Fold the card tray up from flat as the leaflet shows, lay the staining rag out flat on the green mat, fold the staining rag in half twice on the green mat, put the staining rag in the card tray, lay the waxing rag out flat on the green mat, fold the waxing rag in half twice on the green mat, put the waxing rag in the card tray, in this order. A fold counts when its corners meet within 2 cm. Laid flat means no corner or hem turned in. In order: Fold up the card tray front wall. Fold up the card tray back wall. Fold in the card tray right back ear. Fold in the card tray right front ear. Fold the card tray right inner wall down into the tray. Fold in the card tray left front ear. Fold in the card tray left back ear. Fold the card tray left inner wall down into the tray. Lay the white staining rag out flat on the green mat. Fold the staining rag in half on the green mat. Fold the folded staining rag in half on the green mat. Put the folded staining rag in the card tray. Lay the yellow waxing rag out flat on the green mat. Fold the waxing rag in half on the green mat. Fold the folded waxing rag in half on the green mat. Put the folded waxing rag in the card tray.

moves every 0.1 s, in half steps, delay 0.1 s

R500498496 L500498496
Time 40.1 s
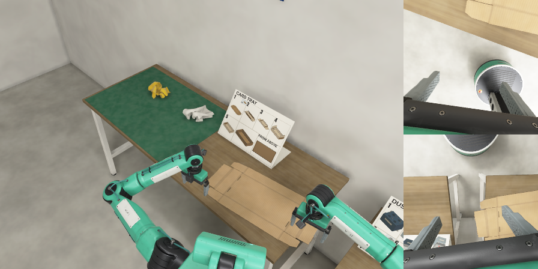C543 R596787420500600500420500560110e654746348 L488805487500600500580500440110e405787465

B502502500
B508509500
L500498500 B516518500
B523527500
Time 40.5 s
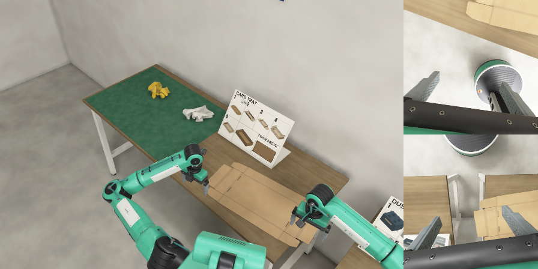C543 R596786421500600500420500560110e654746350 L487804489500600500580500440110e405787467

B530534500
B536540500
R498498498 B541545499
B544549499
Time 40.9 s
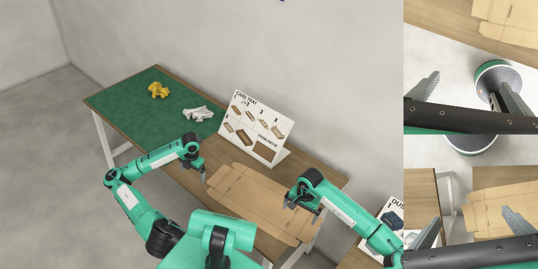C543 R592787442500600500420500560110e650746367 L483805509500600500580500440110e402788484

B546551500
B546552500
B544550500
L500498496 B540546500
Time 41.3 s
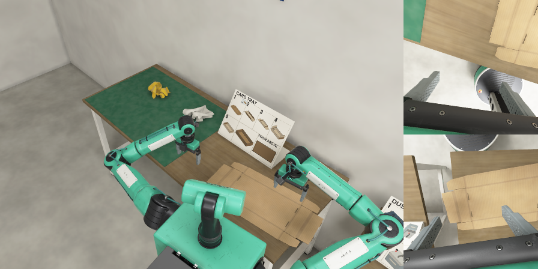C543 R586787470500600500420500560110e645746395 L478805538500600500580500440110e396787512

B536541500
B531535499
B524527500
B516518500
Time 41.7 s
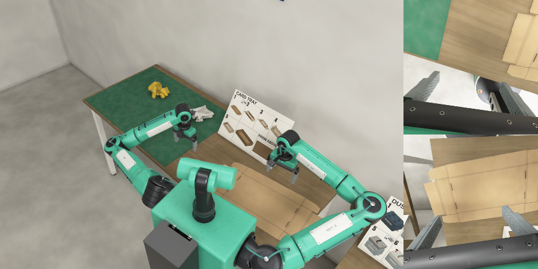C543 R582787491500600500420500560110e640746417 L473805559500600500580500440110e392787534

B508509500
hold
hold
hold
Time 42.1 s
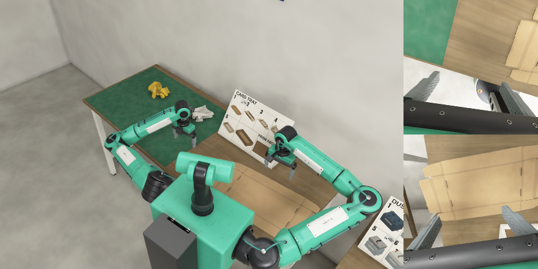C543 R581787495500600500420500560110e639746423 L473805563500600500580500440110e390787541

hold
R500524502 L517510485500514500500e508498508
R504548500 L534518466502528500500e517492513
R508562496 L546518456502534500500e521490517
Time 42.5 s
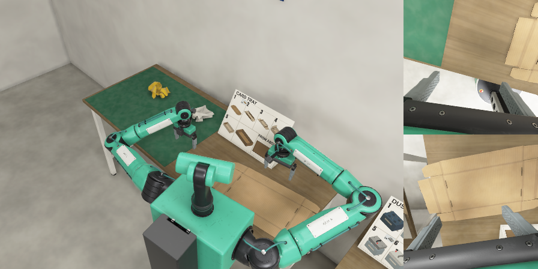C543 R581790495500600499420500560110e639747423 L475807561500600500576500435110e391787541

R510560498 L546518456502532500500e525492519
R506560498 L544520456502534500500e529496519
R504560500 L542520458502534500500e529498521
R502560502 L540518458500534500500
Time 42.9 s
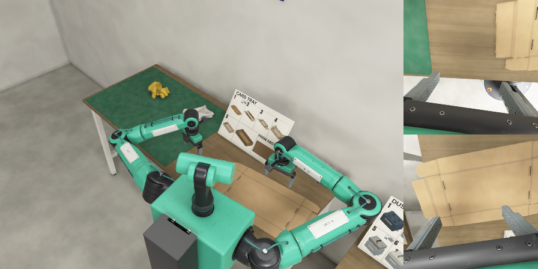C543 R583803495500600500420500560110e641753423 L484811552500600502558501418110e395785545

R504562502 L540520456500534500500
R504558504502502500500 L542518456502534500500e541514520
R504558502 L542522456502534500500e539502520
R504556502 L542520456502532498500
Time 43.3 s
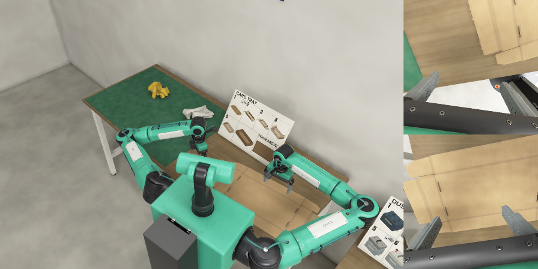C543 R583816496500600500421500561110e642760424 L493816544500600503536502407110e403787549

R504560502500500500500 L540520456500532498500
R504560504 L542520454500534500500e549512520
R502562502 L542522456502534500500e551498520
R502562500 L544520458502534500500
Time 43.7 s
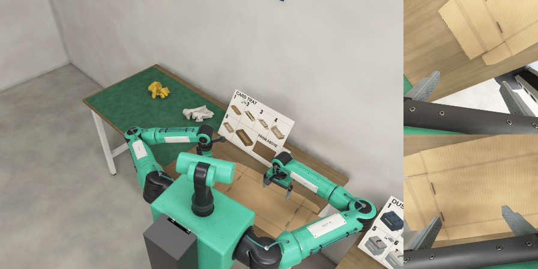C543 R584829497500600500421500561110e642766425 L501820535501600503513503401110e412789552

R502560498 L546520460502534500500
R502556500 L546520460502532500500
R502552502 L544520460500532500500e561514513
R502548502 L542520458500534500500e557504513
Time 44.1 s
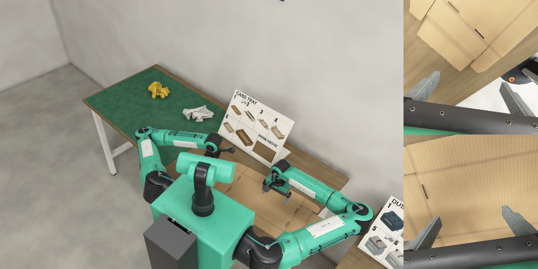C543 R585841498500600500421500561110e642773425 L511825527501600504489504401110e424791556

R504542502 L542520458502534500500e557492515
R502534502 L540520456502534500500
R502528500e498508504 L540518456502534500500
R502522498500502500500 L540518456500532498500
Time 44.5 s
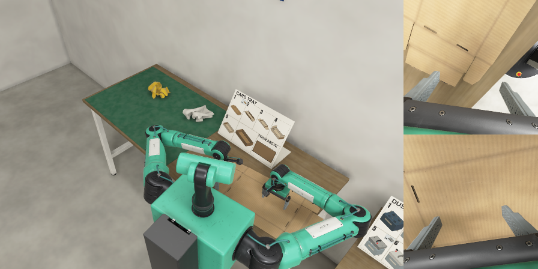C543 R585850499500600500421500561110e641778426 L519830519502600505465505407110e436791559

R500516498 L540520456500532498500
R498514498 L540524460502534500500e558512499
R500514498 L540528462502532500500
R500514498 L538532468502520500500
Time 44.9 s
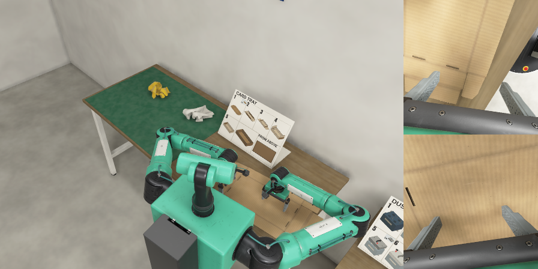C543 R585854499500600500421500562110e641779427 L528835510503600505443506418110e449794559

R500514498 L537534472
R500510500 L535538472
R498508498 L535542472
R498506498 L531542476
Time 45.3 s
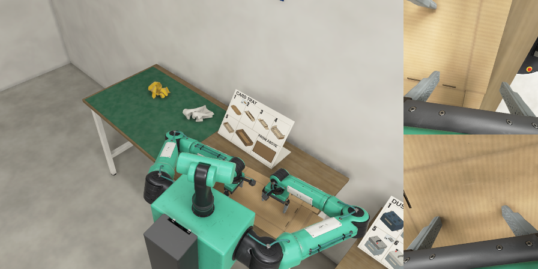C543 R586857499500600500421500562110e641781427 L536843505503600505439506421110e460799557

R498506498 L525538479
R500504500 L519534483
R500506498 L513530489
R500508498 L508528492
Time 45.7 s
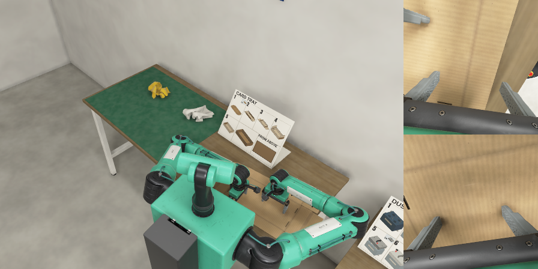C543 R586858499500600500421500561110e641781427 L541851501503600505439506421110e466804555

R500510498 L504522496
R500512498 L500514498
hold
hold
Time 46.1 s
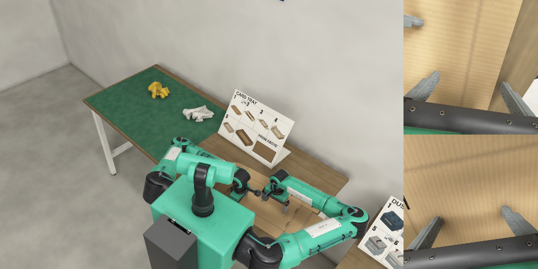C543 R586858499500600500421500561110e641781427 L542855500504600505439506421110e467807554

hold
L500498498
hold
L500502502
L502506504
L502508506
L502508504
hold
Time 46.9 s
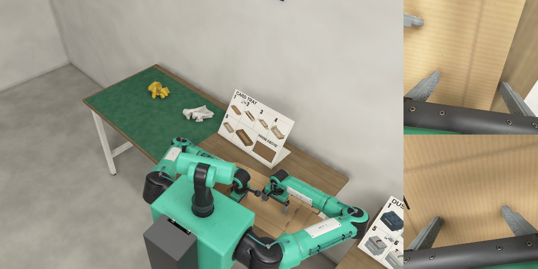C543 R586858499500600500421500561110e641781427 L542856501504600505439506421110e466808554

L500502500
L500502500
L500502502
L500502502
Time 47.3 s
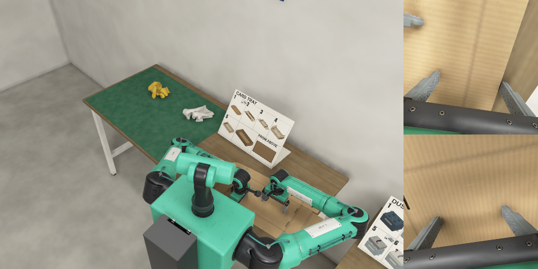C543 R586858499500600500421500561110e641781427 L542857501504600505439506421110e466808553

hold
L500502500
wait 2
L500500502
L502500502
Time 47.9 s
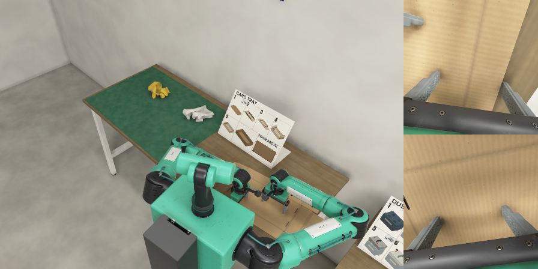C543 R586858499500600500421500561110e641781427 L543857501503600505439506421110e466808553

L502500504
L504498506
L504496506
R500512498 L504492504
L502488502
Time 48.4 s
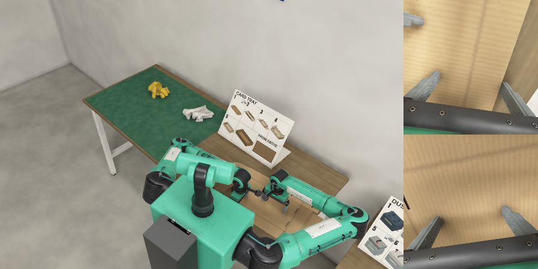C543 R586858499500600500421500562110e641781427 L543857502503600504439505421110e466808554

L502486502500500498500
L502486502
L502484502
L502482504
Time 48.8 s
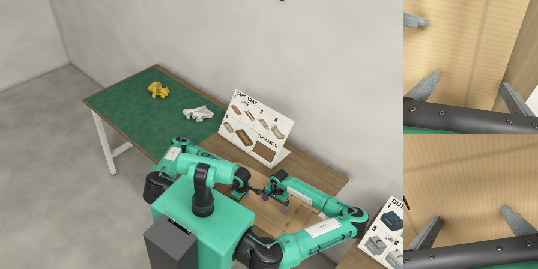C543 R586858499500600500421500562110e641781427 L543855502504600504439506421110e466807554

L502482504
L504482506
L506482506
L506482508
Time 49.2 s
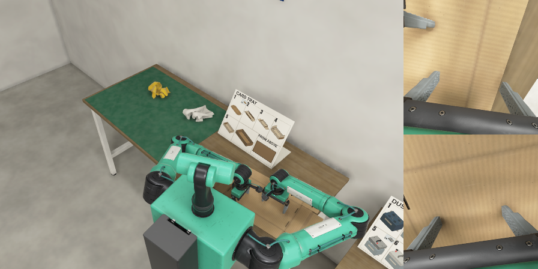C543 R586858499500600500421500562110e641781427 L544851503504600504439506421110e467805554

L504484508
L504486508
L504488508
L504492506
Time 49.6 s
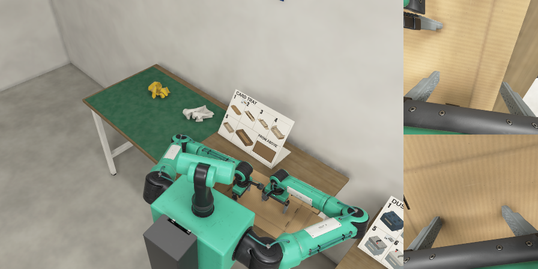C543 R586858499500600500421500562110e641781427 L545848505504600504439506421110e467803555

hold
hold
hold
L495514478
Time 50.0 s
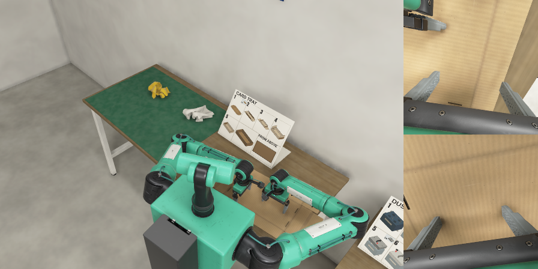C543 R586858499500600500421500562110e641781427 L546847506504600504439506421110e467802555

R500514498 L492532460500502500500
L492542464
R500516496 L493540482
R500518496 L496528496
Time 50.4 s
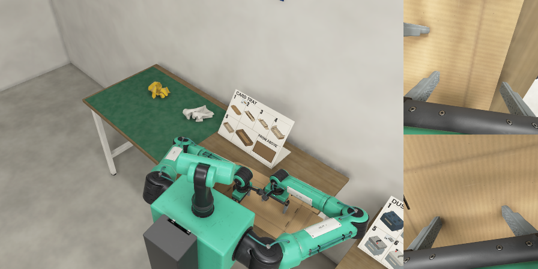C543 R586858499500600500421500562110e641781427 L545854500504600504438506422110e469806554

R500520496 L496518500
R500524496 L500510502
L502508504
L504504504
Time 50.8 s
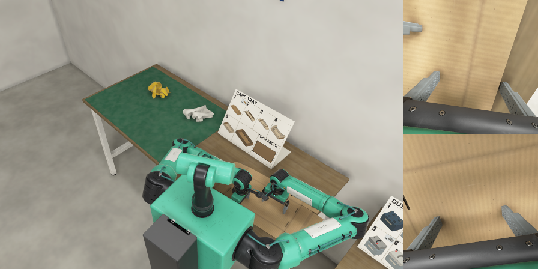C543 R586858499500600500421500562110e641781427 L544857500504600504438506422110e468809553

L504502506
L506502508
L508500510
hold
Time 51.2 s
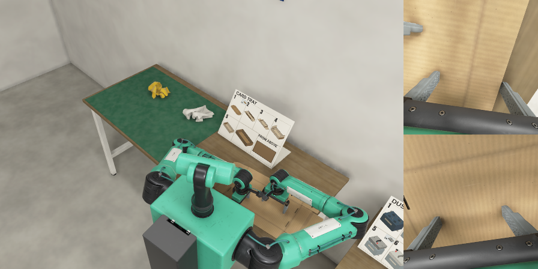C543 R586858499500600500421500562110e641781427 L545857501503600503438505422110e468809553

hold
L506498506
L506496506
L506492506
L506488506
L506486506
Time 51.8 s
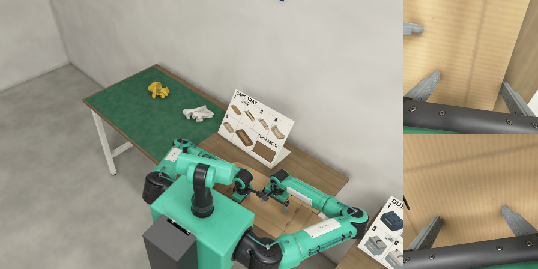C543 R586858499500600500421500562110e641781427 L545857501503600503438505422110e468808553

L506486506
hold
hold
hold
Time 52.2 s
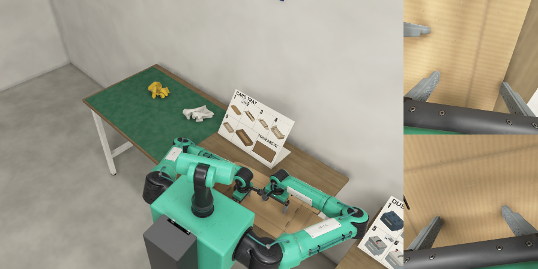C543 R586858499500600500421500562110e641781427 L546855502504600504438506422110e469807553

hold
L496502496498500502500
L494506492496502502500e500498502
L494510494498502502500
L498512496
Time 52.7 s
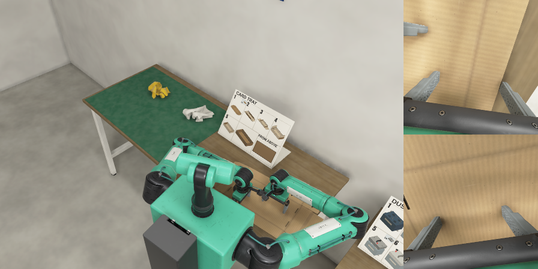C543 R586858499500600500421500562110e641782427 L545856501503600503438504422110e468807553

L500510500
L502508502
L502504504
L504502508
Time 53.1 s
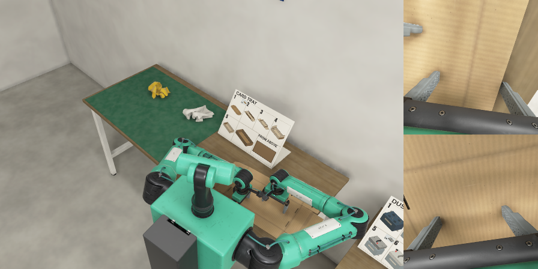C543 R586858499500600500421500562110e641782427 L545858501502600503437504422110e468808553

L506502510
L506500510
hold
L506500508
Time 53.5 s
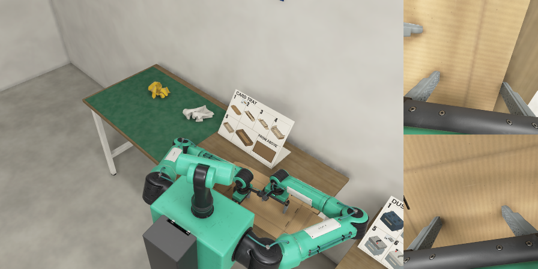C543 R586858499500600501421500562110e641782427 L545858501502600502437503422110e468808553

R498526494
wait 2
L506494506
L506490508
hold
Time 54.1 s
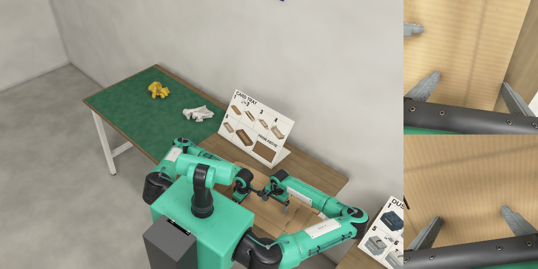C543 R586858499500600500421500562110e641782427 L545858501502600502437503422110e469808553

hold
hold
L506494506
L506490508
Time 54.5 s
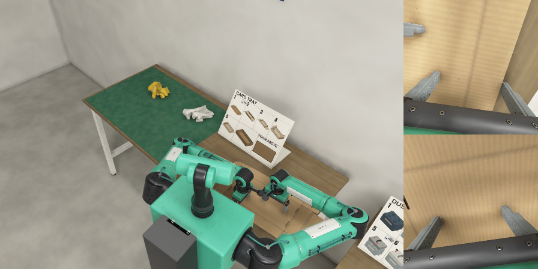C543 R586858499500600501421500562110e641782427 L545857502502600502437503422110e469807553

L506488508
L506488508
L506486506
L506484506
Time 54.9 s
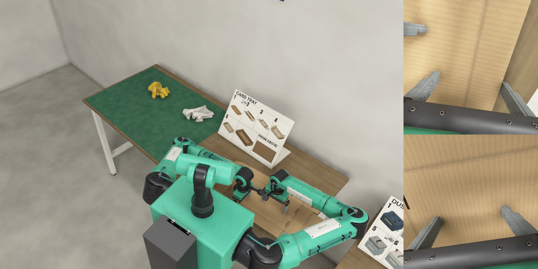C543 R586858499500600501422500562110e641782427 L545856502502600503437503422110e469807554

L504490504
hold
hold
L488496505498484500500
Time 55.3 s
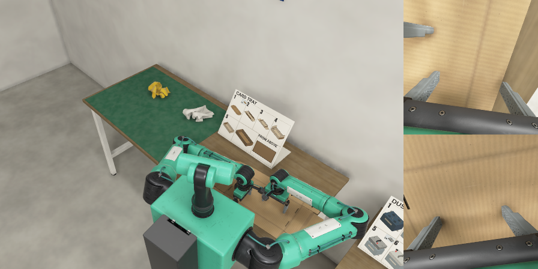C543 R586858499500600500422500562110e641782427 L546854503503600503437504422110e469806554

L475494513498468500500
L469494518498462500500
L469496518498460500500
L471498515498460500500
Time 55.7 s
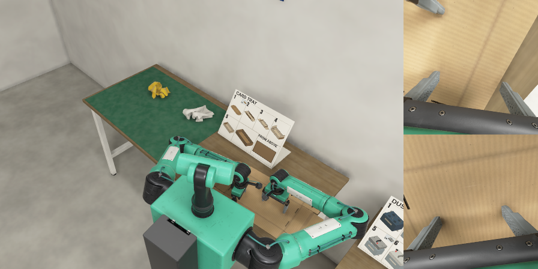C543 R586858499500600500422500562110e641782427 L542853506502600502455503411110e464806555

L471498515498460500500
L473498517498462500500
L473496517498462500500
L471496517498462500500
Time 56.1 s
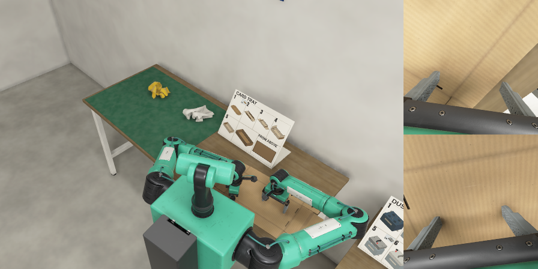C543 R586858499500600501422500562110e641782427 L536852509502600501482502402110e456808555

L471496515498462500500
L471496515498462500500
L473496515498460500500
L473496515498462500500
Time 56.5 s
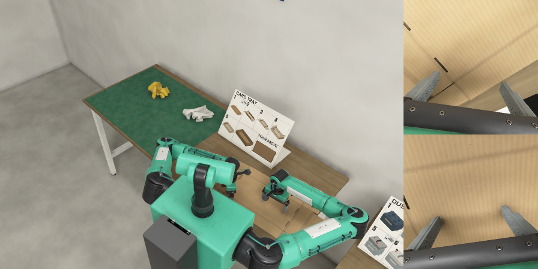C543 R586858499500600501422500562110e641782427 L529852513502600500510500401110e448808555

L471496517498462500500
L469496516498462500500e458492498
L469496514498460500500
L471498513498462500500
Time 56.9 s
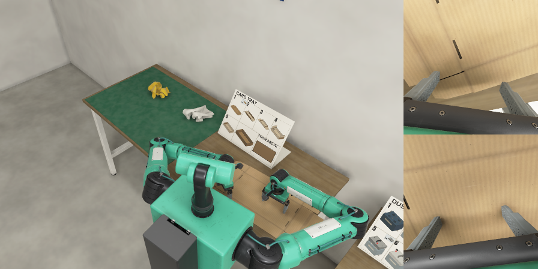C543 R586858499500600500422500562110e641782427 L523851516502600499538499408110e439808554

L473500513498462500500
L473498515498462500500
L473496515498462500500
L475498513498462500500
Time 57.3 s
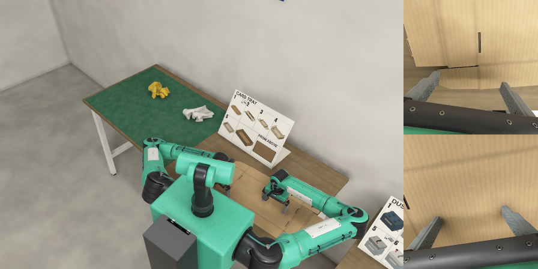C543 R586858499500600501422500562110e641781427 L516850520503600498565497424110e429807553

L479502511498464500500
L486506507498476500500
L490512504
L496518502
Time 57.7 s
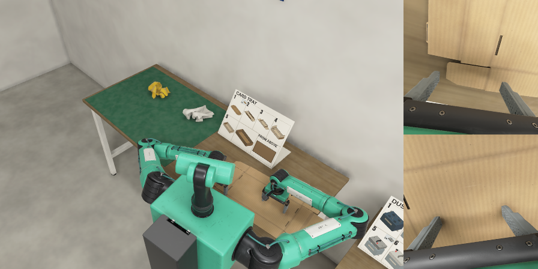C543 R586858499500600501422500562110e641781427 L513852521503600498577496437110e424807552

L500520500
L502512500
L502504500
hold
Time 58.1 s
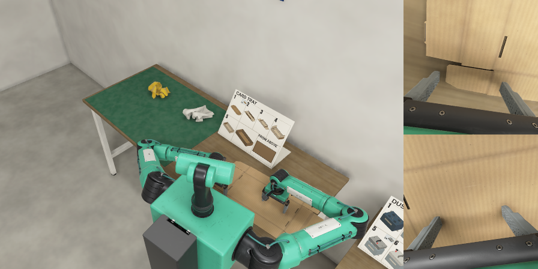C543 R586858499500600500422500562110e641781427 L513855522503600497577496437110e423808551

hold
L506506498
L510512496
L510516496
L506514498
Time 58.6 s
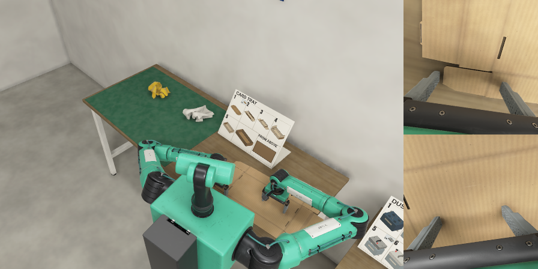C543 R586858499500600500422500562110e641781427 L514856521503600498577496436110e424809551

L506508496
L506502494
L506502494
L506500494
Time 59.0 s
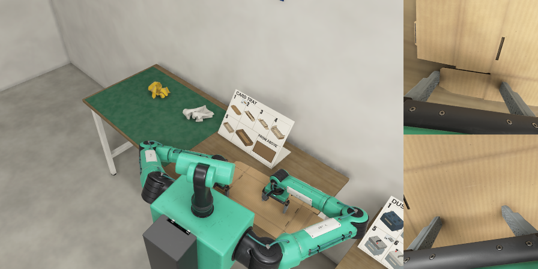C543 R586858499500600500422500562110e641781427 L515858521502600498577497437110e426810551

L506496496
L508490496
L508484496
L506480494
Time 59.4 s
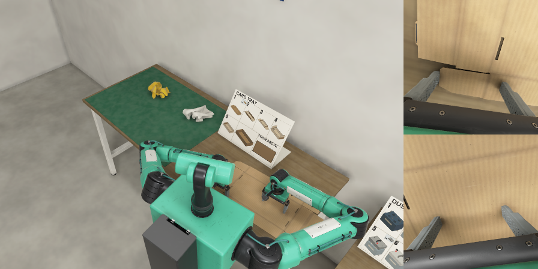C543 R586858499501600500422500562110e641781427 L515857521502600498578497437110e427810551

L506476492
L508474492
L509470488
L513468485
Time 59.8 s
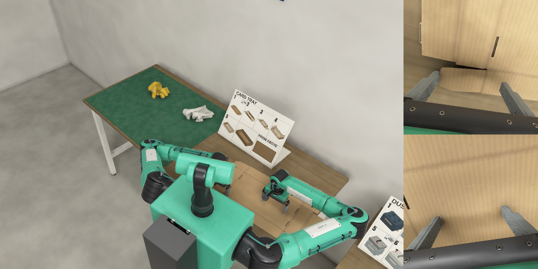C543 R586858499500600500422500562110e641781427 L516852520502600498577497437110e428809552

L515468481
L517470479e526490509
L521468477
L525468475
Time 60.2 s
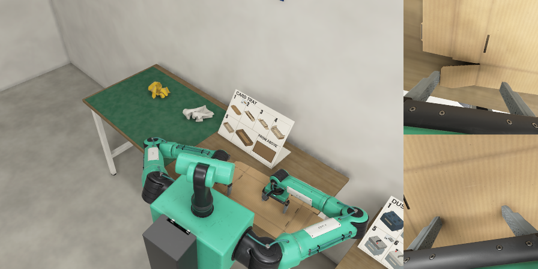C543 R586858499500600500421500562110e641781427 L518845518502600499577498436110e432807554

L527474475
L529478475
L533482474e540488508
L537486474e543474512
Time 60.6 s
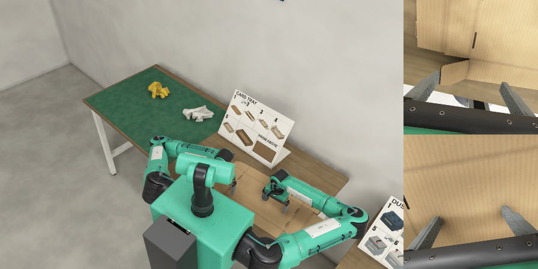C543 R586858499501600500421500562110e641781427 L523839514502600499577498437110e441806555

L537490472
L537494472
L537500472e540490502
L537506470e538478504
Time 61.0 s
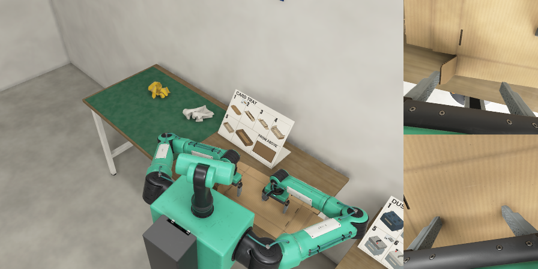C543 R586858499501600501421500562110e641782427 L529836509501600499578498437110e451802557

L535510472
L531514476
L525516481
L521516485
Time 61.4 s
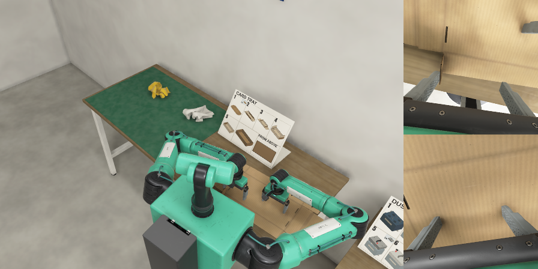C543 R586858499501600501421500562110e641781427 L536837503501600499578498437110e462799557

L512514491
L504512498
hold
hold
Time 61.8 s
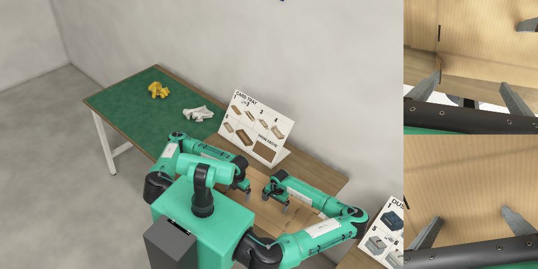C543 R586858499501600501421500562110e641781427 L538837501502600499578498437110e464800556

L490496508
L479482515
L463478524502502500500
L451480530504502504500e449458517
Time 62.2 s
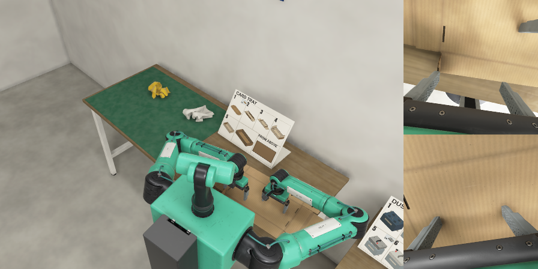C543 R586858499500600500421500562110e641781427 L534835504502600499577498437110e459798558

L448490537e435446517
L446496539
L446500537
L451502530
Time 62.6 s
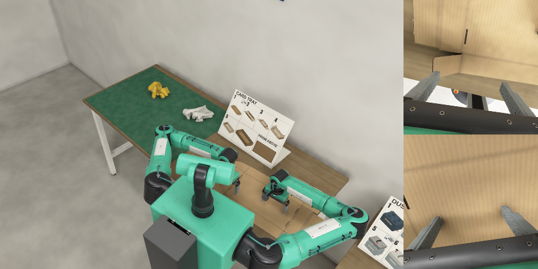C543 R586858499500600500421500562110e641782427 L524833511501600500577499436110e448791560

L471502517
L490500506
hold
hold
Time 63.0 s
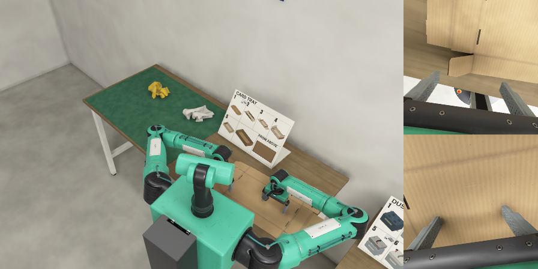C543 R586858499500600500421500562110e641782427 L519834514501600500577499436110e438791559

hold
hold
L500512502508498496500
L498524504514500491500
L496528506515500489500
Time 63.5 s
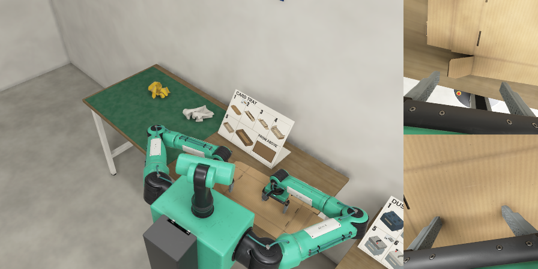C543 R586858499500600500421500562110e641782427 L519835515502600503577500437110e438791559

L496528508513500489500
L500534506508500492500
L504542502504500496494
L506534498
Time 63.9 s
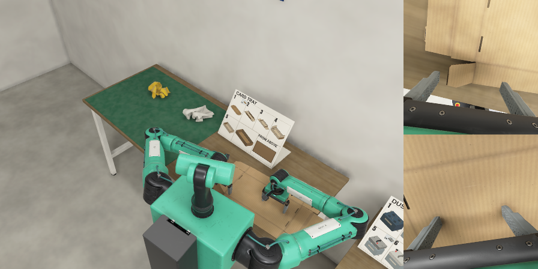C543 R586858499500600500421500562110e641782427 L518842516509599511577500436110e435794558

L508518494500500500494
L508506494
L508502494500500500494e508496502
hold
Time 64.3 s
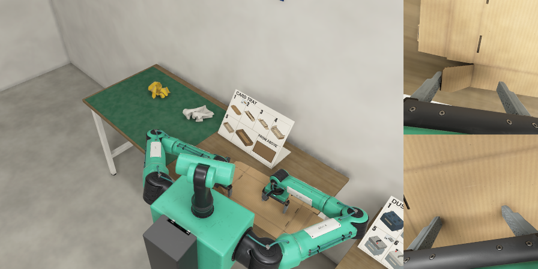C543 R586858499500600500421500562110e641782427 L520846516509599511577500436093e436797558

L502500498500500500494
hold
L500498500500500500494
hold
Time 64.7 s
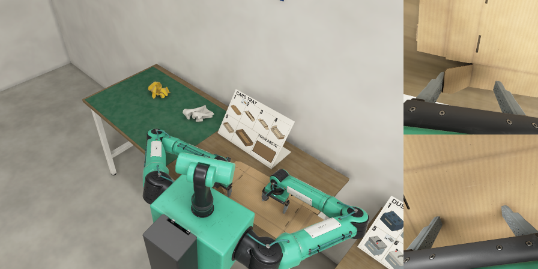C543 R586858499500600500421500562110e641781427 L520846515509599511577500436081e436796558

L500500500500500500494
hold
L500500500500500500494
hold
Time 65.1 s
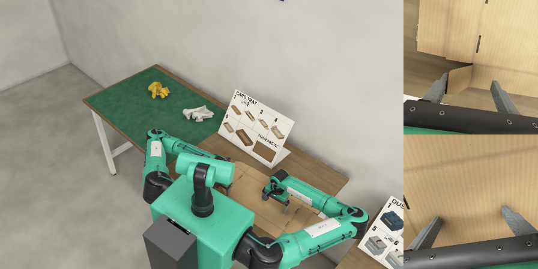C543 R586858499500600500421500562110e641781427 L520846515509599511577500436069e436796558

L502500500500500500494
hold
L500500498500500500494
L500498498
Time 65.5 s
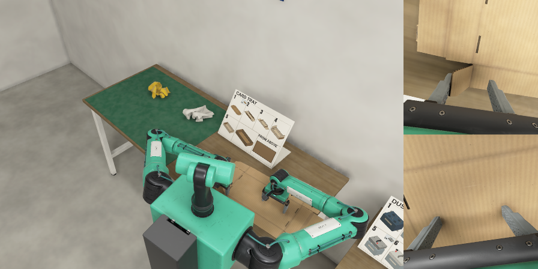C543 R586858499500600500421500562110e641781427 L520846515509599511577500436057e436796558

L500498500500500500494
hold
L500500500500500500494
hold
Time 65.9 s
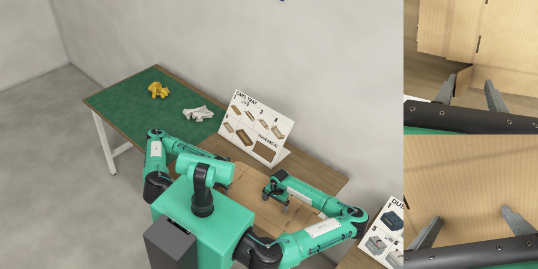C543 R586858499500600500421500562110e641781427 L520846515509599511577500436045e436796558

L500500498500500500494
hold
L502500498500500500494
hold
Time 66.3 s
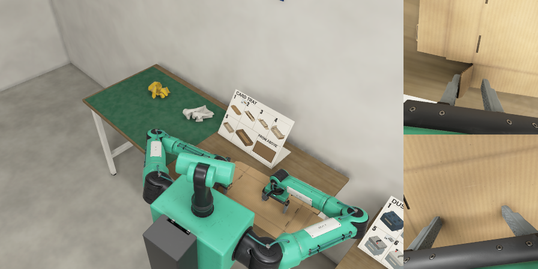C543 R586858499500600500421500562110e641781427 L520846515509599511577500436033e436796558

L500500500500500500494
hold
L500498500500500500494
hold
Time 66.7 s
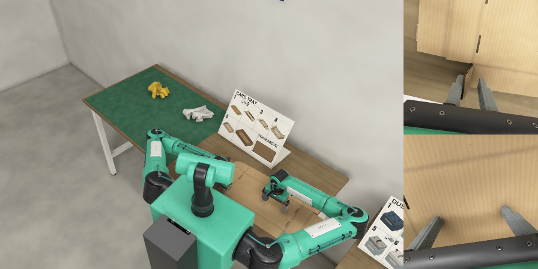C543 R586858499500600500421500562110e641781427 L520846515509599511577500436021e436796558

L502500500500500500494
hold
L500500498500500500495
hold
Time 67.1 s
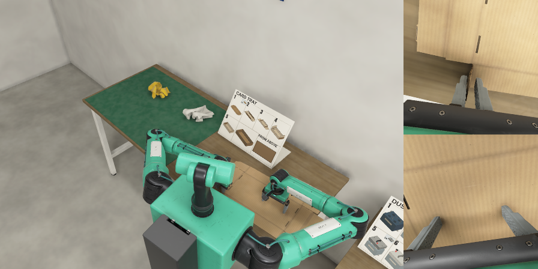C543 R586858499500600500421500562110e641781427 L520846515509599511577500436010e436796558

L500498500500500500497
hold
L500500500500500500497
hold
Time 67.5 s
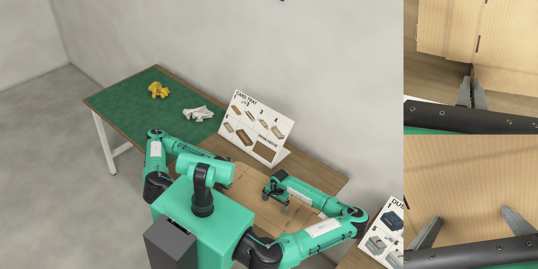C543 R586858499500600500421500562110e641781427 L520846515510599510577499436003e436796558

L498500500502500502500
hold
hold
L498500502500500502504
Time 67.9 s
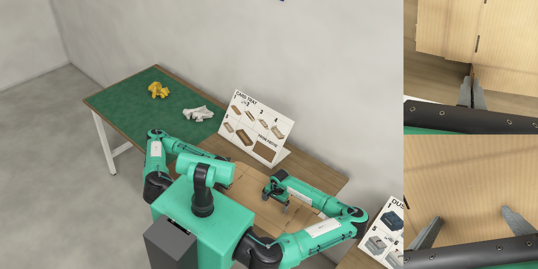C543 R586858499500600500421500562110e641781427 L520846515510599510577499436002e436796558

hold
hold
L498500500502500502500
hold
hold
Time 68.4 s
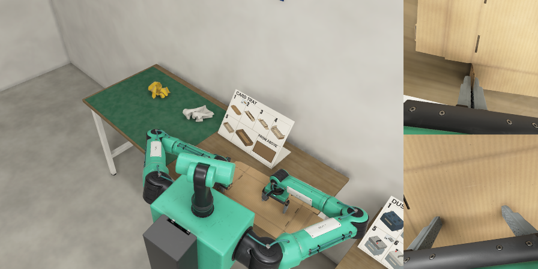C543 R586858499500600500421500562110e641781427 L520846515510599510577499436003e436796558

hold
L502498506
L506496510498500504500
L511494513
L513494515500500502500
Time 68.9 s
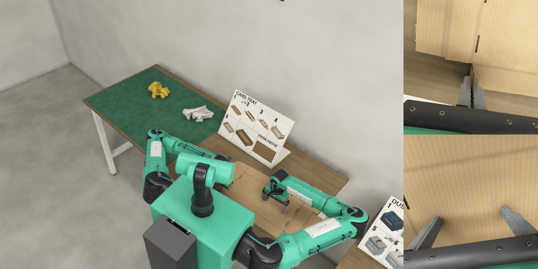C543 R586858499501600501422500562110e641781427 L521846516507599508577499436003e437796558

L513494515
L515494517502498500500
L515494517502498498500
L517494517500498498500
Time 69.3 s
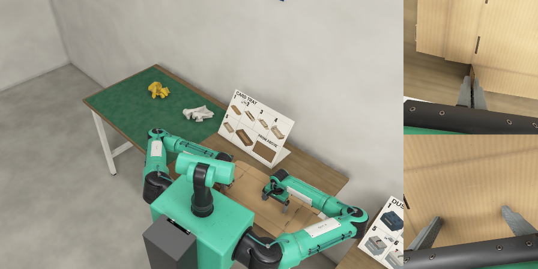C543 R586858500501600501422500563110e641781427 L522845518505600506577500436003e438795558

L517496517498494494500
L515496519498492492500
L515500521496490490500
L515502521496488490504
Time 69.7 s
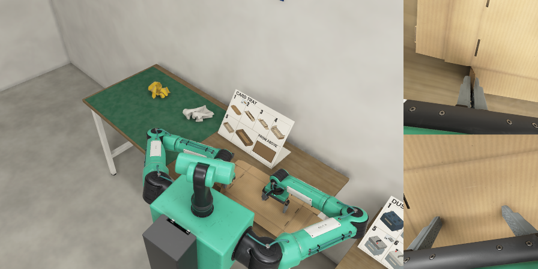C543 R586857499501600501422500563110e641781427 L524845522507600502578496437003e436795558

L513504517496486492500
L513506519498484492500
L513508521498484492504
L513510523498482494500
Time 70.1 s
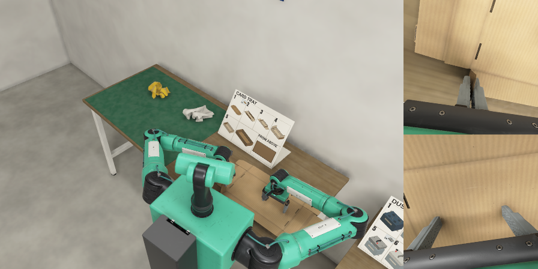C543 R586858499501600501422500563110e641781427 L525845524510600498581491442005e434796557

L509510524498478494500
L507512524498474494504
L503514524500470494500
L501516524500470496504
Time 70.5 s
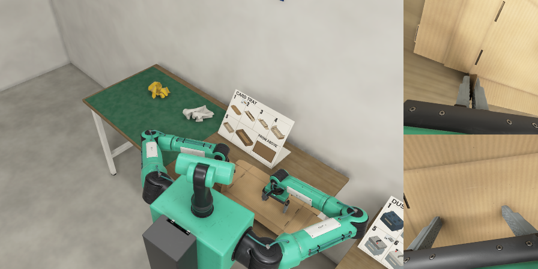C543 R586858499501600501422500563110e641781427 L526845526514599493587484453006e430796556

L499518526502468500500
L499520526504466504504
L497522526506464508500
L495522524508466510504
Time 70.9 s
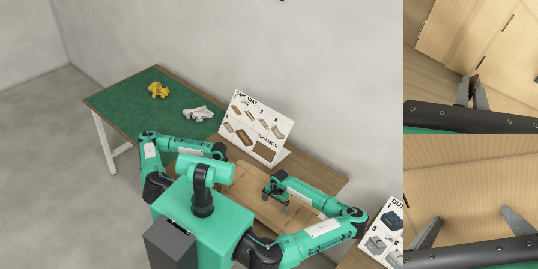C543 R586858499501600501422500563110e640781427 L526846529519598491593479469009e426797555

L493522522510474509500e510498504
L493520518510484509504
hold
L498514510510492507504
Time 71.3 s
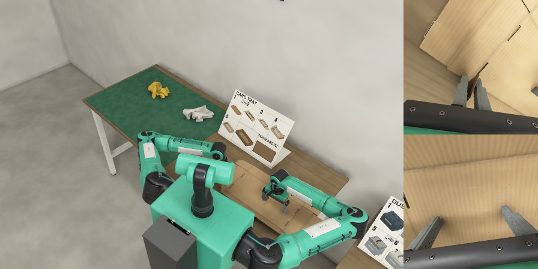C543 R586858499501600501422500563110e641782427 L525847531518598492596480479012e425797555

L498512506508492508500
hold
L496512504504494506490
L498510504504504502500
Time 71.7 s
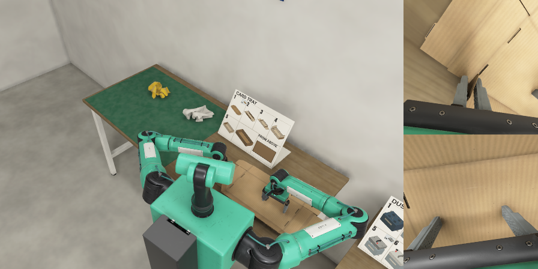C543 R586858499501600501422500563110e641781427 L526847531519598494596480479011e425797555

L498508504504512496500
L498504502504516494495
L494502502502518494500
L494498502502520494500
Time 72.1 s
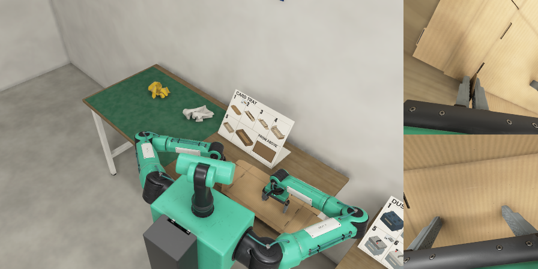C543 R586858499501600501422500563110e641781427 L526848532526596491590472467005e422797554

L496494502498518494500
L498496506486508505500
L501502512475498515500
L501506514469492522500
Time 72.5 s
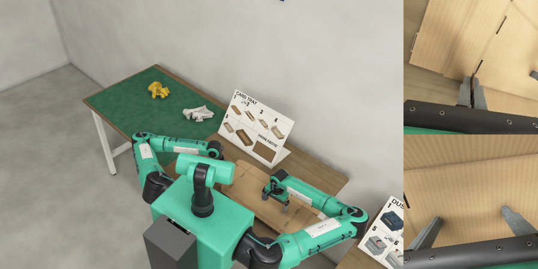C543 R586858499501600501422500563110e641781427 L526848532528594482586467461003e418797553

L503508514467490524500
L503510514467488524500
L501512514469488522500
L497512512471482517500
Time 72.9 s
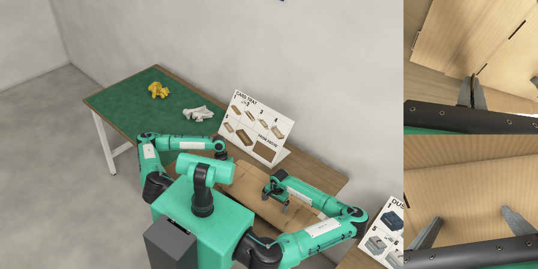C543 R586858499501600501422500563110e641781427 L527850534516590461593472474003e424799554

L493512512473478515500
L491510510475474515500
L491510510477472515500
L490510508477472515500
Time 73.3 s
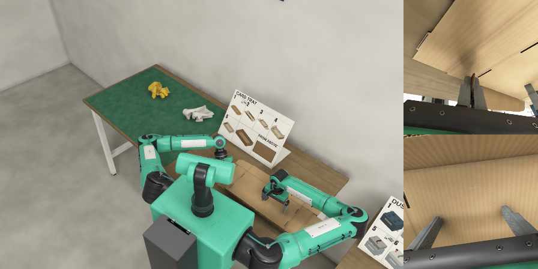C543 R586858499501600501422500563110e641781427 L526852535516582445597477494003e425802554

L488512507477472517500
L488512507479472519500e494500498
L488510505481474519500
L492508504489484515500
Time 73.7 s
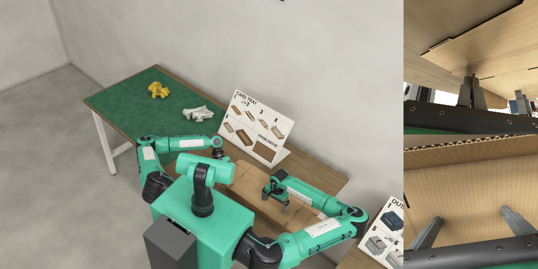C543 R586858499501600501422500563110e641781427 L524854536521571433598489519003e422804552

hold
hold
hold
L492502502502486504500
L486502499500472504500
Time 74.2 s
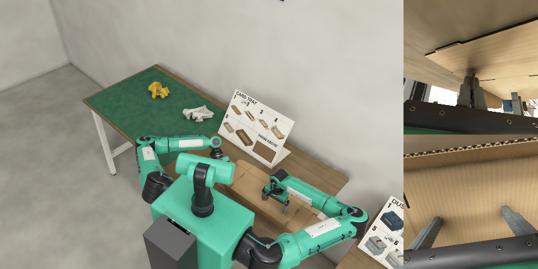C543 R586858499501600501422500563110e641781427 L523854536521570432597491522003e422804552

L482502497500466504500
L482502497498466504500
L484500497498466504500
L484500495498466504500
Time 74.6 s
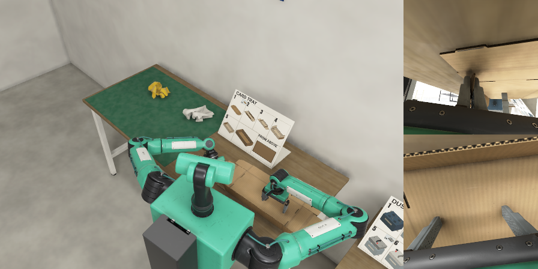C543 R586858499501600501422500563110e641781427 L521855535536569437590491542004e411803549

L484500495498468504500
L484500493498466504500
L484500493498466504500
L486500491498466504500
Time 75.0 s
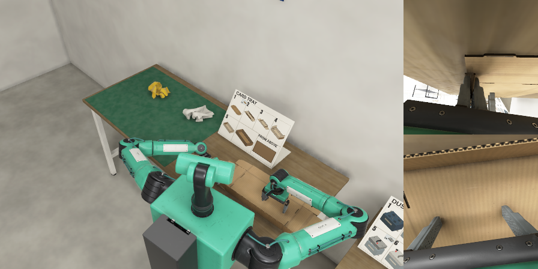C543 R586858499501600501422500563110e641781427 L518855534551567447577491563004e401800544

L488498491498468504500
L487498489496470504500
L489498489494472504500
L491498488494472504500
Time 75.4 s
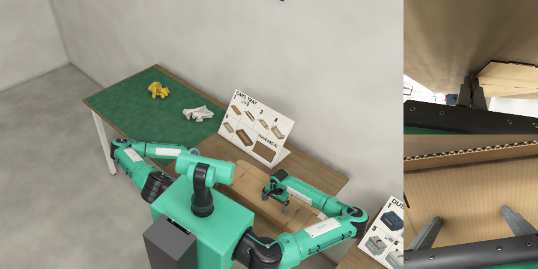C543 R586858499501600501422500563110e641781427 L516856531563567460559493581003e392795540

L491498488496472504500
L493498488496472504500
L496496492496482504500
hold
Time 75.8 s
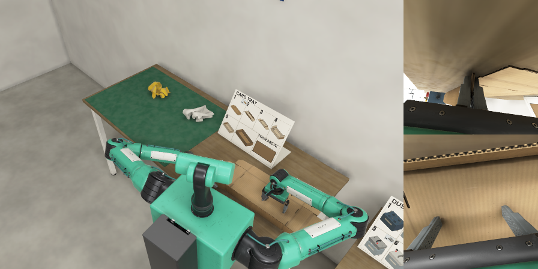C543 R586858499501600501422500562110e641781427 L515856529568567470544495590003e388793538

hold
L500492500498500502540
L500488502500500502540
L500486502504504508540
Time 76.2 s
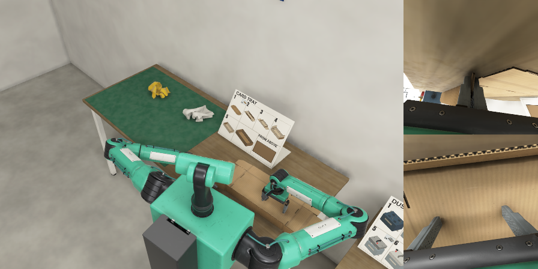C543 R586858499501600501422500562110e641781427 L514856529568567471542496591007e388793538

L500490502509508516540
L502488502511510519540
L504486502513512521540
L504482500513514523523e537498528
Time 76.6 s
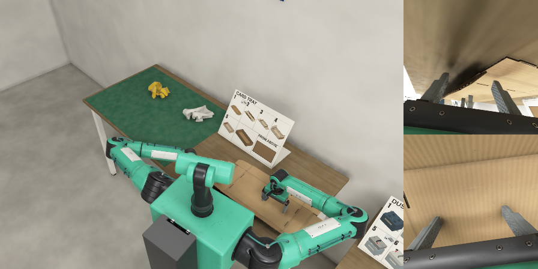C543 R586858499501600501422500562110e641781427 L514853530561574472546496589087e390792539

L506478498515514527500
L508474496517516529500
L510472494517516527500
L511470489515514525500
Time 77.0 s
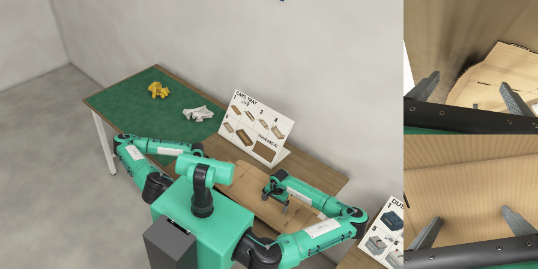C543 R586858499501600501422500562110e641782427 L515849530544587475556496583110e399792545

L513470485515512523500
L513470481513512521500
L511468479513512521500
L511468479513512521500
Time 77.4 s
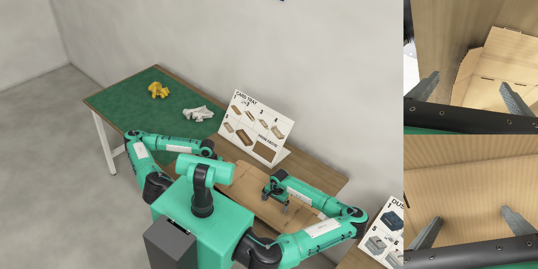C543 R586858499500600501422500562110e641782427 L517843527526595482564497577110e411792552

L513470479513512519500
L509480486507508514500
hold
hold
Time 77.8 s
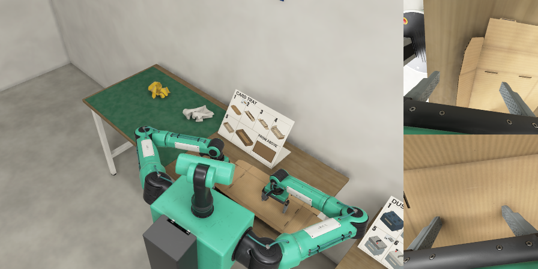C543 R586858499500600500422500562110e641782427 L519837524513598488570500572110e424790557

hold
hold
hold
L504500498
hold
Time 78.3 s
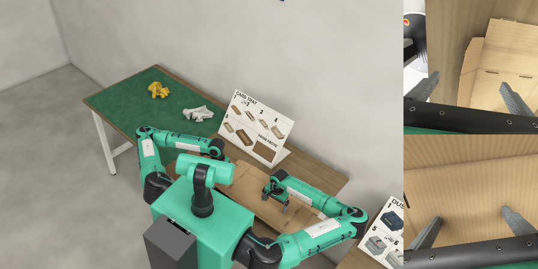C543 R586858499500600501422500562110e641782427 L519837524512599488570500572110e424790557

hold
hold
L503502482504512502483
L506506466508526504465
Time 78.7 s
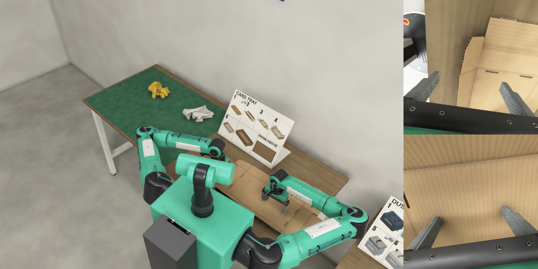C543 R586858499501600501422500562110e641782427 L520837523511599488572500570106e426791557

L510508459508532504500
L510510461508532506473
L508510462508532506500
L508508464508532506483
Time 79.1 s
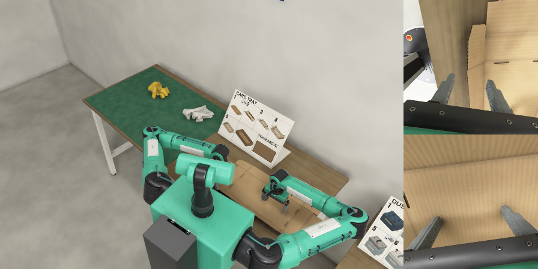C543 R586858499500600501422500562110e641782427 L521839516506599492584499554057e432792558

L508508466508532504500
L508510466508532504482
L508512466508532506500
L509510470508532506496
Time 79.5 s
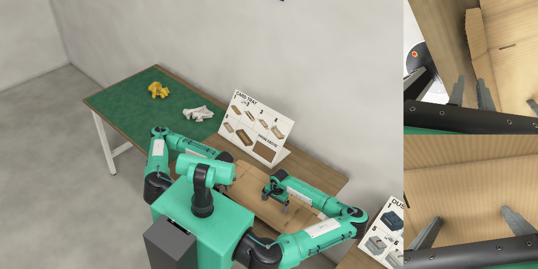C543 R586858499501600501422500562110e641782427 L523841509502600497594499533022e442793559

L509510474506534504500e540498500
L511510477502536500495
L511512481500538500500
L511514485500538500497
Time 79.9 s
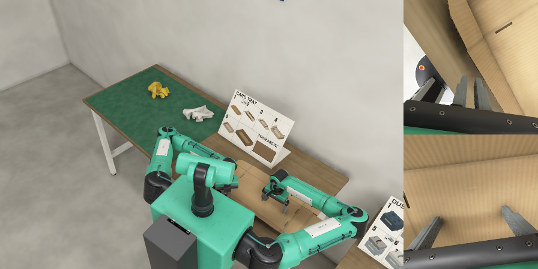C543 R586858499501600501422500562110e641781427 L525844504500600500600500508013e450793559

L511514485500538500500
L511516483500538500500
L513516485500538500500
L513514487500538500490
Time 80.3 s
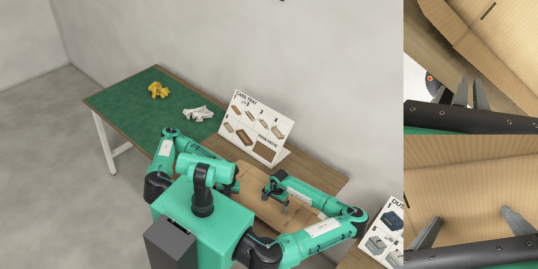C543 R586858499500600501422500562110e641781427 L527847500500600500597500477010e456795559

L513512489500538500500
L512510491500538500500e516494499
L514508495500538500500
L514508499500536500500
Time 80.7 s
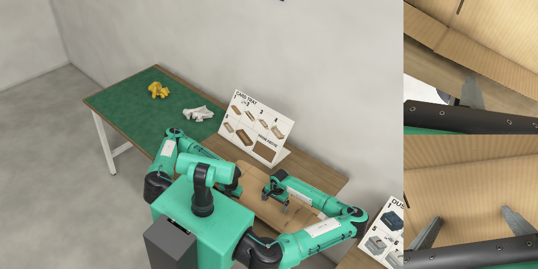C543 R586858499500600501422500562110e641781427 L529849499500600500589500454000e459795558

L514506503500536500500
L514502507500534500500
L516494509500522500500
L517486511
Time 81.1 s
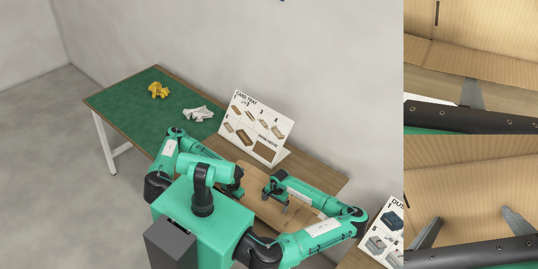C543 R586858499500600501422500562110e640781427 L532850500500600500575500434000e461794558

L521482515
L523484519
L523486519
L521490521
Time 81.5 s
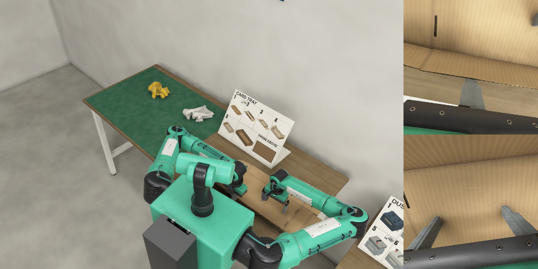C543 R586858499501600501422500562110e640781427 L536847503500600500574500432000e462791559

L521494521
L523496523
L523500523
L521504521
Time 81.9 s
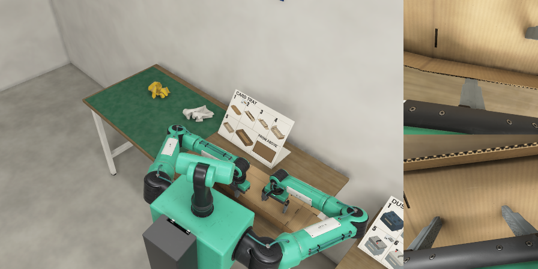C543 R586858499501600501422500562110e640781427 L540846507500600500574500432000e463791559

L521506521
L521506521
L521510521
L519514521e502498502
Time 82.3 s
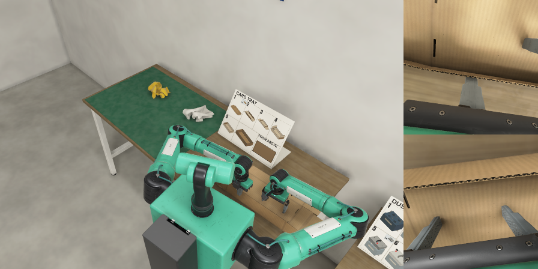C543 R586857499500600501422500562110e641781427 L543847510499600500574500432000e464791559

L517518521
L515520517
L513522515
L513522513
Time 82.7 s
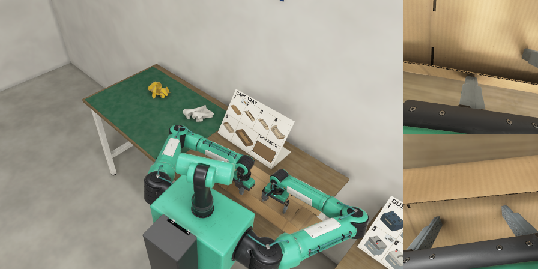C543 R586858499501600501422500562110e641782427 L546850514500600500574500432000e465791559

L511524511
L511528511
L508530510
L506530508
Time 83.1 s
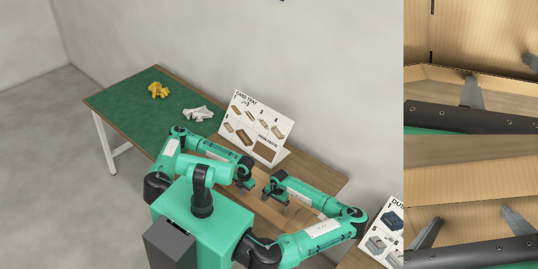C543 R586858499501600501422500562110e641782427 L547852515500600500574500432000e466792558

L506530508
hold
hold
hold
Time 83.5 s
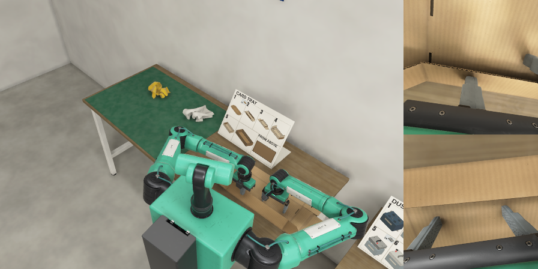C543 R586858499501600501422500562110e641782427 L547852515500600500574500432000e466792558

hold
hold
hold
hold
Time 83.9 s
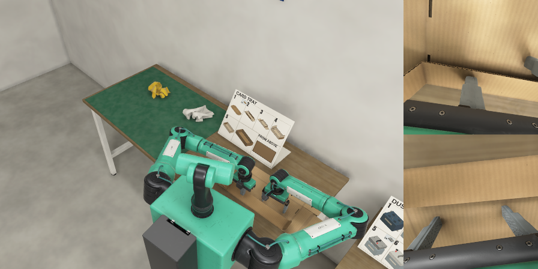C543 R586858499501600501422500562110e641782427 L548854515500600501574500432000e466793558

hold
hold
hold
hold
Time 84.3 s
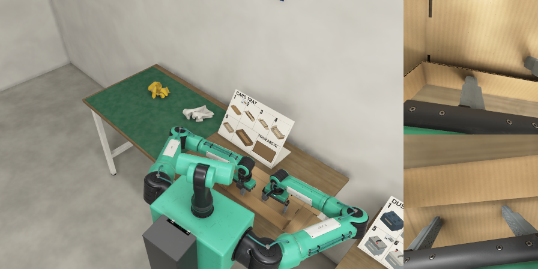C543 R586858499501600501422500562110e641782427 L548854516500600501574500432000e466793558

L498494498
L496474494500498500514
L485458489500498500511
L473450485500498500540
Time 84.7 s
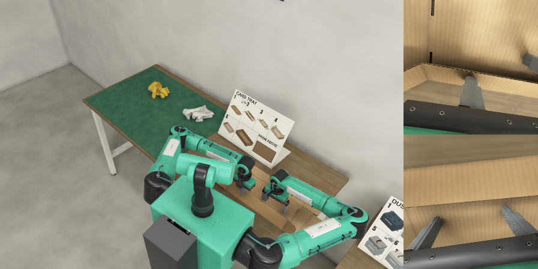C543 R586858499500600501422500562110e641782427 L547850515500600501574501433008e466792558

L461448490500500500533
L458448504500500498540
L455454528500498500540
L460464542e442470509
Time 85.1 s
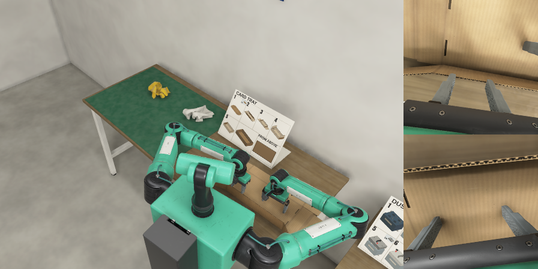C543 R586858499500600501422500562110e641782427 L539840514501600500574500433066e460787560

L474478533
hold
hold
hold
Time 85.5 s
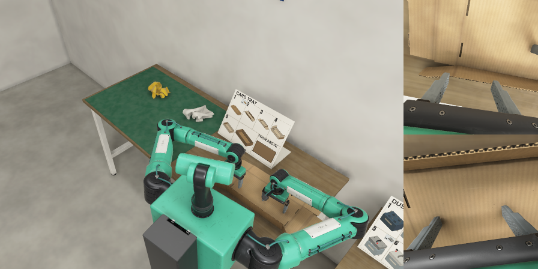C543 R586858499501600501422500562110e641782427 L534836520500600500574500433077e452783561

L514500507500516500505
R500528492 L529500519500532500510
R498530492 L535500524500538500500
R498532492 L535502524500538500505
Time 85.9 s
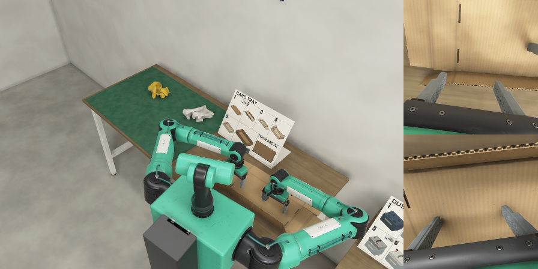C543 R586858499501600501422500562110e641782427 L538836522500600500564500423087e453783561

L535502522500538500500
L535502520500538500504
L535504520500540500500
L533504520500538500505
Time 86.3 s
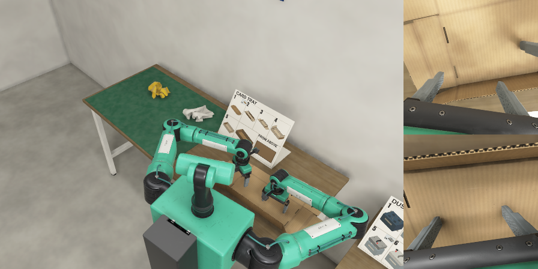C543 R586858499501600501422500562110e641782427 L545836527500600500540500408096e458783561

L533502520502538500500
L535502522502538498505e524492497
L535504522500538498500
L535506522500538500504
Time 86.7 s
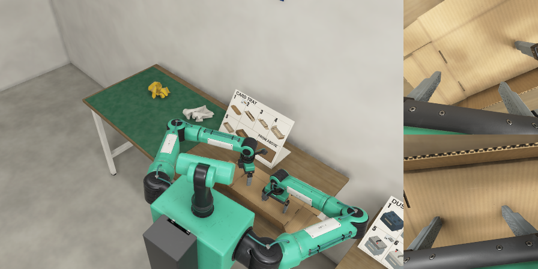C543 R586858499501600501422500562110e641782427 L553837531500600500513500401106e464782560

L535510518500538500500
L539508516500538500500
L537510514500536500500
L539512510500534500500
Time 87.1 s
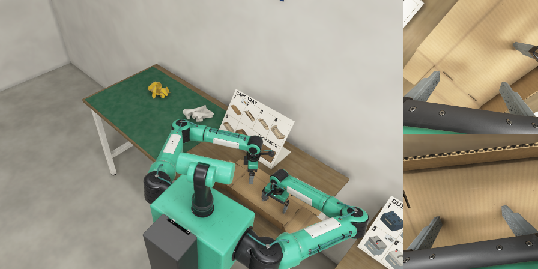C543 R586858499501600501422500562110e641781427 L560839535500600499486499401110e469782559

L539516510498534500500
L539518510498534500500
L538520508498532500500
L540520508500532500500
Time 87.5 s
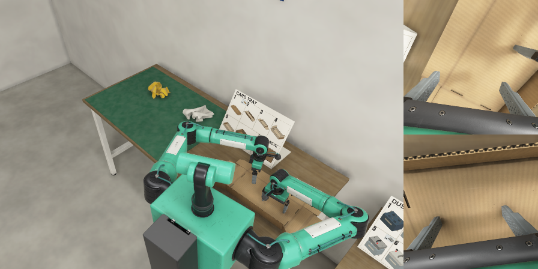C543 R586858499501600501422500562110e641781427 L568842538499600498462498408110e477784557

L540520508500532500500
L538520508498534500500
L532520508498534500500e535502486
L524522509498530500500
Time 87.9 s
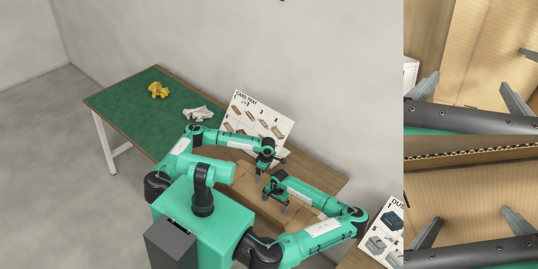C543 R586858499501600501422500562110e641781427 L576847539498600497441496420110e485786554

L518522507500520500500
L514526503
L510528502
L506526500
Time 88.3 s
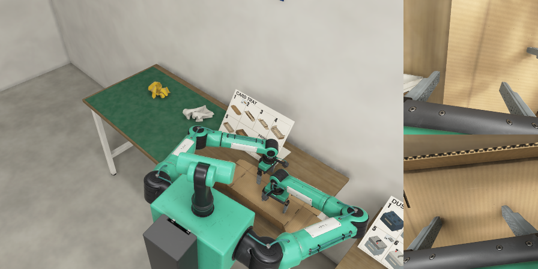C543 R586858499501600501422500562110e640781427 L580852540497600497431496427110e490788552

L502516500
L500506500
hold
hold
hold
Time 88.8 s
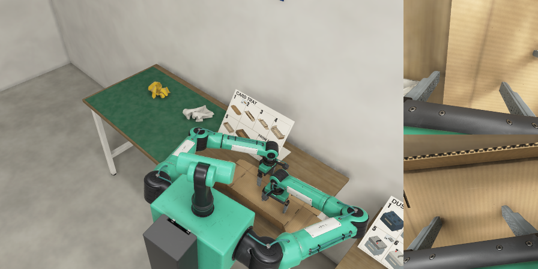C543 R586858499501600501422500562110e640781427 L580855540498600497431496427110e490789551

hold
L498500500
L498500502
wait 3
L498506496
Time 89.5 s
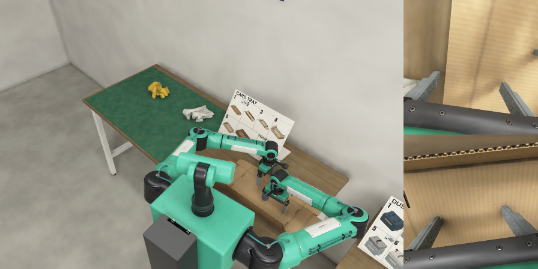C543 R586858499501600501422500562110e640781427 L580855541498600497432496427110e490789552

L496514494
L494518494
L496516496
L494508496
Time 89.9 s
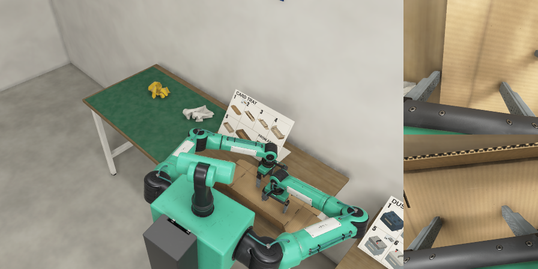C543 R586858499501600501422500562110e640781427 L579857540498600497432496427110e489790552

L494504494
L492502492
L492500492
L492498492
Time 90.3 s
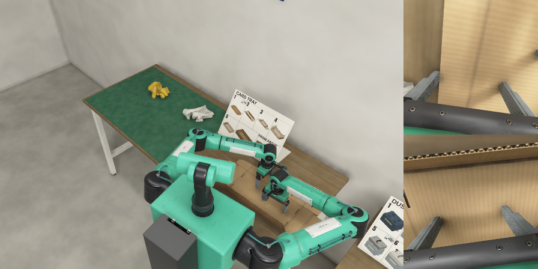C543 R586858499500600500422500562110e641781427 L579858539498600498432497427110e488791552

R500500500500500500500 L500498500500500500500
hold
hold
R498500498
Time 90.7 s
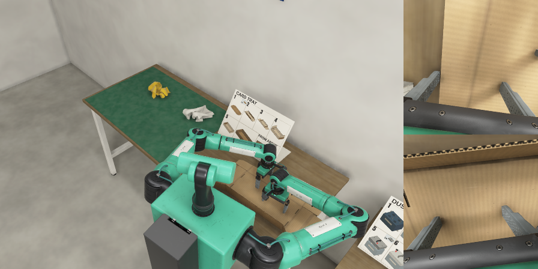C543 R586857499500600500422500562110e640781427 L579858539499600498432498427110e488791552

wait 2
R498502498
R498506498 L498500500498500502500
R498510498
R498514498
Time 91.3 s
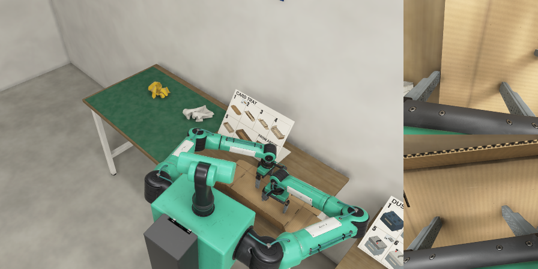C543 R586858499500600500422500562110e641781427 L579858539498600497432497427110e488791552

R498518498
R498520498500500500500
R500522498 L498502498
hold
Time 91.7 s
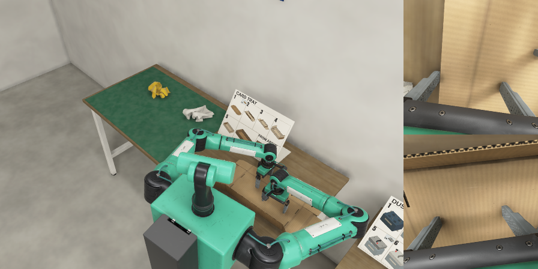C543 R586858499501600501422500562110e640781427 L578857539497600497432496427110e488791552

L494502496
L492500494
L492498494
L494492494
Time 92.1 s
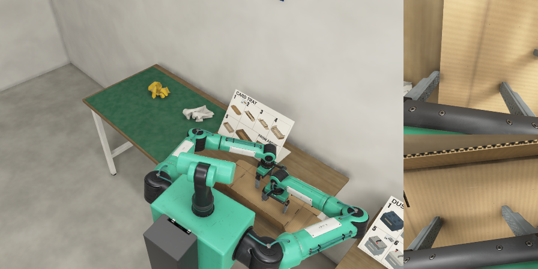C543 R586858499500600500422500562110e640781427 L578858539498600498431497427110e488791552

L494484494
L494476492
R500500500 L500500500500500500500
R500498500500500500500
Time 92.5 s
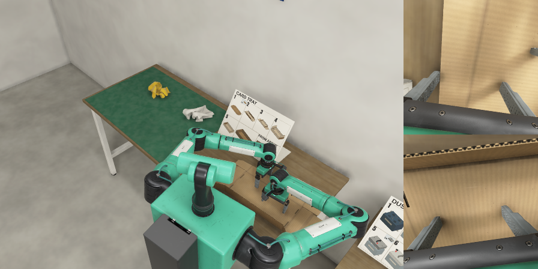C543 R586858499500600500421500562109e641781427 L577855538498600497432497427110e487790553

hold
hold
hold
hold
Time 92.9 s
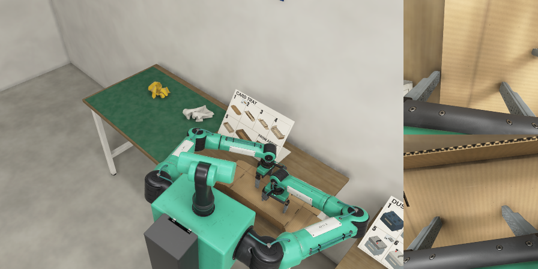C543 R586857499500600500421500562110e641781427 L578857539498600498432497427110e487790552

R508482500500508500494 L488476491502498498494
R518466501500516500500 L475452483
R522462507494512504494 L467442478504498496494
R525472513488504509500 L463450472
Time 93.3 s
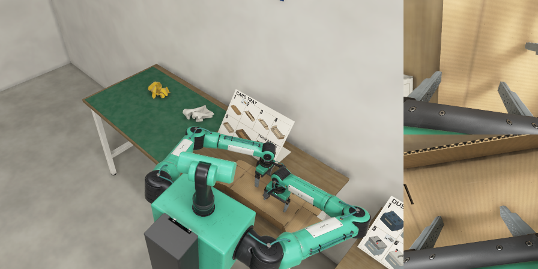C543 R588854499500600500425500566104e641779426 L576852537499600499432498427104e485788554

R531482524487500513494 L456458466502498498494
R534488530487500513500 L452466462e471482511
R536486532487500513494 L448474457500500500494
R538482532489500511500 L446478453
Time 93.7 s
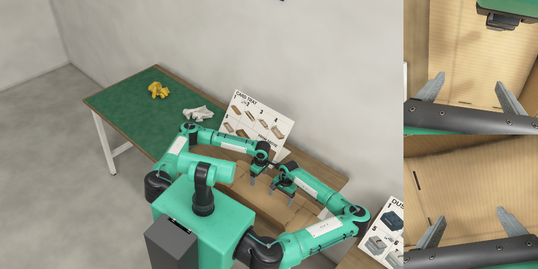C543 R594850504492599491426500567093e641778427 L567843531501600500433501426092e478784557

R536486530489500511494 L447482449500500500494
R534492530487500511500 L449484444
R534498532487500513494 L445488443498500502494
R536502534487500513500 L443494441e480498505
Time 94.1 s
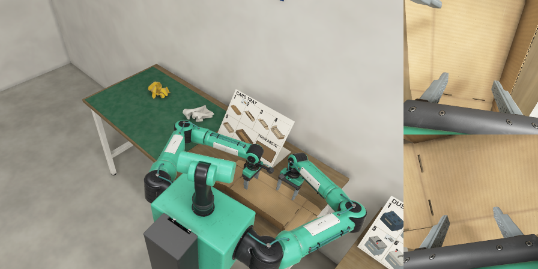C543 R602847510484597482426500567081e638779432 L557839520501600501433502426080e471783558

R536508534487500511494 L445504443500500502494
R536510534487500511500 L453516448500500500500
R536510534489500511494 L468532462498500500494
R538510534489500511500 L481546475
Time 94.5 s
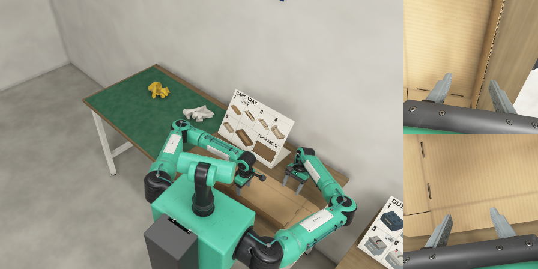C543 R609849518475593472426500567069e632782442 L546840509501600501433501426068e468784559

R534514530487500511494 L489556487500500502494
R525520523489500511500 L496552494
R517526515492500506494 L500534498500500500494
R510528507498500500500
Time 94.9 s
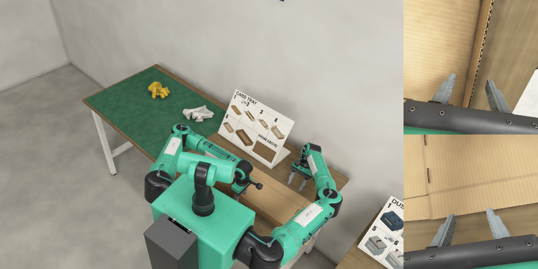C543 R616852525467587464426500567057e623786453 L543850506500600500433500426056e467790558

R504520502500500498494 L498500498500500500494
R502508498 L498498496
R500500498502500498494 L500498498500500500494
L500498498
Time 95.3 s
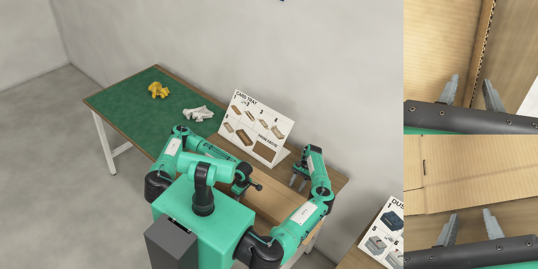C543 R618856526466586463426500567039e619788457 L543852506500600500433500426038e467791558

R500496496500500500494 L500498498500500500494
hold
R498498498500500500494 L498498498500500500494
hold
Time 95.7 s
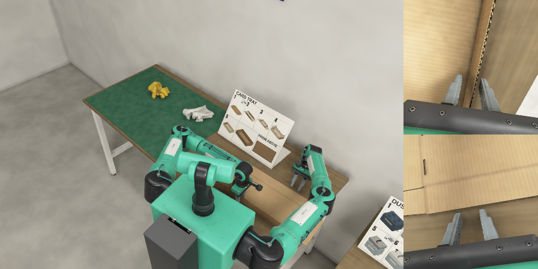C543 R618856526466587463426500567033e619788456 L544852506500600500433500426032e467791558

R498498498500500500494 L500500498500500500494
L500500498
R498498496500500500494 L500498498500500500494
hold
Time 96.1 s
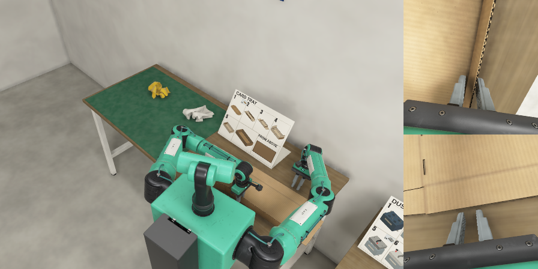C543 R618856526466587463426500567021e619788457 L544852506500600500433500426020e467791558

R500498496500500500495 L498496500500500498495
L500494500498500496500
R498498498500500500497 L500490502496500494497
L498488502494500492500
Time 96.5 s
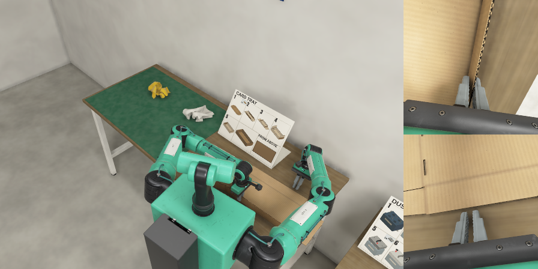C543 R618856526466586463426500567009e619788457 L543852506501600499433500426008e466791558

R498498498500500500497 L498486500492500490500
L496486500492500490500
L498488500494500492497
hold
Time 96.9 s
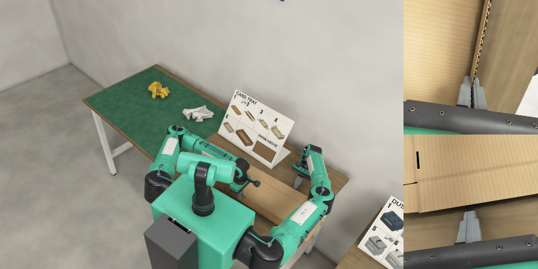C543 R618856526466586463426500567000e618788457 L543849507507600494433500426003e461791559

L500496498498500498500
L500498498498500498504
hold
L500500498500500500490
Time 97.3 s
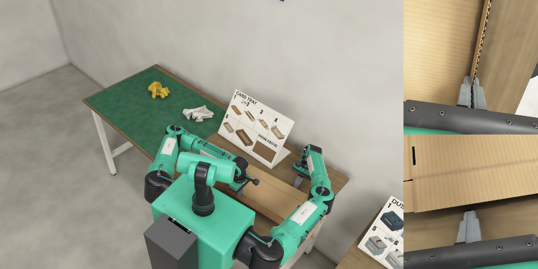C543 R618856526466586463426500567000e618788457 L543848507509599493433500426002e459791559

R497498488498500502500
R497500476494500506500 L500498498
R495500472492500506500
R491500474494500506500
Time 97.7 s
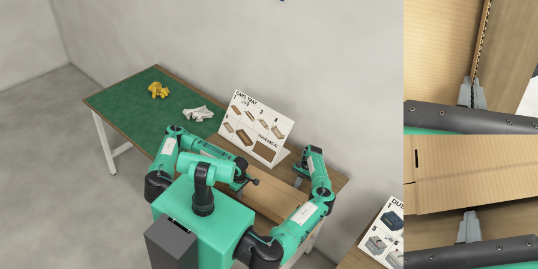C543 R618857524465585461426500567000e619789456 L543848507508599493433500426003e460791559

R489498483 L500502496500500500500
R493498488 L500508496504500504500
R494496494 L500514496506500508500
R494498494 L502514496508500510500
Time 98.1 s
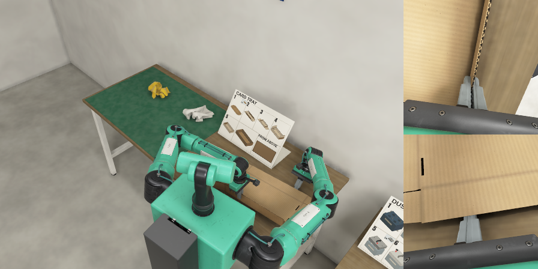C543 R617857521463583459426500567000e622790453 L543850506506600495433501426002e462791559

R494498494 L502510496506500508500
R496498494 L502508496504500506525
L502504498504500504500
hold
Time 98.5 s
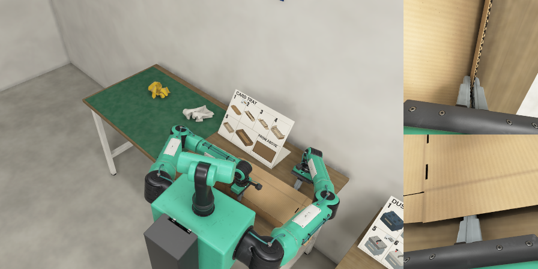C543 R616857520462583459426500567000e622790453 L544852506501600499433500426015e466791558

hold
L498498498500500498506
L500484496
L504462492500500500516
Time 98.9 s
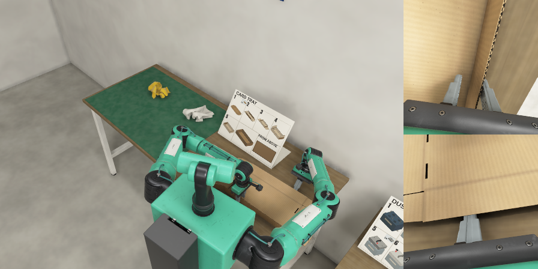C543 R616857520462583459426500567000e622790452 L544852506500600500433500426033e467791558

L511444489e522466501
L517436487
L516446491
R498498496
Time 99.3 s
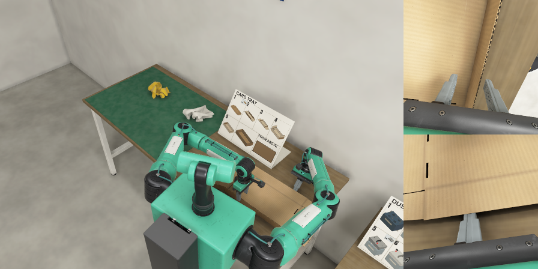C543 R616857520462583459426500567000e622789453 L546842504500600500433501426049e471786558

L500494498
hold
hold
hold
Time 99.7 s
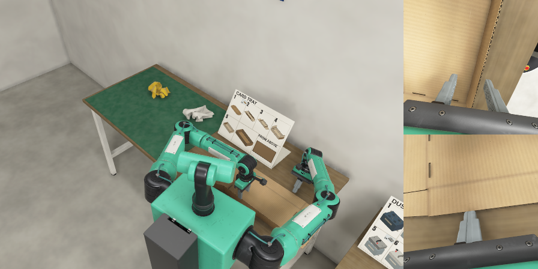C543 R616857520462583459426500567000e622789452 L547839504500600500433500426049e472784558

hold
R498496496 L500498496
hold
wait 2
R489494511508502492500 L511510475500504500495
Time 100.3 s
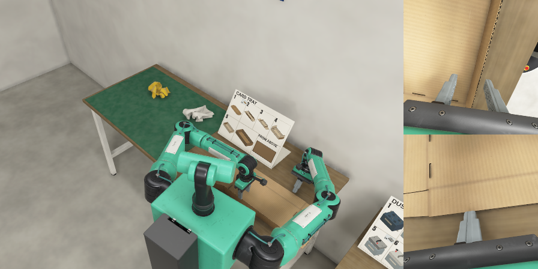C543 R616856520462583459426500567000e623789452 L547839504500600500433500426049e472784558

R481492525517504483500 L522524453500508500484
R478492533521504481500 L527538447
R478494533521506481500 L526548459500502500483
R475498527521504481500 L519552475
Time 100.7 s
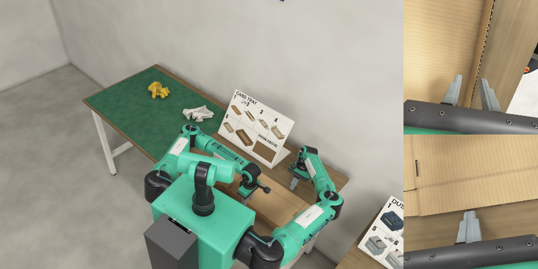C543 R613855525471591469428500569000e625787450 L552845496500600500430500428023e479787556

R473502521519502481500 L513552487500500498484
R473504517519500481500 L508538496
R473504521519500481500e502486500 L500534496
R477506521519500483500 L500536496
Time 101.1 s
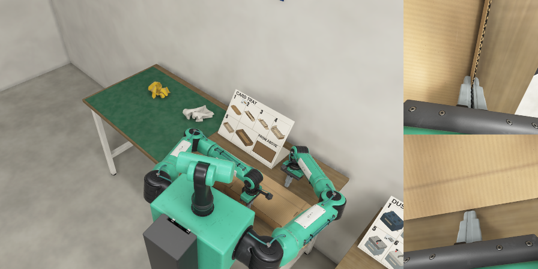C543 R606856531486598485429500570000e627783449 L554851494501600501430501428002e483792553

R479506521517500485500
R487504513512500491500
hold
R502498500
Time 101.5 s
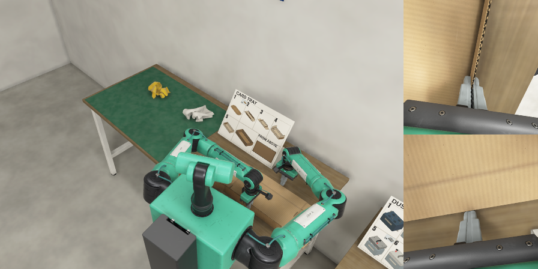C543 R603857533493599493429500570000e627782449 L554851494501600501430501428002e483792553

R502498500500500500500
R502498500 L500530496496500498500
L498524498494500496500
L496516498490500493500
L494506500490500491500
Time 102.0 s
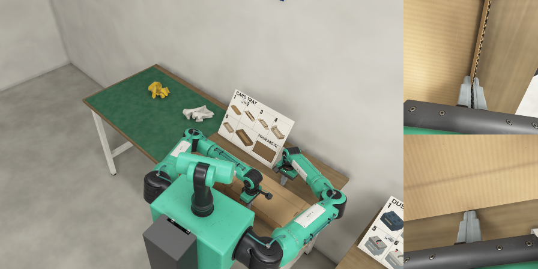C543 R603857534493599493429500570000e627782449 L554851493502600500430501428002e483793554

L494498500488500491500
L494490502488500491500
L496490500492500490500
hold
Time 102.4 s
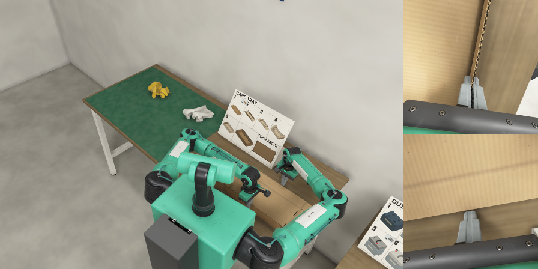C543 R604857534493599493429500570000e627782448 L554850494506600494430500428002e478794555

hold
hold
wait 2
R500500500
hold
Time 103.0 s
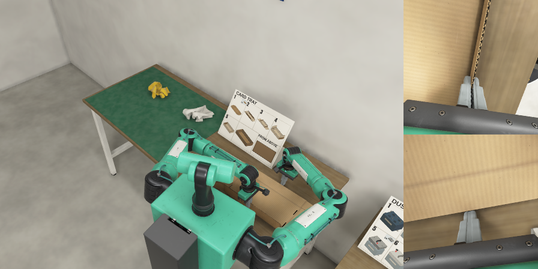C543 R603857534493599493429500570000e627782448 L553850494508599493430501428002e476794555

R498500498
hold
hold
L498492496494500494500
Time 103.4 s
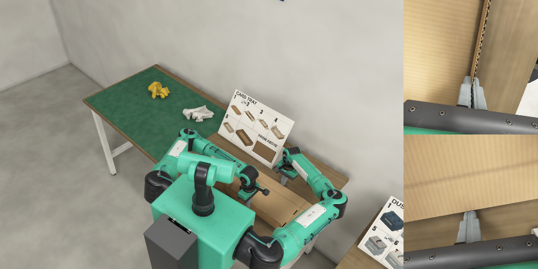C543 R603857534493599493429500570000e627782448 L553850494508599493430501428002e476794555

L498484496492500492500
L498478498490500493500e474494509
L496480500492500492500
hold
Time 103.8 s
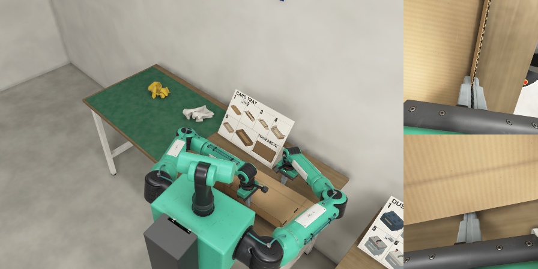C543 R603857534493599493429500570000e627782448 L553847494512599489430500428002e474793556

L498494500
L500498500
hold
hold
R498500494
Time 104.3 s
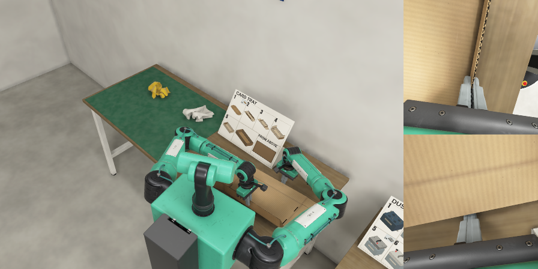C543 R603857534493599493429500570000e627782448 L553846494513598488430501428002e472793557

R496500490
R496498490 L500504498500500500500
R494496492 L502510496502500502500
R496494494 L502514496504500504500
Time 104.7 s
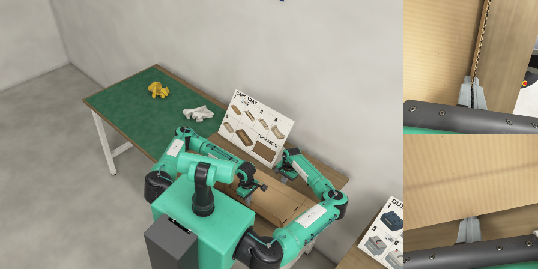C543 R603857532493599493429500570000e628782448 L553846494513599488430501428002e472793557

R496492494 L502512498506500504500
R494492492 L502512498506500504500
R492492492 L504510498506500504500
R490494491 L504510496506500504500
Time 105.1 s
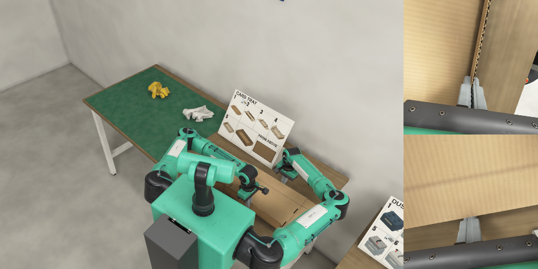C543 R603856532493599493429500570000e629781447 L553849494509599492430500429002e476793556

R490494491 L504510498506500502500
R485488489
R481482485
R477478483 L504500502
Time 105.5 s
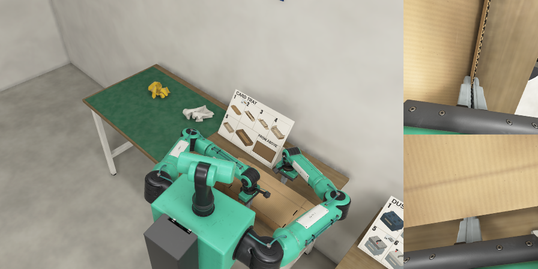C543 R602854531493600493429500570000e629780446 L553851493505600495430500429002e479793555

R473478479
R469480476
R467484472
R469494476
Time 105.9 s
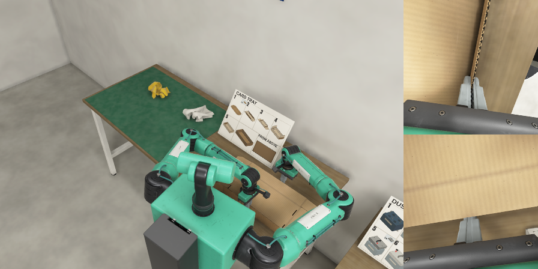C543 R600849528494600494429500571000e631777444 L552851492503600493429497429003e479793555

hold
hold
hold
R482512495489498513500
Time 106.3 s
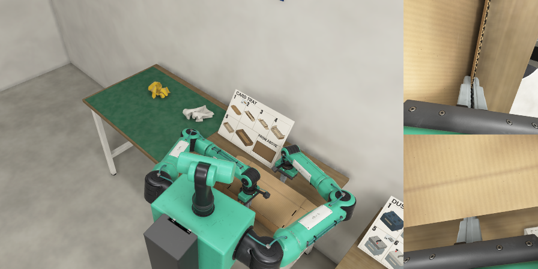C543 R600847527494600494429500571000e632776443 L551851491502600492429495430003e479794555

R490516502479498519500
R494524508475498523500
R496530506473498525500
R492530498475498527500
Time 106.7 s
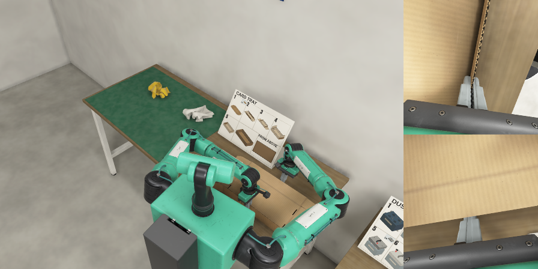C543 R600850529482597482429500570000e628780448 L552851492504600494430498429003e479794555

R488528493475500525500
R483524489477500523500
R481520489481500519500
R484514491
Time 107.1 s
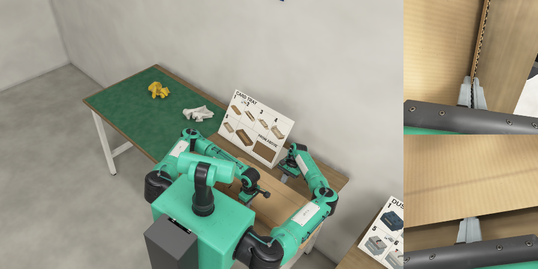C543 R600855529467588466429500570000e621787455 L553851492504600494430499429002e479793555

R488506493496498504500
hold
hold
L508500508504500496514
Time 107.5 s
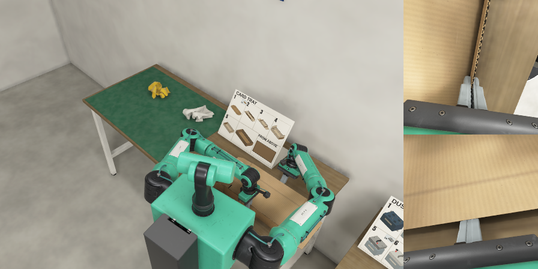C543 R599856528464586463429500570000e619789457 L553851493504600494430499429002e479793555

L510500509504500498522
L517500515506500498500
L513500511504500500515
L515500513504500502500
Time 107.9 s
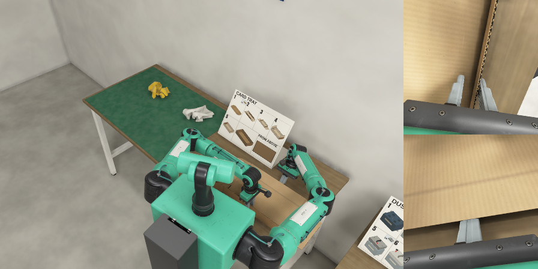C543 R598856528464586463428500570000e619789457 L555851495505600496430500429036e480793554

L513500511504500502514
L515500513
L513498511504500502514
L513498511
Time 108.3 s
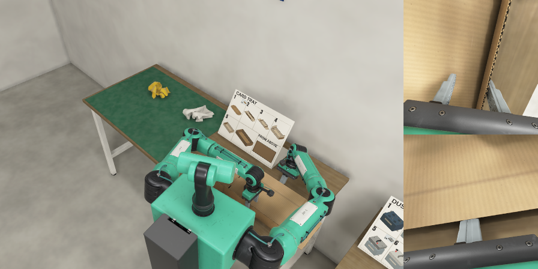C543 R598856528464586463428500570000e619789456 L558851497503600498430500429064e482792554

L511496511502500502514
L511496513502500502500
L511498511504500502513
L513498511
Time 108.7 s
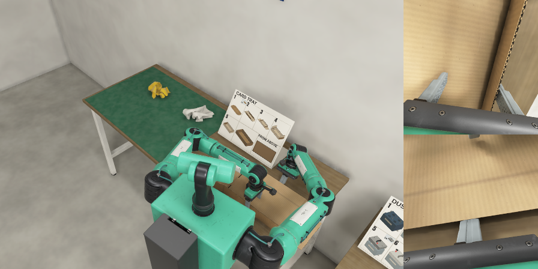C543 R598856528464586463428500570000e619789456 L560851500500600499430500429093e484791554

L513498511502500500514
L513498513
L511498511
L508502508500498500500
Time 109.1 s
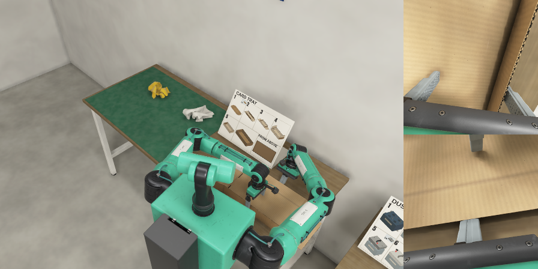C543 R598856528464586463429500570000e619789456 L562851502500600500430500429110e485791553

L506506504498498500500
R496500496 L502510500498500500500
L500516498498500500500
L500520498498500502500
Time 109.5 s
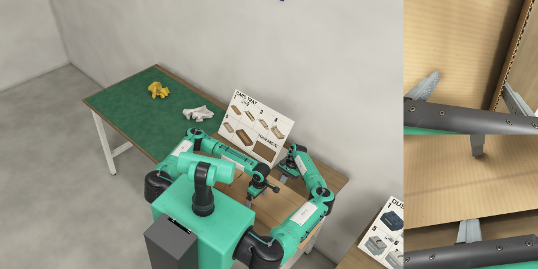C543 R598856528464586463429500570000e619789456 L563852503498600498430497429110e485791553

L500524498
L500524498498500502500
L500526498
L498528498498500502500
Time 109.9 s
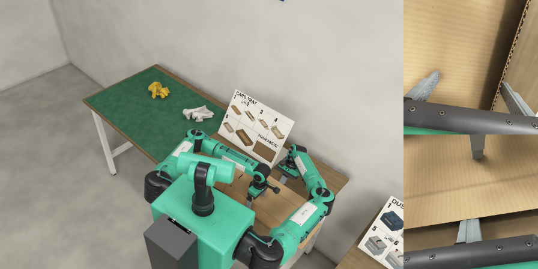C543 R598857528464586463429500570000e619789456 L563854503497600496430495429110e486793552

L498528498498500502500
L498528496
L498526496498500502500
hold
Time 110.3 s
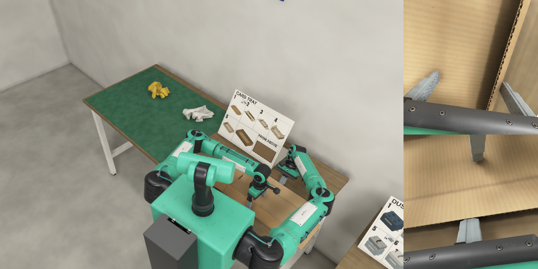C543 R598857528464586463428500570000e619789456 L563855503496600496430494428110e486794552

hold
hold
R498486498
R496478496
R496468492
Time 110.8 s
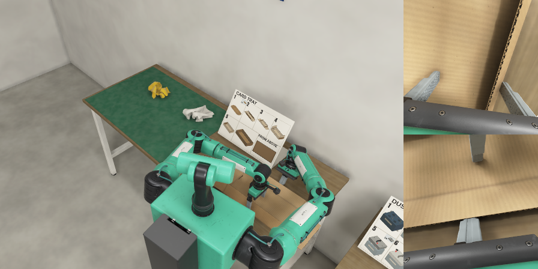C543 R598857528464586463428500570000e619789456 L563856503496600496430494428110e486794552

R496464490
R496466490
R491474486
R485480483
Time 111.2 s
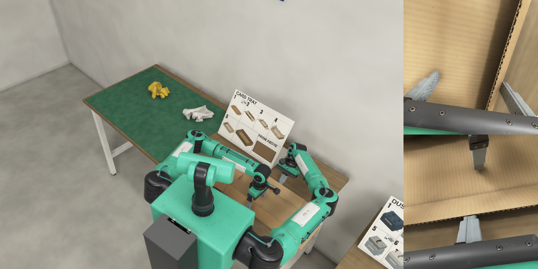C543 R597851526465586463428500570000e621787454 L563856503496600496430494428110e486794552

R483484481
R481486479
R477488479
R475494477e508496492
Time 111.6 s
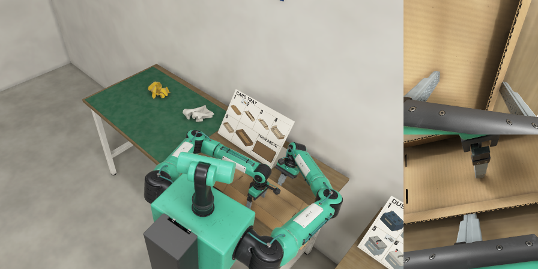C543 R594848523465586464429500570000e624785451 L563856503495600495430493429110e486794552

R477498475
R479504473
R477508475
R479514479
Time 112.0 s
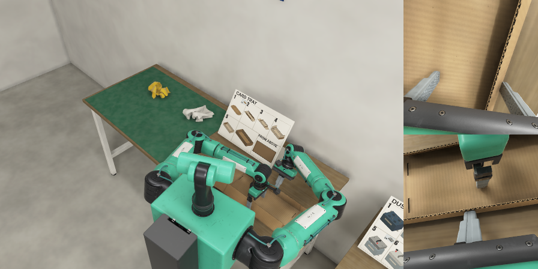C543 R590848519465586464428500570000e627785448 L563856503494600494430492429110e486794552

R481516483
R483518485
R485518487
hold
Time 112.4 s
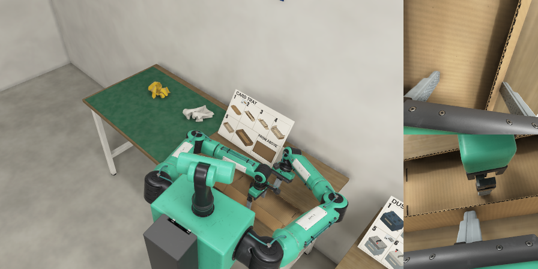C543 R587849516464586463428500570000e628786447 L563856503494600494430492429110e486794552

R496512496
hold
hold
hold
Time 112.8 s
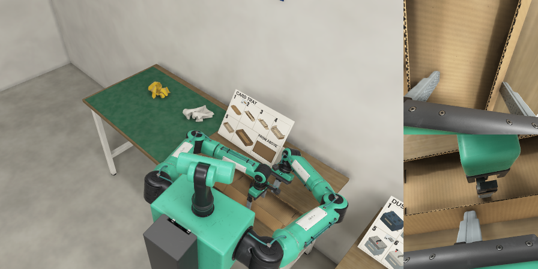C543 R586850515464586463428500570000e628786446 L563856503495600494430492429110e486794552

L494500496508500492500
L490482493511500487500e490482508
L484466493511500489500
R496506496 L478456495506498496500
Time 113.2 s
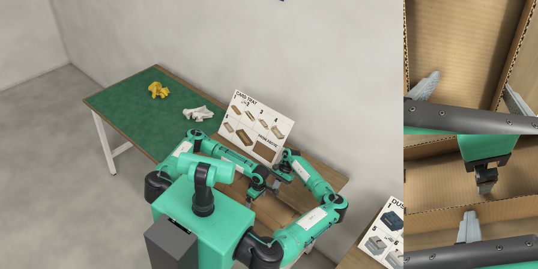C543 R587850515464586463428500570000e628786446 L562854502499600499430499429110e485793553

L474456499502490498500
L472458507500482500500
L471462513500478500500
R498506496 L469466520500474500487
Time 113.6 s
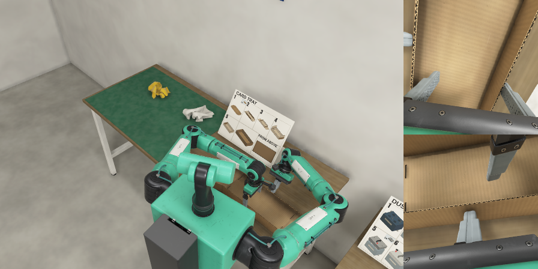C543 R586850515464586463428500570000e628786446 L557845503500600500436501423110e481788555

L465472522500470500500
L459480522500468500480
L451486522500466500500
L447490525500466500486
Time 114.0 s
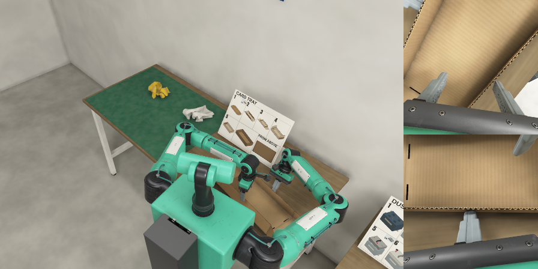C543 R586851515464586463428500570000e628786446 L549840507501600500454501411084e473786558

R498504496506500494500 L447492525500466500500
R498504496513500485500 L447492523500466502487e442492509
R498502496519500481500 L449490521500466502500
R498500496521500481500 L449490521500466500487
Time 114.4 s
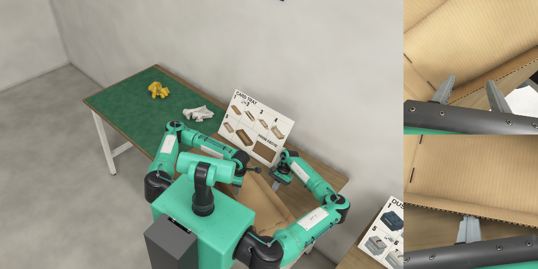C543 R586852515470590469428500570000e629785445 L538839512500600500477500403058e461785560

R498504496521500481500 L449494521500466500500
R498504496521500479500 L451494520500466500491
R496506494519500481500 L453494518500466500500
R496506494515500485500 L455498516500466500491
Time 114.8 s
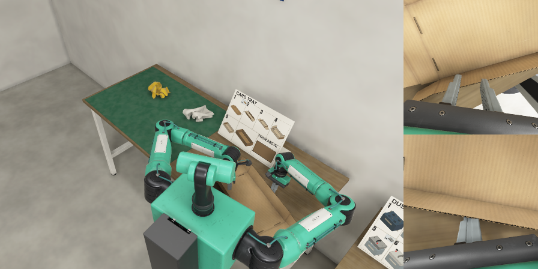C543 R585852515483597483428500570000e633782441 L528837517501600500502500400036e448784561

R498508494511500489500 L459500516500464502500
R498508494508500494500 L461502514500464502491
L461502514500464500500
L459502514500464500492
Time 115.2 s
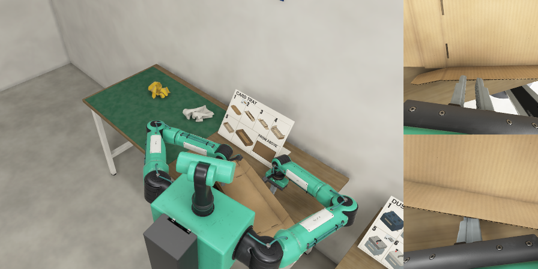C543 R585854514490599490428500570000e634780439 L519838521500600500530500405018e434784560

R498502496500500498500 L459500514500466500500
L459500514500466500492e451490490
L459500516500464500500
L461498516500466500500
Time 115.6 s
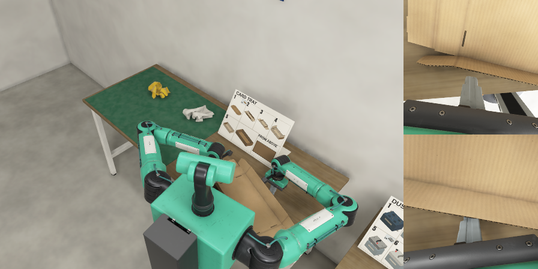C543 R585854514491599490429500570000e634780439 L511838524500600500551500414000e426784558

L476498509500480500500
hold
L500498498
L500498498500500502500
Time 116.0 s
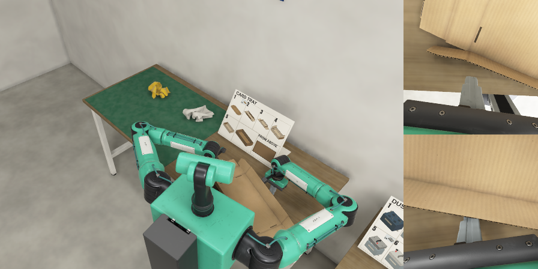C543 R585854514491599490429500570000e634781439 L507838526500600500561500421000e419783556

hold
R500500498
R502500498500502502500 L502500496500502500514
R506496500498514504500 L507500490500516500507
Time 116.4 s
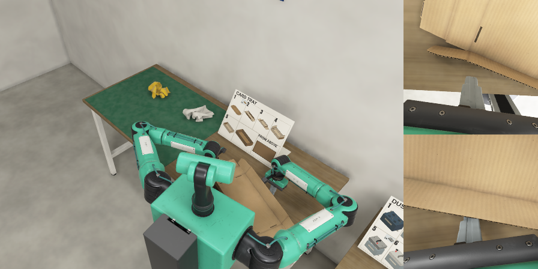C543 R585854514490599490429500570000e634781439 L507838526500600500561500421002e419783556

R512492503494526506500 L515500481500532500496
R516490503492532508500e502498496 L519498477502540500500
R516490503494534510500 L519498475502540500506
R514490503494534510500 L517500473500540500500
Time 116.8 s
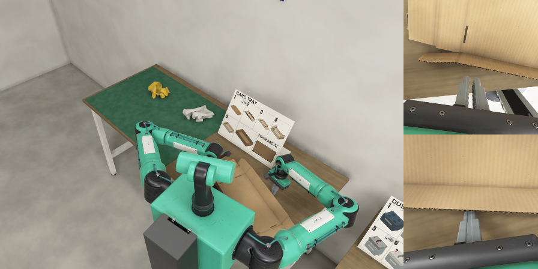C543 R587853515483598488442500582000e635781438 L510838523500600501542501409012e423783557

R512492501494530508500 L515502471500540500504
R506492502496518504500 L515500475500540500500
L517498477500540500505
R500498498500502500500 L517500477500540500500
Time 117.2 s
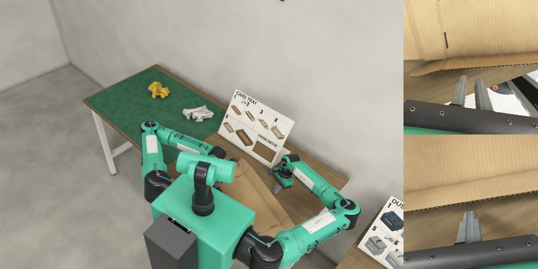C543 R589851515477597489457500590000e636781436 L513838518500600501514501401021e430784559

R500498498 L517500475500540500503
L517500477500540500500
L517498477500540500505
L517498477500540500500
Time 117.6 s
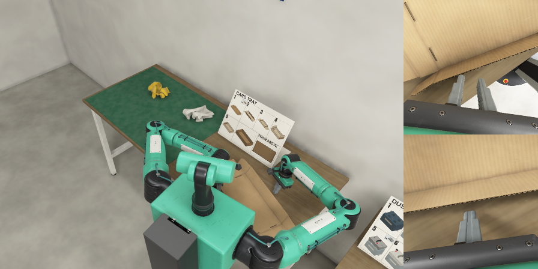C543 R589851515477597489458500591000e636781436 L517839513500600501482500402029e438784560

L517498475500540500504
L517500475500540498500
L517500475500540498503e532496502
L517500475500540500500
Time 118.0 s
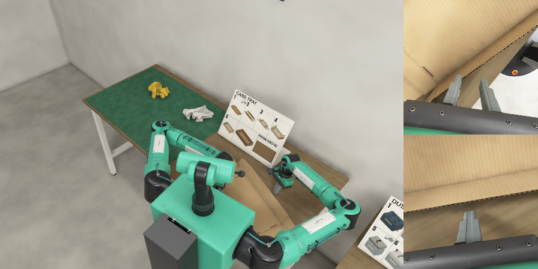C543 R589851515477597489458500591000e636781436 L520839509501600500457501410036e443785560

L515500475500540500505
R500498498 L517498473500540500500
L517498471500542500504
L519498471500542500500
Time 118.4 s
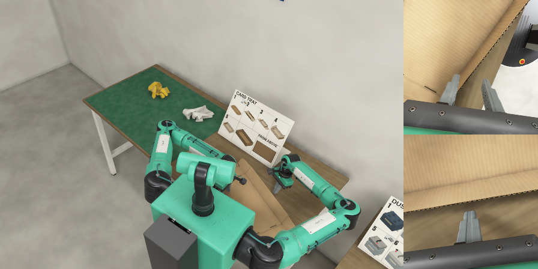C543 R589851515477597489458500591000e636782436 L524839504500600500433500426045e450784561

L517502473500540500500
L517512471500532500500
L517520469500526500500
L516524467500524500500
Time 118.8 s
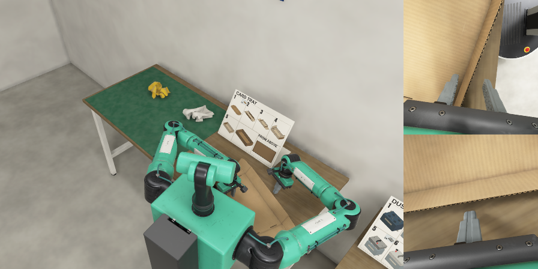C543 R589851515477597489458500591000e636782436 L528841498500600500416500446045e458785560

L515526469500522500494
L509538480500514500500
L506548492500506500495
L504552498
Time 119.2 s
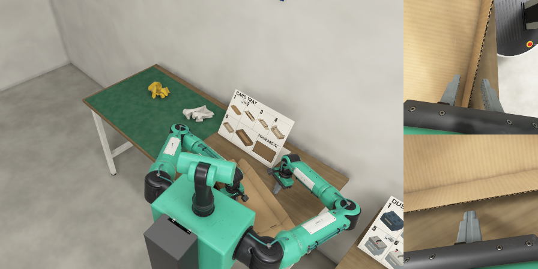C543 R590851515477597489458500591000e636782436 L531848493500600500410500457034e465789559

L504550500500500498467
L502532500
L500514500
hold
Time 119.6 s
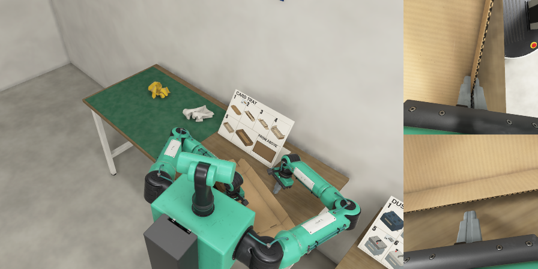C543 R589851515477597489458500591000e636782436 L532855493501600500409501458003e465795558

hold
hold
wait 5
R504498508500494500500 L508510498500494502500e510500498
R511498519500488500500 L518510495500488502500
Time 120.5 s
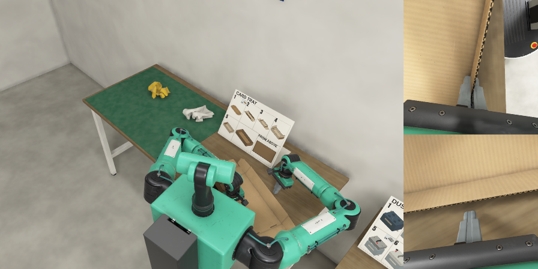C543 R589851515477597489458500591000e636782436 L532855493501600500409501458002e465795558

R517500527500482500500 L534510492500480500500
R522502531500478500500 L542512492500476500500
R524498535500476500500 L552512491500472500500
R524496535502474500500 L554514489500472500500
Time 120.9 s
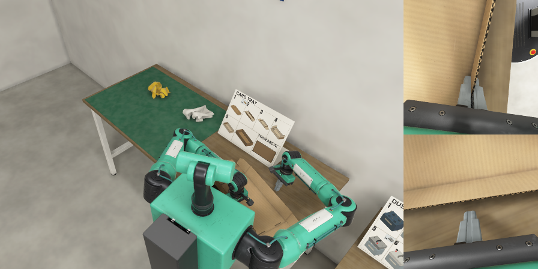C543 R593852521478597486447500585000e633782441 L537855492500600500414500448002e471795556

R522496535502474500500 L556514489500470500500
R522498535500474500500 L556514489500470500500
R520500531500476500500 L550512492500472500500
R513500525500480500500 L540510494502476500500
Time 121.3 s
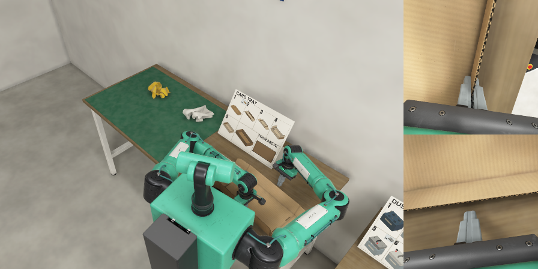C543 R597851528481596482433500574000e628782448 L548855491500600500425500434002e480797553

R509500516500486498500 L532510494502482500500
R505498512502492498500 L522510497500486500514
R502498506502496500500 L514510499
R500498502500498500500 L510506506498494502520
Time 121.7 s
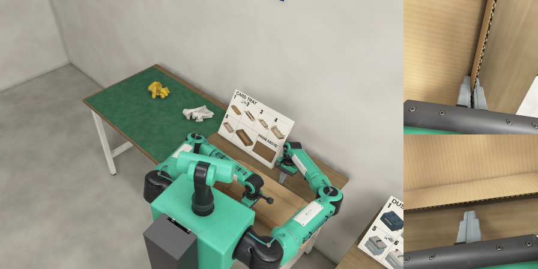C543 R600851533483597480425500566000e624782452 L555856490500600500433500426013e485799551

L508496510498498502500
L509496512496500502517
L511498513496500504500
L513500513496498504514
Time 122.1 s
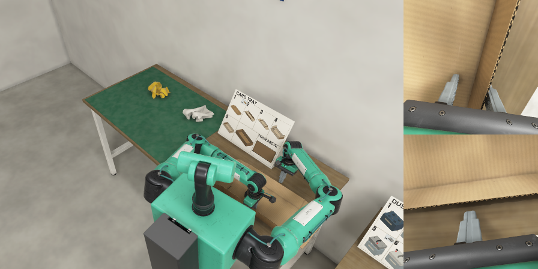C543 R600851533483597480424500565000e623782453 L557857492499600498435498424050e486799551

L511500513496500502500
L509502512496500502500
L504504508
L500508502
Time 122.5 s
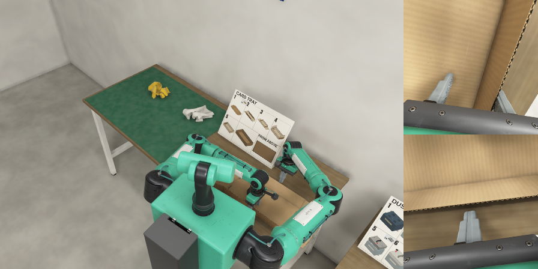C543 R600851533483597480424500565000e623782453 L560857495496600495435493424064e486799550

R500500498 L500512500
L500514498
L500516498
L500518498
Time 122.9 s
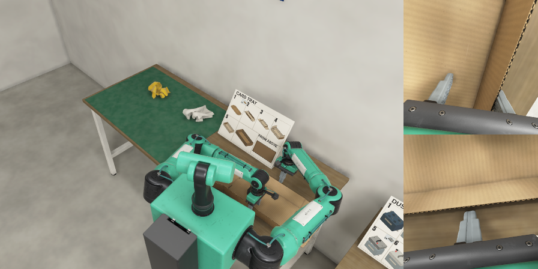C543 R600851533483597480424500565000e623782453 L560857495497600495435494424064e486799550

hold
hold
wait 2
R502498500
hold
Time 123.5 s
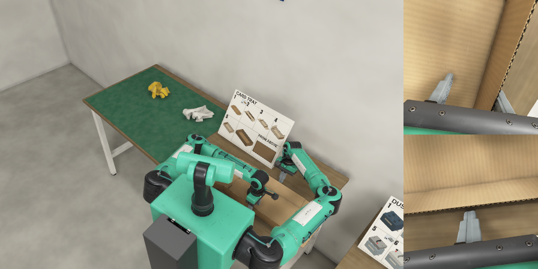C543 R600851533483597480424500565000e623782453 L560857495497600496435495424063e486799550

hold
hold
R490496493494506504500
R479494487489510511500
R477492485487508513500
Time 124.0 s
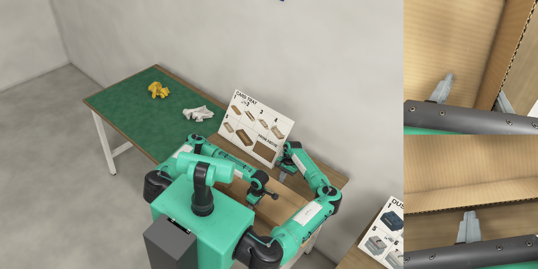C543 R599851532482596479425500566000e623782453 L560857495497600496435495424063e486799550

R481490485487502513500
R481488481489500511500
R481486479492500508500
R481488477496500504500
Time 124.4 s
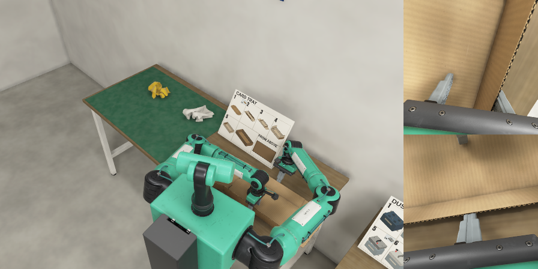C543 R595849529473592471427500569000e622783454 L560857495497600496435495424063e486799550

R481490477498500502500
R479496477
R479500477
R481506477
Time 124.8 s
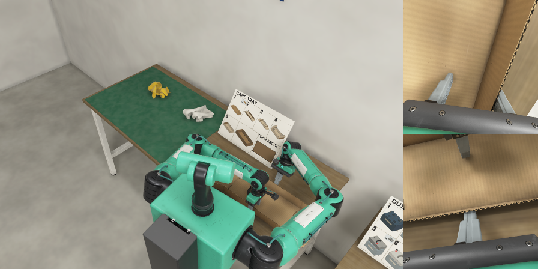C543 R591847525472591470428500569000e625783451 L560857495497600496435495424063e486799550

R481512479
R481514481
R481514483
R483516485
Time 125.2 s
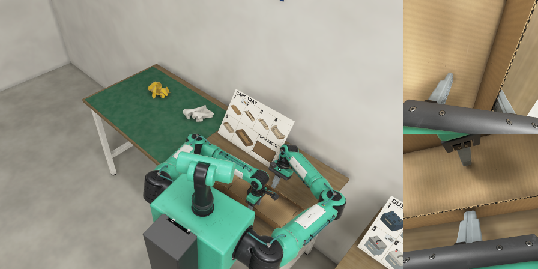C543 R587849521472591470428500569000e627784449 L560857495497600496435495424063e486799550

R485516487
R485516489
R488514491
R490514491
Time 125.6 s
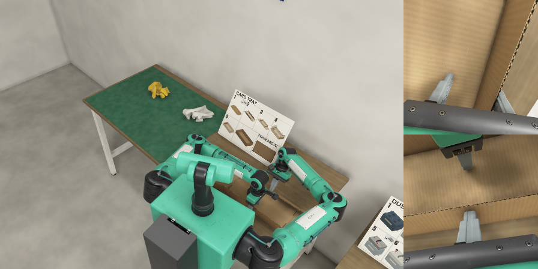C543 R585851519472591470428500569000e627785448 L560857495497600496435495424063e486799550

hold
hold
R492510494
hold
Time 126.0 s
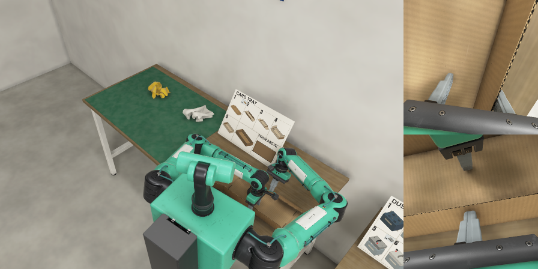C543 R585851519472591470428500569000e628786447 L560857495497600496435495424063e486799550

hold
hold
hold
hold
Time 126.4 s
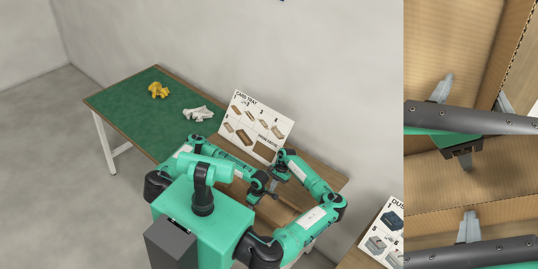C543 R585852519472591470428500569000e627786447 L560857495497600496435495424063e486799550

hold
hold
R492512494502500500500
R492514492504500496500
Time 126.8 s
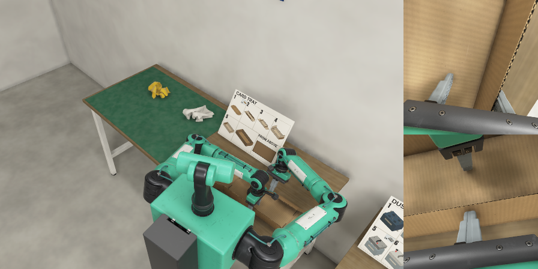C543 R585852519472591470428500569000e627786447 L560857495497600496435495424063e486799550

R492518492506500494500
R492520494506500494500
R492524494506500496500
R492526492504498498500
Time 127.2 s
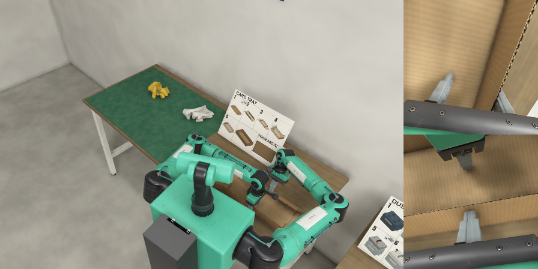C543 R584852518475593474428500569000e628785446 L560857495497600496435495424063e486799550

hold
R494524494500500500500
hold
hold
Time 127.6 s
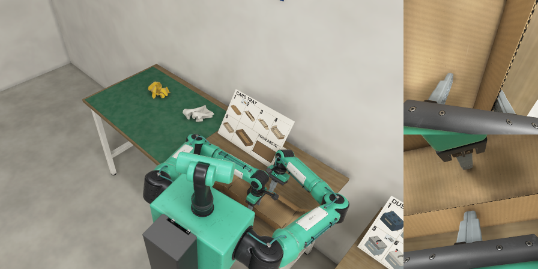C543 R584853518476594475427500569000e629785446 L560857495497600496435495424063e486799550

hold
hold
hold
hold
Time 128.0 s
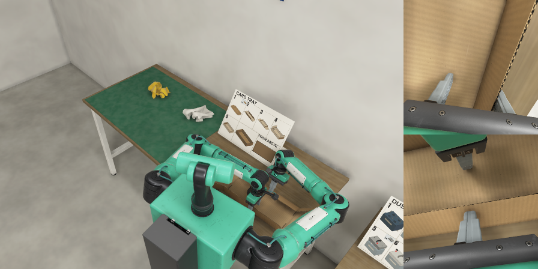C543 R584853518476594475427500569000e629785446 L560857495497600496435495424063e486799550

hold
hold
R498506500502500498500e500494502
R502496506504500496500 Le502504500
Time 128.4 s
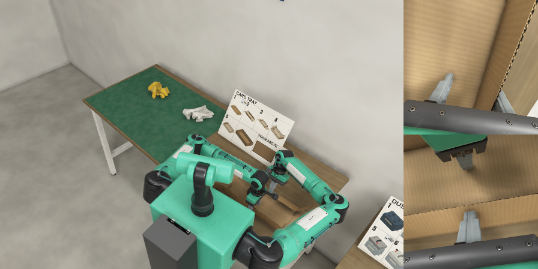C543 R584853518476594475427500569000e629785446 L560857495497600496435495424063e486799550

R509486512506500494500
R513480515508500494500
R515480517510500492500
R517480519512500491500
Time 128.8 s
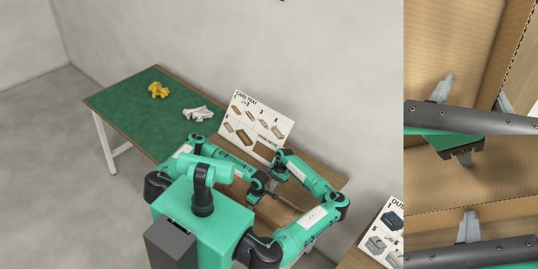C543 R585850520480595477427501569000e629782446 L560857495497600496435495424063e486798551

R519484521513500489500
R523486523513500487500
R525492521513500487500
R527498517515500487500
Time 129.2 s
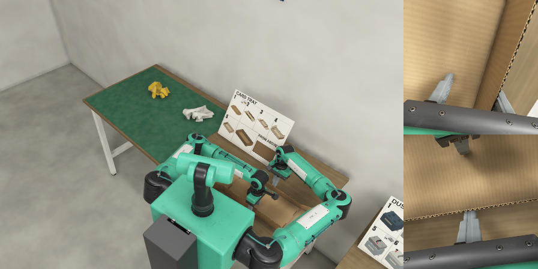C543 R589847524487598486427500568000e630778446 L560857495497600496435495424063e486798551

R542504504515502487500
R560504489513500487500
R563506477509500490500
R555506471506500494500
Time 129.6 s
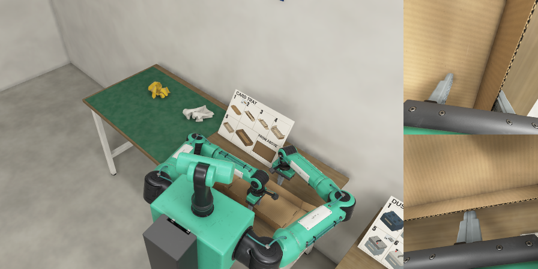C543 R598847525496600496427500569000e633777442 L560857495497600496435495424063e486798551

R547506470504500496500
R546504468504500498500
R544504466
R544504468
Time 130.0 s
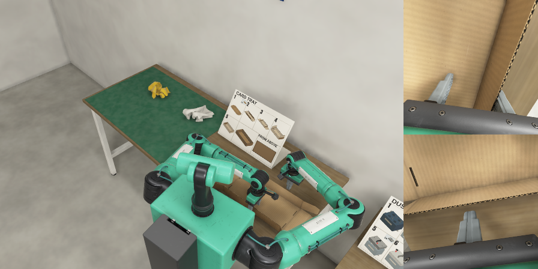C543 R609848519500600500427500569000e638776432 L560857495497600496435495424063e486798551

R542504468
R538504466
R536506466e514494465
R538506468
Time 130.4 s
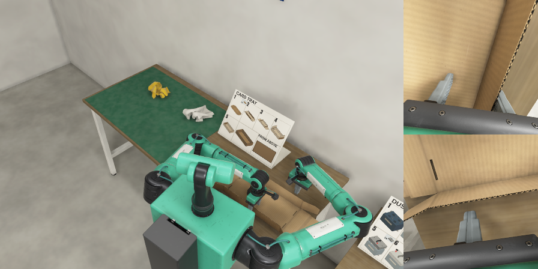C543 R617849512500600500427500569000e642776424 L560857495497600496435495424063e486798551

R538506468
R535506470
R521504481
R508500494
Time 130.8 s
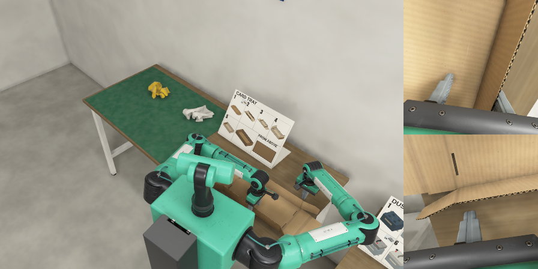C543 R625850506500600500427500569000e645776417 L560857495497600496435495424063e486798551

L498518498
hold
R500500500
hold
hold
R498500500
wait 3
R515508483
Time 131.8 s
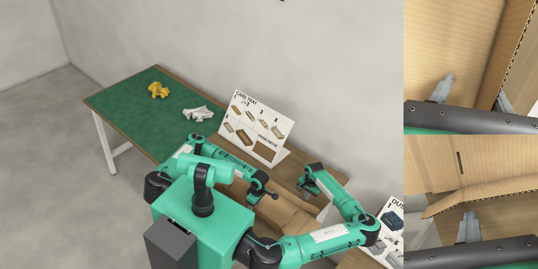C543 R626850505500600500427500569000e645776416 L560857495497600496435495424063e486798551

R530516466
R540518458
R536514460
R518512451
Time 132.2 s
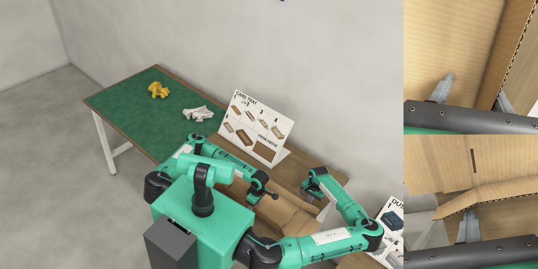C543 R631853499500600500427500569000e647777410 L560857495497600496435495424063e486798551

R499508438
R477502435
R459498440
R442500455
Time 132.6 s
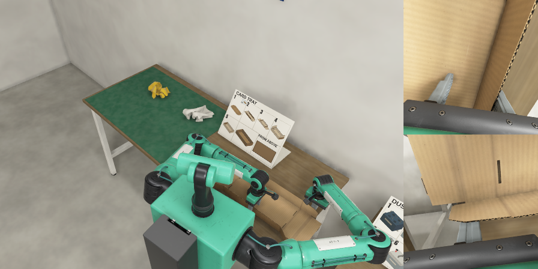C543 R632854488500600500427500569000e649777399 L560857495497600496435495424063e486798551

R432500469e500496496
R427502490
R428502508
R433504523
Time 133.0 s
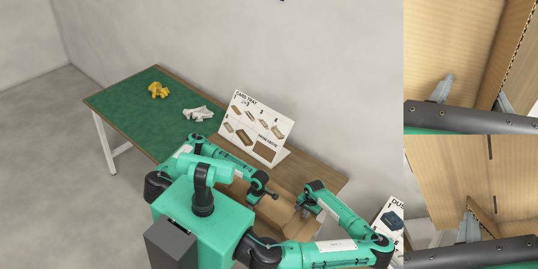C543 R617855481500600500427500569000e649777398 L560857495497600496435495424063e486798551

R444500539
R456500548
R468498552
R482500545
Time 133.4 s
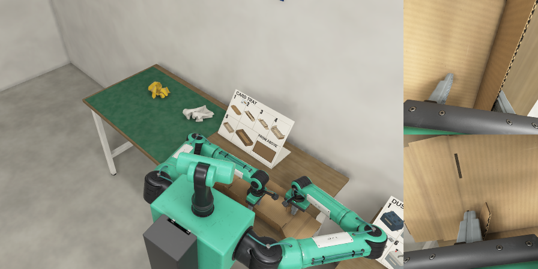C543 R607855488500600500427500569000e647778407 L560857495497600496435495424063e486798551

R490500537
R495500526
R497500518
R498500510
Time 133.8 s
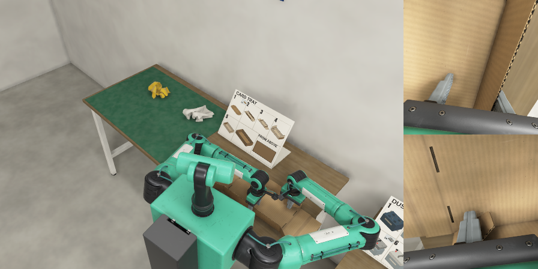C543 R605855496500600500427500569000e645779415 L560857495497600496435495424063e486798551

hold
hold
hold
R500500506
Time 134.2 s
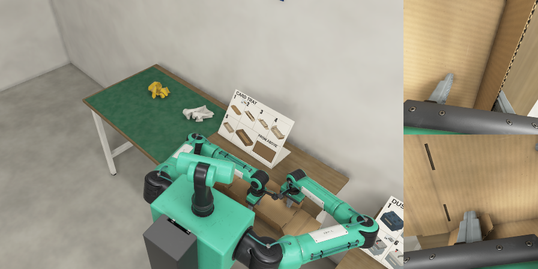C543 R604855497500600500427500569000e645779416 L560857495497600496435495424063e486798551

R501500512
R501498514
R500498510
hold
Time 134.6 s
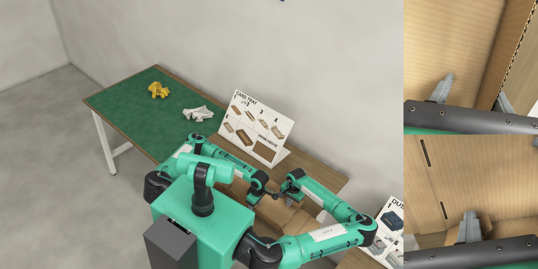C543 R605855499500600500427500569000e644779417 L560857495497600496435495424063e486798551

R498500502
hold
hold
hold
R497500480
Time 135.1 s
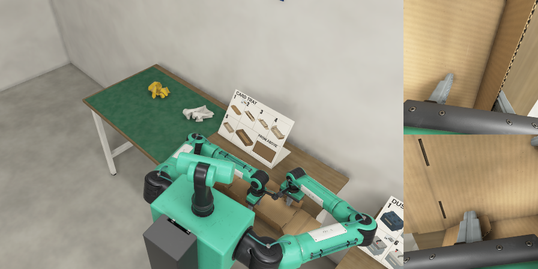C543 R604855500500600500427500569000e644779418 L560857495497600496435495424063e486798551

R496498460e511492469
R503498446
R513498445
R525500447
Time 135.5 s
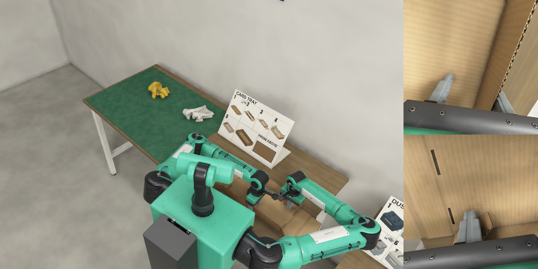C543 R604855493500600500427500569000e646778412 L560857495497600496435496424063e486798551

R536502454
R544502462
R540498464
R508480450
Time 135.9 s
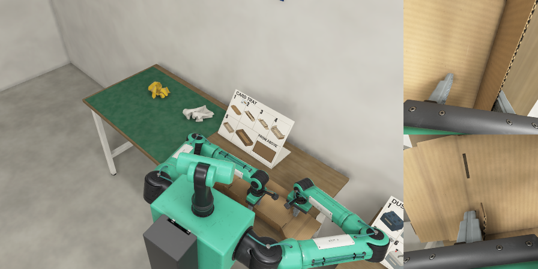C543 R611855483500600500427500569000e648778401 L560857495497600496435495424063e486798551

R469460431
R455454436e504474458
R462460452
R470466463
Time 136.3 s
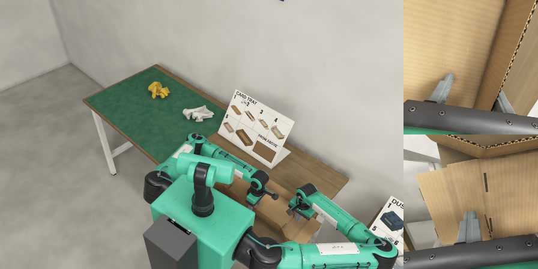C543 R609849471500600501427500569000e650775390 L560857495497600497435496424064e486798551

R468468460
R451468446
R433476433
R424490426
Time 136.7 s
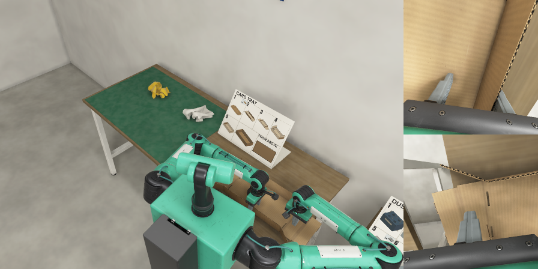C543 R601842462500600501427500569000e650772384 L560857495497600496435495424063e486798551

R429504431
R439522445e500512500
R454534462
R475526481
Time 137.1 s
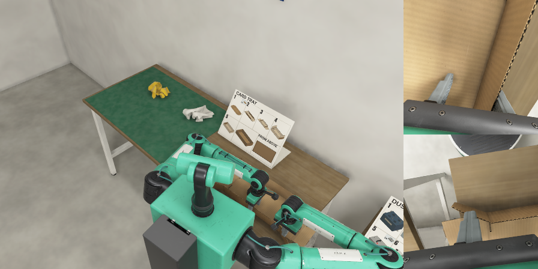C543 R587842448500600500427500569000e650773381 L560857495497600497435496424063e486798551

R490512493
hold
hold
R500526502
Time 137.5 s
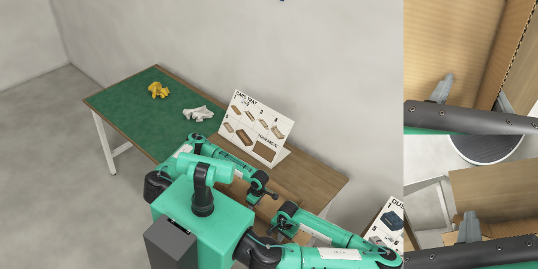C543 R583846445500600500427500569000e649775382 L560857495497600496435495424063e486798551

R504550506
R526550507
R551532512
R563514519
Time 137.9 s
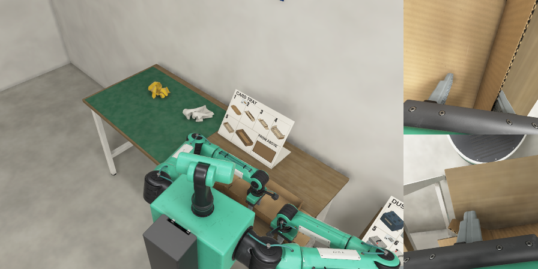C543 R587854447500600500427500569000e649779380 L560857495497600496435495424063e486798551

R564502533
R557496553e503486516
R543498566
R520498577
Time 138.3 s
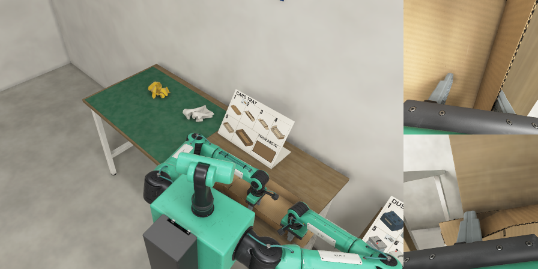C543 R598855453499600500427500569000e649777379 L560857495497600497435496424063e486798551

R498498578
R476500573504500502500
R461500562506500504500
R448498547508500508500
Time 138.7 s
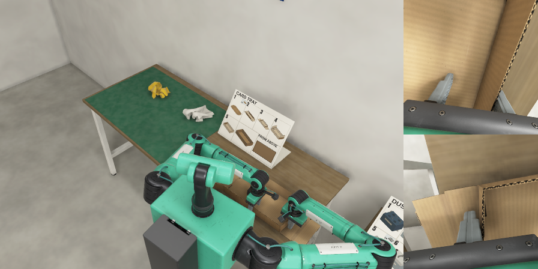C543 R599855469499600501427499569000e649778393 L560857495497600496435495424063e486798551

R444496533510500509500
R447498519511500511500
R454498510510500509500e498504510
R466498502506500506500
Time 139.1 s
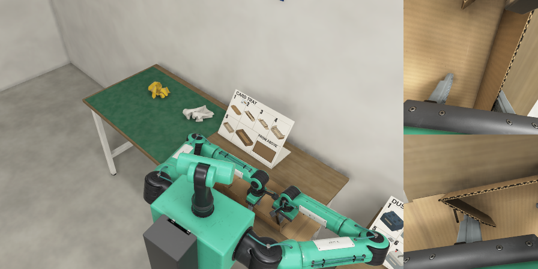C543 R589855476493600507428490568000e648781401 L560857495497600496435495424063e486798551

R472498497
R480500497
R486500499
hold
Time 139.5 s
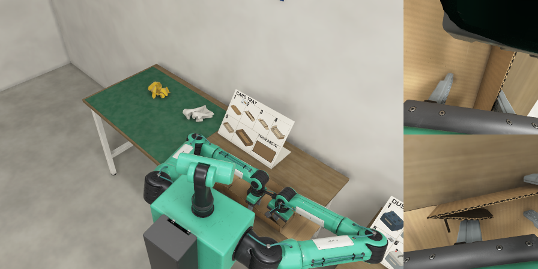C543 R583855476491599510428486568000e648781403 L560857495497600496435495424063e486798551

hold
hold
hold
R518500501
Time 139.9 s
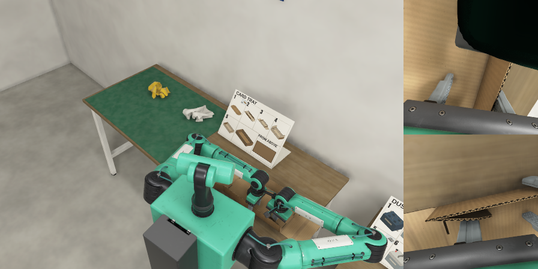C543 R582855476490599510428486568000e648781403 L560857495497600496435495424063e486798551

R538500502
R552500497
R556498489
R553498477
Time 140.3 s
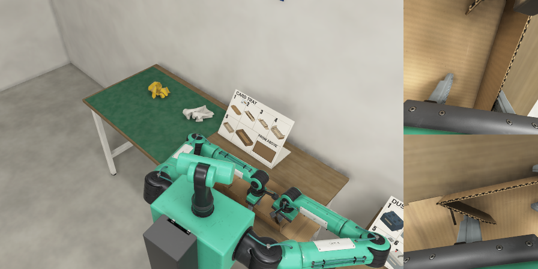C543 R590855476490599510428486568000e649780399 L560857495497600496435495424063e486798551

R548498468
R540498458
R534494456500500500500
R544482466502500504500
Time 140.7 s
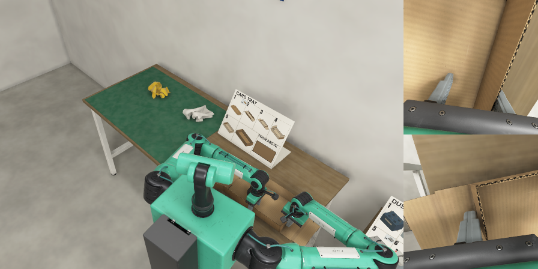C543 R600854467490599510428486568000e649779383 L560857495497600496435495424063e486798551

R565468479504500506533
R585460484510500509500e490478420
R593462479515500515500
R585476468517500517500
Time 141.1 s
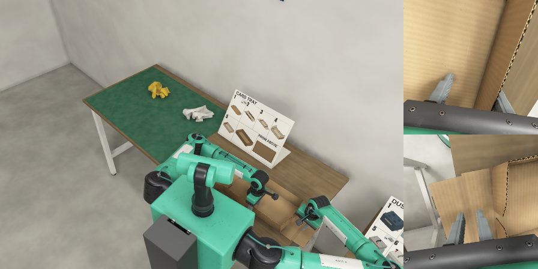C543 R614848464485598515429478567032e648776370 L560857495497600496435495424063e486798551

R566492463515500515500
R537500476508500510500
R514500491
hold
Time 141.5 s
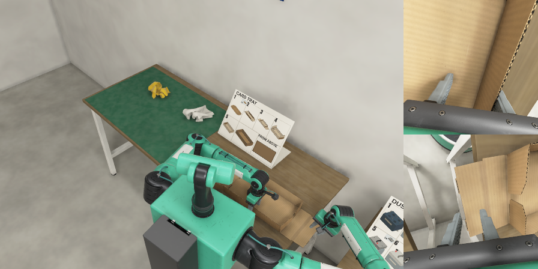C543 R626846458475594523432466564033e644775354 L560857495497600497435496424064e486798551

hold
hold
R503520486506500506500
R507544470511500511500
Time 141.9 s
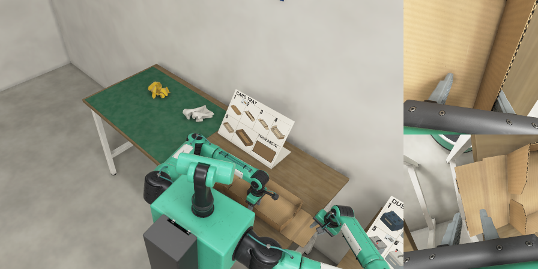C543 R626846458475594524432466564033e644775354 L560857495497600497435496424063e486798551

R510556457513502513500
R508554462513502513500
R501558478513500513500
R492558500513500513500
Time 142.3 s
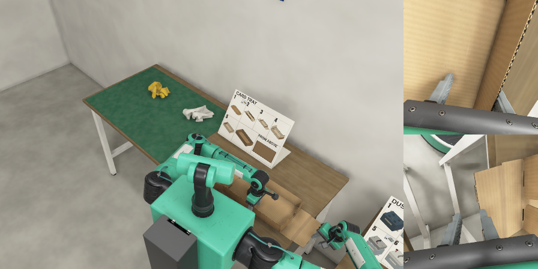C543 R628858450466588532436453561033e641777345 L560857495497600497435496424064e486798551

R487536513508500508500
R483508515
R488484509
R492470504
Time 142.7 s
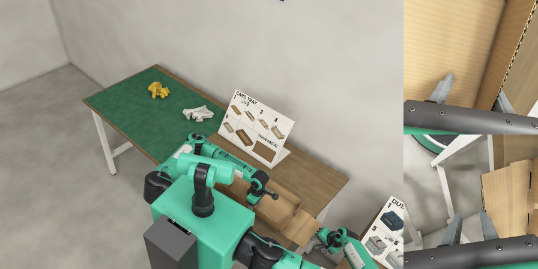C543 R625864451462585536438448559032e641779347 L560857495497600497435496424063e486798551

R490456506500500502500
R487446511
R481440515498500500500e502484502
R477438519498500496500
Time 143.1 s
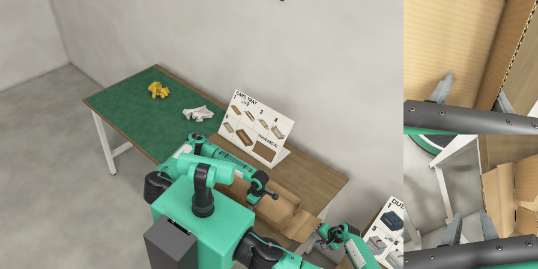C543 R624855453462585537439447559033e641778345 L560857495497600497435496424063e486798551

R471440523496500494500
R469442526494500494500
R464446532494500492500
R460450536494500492500
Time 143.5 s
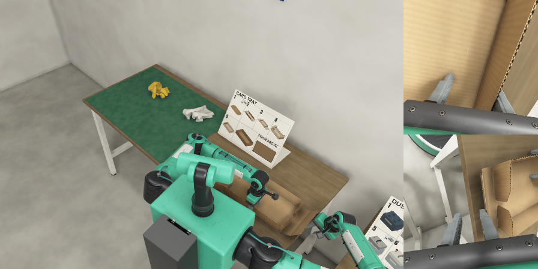C543 R619843457465587534437451560033e642775347 L560857495497600497435496424063e486798551

R460460540492500492500
R460466540490500491500e523486565
R464476538492500490500
R466482532494500492500
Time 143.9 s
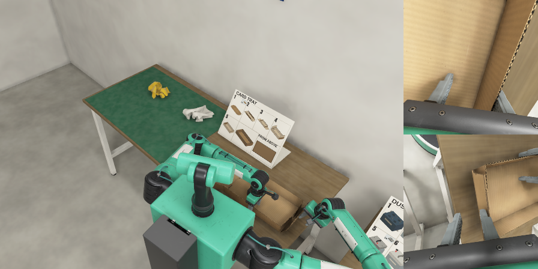C543 R611835465471591528434459563033e645774358 L560857495497600497435496424063e486798551

R473488525494500494500
R479492521494500494500
R487496513
R494498506498500498500
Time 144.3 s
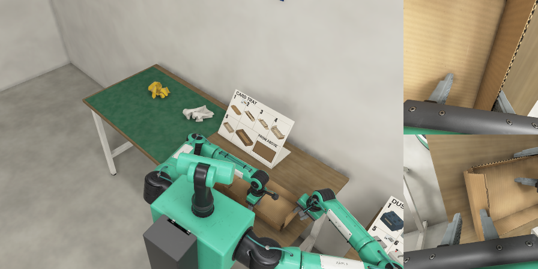C543 R606833470475594524432465565033e648772368 L560857495497600497435496424063e486798551

hold
hold
R490500506500500500503
R485502515500500500508
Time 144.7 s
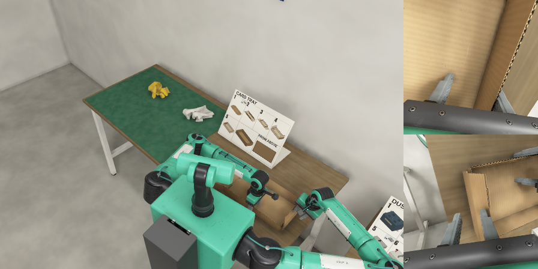C543 R606833470475594523432466565035e648772370 L560857495497600497435496424063e486798551

R481504519
R483506519500500500504
R483510519
R483512519500500500505
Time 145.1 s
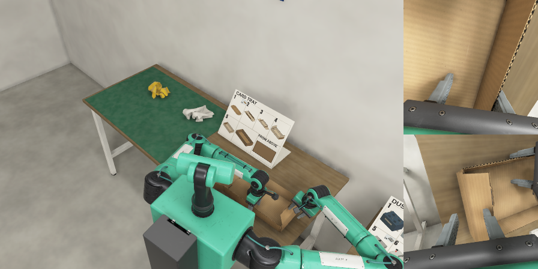C543 R602834474475594523432466565045e649772375 L560857495497600497435496424064e486798551

R483514517
R485514513
R488510509
hold
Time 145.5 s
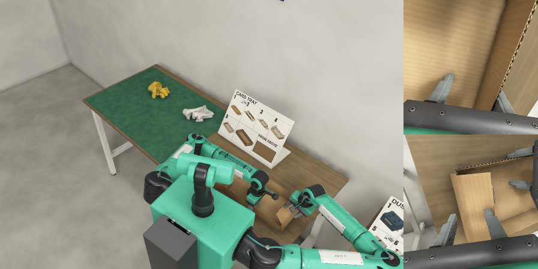C543 R599837476475594523432466565049e649773379 L560857495497600497435496424064e486798551

hold
hold
R492512504500500500506
R488522509
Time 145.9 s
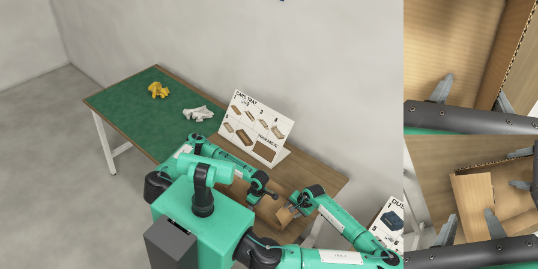C543 R599837477476594523432466565049e649774379 L560857495497600497435496424064e486798551

R486528509
R488528507500498500503
R490526504498498498500e501504518
R492524502496500496500
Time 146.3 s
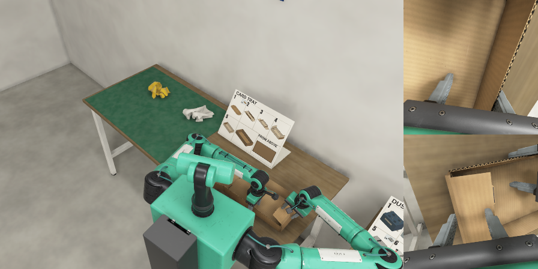C543 R597842478475594524432466565053e649776382 L560857495497600497435496424064e486798551

R492522500494500494497
R494522500490500491492
R498522498487500489500
R498526498485498487493
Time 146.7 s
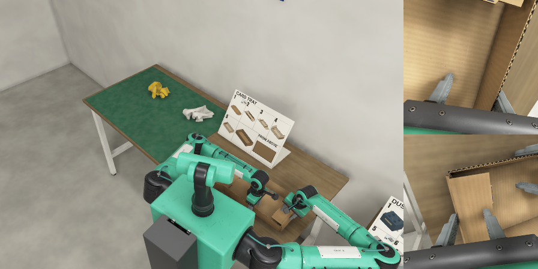C543 R597845479481596520431472566046e650776386 L560857495497600497435496424064e486798551

R500532498485498487500
R498534498485500487491
R500534496485500487500
R498530498487500487490
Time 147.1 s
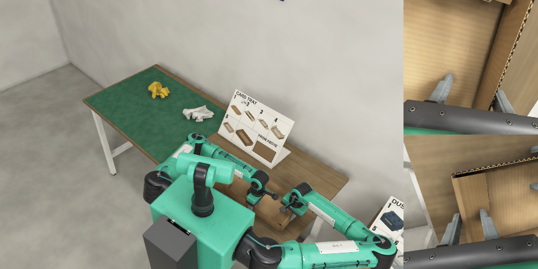C543 R598848477491599510428487568034e649775393 L560857495497600497435496424063e486798551

R500522498487500489490
R496518500492500492500
R496514502496500496500
R496510502
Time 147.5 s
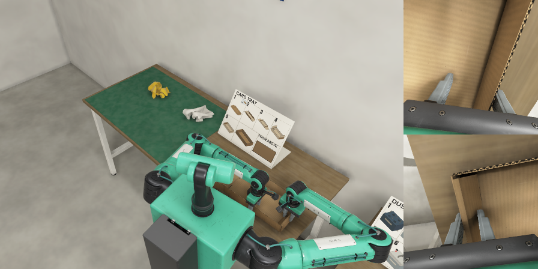C543 R599851477499600501427498569025e649775400 L560857495497600497435496424063e486798551

hold
R496508502500500500505
hold
hold
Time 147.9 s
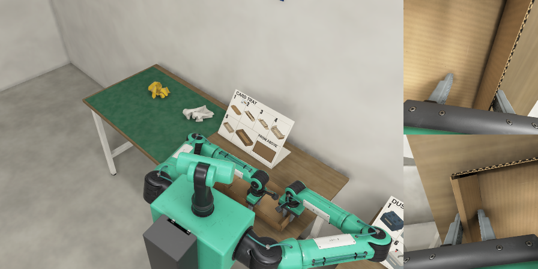C543 R598851477500600501427499569030e648775401 L560857495497600497435496424063e486798551

R500504500502500502496
R500504498500500502490
R502506496498500498490
R500508498498500498490e500494506
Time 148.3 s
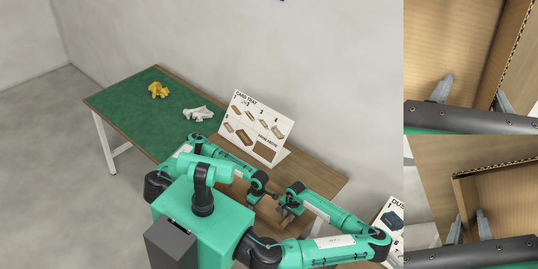C543 R599852477499600501428499569022e649775401 L560857495497600497435496424064e486798551

R504510496498500498490
R504512494498500498490
R506514494498500498490
R506514492498500498490
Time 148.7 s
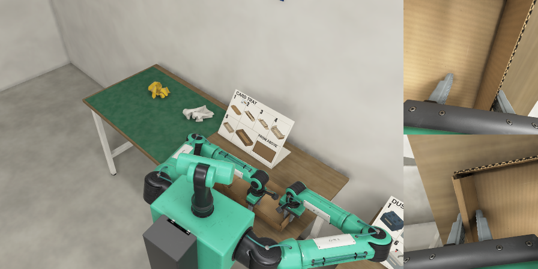C543 R599852476499600501427498569019e649774401 L560857495497600496435496424064e486798551

R506514494496500496491
R504514494496500496491
R504516496496500496492
R504518496
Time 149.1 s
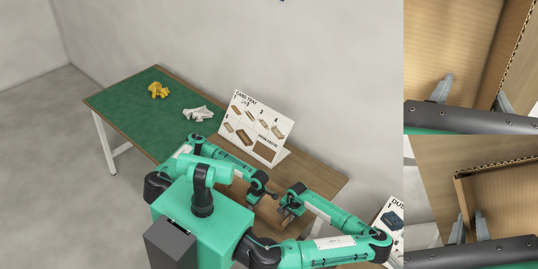C543 R599852476498600502427497569017e649774399 L560857495498600496435496424064e486798551

R504520496
R504522496
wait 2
R504516496
R504512496
R504506496
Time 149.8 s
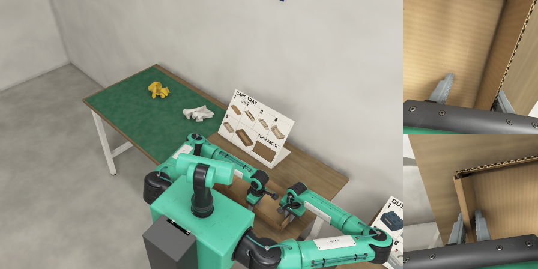C543 R599852476498600502427497569017e649774399 L560857495498600497435496424064e486798551

R504502496
R504500496
R502498496
R502498496
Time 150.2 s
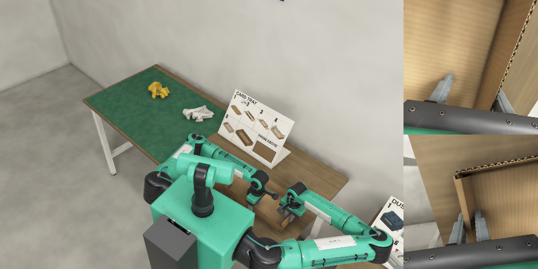C543 R599851476498600502427497569015e649774399 L560857495497600496435496424063e486798551

R500498496496500496493
R500498496496500496493
R500498496496500496493
R498500498498500498495
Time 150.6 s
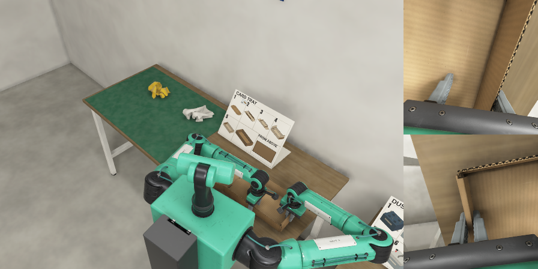C543 R600851476499600501427499569009e649774399 L560857495497600496435495424063e486798551

R498500500498500498495
R498500500498500498495
hold
hold
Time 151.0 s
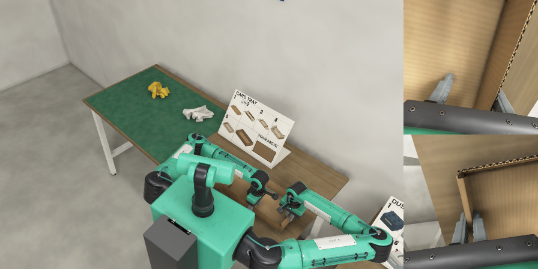C543 R600851476500600500427500569009e649774400 L560857495497600497435496424064e486798551

hold
R498504500
R498508500
R498510500
R498512500
hold
R498512500500500500514
R496510500500500500504
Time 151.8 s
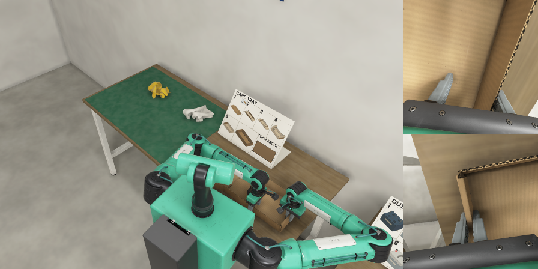C543 R600851476500600500427500569009e649774400 L560857495497600497435496424064e486798551

R498506500500500500512
R500496500
R498494500498500500518
R500492500
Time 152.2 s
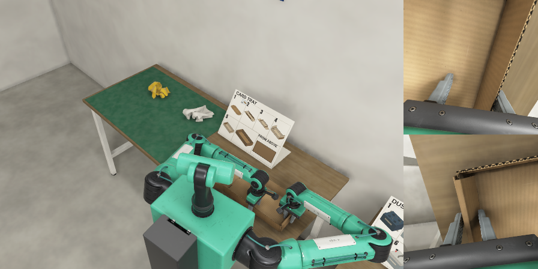C543 R599852476500600500427499569037e649774400 L560857495497600496435496424064e486798551

R500494498
hold
hold
hold
R500502500500500498489
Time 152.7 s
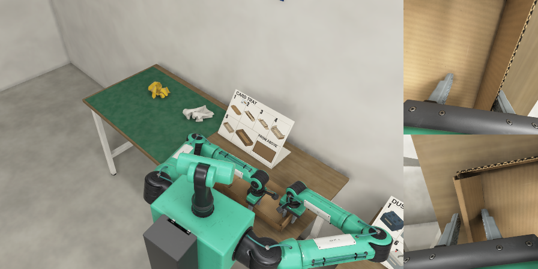C543 R599851476500600500427500569039e649774400 L560857495497600496435496424064e486798551

R500504500500500498478
R500504500
R500504500500500500491
R500506500500500500483
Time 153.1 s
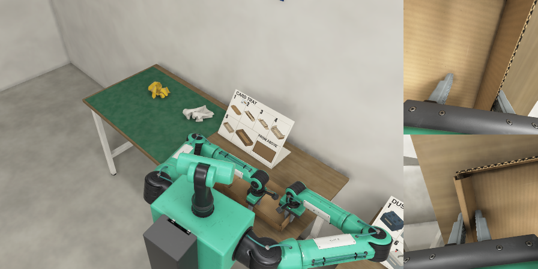C543 R599851476500600500427500569014e649774400 L560857495497600496435496424064e486798551

R500508500
hold
hold
hold
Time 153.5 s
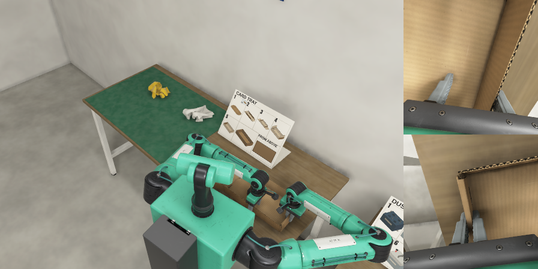C543 R600851475501600500427500569009e649774400 L560857495497600497435496424064e486798551

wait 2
R498506500500500502506
R498502500
R498504498
R498506498500500500500
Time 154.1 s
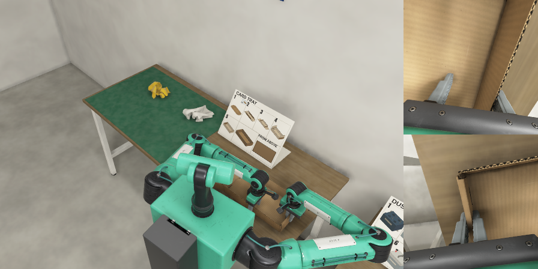C543 R600851475500600500427500569009e649774400 L560857495497600497435496424064e486798551

R500508498
R500512498
R500514498
R502516498
R502518498
R502520498500500500506
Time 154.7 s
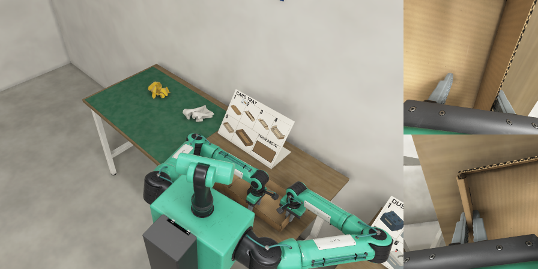C543 R600852475500600500427500569009e649774400 L560857495498600497435496424064e486798551

hold
hold
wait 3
R500514498
R498512498498500500514
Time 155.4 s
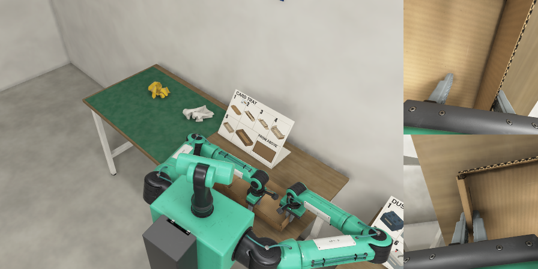C543 R600852475500600501427500569009e649774399 L560857495498600497435496424064e486798551

R498510498498500500509
R498506500498500500522
R498494502
R498490502500500500517
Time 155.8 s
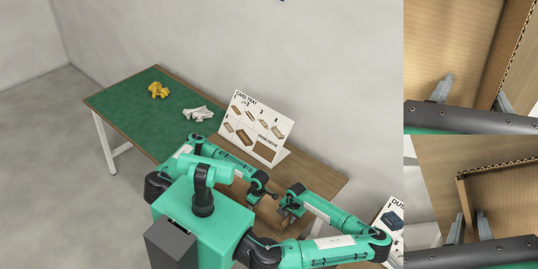C543 R600853475500600500427500569031e649775400 L560857495497600497435496424064e486798551

R498490500
R498488500
hold
R500496500
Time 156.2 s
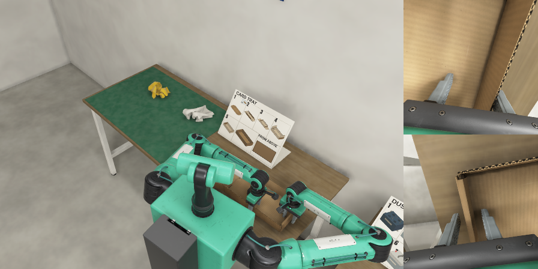C543 R600851475500600500427500569039e649774400 L560857495497600497435496424064e486798551

hold
hold
R502474502 L498494496502506498500
R504452504 L496470496508510494500
R500460502 L486440501506502494500
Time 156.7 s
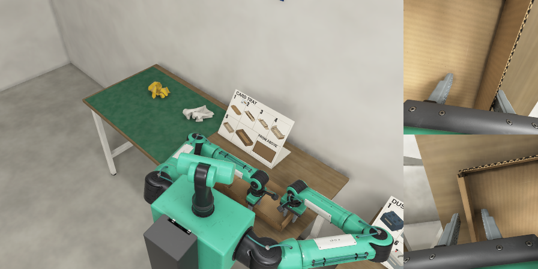C543 R600847476500600500427500569039e649773400 L560856495499600499433498425064e486798551

R494480500500500500511 L472426509502490498490
R491478510 L461440522500478500500
R485466523500500500523e495478528 L455460530500470500490
R474472533 L454472532498466500500
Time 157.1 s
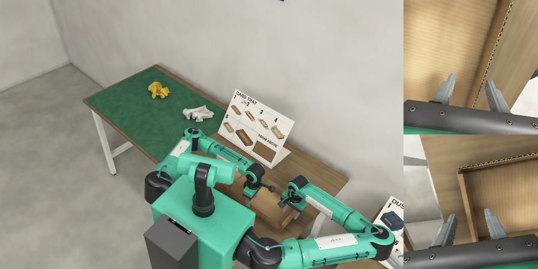C543 R600841477500600500427500569061e649770400 L555844498501600501441501419045e483792554

R462484542500500500522 L452476532498464500493
R456496546 L449486529500462502500
R454498548500500500518 L447494525500462502492
R458502548 L449498521500464500500
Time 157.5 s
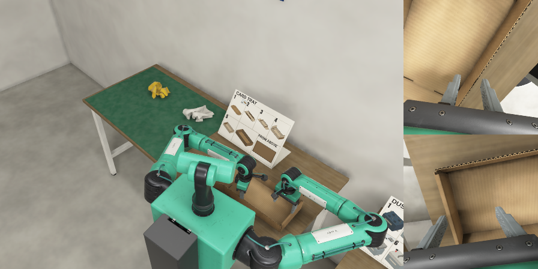C543 R592839486500600499427500569099e647768411 L545839504500600500464500407030e471790558

R462506548502500500505 L451498520500464500493
R462518544 L451500520500462500500
R460530540 L449500521500462500492
R458540538 L451498522500462500500
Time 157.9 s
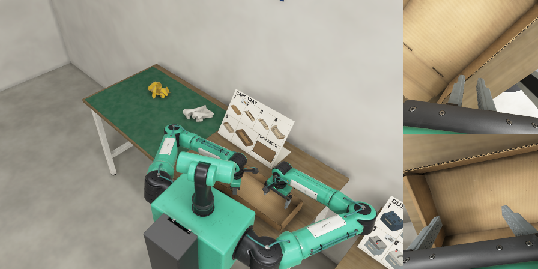C543 R584841496500600500427500569110e643769423 L535839509501600500490500400015e459790559

R462542536 L453494524500462502495
R469548528e476522545 L453496524500462502500
R479548519 L451498522500464500492e438490499
R487540511 L449500523500464500500
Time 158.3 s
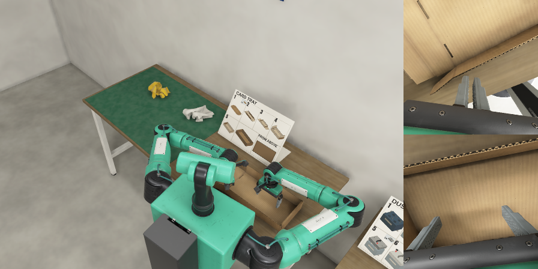C543 R577851503500600500428500569110e637774434 L525839514500600500518500402000e446790560

R492532504 L451500522500462500500
R498524498 L459510518500464500500
R500518498 L467514516500466500500
R500512498 L469516516500468502500
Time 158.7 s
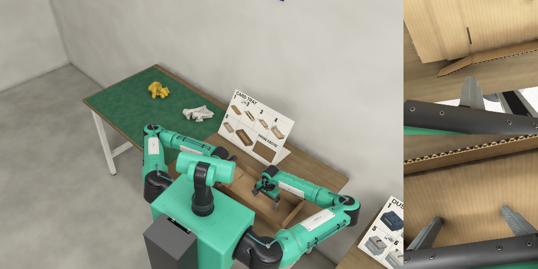C543 R576858504500600500427500569110e636778437 L515841519500600500545500411000e431789558

R500510498 L467516516500468502500
R500512498500500500500 L469516516500468500500
R500514498 L473520513500470500500
L484530509500472500500
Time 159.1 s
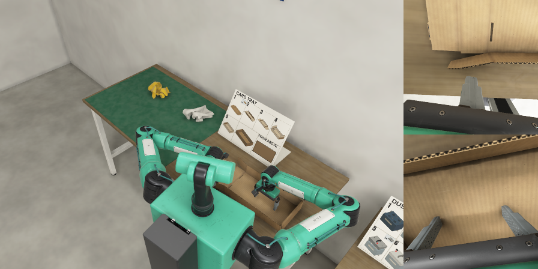C543 R576858504500600500427500569110e635778437 L509844522500600500562500422000e424790556

L496540504502476500500
L500530500500486500500
L502510498500494500500
hold
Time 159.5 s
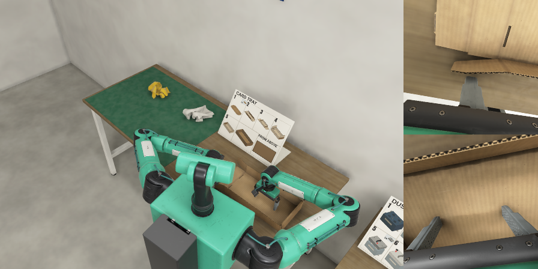C543 R576858504500600500427500569110e635778437 L508850523500600500573500431000e421793555

hold
L500498500
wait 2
L502498502
hold
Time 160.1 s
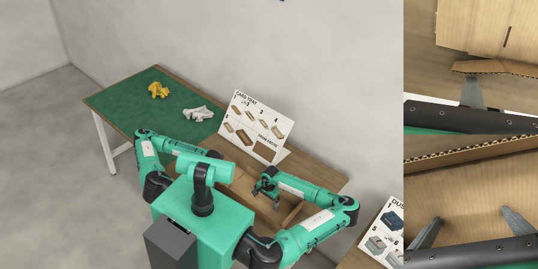C543 R576858504500600500427500569110e635778437 L508850523500600500573500432000e421793555

hold
hold
L500520504
L503538516
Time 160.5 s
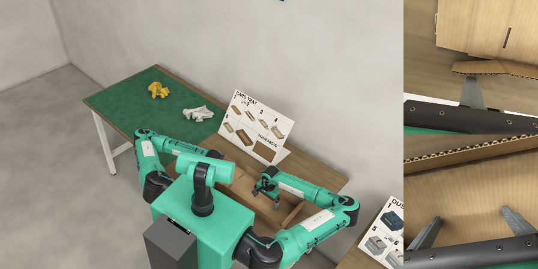C543 R576858504500600500427500569110e635778437 L508851524500600500573500432000e421793555

L516530537
L535510554e520496507
L553500557
L564500547
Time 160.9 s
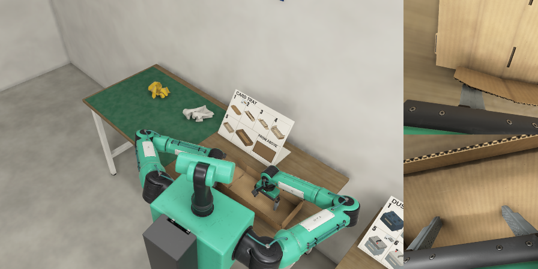C543 R576858504500600500427500569110e635778437 L513855532500600500573500432000e422794555

L573500526
L574500506
L571500484498500496500
L566500467496500494500
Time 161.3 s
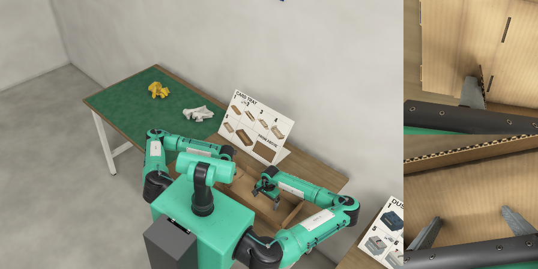C543 R576858504500600500427500569110e635778437 L527856537500600500573500432000e435796557

L552498451492500490500e542512502
L537498444489500487500
L519496447487500485500
L510496451487500487500
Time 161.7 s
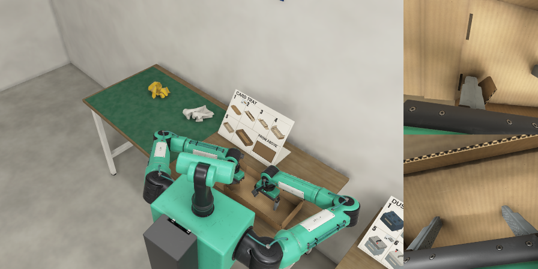C543 R576858504500600500427500569110e635778437 L537856527507600493573490432000e444799558

L500498460492500490500
L498498468
L497498480
L497498486
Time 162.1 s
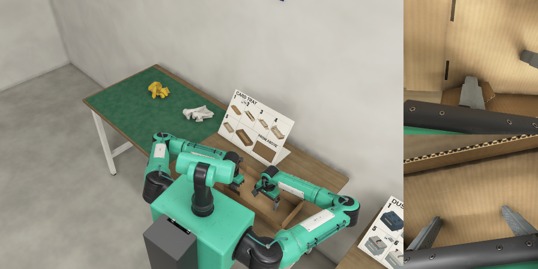C543 R576858504500600500427500569110e635778437 L538855519513599489572483433000e443801557

hold
hold
hold
L500500502
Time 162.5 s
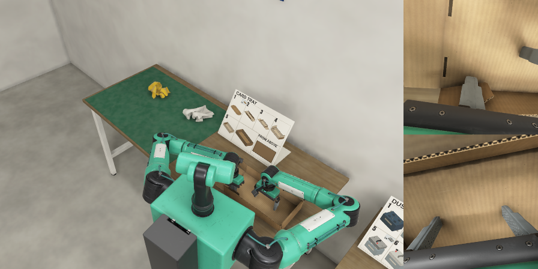C543 R576858504500600500427500569110e635778437 L537855518513599489572483433000e443802557

L503500520
L502500540
L495500552502500504500
L485502555504500506500
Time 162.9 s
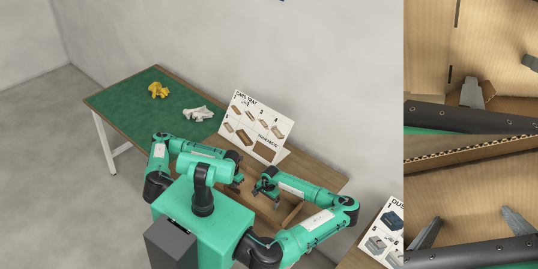C543 R576858504500600500427500569110e635778437 L538855524513599489572483433000e442801557

L475502553506500508500
L466502546508500508500
L460502538508500508500
L459502528508500510500e476482501
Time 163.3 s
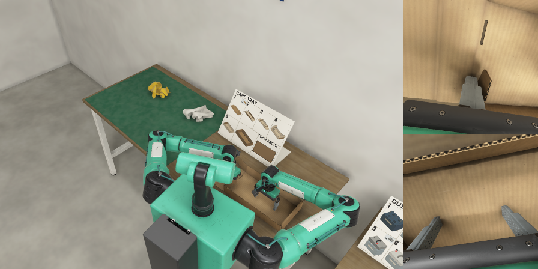C543 R576858504500600500427500569110e635778437 L532856534507600493573490432000e438799557

L473500515
L490498504504500504500
hold
hold
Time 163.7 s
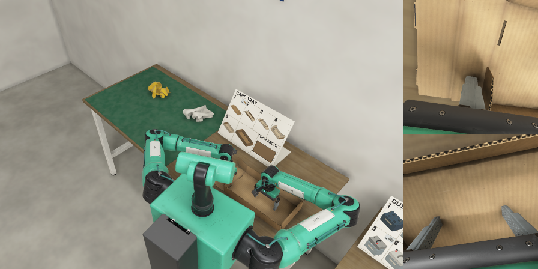C543 R576858504500600500427500569110e635778437 L527856537503600497573495432000e434796557

hold
hold
L500500498
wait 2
L523478529504500504500
L545456556506500508500
L547450562506500506500
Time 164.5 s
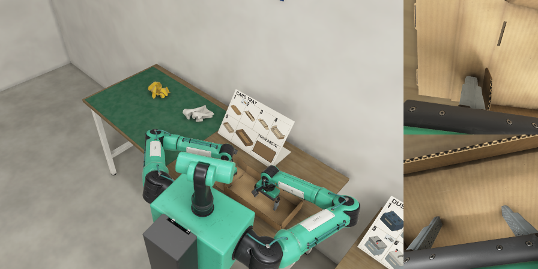C543 R576858504500600500428500569110e635778437 L528855539502600498573497431000e436796558

L534460548
L526464541
L530464541
L545472554
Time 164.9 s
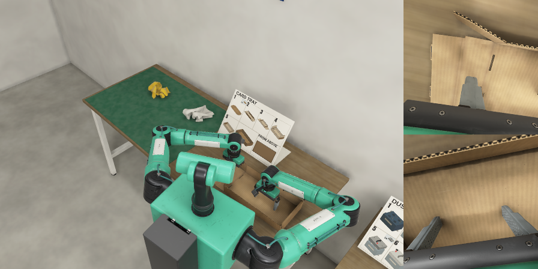C543 R576858504500600500427500569110e635778437 L537846550500600500573500431000e444792559

L561480567e560484503
L568492573
L567502567
L553520551
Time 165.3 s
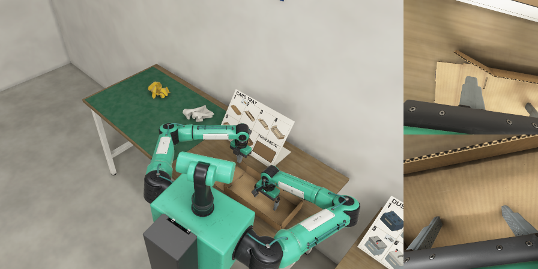C543 R576858504500600500427500569110e635778437 L548842563499600500573500431000e455789560

L536536532
L517552517
L504552506
L500536500
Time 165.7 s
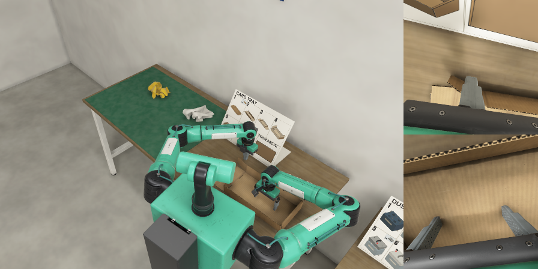C543 R576858504500600500427500569110e635778437 L556848571499600500573501431000e464791558

hold
hold
L498500498
L496502498
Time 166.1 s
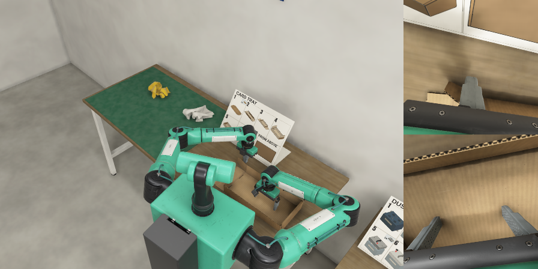C543 R576858504500600500428500569110e635778437 L556853571500600500573501431000e464794558

L480508497
L462512492e464500506
L441510479
L432500463
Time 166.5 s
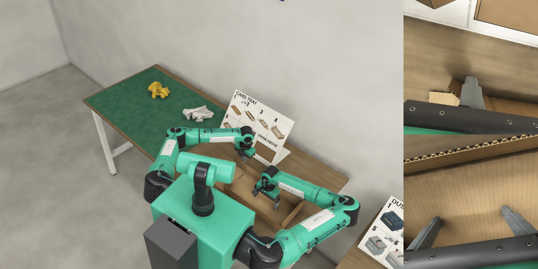C543 R576858504500600500428500569110e635778437 L552855570500600501573501431000e460794558

L441498447
L459500436
L482502429
L502500426498500500500
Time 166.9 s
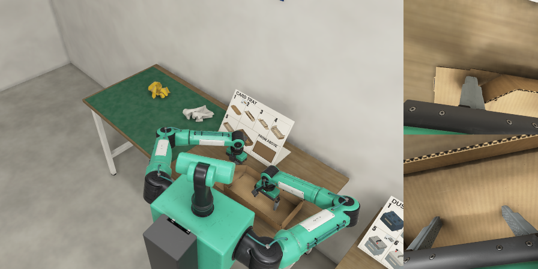C543 R576858504500600500428500569110e635778437 L540855559500600501573501431000e447795559

L524498427496500498500e526506499
L539496432494500494500
L549498446490500491500
L554500463487500489500
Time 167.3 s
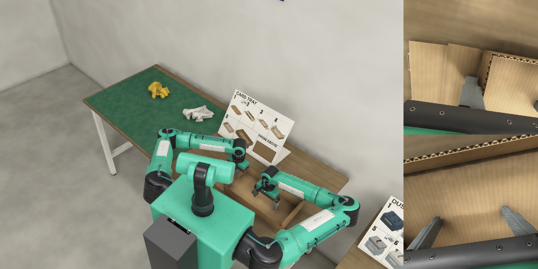C543 R576858504500600500427500569110e635778437 L544855546502600499573498431000e451796559

L555500481487500487500
L550500494487500487500
L536502500492500490500
L528502503
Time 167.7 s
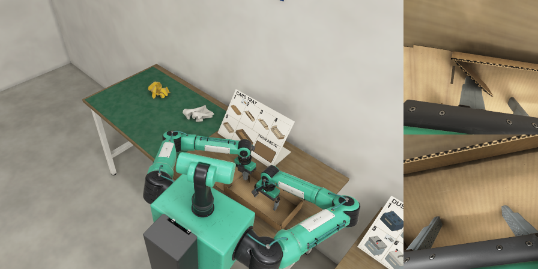C543 R576858504500600500427500569110e635778437 L555855541510599490572486432000e457800557

L518500503
L512500503
L506498502
hold
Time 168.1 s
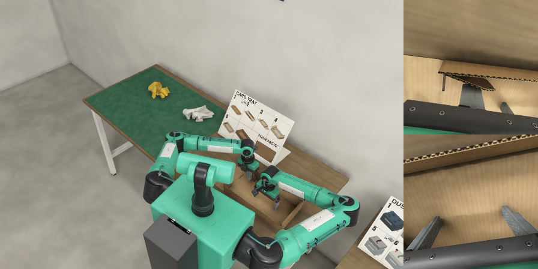C543 R576858504500600500427500569110e635778437 L559855542512599488572483432000e460801557

hold
L496500500
L480500497
L460500496
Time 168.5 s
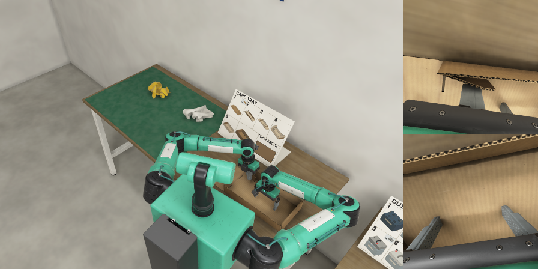C543 R576858504500600500427500569110e635778437 L559855542512599489572483432000e460801557

L446500501502500502500
L442500511504500506500e458486506
L447498521506500508500
L453494530506500508500
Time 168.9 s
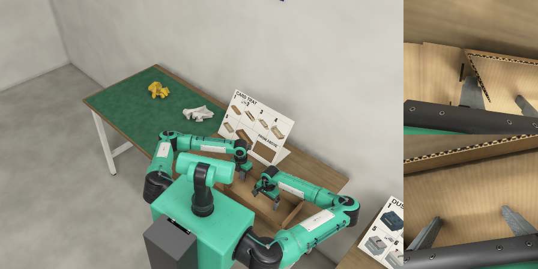C543 R576858504500600500428500569110e635778437 L547855544510599491572487432000e449798558

L462498538508500510500
L470500542508500510500
L483500525506500508500
hold
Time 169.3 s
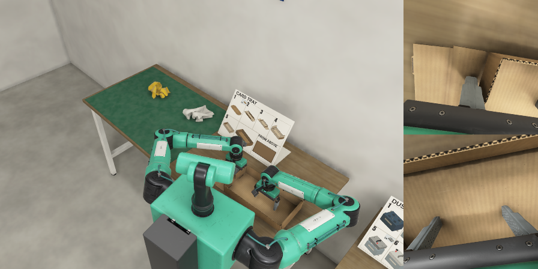C543 R576858504500600500427500569110e635778437 L541855551504600496573494432000e446797558

L500500500
hold
hold
L474490509498500498514
L447482521498500496538
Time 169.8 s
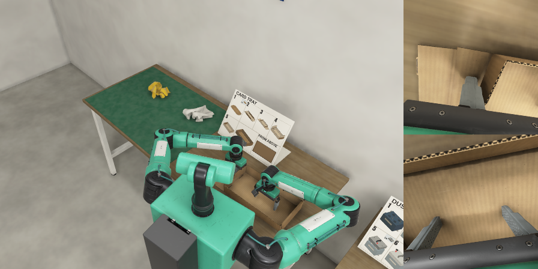C543 R576858504500600500427500569110e635778437 L541855551503600497573496432000e446796558

L431482523496500496500
L433490513496500496540
L438498507498500498528
L448504503e452488492
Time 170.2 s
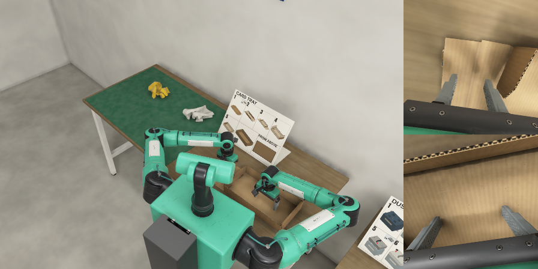C543 R576858504500600500428500569110e635778437 L528852555506600495573492432060e432794557

L470508501
L488512503
L498510500
L500504500
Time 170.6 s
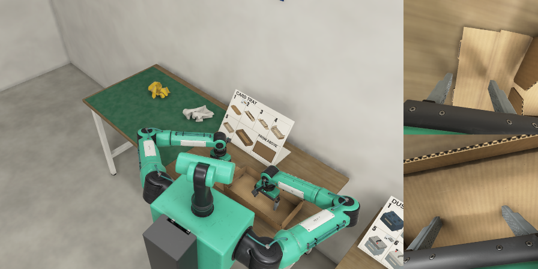C543 R576858504500600500427500569110e635778437 L521854556506600494572492432066e425793556

hold
hold
L504506498
L506514496
L506518494
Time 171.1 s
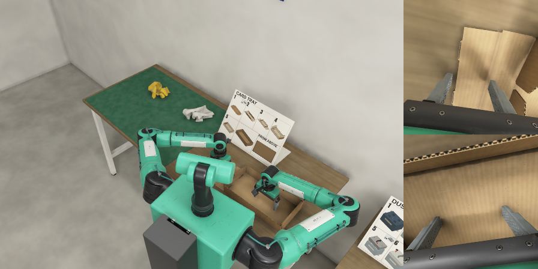C543 R576858504500600500427500569110e635778437 L522855556506600494573492432066e425793556

L504514494
L506508494
L506504494
L508504492
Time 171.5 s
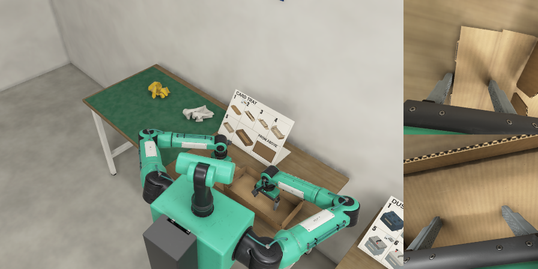C543 R576858504500600500427500569110e635778437 L522857555506600495573492432067e426795556

L509504490
L507500490
L506496492
L504486492
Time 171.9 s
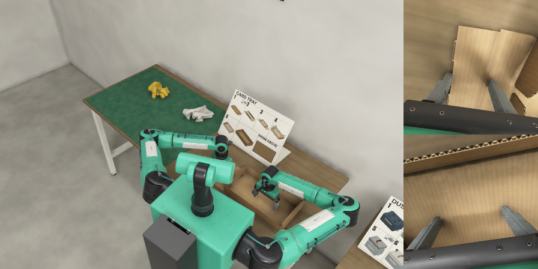C543 R576858504500600500427500569110e636778437 L523857554505600495573493432067e428795556

L504476492
L507466490
L511458487
L515448485
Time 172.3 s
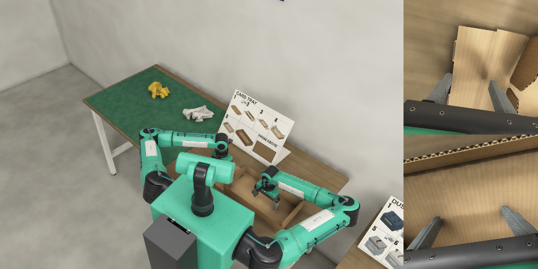C543 R576858504500600500427500569110e636778437 L524851554506600495573493432067e428793557

L519444483
L523444479
L527444475
L530448468
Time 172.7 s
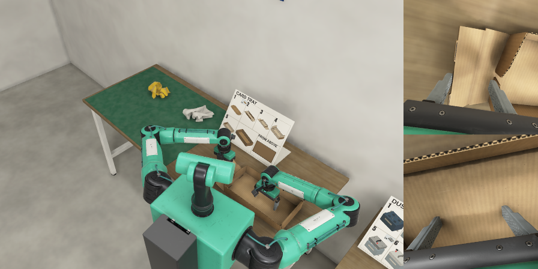C543 R576858504500600500427500569110e636778437 L527842551506600495573492432067e430790558

L534452464e540482508
L538458460
L538466462
L525480475
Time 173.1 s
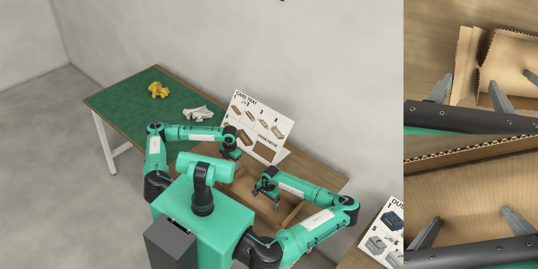C543 R576858504500600500427500569110e635778437 L534832544506600495573492432067e438787560

hold
hold
hold
L487512513
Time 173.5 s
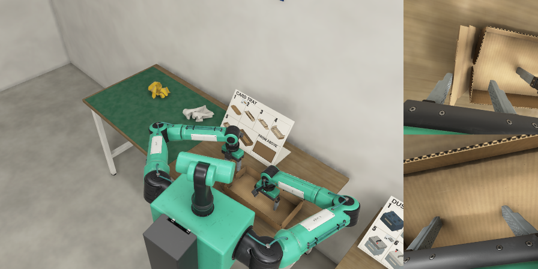C543 R576858504500600500427500569110e635778437 L535831542506600495573492432066e441787560

L471524525
L466534532
L469534530498500498489
L464526536496500494500
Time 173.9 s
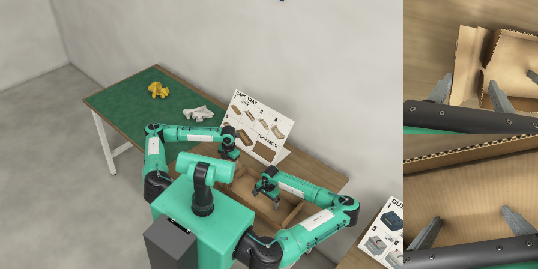C543 R576858504500600500427500569110e635778437 L530836547506600494573492432063e436788559

L454516544489500489483
L446506551485500485500
L446504551481500481484
L452508548481500479500e429496477
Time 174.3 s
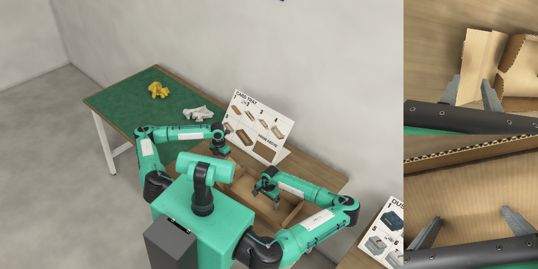C543 R576858504500600500427500569110e635778437 L521839557515598486571480433028e422789556

L460516540481500479494
L471524527481500481500
L479530517483500483500
L490522506
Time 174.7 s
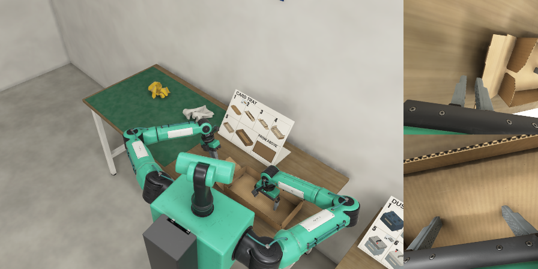C543 R576858504500600500427500569110e636778437 L513843564529592473567460437016e409790551

L496508502498498496500
hold
L502498498500500500500
L502502496
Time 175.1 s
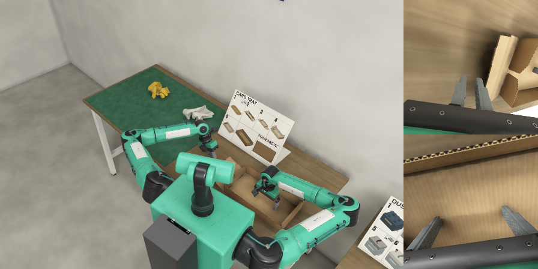C543 R576858504500600500427500569110e635778437 L512845565532590471566457438016e407791550

L510524492498500498500
L515544485494500494500
L521538479492500492500
L523518479494500494504
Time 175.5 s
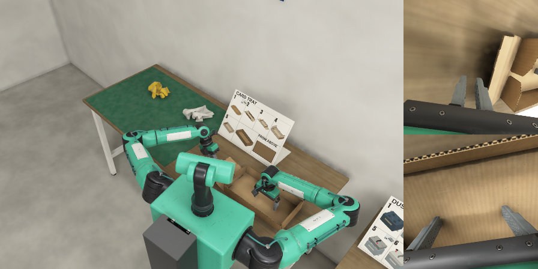C543 R576858504500600500427500569110e635778437 L514851563534588468564453440016e408793550

L521488481498500496500
L517466481500500498504
L517452481502500500500
L523448475502500504504
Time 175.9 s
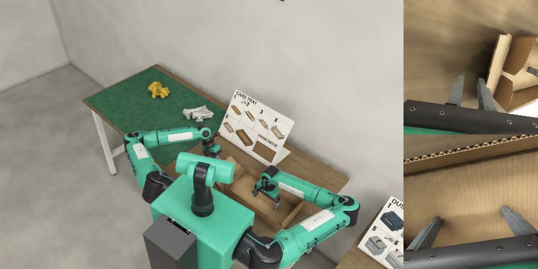C543 R576858504500600500427500569110e635778437 L518848559536587466563450441024e409794550

L531452470504500506500
L536456466506500508505e537486518
L538464464508500508500
L538470464508500510500
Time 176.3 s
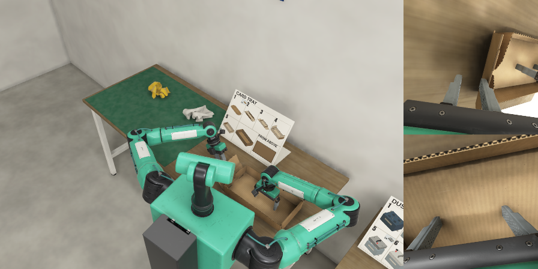C543 R576858504500600500427500569110e635778437 L524838554532590470565456439033e414792553

L536476464508500510500
L534482464508500510500
L530488466508500508500
L527494471504500506503
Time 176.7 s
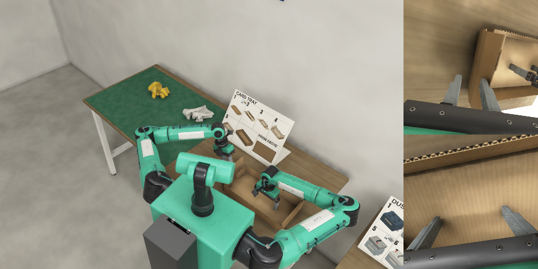C543 R576858504500600500427500569110e635778437 L531834546526593476568464436033e423790556

L521498479
L517502483500502500505
L515504485
L515506485500500500504
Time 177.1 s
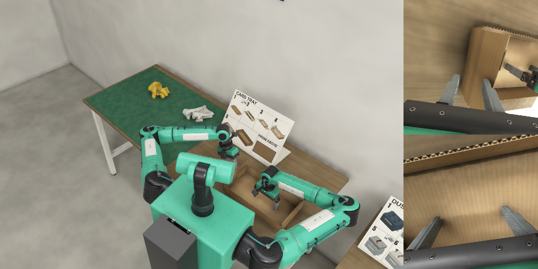C543 R576858504500600500427500569110e635778437 L535834543525594477568466435041e429791558

L515510485
L515510485500500500505
L513514487
L513516487
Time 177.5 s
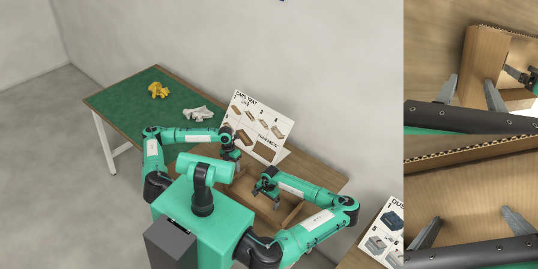C543 R576858504500600500427500569110e635778437 L538836540525594477569466435049e432792558

L510512492
hold
hold
L502502500
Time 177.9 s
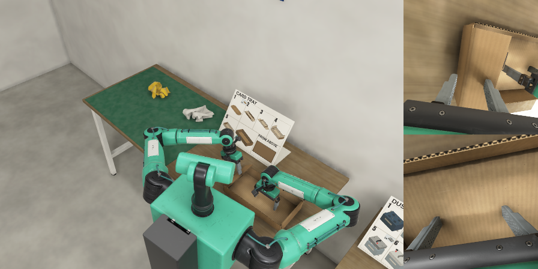C543 R576858504500600500427500569110e635778437 L540838539525594477568466435050e434793558

L502504500500500500506
L506512496e506500502
L510520492
L509526490
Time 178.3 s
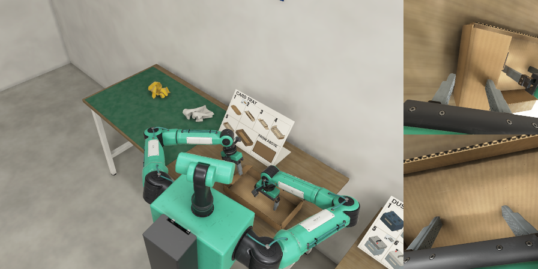C543 R576858504500600500427500569110e635778437 L540839538525594476568466435056e434793558

L508528492
L506526492502500502500
L504524494504500504494
L502522496506500508500
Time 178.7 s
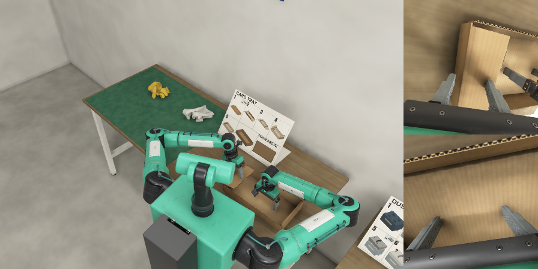C543 R576858504500600500427500569110e635779437 L542844536525594477568466435055e436795558

L500522500511500511495
L500520500513500513500
L500520500513500513494
L496520502513500515500
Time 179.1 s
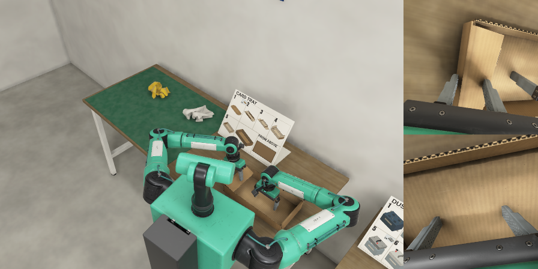C543 R576858504500600500427500569110e635779437 L542848536518597484570476433041e440796558

L496520502513500515490
L494520502515500515494
L496520500513500513494
L496518502513500513495
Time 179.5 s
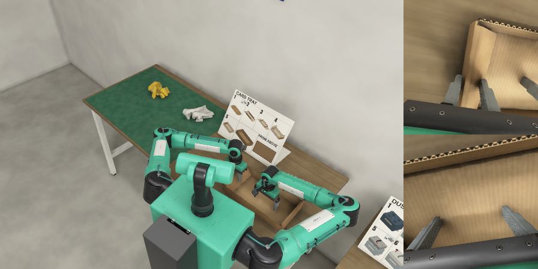C543 R576858504500600500427500569110e635779437 L541851537508599493572490431033e445795559

L496512504511500511490
L496510504506500508500
R500514498 L492506508504500504482
L492504508
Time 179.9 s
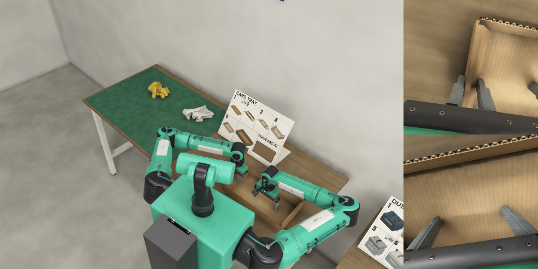C543 R576858504500600500428500569110e635779437 L540852538501600499573498431021e449794559

L492504508504500504490
L492504508504500504490
L492504508504500504491
L492504508504500504491
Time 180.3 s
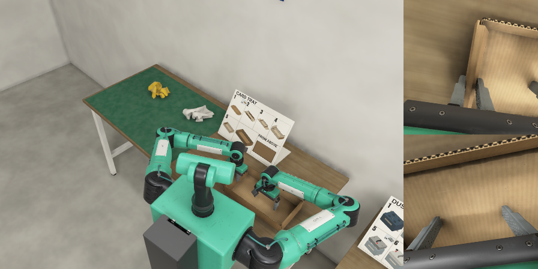C543 R576858504500600500428500569110e635779437 L540852538502600498572497431017e448794559

L494506506506500506492
L494506506506500506492
L494506506506500506492
hold
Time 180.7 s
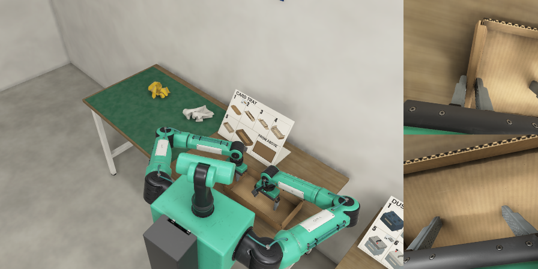C543 R576858504500600500428500569110e635779437 L540852538502600498572497431016e448794559

hold
hold
hold
hold
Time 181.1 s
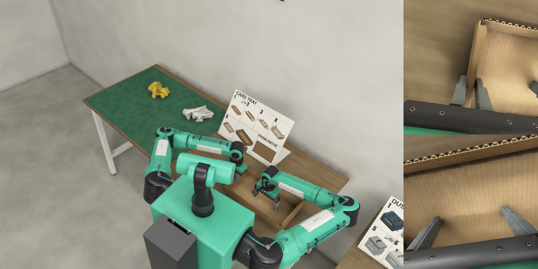C543 R576858504500600500428500569110e635779437 L540852538502600498572497431015e448794559

hold
hold
hold
hold
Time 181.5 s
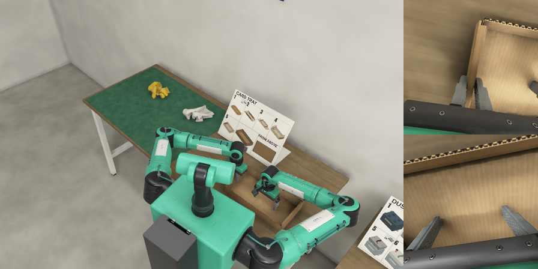C543 R576858504500600500428500569110e635779437 L540852538502600498572497431015e448794559

hold
hold
hold
hold
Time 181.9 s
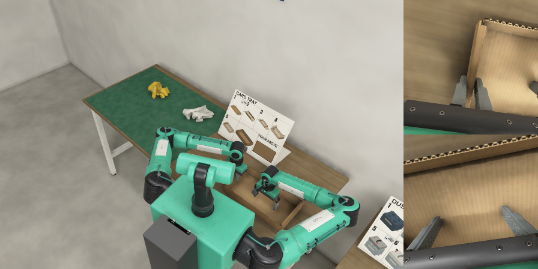C543 R576858504500600500428500569110e635779437 L540852538502600498572498431015e448794559

L494504504
L494502504
L494500504
L496500504504500504494
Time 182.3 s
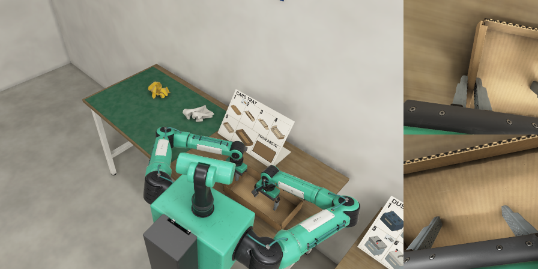C543 R576858504500600500428500569110e635779437 L540851539501600499573499431012e448794559

L496500502502500504494
L498500502502500502495
hold
hold
L498502502500500500506
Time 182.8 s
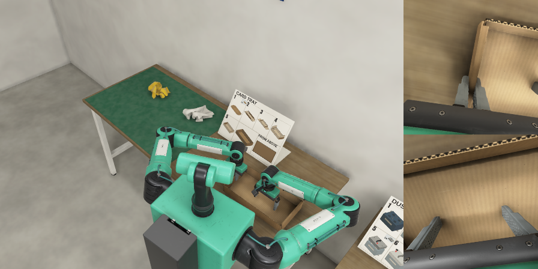C543 R576858504500600500427500569110e635779437 L539851539500600500573500431009e448794559

L498504502
L496506502
L496510502
L496512504
L496514504
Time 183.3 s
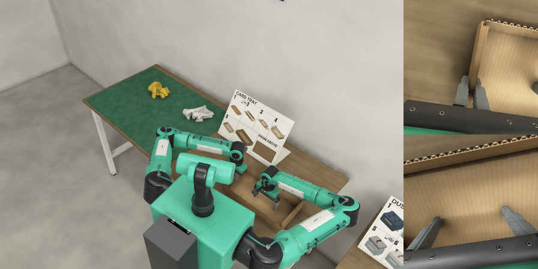C543 R576858504500600500427500569110e635779437 L539851539500600500573500431009e448794559

L496518506
L496520506500500500506e500500500
L496522504
L498524504
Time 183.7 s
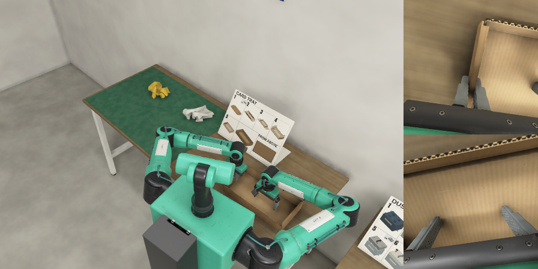C543 R576858504500600500427500569110e635779438 L539852539501600500573500431010e448793559

L496524504500500502506
L496522504500500502500
hold
L496518502
hold
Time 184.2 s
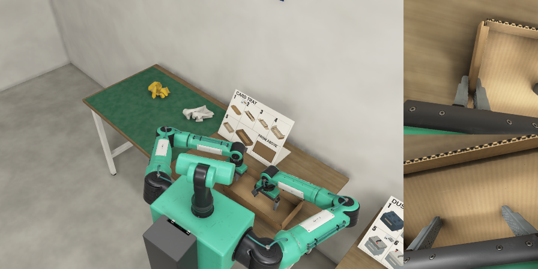C543 R576858504500600500428500569110e635779438 L539853539501600500573500431010e449793559

hold
L498514500500500502505
L498510500500500502515
L498508498500500502508
L500506498500500500520
L502494496500500500500
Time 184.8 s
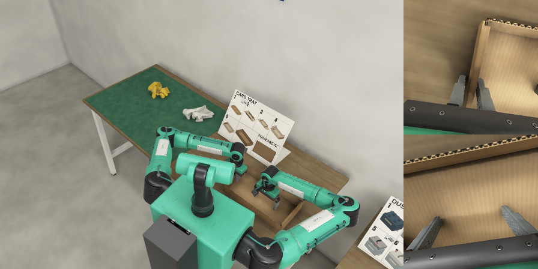C543 R576858504500600500428500569110e635779437 L539854539500600501573501431017e449794559

L500490498500500500511
L498486500
L496486500
L498490500
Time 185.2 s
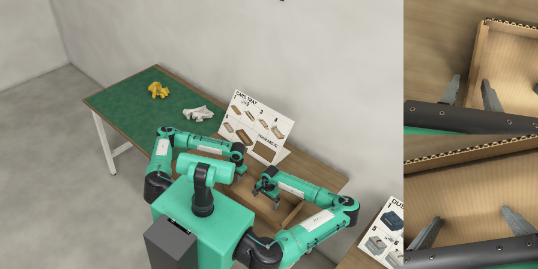C543 R576858504500600500428500569110e635779437 L539852539500600501573501431039e448793559

hold
hold
hold
R502494498 L500472498500500500504
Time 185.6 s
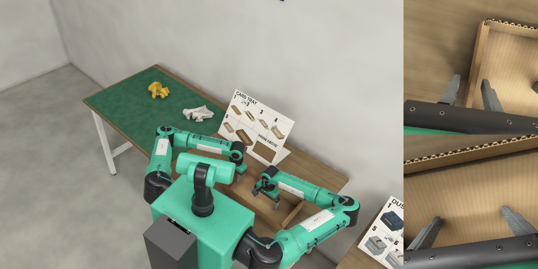C543 R576858504500600500428500569110e635779437 L539851539500600501573500431039e448792559

R504474498500500500495 L500444498500500500508
R506450496 L502432500
R507438490500500500493 L502438500500500500504
R515430487 L506440500
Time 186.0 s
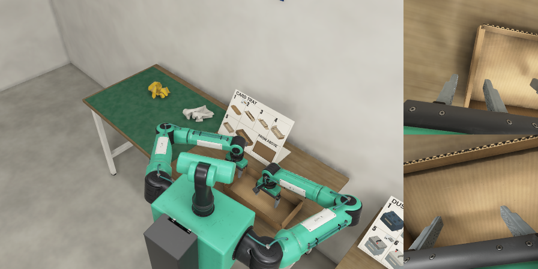C543 R577851504500600500427500569099e636776436 L539841539500600501573500431051e448789560

R523426485500500500489 L508444500500500500504
R531424480 L512448501
R539422476500500500489 L510450502
R545420472 L510446504e514470503
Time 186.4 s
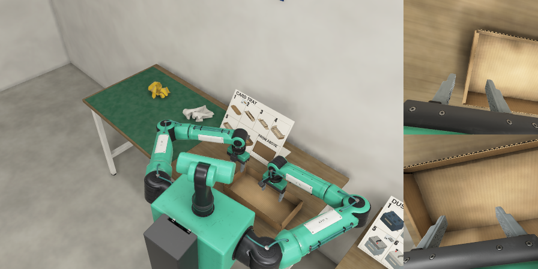C543 R582836501500600500427500569079e639768430 L541829540500600500573500431055e450784561

R549420470500500500492 L510444506500500502504
R549422470e516460449 L510440506
R547424472500500500491 L510438504500500500500
R543428474 L510440502
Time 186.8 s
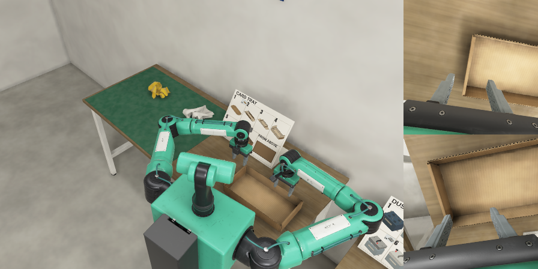C543 R592820495500600500427500569061e644760419 L543817541499600500573501431059e454777561

R539434478 L508446504
R525458487 L506464502
R508484494 L502486500500500500505
hold
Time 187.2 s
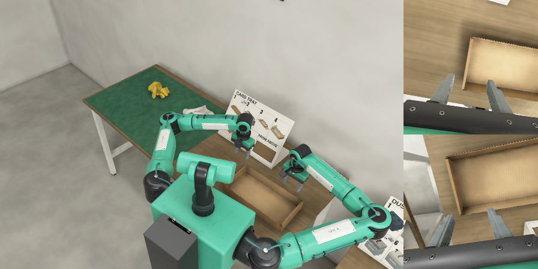C543 R599809492500600500427500569060e645755411 L545808542500600500573500431063e456772561

hold
L498500498500500500497
hold
hold
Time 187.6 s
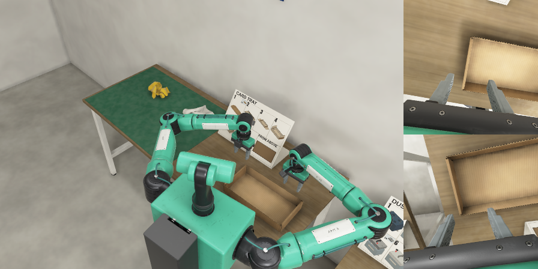C543 R599809492500600500427500569060e645755411 L545809542500600500573500431061e456772561

hold
hold
L498498498
R498498498 L496498498
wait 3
B500501500
B500505499
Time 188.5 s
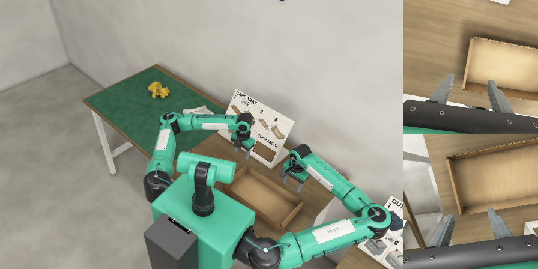C543 R599809492500600500427500569060e645755411 L545809542500600500573500431061e456772561

B501511499
B502517498
B502523498
B502529497
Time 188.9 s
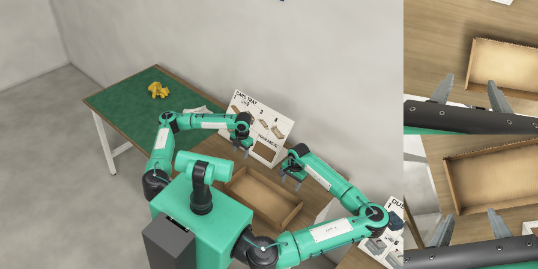C543 R597809494500600500428500569060e642755413 L543808544500600500572501431061e454772564

B502534497
B503539496
B503545496
B504550495
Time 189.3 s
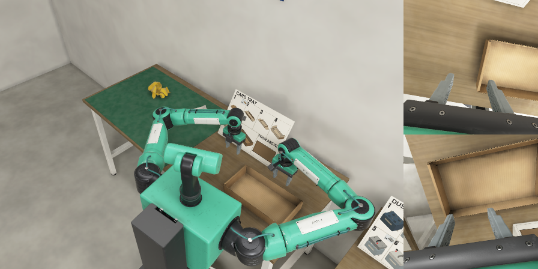C543 R585809503500600500428500570060e629755423 L532808554500600500572501430061e442772577

B504554495
B505558495
B505562494
B505565493
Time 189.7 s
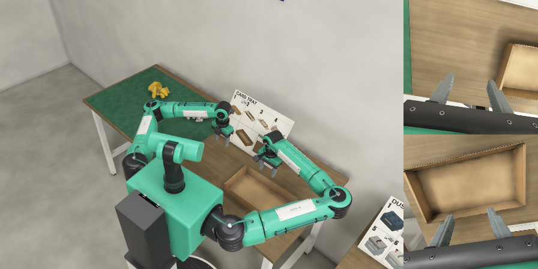C543 R572809515500600500429500571060e616755433 L519809567500600500571500429061e430772589

B505568493
B505571494
B506573493
B506574493
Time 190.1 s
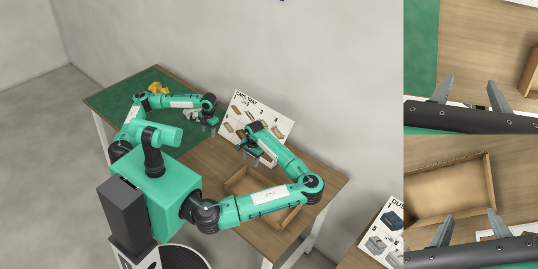C543 R550809535500600500431500572060e589755454 L498809587500600500569500428061e408772614

B506576493
B506578493
B506578492
B506577493
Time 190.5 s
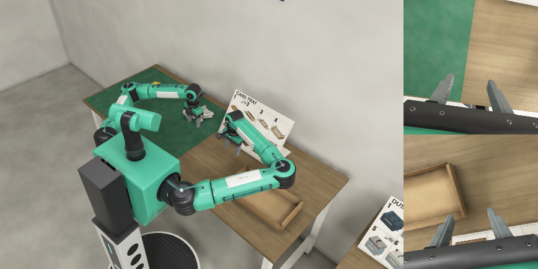C543 R532809552500600500432500574060e572755468 L481809606500600500568500427061e393772631

B506577493
B506575493
B506574492
B506572493
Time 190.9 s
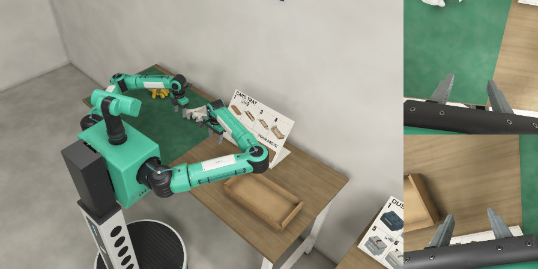C543 R510809573500600500434500575060e549755488 L461809627500600500566500425061e374772655

B505571493
B505567494
B505564494
B505561494
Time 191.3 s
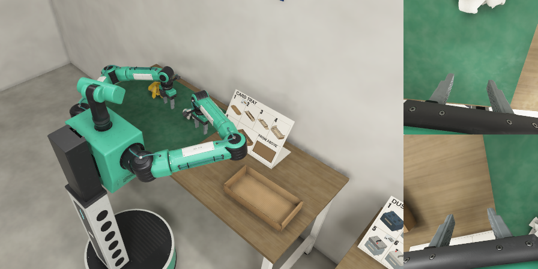C543 R491809592500600500435500576060e529755506 L443809648500600500565500424061e357772676

B504557494
B504552495
B504547496
B503542496
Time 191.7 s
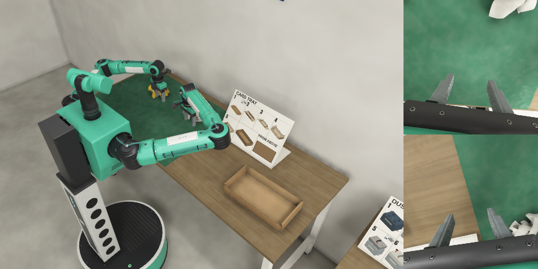C543 R475809609500600500437500577060e509755525 L427809666500600500563500423061e341772698

B503537496
B502532497
B502527498
B501521498
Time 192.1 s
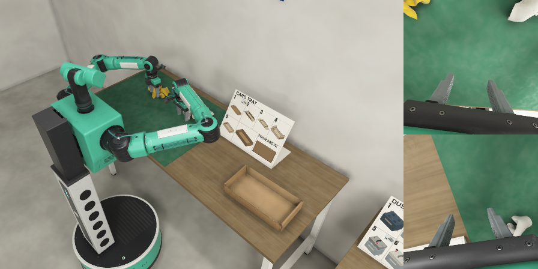C543 R467809618500600500437500578060e502755532 L420809676500600500563500422061e335772707

B501515498
B501509499
hold
hold
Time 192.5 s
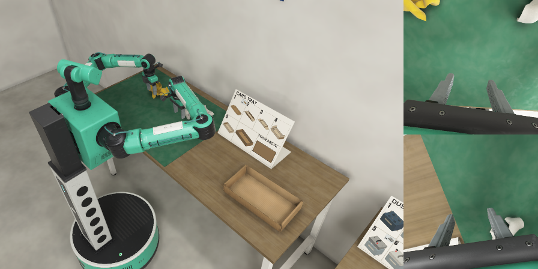C543 R462809623500600500438500578060e497755536 L416809680500600500562500422061e331772712

hold
hold
hold
hold
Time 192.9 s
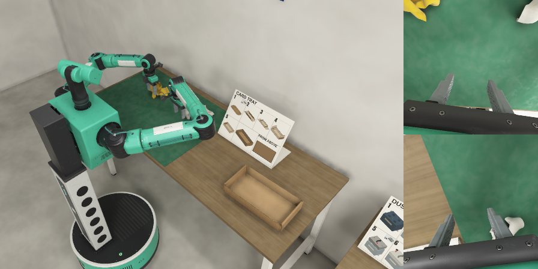C543 R463809623500600500438500578060e497755536 L416809680500600500562500422061e331772712

hold
L522498497500514500503
L546498496500530500497
L560500495500538500500
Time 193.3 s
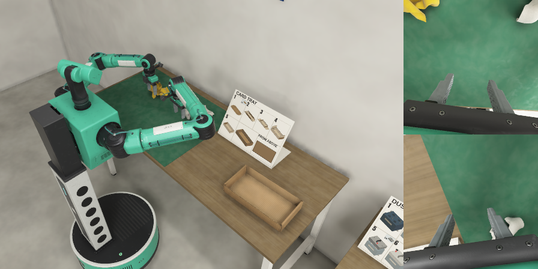C543 R462809623500600500438500578060e497755536 L417809680500600500560500420064e332772712

L556504495500536500494
L554506495500536498500
L552506495502538498500
L554506495502538500500
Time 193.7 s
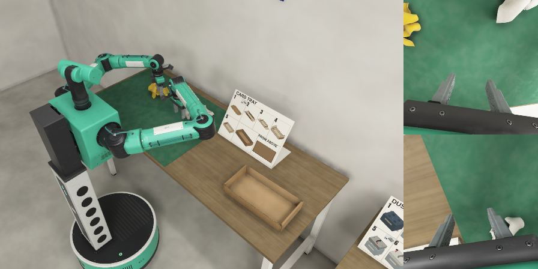C543 R463809623500600500438500578060e497755536 L430809680500600500536500407056e343772709

L558506497500536500497
L560508497500536498500
L558512497500536498500
L556514495502536498500
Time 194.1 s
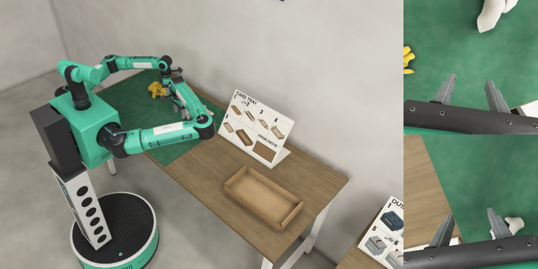C543 R463809623500600500438500578060e497755536 L442811679499600500510500401053e354773704

L554516495502536498500
L550520496500536500500e547500472
L546526496500536500496
L544532496500538498500
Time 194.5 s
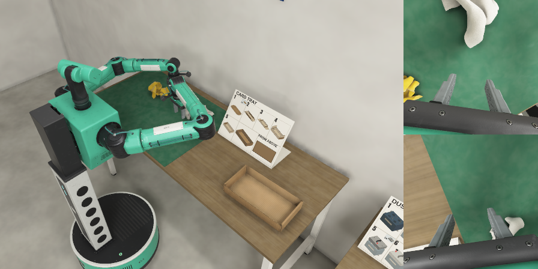C543 R463809623500600500438500578060e497755536 L454815678499600500484500401053e364773699

L540540498500538498500
L532546500500536498500
L524552501502536498497
L516556499502536498500
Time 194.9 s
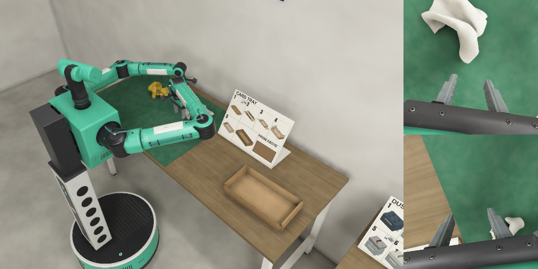C543 R463809623500600500438500578060e497754536 L463823678500600500458499409049e371776694

L508558500500536500500
L502560500500536500500
L500556498500534498500
L500544498500522498500e504518496
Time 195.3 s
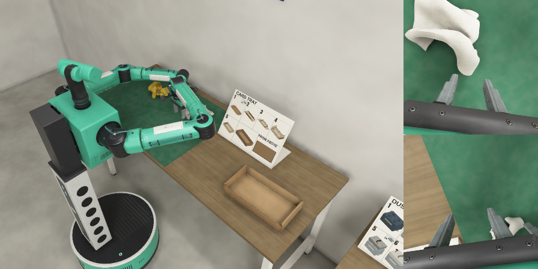C543 R463809623500600500438500578060e497754536 L465836678500600500436500423046e373782691

L500534500500508500503
L498528500
L498526500500500498496
L496528500
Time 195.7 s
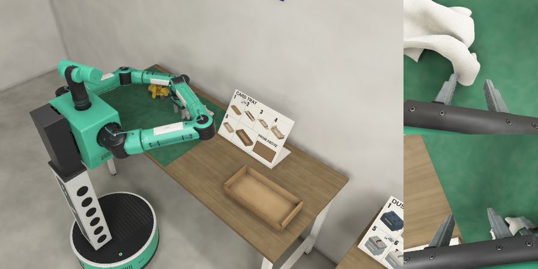C543 R463809623500600500438500578060e497755536 L466844678500600500428500430049e373786691

L496530500
L496530498
L496530496
L496530498
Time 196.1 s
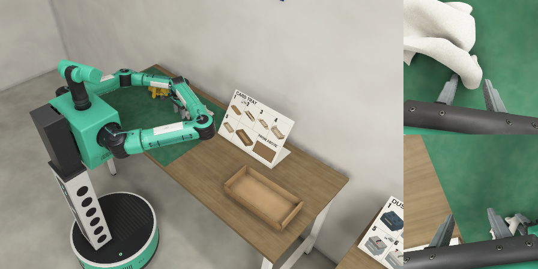C543 R463809623500600500438500578060e497755536 L466851678501600500428500430046e373789690

L496526500
L496516500
hold
hold
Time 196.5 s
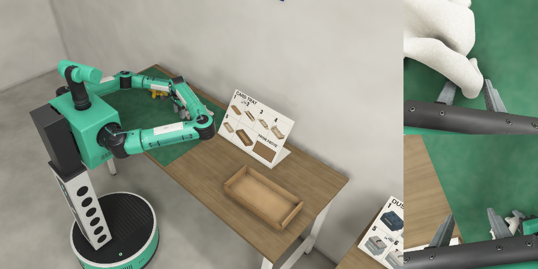C543 R463809623500600500438500578060e497755536 L465857678501600500428500430046e373792690

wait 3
L496496500
hold
hold
L498498500
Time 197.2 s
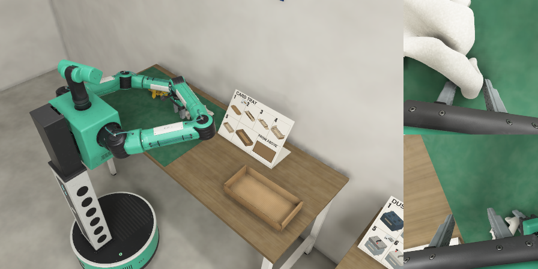C543 R463809623500600500438500578060e497755536 L465856678501600500428500430046e372792690

hold
L498498500500500500489
hold
L498498498500500500488
hold
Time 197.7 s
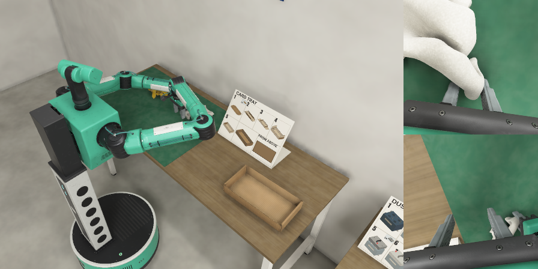C543 R463809623500600500438500578060e497755536 L465856678501600500428500430024e372792690

L500498498500500500490
hold
L500498498500500500494
L500498498500500500494
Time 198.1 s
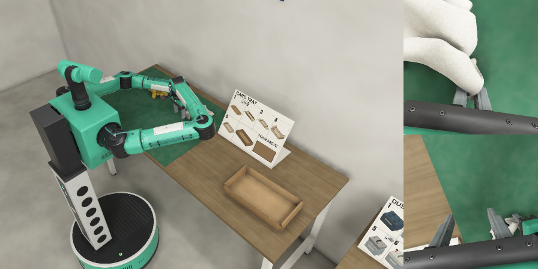C543 R463809623500600500438500578060e497755536 L466856678500600500428500430003e373792689

L500498498500500500495
hold
hold
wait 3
R500498496500508510500 L496470500
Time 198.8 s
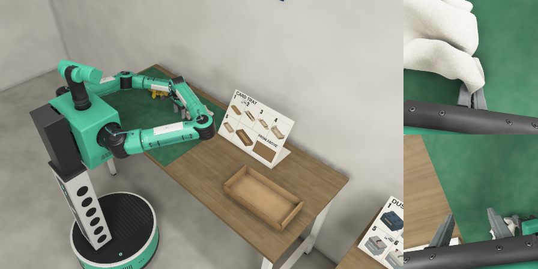C543 R463809623500600500438500578060e497755536 L466856678500600500428500430002e373792689

R502498492501516520500 L496442500
R504496490501522526500 L496426500e502460508
R504496492501522526500 L496430500
R502496492503522526500 L494430500
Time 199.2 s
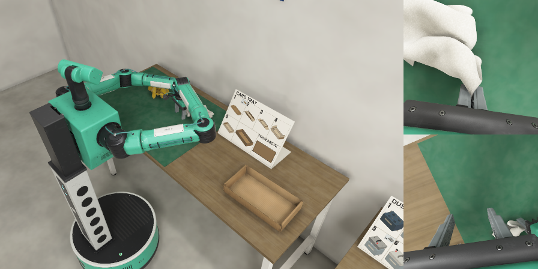C543 R463809622489599501446493584060e498757532 L466847678501600500428500430002e373788690

R502494494503520526503 L492430498500500500500
R502492494501520526500 L492428498
R504492494501520526496 L492430496
R504494494501522526500 L492432496
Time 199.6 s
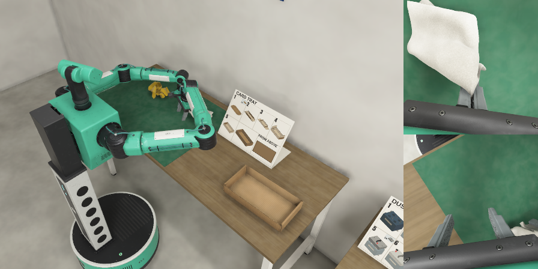C543 R464808620471595506461483591063e499762526 L465833678500600500428500430002e372780692

R504496494501520526497 L490432498e500464502
R504494494501520526500 L488432501
R504494496503520526500 L486434501
R504492496503522526500 L486436499
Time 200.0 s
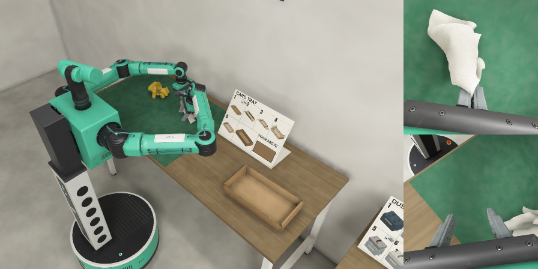C543 R466807619454588512479476595059e499766520 L463819677500600500428500430002e371773693

R506492496501522526500 L486436501
R508492496501520526503 L484434499
R506492498501520526500 L482432499e498464500
R506490498501520526500e497512476 L482430499e502476498
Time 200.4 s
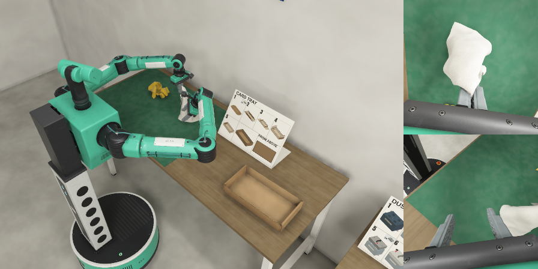C543 R468806618441578522499473596060e498770513 L461806677501600500428500430002e370767694

R508490496501522526495 L482430497e496464498
R508488498503522526500 L482434493e494452498
R506488496503520526500 L480434491e490438498
R506486498501520526500 L480434491e490440496
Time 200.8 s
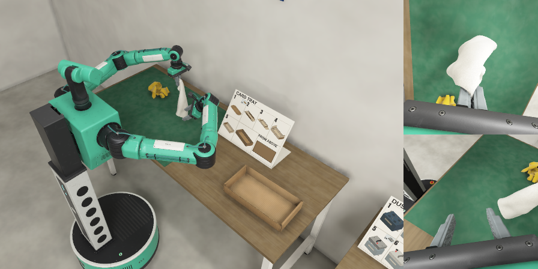C543 R470804618432566532519473594057e497773507 L458792676500600500428500430002e369759695

R506486500501520526500 L478434493e486436495
R506488500501520526500 L476436491
R508484500503522526500 L476434491e486446493
R508484502501522526500 L473436489e484442491
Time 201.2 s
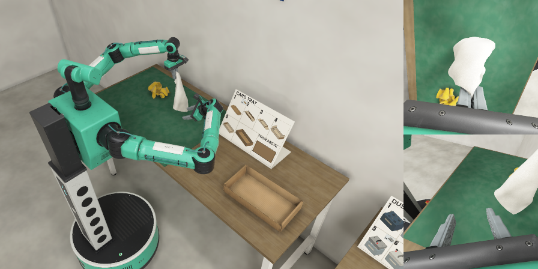C543 R472802617426552543537477590057e496775502 L454779675501600500428501430002e365746694

R508484502501520526503 L471434489
R506486502501520526500 L469438489e479448489
R508484504503522526496 L467440490e477446489
R508482504503522526500 L465438488e477450489
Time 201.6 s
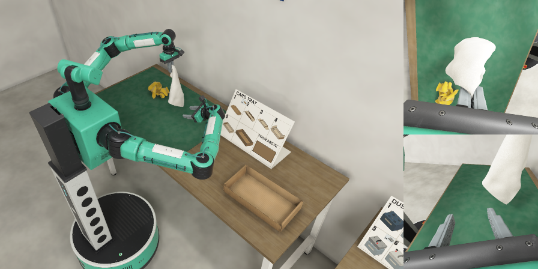C543 R474799618425537555554485583060e494778496 L449766673500600500428500430002e361735693

R508480504501520526500 L465438488e475448487
R508482504501520526500 L461440490
R506482506501520524500 L461446490
R504490504501514514500 L474466493
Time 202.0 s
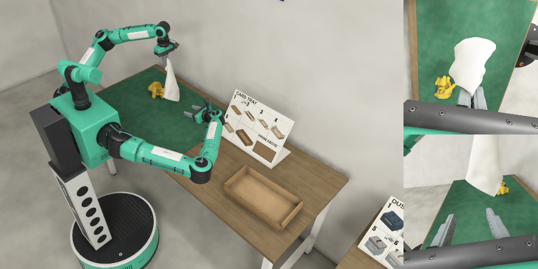C543 R476795619429522566567496574056e493779491 L442753670500600500428500430002e354724691

R500494502 L488486497
hold
hold
L496498500
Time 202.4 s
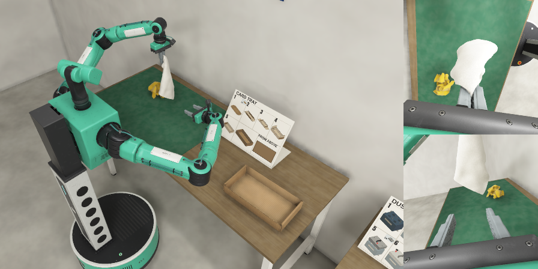C543 R477794619432518571572500569056e492780490 L439749669500600500428500430002e353722691

hold
R494496500 L494498500
R492496500 L494498500
R494496500
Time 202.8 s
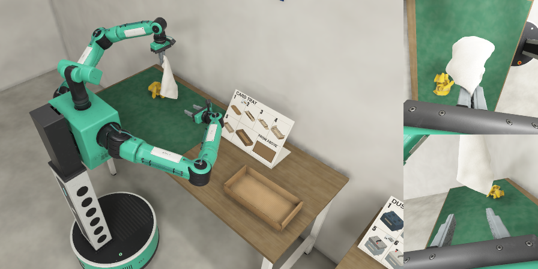C543 R477794619432518571572500569056e492780490 L439749669500600500428500430002e352722691

hold
hold
hold
hold
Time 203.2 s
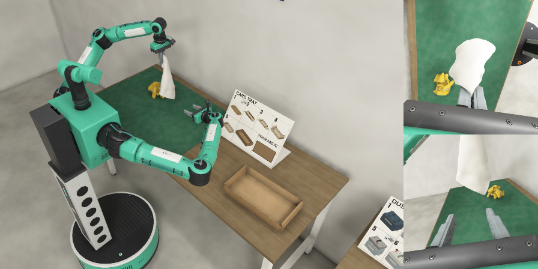C543 R477794619432518571572500569056e492780489 L439749669500600500428500430002e352722691

hold
hold
hold
hold
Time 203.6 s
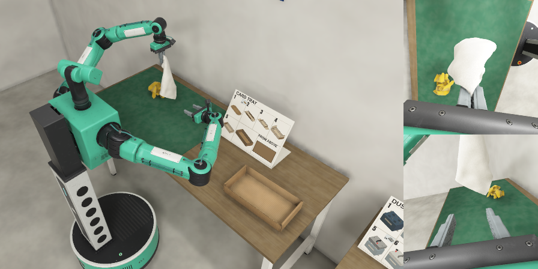C543 R477794619432518571572500569056e492780489 L439749669500600500428500430002e352722691

hold
hold
hold
hold
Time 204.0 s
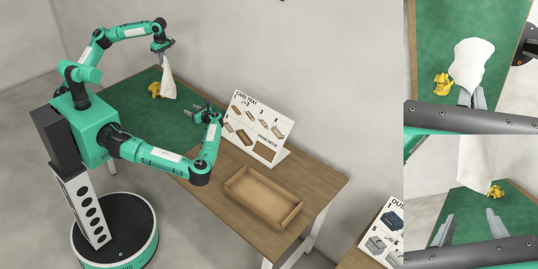C543 R477794619432518571572500569056e492780489 L439749669500600500428500430002e352722691

hold
hold
hold
hold
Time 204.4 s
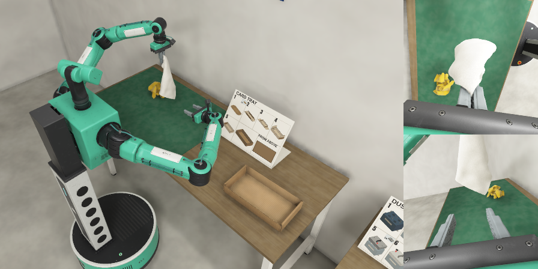C543 R477794619432518571572500569056e492780489 L439749669500600500428500430002e352722691

hold
hold
hold
hold
hold
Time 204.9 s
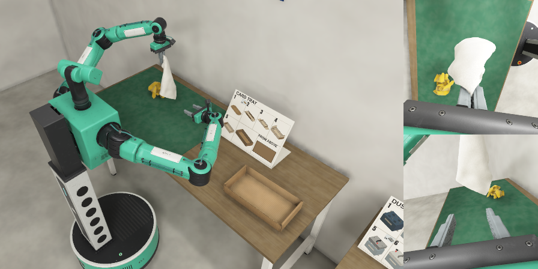C543 R477794619432518571572500569056e492780489 L439749669500600500428500430002e352722691

hold
hold
hold
Le502496496
R496490500e502494506 L496492500e502488496
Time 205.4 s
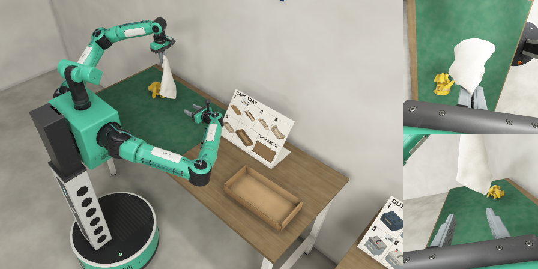C543 R477794619432518571572500569056e492780489 L439749669500600500428500430002e352722691

R496476500e502480506 L496476500e502478498
R496460500e502464506 L496460498e504466500
R496448498e502456504 L494448498e506456498
R498442498e502454504 L496442500e506454496
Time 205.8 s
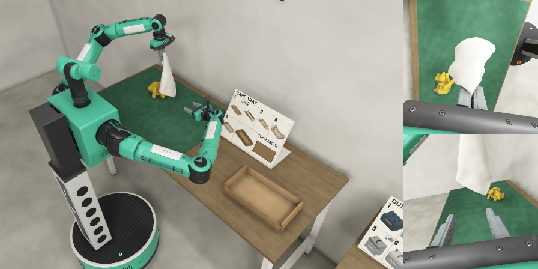C543 R477788619432518571572500569056e492776489 L439744669500600500428500430002e352717690

R498448500e502458506 L496448500e506456496
R498456500e502460506 L498456500e506460498
R496458500e502460506 L496460500e504462500
R496458500e502460506 L496458500e504462500
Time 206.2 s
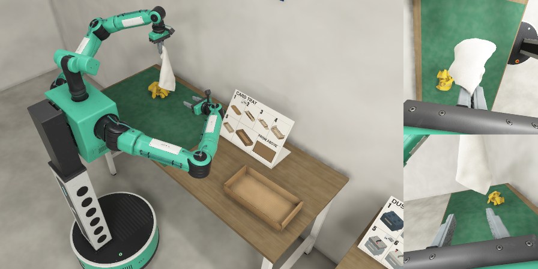C543 R477778619432518571572500569056e492766489 L439733669500600500428500430002e352708690

R496458500e502462506 L496458498e504462500
R496460500e502462506 L496460498e504462500
R496468500e502464506 L496470500e504466504
R498484500 L496484500
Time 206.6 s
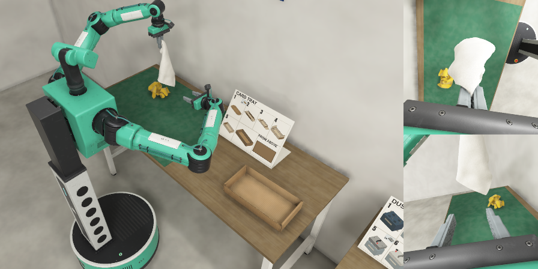C543 R477770619432518571572500569056e492758489 L439725669500600500428500430002e352699690

R498494500
hold
hold
hold
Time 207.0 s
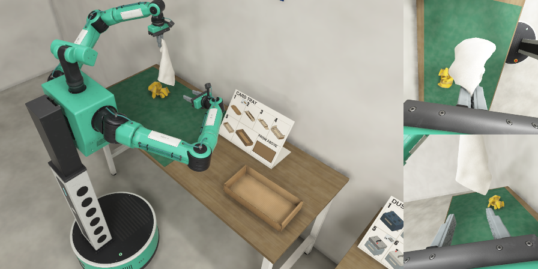C543 R477769619432518571572500569056e492755489 L439724669500600500428500430002e352697690

hold
hold
R496498500
R494498500502500502503 L496498502500496500500
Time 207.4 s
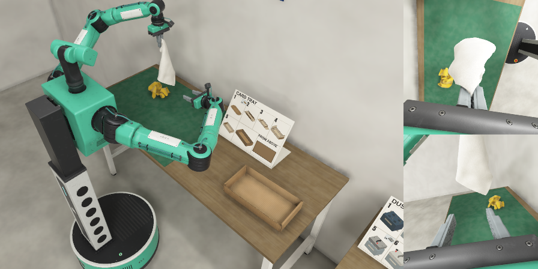C543 R477769619432518571572500569056e492755489 L439724669500600500428500430002e352697690

R488498499504502502500 L496498500500482500500
R480498497506506502494 L498498498500470500500
R476500497506508502500 L498496496500464500500
R476500499506508504496 L498496498500462500500
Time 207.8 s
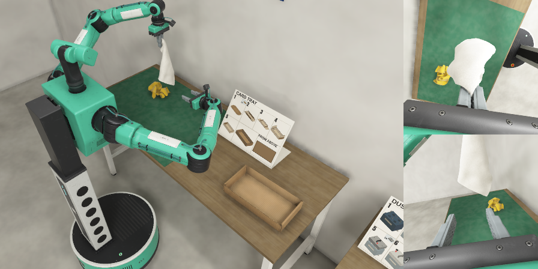C543 R474769619433515573574499568053e491756488 L439724669500600500439500421002e352696690

R476500503508508504500 L498496498500460500500e502488492
R476500505508508504500 L500498500500462500500
R478500505506508504500 L498496500500462498500
R478500505506508504500 L498498498500462498500
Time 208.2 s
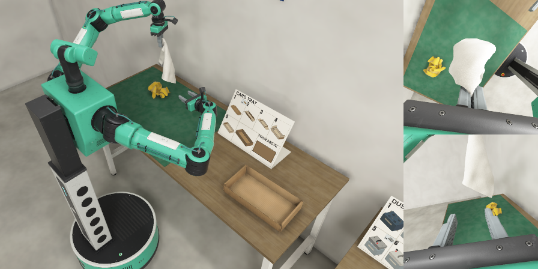C543 R470770619437509577578497563051e490757485 L440724669500600500463500407002e352694689

R478500507508508502500 L498498498500462500500
R478498509508508502497 L500498498500462500500e506490490
R480500509508508504507 L500498498500462500500
R478502507506506504500 L500498498500462500500
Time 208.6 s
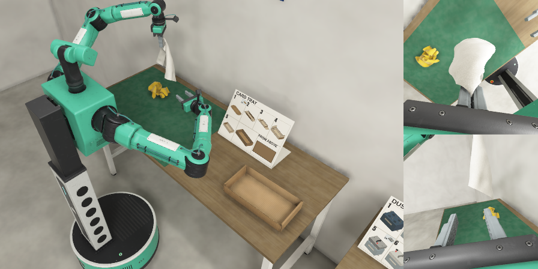C543 R466770621442503582582496558048e489760484 L440724668500600500494500400002e351692687

R478502507506506504500 L500496498500462500500
R478500509508508502497 L500496500500462500500
R481500511508508504500 L498498500500462500500e504490492
R480502509508508504496 L498498500500462500500
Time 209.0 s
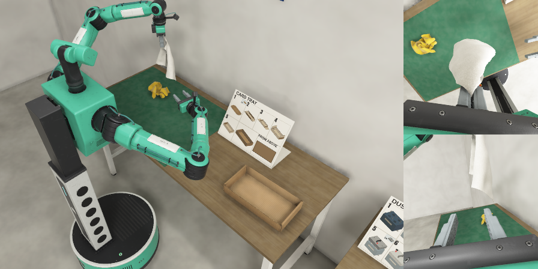C543 R463771623446498584584495554048e488762484 L441724668500600500518500402002e352691686

R483500511508508504500 L498498498500462498500
R481500511506508502500 L498498498500462498500
R481500513506508502500 L498498498500462500500
R481500513508508504497 L500498498500462500500e505490488
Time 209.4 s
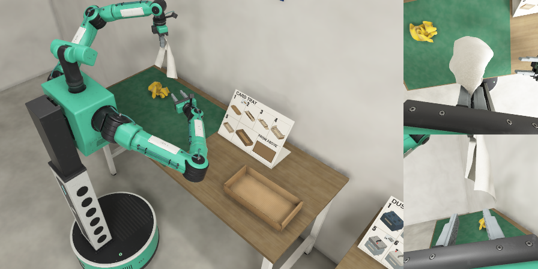C543 R459771625451493587587494549044e488766484 L441723668500600500544500410002e351689685

R483500513508508504507e499526512 L500498498500462500500
R483500513506508504500 L500496498500462500500
R483498513506508502500 L498496498500462500500
R483500513508506504500 L498498498500462500500
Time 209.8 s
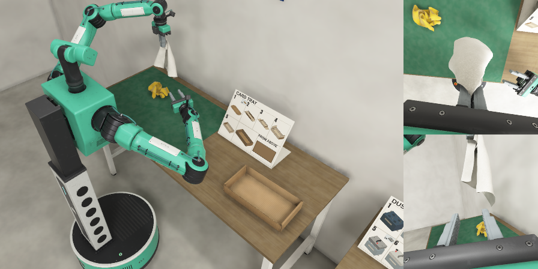C543 R457771628456487589590494543041e487772486 L442723667499600500567500426002e352686683

R481500513508506504500 L498498498500462500500
R481500513508508504497 L500498498500462500500
R481500513508508502507 L500498498500462500500e503490488
R483500513506508502500 L498498498500462498500
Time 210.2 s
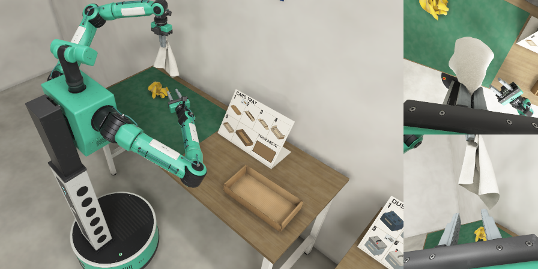C543 R453772631461481590592494538038e485780488 L443723667499600500585501447002e352685682

R481500513506508504500 L498496498502462498500
R481500513508508504497 L498498498500462500500
R483502513508508504500 L498498498500462500500
R485502515508508504497 L498498498500462500500
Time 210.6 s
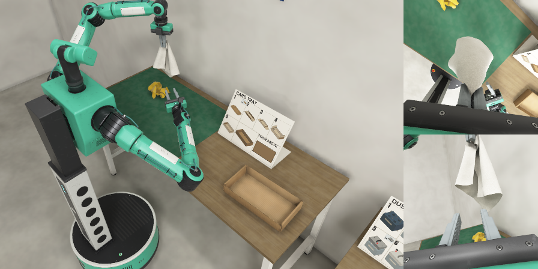C543 R450772634468475591595494532035e480794492 L443723667499600500597501475002e352682679

R483500515506508504500 L498496498500462500500e503490486
R483500515506508502500 L498496498500462500500
R483500513508508502500 L498498498500462500500
R485502513508508504500 L498498498500462498500
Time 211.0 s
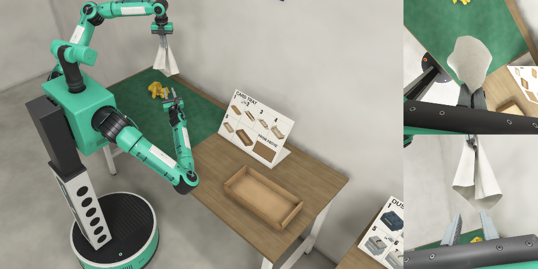C543 R447773637472470591596495527034e476802495 L443723666499600500600501499002e352680677

R485502515508508504500 L500498500500462498500
R485502517506508504497 L500498500500462500500e505490486
R483502515506508504500 L500498498500462500500
R485500515508508504500 L500496498500462500500
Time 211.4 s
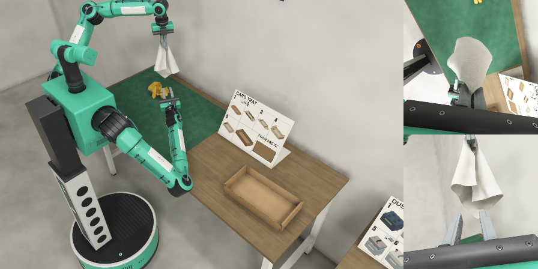C543 R444774640479464591598496521031e466816500 L444723666499600500595501530002e352678675

R485498515508508502500 L498496498500462500500
R485496517508508502497 L498498500500462500500
R487498517506508504507 L498498500500462500500
R489500515506508504500 L500498498500462500500e505490486
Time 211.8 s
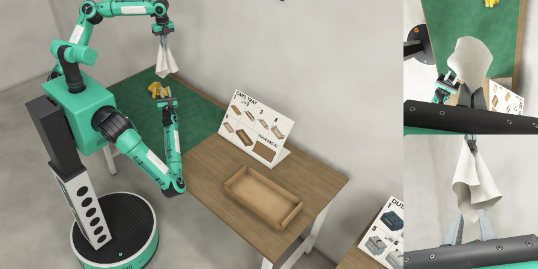C543 R442773643484459590599497516028e459823504 L445723666499600499586501552002e352677673

R489500513506508504500 L500498496500462500500
R487498513508508504500 L500496496502462500500
R485498515508508504500 L498496496502462500500
R487498515506506502503 L498496496500466498500
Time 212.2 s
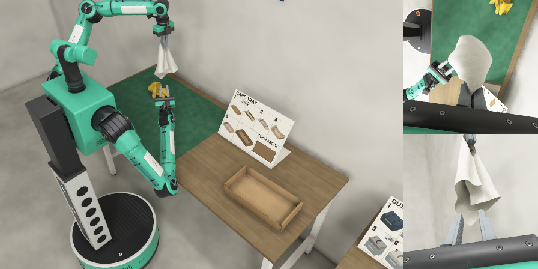C543 R440774646491454589600499510028e449831510 L445723665499600500568501573002e352675671

R490500508504504502500 L498498498500478498500
R496500502502502500495
hold
hold
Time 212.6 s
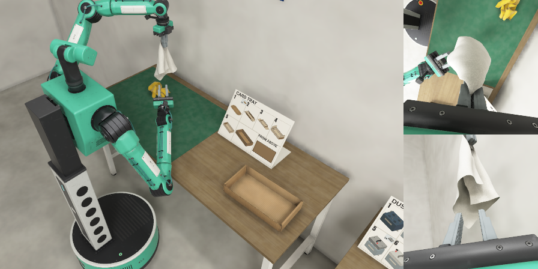C543 R439774648493452588600499507026e443835513 L445722665500600500558500581002e352674669

hold
hold
hold
hold
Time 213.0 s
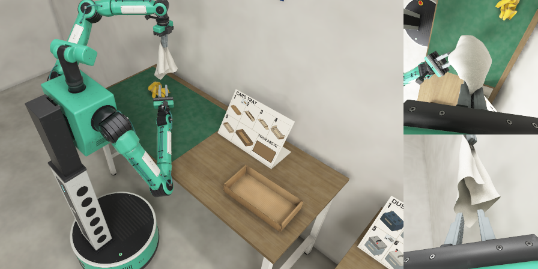C543 R439774648493452588600499507026e443835513 L445722665500600500558500581002e352674669

L498500498
L500500498
hold
hold
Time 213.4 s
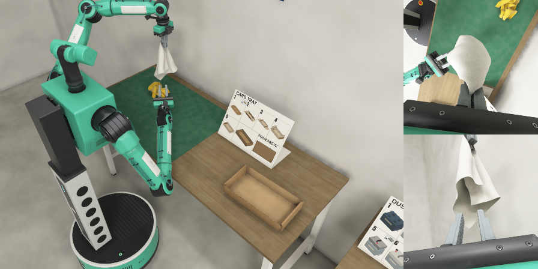C543 R439774648493452588600499507026e443835513 L446723665500600500558500581002e352674669

hold
L496498500
hold
hold
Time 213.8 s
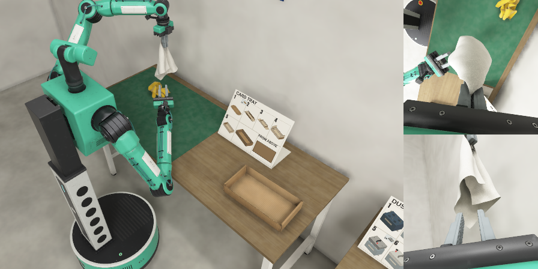C543 R439774648493452588600499507026e443835513 L446723665500600500558500581002e352674669

hold
hold
hold
hold
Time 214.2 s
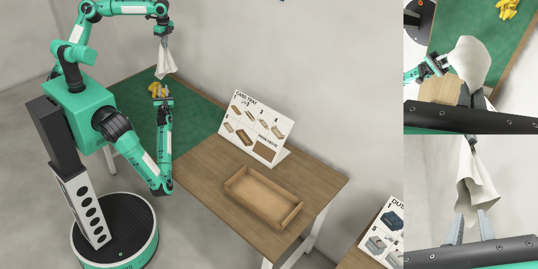C543 R439774648493452588600499507026e443835513 L446723665500600500558500581002e352674669

hold
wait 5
R500498502500502500500 L498498500500498500500
R500498504502506500500 L500498500500496500500
R502498508504512500500 L502498502500492500500
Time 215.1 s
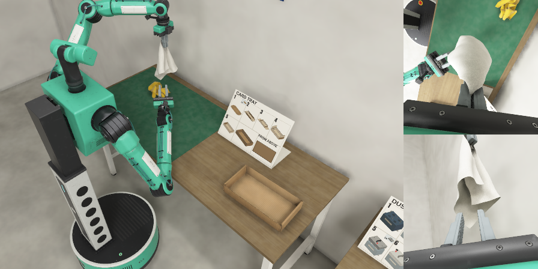C543 R439774648494452588600499507026e443835513 L446723665500600500558500581002e352674669

R503498514504518500500 L504498502500490500500
R505494518506524500500 L508498504500488500500
R505494520506526498504 L510498504500486500500
R509494522506528498500 L512498505500484500500e519504487
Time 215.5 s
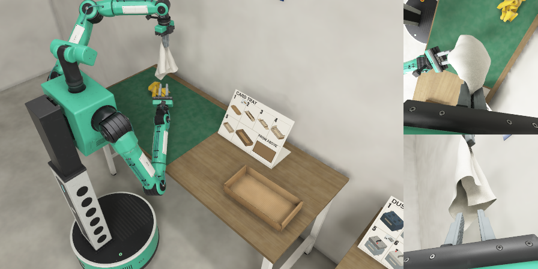C543 R440773650504449586600499495026e430841519 L447722666500600500553500585002e354674669

R509494522506530500500 L510498506500484500500
R509494522508530500500e379516568 L510498506500484500500
R505496520506528498500 L510498504500484500500
R505496520506524498500e393498563 L510498506500486500500
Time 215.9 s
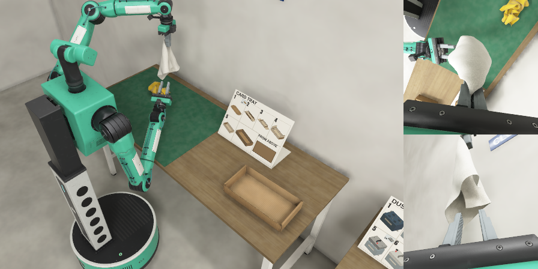C543 R443772655521445581597499474030e408845531 L450722667499600499543501590002e357675666

R505494514506520500503 L508498504500488500500
R502498508504512500500
R500498502500506500495e491498510 L500498498
hold
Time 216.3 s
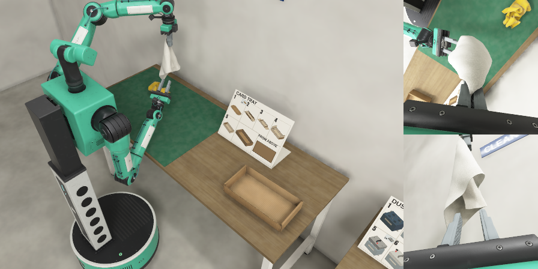C543 R444772659531442575592499461033e390844542 L452722669499600499535501594002e360675665

Re516502497
R500498500502502500500 L500500498502498500500
R500498502502504500500 L500500500500496500500
R500498502 L500498500
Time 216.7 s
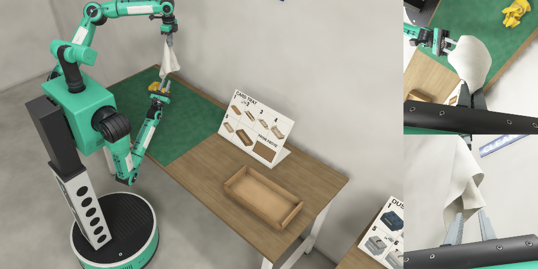C543 R444772659532442575592499460028e391845541 L453723668499600500535501594002e360676665

R498498500500502500500
hold
hold
hold
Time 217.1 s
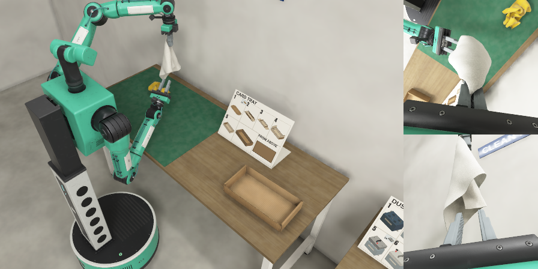C543 R444772659534442574591500458028e389844543 L453723669499600499534501594002e360676665

hold
R500498498
hold
L500498496
R500498496
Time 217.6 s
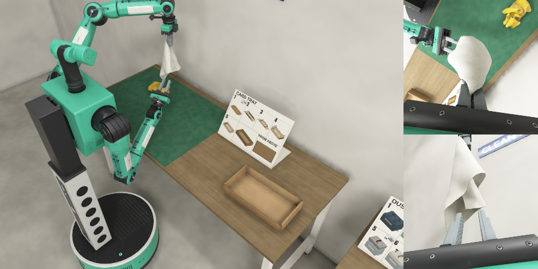C543 R444772659534442574591500458028e389844543 L453723669499600499534501594002e360676665

hold
hold
hold
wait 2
R500496502
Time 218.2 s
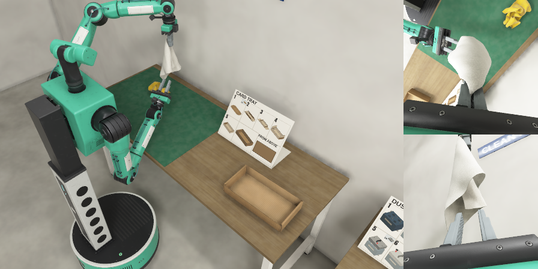C543 R445772659534442574591500458028e390844542 L453723669499600499534501594002e360676665

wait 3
R498498498
hold
R500498498 L500498496
R502496498 L504498492
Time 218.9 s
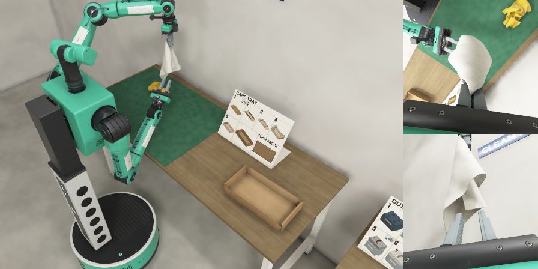C543 R445772659534442574591500458028e390844543 L453722668499600499534501594002e360676665

R508492496 L509498488
R512490495 L511500485
R514490495 L515500481
R514490497 L515500479
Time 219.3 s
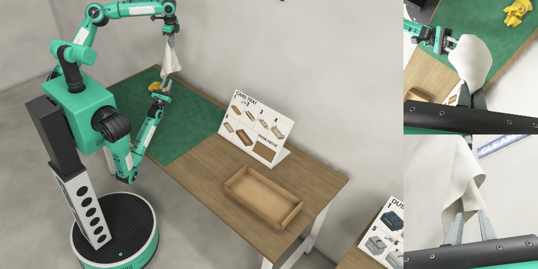C543 R447770659534442574591500458028e393844543 L456723666499600499534501594002e363677663

R514490495 L515498481
R512492495 L513498483
R508494498 L509498488
R506494500 L504498490
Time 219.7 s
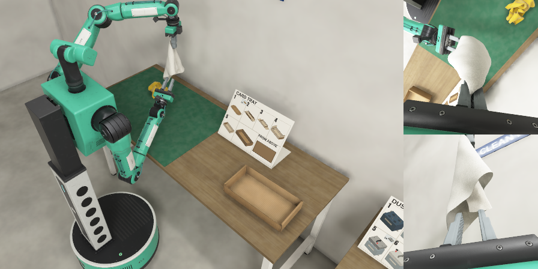C543 R450769659534442574591500458028e395844543 L459723663499600499534501594002e366678662

hold
hold
hold
hold
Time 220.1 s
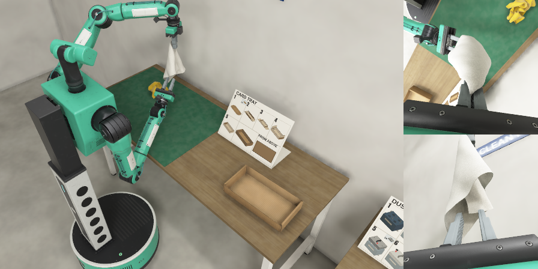C543 R450769659534442574591500458028e396844544 L459723662499600499534501594002e367678661

hold
hold
hold
hold
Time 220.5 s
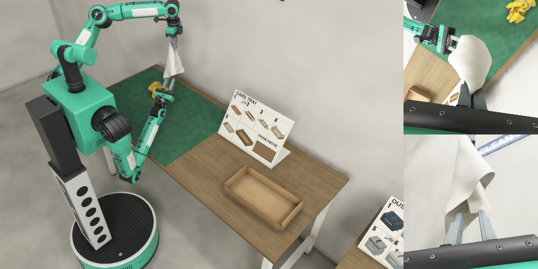C543 R450769659534442574591500458028e396844544 L459723662499600499534501594002e367678661

hold
hold
hold
hold
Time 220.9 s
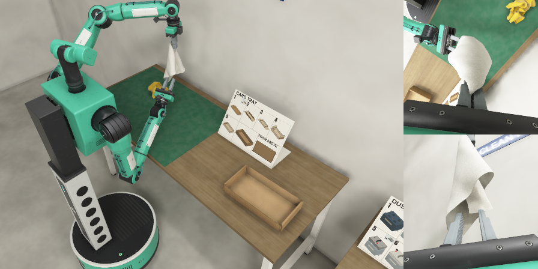C543 R450769659534442574591500458028e396844544 L459723662499600499534501594002e367678661

hold
hold
hold
hold
hold
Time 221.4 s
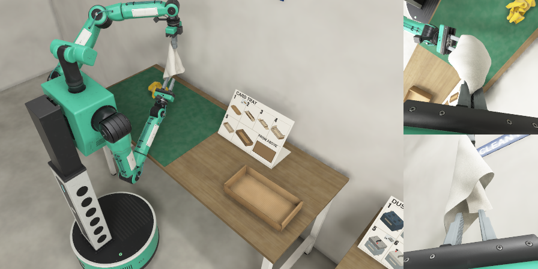C543 R450769659534442574591500458028e396844544 L459723662499600499534501594002e367678661

hold
hold
hold
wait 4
R504492506
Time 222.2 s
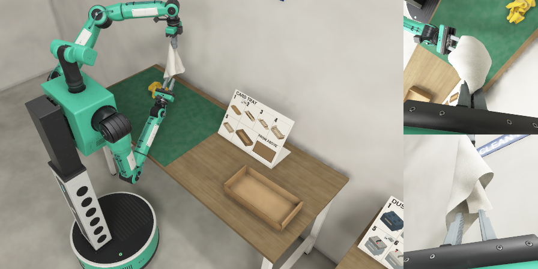C543 R450769659534442574591500458028e396844544 L459723662499600499534501594002e367678661

R511484513
R513480519
R513482519
R513484517
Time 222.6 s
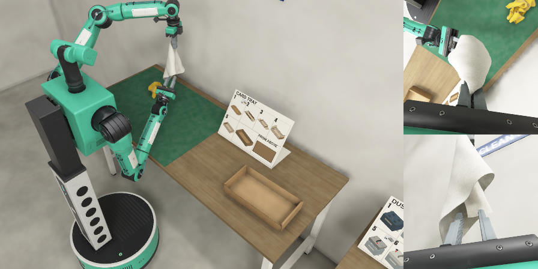C543 R453766662534442574591500458028e399844547 L459723662499600499534501594002e367678661

R511484515
R506490510
L498498498
R498498498
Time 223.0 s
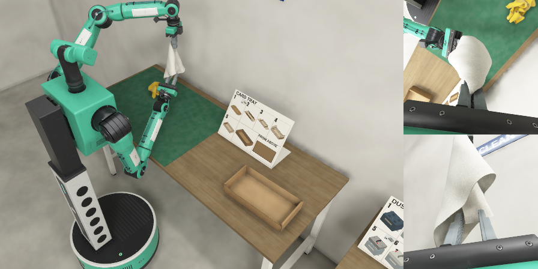C543 R455764665534442574591500458028e402843551 L459723662499600499534501594002e366678661

R498498498500500500491
R498498498
hold
hold
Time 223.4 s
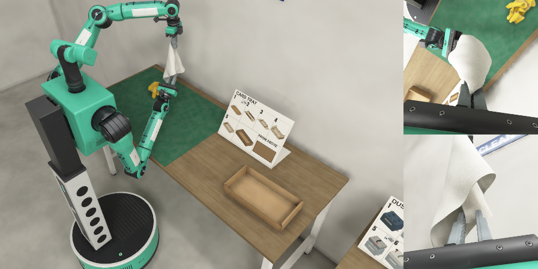C543 R455764665534442574591500458019e402843551 L459723662499600499534501594002e367678661

R498498498500500500491
hold
R498498498500500500495
hold
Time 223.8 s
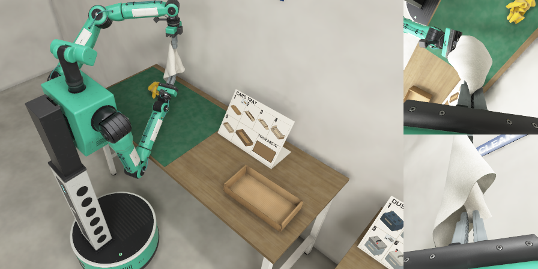C543 R455764665534442574591500458002e402843551 L459723662499600499534501594002e367678661

hold
hold
hold
hold
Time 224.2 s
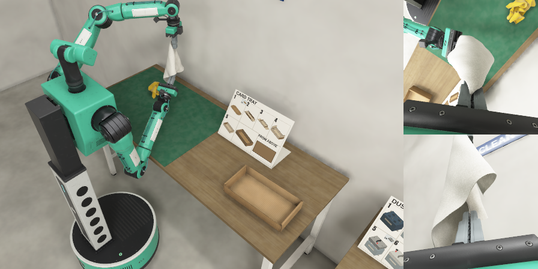C543 R455764665534442574591500458002e402843551 L459723662499600499534501594002e367678661

hold
hold
hold
hold
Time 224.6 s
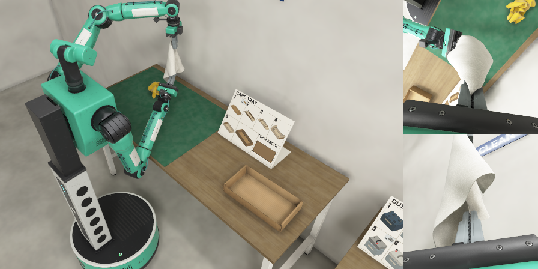C543 R455764665534442574591500458002e402843551 L459723662499600499534501594002e367678661

hold
hold
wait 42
R501502486498490500500 L496502498500514500500
R505506476496480502500 L496506500500530500500
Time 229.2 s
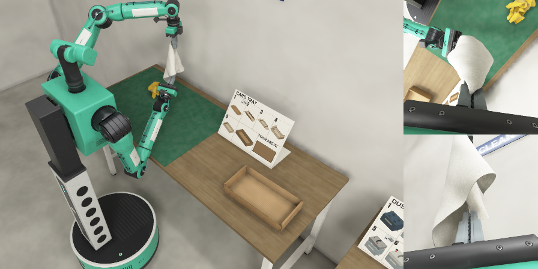C543 R455764665534442574591500458002e402843551 L459723662499600499534501594002e367678661

R509508470494474502500 L496508500500538500500
R507504470494474502500 L498508498500538500500
R505504472494474502500 L494508500500538500500
R505502472492476500500 L492508500500538500500e500508510
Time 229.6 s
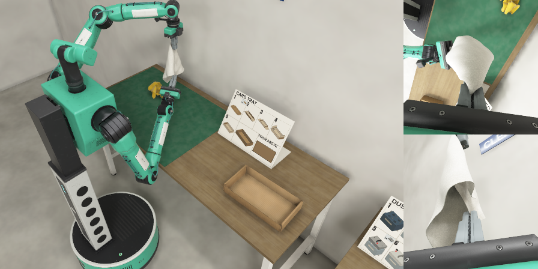C543 R457766660522446581596500473002e422843538 L459724663499600499555501583002e366680664

R507504474492476500500 L490506500500538498500
R507504472492478500500 L490508500500538498500
R505506474492478500500 L492510500500538500500
R503504476490478500500 L492510500500538500500
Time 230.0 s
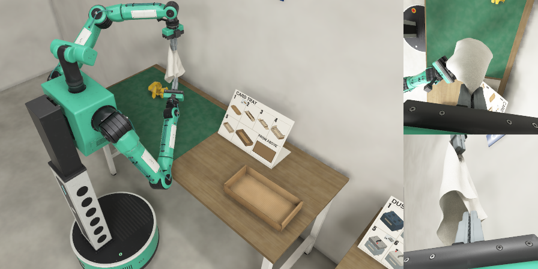C543 R458767654509450586599500490002e442836525 L458726663500600500576500565002e365680667

R503504478490478500500 L490510500500538500500e501510512
R501504478490478498500 L488510501500538500500
R499504478490478498500 L488510499500538500500
R499504478490480498500e566434459 L488510499500538500500
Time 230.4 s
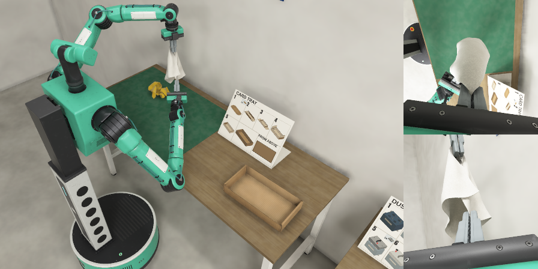C543 R459768649493457590600500507002e463821511 L456729663499600500592501539002e363683671

R499504480488480497500e560434463 L488512499500538500500
R499502480488480497500 L486512501500538500500
R499502482488482497500 L486512501500538500500
R499502482488482497500 L486512501500538500500e497510512
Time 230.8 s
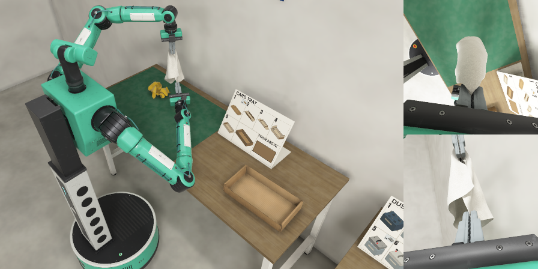C543 R460769645480465592598500521002e474808503 L455732663499600500599501512002e362685674

R497500482488482497500 L486512501500538500500
R499500480488482495500 L484512501500538500500
R499502480486484495500e543418480 L482514501500538500500
R499502482486484495500 L482514501500538500500
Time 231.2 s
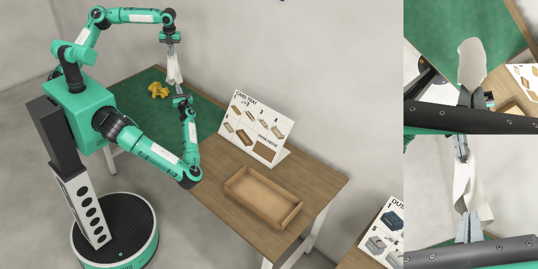C543 R460770641468474591594500533002e483793498 L452735663499600500599501485002e360687678

R495500484486484495500 L480512501500538500500
R495502486486486493500 L480512499500538500500e493510516
R493500484486486493500 L480514499500538500500
R495498484486486493500 L482514499500536500500
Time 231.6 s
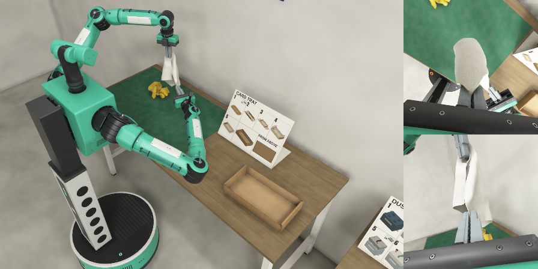C543 R460770638459483590591500542002e488782496 L450738663499600501592501461002e358688681

R496498490 L486508501498522500500
L492502500500508500500
R496500500 L496498500
hold
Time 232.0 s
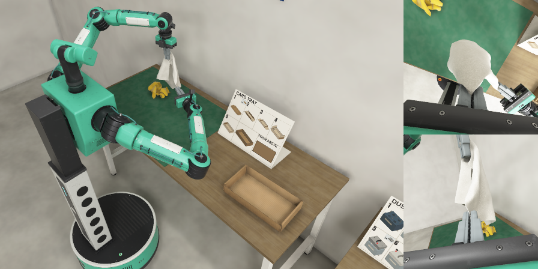C543 R460771636453490588588500547002e490774494 L447740663499600500584501446002e356690683

hold
hold
hold
R494498502 L494498502
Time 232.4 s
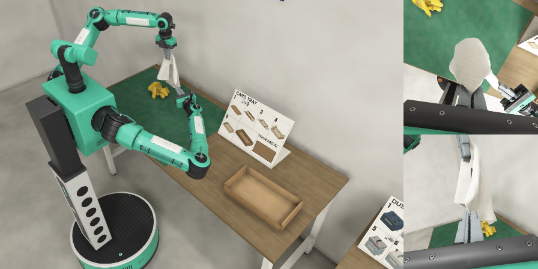C543 R460771636453490588588500547002e490774494 L447740663499600501584501446002e356690683

hold
hold
hold
hold
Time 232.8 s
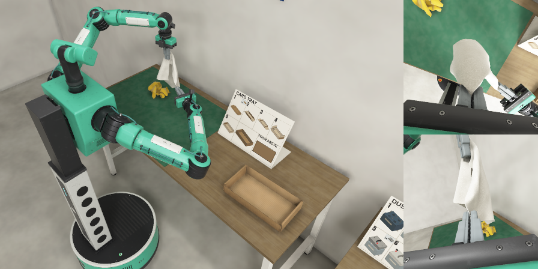C543 R460771636453490588588500547002e490774495 L447740664499600501584501446002e356690683

hold
hold
R496498494494494496500 L490506500500516500500
R496498490488490493500 L484512499500532500500e495510512
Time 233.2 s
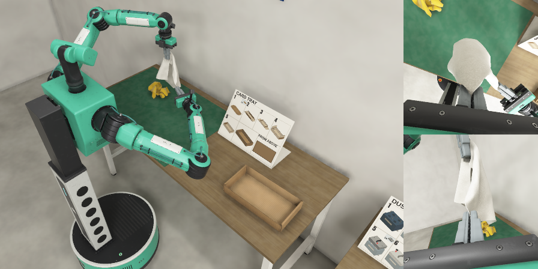C543 R460771636453490588588500547002e490774495 L447740664499600501584501446002e356690683

R495498488483488489500 L480516499498538500500
R494500490483488489500 L478516501500538500500
R494500490483488489500 L478516501500538500500
R492498490485490489500 L480516501500538500500
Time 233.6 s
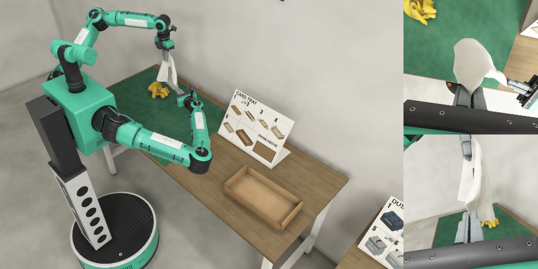C543 R459771634446502584584500554002e492764495 L444743664500600501569501427002e354692687

R492498490483490489500 L478516501500538500500e491516514
R490498491483490489500 L476518499500538500500
R491496488483490487500 L476516499500538500500
R491496488483492487500 L476518499500538500500
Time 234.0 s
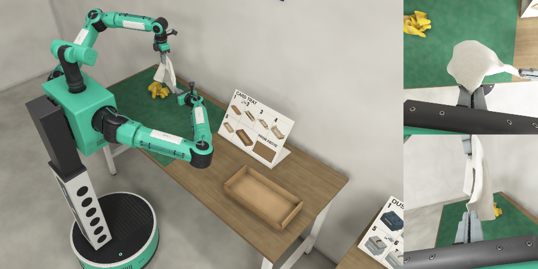C543 R459771632441515579580500560002e494756495 L441747664500600501547501411002e351695690

R490498491483492487500 L476516499500538500500
R488498493483492487500 L474518499500538500500e487514517
R490496494483494485500 L474518499500538500500
R490496494483494485500 L474518497500538500500
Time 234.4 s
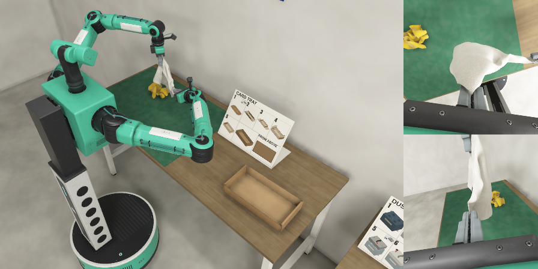C543 R457771630439530573577500564002e495749497 L436751664500600501521501402002e348699694

R490496493483494485500 L474518497498538500500
R490496494483494485500e505460518 L474518497498538500500
R490496494481496485500 L474518497500538500500
R488496497481496483500 L474518497500538500500
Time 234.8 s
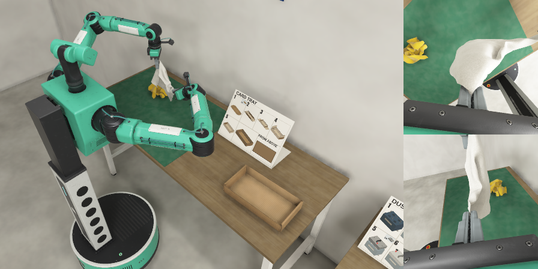C543 R456770629440545566574500567002e495742499 L431755663500600500493500400002e345702698

R486496497481496483500 L474522497500538500500
R486494499483496483500 L474520499500538500500e485518511
R486492499483498483500 L472520499500538500500
R486492499481498481500 L470520499500538500500
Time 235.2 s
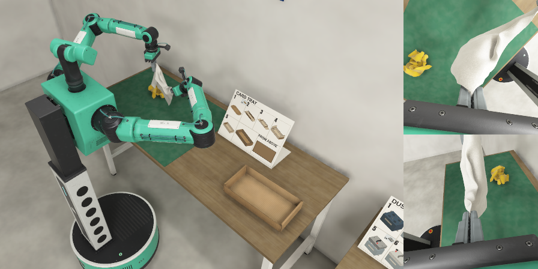C543 R454770628444560558572500569002e496734504 L427760663500600500466500406002e341706700

R484492501481498481500e498448540 L470518497500538500500
R484496503481498481500 L470520499500538500500
R486494503481500481500 L468522500500538500500
R486492503481500481500 L470522499500536500500
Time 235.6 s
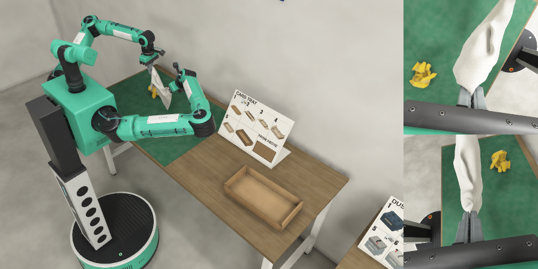C543 R451769628453574548571500570002e496725510 L421764663500600500442500419002e337710703

R490494500487500489500 L480514499500522500500
hold
L498498498500502500500
hold
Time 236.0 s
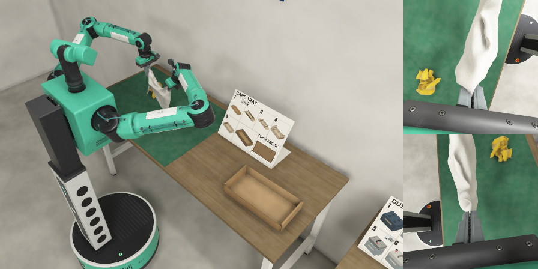C543 R450768629459582541572500570002e495719516 L417767663500600500429500430002e335713705

hold
hold
hold
hold
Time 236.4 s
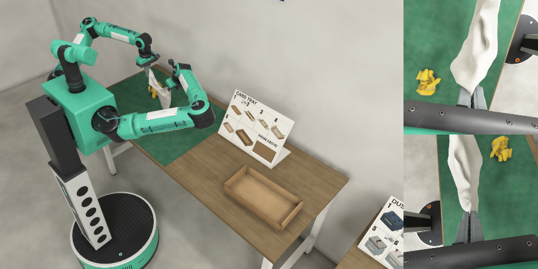C543 R450768629459581541572500570002e495719516 L417767663500600500429500430002e335713705

hold
hold
hold
hold
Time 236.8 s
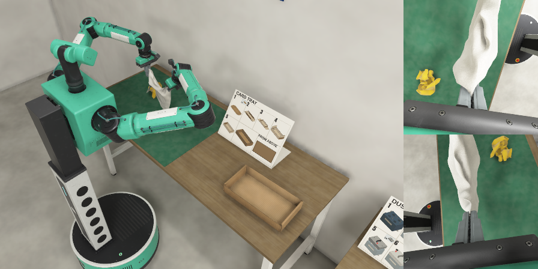C543 R450768629459581541572500570002e495719516 L417767663500600500429500430002e335713705

hold
hold
hold
hold
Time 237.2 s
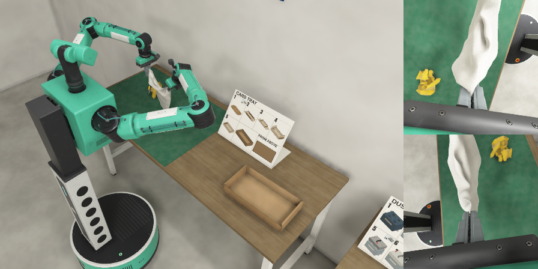C543 R450768629459581541572500570002e495719516 L417767663500600500429500430002e335713705

hold
hold
hold
hold
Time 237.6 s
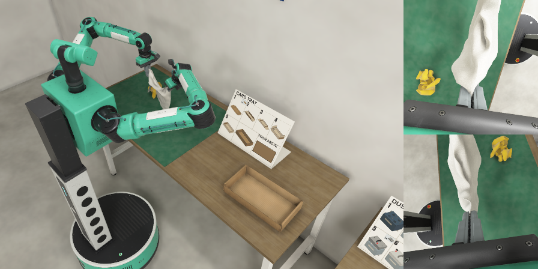C543 R450768629459581541572500570002e495719516 L417767663500600500429500430002e335713705

hold
hold
hold
hold
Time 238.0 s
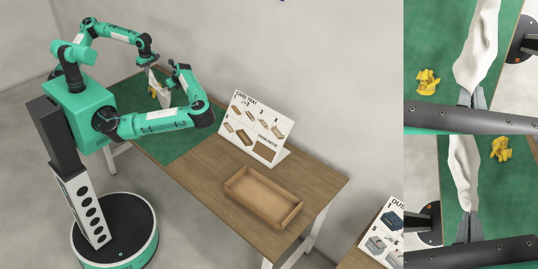C543 R450768629459581541572500570002e495719516 L417767663500600500429500430002e335713705

hold
hold
R496500496 L494502496e500496498
R487508483 L479518487
R478516467 L465536478
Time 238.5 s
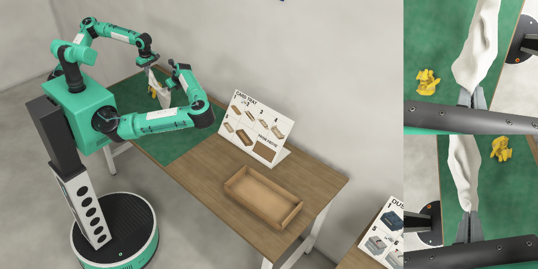C543 R450768628459581541572500570002e495719514 L417768662500600500429500430002e334713705

R472518457 L458546470
R470520457 L458548468
R470522457 L458550468
R470526459e497506474 L458550470e492516508
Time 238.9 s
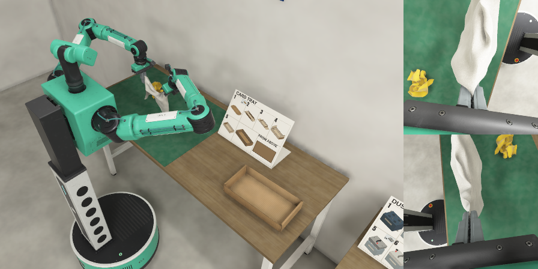C543 R445772621459581542572500570002e494721509 L410776657500600500429501430002e331716707

R468530460 L456552468
R464532458 L452554468
R460536458 L454558466
R460540458 L458560466
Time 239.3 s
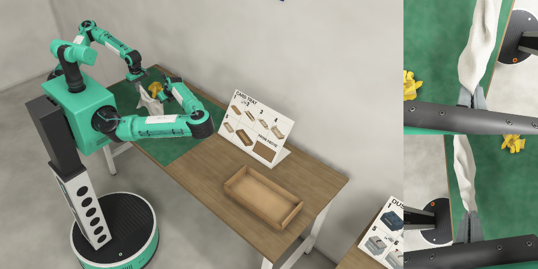C543 R438779611459581542572500570002e494724502 L400789650500600500429501430002e330721709

R462544462 L462562470
R466546468 L467562474e510528504
R473548475 L475562479
R481544483e502510504 L483556485
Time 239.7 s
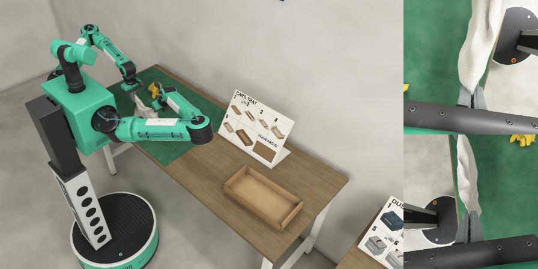C543 R431789604459581542572500570002e494728499 L393802644500600500429500430002e332727710

R492526490 L492534492
R496508496
L498498498
hold
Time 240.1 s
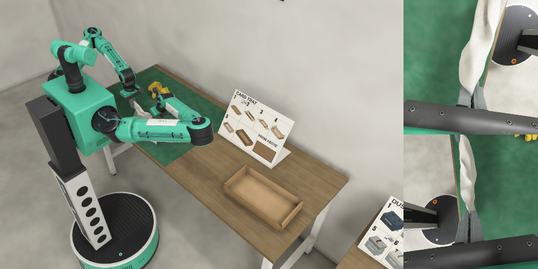C543 R430794603459581542572500570002e494728499 L392809643500600500429500430002e333730710

hold
hold
L500500500
R500498500
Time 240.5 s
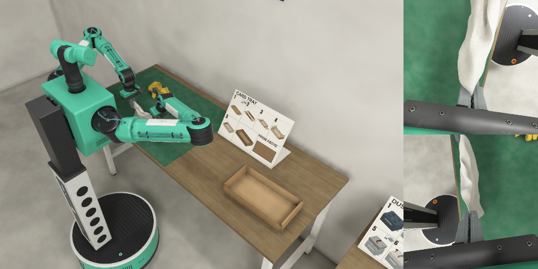C543 R429794602459581541572500570002e494728500 L392808642500600500429500430002e333730710

hold
hold
hold
hold
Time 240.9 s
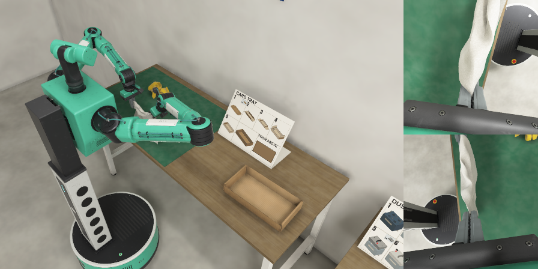C543 R430794603459581541572500570002e494728499 L392809642500600500429500430002e333730710

hold
hold
hold
hold
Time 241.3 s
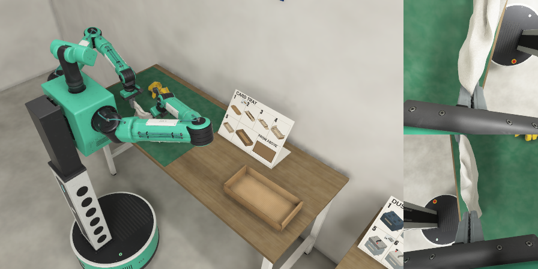C543 R430794603459581541572500570002e494728499 L392809642500600500429500430002e333730710

hold
hold
hold
hold
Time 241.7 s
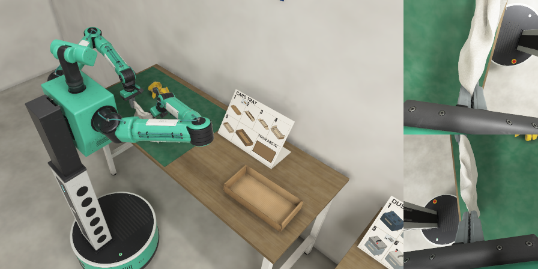C543 R430794603459581541572500570002e494728499 L392809642500600500429500430002e333730710

hold
hold
hold
hold
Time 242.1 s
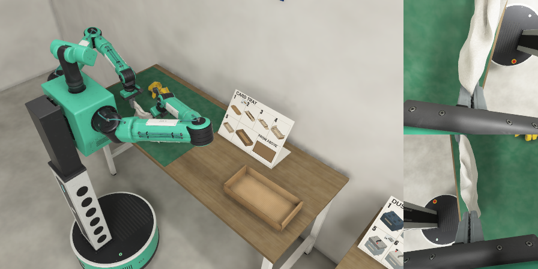C543 R430794603459581541572500570002e494728499 L392809642500600500429500430002e333730710

hold
R515508517 L517508517
R534516534 L534520534
R544520546 L544528542e508514500
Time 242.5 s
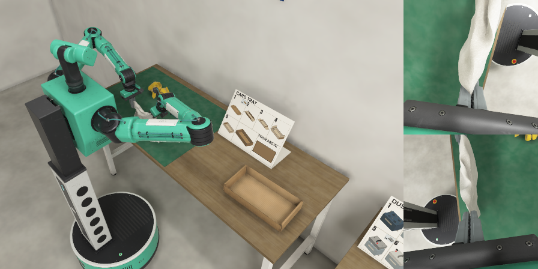C543 R431794604459581542572500570002e494729500 L393809644500600500429500430002e333731710

R546518548 L544530542
R542522542e510506536 L542528538
R542526540500500500500 L538528536
R542532538498500500500 L536532534
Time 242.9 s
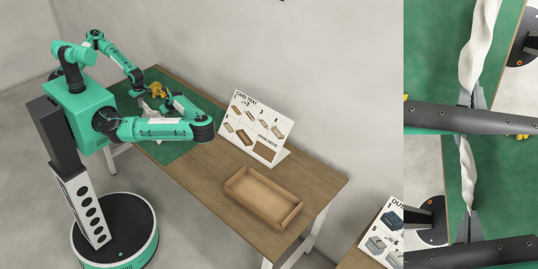C543 R441799613459581541571501570002e496731507 L403815652500600500429500430002e335734710

R542536540498500502500 L536536536
R540536540496500504500 L536538536
R538536538 L536538534
R536536534496500502500 L534538530
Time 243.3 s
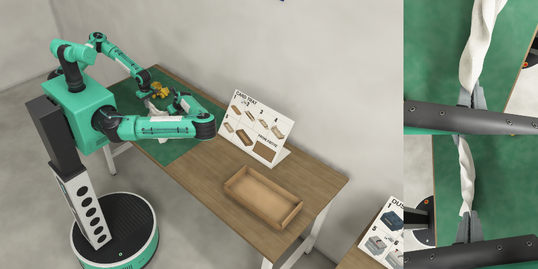C543 R451808623457581539571504570002e498736516 L412824661500600500429500430002e339740710

R538540532496502504500e504522540 L531536528
R538542534496502504500 L529536529
R540544538496500502500 L527534529
R536542536496500502500 L527528529e520514495
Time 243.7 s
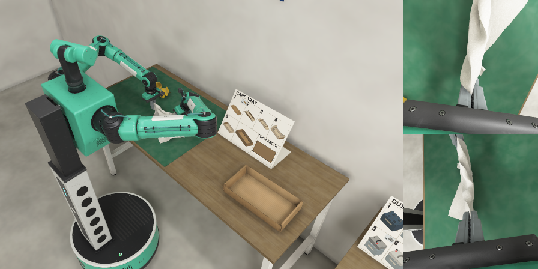C543 R459816630455581537571508570002e499741524 L419832667500600500429500430002e342745709

R534546534498500504500 L525528527
R532546534498500504500 L523526527
R530548535496500502500 L523528525
R530546535496500502500 L525528525
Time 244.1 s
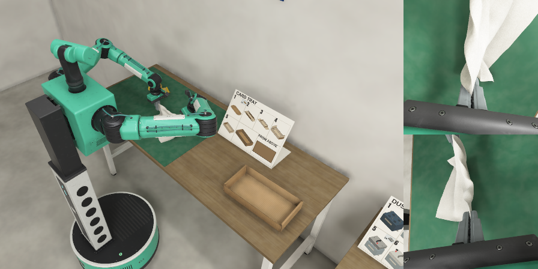C543 R467826638452581535571512570002e499748533 L424838673500600500429500430002e346749708

R530544535496500502500 L525528523
R534544534496502504500 L523528521
R534544534496502504500 L521526519
R536542534496500504500 L521524519
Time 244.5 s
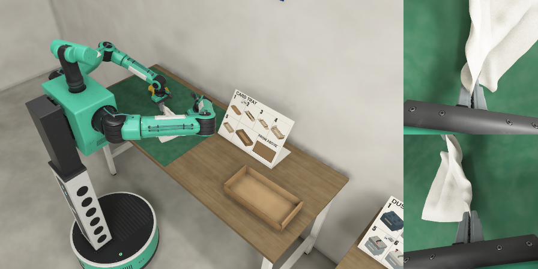C543 R473835644450581532570516569002e498754540 L429844677500600500429500430002e348752706

R536542536496500502500 L519524519
R534542534496500502500 L519522521e521514489
R532542532496500504500 L521520521
R532544532496500504500 L521520521
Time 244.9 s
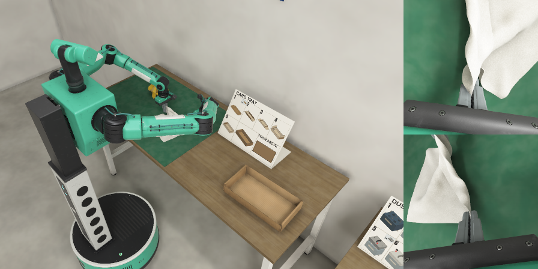C543 R480844652448580530570520569002e494763551 L434849682500600500429500430002e352756705

R530544531496500504500 L519520521
R517528519 L511510513
R504508506498502500500 L502502504
hold
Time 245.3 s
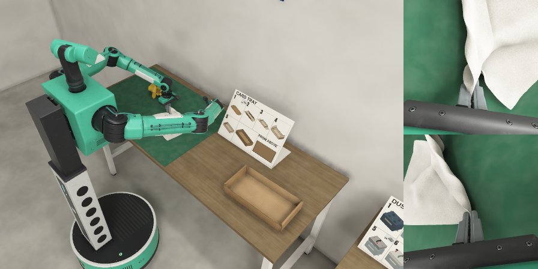C543 R486853658445579527569524568002e489771562 L438853686500600500429500430002e355758703

R498496498
hold
hold
hold
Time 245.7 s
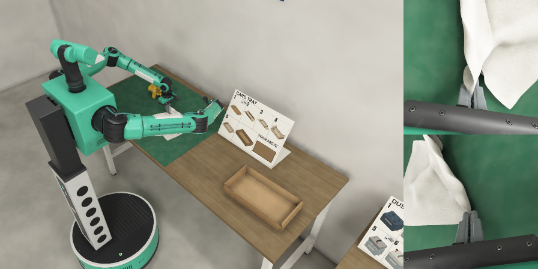C543 R486853658445579528570524568002e489770562 L438853686500600500429500430002e355758703

hold
R498496498 L508494510
L521492521
L527492529
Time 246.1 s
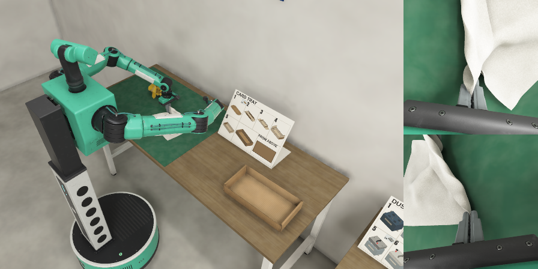C543 R486853658445579528570524568002e489770562 L439853687500600500429500430002e355759703

L525494527500500500514
L519494523
L515496519502500500526
L513498517
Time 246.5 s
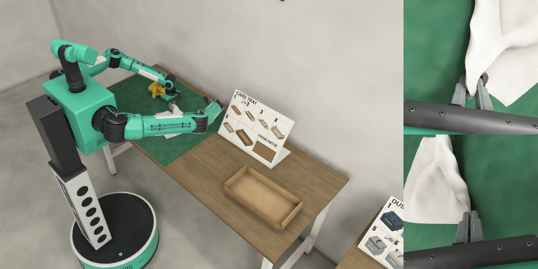C543 R486853658445579528570524568002e489770562 L444852693500600500429500430027e359760700

L513500517500500498504
L515498523e517504489
L519496529500500500504
L522494533
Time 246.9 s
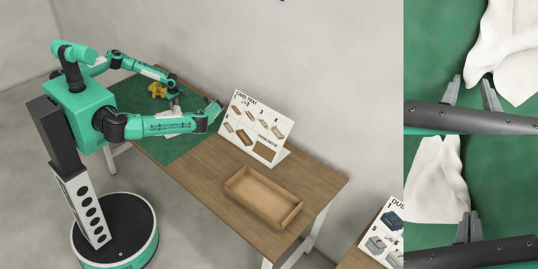C543 R486853658445579528570524568002e489770562 L447852697500600500429500430037e361761699

L522494531500500500503
L522492533
L522490531
L511474525
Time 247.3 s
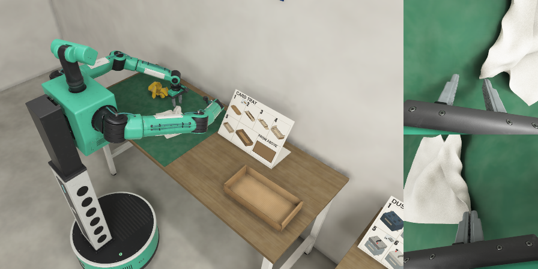C543 R486853658445579528570524568002e489770562 L452851704500600500429500430044e365762696

L499454522
L493440520
L491440518e496468508
Re497500512 L493440518
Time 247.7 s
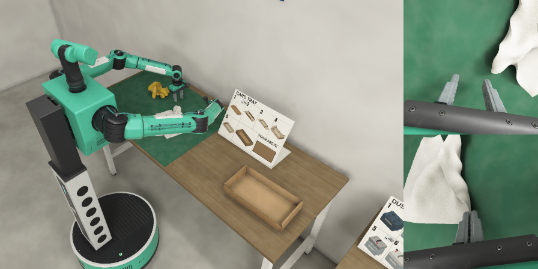C543 R486853658445579528570524568002e489770562 L454844709500600500429500430044e365759697

L497442518
L498462510
L496484504
hold
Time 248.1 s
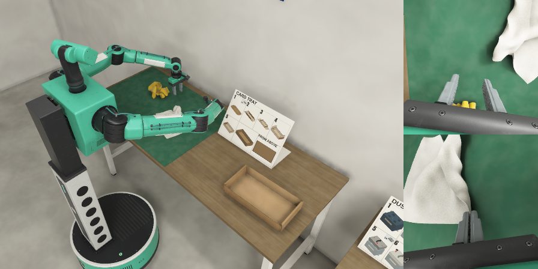C543 R486853658445579528570524568002e489770562 L453833712500600500429500430044e364753699

hold
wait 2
L498498496
hold
L496498496
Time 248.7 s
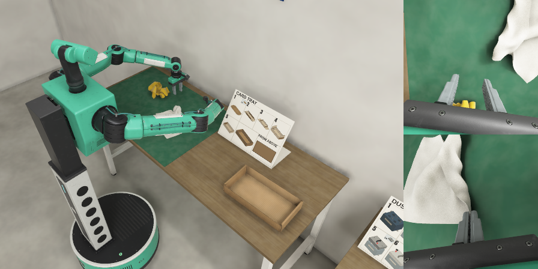C543 R486853658445579528570524568002e489770562 L453833712500600500429500430044e363753699

hold
hold
hold
L485500475500488500496
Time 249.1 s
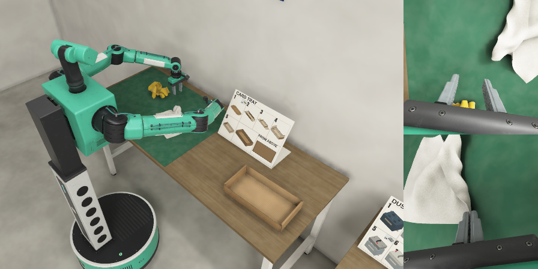C543 R486853658445579528570524568002e489770562 L453833712500600500429500430044e363753699

L472502451500476500492
L463504438502472500500e475490515
L463506434500472500495
L465512436500472500500
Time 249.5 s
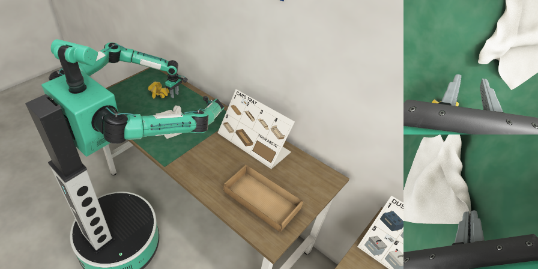C543 R486853658445579528570524568002e489770562 L448834702500600501440501420031e359751702

L467522440500470500496
L471532447498470500500e494510502
L476542455498470500495
L481554471500472500500
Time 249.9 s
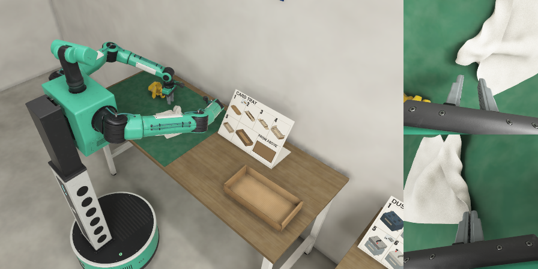C543 R486853658445579528570524568002e489770562 L442840691500600501459501409022e355751704

L487560483500474500500
L492552492500484500500
L496540498500494500500
L498534500e510520492
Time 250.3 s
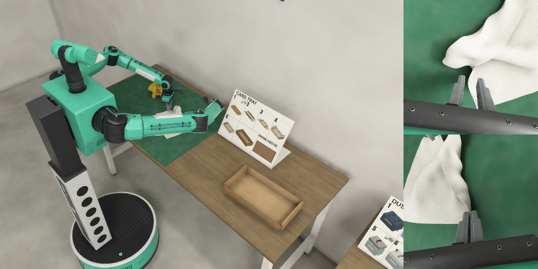C543 R486853658445579528570524568002e489770562 L439851688500600501473501404022e355757703

L498530500
L500518498
hold
hold
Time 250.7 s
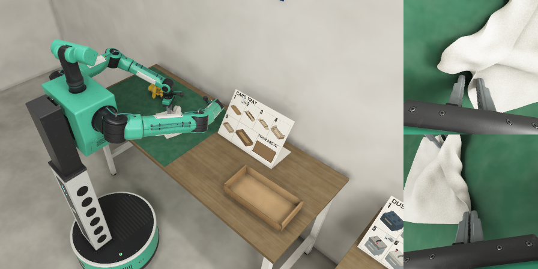C543 R486853658445579528570524568002e489770562 L440856688500600501473501404022e357760702

hold
hold
hold
L498498500
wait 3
L498498500500500500493
hold
L498498498
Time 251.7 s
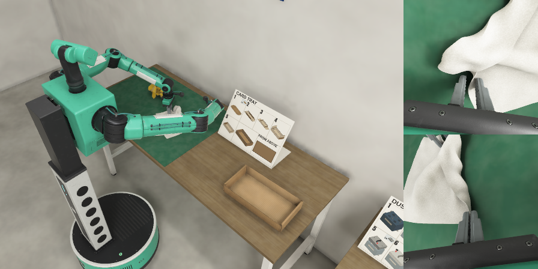C543 R486853658445579528570524568002e489770562 L440856688500600501473501404015e357760702

hold
L496500498500500500494
hold
hold
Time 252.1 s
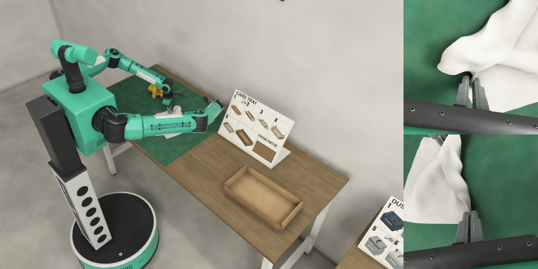C543 R486853658445579528570524568002e489770562 L439857688500600501473501404008e357760702

hold
L498498500500500500495
hold
hold
hold
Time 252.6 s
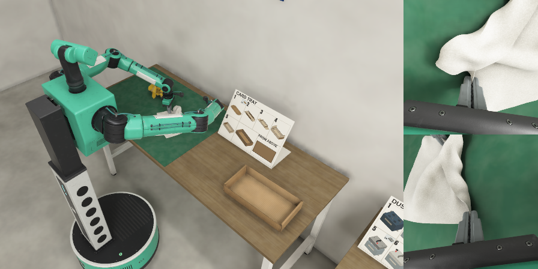C543 R486853658445579528570524568002e489770562 L439857688500600501473500404002e357760702

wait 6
R500498496
L496498500500502498500
R502496494 L494498500500504498500
R504496492 L492496502500506500500
R506496490 L492494502500508500500
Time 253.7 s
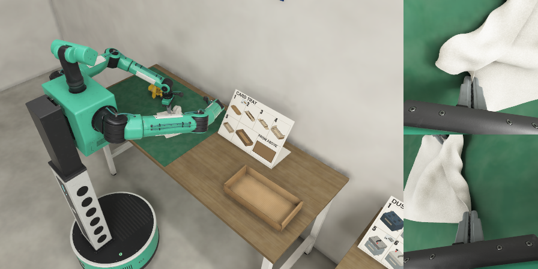C543 R487853657445579528570524568002e489770561 L439857688501600500471501404002e356760702

R507498490 L490492504500510500500
R507498490 L490492504500510500500
R509496490 L488492505500510500500
R508496492 L488492503500510500500
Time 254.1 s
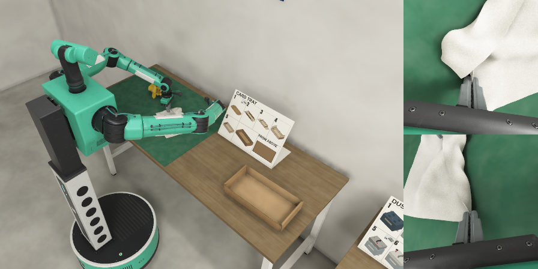C543 R489853655445579528570524568002e490770560 L437855689500600500465500406002e354760703

R508496492 L488490503500510500500
R506496492 L490492502500508500500
R504498492 L492494502500508500500
R502498494 L494494500
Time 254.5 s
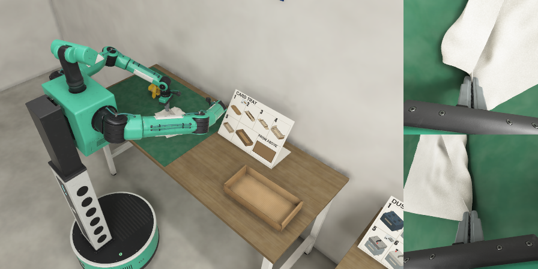C543 R491852654445579528570524568002e490769559 L435854690500600500459500409002e352759704

L494494500500504500500
R500498498
hold
R498498498
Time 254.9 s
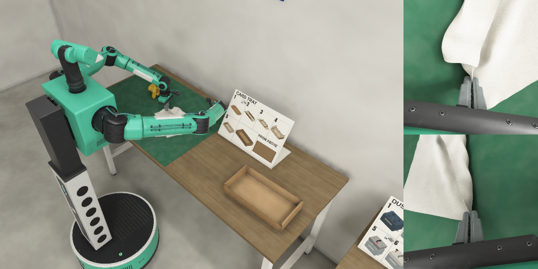C543 R491852654445579528570524568002e491769559 L435854690500600500457500410002e351758705

hold
hold
hold
R498496498
R498496496
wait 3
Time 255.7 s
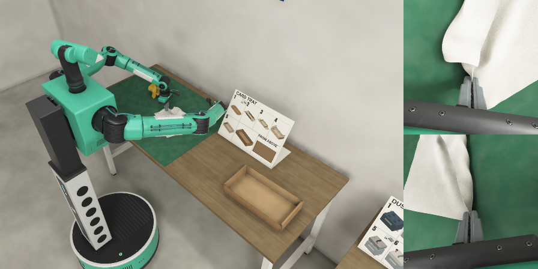C543 R491852653445579528570524568002e491769558 L435854690500600500457500410002e351758705

L498494498
L496490498
L494484496
L494478492e502486500
L494472490
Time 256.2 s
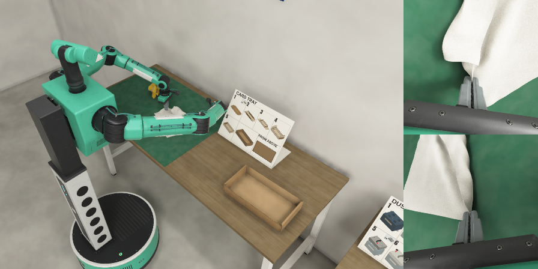C543 R491852653445579528570524568002e491769558 L434851690500600500457500410002e350756705

L495470488
L493470488
L493464488
L491464488
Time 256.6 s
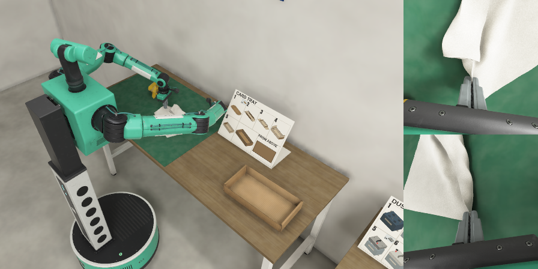C543 R491852653445579528570524568002e490769559 L433846688500600500457500410002e350753706

L491466488
L494470490
L494476492
L496484494
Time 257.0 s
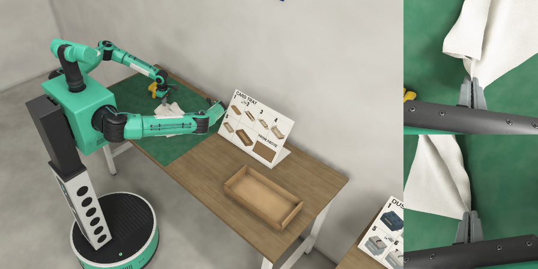C543 R491852653445579528570524568002e490769559 L432839686500600500457500410002e348750707

L496488496
hold
hold
hold
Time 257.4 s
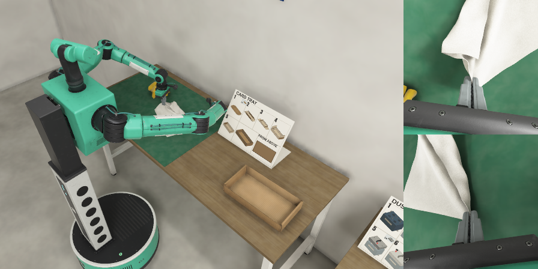C543 R491852653445579528570524568002e490769559 L432837685500600500457500410002e347749707

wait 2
L498498498500484500500e506496498
L498498498500468500500
L500496498500460500500
L500498498500462500500
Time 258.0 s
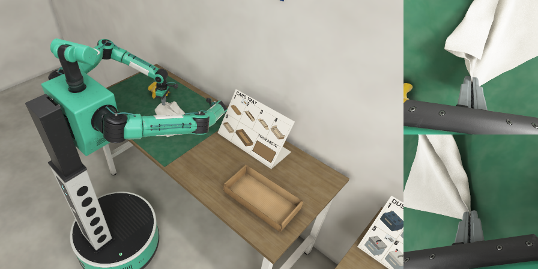C543 R491852653445579528570524568002e490769559 L432837685500600500470500404002e348748707

L500498500500462500500
L498500500500460500500
L498500498502458500500e506500498
L498500498502460500500
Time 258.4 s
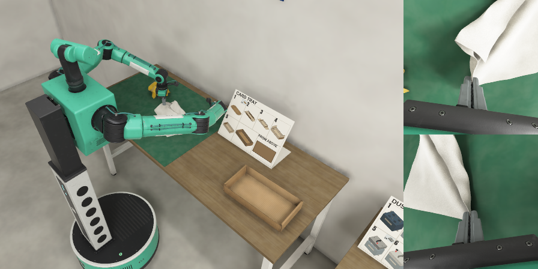C543 R491852653445579528570524568002e490769558 L432838685500600500499500400002e348749707

L500498498500460500500
L498498500500460500500
L496498500500460500500
L498496500500462500500e506498498
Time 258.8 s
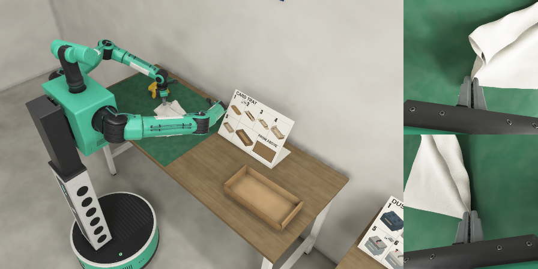C543 R491852653445579528570524568002e491769558 L432838685500600501527501404002e348749707

L498498500500462500500
L498498498500460500500
L498498496500460500500
L498496498500460498500
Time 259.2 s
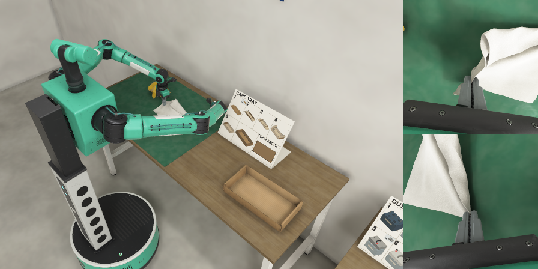C543 R491852653445579528570524568002e491769558 L432838685499600500553501416002e348748707

L498498498500462498500e506500498
L498498500500462500500
L498496500500460500500
L496498498500460500500
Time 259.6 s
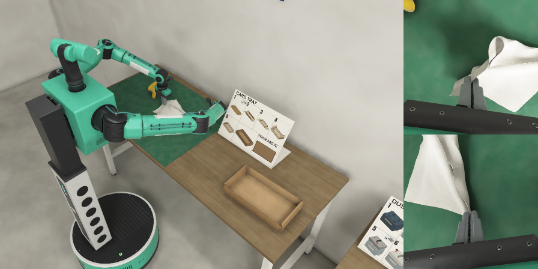C543 R491852653445579528570524568002e490769559 L432837685500600500575500434002e348748707

L496498498500460500500
L498498500500460500500
L498498500500460500500e508500498
L498498500502460500500
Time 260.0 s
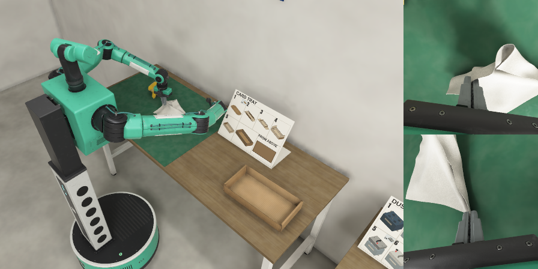C543 R491852653445579528570524568002e490769559 L432837685500600500591500458002e348748707

L498498500502462500500
L498498500500462500500
L496500500500460500500
L496498500500462500500
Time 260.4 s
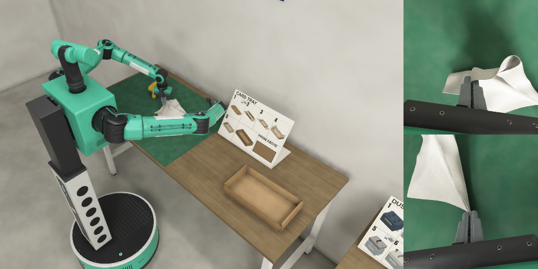C543 R491852653445579528570524568002e491769558 L432837685500600500599500485002e348748707

L498498500500476500500
hold
hold
hold
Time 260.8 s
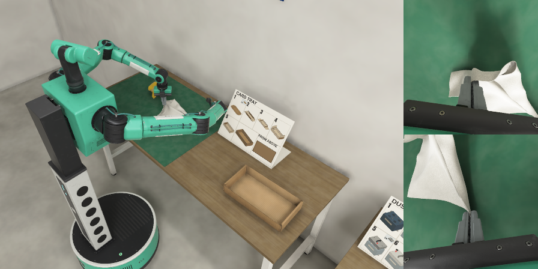C543 R491852653445579528570524568002e491769558 L432838685500600500600500499002e348749707

hold
hold
hold
L496496500500508500514e506494498
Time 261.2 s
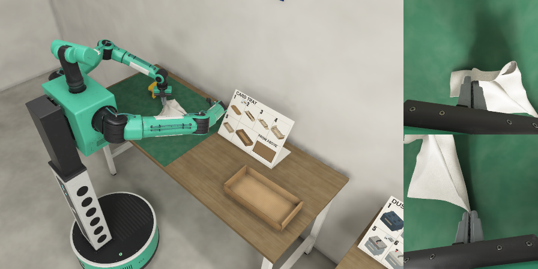C543 R491852653445579528570524568002e491769558 L432838685500600500600500499002e348749707

L494494502500518500526
L494492504500524500500
L494494504500524500500
L490490506500526500500
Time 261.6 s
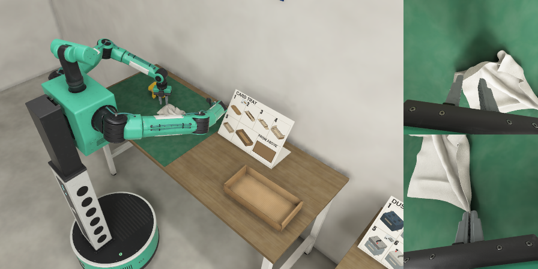C543 R491852653445579528570524568002e491769558 L431837686500600500599500486028e347747707

R496492500500500498500 L487488511502530500500
R486468499498498494500 L485486513502532500500
R478440499495498488500 L485484515500532500500
R472422499493498484500 L485484515500532500500
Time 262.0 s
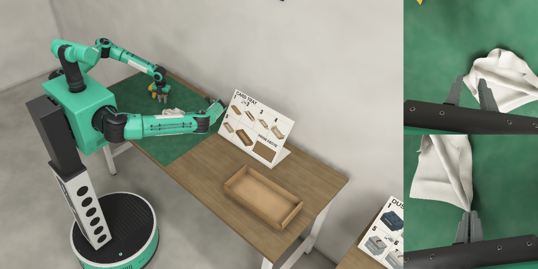C543 R490848653447581526570523568002e491767558 L429835689500600501594501465028e344746708

R466420500493498484500 L485486515500532500500
R462422500493498486500 L487484515500532500500
R462426498493498486500e504432506 L487482515500532500500e490490504
R464426498493498486500 L487482517500532500500
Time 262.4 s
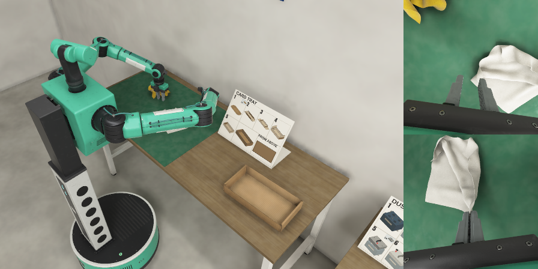C543 R482831653458588521571518568002e495749554 L426831692500600500581500442028e340745710

R466422498493498484500 L487484517500532500500
R464422496491498484500 L487484515500532500500
R460422496491498486500 L489484515500532500500
R460424496493498486500 L491484514500532500500
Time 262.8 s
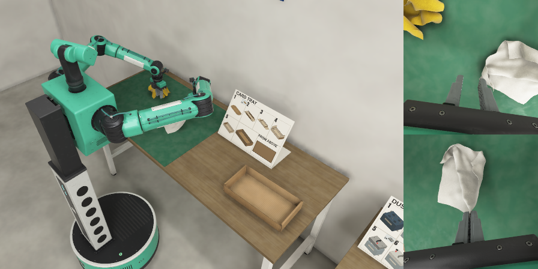C543 R476817653466593517572514568002e494738555 L424828696500600500568500426028e337743710

R462424496493498486500 L491484514500532500500e498492500
R462424498493498484500e481434519 L491482514500532500500
R462426498493498484500 L491482514500532500504
R464424500493498486500 L493480514502532500500
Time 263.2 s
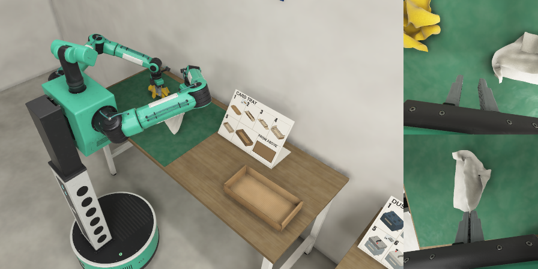C543 R468802653476596512573509568002e492725556 L423825699500600500549500413028e335741711

R466430496491498486500 L491484514502532500497
R470424493491496486500 L495482514500530500500
R470420491493498484500e471440513 L495484514500530500500
R472420491493498484500 L493482516500532500500
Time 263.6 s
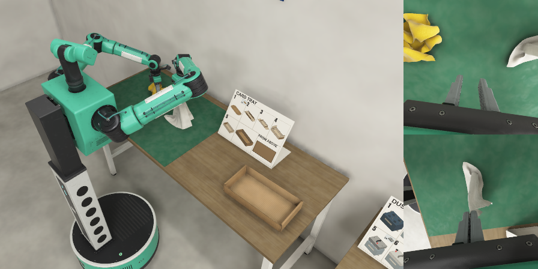C543 R462786652486599506572506569002e487712559 L421822702500600500528500404029e332740711

R474424493493498484500 L493480516500532500500
R476422495493498486500 L495480516500532500500
R476424497493498486500e465452516 L497484512500530500500
R484450499 L496490508500520500500
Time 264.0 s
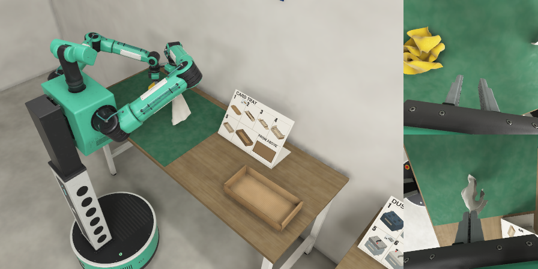C543 R456770651497600502572501570002e481700561 L420819706500600500505500400029e330739712

hold
R500498496 L500498498
hold
hold
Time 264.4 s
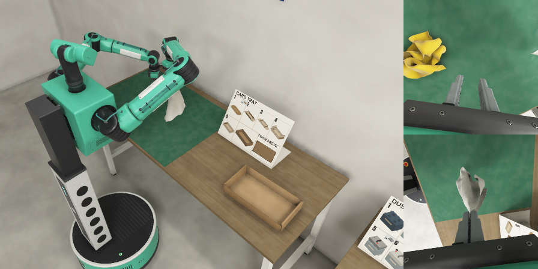C543 R455766651499600500572500570002e477696562 L420818707500600500499500400029e330739712

hold
L498498496
R500498496
L500498496
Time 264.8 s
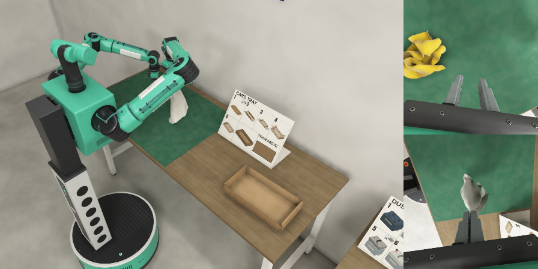C543 R455766651499600500572500570002e478696562 L420818707500600500499500400029e330739712

hold
hold
hold
hold
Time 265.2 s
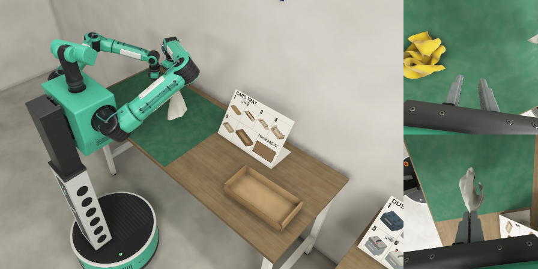C543 R455766651499600500572500570002e478696561 L420818707500600500499500400029e330739712

hold
hold
hold
hold
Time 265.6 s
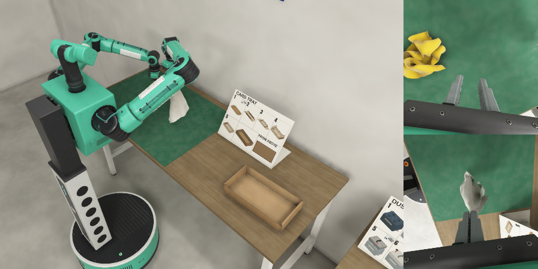C543 R455766651499600500572500570002e478696561 L420818707500600500499500400029e330739712

hold
hold
hold
hold
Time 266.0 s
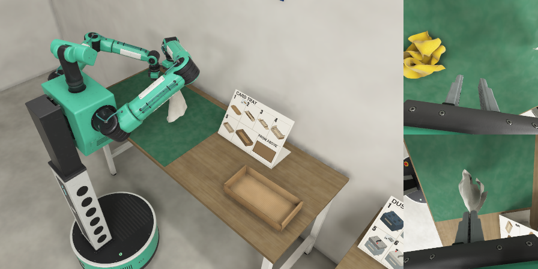C543 R455766651499600500572500570002e478696561 L420818707500600500499500400029e330739712

hold
hold
hold
hold
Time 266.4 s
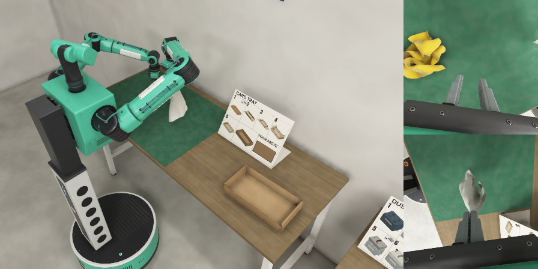C543 R455766651499600500572500570002e478696561 L420818707500600500499500400029e330739712

hold
hold
hold
hold
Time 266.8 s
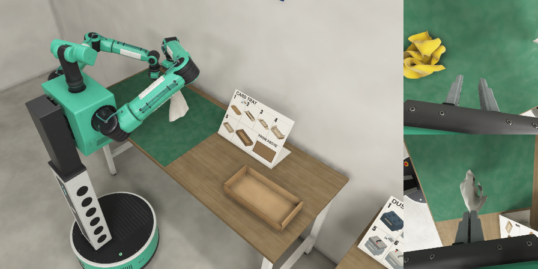C543 R455766651499600500572500570002e478696561 L420818707500600500499500400029e330739712

hold
hold
hold
hold
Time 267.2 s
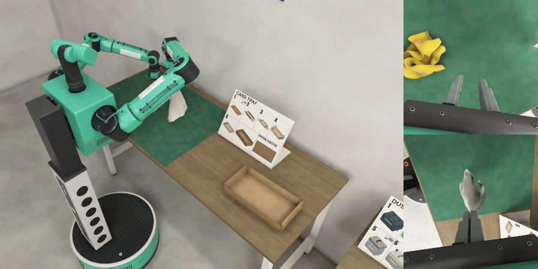C543 R455766651499600500572500570002e478696561 L420818707500600500499500400029e330739712

hold
hold
hold
hold
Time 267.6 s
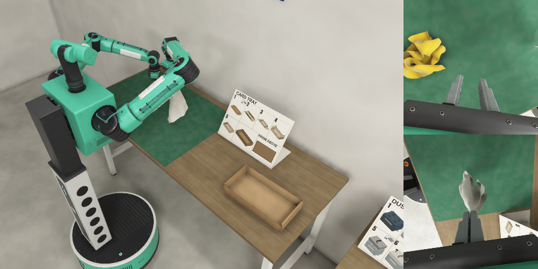C543 R455766651499600500572500570002e478696561 L420818707500600500499500400029e330739712

hold
hold
hold
hold
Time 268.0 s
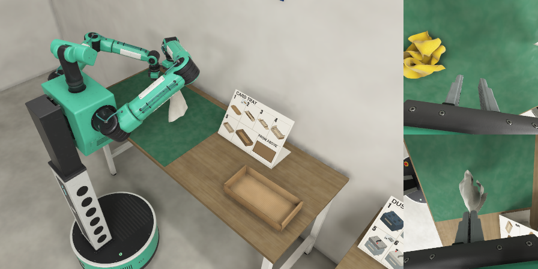C543 R455766651499600500572500570002e478696561 L420818707500600500499500400029e330739712

hold
hold
hold
hold
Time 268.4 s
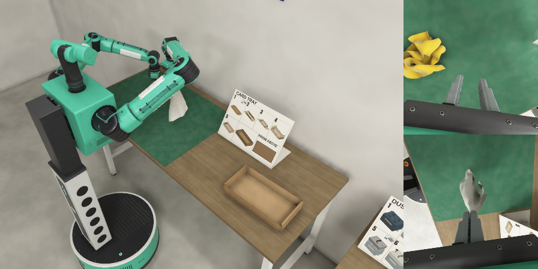C543 R455766651499600500572500570002e478696561 L420818707500600500499500400029e330739712

hold
hold
hold
L509502486497504488500
L519506471493510476500
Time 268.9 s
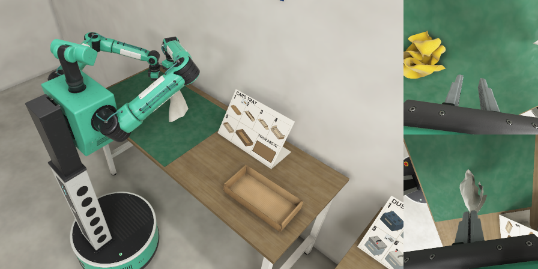C543 R455766651499600500572500570002e478696561 L420818706501600500499500400029e330739712

L522506465489514471500
L524500465488514469500
L524500465488512469500e476522505
L526498465489512471503
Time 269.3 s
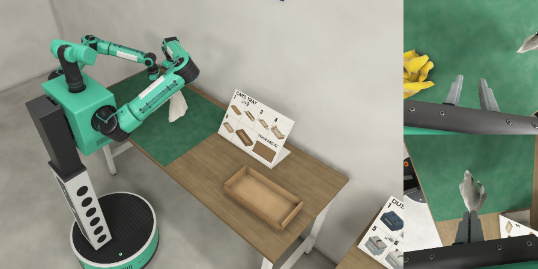C543 R455766651499600500572500570002e478696561 L425819700521597492489494401029e324744713

L524498467489514471500
L522500467488514469495
L522498469488512469500
L524500465488512469500
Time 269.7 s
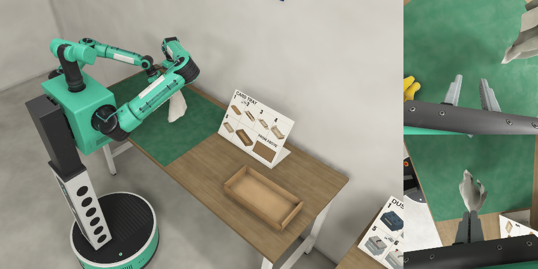C543 R455766651499600500572500570002e478695561 L431819693540590481478489403027e319749714

L526500465489514471500
L526500465489514471500
L526496467488512469500
L526496467488512469500
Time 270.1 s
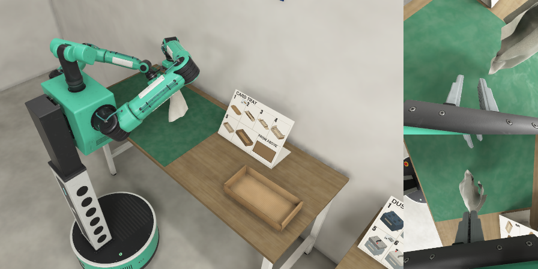C543 R455766651499600500572500570002e478695561 L436820687556577469466488407027e315757713

L524496467488514469503e498546494
L524496467491514470500
L524496465491512470496
L526492465489512471495
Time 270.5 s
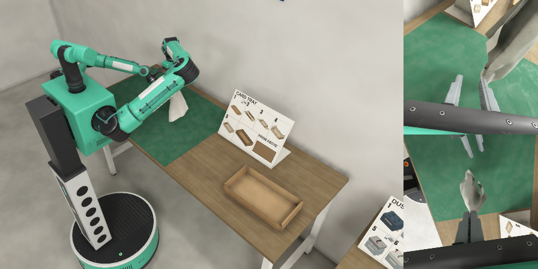C543 R455766651499600500572500570002e478696561 L442819679568559457453490412026e313769711

L524494465488512469500
L524494469488514469500
L524494469488514469500
L524496469489514471500
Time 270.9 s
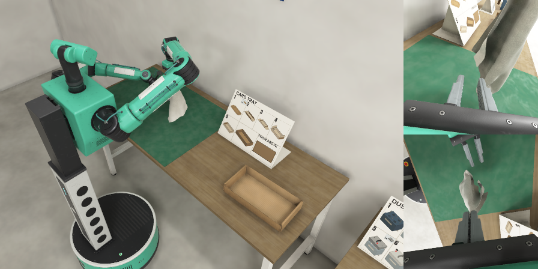C543 R455766651499600500572500570002e478696561 L447818674574542447445493417025e313781708

L525498471489512471500
L525498473489510471500
L523500473493506480500
L523502473e529518485
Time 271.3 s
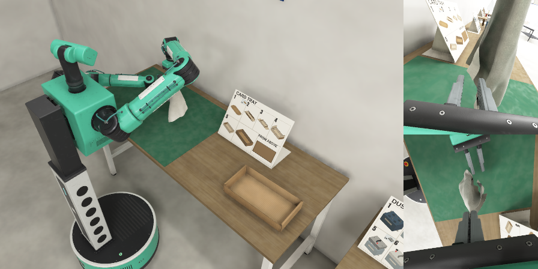C543 R455766651499600500572500570002e478696561 L452818668576522438437499422025e317797700

L525504473
L527506473
L527506473
L527504475
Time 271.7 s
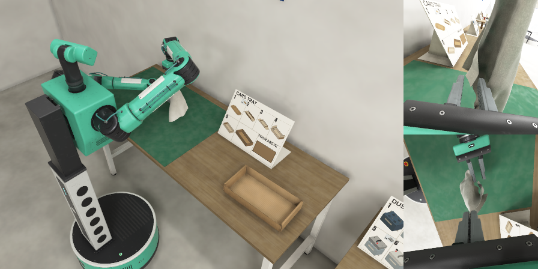C543 R455766651499600500572500570002e478696561 L458820663576521438437500422025e323801697

L525506475
L523506479
L513504487
Le510498500
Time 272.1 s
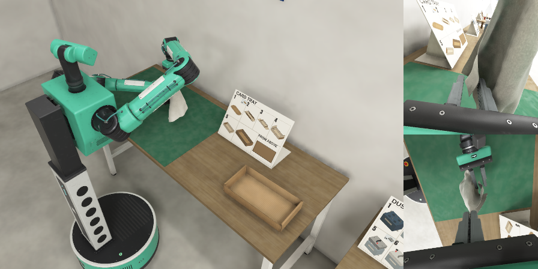C543 R455766651499600500572500570002e478696561 L463821659576521438437500423025e328802695

hold
hold
hold
hold
L498498498500500500491
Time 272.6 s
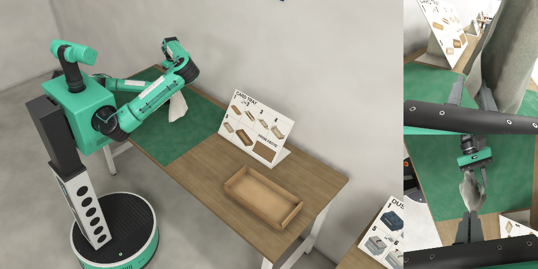C543 R455766651499600500572500570002e478696561 L463821659576521438437500422025e328801695

hold
hold
hold
L500498496500500500493
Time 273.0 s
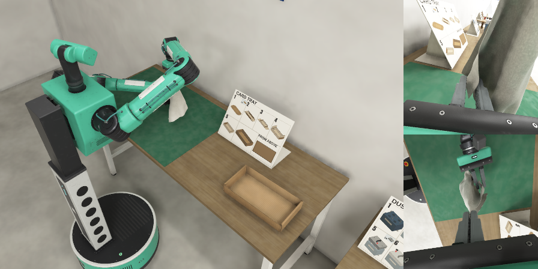C543 R455766651499600500572500570002e478696561 L463821659576521438437500422016e328801695

hold
L500498498500500500492
hold
hold
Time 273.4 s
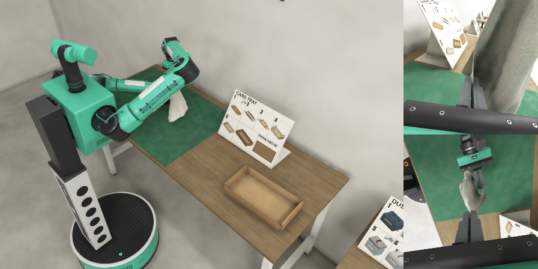C543 R455766651499600500572500570002e478696561 L463821659576521438437499422002e328801695

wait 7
R495498486502500502500 L484490499504502504500
R493496474504500504500 L468484498508502510500
R492490464506500506500 L456478498513502513500
R492486460508500506500 L456476498515502513500
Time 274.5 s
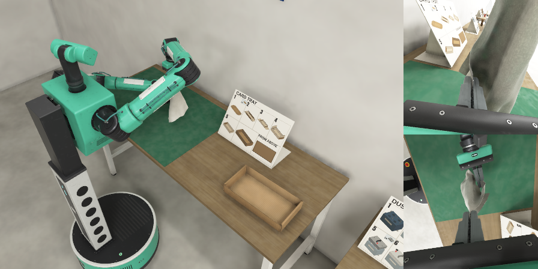C543 R454766648497600502572500570002e480696556 L459819659574526439436499423002e324795700

R492484456508500506500 L452476498517502515500e476426539
R490486456508500508500 L448476497517502517500
R486490455508500510500 L444474495517502519500
R486494451508500510500 L440472493517504521500
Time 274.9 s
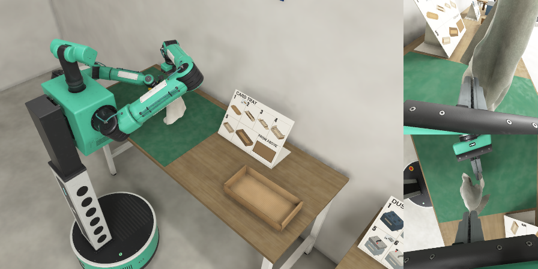C543 R453764641493600507572499570002e483695548 L450815659571539441436501423002e320783706

R485496447508500510500e515510441 L437470491519504521500
R485500447508500510500 L435468491521504521500e481414523
R483504449510500509500 L433468487521504523500
R483510449511500511500 L431468487521504525500
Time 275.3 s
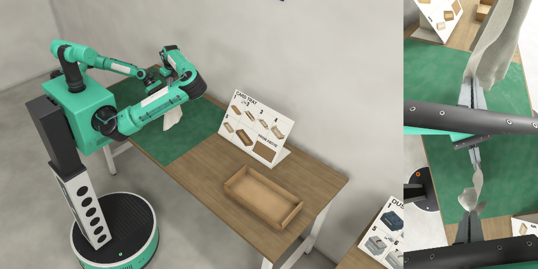C543 R450763631487598514572500570002e486698535 L437810657563557447434502425002e314765712

R482514451511500511500 L431470485521504525500
R480522453510500509500e515526447 L431472485521504523500
R478528455510500509500 L433472483521504523500
R478534455511500511500 L435472483521504523500
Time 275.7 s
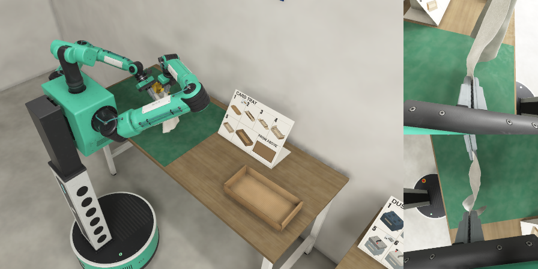C543 R447766621480596522572500570002e489703522 L423804655551574455433502426002e309751714

R478540457509500512500 L439476481521502523500
R476544461508500510500 L443476479521502523500
R472546463508500510500e506534462 L445476477521504523500e518452497
R470544463510500509500 L447476479519504523500
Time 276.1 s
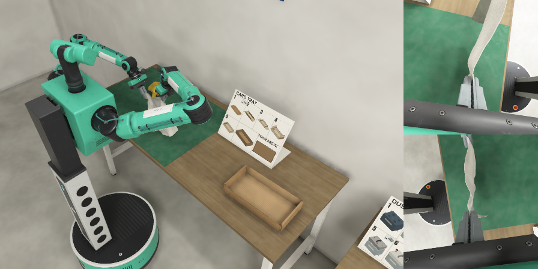C543 R442775612473592528572500570002e492711512 L410799652538587467432502427002e308741714

R472542465510500507500 L451480478517504521500
R476542469508500508500 L457484476517504519500
R479542475506498508500 L461486476517504517500
R479538479506498508500 L465488478515502515500
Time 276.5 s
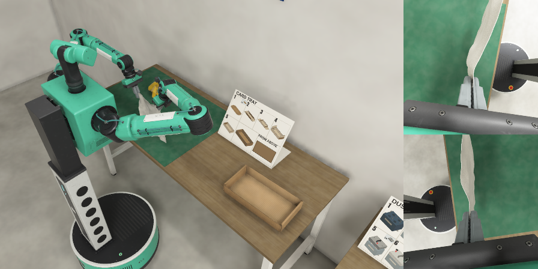C543 R436785605466588535572500570002e493720502 L400794647522595480430502429002e314731713

R477534485506500506500 L467488480513502513500
R479528487506500504500e502514494 L471490481511502511500e526472493
R486516493504500502500 L481494487506502508500
hold
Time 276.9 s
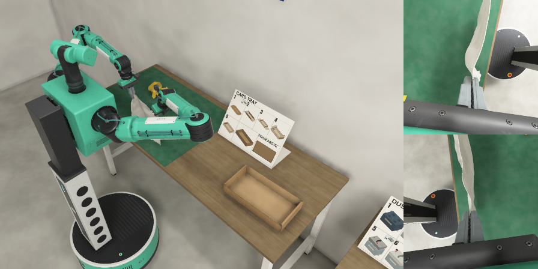C543 R433792602463585538571500570002e493724500 L394792643514598487429501430002e318726712

hold
hold
hold
hold
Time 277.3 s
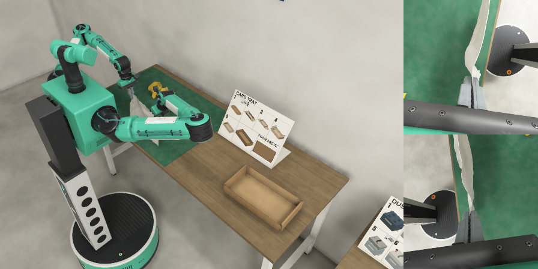C543 R432793602463584538571500570002e493724500 L393792643512599488429501430002e319725711

R498498500
hold
L498498500
hold
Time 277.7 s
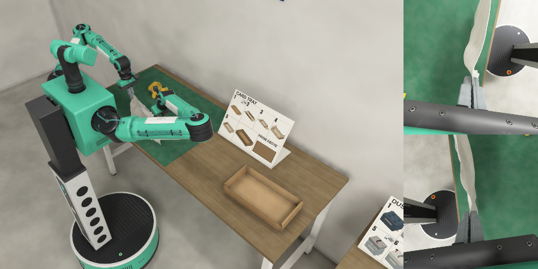C543 R432792602463584538571500570002e493724500 L393792643512599488428501430002e319726711

hold
hold
hold
hold
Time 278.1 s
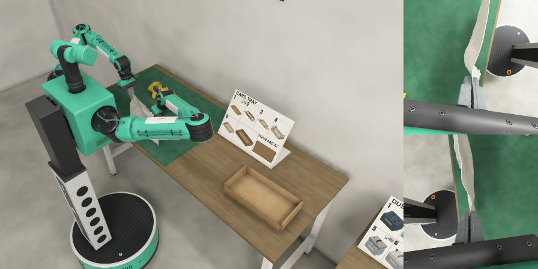C543 R432792602463584538571500570002e493724500 L393792643512599488428501430002e319725712

hold
hold
hold
hold
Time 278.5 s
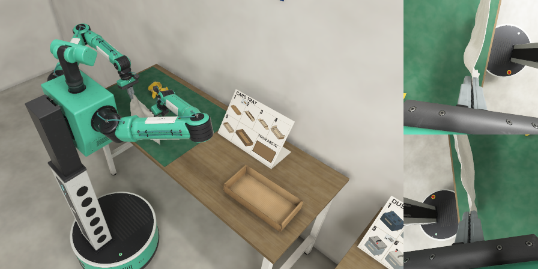C543 R432792602463584538571500570002e493724500 L393792643512599488429501430002e319725711

hold
hold
hold
hold
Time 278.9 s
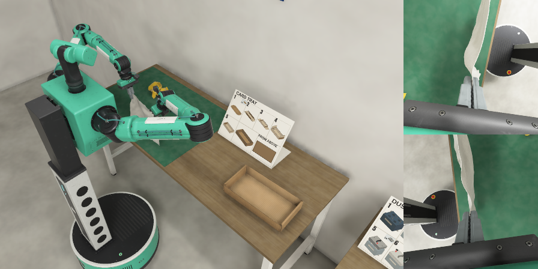C543 R432792602463584538571500570002e493724500 L393792643512599488428501430002e319725711

hold
hold
hold
hold
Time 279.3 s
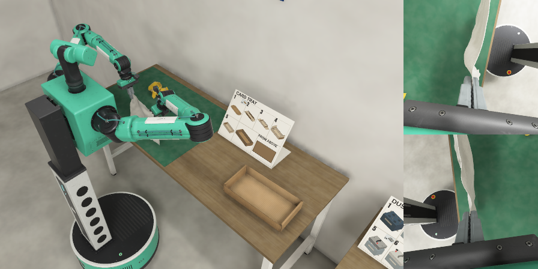C543 R432792602463584538571500570002e493724500 L393792643512599488428501430002e319725712

hold
hold
R500500502 L500500502
R515504517 L515506515
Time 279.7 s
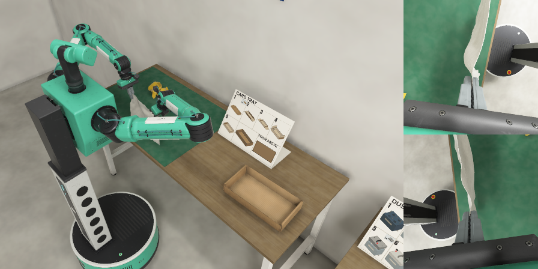C543 R432792602463584538571500570002e493724500 L393792643512599488428501430002e319725712

R532510532 L530512533
R538516540 L540520540
R538522538 L542524540
R538524536e508506532 L540524536e516514501
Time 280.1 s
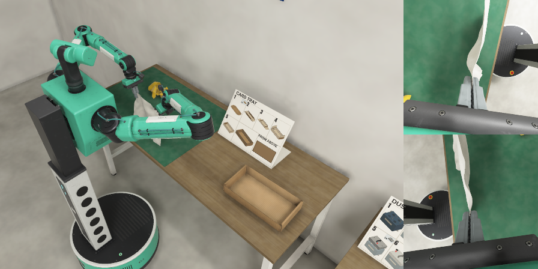C543 R439795609462584538571500570002e494725504 L400796649512599488428500430002e320728712

R538524536500500500500 L536522536500500500500
R538526538498500502500 L534524536498500502500
R536532538496502504500 L532528538496500502500
R536536536496502504500 L534532538496500502500
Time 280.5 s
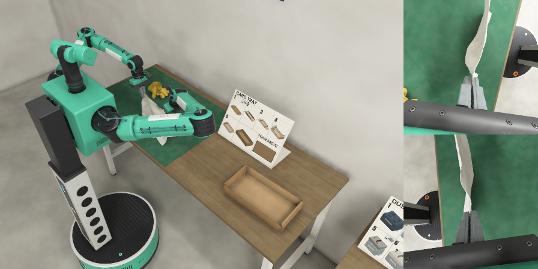C543 R447801617461584537571502570002e496727511 L408801657511599487428499430002e323731712

R536538534496500504500 L534534536496500504500
R536540530496500504500 L534538536496500504500e526520499
R533542528496500504500 L532540536496500504500
R532544530496500504500 L532542534494500504500
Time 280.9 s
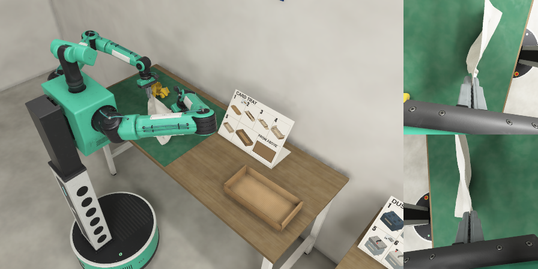C543 R456811625458584534571507570002e498733520 L416810666507598483429493430002e328737712

R532546532494500504500 L530544533494500506500
R534542532494500504500 L528542531496500504500
R534540532494500504500 L527542529496500504500
R534538530496502504500e500528544 L527540529496500504500
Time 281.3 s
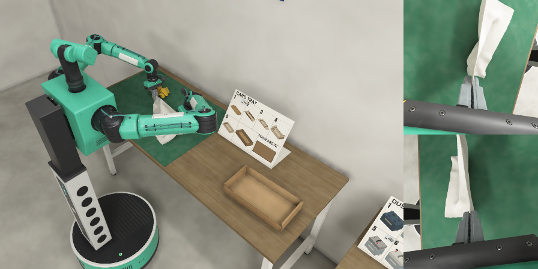C543 R462819631455584531571512570002e499738526 L422818672504598480429489431002e333742711

R534538530496502504500 L528542531494500506500
R532540532496500504500 L528542533494500504500
R530544533494500506500 L528544533494500504500
R528544531494500504500 L530542533496500504500
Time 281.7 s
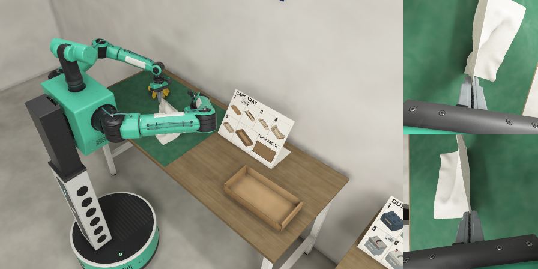C543 R469828638452583528570518569002e499744535 L428827679500597475429483431002e339748710

R527544527494500504500 L531544528496500506500
R527542527494500504500 L531544528496500506500e549532480
R529540527494500506500e487538553 L531542528494500506500
R529540529494500506500 L531542528494500506500
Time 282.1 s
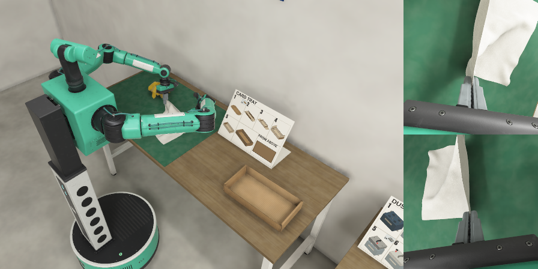C543 R475837644448582524569524568002e497753544 L435837686496596472430477432002e347755707

R532540530494502506500 L529540527492500506500
R529548529492502506500 L527546525492500506500
R529544527492500508500 L527544525492500506500
R529544527490500508500 L529548527492500508500
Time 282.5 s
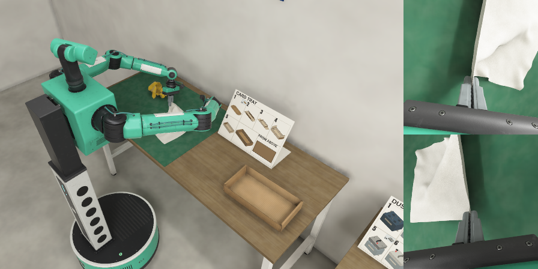C543 R482846650444580520568531566002e493761555 L442846692491594466432469434002e357762701

R527540527492500508500 L529544527493500510500
R515524517494500504500 L517526517
L504508504
hold
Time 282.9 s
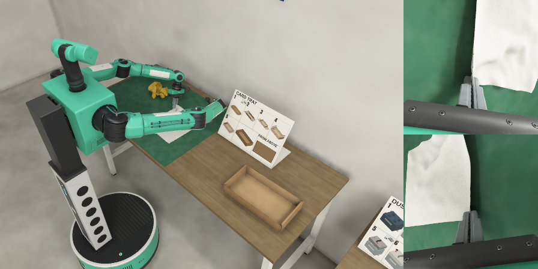C543 R487854655440578516566538565002e486770568 L447854696486591462434463435002e371771690

hold
hold
hold
L498498500
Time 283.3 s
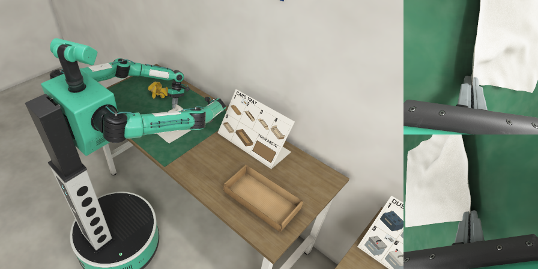C543 R487853654440578516566537565002e486770568 L447854696486592463433463435002e370771690

hold
hold
hold
R500498498 L494498502
R500500498 L494500506
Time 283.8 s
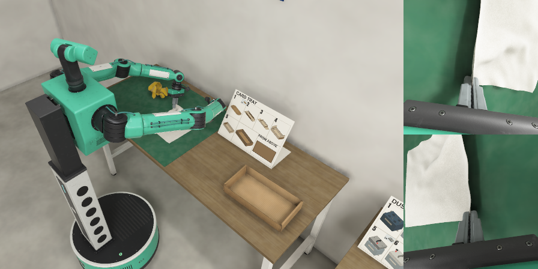C543 R487853654440578516566537565002e486770568 L447854696486592463433463435002e371771690

R500502498 L494500510
R502502498 L495500512
L495500514500498500500
R502498496500500500509 L495500512500498500514
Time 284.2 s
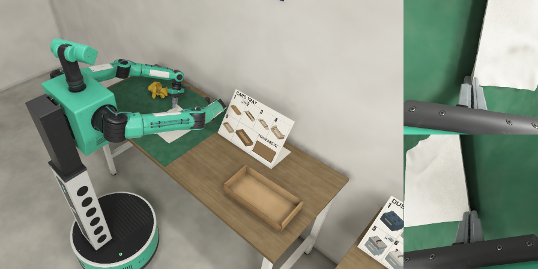C543 R487854655440578516566538565002e486770568 L447854698486592462433463435002e371771689

L496498510500500500509
R502496498500500500512 L498496506500500500516
R500496502 L500496500
R502496502500500498500 L500496500502500500500
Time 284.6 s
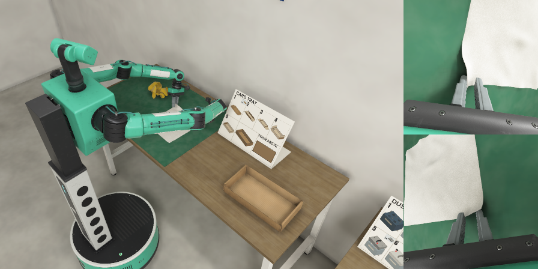C543 R488854655440578516566538565022e486771568 L447855701486591462434463435023e373772688

R510492506497498488500 L502492510508502498500
R518486507495496476504 L505486520514502493503
R518480507495494470500 L505480522518502491500
R514478507494496468500 L503478520518500493500
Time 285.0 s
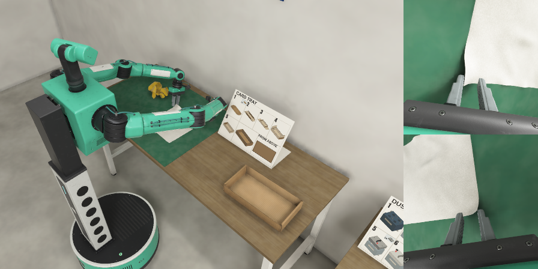C543 R491853656446583514568534565026e486768570 L448853703487593467433467434026e372771688

R512478505494496468500 L503476516518500493500
R510476506492494468503 L503472514518502493504e487468519
R506474504493494470500e495450520 L498472510520502493500
R502474502495496470500 L498470508518502493500
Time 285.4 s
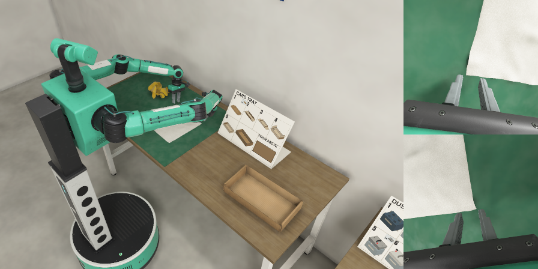C543 R494849657465593509572521566029e487758571 L449849707492597479431480431030e368765694

R502470500495496470500 L498470506518502491500
R500474496492494468504 L496472502518502491504
R500470498492494468500 L498470502518500493500
R498472498495496472500e489464517 L498470502516500493500
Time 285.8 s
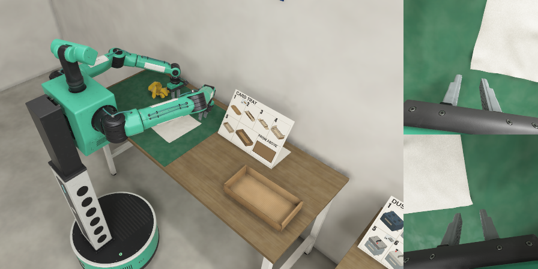C543 R495843658489599502572506569033e486743575 L449843708498600494429495430034e362755699

R498482500497498482500 L498482500510502496500
hold
R500496498 L500496500502500500500
hold
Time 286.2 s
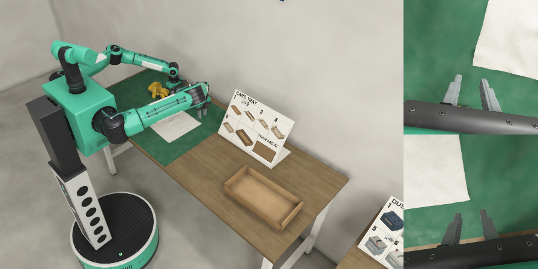C543 R495840658500600501572500570033e485740576 L449840709501600500428501430034e361753700

hold
hold
hold
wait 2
L498496498
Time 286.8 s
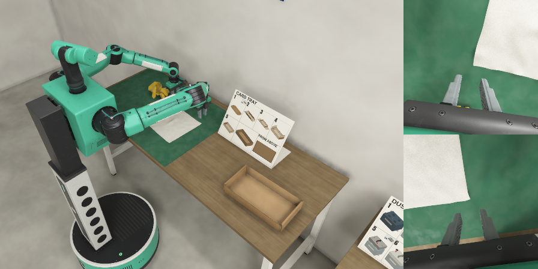C543 R495840658500600500572500570033e485740576 L449840709501600501429501430034e361753700

hold
hold
hold
R488514501500500500505 L498514490500502500504
R478530503500502500503e497538512 L497530482500502500503
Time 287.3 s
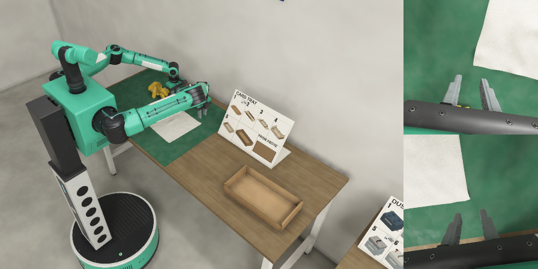C543 R495841658500600500572500570033e485740576 L449840709501600501428501430034e361753700

R472538503 L499540476500502500500
R474538503500504500500 L501538476500502500500
R474540503 L501540472500504500500
R476538505500504500500 L501536476500504500500
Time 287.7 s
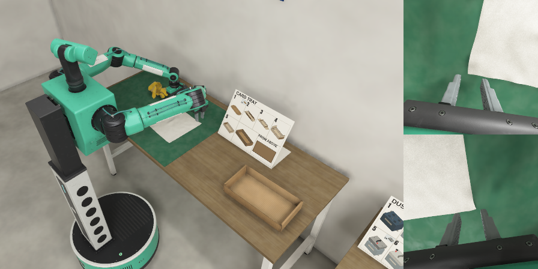C543 R489850659499600500573501568036e484747578 L450849704500600500427500432037e363758698

R484532503 L499530484
R492528500500502500505 L498526494500500500505
R498526498 L500524500
R498522498 L500522500
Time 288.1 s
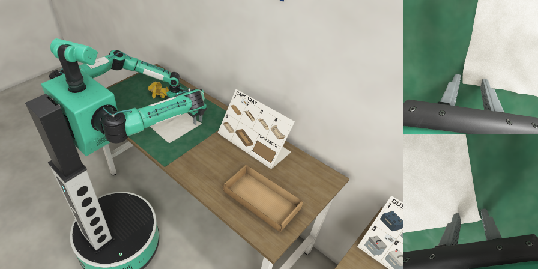C543 R487856660499600500574501567041e483751580 L450855702500600500426500432042e364761697

R498514498502500498497 L500512498500500500497
L498502498
hold
L500500500
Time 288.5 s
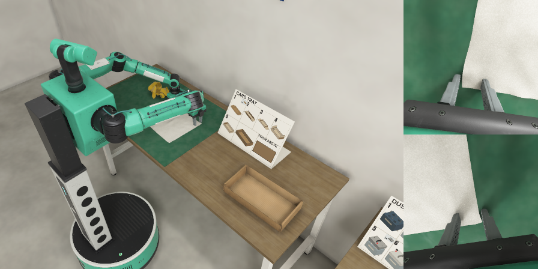C543 R487857659500600500574500567038e482752581 L450857702500600500426500432038e365763696

hold
hold
R496510496502500500492 L496500498500500500492
R494510494502500500485 L494500494500500500484
R492510492 L492500494
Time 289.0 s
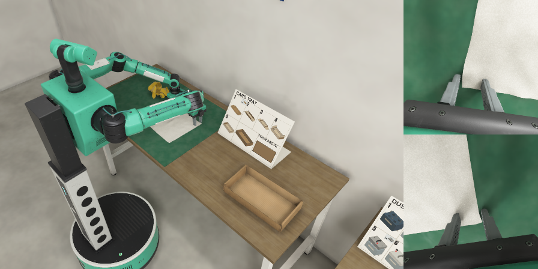C543 R487857659499600500574501567037e482752580 L450857702500600500426500432037e365764696

R498508494502500498490 L494502496502500498490e502496502
R496508492 L494502494500500500490
R498508494502500498494 L494502492500502500496
R496508492 L492502490
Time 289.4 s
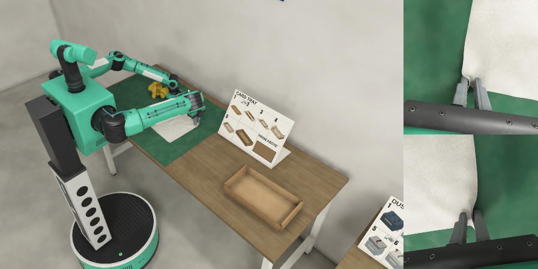C543 R485857658499600500574501567008e483751579 L448857700500600500426500432007e364762697

R498508494502500500495 L492502492500500500495
R494508490 L492502490
R493508488 L492502492
R493508488 L492502492
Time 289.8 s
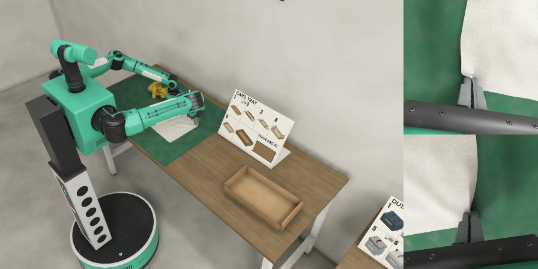C543 R485857658499600501574500567002e484751579 L447857700501600500426501433002e363762698

R494508490
R494508490498500500500
hold
hold
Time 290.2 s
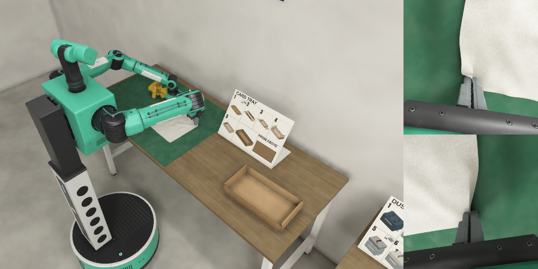C543 R484857657500600501574499567002e484750578 L447857699501600500426501433002e362761698

R496508492
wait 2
R489490487500500500500e506504492 L494484492502500500500
R483474483502500498500e513496479 L487466487502500498500
R483460483504500496500 L485454485504500496500
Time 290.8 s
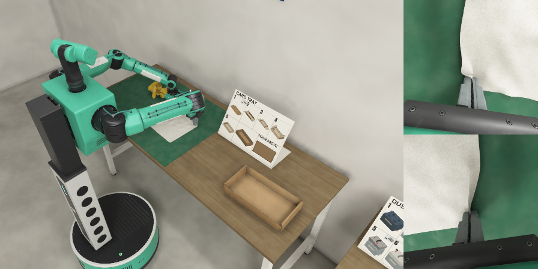C543 R483856656500600501574499567002e484750578 L446856698501600501426501433002e362761699

R481458481504500496500 L481458485504500496500
R477464481504500496500 L479464483504500496500
R475468479504500496500 L475468479504500494500
R475472477506500494500 L473470477506500494500
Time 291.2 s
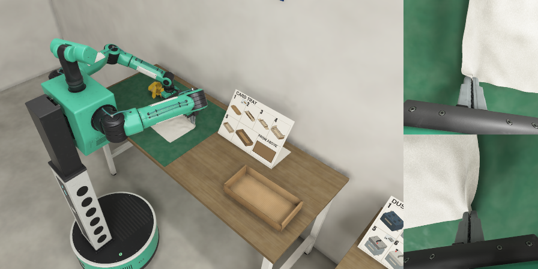C543 R479849652503600504574495567002e487744572 L442847695504600504426506433002e356754702

R475472475508500494500 L469472478506500494500
R473474471506500494500e511486473 L465472474508500494500e475472511
R470476469506500494500e514502467 L463476474508500494500
R466480470508500492500 L467482472508500494500
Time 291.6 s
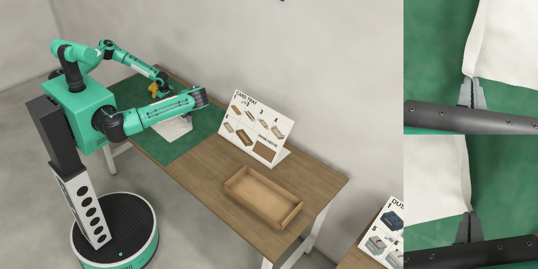C543 R474843647508599508574489567002e489738568 L436842690509599509427513433002e350748706

R467484472508500492500 L469488472506500494500
R467490472508500492500 L467492472508500492500
R466494470508500492500 L467494472508500492500
R466496468508500492500e509510482 L466496470508500492500e486492505
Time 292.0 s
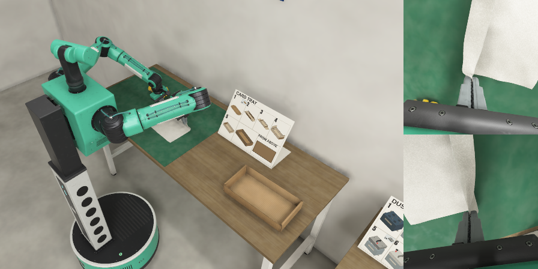C543 R467841641514598514573480566002e491735563 L429840685515598514428521434002e345744708

R466498468508500492500e513526475 L469498472508500492500
R468504468508500492500 L471502471508500492500
R468508470508500492500 L469506472508500494500
R469510474508500492500 L467510474508500494500
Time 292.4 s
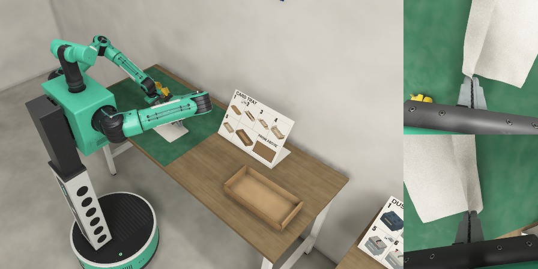C543 R461841635520596520571472564002e493738559 L423840679521596520429528435002e341743709

R469510476508500494500 L467514474508500494500
R471514475506500494500 L469516474508500492500
R475518477506500494500 L471518475506500494500e496516500
R477522479506500494500 L473520479506500494500
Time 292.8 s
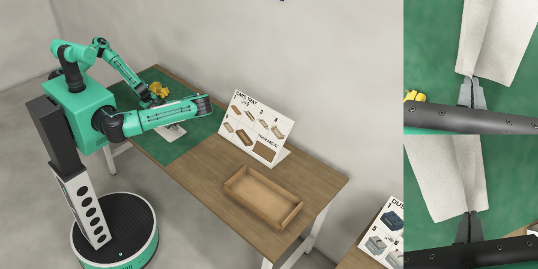C543 R455844630524594524570466563002e493741558 L417843674525594525431535437002e339746710

R479522479506500494500 L477522481506500494500
R481524479506500494500 L481524483506500496500
R481528481506500494500 L481528483504500496500
R483532485e495528512 L483530485504500496500
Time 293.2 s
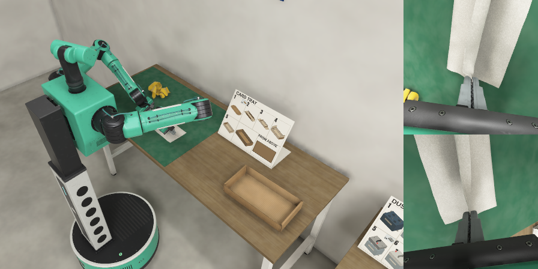C543 R451849626528592528568460561002e493747558 L412848670529592528432540439002e338750710

R485532487502500496500 L485532487504500496500
R492520490502500498500 L492522492
hold
hold
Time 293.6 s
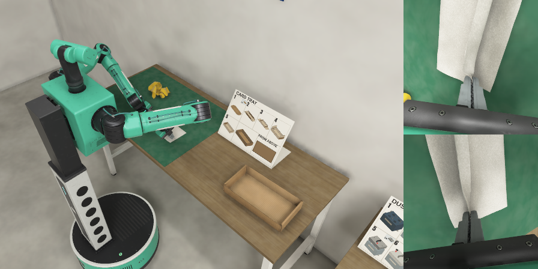C543 R448854624530591530568458561002e493753560 L410854668531590530433543439002e338756710

hold
L498498498
R498498500500500500515 L498498498500500500514
R498498498500500500508 L498498498500500500509
R498498498500500500514 L498496498500500500508
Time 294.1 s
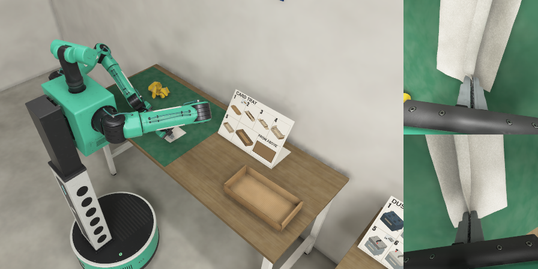C543 R448854624530591530568458561007e493753560 L410853668531590530433543439013e338756710

R496496496 L496496498
R494494494500500500506 L494496496500498502508
R485488487494504506500 L487490489492494506500
R479480477489508515500 L479480481487492511500
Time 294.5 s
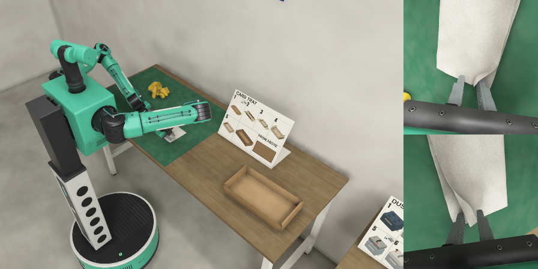C543 R448854623530591530568458561022e493753560 L409853668530591530433542439023e338756710

R475472473485510519500 L475472477483490515500e494472504
R477466477485512519504 L477466477481488515503
R483462481485512519500 L483462481481488515500
R489462485485512519500 L485460485481488517500
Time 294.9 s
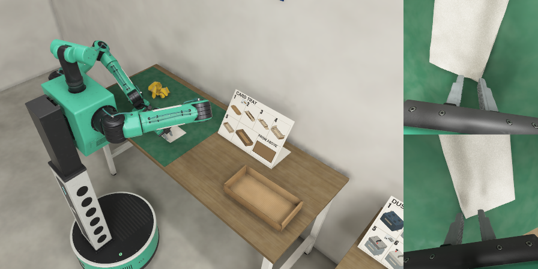C543 R444849619521596519576472559026e494748558 L405848664520596521434529430026e337751710

R492460490485512519500 L489458489481490517500
R492460494485512519503e502468492 L494458492483490517504
R492458496485512519500 L496458496483488515500
R494460496485510519500 L500460498483488515500e496476500
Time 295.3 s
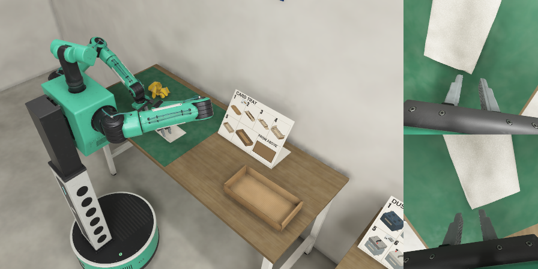C543 R442841617508599507583489554029e495742555 L403840661507599509438511423030e335746711

R496474496491506512500 L500476498488494509500
L500490496
R498500498
L498498500500500500500
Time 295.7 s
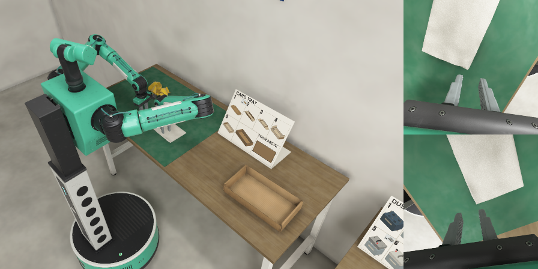C543 R441836616500600500586500550029e495739553 L403835661501600500441501419030e334743711

L500498500
hold
hold
L498498498
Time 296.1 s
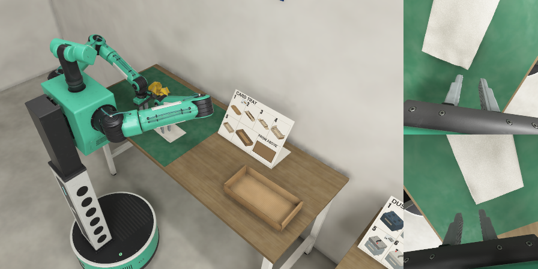C543 R441835617500600500586500551029e495739553 L403835661500600500442501419030e334743711

R504498510500508500505 L498502496500492500504
R511496529498522500500 L498506494500478498500
R516496547496532500500 L500510492500468496500
R515496553494536500500 L500512496502464494500
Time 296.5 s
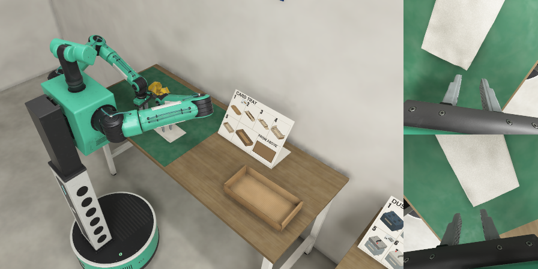C543 R443835621499600499591501542034e494739555 L403836661501600500450501413034e334743711

R513496553496536500500 L500512500502464494500
R509494556496536500500 L502512500500464496500e502510500
R507498556496536500500e482508545 L502512500500464496500
R503500558496538500500 L504510502500464496500
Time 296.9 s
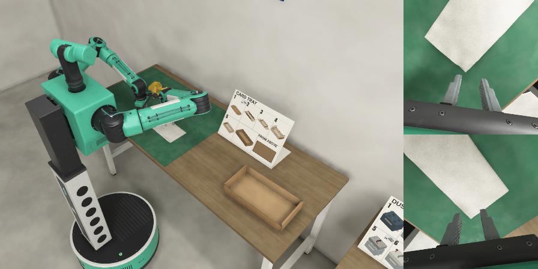C543 R445835632498600496599502516034e492741562 L404839661504600502474503403034e333746711

R499500556496536500504 L504508504502466494505
R493500554496536500500 L502512504502466496500
R491500553496536500500 L502510504500464496500
R489500553498536500500 L504510502500464496500
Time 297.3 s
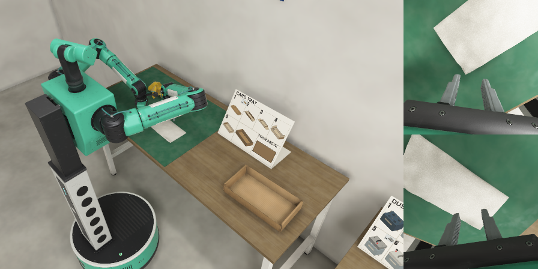C543 R445835644496600493599503490038e488743572 L405841662507600504499504400039e333749711

R487504553498536500500 L504510502502464494500
R484506551496536500500 L504510502502466494500
R482506549496536500500 L504510502500466496500
R480506549496536498500 L502512502500464496500
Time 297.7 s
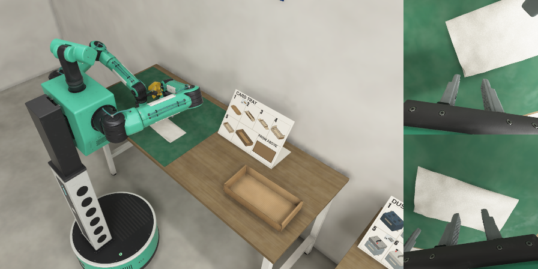C543 R442836656494599491593502464038e482746581 L405843662509599506525504403039e332753711

R478508549496536498505 L504512502502464496505
R474512549496536500500 L504512502502464496500e506514498
R474514547496536500500 L504510502500466494500
R476518545498536500500 L504510500500466494500
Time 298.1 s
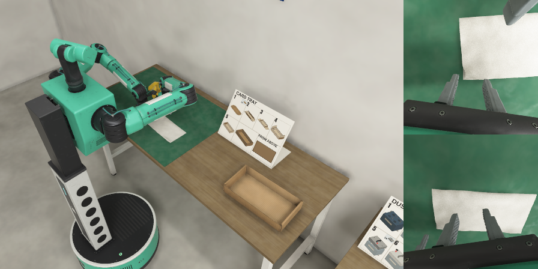C543 R437839666492599489581501441043e475749590 L406846663510599509549503413044e333757711

R474520543498532500500 L502512500502470496500
R472520541498524500500 L502512500502476498500
R468522538500514500500 L502514498500486498503
R466530532500506500503 L500514496
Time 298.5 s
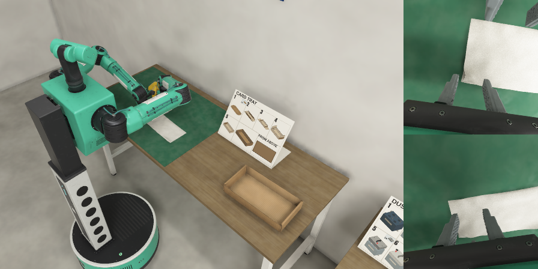C543 R432843676489599489567499426043e467754599 L407849664511599511566502425044e333760710

R467538522 L500512498500500500495
R470544505 L500510500
R480542497502500500495 L500514498
R492532496 L500518498
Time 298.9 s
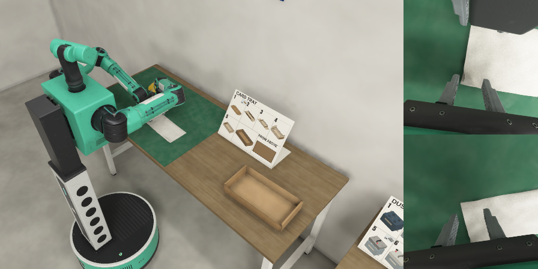C543 R425852680489599489566499425045e459761604 L407852664511599511566501425042e333762710

R500524498 L500522498e506508498
R500522498 L500524500
R500518496 L502518500
hold
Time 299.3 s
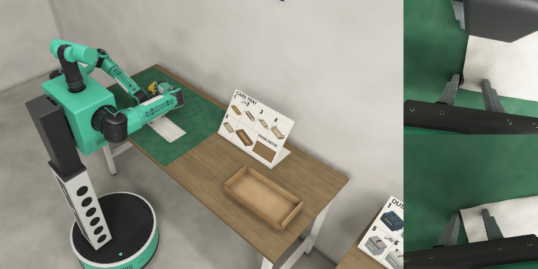C543 R425857680489599489566499425042e457765604 L407857664511599511566501425042e334764709

hold
hold
R500510496 L500508498
R500512496500500502492 L500508498502500500492
R502512496 L502508496
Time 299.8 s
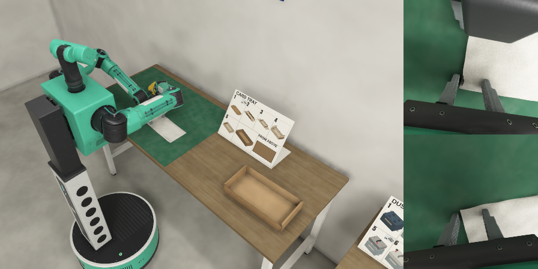C543 R425857680490599489566499425042e457765605 L407857664511599511566501425042e334765709

R502512494502498502490 L506508494500500502484
R506512492 L506508494
R506512492502500502490 L504508496502500500490
R507512488500500502490 L506508492502500500490
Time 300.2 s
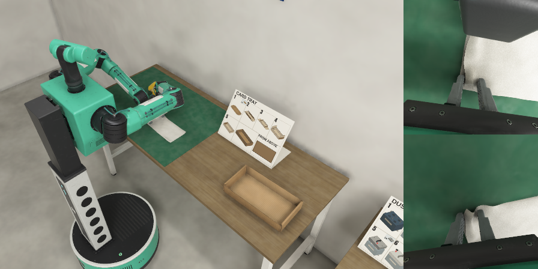C543 R426857679490599489566499425025e458765604 L408857663511599511566501425025e335765709

R507512486500500502492 L506508492502498502492
R509512486 L507508490500500502494
R507512486 L507508490500500500495
R509512484498500500495e504502498 L507508490500500500494
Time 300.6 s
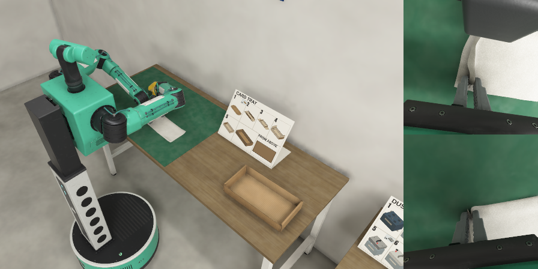C543 R427857678489599490566500425008e460764603 L409857662511599511566501425011e337766708

R511512483 L507508490502500500495
L506508492500500500495
L504508494500500500495
hold
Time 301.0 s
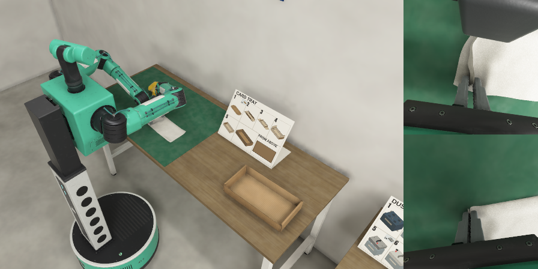C543 R427857677489599490566500425003e461763602 L410857661511599511566501425010e338766708

R507512490498500500490
hold
hold
hold
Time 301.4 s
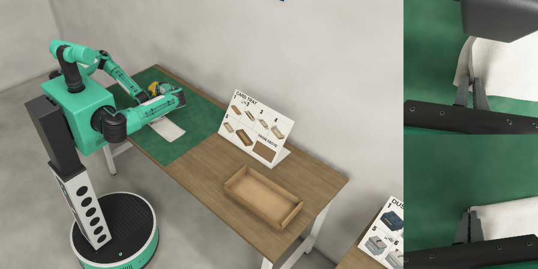C543 R427857677488599491566501425002e461763602 L410857661511599511566501425009e338766708

hold
R507512490494500502500 L500504496500500500514
R507512490492500504500 L498500498500500500509
R507510490490500506500 L498496500
R507508490490502506500 L496492500500500500506
R507508490488500507500 L494490504494500502500
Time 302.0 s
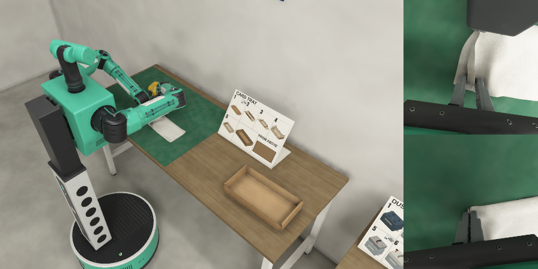C543 R427857677485598487566501425002e460765602 L410856661511599511566501425018e337766708

R506506490490500506500 L494492506490500506513e490486504
R506506490490500506500 L496496508488500507500
R504506490490500506500 L498498506486502507509
R504506492 L494498506486502507500
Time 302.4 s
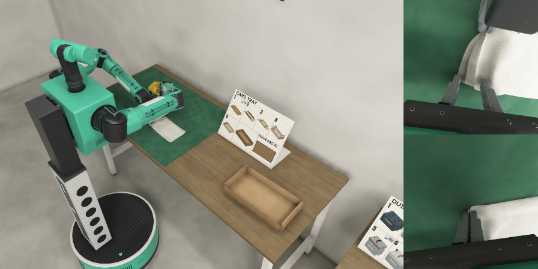C543 R428856677480596482566500425002e459766603 L409855663508600506566499425037e335764709

R504506492 L494496506488500507500
L496496502492500504500
L500500500496500502500
L502506498
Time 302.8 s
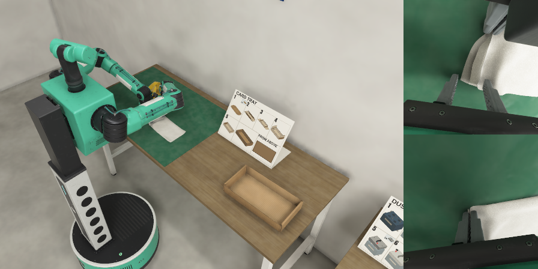C543 R428856677478595479567499425002e458767604 L408855664504600497566495425046e333764710

L502510496
R504506492498502500500 L500512496
L500512498
hold
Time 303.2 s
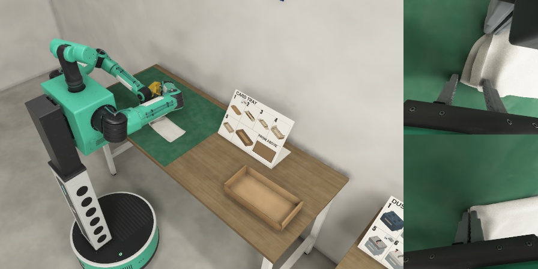C543 R428856677478595480566499425002e458767604 L408857664503600496566495425046e333765710

hold
hold
L504504494500500500491
L508504492500500500482
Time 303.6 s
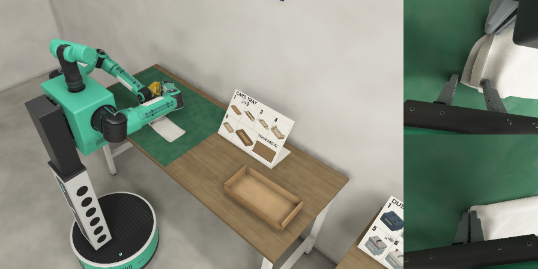C543 R428856677478595479566499425002e458767604 L408857664503600497566496425046e333765709

L509504488
L507504490500500500490
L507504488
L506504490
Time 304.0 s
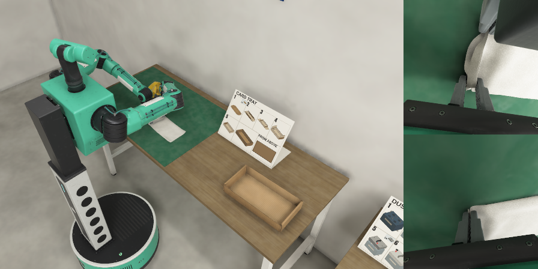C543 R428856677478595479566499425002e458767604 L409857663503600497566496425018e335766709

hold
hold
L502504496
hold
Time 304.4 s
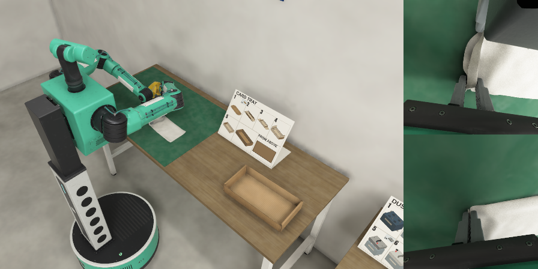C543 R428856677478595479566499425002e458767604 L410857662503600497566495425018e336766709

L502504496500500500491
L502504494
L504504494500500500495
L506504490
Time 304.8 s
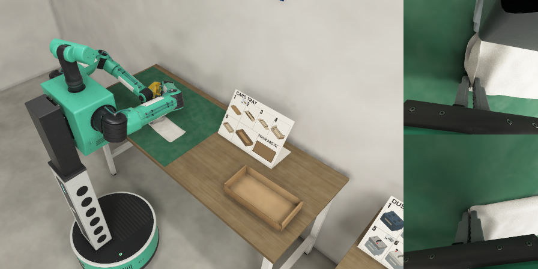C543 R428856677478595479566499425002e458767604 L410857661503600497566495425004e336766708

L507504488
hold
hold
hold
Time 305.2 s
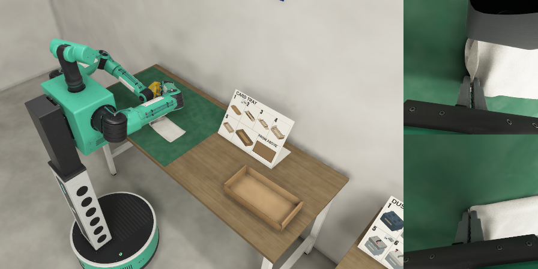C543 R428856677478595479566499425002e458767604 L411857661503600497566495425004e337766708

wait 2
R507488490500500500500 L506486490502500502500e514488499
R513472483500500502500 L509468484
R517458481502500504500 L513458481504500504500
R515458479504500504500 L511460481504500504500
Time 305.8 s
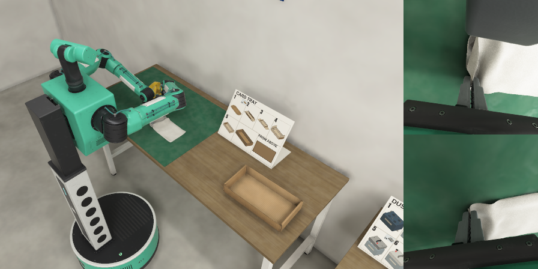C543 R430853675477595479566500425002e460766602 L413853659502600498566497425003e340764708

R515462477504500504500 L513464479504500504500
R517468473504500506500 L517466479506500506500
R521470473506500506500 L523468477506500506500
R525472473506500506500 L525470473506500508500
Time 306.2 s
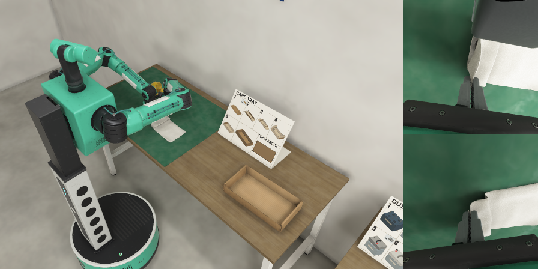C543 R433846670474595483566504425002e468761596 L416846655499600502566502425003e345761707

R525476471506500506500 L525474471506500508500e553482479
R524480469506500506500 L525476471508500508500
R526482469506500508500 L524482469508500508500
R526482469506500508500 L524484469508500508500
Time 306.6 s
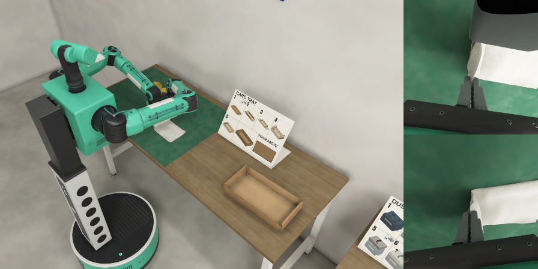C543 R439841665471595487566510425002e476758588 L421841650493600507566509425003e356757703

R526488469506500508500 L524488467508500508500
R526492469506500508500 L524492467508500508500
R528498467506500508500 L524498467508500508500
R528500467508500508500 L524500467508500508500
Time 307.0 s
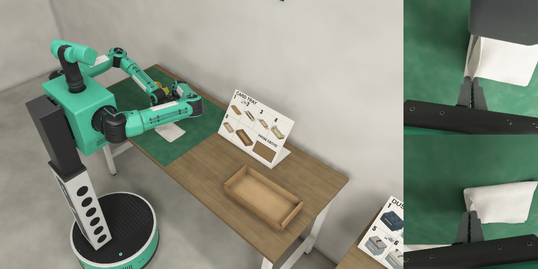C543 R444839659465593492565517426002e483757578 L427839643488598512565517426003e366756696

R526502467508500508500 L522502465508500508500
R526502467508500506500 L522504465508500508500
R524506467506500506500 L522508467508500506500e546504458
R524510469506500506500 L523512471506500506500
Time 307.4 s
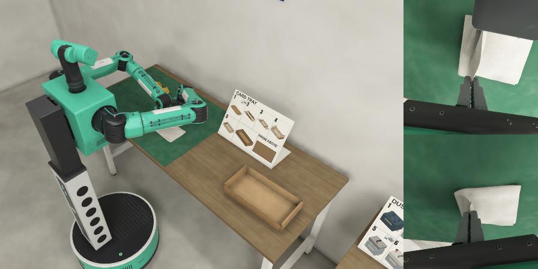C543 R451840652461592497564525427002e489759568 L432840636482597518564525427003e377757688

R523516473506500506500 L521516471506500506500
R521520475506500506500 L521520473506500506500
R519522475504500506500 L519522477506500506500
R519524475504500506500 L515522481506500506500
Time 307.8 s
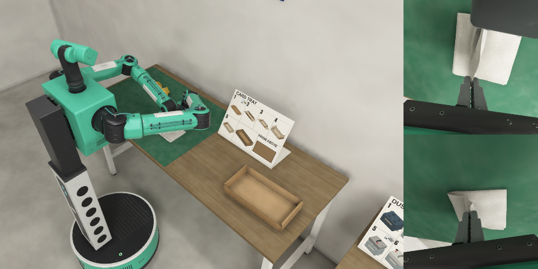C543 R456844646457590501563531428002e492762560 L437844630478595522563532429003e385759679

R519526479504500504500 L513524483506500504500
R517528483504500504500 L511524483504500504500
R515530485504500502500 L509528484504500504500
R511532489504500502500 L507530486
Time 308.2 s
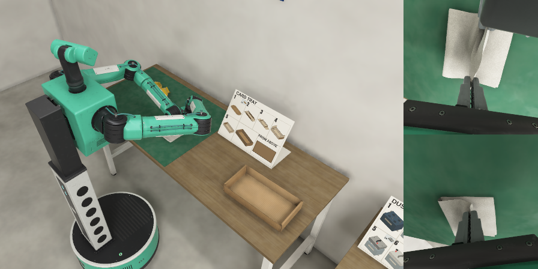C543 R460850642454589503562535429002e493766554 L440849627474593526562537430003e390763672

R506520494 L502520490
hold
hold
hold
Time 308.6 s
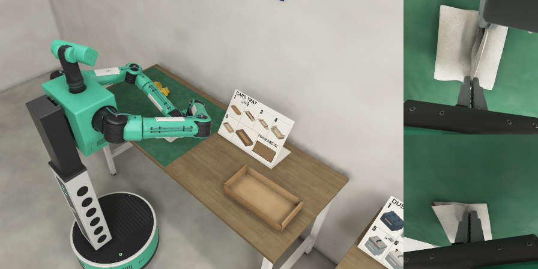C543 R461853641453588504561536430002e493769552 L442853625474593527561538431003e392766668

R498498500500500500514 L498498498500500500509
R498496500500500500523 L498496498500500502522
R498496498
R498494496500500498500 L500494498500500498500
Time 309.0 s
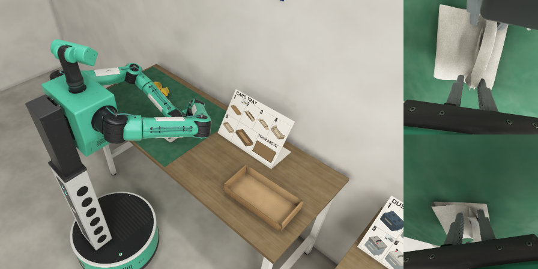C543 R461853641453588504561536430025e493769552 L442853625473592527561538431025e392766668

R505488488494500492500e502480506 L507488490494500492500
R513482481487500489505 L517480481487500489505
R517474479485500485500 L519476479485500485500
R513472479485500485500 L517474481485500485500e491488516
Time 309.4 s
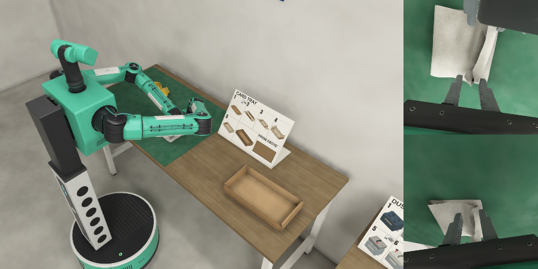C543 R463851638458591499563529428030e493765553 L444850622478595522563531429030e392766669

R513468483485500485500 L515470485485500485500
R511466485483500485504 L513466485483500485504
R507464490483500485500 L507464490483500485500
R506462494483500485500 L506460492485500485500
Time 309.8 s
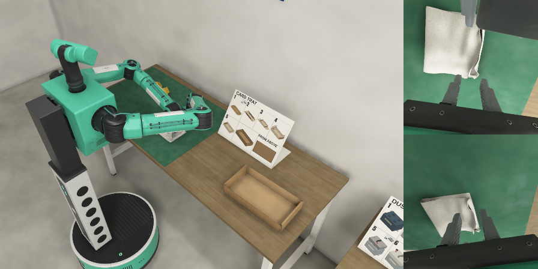C543 R467844634468594489565514425034e494757554 L448844619489599511565516426034e389763673

R502462496485500485500 L502460494485500485500
R500464496485500487500 L500466494485500487500
R498476498490500491500 L498478496490500491500
R498488500496500496505 L498492498496500496505
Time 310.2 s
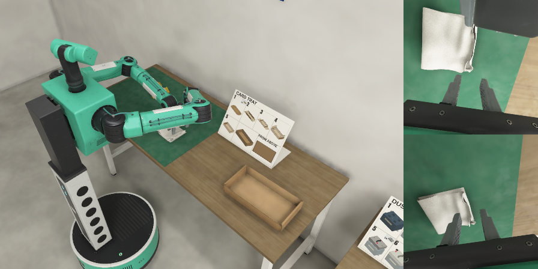C543 R467837634478595479566499425034e493750560 L449836618500600501566501425034e383761681

hold
hold
R498498498500500500497 L498498500500500500497
R496498500 L496498500
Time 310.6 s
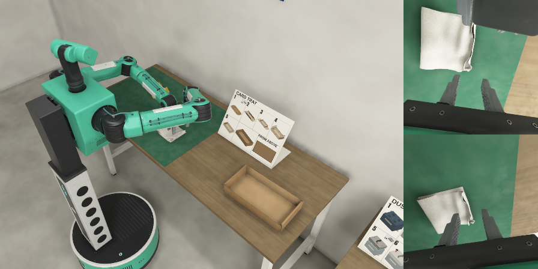C543 R468837634478595479566498425038e493750560 L449836618500600500566500425039e383761681

hold
hold
hold
R492512508502500498500 L490512508
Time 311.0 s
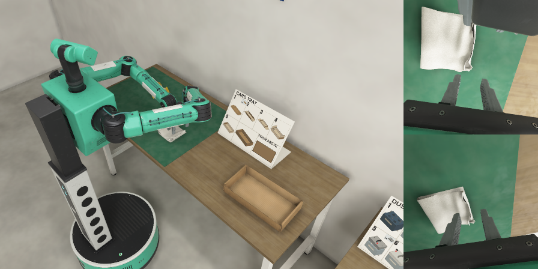C543 R467837634478595479566498425036e493750560 L449836618500600500566500425036e383761681

R487528517504500496500 L483526517e489510511
R485536519504498496500 L479538521
R487534517504498496500 L483538519
R491536512506500496500 L487538513
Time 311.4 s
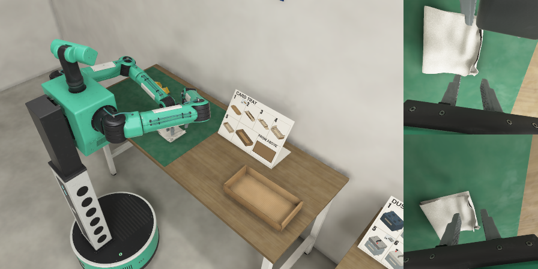C543 R465843637480596480566499425036e492752563 L446842621500600500566500425036e381763683

R492540506506500494500 L491538510
R494540504 L492542508
R498538502504500496500 L496538504
R506528496 L504530494
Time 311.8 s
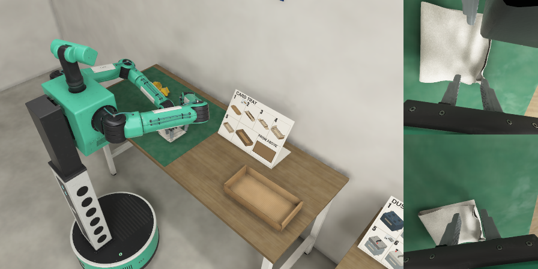C543 R465851638483597483566499425036e490756565 L444851623500600500566500425036e379768683

R513516487 L513516483
R515508479 L515506477e521504477
R513508477 L515504475
R511506479e504498492 L515506479
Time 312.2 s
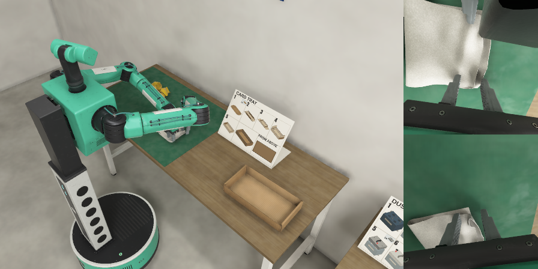C543 R467855636484597484566499425036e491759563 L447855620500600500566500425036e381771680

R509506484 L513508481
R509506486 L511508485
R505508488 L509508488
R504506492 L506504494
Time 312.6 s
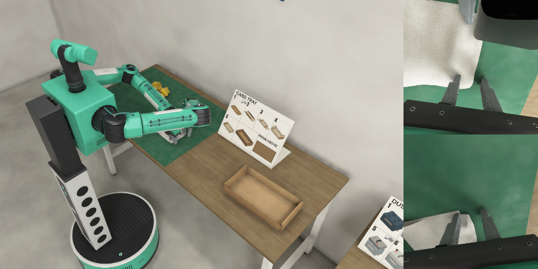C543 R470857632484597485566499425037e492758560 L450857616500600500566500425037e385772676

L502502498
hold
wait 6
R498504500 L498502500
R496504502 L496500502
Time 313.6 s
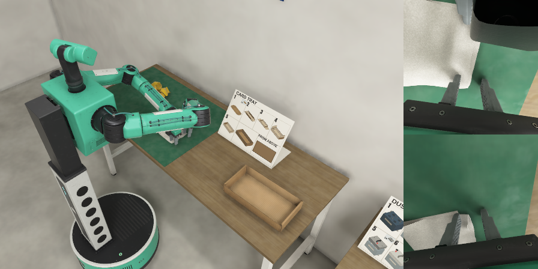C543 R470857632483598485566500425037e492758559 L451857616499600501566501425037e385773674

R496504504
R494506508 L496502504
R494506510 L494500504
R494506510 L494500506
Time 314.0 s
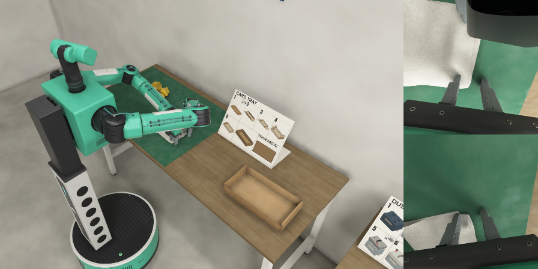C543 R470857633483597485566500425036e492759561 L451857616500600500566501425036e385773675

R494506510 L494502508
R493504510 L492502506
hold
hold
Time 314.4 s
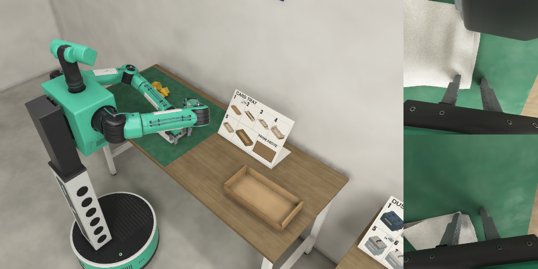C543 R469857634484597484566499425036e491759562 L450857617500600500566500425036e384773676

hold
R496492504500500498503 L496488502500500500503
R496478504500500498508 L496474502500500500508
R496458502 L496456500
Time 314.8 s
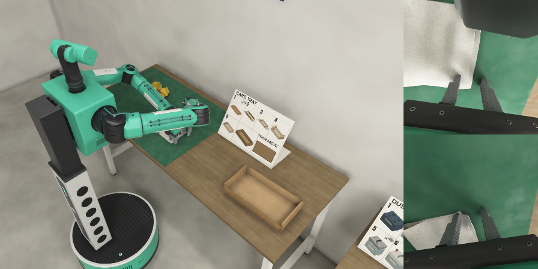C543 R469856635484597484566499425039e491759562 L450856617500600500566501425038e384772676

R496446498 L496448496e504470508
R498450498 L498450496
R498464500 L498462498
R498480500 L498480500
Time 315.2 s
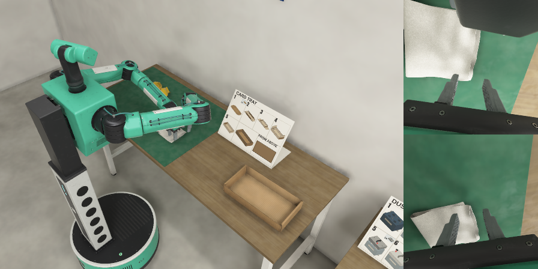C543 R469847635485598485566499425044e492754561 L450847617500600500566500425044e384767678

R498492500500500500506 L496492500500500500505
L496498500
R498498500500500500497 L498498500500500500497
hold
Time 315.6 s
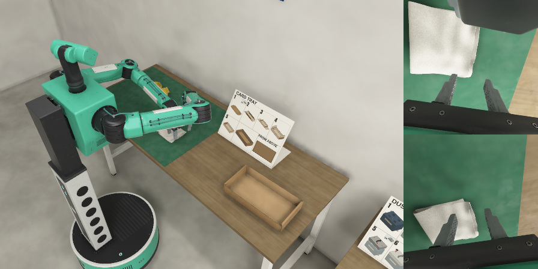C543 R469845635484598484566499425050e493752560 L450844617500600500566500425049e384766679

hold
L496500500
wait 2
R504508490502500500500
R511520479504500498500
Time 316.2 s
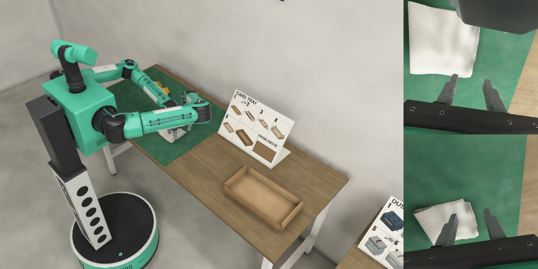C543 R469845635484598484566499425047e493752560 L450845617500600500566500425046e384766679

R513526473504502496500
R509528476504500496500
R507532482504500496500
R507532488
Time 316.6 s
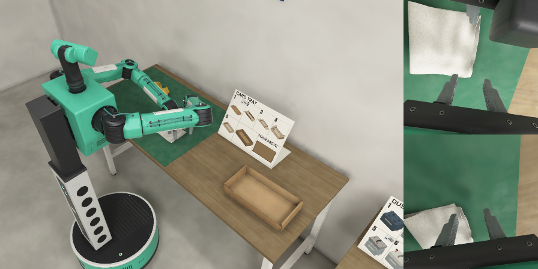C543 R472850631486598487566499425047e494754556 L450845617500600500566501425046e384766679

R504526492502500498500
R500520494
R498514496
R498510498
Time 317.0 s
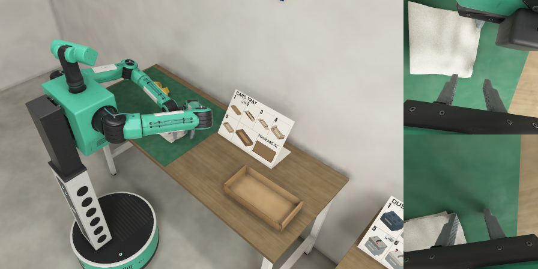C543 R473856629487599488566500425047e494757554 L450845617500600500566500425046e384766679

R498508498
hold
R496506502
R496506508
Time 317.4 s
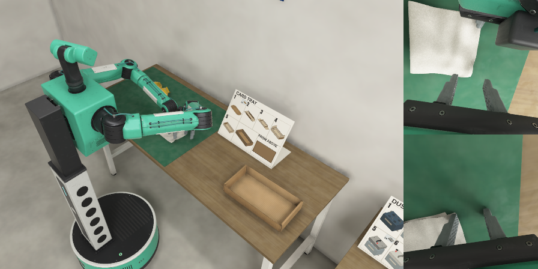C543 R473857629487599489566500425047e494758554 L450844617500600500566500425046e384766679

R495504512 L498498500
R493504512
R493504512
R493502512
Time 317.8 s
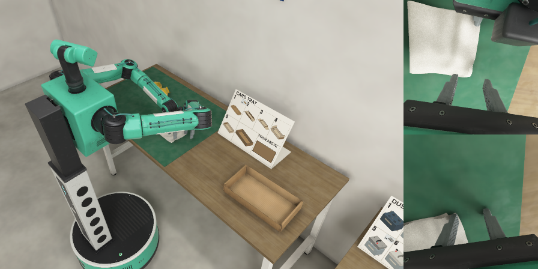C543 R473857630487599489566500425046e493758556 L450845617500600500566501425046e384766679

R493502512
R493502512e493500520
hold
hold
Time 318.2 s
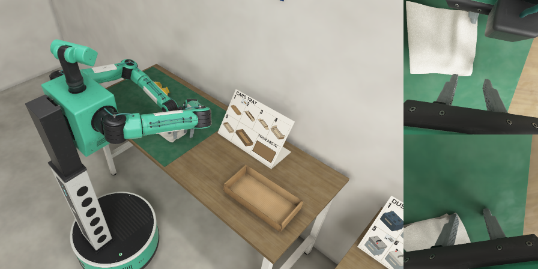C543 R472857632487599488566500425046e493758558 L450844617500600500566501425046e384766679

hold
R496500500
R496492502
R496478504
R500460502
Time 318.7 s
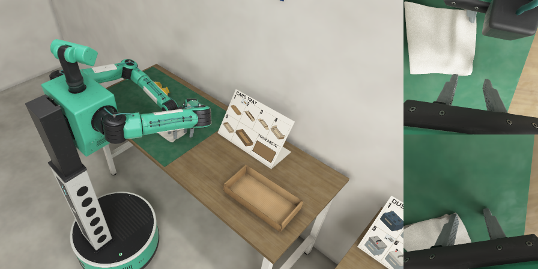C543 R472856633487599489566500425047e493757558 L450845617500600500566501425046e384766679

R502448498
R500452496
R496464498
hold
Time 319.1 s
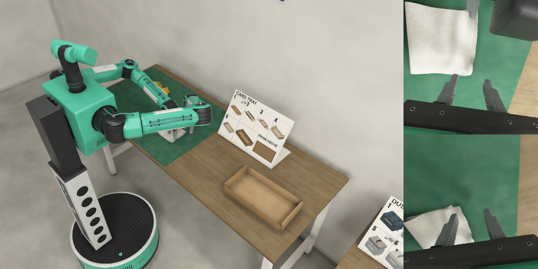C543 R472848633488599489566500425047e494753556 L450844617500600500566501425046e384766679

R498492500
hold
hold
R483490513500500496503 L471478523500506500503
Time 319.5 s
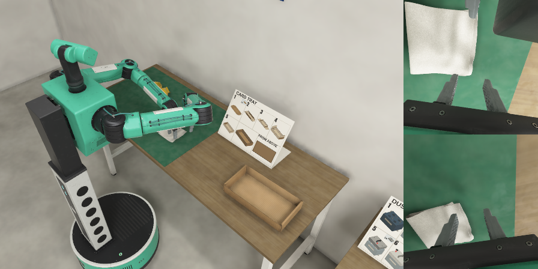C543 R472846633488599488566500425047e494751556 L450845617500600500566500425046e384766679

R469480526502500494500 L446460547500510500500
R458478532502498494495 L431448563500512500500
R455482530502498494494 L431452561500514500496e437460563
R457484528504498494500 L435454559500514500500
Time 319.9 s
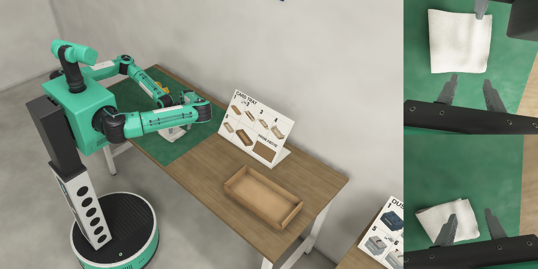C543 R468843637490599489566498425046e493750560 L441838625500600500562500421046e377761688

R457486526504498494500 L437458559500512500500
R453490522502498494500 L437460563500512502500
R449494523502500494500 L437462567500514502500
R451498522504500494500 L437464569500514500500e420468544
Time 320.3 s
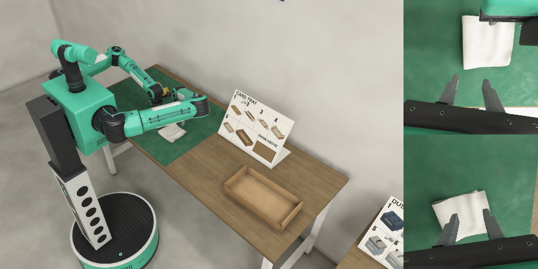C543 R459841642495599491567496426044e490748567 L428829638500600500554500416042e362754699

R453502518504498494503 L438464573500512500496
R453506514504498494500 L439464571500512502500
R451510512502498496494e480500537 L441468569500512502500
R452518510502498496500 L443470569502514500500e413478526
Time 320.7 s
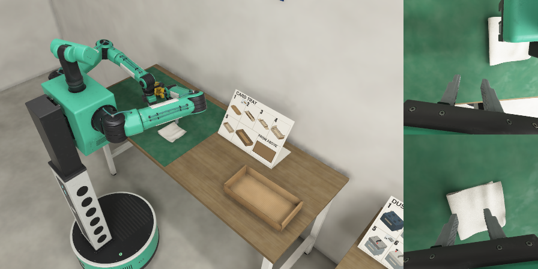C543 R449841647500600493568495427047e486748574 L416822653500600500546500411038e344748708

R452524506504498494500e478514535 L444472573500514500500
R458530500504500494500 L444470573500512500500
R466540494502500494500 L439476569500512502496
R482532497 L442474573502512502500
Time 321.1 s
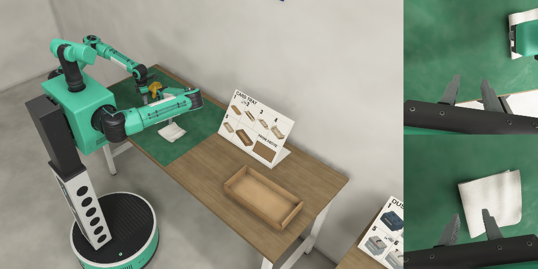C543 R439846648503600495568494427041e482750581 L404817668500600500537500407038e324744713

R494528498 L442476575502514502500
R500526500 L444476575500514500500e414486498
R502526498 L449478569500512500500
R502524496 L468486542
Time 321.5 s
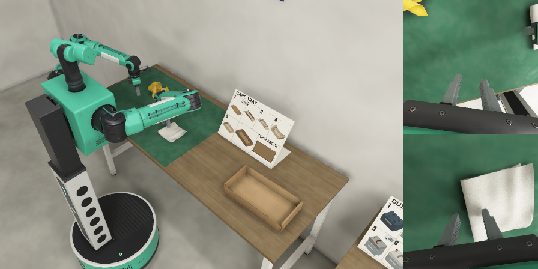C543 R437853648505600495568493427041e480754583 L392812684500600500528500404034e305741714

R500522494 L489494513502502502503
R500514496
L502498496500500500496
hold
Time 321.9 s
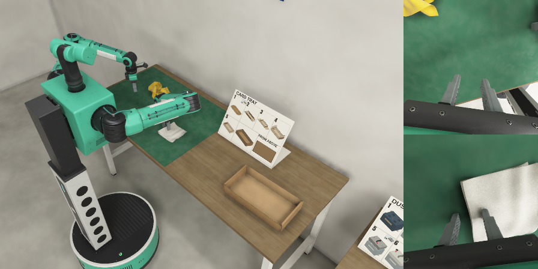C543 R437857648505600495568493427041e480756583 L388810689500600501525501403037e299740713

hold
hold
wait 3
L504498498
hold
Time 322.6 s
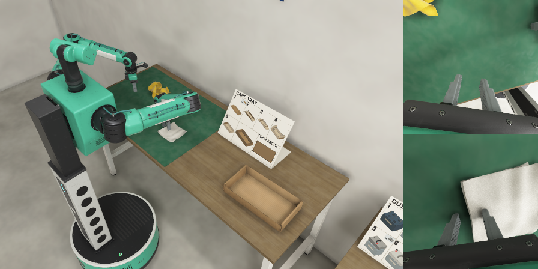C543 R437857648505600495568493427041e480757583 L387810689500600500525500403033e299741713

L502498496
hold
hold
R504504494500500500491
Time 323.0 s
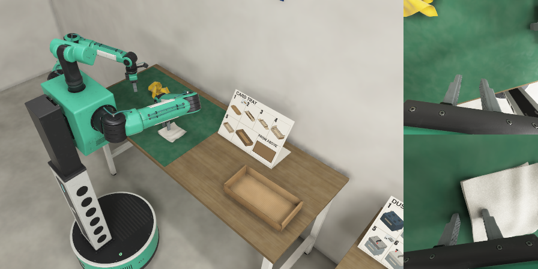C543 R437857648505600495568493427041e480757583 L388810689500600500525500403033e299741713

R506506492500500500483
R508506492
R508504492500500500490
R509506490500500498492
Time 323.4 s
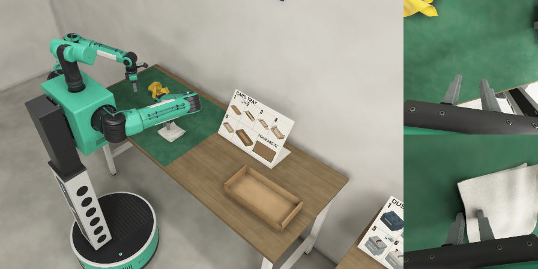C543 R438857648505600495568493427024e480757583 L388810689500600500525500403033e299741713

R508506492502500500494
R509506490500500500500
R509506488500500500495
R511506485500500500495
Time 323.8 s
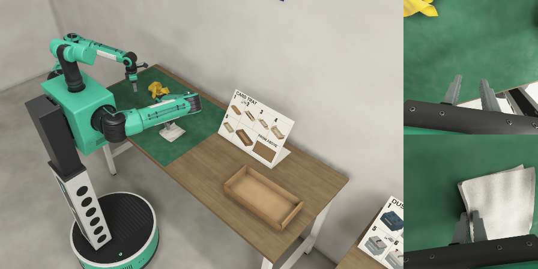C543 R439857647505600496568494427009e481756581 L388810689500600500525500403033e299741713

R511504485
hold
R506504492
R504504494498500498490
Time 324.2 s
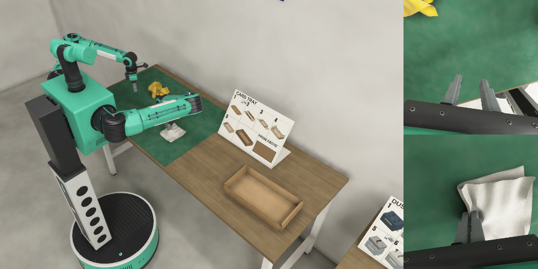C543 R440857645504600496568494427004e482756580 L388810689500600500525500403033e299741713

hold
hold
R504504494500500500500
hold
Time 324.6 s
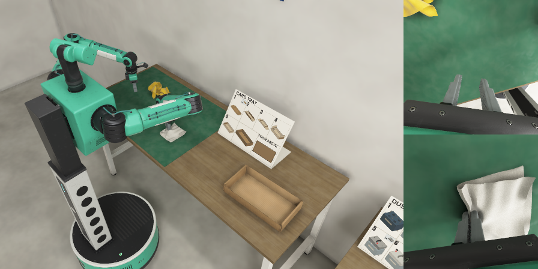C543 R440857645505600495568493427003e482756580 L388810689500600500525500403033e299741713

hold
R504482492
R506458490498498498500
R508444492
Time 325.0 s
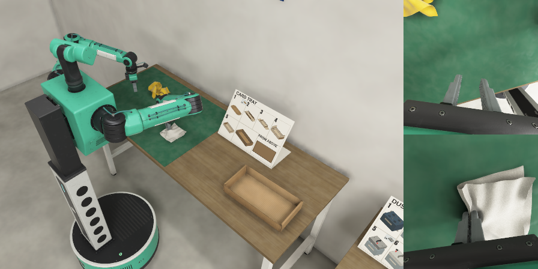C543 R441856645505600495568493427003e483755579 L388810689500600500525500403033e299741713

R509442490498498498500e508462492
R511444485
R515446483
R517450477498498500500
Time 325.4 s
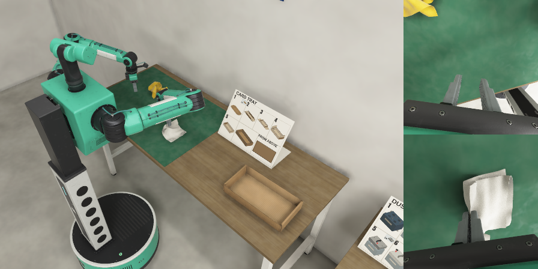C543 R443845643506600494569491428003e485747577 L388810689500600500525500403033e299740713

R519450473498498498500
R519452473
R521454473
R525456471498498500500
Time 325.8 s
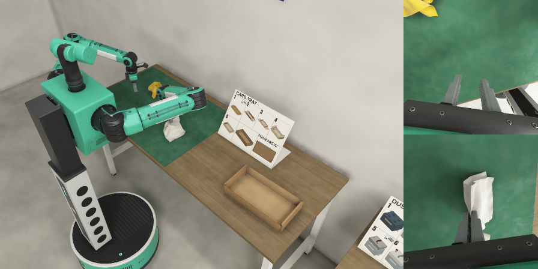C543 R447835639507600494570490429003e488741571 L388810689500600500525500403033e299740713

R528458467e510468467
R528460467498498498500
R528462467
R528466467498498498500 L500498498
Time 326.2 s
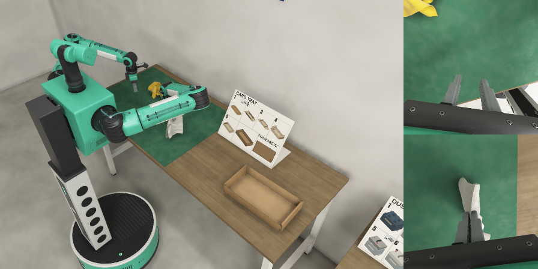C543 R452826632508599493571489430003e491734563 L388810689500600500525500403033e299741713

R532470462
R532472460498498498500
R530472460
R530476460498498498500
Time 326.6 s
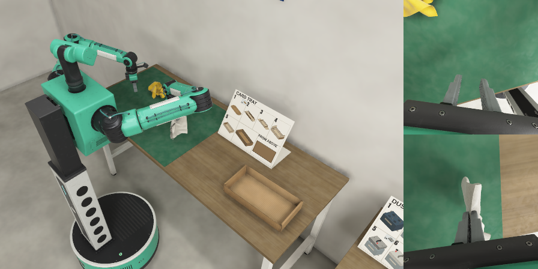C543 R459820625509599492571488431003e494730553 L388810689500600500525500403033e299741713

R530480462
R519488475498500500500
R507494490
hold
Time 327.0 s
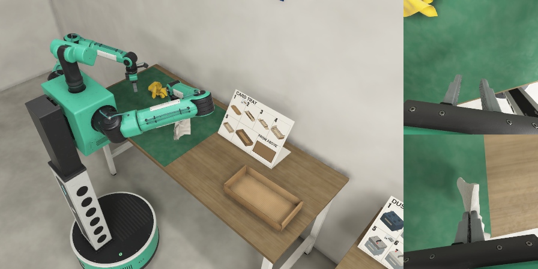C543 R464816619510599491572487432003e496728545 L388810689500600500525500403033e299741713

hold
hold
hold
hold
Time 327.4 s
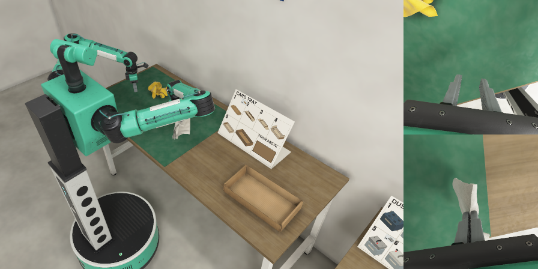C543 R464816619510599490572486432003e496728545 L388810689500600500525500403033e299741713

hold
hold
hold
hold
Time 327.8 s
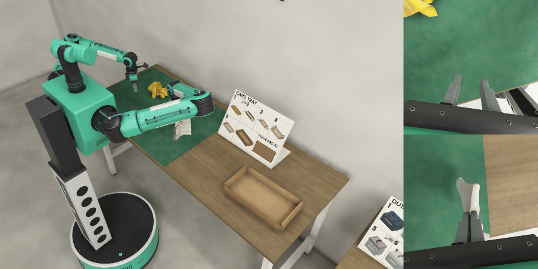C543 R464816619510599490572486432003e496728545 L388810689500600500525500403033e299741713

hold
hold
hold
hold
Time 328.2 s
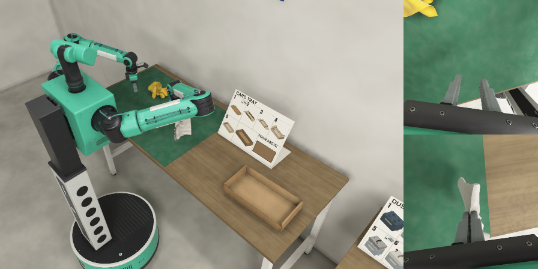C543 R464816619510599490572486432003e496728545 L388810689500600500525500403033e299741713

hold
hold
hold
hold
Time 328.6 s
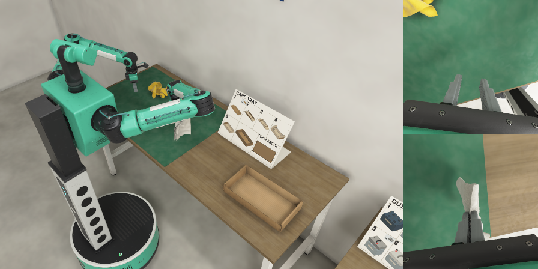C543 R464816619510599490572486432003e496728545 L388810689500600500525500403033e299741713

hold
hold
hold
hold
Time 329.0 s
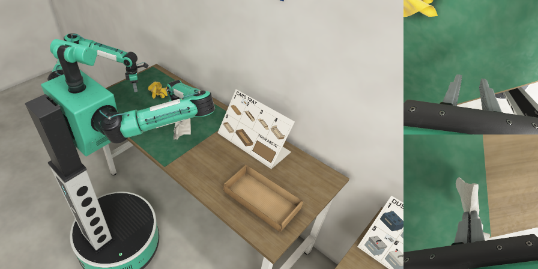C543 R464816619510599490572486432003e496728545 L388810689500600500525500403033e299741713

hold
hold
hold
hold
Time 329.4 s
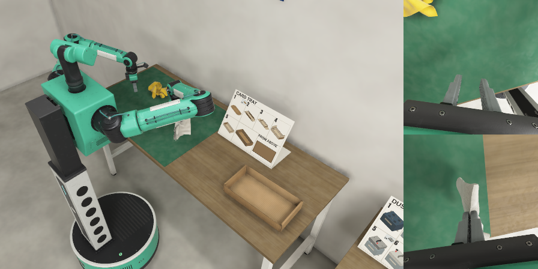C543 R464816619510599490572486432003e496728545 L388810689500600500525500403033e299741713

hold
hold
hold
R525488471498500498500
R551476441e507486434
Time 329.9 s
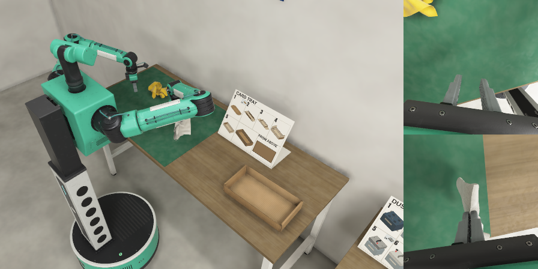C543 R464816619510599490572486432003e496728545 L388810689500600500525500403033e299741713

R568472423498500496500
R570476420496500496500
R572478420496500496500
R572478420496500496500
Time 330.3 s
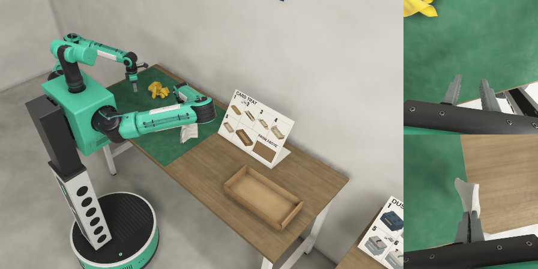C543 R477811605512599489571484432003e497726528 L388810689500600500525500403033e299741713

R568480423496500496500e492498414
R568480423496500496500
R568482425496500496500
R570484424496500496500
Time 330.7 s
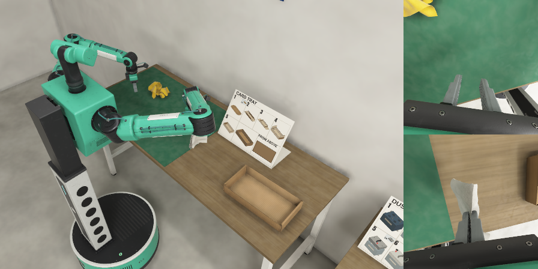C543 R492807589514598486571481433003e495726508 L388810689500600500525500403033e299741713

R572486424496500496500e485510431
R572486424496500496500
R573486428496500496500
R571490428496500496500
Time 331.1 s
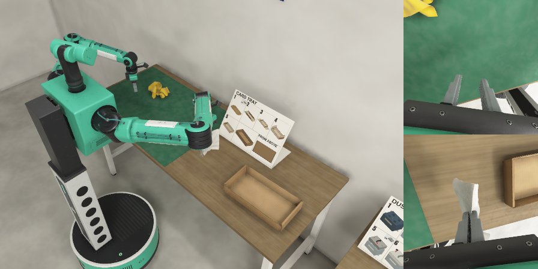C543 R507804574516597484571477433003e492729492 L388810689500600500525500403033e299741713

R573490428496500496500e481530449
R572492426496500494500
R570494424
R568492427496500496500
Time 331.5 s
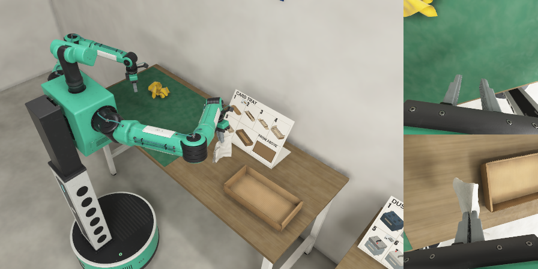C543 R524803557518596481570474434003e486736478 L388810689500600500525500403033e299741713

R566494425496500496500
R566496425496500494500
R566496427
R569496429496500496500e491502486
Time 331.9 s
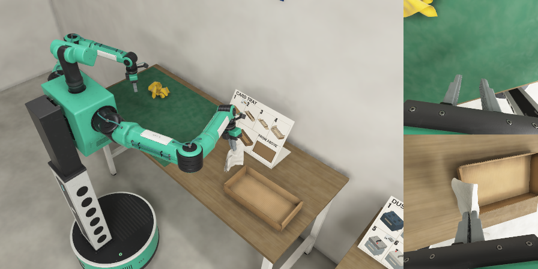C543 R539802541521596479570471434003e483740471 L388810689500600500525500403033e299741713

R569498431496500496500
R571500432496500494500
R571504430496500494500
R570508426
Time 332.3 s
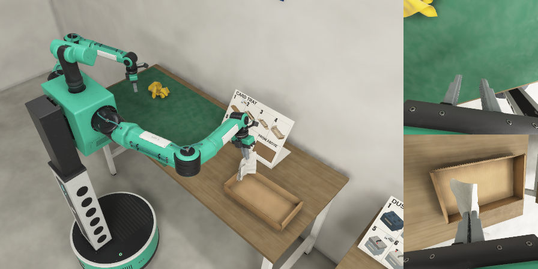C543 R552803529522595477569468435003e481740469 L388810689500600500525500403033e299741713

R572512422498500496500
R572516422496500494500
R572518424496500494500
R570518426496500494500
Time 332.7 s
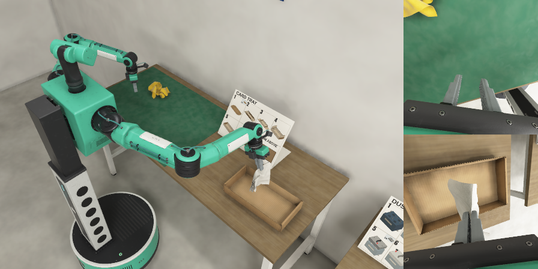C543 R570806511524593474568464436003e482741470 L388810689500600500525500403033e299741713

R567520431
R563528433496500494500
R557542437
R551554445496498494500
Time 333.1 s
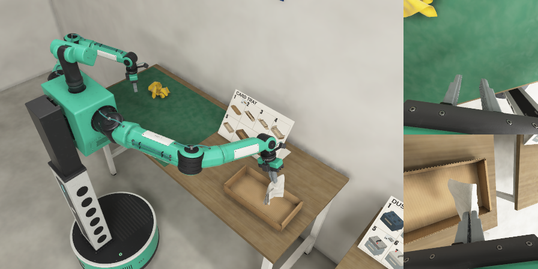C543 R582811498526593472567462436003e485742474 L388810689500600500525500403033e299741713

R540554460
R527544473
R515530483
R509520490
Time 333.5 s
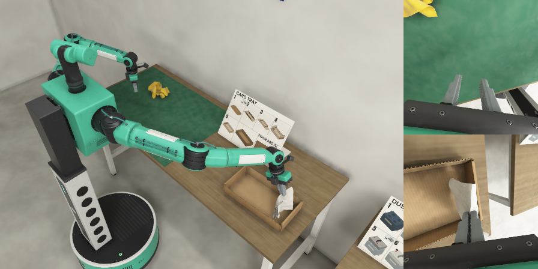C543 R591822488528591471567460438003e489745481 L388810689500600500525500403033e299741713

R504510496
hold
hold
hold
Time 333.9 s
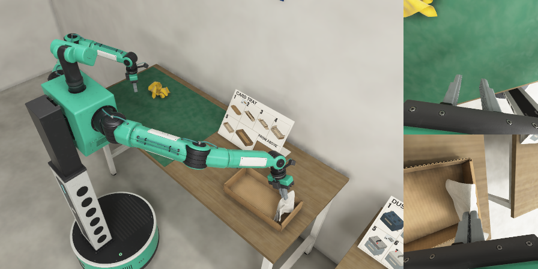C543 R593825487529591471567459438003e490747484 L388810689500600500525500403033e299741713

hold
hold
R496496500
hold
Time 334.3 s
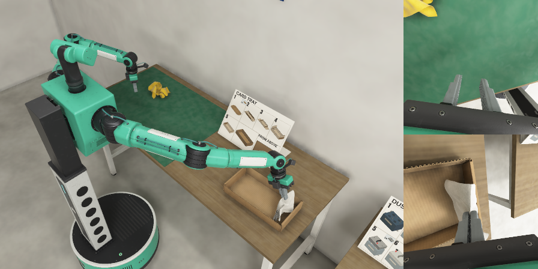C543 R593825487529591471567459438003e490747484 L388810689500600500525500403033e299741713

hold
hold
hold
R496496500
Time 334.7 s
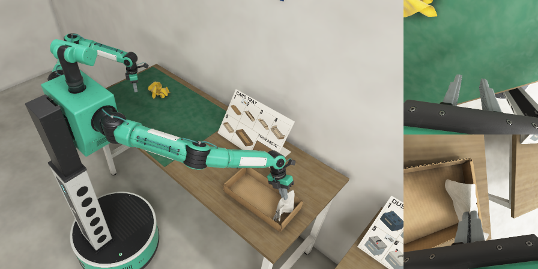C543 R593825487529591471567459438003e490747484 L388810689500600500525500403033e299741713

hold
hold
R492510506
R487522513498500498500
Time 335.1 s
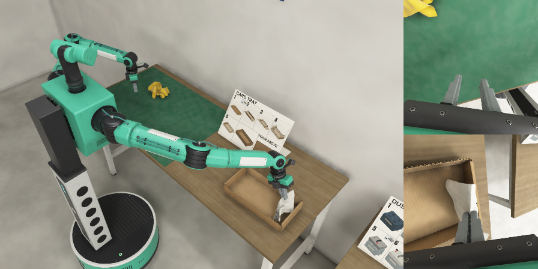C543 R593825487529591471567459438003e490747484 L388810689500600500525500403033e299741713

R483524517496500496500
R479518519
R475514521
R473512519498500498500
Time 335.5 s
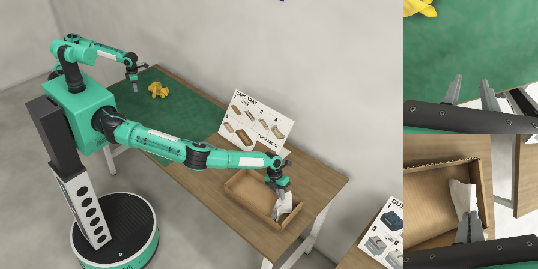C543 R590830490530590469566457438003e490747483 L388810689500600500525500403033e299741713

R473514517
R475518519498500498500
R475522519498500496500
R477522519
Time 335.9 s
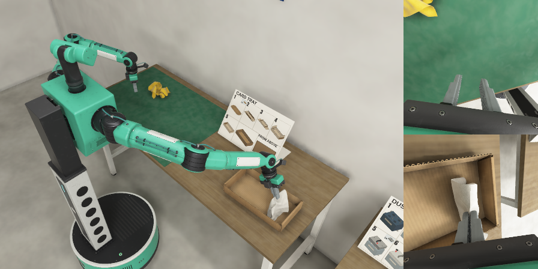C543 R586834494531590468565456439003e488747480 L388810689500600500525500403033e299741713

R477522519498500498500
R479522519496500498500
R479522519496500496500
R477522517
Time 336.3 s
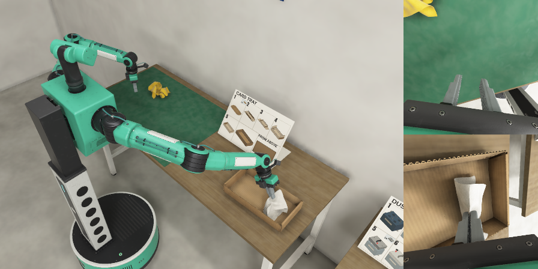C543 R581839498533588466565453440003e488748480 L388810689500600500525500403033e299741713

R477522515498500498500
R479522515498500498500
R481522517498500496500
R481524519498500496500
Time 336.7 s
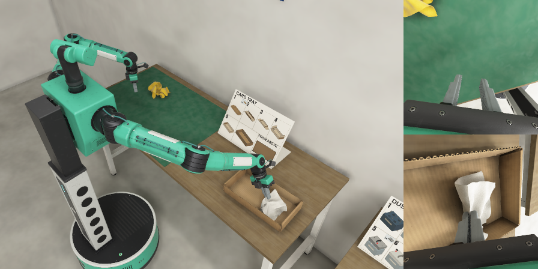C543 R577845502534587465564451441003e488749481 L388810689500600500525500403033e299741713

R479524519
R479522517498500498500
R481522517496500496500
R483522517e505520512
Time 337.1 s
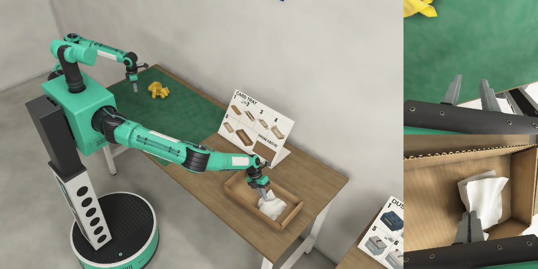C543 R574850505536586464563449441003e489751482 L388810689500600500525500403033e299741713

R489514513
hold
hold
hold
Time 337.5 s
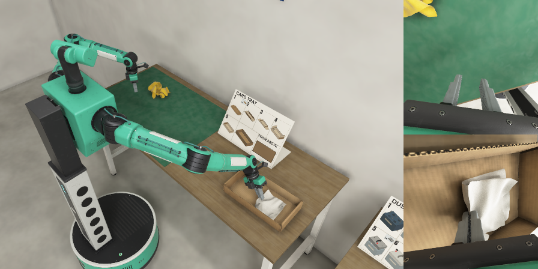C543 R572854508537585462562447442003e490753483 L388810689500600500525500403033e299741713

hold
hold
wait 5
R496496500500500500514
R496494500
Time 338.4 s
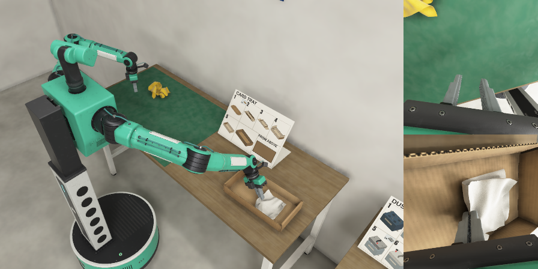C543 R572854508537585462562447442005e490753483 L388810689500600500525500403033e299741713

R496492500500500498511
hold
R494492502500500500504
R486478509504500506500
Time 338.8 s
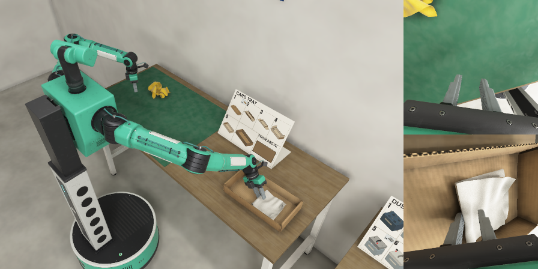C543 R571853508537585462562447442031e489753483 L388810689500600500525500403033e299741713

R481464517508500510505
R483454513511500511500
R491450510513500511505
R494448502513500511500
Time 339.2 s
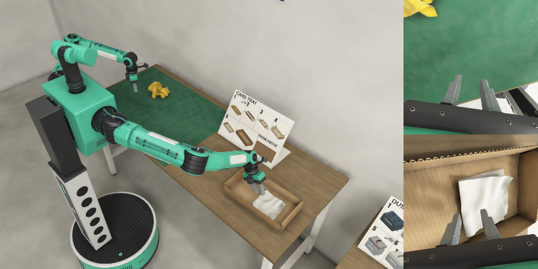C543 R569845511531590469566456439041e487750478 L388810689500600500525500403033e299741713

R496448500513500511505
R498450496511500511500
R500448498510500509505
R500448496510500509500
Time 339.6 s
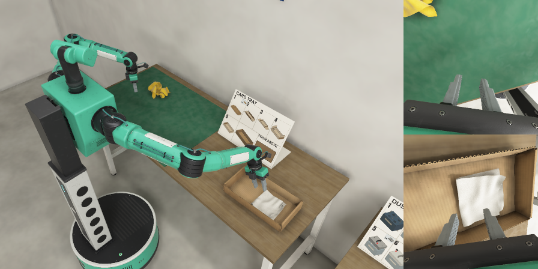C543 R569836511524594476569466436051e485748474 L388810689500600500525500403033e299742713

R500448494513500511504
R502448492513500511500
R504452494511502511500
R502470496
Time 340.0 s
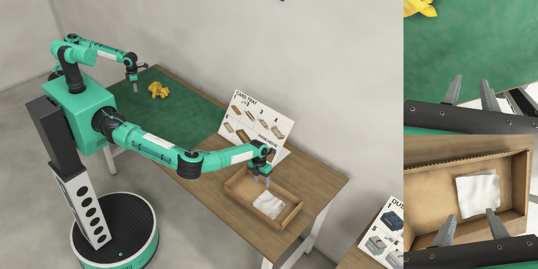C543 R569826509517597484571477433055e483747471 L388810689500600500525500403033e299742713

R500486500502500502500
hold
hold
R502504494502514496505
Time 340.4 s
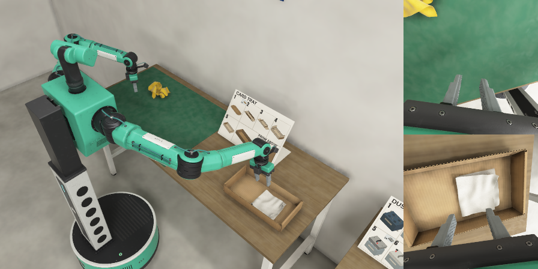C543 R570823509515598485571479433055e483747472 L388810689500600500525500403033e299742713

R508512492504528492504e507496512
R511514489506534492500
R510512492506534492500
R509512490506536490500
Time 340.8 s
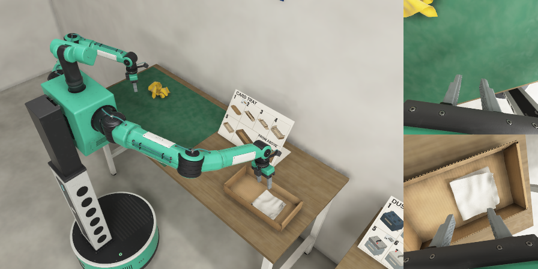C543 R572826507516598485556479420059e484746473 L388810689500600500525500403033e299741713

R510512492504536490503
R507512490504534490500
R507512490506534492500
R505512488506534492500
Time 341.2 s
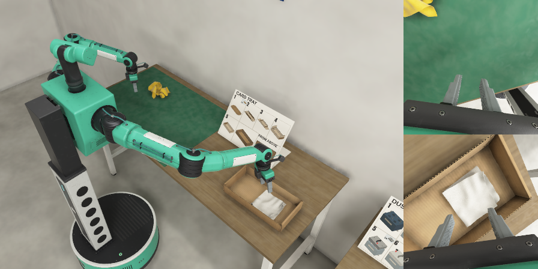C543 R574829505519597484533478408062e485747474 L388810689500600500525500403033e299741713

R506512490506534490503
R507512490506534490500
R507514490506534490500
R507514490504534492500
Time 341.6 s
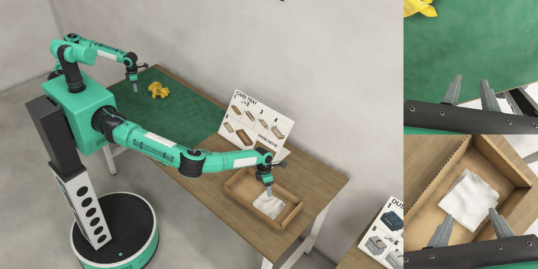C543 R577832503521596483507481402065e485748474 L388810689500600500525500403033e299741713

R506514490504534492503
R508514492506534490500
R508514492506534490500
R506514492506534492500
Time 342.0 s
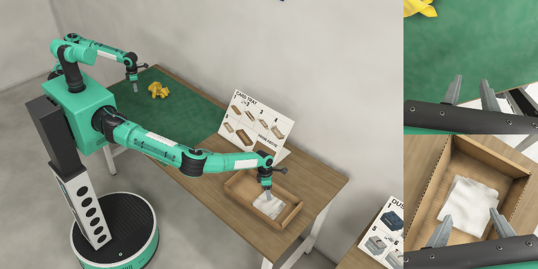C543 R579836501523596481482485403068e486749476 L388810689500600500525500403033e299741713

R506518490504534492504
R506518490504534490500e513502521
R506514492506536490500
R504512494506534490500
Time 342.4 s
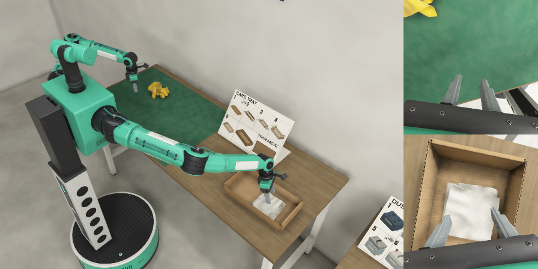C543 R580841499524595478457490410072e488750479 L388810689500600500525500403033e299741713

R502514492506534492503
R502516492506534492500
R504516492504532492500
R502508496502520494500
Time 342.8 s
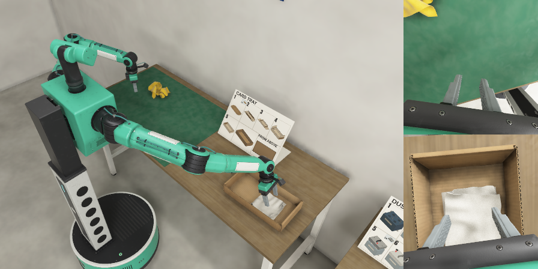C543 R582845497524594476434498425075e489752483 L388810689500600500525500403033e299741713

hold
hold
R496496498
hold
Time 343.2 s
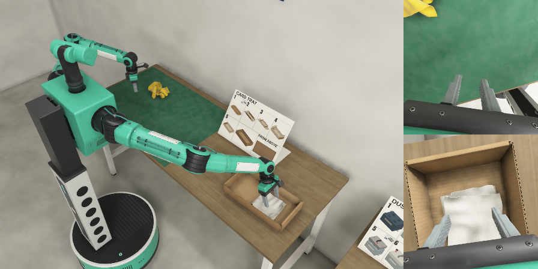C543 R582845497524594475431498427075e489752483 L388810689500600500525500403033e299741713

hold
R502510498
R506524494
R506530492
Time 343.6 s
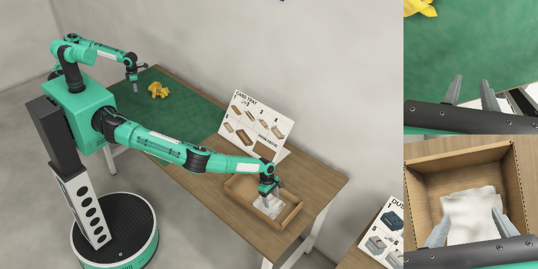C543 R582847497524594475431498427075e489753483 L388810689500600500525500403033e299741713

R506528494
R504524494
R504520496
R502514496
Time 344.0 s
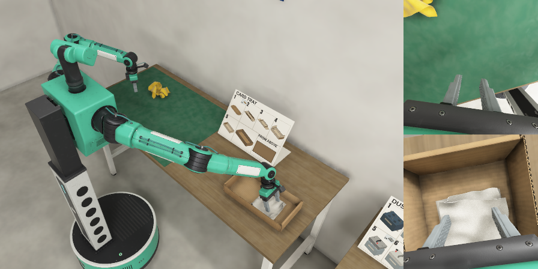C543 R584853495524594475431498427075e491757488 L388810689500600500525500403033e299741713

R500508500
R500504502
R500500500
R502498498
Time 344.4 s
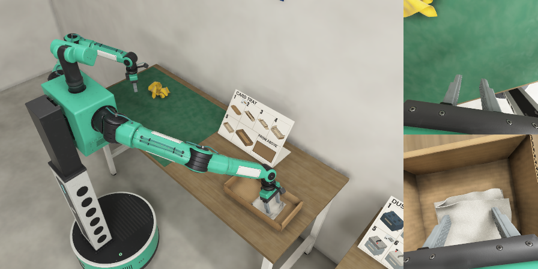C543 R585856495524594475431498427075e492759490 L388810689500600500525500403033e299741713

R504496498
R506496498
R506496500
R506496500
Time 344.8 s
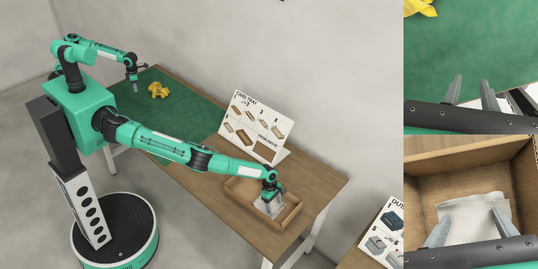C543 R587856495524594475431498427075e492760492 L388810689500600500525500403033e299741713

R504496498
hold
R498496498
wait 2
R500496500500498500500
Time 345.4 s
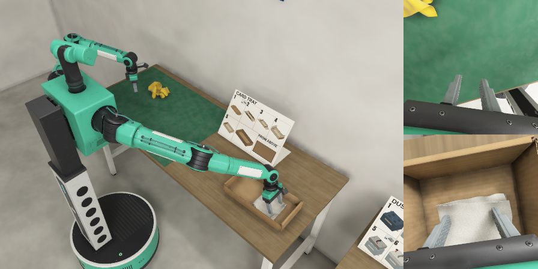C543 R588856494524594475431498427075e492761493 L388810689500600500525500403033e299741713

R502496498500494500500
R502496498500492500500
R502498498500492500500
R502498498500492500500
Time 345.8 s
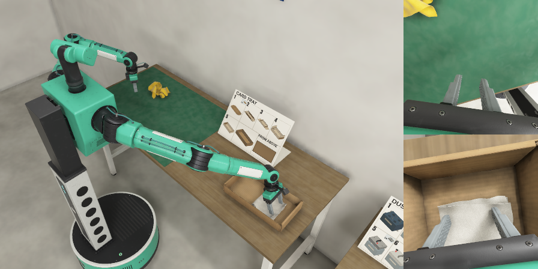C543 R588856494525594476434498425075e492761493 L388810689500600500525500403033e299741713

R502498498500492498500
hold
R498496498
R498490500
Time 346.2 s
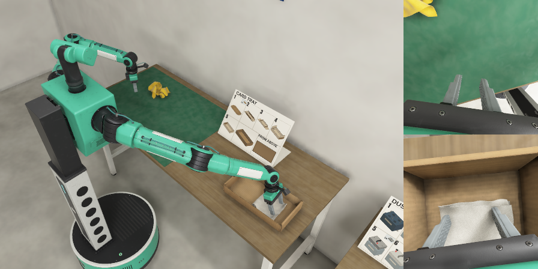C543 R589856494526594477438499422075e492762493 L388810689500600500525500403033e299741713

R498482500
R496476500
R494474500
R492462504
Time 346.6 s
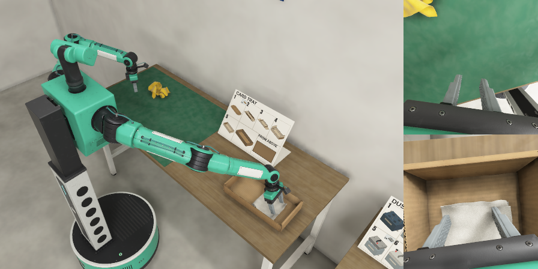C543 R589854494526594477438499422075e492760492 L388810689500600500525500403033e299741713

R488452507
R486442509
R486444509
R490460506
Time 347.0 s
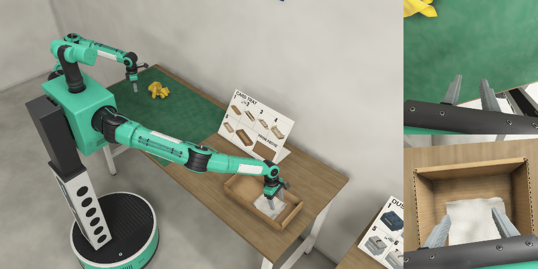C543 R588845495527594477438499422075e491755486 L388810689500600500525500403033e299741713

hold
hold
hold
hold
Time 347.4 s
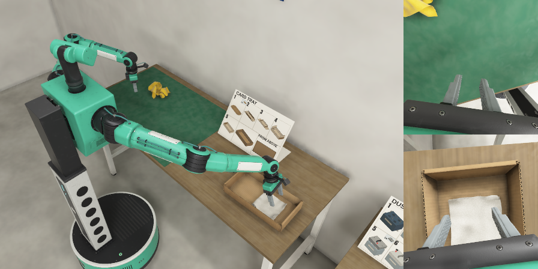C543 R587840496526594477438499422075e490752484 L388810689500600500525500403033e299741713

R483460511506502506496 L511516519502506500500
R467426524511504511492 L526534539502510500500
R452416538513504515500 L532544546502512500500
R442426551515504515497 L530544545502512500500
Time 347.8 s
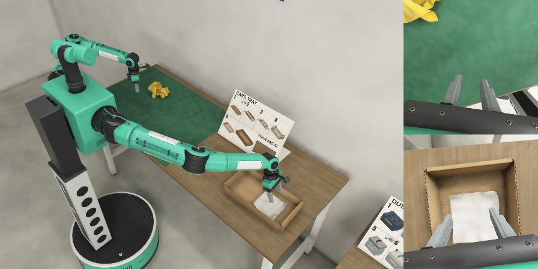C543 R584834497523595480437499423067e488750480 L391813692500600501521501402033e302743714

R437436561515504515500 L530546545502512500500
R435446567515504515496e491482482 L528550545502512500500e536516502
R434454573515504515500 L528550545502512498500
R430458576513504515496 L526552545504512498503
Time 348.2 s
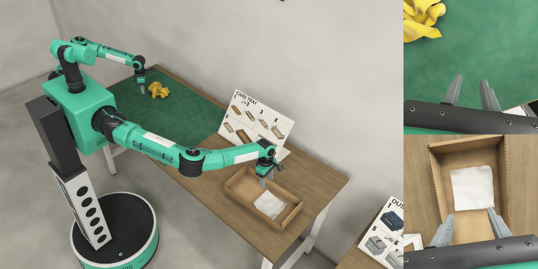C543 R573821510512599490435500424060e484746473 L398823702499600502513502401033e308747714

R430464576513504517500 L524554541504512500500
R432468575515504515496 L520556539502512500497
R434472577515504515500 L518556537502512498500e532526496
R432474577515504515496 L514558533502512498500
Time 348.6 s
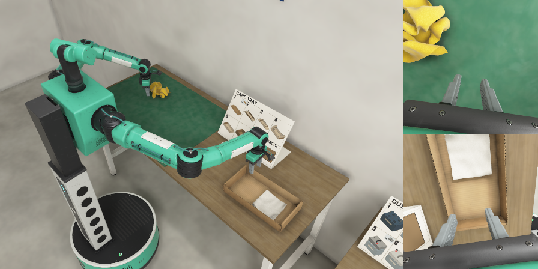C543 R559813525502600499432500426052e483745471 L404835711499600503504503400032e315752714

R430478580515504515500 L514558533504512500500
R426484578515504517497 L512560535504512500500
R428486580515504517500 L508554540502512500500
R430488584515504515496 L504546542502510498500
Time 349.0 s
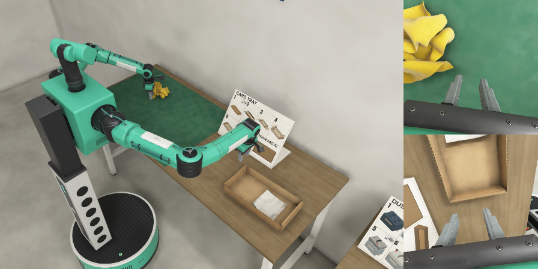C543 R545809541491599509430500428045e483744471 L407848718500600505495505400032e320757713

R432492583515504515500 L502528536502506498500
R432496579513504515496 L499510526e512502499
R432500579513504515500e515496525 L499500518e512496501
R434500581515504515496 L499496516
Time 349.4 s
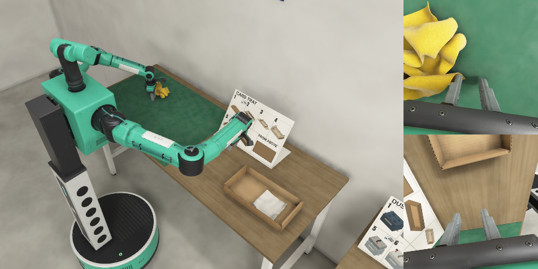C543 R532808558481596519428499430037e485745474 L408855725500600505491505401032e323761712

R440500581515504515500 L499498516
R446506575513504513500 L499498516
R464504548508502508500 L498500510
hold
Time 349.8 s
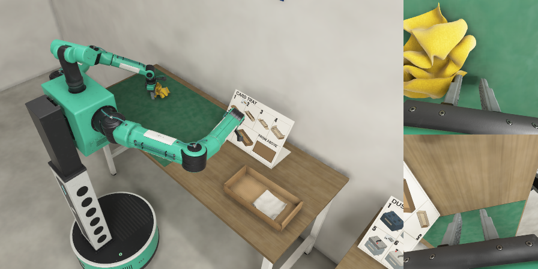C543 R520809574472592528426498432033e488744479 L408855729501600506491506401032e324761712

hold
L498496498
hold
hold
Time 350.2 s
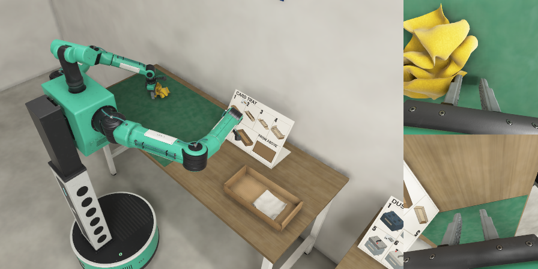C543 R518809576471591530426499432033e488744480 L408854729501600506491506401032e324761712

R498500500
L496500502
hold
hold
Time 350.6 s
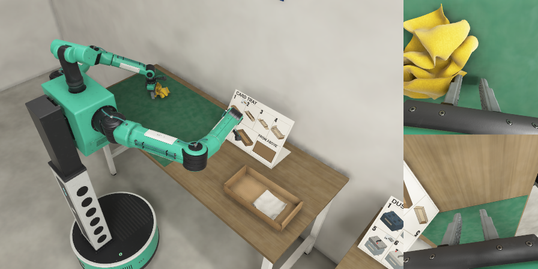C543 R518810577471591530426498432033e488745480 L408854730501600506491506401032e324761712

hold
hold
L500498498502492492504
L502498496503482484500
L500498498503478482500
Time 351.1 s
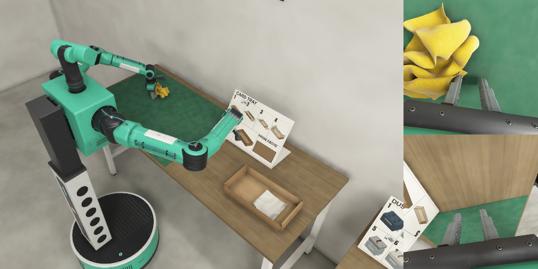C543 R518810577471591530426498432033e488745480 L408855730502600506493506400035e323761712

R498496500 L500500502503476482500
L502500504503478480500
L502500504503478480500
L504498504503478480500
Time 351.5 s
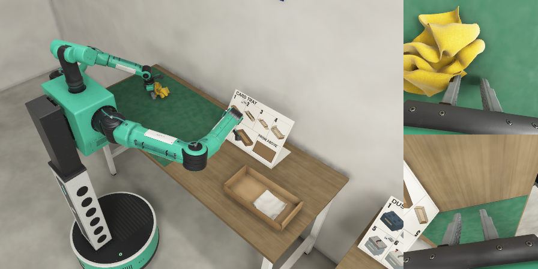C543 R518810577471591530426498432033e488744480 L409855730514598510510509401036e317762713

L504498506503476480500
L502500506505476480500
L502502506505478480500
L504500506503478480500
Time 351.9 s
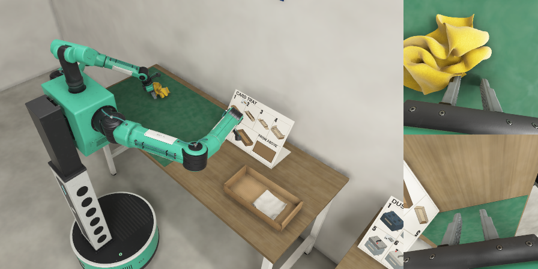C543 R518810577471591530426498432033e488744480 L410855731526595516528509404036e311763712

L504498508503478480500
L504500508503478482500e490508498
L502500510503478482500
L502498506503486488500
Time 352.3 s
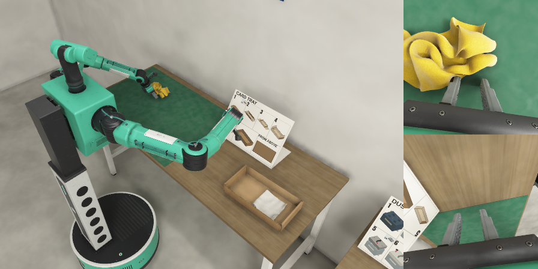C543 R518810577471591530426498432033e488745480 L411855733536591523544506410036e307766712

hold
hold
hold
L492486496494500506503
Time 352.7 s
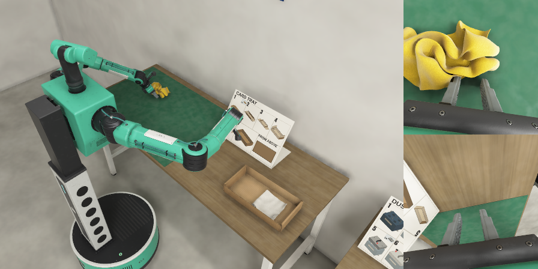C543 R518810577471591530426498432033e488745480 L412855734539588527549505413036e306767712

L488470497491500512506
L486460501489500517500
L488464507489500517503
L491468512489500515500
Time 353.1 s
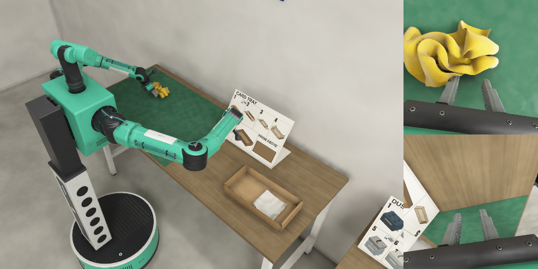C543 R518810577471591530426498432033e488745480 L410850733532592522549504413042e307763713

L493472516489500515503
L495476522489500517500
L499480526489500517500
L503488528489498517500
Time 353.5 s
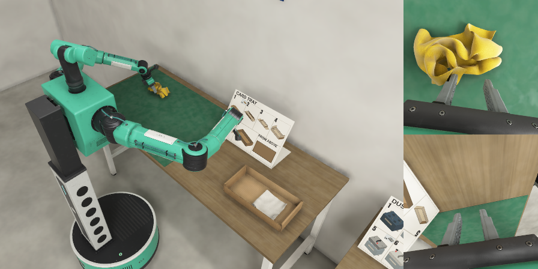C543 R518810577471591530426498432033e488745480 L409845737522597514549502413048e310760713

L507496524489498515500
L505500514492500508500
L500500504498500504506
Le510494500
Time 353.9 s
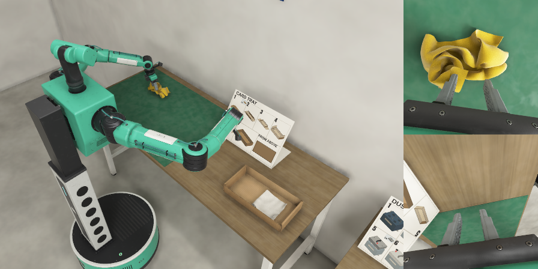C543 R518810577471591530426498432033e488745480 L410844742512599507549500413048e318760713

L496496500500500500497
hold
L498500500
hold
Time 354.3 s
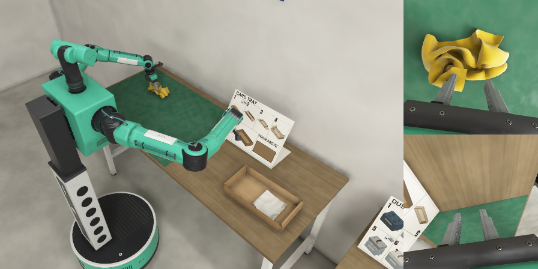C543 R518810577471591530426499432033e488745480 L410843742511599507549500413051e319759713

hold
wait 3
L496498498
hold
hold
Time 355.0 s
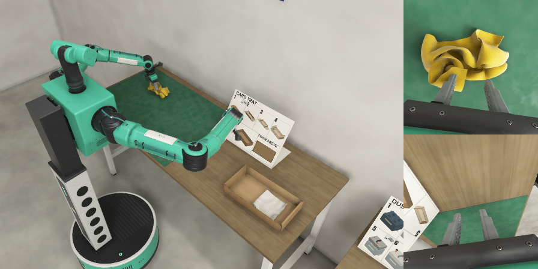C543 R518810577471591530426498432033e488745480 L410844742511599507549500413051e319759713

hold
L500492498512502505497
L500488496523502513494
L502484494529502519500
L502486494529502519497
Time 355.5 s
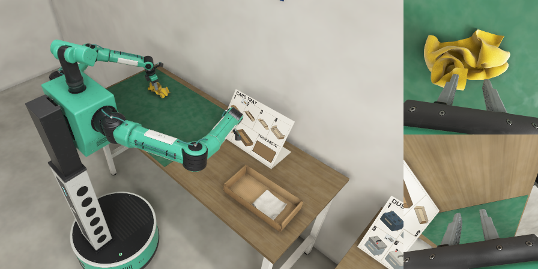C543 R518810577471591530426498432033e488745480 L410843741507599515548509413045e320757713

L504488494529504519500
L504488494529502519497
L504490494529502519500
L504494494529502519497e552490489
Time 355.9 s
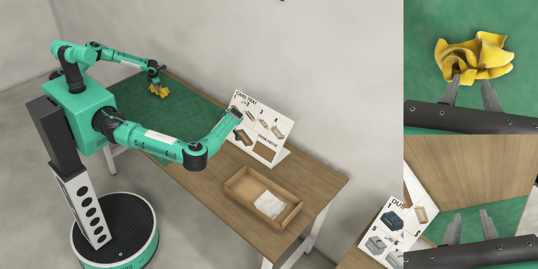C543 R518810577471591530426498432033e488745480 L411840740495594535544533417039e327754712

L502502496529502519500
L502506500529504517497
L500510504529504517500
L498510508529502519497
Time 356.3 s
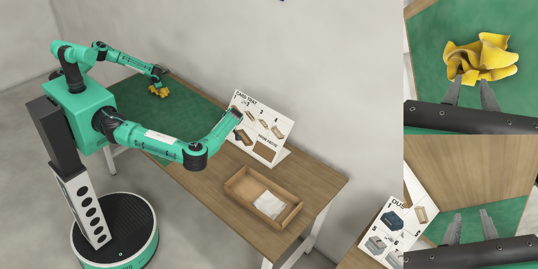C543 R518810577471591530426498432033e488745480 L412840740484583553536555425033e337753710

L494512510529502519500
L494510510529502519500e551514479
L495506512529502519500
L494504510527502517500
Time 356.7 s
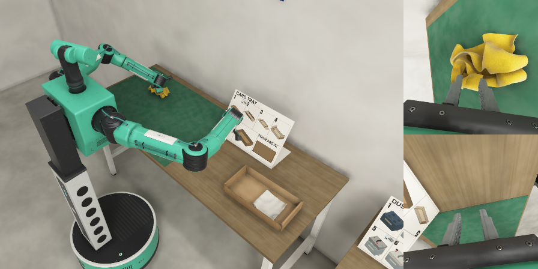C543 R518810577471591530426498432033e488745480 L412843742475567570527574438030e347756707

L494502506518502509500
L496500502506502504503
hold
L496498500500500500496
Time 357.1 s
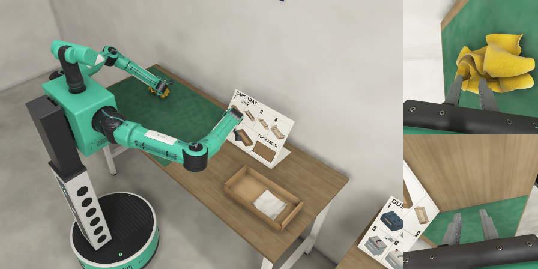C543 R518810577471591530426498432033e488745480 L412844743471556578519583448033e352758704

hold
hold
L496506490500500500503
R496498500 L495512480
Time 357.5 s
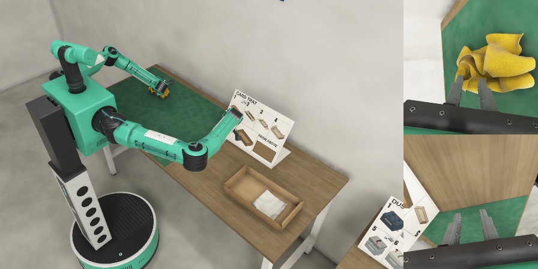C543 R518810577471591530426498432033e488745480 L412844743471555578519583448027e352758704

L497518482
L498520492
L496518500
L494514508
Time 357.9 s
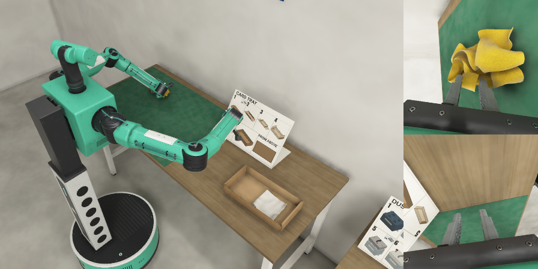C543 R518810577471591530426499432033e488745480 L412847740471555578519583448030e353760704

L493508512
L491502514
L491498516
L491496518
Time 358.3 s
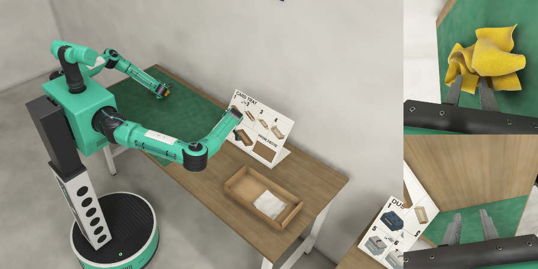C543 R518810577471591530426498432033e488745480 L411849742471555578519583448030e352762704

L489496519e498496500
L489494519
L491492516
L493494514
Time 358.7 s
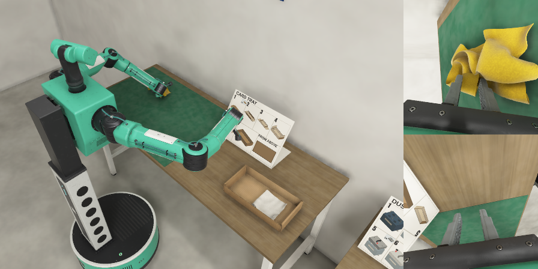C543 R518810577471591530426499432033e488744480 L409849746471555578519583448030e351761704

L494494510
hold
hold
hold
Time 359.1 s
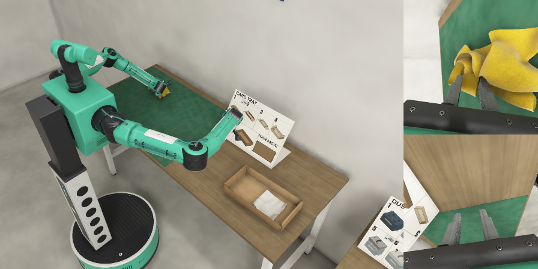C543 R518810577471591530426498432033e488744480 L408848748471555578519583448030e350760705

hold
L502492494490510500505
L506484490482520503504
L504480490478526503500
L502480492478528505500
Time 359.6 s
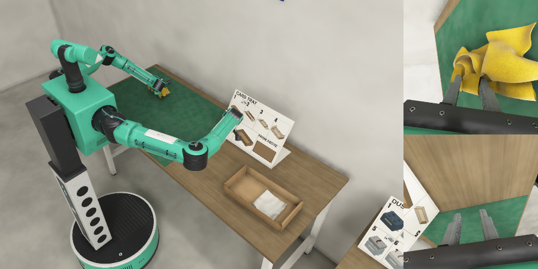C543 R518810577471591530426498432033e488744480 L409846747477561576513579440034e347758706

L500480494476526505500
L500480494476526503505e467468514
L498480496476526503500
L496480498478526505500
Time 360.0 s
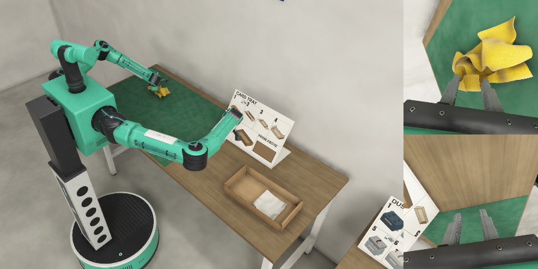C543 R518810577471591530426498432033e488745480 L410843746489573568498568427039e339751710

L496480500478526505500
L496482502476526503504
L496482506476526503500
L492484508476526505500
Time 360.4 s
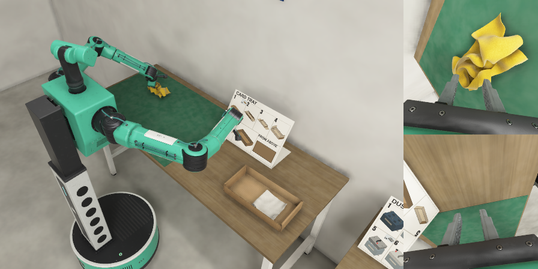C543 R518810577471591530426498432033e488745480 L410839746498583556481555419043e331746712

L491486510478526505500
L491486512478526503504e476488503
L489488511478526503500
L487490511476526503500
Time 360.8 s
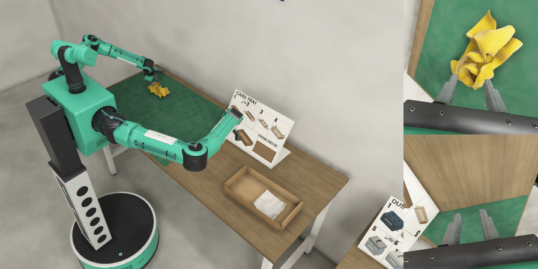C543 R518810577471591530426498432033e488745480 L408836748505591542463541416047e324743713

L485494511476526505500
L485498513478526505505
L487506511478526505500
L485510511478526503500
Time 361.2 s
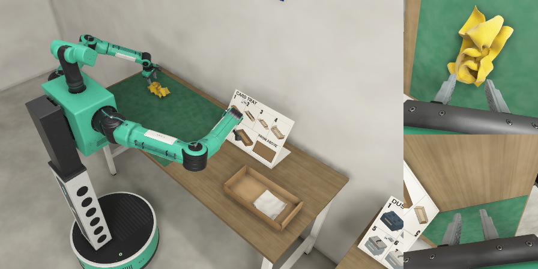C543 R518810577471591530426498432033e488745480 L406835751508596525447526419052e320743714

L484514507476526503500
L486514505478524505500
L494520502486516503500
L498524502496506500505
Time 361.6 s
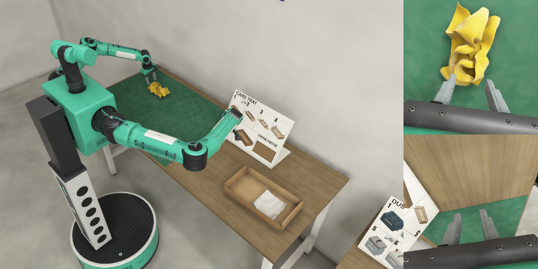C543 R518810577471591530426499432033e488745480 L403839752508599508433511427052e319748714

L498526500e516512497
L498524500502500500497
L500526500
L500528498500500500500
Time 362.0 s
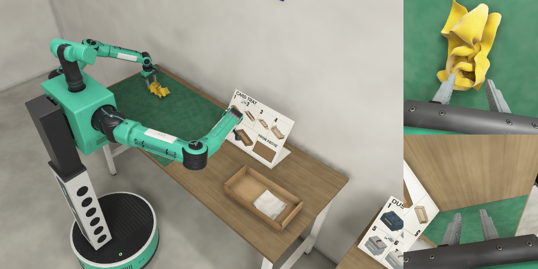C543 R518810577471591530426498432033e488743480 L403844753508599508432511428054e321750713

L502526500
L500522500
L500514498
L498504498
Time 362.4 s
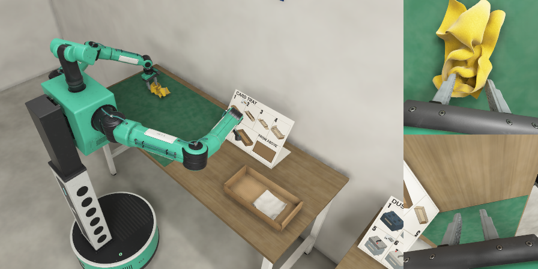C543 R518810577471591530426498432033e488744480 L404850753508599508432511428054e323755713

hold
hold
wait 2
L498498500500500500490
L498500500
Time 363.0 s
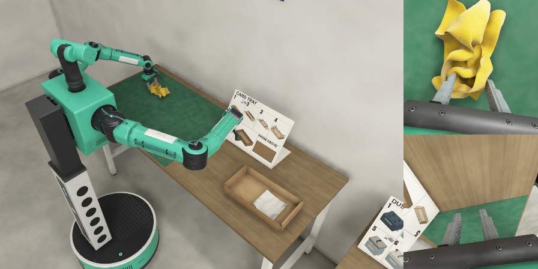C543 R518810577471591530426498432033e488744480 L404850753508599508432511428054e323755713

L498500498500500500497
hold
hold
hold
L498498498500500500490
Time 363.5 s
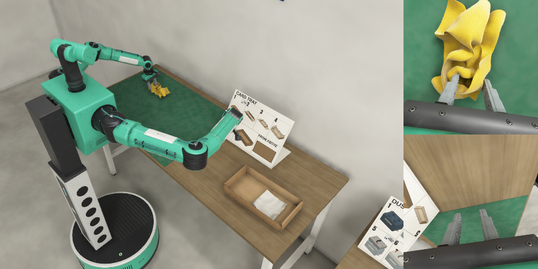C543 R518810577471591530426498432033e488744480 L404850753508599508432511428043e324755713

hold
L498500498
hold
hold
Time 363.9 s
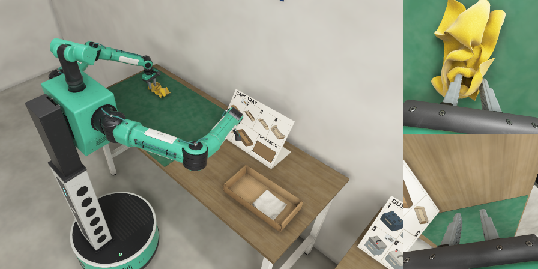C543 R518810577471591530426498432033e488744480 L404850753507599508432511428033e324755713

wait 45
L496498500500500500490
hold
hold
L498498498500500500497
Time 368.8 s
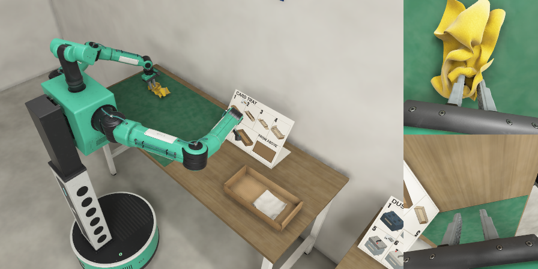C543 R518810577471591530426498432033e488744480 L404850753507599508432511428023e323755713

hold
hold
L498498498500500498490
L498500498
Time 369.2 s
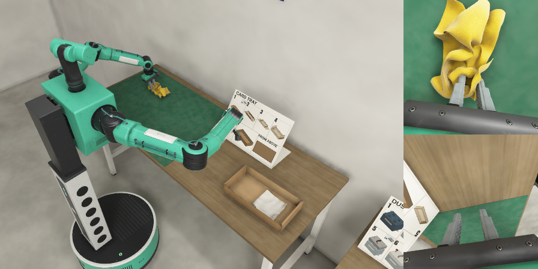C543 R518810577471591530426498432033e488744480 L404850753507599508432511428020e324755713

hold
L498500500
L498498500500500500495
L498500498500500500495
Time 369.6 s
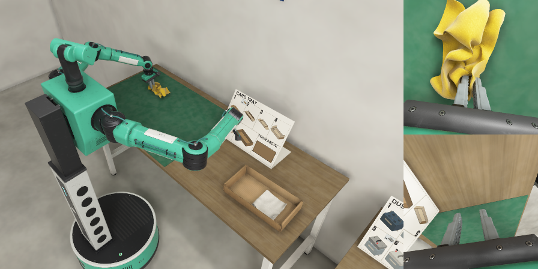C543 R518810577471591530426498432033e488744480 L404851752508599508432511428010e323755713

hold
hold
hold
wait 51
L498468496
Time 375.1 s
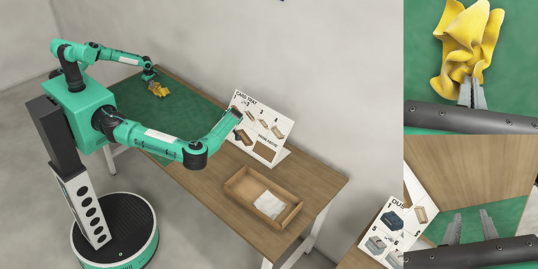C543 R518810577471591530426498432033e488744480 L404851752508599507432511428003e323755713

L500438494500500502500e494466502
L502418490
L503416484498502502500
L505416480
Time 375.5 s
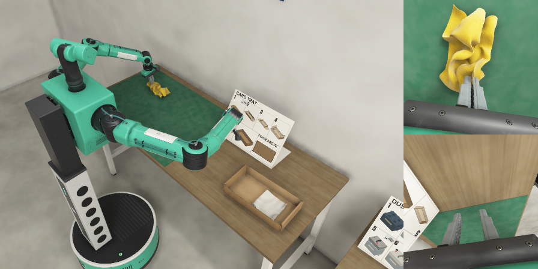C543 R518810577471591530426498432033e488743480 L404839751507599508432510428003e321749713

L509416476e500456500
L509418470498500502500
L510418465
L512422463
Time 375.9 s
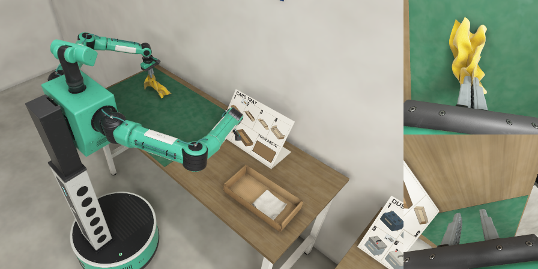C543 R518810577471591530426498432033e488745480 L407822746506600507431509428003e318740714

L512426459498502502500
L514430455e510464496
L516432451
L513434447498500502500
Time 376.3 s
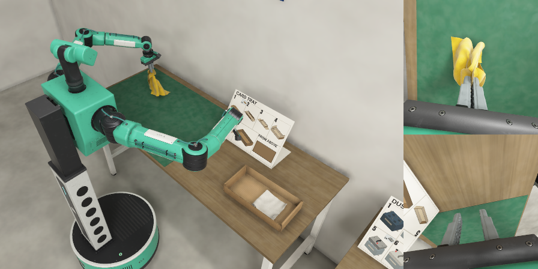C543 R518810577471591530426498432033e488744480 L410806737505600506430508429003e318733713

L511436445496500502500
L513438447e514470493
L515440445
L517442441498502502500
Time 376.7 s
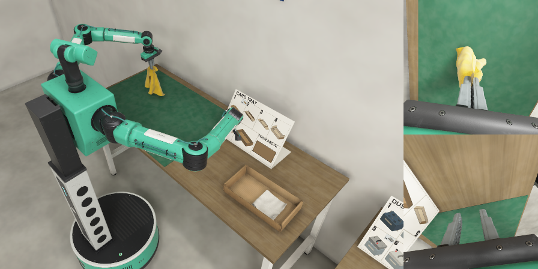C543 R518810577471591530426498432033e488744480 L413794726504600504430506429003e319726712

L517444437
L521448437e527470489
L525454437498500500500
L525456435498500502500
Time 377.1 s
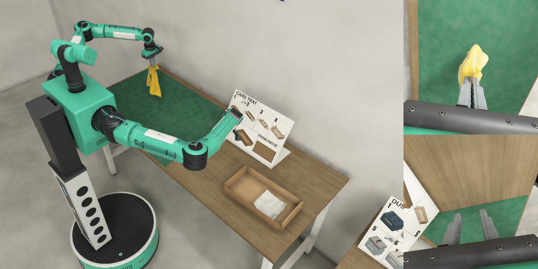C543 R518810577471591530426498432033e488744480 L418783713503600504430505429003e322720710

L521462435498500502500
L523464433e537476486
L527468431498500500500
L529472429498502502500
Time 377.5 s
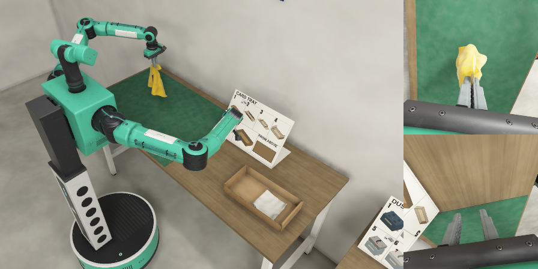C543 R518810577471591530426498432033e488744480 L423775700502600503430504429003e328715707

L528476427498502502500e549482480
L530478424
L530480422498500500500
L530482422496500500500e551484477
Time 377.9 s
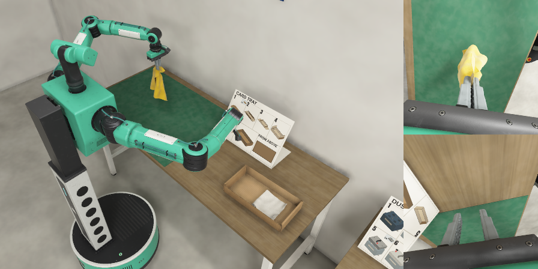C543 R518810577471591530426498432033e488745480 L431770682501600502429502430003e340710702

L527486429
L514492455
L503496482
L496498500
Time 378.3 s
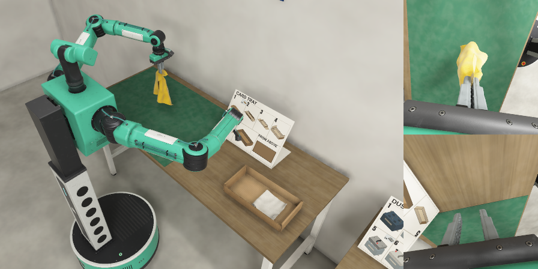C543 R518810576471591530426498432033e488744480 L435768672501600501429501430003e346707699

hold
hold
hold
hold
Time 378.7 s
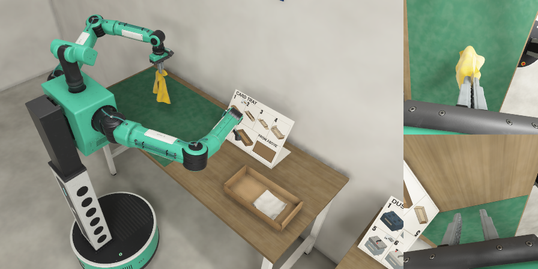C543 R518810577471591530426499432033e488744480 L435768672501600500429501430003e345707700

hold
L496498500
hold
hold
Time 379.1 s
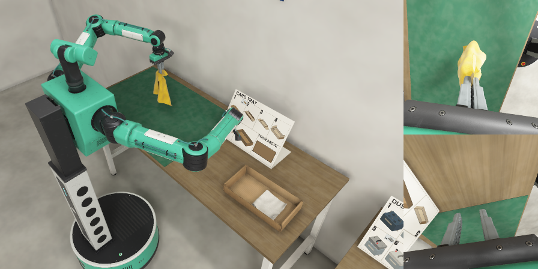C543 R518810577471591530426498432033e488744480 L435768672501600500429501430003e346707699

hold
hold
hold
hold
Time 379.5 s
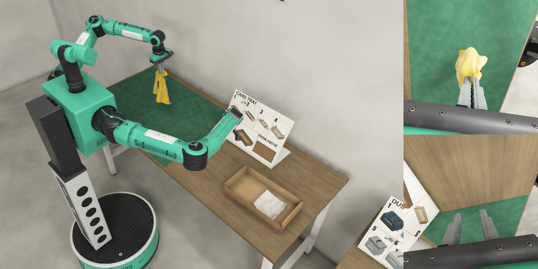C543 R518810577471591530426498432033e488744480 L435768672501600500429501430003e346707699

hold
hold
hold
hold
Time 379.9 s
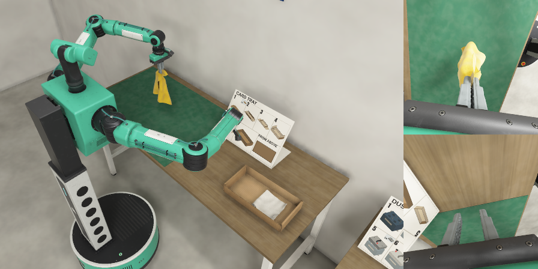C543 R518810577471591530426498432033e488744480 L435768672501600500429501430003e346707699

hold
hold
hold
hold
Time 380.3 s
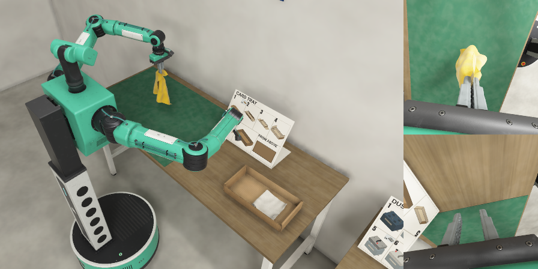C543 R518810577471591530426498432033e488744480 L435768672501600500429501430003e346707699

hold
hold
hold
hold
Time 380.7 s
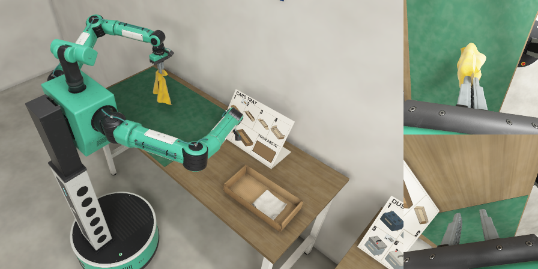C543 R518810577471591530426498432033e488744480 L435768672501600500429501430003e346707699

hold
hold
hold
hold
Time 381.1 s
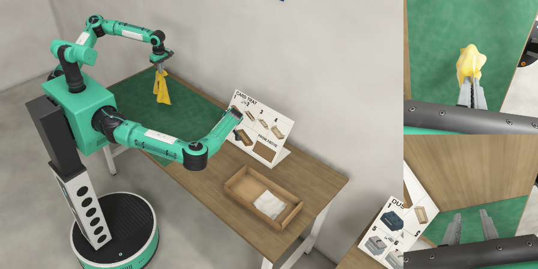C543 R518810577471591530426498432033e488744480 L435768672501600500429501430003e346707699

hold
hold
R481470523508500508500
R466442548517498515503
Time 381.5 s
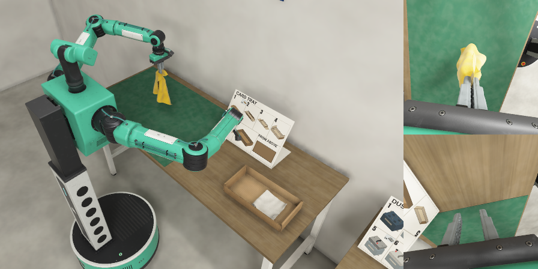C543 R517808578469590532426498433033e488744480 L435768672501600500429501430003e346707699

R453430564519498519500
R449434567519498519495
R445440567519496519500
R445444567521496519500
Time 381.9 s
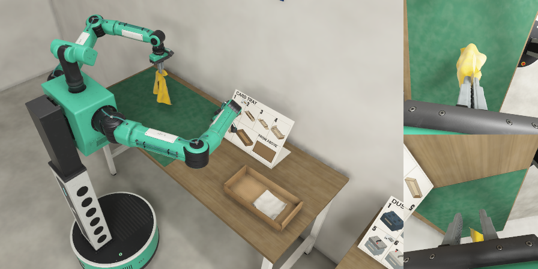C543 R509796590459581541427498431031e490743483 L435768672501600500429501430003e346707699

R443448569521498519500e514494533
R442448573521498519500
R442450573519498519500
R442454573519498519497
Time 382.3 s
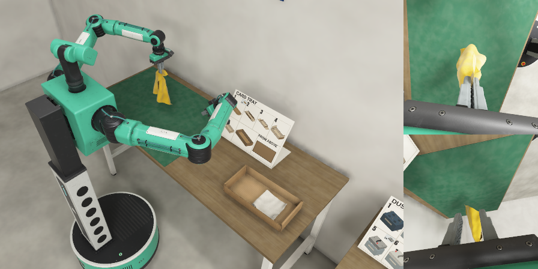C543 R498786604447568551429498429031e492742489 L435768672501600500429501430003e346707699

R443458571521498519500
R441462571521498519500
R441462569519498519500
R441460569519498519500
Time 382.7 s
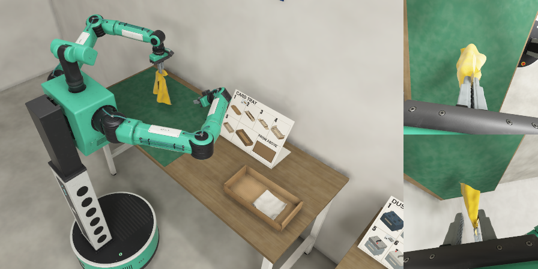C543 R486778619438553558431498428028e495744496 L435768672501600500429501430003e346707700

R437462567521498519500e512512547
R433468567521498519497
R433470567521498519507
R435470567519498519500
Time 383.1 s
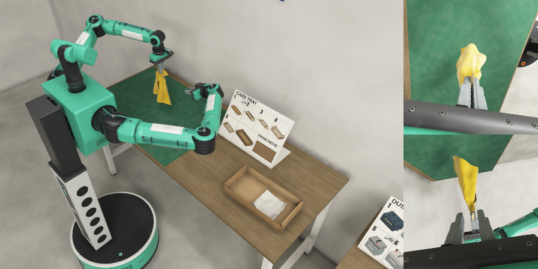C543 R474771634431535563432499427025e497747505 L435768672501600500429501430003e346707699

R437474567519498519500
R437478569519498519500
R437484569515500513500
R435488567508500508500
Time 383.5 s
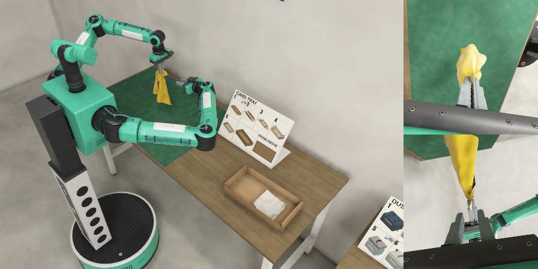C543 R461766648426517565434500425025e498753517 L435768672501600500429501430003e346707699

R433494563
R437500559
R460500536
hold
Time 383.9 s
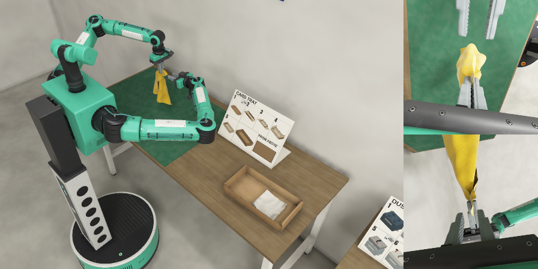C543 R449765661426514565434500425025e498756531 L435768672501600500429501430003e346707699

R498498498
hold
hold
hold
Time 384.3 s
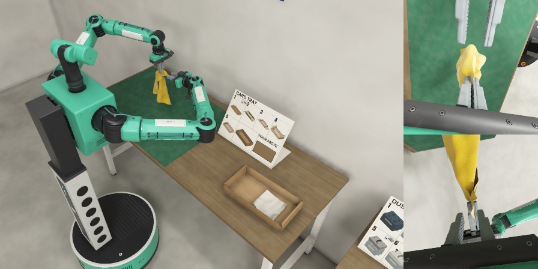C543 R448765661426514566434500425025e498756532 L435768672501600500429501430003e346707699

hold
hold
hold
hold
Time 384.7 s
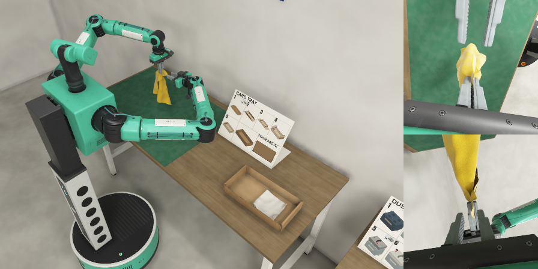C543 R448765662426514566434500425025e498756532 L435768672501600500429501430003e346707699

hold
hold
hold
hold
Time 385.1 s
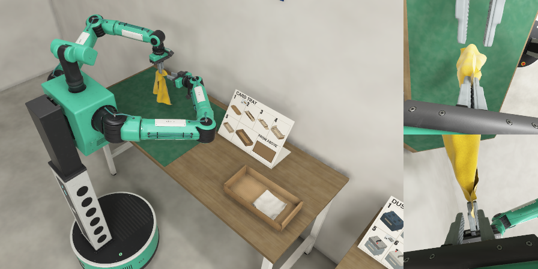C543 R448765661426514566434500425025e498756532 L435768672501600500429501430003e346707699

hold
hold
hold
hold
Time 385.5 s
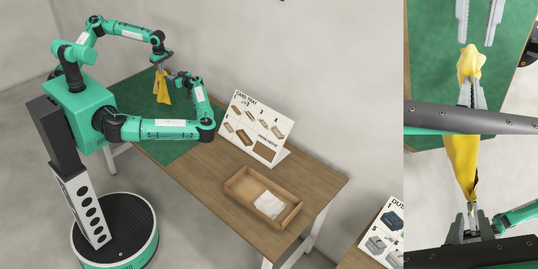C543 R448765661426514566434500425025e498756532 L435768672501600500429501430003e346707699

hold
R496498500
R488500507
R479502513
R475504515
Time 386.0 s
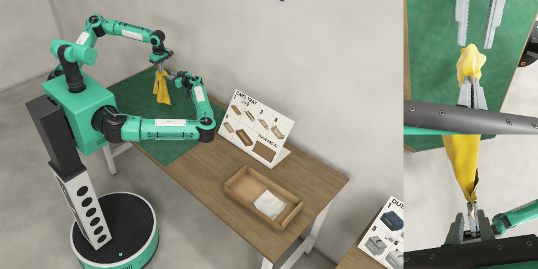C543 R447766662426514566434500425025e498756533 L435768672501600500429501430003e346707699

R477504515
R477504513
R479504513
R484502507
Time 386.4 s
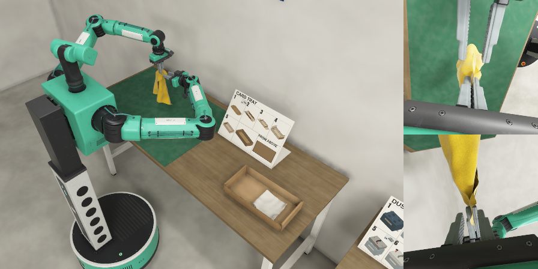C543 R442767666426514566434500425025e498757537 L435768672501600500429501430003e346707699

hold
hold
R498498498500500500491
hold
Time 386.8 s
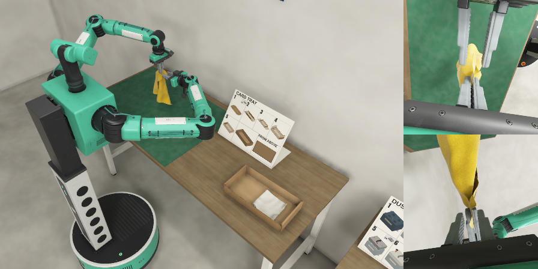C543 R441767666426514566434500425024e498757538 L435768672501600500429501430003e346707699

hold
hold
R498498500500500500493
hold
R498498498500500500495
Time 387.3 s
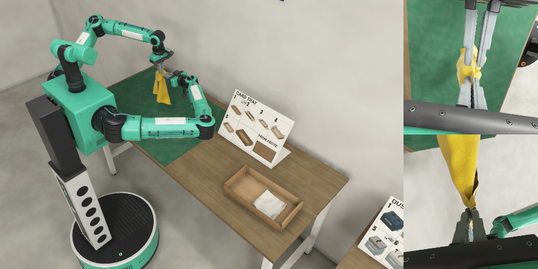C543 R441767666426514566434500425008e498757538 L435768672501600500429501430003e346707699

hold
hold
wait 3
L496496500500500502514
L496494502500500502530
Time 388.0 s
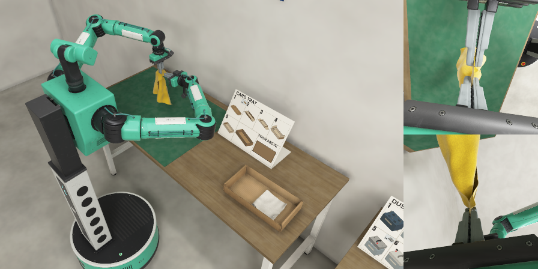C543 R441767666426514566434500425002e498757538 L435768672501600500429501430003e346707699

L496492504
L492492506
L481490519498500496500
L470488532496500494500
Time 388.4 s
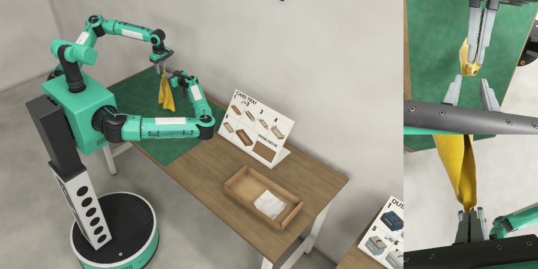C543 R442767666426514566434500425002e498757538 L435767673500600500429500430033e345707699

L460490542496498494500
R496498500498500498500 L460494544496498496500e451510518
R500498496491500488500 L462502544494498496503
R504496492483500479500 L464506544494500494500
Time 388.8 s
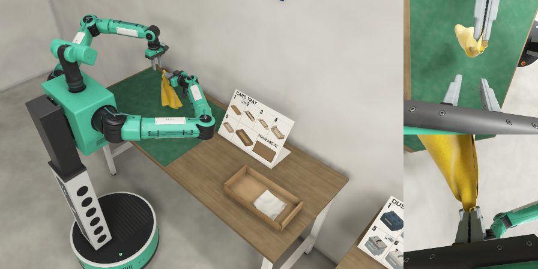C543 R441767666426515566434500425002e498757538 L428766681504600497430501429033e335709704

R506494490477500473500 L464510544494498494500
R503494488475500471500 L464512544496498494495e459520514
R505494488475500471500 L468520542496498496500
R507494488475500473500e485404517 L472526539494500496500
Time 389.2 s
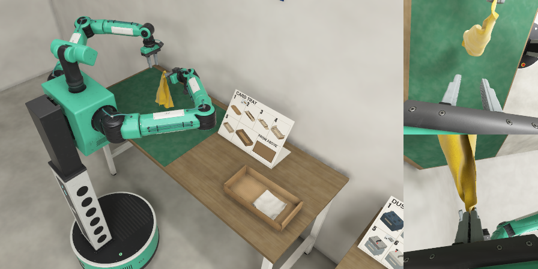C543 R443767665430536562433500425002e498740539 L421768691507599493430500428034e324713707

R509494488475500473500 L476534535494500494500
R509494486477500473500 L480538533496498494500
R509492486477500471500 L481542531496498494500
R511492483475500471500 L483546529496498496500e480528509
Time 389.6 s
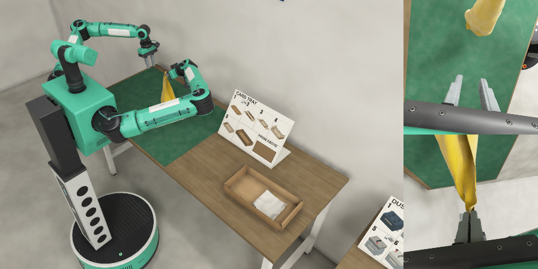C543 R445766662439558554433500425002e494721541 L416775699511599489431500428031e317719710

R511492485475500471500 L485550527494498496503
R513492485475500473500 L487550525494498494500
R513492485477500473500 L491550520496498494495
R511492483477500473500 L495550516496498494500e494526506
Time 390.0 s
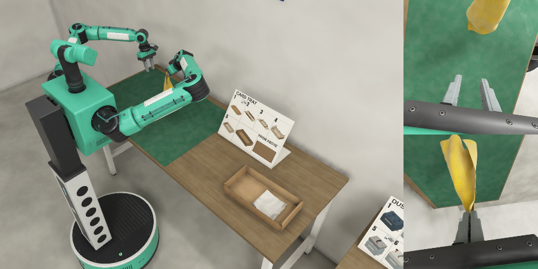C543 R447765660453578542433500426002e488705546 L413785705514598485432499427034e312726712

R511490483477500473500 L496548510496498496500
R513490481475500473500 L498546508496500494500
R515492481475500473500 L498552508496500494500
R515490483477500473500 L497556512494498494500
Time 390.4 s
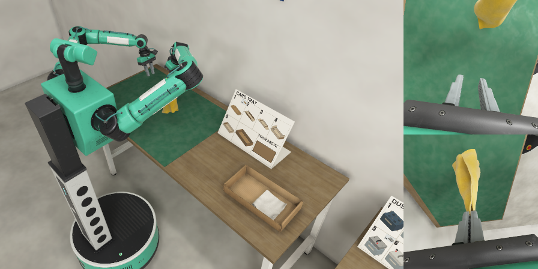C543 R450763657469591527433500426002e480693551 L413796708518597482432499426029e310731713

R515490483477500473500 L496556510494498494503
R515490481477500471500 L498554506496498494500e502528502
R515490481477500471500 L502552500496498494495
R515492479477500475500 L502548498496498496500
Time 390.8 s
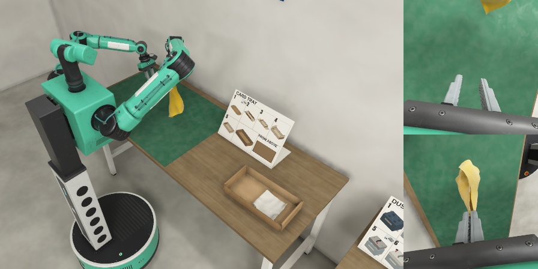C543 R454762654488599511433500426002e472685557 L412808710522595478433498426032e309738714

R509494486485500485500 L502530496
L502510496
R502498496
R502498496500500500500
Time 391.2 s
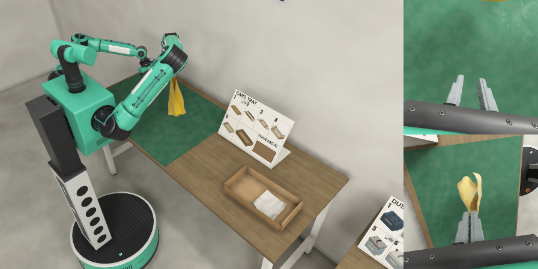C543 R456761652500600500433500426002e466681561 L413815710524594476434498425027e309742714

R500498496
L498498498
hold
hold
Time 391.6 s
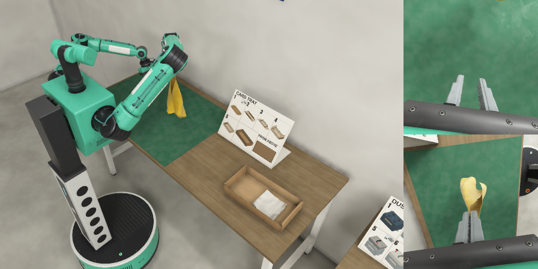C543 R456761651500600500433500426002e466681561 L413815710524594476434498425027e309742714

hold
hold
hold
R500500494 L502498496
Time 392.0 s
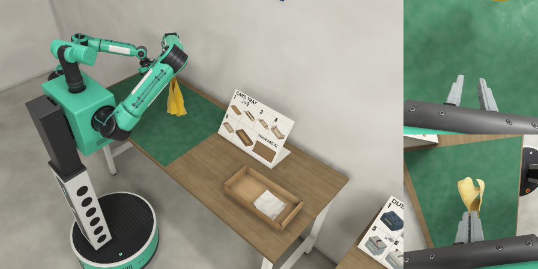C543 R456761651500600500433500426002e466681561 L413815710524594476434498425027e309742714

hold
R502500494 L502496496
hold
hold
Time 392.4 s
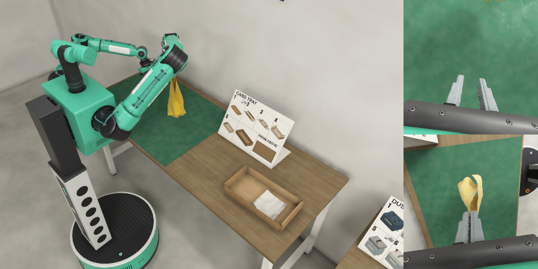C543 R456761651500600500433500426002e466681561 L413815710524594476434498425027e309742714

hold
hold
hold
hold
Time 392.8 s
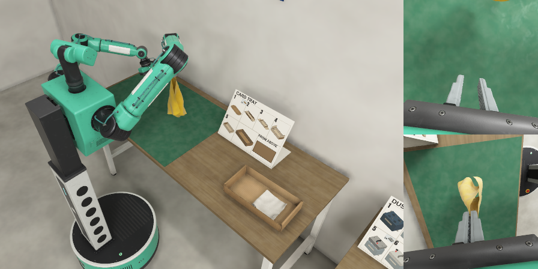C543 R456761651500600500433500426002e466681561 L413815710524594476434498425027e309741714

hold
hold
hold
hold
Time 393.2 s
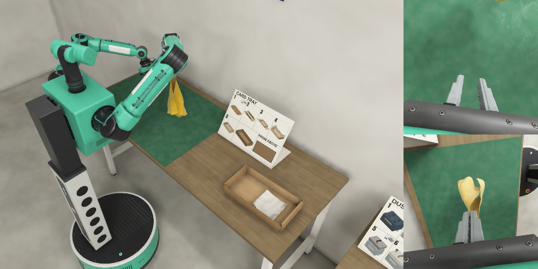C543 R456761651500600500433500426002e466681561 L413815710524594476434498425027e309741714

hold
hold
hold
hold
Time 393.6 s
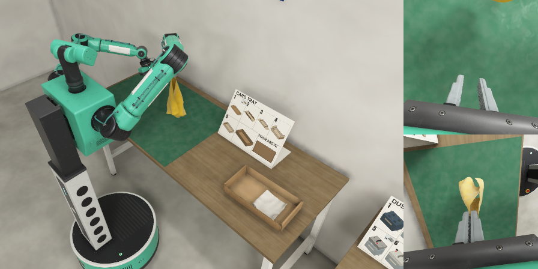C543 R456761651500600500433500426002e466681561 L413815710524594476434498425027e309741714

hold
hold
hold
hold
hold
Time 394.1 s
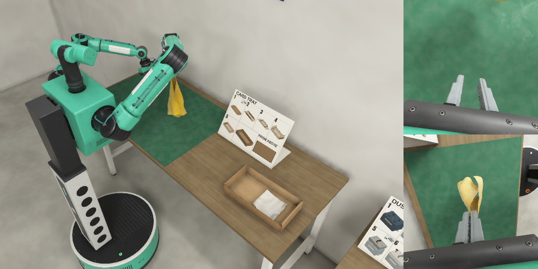C543 R456761651500600500433500426002e466681561 L413815710524594476434498425027e309741714

hold
hold
hold
hold
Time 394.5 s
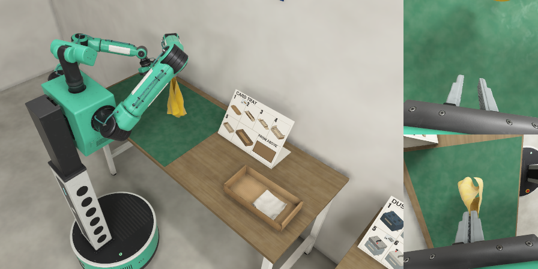C543 R456761651500600500433500426002e466681561 L413815710524594476434498425027e309741714

hold
hold
hold
hold
R500496496500494500500
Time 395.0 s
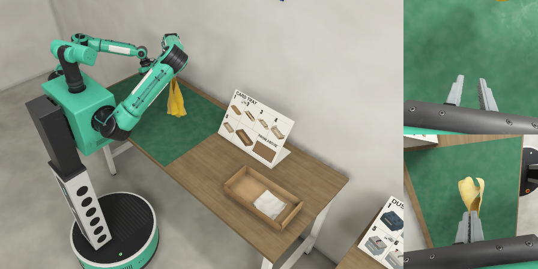C543 R456761651500600500433500426002e466681561 L413815710524594476434498425027e309741714

R498496496500488500500
R498498496500478500500
R500500496500468500500
R500498496500458500500
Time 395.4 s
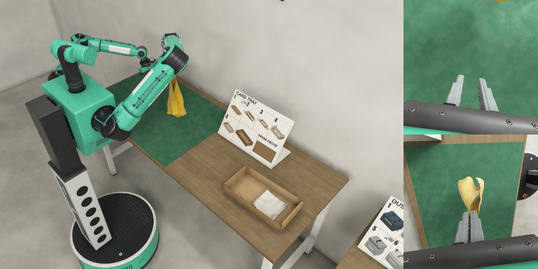C543 R456761651500600499442500418002e467682561 L413815710524594476434498425027e309741714

R500496496500450500500
R498498496500442500500
R500500496500436500500
R500498498502428500500
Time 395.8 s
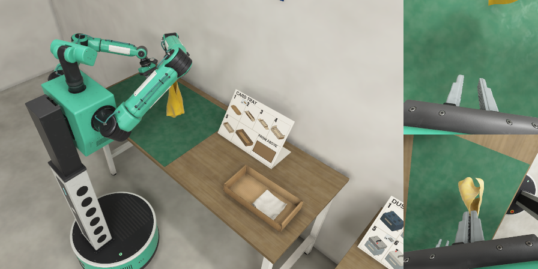C543 R456761651500600499476499403002e470685561 L413815710524594476434498425027e309741714

R500498498502424500500
R500498496500420500500e518524505
R500500496500418500500
R500498498500416500500
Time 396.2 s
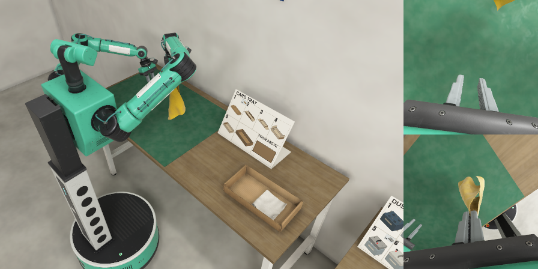C543 R456761651501600500532500405002e474690560 L413814710524594476434498425027e309741714

R500500498500414500500
R500498496500414500500
R500498496500416500500e514524503
R500498496500420500500
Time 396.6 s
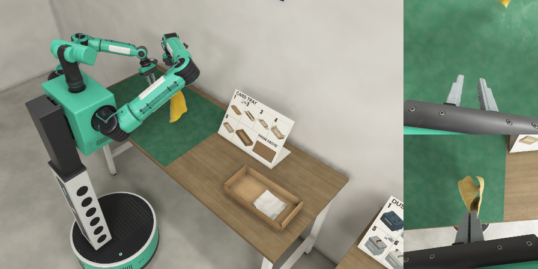C543 R456761651501600500581500441002e478696561 L413815710524594476434498425027e309741714

R500498496500422500500 L500498496
R500498496500426502500
R500498496500430502500
R500498498500438500500e506516506
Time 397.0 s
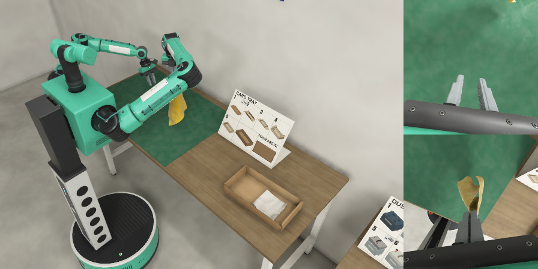C543 R456761651500600500600500492002e481700561 L413815710524594476434498425027e309741714

R498498496500444500500
R498498496500454500500
R498500496500462500500
R500498498500472500500
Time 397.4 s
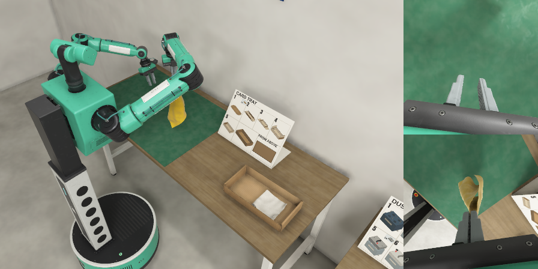C543 R456761651500600500596500529002e482703561 L413815710524594476434498425027e309741714

R500498498500484500500
R500498498502492500500
hold
hold
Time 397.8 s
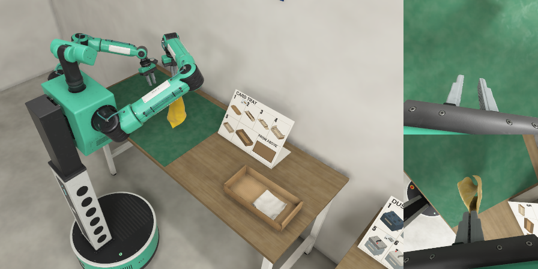C543 R456761651500600500592500540002e483704561 L413815710524594476434498425027e309741714

R500498496
hold
hold
hold
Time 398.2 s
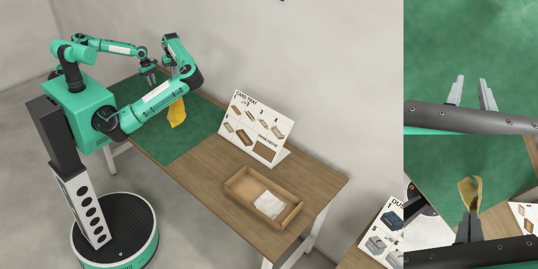C543 R456761651500600501592500540002e483704561 L413815710524594476434498425027e309741714

hold
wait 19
L513500479494498490500
L526500461487494481500
L532502452485494477500
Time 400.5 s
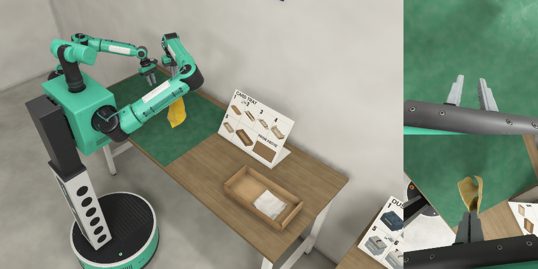C543 R456761651500600501592500540002e483704561 L414815709526593475434498425027e309742714

L532498454485494475500e494524500
L532500452485494475500
L534496454485492477500
L532494450483492477500
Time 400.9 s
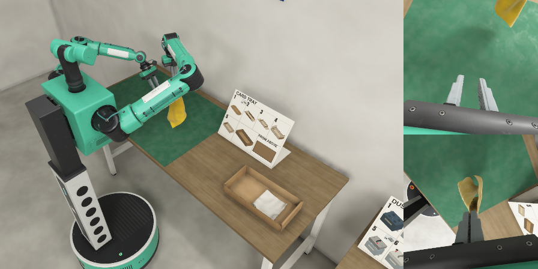C543 R456761651500600501592500540002e483704561 L421815700543584467437501422027e306747714

L532492452483494477500
L534492452485494475500
L536494454485494475500e506532498
L536496452485492477500
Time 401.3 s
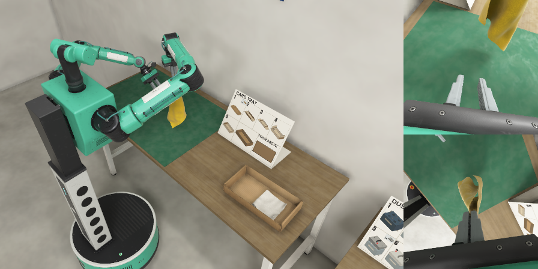C543 R456761651500600501592500540002e483704561 L428814690557571460441502419027e305754714

L536496454485492477500
L538494456485494475500
L536494460485494475504
L538494460485494477500
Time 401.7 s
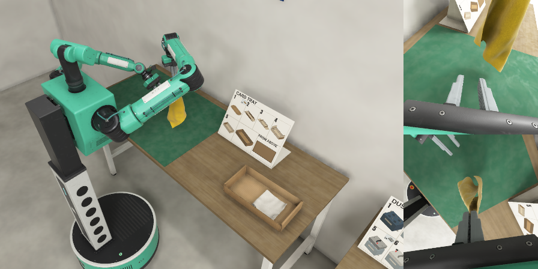C543 R456761651500600501592500540002e483704561 L435814681570556456446502416027e306761713

L538496462485494477500
L540498462485494477500e517570483
L540500462483492475500
L544500464483492475500
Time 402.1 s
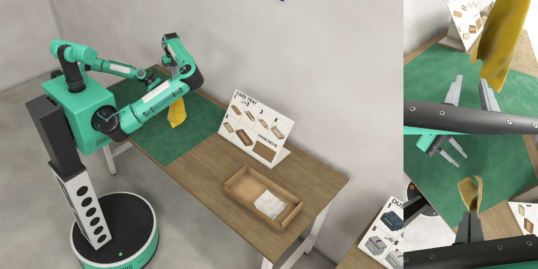C543 R456761651500600501592500540002e483704561 L444813674580538454450501413031e309774710

L543502472485494479503
L527498485491496486500
L510498492498498494496
hold
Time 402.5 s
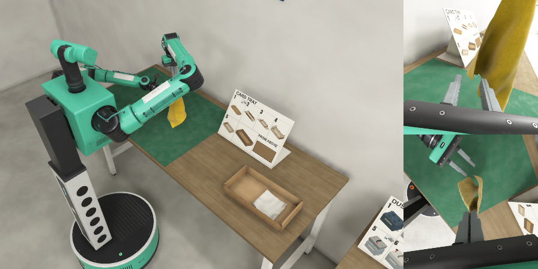C543 R456761651500600501592500540002e483705561 L452814669586522455454499411034e312790704

hold
hold
hold
L508500494
L513502489
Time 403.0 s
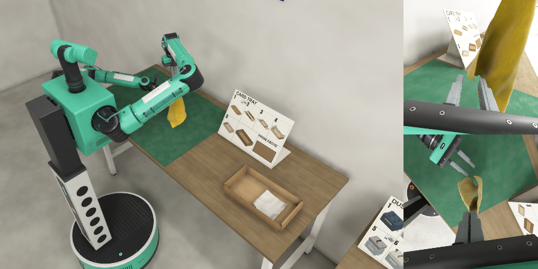C543 R456761651500600501592500540002e483705561 L452814668587521455454500411028e312790704

L519504485e526502497
L519504485
L519502487
L517504489
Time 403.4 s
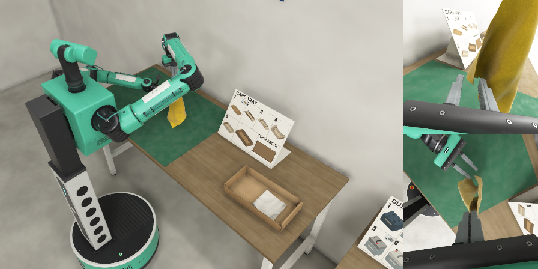C543 R456761651500600501592500540002e483704561 L456815666587521455454500411028e317791703

L517504487
L517502485
L512500491
L504500496
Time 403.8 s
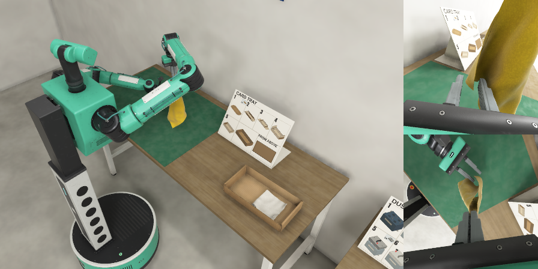C543 R456761651500600501592500540002e483704561 L460816664587521455454500411028e321791703

hold
L498498498500500500491
hold
hold
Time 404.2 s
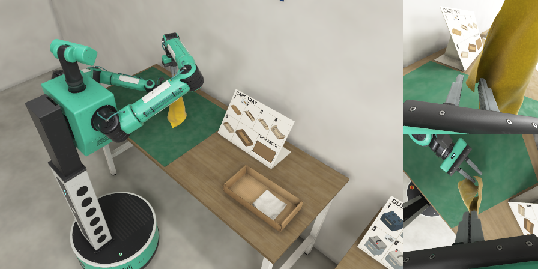C543 R456761651500600501592500540002e483704561 L460816664587521455454500411022e321791703

L500496498
L500496498500500500491
L500498498
L502498500500500500495
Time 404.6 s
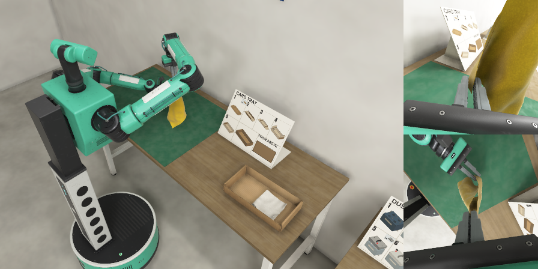C543 R456761651500600501592500540002e483704561 L460816664587521455454500411010e321791703

L502498500500500500495
hold
hold
L500498498
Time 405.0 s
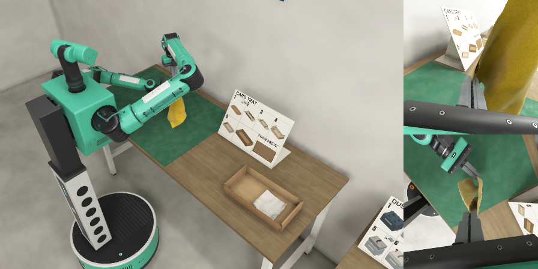C543 R456761651500600501592500540002e483704561 L461816664587521455454499411002e322791702

hold
hold
hold
L498498498
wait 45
R498498494500486500500 L494496496502500502500
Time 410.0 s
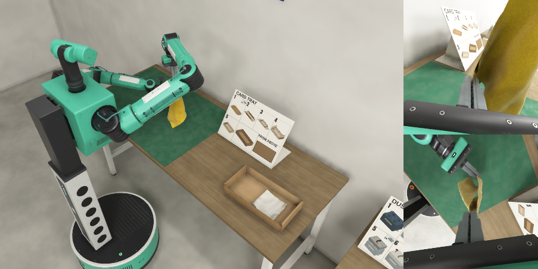C543 R456761651500600501592500540002e483704561 L461816664587521455454499411002e322791702

R496498490500470500500 L488494497
R495498486502462502500 L484490499504502504500
R493498486502462502500e506508494 L482488499504502506500
R493498484502464502500 L478484497506502508500
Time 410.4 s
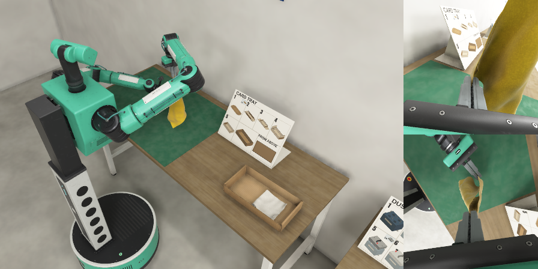C543 R455761650499600501584500555002e484706560 L459815664586523455453500412002e320789704

R493498482502464502500 L476486495506502508500e497442522
R493498480502464502500 L472484497506502510500
R489498481502462502500 L472484497508504510500
R489500479502464502500 L470482495508504510500
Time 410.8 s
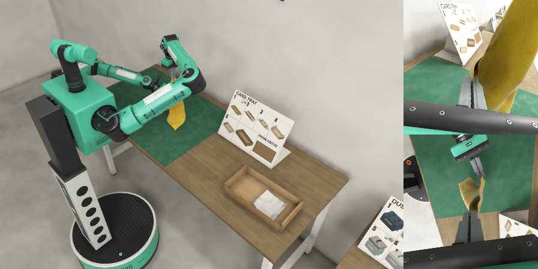C543 R454760647498600502567500575002e486707557 L454812664584530455452501412002e319776709

R489498479504464502500 L468480494509504512500
R489496477504464502500 L468480494509504512500
R487496475504462502500 L466482494509504512500
R489498475504462502500 L464484492509504514500
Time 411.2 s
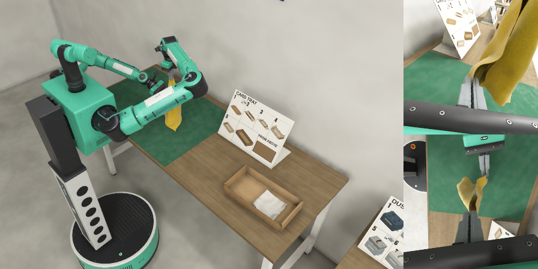C543 R452760642496600504542498591002e488710553 L447809664580540455450503414002e317759713

R489500473506464500500 L462482492511504513500
R489500473506464500500 L462484494511504513500
R489500473506464502500e509510478 L460484494511504515500
R489502473504464502500 L460482494511506515500
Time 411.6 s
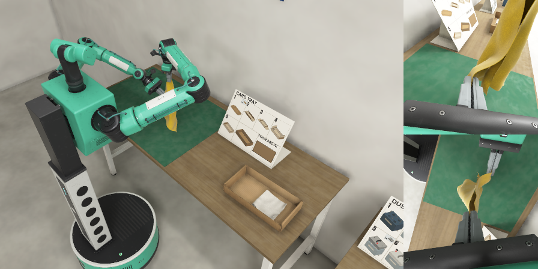C543 R450760638494600506519495598002e490712549 L440806663575549456448504415002e316746714

R487506471506464502500 L460482494513506515500
R485508473506462500500 L458482494513504515500
R485510473506464500500 L458480492511504515500e496434490
R483514473506464500500 L458482492511504515500
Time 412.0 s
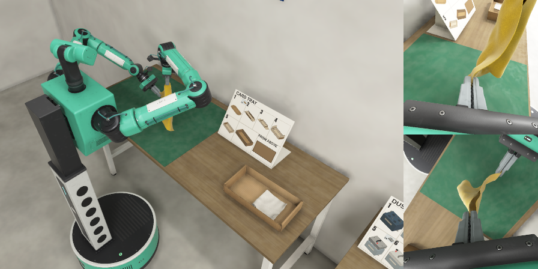C543 R447762632492599509493491599002e492715544 L431803662568560458445505417002e314731713

R483514473506464502500 L459484490511506515500
R483514473508464502500 L459486488513506515500e492464490
R483516473508464500500 L457486488513504517500e486478495
R481518475508462498500 L457486486513504517500e484488497
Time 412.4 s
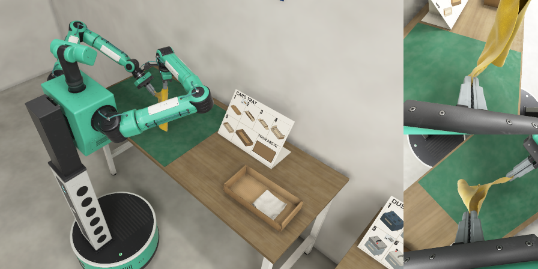C543 R444765627489599511468486594002e494719540 L423799661559570461441505419002e311720711

R481520479508464500500 L457486486511506515500e484494499
R481522479508464500500 L459488488511506515500
R483522477508464498500 L461490490511504515500
R483524477508464498500e505520484 L463492488511504515500e496490496
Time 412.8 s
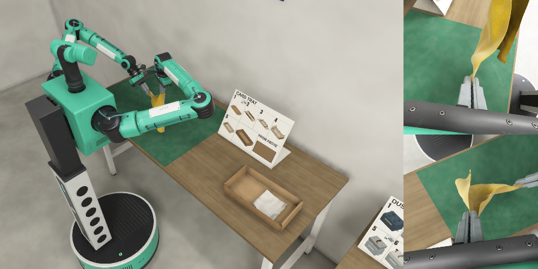C543 R440769623486598513444481581002e496724536 L414797659550580466438505422002e308717710

R483526477508464500500 L463492486511504515500e494502500
R483526481508464498500 L463490488511504513500
R483528481510464498500 L465490490511504513500
R483528481510464498500 L465492490511506513500
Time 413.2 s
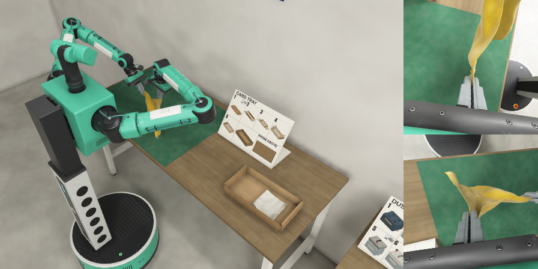C543 R437775619484598515425478563002e497728533 L407795656540587471436504424002e306714709

R483528481510464498500 L467494486511506515500
R483526483510464496500 L469494485511504513500
R485526483510466496500 L469496485509504514500
R483526485510464496500 L471496487509504512500
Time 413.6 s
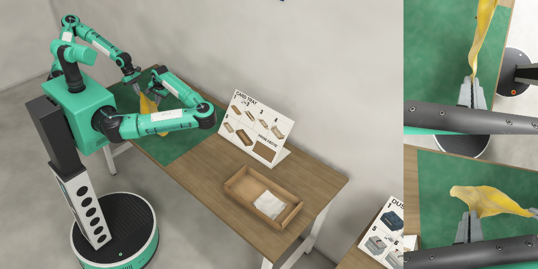C543 R434781615482597518411476539002e498733530 L400794654530592477433503426002e307709707

R483526485510464496500e502516492 L473496489509502512500
R483526487510464496500 L473496489509502512500
R483524487510466496500 L475494489508502510500
R483522489510466494500 L477496489506504508500
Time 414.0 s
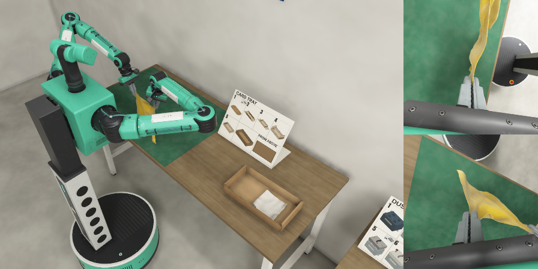C543 R431787612480596520404477513002e499737528 L395793652522596482431502428002e309705706

R484520491510466494500 L480498491506504508500
R484518495510464494500 L482498491504502508500
R488514495508464494500 L484498493504502508500
R490512494508464494500 L486498493504502506500
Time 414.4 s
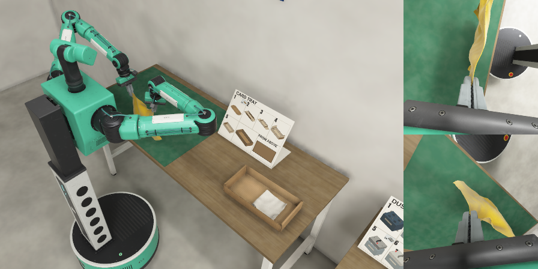C543 R428791611479595521403481488002e499741528 L391793650516598486429501429002e310703704

R492510494508468494500 L488498493504502506500
R494506494506480496500 L492498494
hold
L498498498
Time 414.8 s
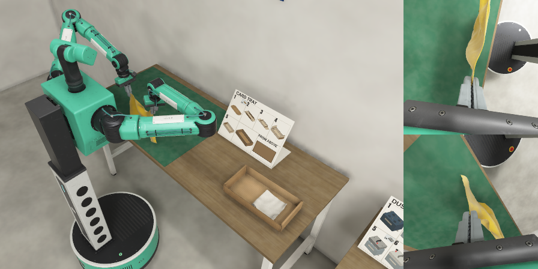C543 R426794610478595522407486466002e499743528 L389793649512599488429500430002e312701703

hold
hold
hold
R498498500e500494502
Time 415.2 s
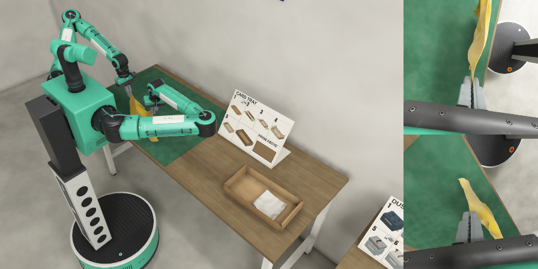C543 R426794610478595522407487466002e499743528 L389793649512599488429500430002e312701704

L496500500
R498498500 L496500500
hold
hold
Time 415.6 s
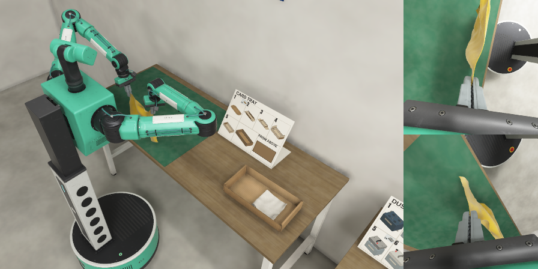C543 R426794610478595522407487466002e499742528 L388793650512599488429500430002e311701704

hold
hold
hold
hold
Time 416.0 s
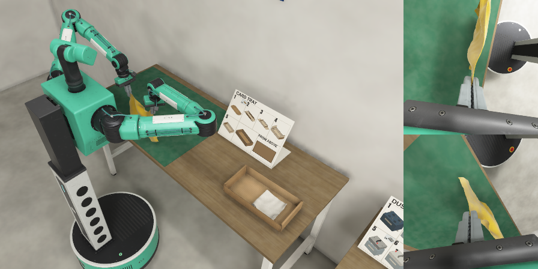C543 R426794610478595522407487466002e499742528 L388793650512599488429500430002e311701704

hold
hold
hold
hold
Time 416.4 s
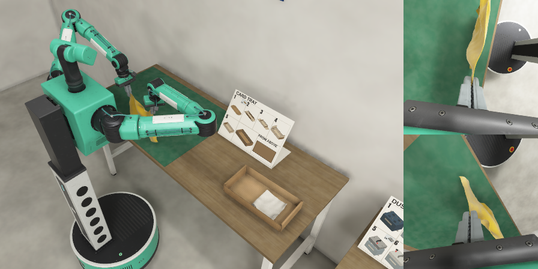C543 R426794610478595522407487466002e499742528 L388793650512599488429500430002e311701704

hold
hold
R500500500 L500500500e502498496
R512506509500502500500 L513508515
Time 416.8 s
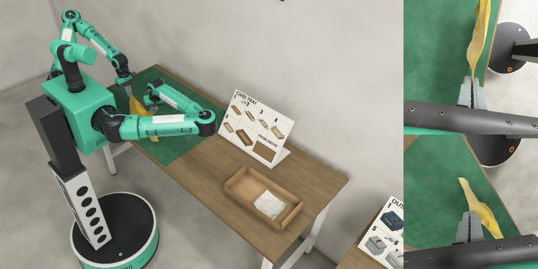C543 R426794610478595522407487466002e499742528 L388793650512599488429500430002e311701704

R527512521498506500500 L526516531
R535520528496510500500 L532520538
R536524530496510500500 L530522537e518516509
R535524528496510500500 L530522535
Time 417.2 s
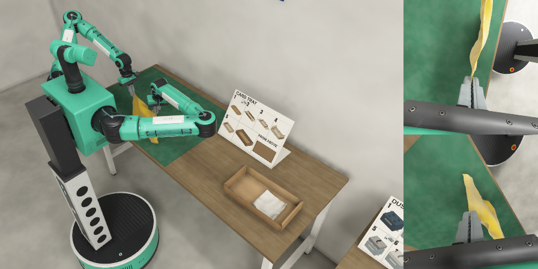C543 R431796614479595521406486470002e499744529 L393796655512599488429500430002e313703704

R535520528496510500500 L530522533e517532513
R535522528496510500500e499506512 L530522535500500500500e513548519
R536522530496510500500 L530524539498500502500
R536522532498512500500 L530524535
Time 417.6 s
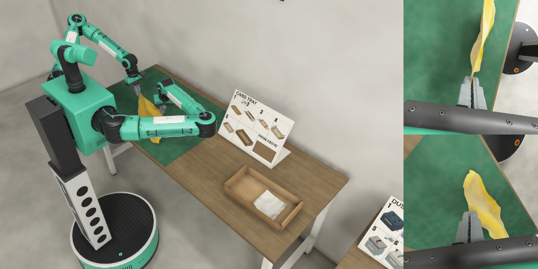C543 R439801620479596519404484477002e499746531 L399801662512599488428500430002e316710707

R534524532496512500500 L531526528498500502500
R531526528496510500500 L531526526496500502500
R529528527496510500500 L531530528496500504500
R527532527496510500500 L530534531496500504500
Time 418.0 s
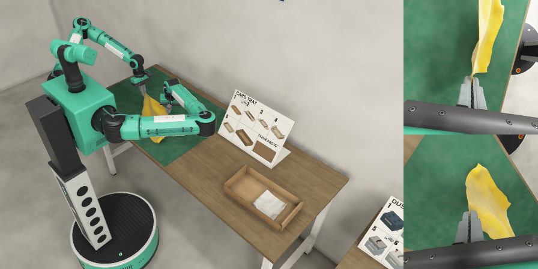C543 R446807627480596518403483485002e499748534 L406807669509598485429496430002e321715709

R527532529496510500500 L527536529496500504500e534528502
R527534529496510500500 L527536527496500502500
R527536529496510502500 L527536525496500502500
R527534527496510502500 L527536525496500504500
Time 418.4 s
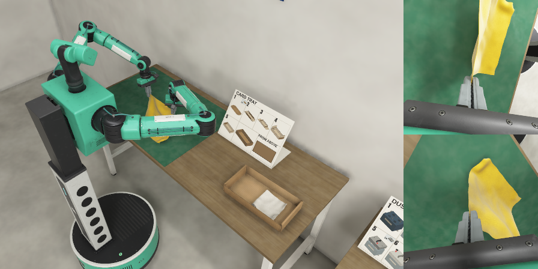C543 R452814633481597516402482492002e498752539 L412814676506598482429492430002e328721709

R529532527496512500500e495510526 L527536529496500504500
R529534527496512500500 L529536529496500504500e540530496
R529534527496510500500 L529536525496498504500
R527536525496510500500 L525536523496498504500
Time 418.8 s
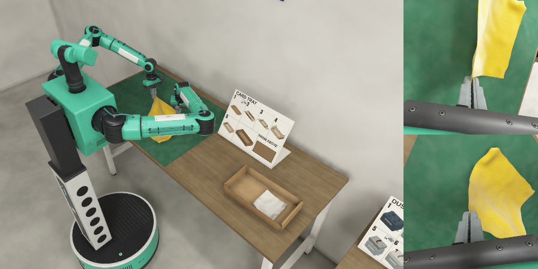C543 R459821639481597514402481501002e497755543 L419822682503598479429487431002e334728709

R527536523496510500500 L523538525496500504500
R523538523496510500500 L521538525496500504500
R523540523496510500500 L523540523496500504500
R523542523496510500500 L525540521496500504500
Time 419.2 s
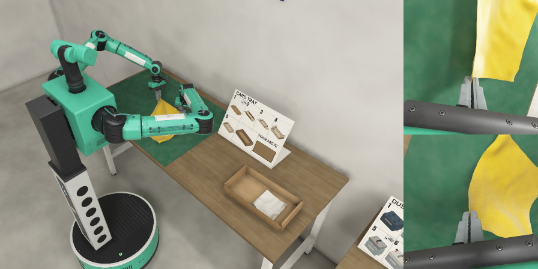C543 R464829645481597512402480508002e496759549 L424831687500597476430482431002e341735709

R523542523496510500500 L527540521494500504500e543538486
R523540521496510500500 L527538523494500504500
R525536523496512500500 L525538523494500506500
R525538525496512500500 L525536523494500506500
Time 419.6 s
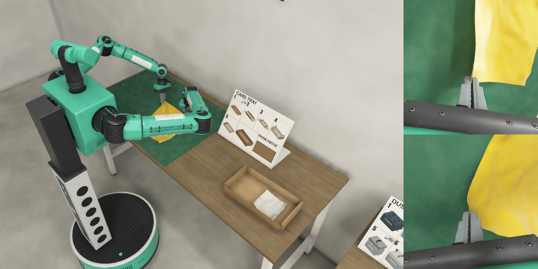C543 R470839650481598510403480516002e493763554 L430839692496596472430477432002e349743706

R523540525494510500500 L525536527494500506500
R525538527494510500500 L525534527494500508500
R527538529496510500500 L527536525492500508500
R529538529496510500500 L525536523492500508500
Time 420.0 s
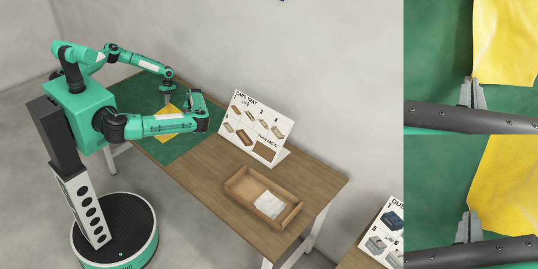C543 R475847655481598507405480524002e490768561 L435847698491594467432470433002e358753702

R525532525496510500500 L521532521492500508500
R513518513 L513518511
hold
R498498498
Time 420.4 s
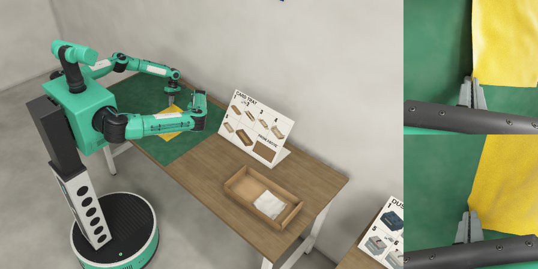C543 R480854661480598506407480530002e486772568 L440854702486591462434462435002e368764694

hold
hold
hold
R500498500
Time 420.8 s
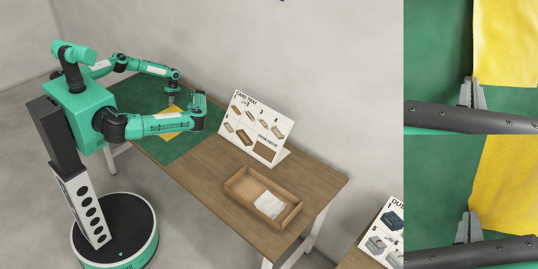C543 R480854661481598506407480530002e486772568 L440854702486592462434463435002e368764694

hold
hold
hold
R500500500 L502502502
R504504500500502500515 L504504504500500500509
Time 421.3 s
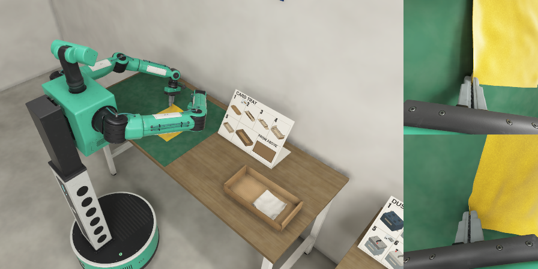C543 R480854661481598506407480530002e486772568 L440854702486592462434463435002e368764694

R506504500500502500509 L504504502
R506500498500500500514 L502498504500500500512
R504496496 L502496504
R506494496 L502496504
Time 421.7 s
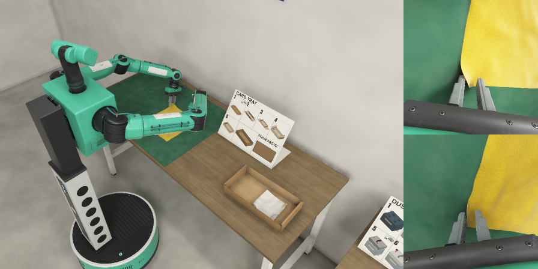C543 R482855661481598506407480531017e486772568 L442855703486591462434463435022e370766693

R516494493 L502496504504500498500
R526494491 L502494508506500498500e511496489
R532488490 L503494512508502498500
R532480492500502500500 L503492512508502496503
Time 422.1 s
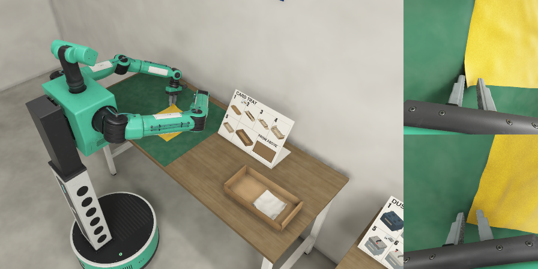C543 R485854660481598506407480531022e486772567 L442854705487592464434465434022e370765692

R522478495498516498500 L502492510508502496500
R510482498496530498505 L502490510508500496500
R504486498496538498500 L502490506508500498500
R504488498496538498500 L502490508508502498503
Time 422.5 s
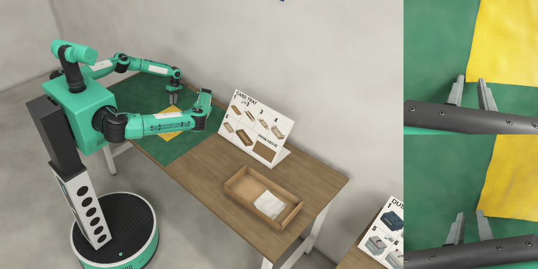C543 R490851659482598507411481541027e487770566 L444853707488594469432470433025e370763692

R504488500496538498500 L504488508508502498500
R502486500496538500500 L502488506508502496500
R502484500496538500500 L500486506508502496500
R500484500496538498500e500486508 L500486506510502496500
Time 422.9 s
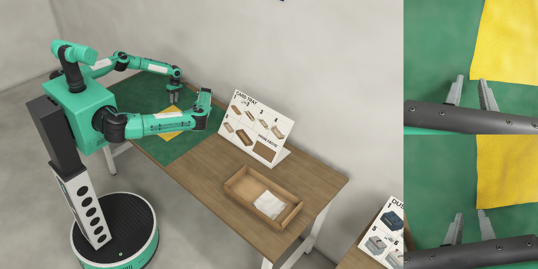C543 R491848659485598508425483564027e488768565 L445851709490596475431475432028e370760693

R500486502496538498500 L500486504510500496500
R500486502496538498504 L500484504508500496503
R500488502496538500500 L500486504508502498500
R498488504496538500500 L500484502508502498500
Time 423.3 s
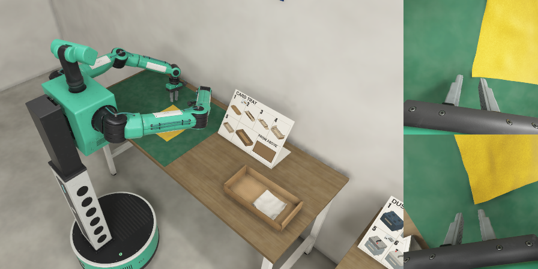C543 R492846660488599509446486583031e489765565 L445849711493598481429481432031e368756696

R498488504496538498500 L500484498508502496500
R494488504496536498500 L498484498508502496503
R492488504496538498500 L498486496508500498500
R492490504496538498500 L498486498508500498500
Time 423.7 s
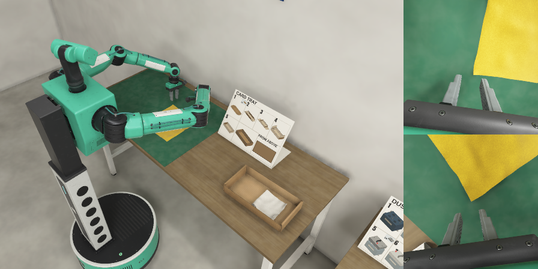C543 R492844661491599509470489595031e489763566 L446846711495599486428487432034e366752697

R492490504496538498500 L500488496508502498500
R492492502496538500505 L500488496506502498500
R492492502496538500500e494502508 L500488492506502496500e504486498
R492492502496538498500 L498488492506500496505
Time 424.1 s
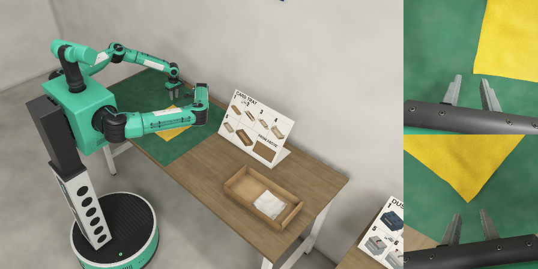C543 R490842662494599508497492600036e488762567 L446844710496600492427492432034e365749698

R490492504496538498500 L497490488506500498500
R490494506496538498500e489492523 L500490490506502498500
R490496504496538498500 L499492488506502498500e502496498
R488496505496536500500 L499490488506500498500
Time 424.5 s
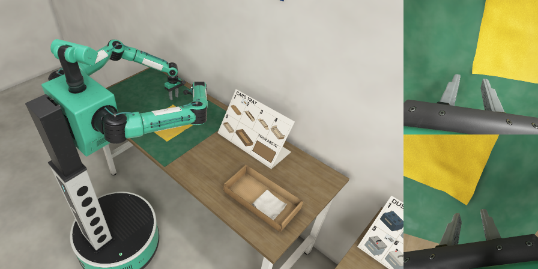C543 R489841663497600506525495597036e488761569 L446842709499600496427496432039e364744698

R488496503496536500500 L497492488506500498500
R490492502496538498500 L500488490506500498503
R490496502496538498500
R488498503496538498505 L498496496
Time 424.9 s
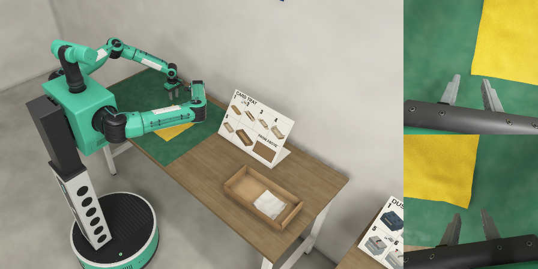C543 R487841664498600504550498587036e487760572 L446841707500600500426500432039e364742699

R488498505496538498500 L498498500500502500496
R488498503496536498497
R492498500498522500500 L498498498500500500500
hold
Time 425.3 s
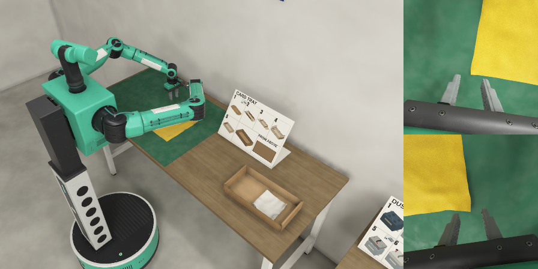C543 R485841665500600501571499570038e485760574 L446841707500600501426501433038e364742699

R498498498500502500500
hold
hold
hold
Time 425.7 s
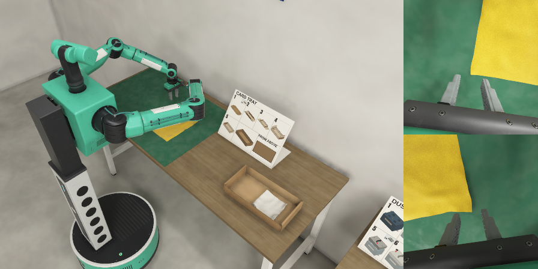C543 R484841665500600500574500567038e485760575 L446841707500600501426501433038e364741699

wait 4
R496512494 L494512494
R494530490 L492528492
R493540488 L490540491
R494538490 L490540491
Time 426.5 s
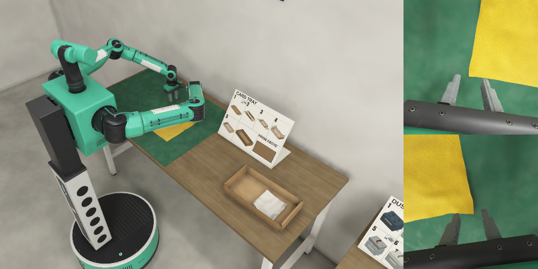C543 R484845664500600500574500567038e485762574 L445845706500600501426500433038e364743699

R494538490 L488538491
R493536488 L486536493e496540502
R496530490e492514506 L490530496
R498526496 L496526498e498538498
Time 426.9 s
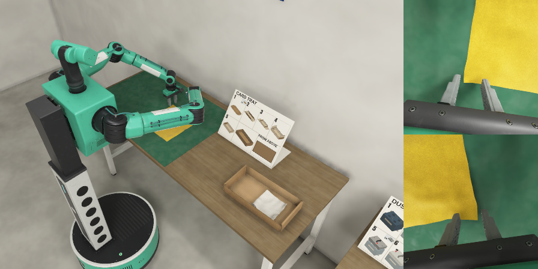C543 R483853662500600500574500567038e484766574 L443853704500600501426500433038e363749699

R500520500 L500520498
R500524498 L498524496
R500510500 L502510498
hold
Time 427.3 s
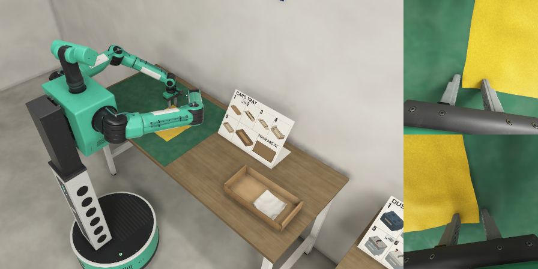C543 R483857662500600500574500567038e483768575 L443857704500600501426500433038e363754699

R500506498
hold
R498506498500500500492 L500504496500500500492
R496506496 L498504494
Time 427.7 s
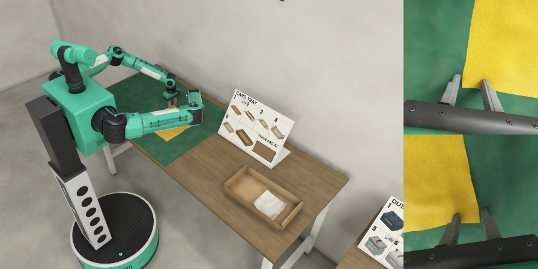C543 R483857662500600500574500567037e483769575 L443857704500600500426500433037e363754699

R496508494502500500490 L496504496500500498490
R494508494502500500490 L494504494500500498490
R496508494500500500493 L494506496502498498493
R494508492 L492504494
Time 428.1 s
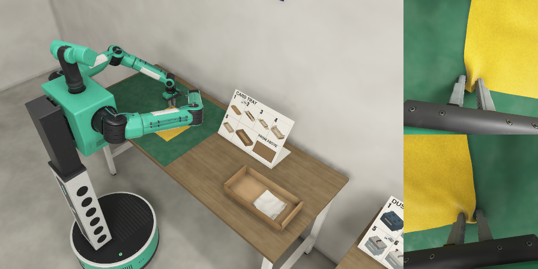C543 R482857661499600500574500567015e484769574 L442857703500600500426500433015e362754699

R494508492500500498494 L492504494500500500494
R491508488 L490504493
R494508490500500500495 L492504494500500500495
R491508488 L490504493
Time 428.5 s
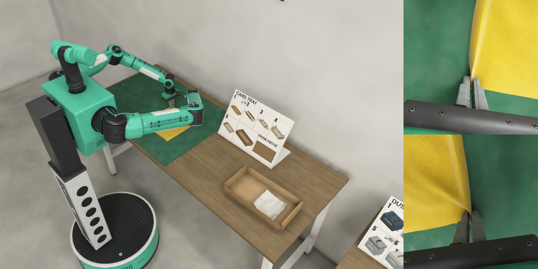C543 R481857661500600500574500567002e484768574 L441857702500600500426500432002e361754700

R491508488 L490504493
hold
hold
hold
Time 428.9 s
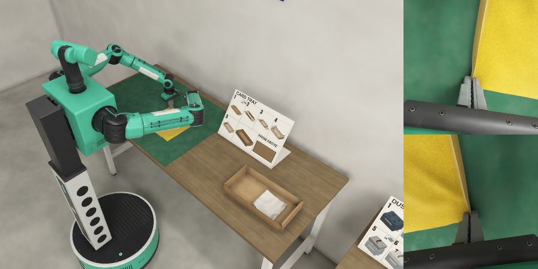C543 R480857660500600501574499567002e485768573 L441857702501600501426501432002e361753701

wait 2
R489490487500500500500 L490486491502500500500
R483472483502500498500 L485470487502500498500
R481460481504502496500 L485458485504500496500
R479460481504500496500 L481460485504500496500e486466509
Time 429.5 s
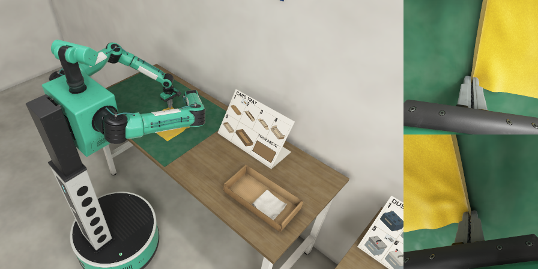C543 R479855658501600501574498568002e486766570 L439855701501600501426502432002e359750702

R479466479504500496500 L479464485504500496500
R479466479506500496500 L477466483506500496500
R477470477506500494500 L473472477506500496500e475484511
R473470477506500494500e511482483 L473472475506500494500e467494516
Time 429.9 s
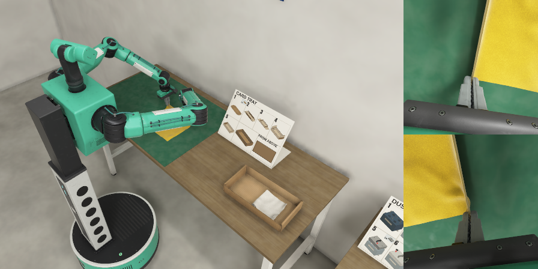C543 R475848654504600505574494567002e489761566 L435847697505600505426507433002e354742704

R471474473506500494500 L469478474506500494500
R469474474506500494500 L469478474508500492500
R470482469506500492500 L467484474508500492500
R472484469508500492500 L469484474508500494500
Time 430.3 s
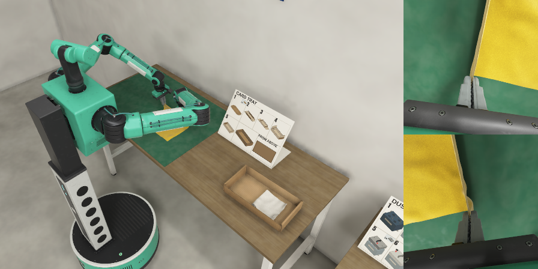C543 R469842650509599509573487567002e492757561 L430843692510599509427514433002e347739707

R469490472508500492500 L467488472508500494500e474502509
R469494474508500492500 L465492472508500494500e467516514
R465496472508500492500 L463496472508500492500
R463496472508500492500 L465502472508500492500
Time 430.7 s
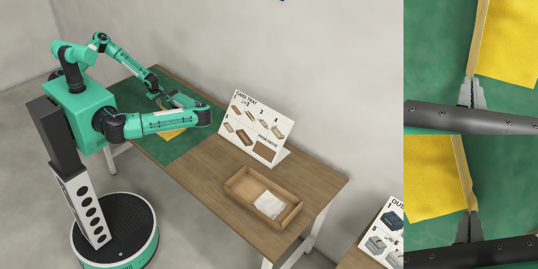C543 R463840644515598515572479566002e493755557 L423840687515598515428521434002e341738709

R464502470508500492500 L464506470508500492500
R466504470508500492500 L464506470508500492500
R468510470508500494500 L467508472508500494500
R469514472508500494500 L467512474508500494500
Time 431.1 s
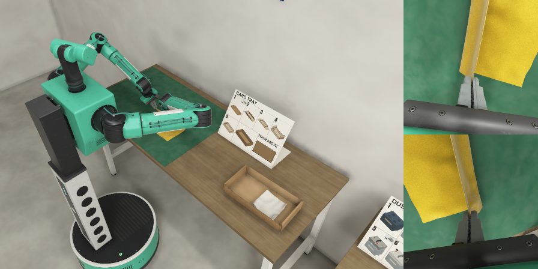C543 R455841638521595521571470564002e494757555 L415841680522595521430530436002e336740711

R473516473506500492500 L471516473508500494500
R473520475506500492500 L473518475508500494500
R475522475506500494500 L475520479508500494500
R477524475506500496500 L477524479506500494500
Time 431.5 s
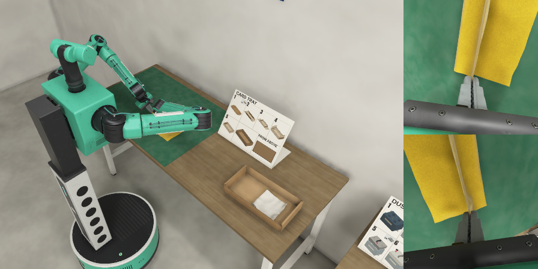C543 R450844633525593525569464563002e494760555 L410844675526593525431536437002e335743711

R479526477506500496500e496520504 L479526479506500496500e494540500
R483528481504502494500 L479530481506500496500e488554501
R485530487504500496500 L481532487504500496500
R489530489502500496500 L484532491504500496500
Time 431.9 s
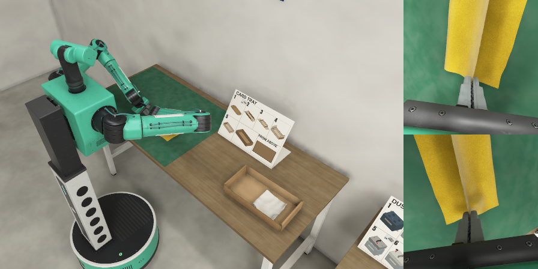C543 R445850629529591529568460561002e493764555 L406850671529591529432541439002e333752711

R494522490502500498500 L490520493
L496506496
hold
hold
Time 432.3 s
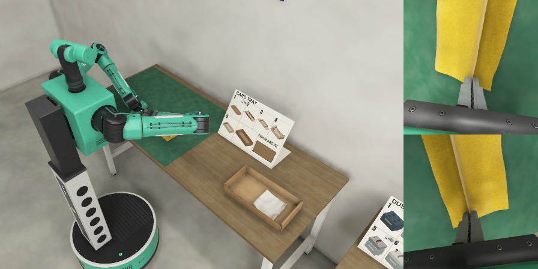C543 R444854628530591530567458561002e492768555 L404854670531590530433543439002e332756711

hold
R500498498500500500514 L498498500500500500514
R500498498500500500519 L498496500500500500519
R498498498 L498494498
R494494496498502500500 L496492494500498502500
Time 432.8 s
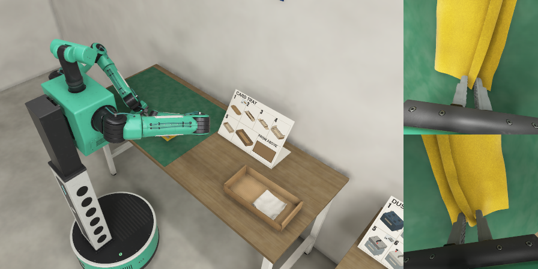C543 R444854627530591530567458561021e492768555 L404854670531590530433543439021e332756711

R487488489494506506500 L487488487492494506500
R479478479489508515503 L479480477487492513503
R477472475485510519500 L477472475483490515500
R477468479485512519500 L479466477481488515500
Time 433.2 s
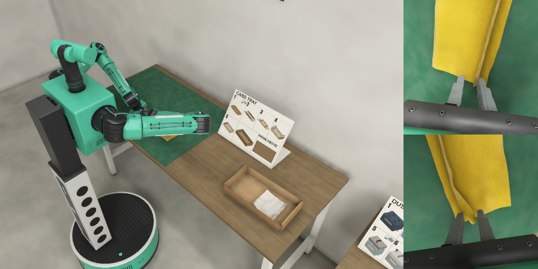C543 R442852625526593525571464560024e492767555 L401852668526593526433537435024e331755711

R481466483485512519500 L483464483481488515500
R487464487485512519504 L487462485481488515504
R491462488485510519500 L489462489483490517500
R494462490485510519500 L494460492483490517500
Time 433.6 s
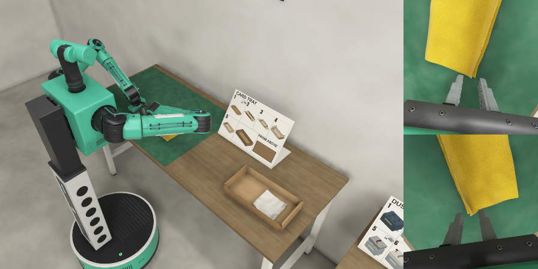C543 R438845622515598513580480557028e493763553 L398845664514598515436520426028e329749712

R496458494485512519500 L496458496481488517500
R498460496487512519500 L498460496483488515500
R498474498491506512500 L498474496488492509500e498482500
R500488498496502504505e502492500 L498488496496498502505
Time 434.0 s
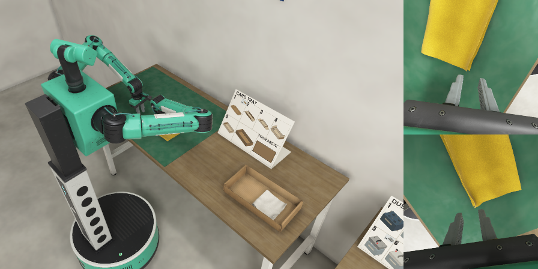C543 R437837621502600502586497551028e495759551 L397837663502600503441503419028e328744712

hold
R498498498500500500497 L498498498500500500497
hold
hold
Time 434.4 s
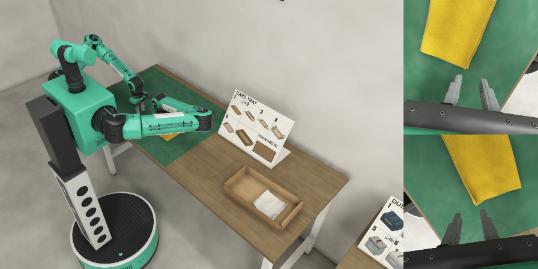C543 R437836621500600500586500550031e495758551 L397835663500600501442501419030e328742712

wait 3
R500500498
hold
hold
R500500498
hold
R500498500500502500503 L502498498500498500503
R498500506500516500500 L508500498500486500500
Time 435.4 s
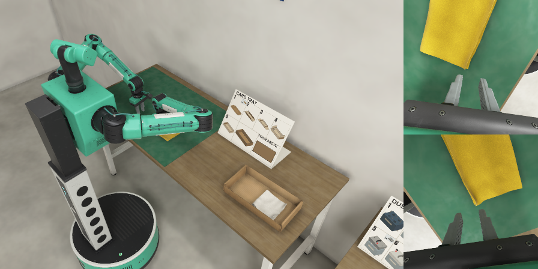C543 R437836620500600500586500550030e495758551 L397835663500600501442501418030e328742712

R497502512500530500503 L514502499500472500503
R497504516500536500500 L516504499500464500500
R499502516500538498503 L516504499500462500503
R499504514500538498500 L516504497500462500500
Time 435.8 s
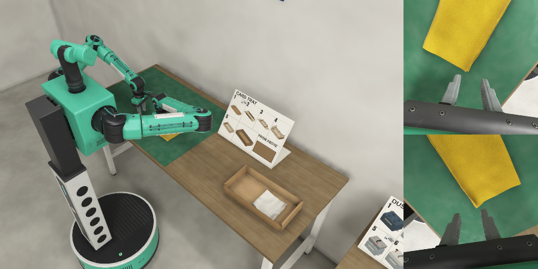C543 R437837623500600500594500535036e494760553 L399836663500600500456500410036e330744712

R499508512502538500504 L516506497500462500504
R499510512502538500500 L514508497500462500500
R499510512500538500503 L512510497500462500503
R498510510500538500500e494510510 L510510500502462500500e514508497
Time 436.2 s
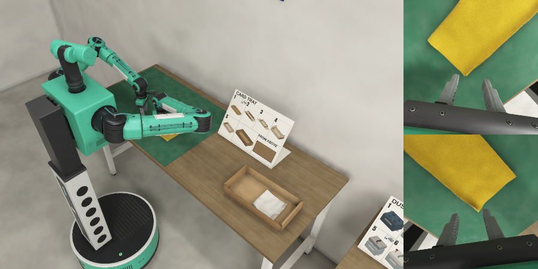C543 R437839626500600500600500508043e493763555 L403838663500600500483500402043e332747712

R498510508500538500503 L510510498502462500503
R498512506500538500500 L510510496500462500500
R500516506500538500503 L510512496500462498504
R500516506500536500500 L508512498500462498500
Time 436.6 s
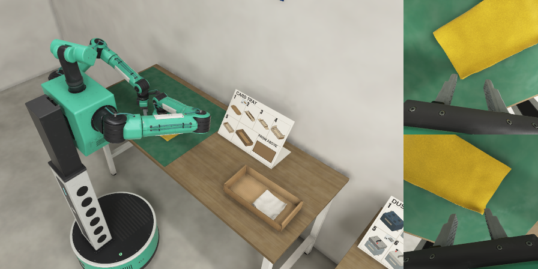C543 R437841628500600500598500480049e492766556 L405840662499600501510501401049e335749711

R498514506502536500504 L506514498500462500503
R498512506502538498500 L506514498500462500500
R498514504500538498503 L506514498500462500503e512512495
R498514502500538500500 L504516498500462500500
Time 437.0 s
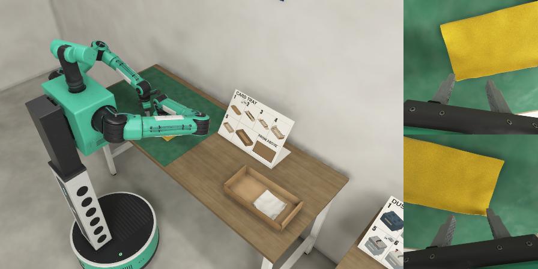C543 R437845630500600500587500451059e491770557 L407844662500600500541501409059e336753710

R500514500500538500503 L504516498500464500503
R500514498500536500500 L502516498500466500500
R498514498500532500500 L502514500500468500500
R498514500500520500500 L500516498500480500500
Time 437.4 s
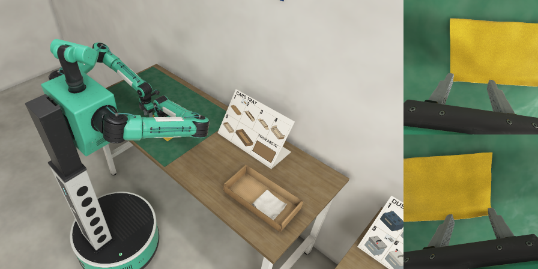C543 R437848630500600500574500432062e490773557 L408847662499600500560501420062e337756710

R498516500 L498516496
R496520496 L496520494
R494522494e496508502 L494522492502500498500
R492522492 L492522490
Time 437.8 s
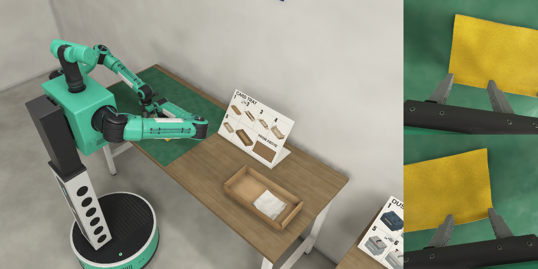C543 R437851630500600500567500426062e489776557 L408851662499600500567501426062e337759709

R490520491 L490520493500500500500
R492518490 L492518494
R494514492 L494514494
R496510496 L496510494
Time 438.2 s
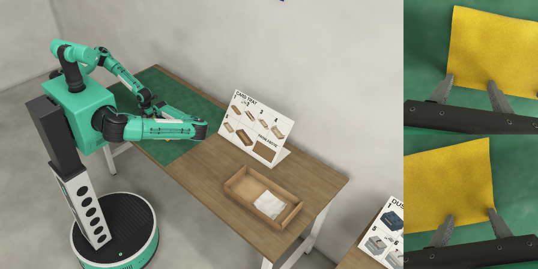C543 R435856629500600500567500426062e488778557 L406855661499600500567501426062e337762709

R498506498 L498506496
hold
hold
hold
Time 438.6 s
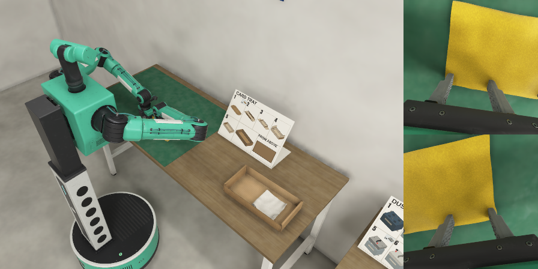C543 R435857629500600500567500426062e488779556 L406857660499600500567501426062e337763709

R498504498 L498498498
R498494498 L498490498e504490502
R498484500 L500478498
R498468500 L502464498
R498456500e506474504 L500458498
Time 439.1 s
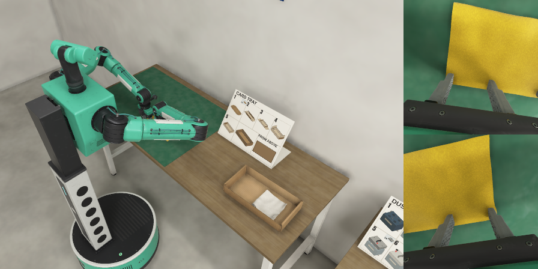C543 R435855629500600500567500426062e489779556 L406854660499600500567501426062e338761709

R498460498 L498462500
R500472498 L498472500
R498486498 L498484500
hold
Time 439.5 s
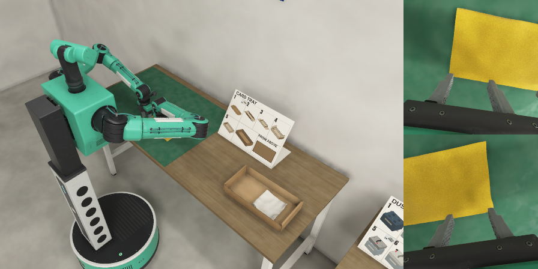C543 R435848629500600500567500426062e490774557 L406848660499600500567501426062e336757710

hold
hold
R515490515498500502497 L494500504500500498496
R530482533494502506494 L489500511498500498493
R534478544492502508500 L487502517498500498500
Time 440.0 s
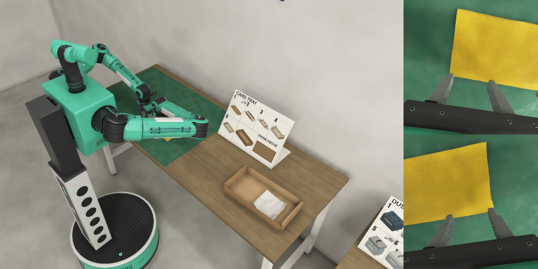C543 R436848630500600499567500426061e490774557 L405847661500600500567500426062e336757710

R530480549492500508500 L487504517498500498496
R524482549492500508500 L487508515498502498500
R517484551492500508495 L487510513498502498497
R509486556492500508500 L491514510
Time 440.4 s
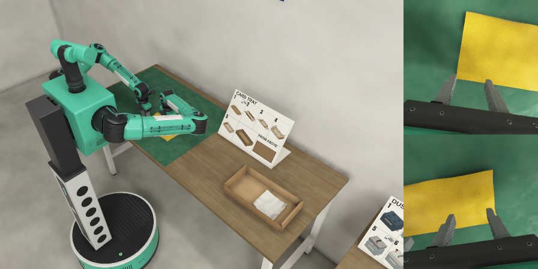C543 R443843641492599492567500426051e487772565 L403849665501600498567498426048e329757712

R503488560492502506497 L492516506498500498496
R495492558492502506500 L496518504498500498500
R489494557492500508500 L498518502
R483494555492500508500 L500510500500502498500
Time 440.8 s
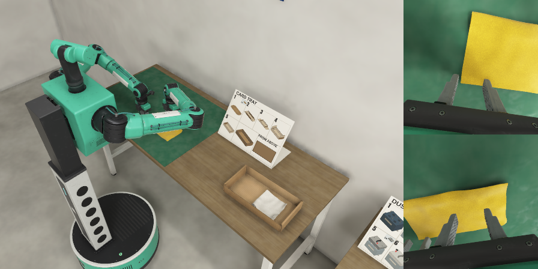C543 R443842652487598487566499425048e483772573 L402852666502600497567496426044e328759712

R477494553492502508496
R472494547494502506500 L498498498
R470498546496500504500
R466502546
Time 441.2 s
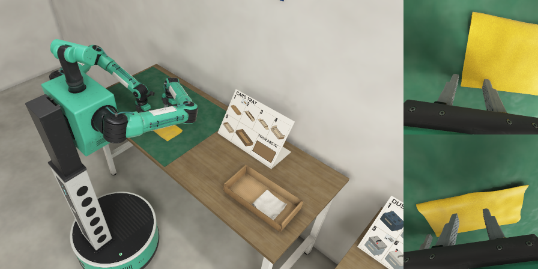C543 R439841664481596482566498425044e475772585 L402854667503600497566495425044e327760712

R462506548
R458512546
R454516542
R456522536
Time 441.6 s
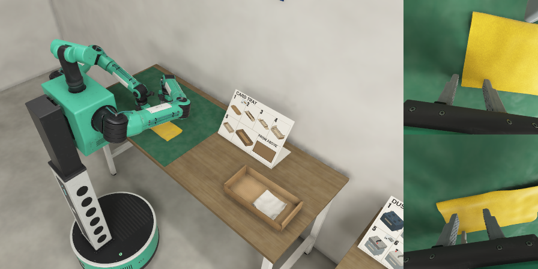C543 R431842674480596480566498425044e465773596 L401854667503600497566495425044e327760712

R460528532
R465538522
R471544511 L500500496e506496500
R482540503 L500508496
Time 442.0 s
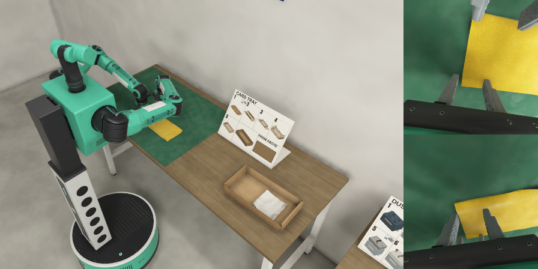C543 R423849681481596480566498425044e455776603 L401854667503600497566495425044e327760712

R494532498 L502516496
R500526498 L502518498
R500524498 L502516498
R500514496 L502510498
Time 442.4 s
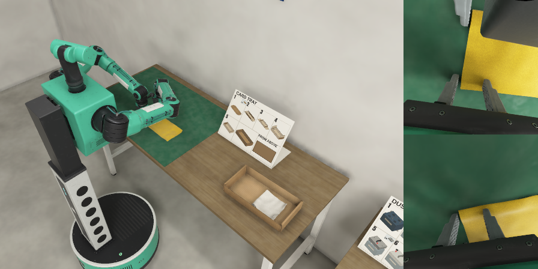C543 R420857682481596481566498425044e451780604 L402856666503600497566495425044e328761711

R500514496
hold
hold
hold
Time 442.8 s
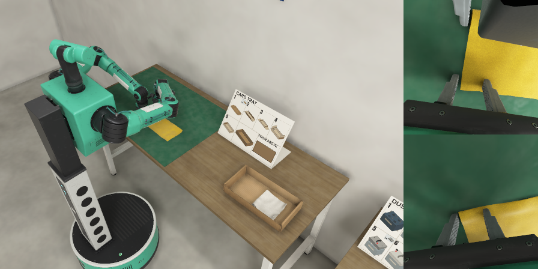C543 R420857682481596481566498425045e450780604 L402857666503600497566496425044e329761711

R500514496500500502491 L502506498498500498491
R502516494 L504506494
R506516492500500500485 L507506490498500498488
R507516490 L511506485
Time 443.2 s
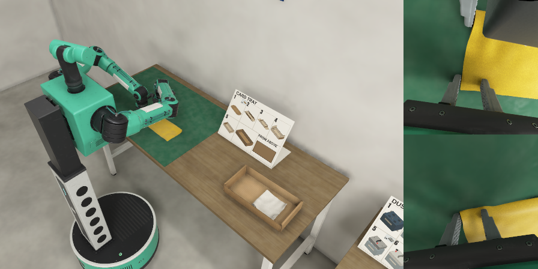C543 R421857682481596480566498425029e450781605 L402857666503600497566496425028e329761711

R507516490500500502490 L509506488500500500490
R509514488 L507506486
R507514488502500502491 L505506488500500500492
R509514486 L505506486
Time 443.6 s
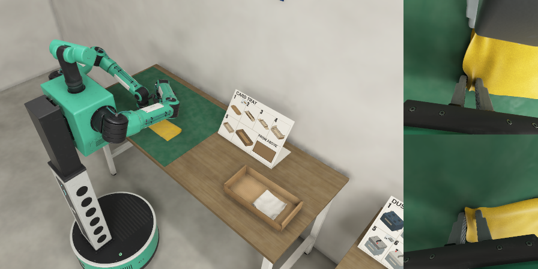C543 R422857680481596480566497425012e451781604 L404857665503600497566496425009e331762711

R509514490502500500495 L505506486498500500495
R511514487500500500495 L507506486
R509514488 L505508484
R509514488 L503508486
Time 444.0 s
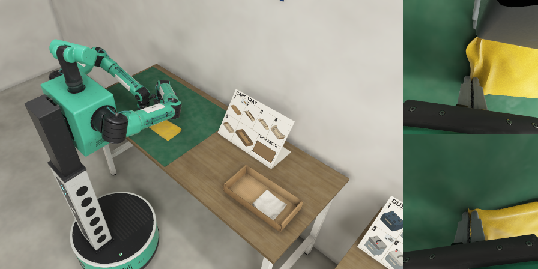C543 R422857680480596481567499425004e454781602 L405857664503600497566496425003e332762710

hold
hold
hold
hold
R513496483 L503490484500500502500
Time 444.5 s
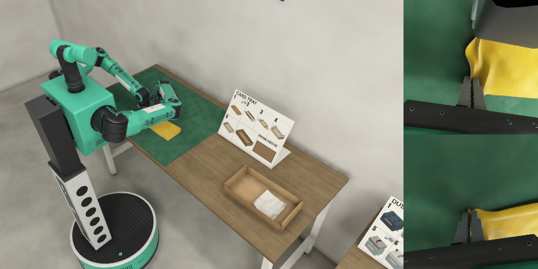C543 R423857679479596482567500425004e455781601 L405857663503600497566496425003e333763710

R517480479500502500500 L509472480500500504500e520484497
R521464479502502502500 L513460479502500504500
R519458479504500502500 L513458479504502506500
R517460477504500504500 L513462477504502506500
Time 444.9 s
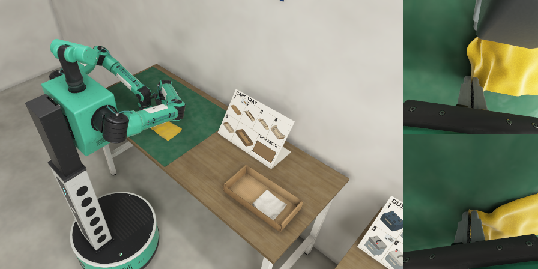C543 R426853676478596482566501425004e459779598 L408853661502600498566497425003e336760710

R521462477504500504500 L517464475504500506500
R525466477504500506500 L523470473506500506500
R529470477506500506500 L525472471506500508500
R531474474506500506500 L524474469506500508500e557484479
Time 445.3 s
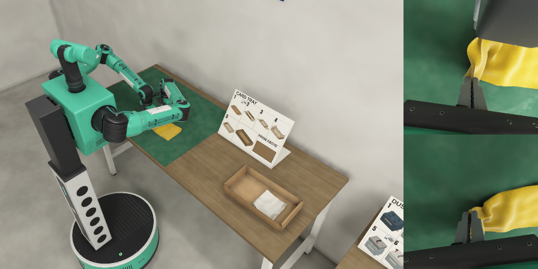C543 R429846672476596485566505425004e467777592 L411846657499600502566502425003e343756708

R531476470506500506500 L522476467506500508500
R532478468506500508500 L522480465508500508500
R534480468506500508500 L526484463508500510500
R534486468506500508500 L526490463508500510500
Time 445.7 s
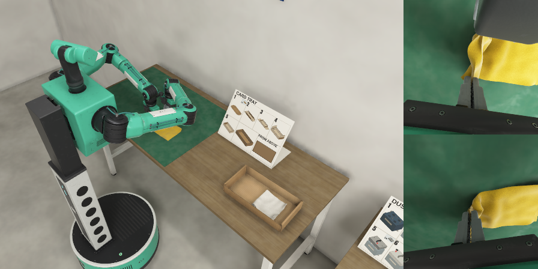C543 R435842667471595489566511426004e475776584 L417841651494600507566510425003e354753704

R533488472506500506500 L524492465506500508500
R521492483504500504500 L513496475504500506500
L501498486
hold
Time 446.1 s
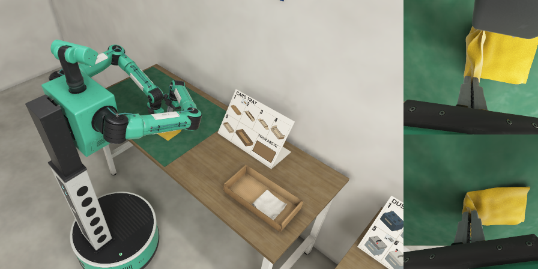C543 R440840661467594492566517426004e480776576 L422839645489599513565517426003e365753698

R502496502
hold
hold
R517496489506502502500 L509500482502500504500
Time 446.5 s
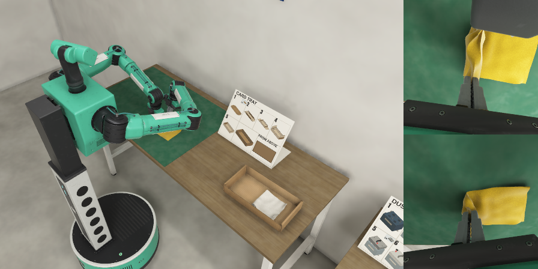C543 R440840661466594491566517426004e480777576 L422839645489599513565517426003e365753698

R527496477508502506500 L521500469504500508500
R532500468508500508500 L530502460506500510500
R532502468506500506500 L530504462508500510500e556502455
R529504471506500506500 L526510467508500508500
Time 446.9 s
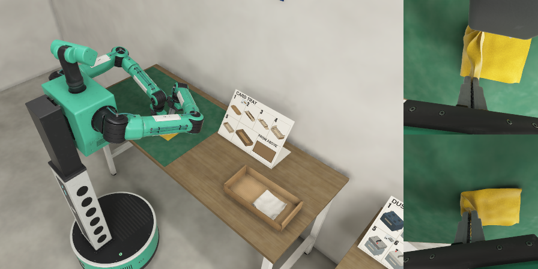C543 R444840657463593495565522427004e483778569 L426839641485598516565522427003e372754693

R525506473508502506500 L525514471506500508500
R523512473506502506500 L526518469506500508500
R525514473506500506500 L526518469506500508500
R525516473506500506500 L524520469506500506500
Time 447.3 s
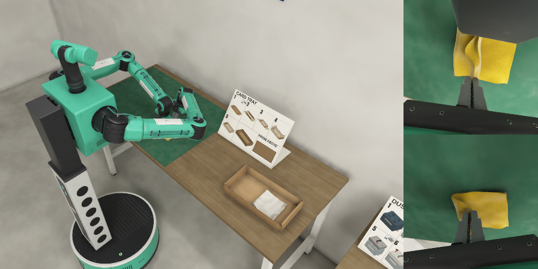C543 R449843651459591499563528428004e487780561 L433842635479596521563530428003e382756683

R521518473506500506500 L521524471504500506500
R517520477504500506500 L517528475504500504500
R515524483504500504500 L515530477504500504500
R513528487 L513532479504500504500
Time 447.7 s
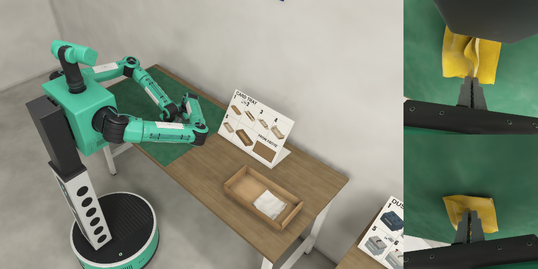C543 R454847646455589502562533429004e488782553 L438847629475594525562535430003e389760675

R511532487502500502500 L511532481
R508520492 L503520488502500502500e511512477
R502506498 L498508494
hold
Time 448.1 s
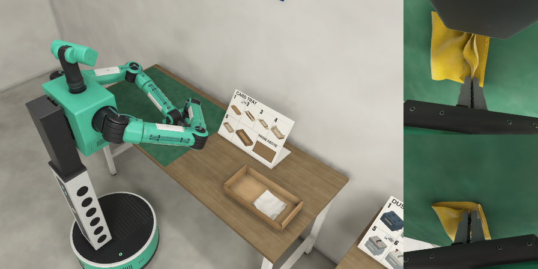C543 R457853643453588503562535430004e488785550 L441853626473592527561538431003e393764668

hold
hold
hold
R498492504 L496496500
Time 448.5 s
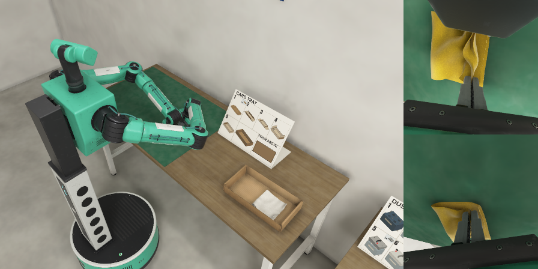C543 R457853643453588503562535430004e488785550 L441853626473592528561538431003e393764668

R494490506 L492492502
R492488508 L490490504
R493490510 L490492504
R493494510 L488496505
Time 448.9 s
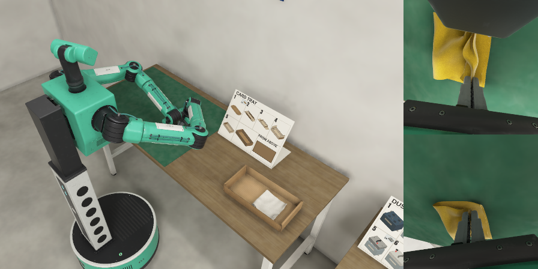C543 R456852644453588503562535430004e488785551 L440852626473592528561538431003e392763669

R494498510 L488500505
R494502510 L488504505
R494502510 L488508503
R494502508 L490508500
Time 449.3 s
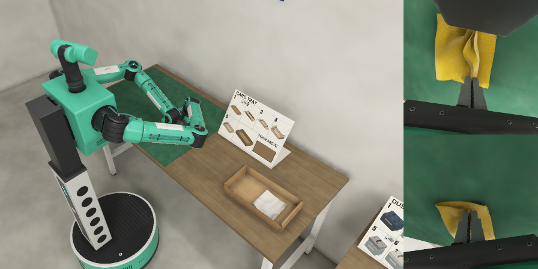C543 R455852645453588503562535430004e487785553 L439852628473592528561538431003e391763671

R496500506 L492506500
hold
hold
hold
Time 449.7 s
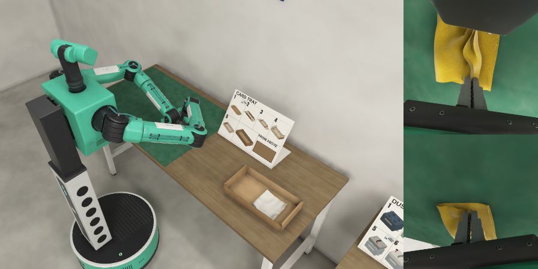C543 R454853646453588503562535430004e487785554 L438853629473592528561539431003e391764671

R504496500 L502496490
R508494496 L507494484
R508496492 L509498482
R508498492 L509502482
R508502494 L509506484
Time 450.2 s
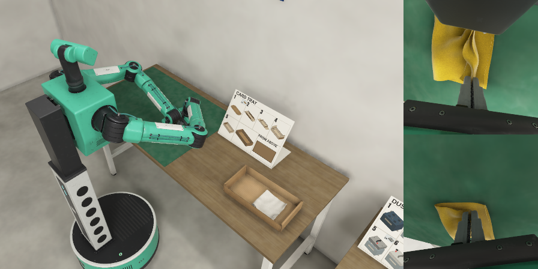C543 R455853645453588503562535430004e487785552 L440853626473592528561539431003e392764668

R508506496 L507508486
L502506490
hold
R500496502
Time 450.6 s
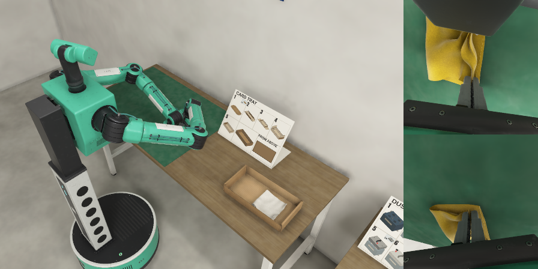C543 R457855643453588503562535430004e487786551 L442854625473592528561539431003e394765666

hold
R500496502502502500507 L496500496498500500514
R502498500 L500500494498500500509
R504500496500500500512 L502500492498500500517
R504500492 L504500494
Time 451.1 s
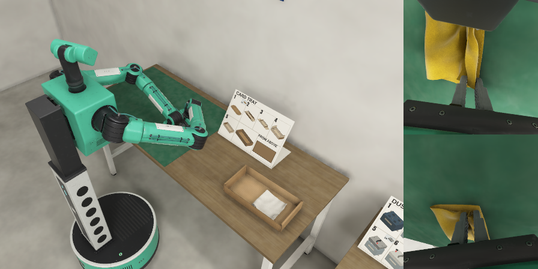C543 R457854643453588504561536430011e487786550 L442855624473592527561538431013e394766666

R504500492498500498500 L504500494498500498500
R504496492491502488500 L504498494492500490500
R506492492485500481500 L504494494483500483500e480494533
R504492494481500477500 L504494496479500479500
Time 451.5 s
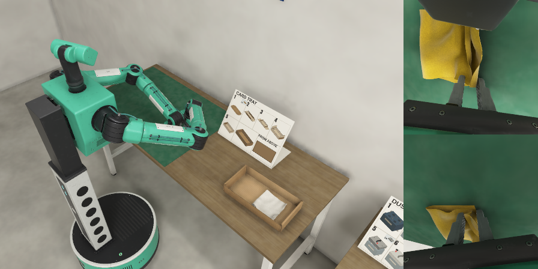C543 R459855642455589502562533429022e488785550 L443855622475594525562535430022e393766666

R504496494479500475500 L504494494477500477500
R504500492479500475500 L504500492477500477500
R508500492479500477500 L504502494477500477500
R506502494479500477500 L504504494477500477500
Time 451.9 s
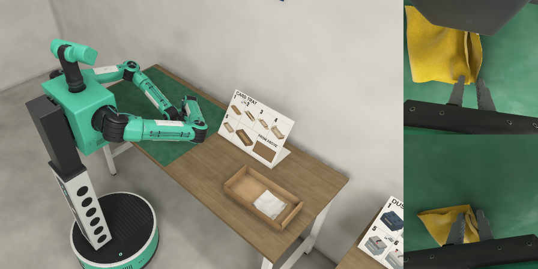C543 R460854640471595489566511426022e488780557 L445854621490599510566514426022e387766675

R504504494481500477500 L500504496479500479500
R500504496487500485500 L498506496485500487500
R500506496 L500508498
hold
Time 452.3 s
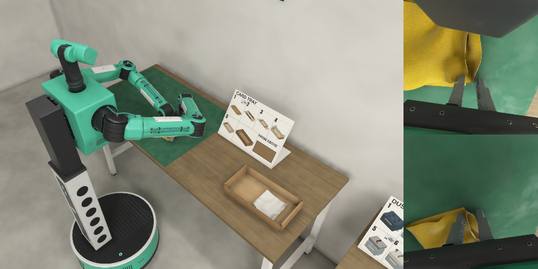C543 R461855639485596476566492425022e486777564 L445856620504600495566493425022e379770683

R500500498500500500503 L500498498500500500503e504494498
R496486500 L496486500
R492470504500500500506 L492470502500500500506
R488452507 L488452507
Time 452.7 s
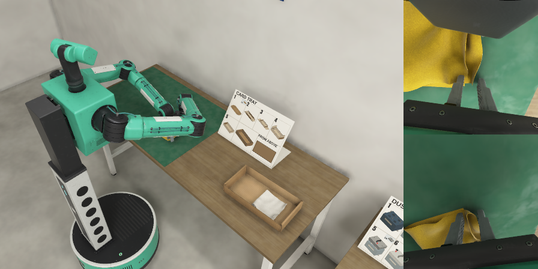C543 R461855639485596476566492425025e486777564 L446855620504600495566493425025e379769683

R486442507 L489442511502500500503
R488446507 L490448508
R490460502 L492460506500500500500
R494478500 L496478502
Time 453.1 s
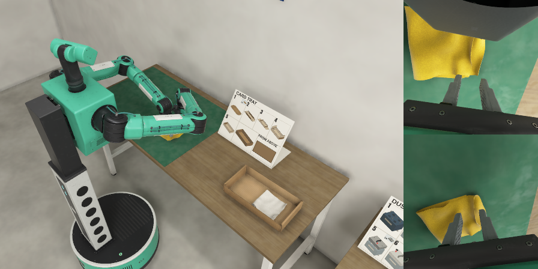C543 R459845641485596476566492425031e487773564 L444845622504600496566494425034e377763686

R496490500500500500506
L498498498
R496498500500500500496
hold
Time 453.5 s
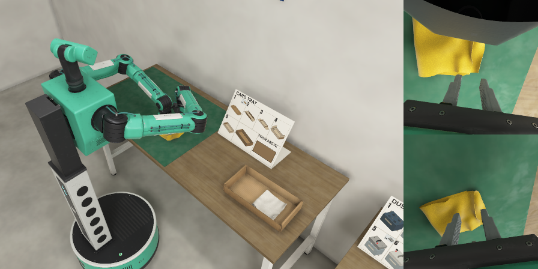C543 R459842641485596476566492425037e487771565 L444843622504600495566494425034e377762687

R498500498
hold
hold
hold
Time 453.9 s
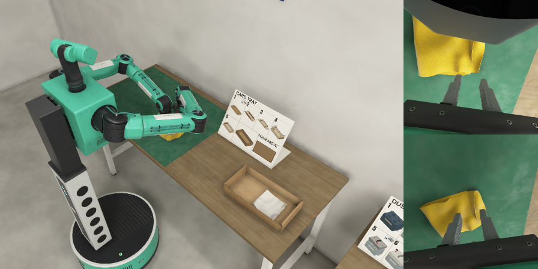C543 R459842641485596476566492425033e487772565 L444843622504600495566494425034e377762687

hold
hold
R496496502
hold
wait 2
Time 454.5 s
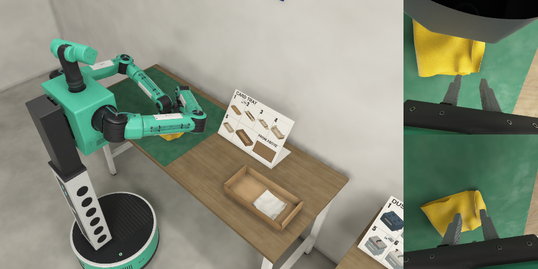C543 R459842641485596476566492425033e487771565 L444843622504600495566494425034e377762687

R498508502506500504505 L496508506506500506505
R496516506512500509500 L497516514513500511504
R496522506517500513500 L497520518515500515500e527494477
R498520508517500513500 L495520516515500515500
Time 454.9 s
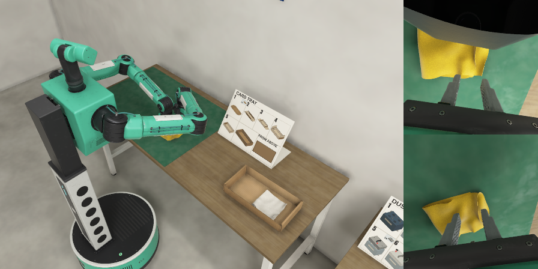C543 R458845642481596481566499425038e487773563 L443845624499600501566501425038e379762685

R498526504510500507500 L496526510
R498528500 L496532502504500502500
R500530496502500500500 L498532498
R502526496 L500526496
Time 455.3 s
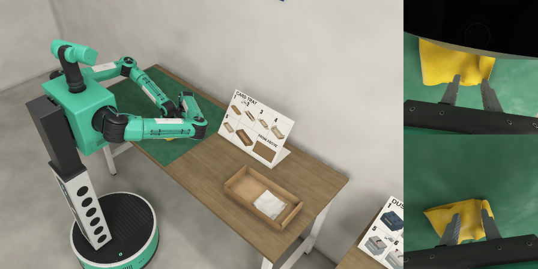C543 R459851642476596487566507425038e488777560 L443851626493600506566509425038e382763682

R506522496 L502520494
R504516494 L502518494
R500514496 L502514496
R500510496498500498500 L500510498498500498500
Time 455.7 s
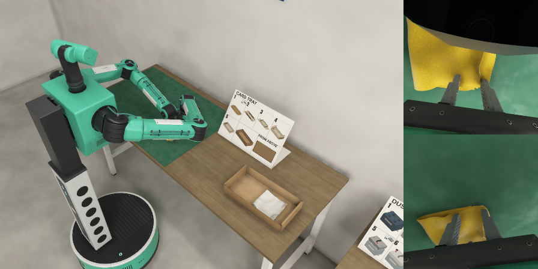C543 R460855642476596488566507425038e487780559 L444856625494600506566509425038e383767680

R498506498 L500506498
L498502500
R496500502500500500497 L494502502
R494500506498500498500 L492502506
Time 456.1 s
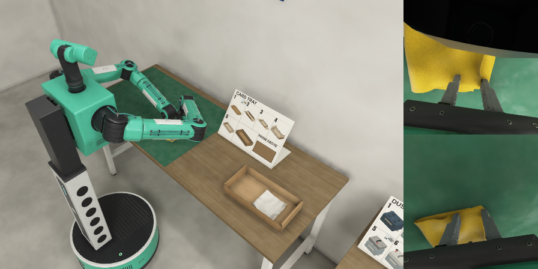C543 R460856641477596487566506425038e487780559 L444857625495600505566508425038e383768680

R490500508 L490502508498500498497
R488500509 L489502511498500498509
R490498506
R492498502500500500500
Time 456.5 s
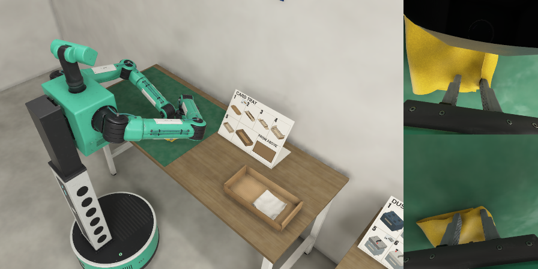C543 R459856643478596486566504425035e486780561 L443857626496600504566506425035e381768682

R496500500500500500505
hold
hold
R498500500500500500497
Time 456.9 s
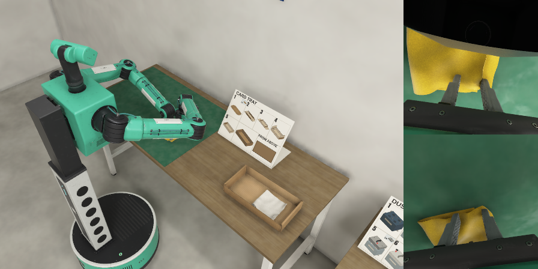C543 R458856643478596486566504425040e486780562 L443857626496600504566506425037e381768682

hold
hold
L498496500504500504500
L500492496
L508494492506500506500
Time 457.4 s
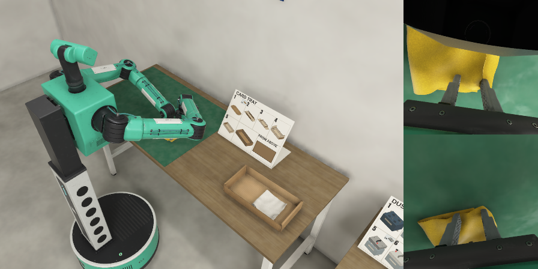C543 R458856643478596486566504425037e486780562 L443857626495600505566507425037e381768681

L511498489
L507502490e517498481
L502506496
L500508498
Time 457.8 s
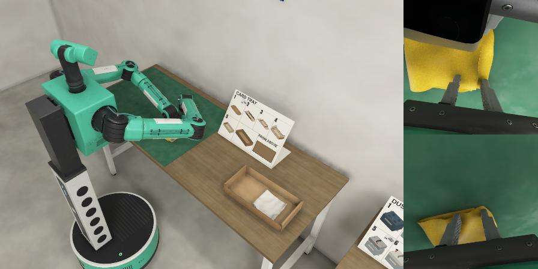C543 R459856643478596486566504425037e486780562 L445856624492599508566511426037e385767678

L498510498
hold
hold
R498500500502500502500 L494510502502500502500
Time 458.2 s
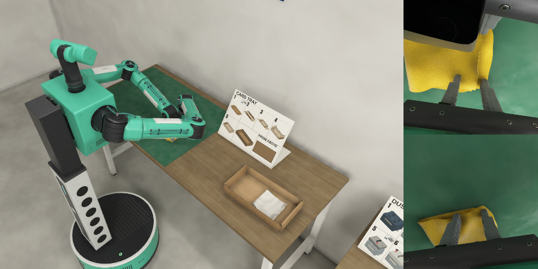C543 R458856643478596486566504425037e486780562 L445856624493599507566510426036e385767678

R496500500 L492510504
R496500500502500502500 L488510507
R494500502 L486510509
R494500502 L482510509
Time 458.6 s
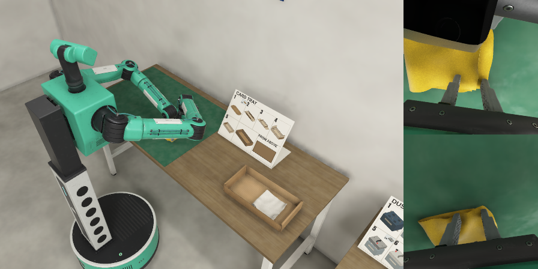C543 R458856643477596487566505425037e486780562 L445856624493600507566510426038e384767679

R492500504 L481508511
hold
L486508507
hold
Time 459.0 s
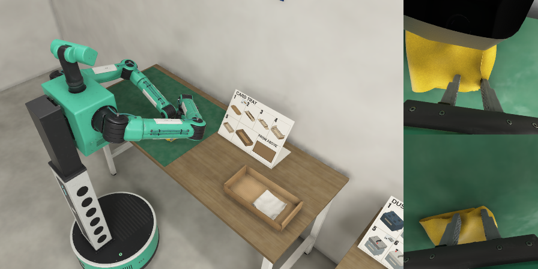C543 R458856644477596487566505425037e485780562 L443856625494600507566510426038e383767680

hold
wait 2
R494500502 L488508507500500502500
R492500502500500500500 L484506509498500500500
L483504511
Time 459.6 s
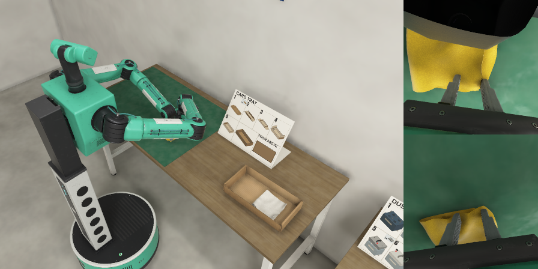C543 R458856644477596487566505425037e485780562 L443856625494600507566509426038e383767680

R492500502498500498500 L483504511
R492500502 L486504509500500502500
R492500502 L486502507500500500500
R492500502500500500500 L486502509
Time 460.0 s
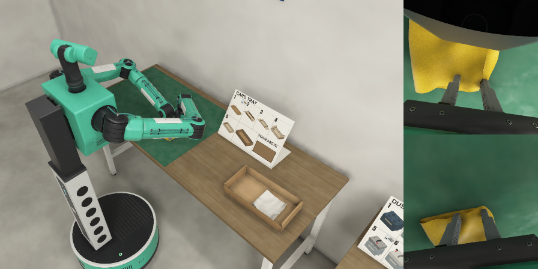C543 R457856644478596485566504425037e485780563 L441857627495600505566508426037e380767683

R492500502498500498500 L486502509500500500500
R494500502
hold
hold
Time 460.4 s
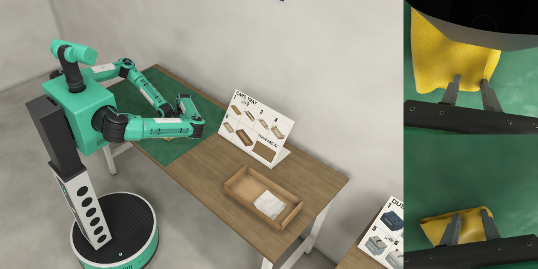C543 R456856645479597484566502425037e484780565 L439857628495600505566506425037e379767684

R498490500 L494486498
R498478500 L490472498
R500468500 L486456501
R502464500 L476450503e489468519
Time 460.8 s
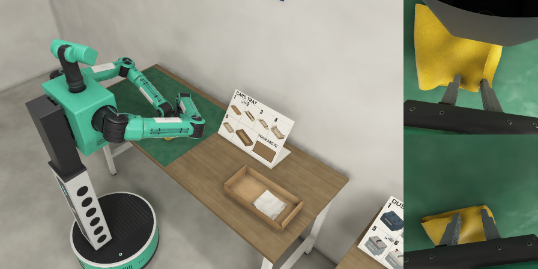C543 R456855645479597484566502425037e485779564 L439854628495600505566507426037e378765685

R504466500e506480502 L465448514
R504472500 L451450526500502500504
R502478498 L442458543500506498500
R500482496 L437468555500510498500
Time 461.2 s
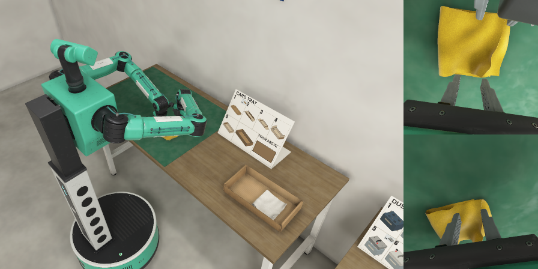C543 R457848645479597485566502425037e486776564 L432844631495600505566507425041e373758691

R500486494502500500500 L435474561498520496500e423472554
R500490492502500498500 L439478561498528492500
R497494488504500498500 L445482561498534490500
R495496486504500496500 L453490556498536490505
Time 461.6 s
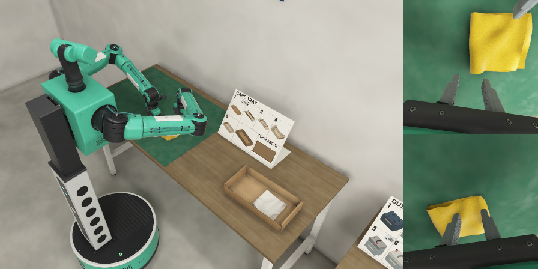C543 R458845644479597485566503425037e488774562 L420838643500600504556504417041e357752702

R495498486504500496500 L466492552500536490500
R493498486506498496500 L476494549500536490500e437484523
R491498486506498496500 L484498543498536490500
R493498486506500494500 L492500538498536490505
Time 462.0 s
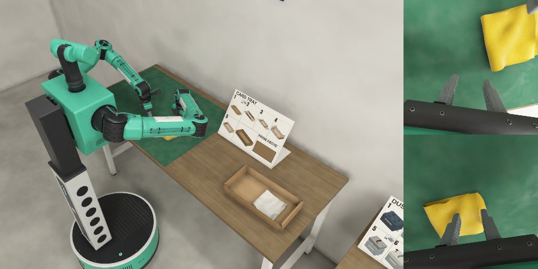C543 R457845641482598489567503425037e489774559 L412836654508600502532499405046e341749709

R491498488506500494500 L500498532498536490500
R491500486506500494500 L505496528500536490503
R491502484508500494500 L509496522500536490500
R491502484508498494500 L509498518498536490500
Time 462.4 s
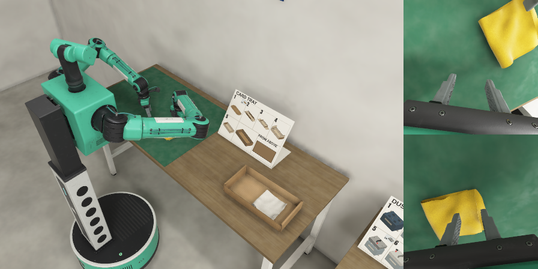C543 R455845639487599493567504426037e491773555 L412836662516599497503496400054e330748712

R489502485506498496500 L509500516498538490500
R489502489506500496500 L511502513497536488505e486498503
R490504491506500494500 L512502509497536488500
R492504490506498494500 L512502505497536488500
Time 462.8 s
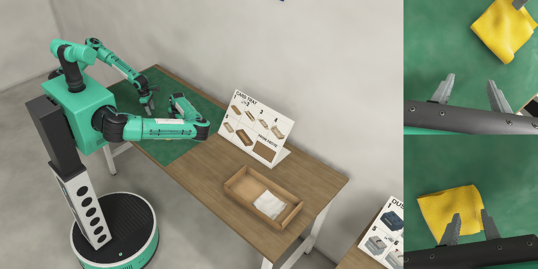C543 R453846636490599497567505426037e491774552 L414837665521597490479495402059e327748713

R494502490506500496500 L512500503498536490500
R494504490504500496500 L512502501498536490505
R494504490504500496500 L510502502500536490500
R494504492 L506502500499536488500
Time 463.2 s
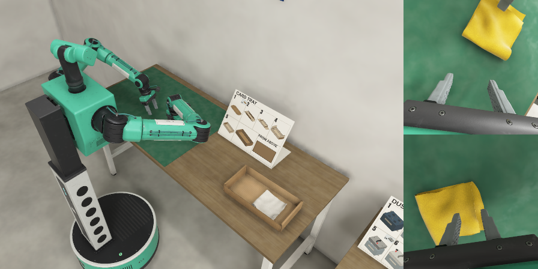C543 R452847635494600501568505427037e492774550 L417837666525595482454495411064e325749713

R496502492504500498500 L506500500497536488500
R496500494 L506500498498532490500
R496498496502500498500 L504498498498520494500
R498498498 L500498498500508498505
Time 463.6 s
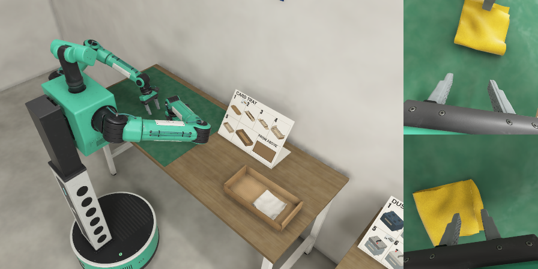C543 R451848633496600503568505427037e492775549 L418838667527593475433499425064e324752713

hold
L498498498500498500497
Le504494500
L500498498500500500500
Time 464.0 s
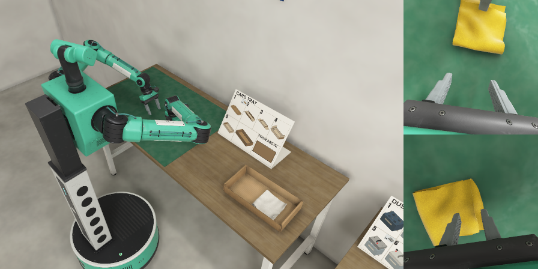C543 R451848633496600504568505427037e492775549 L418838667527593474431499428066e323752713

hold
hold
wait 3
R500498496
hold
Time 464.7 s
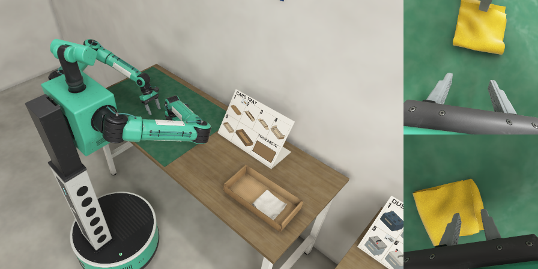C543 R451848633496600503568505427037e492775549 L419838667526593473431499428066e324751713

hold
R500500498
hold
hold
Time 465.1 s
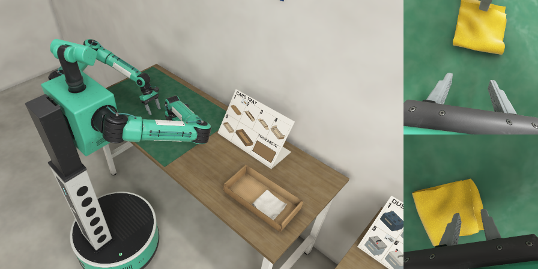C543 R451848633496600504568505427037e492775549 L419838667526593474431499428066e324751713

R502516490504500504509
R505534482508500508500
R503542484508500508500
R500534496506500506500
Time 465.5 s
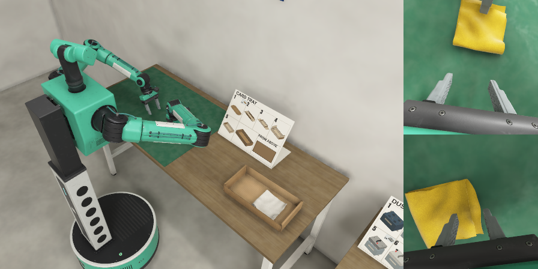C543 R452853631493600507568510427046e492777545 L419838667527593473431499428066e324751713

R498524500502500500500
R500514500498500496500
R500506498
R500506498500500500494
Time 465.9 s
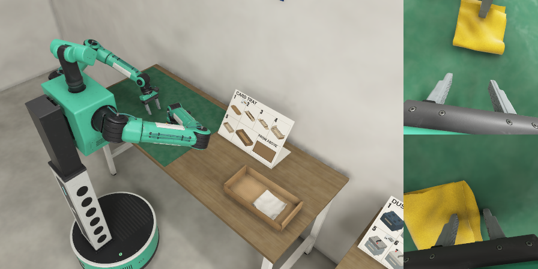C543 R452857631493600507568510427046e491779544 L418838667527593474431499428066e324751713

R502506496
R500506494500500502494
R504506492
R502506494502500502500
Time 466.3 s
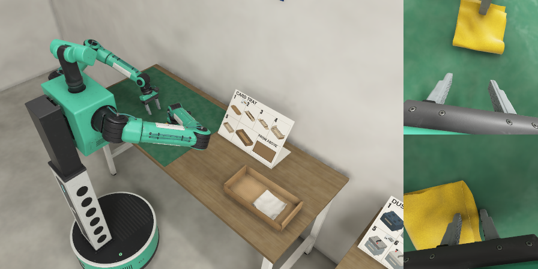C543 R453857630493600507568510427034e492779543 L419838667526593474431499428066e324751713

hold
hold
hold
R502508494498500500500
R500508496498500498495
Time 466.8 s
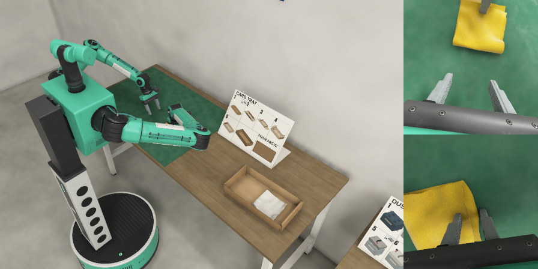C543 R453857630493599508568511427034e492779543 L418838667527593474431499428066e324751713

R500510496
R496508500500500500491
R494508504
R488508509502498502490
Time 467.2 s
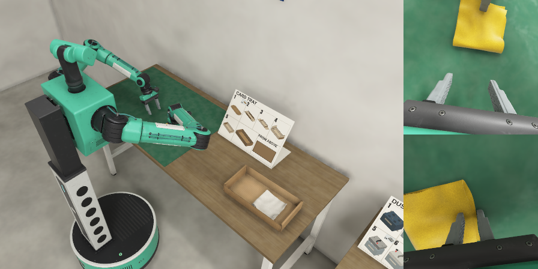C543 R454857629494600506568508427023e492779543 L419838666526593474431499428066e324751713

R487508511502498504490e498502510
R487508511504500504495
R487508511
R487508511502500502493
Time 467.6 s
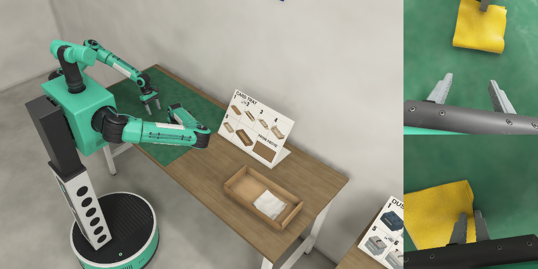C543 R453857631494600507568509427011e492779545 L419838666526593474431499428066e324751713

R488508509
R490508506
R492508504
R492508504
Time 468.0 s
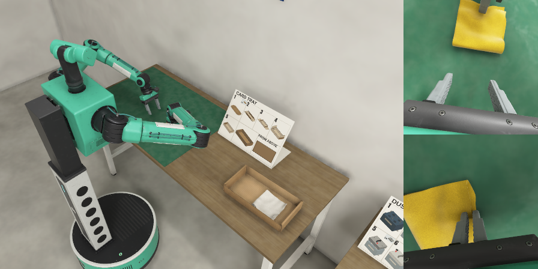C543 R452857632494600507568510427009e491779546 L419838667526593474431499428066e324751713

hold
hold
hold
hold
hold
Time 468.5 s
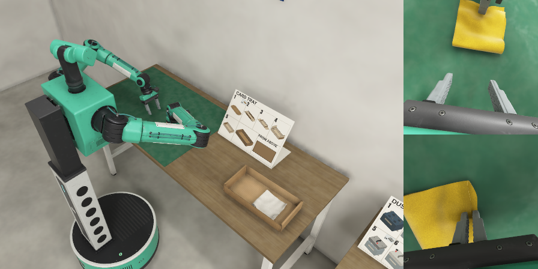C543 R451857633493600507568510427008e491779546 L419838667526593474431499428066e324751713

hold
R494504500
R492500502
R492492504
R492482504
R490474504502498502495
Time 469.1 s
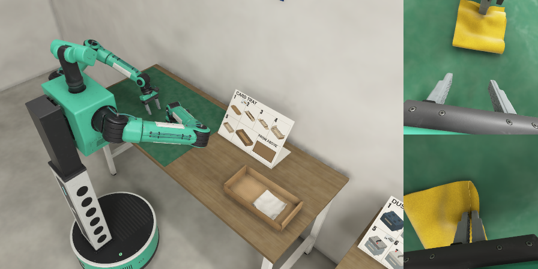C543 R450856634493599507568510427005e491779547 L419838667526593473431499428066e324751713

R488470507
R488472509504500504500
R489476511504500504500
R492486506
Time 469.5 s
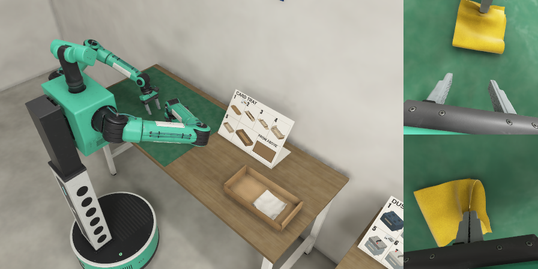C543 R448851635491599509568513428001e491777547 L419838667527593474431499428066e324751713

hold
hold
hold
R506504490
R511508483498500498500
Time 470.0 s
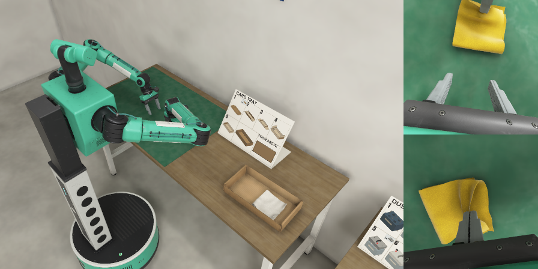C543 R448849636491599510568514428001e491777548 L419838667526593474431499428066e324751713

R517514479496500496500
R519516479496500496500
R519518479496500496500
R515516481
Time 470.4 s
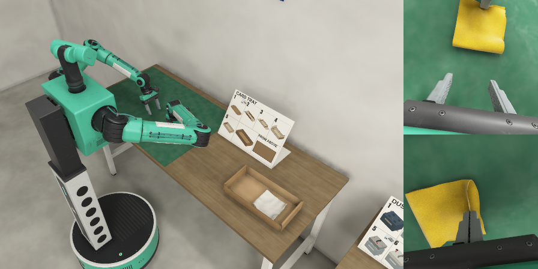C543 R452853632493599507568510428001e492777545 L419838667526593473431499428066e324751713

R511514485498500496500
R509512490496500496500
R506510494496500496500
R502508496496500496514
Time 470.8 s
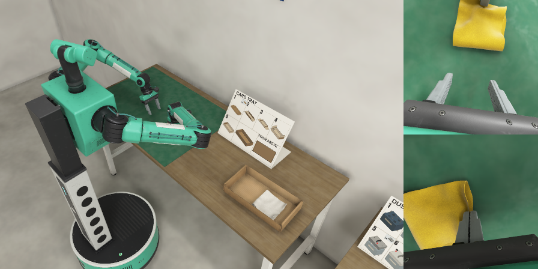C543 R454855630495600505569507428001e492778544 L419838667526593474431499428066e324751713

R500506496498500498509
R498502498500500498518
R498494500
R496488500500500500511
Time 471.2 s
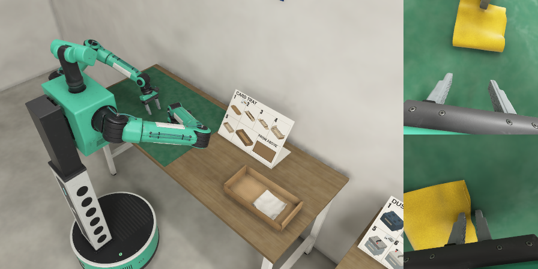C543 R454856630497600504569505427019e492778545 L419838667526593473431499428066e324751713

R494488500
R494490500500500500505
R496492502
hold
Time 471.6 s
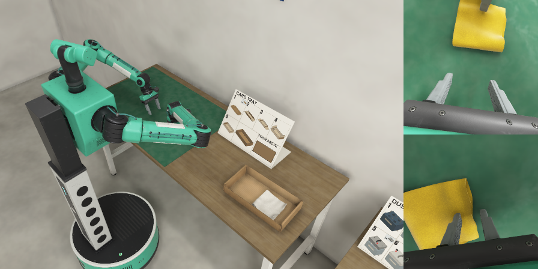C543 R454854630497600504569505427034e492778545 L419838667526593474431499428066e324751713

hold
hold
R504508502500500500497
R508516506500500500496
R504518506
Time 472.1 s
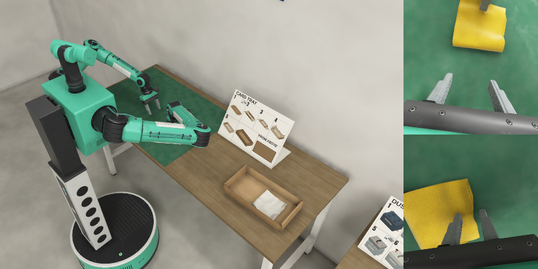C543 R454855630497600504569505427031e492778545 L419838667526593474431499428066e324751713

R500514502
R498510498500500498500
R500510498498500498495
R498510500
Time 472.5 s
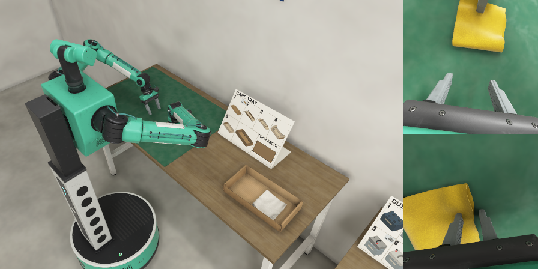C543 R455857631497600504569505427030e491779546 L419838667527593474431499428066e324751713

R498510498498500500495
R498510500
R498510500500502498494
R494510502
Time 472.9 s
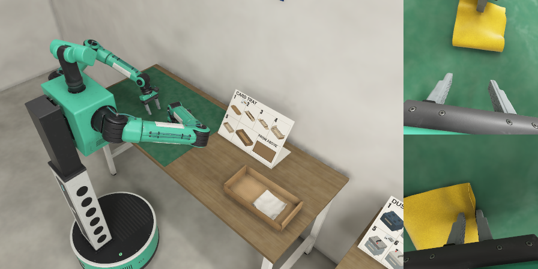C543 R454857632496600503569505428020e491779547 L418838667527593474431499428066e324751713

R494510502e497500512
hold
hold
hold
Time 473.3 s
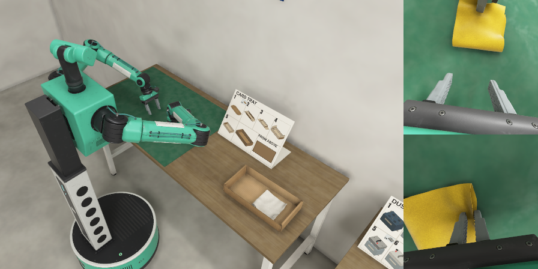C543 R454857632497600504568504427014e491778548 L419838667526593474431499428066e324751713

R496510500500500500504
R496510500504500506500
R496506500515500515500
R498504498521500521500
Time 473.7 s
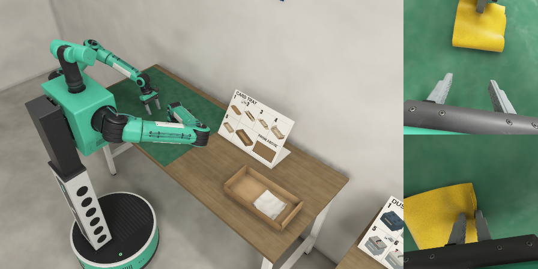C543 R454857633495600505568508427018e491778547 L419838667526593474431499428066e324751713

R498502500521500521500
R494502504517500515511
R492502506
R494504504500500502509
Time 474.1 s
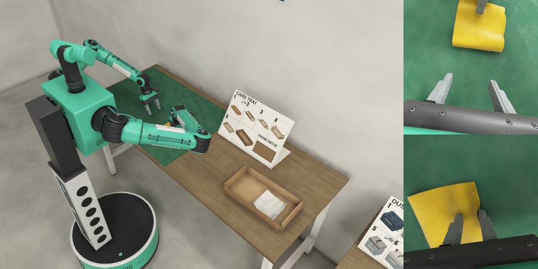C543 R453856633483597518566525429029e492780539 L418838667527593474431499428066e324751713

R490504506498500498500
R492508502494500492500
R492510502487500487500
R494512502485500487500
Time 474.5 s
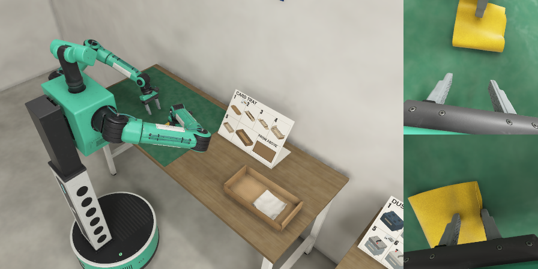C543 R452856634487598514567519428038e492780541 L419838667526593474431499428066e324751713

R494512500487500489500
R494512500492500492495
R494512502
R492510504500500502495
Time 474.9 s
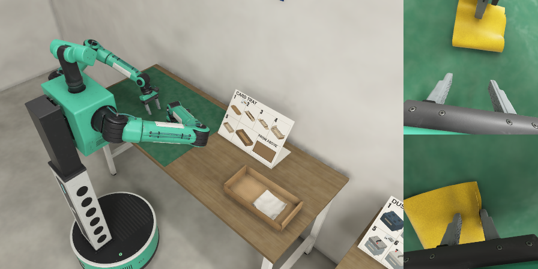C543 R452857634496600505568507427034e491779548 L419838667526593474431499428066e324751713

R490510504
R490510506504498504495
R488508507
R490508504502500504496
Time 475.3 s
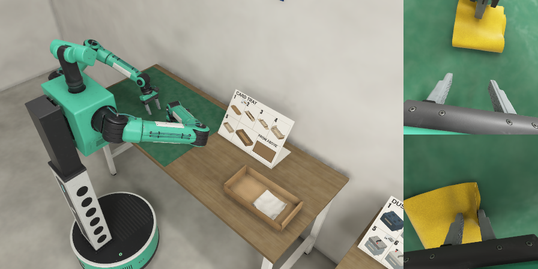C543 R452857635495600506568508427026e490779549 L419838667526593474431499428066e324751713

R490510504
hold
hold
hold
R492508504504500504497 L513502481498498498492
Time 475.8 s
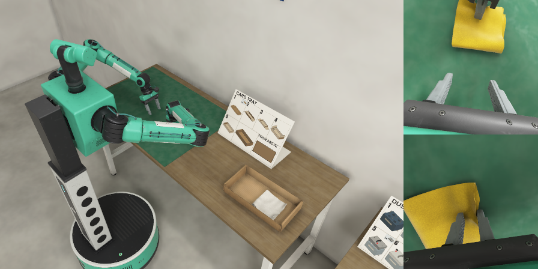C543 R451857635495600506568508427023e490780550 L419838667526593474431499428066e324751713

R492508504504500504506 L526506465496498496484
R492508504 L536508454496498494500
L536508456496498492492
L534510458496498492500e538516490
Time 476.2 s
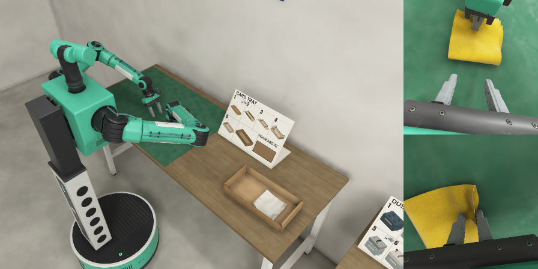C543 R451857636494600507568509427020e490780550 L425839658530591471432499427042e331755712

R494510502 L530514462496496492492
L530518462496496494500
L530522464496498494492
R494510502 L525532473496498492500
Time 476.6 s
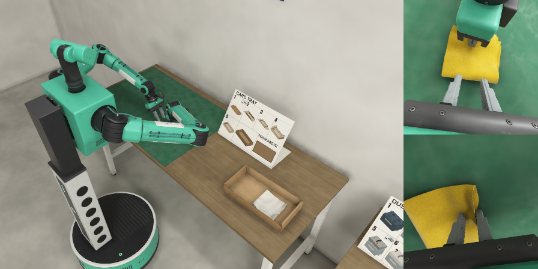C543 R451857636494600507568509427020e490780550 L432843651535589469433500425026e338759709

L515538483496498494500
L506534494496498496500
L500526502e504514498
Re500504500 L492522506
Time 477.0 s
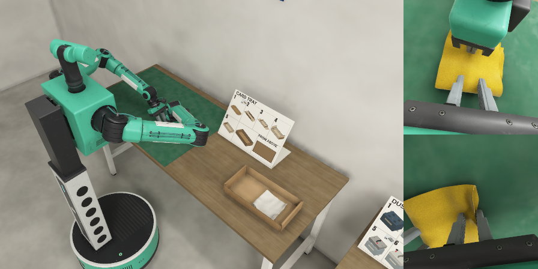C543 R451857636494600507568509427020e490780550 L434850649537587467435500424026e339764708

L492518506
L490518508
L490516506
L492512506
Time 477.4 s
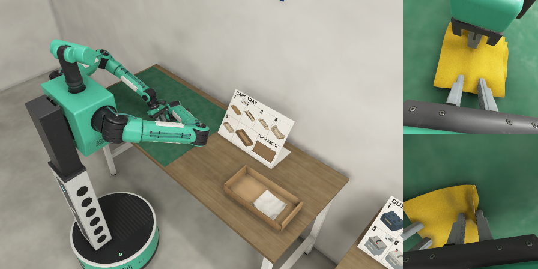C543 R451857636494600507568509427020e490779550 L433854650538587467435500424026e339765708

L496510504
hold
hold
hold
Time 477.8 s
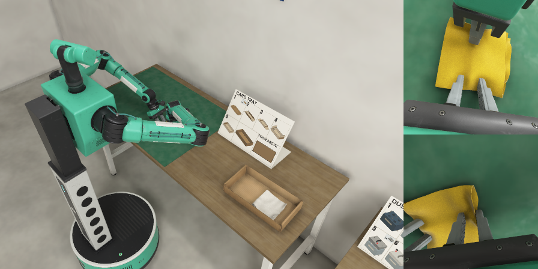C543 R451857636494600507568509427020e490779550 L432855651538587467435500424026e338766708

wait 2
R494510500498498500500 L500492498496500494497
R494508500496500496500 L504482498489500489504
R494510500494500494500 L508476496485500483500
R494510500494500494500 L512476491483500479497
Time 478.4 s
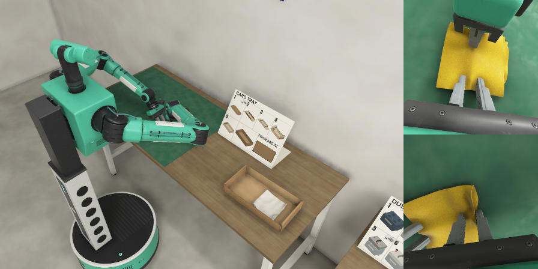C543 R451857636496600505568506427020e490779551 L433853651542583463435500424020e336767708

R496510500496500496500 L515486485485500481500
R496510498498500498500 L517498485487500487500
R496510498498500498500 L515508487492500492500
L509518488496500494500
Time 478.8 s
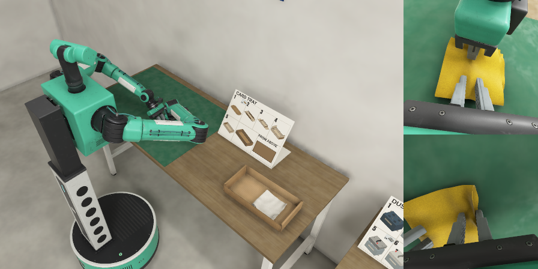C543 R450857636499600502568502427019e489779554 L437852648551573455434500424017e331773708

L506520492
L502516496
L498508502500500502500
L494506504502500504497
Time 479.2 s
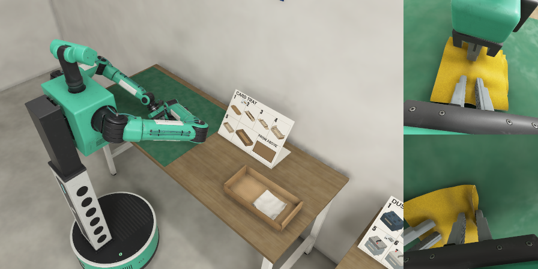C543 R450857636499600501568502427019e489779554 L438855647552572455434500424017e332776707

L490502508504500504496
L487502511504500504500
L485502513504500506503e500484504
L485502513506500508500
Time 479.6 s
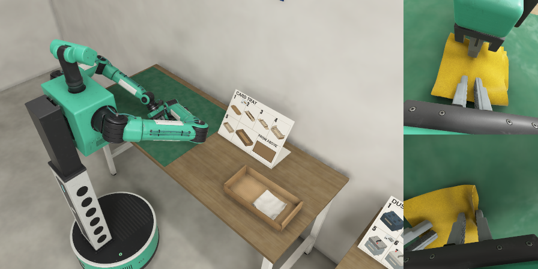C543 R450857636499600502568502427019e489779554 L436855648551574456434500425014e332775707

L488502509
hold
hold
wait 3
L494504504504500506500
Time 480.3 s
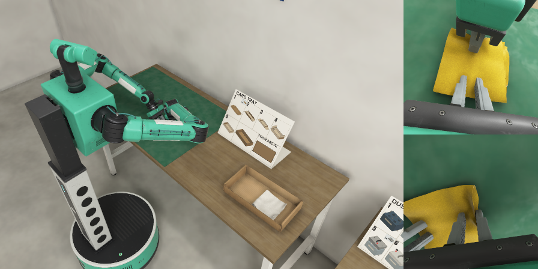C543 R450857636499600502568502427019e489779554 L435855650549576458434500425016e332772708

L490506506508500510505
L488506507513500513500
L488506505513500515513
L492506502513500515500
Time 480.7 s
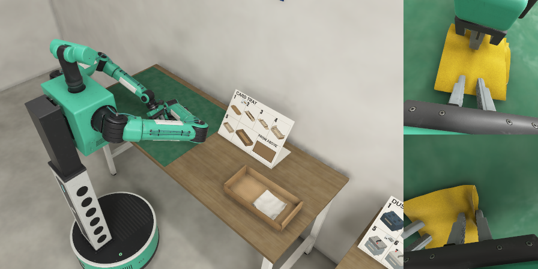C543 R450857636499600502568502427019e489779554 L433855651544582462434500425030e334770708

L496506502511500513516
L496504502511498511500
L498504502508498510517
L498504500506500508500
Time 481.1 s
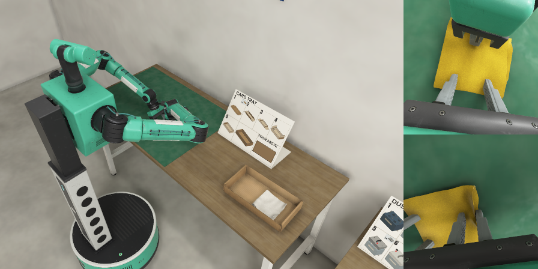C543 R450857636499600502568502427019e489779554 L433856651537587469435501424058e338767708

L498504498504500506516
L498504498504500504500
L500506498504500504515
hold
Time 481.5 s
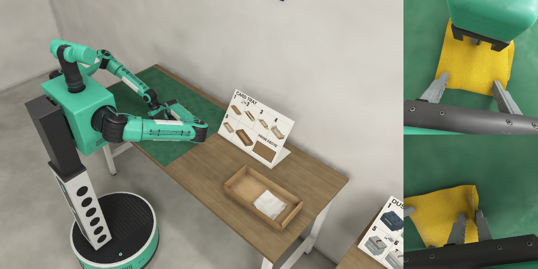C543 R450857636499600502568502427019e489779554 L433855652534590472435501424094e341765707

L498506496500500502510
hold
hold
hold
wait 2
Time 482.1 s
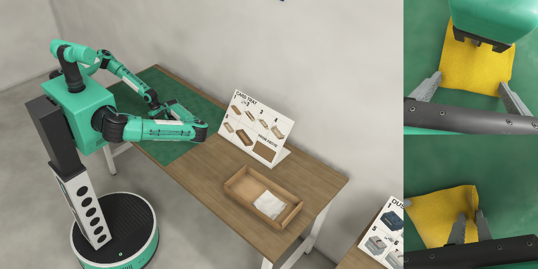C543 R450857636499600502568502427019e489779554 L433856652533590472435500424103e342765707

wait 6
R498506496
R498500496
R498496496500500502500
R500490496502500504508
R502482492504500504500
R501474486504500502507
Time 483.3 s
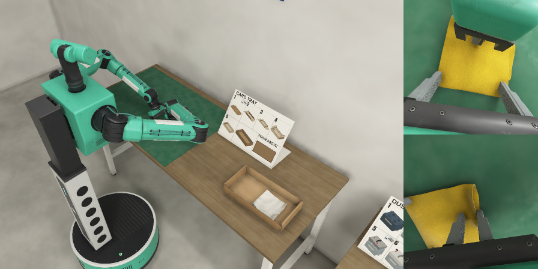C543 R450856636498600502568503427028e489778553 L433856652533590472435500424103e341765707

R503470482
R503468480
R501474480498500500500
R495480482
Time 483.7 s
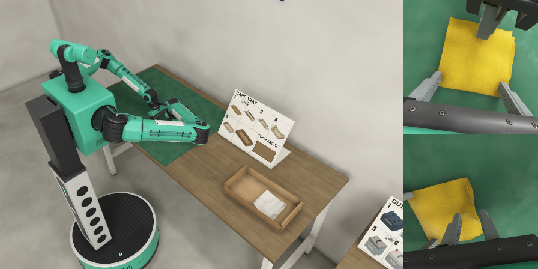C543 R451850632497600504568505427035e492775548 L433856652533590472435500424103e341765707

R495488488
R498494494500500500506
hold
R500500500500500500497
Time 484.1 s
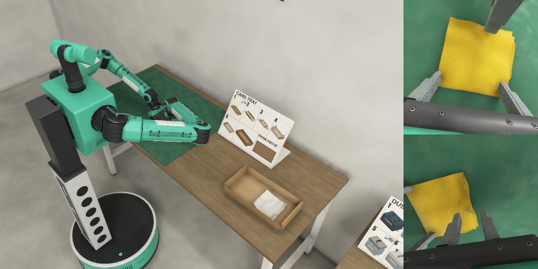C543 R451848631497600503568504427040e492774547 L433856652533590472435500424103e341765707

hold
hold
hold
R478498495504492508487 L498506496498500498500
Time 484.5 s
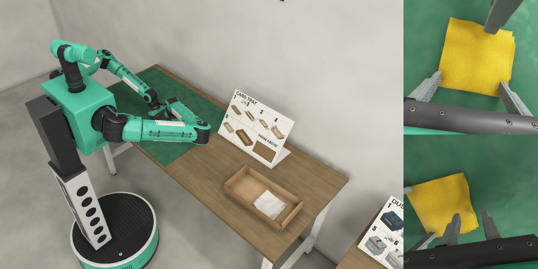C543 R451848631497600503568504427037e492774547 L433856652533590472435500424103e342765707

R458498492509486516475 L496504496496500494500
R447502487511490517500 L496504496494500492500
R447508485511496517494 L496504496494500492500
R449514484509500520500 L496504496494500492500
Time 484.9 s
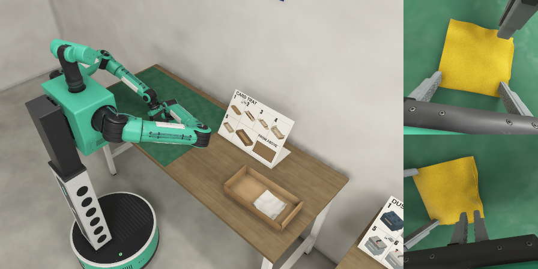C543 R443848629487599508572515432003e492777544 L433855652537587469435500424104e339766708

R453518486509502520495 L498504496494502492500
R458520492509502518500 L498504496496502494500
R466522496507500516500 L498504496498500496500
R476522497
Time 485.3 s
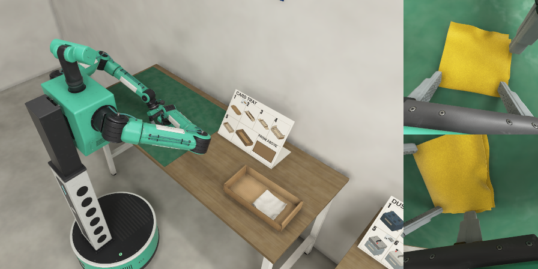C543 R433852627474596514569529433000e491782539 L433855652541584465434501424104e336768708

R488520499
R494516500
R498514498e500502504 L496504496
R502506494 L496504496500500500500e506500500
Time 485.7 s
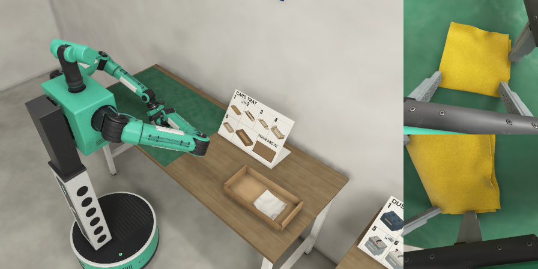C543 R431856627472595515568531434000e490785539 L433855652541584465435501424104e335768708

R506506492
R509506490
R511506487
R511506487
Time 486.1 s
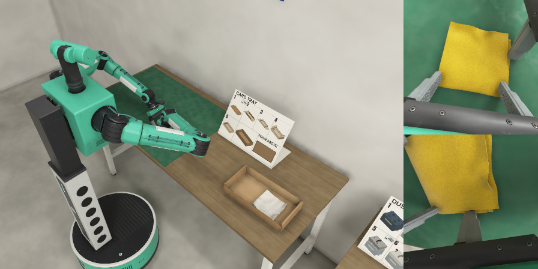C543 R432856626471595515568531434000e491785538 L433855652541584465435500424104e336768708

R509508490
R506508492
hold
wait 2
R504500494 L498496498
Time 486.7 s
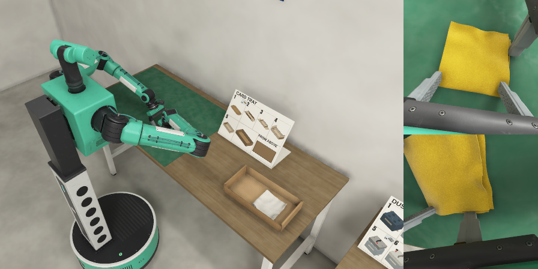C543 R433856625471594516568532434000e491784536 L433855652541584465435500424104e336768708

R502490494498502498514 L498486500500502500497
R504478498496500494508 L492462506502500502500
R506466504494500490504 L485440513504500504497
R507462512493500486500 L475432521504500504500
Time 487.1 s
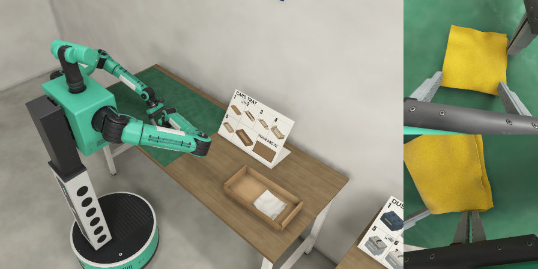C543 R434854625474595514569529433006e491783536 L432850653540585465435500424098e335766709

R507466520493500486511 L467436530504500504500e467452514
R509474524493498486500 L460442536504500506500
R513480525493498486505 L454448542504500506496
R515486527491500486500 L450458546504500506500
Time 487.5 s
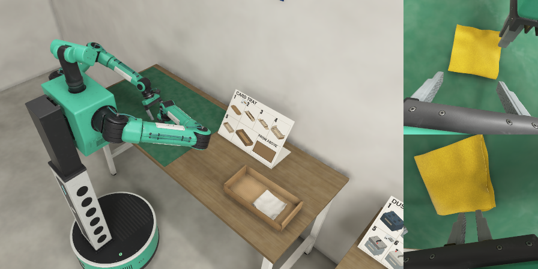C543 R437847629484598509572517432024e492778545 L424836661537587468435500424094e324754713

R515486529493500486507 L448464551504500506497
R515488529493498484500 L446468551504502506500e442474505
R515490529493498484505 L447472553504502504500
R516494531493500486500 L445478553504500504500
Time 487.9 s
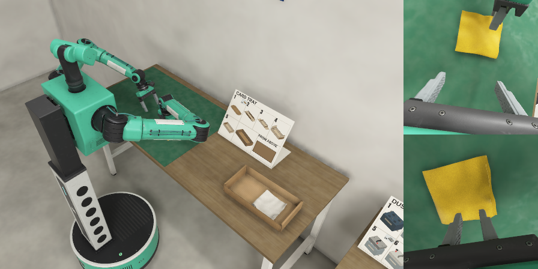C543 R440845635493600504573508432036e491776552 L414830670534589471434500425091e314750714

R515496529493500488500 L446488549504500506500
R511494519496500492500 L468492532
L489496511502500502503
R502500498
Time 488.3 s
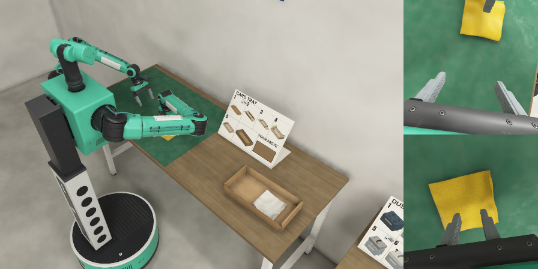C543 R442844641500600499573500432036e488773561 L405828679532591472434500425091e302747714

L502498494500500500496
L500498496
R498498498
hold
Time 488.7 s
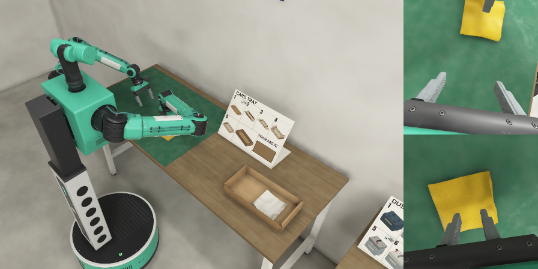C543 R443844641500600500573500432036e488773561 L406828679532591473434500425088e302747714

hold
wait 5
L502498498
hold
hold
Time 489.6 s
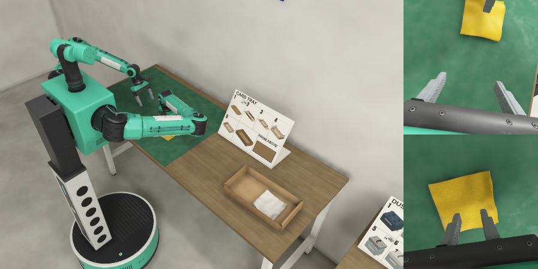C543 R443844641500600500573500432036e488773561 L406828679532591473434500425088e302747714

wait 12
R488498509
R475498521500500498504
R469502530
R472504531498500498500
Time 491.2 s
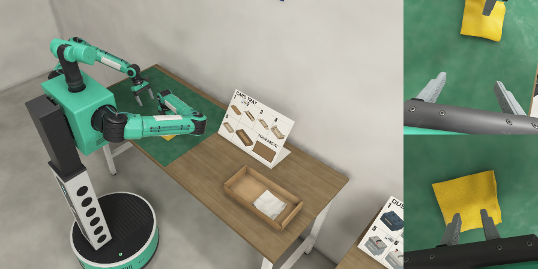C543 R440844643500600500573500432037e487774564 L406828679532591473434500425088e302748714

R473508527498500498497
R473512523 L500498496
R475518521500500498500
R479524521
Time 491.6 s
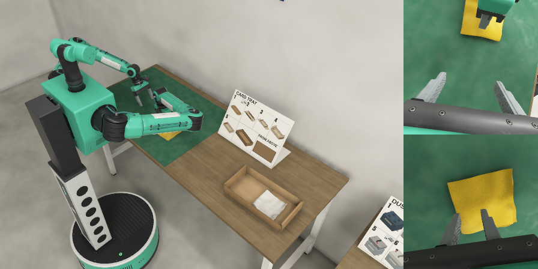C543 R434846649501600498573498432037e482775572 L406828679532591473434500425088e302748714

R483532515500500498500
R488534507
R496526500500500500504
R498516498500500500500
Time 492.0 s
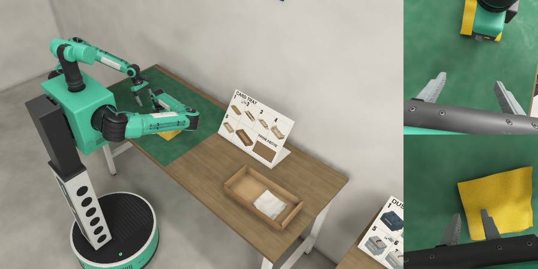C543 R431853653503600498573496432037e478779577 L406828679532591472434500425088e302748714

R500514498500500500497
R502518498
R502516496
R502512496500500500494
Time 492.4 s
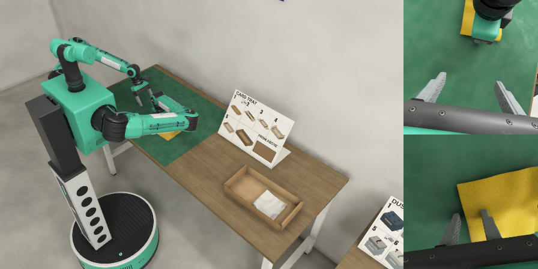C543 R431857653502600497573496432038e477781577 L406828679532591473434500425088e302748714

R502508492
R504508492500500500494
R506508490e506500496
R506510490500500502490 Le506494502
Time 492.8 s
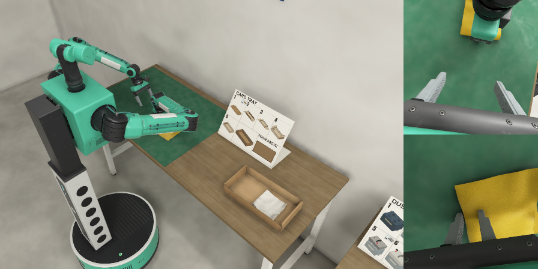C543 R431857652503600497573496432026e477781577 L406828679532591473434501425088e302748714

R506510490500500502490
R507510488500500500500
R507510488
hold
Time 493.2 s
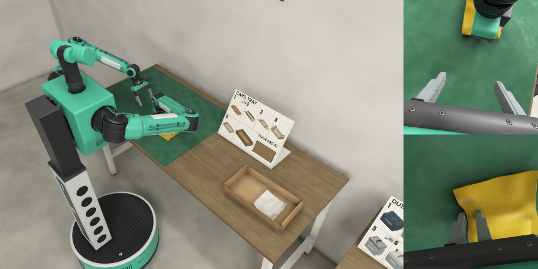C543 R432857652502600498574497432018e478781576 L406828679532591473434501425088e303747714

hold
R506510490498500500504
hold
R506510490498500500490
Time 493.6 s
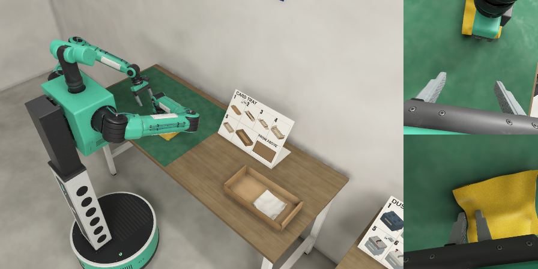C543 R432857652502600498574497432021e479781575 L406828679532591473434500425088e303747714

R508510492500500502490
R509510490502500502495
R511512485
R511514483500502500494
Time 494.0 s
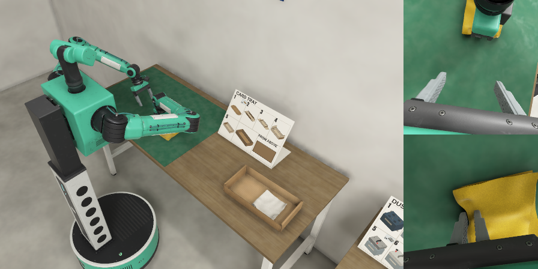C543 R432857652501600500574499432011e479781574 L406828679532591472434500425088e303747714

R511512483498502500495
hold
R501514488
hold
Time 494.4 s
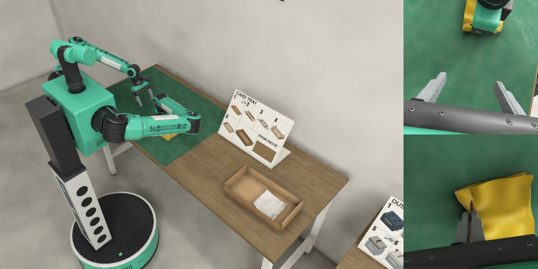C543 R434856651501600501573500432004e481781572 L406828679532591473434500425088e303747714

hold
hold
R501514488
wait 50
R502506490
R500498490494500498500
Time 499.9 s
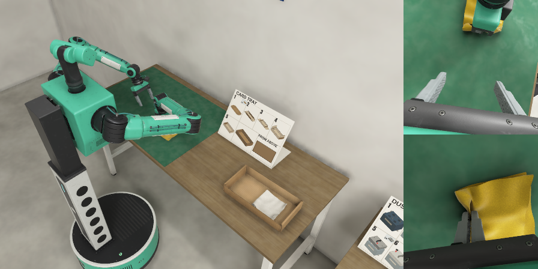C543 R434856651501600501573500432004e481781572 L406828679532591473434500425088e303747714

R502484490492500496500
R502470490492500494500
R504460490494500492500
R507456488494500492500
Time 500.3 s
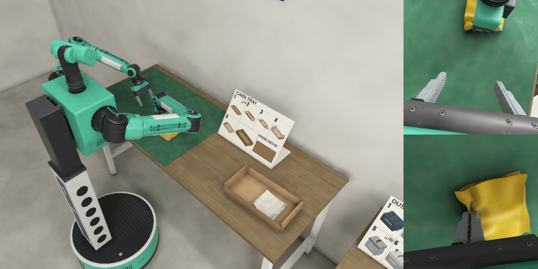C543 R435853649504600496573495432003e481778574 L406828679532591472434500425088e303747714

R511454483492500494500
R515454479492500494500
R517456479494500494500
R517462481496500496500
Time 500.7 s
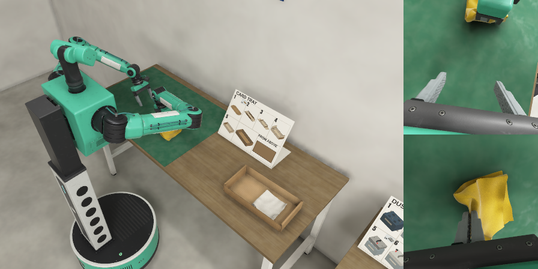C543 R437843646508599491573488432003e483772574 L406828679532591472434500425088e303747714

R511476487
R504490494
hold
hold
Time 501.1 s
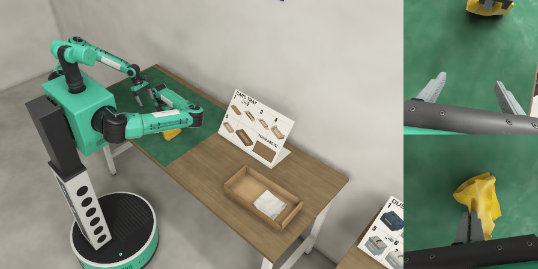C543 R439839644509599490573486433003e484770573 L406828679532591473434500425088e303747714

hold
R509482490e506484496
R517464483
R525456477
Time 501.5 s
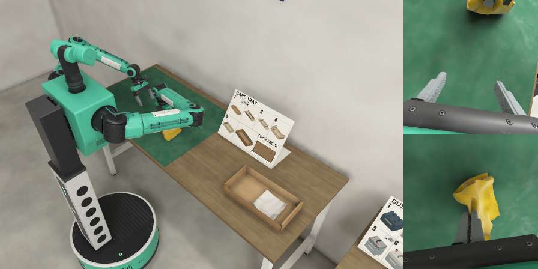C543 R440837644510599490573486433003e484769572 L406828679532591472434500425088e303746714

R525458471500500500500
R526458469
R526458467
R526460463
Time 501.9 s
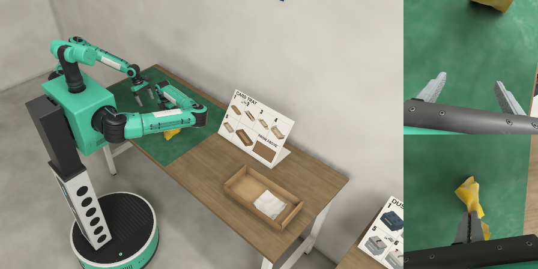C543 R446827637510599490573486433003e490762564 L406828679532591472434500425088e303746714

R526462463
R528468463
R532474462
R536476462500502500500
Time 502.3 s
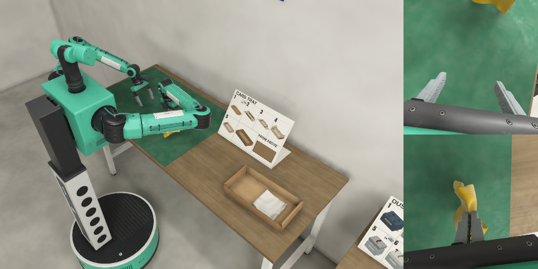C543 R451821631510599490573486433003e493759558 L406828679532591472434500425088e303746714

R538474460
R538476460
R534478464
R521486477
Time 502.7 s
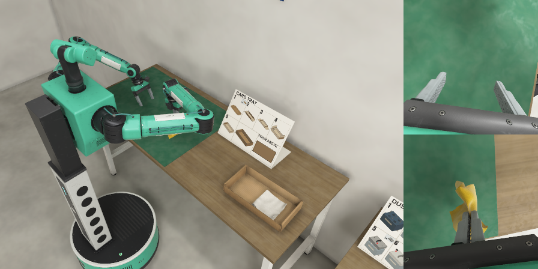C543 R459817623510599490572486432003e496756547 L406828679532591473434500425088e303746714

R507494490
hold
hold
hold
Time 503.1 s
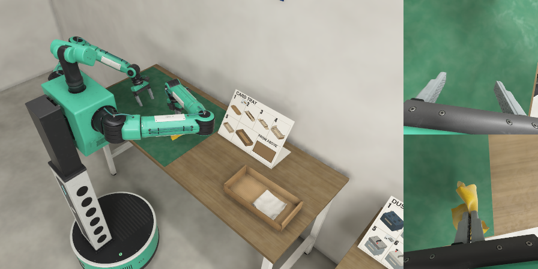C543 R461816621510599490572486432003e497755543 L406828679532591473434500425088e303746714

hold
hold
hold
hold
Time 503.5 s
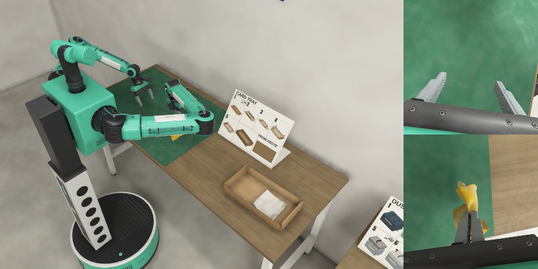C543 R461816621510599490572486432003e497755543 L406828679532591473434500425088e303746714

hold
hold
hold
hold
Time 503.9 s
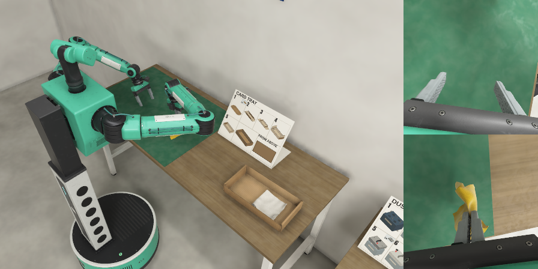C543 R461816621510599490572486432003e497755544 L406828679532591473434500425088e303746714

hold
hold
hold
hold
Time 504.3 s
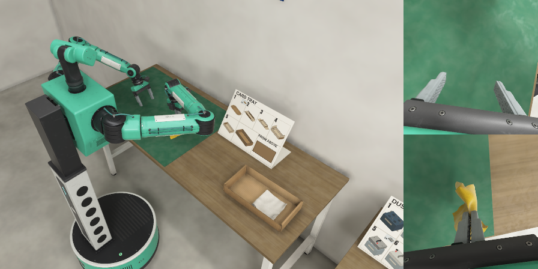C543 R461816621510599490572486432003e497755544 L406828679532591473434500425088e303746714

hold
hold
hold
hold
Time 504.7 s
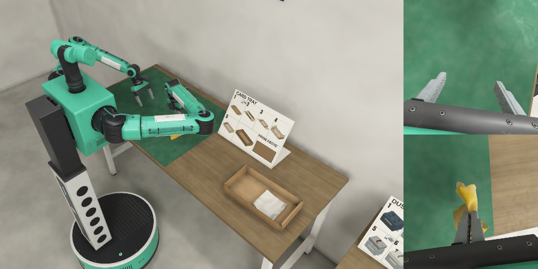C543 R461816621510599490572486432003e497755544 L406828679532591473434500425088e303746714

hold
hold
hold
hold
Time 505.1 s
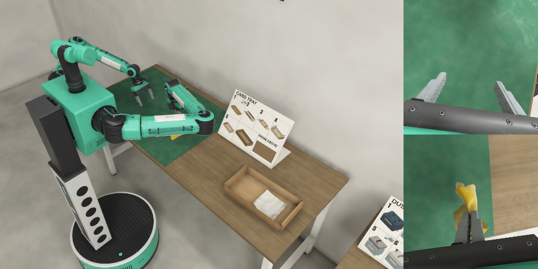C543 R461816621510599490572486432003e497755544 L406828679532591473434500425088e303746714

hold
hold
hold
hold
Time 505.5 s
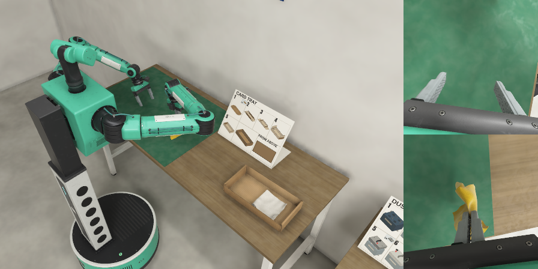C543 R461816621510599490572486432003e497755544 L406828679532591473434500425088e303746714

hold
hold
hold
hold
hold
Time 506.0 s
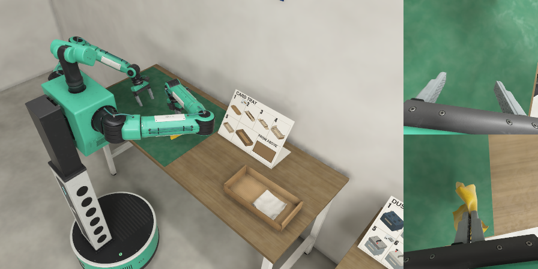C543 R461816621510599490572486432003e497755544 L406828679532591473434500425088e303746714

hold
hold
R513492485
R527486471
R540480458
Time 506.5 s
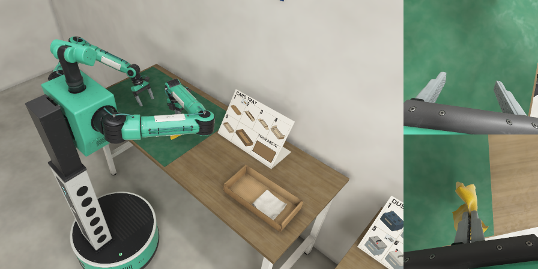C543 R463815620510599490572486432003e498754540 L406828679532591472434500425088e303746714

R546480450e507482442
R553480441
R557480437498500498500
R559478435
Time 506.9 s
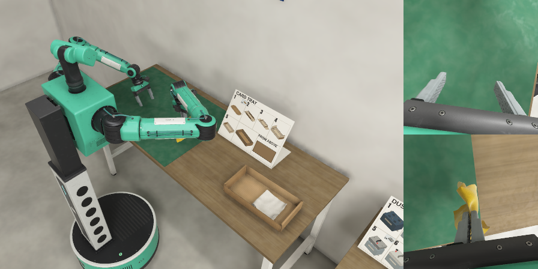C543 R472812611510599490572486432003e499752529 L406828679532591473434500425088e303747714

R559476437
R559478439
R557482439
R557482435e488486428
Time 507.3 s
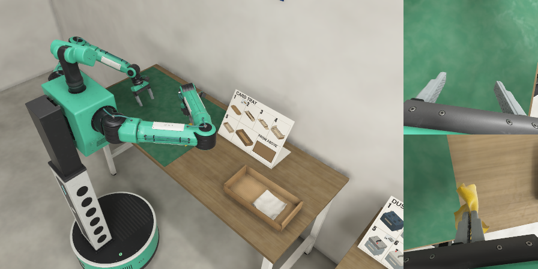C543 R484807598510599490572485432003e498749513 L406828679532591473434500425088e303747714

R559478433
R563478433
R565482433
R565484431498500498500
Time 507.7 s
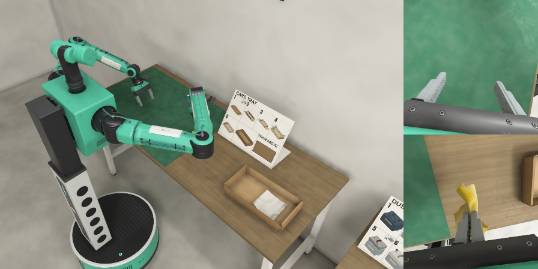C543 R499803583510599490572485432003e494747494 L406828679532591473434500425088e303747714

R563486431
R559488433
R557488433e478492451
R557490431
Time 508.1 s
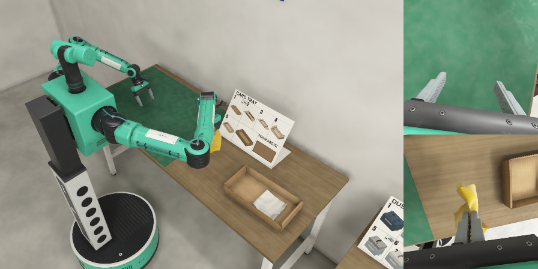C543 R512801569511599489572485432003e489746482 L406828679532591473434500425088e303746714

R559494429
R561498429
R561496431
R561498433
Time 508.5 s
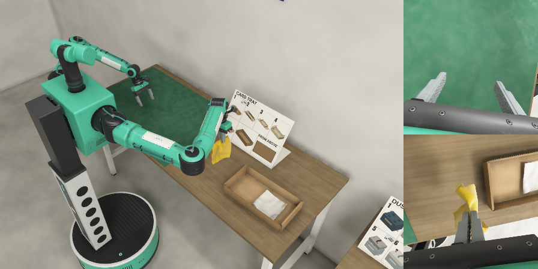C543 R523800556511599489572485432003e485746475 L406828678532591473434500425088e303746714

R561498435498500498500
R559500437
R557504437
R557508433
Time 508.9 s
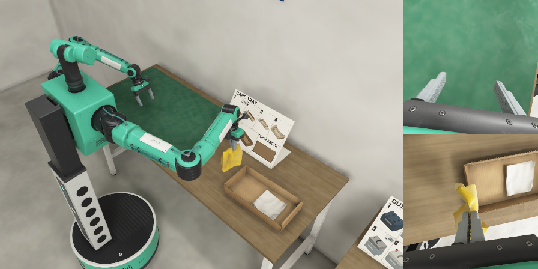C543 R536800543511599488572484432003e482746470 L406828678532591473434500425088e303746714

R557512431500500498500
R559518429
R556522427
R551528435
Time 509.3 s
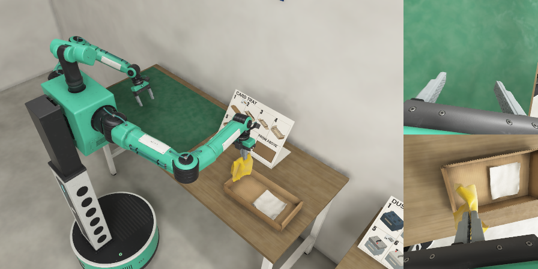C543 R549803529511599488572484432003e480746466 L406828678532591473434500425088e303746714

R543530448
R538530460
R532532468498500498500
R525532475
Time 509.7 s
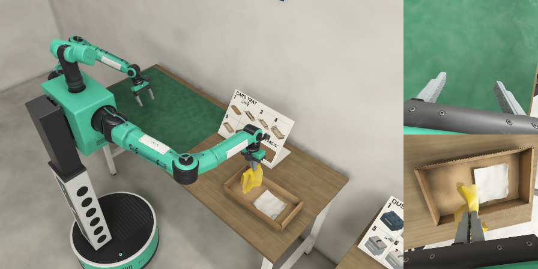C543 R559810517511599488572484432003e480747466 L406828678532591473434501425088e303746714

R517532479
R511530483
R507524490
R504518494
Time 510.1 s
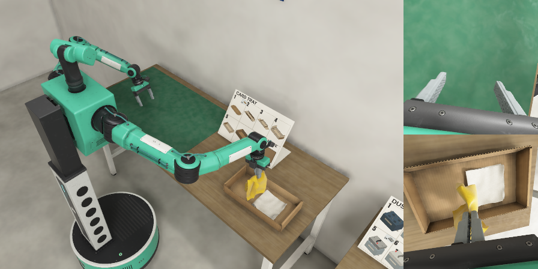C543 R564818512512599487572483432003e481749468 L406828678532591473434500425088e303746714

R502514496500500498500
R500508496
hold
hold
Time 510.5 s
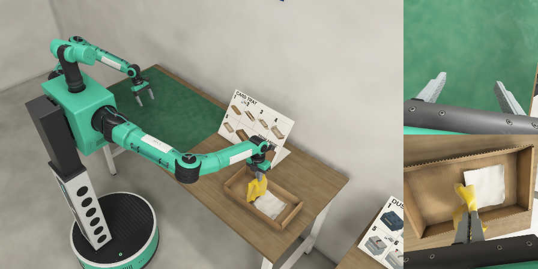C543 R565821511512598487572482432003e481749468 L406828678532591473434500425088e303746714

hold
hold
hold
R496496502
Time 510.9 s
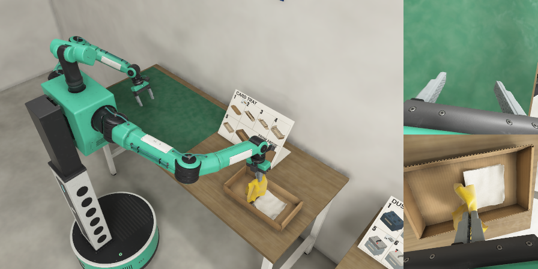C543 R565821511512598487572482432003e481749468 L406828678532591473434500425088e303746714

hold
R496496502
hold
hold
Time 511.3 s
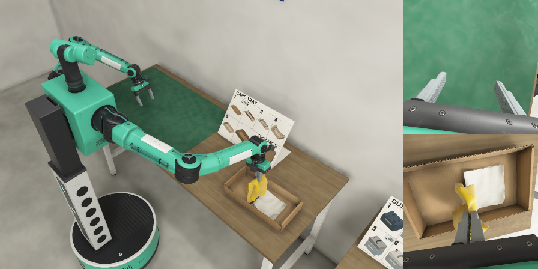C543 R565821511512598487572482432003e481749468 L406828678532591473434500425088e303746714

R496496500
hold
hold
hold
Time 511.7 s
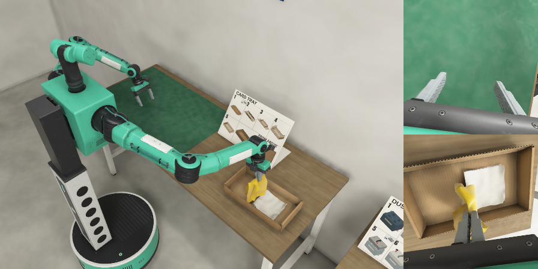C543 R565821511512598487572482432003e481749468 L406828678532591473434500425088e303746714

hold
hold
hold
R500510500
R500524498
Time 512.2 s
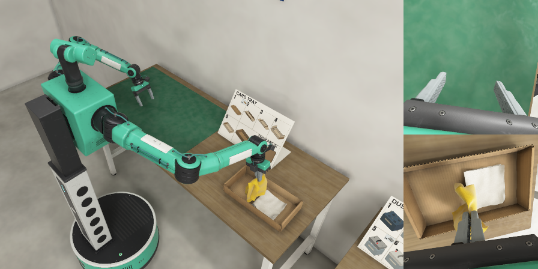C543 R565822511512598487572482432003e481749469 L406828678532591473434500425088e303746714

R498530500
R496526502e508500510
R494520510
R491514516
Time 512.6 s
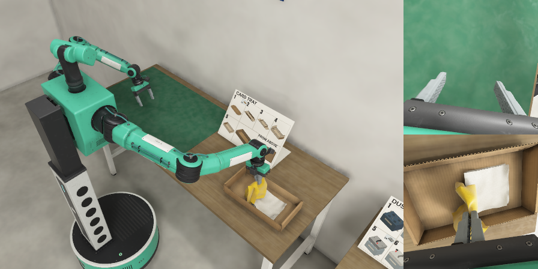C543 R565828512512598487572482432003e482750470 L406828678532591473434500425088e303746714

R485514525
R483516527
R481514531
R480514533
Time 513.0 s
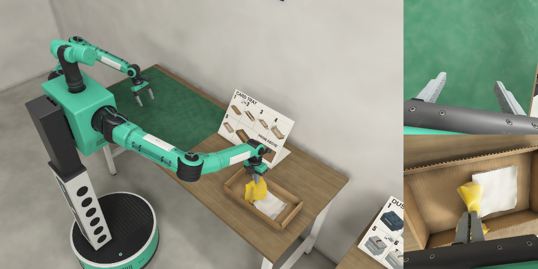C543 R563831517512598487572482432003e483750471 L406828678532591473434500425088e303746714

R480516533502500500500
R481518529502500502500
R479520527502500502500
R479518525502500502500
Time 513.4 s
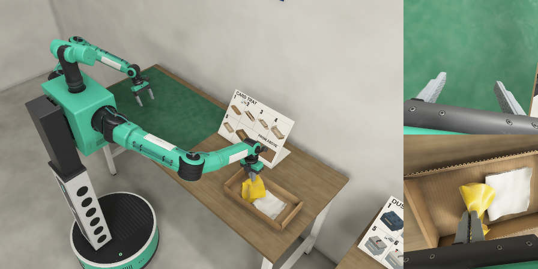C543 R559835523512599488572483432003e484751473 L406828678532591473434500425088e303746714

R485510515
hold
hold
hold
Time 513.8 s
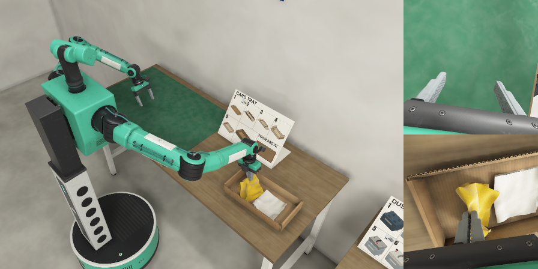C543 R557838526511599489572484432003e485752474 L406828678532591473434500425088e303746714

R498498500
hold
hold
hold
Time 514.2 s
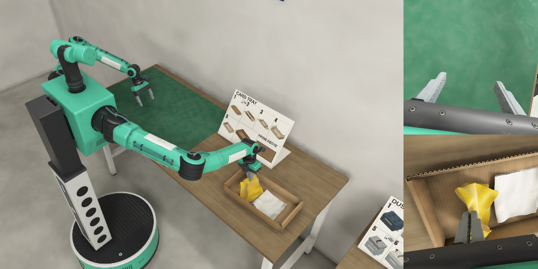C543 R557838526511599489572484432003e485752474 L406828678532591473434500425088e303746714

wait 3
R492496504490500491500
R489494511481500481500
R485494515475500475500
R487494513475500475500
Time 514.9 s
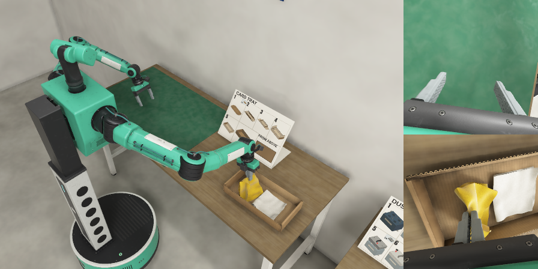C543 R556838527517597482571476434003e485752474 L406828678532591473434500425088e303746714

R489496515475500475500
R491498512477500477500e515502527
R492500508485500487500
hold
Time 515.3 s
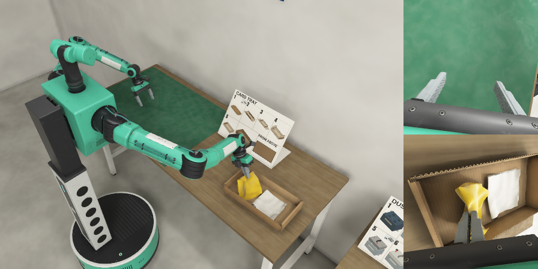C543 R554837530533588466564453440003e487753478 L406828678532591473434500425088e303746714

hold
hold
R498496500
hold
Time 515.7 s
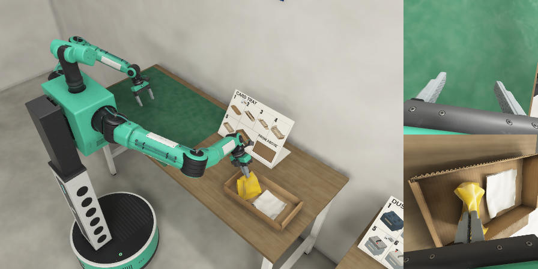C543 R554837530535587464563450441003e487753478 L406828678532591473434500425088e303746714

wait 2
R496498500502500500500
R490508504508500506500
R484518507513500511500
R480526507517500515500
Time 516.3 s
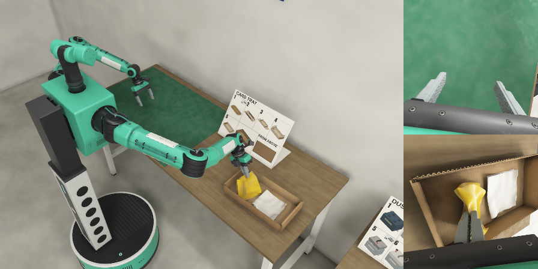C543 R553838531533588466564452440003e487753478 L406828678532591473434500425088e303746714

R480530507517500517500
R480532507517500517500
R482530509519500517500
R482530507519500517500
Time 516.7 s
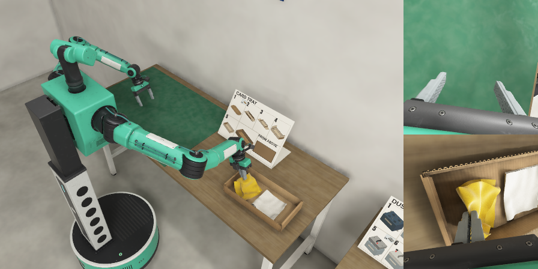C543 R550845532523595477569468435003e486754477 L406828678532591473434500425088e303746714

R484528503517500515500
R486526503515500513500
R486524503513500511500
R490520502510500509500
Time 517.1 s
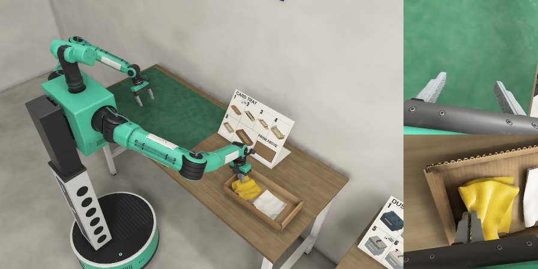C543 R547851533512599488572483432003e486755477 L406828678532591473434500425088e303746714

R492516498506500508500
R496508498504500504500
hold
hold
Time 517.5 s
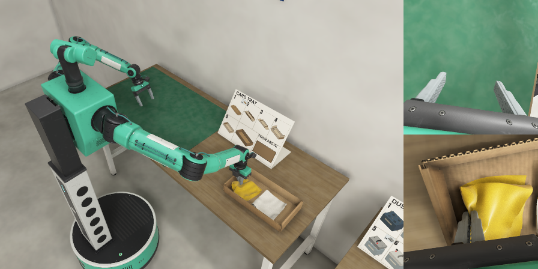C543 R546855533506600494572491431003e486756477 L406828678532591473434500425088e303746714

hold
R502496496500500500506
R504496494500500500512
R506494494
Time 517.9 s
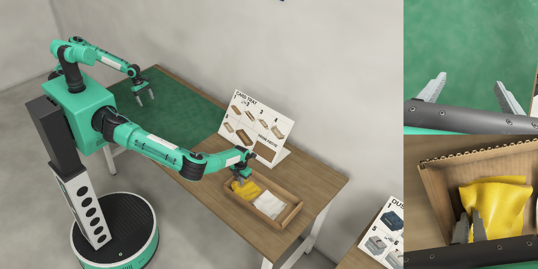C543 R547855533506600494572491431015e486756477 L406828678532591473434500425088e303746714

R504492496
R502484498
R500476498
R500468498
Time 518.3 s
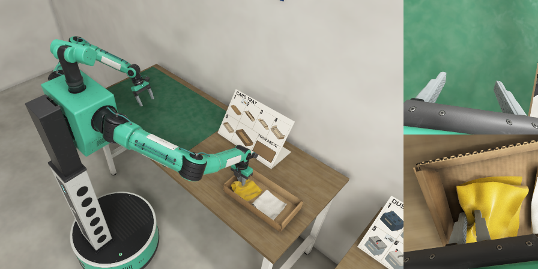C543 R548853532506600494572492431015e486756477 L406828678532591473434500425088e303746714

R502462494502500502504
R505460488504500504500
R511464481504500504500
R515470473504500504497
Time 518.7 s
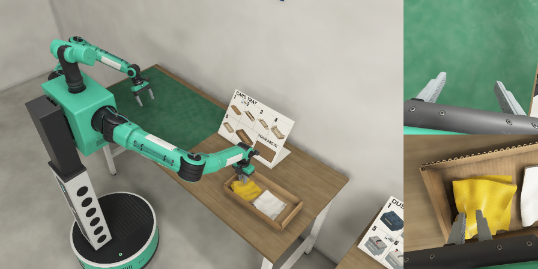C543 R549846530504600496572494431019e484754474 L406828678532591473434500425088e303746714

R517474471504500504500
R515482473504500506500
R515490477504500504500
R509496488
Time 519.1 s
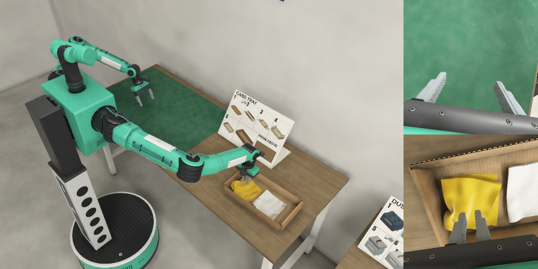C543 R553842525501600499573499431016e483753472 L406828678532591473434500425088e303746714

R502496496502500500500
hold
R496496500500500500500
R496498500500500500495
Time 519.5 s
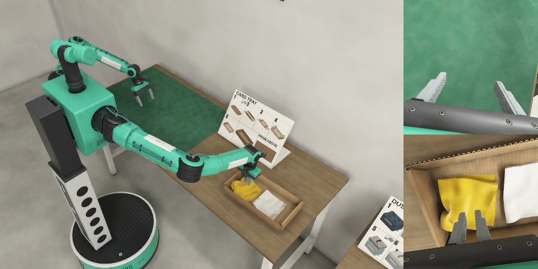C543 R554842524500600500573500431016e483753472 L406828678532591473434500425088e303746714

R486498497
R474498491500500500496
R465498486
R461500484500500500495
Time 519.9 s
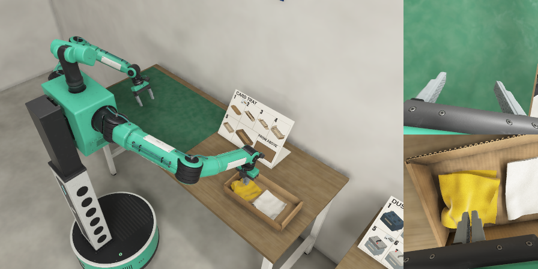C543 R550842523500600500572500431005e482752470 L406828678532591473434500425088e303746714

R465502484
R471506485
R479506487
R484504491
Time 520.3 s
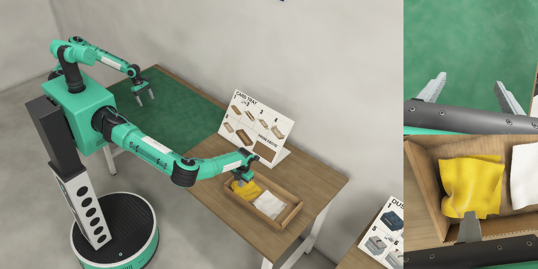C543 R544843519500600500572500431000e479751465 L406828678532591473434500425088e303746714

R490500494
R494498498
R496498500
hold
R498496502500502500514
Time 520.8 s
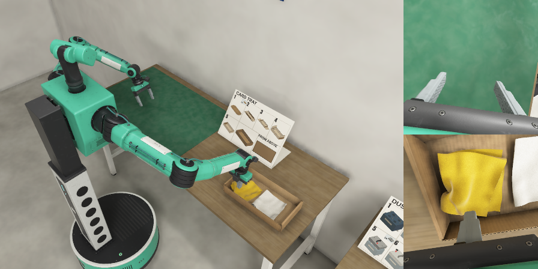C543 R543844519500600500573500431000e477750464 L406828678532591473434500425088e303746714

R507488512500514500508
R515482523500528500509
R520482533502536500500
R520488537502536500505
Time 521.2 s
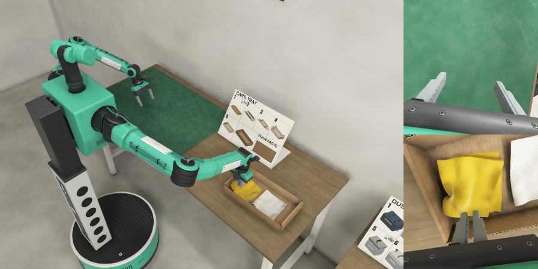C543 R544842521500600500565500424011e479751465 L406828678532591473434500425088e303746714

R518492535502536500500
R518496537502536500506e526504537
R518496535502536500500
R518496537500536500505
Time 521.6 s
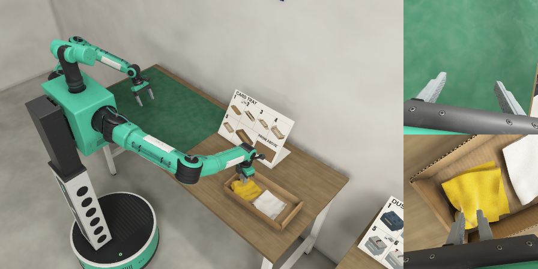C543 R549841528500600502543502410022e483752471 L406828678532591473434500425088e303746714

R516500535500536500500
R516504537502536500505
R518506535502536500500
R518506533502534500500
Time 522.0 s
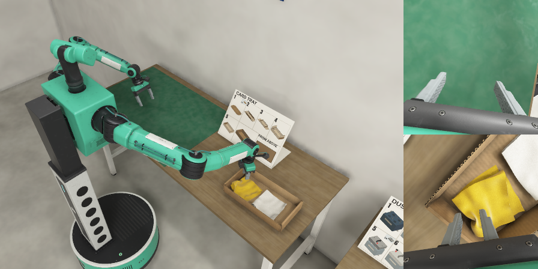C543 R553841536500600503519503402032e486754478 L406828678532591473434500425088e303746714

R511502521500522500500
R502498508500508500500
hold
hold
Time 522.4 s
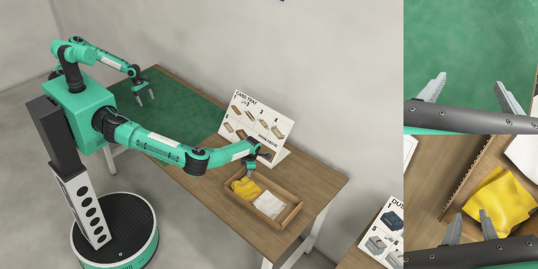C543 R556843541500600503502503400032e489755482 L406828679532591473434500425088e303746714

hold
hold
R500506508504500500495
R501514516506500500493
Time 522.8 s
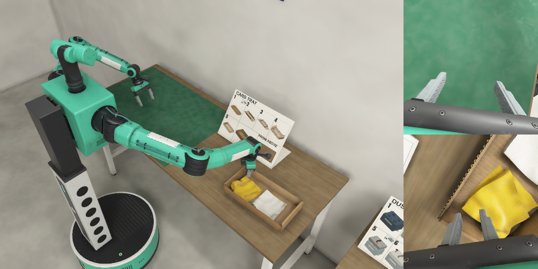C543 R556843541500600503503503400032e489755482 L406828678532591473434500425088e303746714

R499524518
R497530516
R496534510
R498532504
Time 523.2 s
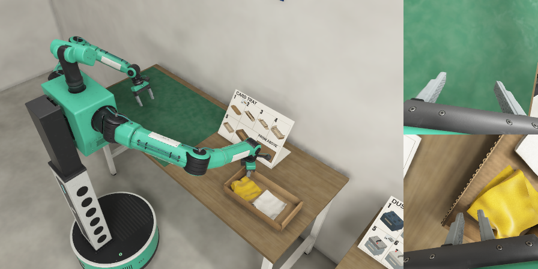C543 R556848544500600506503506400025e490757485 L406828678532591473434500425088e303746714

R498530500
R498528500
R500520500
R498514502
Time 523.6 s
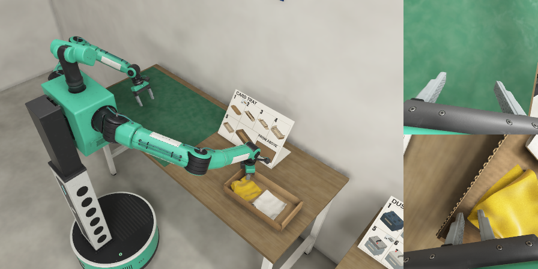C543 R556855544500600506502506400025e491760488 L406828678532591473434500425088e303746714

R498506500
hold
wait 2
R498500500
R498502500500500500503
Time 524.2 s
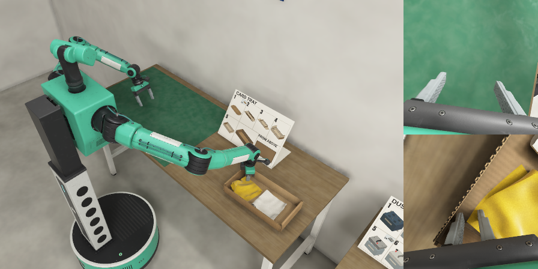C543 R557857545500600506502506400025e491761489 L406828679532591473434500425088e303746714

R498502502498500500503
R498502498496500500491
R496504496494500500500
R496502494496500498489
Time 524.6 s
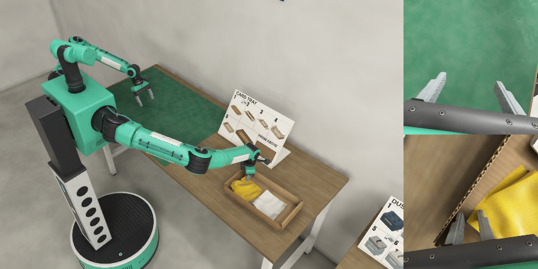C543 R557857544500600504502504400019e491761490 L406828679532591473434500425088e303746714

R496502494496500498500
R496502494496500500495
R496500494
R496500494498500500497
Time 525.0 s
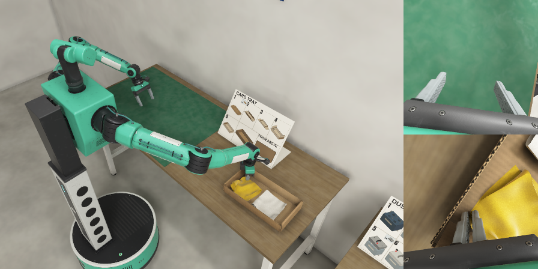C543 R556857544500600500503500400007e491761490 L406828679532591473434500425088e303746714

R498502492
R498502492500500500504
hold
hold
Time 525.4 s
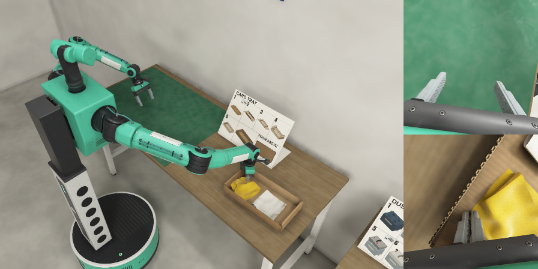C543 R556857543500600500503500400004e491761490 L406828679532591473434500425088e303746714

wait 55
R498494494496500500500
R498486494
R498474492494500498500
R498462490490500498500
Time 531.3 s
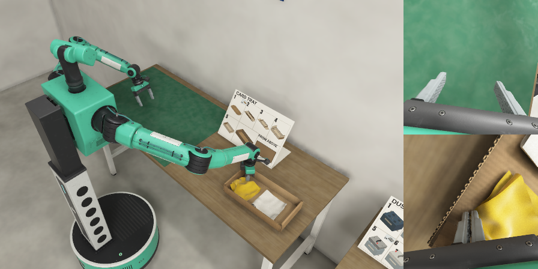C543 R556856542500600499503499400004e491760489 L406828678532591473434500425088e303746714

R497454486490500498495
R499456484490500500500
R497472488
hold
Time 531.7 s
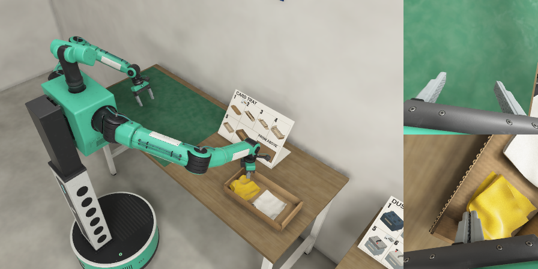C543 R556848539500600492503492400002e491757487 L406828678532591473434500425088e303746714

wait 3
R498496500
hold
hold
R498476492
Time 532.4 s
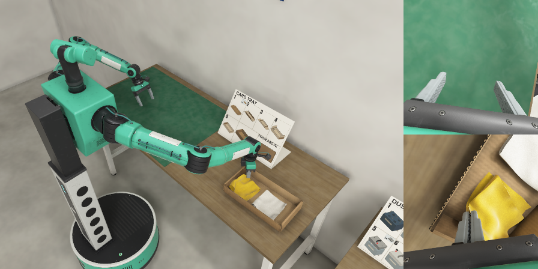C543 R556847539500600491503491400002e491757487 L406828678532591473434500425088e303746714

R497456484500498500500
R497446478
R495448478498498500500e493478482
R497450478
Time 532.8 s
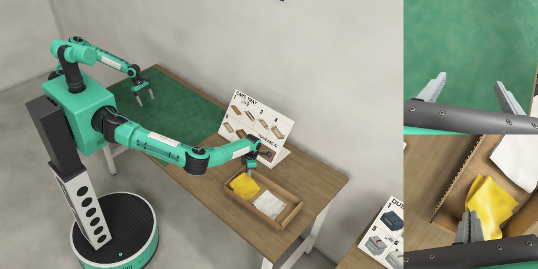C543 R556839536500600491503491400002e489755483 L406828678532591473434500425088e303746714

R501450478
R503450476500498500500
R503448472
R501448470
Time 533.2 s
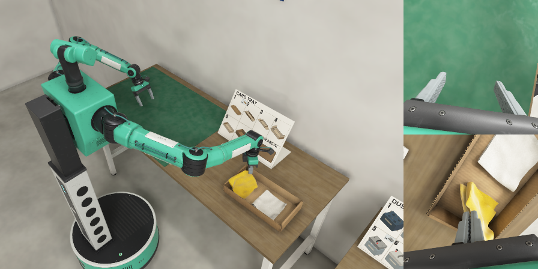C543 R557829531500600491505491401002e487751479 L406828679532591473434500425088e303746714

R501448472498498500500
R503450472
R505450472
R507452470500498500500
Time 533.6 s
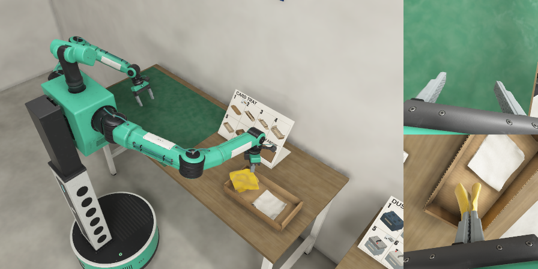C543 R558819525500599490506490401002e485749474 L406828678532591473434500425088e303746714

R505454470
R505454470
R502454468498498500500
R503454470
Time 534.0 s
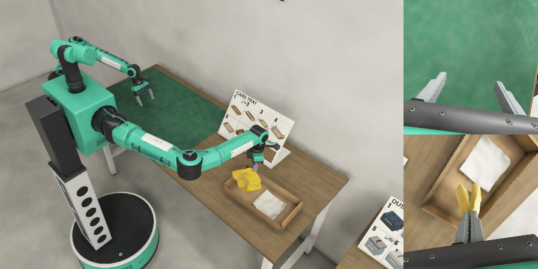C543 R560810518500600490507490401002e483747471 L406828678532591473434500425088e303746714

R503456472
R501466476
R501478482
R500488490
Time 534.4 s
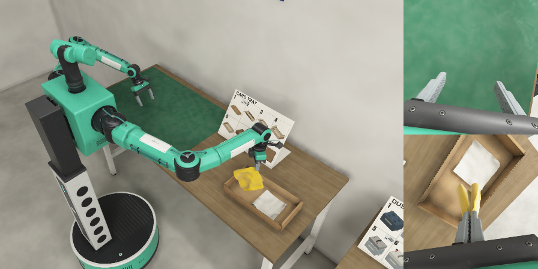C543 R561802513500599490508490401002e481746469 L406828678532591473434500425088e303746714

hold
hold
hold
hold
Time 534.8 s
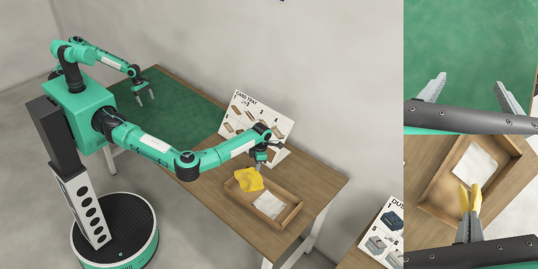C543 R561802512500599489508489401002e481746468 L406828678532591473434500425088e303746714

hold
hold
hold
hold
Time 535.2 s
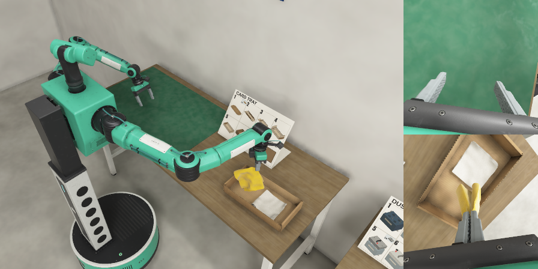C543 R561802512500599489508489401002e481746468 L406828678532591473434500425088e303746714

hold
hold
hold
hold
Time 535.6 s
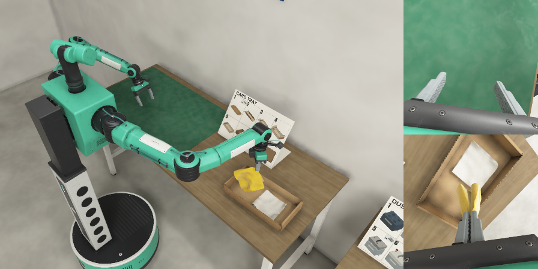C543 R561802512500599489508489401002e481746468 L406828678532591473434500425088e303746714

hold
hold
hold
hold
hold
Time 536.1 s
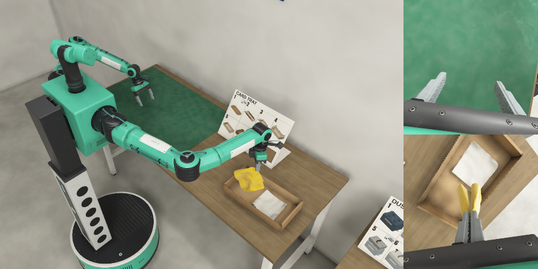C543 R561802512500599489508489401002e481746468 L406828678532591473434500425088e303746714

hold
hold
R496496502
B500499500
R494496504 B500498500
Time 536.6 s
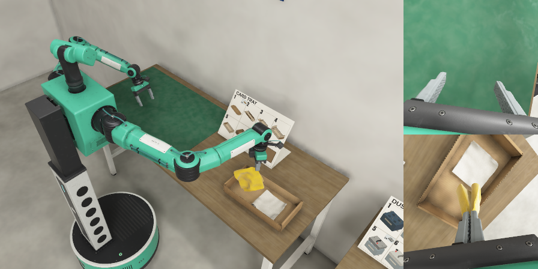C543 R561802512500599489508489401002e481746468 L406828678532591473434500425088e303746714

R492498504 B500497500
R492498502 B500497500
R492498504 B500496500
R490496506 B500496500
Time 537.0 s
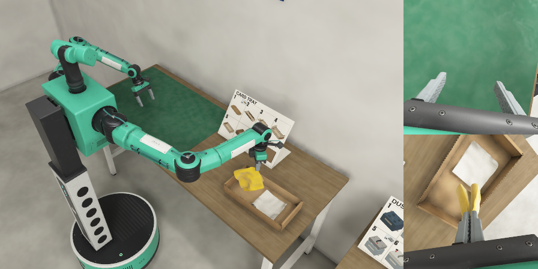C543 R561802512500599489508489401002e482746468 L407828678532591473434500425088e304746713

R490496508 B500495500
R490496506 B500495500
R488498509 B500494500
R488498509 B500494500
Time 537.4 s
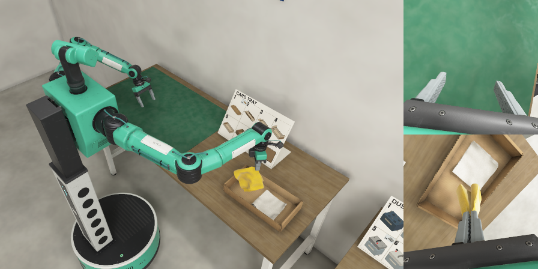C543 R561802512500599489508489401002e483746466 L408828676532591473434500425088e305746712

R486496509 B500494500
R486496509 B500493500
R485496511 B500492500
R487498513 B500492500
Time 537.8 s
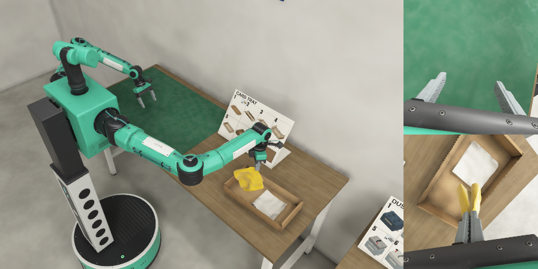C543 R561802512501599489508489401002e484746464 L410828674532591473434500425088e307746710

R487498513 B500491500
R485496513 B500491500
R483496513 B500490500
R481498515 B500490499
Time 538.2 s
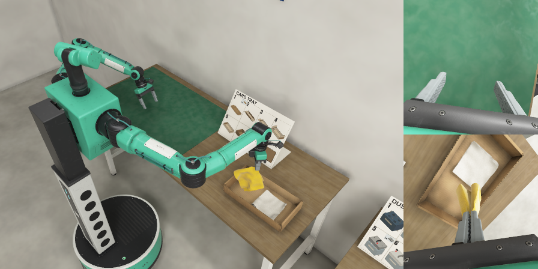C543 R561802513500599489508489401002e487746461 L413828672532591473434500425088e310746707

R481496515 B500489500
R483498515 B500489500
R481496517 B500489500
R479498519 B499488499
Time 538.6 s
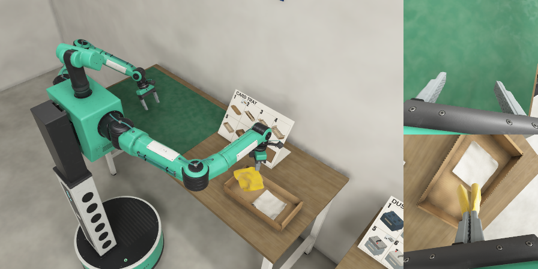C543 R561802512500599489507489401002e490746457 L416828668532591473434500425088e313746704

R479496519 B499488500
R479498517 B500487500
R479498517 B500487500
R479498521 B500486500
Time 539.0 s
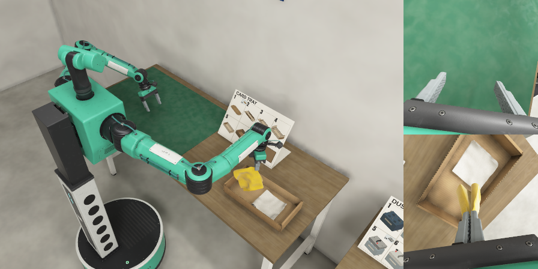C543 R560802512501599489507489401002e493746453 L420828665532591473434501425088e316746701

R477498521 B500486500
R477496519 B500486500
R475496521 B500486500
R475496521 B500485500
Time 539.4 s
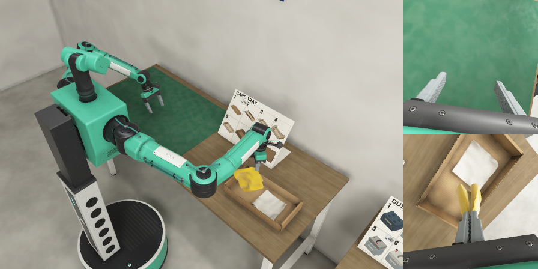C543 R560802512500599489507489401002e497746449 L424828660532591473434500425088e320746696

R475498523 B500484499
R477498523 B500484499
R475498521 B500485500
R473496523 B500484500
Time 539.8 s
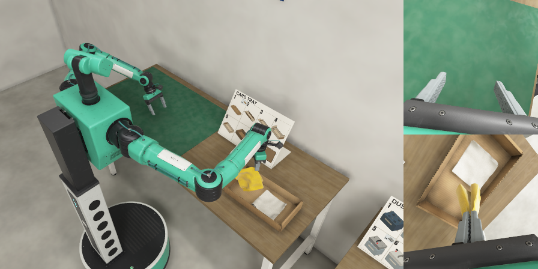C543 R560802512500599489507489401002e502746445 L429828656532591473434500425088e325746692

R471496525 B500483500
R473496523e508496508 B500483500
R475498523 B500483500
R473498525 B500483500
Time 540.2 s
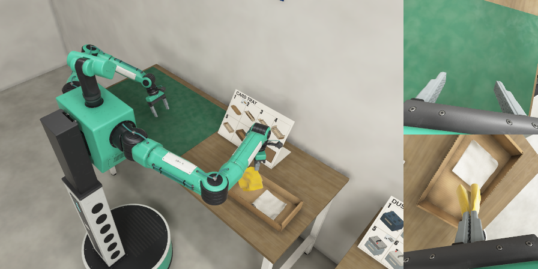C543 R560802512501599489507489401002e507746441 L433828651532591473434500425088e330746687

R471498527 B499483500
R471498525 B499483499
R471496523 B500482499
R473496523 B500482500
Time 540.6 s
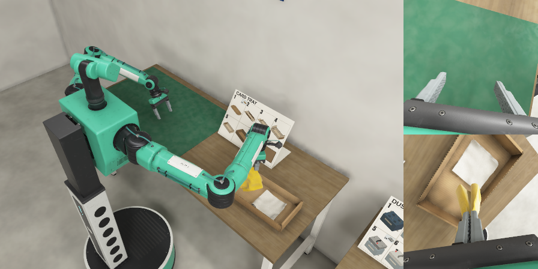C543 R560802512501599489507489401002e513746437 L438828646532591472434500425088e335746682

R473498527 B500482500
R471498527 B500482500
R471498527 B500482500
R471498525 B500482500
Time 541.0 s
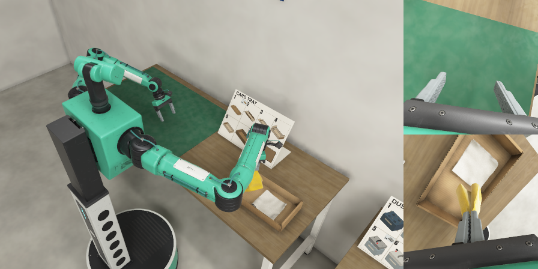C543 R560802513500599489507489401002e519746434 L444828640532591472434500425088e340746677

R471498525 B500481500
R471498525 B500481500
R471498527e513498517 B500481500
R471498525e513492517 B500482499
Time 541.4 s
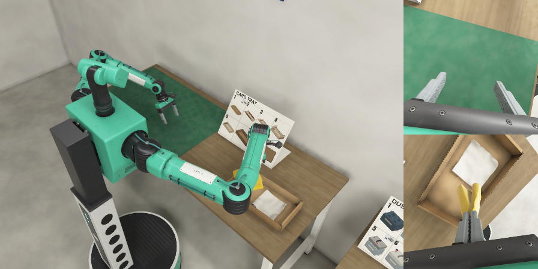C543 R560802513500599489507489401002e527747431 L449828635532591472434500425088e346746671

R471496527 Le500508500 B500482499
R469498528e511494521 Le500508502 B500481500
R469498528 B500481500
R471496525 B499481500
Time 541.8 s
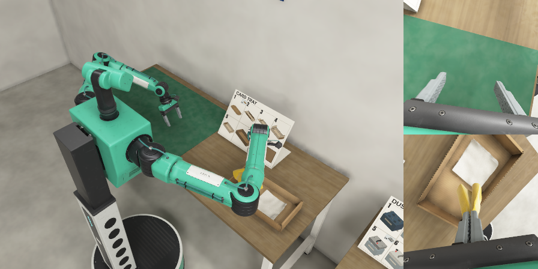C543 R559802513501599489507489401002e534746429 L455828629532591472434500425088e351747666

R471498525 B499482500
R471498527 B500481500
R471498525 B500482499
R473498527 B500482499
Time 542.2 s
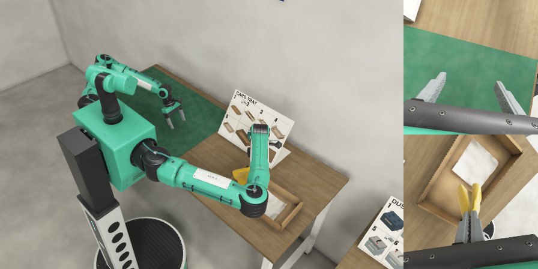C543 R559802512501599489507489401002e541745427 L460828624532591472434501425088e356747660

R471498525 B500482500
R471498525 B500481500
R471498525 B500482500
R473498525 B500482500
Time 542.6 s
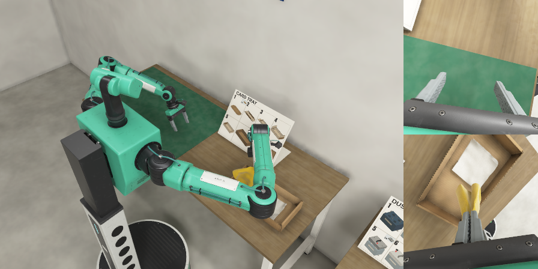C543 R559802513500599489507489401002e548745426 L466828618532591472434500425088e362747655

R473498525 B500483500
R473498525 B500482500
R473498523 B500483500
R473498523 B500483500
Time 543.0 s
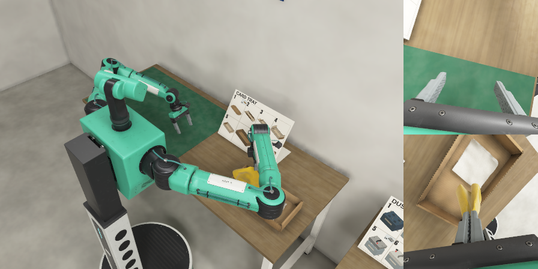C543 R559802513500599489507489401002e557746425 L471828612532591472434500425088e368747648

R473498523 B499483499
R473496523 B499483499
R475498521e507494530 B500484500
R475498523 B500484500
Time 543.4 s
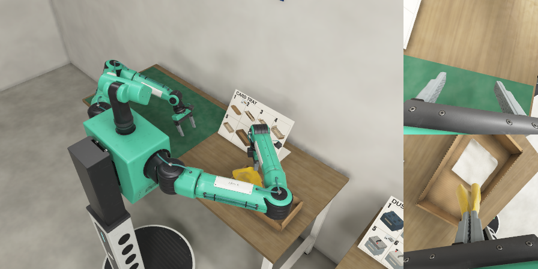C543 R559802512500599489507489401002e562746425 L476828608532591472434500425088e372747644

R477498525 B500484500
R477498521 B500485500
R477498519 B500485500
R477498519 B500485500
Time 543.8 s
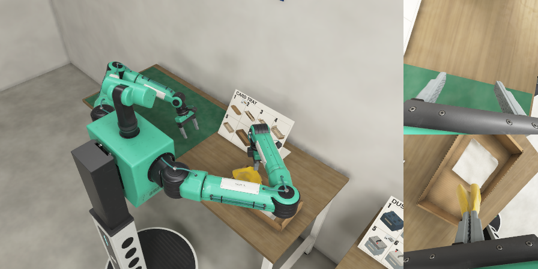C543 R559802513500599489507489401002e570745426 L481828603532591472434500425088e378747639

R477498519 B500485500
R479498519 B500486500
R479498519 B500486500
R477498519 B500487500
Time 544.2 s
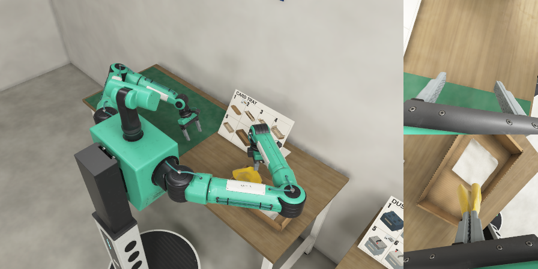C543 R559802513500599489507489401002e574745426 L484828599532591472434500425088e381747635

R479498517 B500487499
R479498517 B500488499
R481498517 B500488500
R483498517 B500488500
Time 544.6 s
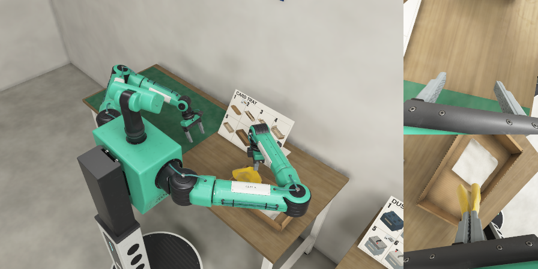C543 R559802512500599489507489401002e578745427 L488828595532591472434500425088e385747632

R483498517 B500488500
R485498513 B500489500
R483498513 B500490500
R483498513 B500490500
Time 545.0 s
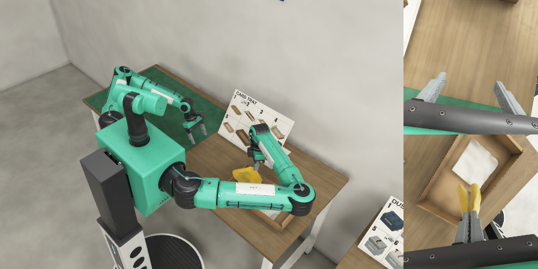C543 R559802513500599489507489401002e582745428 L492828592532591472434500425088e388747628

R485498513 B499491500
R487498513e501494522 B499491500
R487498511 B500492500
R487498511 B500492500
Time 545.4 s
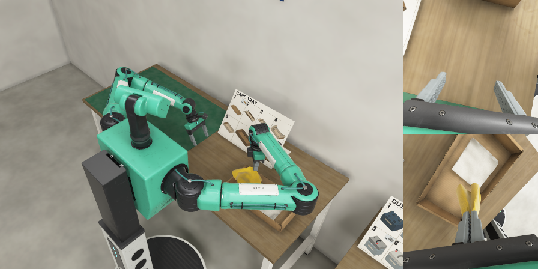C543 R559802513500599489507489401002e585745429 L494828589532591472434500425088e391747625

R488500509 B500493500
R488498509 B500493500
R488498507 B500493500
R490498506 B500494500
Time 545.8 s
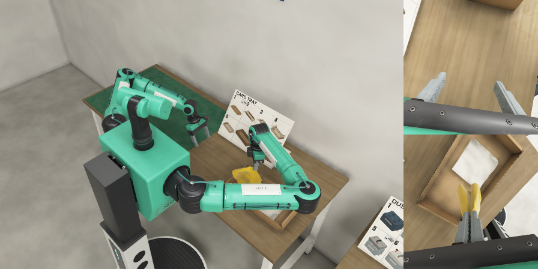C543 R559802513500599489507489401002e587745430 L496828587532591472434500425088e393747623

R492498506 B500495500
R492498506 B500495499
R490498506 B500495500
R492498502 B500496500
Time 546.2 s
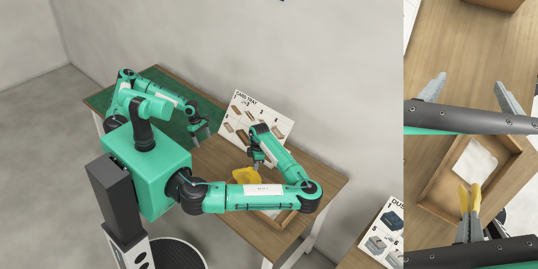C543 R559802512500599489506489401002e589745430 L498828585532591472433500425088e395747621

R494498502 B500497500
R494498502 B500497500
R496498502
B500498500
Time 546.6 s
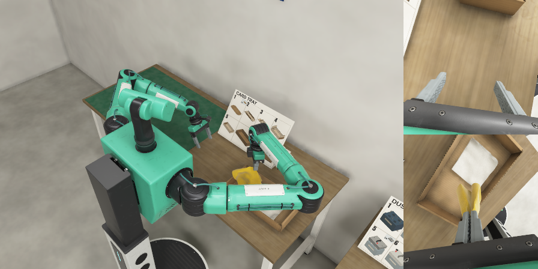C543 R559802512500599489507489401002e590745431 L499828584532591472434500425088e396747620

R498498500
R496498500
hold
hold
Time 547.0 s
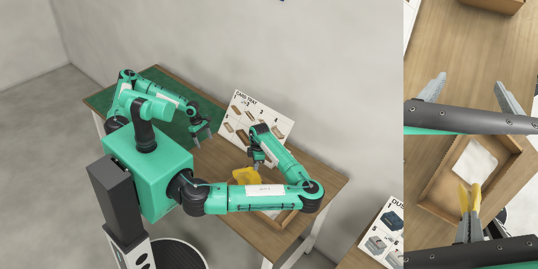C543 R559802512500599489507489401002e591745431 L499828584532591472434500425088e396747620

hold
hold
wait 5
R500498498500502500500 L511490483498500496503
R500498498500504500500 L522482469496500494500
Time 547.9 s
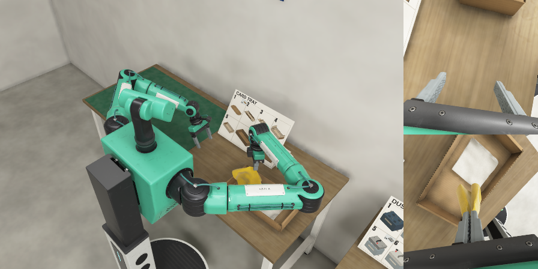C543 R559802513500599489506489401002e590745431 L500827583533590472434501425088e397747620

R502496498502508500500 L530478460494502494500
R506496498502512500500 L530478460494502494493
R508494498504516498500 L532478458492500492500
R508494498504520498500 L532476460494500492494e530500501
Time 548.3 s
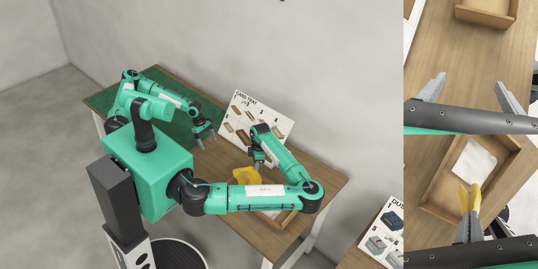C543 R560801513500600490500490400002e590745430 L506824576536588468433500426084e400747620

R508494498504522498500 L532478460494502492500
R510494498504524500500 L532478460494502492500
R512492499504524500500 L532476462492500492500
R510492500504526500500 L530476462494500492497e530498499
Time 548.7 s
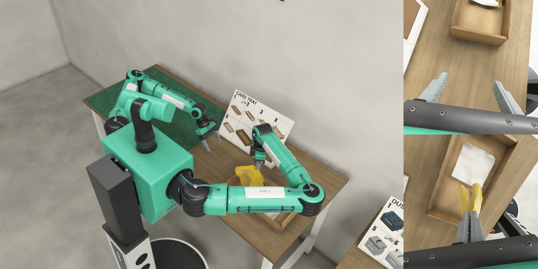C543 R562800513499600493483493402002e590745428 L513819568540584463433500426084e406748620

R510492500504526498500 L530476462494500492507
R510492498504526498500 L528478463494502492500
R510492498504526498500 L528478463494502492500
R510492500504526498500 L528476463494500492497
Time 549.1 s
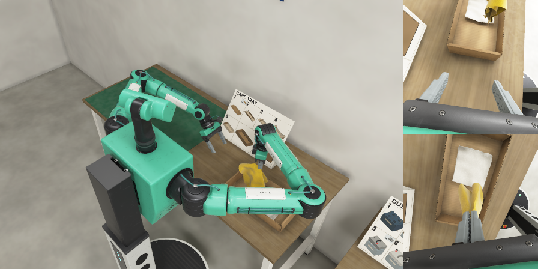C543 R564799512499600496465496406002e590745425 L519815561544580459432500427081e412747620

R510494500504522498500 L528478463494500492500
R510494500504520500500 L528482465494502492500e530502497
R506494500504518500500e500496494 L528482463494502492500
R504494498502514500500 L528478463492500492500
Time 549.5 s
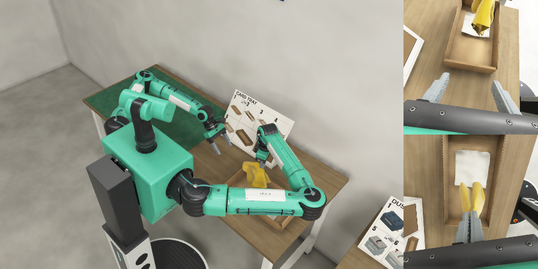C543 R567798513500600499449499414002e590744423 L526811552548575455431500427078e419748619

R502494498502510498500 L528478463492500492500
L526482467494500492500
R498496500500504500500 L519486479496500496503
hold
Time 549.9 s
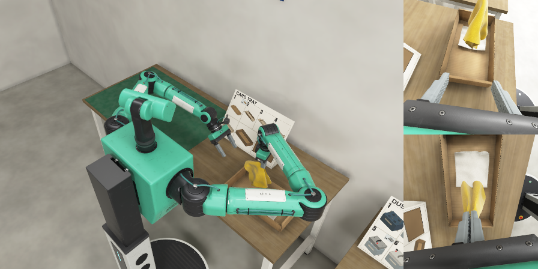C543 R568797513501600500445500416002e590744422 L532807546551571452431500427078e424748618

L498498500500500498495
hold
hold
L498498498
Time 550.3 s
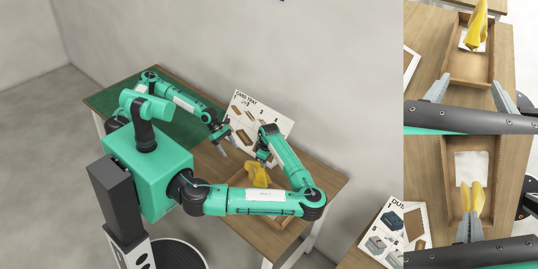C543 R568797513500600500445500417002e590744422 L532807546552570451431500427075e424749618

hold
hold
hold
hold
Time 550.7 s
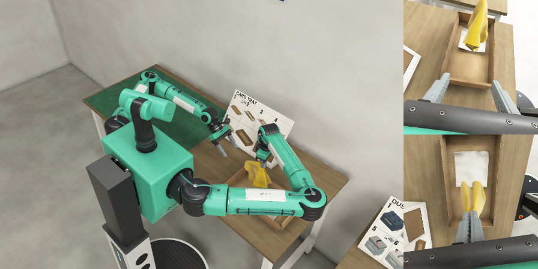C543 R568797513500600500445500417002e590744422 L532807546552570451431500427075e425749618

hold
R498498498
R498500498 L496498500
hold
hold
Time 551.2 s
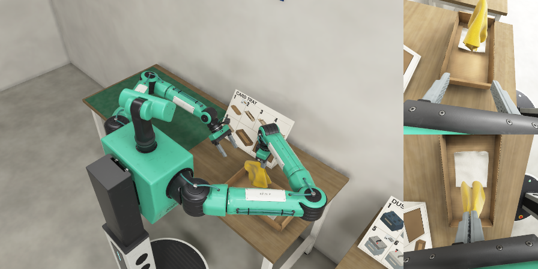C543 R568797513500600500445500417002e590744422 L532807546552570451431500427075e424749618

R498498498
hold
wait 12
L512490493498510508500
L525484487495518516500
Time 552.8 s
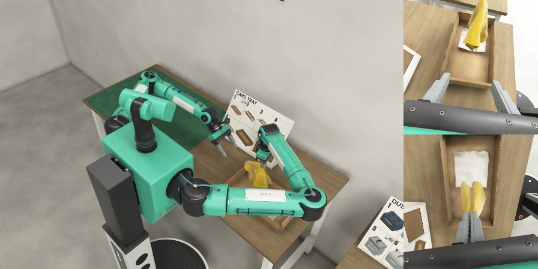C543 R568797512500600500445500417002e590744422 L532807546551571451431500428075e424749618

L537486478491524520500
L543494476491524520500
L543498476491524520500
L539502478491522520500e582518464
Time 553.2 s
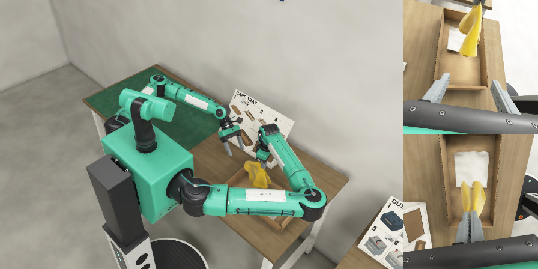C543 R568797512500600500445500417002e590744422 L541805542531574440421485441075e437752614

L537504480491522520500
L539504480491522520500
L539504482491524518500
L537504484493522518500
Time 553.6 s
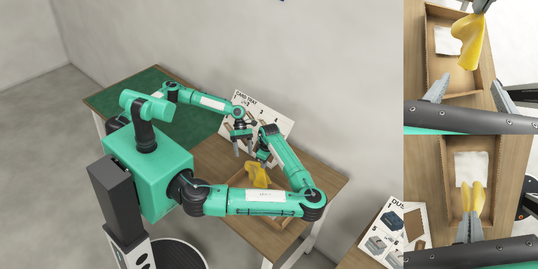C543 R568797512500600500445500417002e590744422 L549806538509572431416469456075e454756606

L524500491
L506500496498504504500
R494496500 L494498500500500500500
L494498500
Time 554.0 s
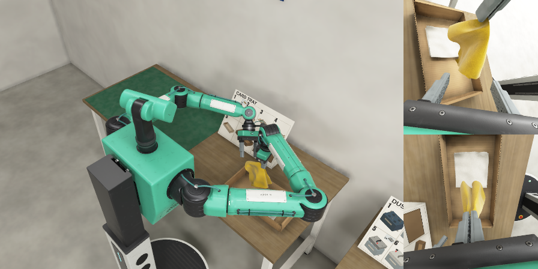C543 R568798512500600500445500417002e590744422 L554807536498570429415461464075e464758598

hold
hold
hold
hold
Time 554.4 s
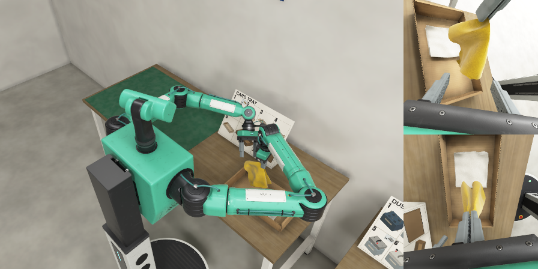C543 R568797512500600500445500417002e590744422 L554806536499571429415462464075e464758598

hold
hold
hold
hold
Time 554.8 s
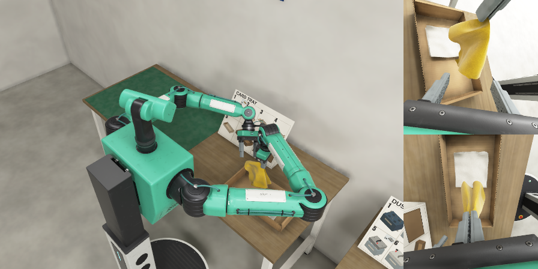C543 R568797512500600500445500417002e590744422 L554806536499571429415462464075e464758598

hold
hold
hold
hold
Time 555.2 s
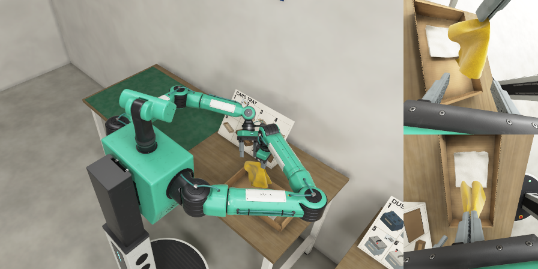C543 R568797512500600500445500417002e590744422 L554806536499571429415462464075e464758598

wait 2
L500502492500500500503
L503506480500500498496e513502489
L504512468
L506514462498502498500
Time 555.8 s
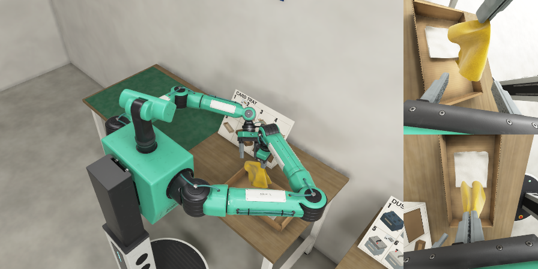C543 R568797512500600500445500417002e590744422 L554807535499570429415462464072e465758598

L504514464
L505510474
L501504488
L498500496500500500503
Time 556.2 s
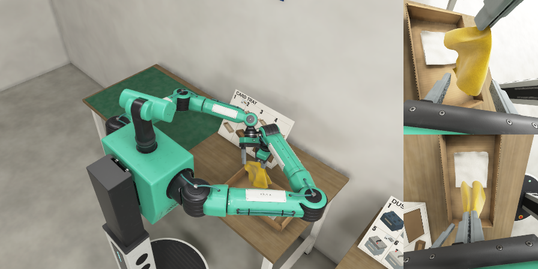C543 R568797512500600500445500417002e590744422 L556810528499570428414462465071e468761595

hold
L496498498500500500486
hold
hold
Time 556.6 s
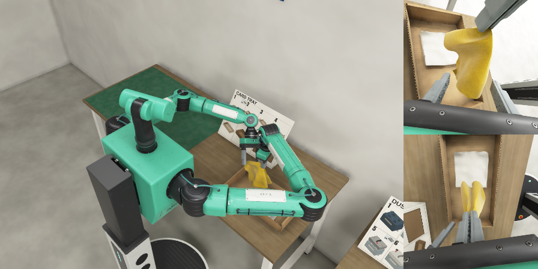C543 R568797512500600500445500417002e590744422 L556811527499570428414462465066e468761594

hold
L498498500500500500489
hold
hold
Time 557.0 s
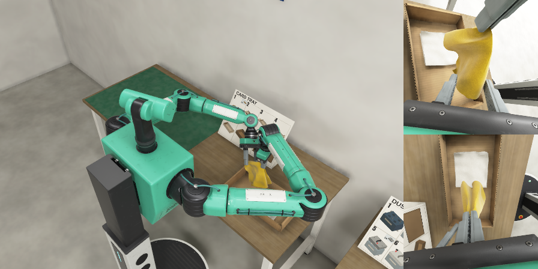C543 R568797512500600500445500417002e590744422 L556811527498570428414462465048e468761594

hold
L496498500500500498489
hold
L496498500500500500500
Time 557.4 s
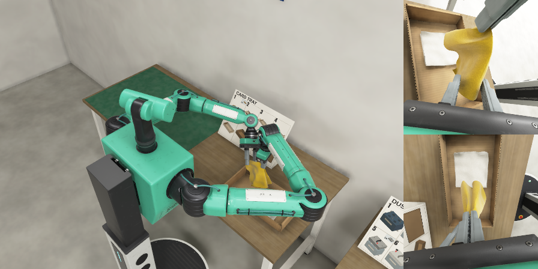C543 R568797512500600500445500417002e590744422 L556811527499570428414463465037e468761595

hold
L496498500500500500490
hold
L496498500500500500497
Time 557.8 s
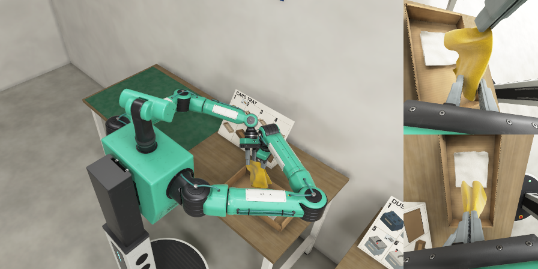C543 R568797512500600500445500417002e590744422 L556811527499570428414462465027e468761594

hold
hold
L498498500
L498498500500500500490
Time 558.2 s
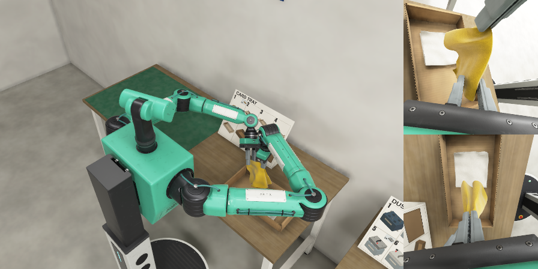C543 R568797512500600500445500417002e590744422 L556811527498570428414462465024e468761594

hold
hold
hold
hold
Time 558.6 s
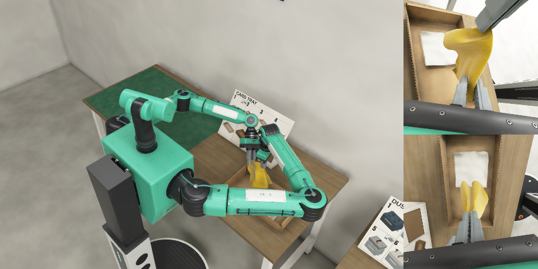C543 R568797512500600500445500417002e590744422 L556811527498570428415462465014e468761594

hold
hold
hold
L496496500
hold
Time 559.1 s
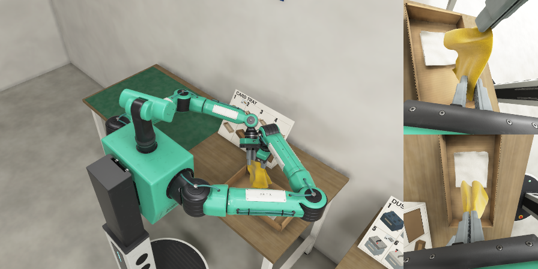C543 R568797512500600500445500417002e590744422 L556811527498570428415462465014e468761594

hold
L496498500
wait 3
L496500498500500498508
L494504496
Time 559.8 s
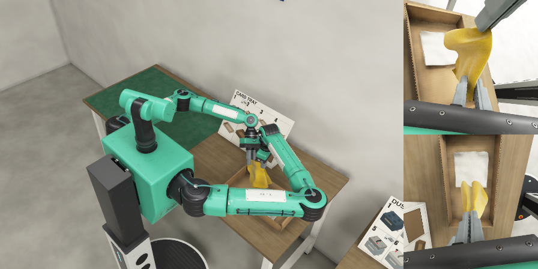C543 R568797512500600500445500417002e590744422 L556811527498570428414462465015e468761594

L494506494500500500500
L496508490
L498510490
L498510490e506502494
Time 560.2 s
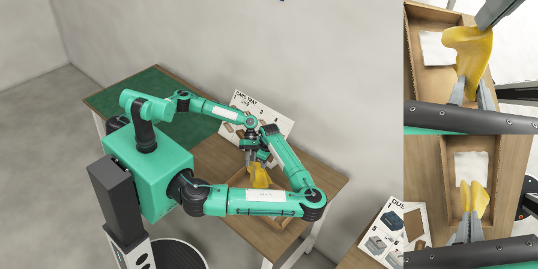C543 R568797512500600500445500417002e590744422 L556812526498570428414462465022e468762594

L498508492
L496504492
L496504494
hold
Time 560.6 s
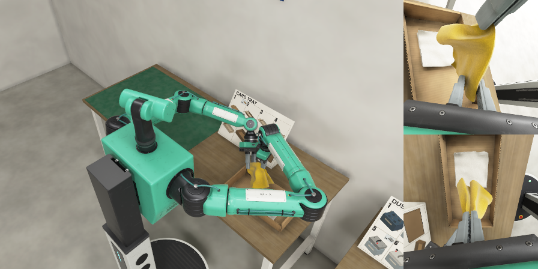C543 R568797512500600500445500417002e590744422 L556814524498570428414462465022e469762594

hold
hold
hold
hold
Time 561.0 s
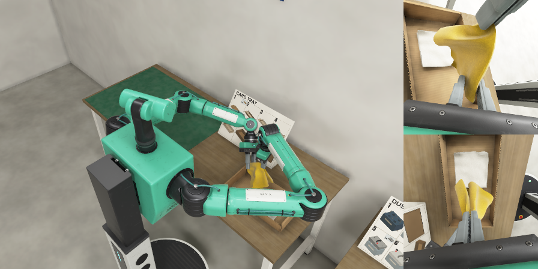C543 R568797512500600500445500417002e590744422 L556815524499570428414462465022e469762593

hold
hold
L496498500500500500490
hold
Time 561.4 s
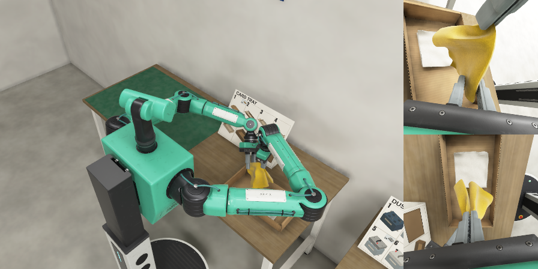C543 R568797512500600500445500417002e590744422 L556815524499570428414462465020e469762594

hold
hold
L498498500500500500496
hold
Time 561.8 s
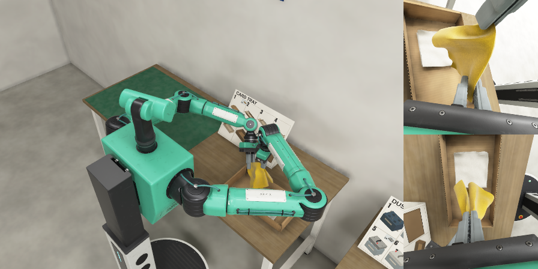C543 R568797512500600500445500417002e590744422 L555815524498570428414462465005e469762594

hold
L496498500500500498495
hold
hold
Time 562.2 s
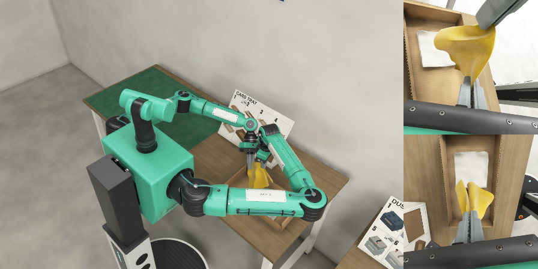C543 R568797512500600500445500417002e590744422 L556815524499570428414462465003e469762594

hold
hold
hold
hold
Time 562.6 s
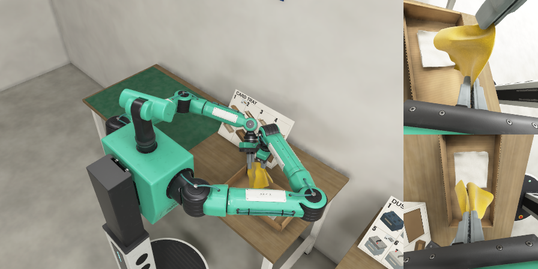C543 R568797512500600500445500417002e590744422 L556815524499570428414462465003e469763594

hold
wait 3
R500500502502500502500 L496496504506496500500
R502502506504502504500 L496496510514494501500
R504502508506502506500 L497494516520492501500
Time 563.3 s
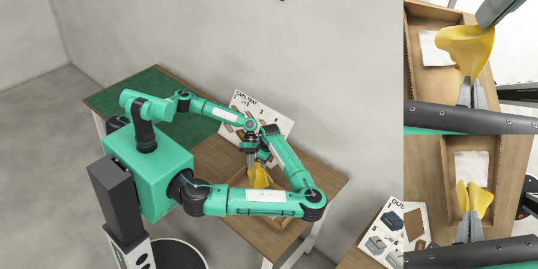C543 R568798513499600501445500417002e590744422 L555814525500572430415463462003e469762594

R504504510506502508500 L497496518522492501500
R507506512506504510500 L497496520524490501500
R507506516506504510500 L497494522526488501500
R507508516508504510500 L497494524530488501500
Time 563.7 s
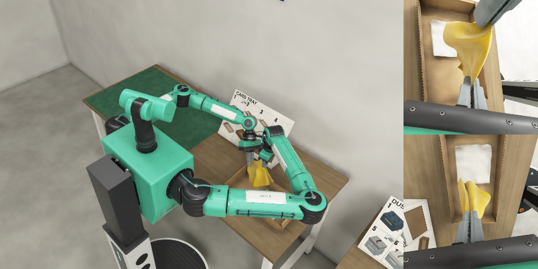C543 R570799515492600506443500418002e590746420 L556814529504583445419470450003e469752595

R507510516508504510500 L497492524530488501500e508440494
R507510516508504510500 L497492524530488501500
R505510518508504510500 L495492524530488501500
R503510518508504510500 L495494526530488501500
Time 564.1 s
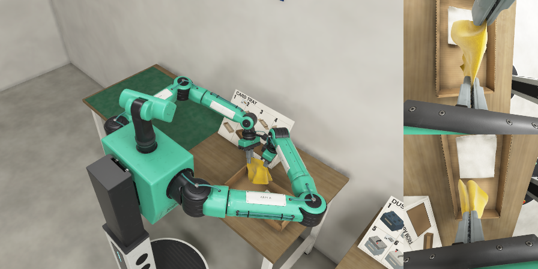C543 R572802518486598511441501419002e590748420 L555813534507592462423481439003e470742595

R503510518508504510500 L497496526528488501500
R503510516506504510500 L497496522526490501500
R501510514506504510500 L499496518524492501500
R501508514506502508500 L499494516522492499500
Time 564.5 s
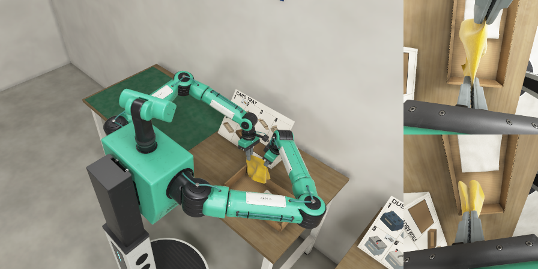C543 R573804522479596517438500421002e590751420 L555812538508598481428493431003e472733592

R501506512504502506500 L499496512518492499500
R498502508 L496496508
hold
hold
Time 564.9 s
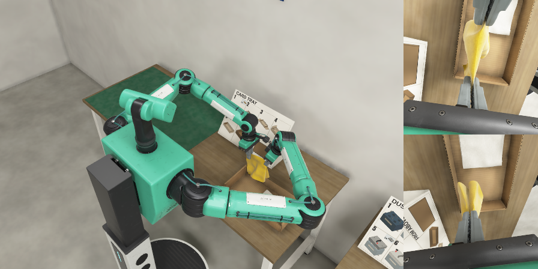C543 R574806524476595519438500422002e590753420 L556812541509599491431500427003e473728589

hold
hold
hold
hold
L498498500
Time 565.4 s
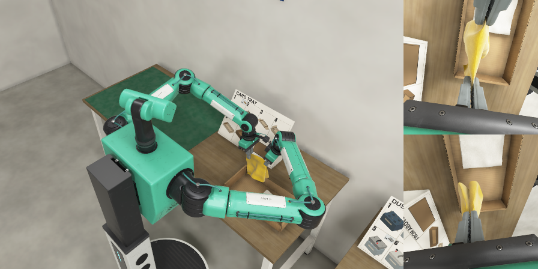C543 R574806524476595519438500422002e590753420 L556812541509599491431500427003e473728589

Le506496494
hold
hold
hold
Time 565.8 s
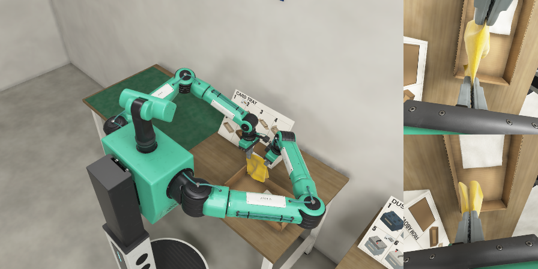C543 R574805524476595519438500422002e590753420 L556812541509599491431500427003e473726588

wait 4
R498498502 L498498502
R511496513502500502500 L509496514502500502500
R523496525504500504500 L521492525504500504500
R530496533504500504500 L528492533506500506500
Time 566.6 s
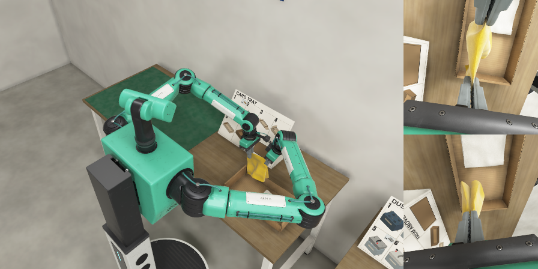C543 R575805526475595520438500422002e590753421 L557811543508599492431500428003e474727588

R530500533504500504500 L528494537506500504500
R530504533 L528500539506500504500
R530510535502500504500 L530504539506498506500
R528516537504500504500 L530512535506498506500e529522471
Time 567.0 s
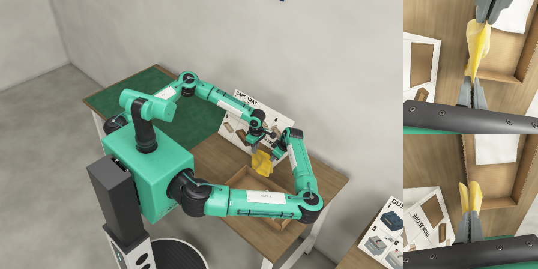C543 R582806533472594522438500422002e590754426 L564811550504600496431500428003e477729585

R526524533504502504500 L528516533506500506500
R519530525504502502500 L519526525506500504500
R509534514504500500500 L509534514506500500500
R498540500506500498500e498514500 L496540502506500496500
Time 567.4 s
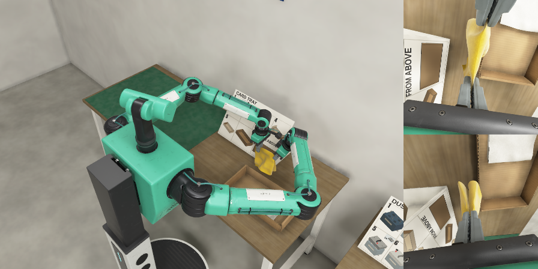C543 R588813539470592525438500422002e590758433 L570817556500600500431500427003e483735580

R488542491506500494500 L488540491506500494500
R477538479508500492500 L479536481509500490500
R471532473510500492500 L475530473515500485500e498486500
R466522468512500491500 L470520469519500483500
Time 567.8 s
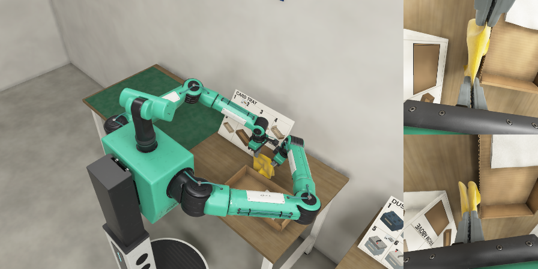C543 R584821536474592530438508422002e589761427 L567825553507600507432510428003e482735580

R462518462514500491500 L468512466521500481500
R462514460512500491500 L466510466521500479500
R464514460510500492500 L464510466519500481500
R464514464508500494500 L466512466515500485500
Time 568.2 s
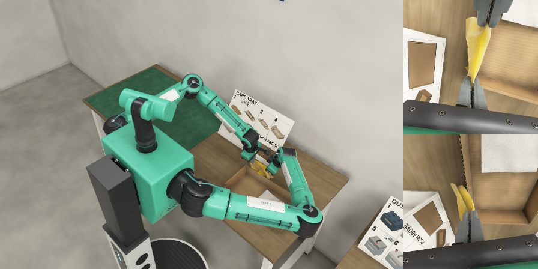C543 R578825528479591537439517423002e588762417 L561828547519596520434528430003e482728579

R464520468508500496500 L468514466513500485500e507504490
R467526472506500496500 L468522468513500487500
R467530474506500496500 L471528471511500489500e510532496
R469532474504500496500 L475532475510500492500e510546500
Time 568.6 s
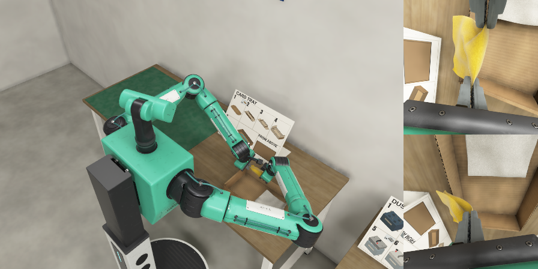C543 R571829522483589541439523424002e587764409 L555832540528591530437541434003e484727576

R471536473504500496500 L477536477508500492500
R477540475 L479538481508500492500e508550500
R479538479 L481536483506500494500e504558504
R485524489e498504496 L486524491504500496500
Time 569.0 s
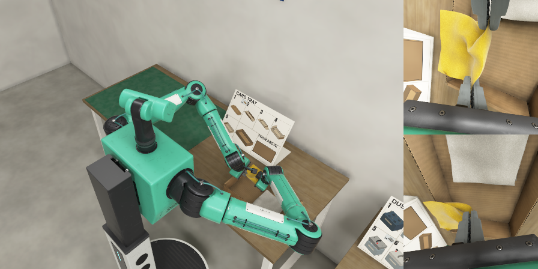C543 R566838516484589543440526424002e585766403 L551839535533588535440548436003e485735576

R494508496 L494508498
hold
hold
hold
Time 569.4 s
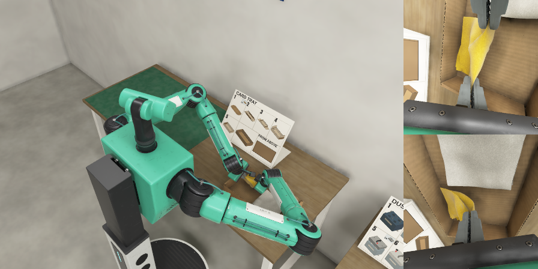C543 R565840516484589543440526424002e584766403 L550842535534587536440549437003e486740576

hold
R490510494 L490508494
R483522487 L484518491502500498500e502524498
R483528481e496510492 L481524487e498544504
R485526483e498502496 L483524485e494554508
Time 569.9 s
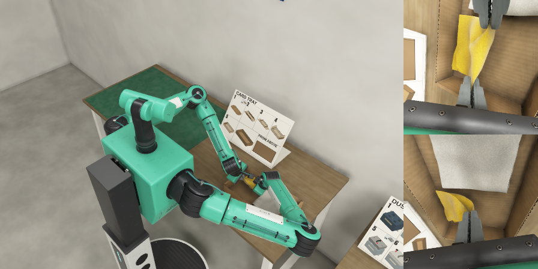C543 R563843514484589543440526424002e584768402 L548845533535587536440550437003e486742576

R485524485498500502500 L483524487
R479528485494500504500 L483528485
R481522485494500504500 L485522483
R479524483494500504500 L481520479
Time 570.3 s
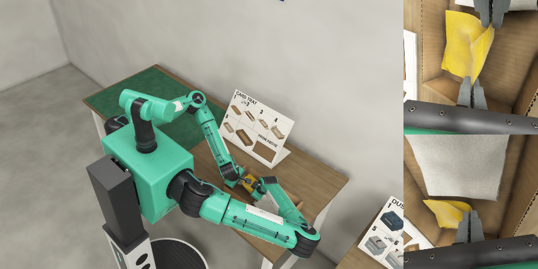C543 R561849511483589541439523424002e583768401 L545850530535587536440550437003e486750576

R479522481494500504500 L477518479
R479518481494500504500 L477514479e498530498
R485510489 L485508489
R494502496 L494502496
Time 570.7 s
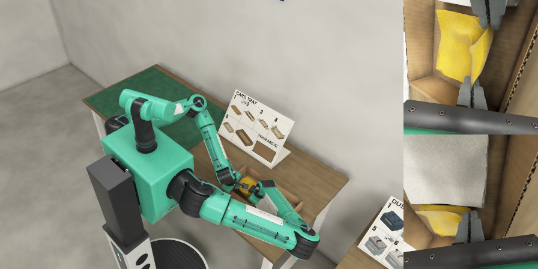C543 R557853507480590538439518423002e583770401 L542854526534587536440550437003e486755575

R498498500498500500500
hold
hold
R496498500500500500514 L498496502500500500514
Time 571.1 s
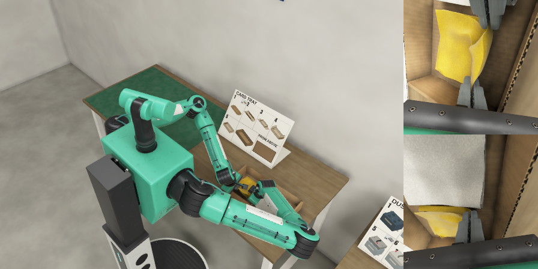C543 R557853507479591537439517423002e583770401 L542854526535587536440550437003e486756575

R496498500500500500512 L498494504500500500512
hold
L498494500
R498490496 L494486494
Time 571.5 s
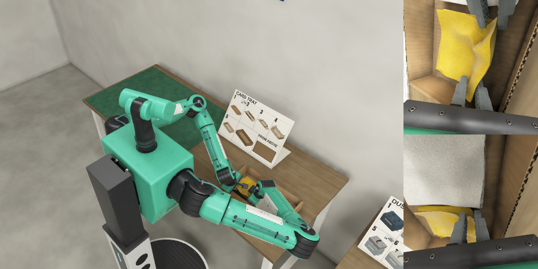C543 R557853507479591537439517423014e583770401 L542853527534587536440550437015e486755576

R500480490 L488476491
R503476488 L485470489
R503476488 L485470487
R502478492 L487472489
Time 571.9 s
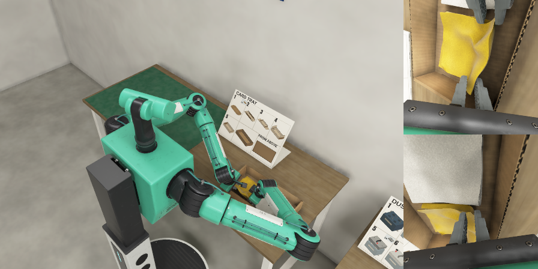C543 R558850505479591537439517423014e583768399 L540849524535587536440550437015e486753576

R502476492 L487470489
R502470494496500500500 L490468493494498508500
R504462494494500502500 L492470496491498516500
R510460496492500504500 L498468500489498521500
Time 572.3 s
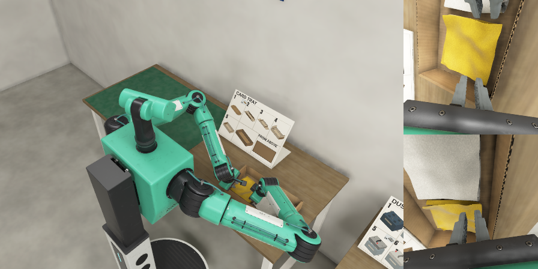C543 R559845503479591535439516423014e582766396 L538843523531589534439546436015e485750577

R516462493490500504500 L504466500487498523500
R520464493490500502500 L508466500487498523500
R522466493490500502500 L510472500487498523500
R526468493490502504500 L512474501487498523500
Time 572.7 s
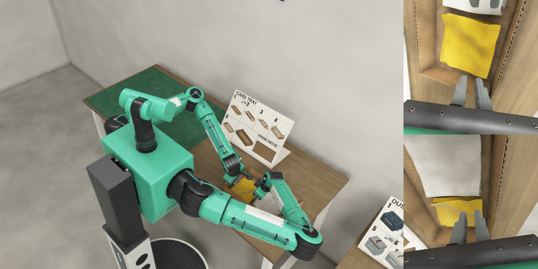C543 R562837502477593530438509422014e583763396 L539836523516595527434530432015e484747579

R528474491490502504500 L516476503487498521500
R530476491490500502500 L520482505487498521500
R528480493492500502500 L520486505489498521500
R516486495494500502500 L510492504493498512500
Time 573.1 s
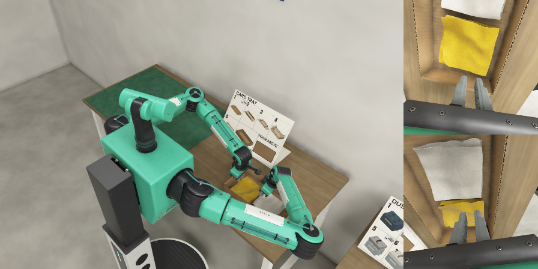C543 R569832500474594523438502422014e583760396 L543832523500598518431513428015e484747579

R504494498 L502496502498498504500
hold
hold
L501504516498500500496
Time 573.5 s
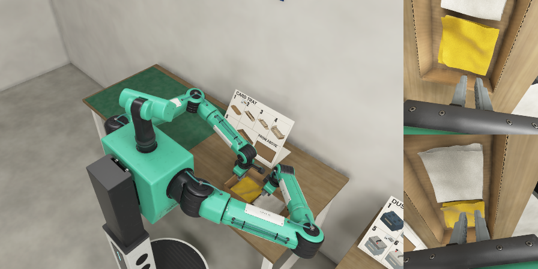C543 R570831500473594521437500422014e584760397 L544832524496599516432509428015e484748578

L507512530494500500494e489508515
L510522538492500500500
L508528534492500500500
L505532528494500500500
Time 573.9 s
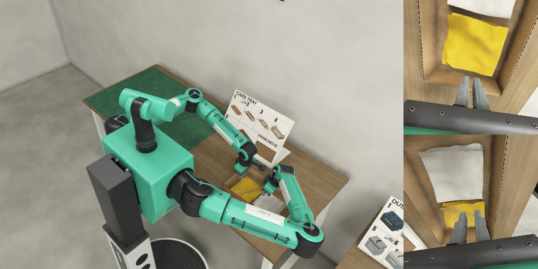C543 R570831500473594521437500422014e584760397 L546835529495599512431505427008e483750580

L507534524494500498492
L505538518492502498500
L503540516492500500500
L501540514
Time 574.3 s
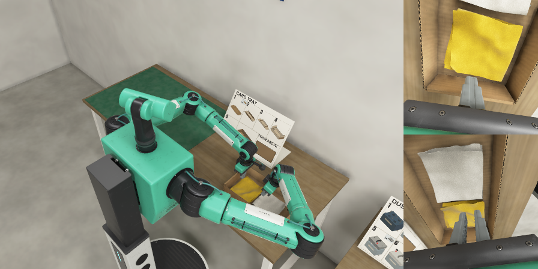C543 R570831500473594521437500422014e584760397 L548844534495600506431501427000e480758583

L501540512498500500500
L500540506e504522492
Re502498504 L500538502
L500522500
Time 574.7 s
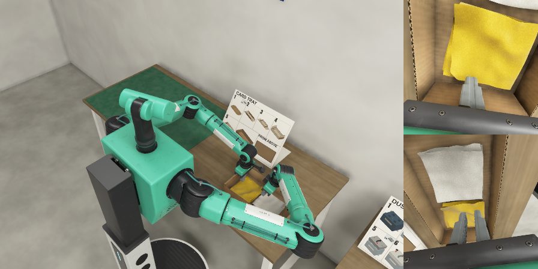C543 R570831500473594522437500422014e584760397 L549852536495600505431500427000e480762582

L498506500
L496500500
hold
L498498500
L498502500
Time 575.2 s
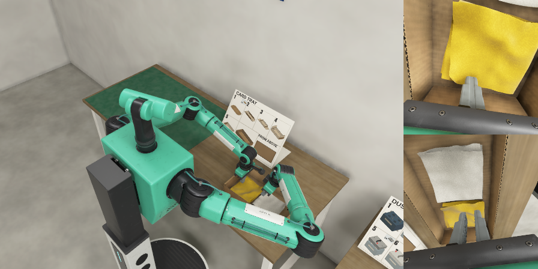C543 R570831500473594521437500422014e584759397 L549854536495600505431500427000e480763581

L498508500
L498510500
L498506500
L500500502
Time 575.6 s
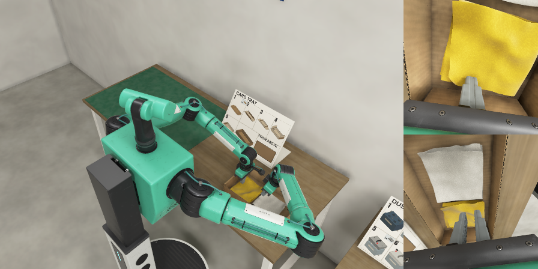C543 R570831500473594521437500422014e584759397 L549856536495600505431500427000e480764581

L502498504
L504498506
L506498506
hold
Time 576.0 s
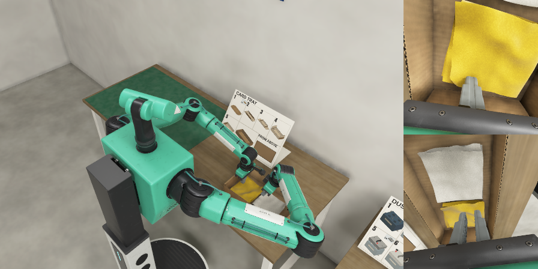C543 R570831500473594521437500422014e584759397 L550856537495600505431500427000e480765581

hold
hold
L498500500
hold
L500500502
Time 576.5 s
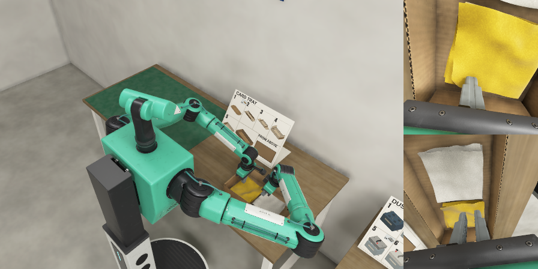C543 R570831500473594521437500422014e584759397 L551856537495600505431500427000e481765580

L502500506
L504498506
L504498506
hold
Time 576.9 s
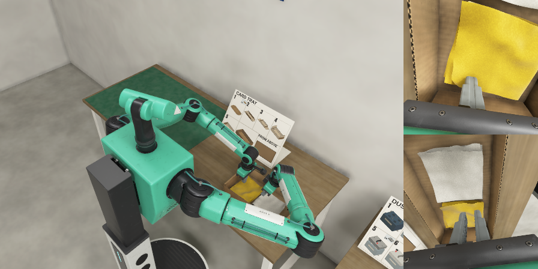C543 R570831500473594521437500422014e584759397 L552856538495600505431500427000e481765580

hold
hold
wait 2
L496500498
L494500496
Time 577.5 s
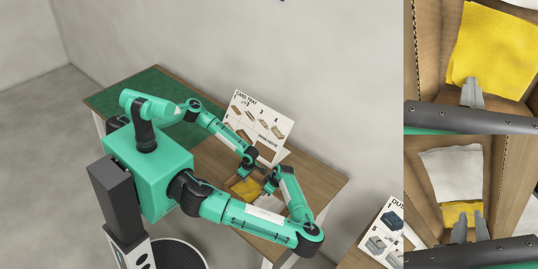C543 R570831500473594521437500422014e584759397 L552856538495600505431500427000e481765580

L494500494
L492498492
L490498491
L490498493
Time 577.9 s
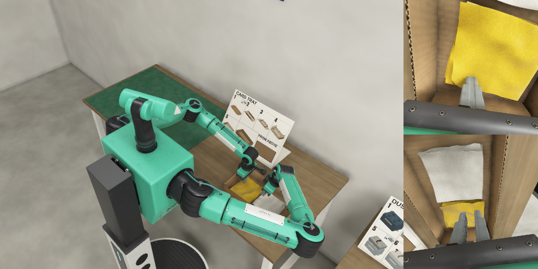C543 R570831500473594521437500422014e584759397 L551856537495600505431500428000e481765580

L492498492
L494494496
L498488498
L506478500498500498500
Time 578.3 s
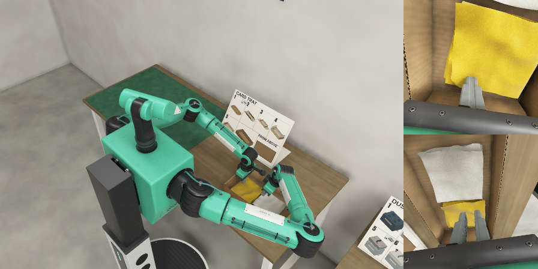C543 R570831500473594521437500422014e584759397 L550856536495600505431500427000e481765580

L516472501498500496500
L527474511498500496500
L535484520496500496500
L537500528496500496500
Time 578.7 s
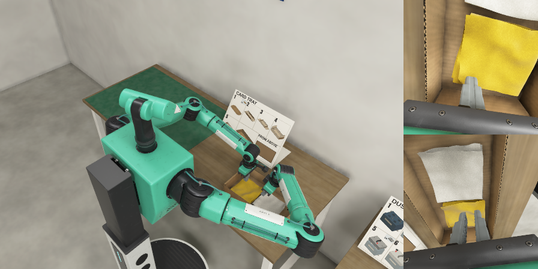C543 R570831500473594521437500422014e584759397 L556851538497600503431500427000e481764580

L534510532498500496500e507512488
L519508523
L504502510500500498500
hold
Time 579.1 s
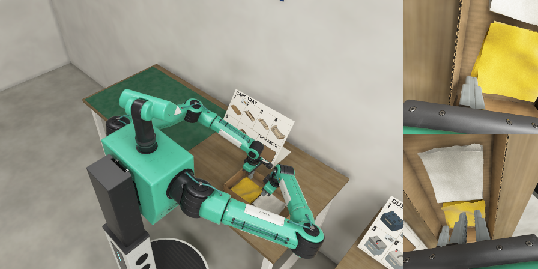C543 R570831500473594521437500422014e584760397 L561853543498600502431500428000e482765579

hold
L496506502506500494500
L494516504509500490500
L494518502508500492500
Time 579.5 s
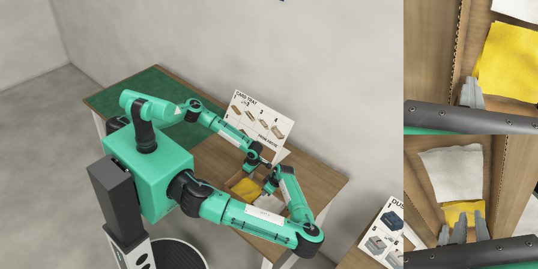C543 R570831500473594521437500422014e584760397 L560855543502600505431505428000e481765579

L496516502
L494508502
L492502502
L488500505
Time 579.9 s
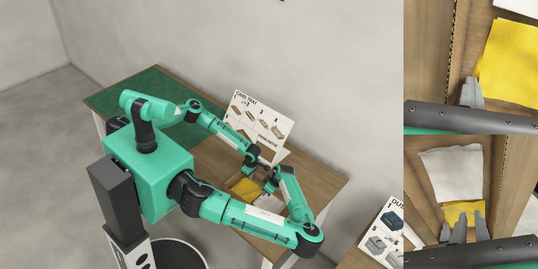C543 R570831500473594521437500422014e584760397 L560857543504600506431507428000e481766579

L488500505
L488500505
hold
L494500502
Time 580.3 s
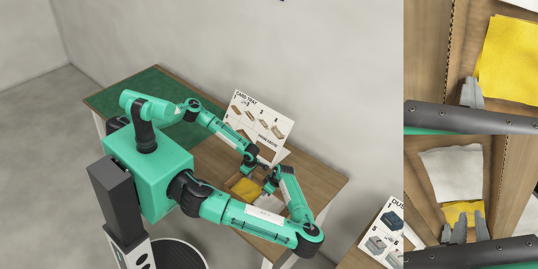C543 R570831500473594521437500422014e584760397 L558857544504600506431507428000e480766581

hold
L496500500
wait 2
L496494500
L496486500500500502514
L496476500502500506508
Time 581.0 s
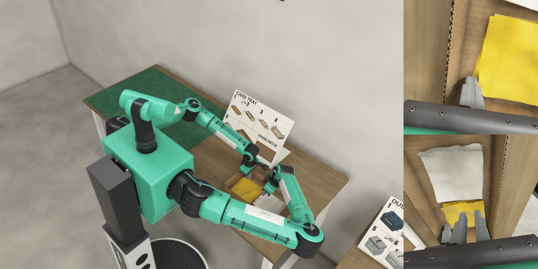C543 R570831500473594521437500422014e584760397 L558856544503600506431507428000e480765582

L496470496502500508513e515482485
L493470488503500512500
L491474482503500512520
L485484479503500512500
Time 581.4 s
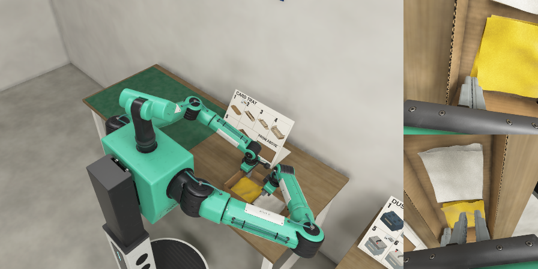C543 R570831500473594521437500422014e584759397 L558851544498600508431504428011e482762580

L485488479505500512500
L489492487
hold
L496498500
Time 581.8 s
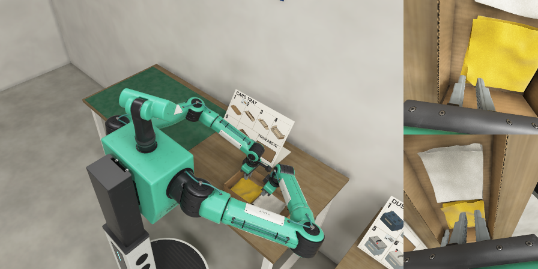C543 R570831500473594521437500422014e584759397 L556849540490599510431501428020e484761576

hold
hold
hold
L489506511494500494504
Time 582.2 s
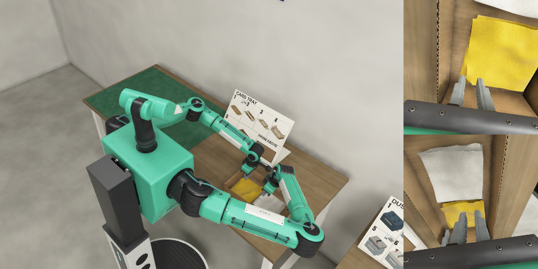C543 R570831500473594521437500422014e584759397 L555849540490599510431501428020e484761576

L481514519490500491500
L477518523489498489500
L483520515492500490500
L488520507494500494500
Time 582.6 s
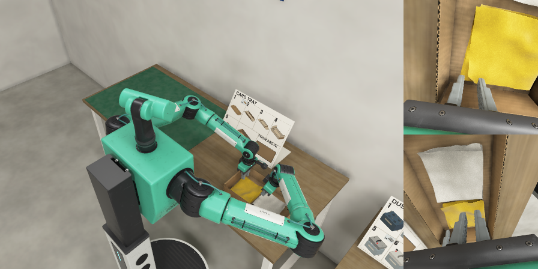C543 R570831500473594521437500422014e584759397 L552852543496600504431500427024e479763583

L492518500496500496500
L496510500
hold
hold
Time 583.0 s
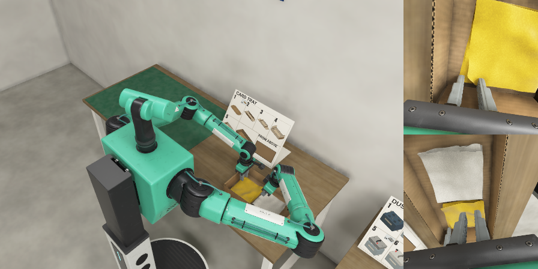C543 R570831500473594522437500422014e584759397 L552856543499600501431500427024e476765585

L496498500500500500490
hold
hold
hold
L498498500500500500493
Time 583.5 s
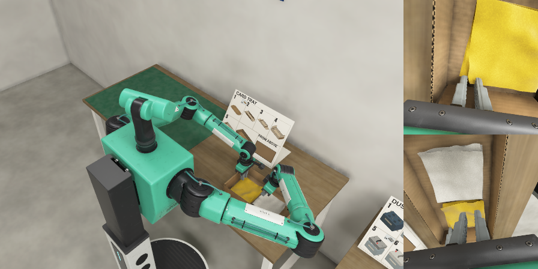C543 R570831500473594521437500422014e584759397 L551856544499600501431500427014e476765585

hold
L498498498500500500503
L496500498500500500495
hold
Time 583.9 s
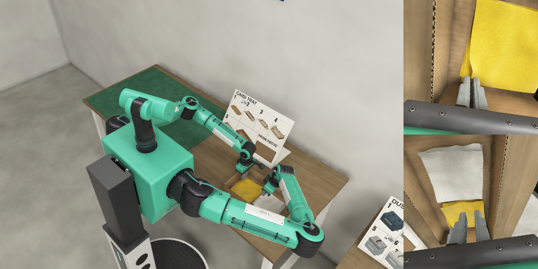C543 R570831500473594521437500422014e584759397 L552855543499600501431500427006e477766585

hold
L498498502
hold
hold
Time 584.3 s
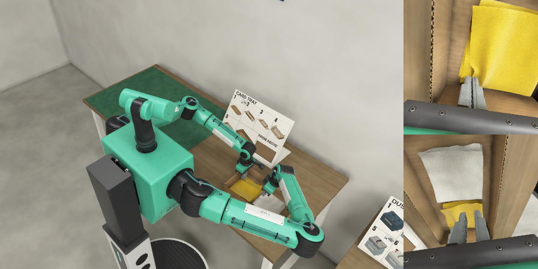C543 R570831500473594521437500422014e584759397 L551855543498600501431500427001e477765585

hold
hold
L502498502
L508498504e510498492
L512498503
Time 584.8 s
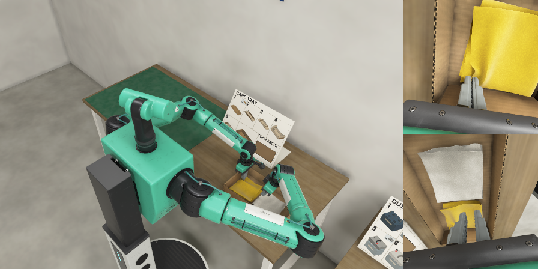C543 R570831500473594521437500422014e584759397 L552855544498600501431500427001e477765585

L510498506
hold
hold
L498498500
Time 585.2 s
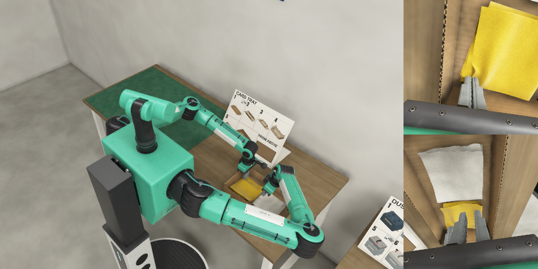C543 R570831500473594521437500422014e584760397 L554855545498600501431500427001e478765584

hold
L498498500
R496500502500500500497
R483506515502500502500 L498498500498500498500
R469512528504502504500 L498498500498500496500
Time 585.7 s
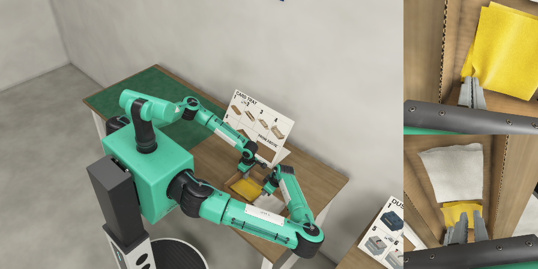C543 R569832501473594522437500422011e584760398 L554855545499600501431500427001e478765584

R464518536504504504500 L496498502496500496500
R466522536504504504496 L496496500496500496500
R468526536504504506500 L498498500496500496500
R468530536504504506495 L500496498498500496500
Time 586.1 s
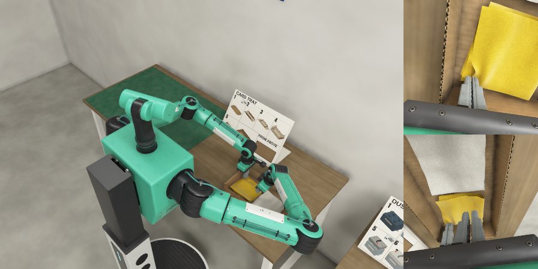C543 R563836507471592525436500424004e585763402 L554855545501600499431500427001e477765585

R468532534504504506500e504520534 L498496500498500496500
R468532532506502504500 L498496500496500496500
R469536530504502502500 L498496500496500496500
R473540527 L496498500496500496500
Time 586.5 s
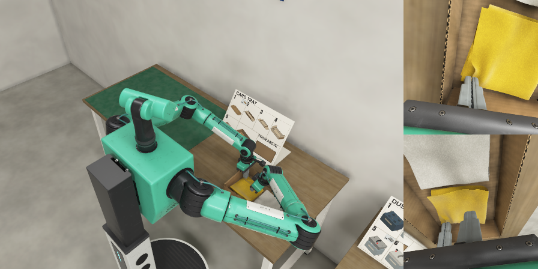C543 R557843514468590529434500425000e586767409 L554855545504600496431500427001e475765586

R475542527 L498496500498500496500
R477540525 L498498498498500496500
R483526515
R492508504
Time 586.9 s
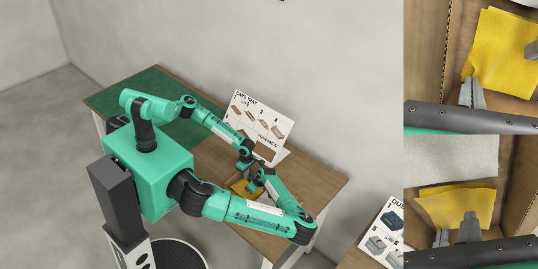C543 R553852520468590529434500425000e585773416 L554855545506600494431500427001e474766588

hold
hold
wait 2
R498498502
hold
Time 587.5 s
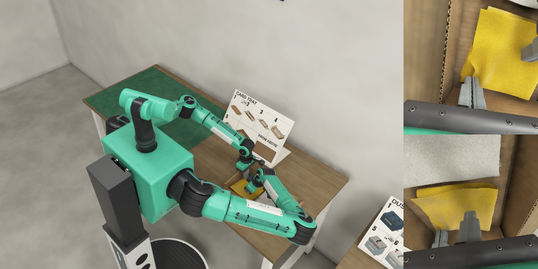C543 R552852520468590529434500425000e585774416 L554855544506600494431500427001e474766588

hold
hold
R496508498
R496516498
R496518498
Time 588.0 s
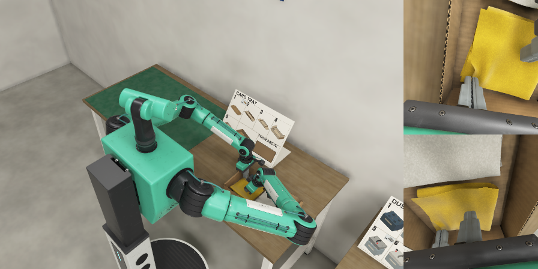C543 R553853520468590529434500425000e585774417 L554855544506600494431500427001e474766588

R498514498
R498508494 L498498500
R498500490 L500500500
R495498486500500500500 L502500500
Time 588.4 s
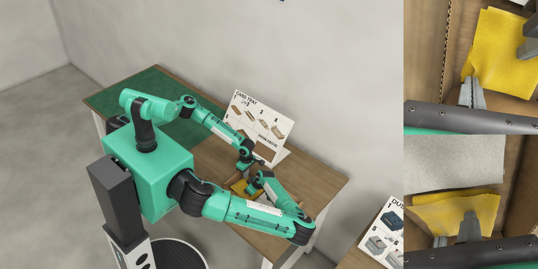C543 R552856520468590529434501425000e585776417 L554855544506600494431500427001e474766588

R495498486 L504498498
R497498486 L504496498
R497500488
L500498500
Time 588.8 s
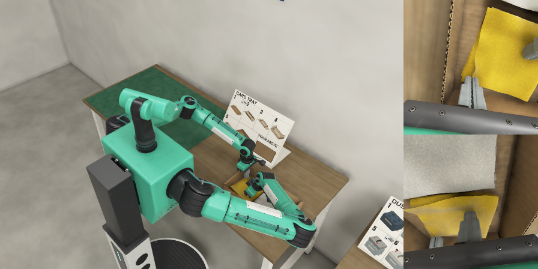C543 R552856517468590529434500425000e585775414 L556855544506600494431500427001e475766587

hold
hold
R498498498
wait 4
R496492500 L496498502500500500514
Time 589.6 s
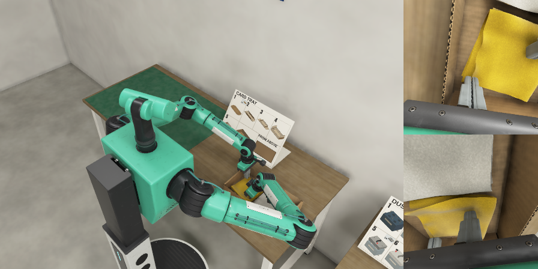C543 R552856516468590529434500425000e585775413 L556855544506600494431500427001e475766587

R496486500 L496498500500500500509
R498478500 L498498500
R500472498e506484500 L498496498
R508464492498498498500 L498488498502500502500
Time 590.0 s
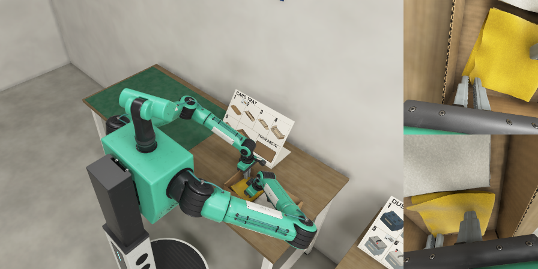C543 R552853516468590529434500425000e585774413 L556855544506600494431500427010e475766587

R515458487 L496480498504500504500
R521454483496498496500 L498476498506500508500
R521456481496498496500 L498478496508500508503
R523460479496496494500 L502480492508500508503
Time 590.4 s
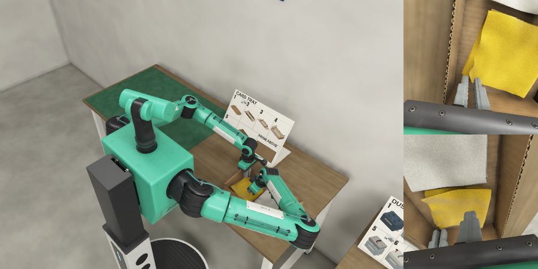C543 R556845513469591527434500424000e586769410 L556851544502600498431500427011e476765586

R527464479496496494500 L502484490508500510493
R527466479496496496500 L499490486508500510500
R529466479496498496500 L499492482508500508489
R533470474496498496500 L499494482508500508500
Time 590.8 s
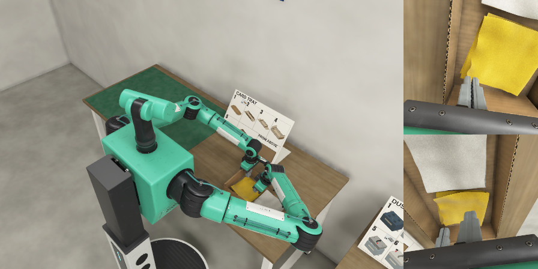C543 R563837508472593523437500423000e585764405 L557849541495600504431500427000e482762580

R531476474496498496500 L499494484508500508500e526492467
R519484483498498496500 L500496490506500506500
hold
hold
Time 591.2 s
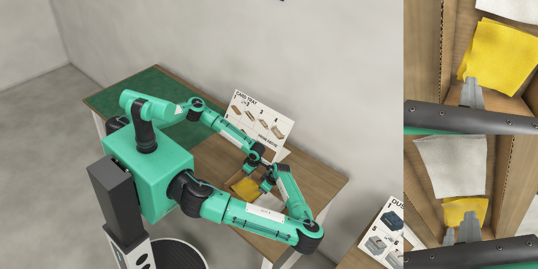C543 R568833504473594522437500422000e585762402 L557848539491599509431500427000e485760576

L496498502
hold
hold
R498500498
hold
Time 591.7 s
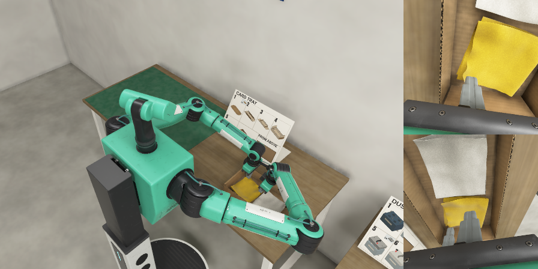C543 R567833504474594522437500422000e585762402 L557848539491599509431500427000e485760576

hold
hold
L492508500496500496500
L486520501492500490500
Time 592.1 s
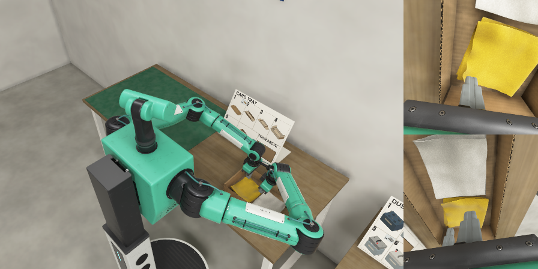C543 R568834504474594522437500422000e585762401 L557848539491599508431500427000e485760576

L486526505489500489500
L492522508489500489500
L497516512492500492500
L501508518496500496500
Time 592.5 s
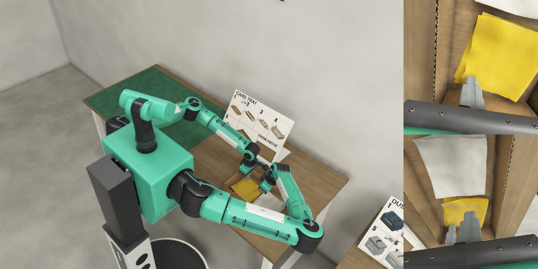C543 R567834504474594521437500422000e585762402 L555853540499600501431500427000e480764581

L503504522
L501504522500500498500
L499506518
L499508514
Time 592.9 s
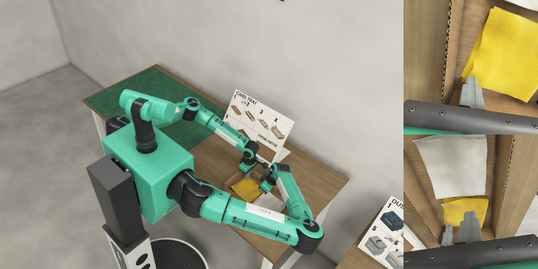C543 R568834504474594522437500422000e585762401 L556855544500600500431500427000e478765583

L498508508
L496506504
L496504502
hold
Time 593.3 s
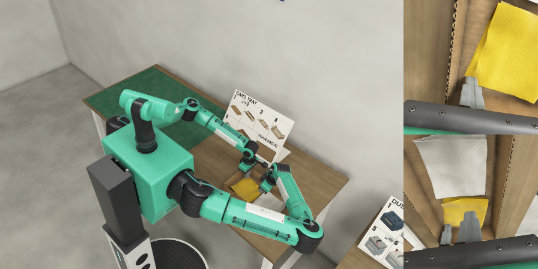C543 R567834504474594522437500422000e585762401 L556857546500600500431500427000e478767583

hold
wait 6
L498488502
L498476500
L498464496502500504500
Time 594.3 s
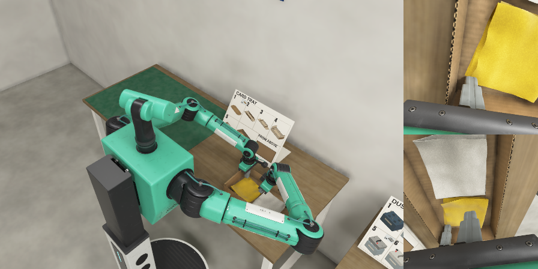C543 R568834504473594521437500422000e585762402 L556855546500600500431500427000e478766584

L495460488506500508500e517472485
L499462480508500508500
L501468472508500508500
L502478466508500508500
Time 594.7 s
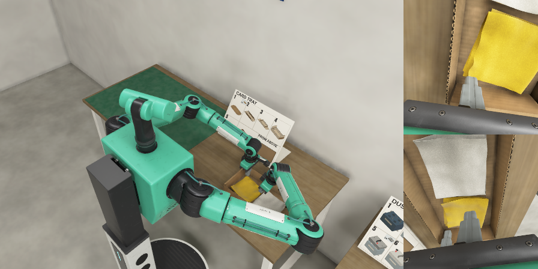C543 R567834504474594522437500422000e585761401 L556848543496600504431500427000e480761582

L502482464506500508500
L499492478504500506500
L498496492
hold
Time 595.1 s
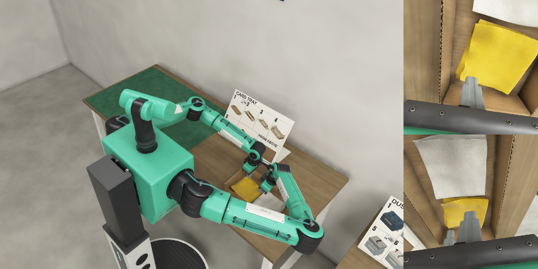C543 R568834504473594522437500422000e585761402 L557846538491599508431500427000e485760576

hold
L496500508498486496514
L495502516496472494510
L493504522496466492500
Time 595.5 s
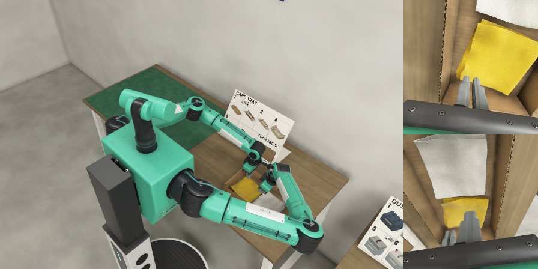C543 R568834504474594522437500422000e585761402 L557846539492599507436500423014e485760576

L491506520496466492500e485504521
L493510518496466492504
L495512516496466492508
L496516510496466492500
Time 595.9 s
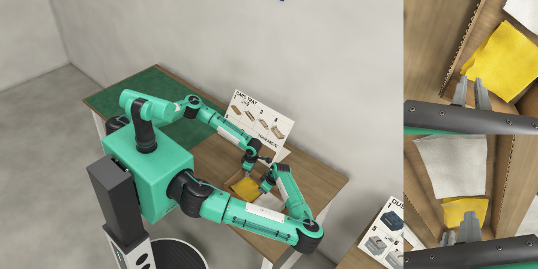C543 R567834504474594522437500422000e585762401 L556848543497600502459500409018e480761582

L496518508498470492500
L496522506498480494500
L496524504
L498522502
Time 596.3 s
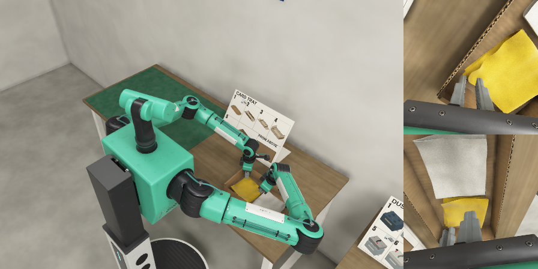C543 R567834504474594522437500422000e585762401 L556853544500600500474500404018e478764584

L500516500
L498508500
hold
hold
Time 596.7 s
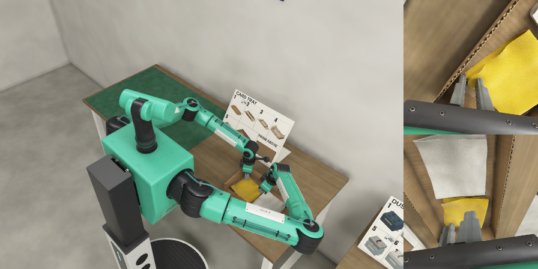C543 R568834504474594522437500422000e585762401 L556856544500600500474500404018e478767583

L498498500500500500492
hold
hold
hold
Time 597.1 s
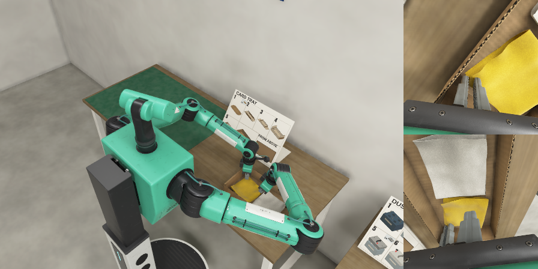C543 R567834504474594522437500422000e585762401 L556856544500600500474500404010e478767583

L498498498500500500496
hold
L496498500500500500505
hold
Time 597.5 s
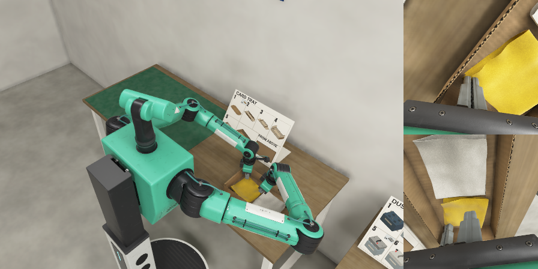C543 R567834504474594522437500422000e585762401 L556856544500600500474500404002e478767583

L498496500500500500495
L498496500
hold
hold
hold
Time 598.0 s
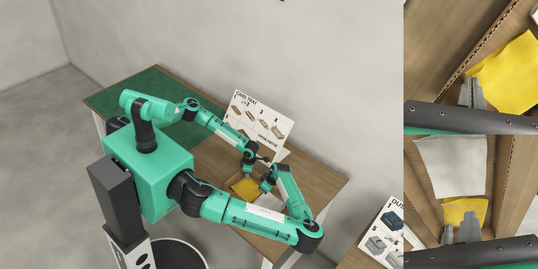C543 R567834504474594522437500422000e585762401 L556856544500600500474500404001e478767583

hold
L498490498e504490496
L496482494
L496476490
L495476488
L495478484
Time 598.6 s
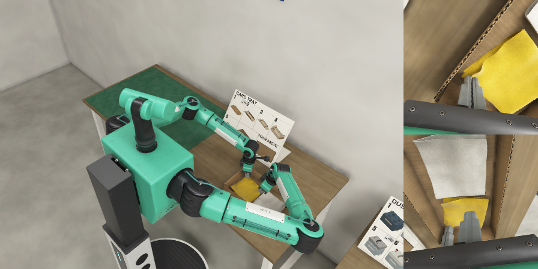C543 R567834504473594522437500422000e585761402 L556853543500600500473500404001e478764583

L493482480
L491488474
L491492474
L489498473
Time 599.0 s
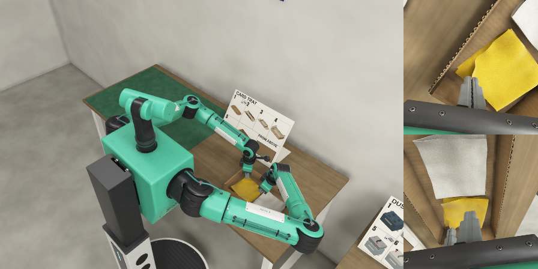C543 R567834504473594522437500422000e585761402 L555849540500600500474500404001e479762583

L487500475
L491500482
hold
hold
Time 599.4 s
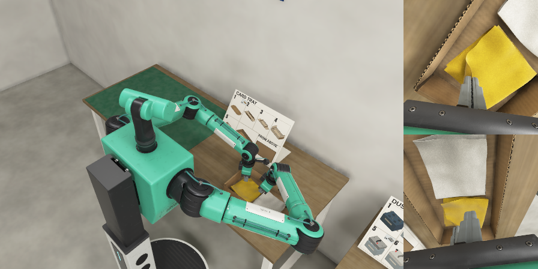C543 R567834504474594522437500422000e585761402 L553849535500600500474500404001e480763582

hold
L498498504500500500514
L498496508500500500519
L498492510
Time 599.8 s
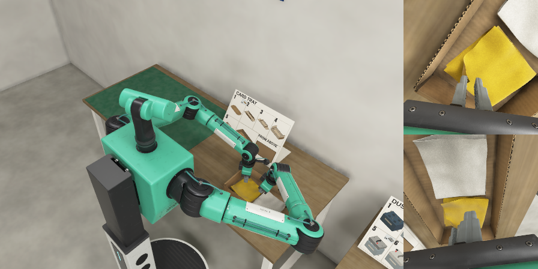C543 R567834504474594522437500422000e585761402 L554849535500600500474500404020e480763582

L500486508500500498510
L498480504
L498476500502504500505
L502474498502514506500
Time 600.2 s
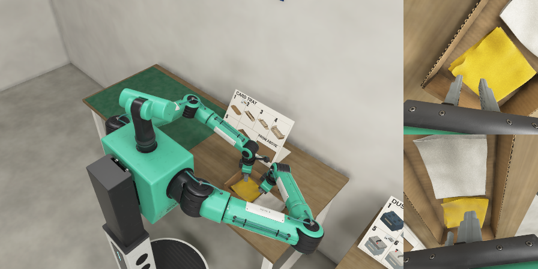C543 R567834504474594522437500422000e585761402 L554847536500600500473500404035e479761583

L506474498505526512505e527482473
L506476498507532516500
L506476498507532516500
L502484500504520510500
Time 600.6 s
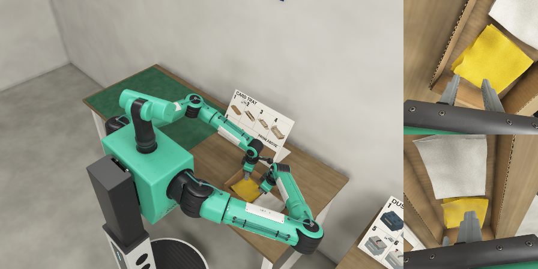C543 R568834504474594521437500422000e585762401 L555842536492600504456500410040e483758579

hold
hold
L496498500
L498498500500500500490
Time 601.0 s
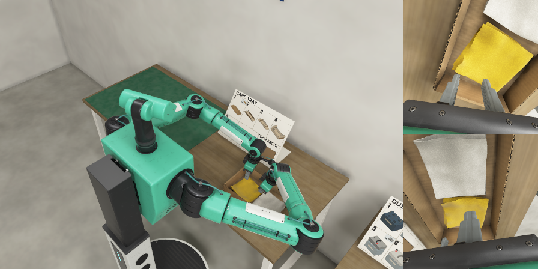C543 R567834504474594521437500422000e585762402 L556841536489599506451500413040e485757577

L498504508498504496500
L497512518496506494490
L495520524496506492500
L495524522496506492490
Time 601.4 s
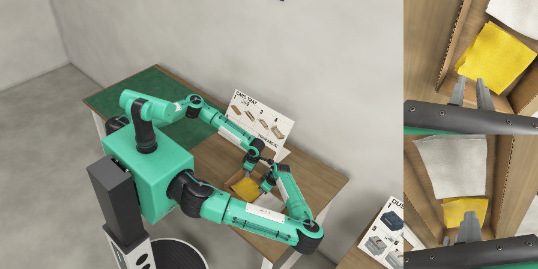C543 R568834504474594522437500422000e585762401 L556843538492600505449500414020e483758579

L495526518496508492500
L497526514496508492490
L496528510496508492500
L497528512496506494500
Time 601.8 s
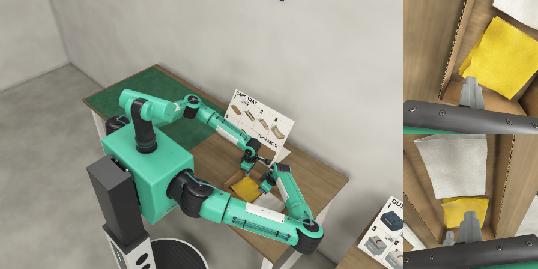C543 R567834504474594522437500422000e585762401 L556848542498600502444500417000e480761582

L499526512498504496500e496514500
L502522510
L502518508
L500516506
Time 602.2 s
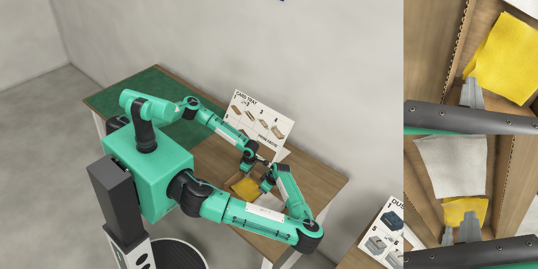C543 R567834504474594522437500422000e585762401 L556855544500600500442500419000e479765583

L498512504
L498510504
L496506502
hold
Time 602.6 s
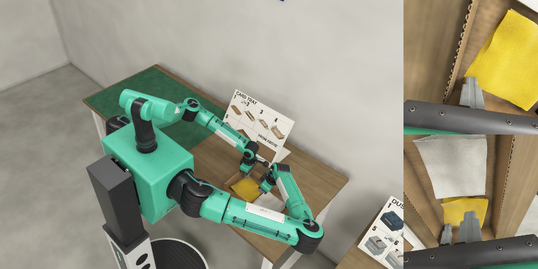C543 R567834504474594522437500422000e585762401 L556857545500600500442500419000e478766583

hold
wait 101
L496490500
L496478500
L496466496502500504500
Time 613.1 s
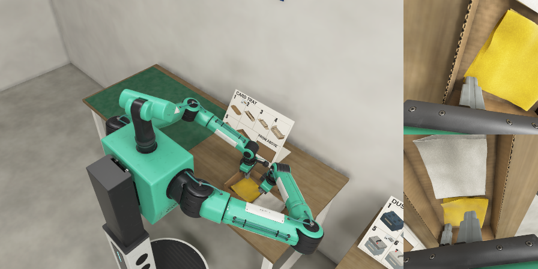C543 R567834504474594522437500422000e585762402 L556856545500600500442500419000e478766583

L496462492504500508500
L497462484506500508500
L499466478506500508500
L503476472506500510500e530484464
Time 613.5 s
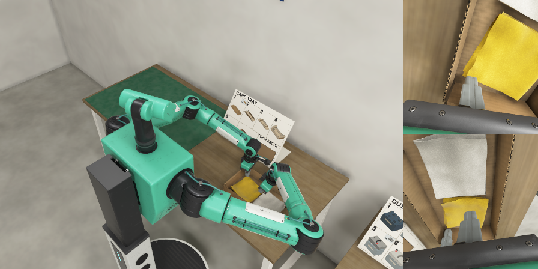C543 R567834504474594522437500422000e585762401 L556849544496600503442500419000e480762582

L507482470506500510500
L505490480
hold
hold
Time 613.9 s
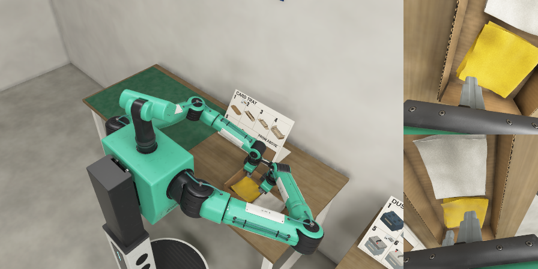C543 R568834504473594522437500422000e585762401 L557846538490599507442500419000e485760576

hold
hold
L498498498
hold
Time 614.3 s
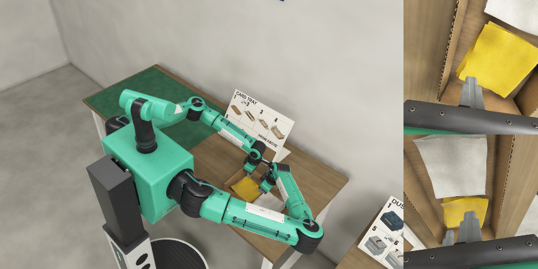C543 R567834504474594521438500422000e585762402 L557846538490599507442500419000e485760576

hold
hold
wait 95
R504478492496500494500 L496470498498502496500
R511458483494500490516e502474496 L494442496496504494516
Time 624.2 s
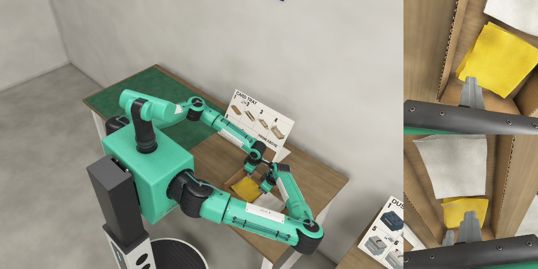C543 R567834504474594522437500422000e585762401 L557846538490599507442500419000e485760576

R513446477491500488500 L490428498494504492500
R515448475489500489535 L484430499494504492528
R517454473489500489500 L478434499494504492500
R521456473489500489523 L474438499494506492523e472466535
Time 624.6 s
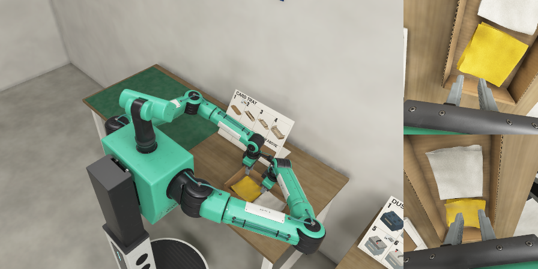C543 R571824500481597516437500422038e585756399 L556833538495600503440500420038e481753582

R522458469489500489500 L470440499494506492500
R521458469491500488523 L466438498494504492523
R521456469491500486500 L464438500492504492500
R522454469489500487517 L460440500492504492518
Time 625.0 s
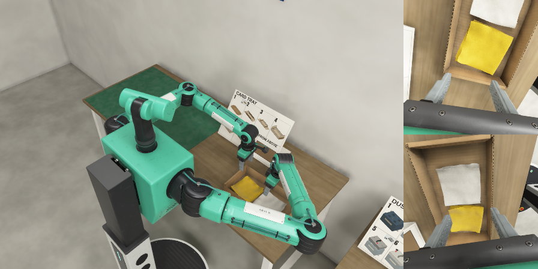C543 R576816494489599509437500422082e584752396 L550821537501600499437500423082e475746590

R526454467489500489500 L456444500494504492500e462472534
R528460467489498489511 L452450498494506492511
R530464466489500489500 L450452498494506492500
R528466467489500489500 L446454501494504494500
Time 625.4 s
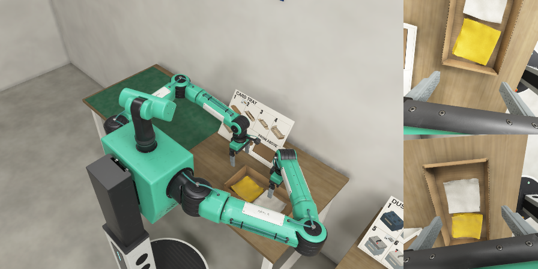C543 R581807487497600503438500422110e583748393 L542809537507600494434500425110e466740598

R526464467491500488500 L444456505494504494500
R524464469491500488500 L446460505494504492500
R515476479494500492500 L464474502496504494500
R504490492 Le490494504
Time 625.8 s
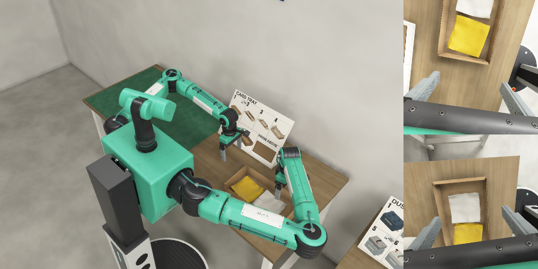C543 R588800480505600496438500422110e582746389 L531800538512599489432501427110e455737605

hold
hold
hold
R494496500500500498500
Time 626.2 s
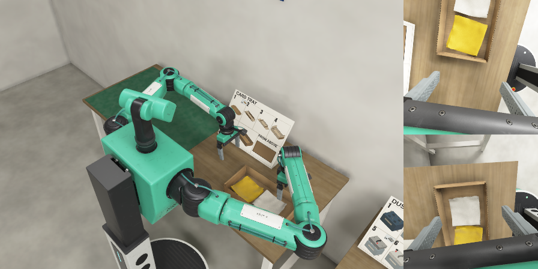C543 R589799479506600495438500422110e581747389 L530799538513598488431501428110e454736606

hold
L496498500
hold
hold
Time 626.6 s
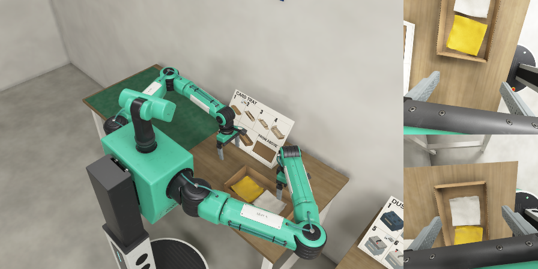C543 R588799479507600495438500422110e581746389 L530799538513598488431500428110e454735606

hold
hold
hold
hold
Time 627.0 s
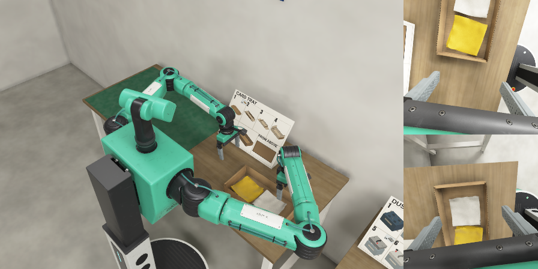C543 R589799479507600495438500422110e581746389 L530799538513598488431500428110e454735606

hold
hold
hold
hold
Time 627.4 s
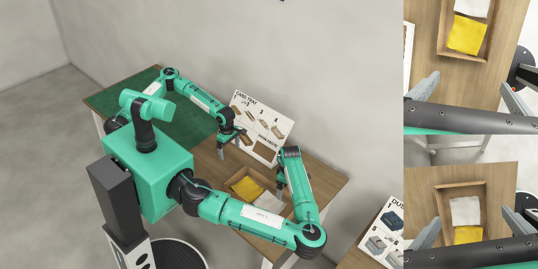C543 R589799479507600495438500422110e581746389 L530799538513598488431500428110e454735606

done
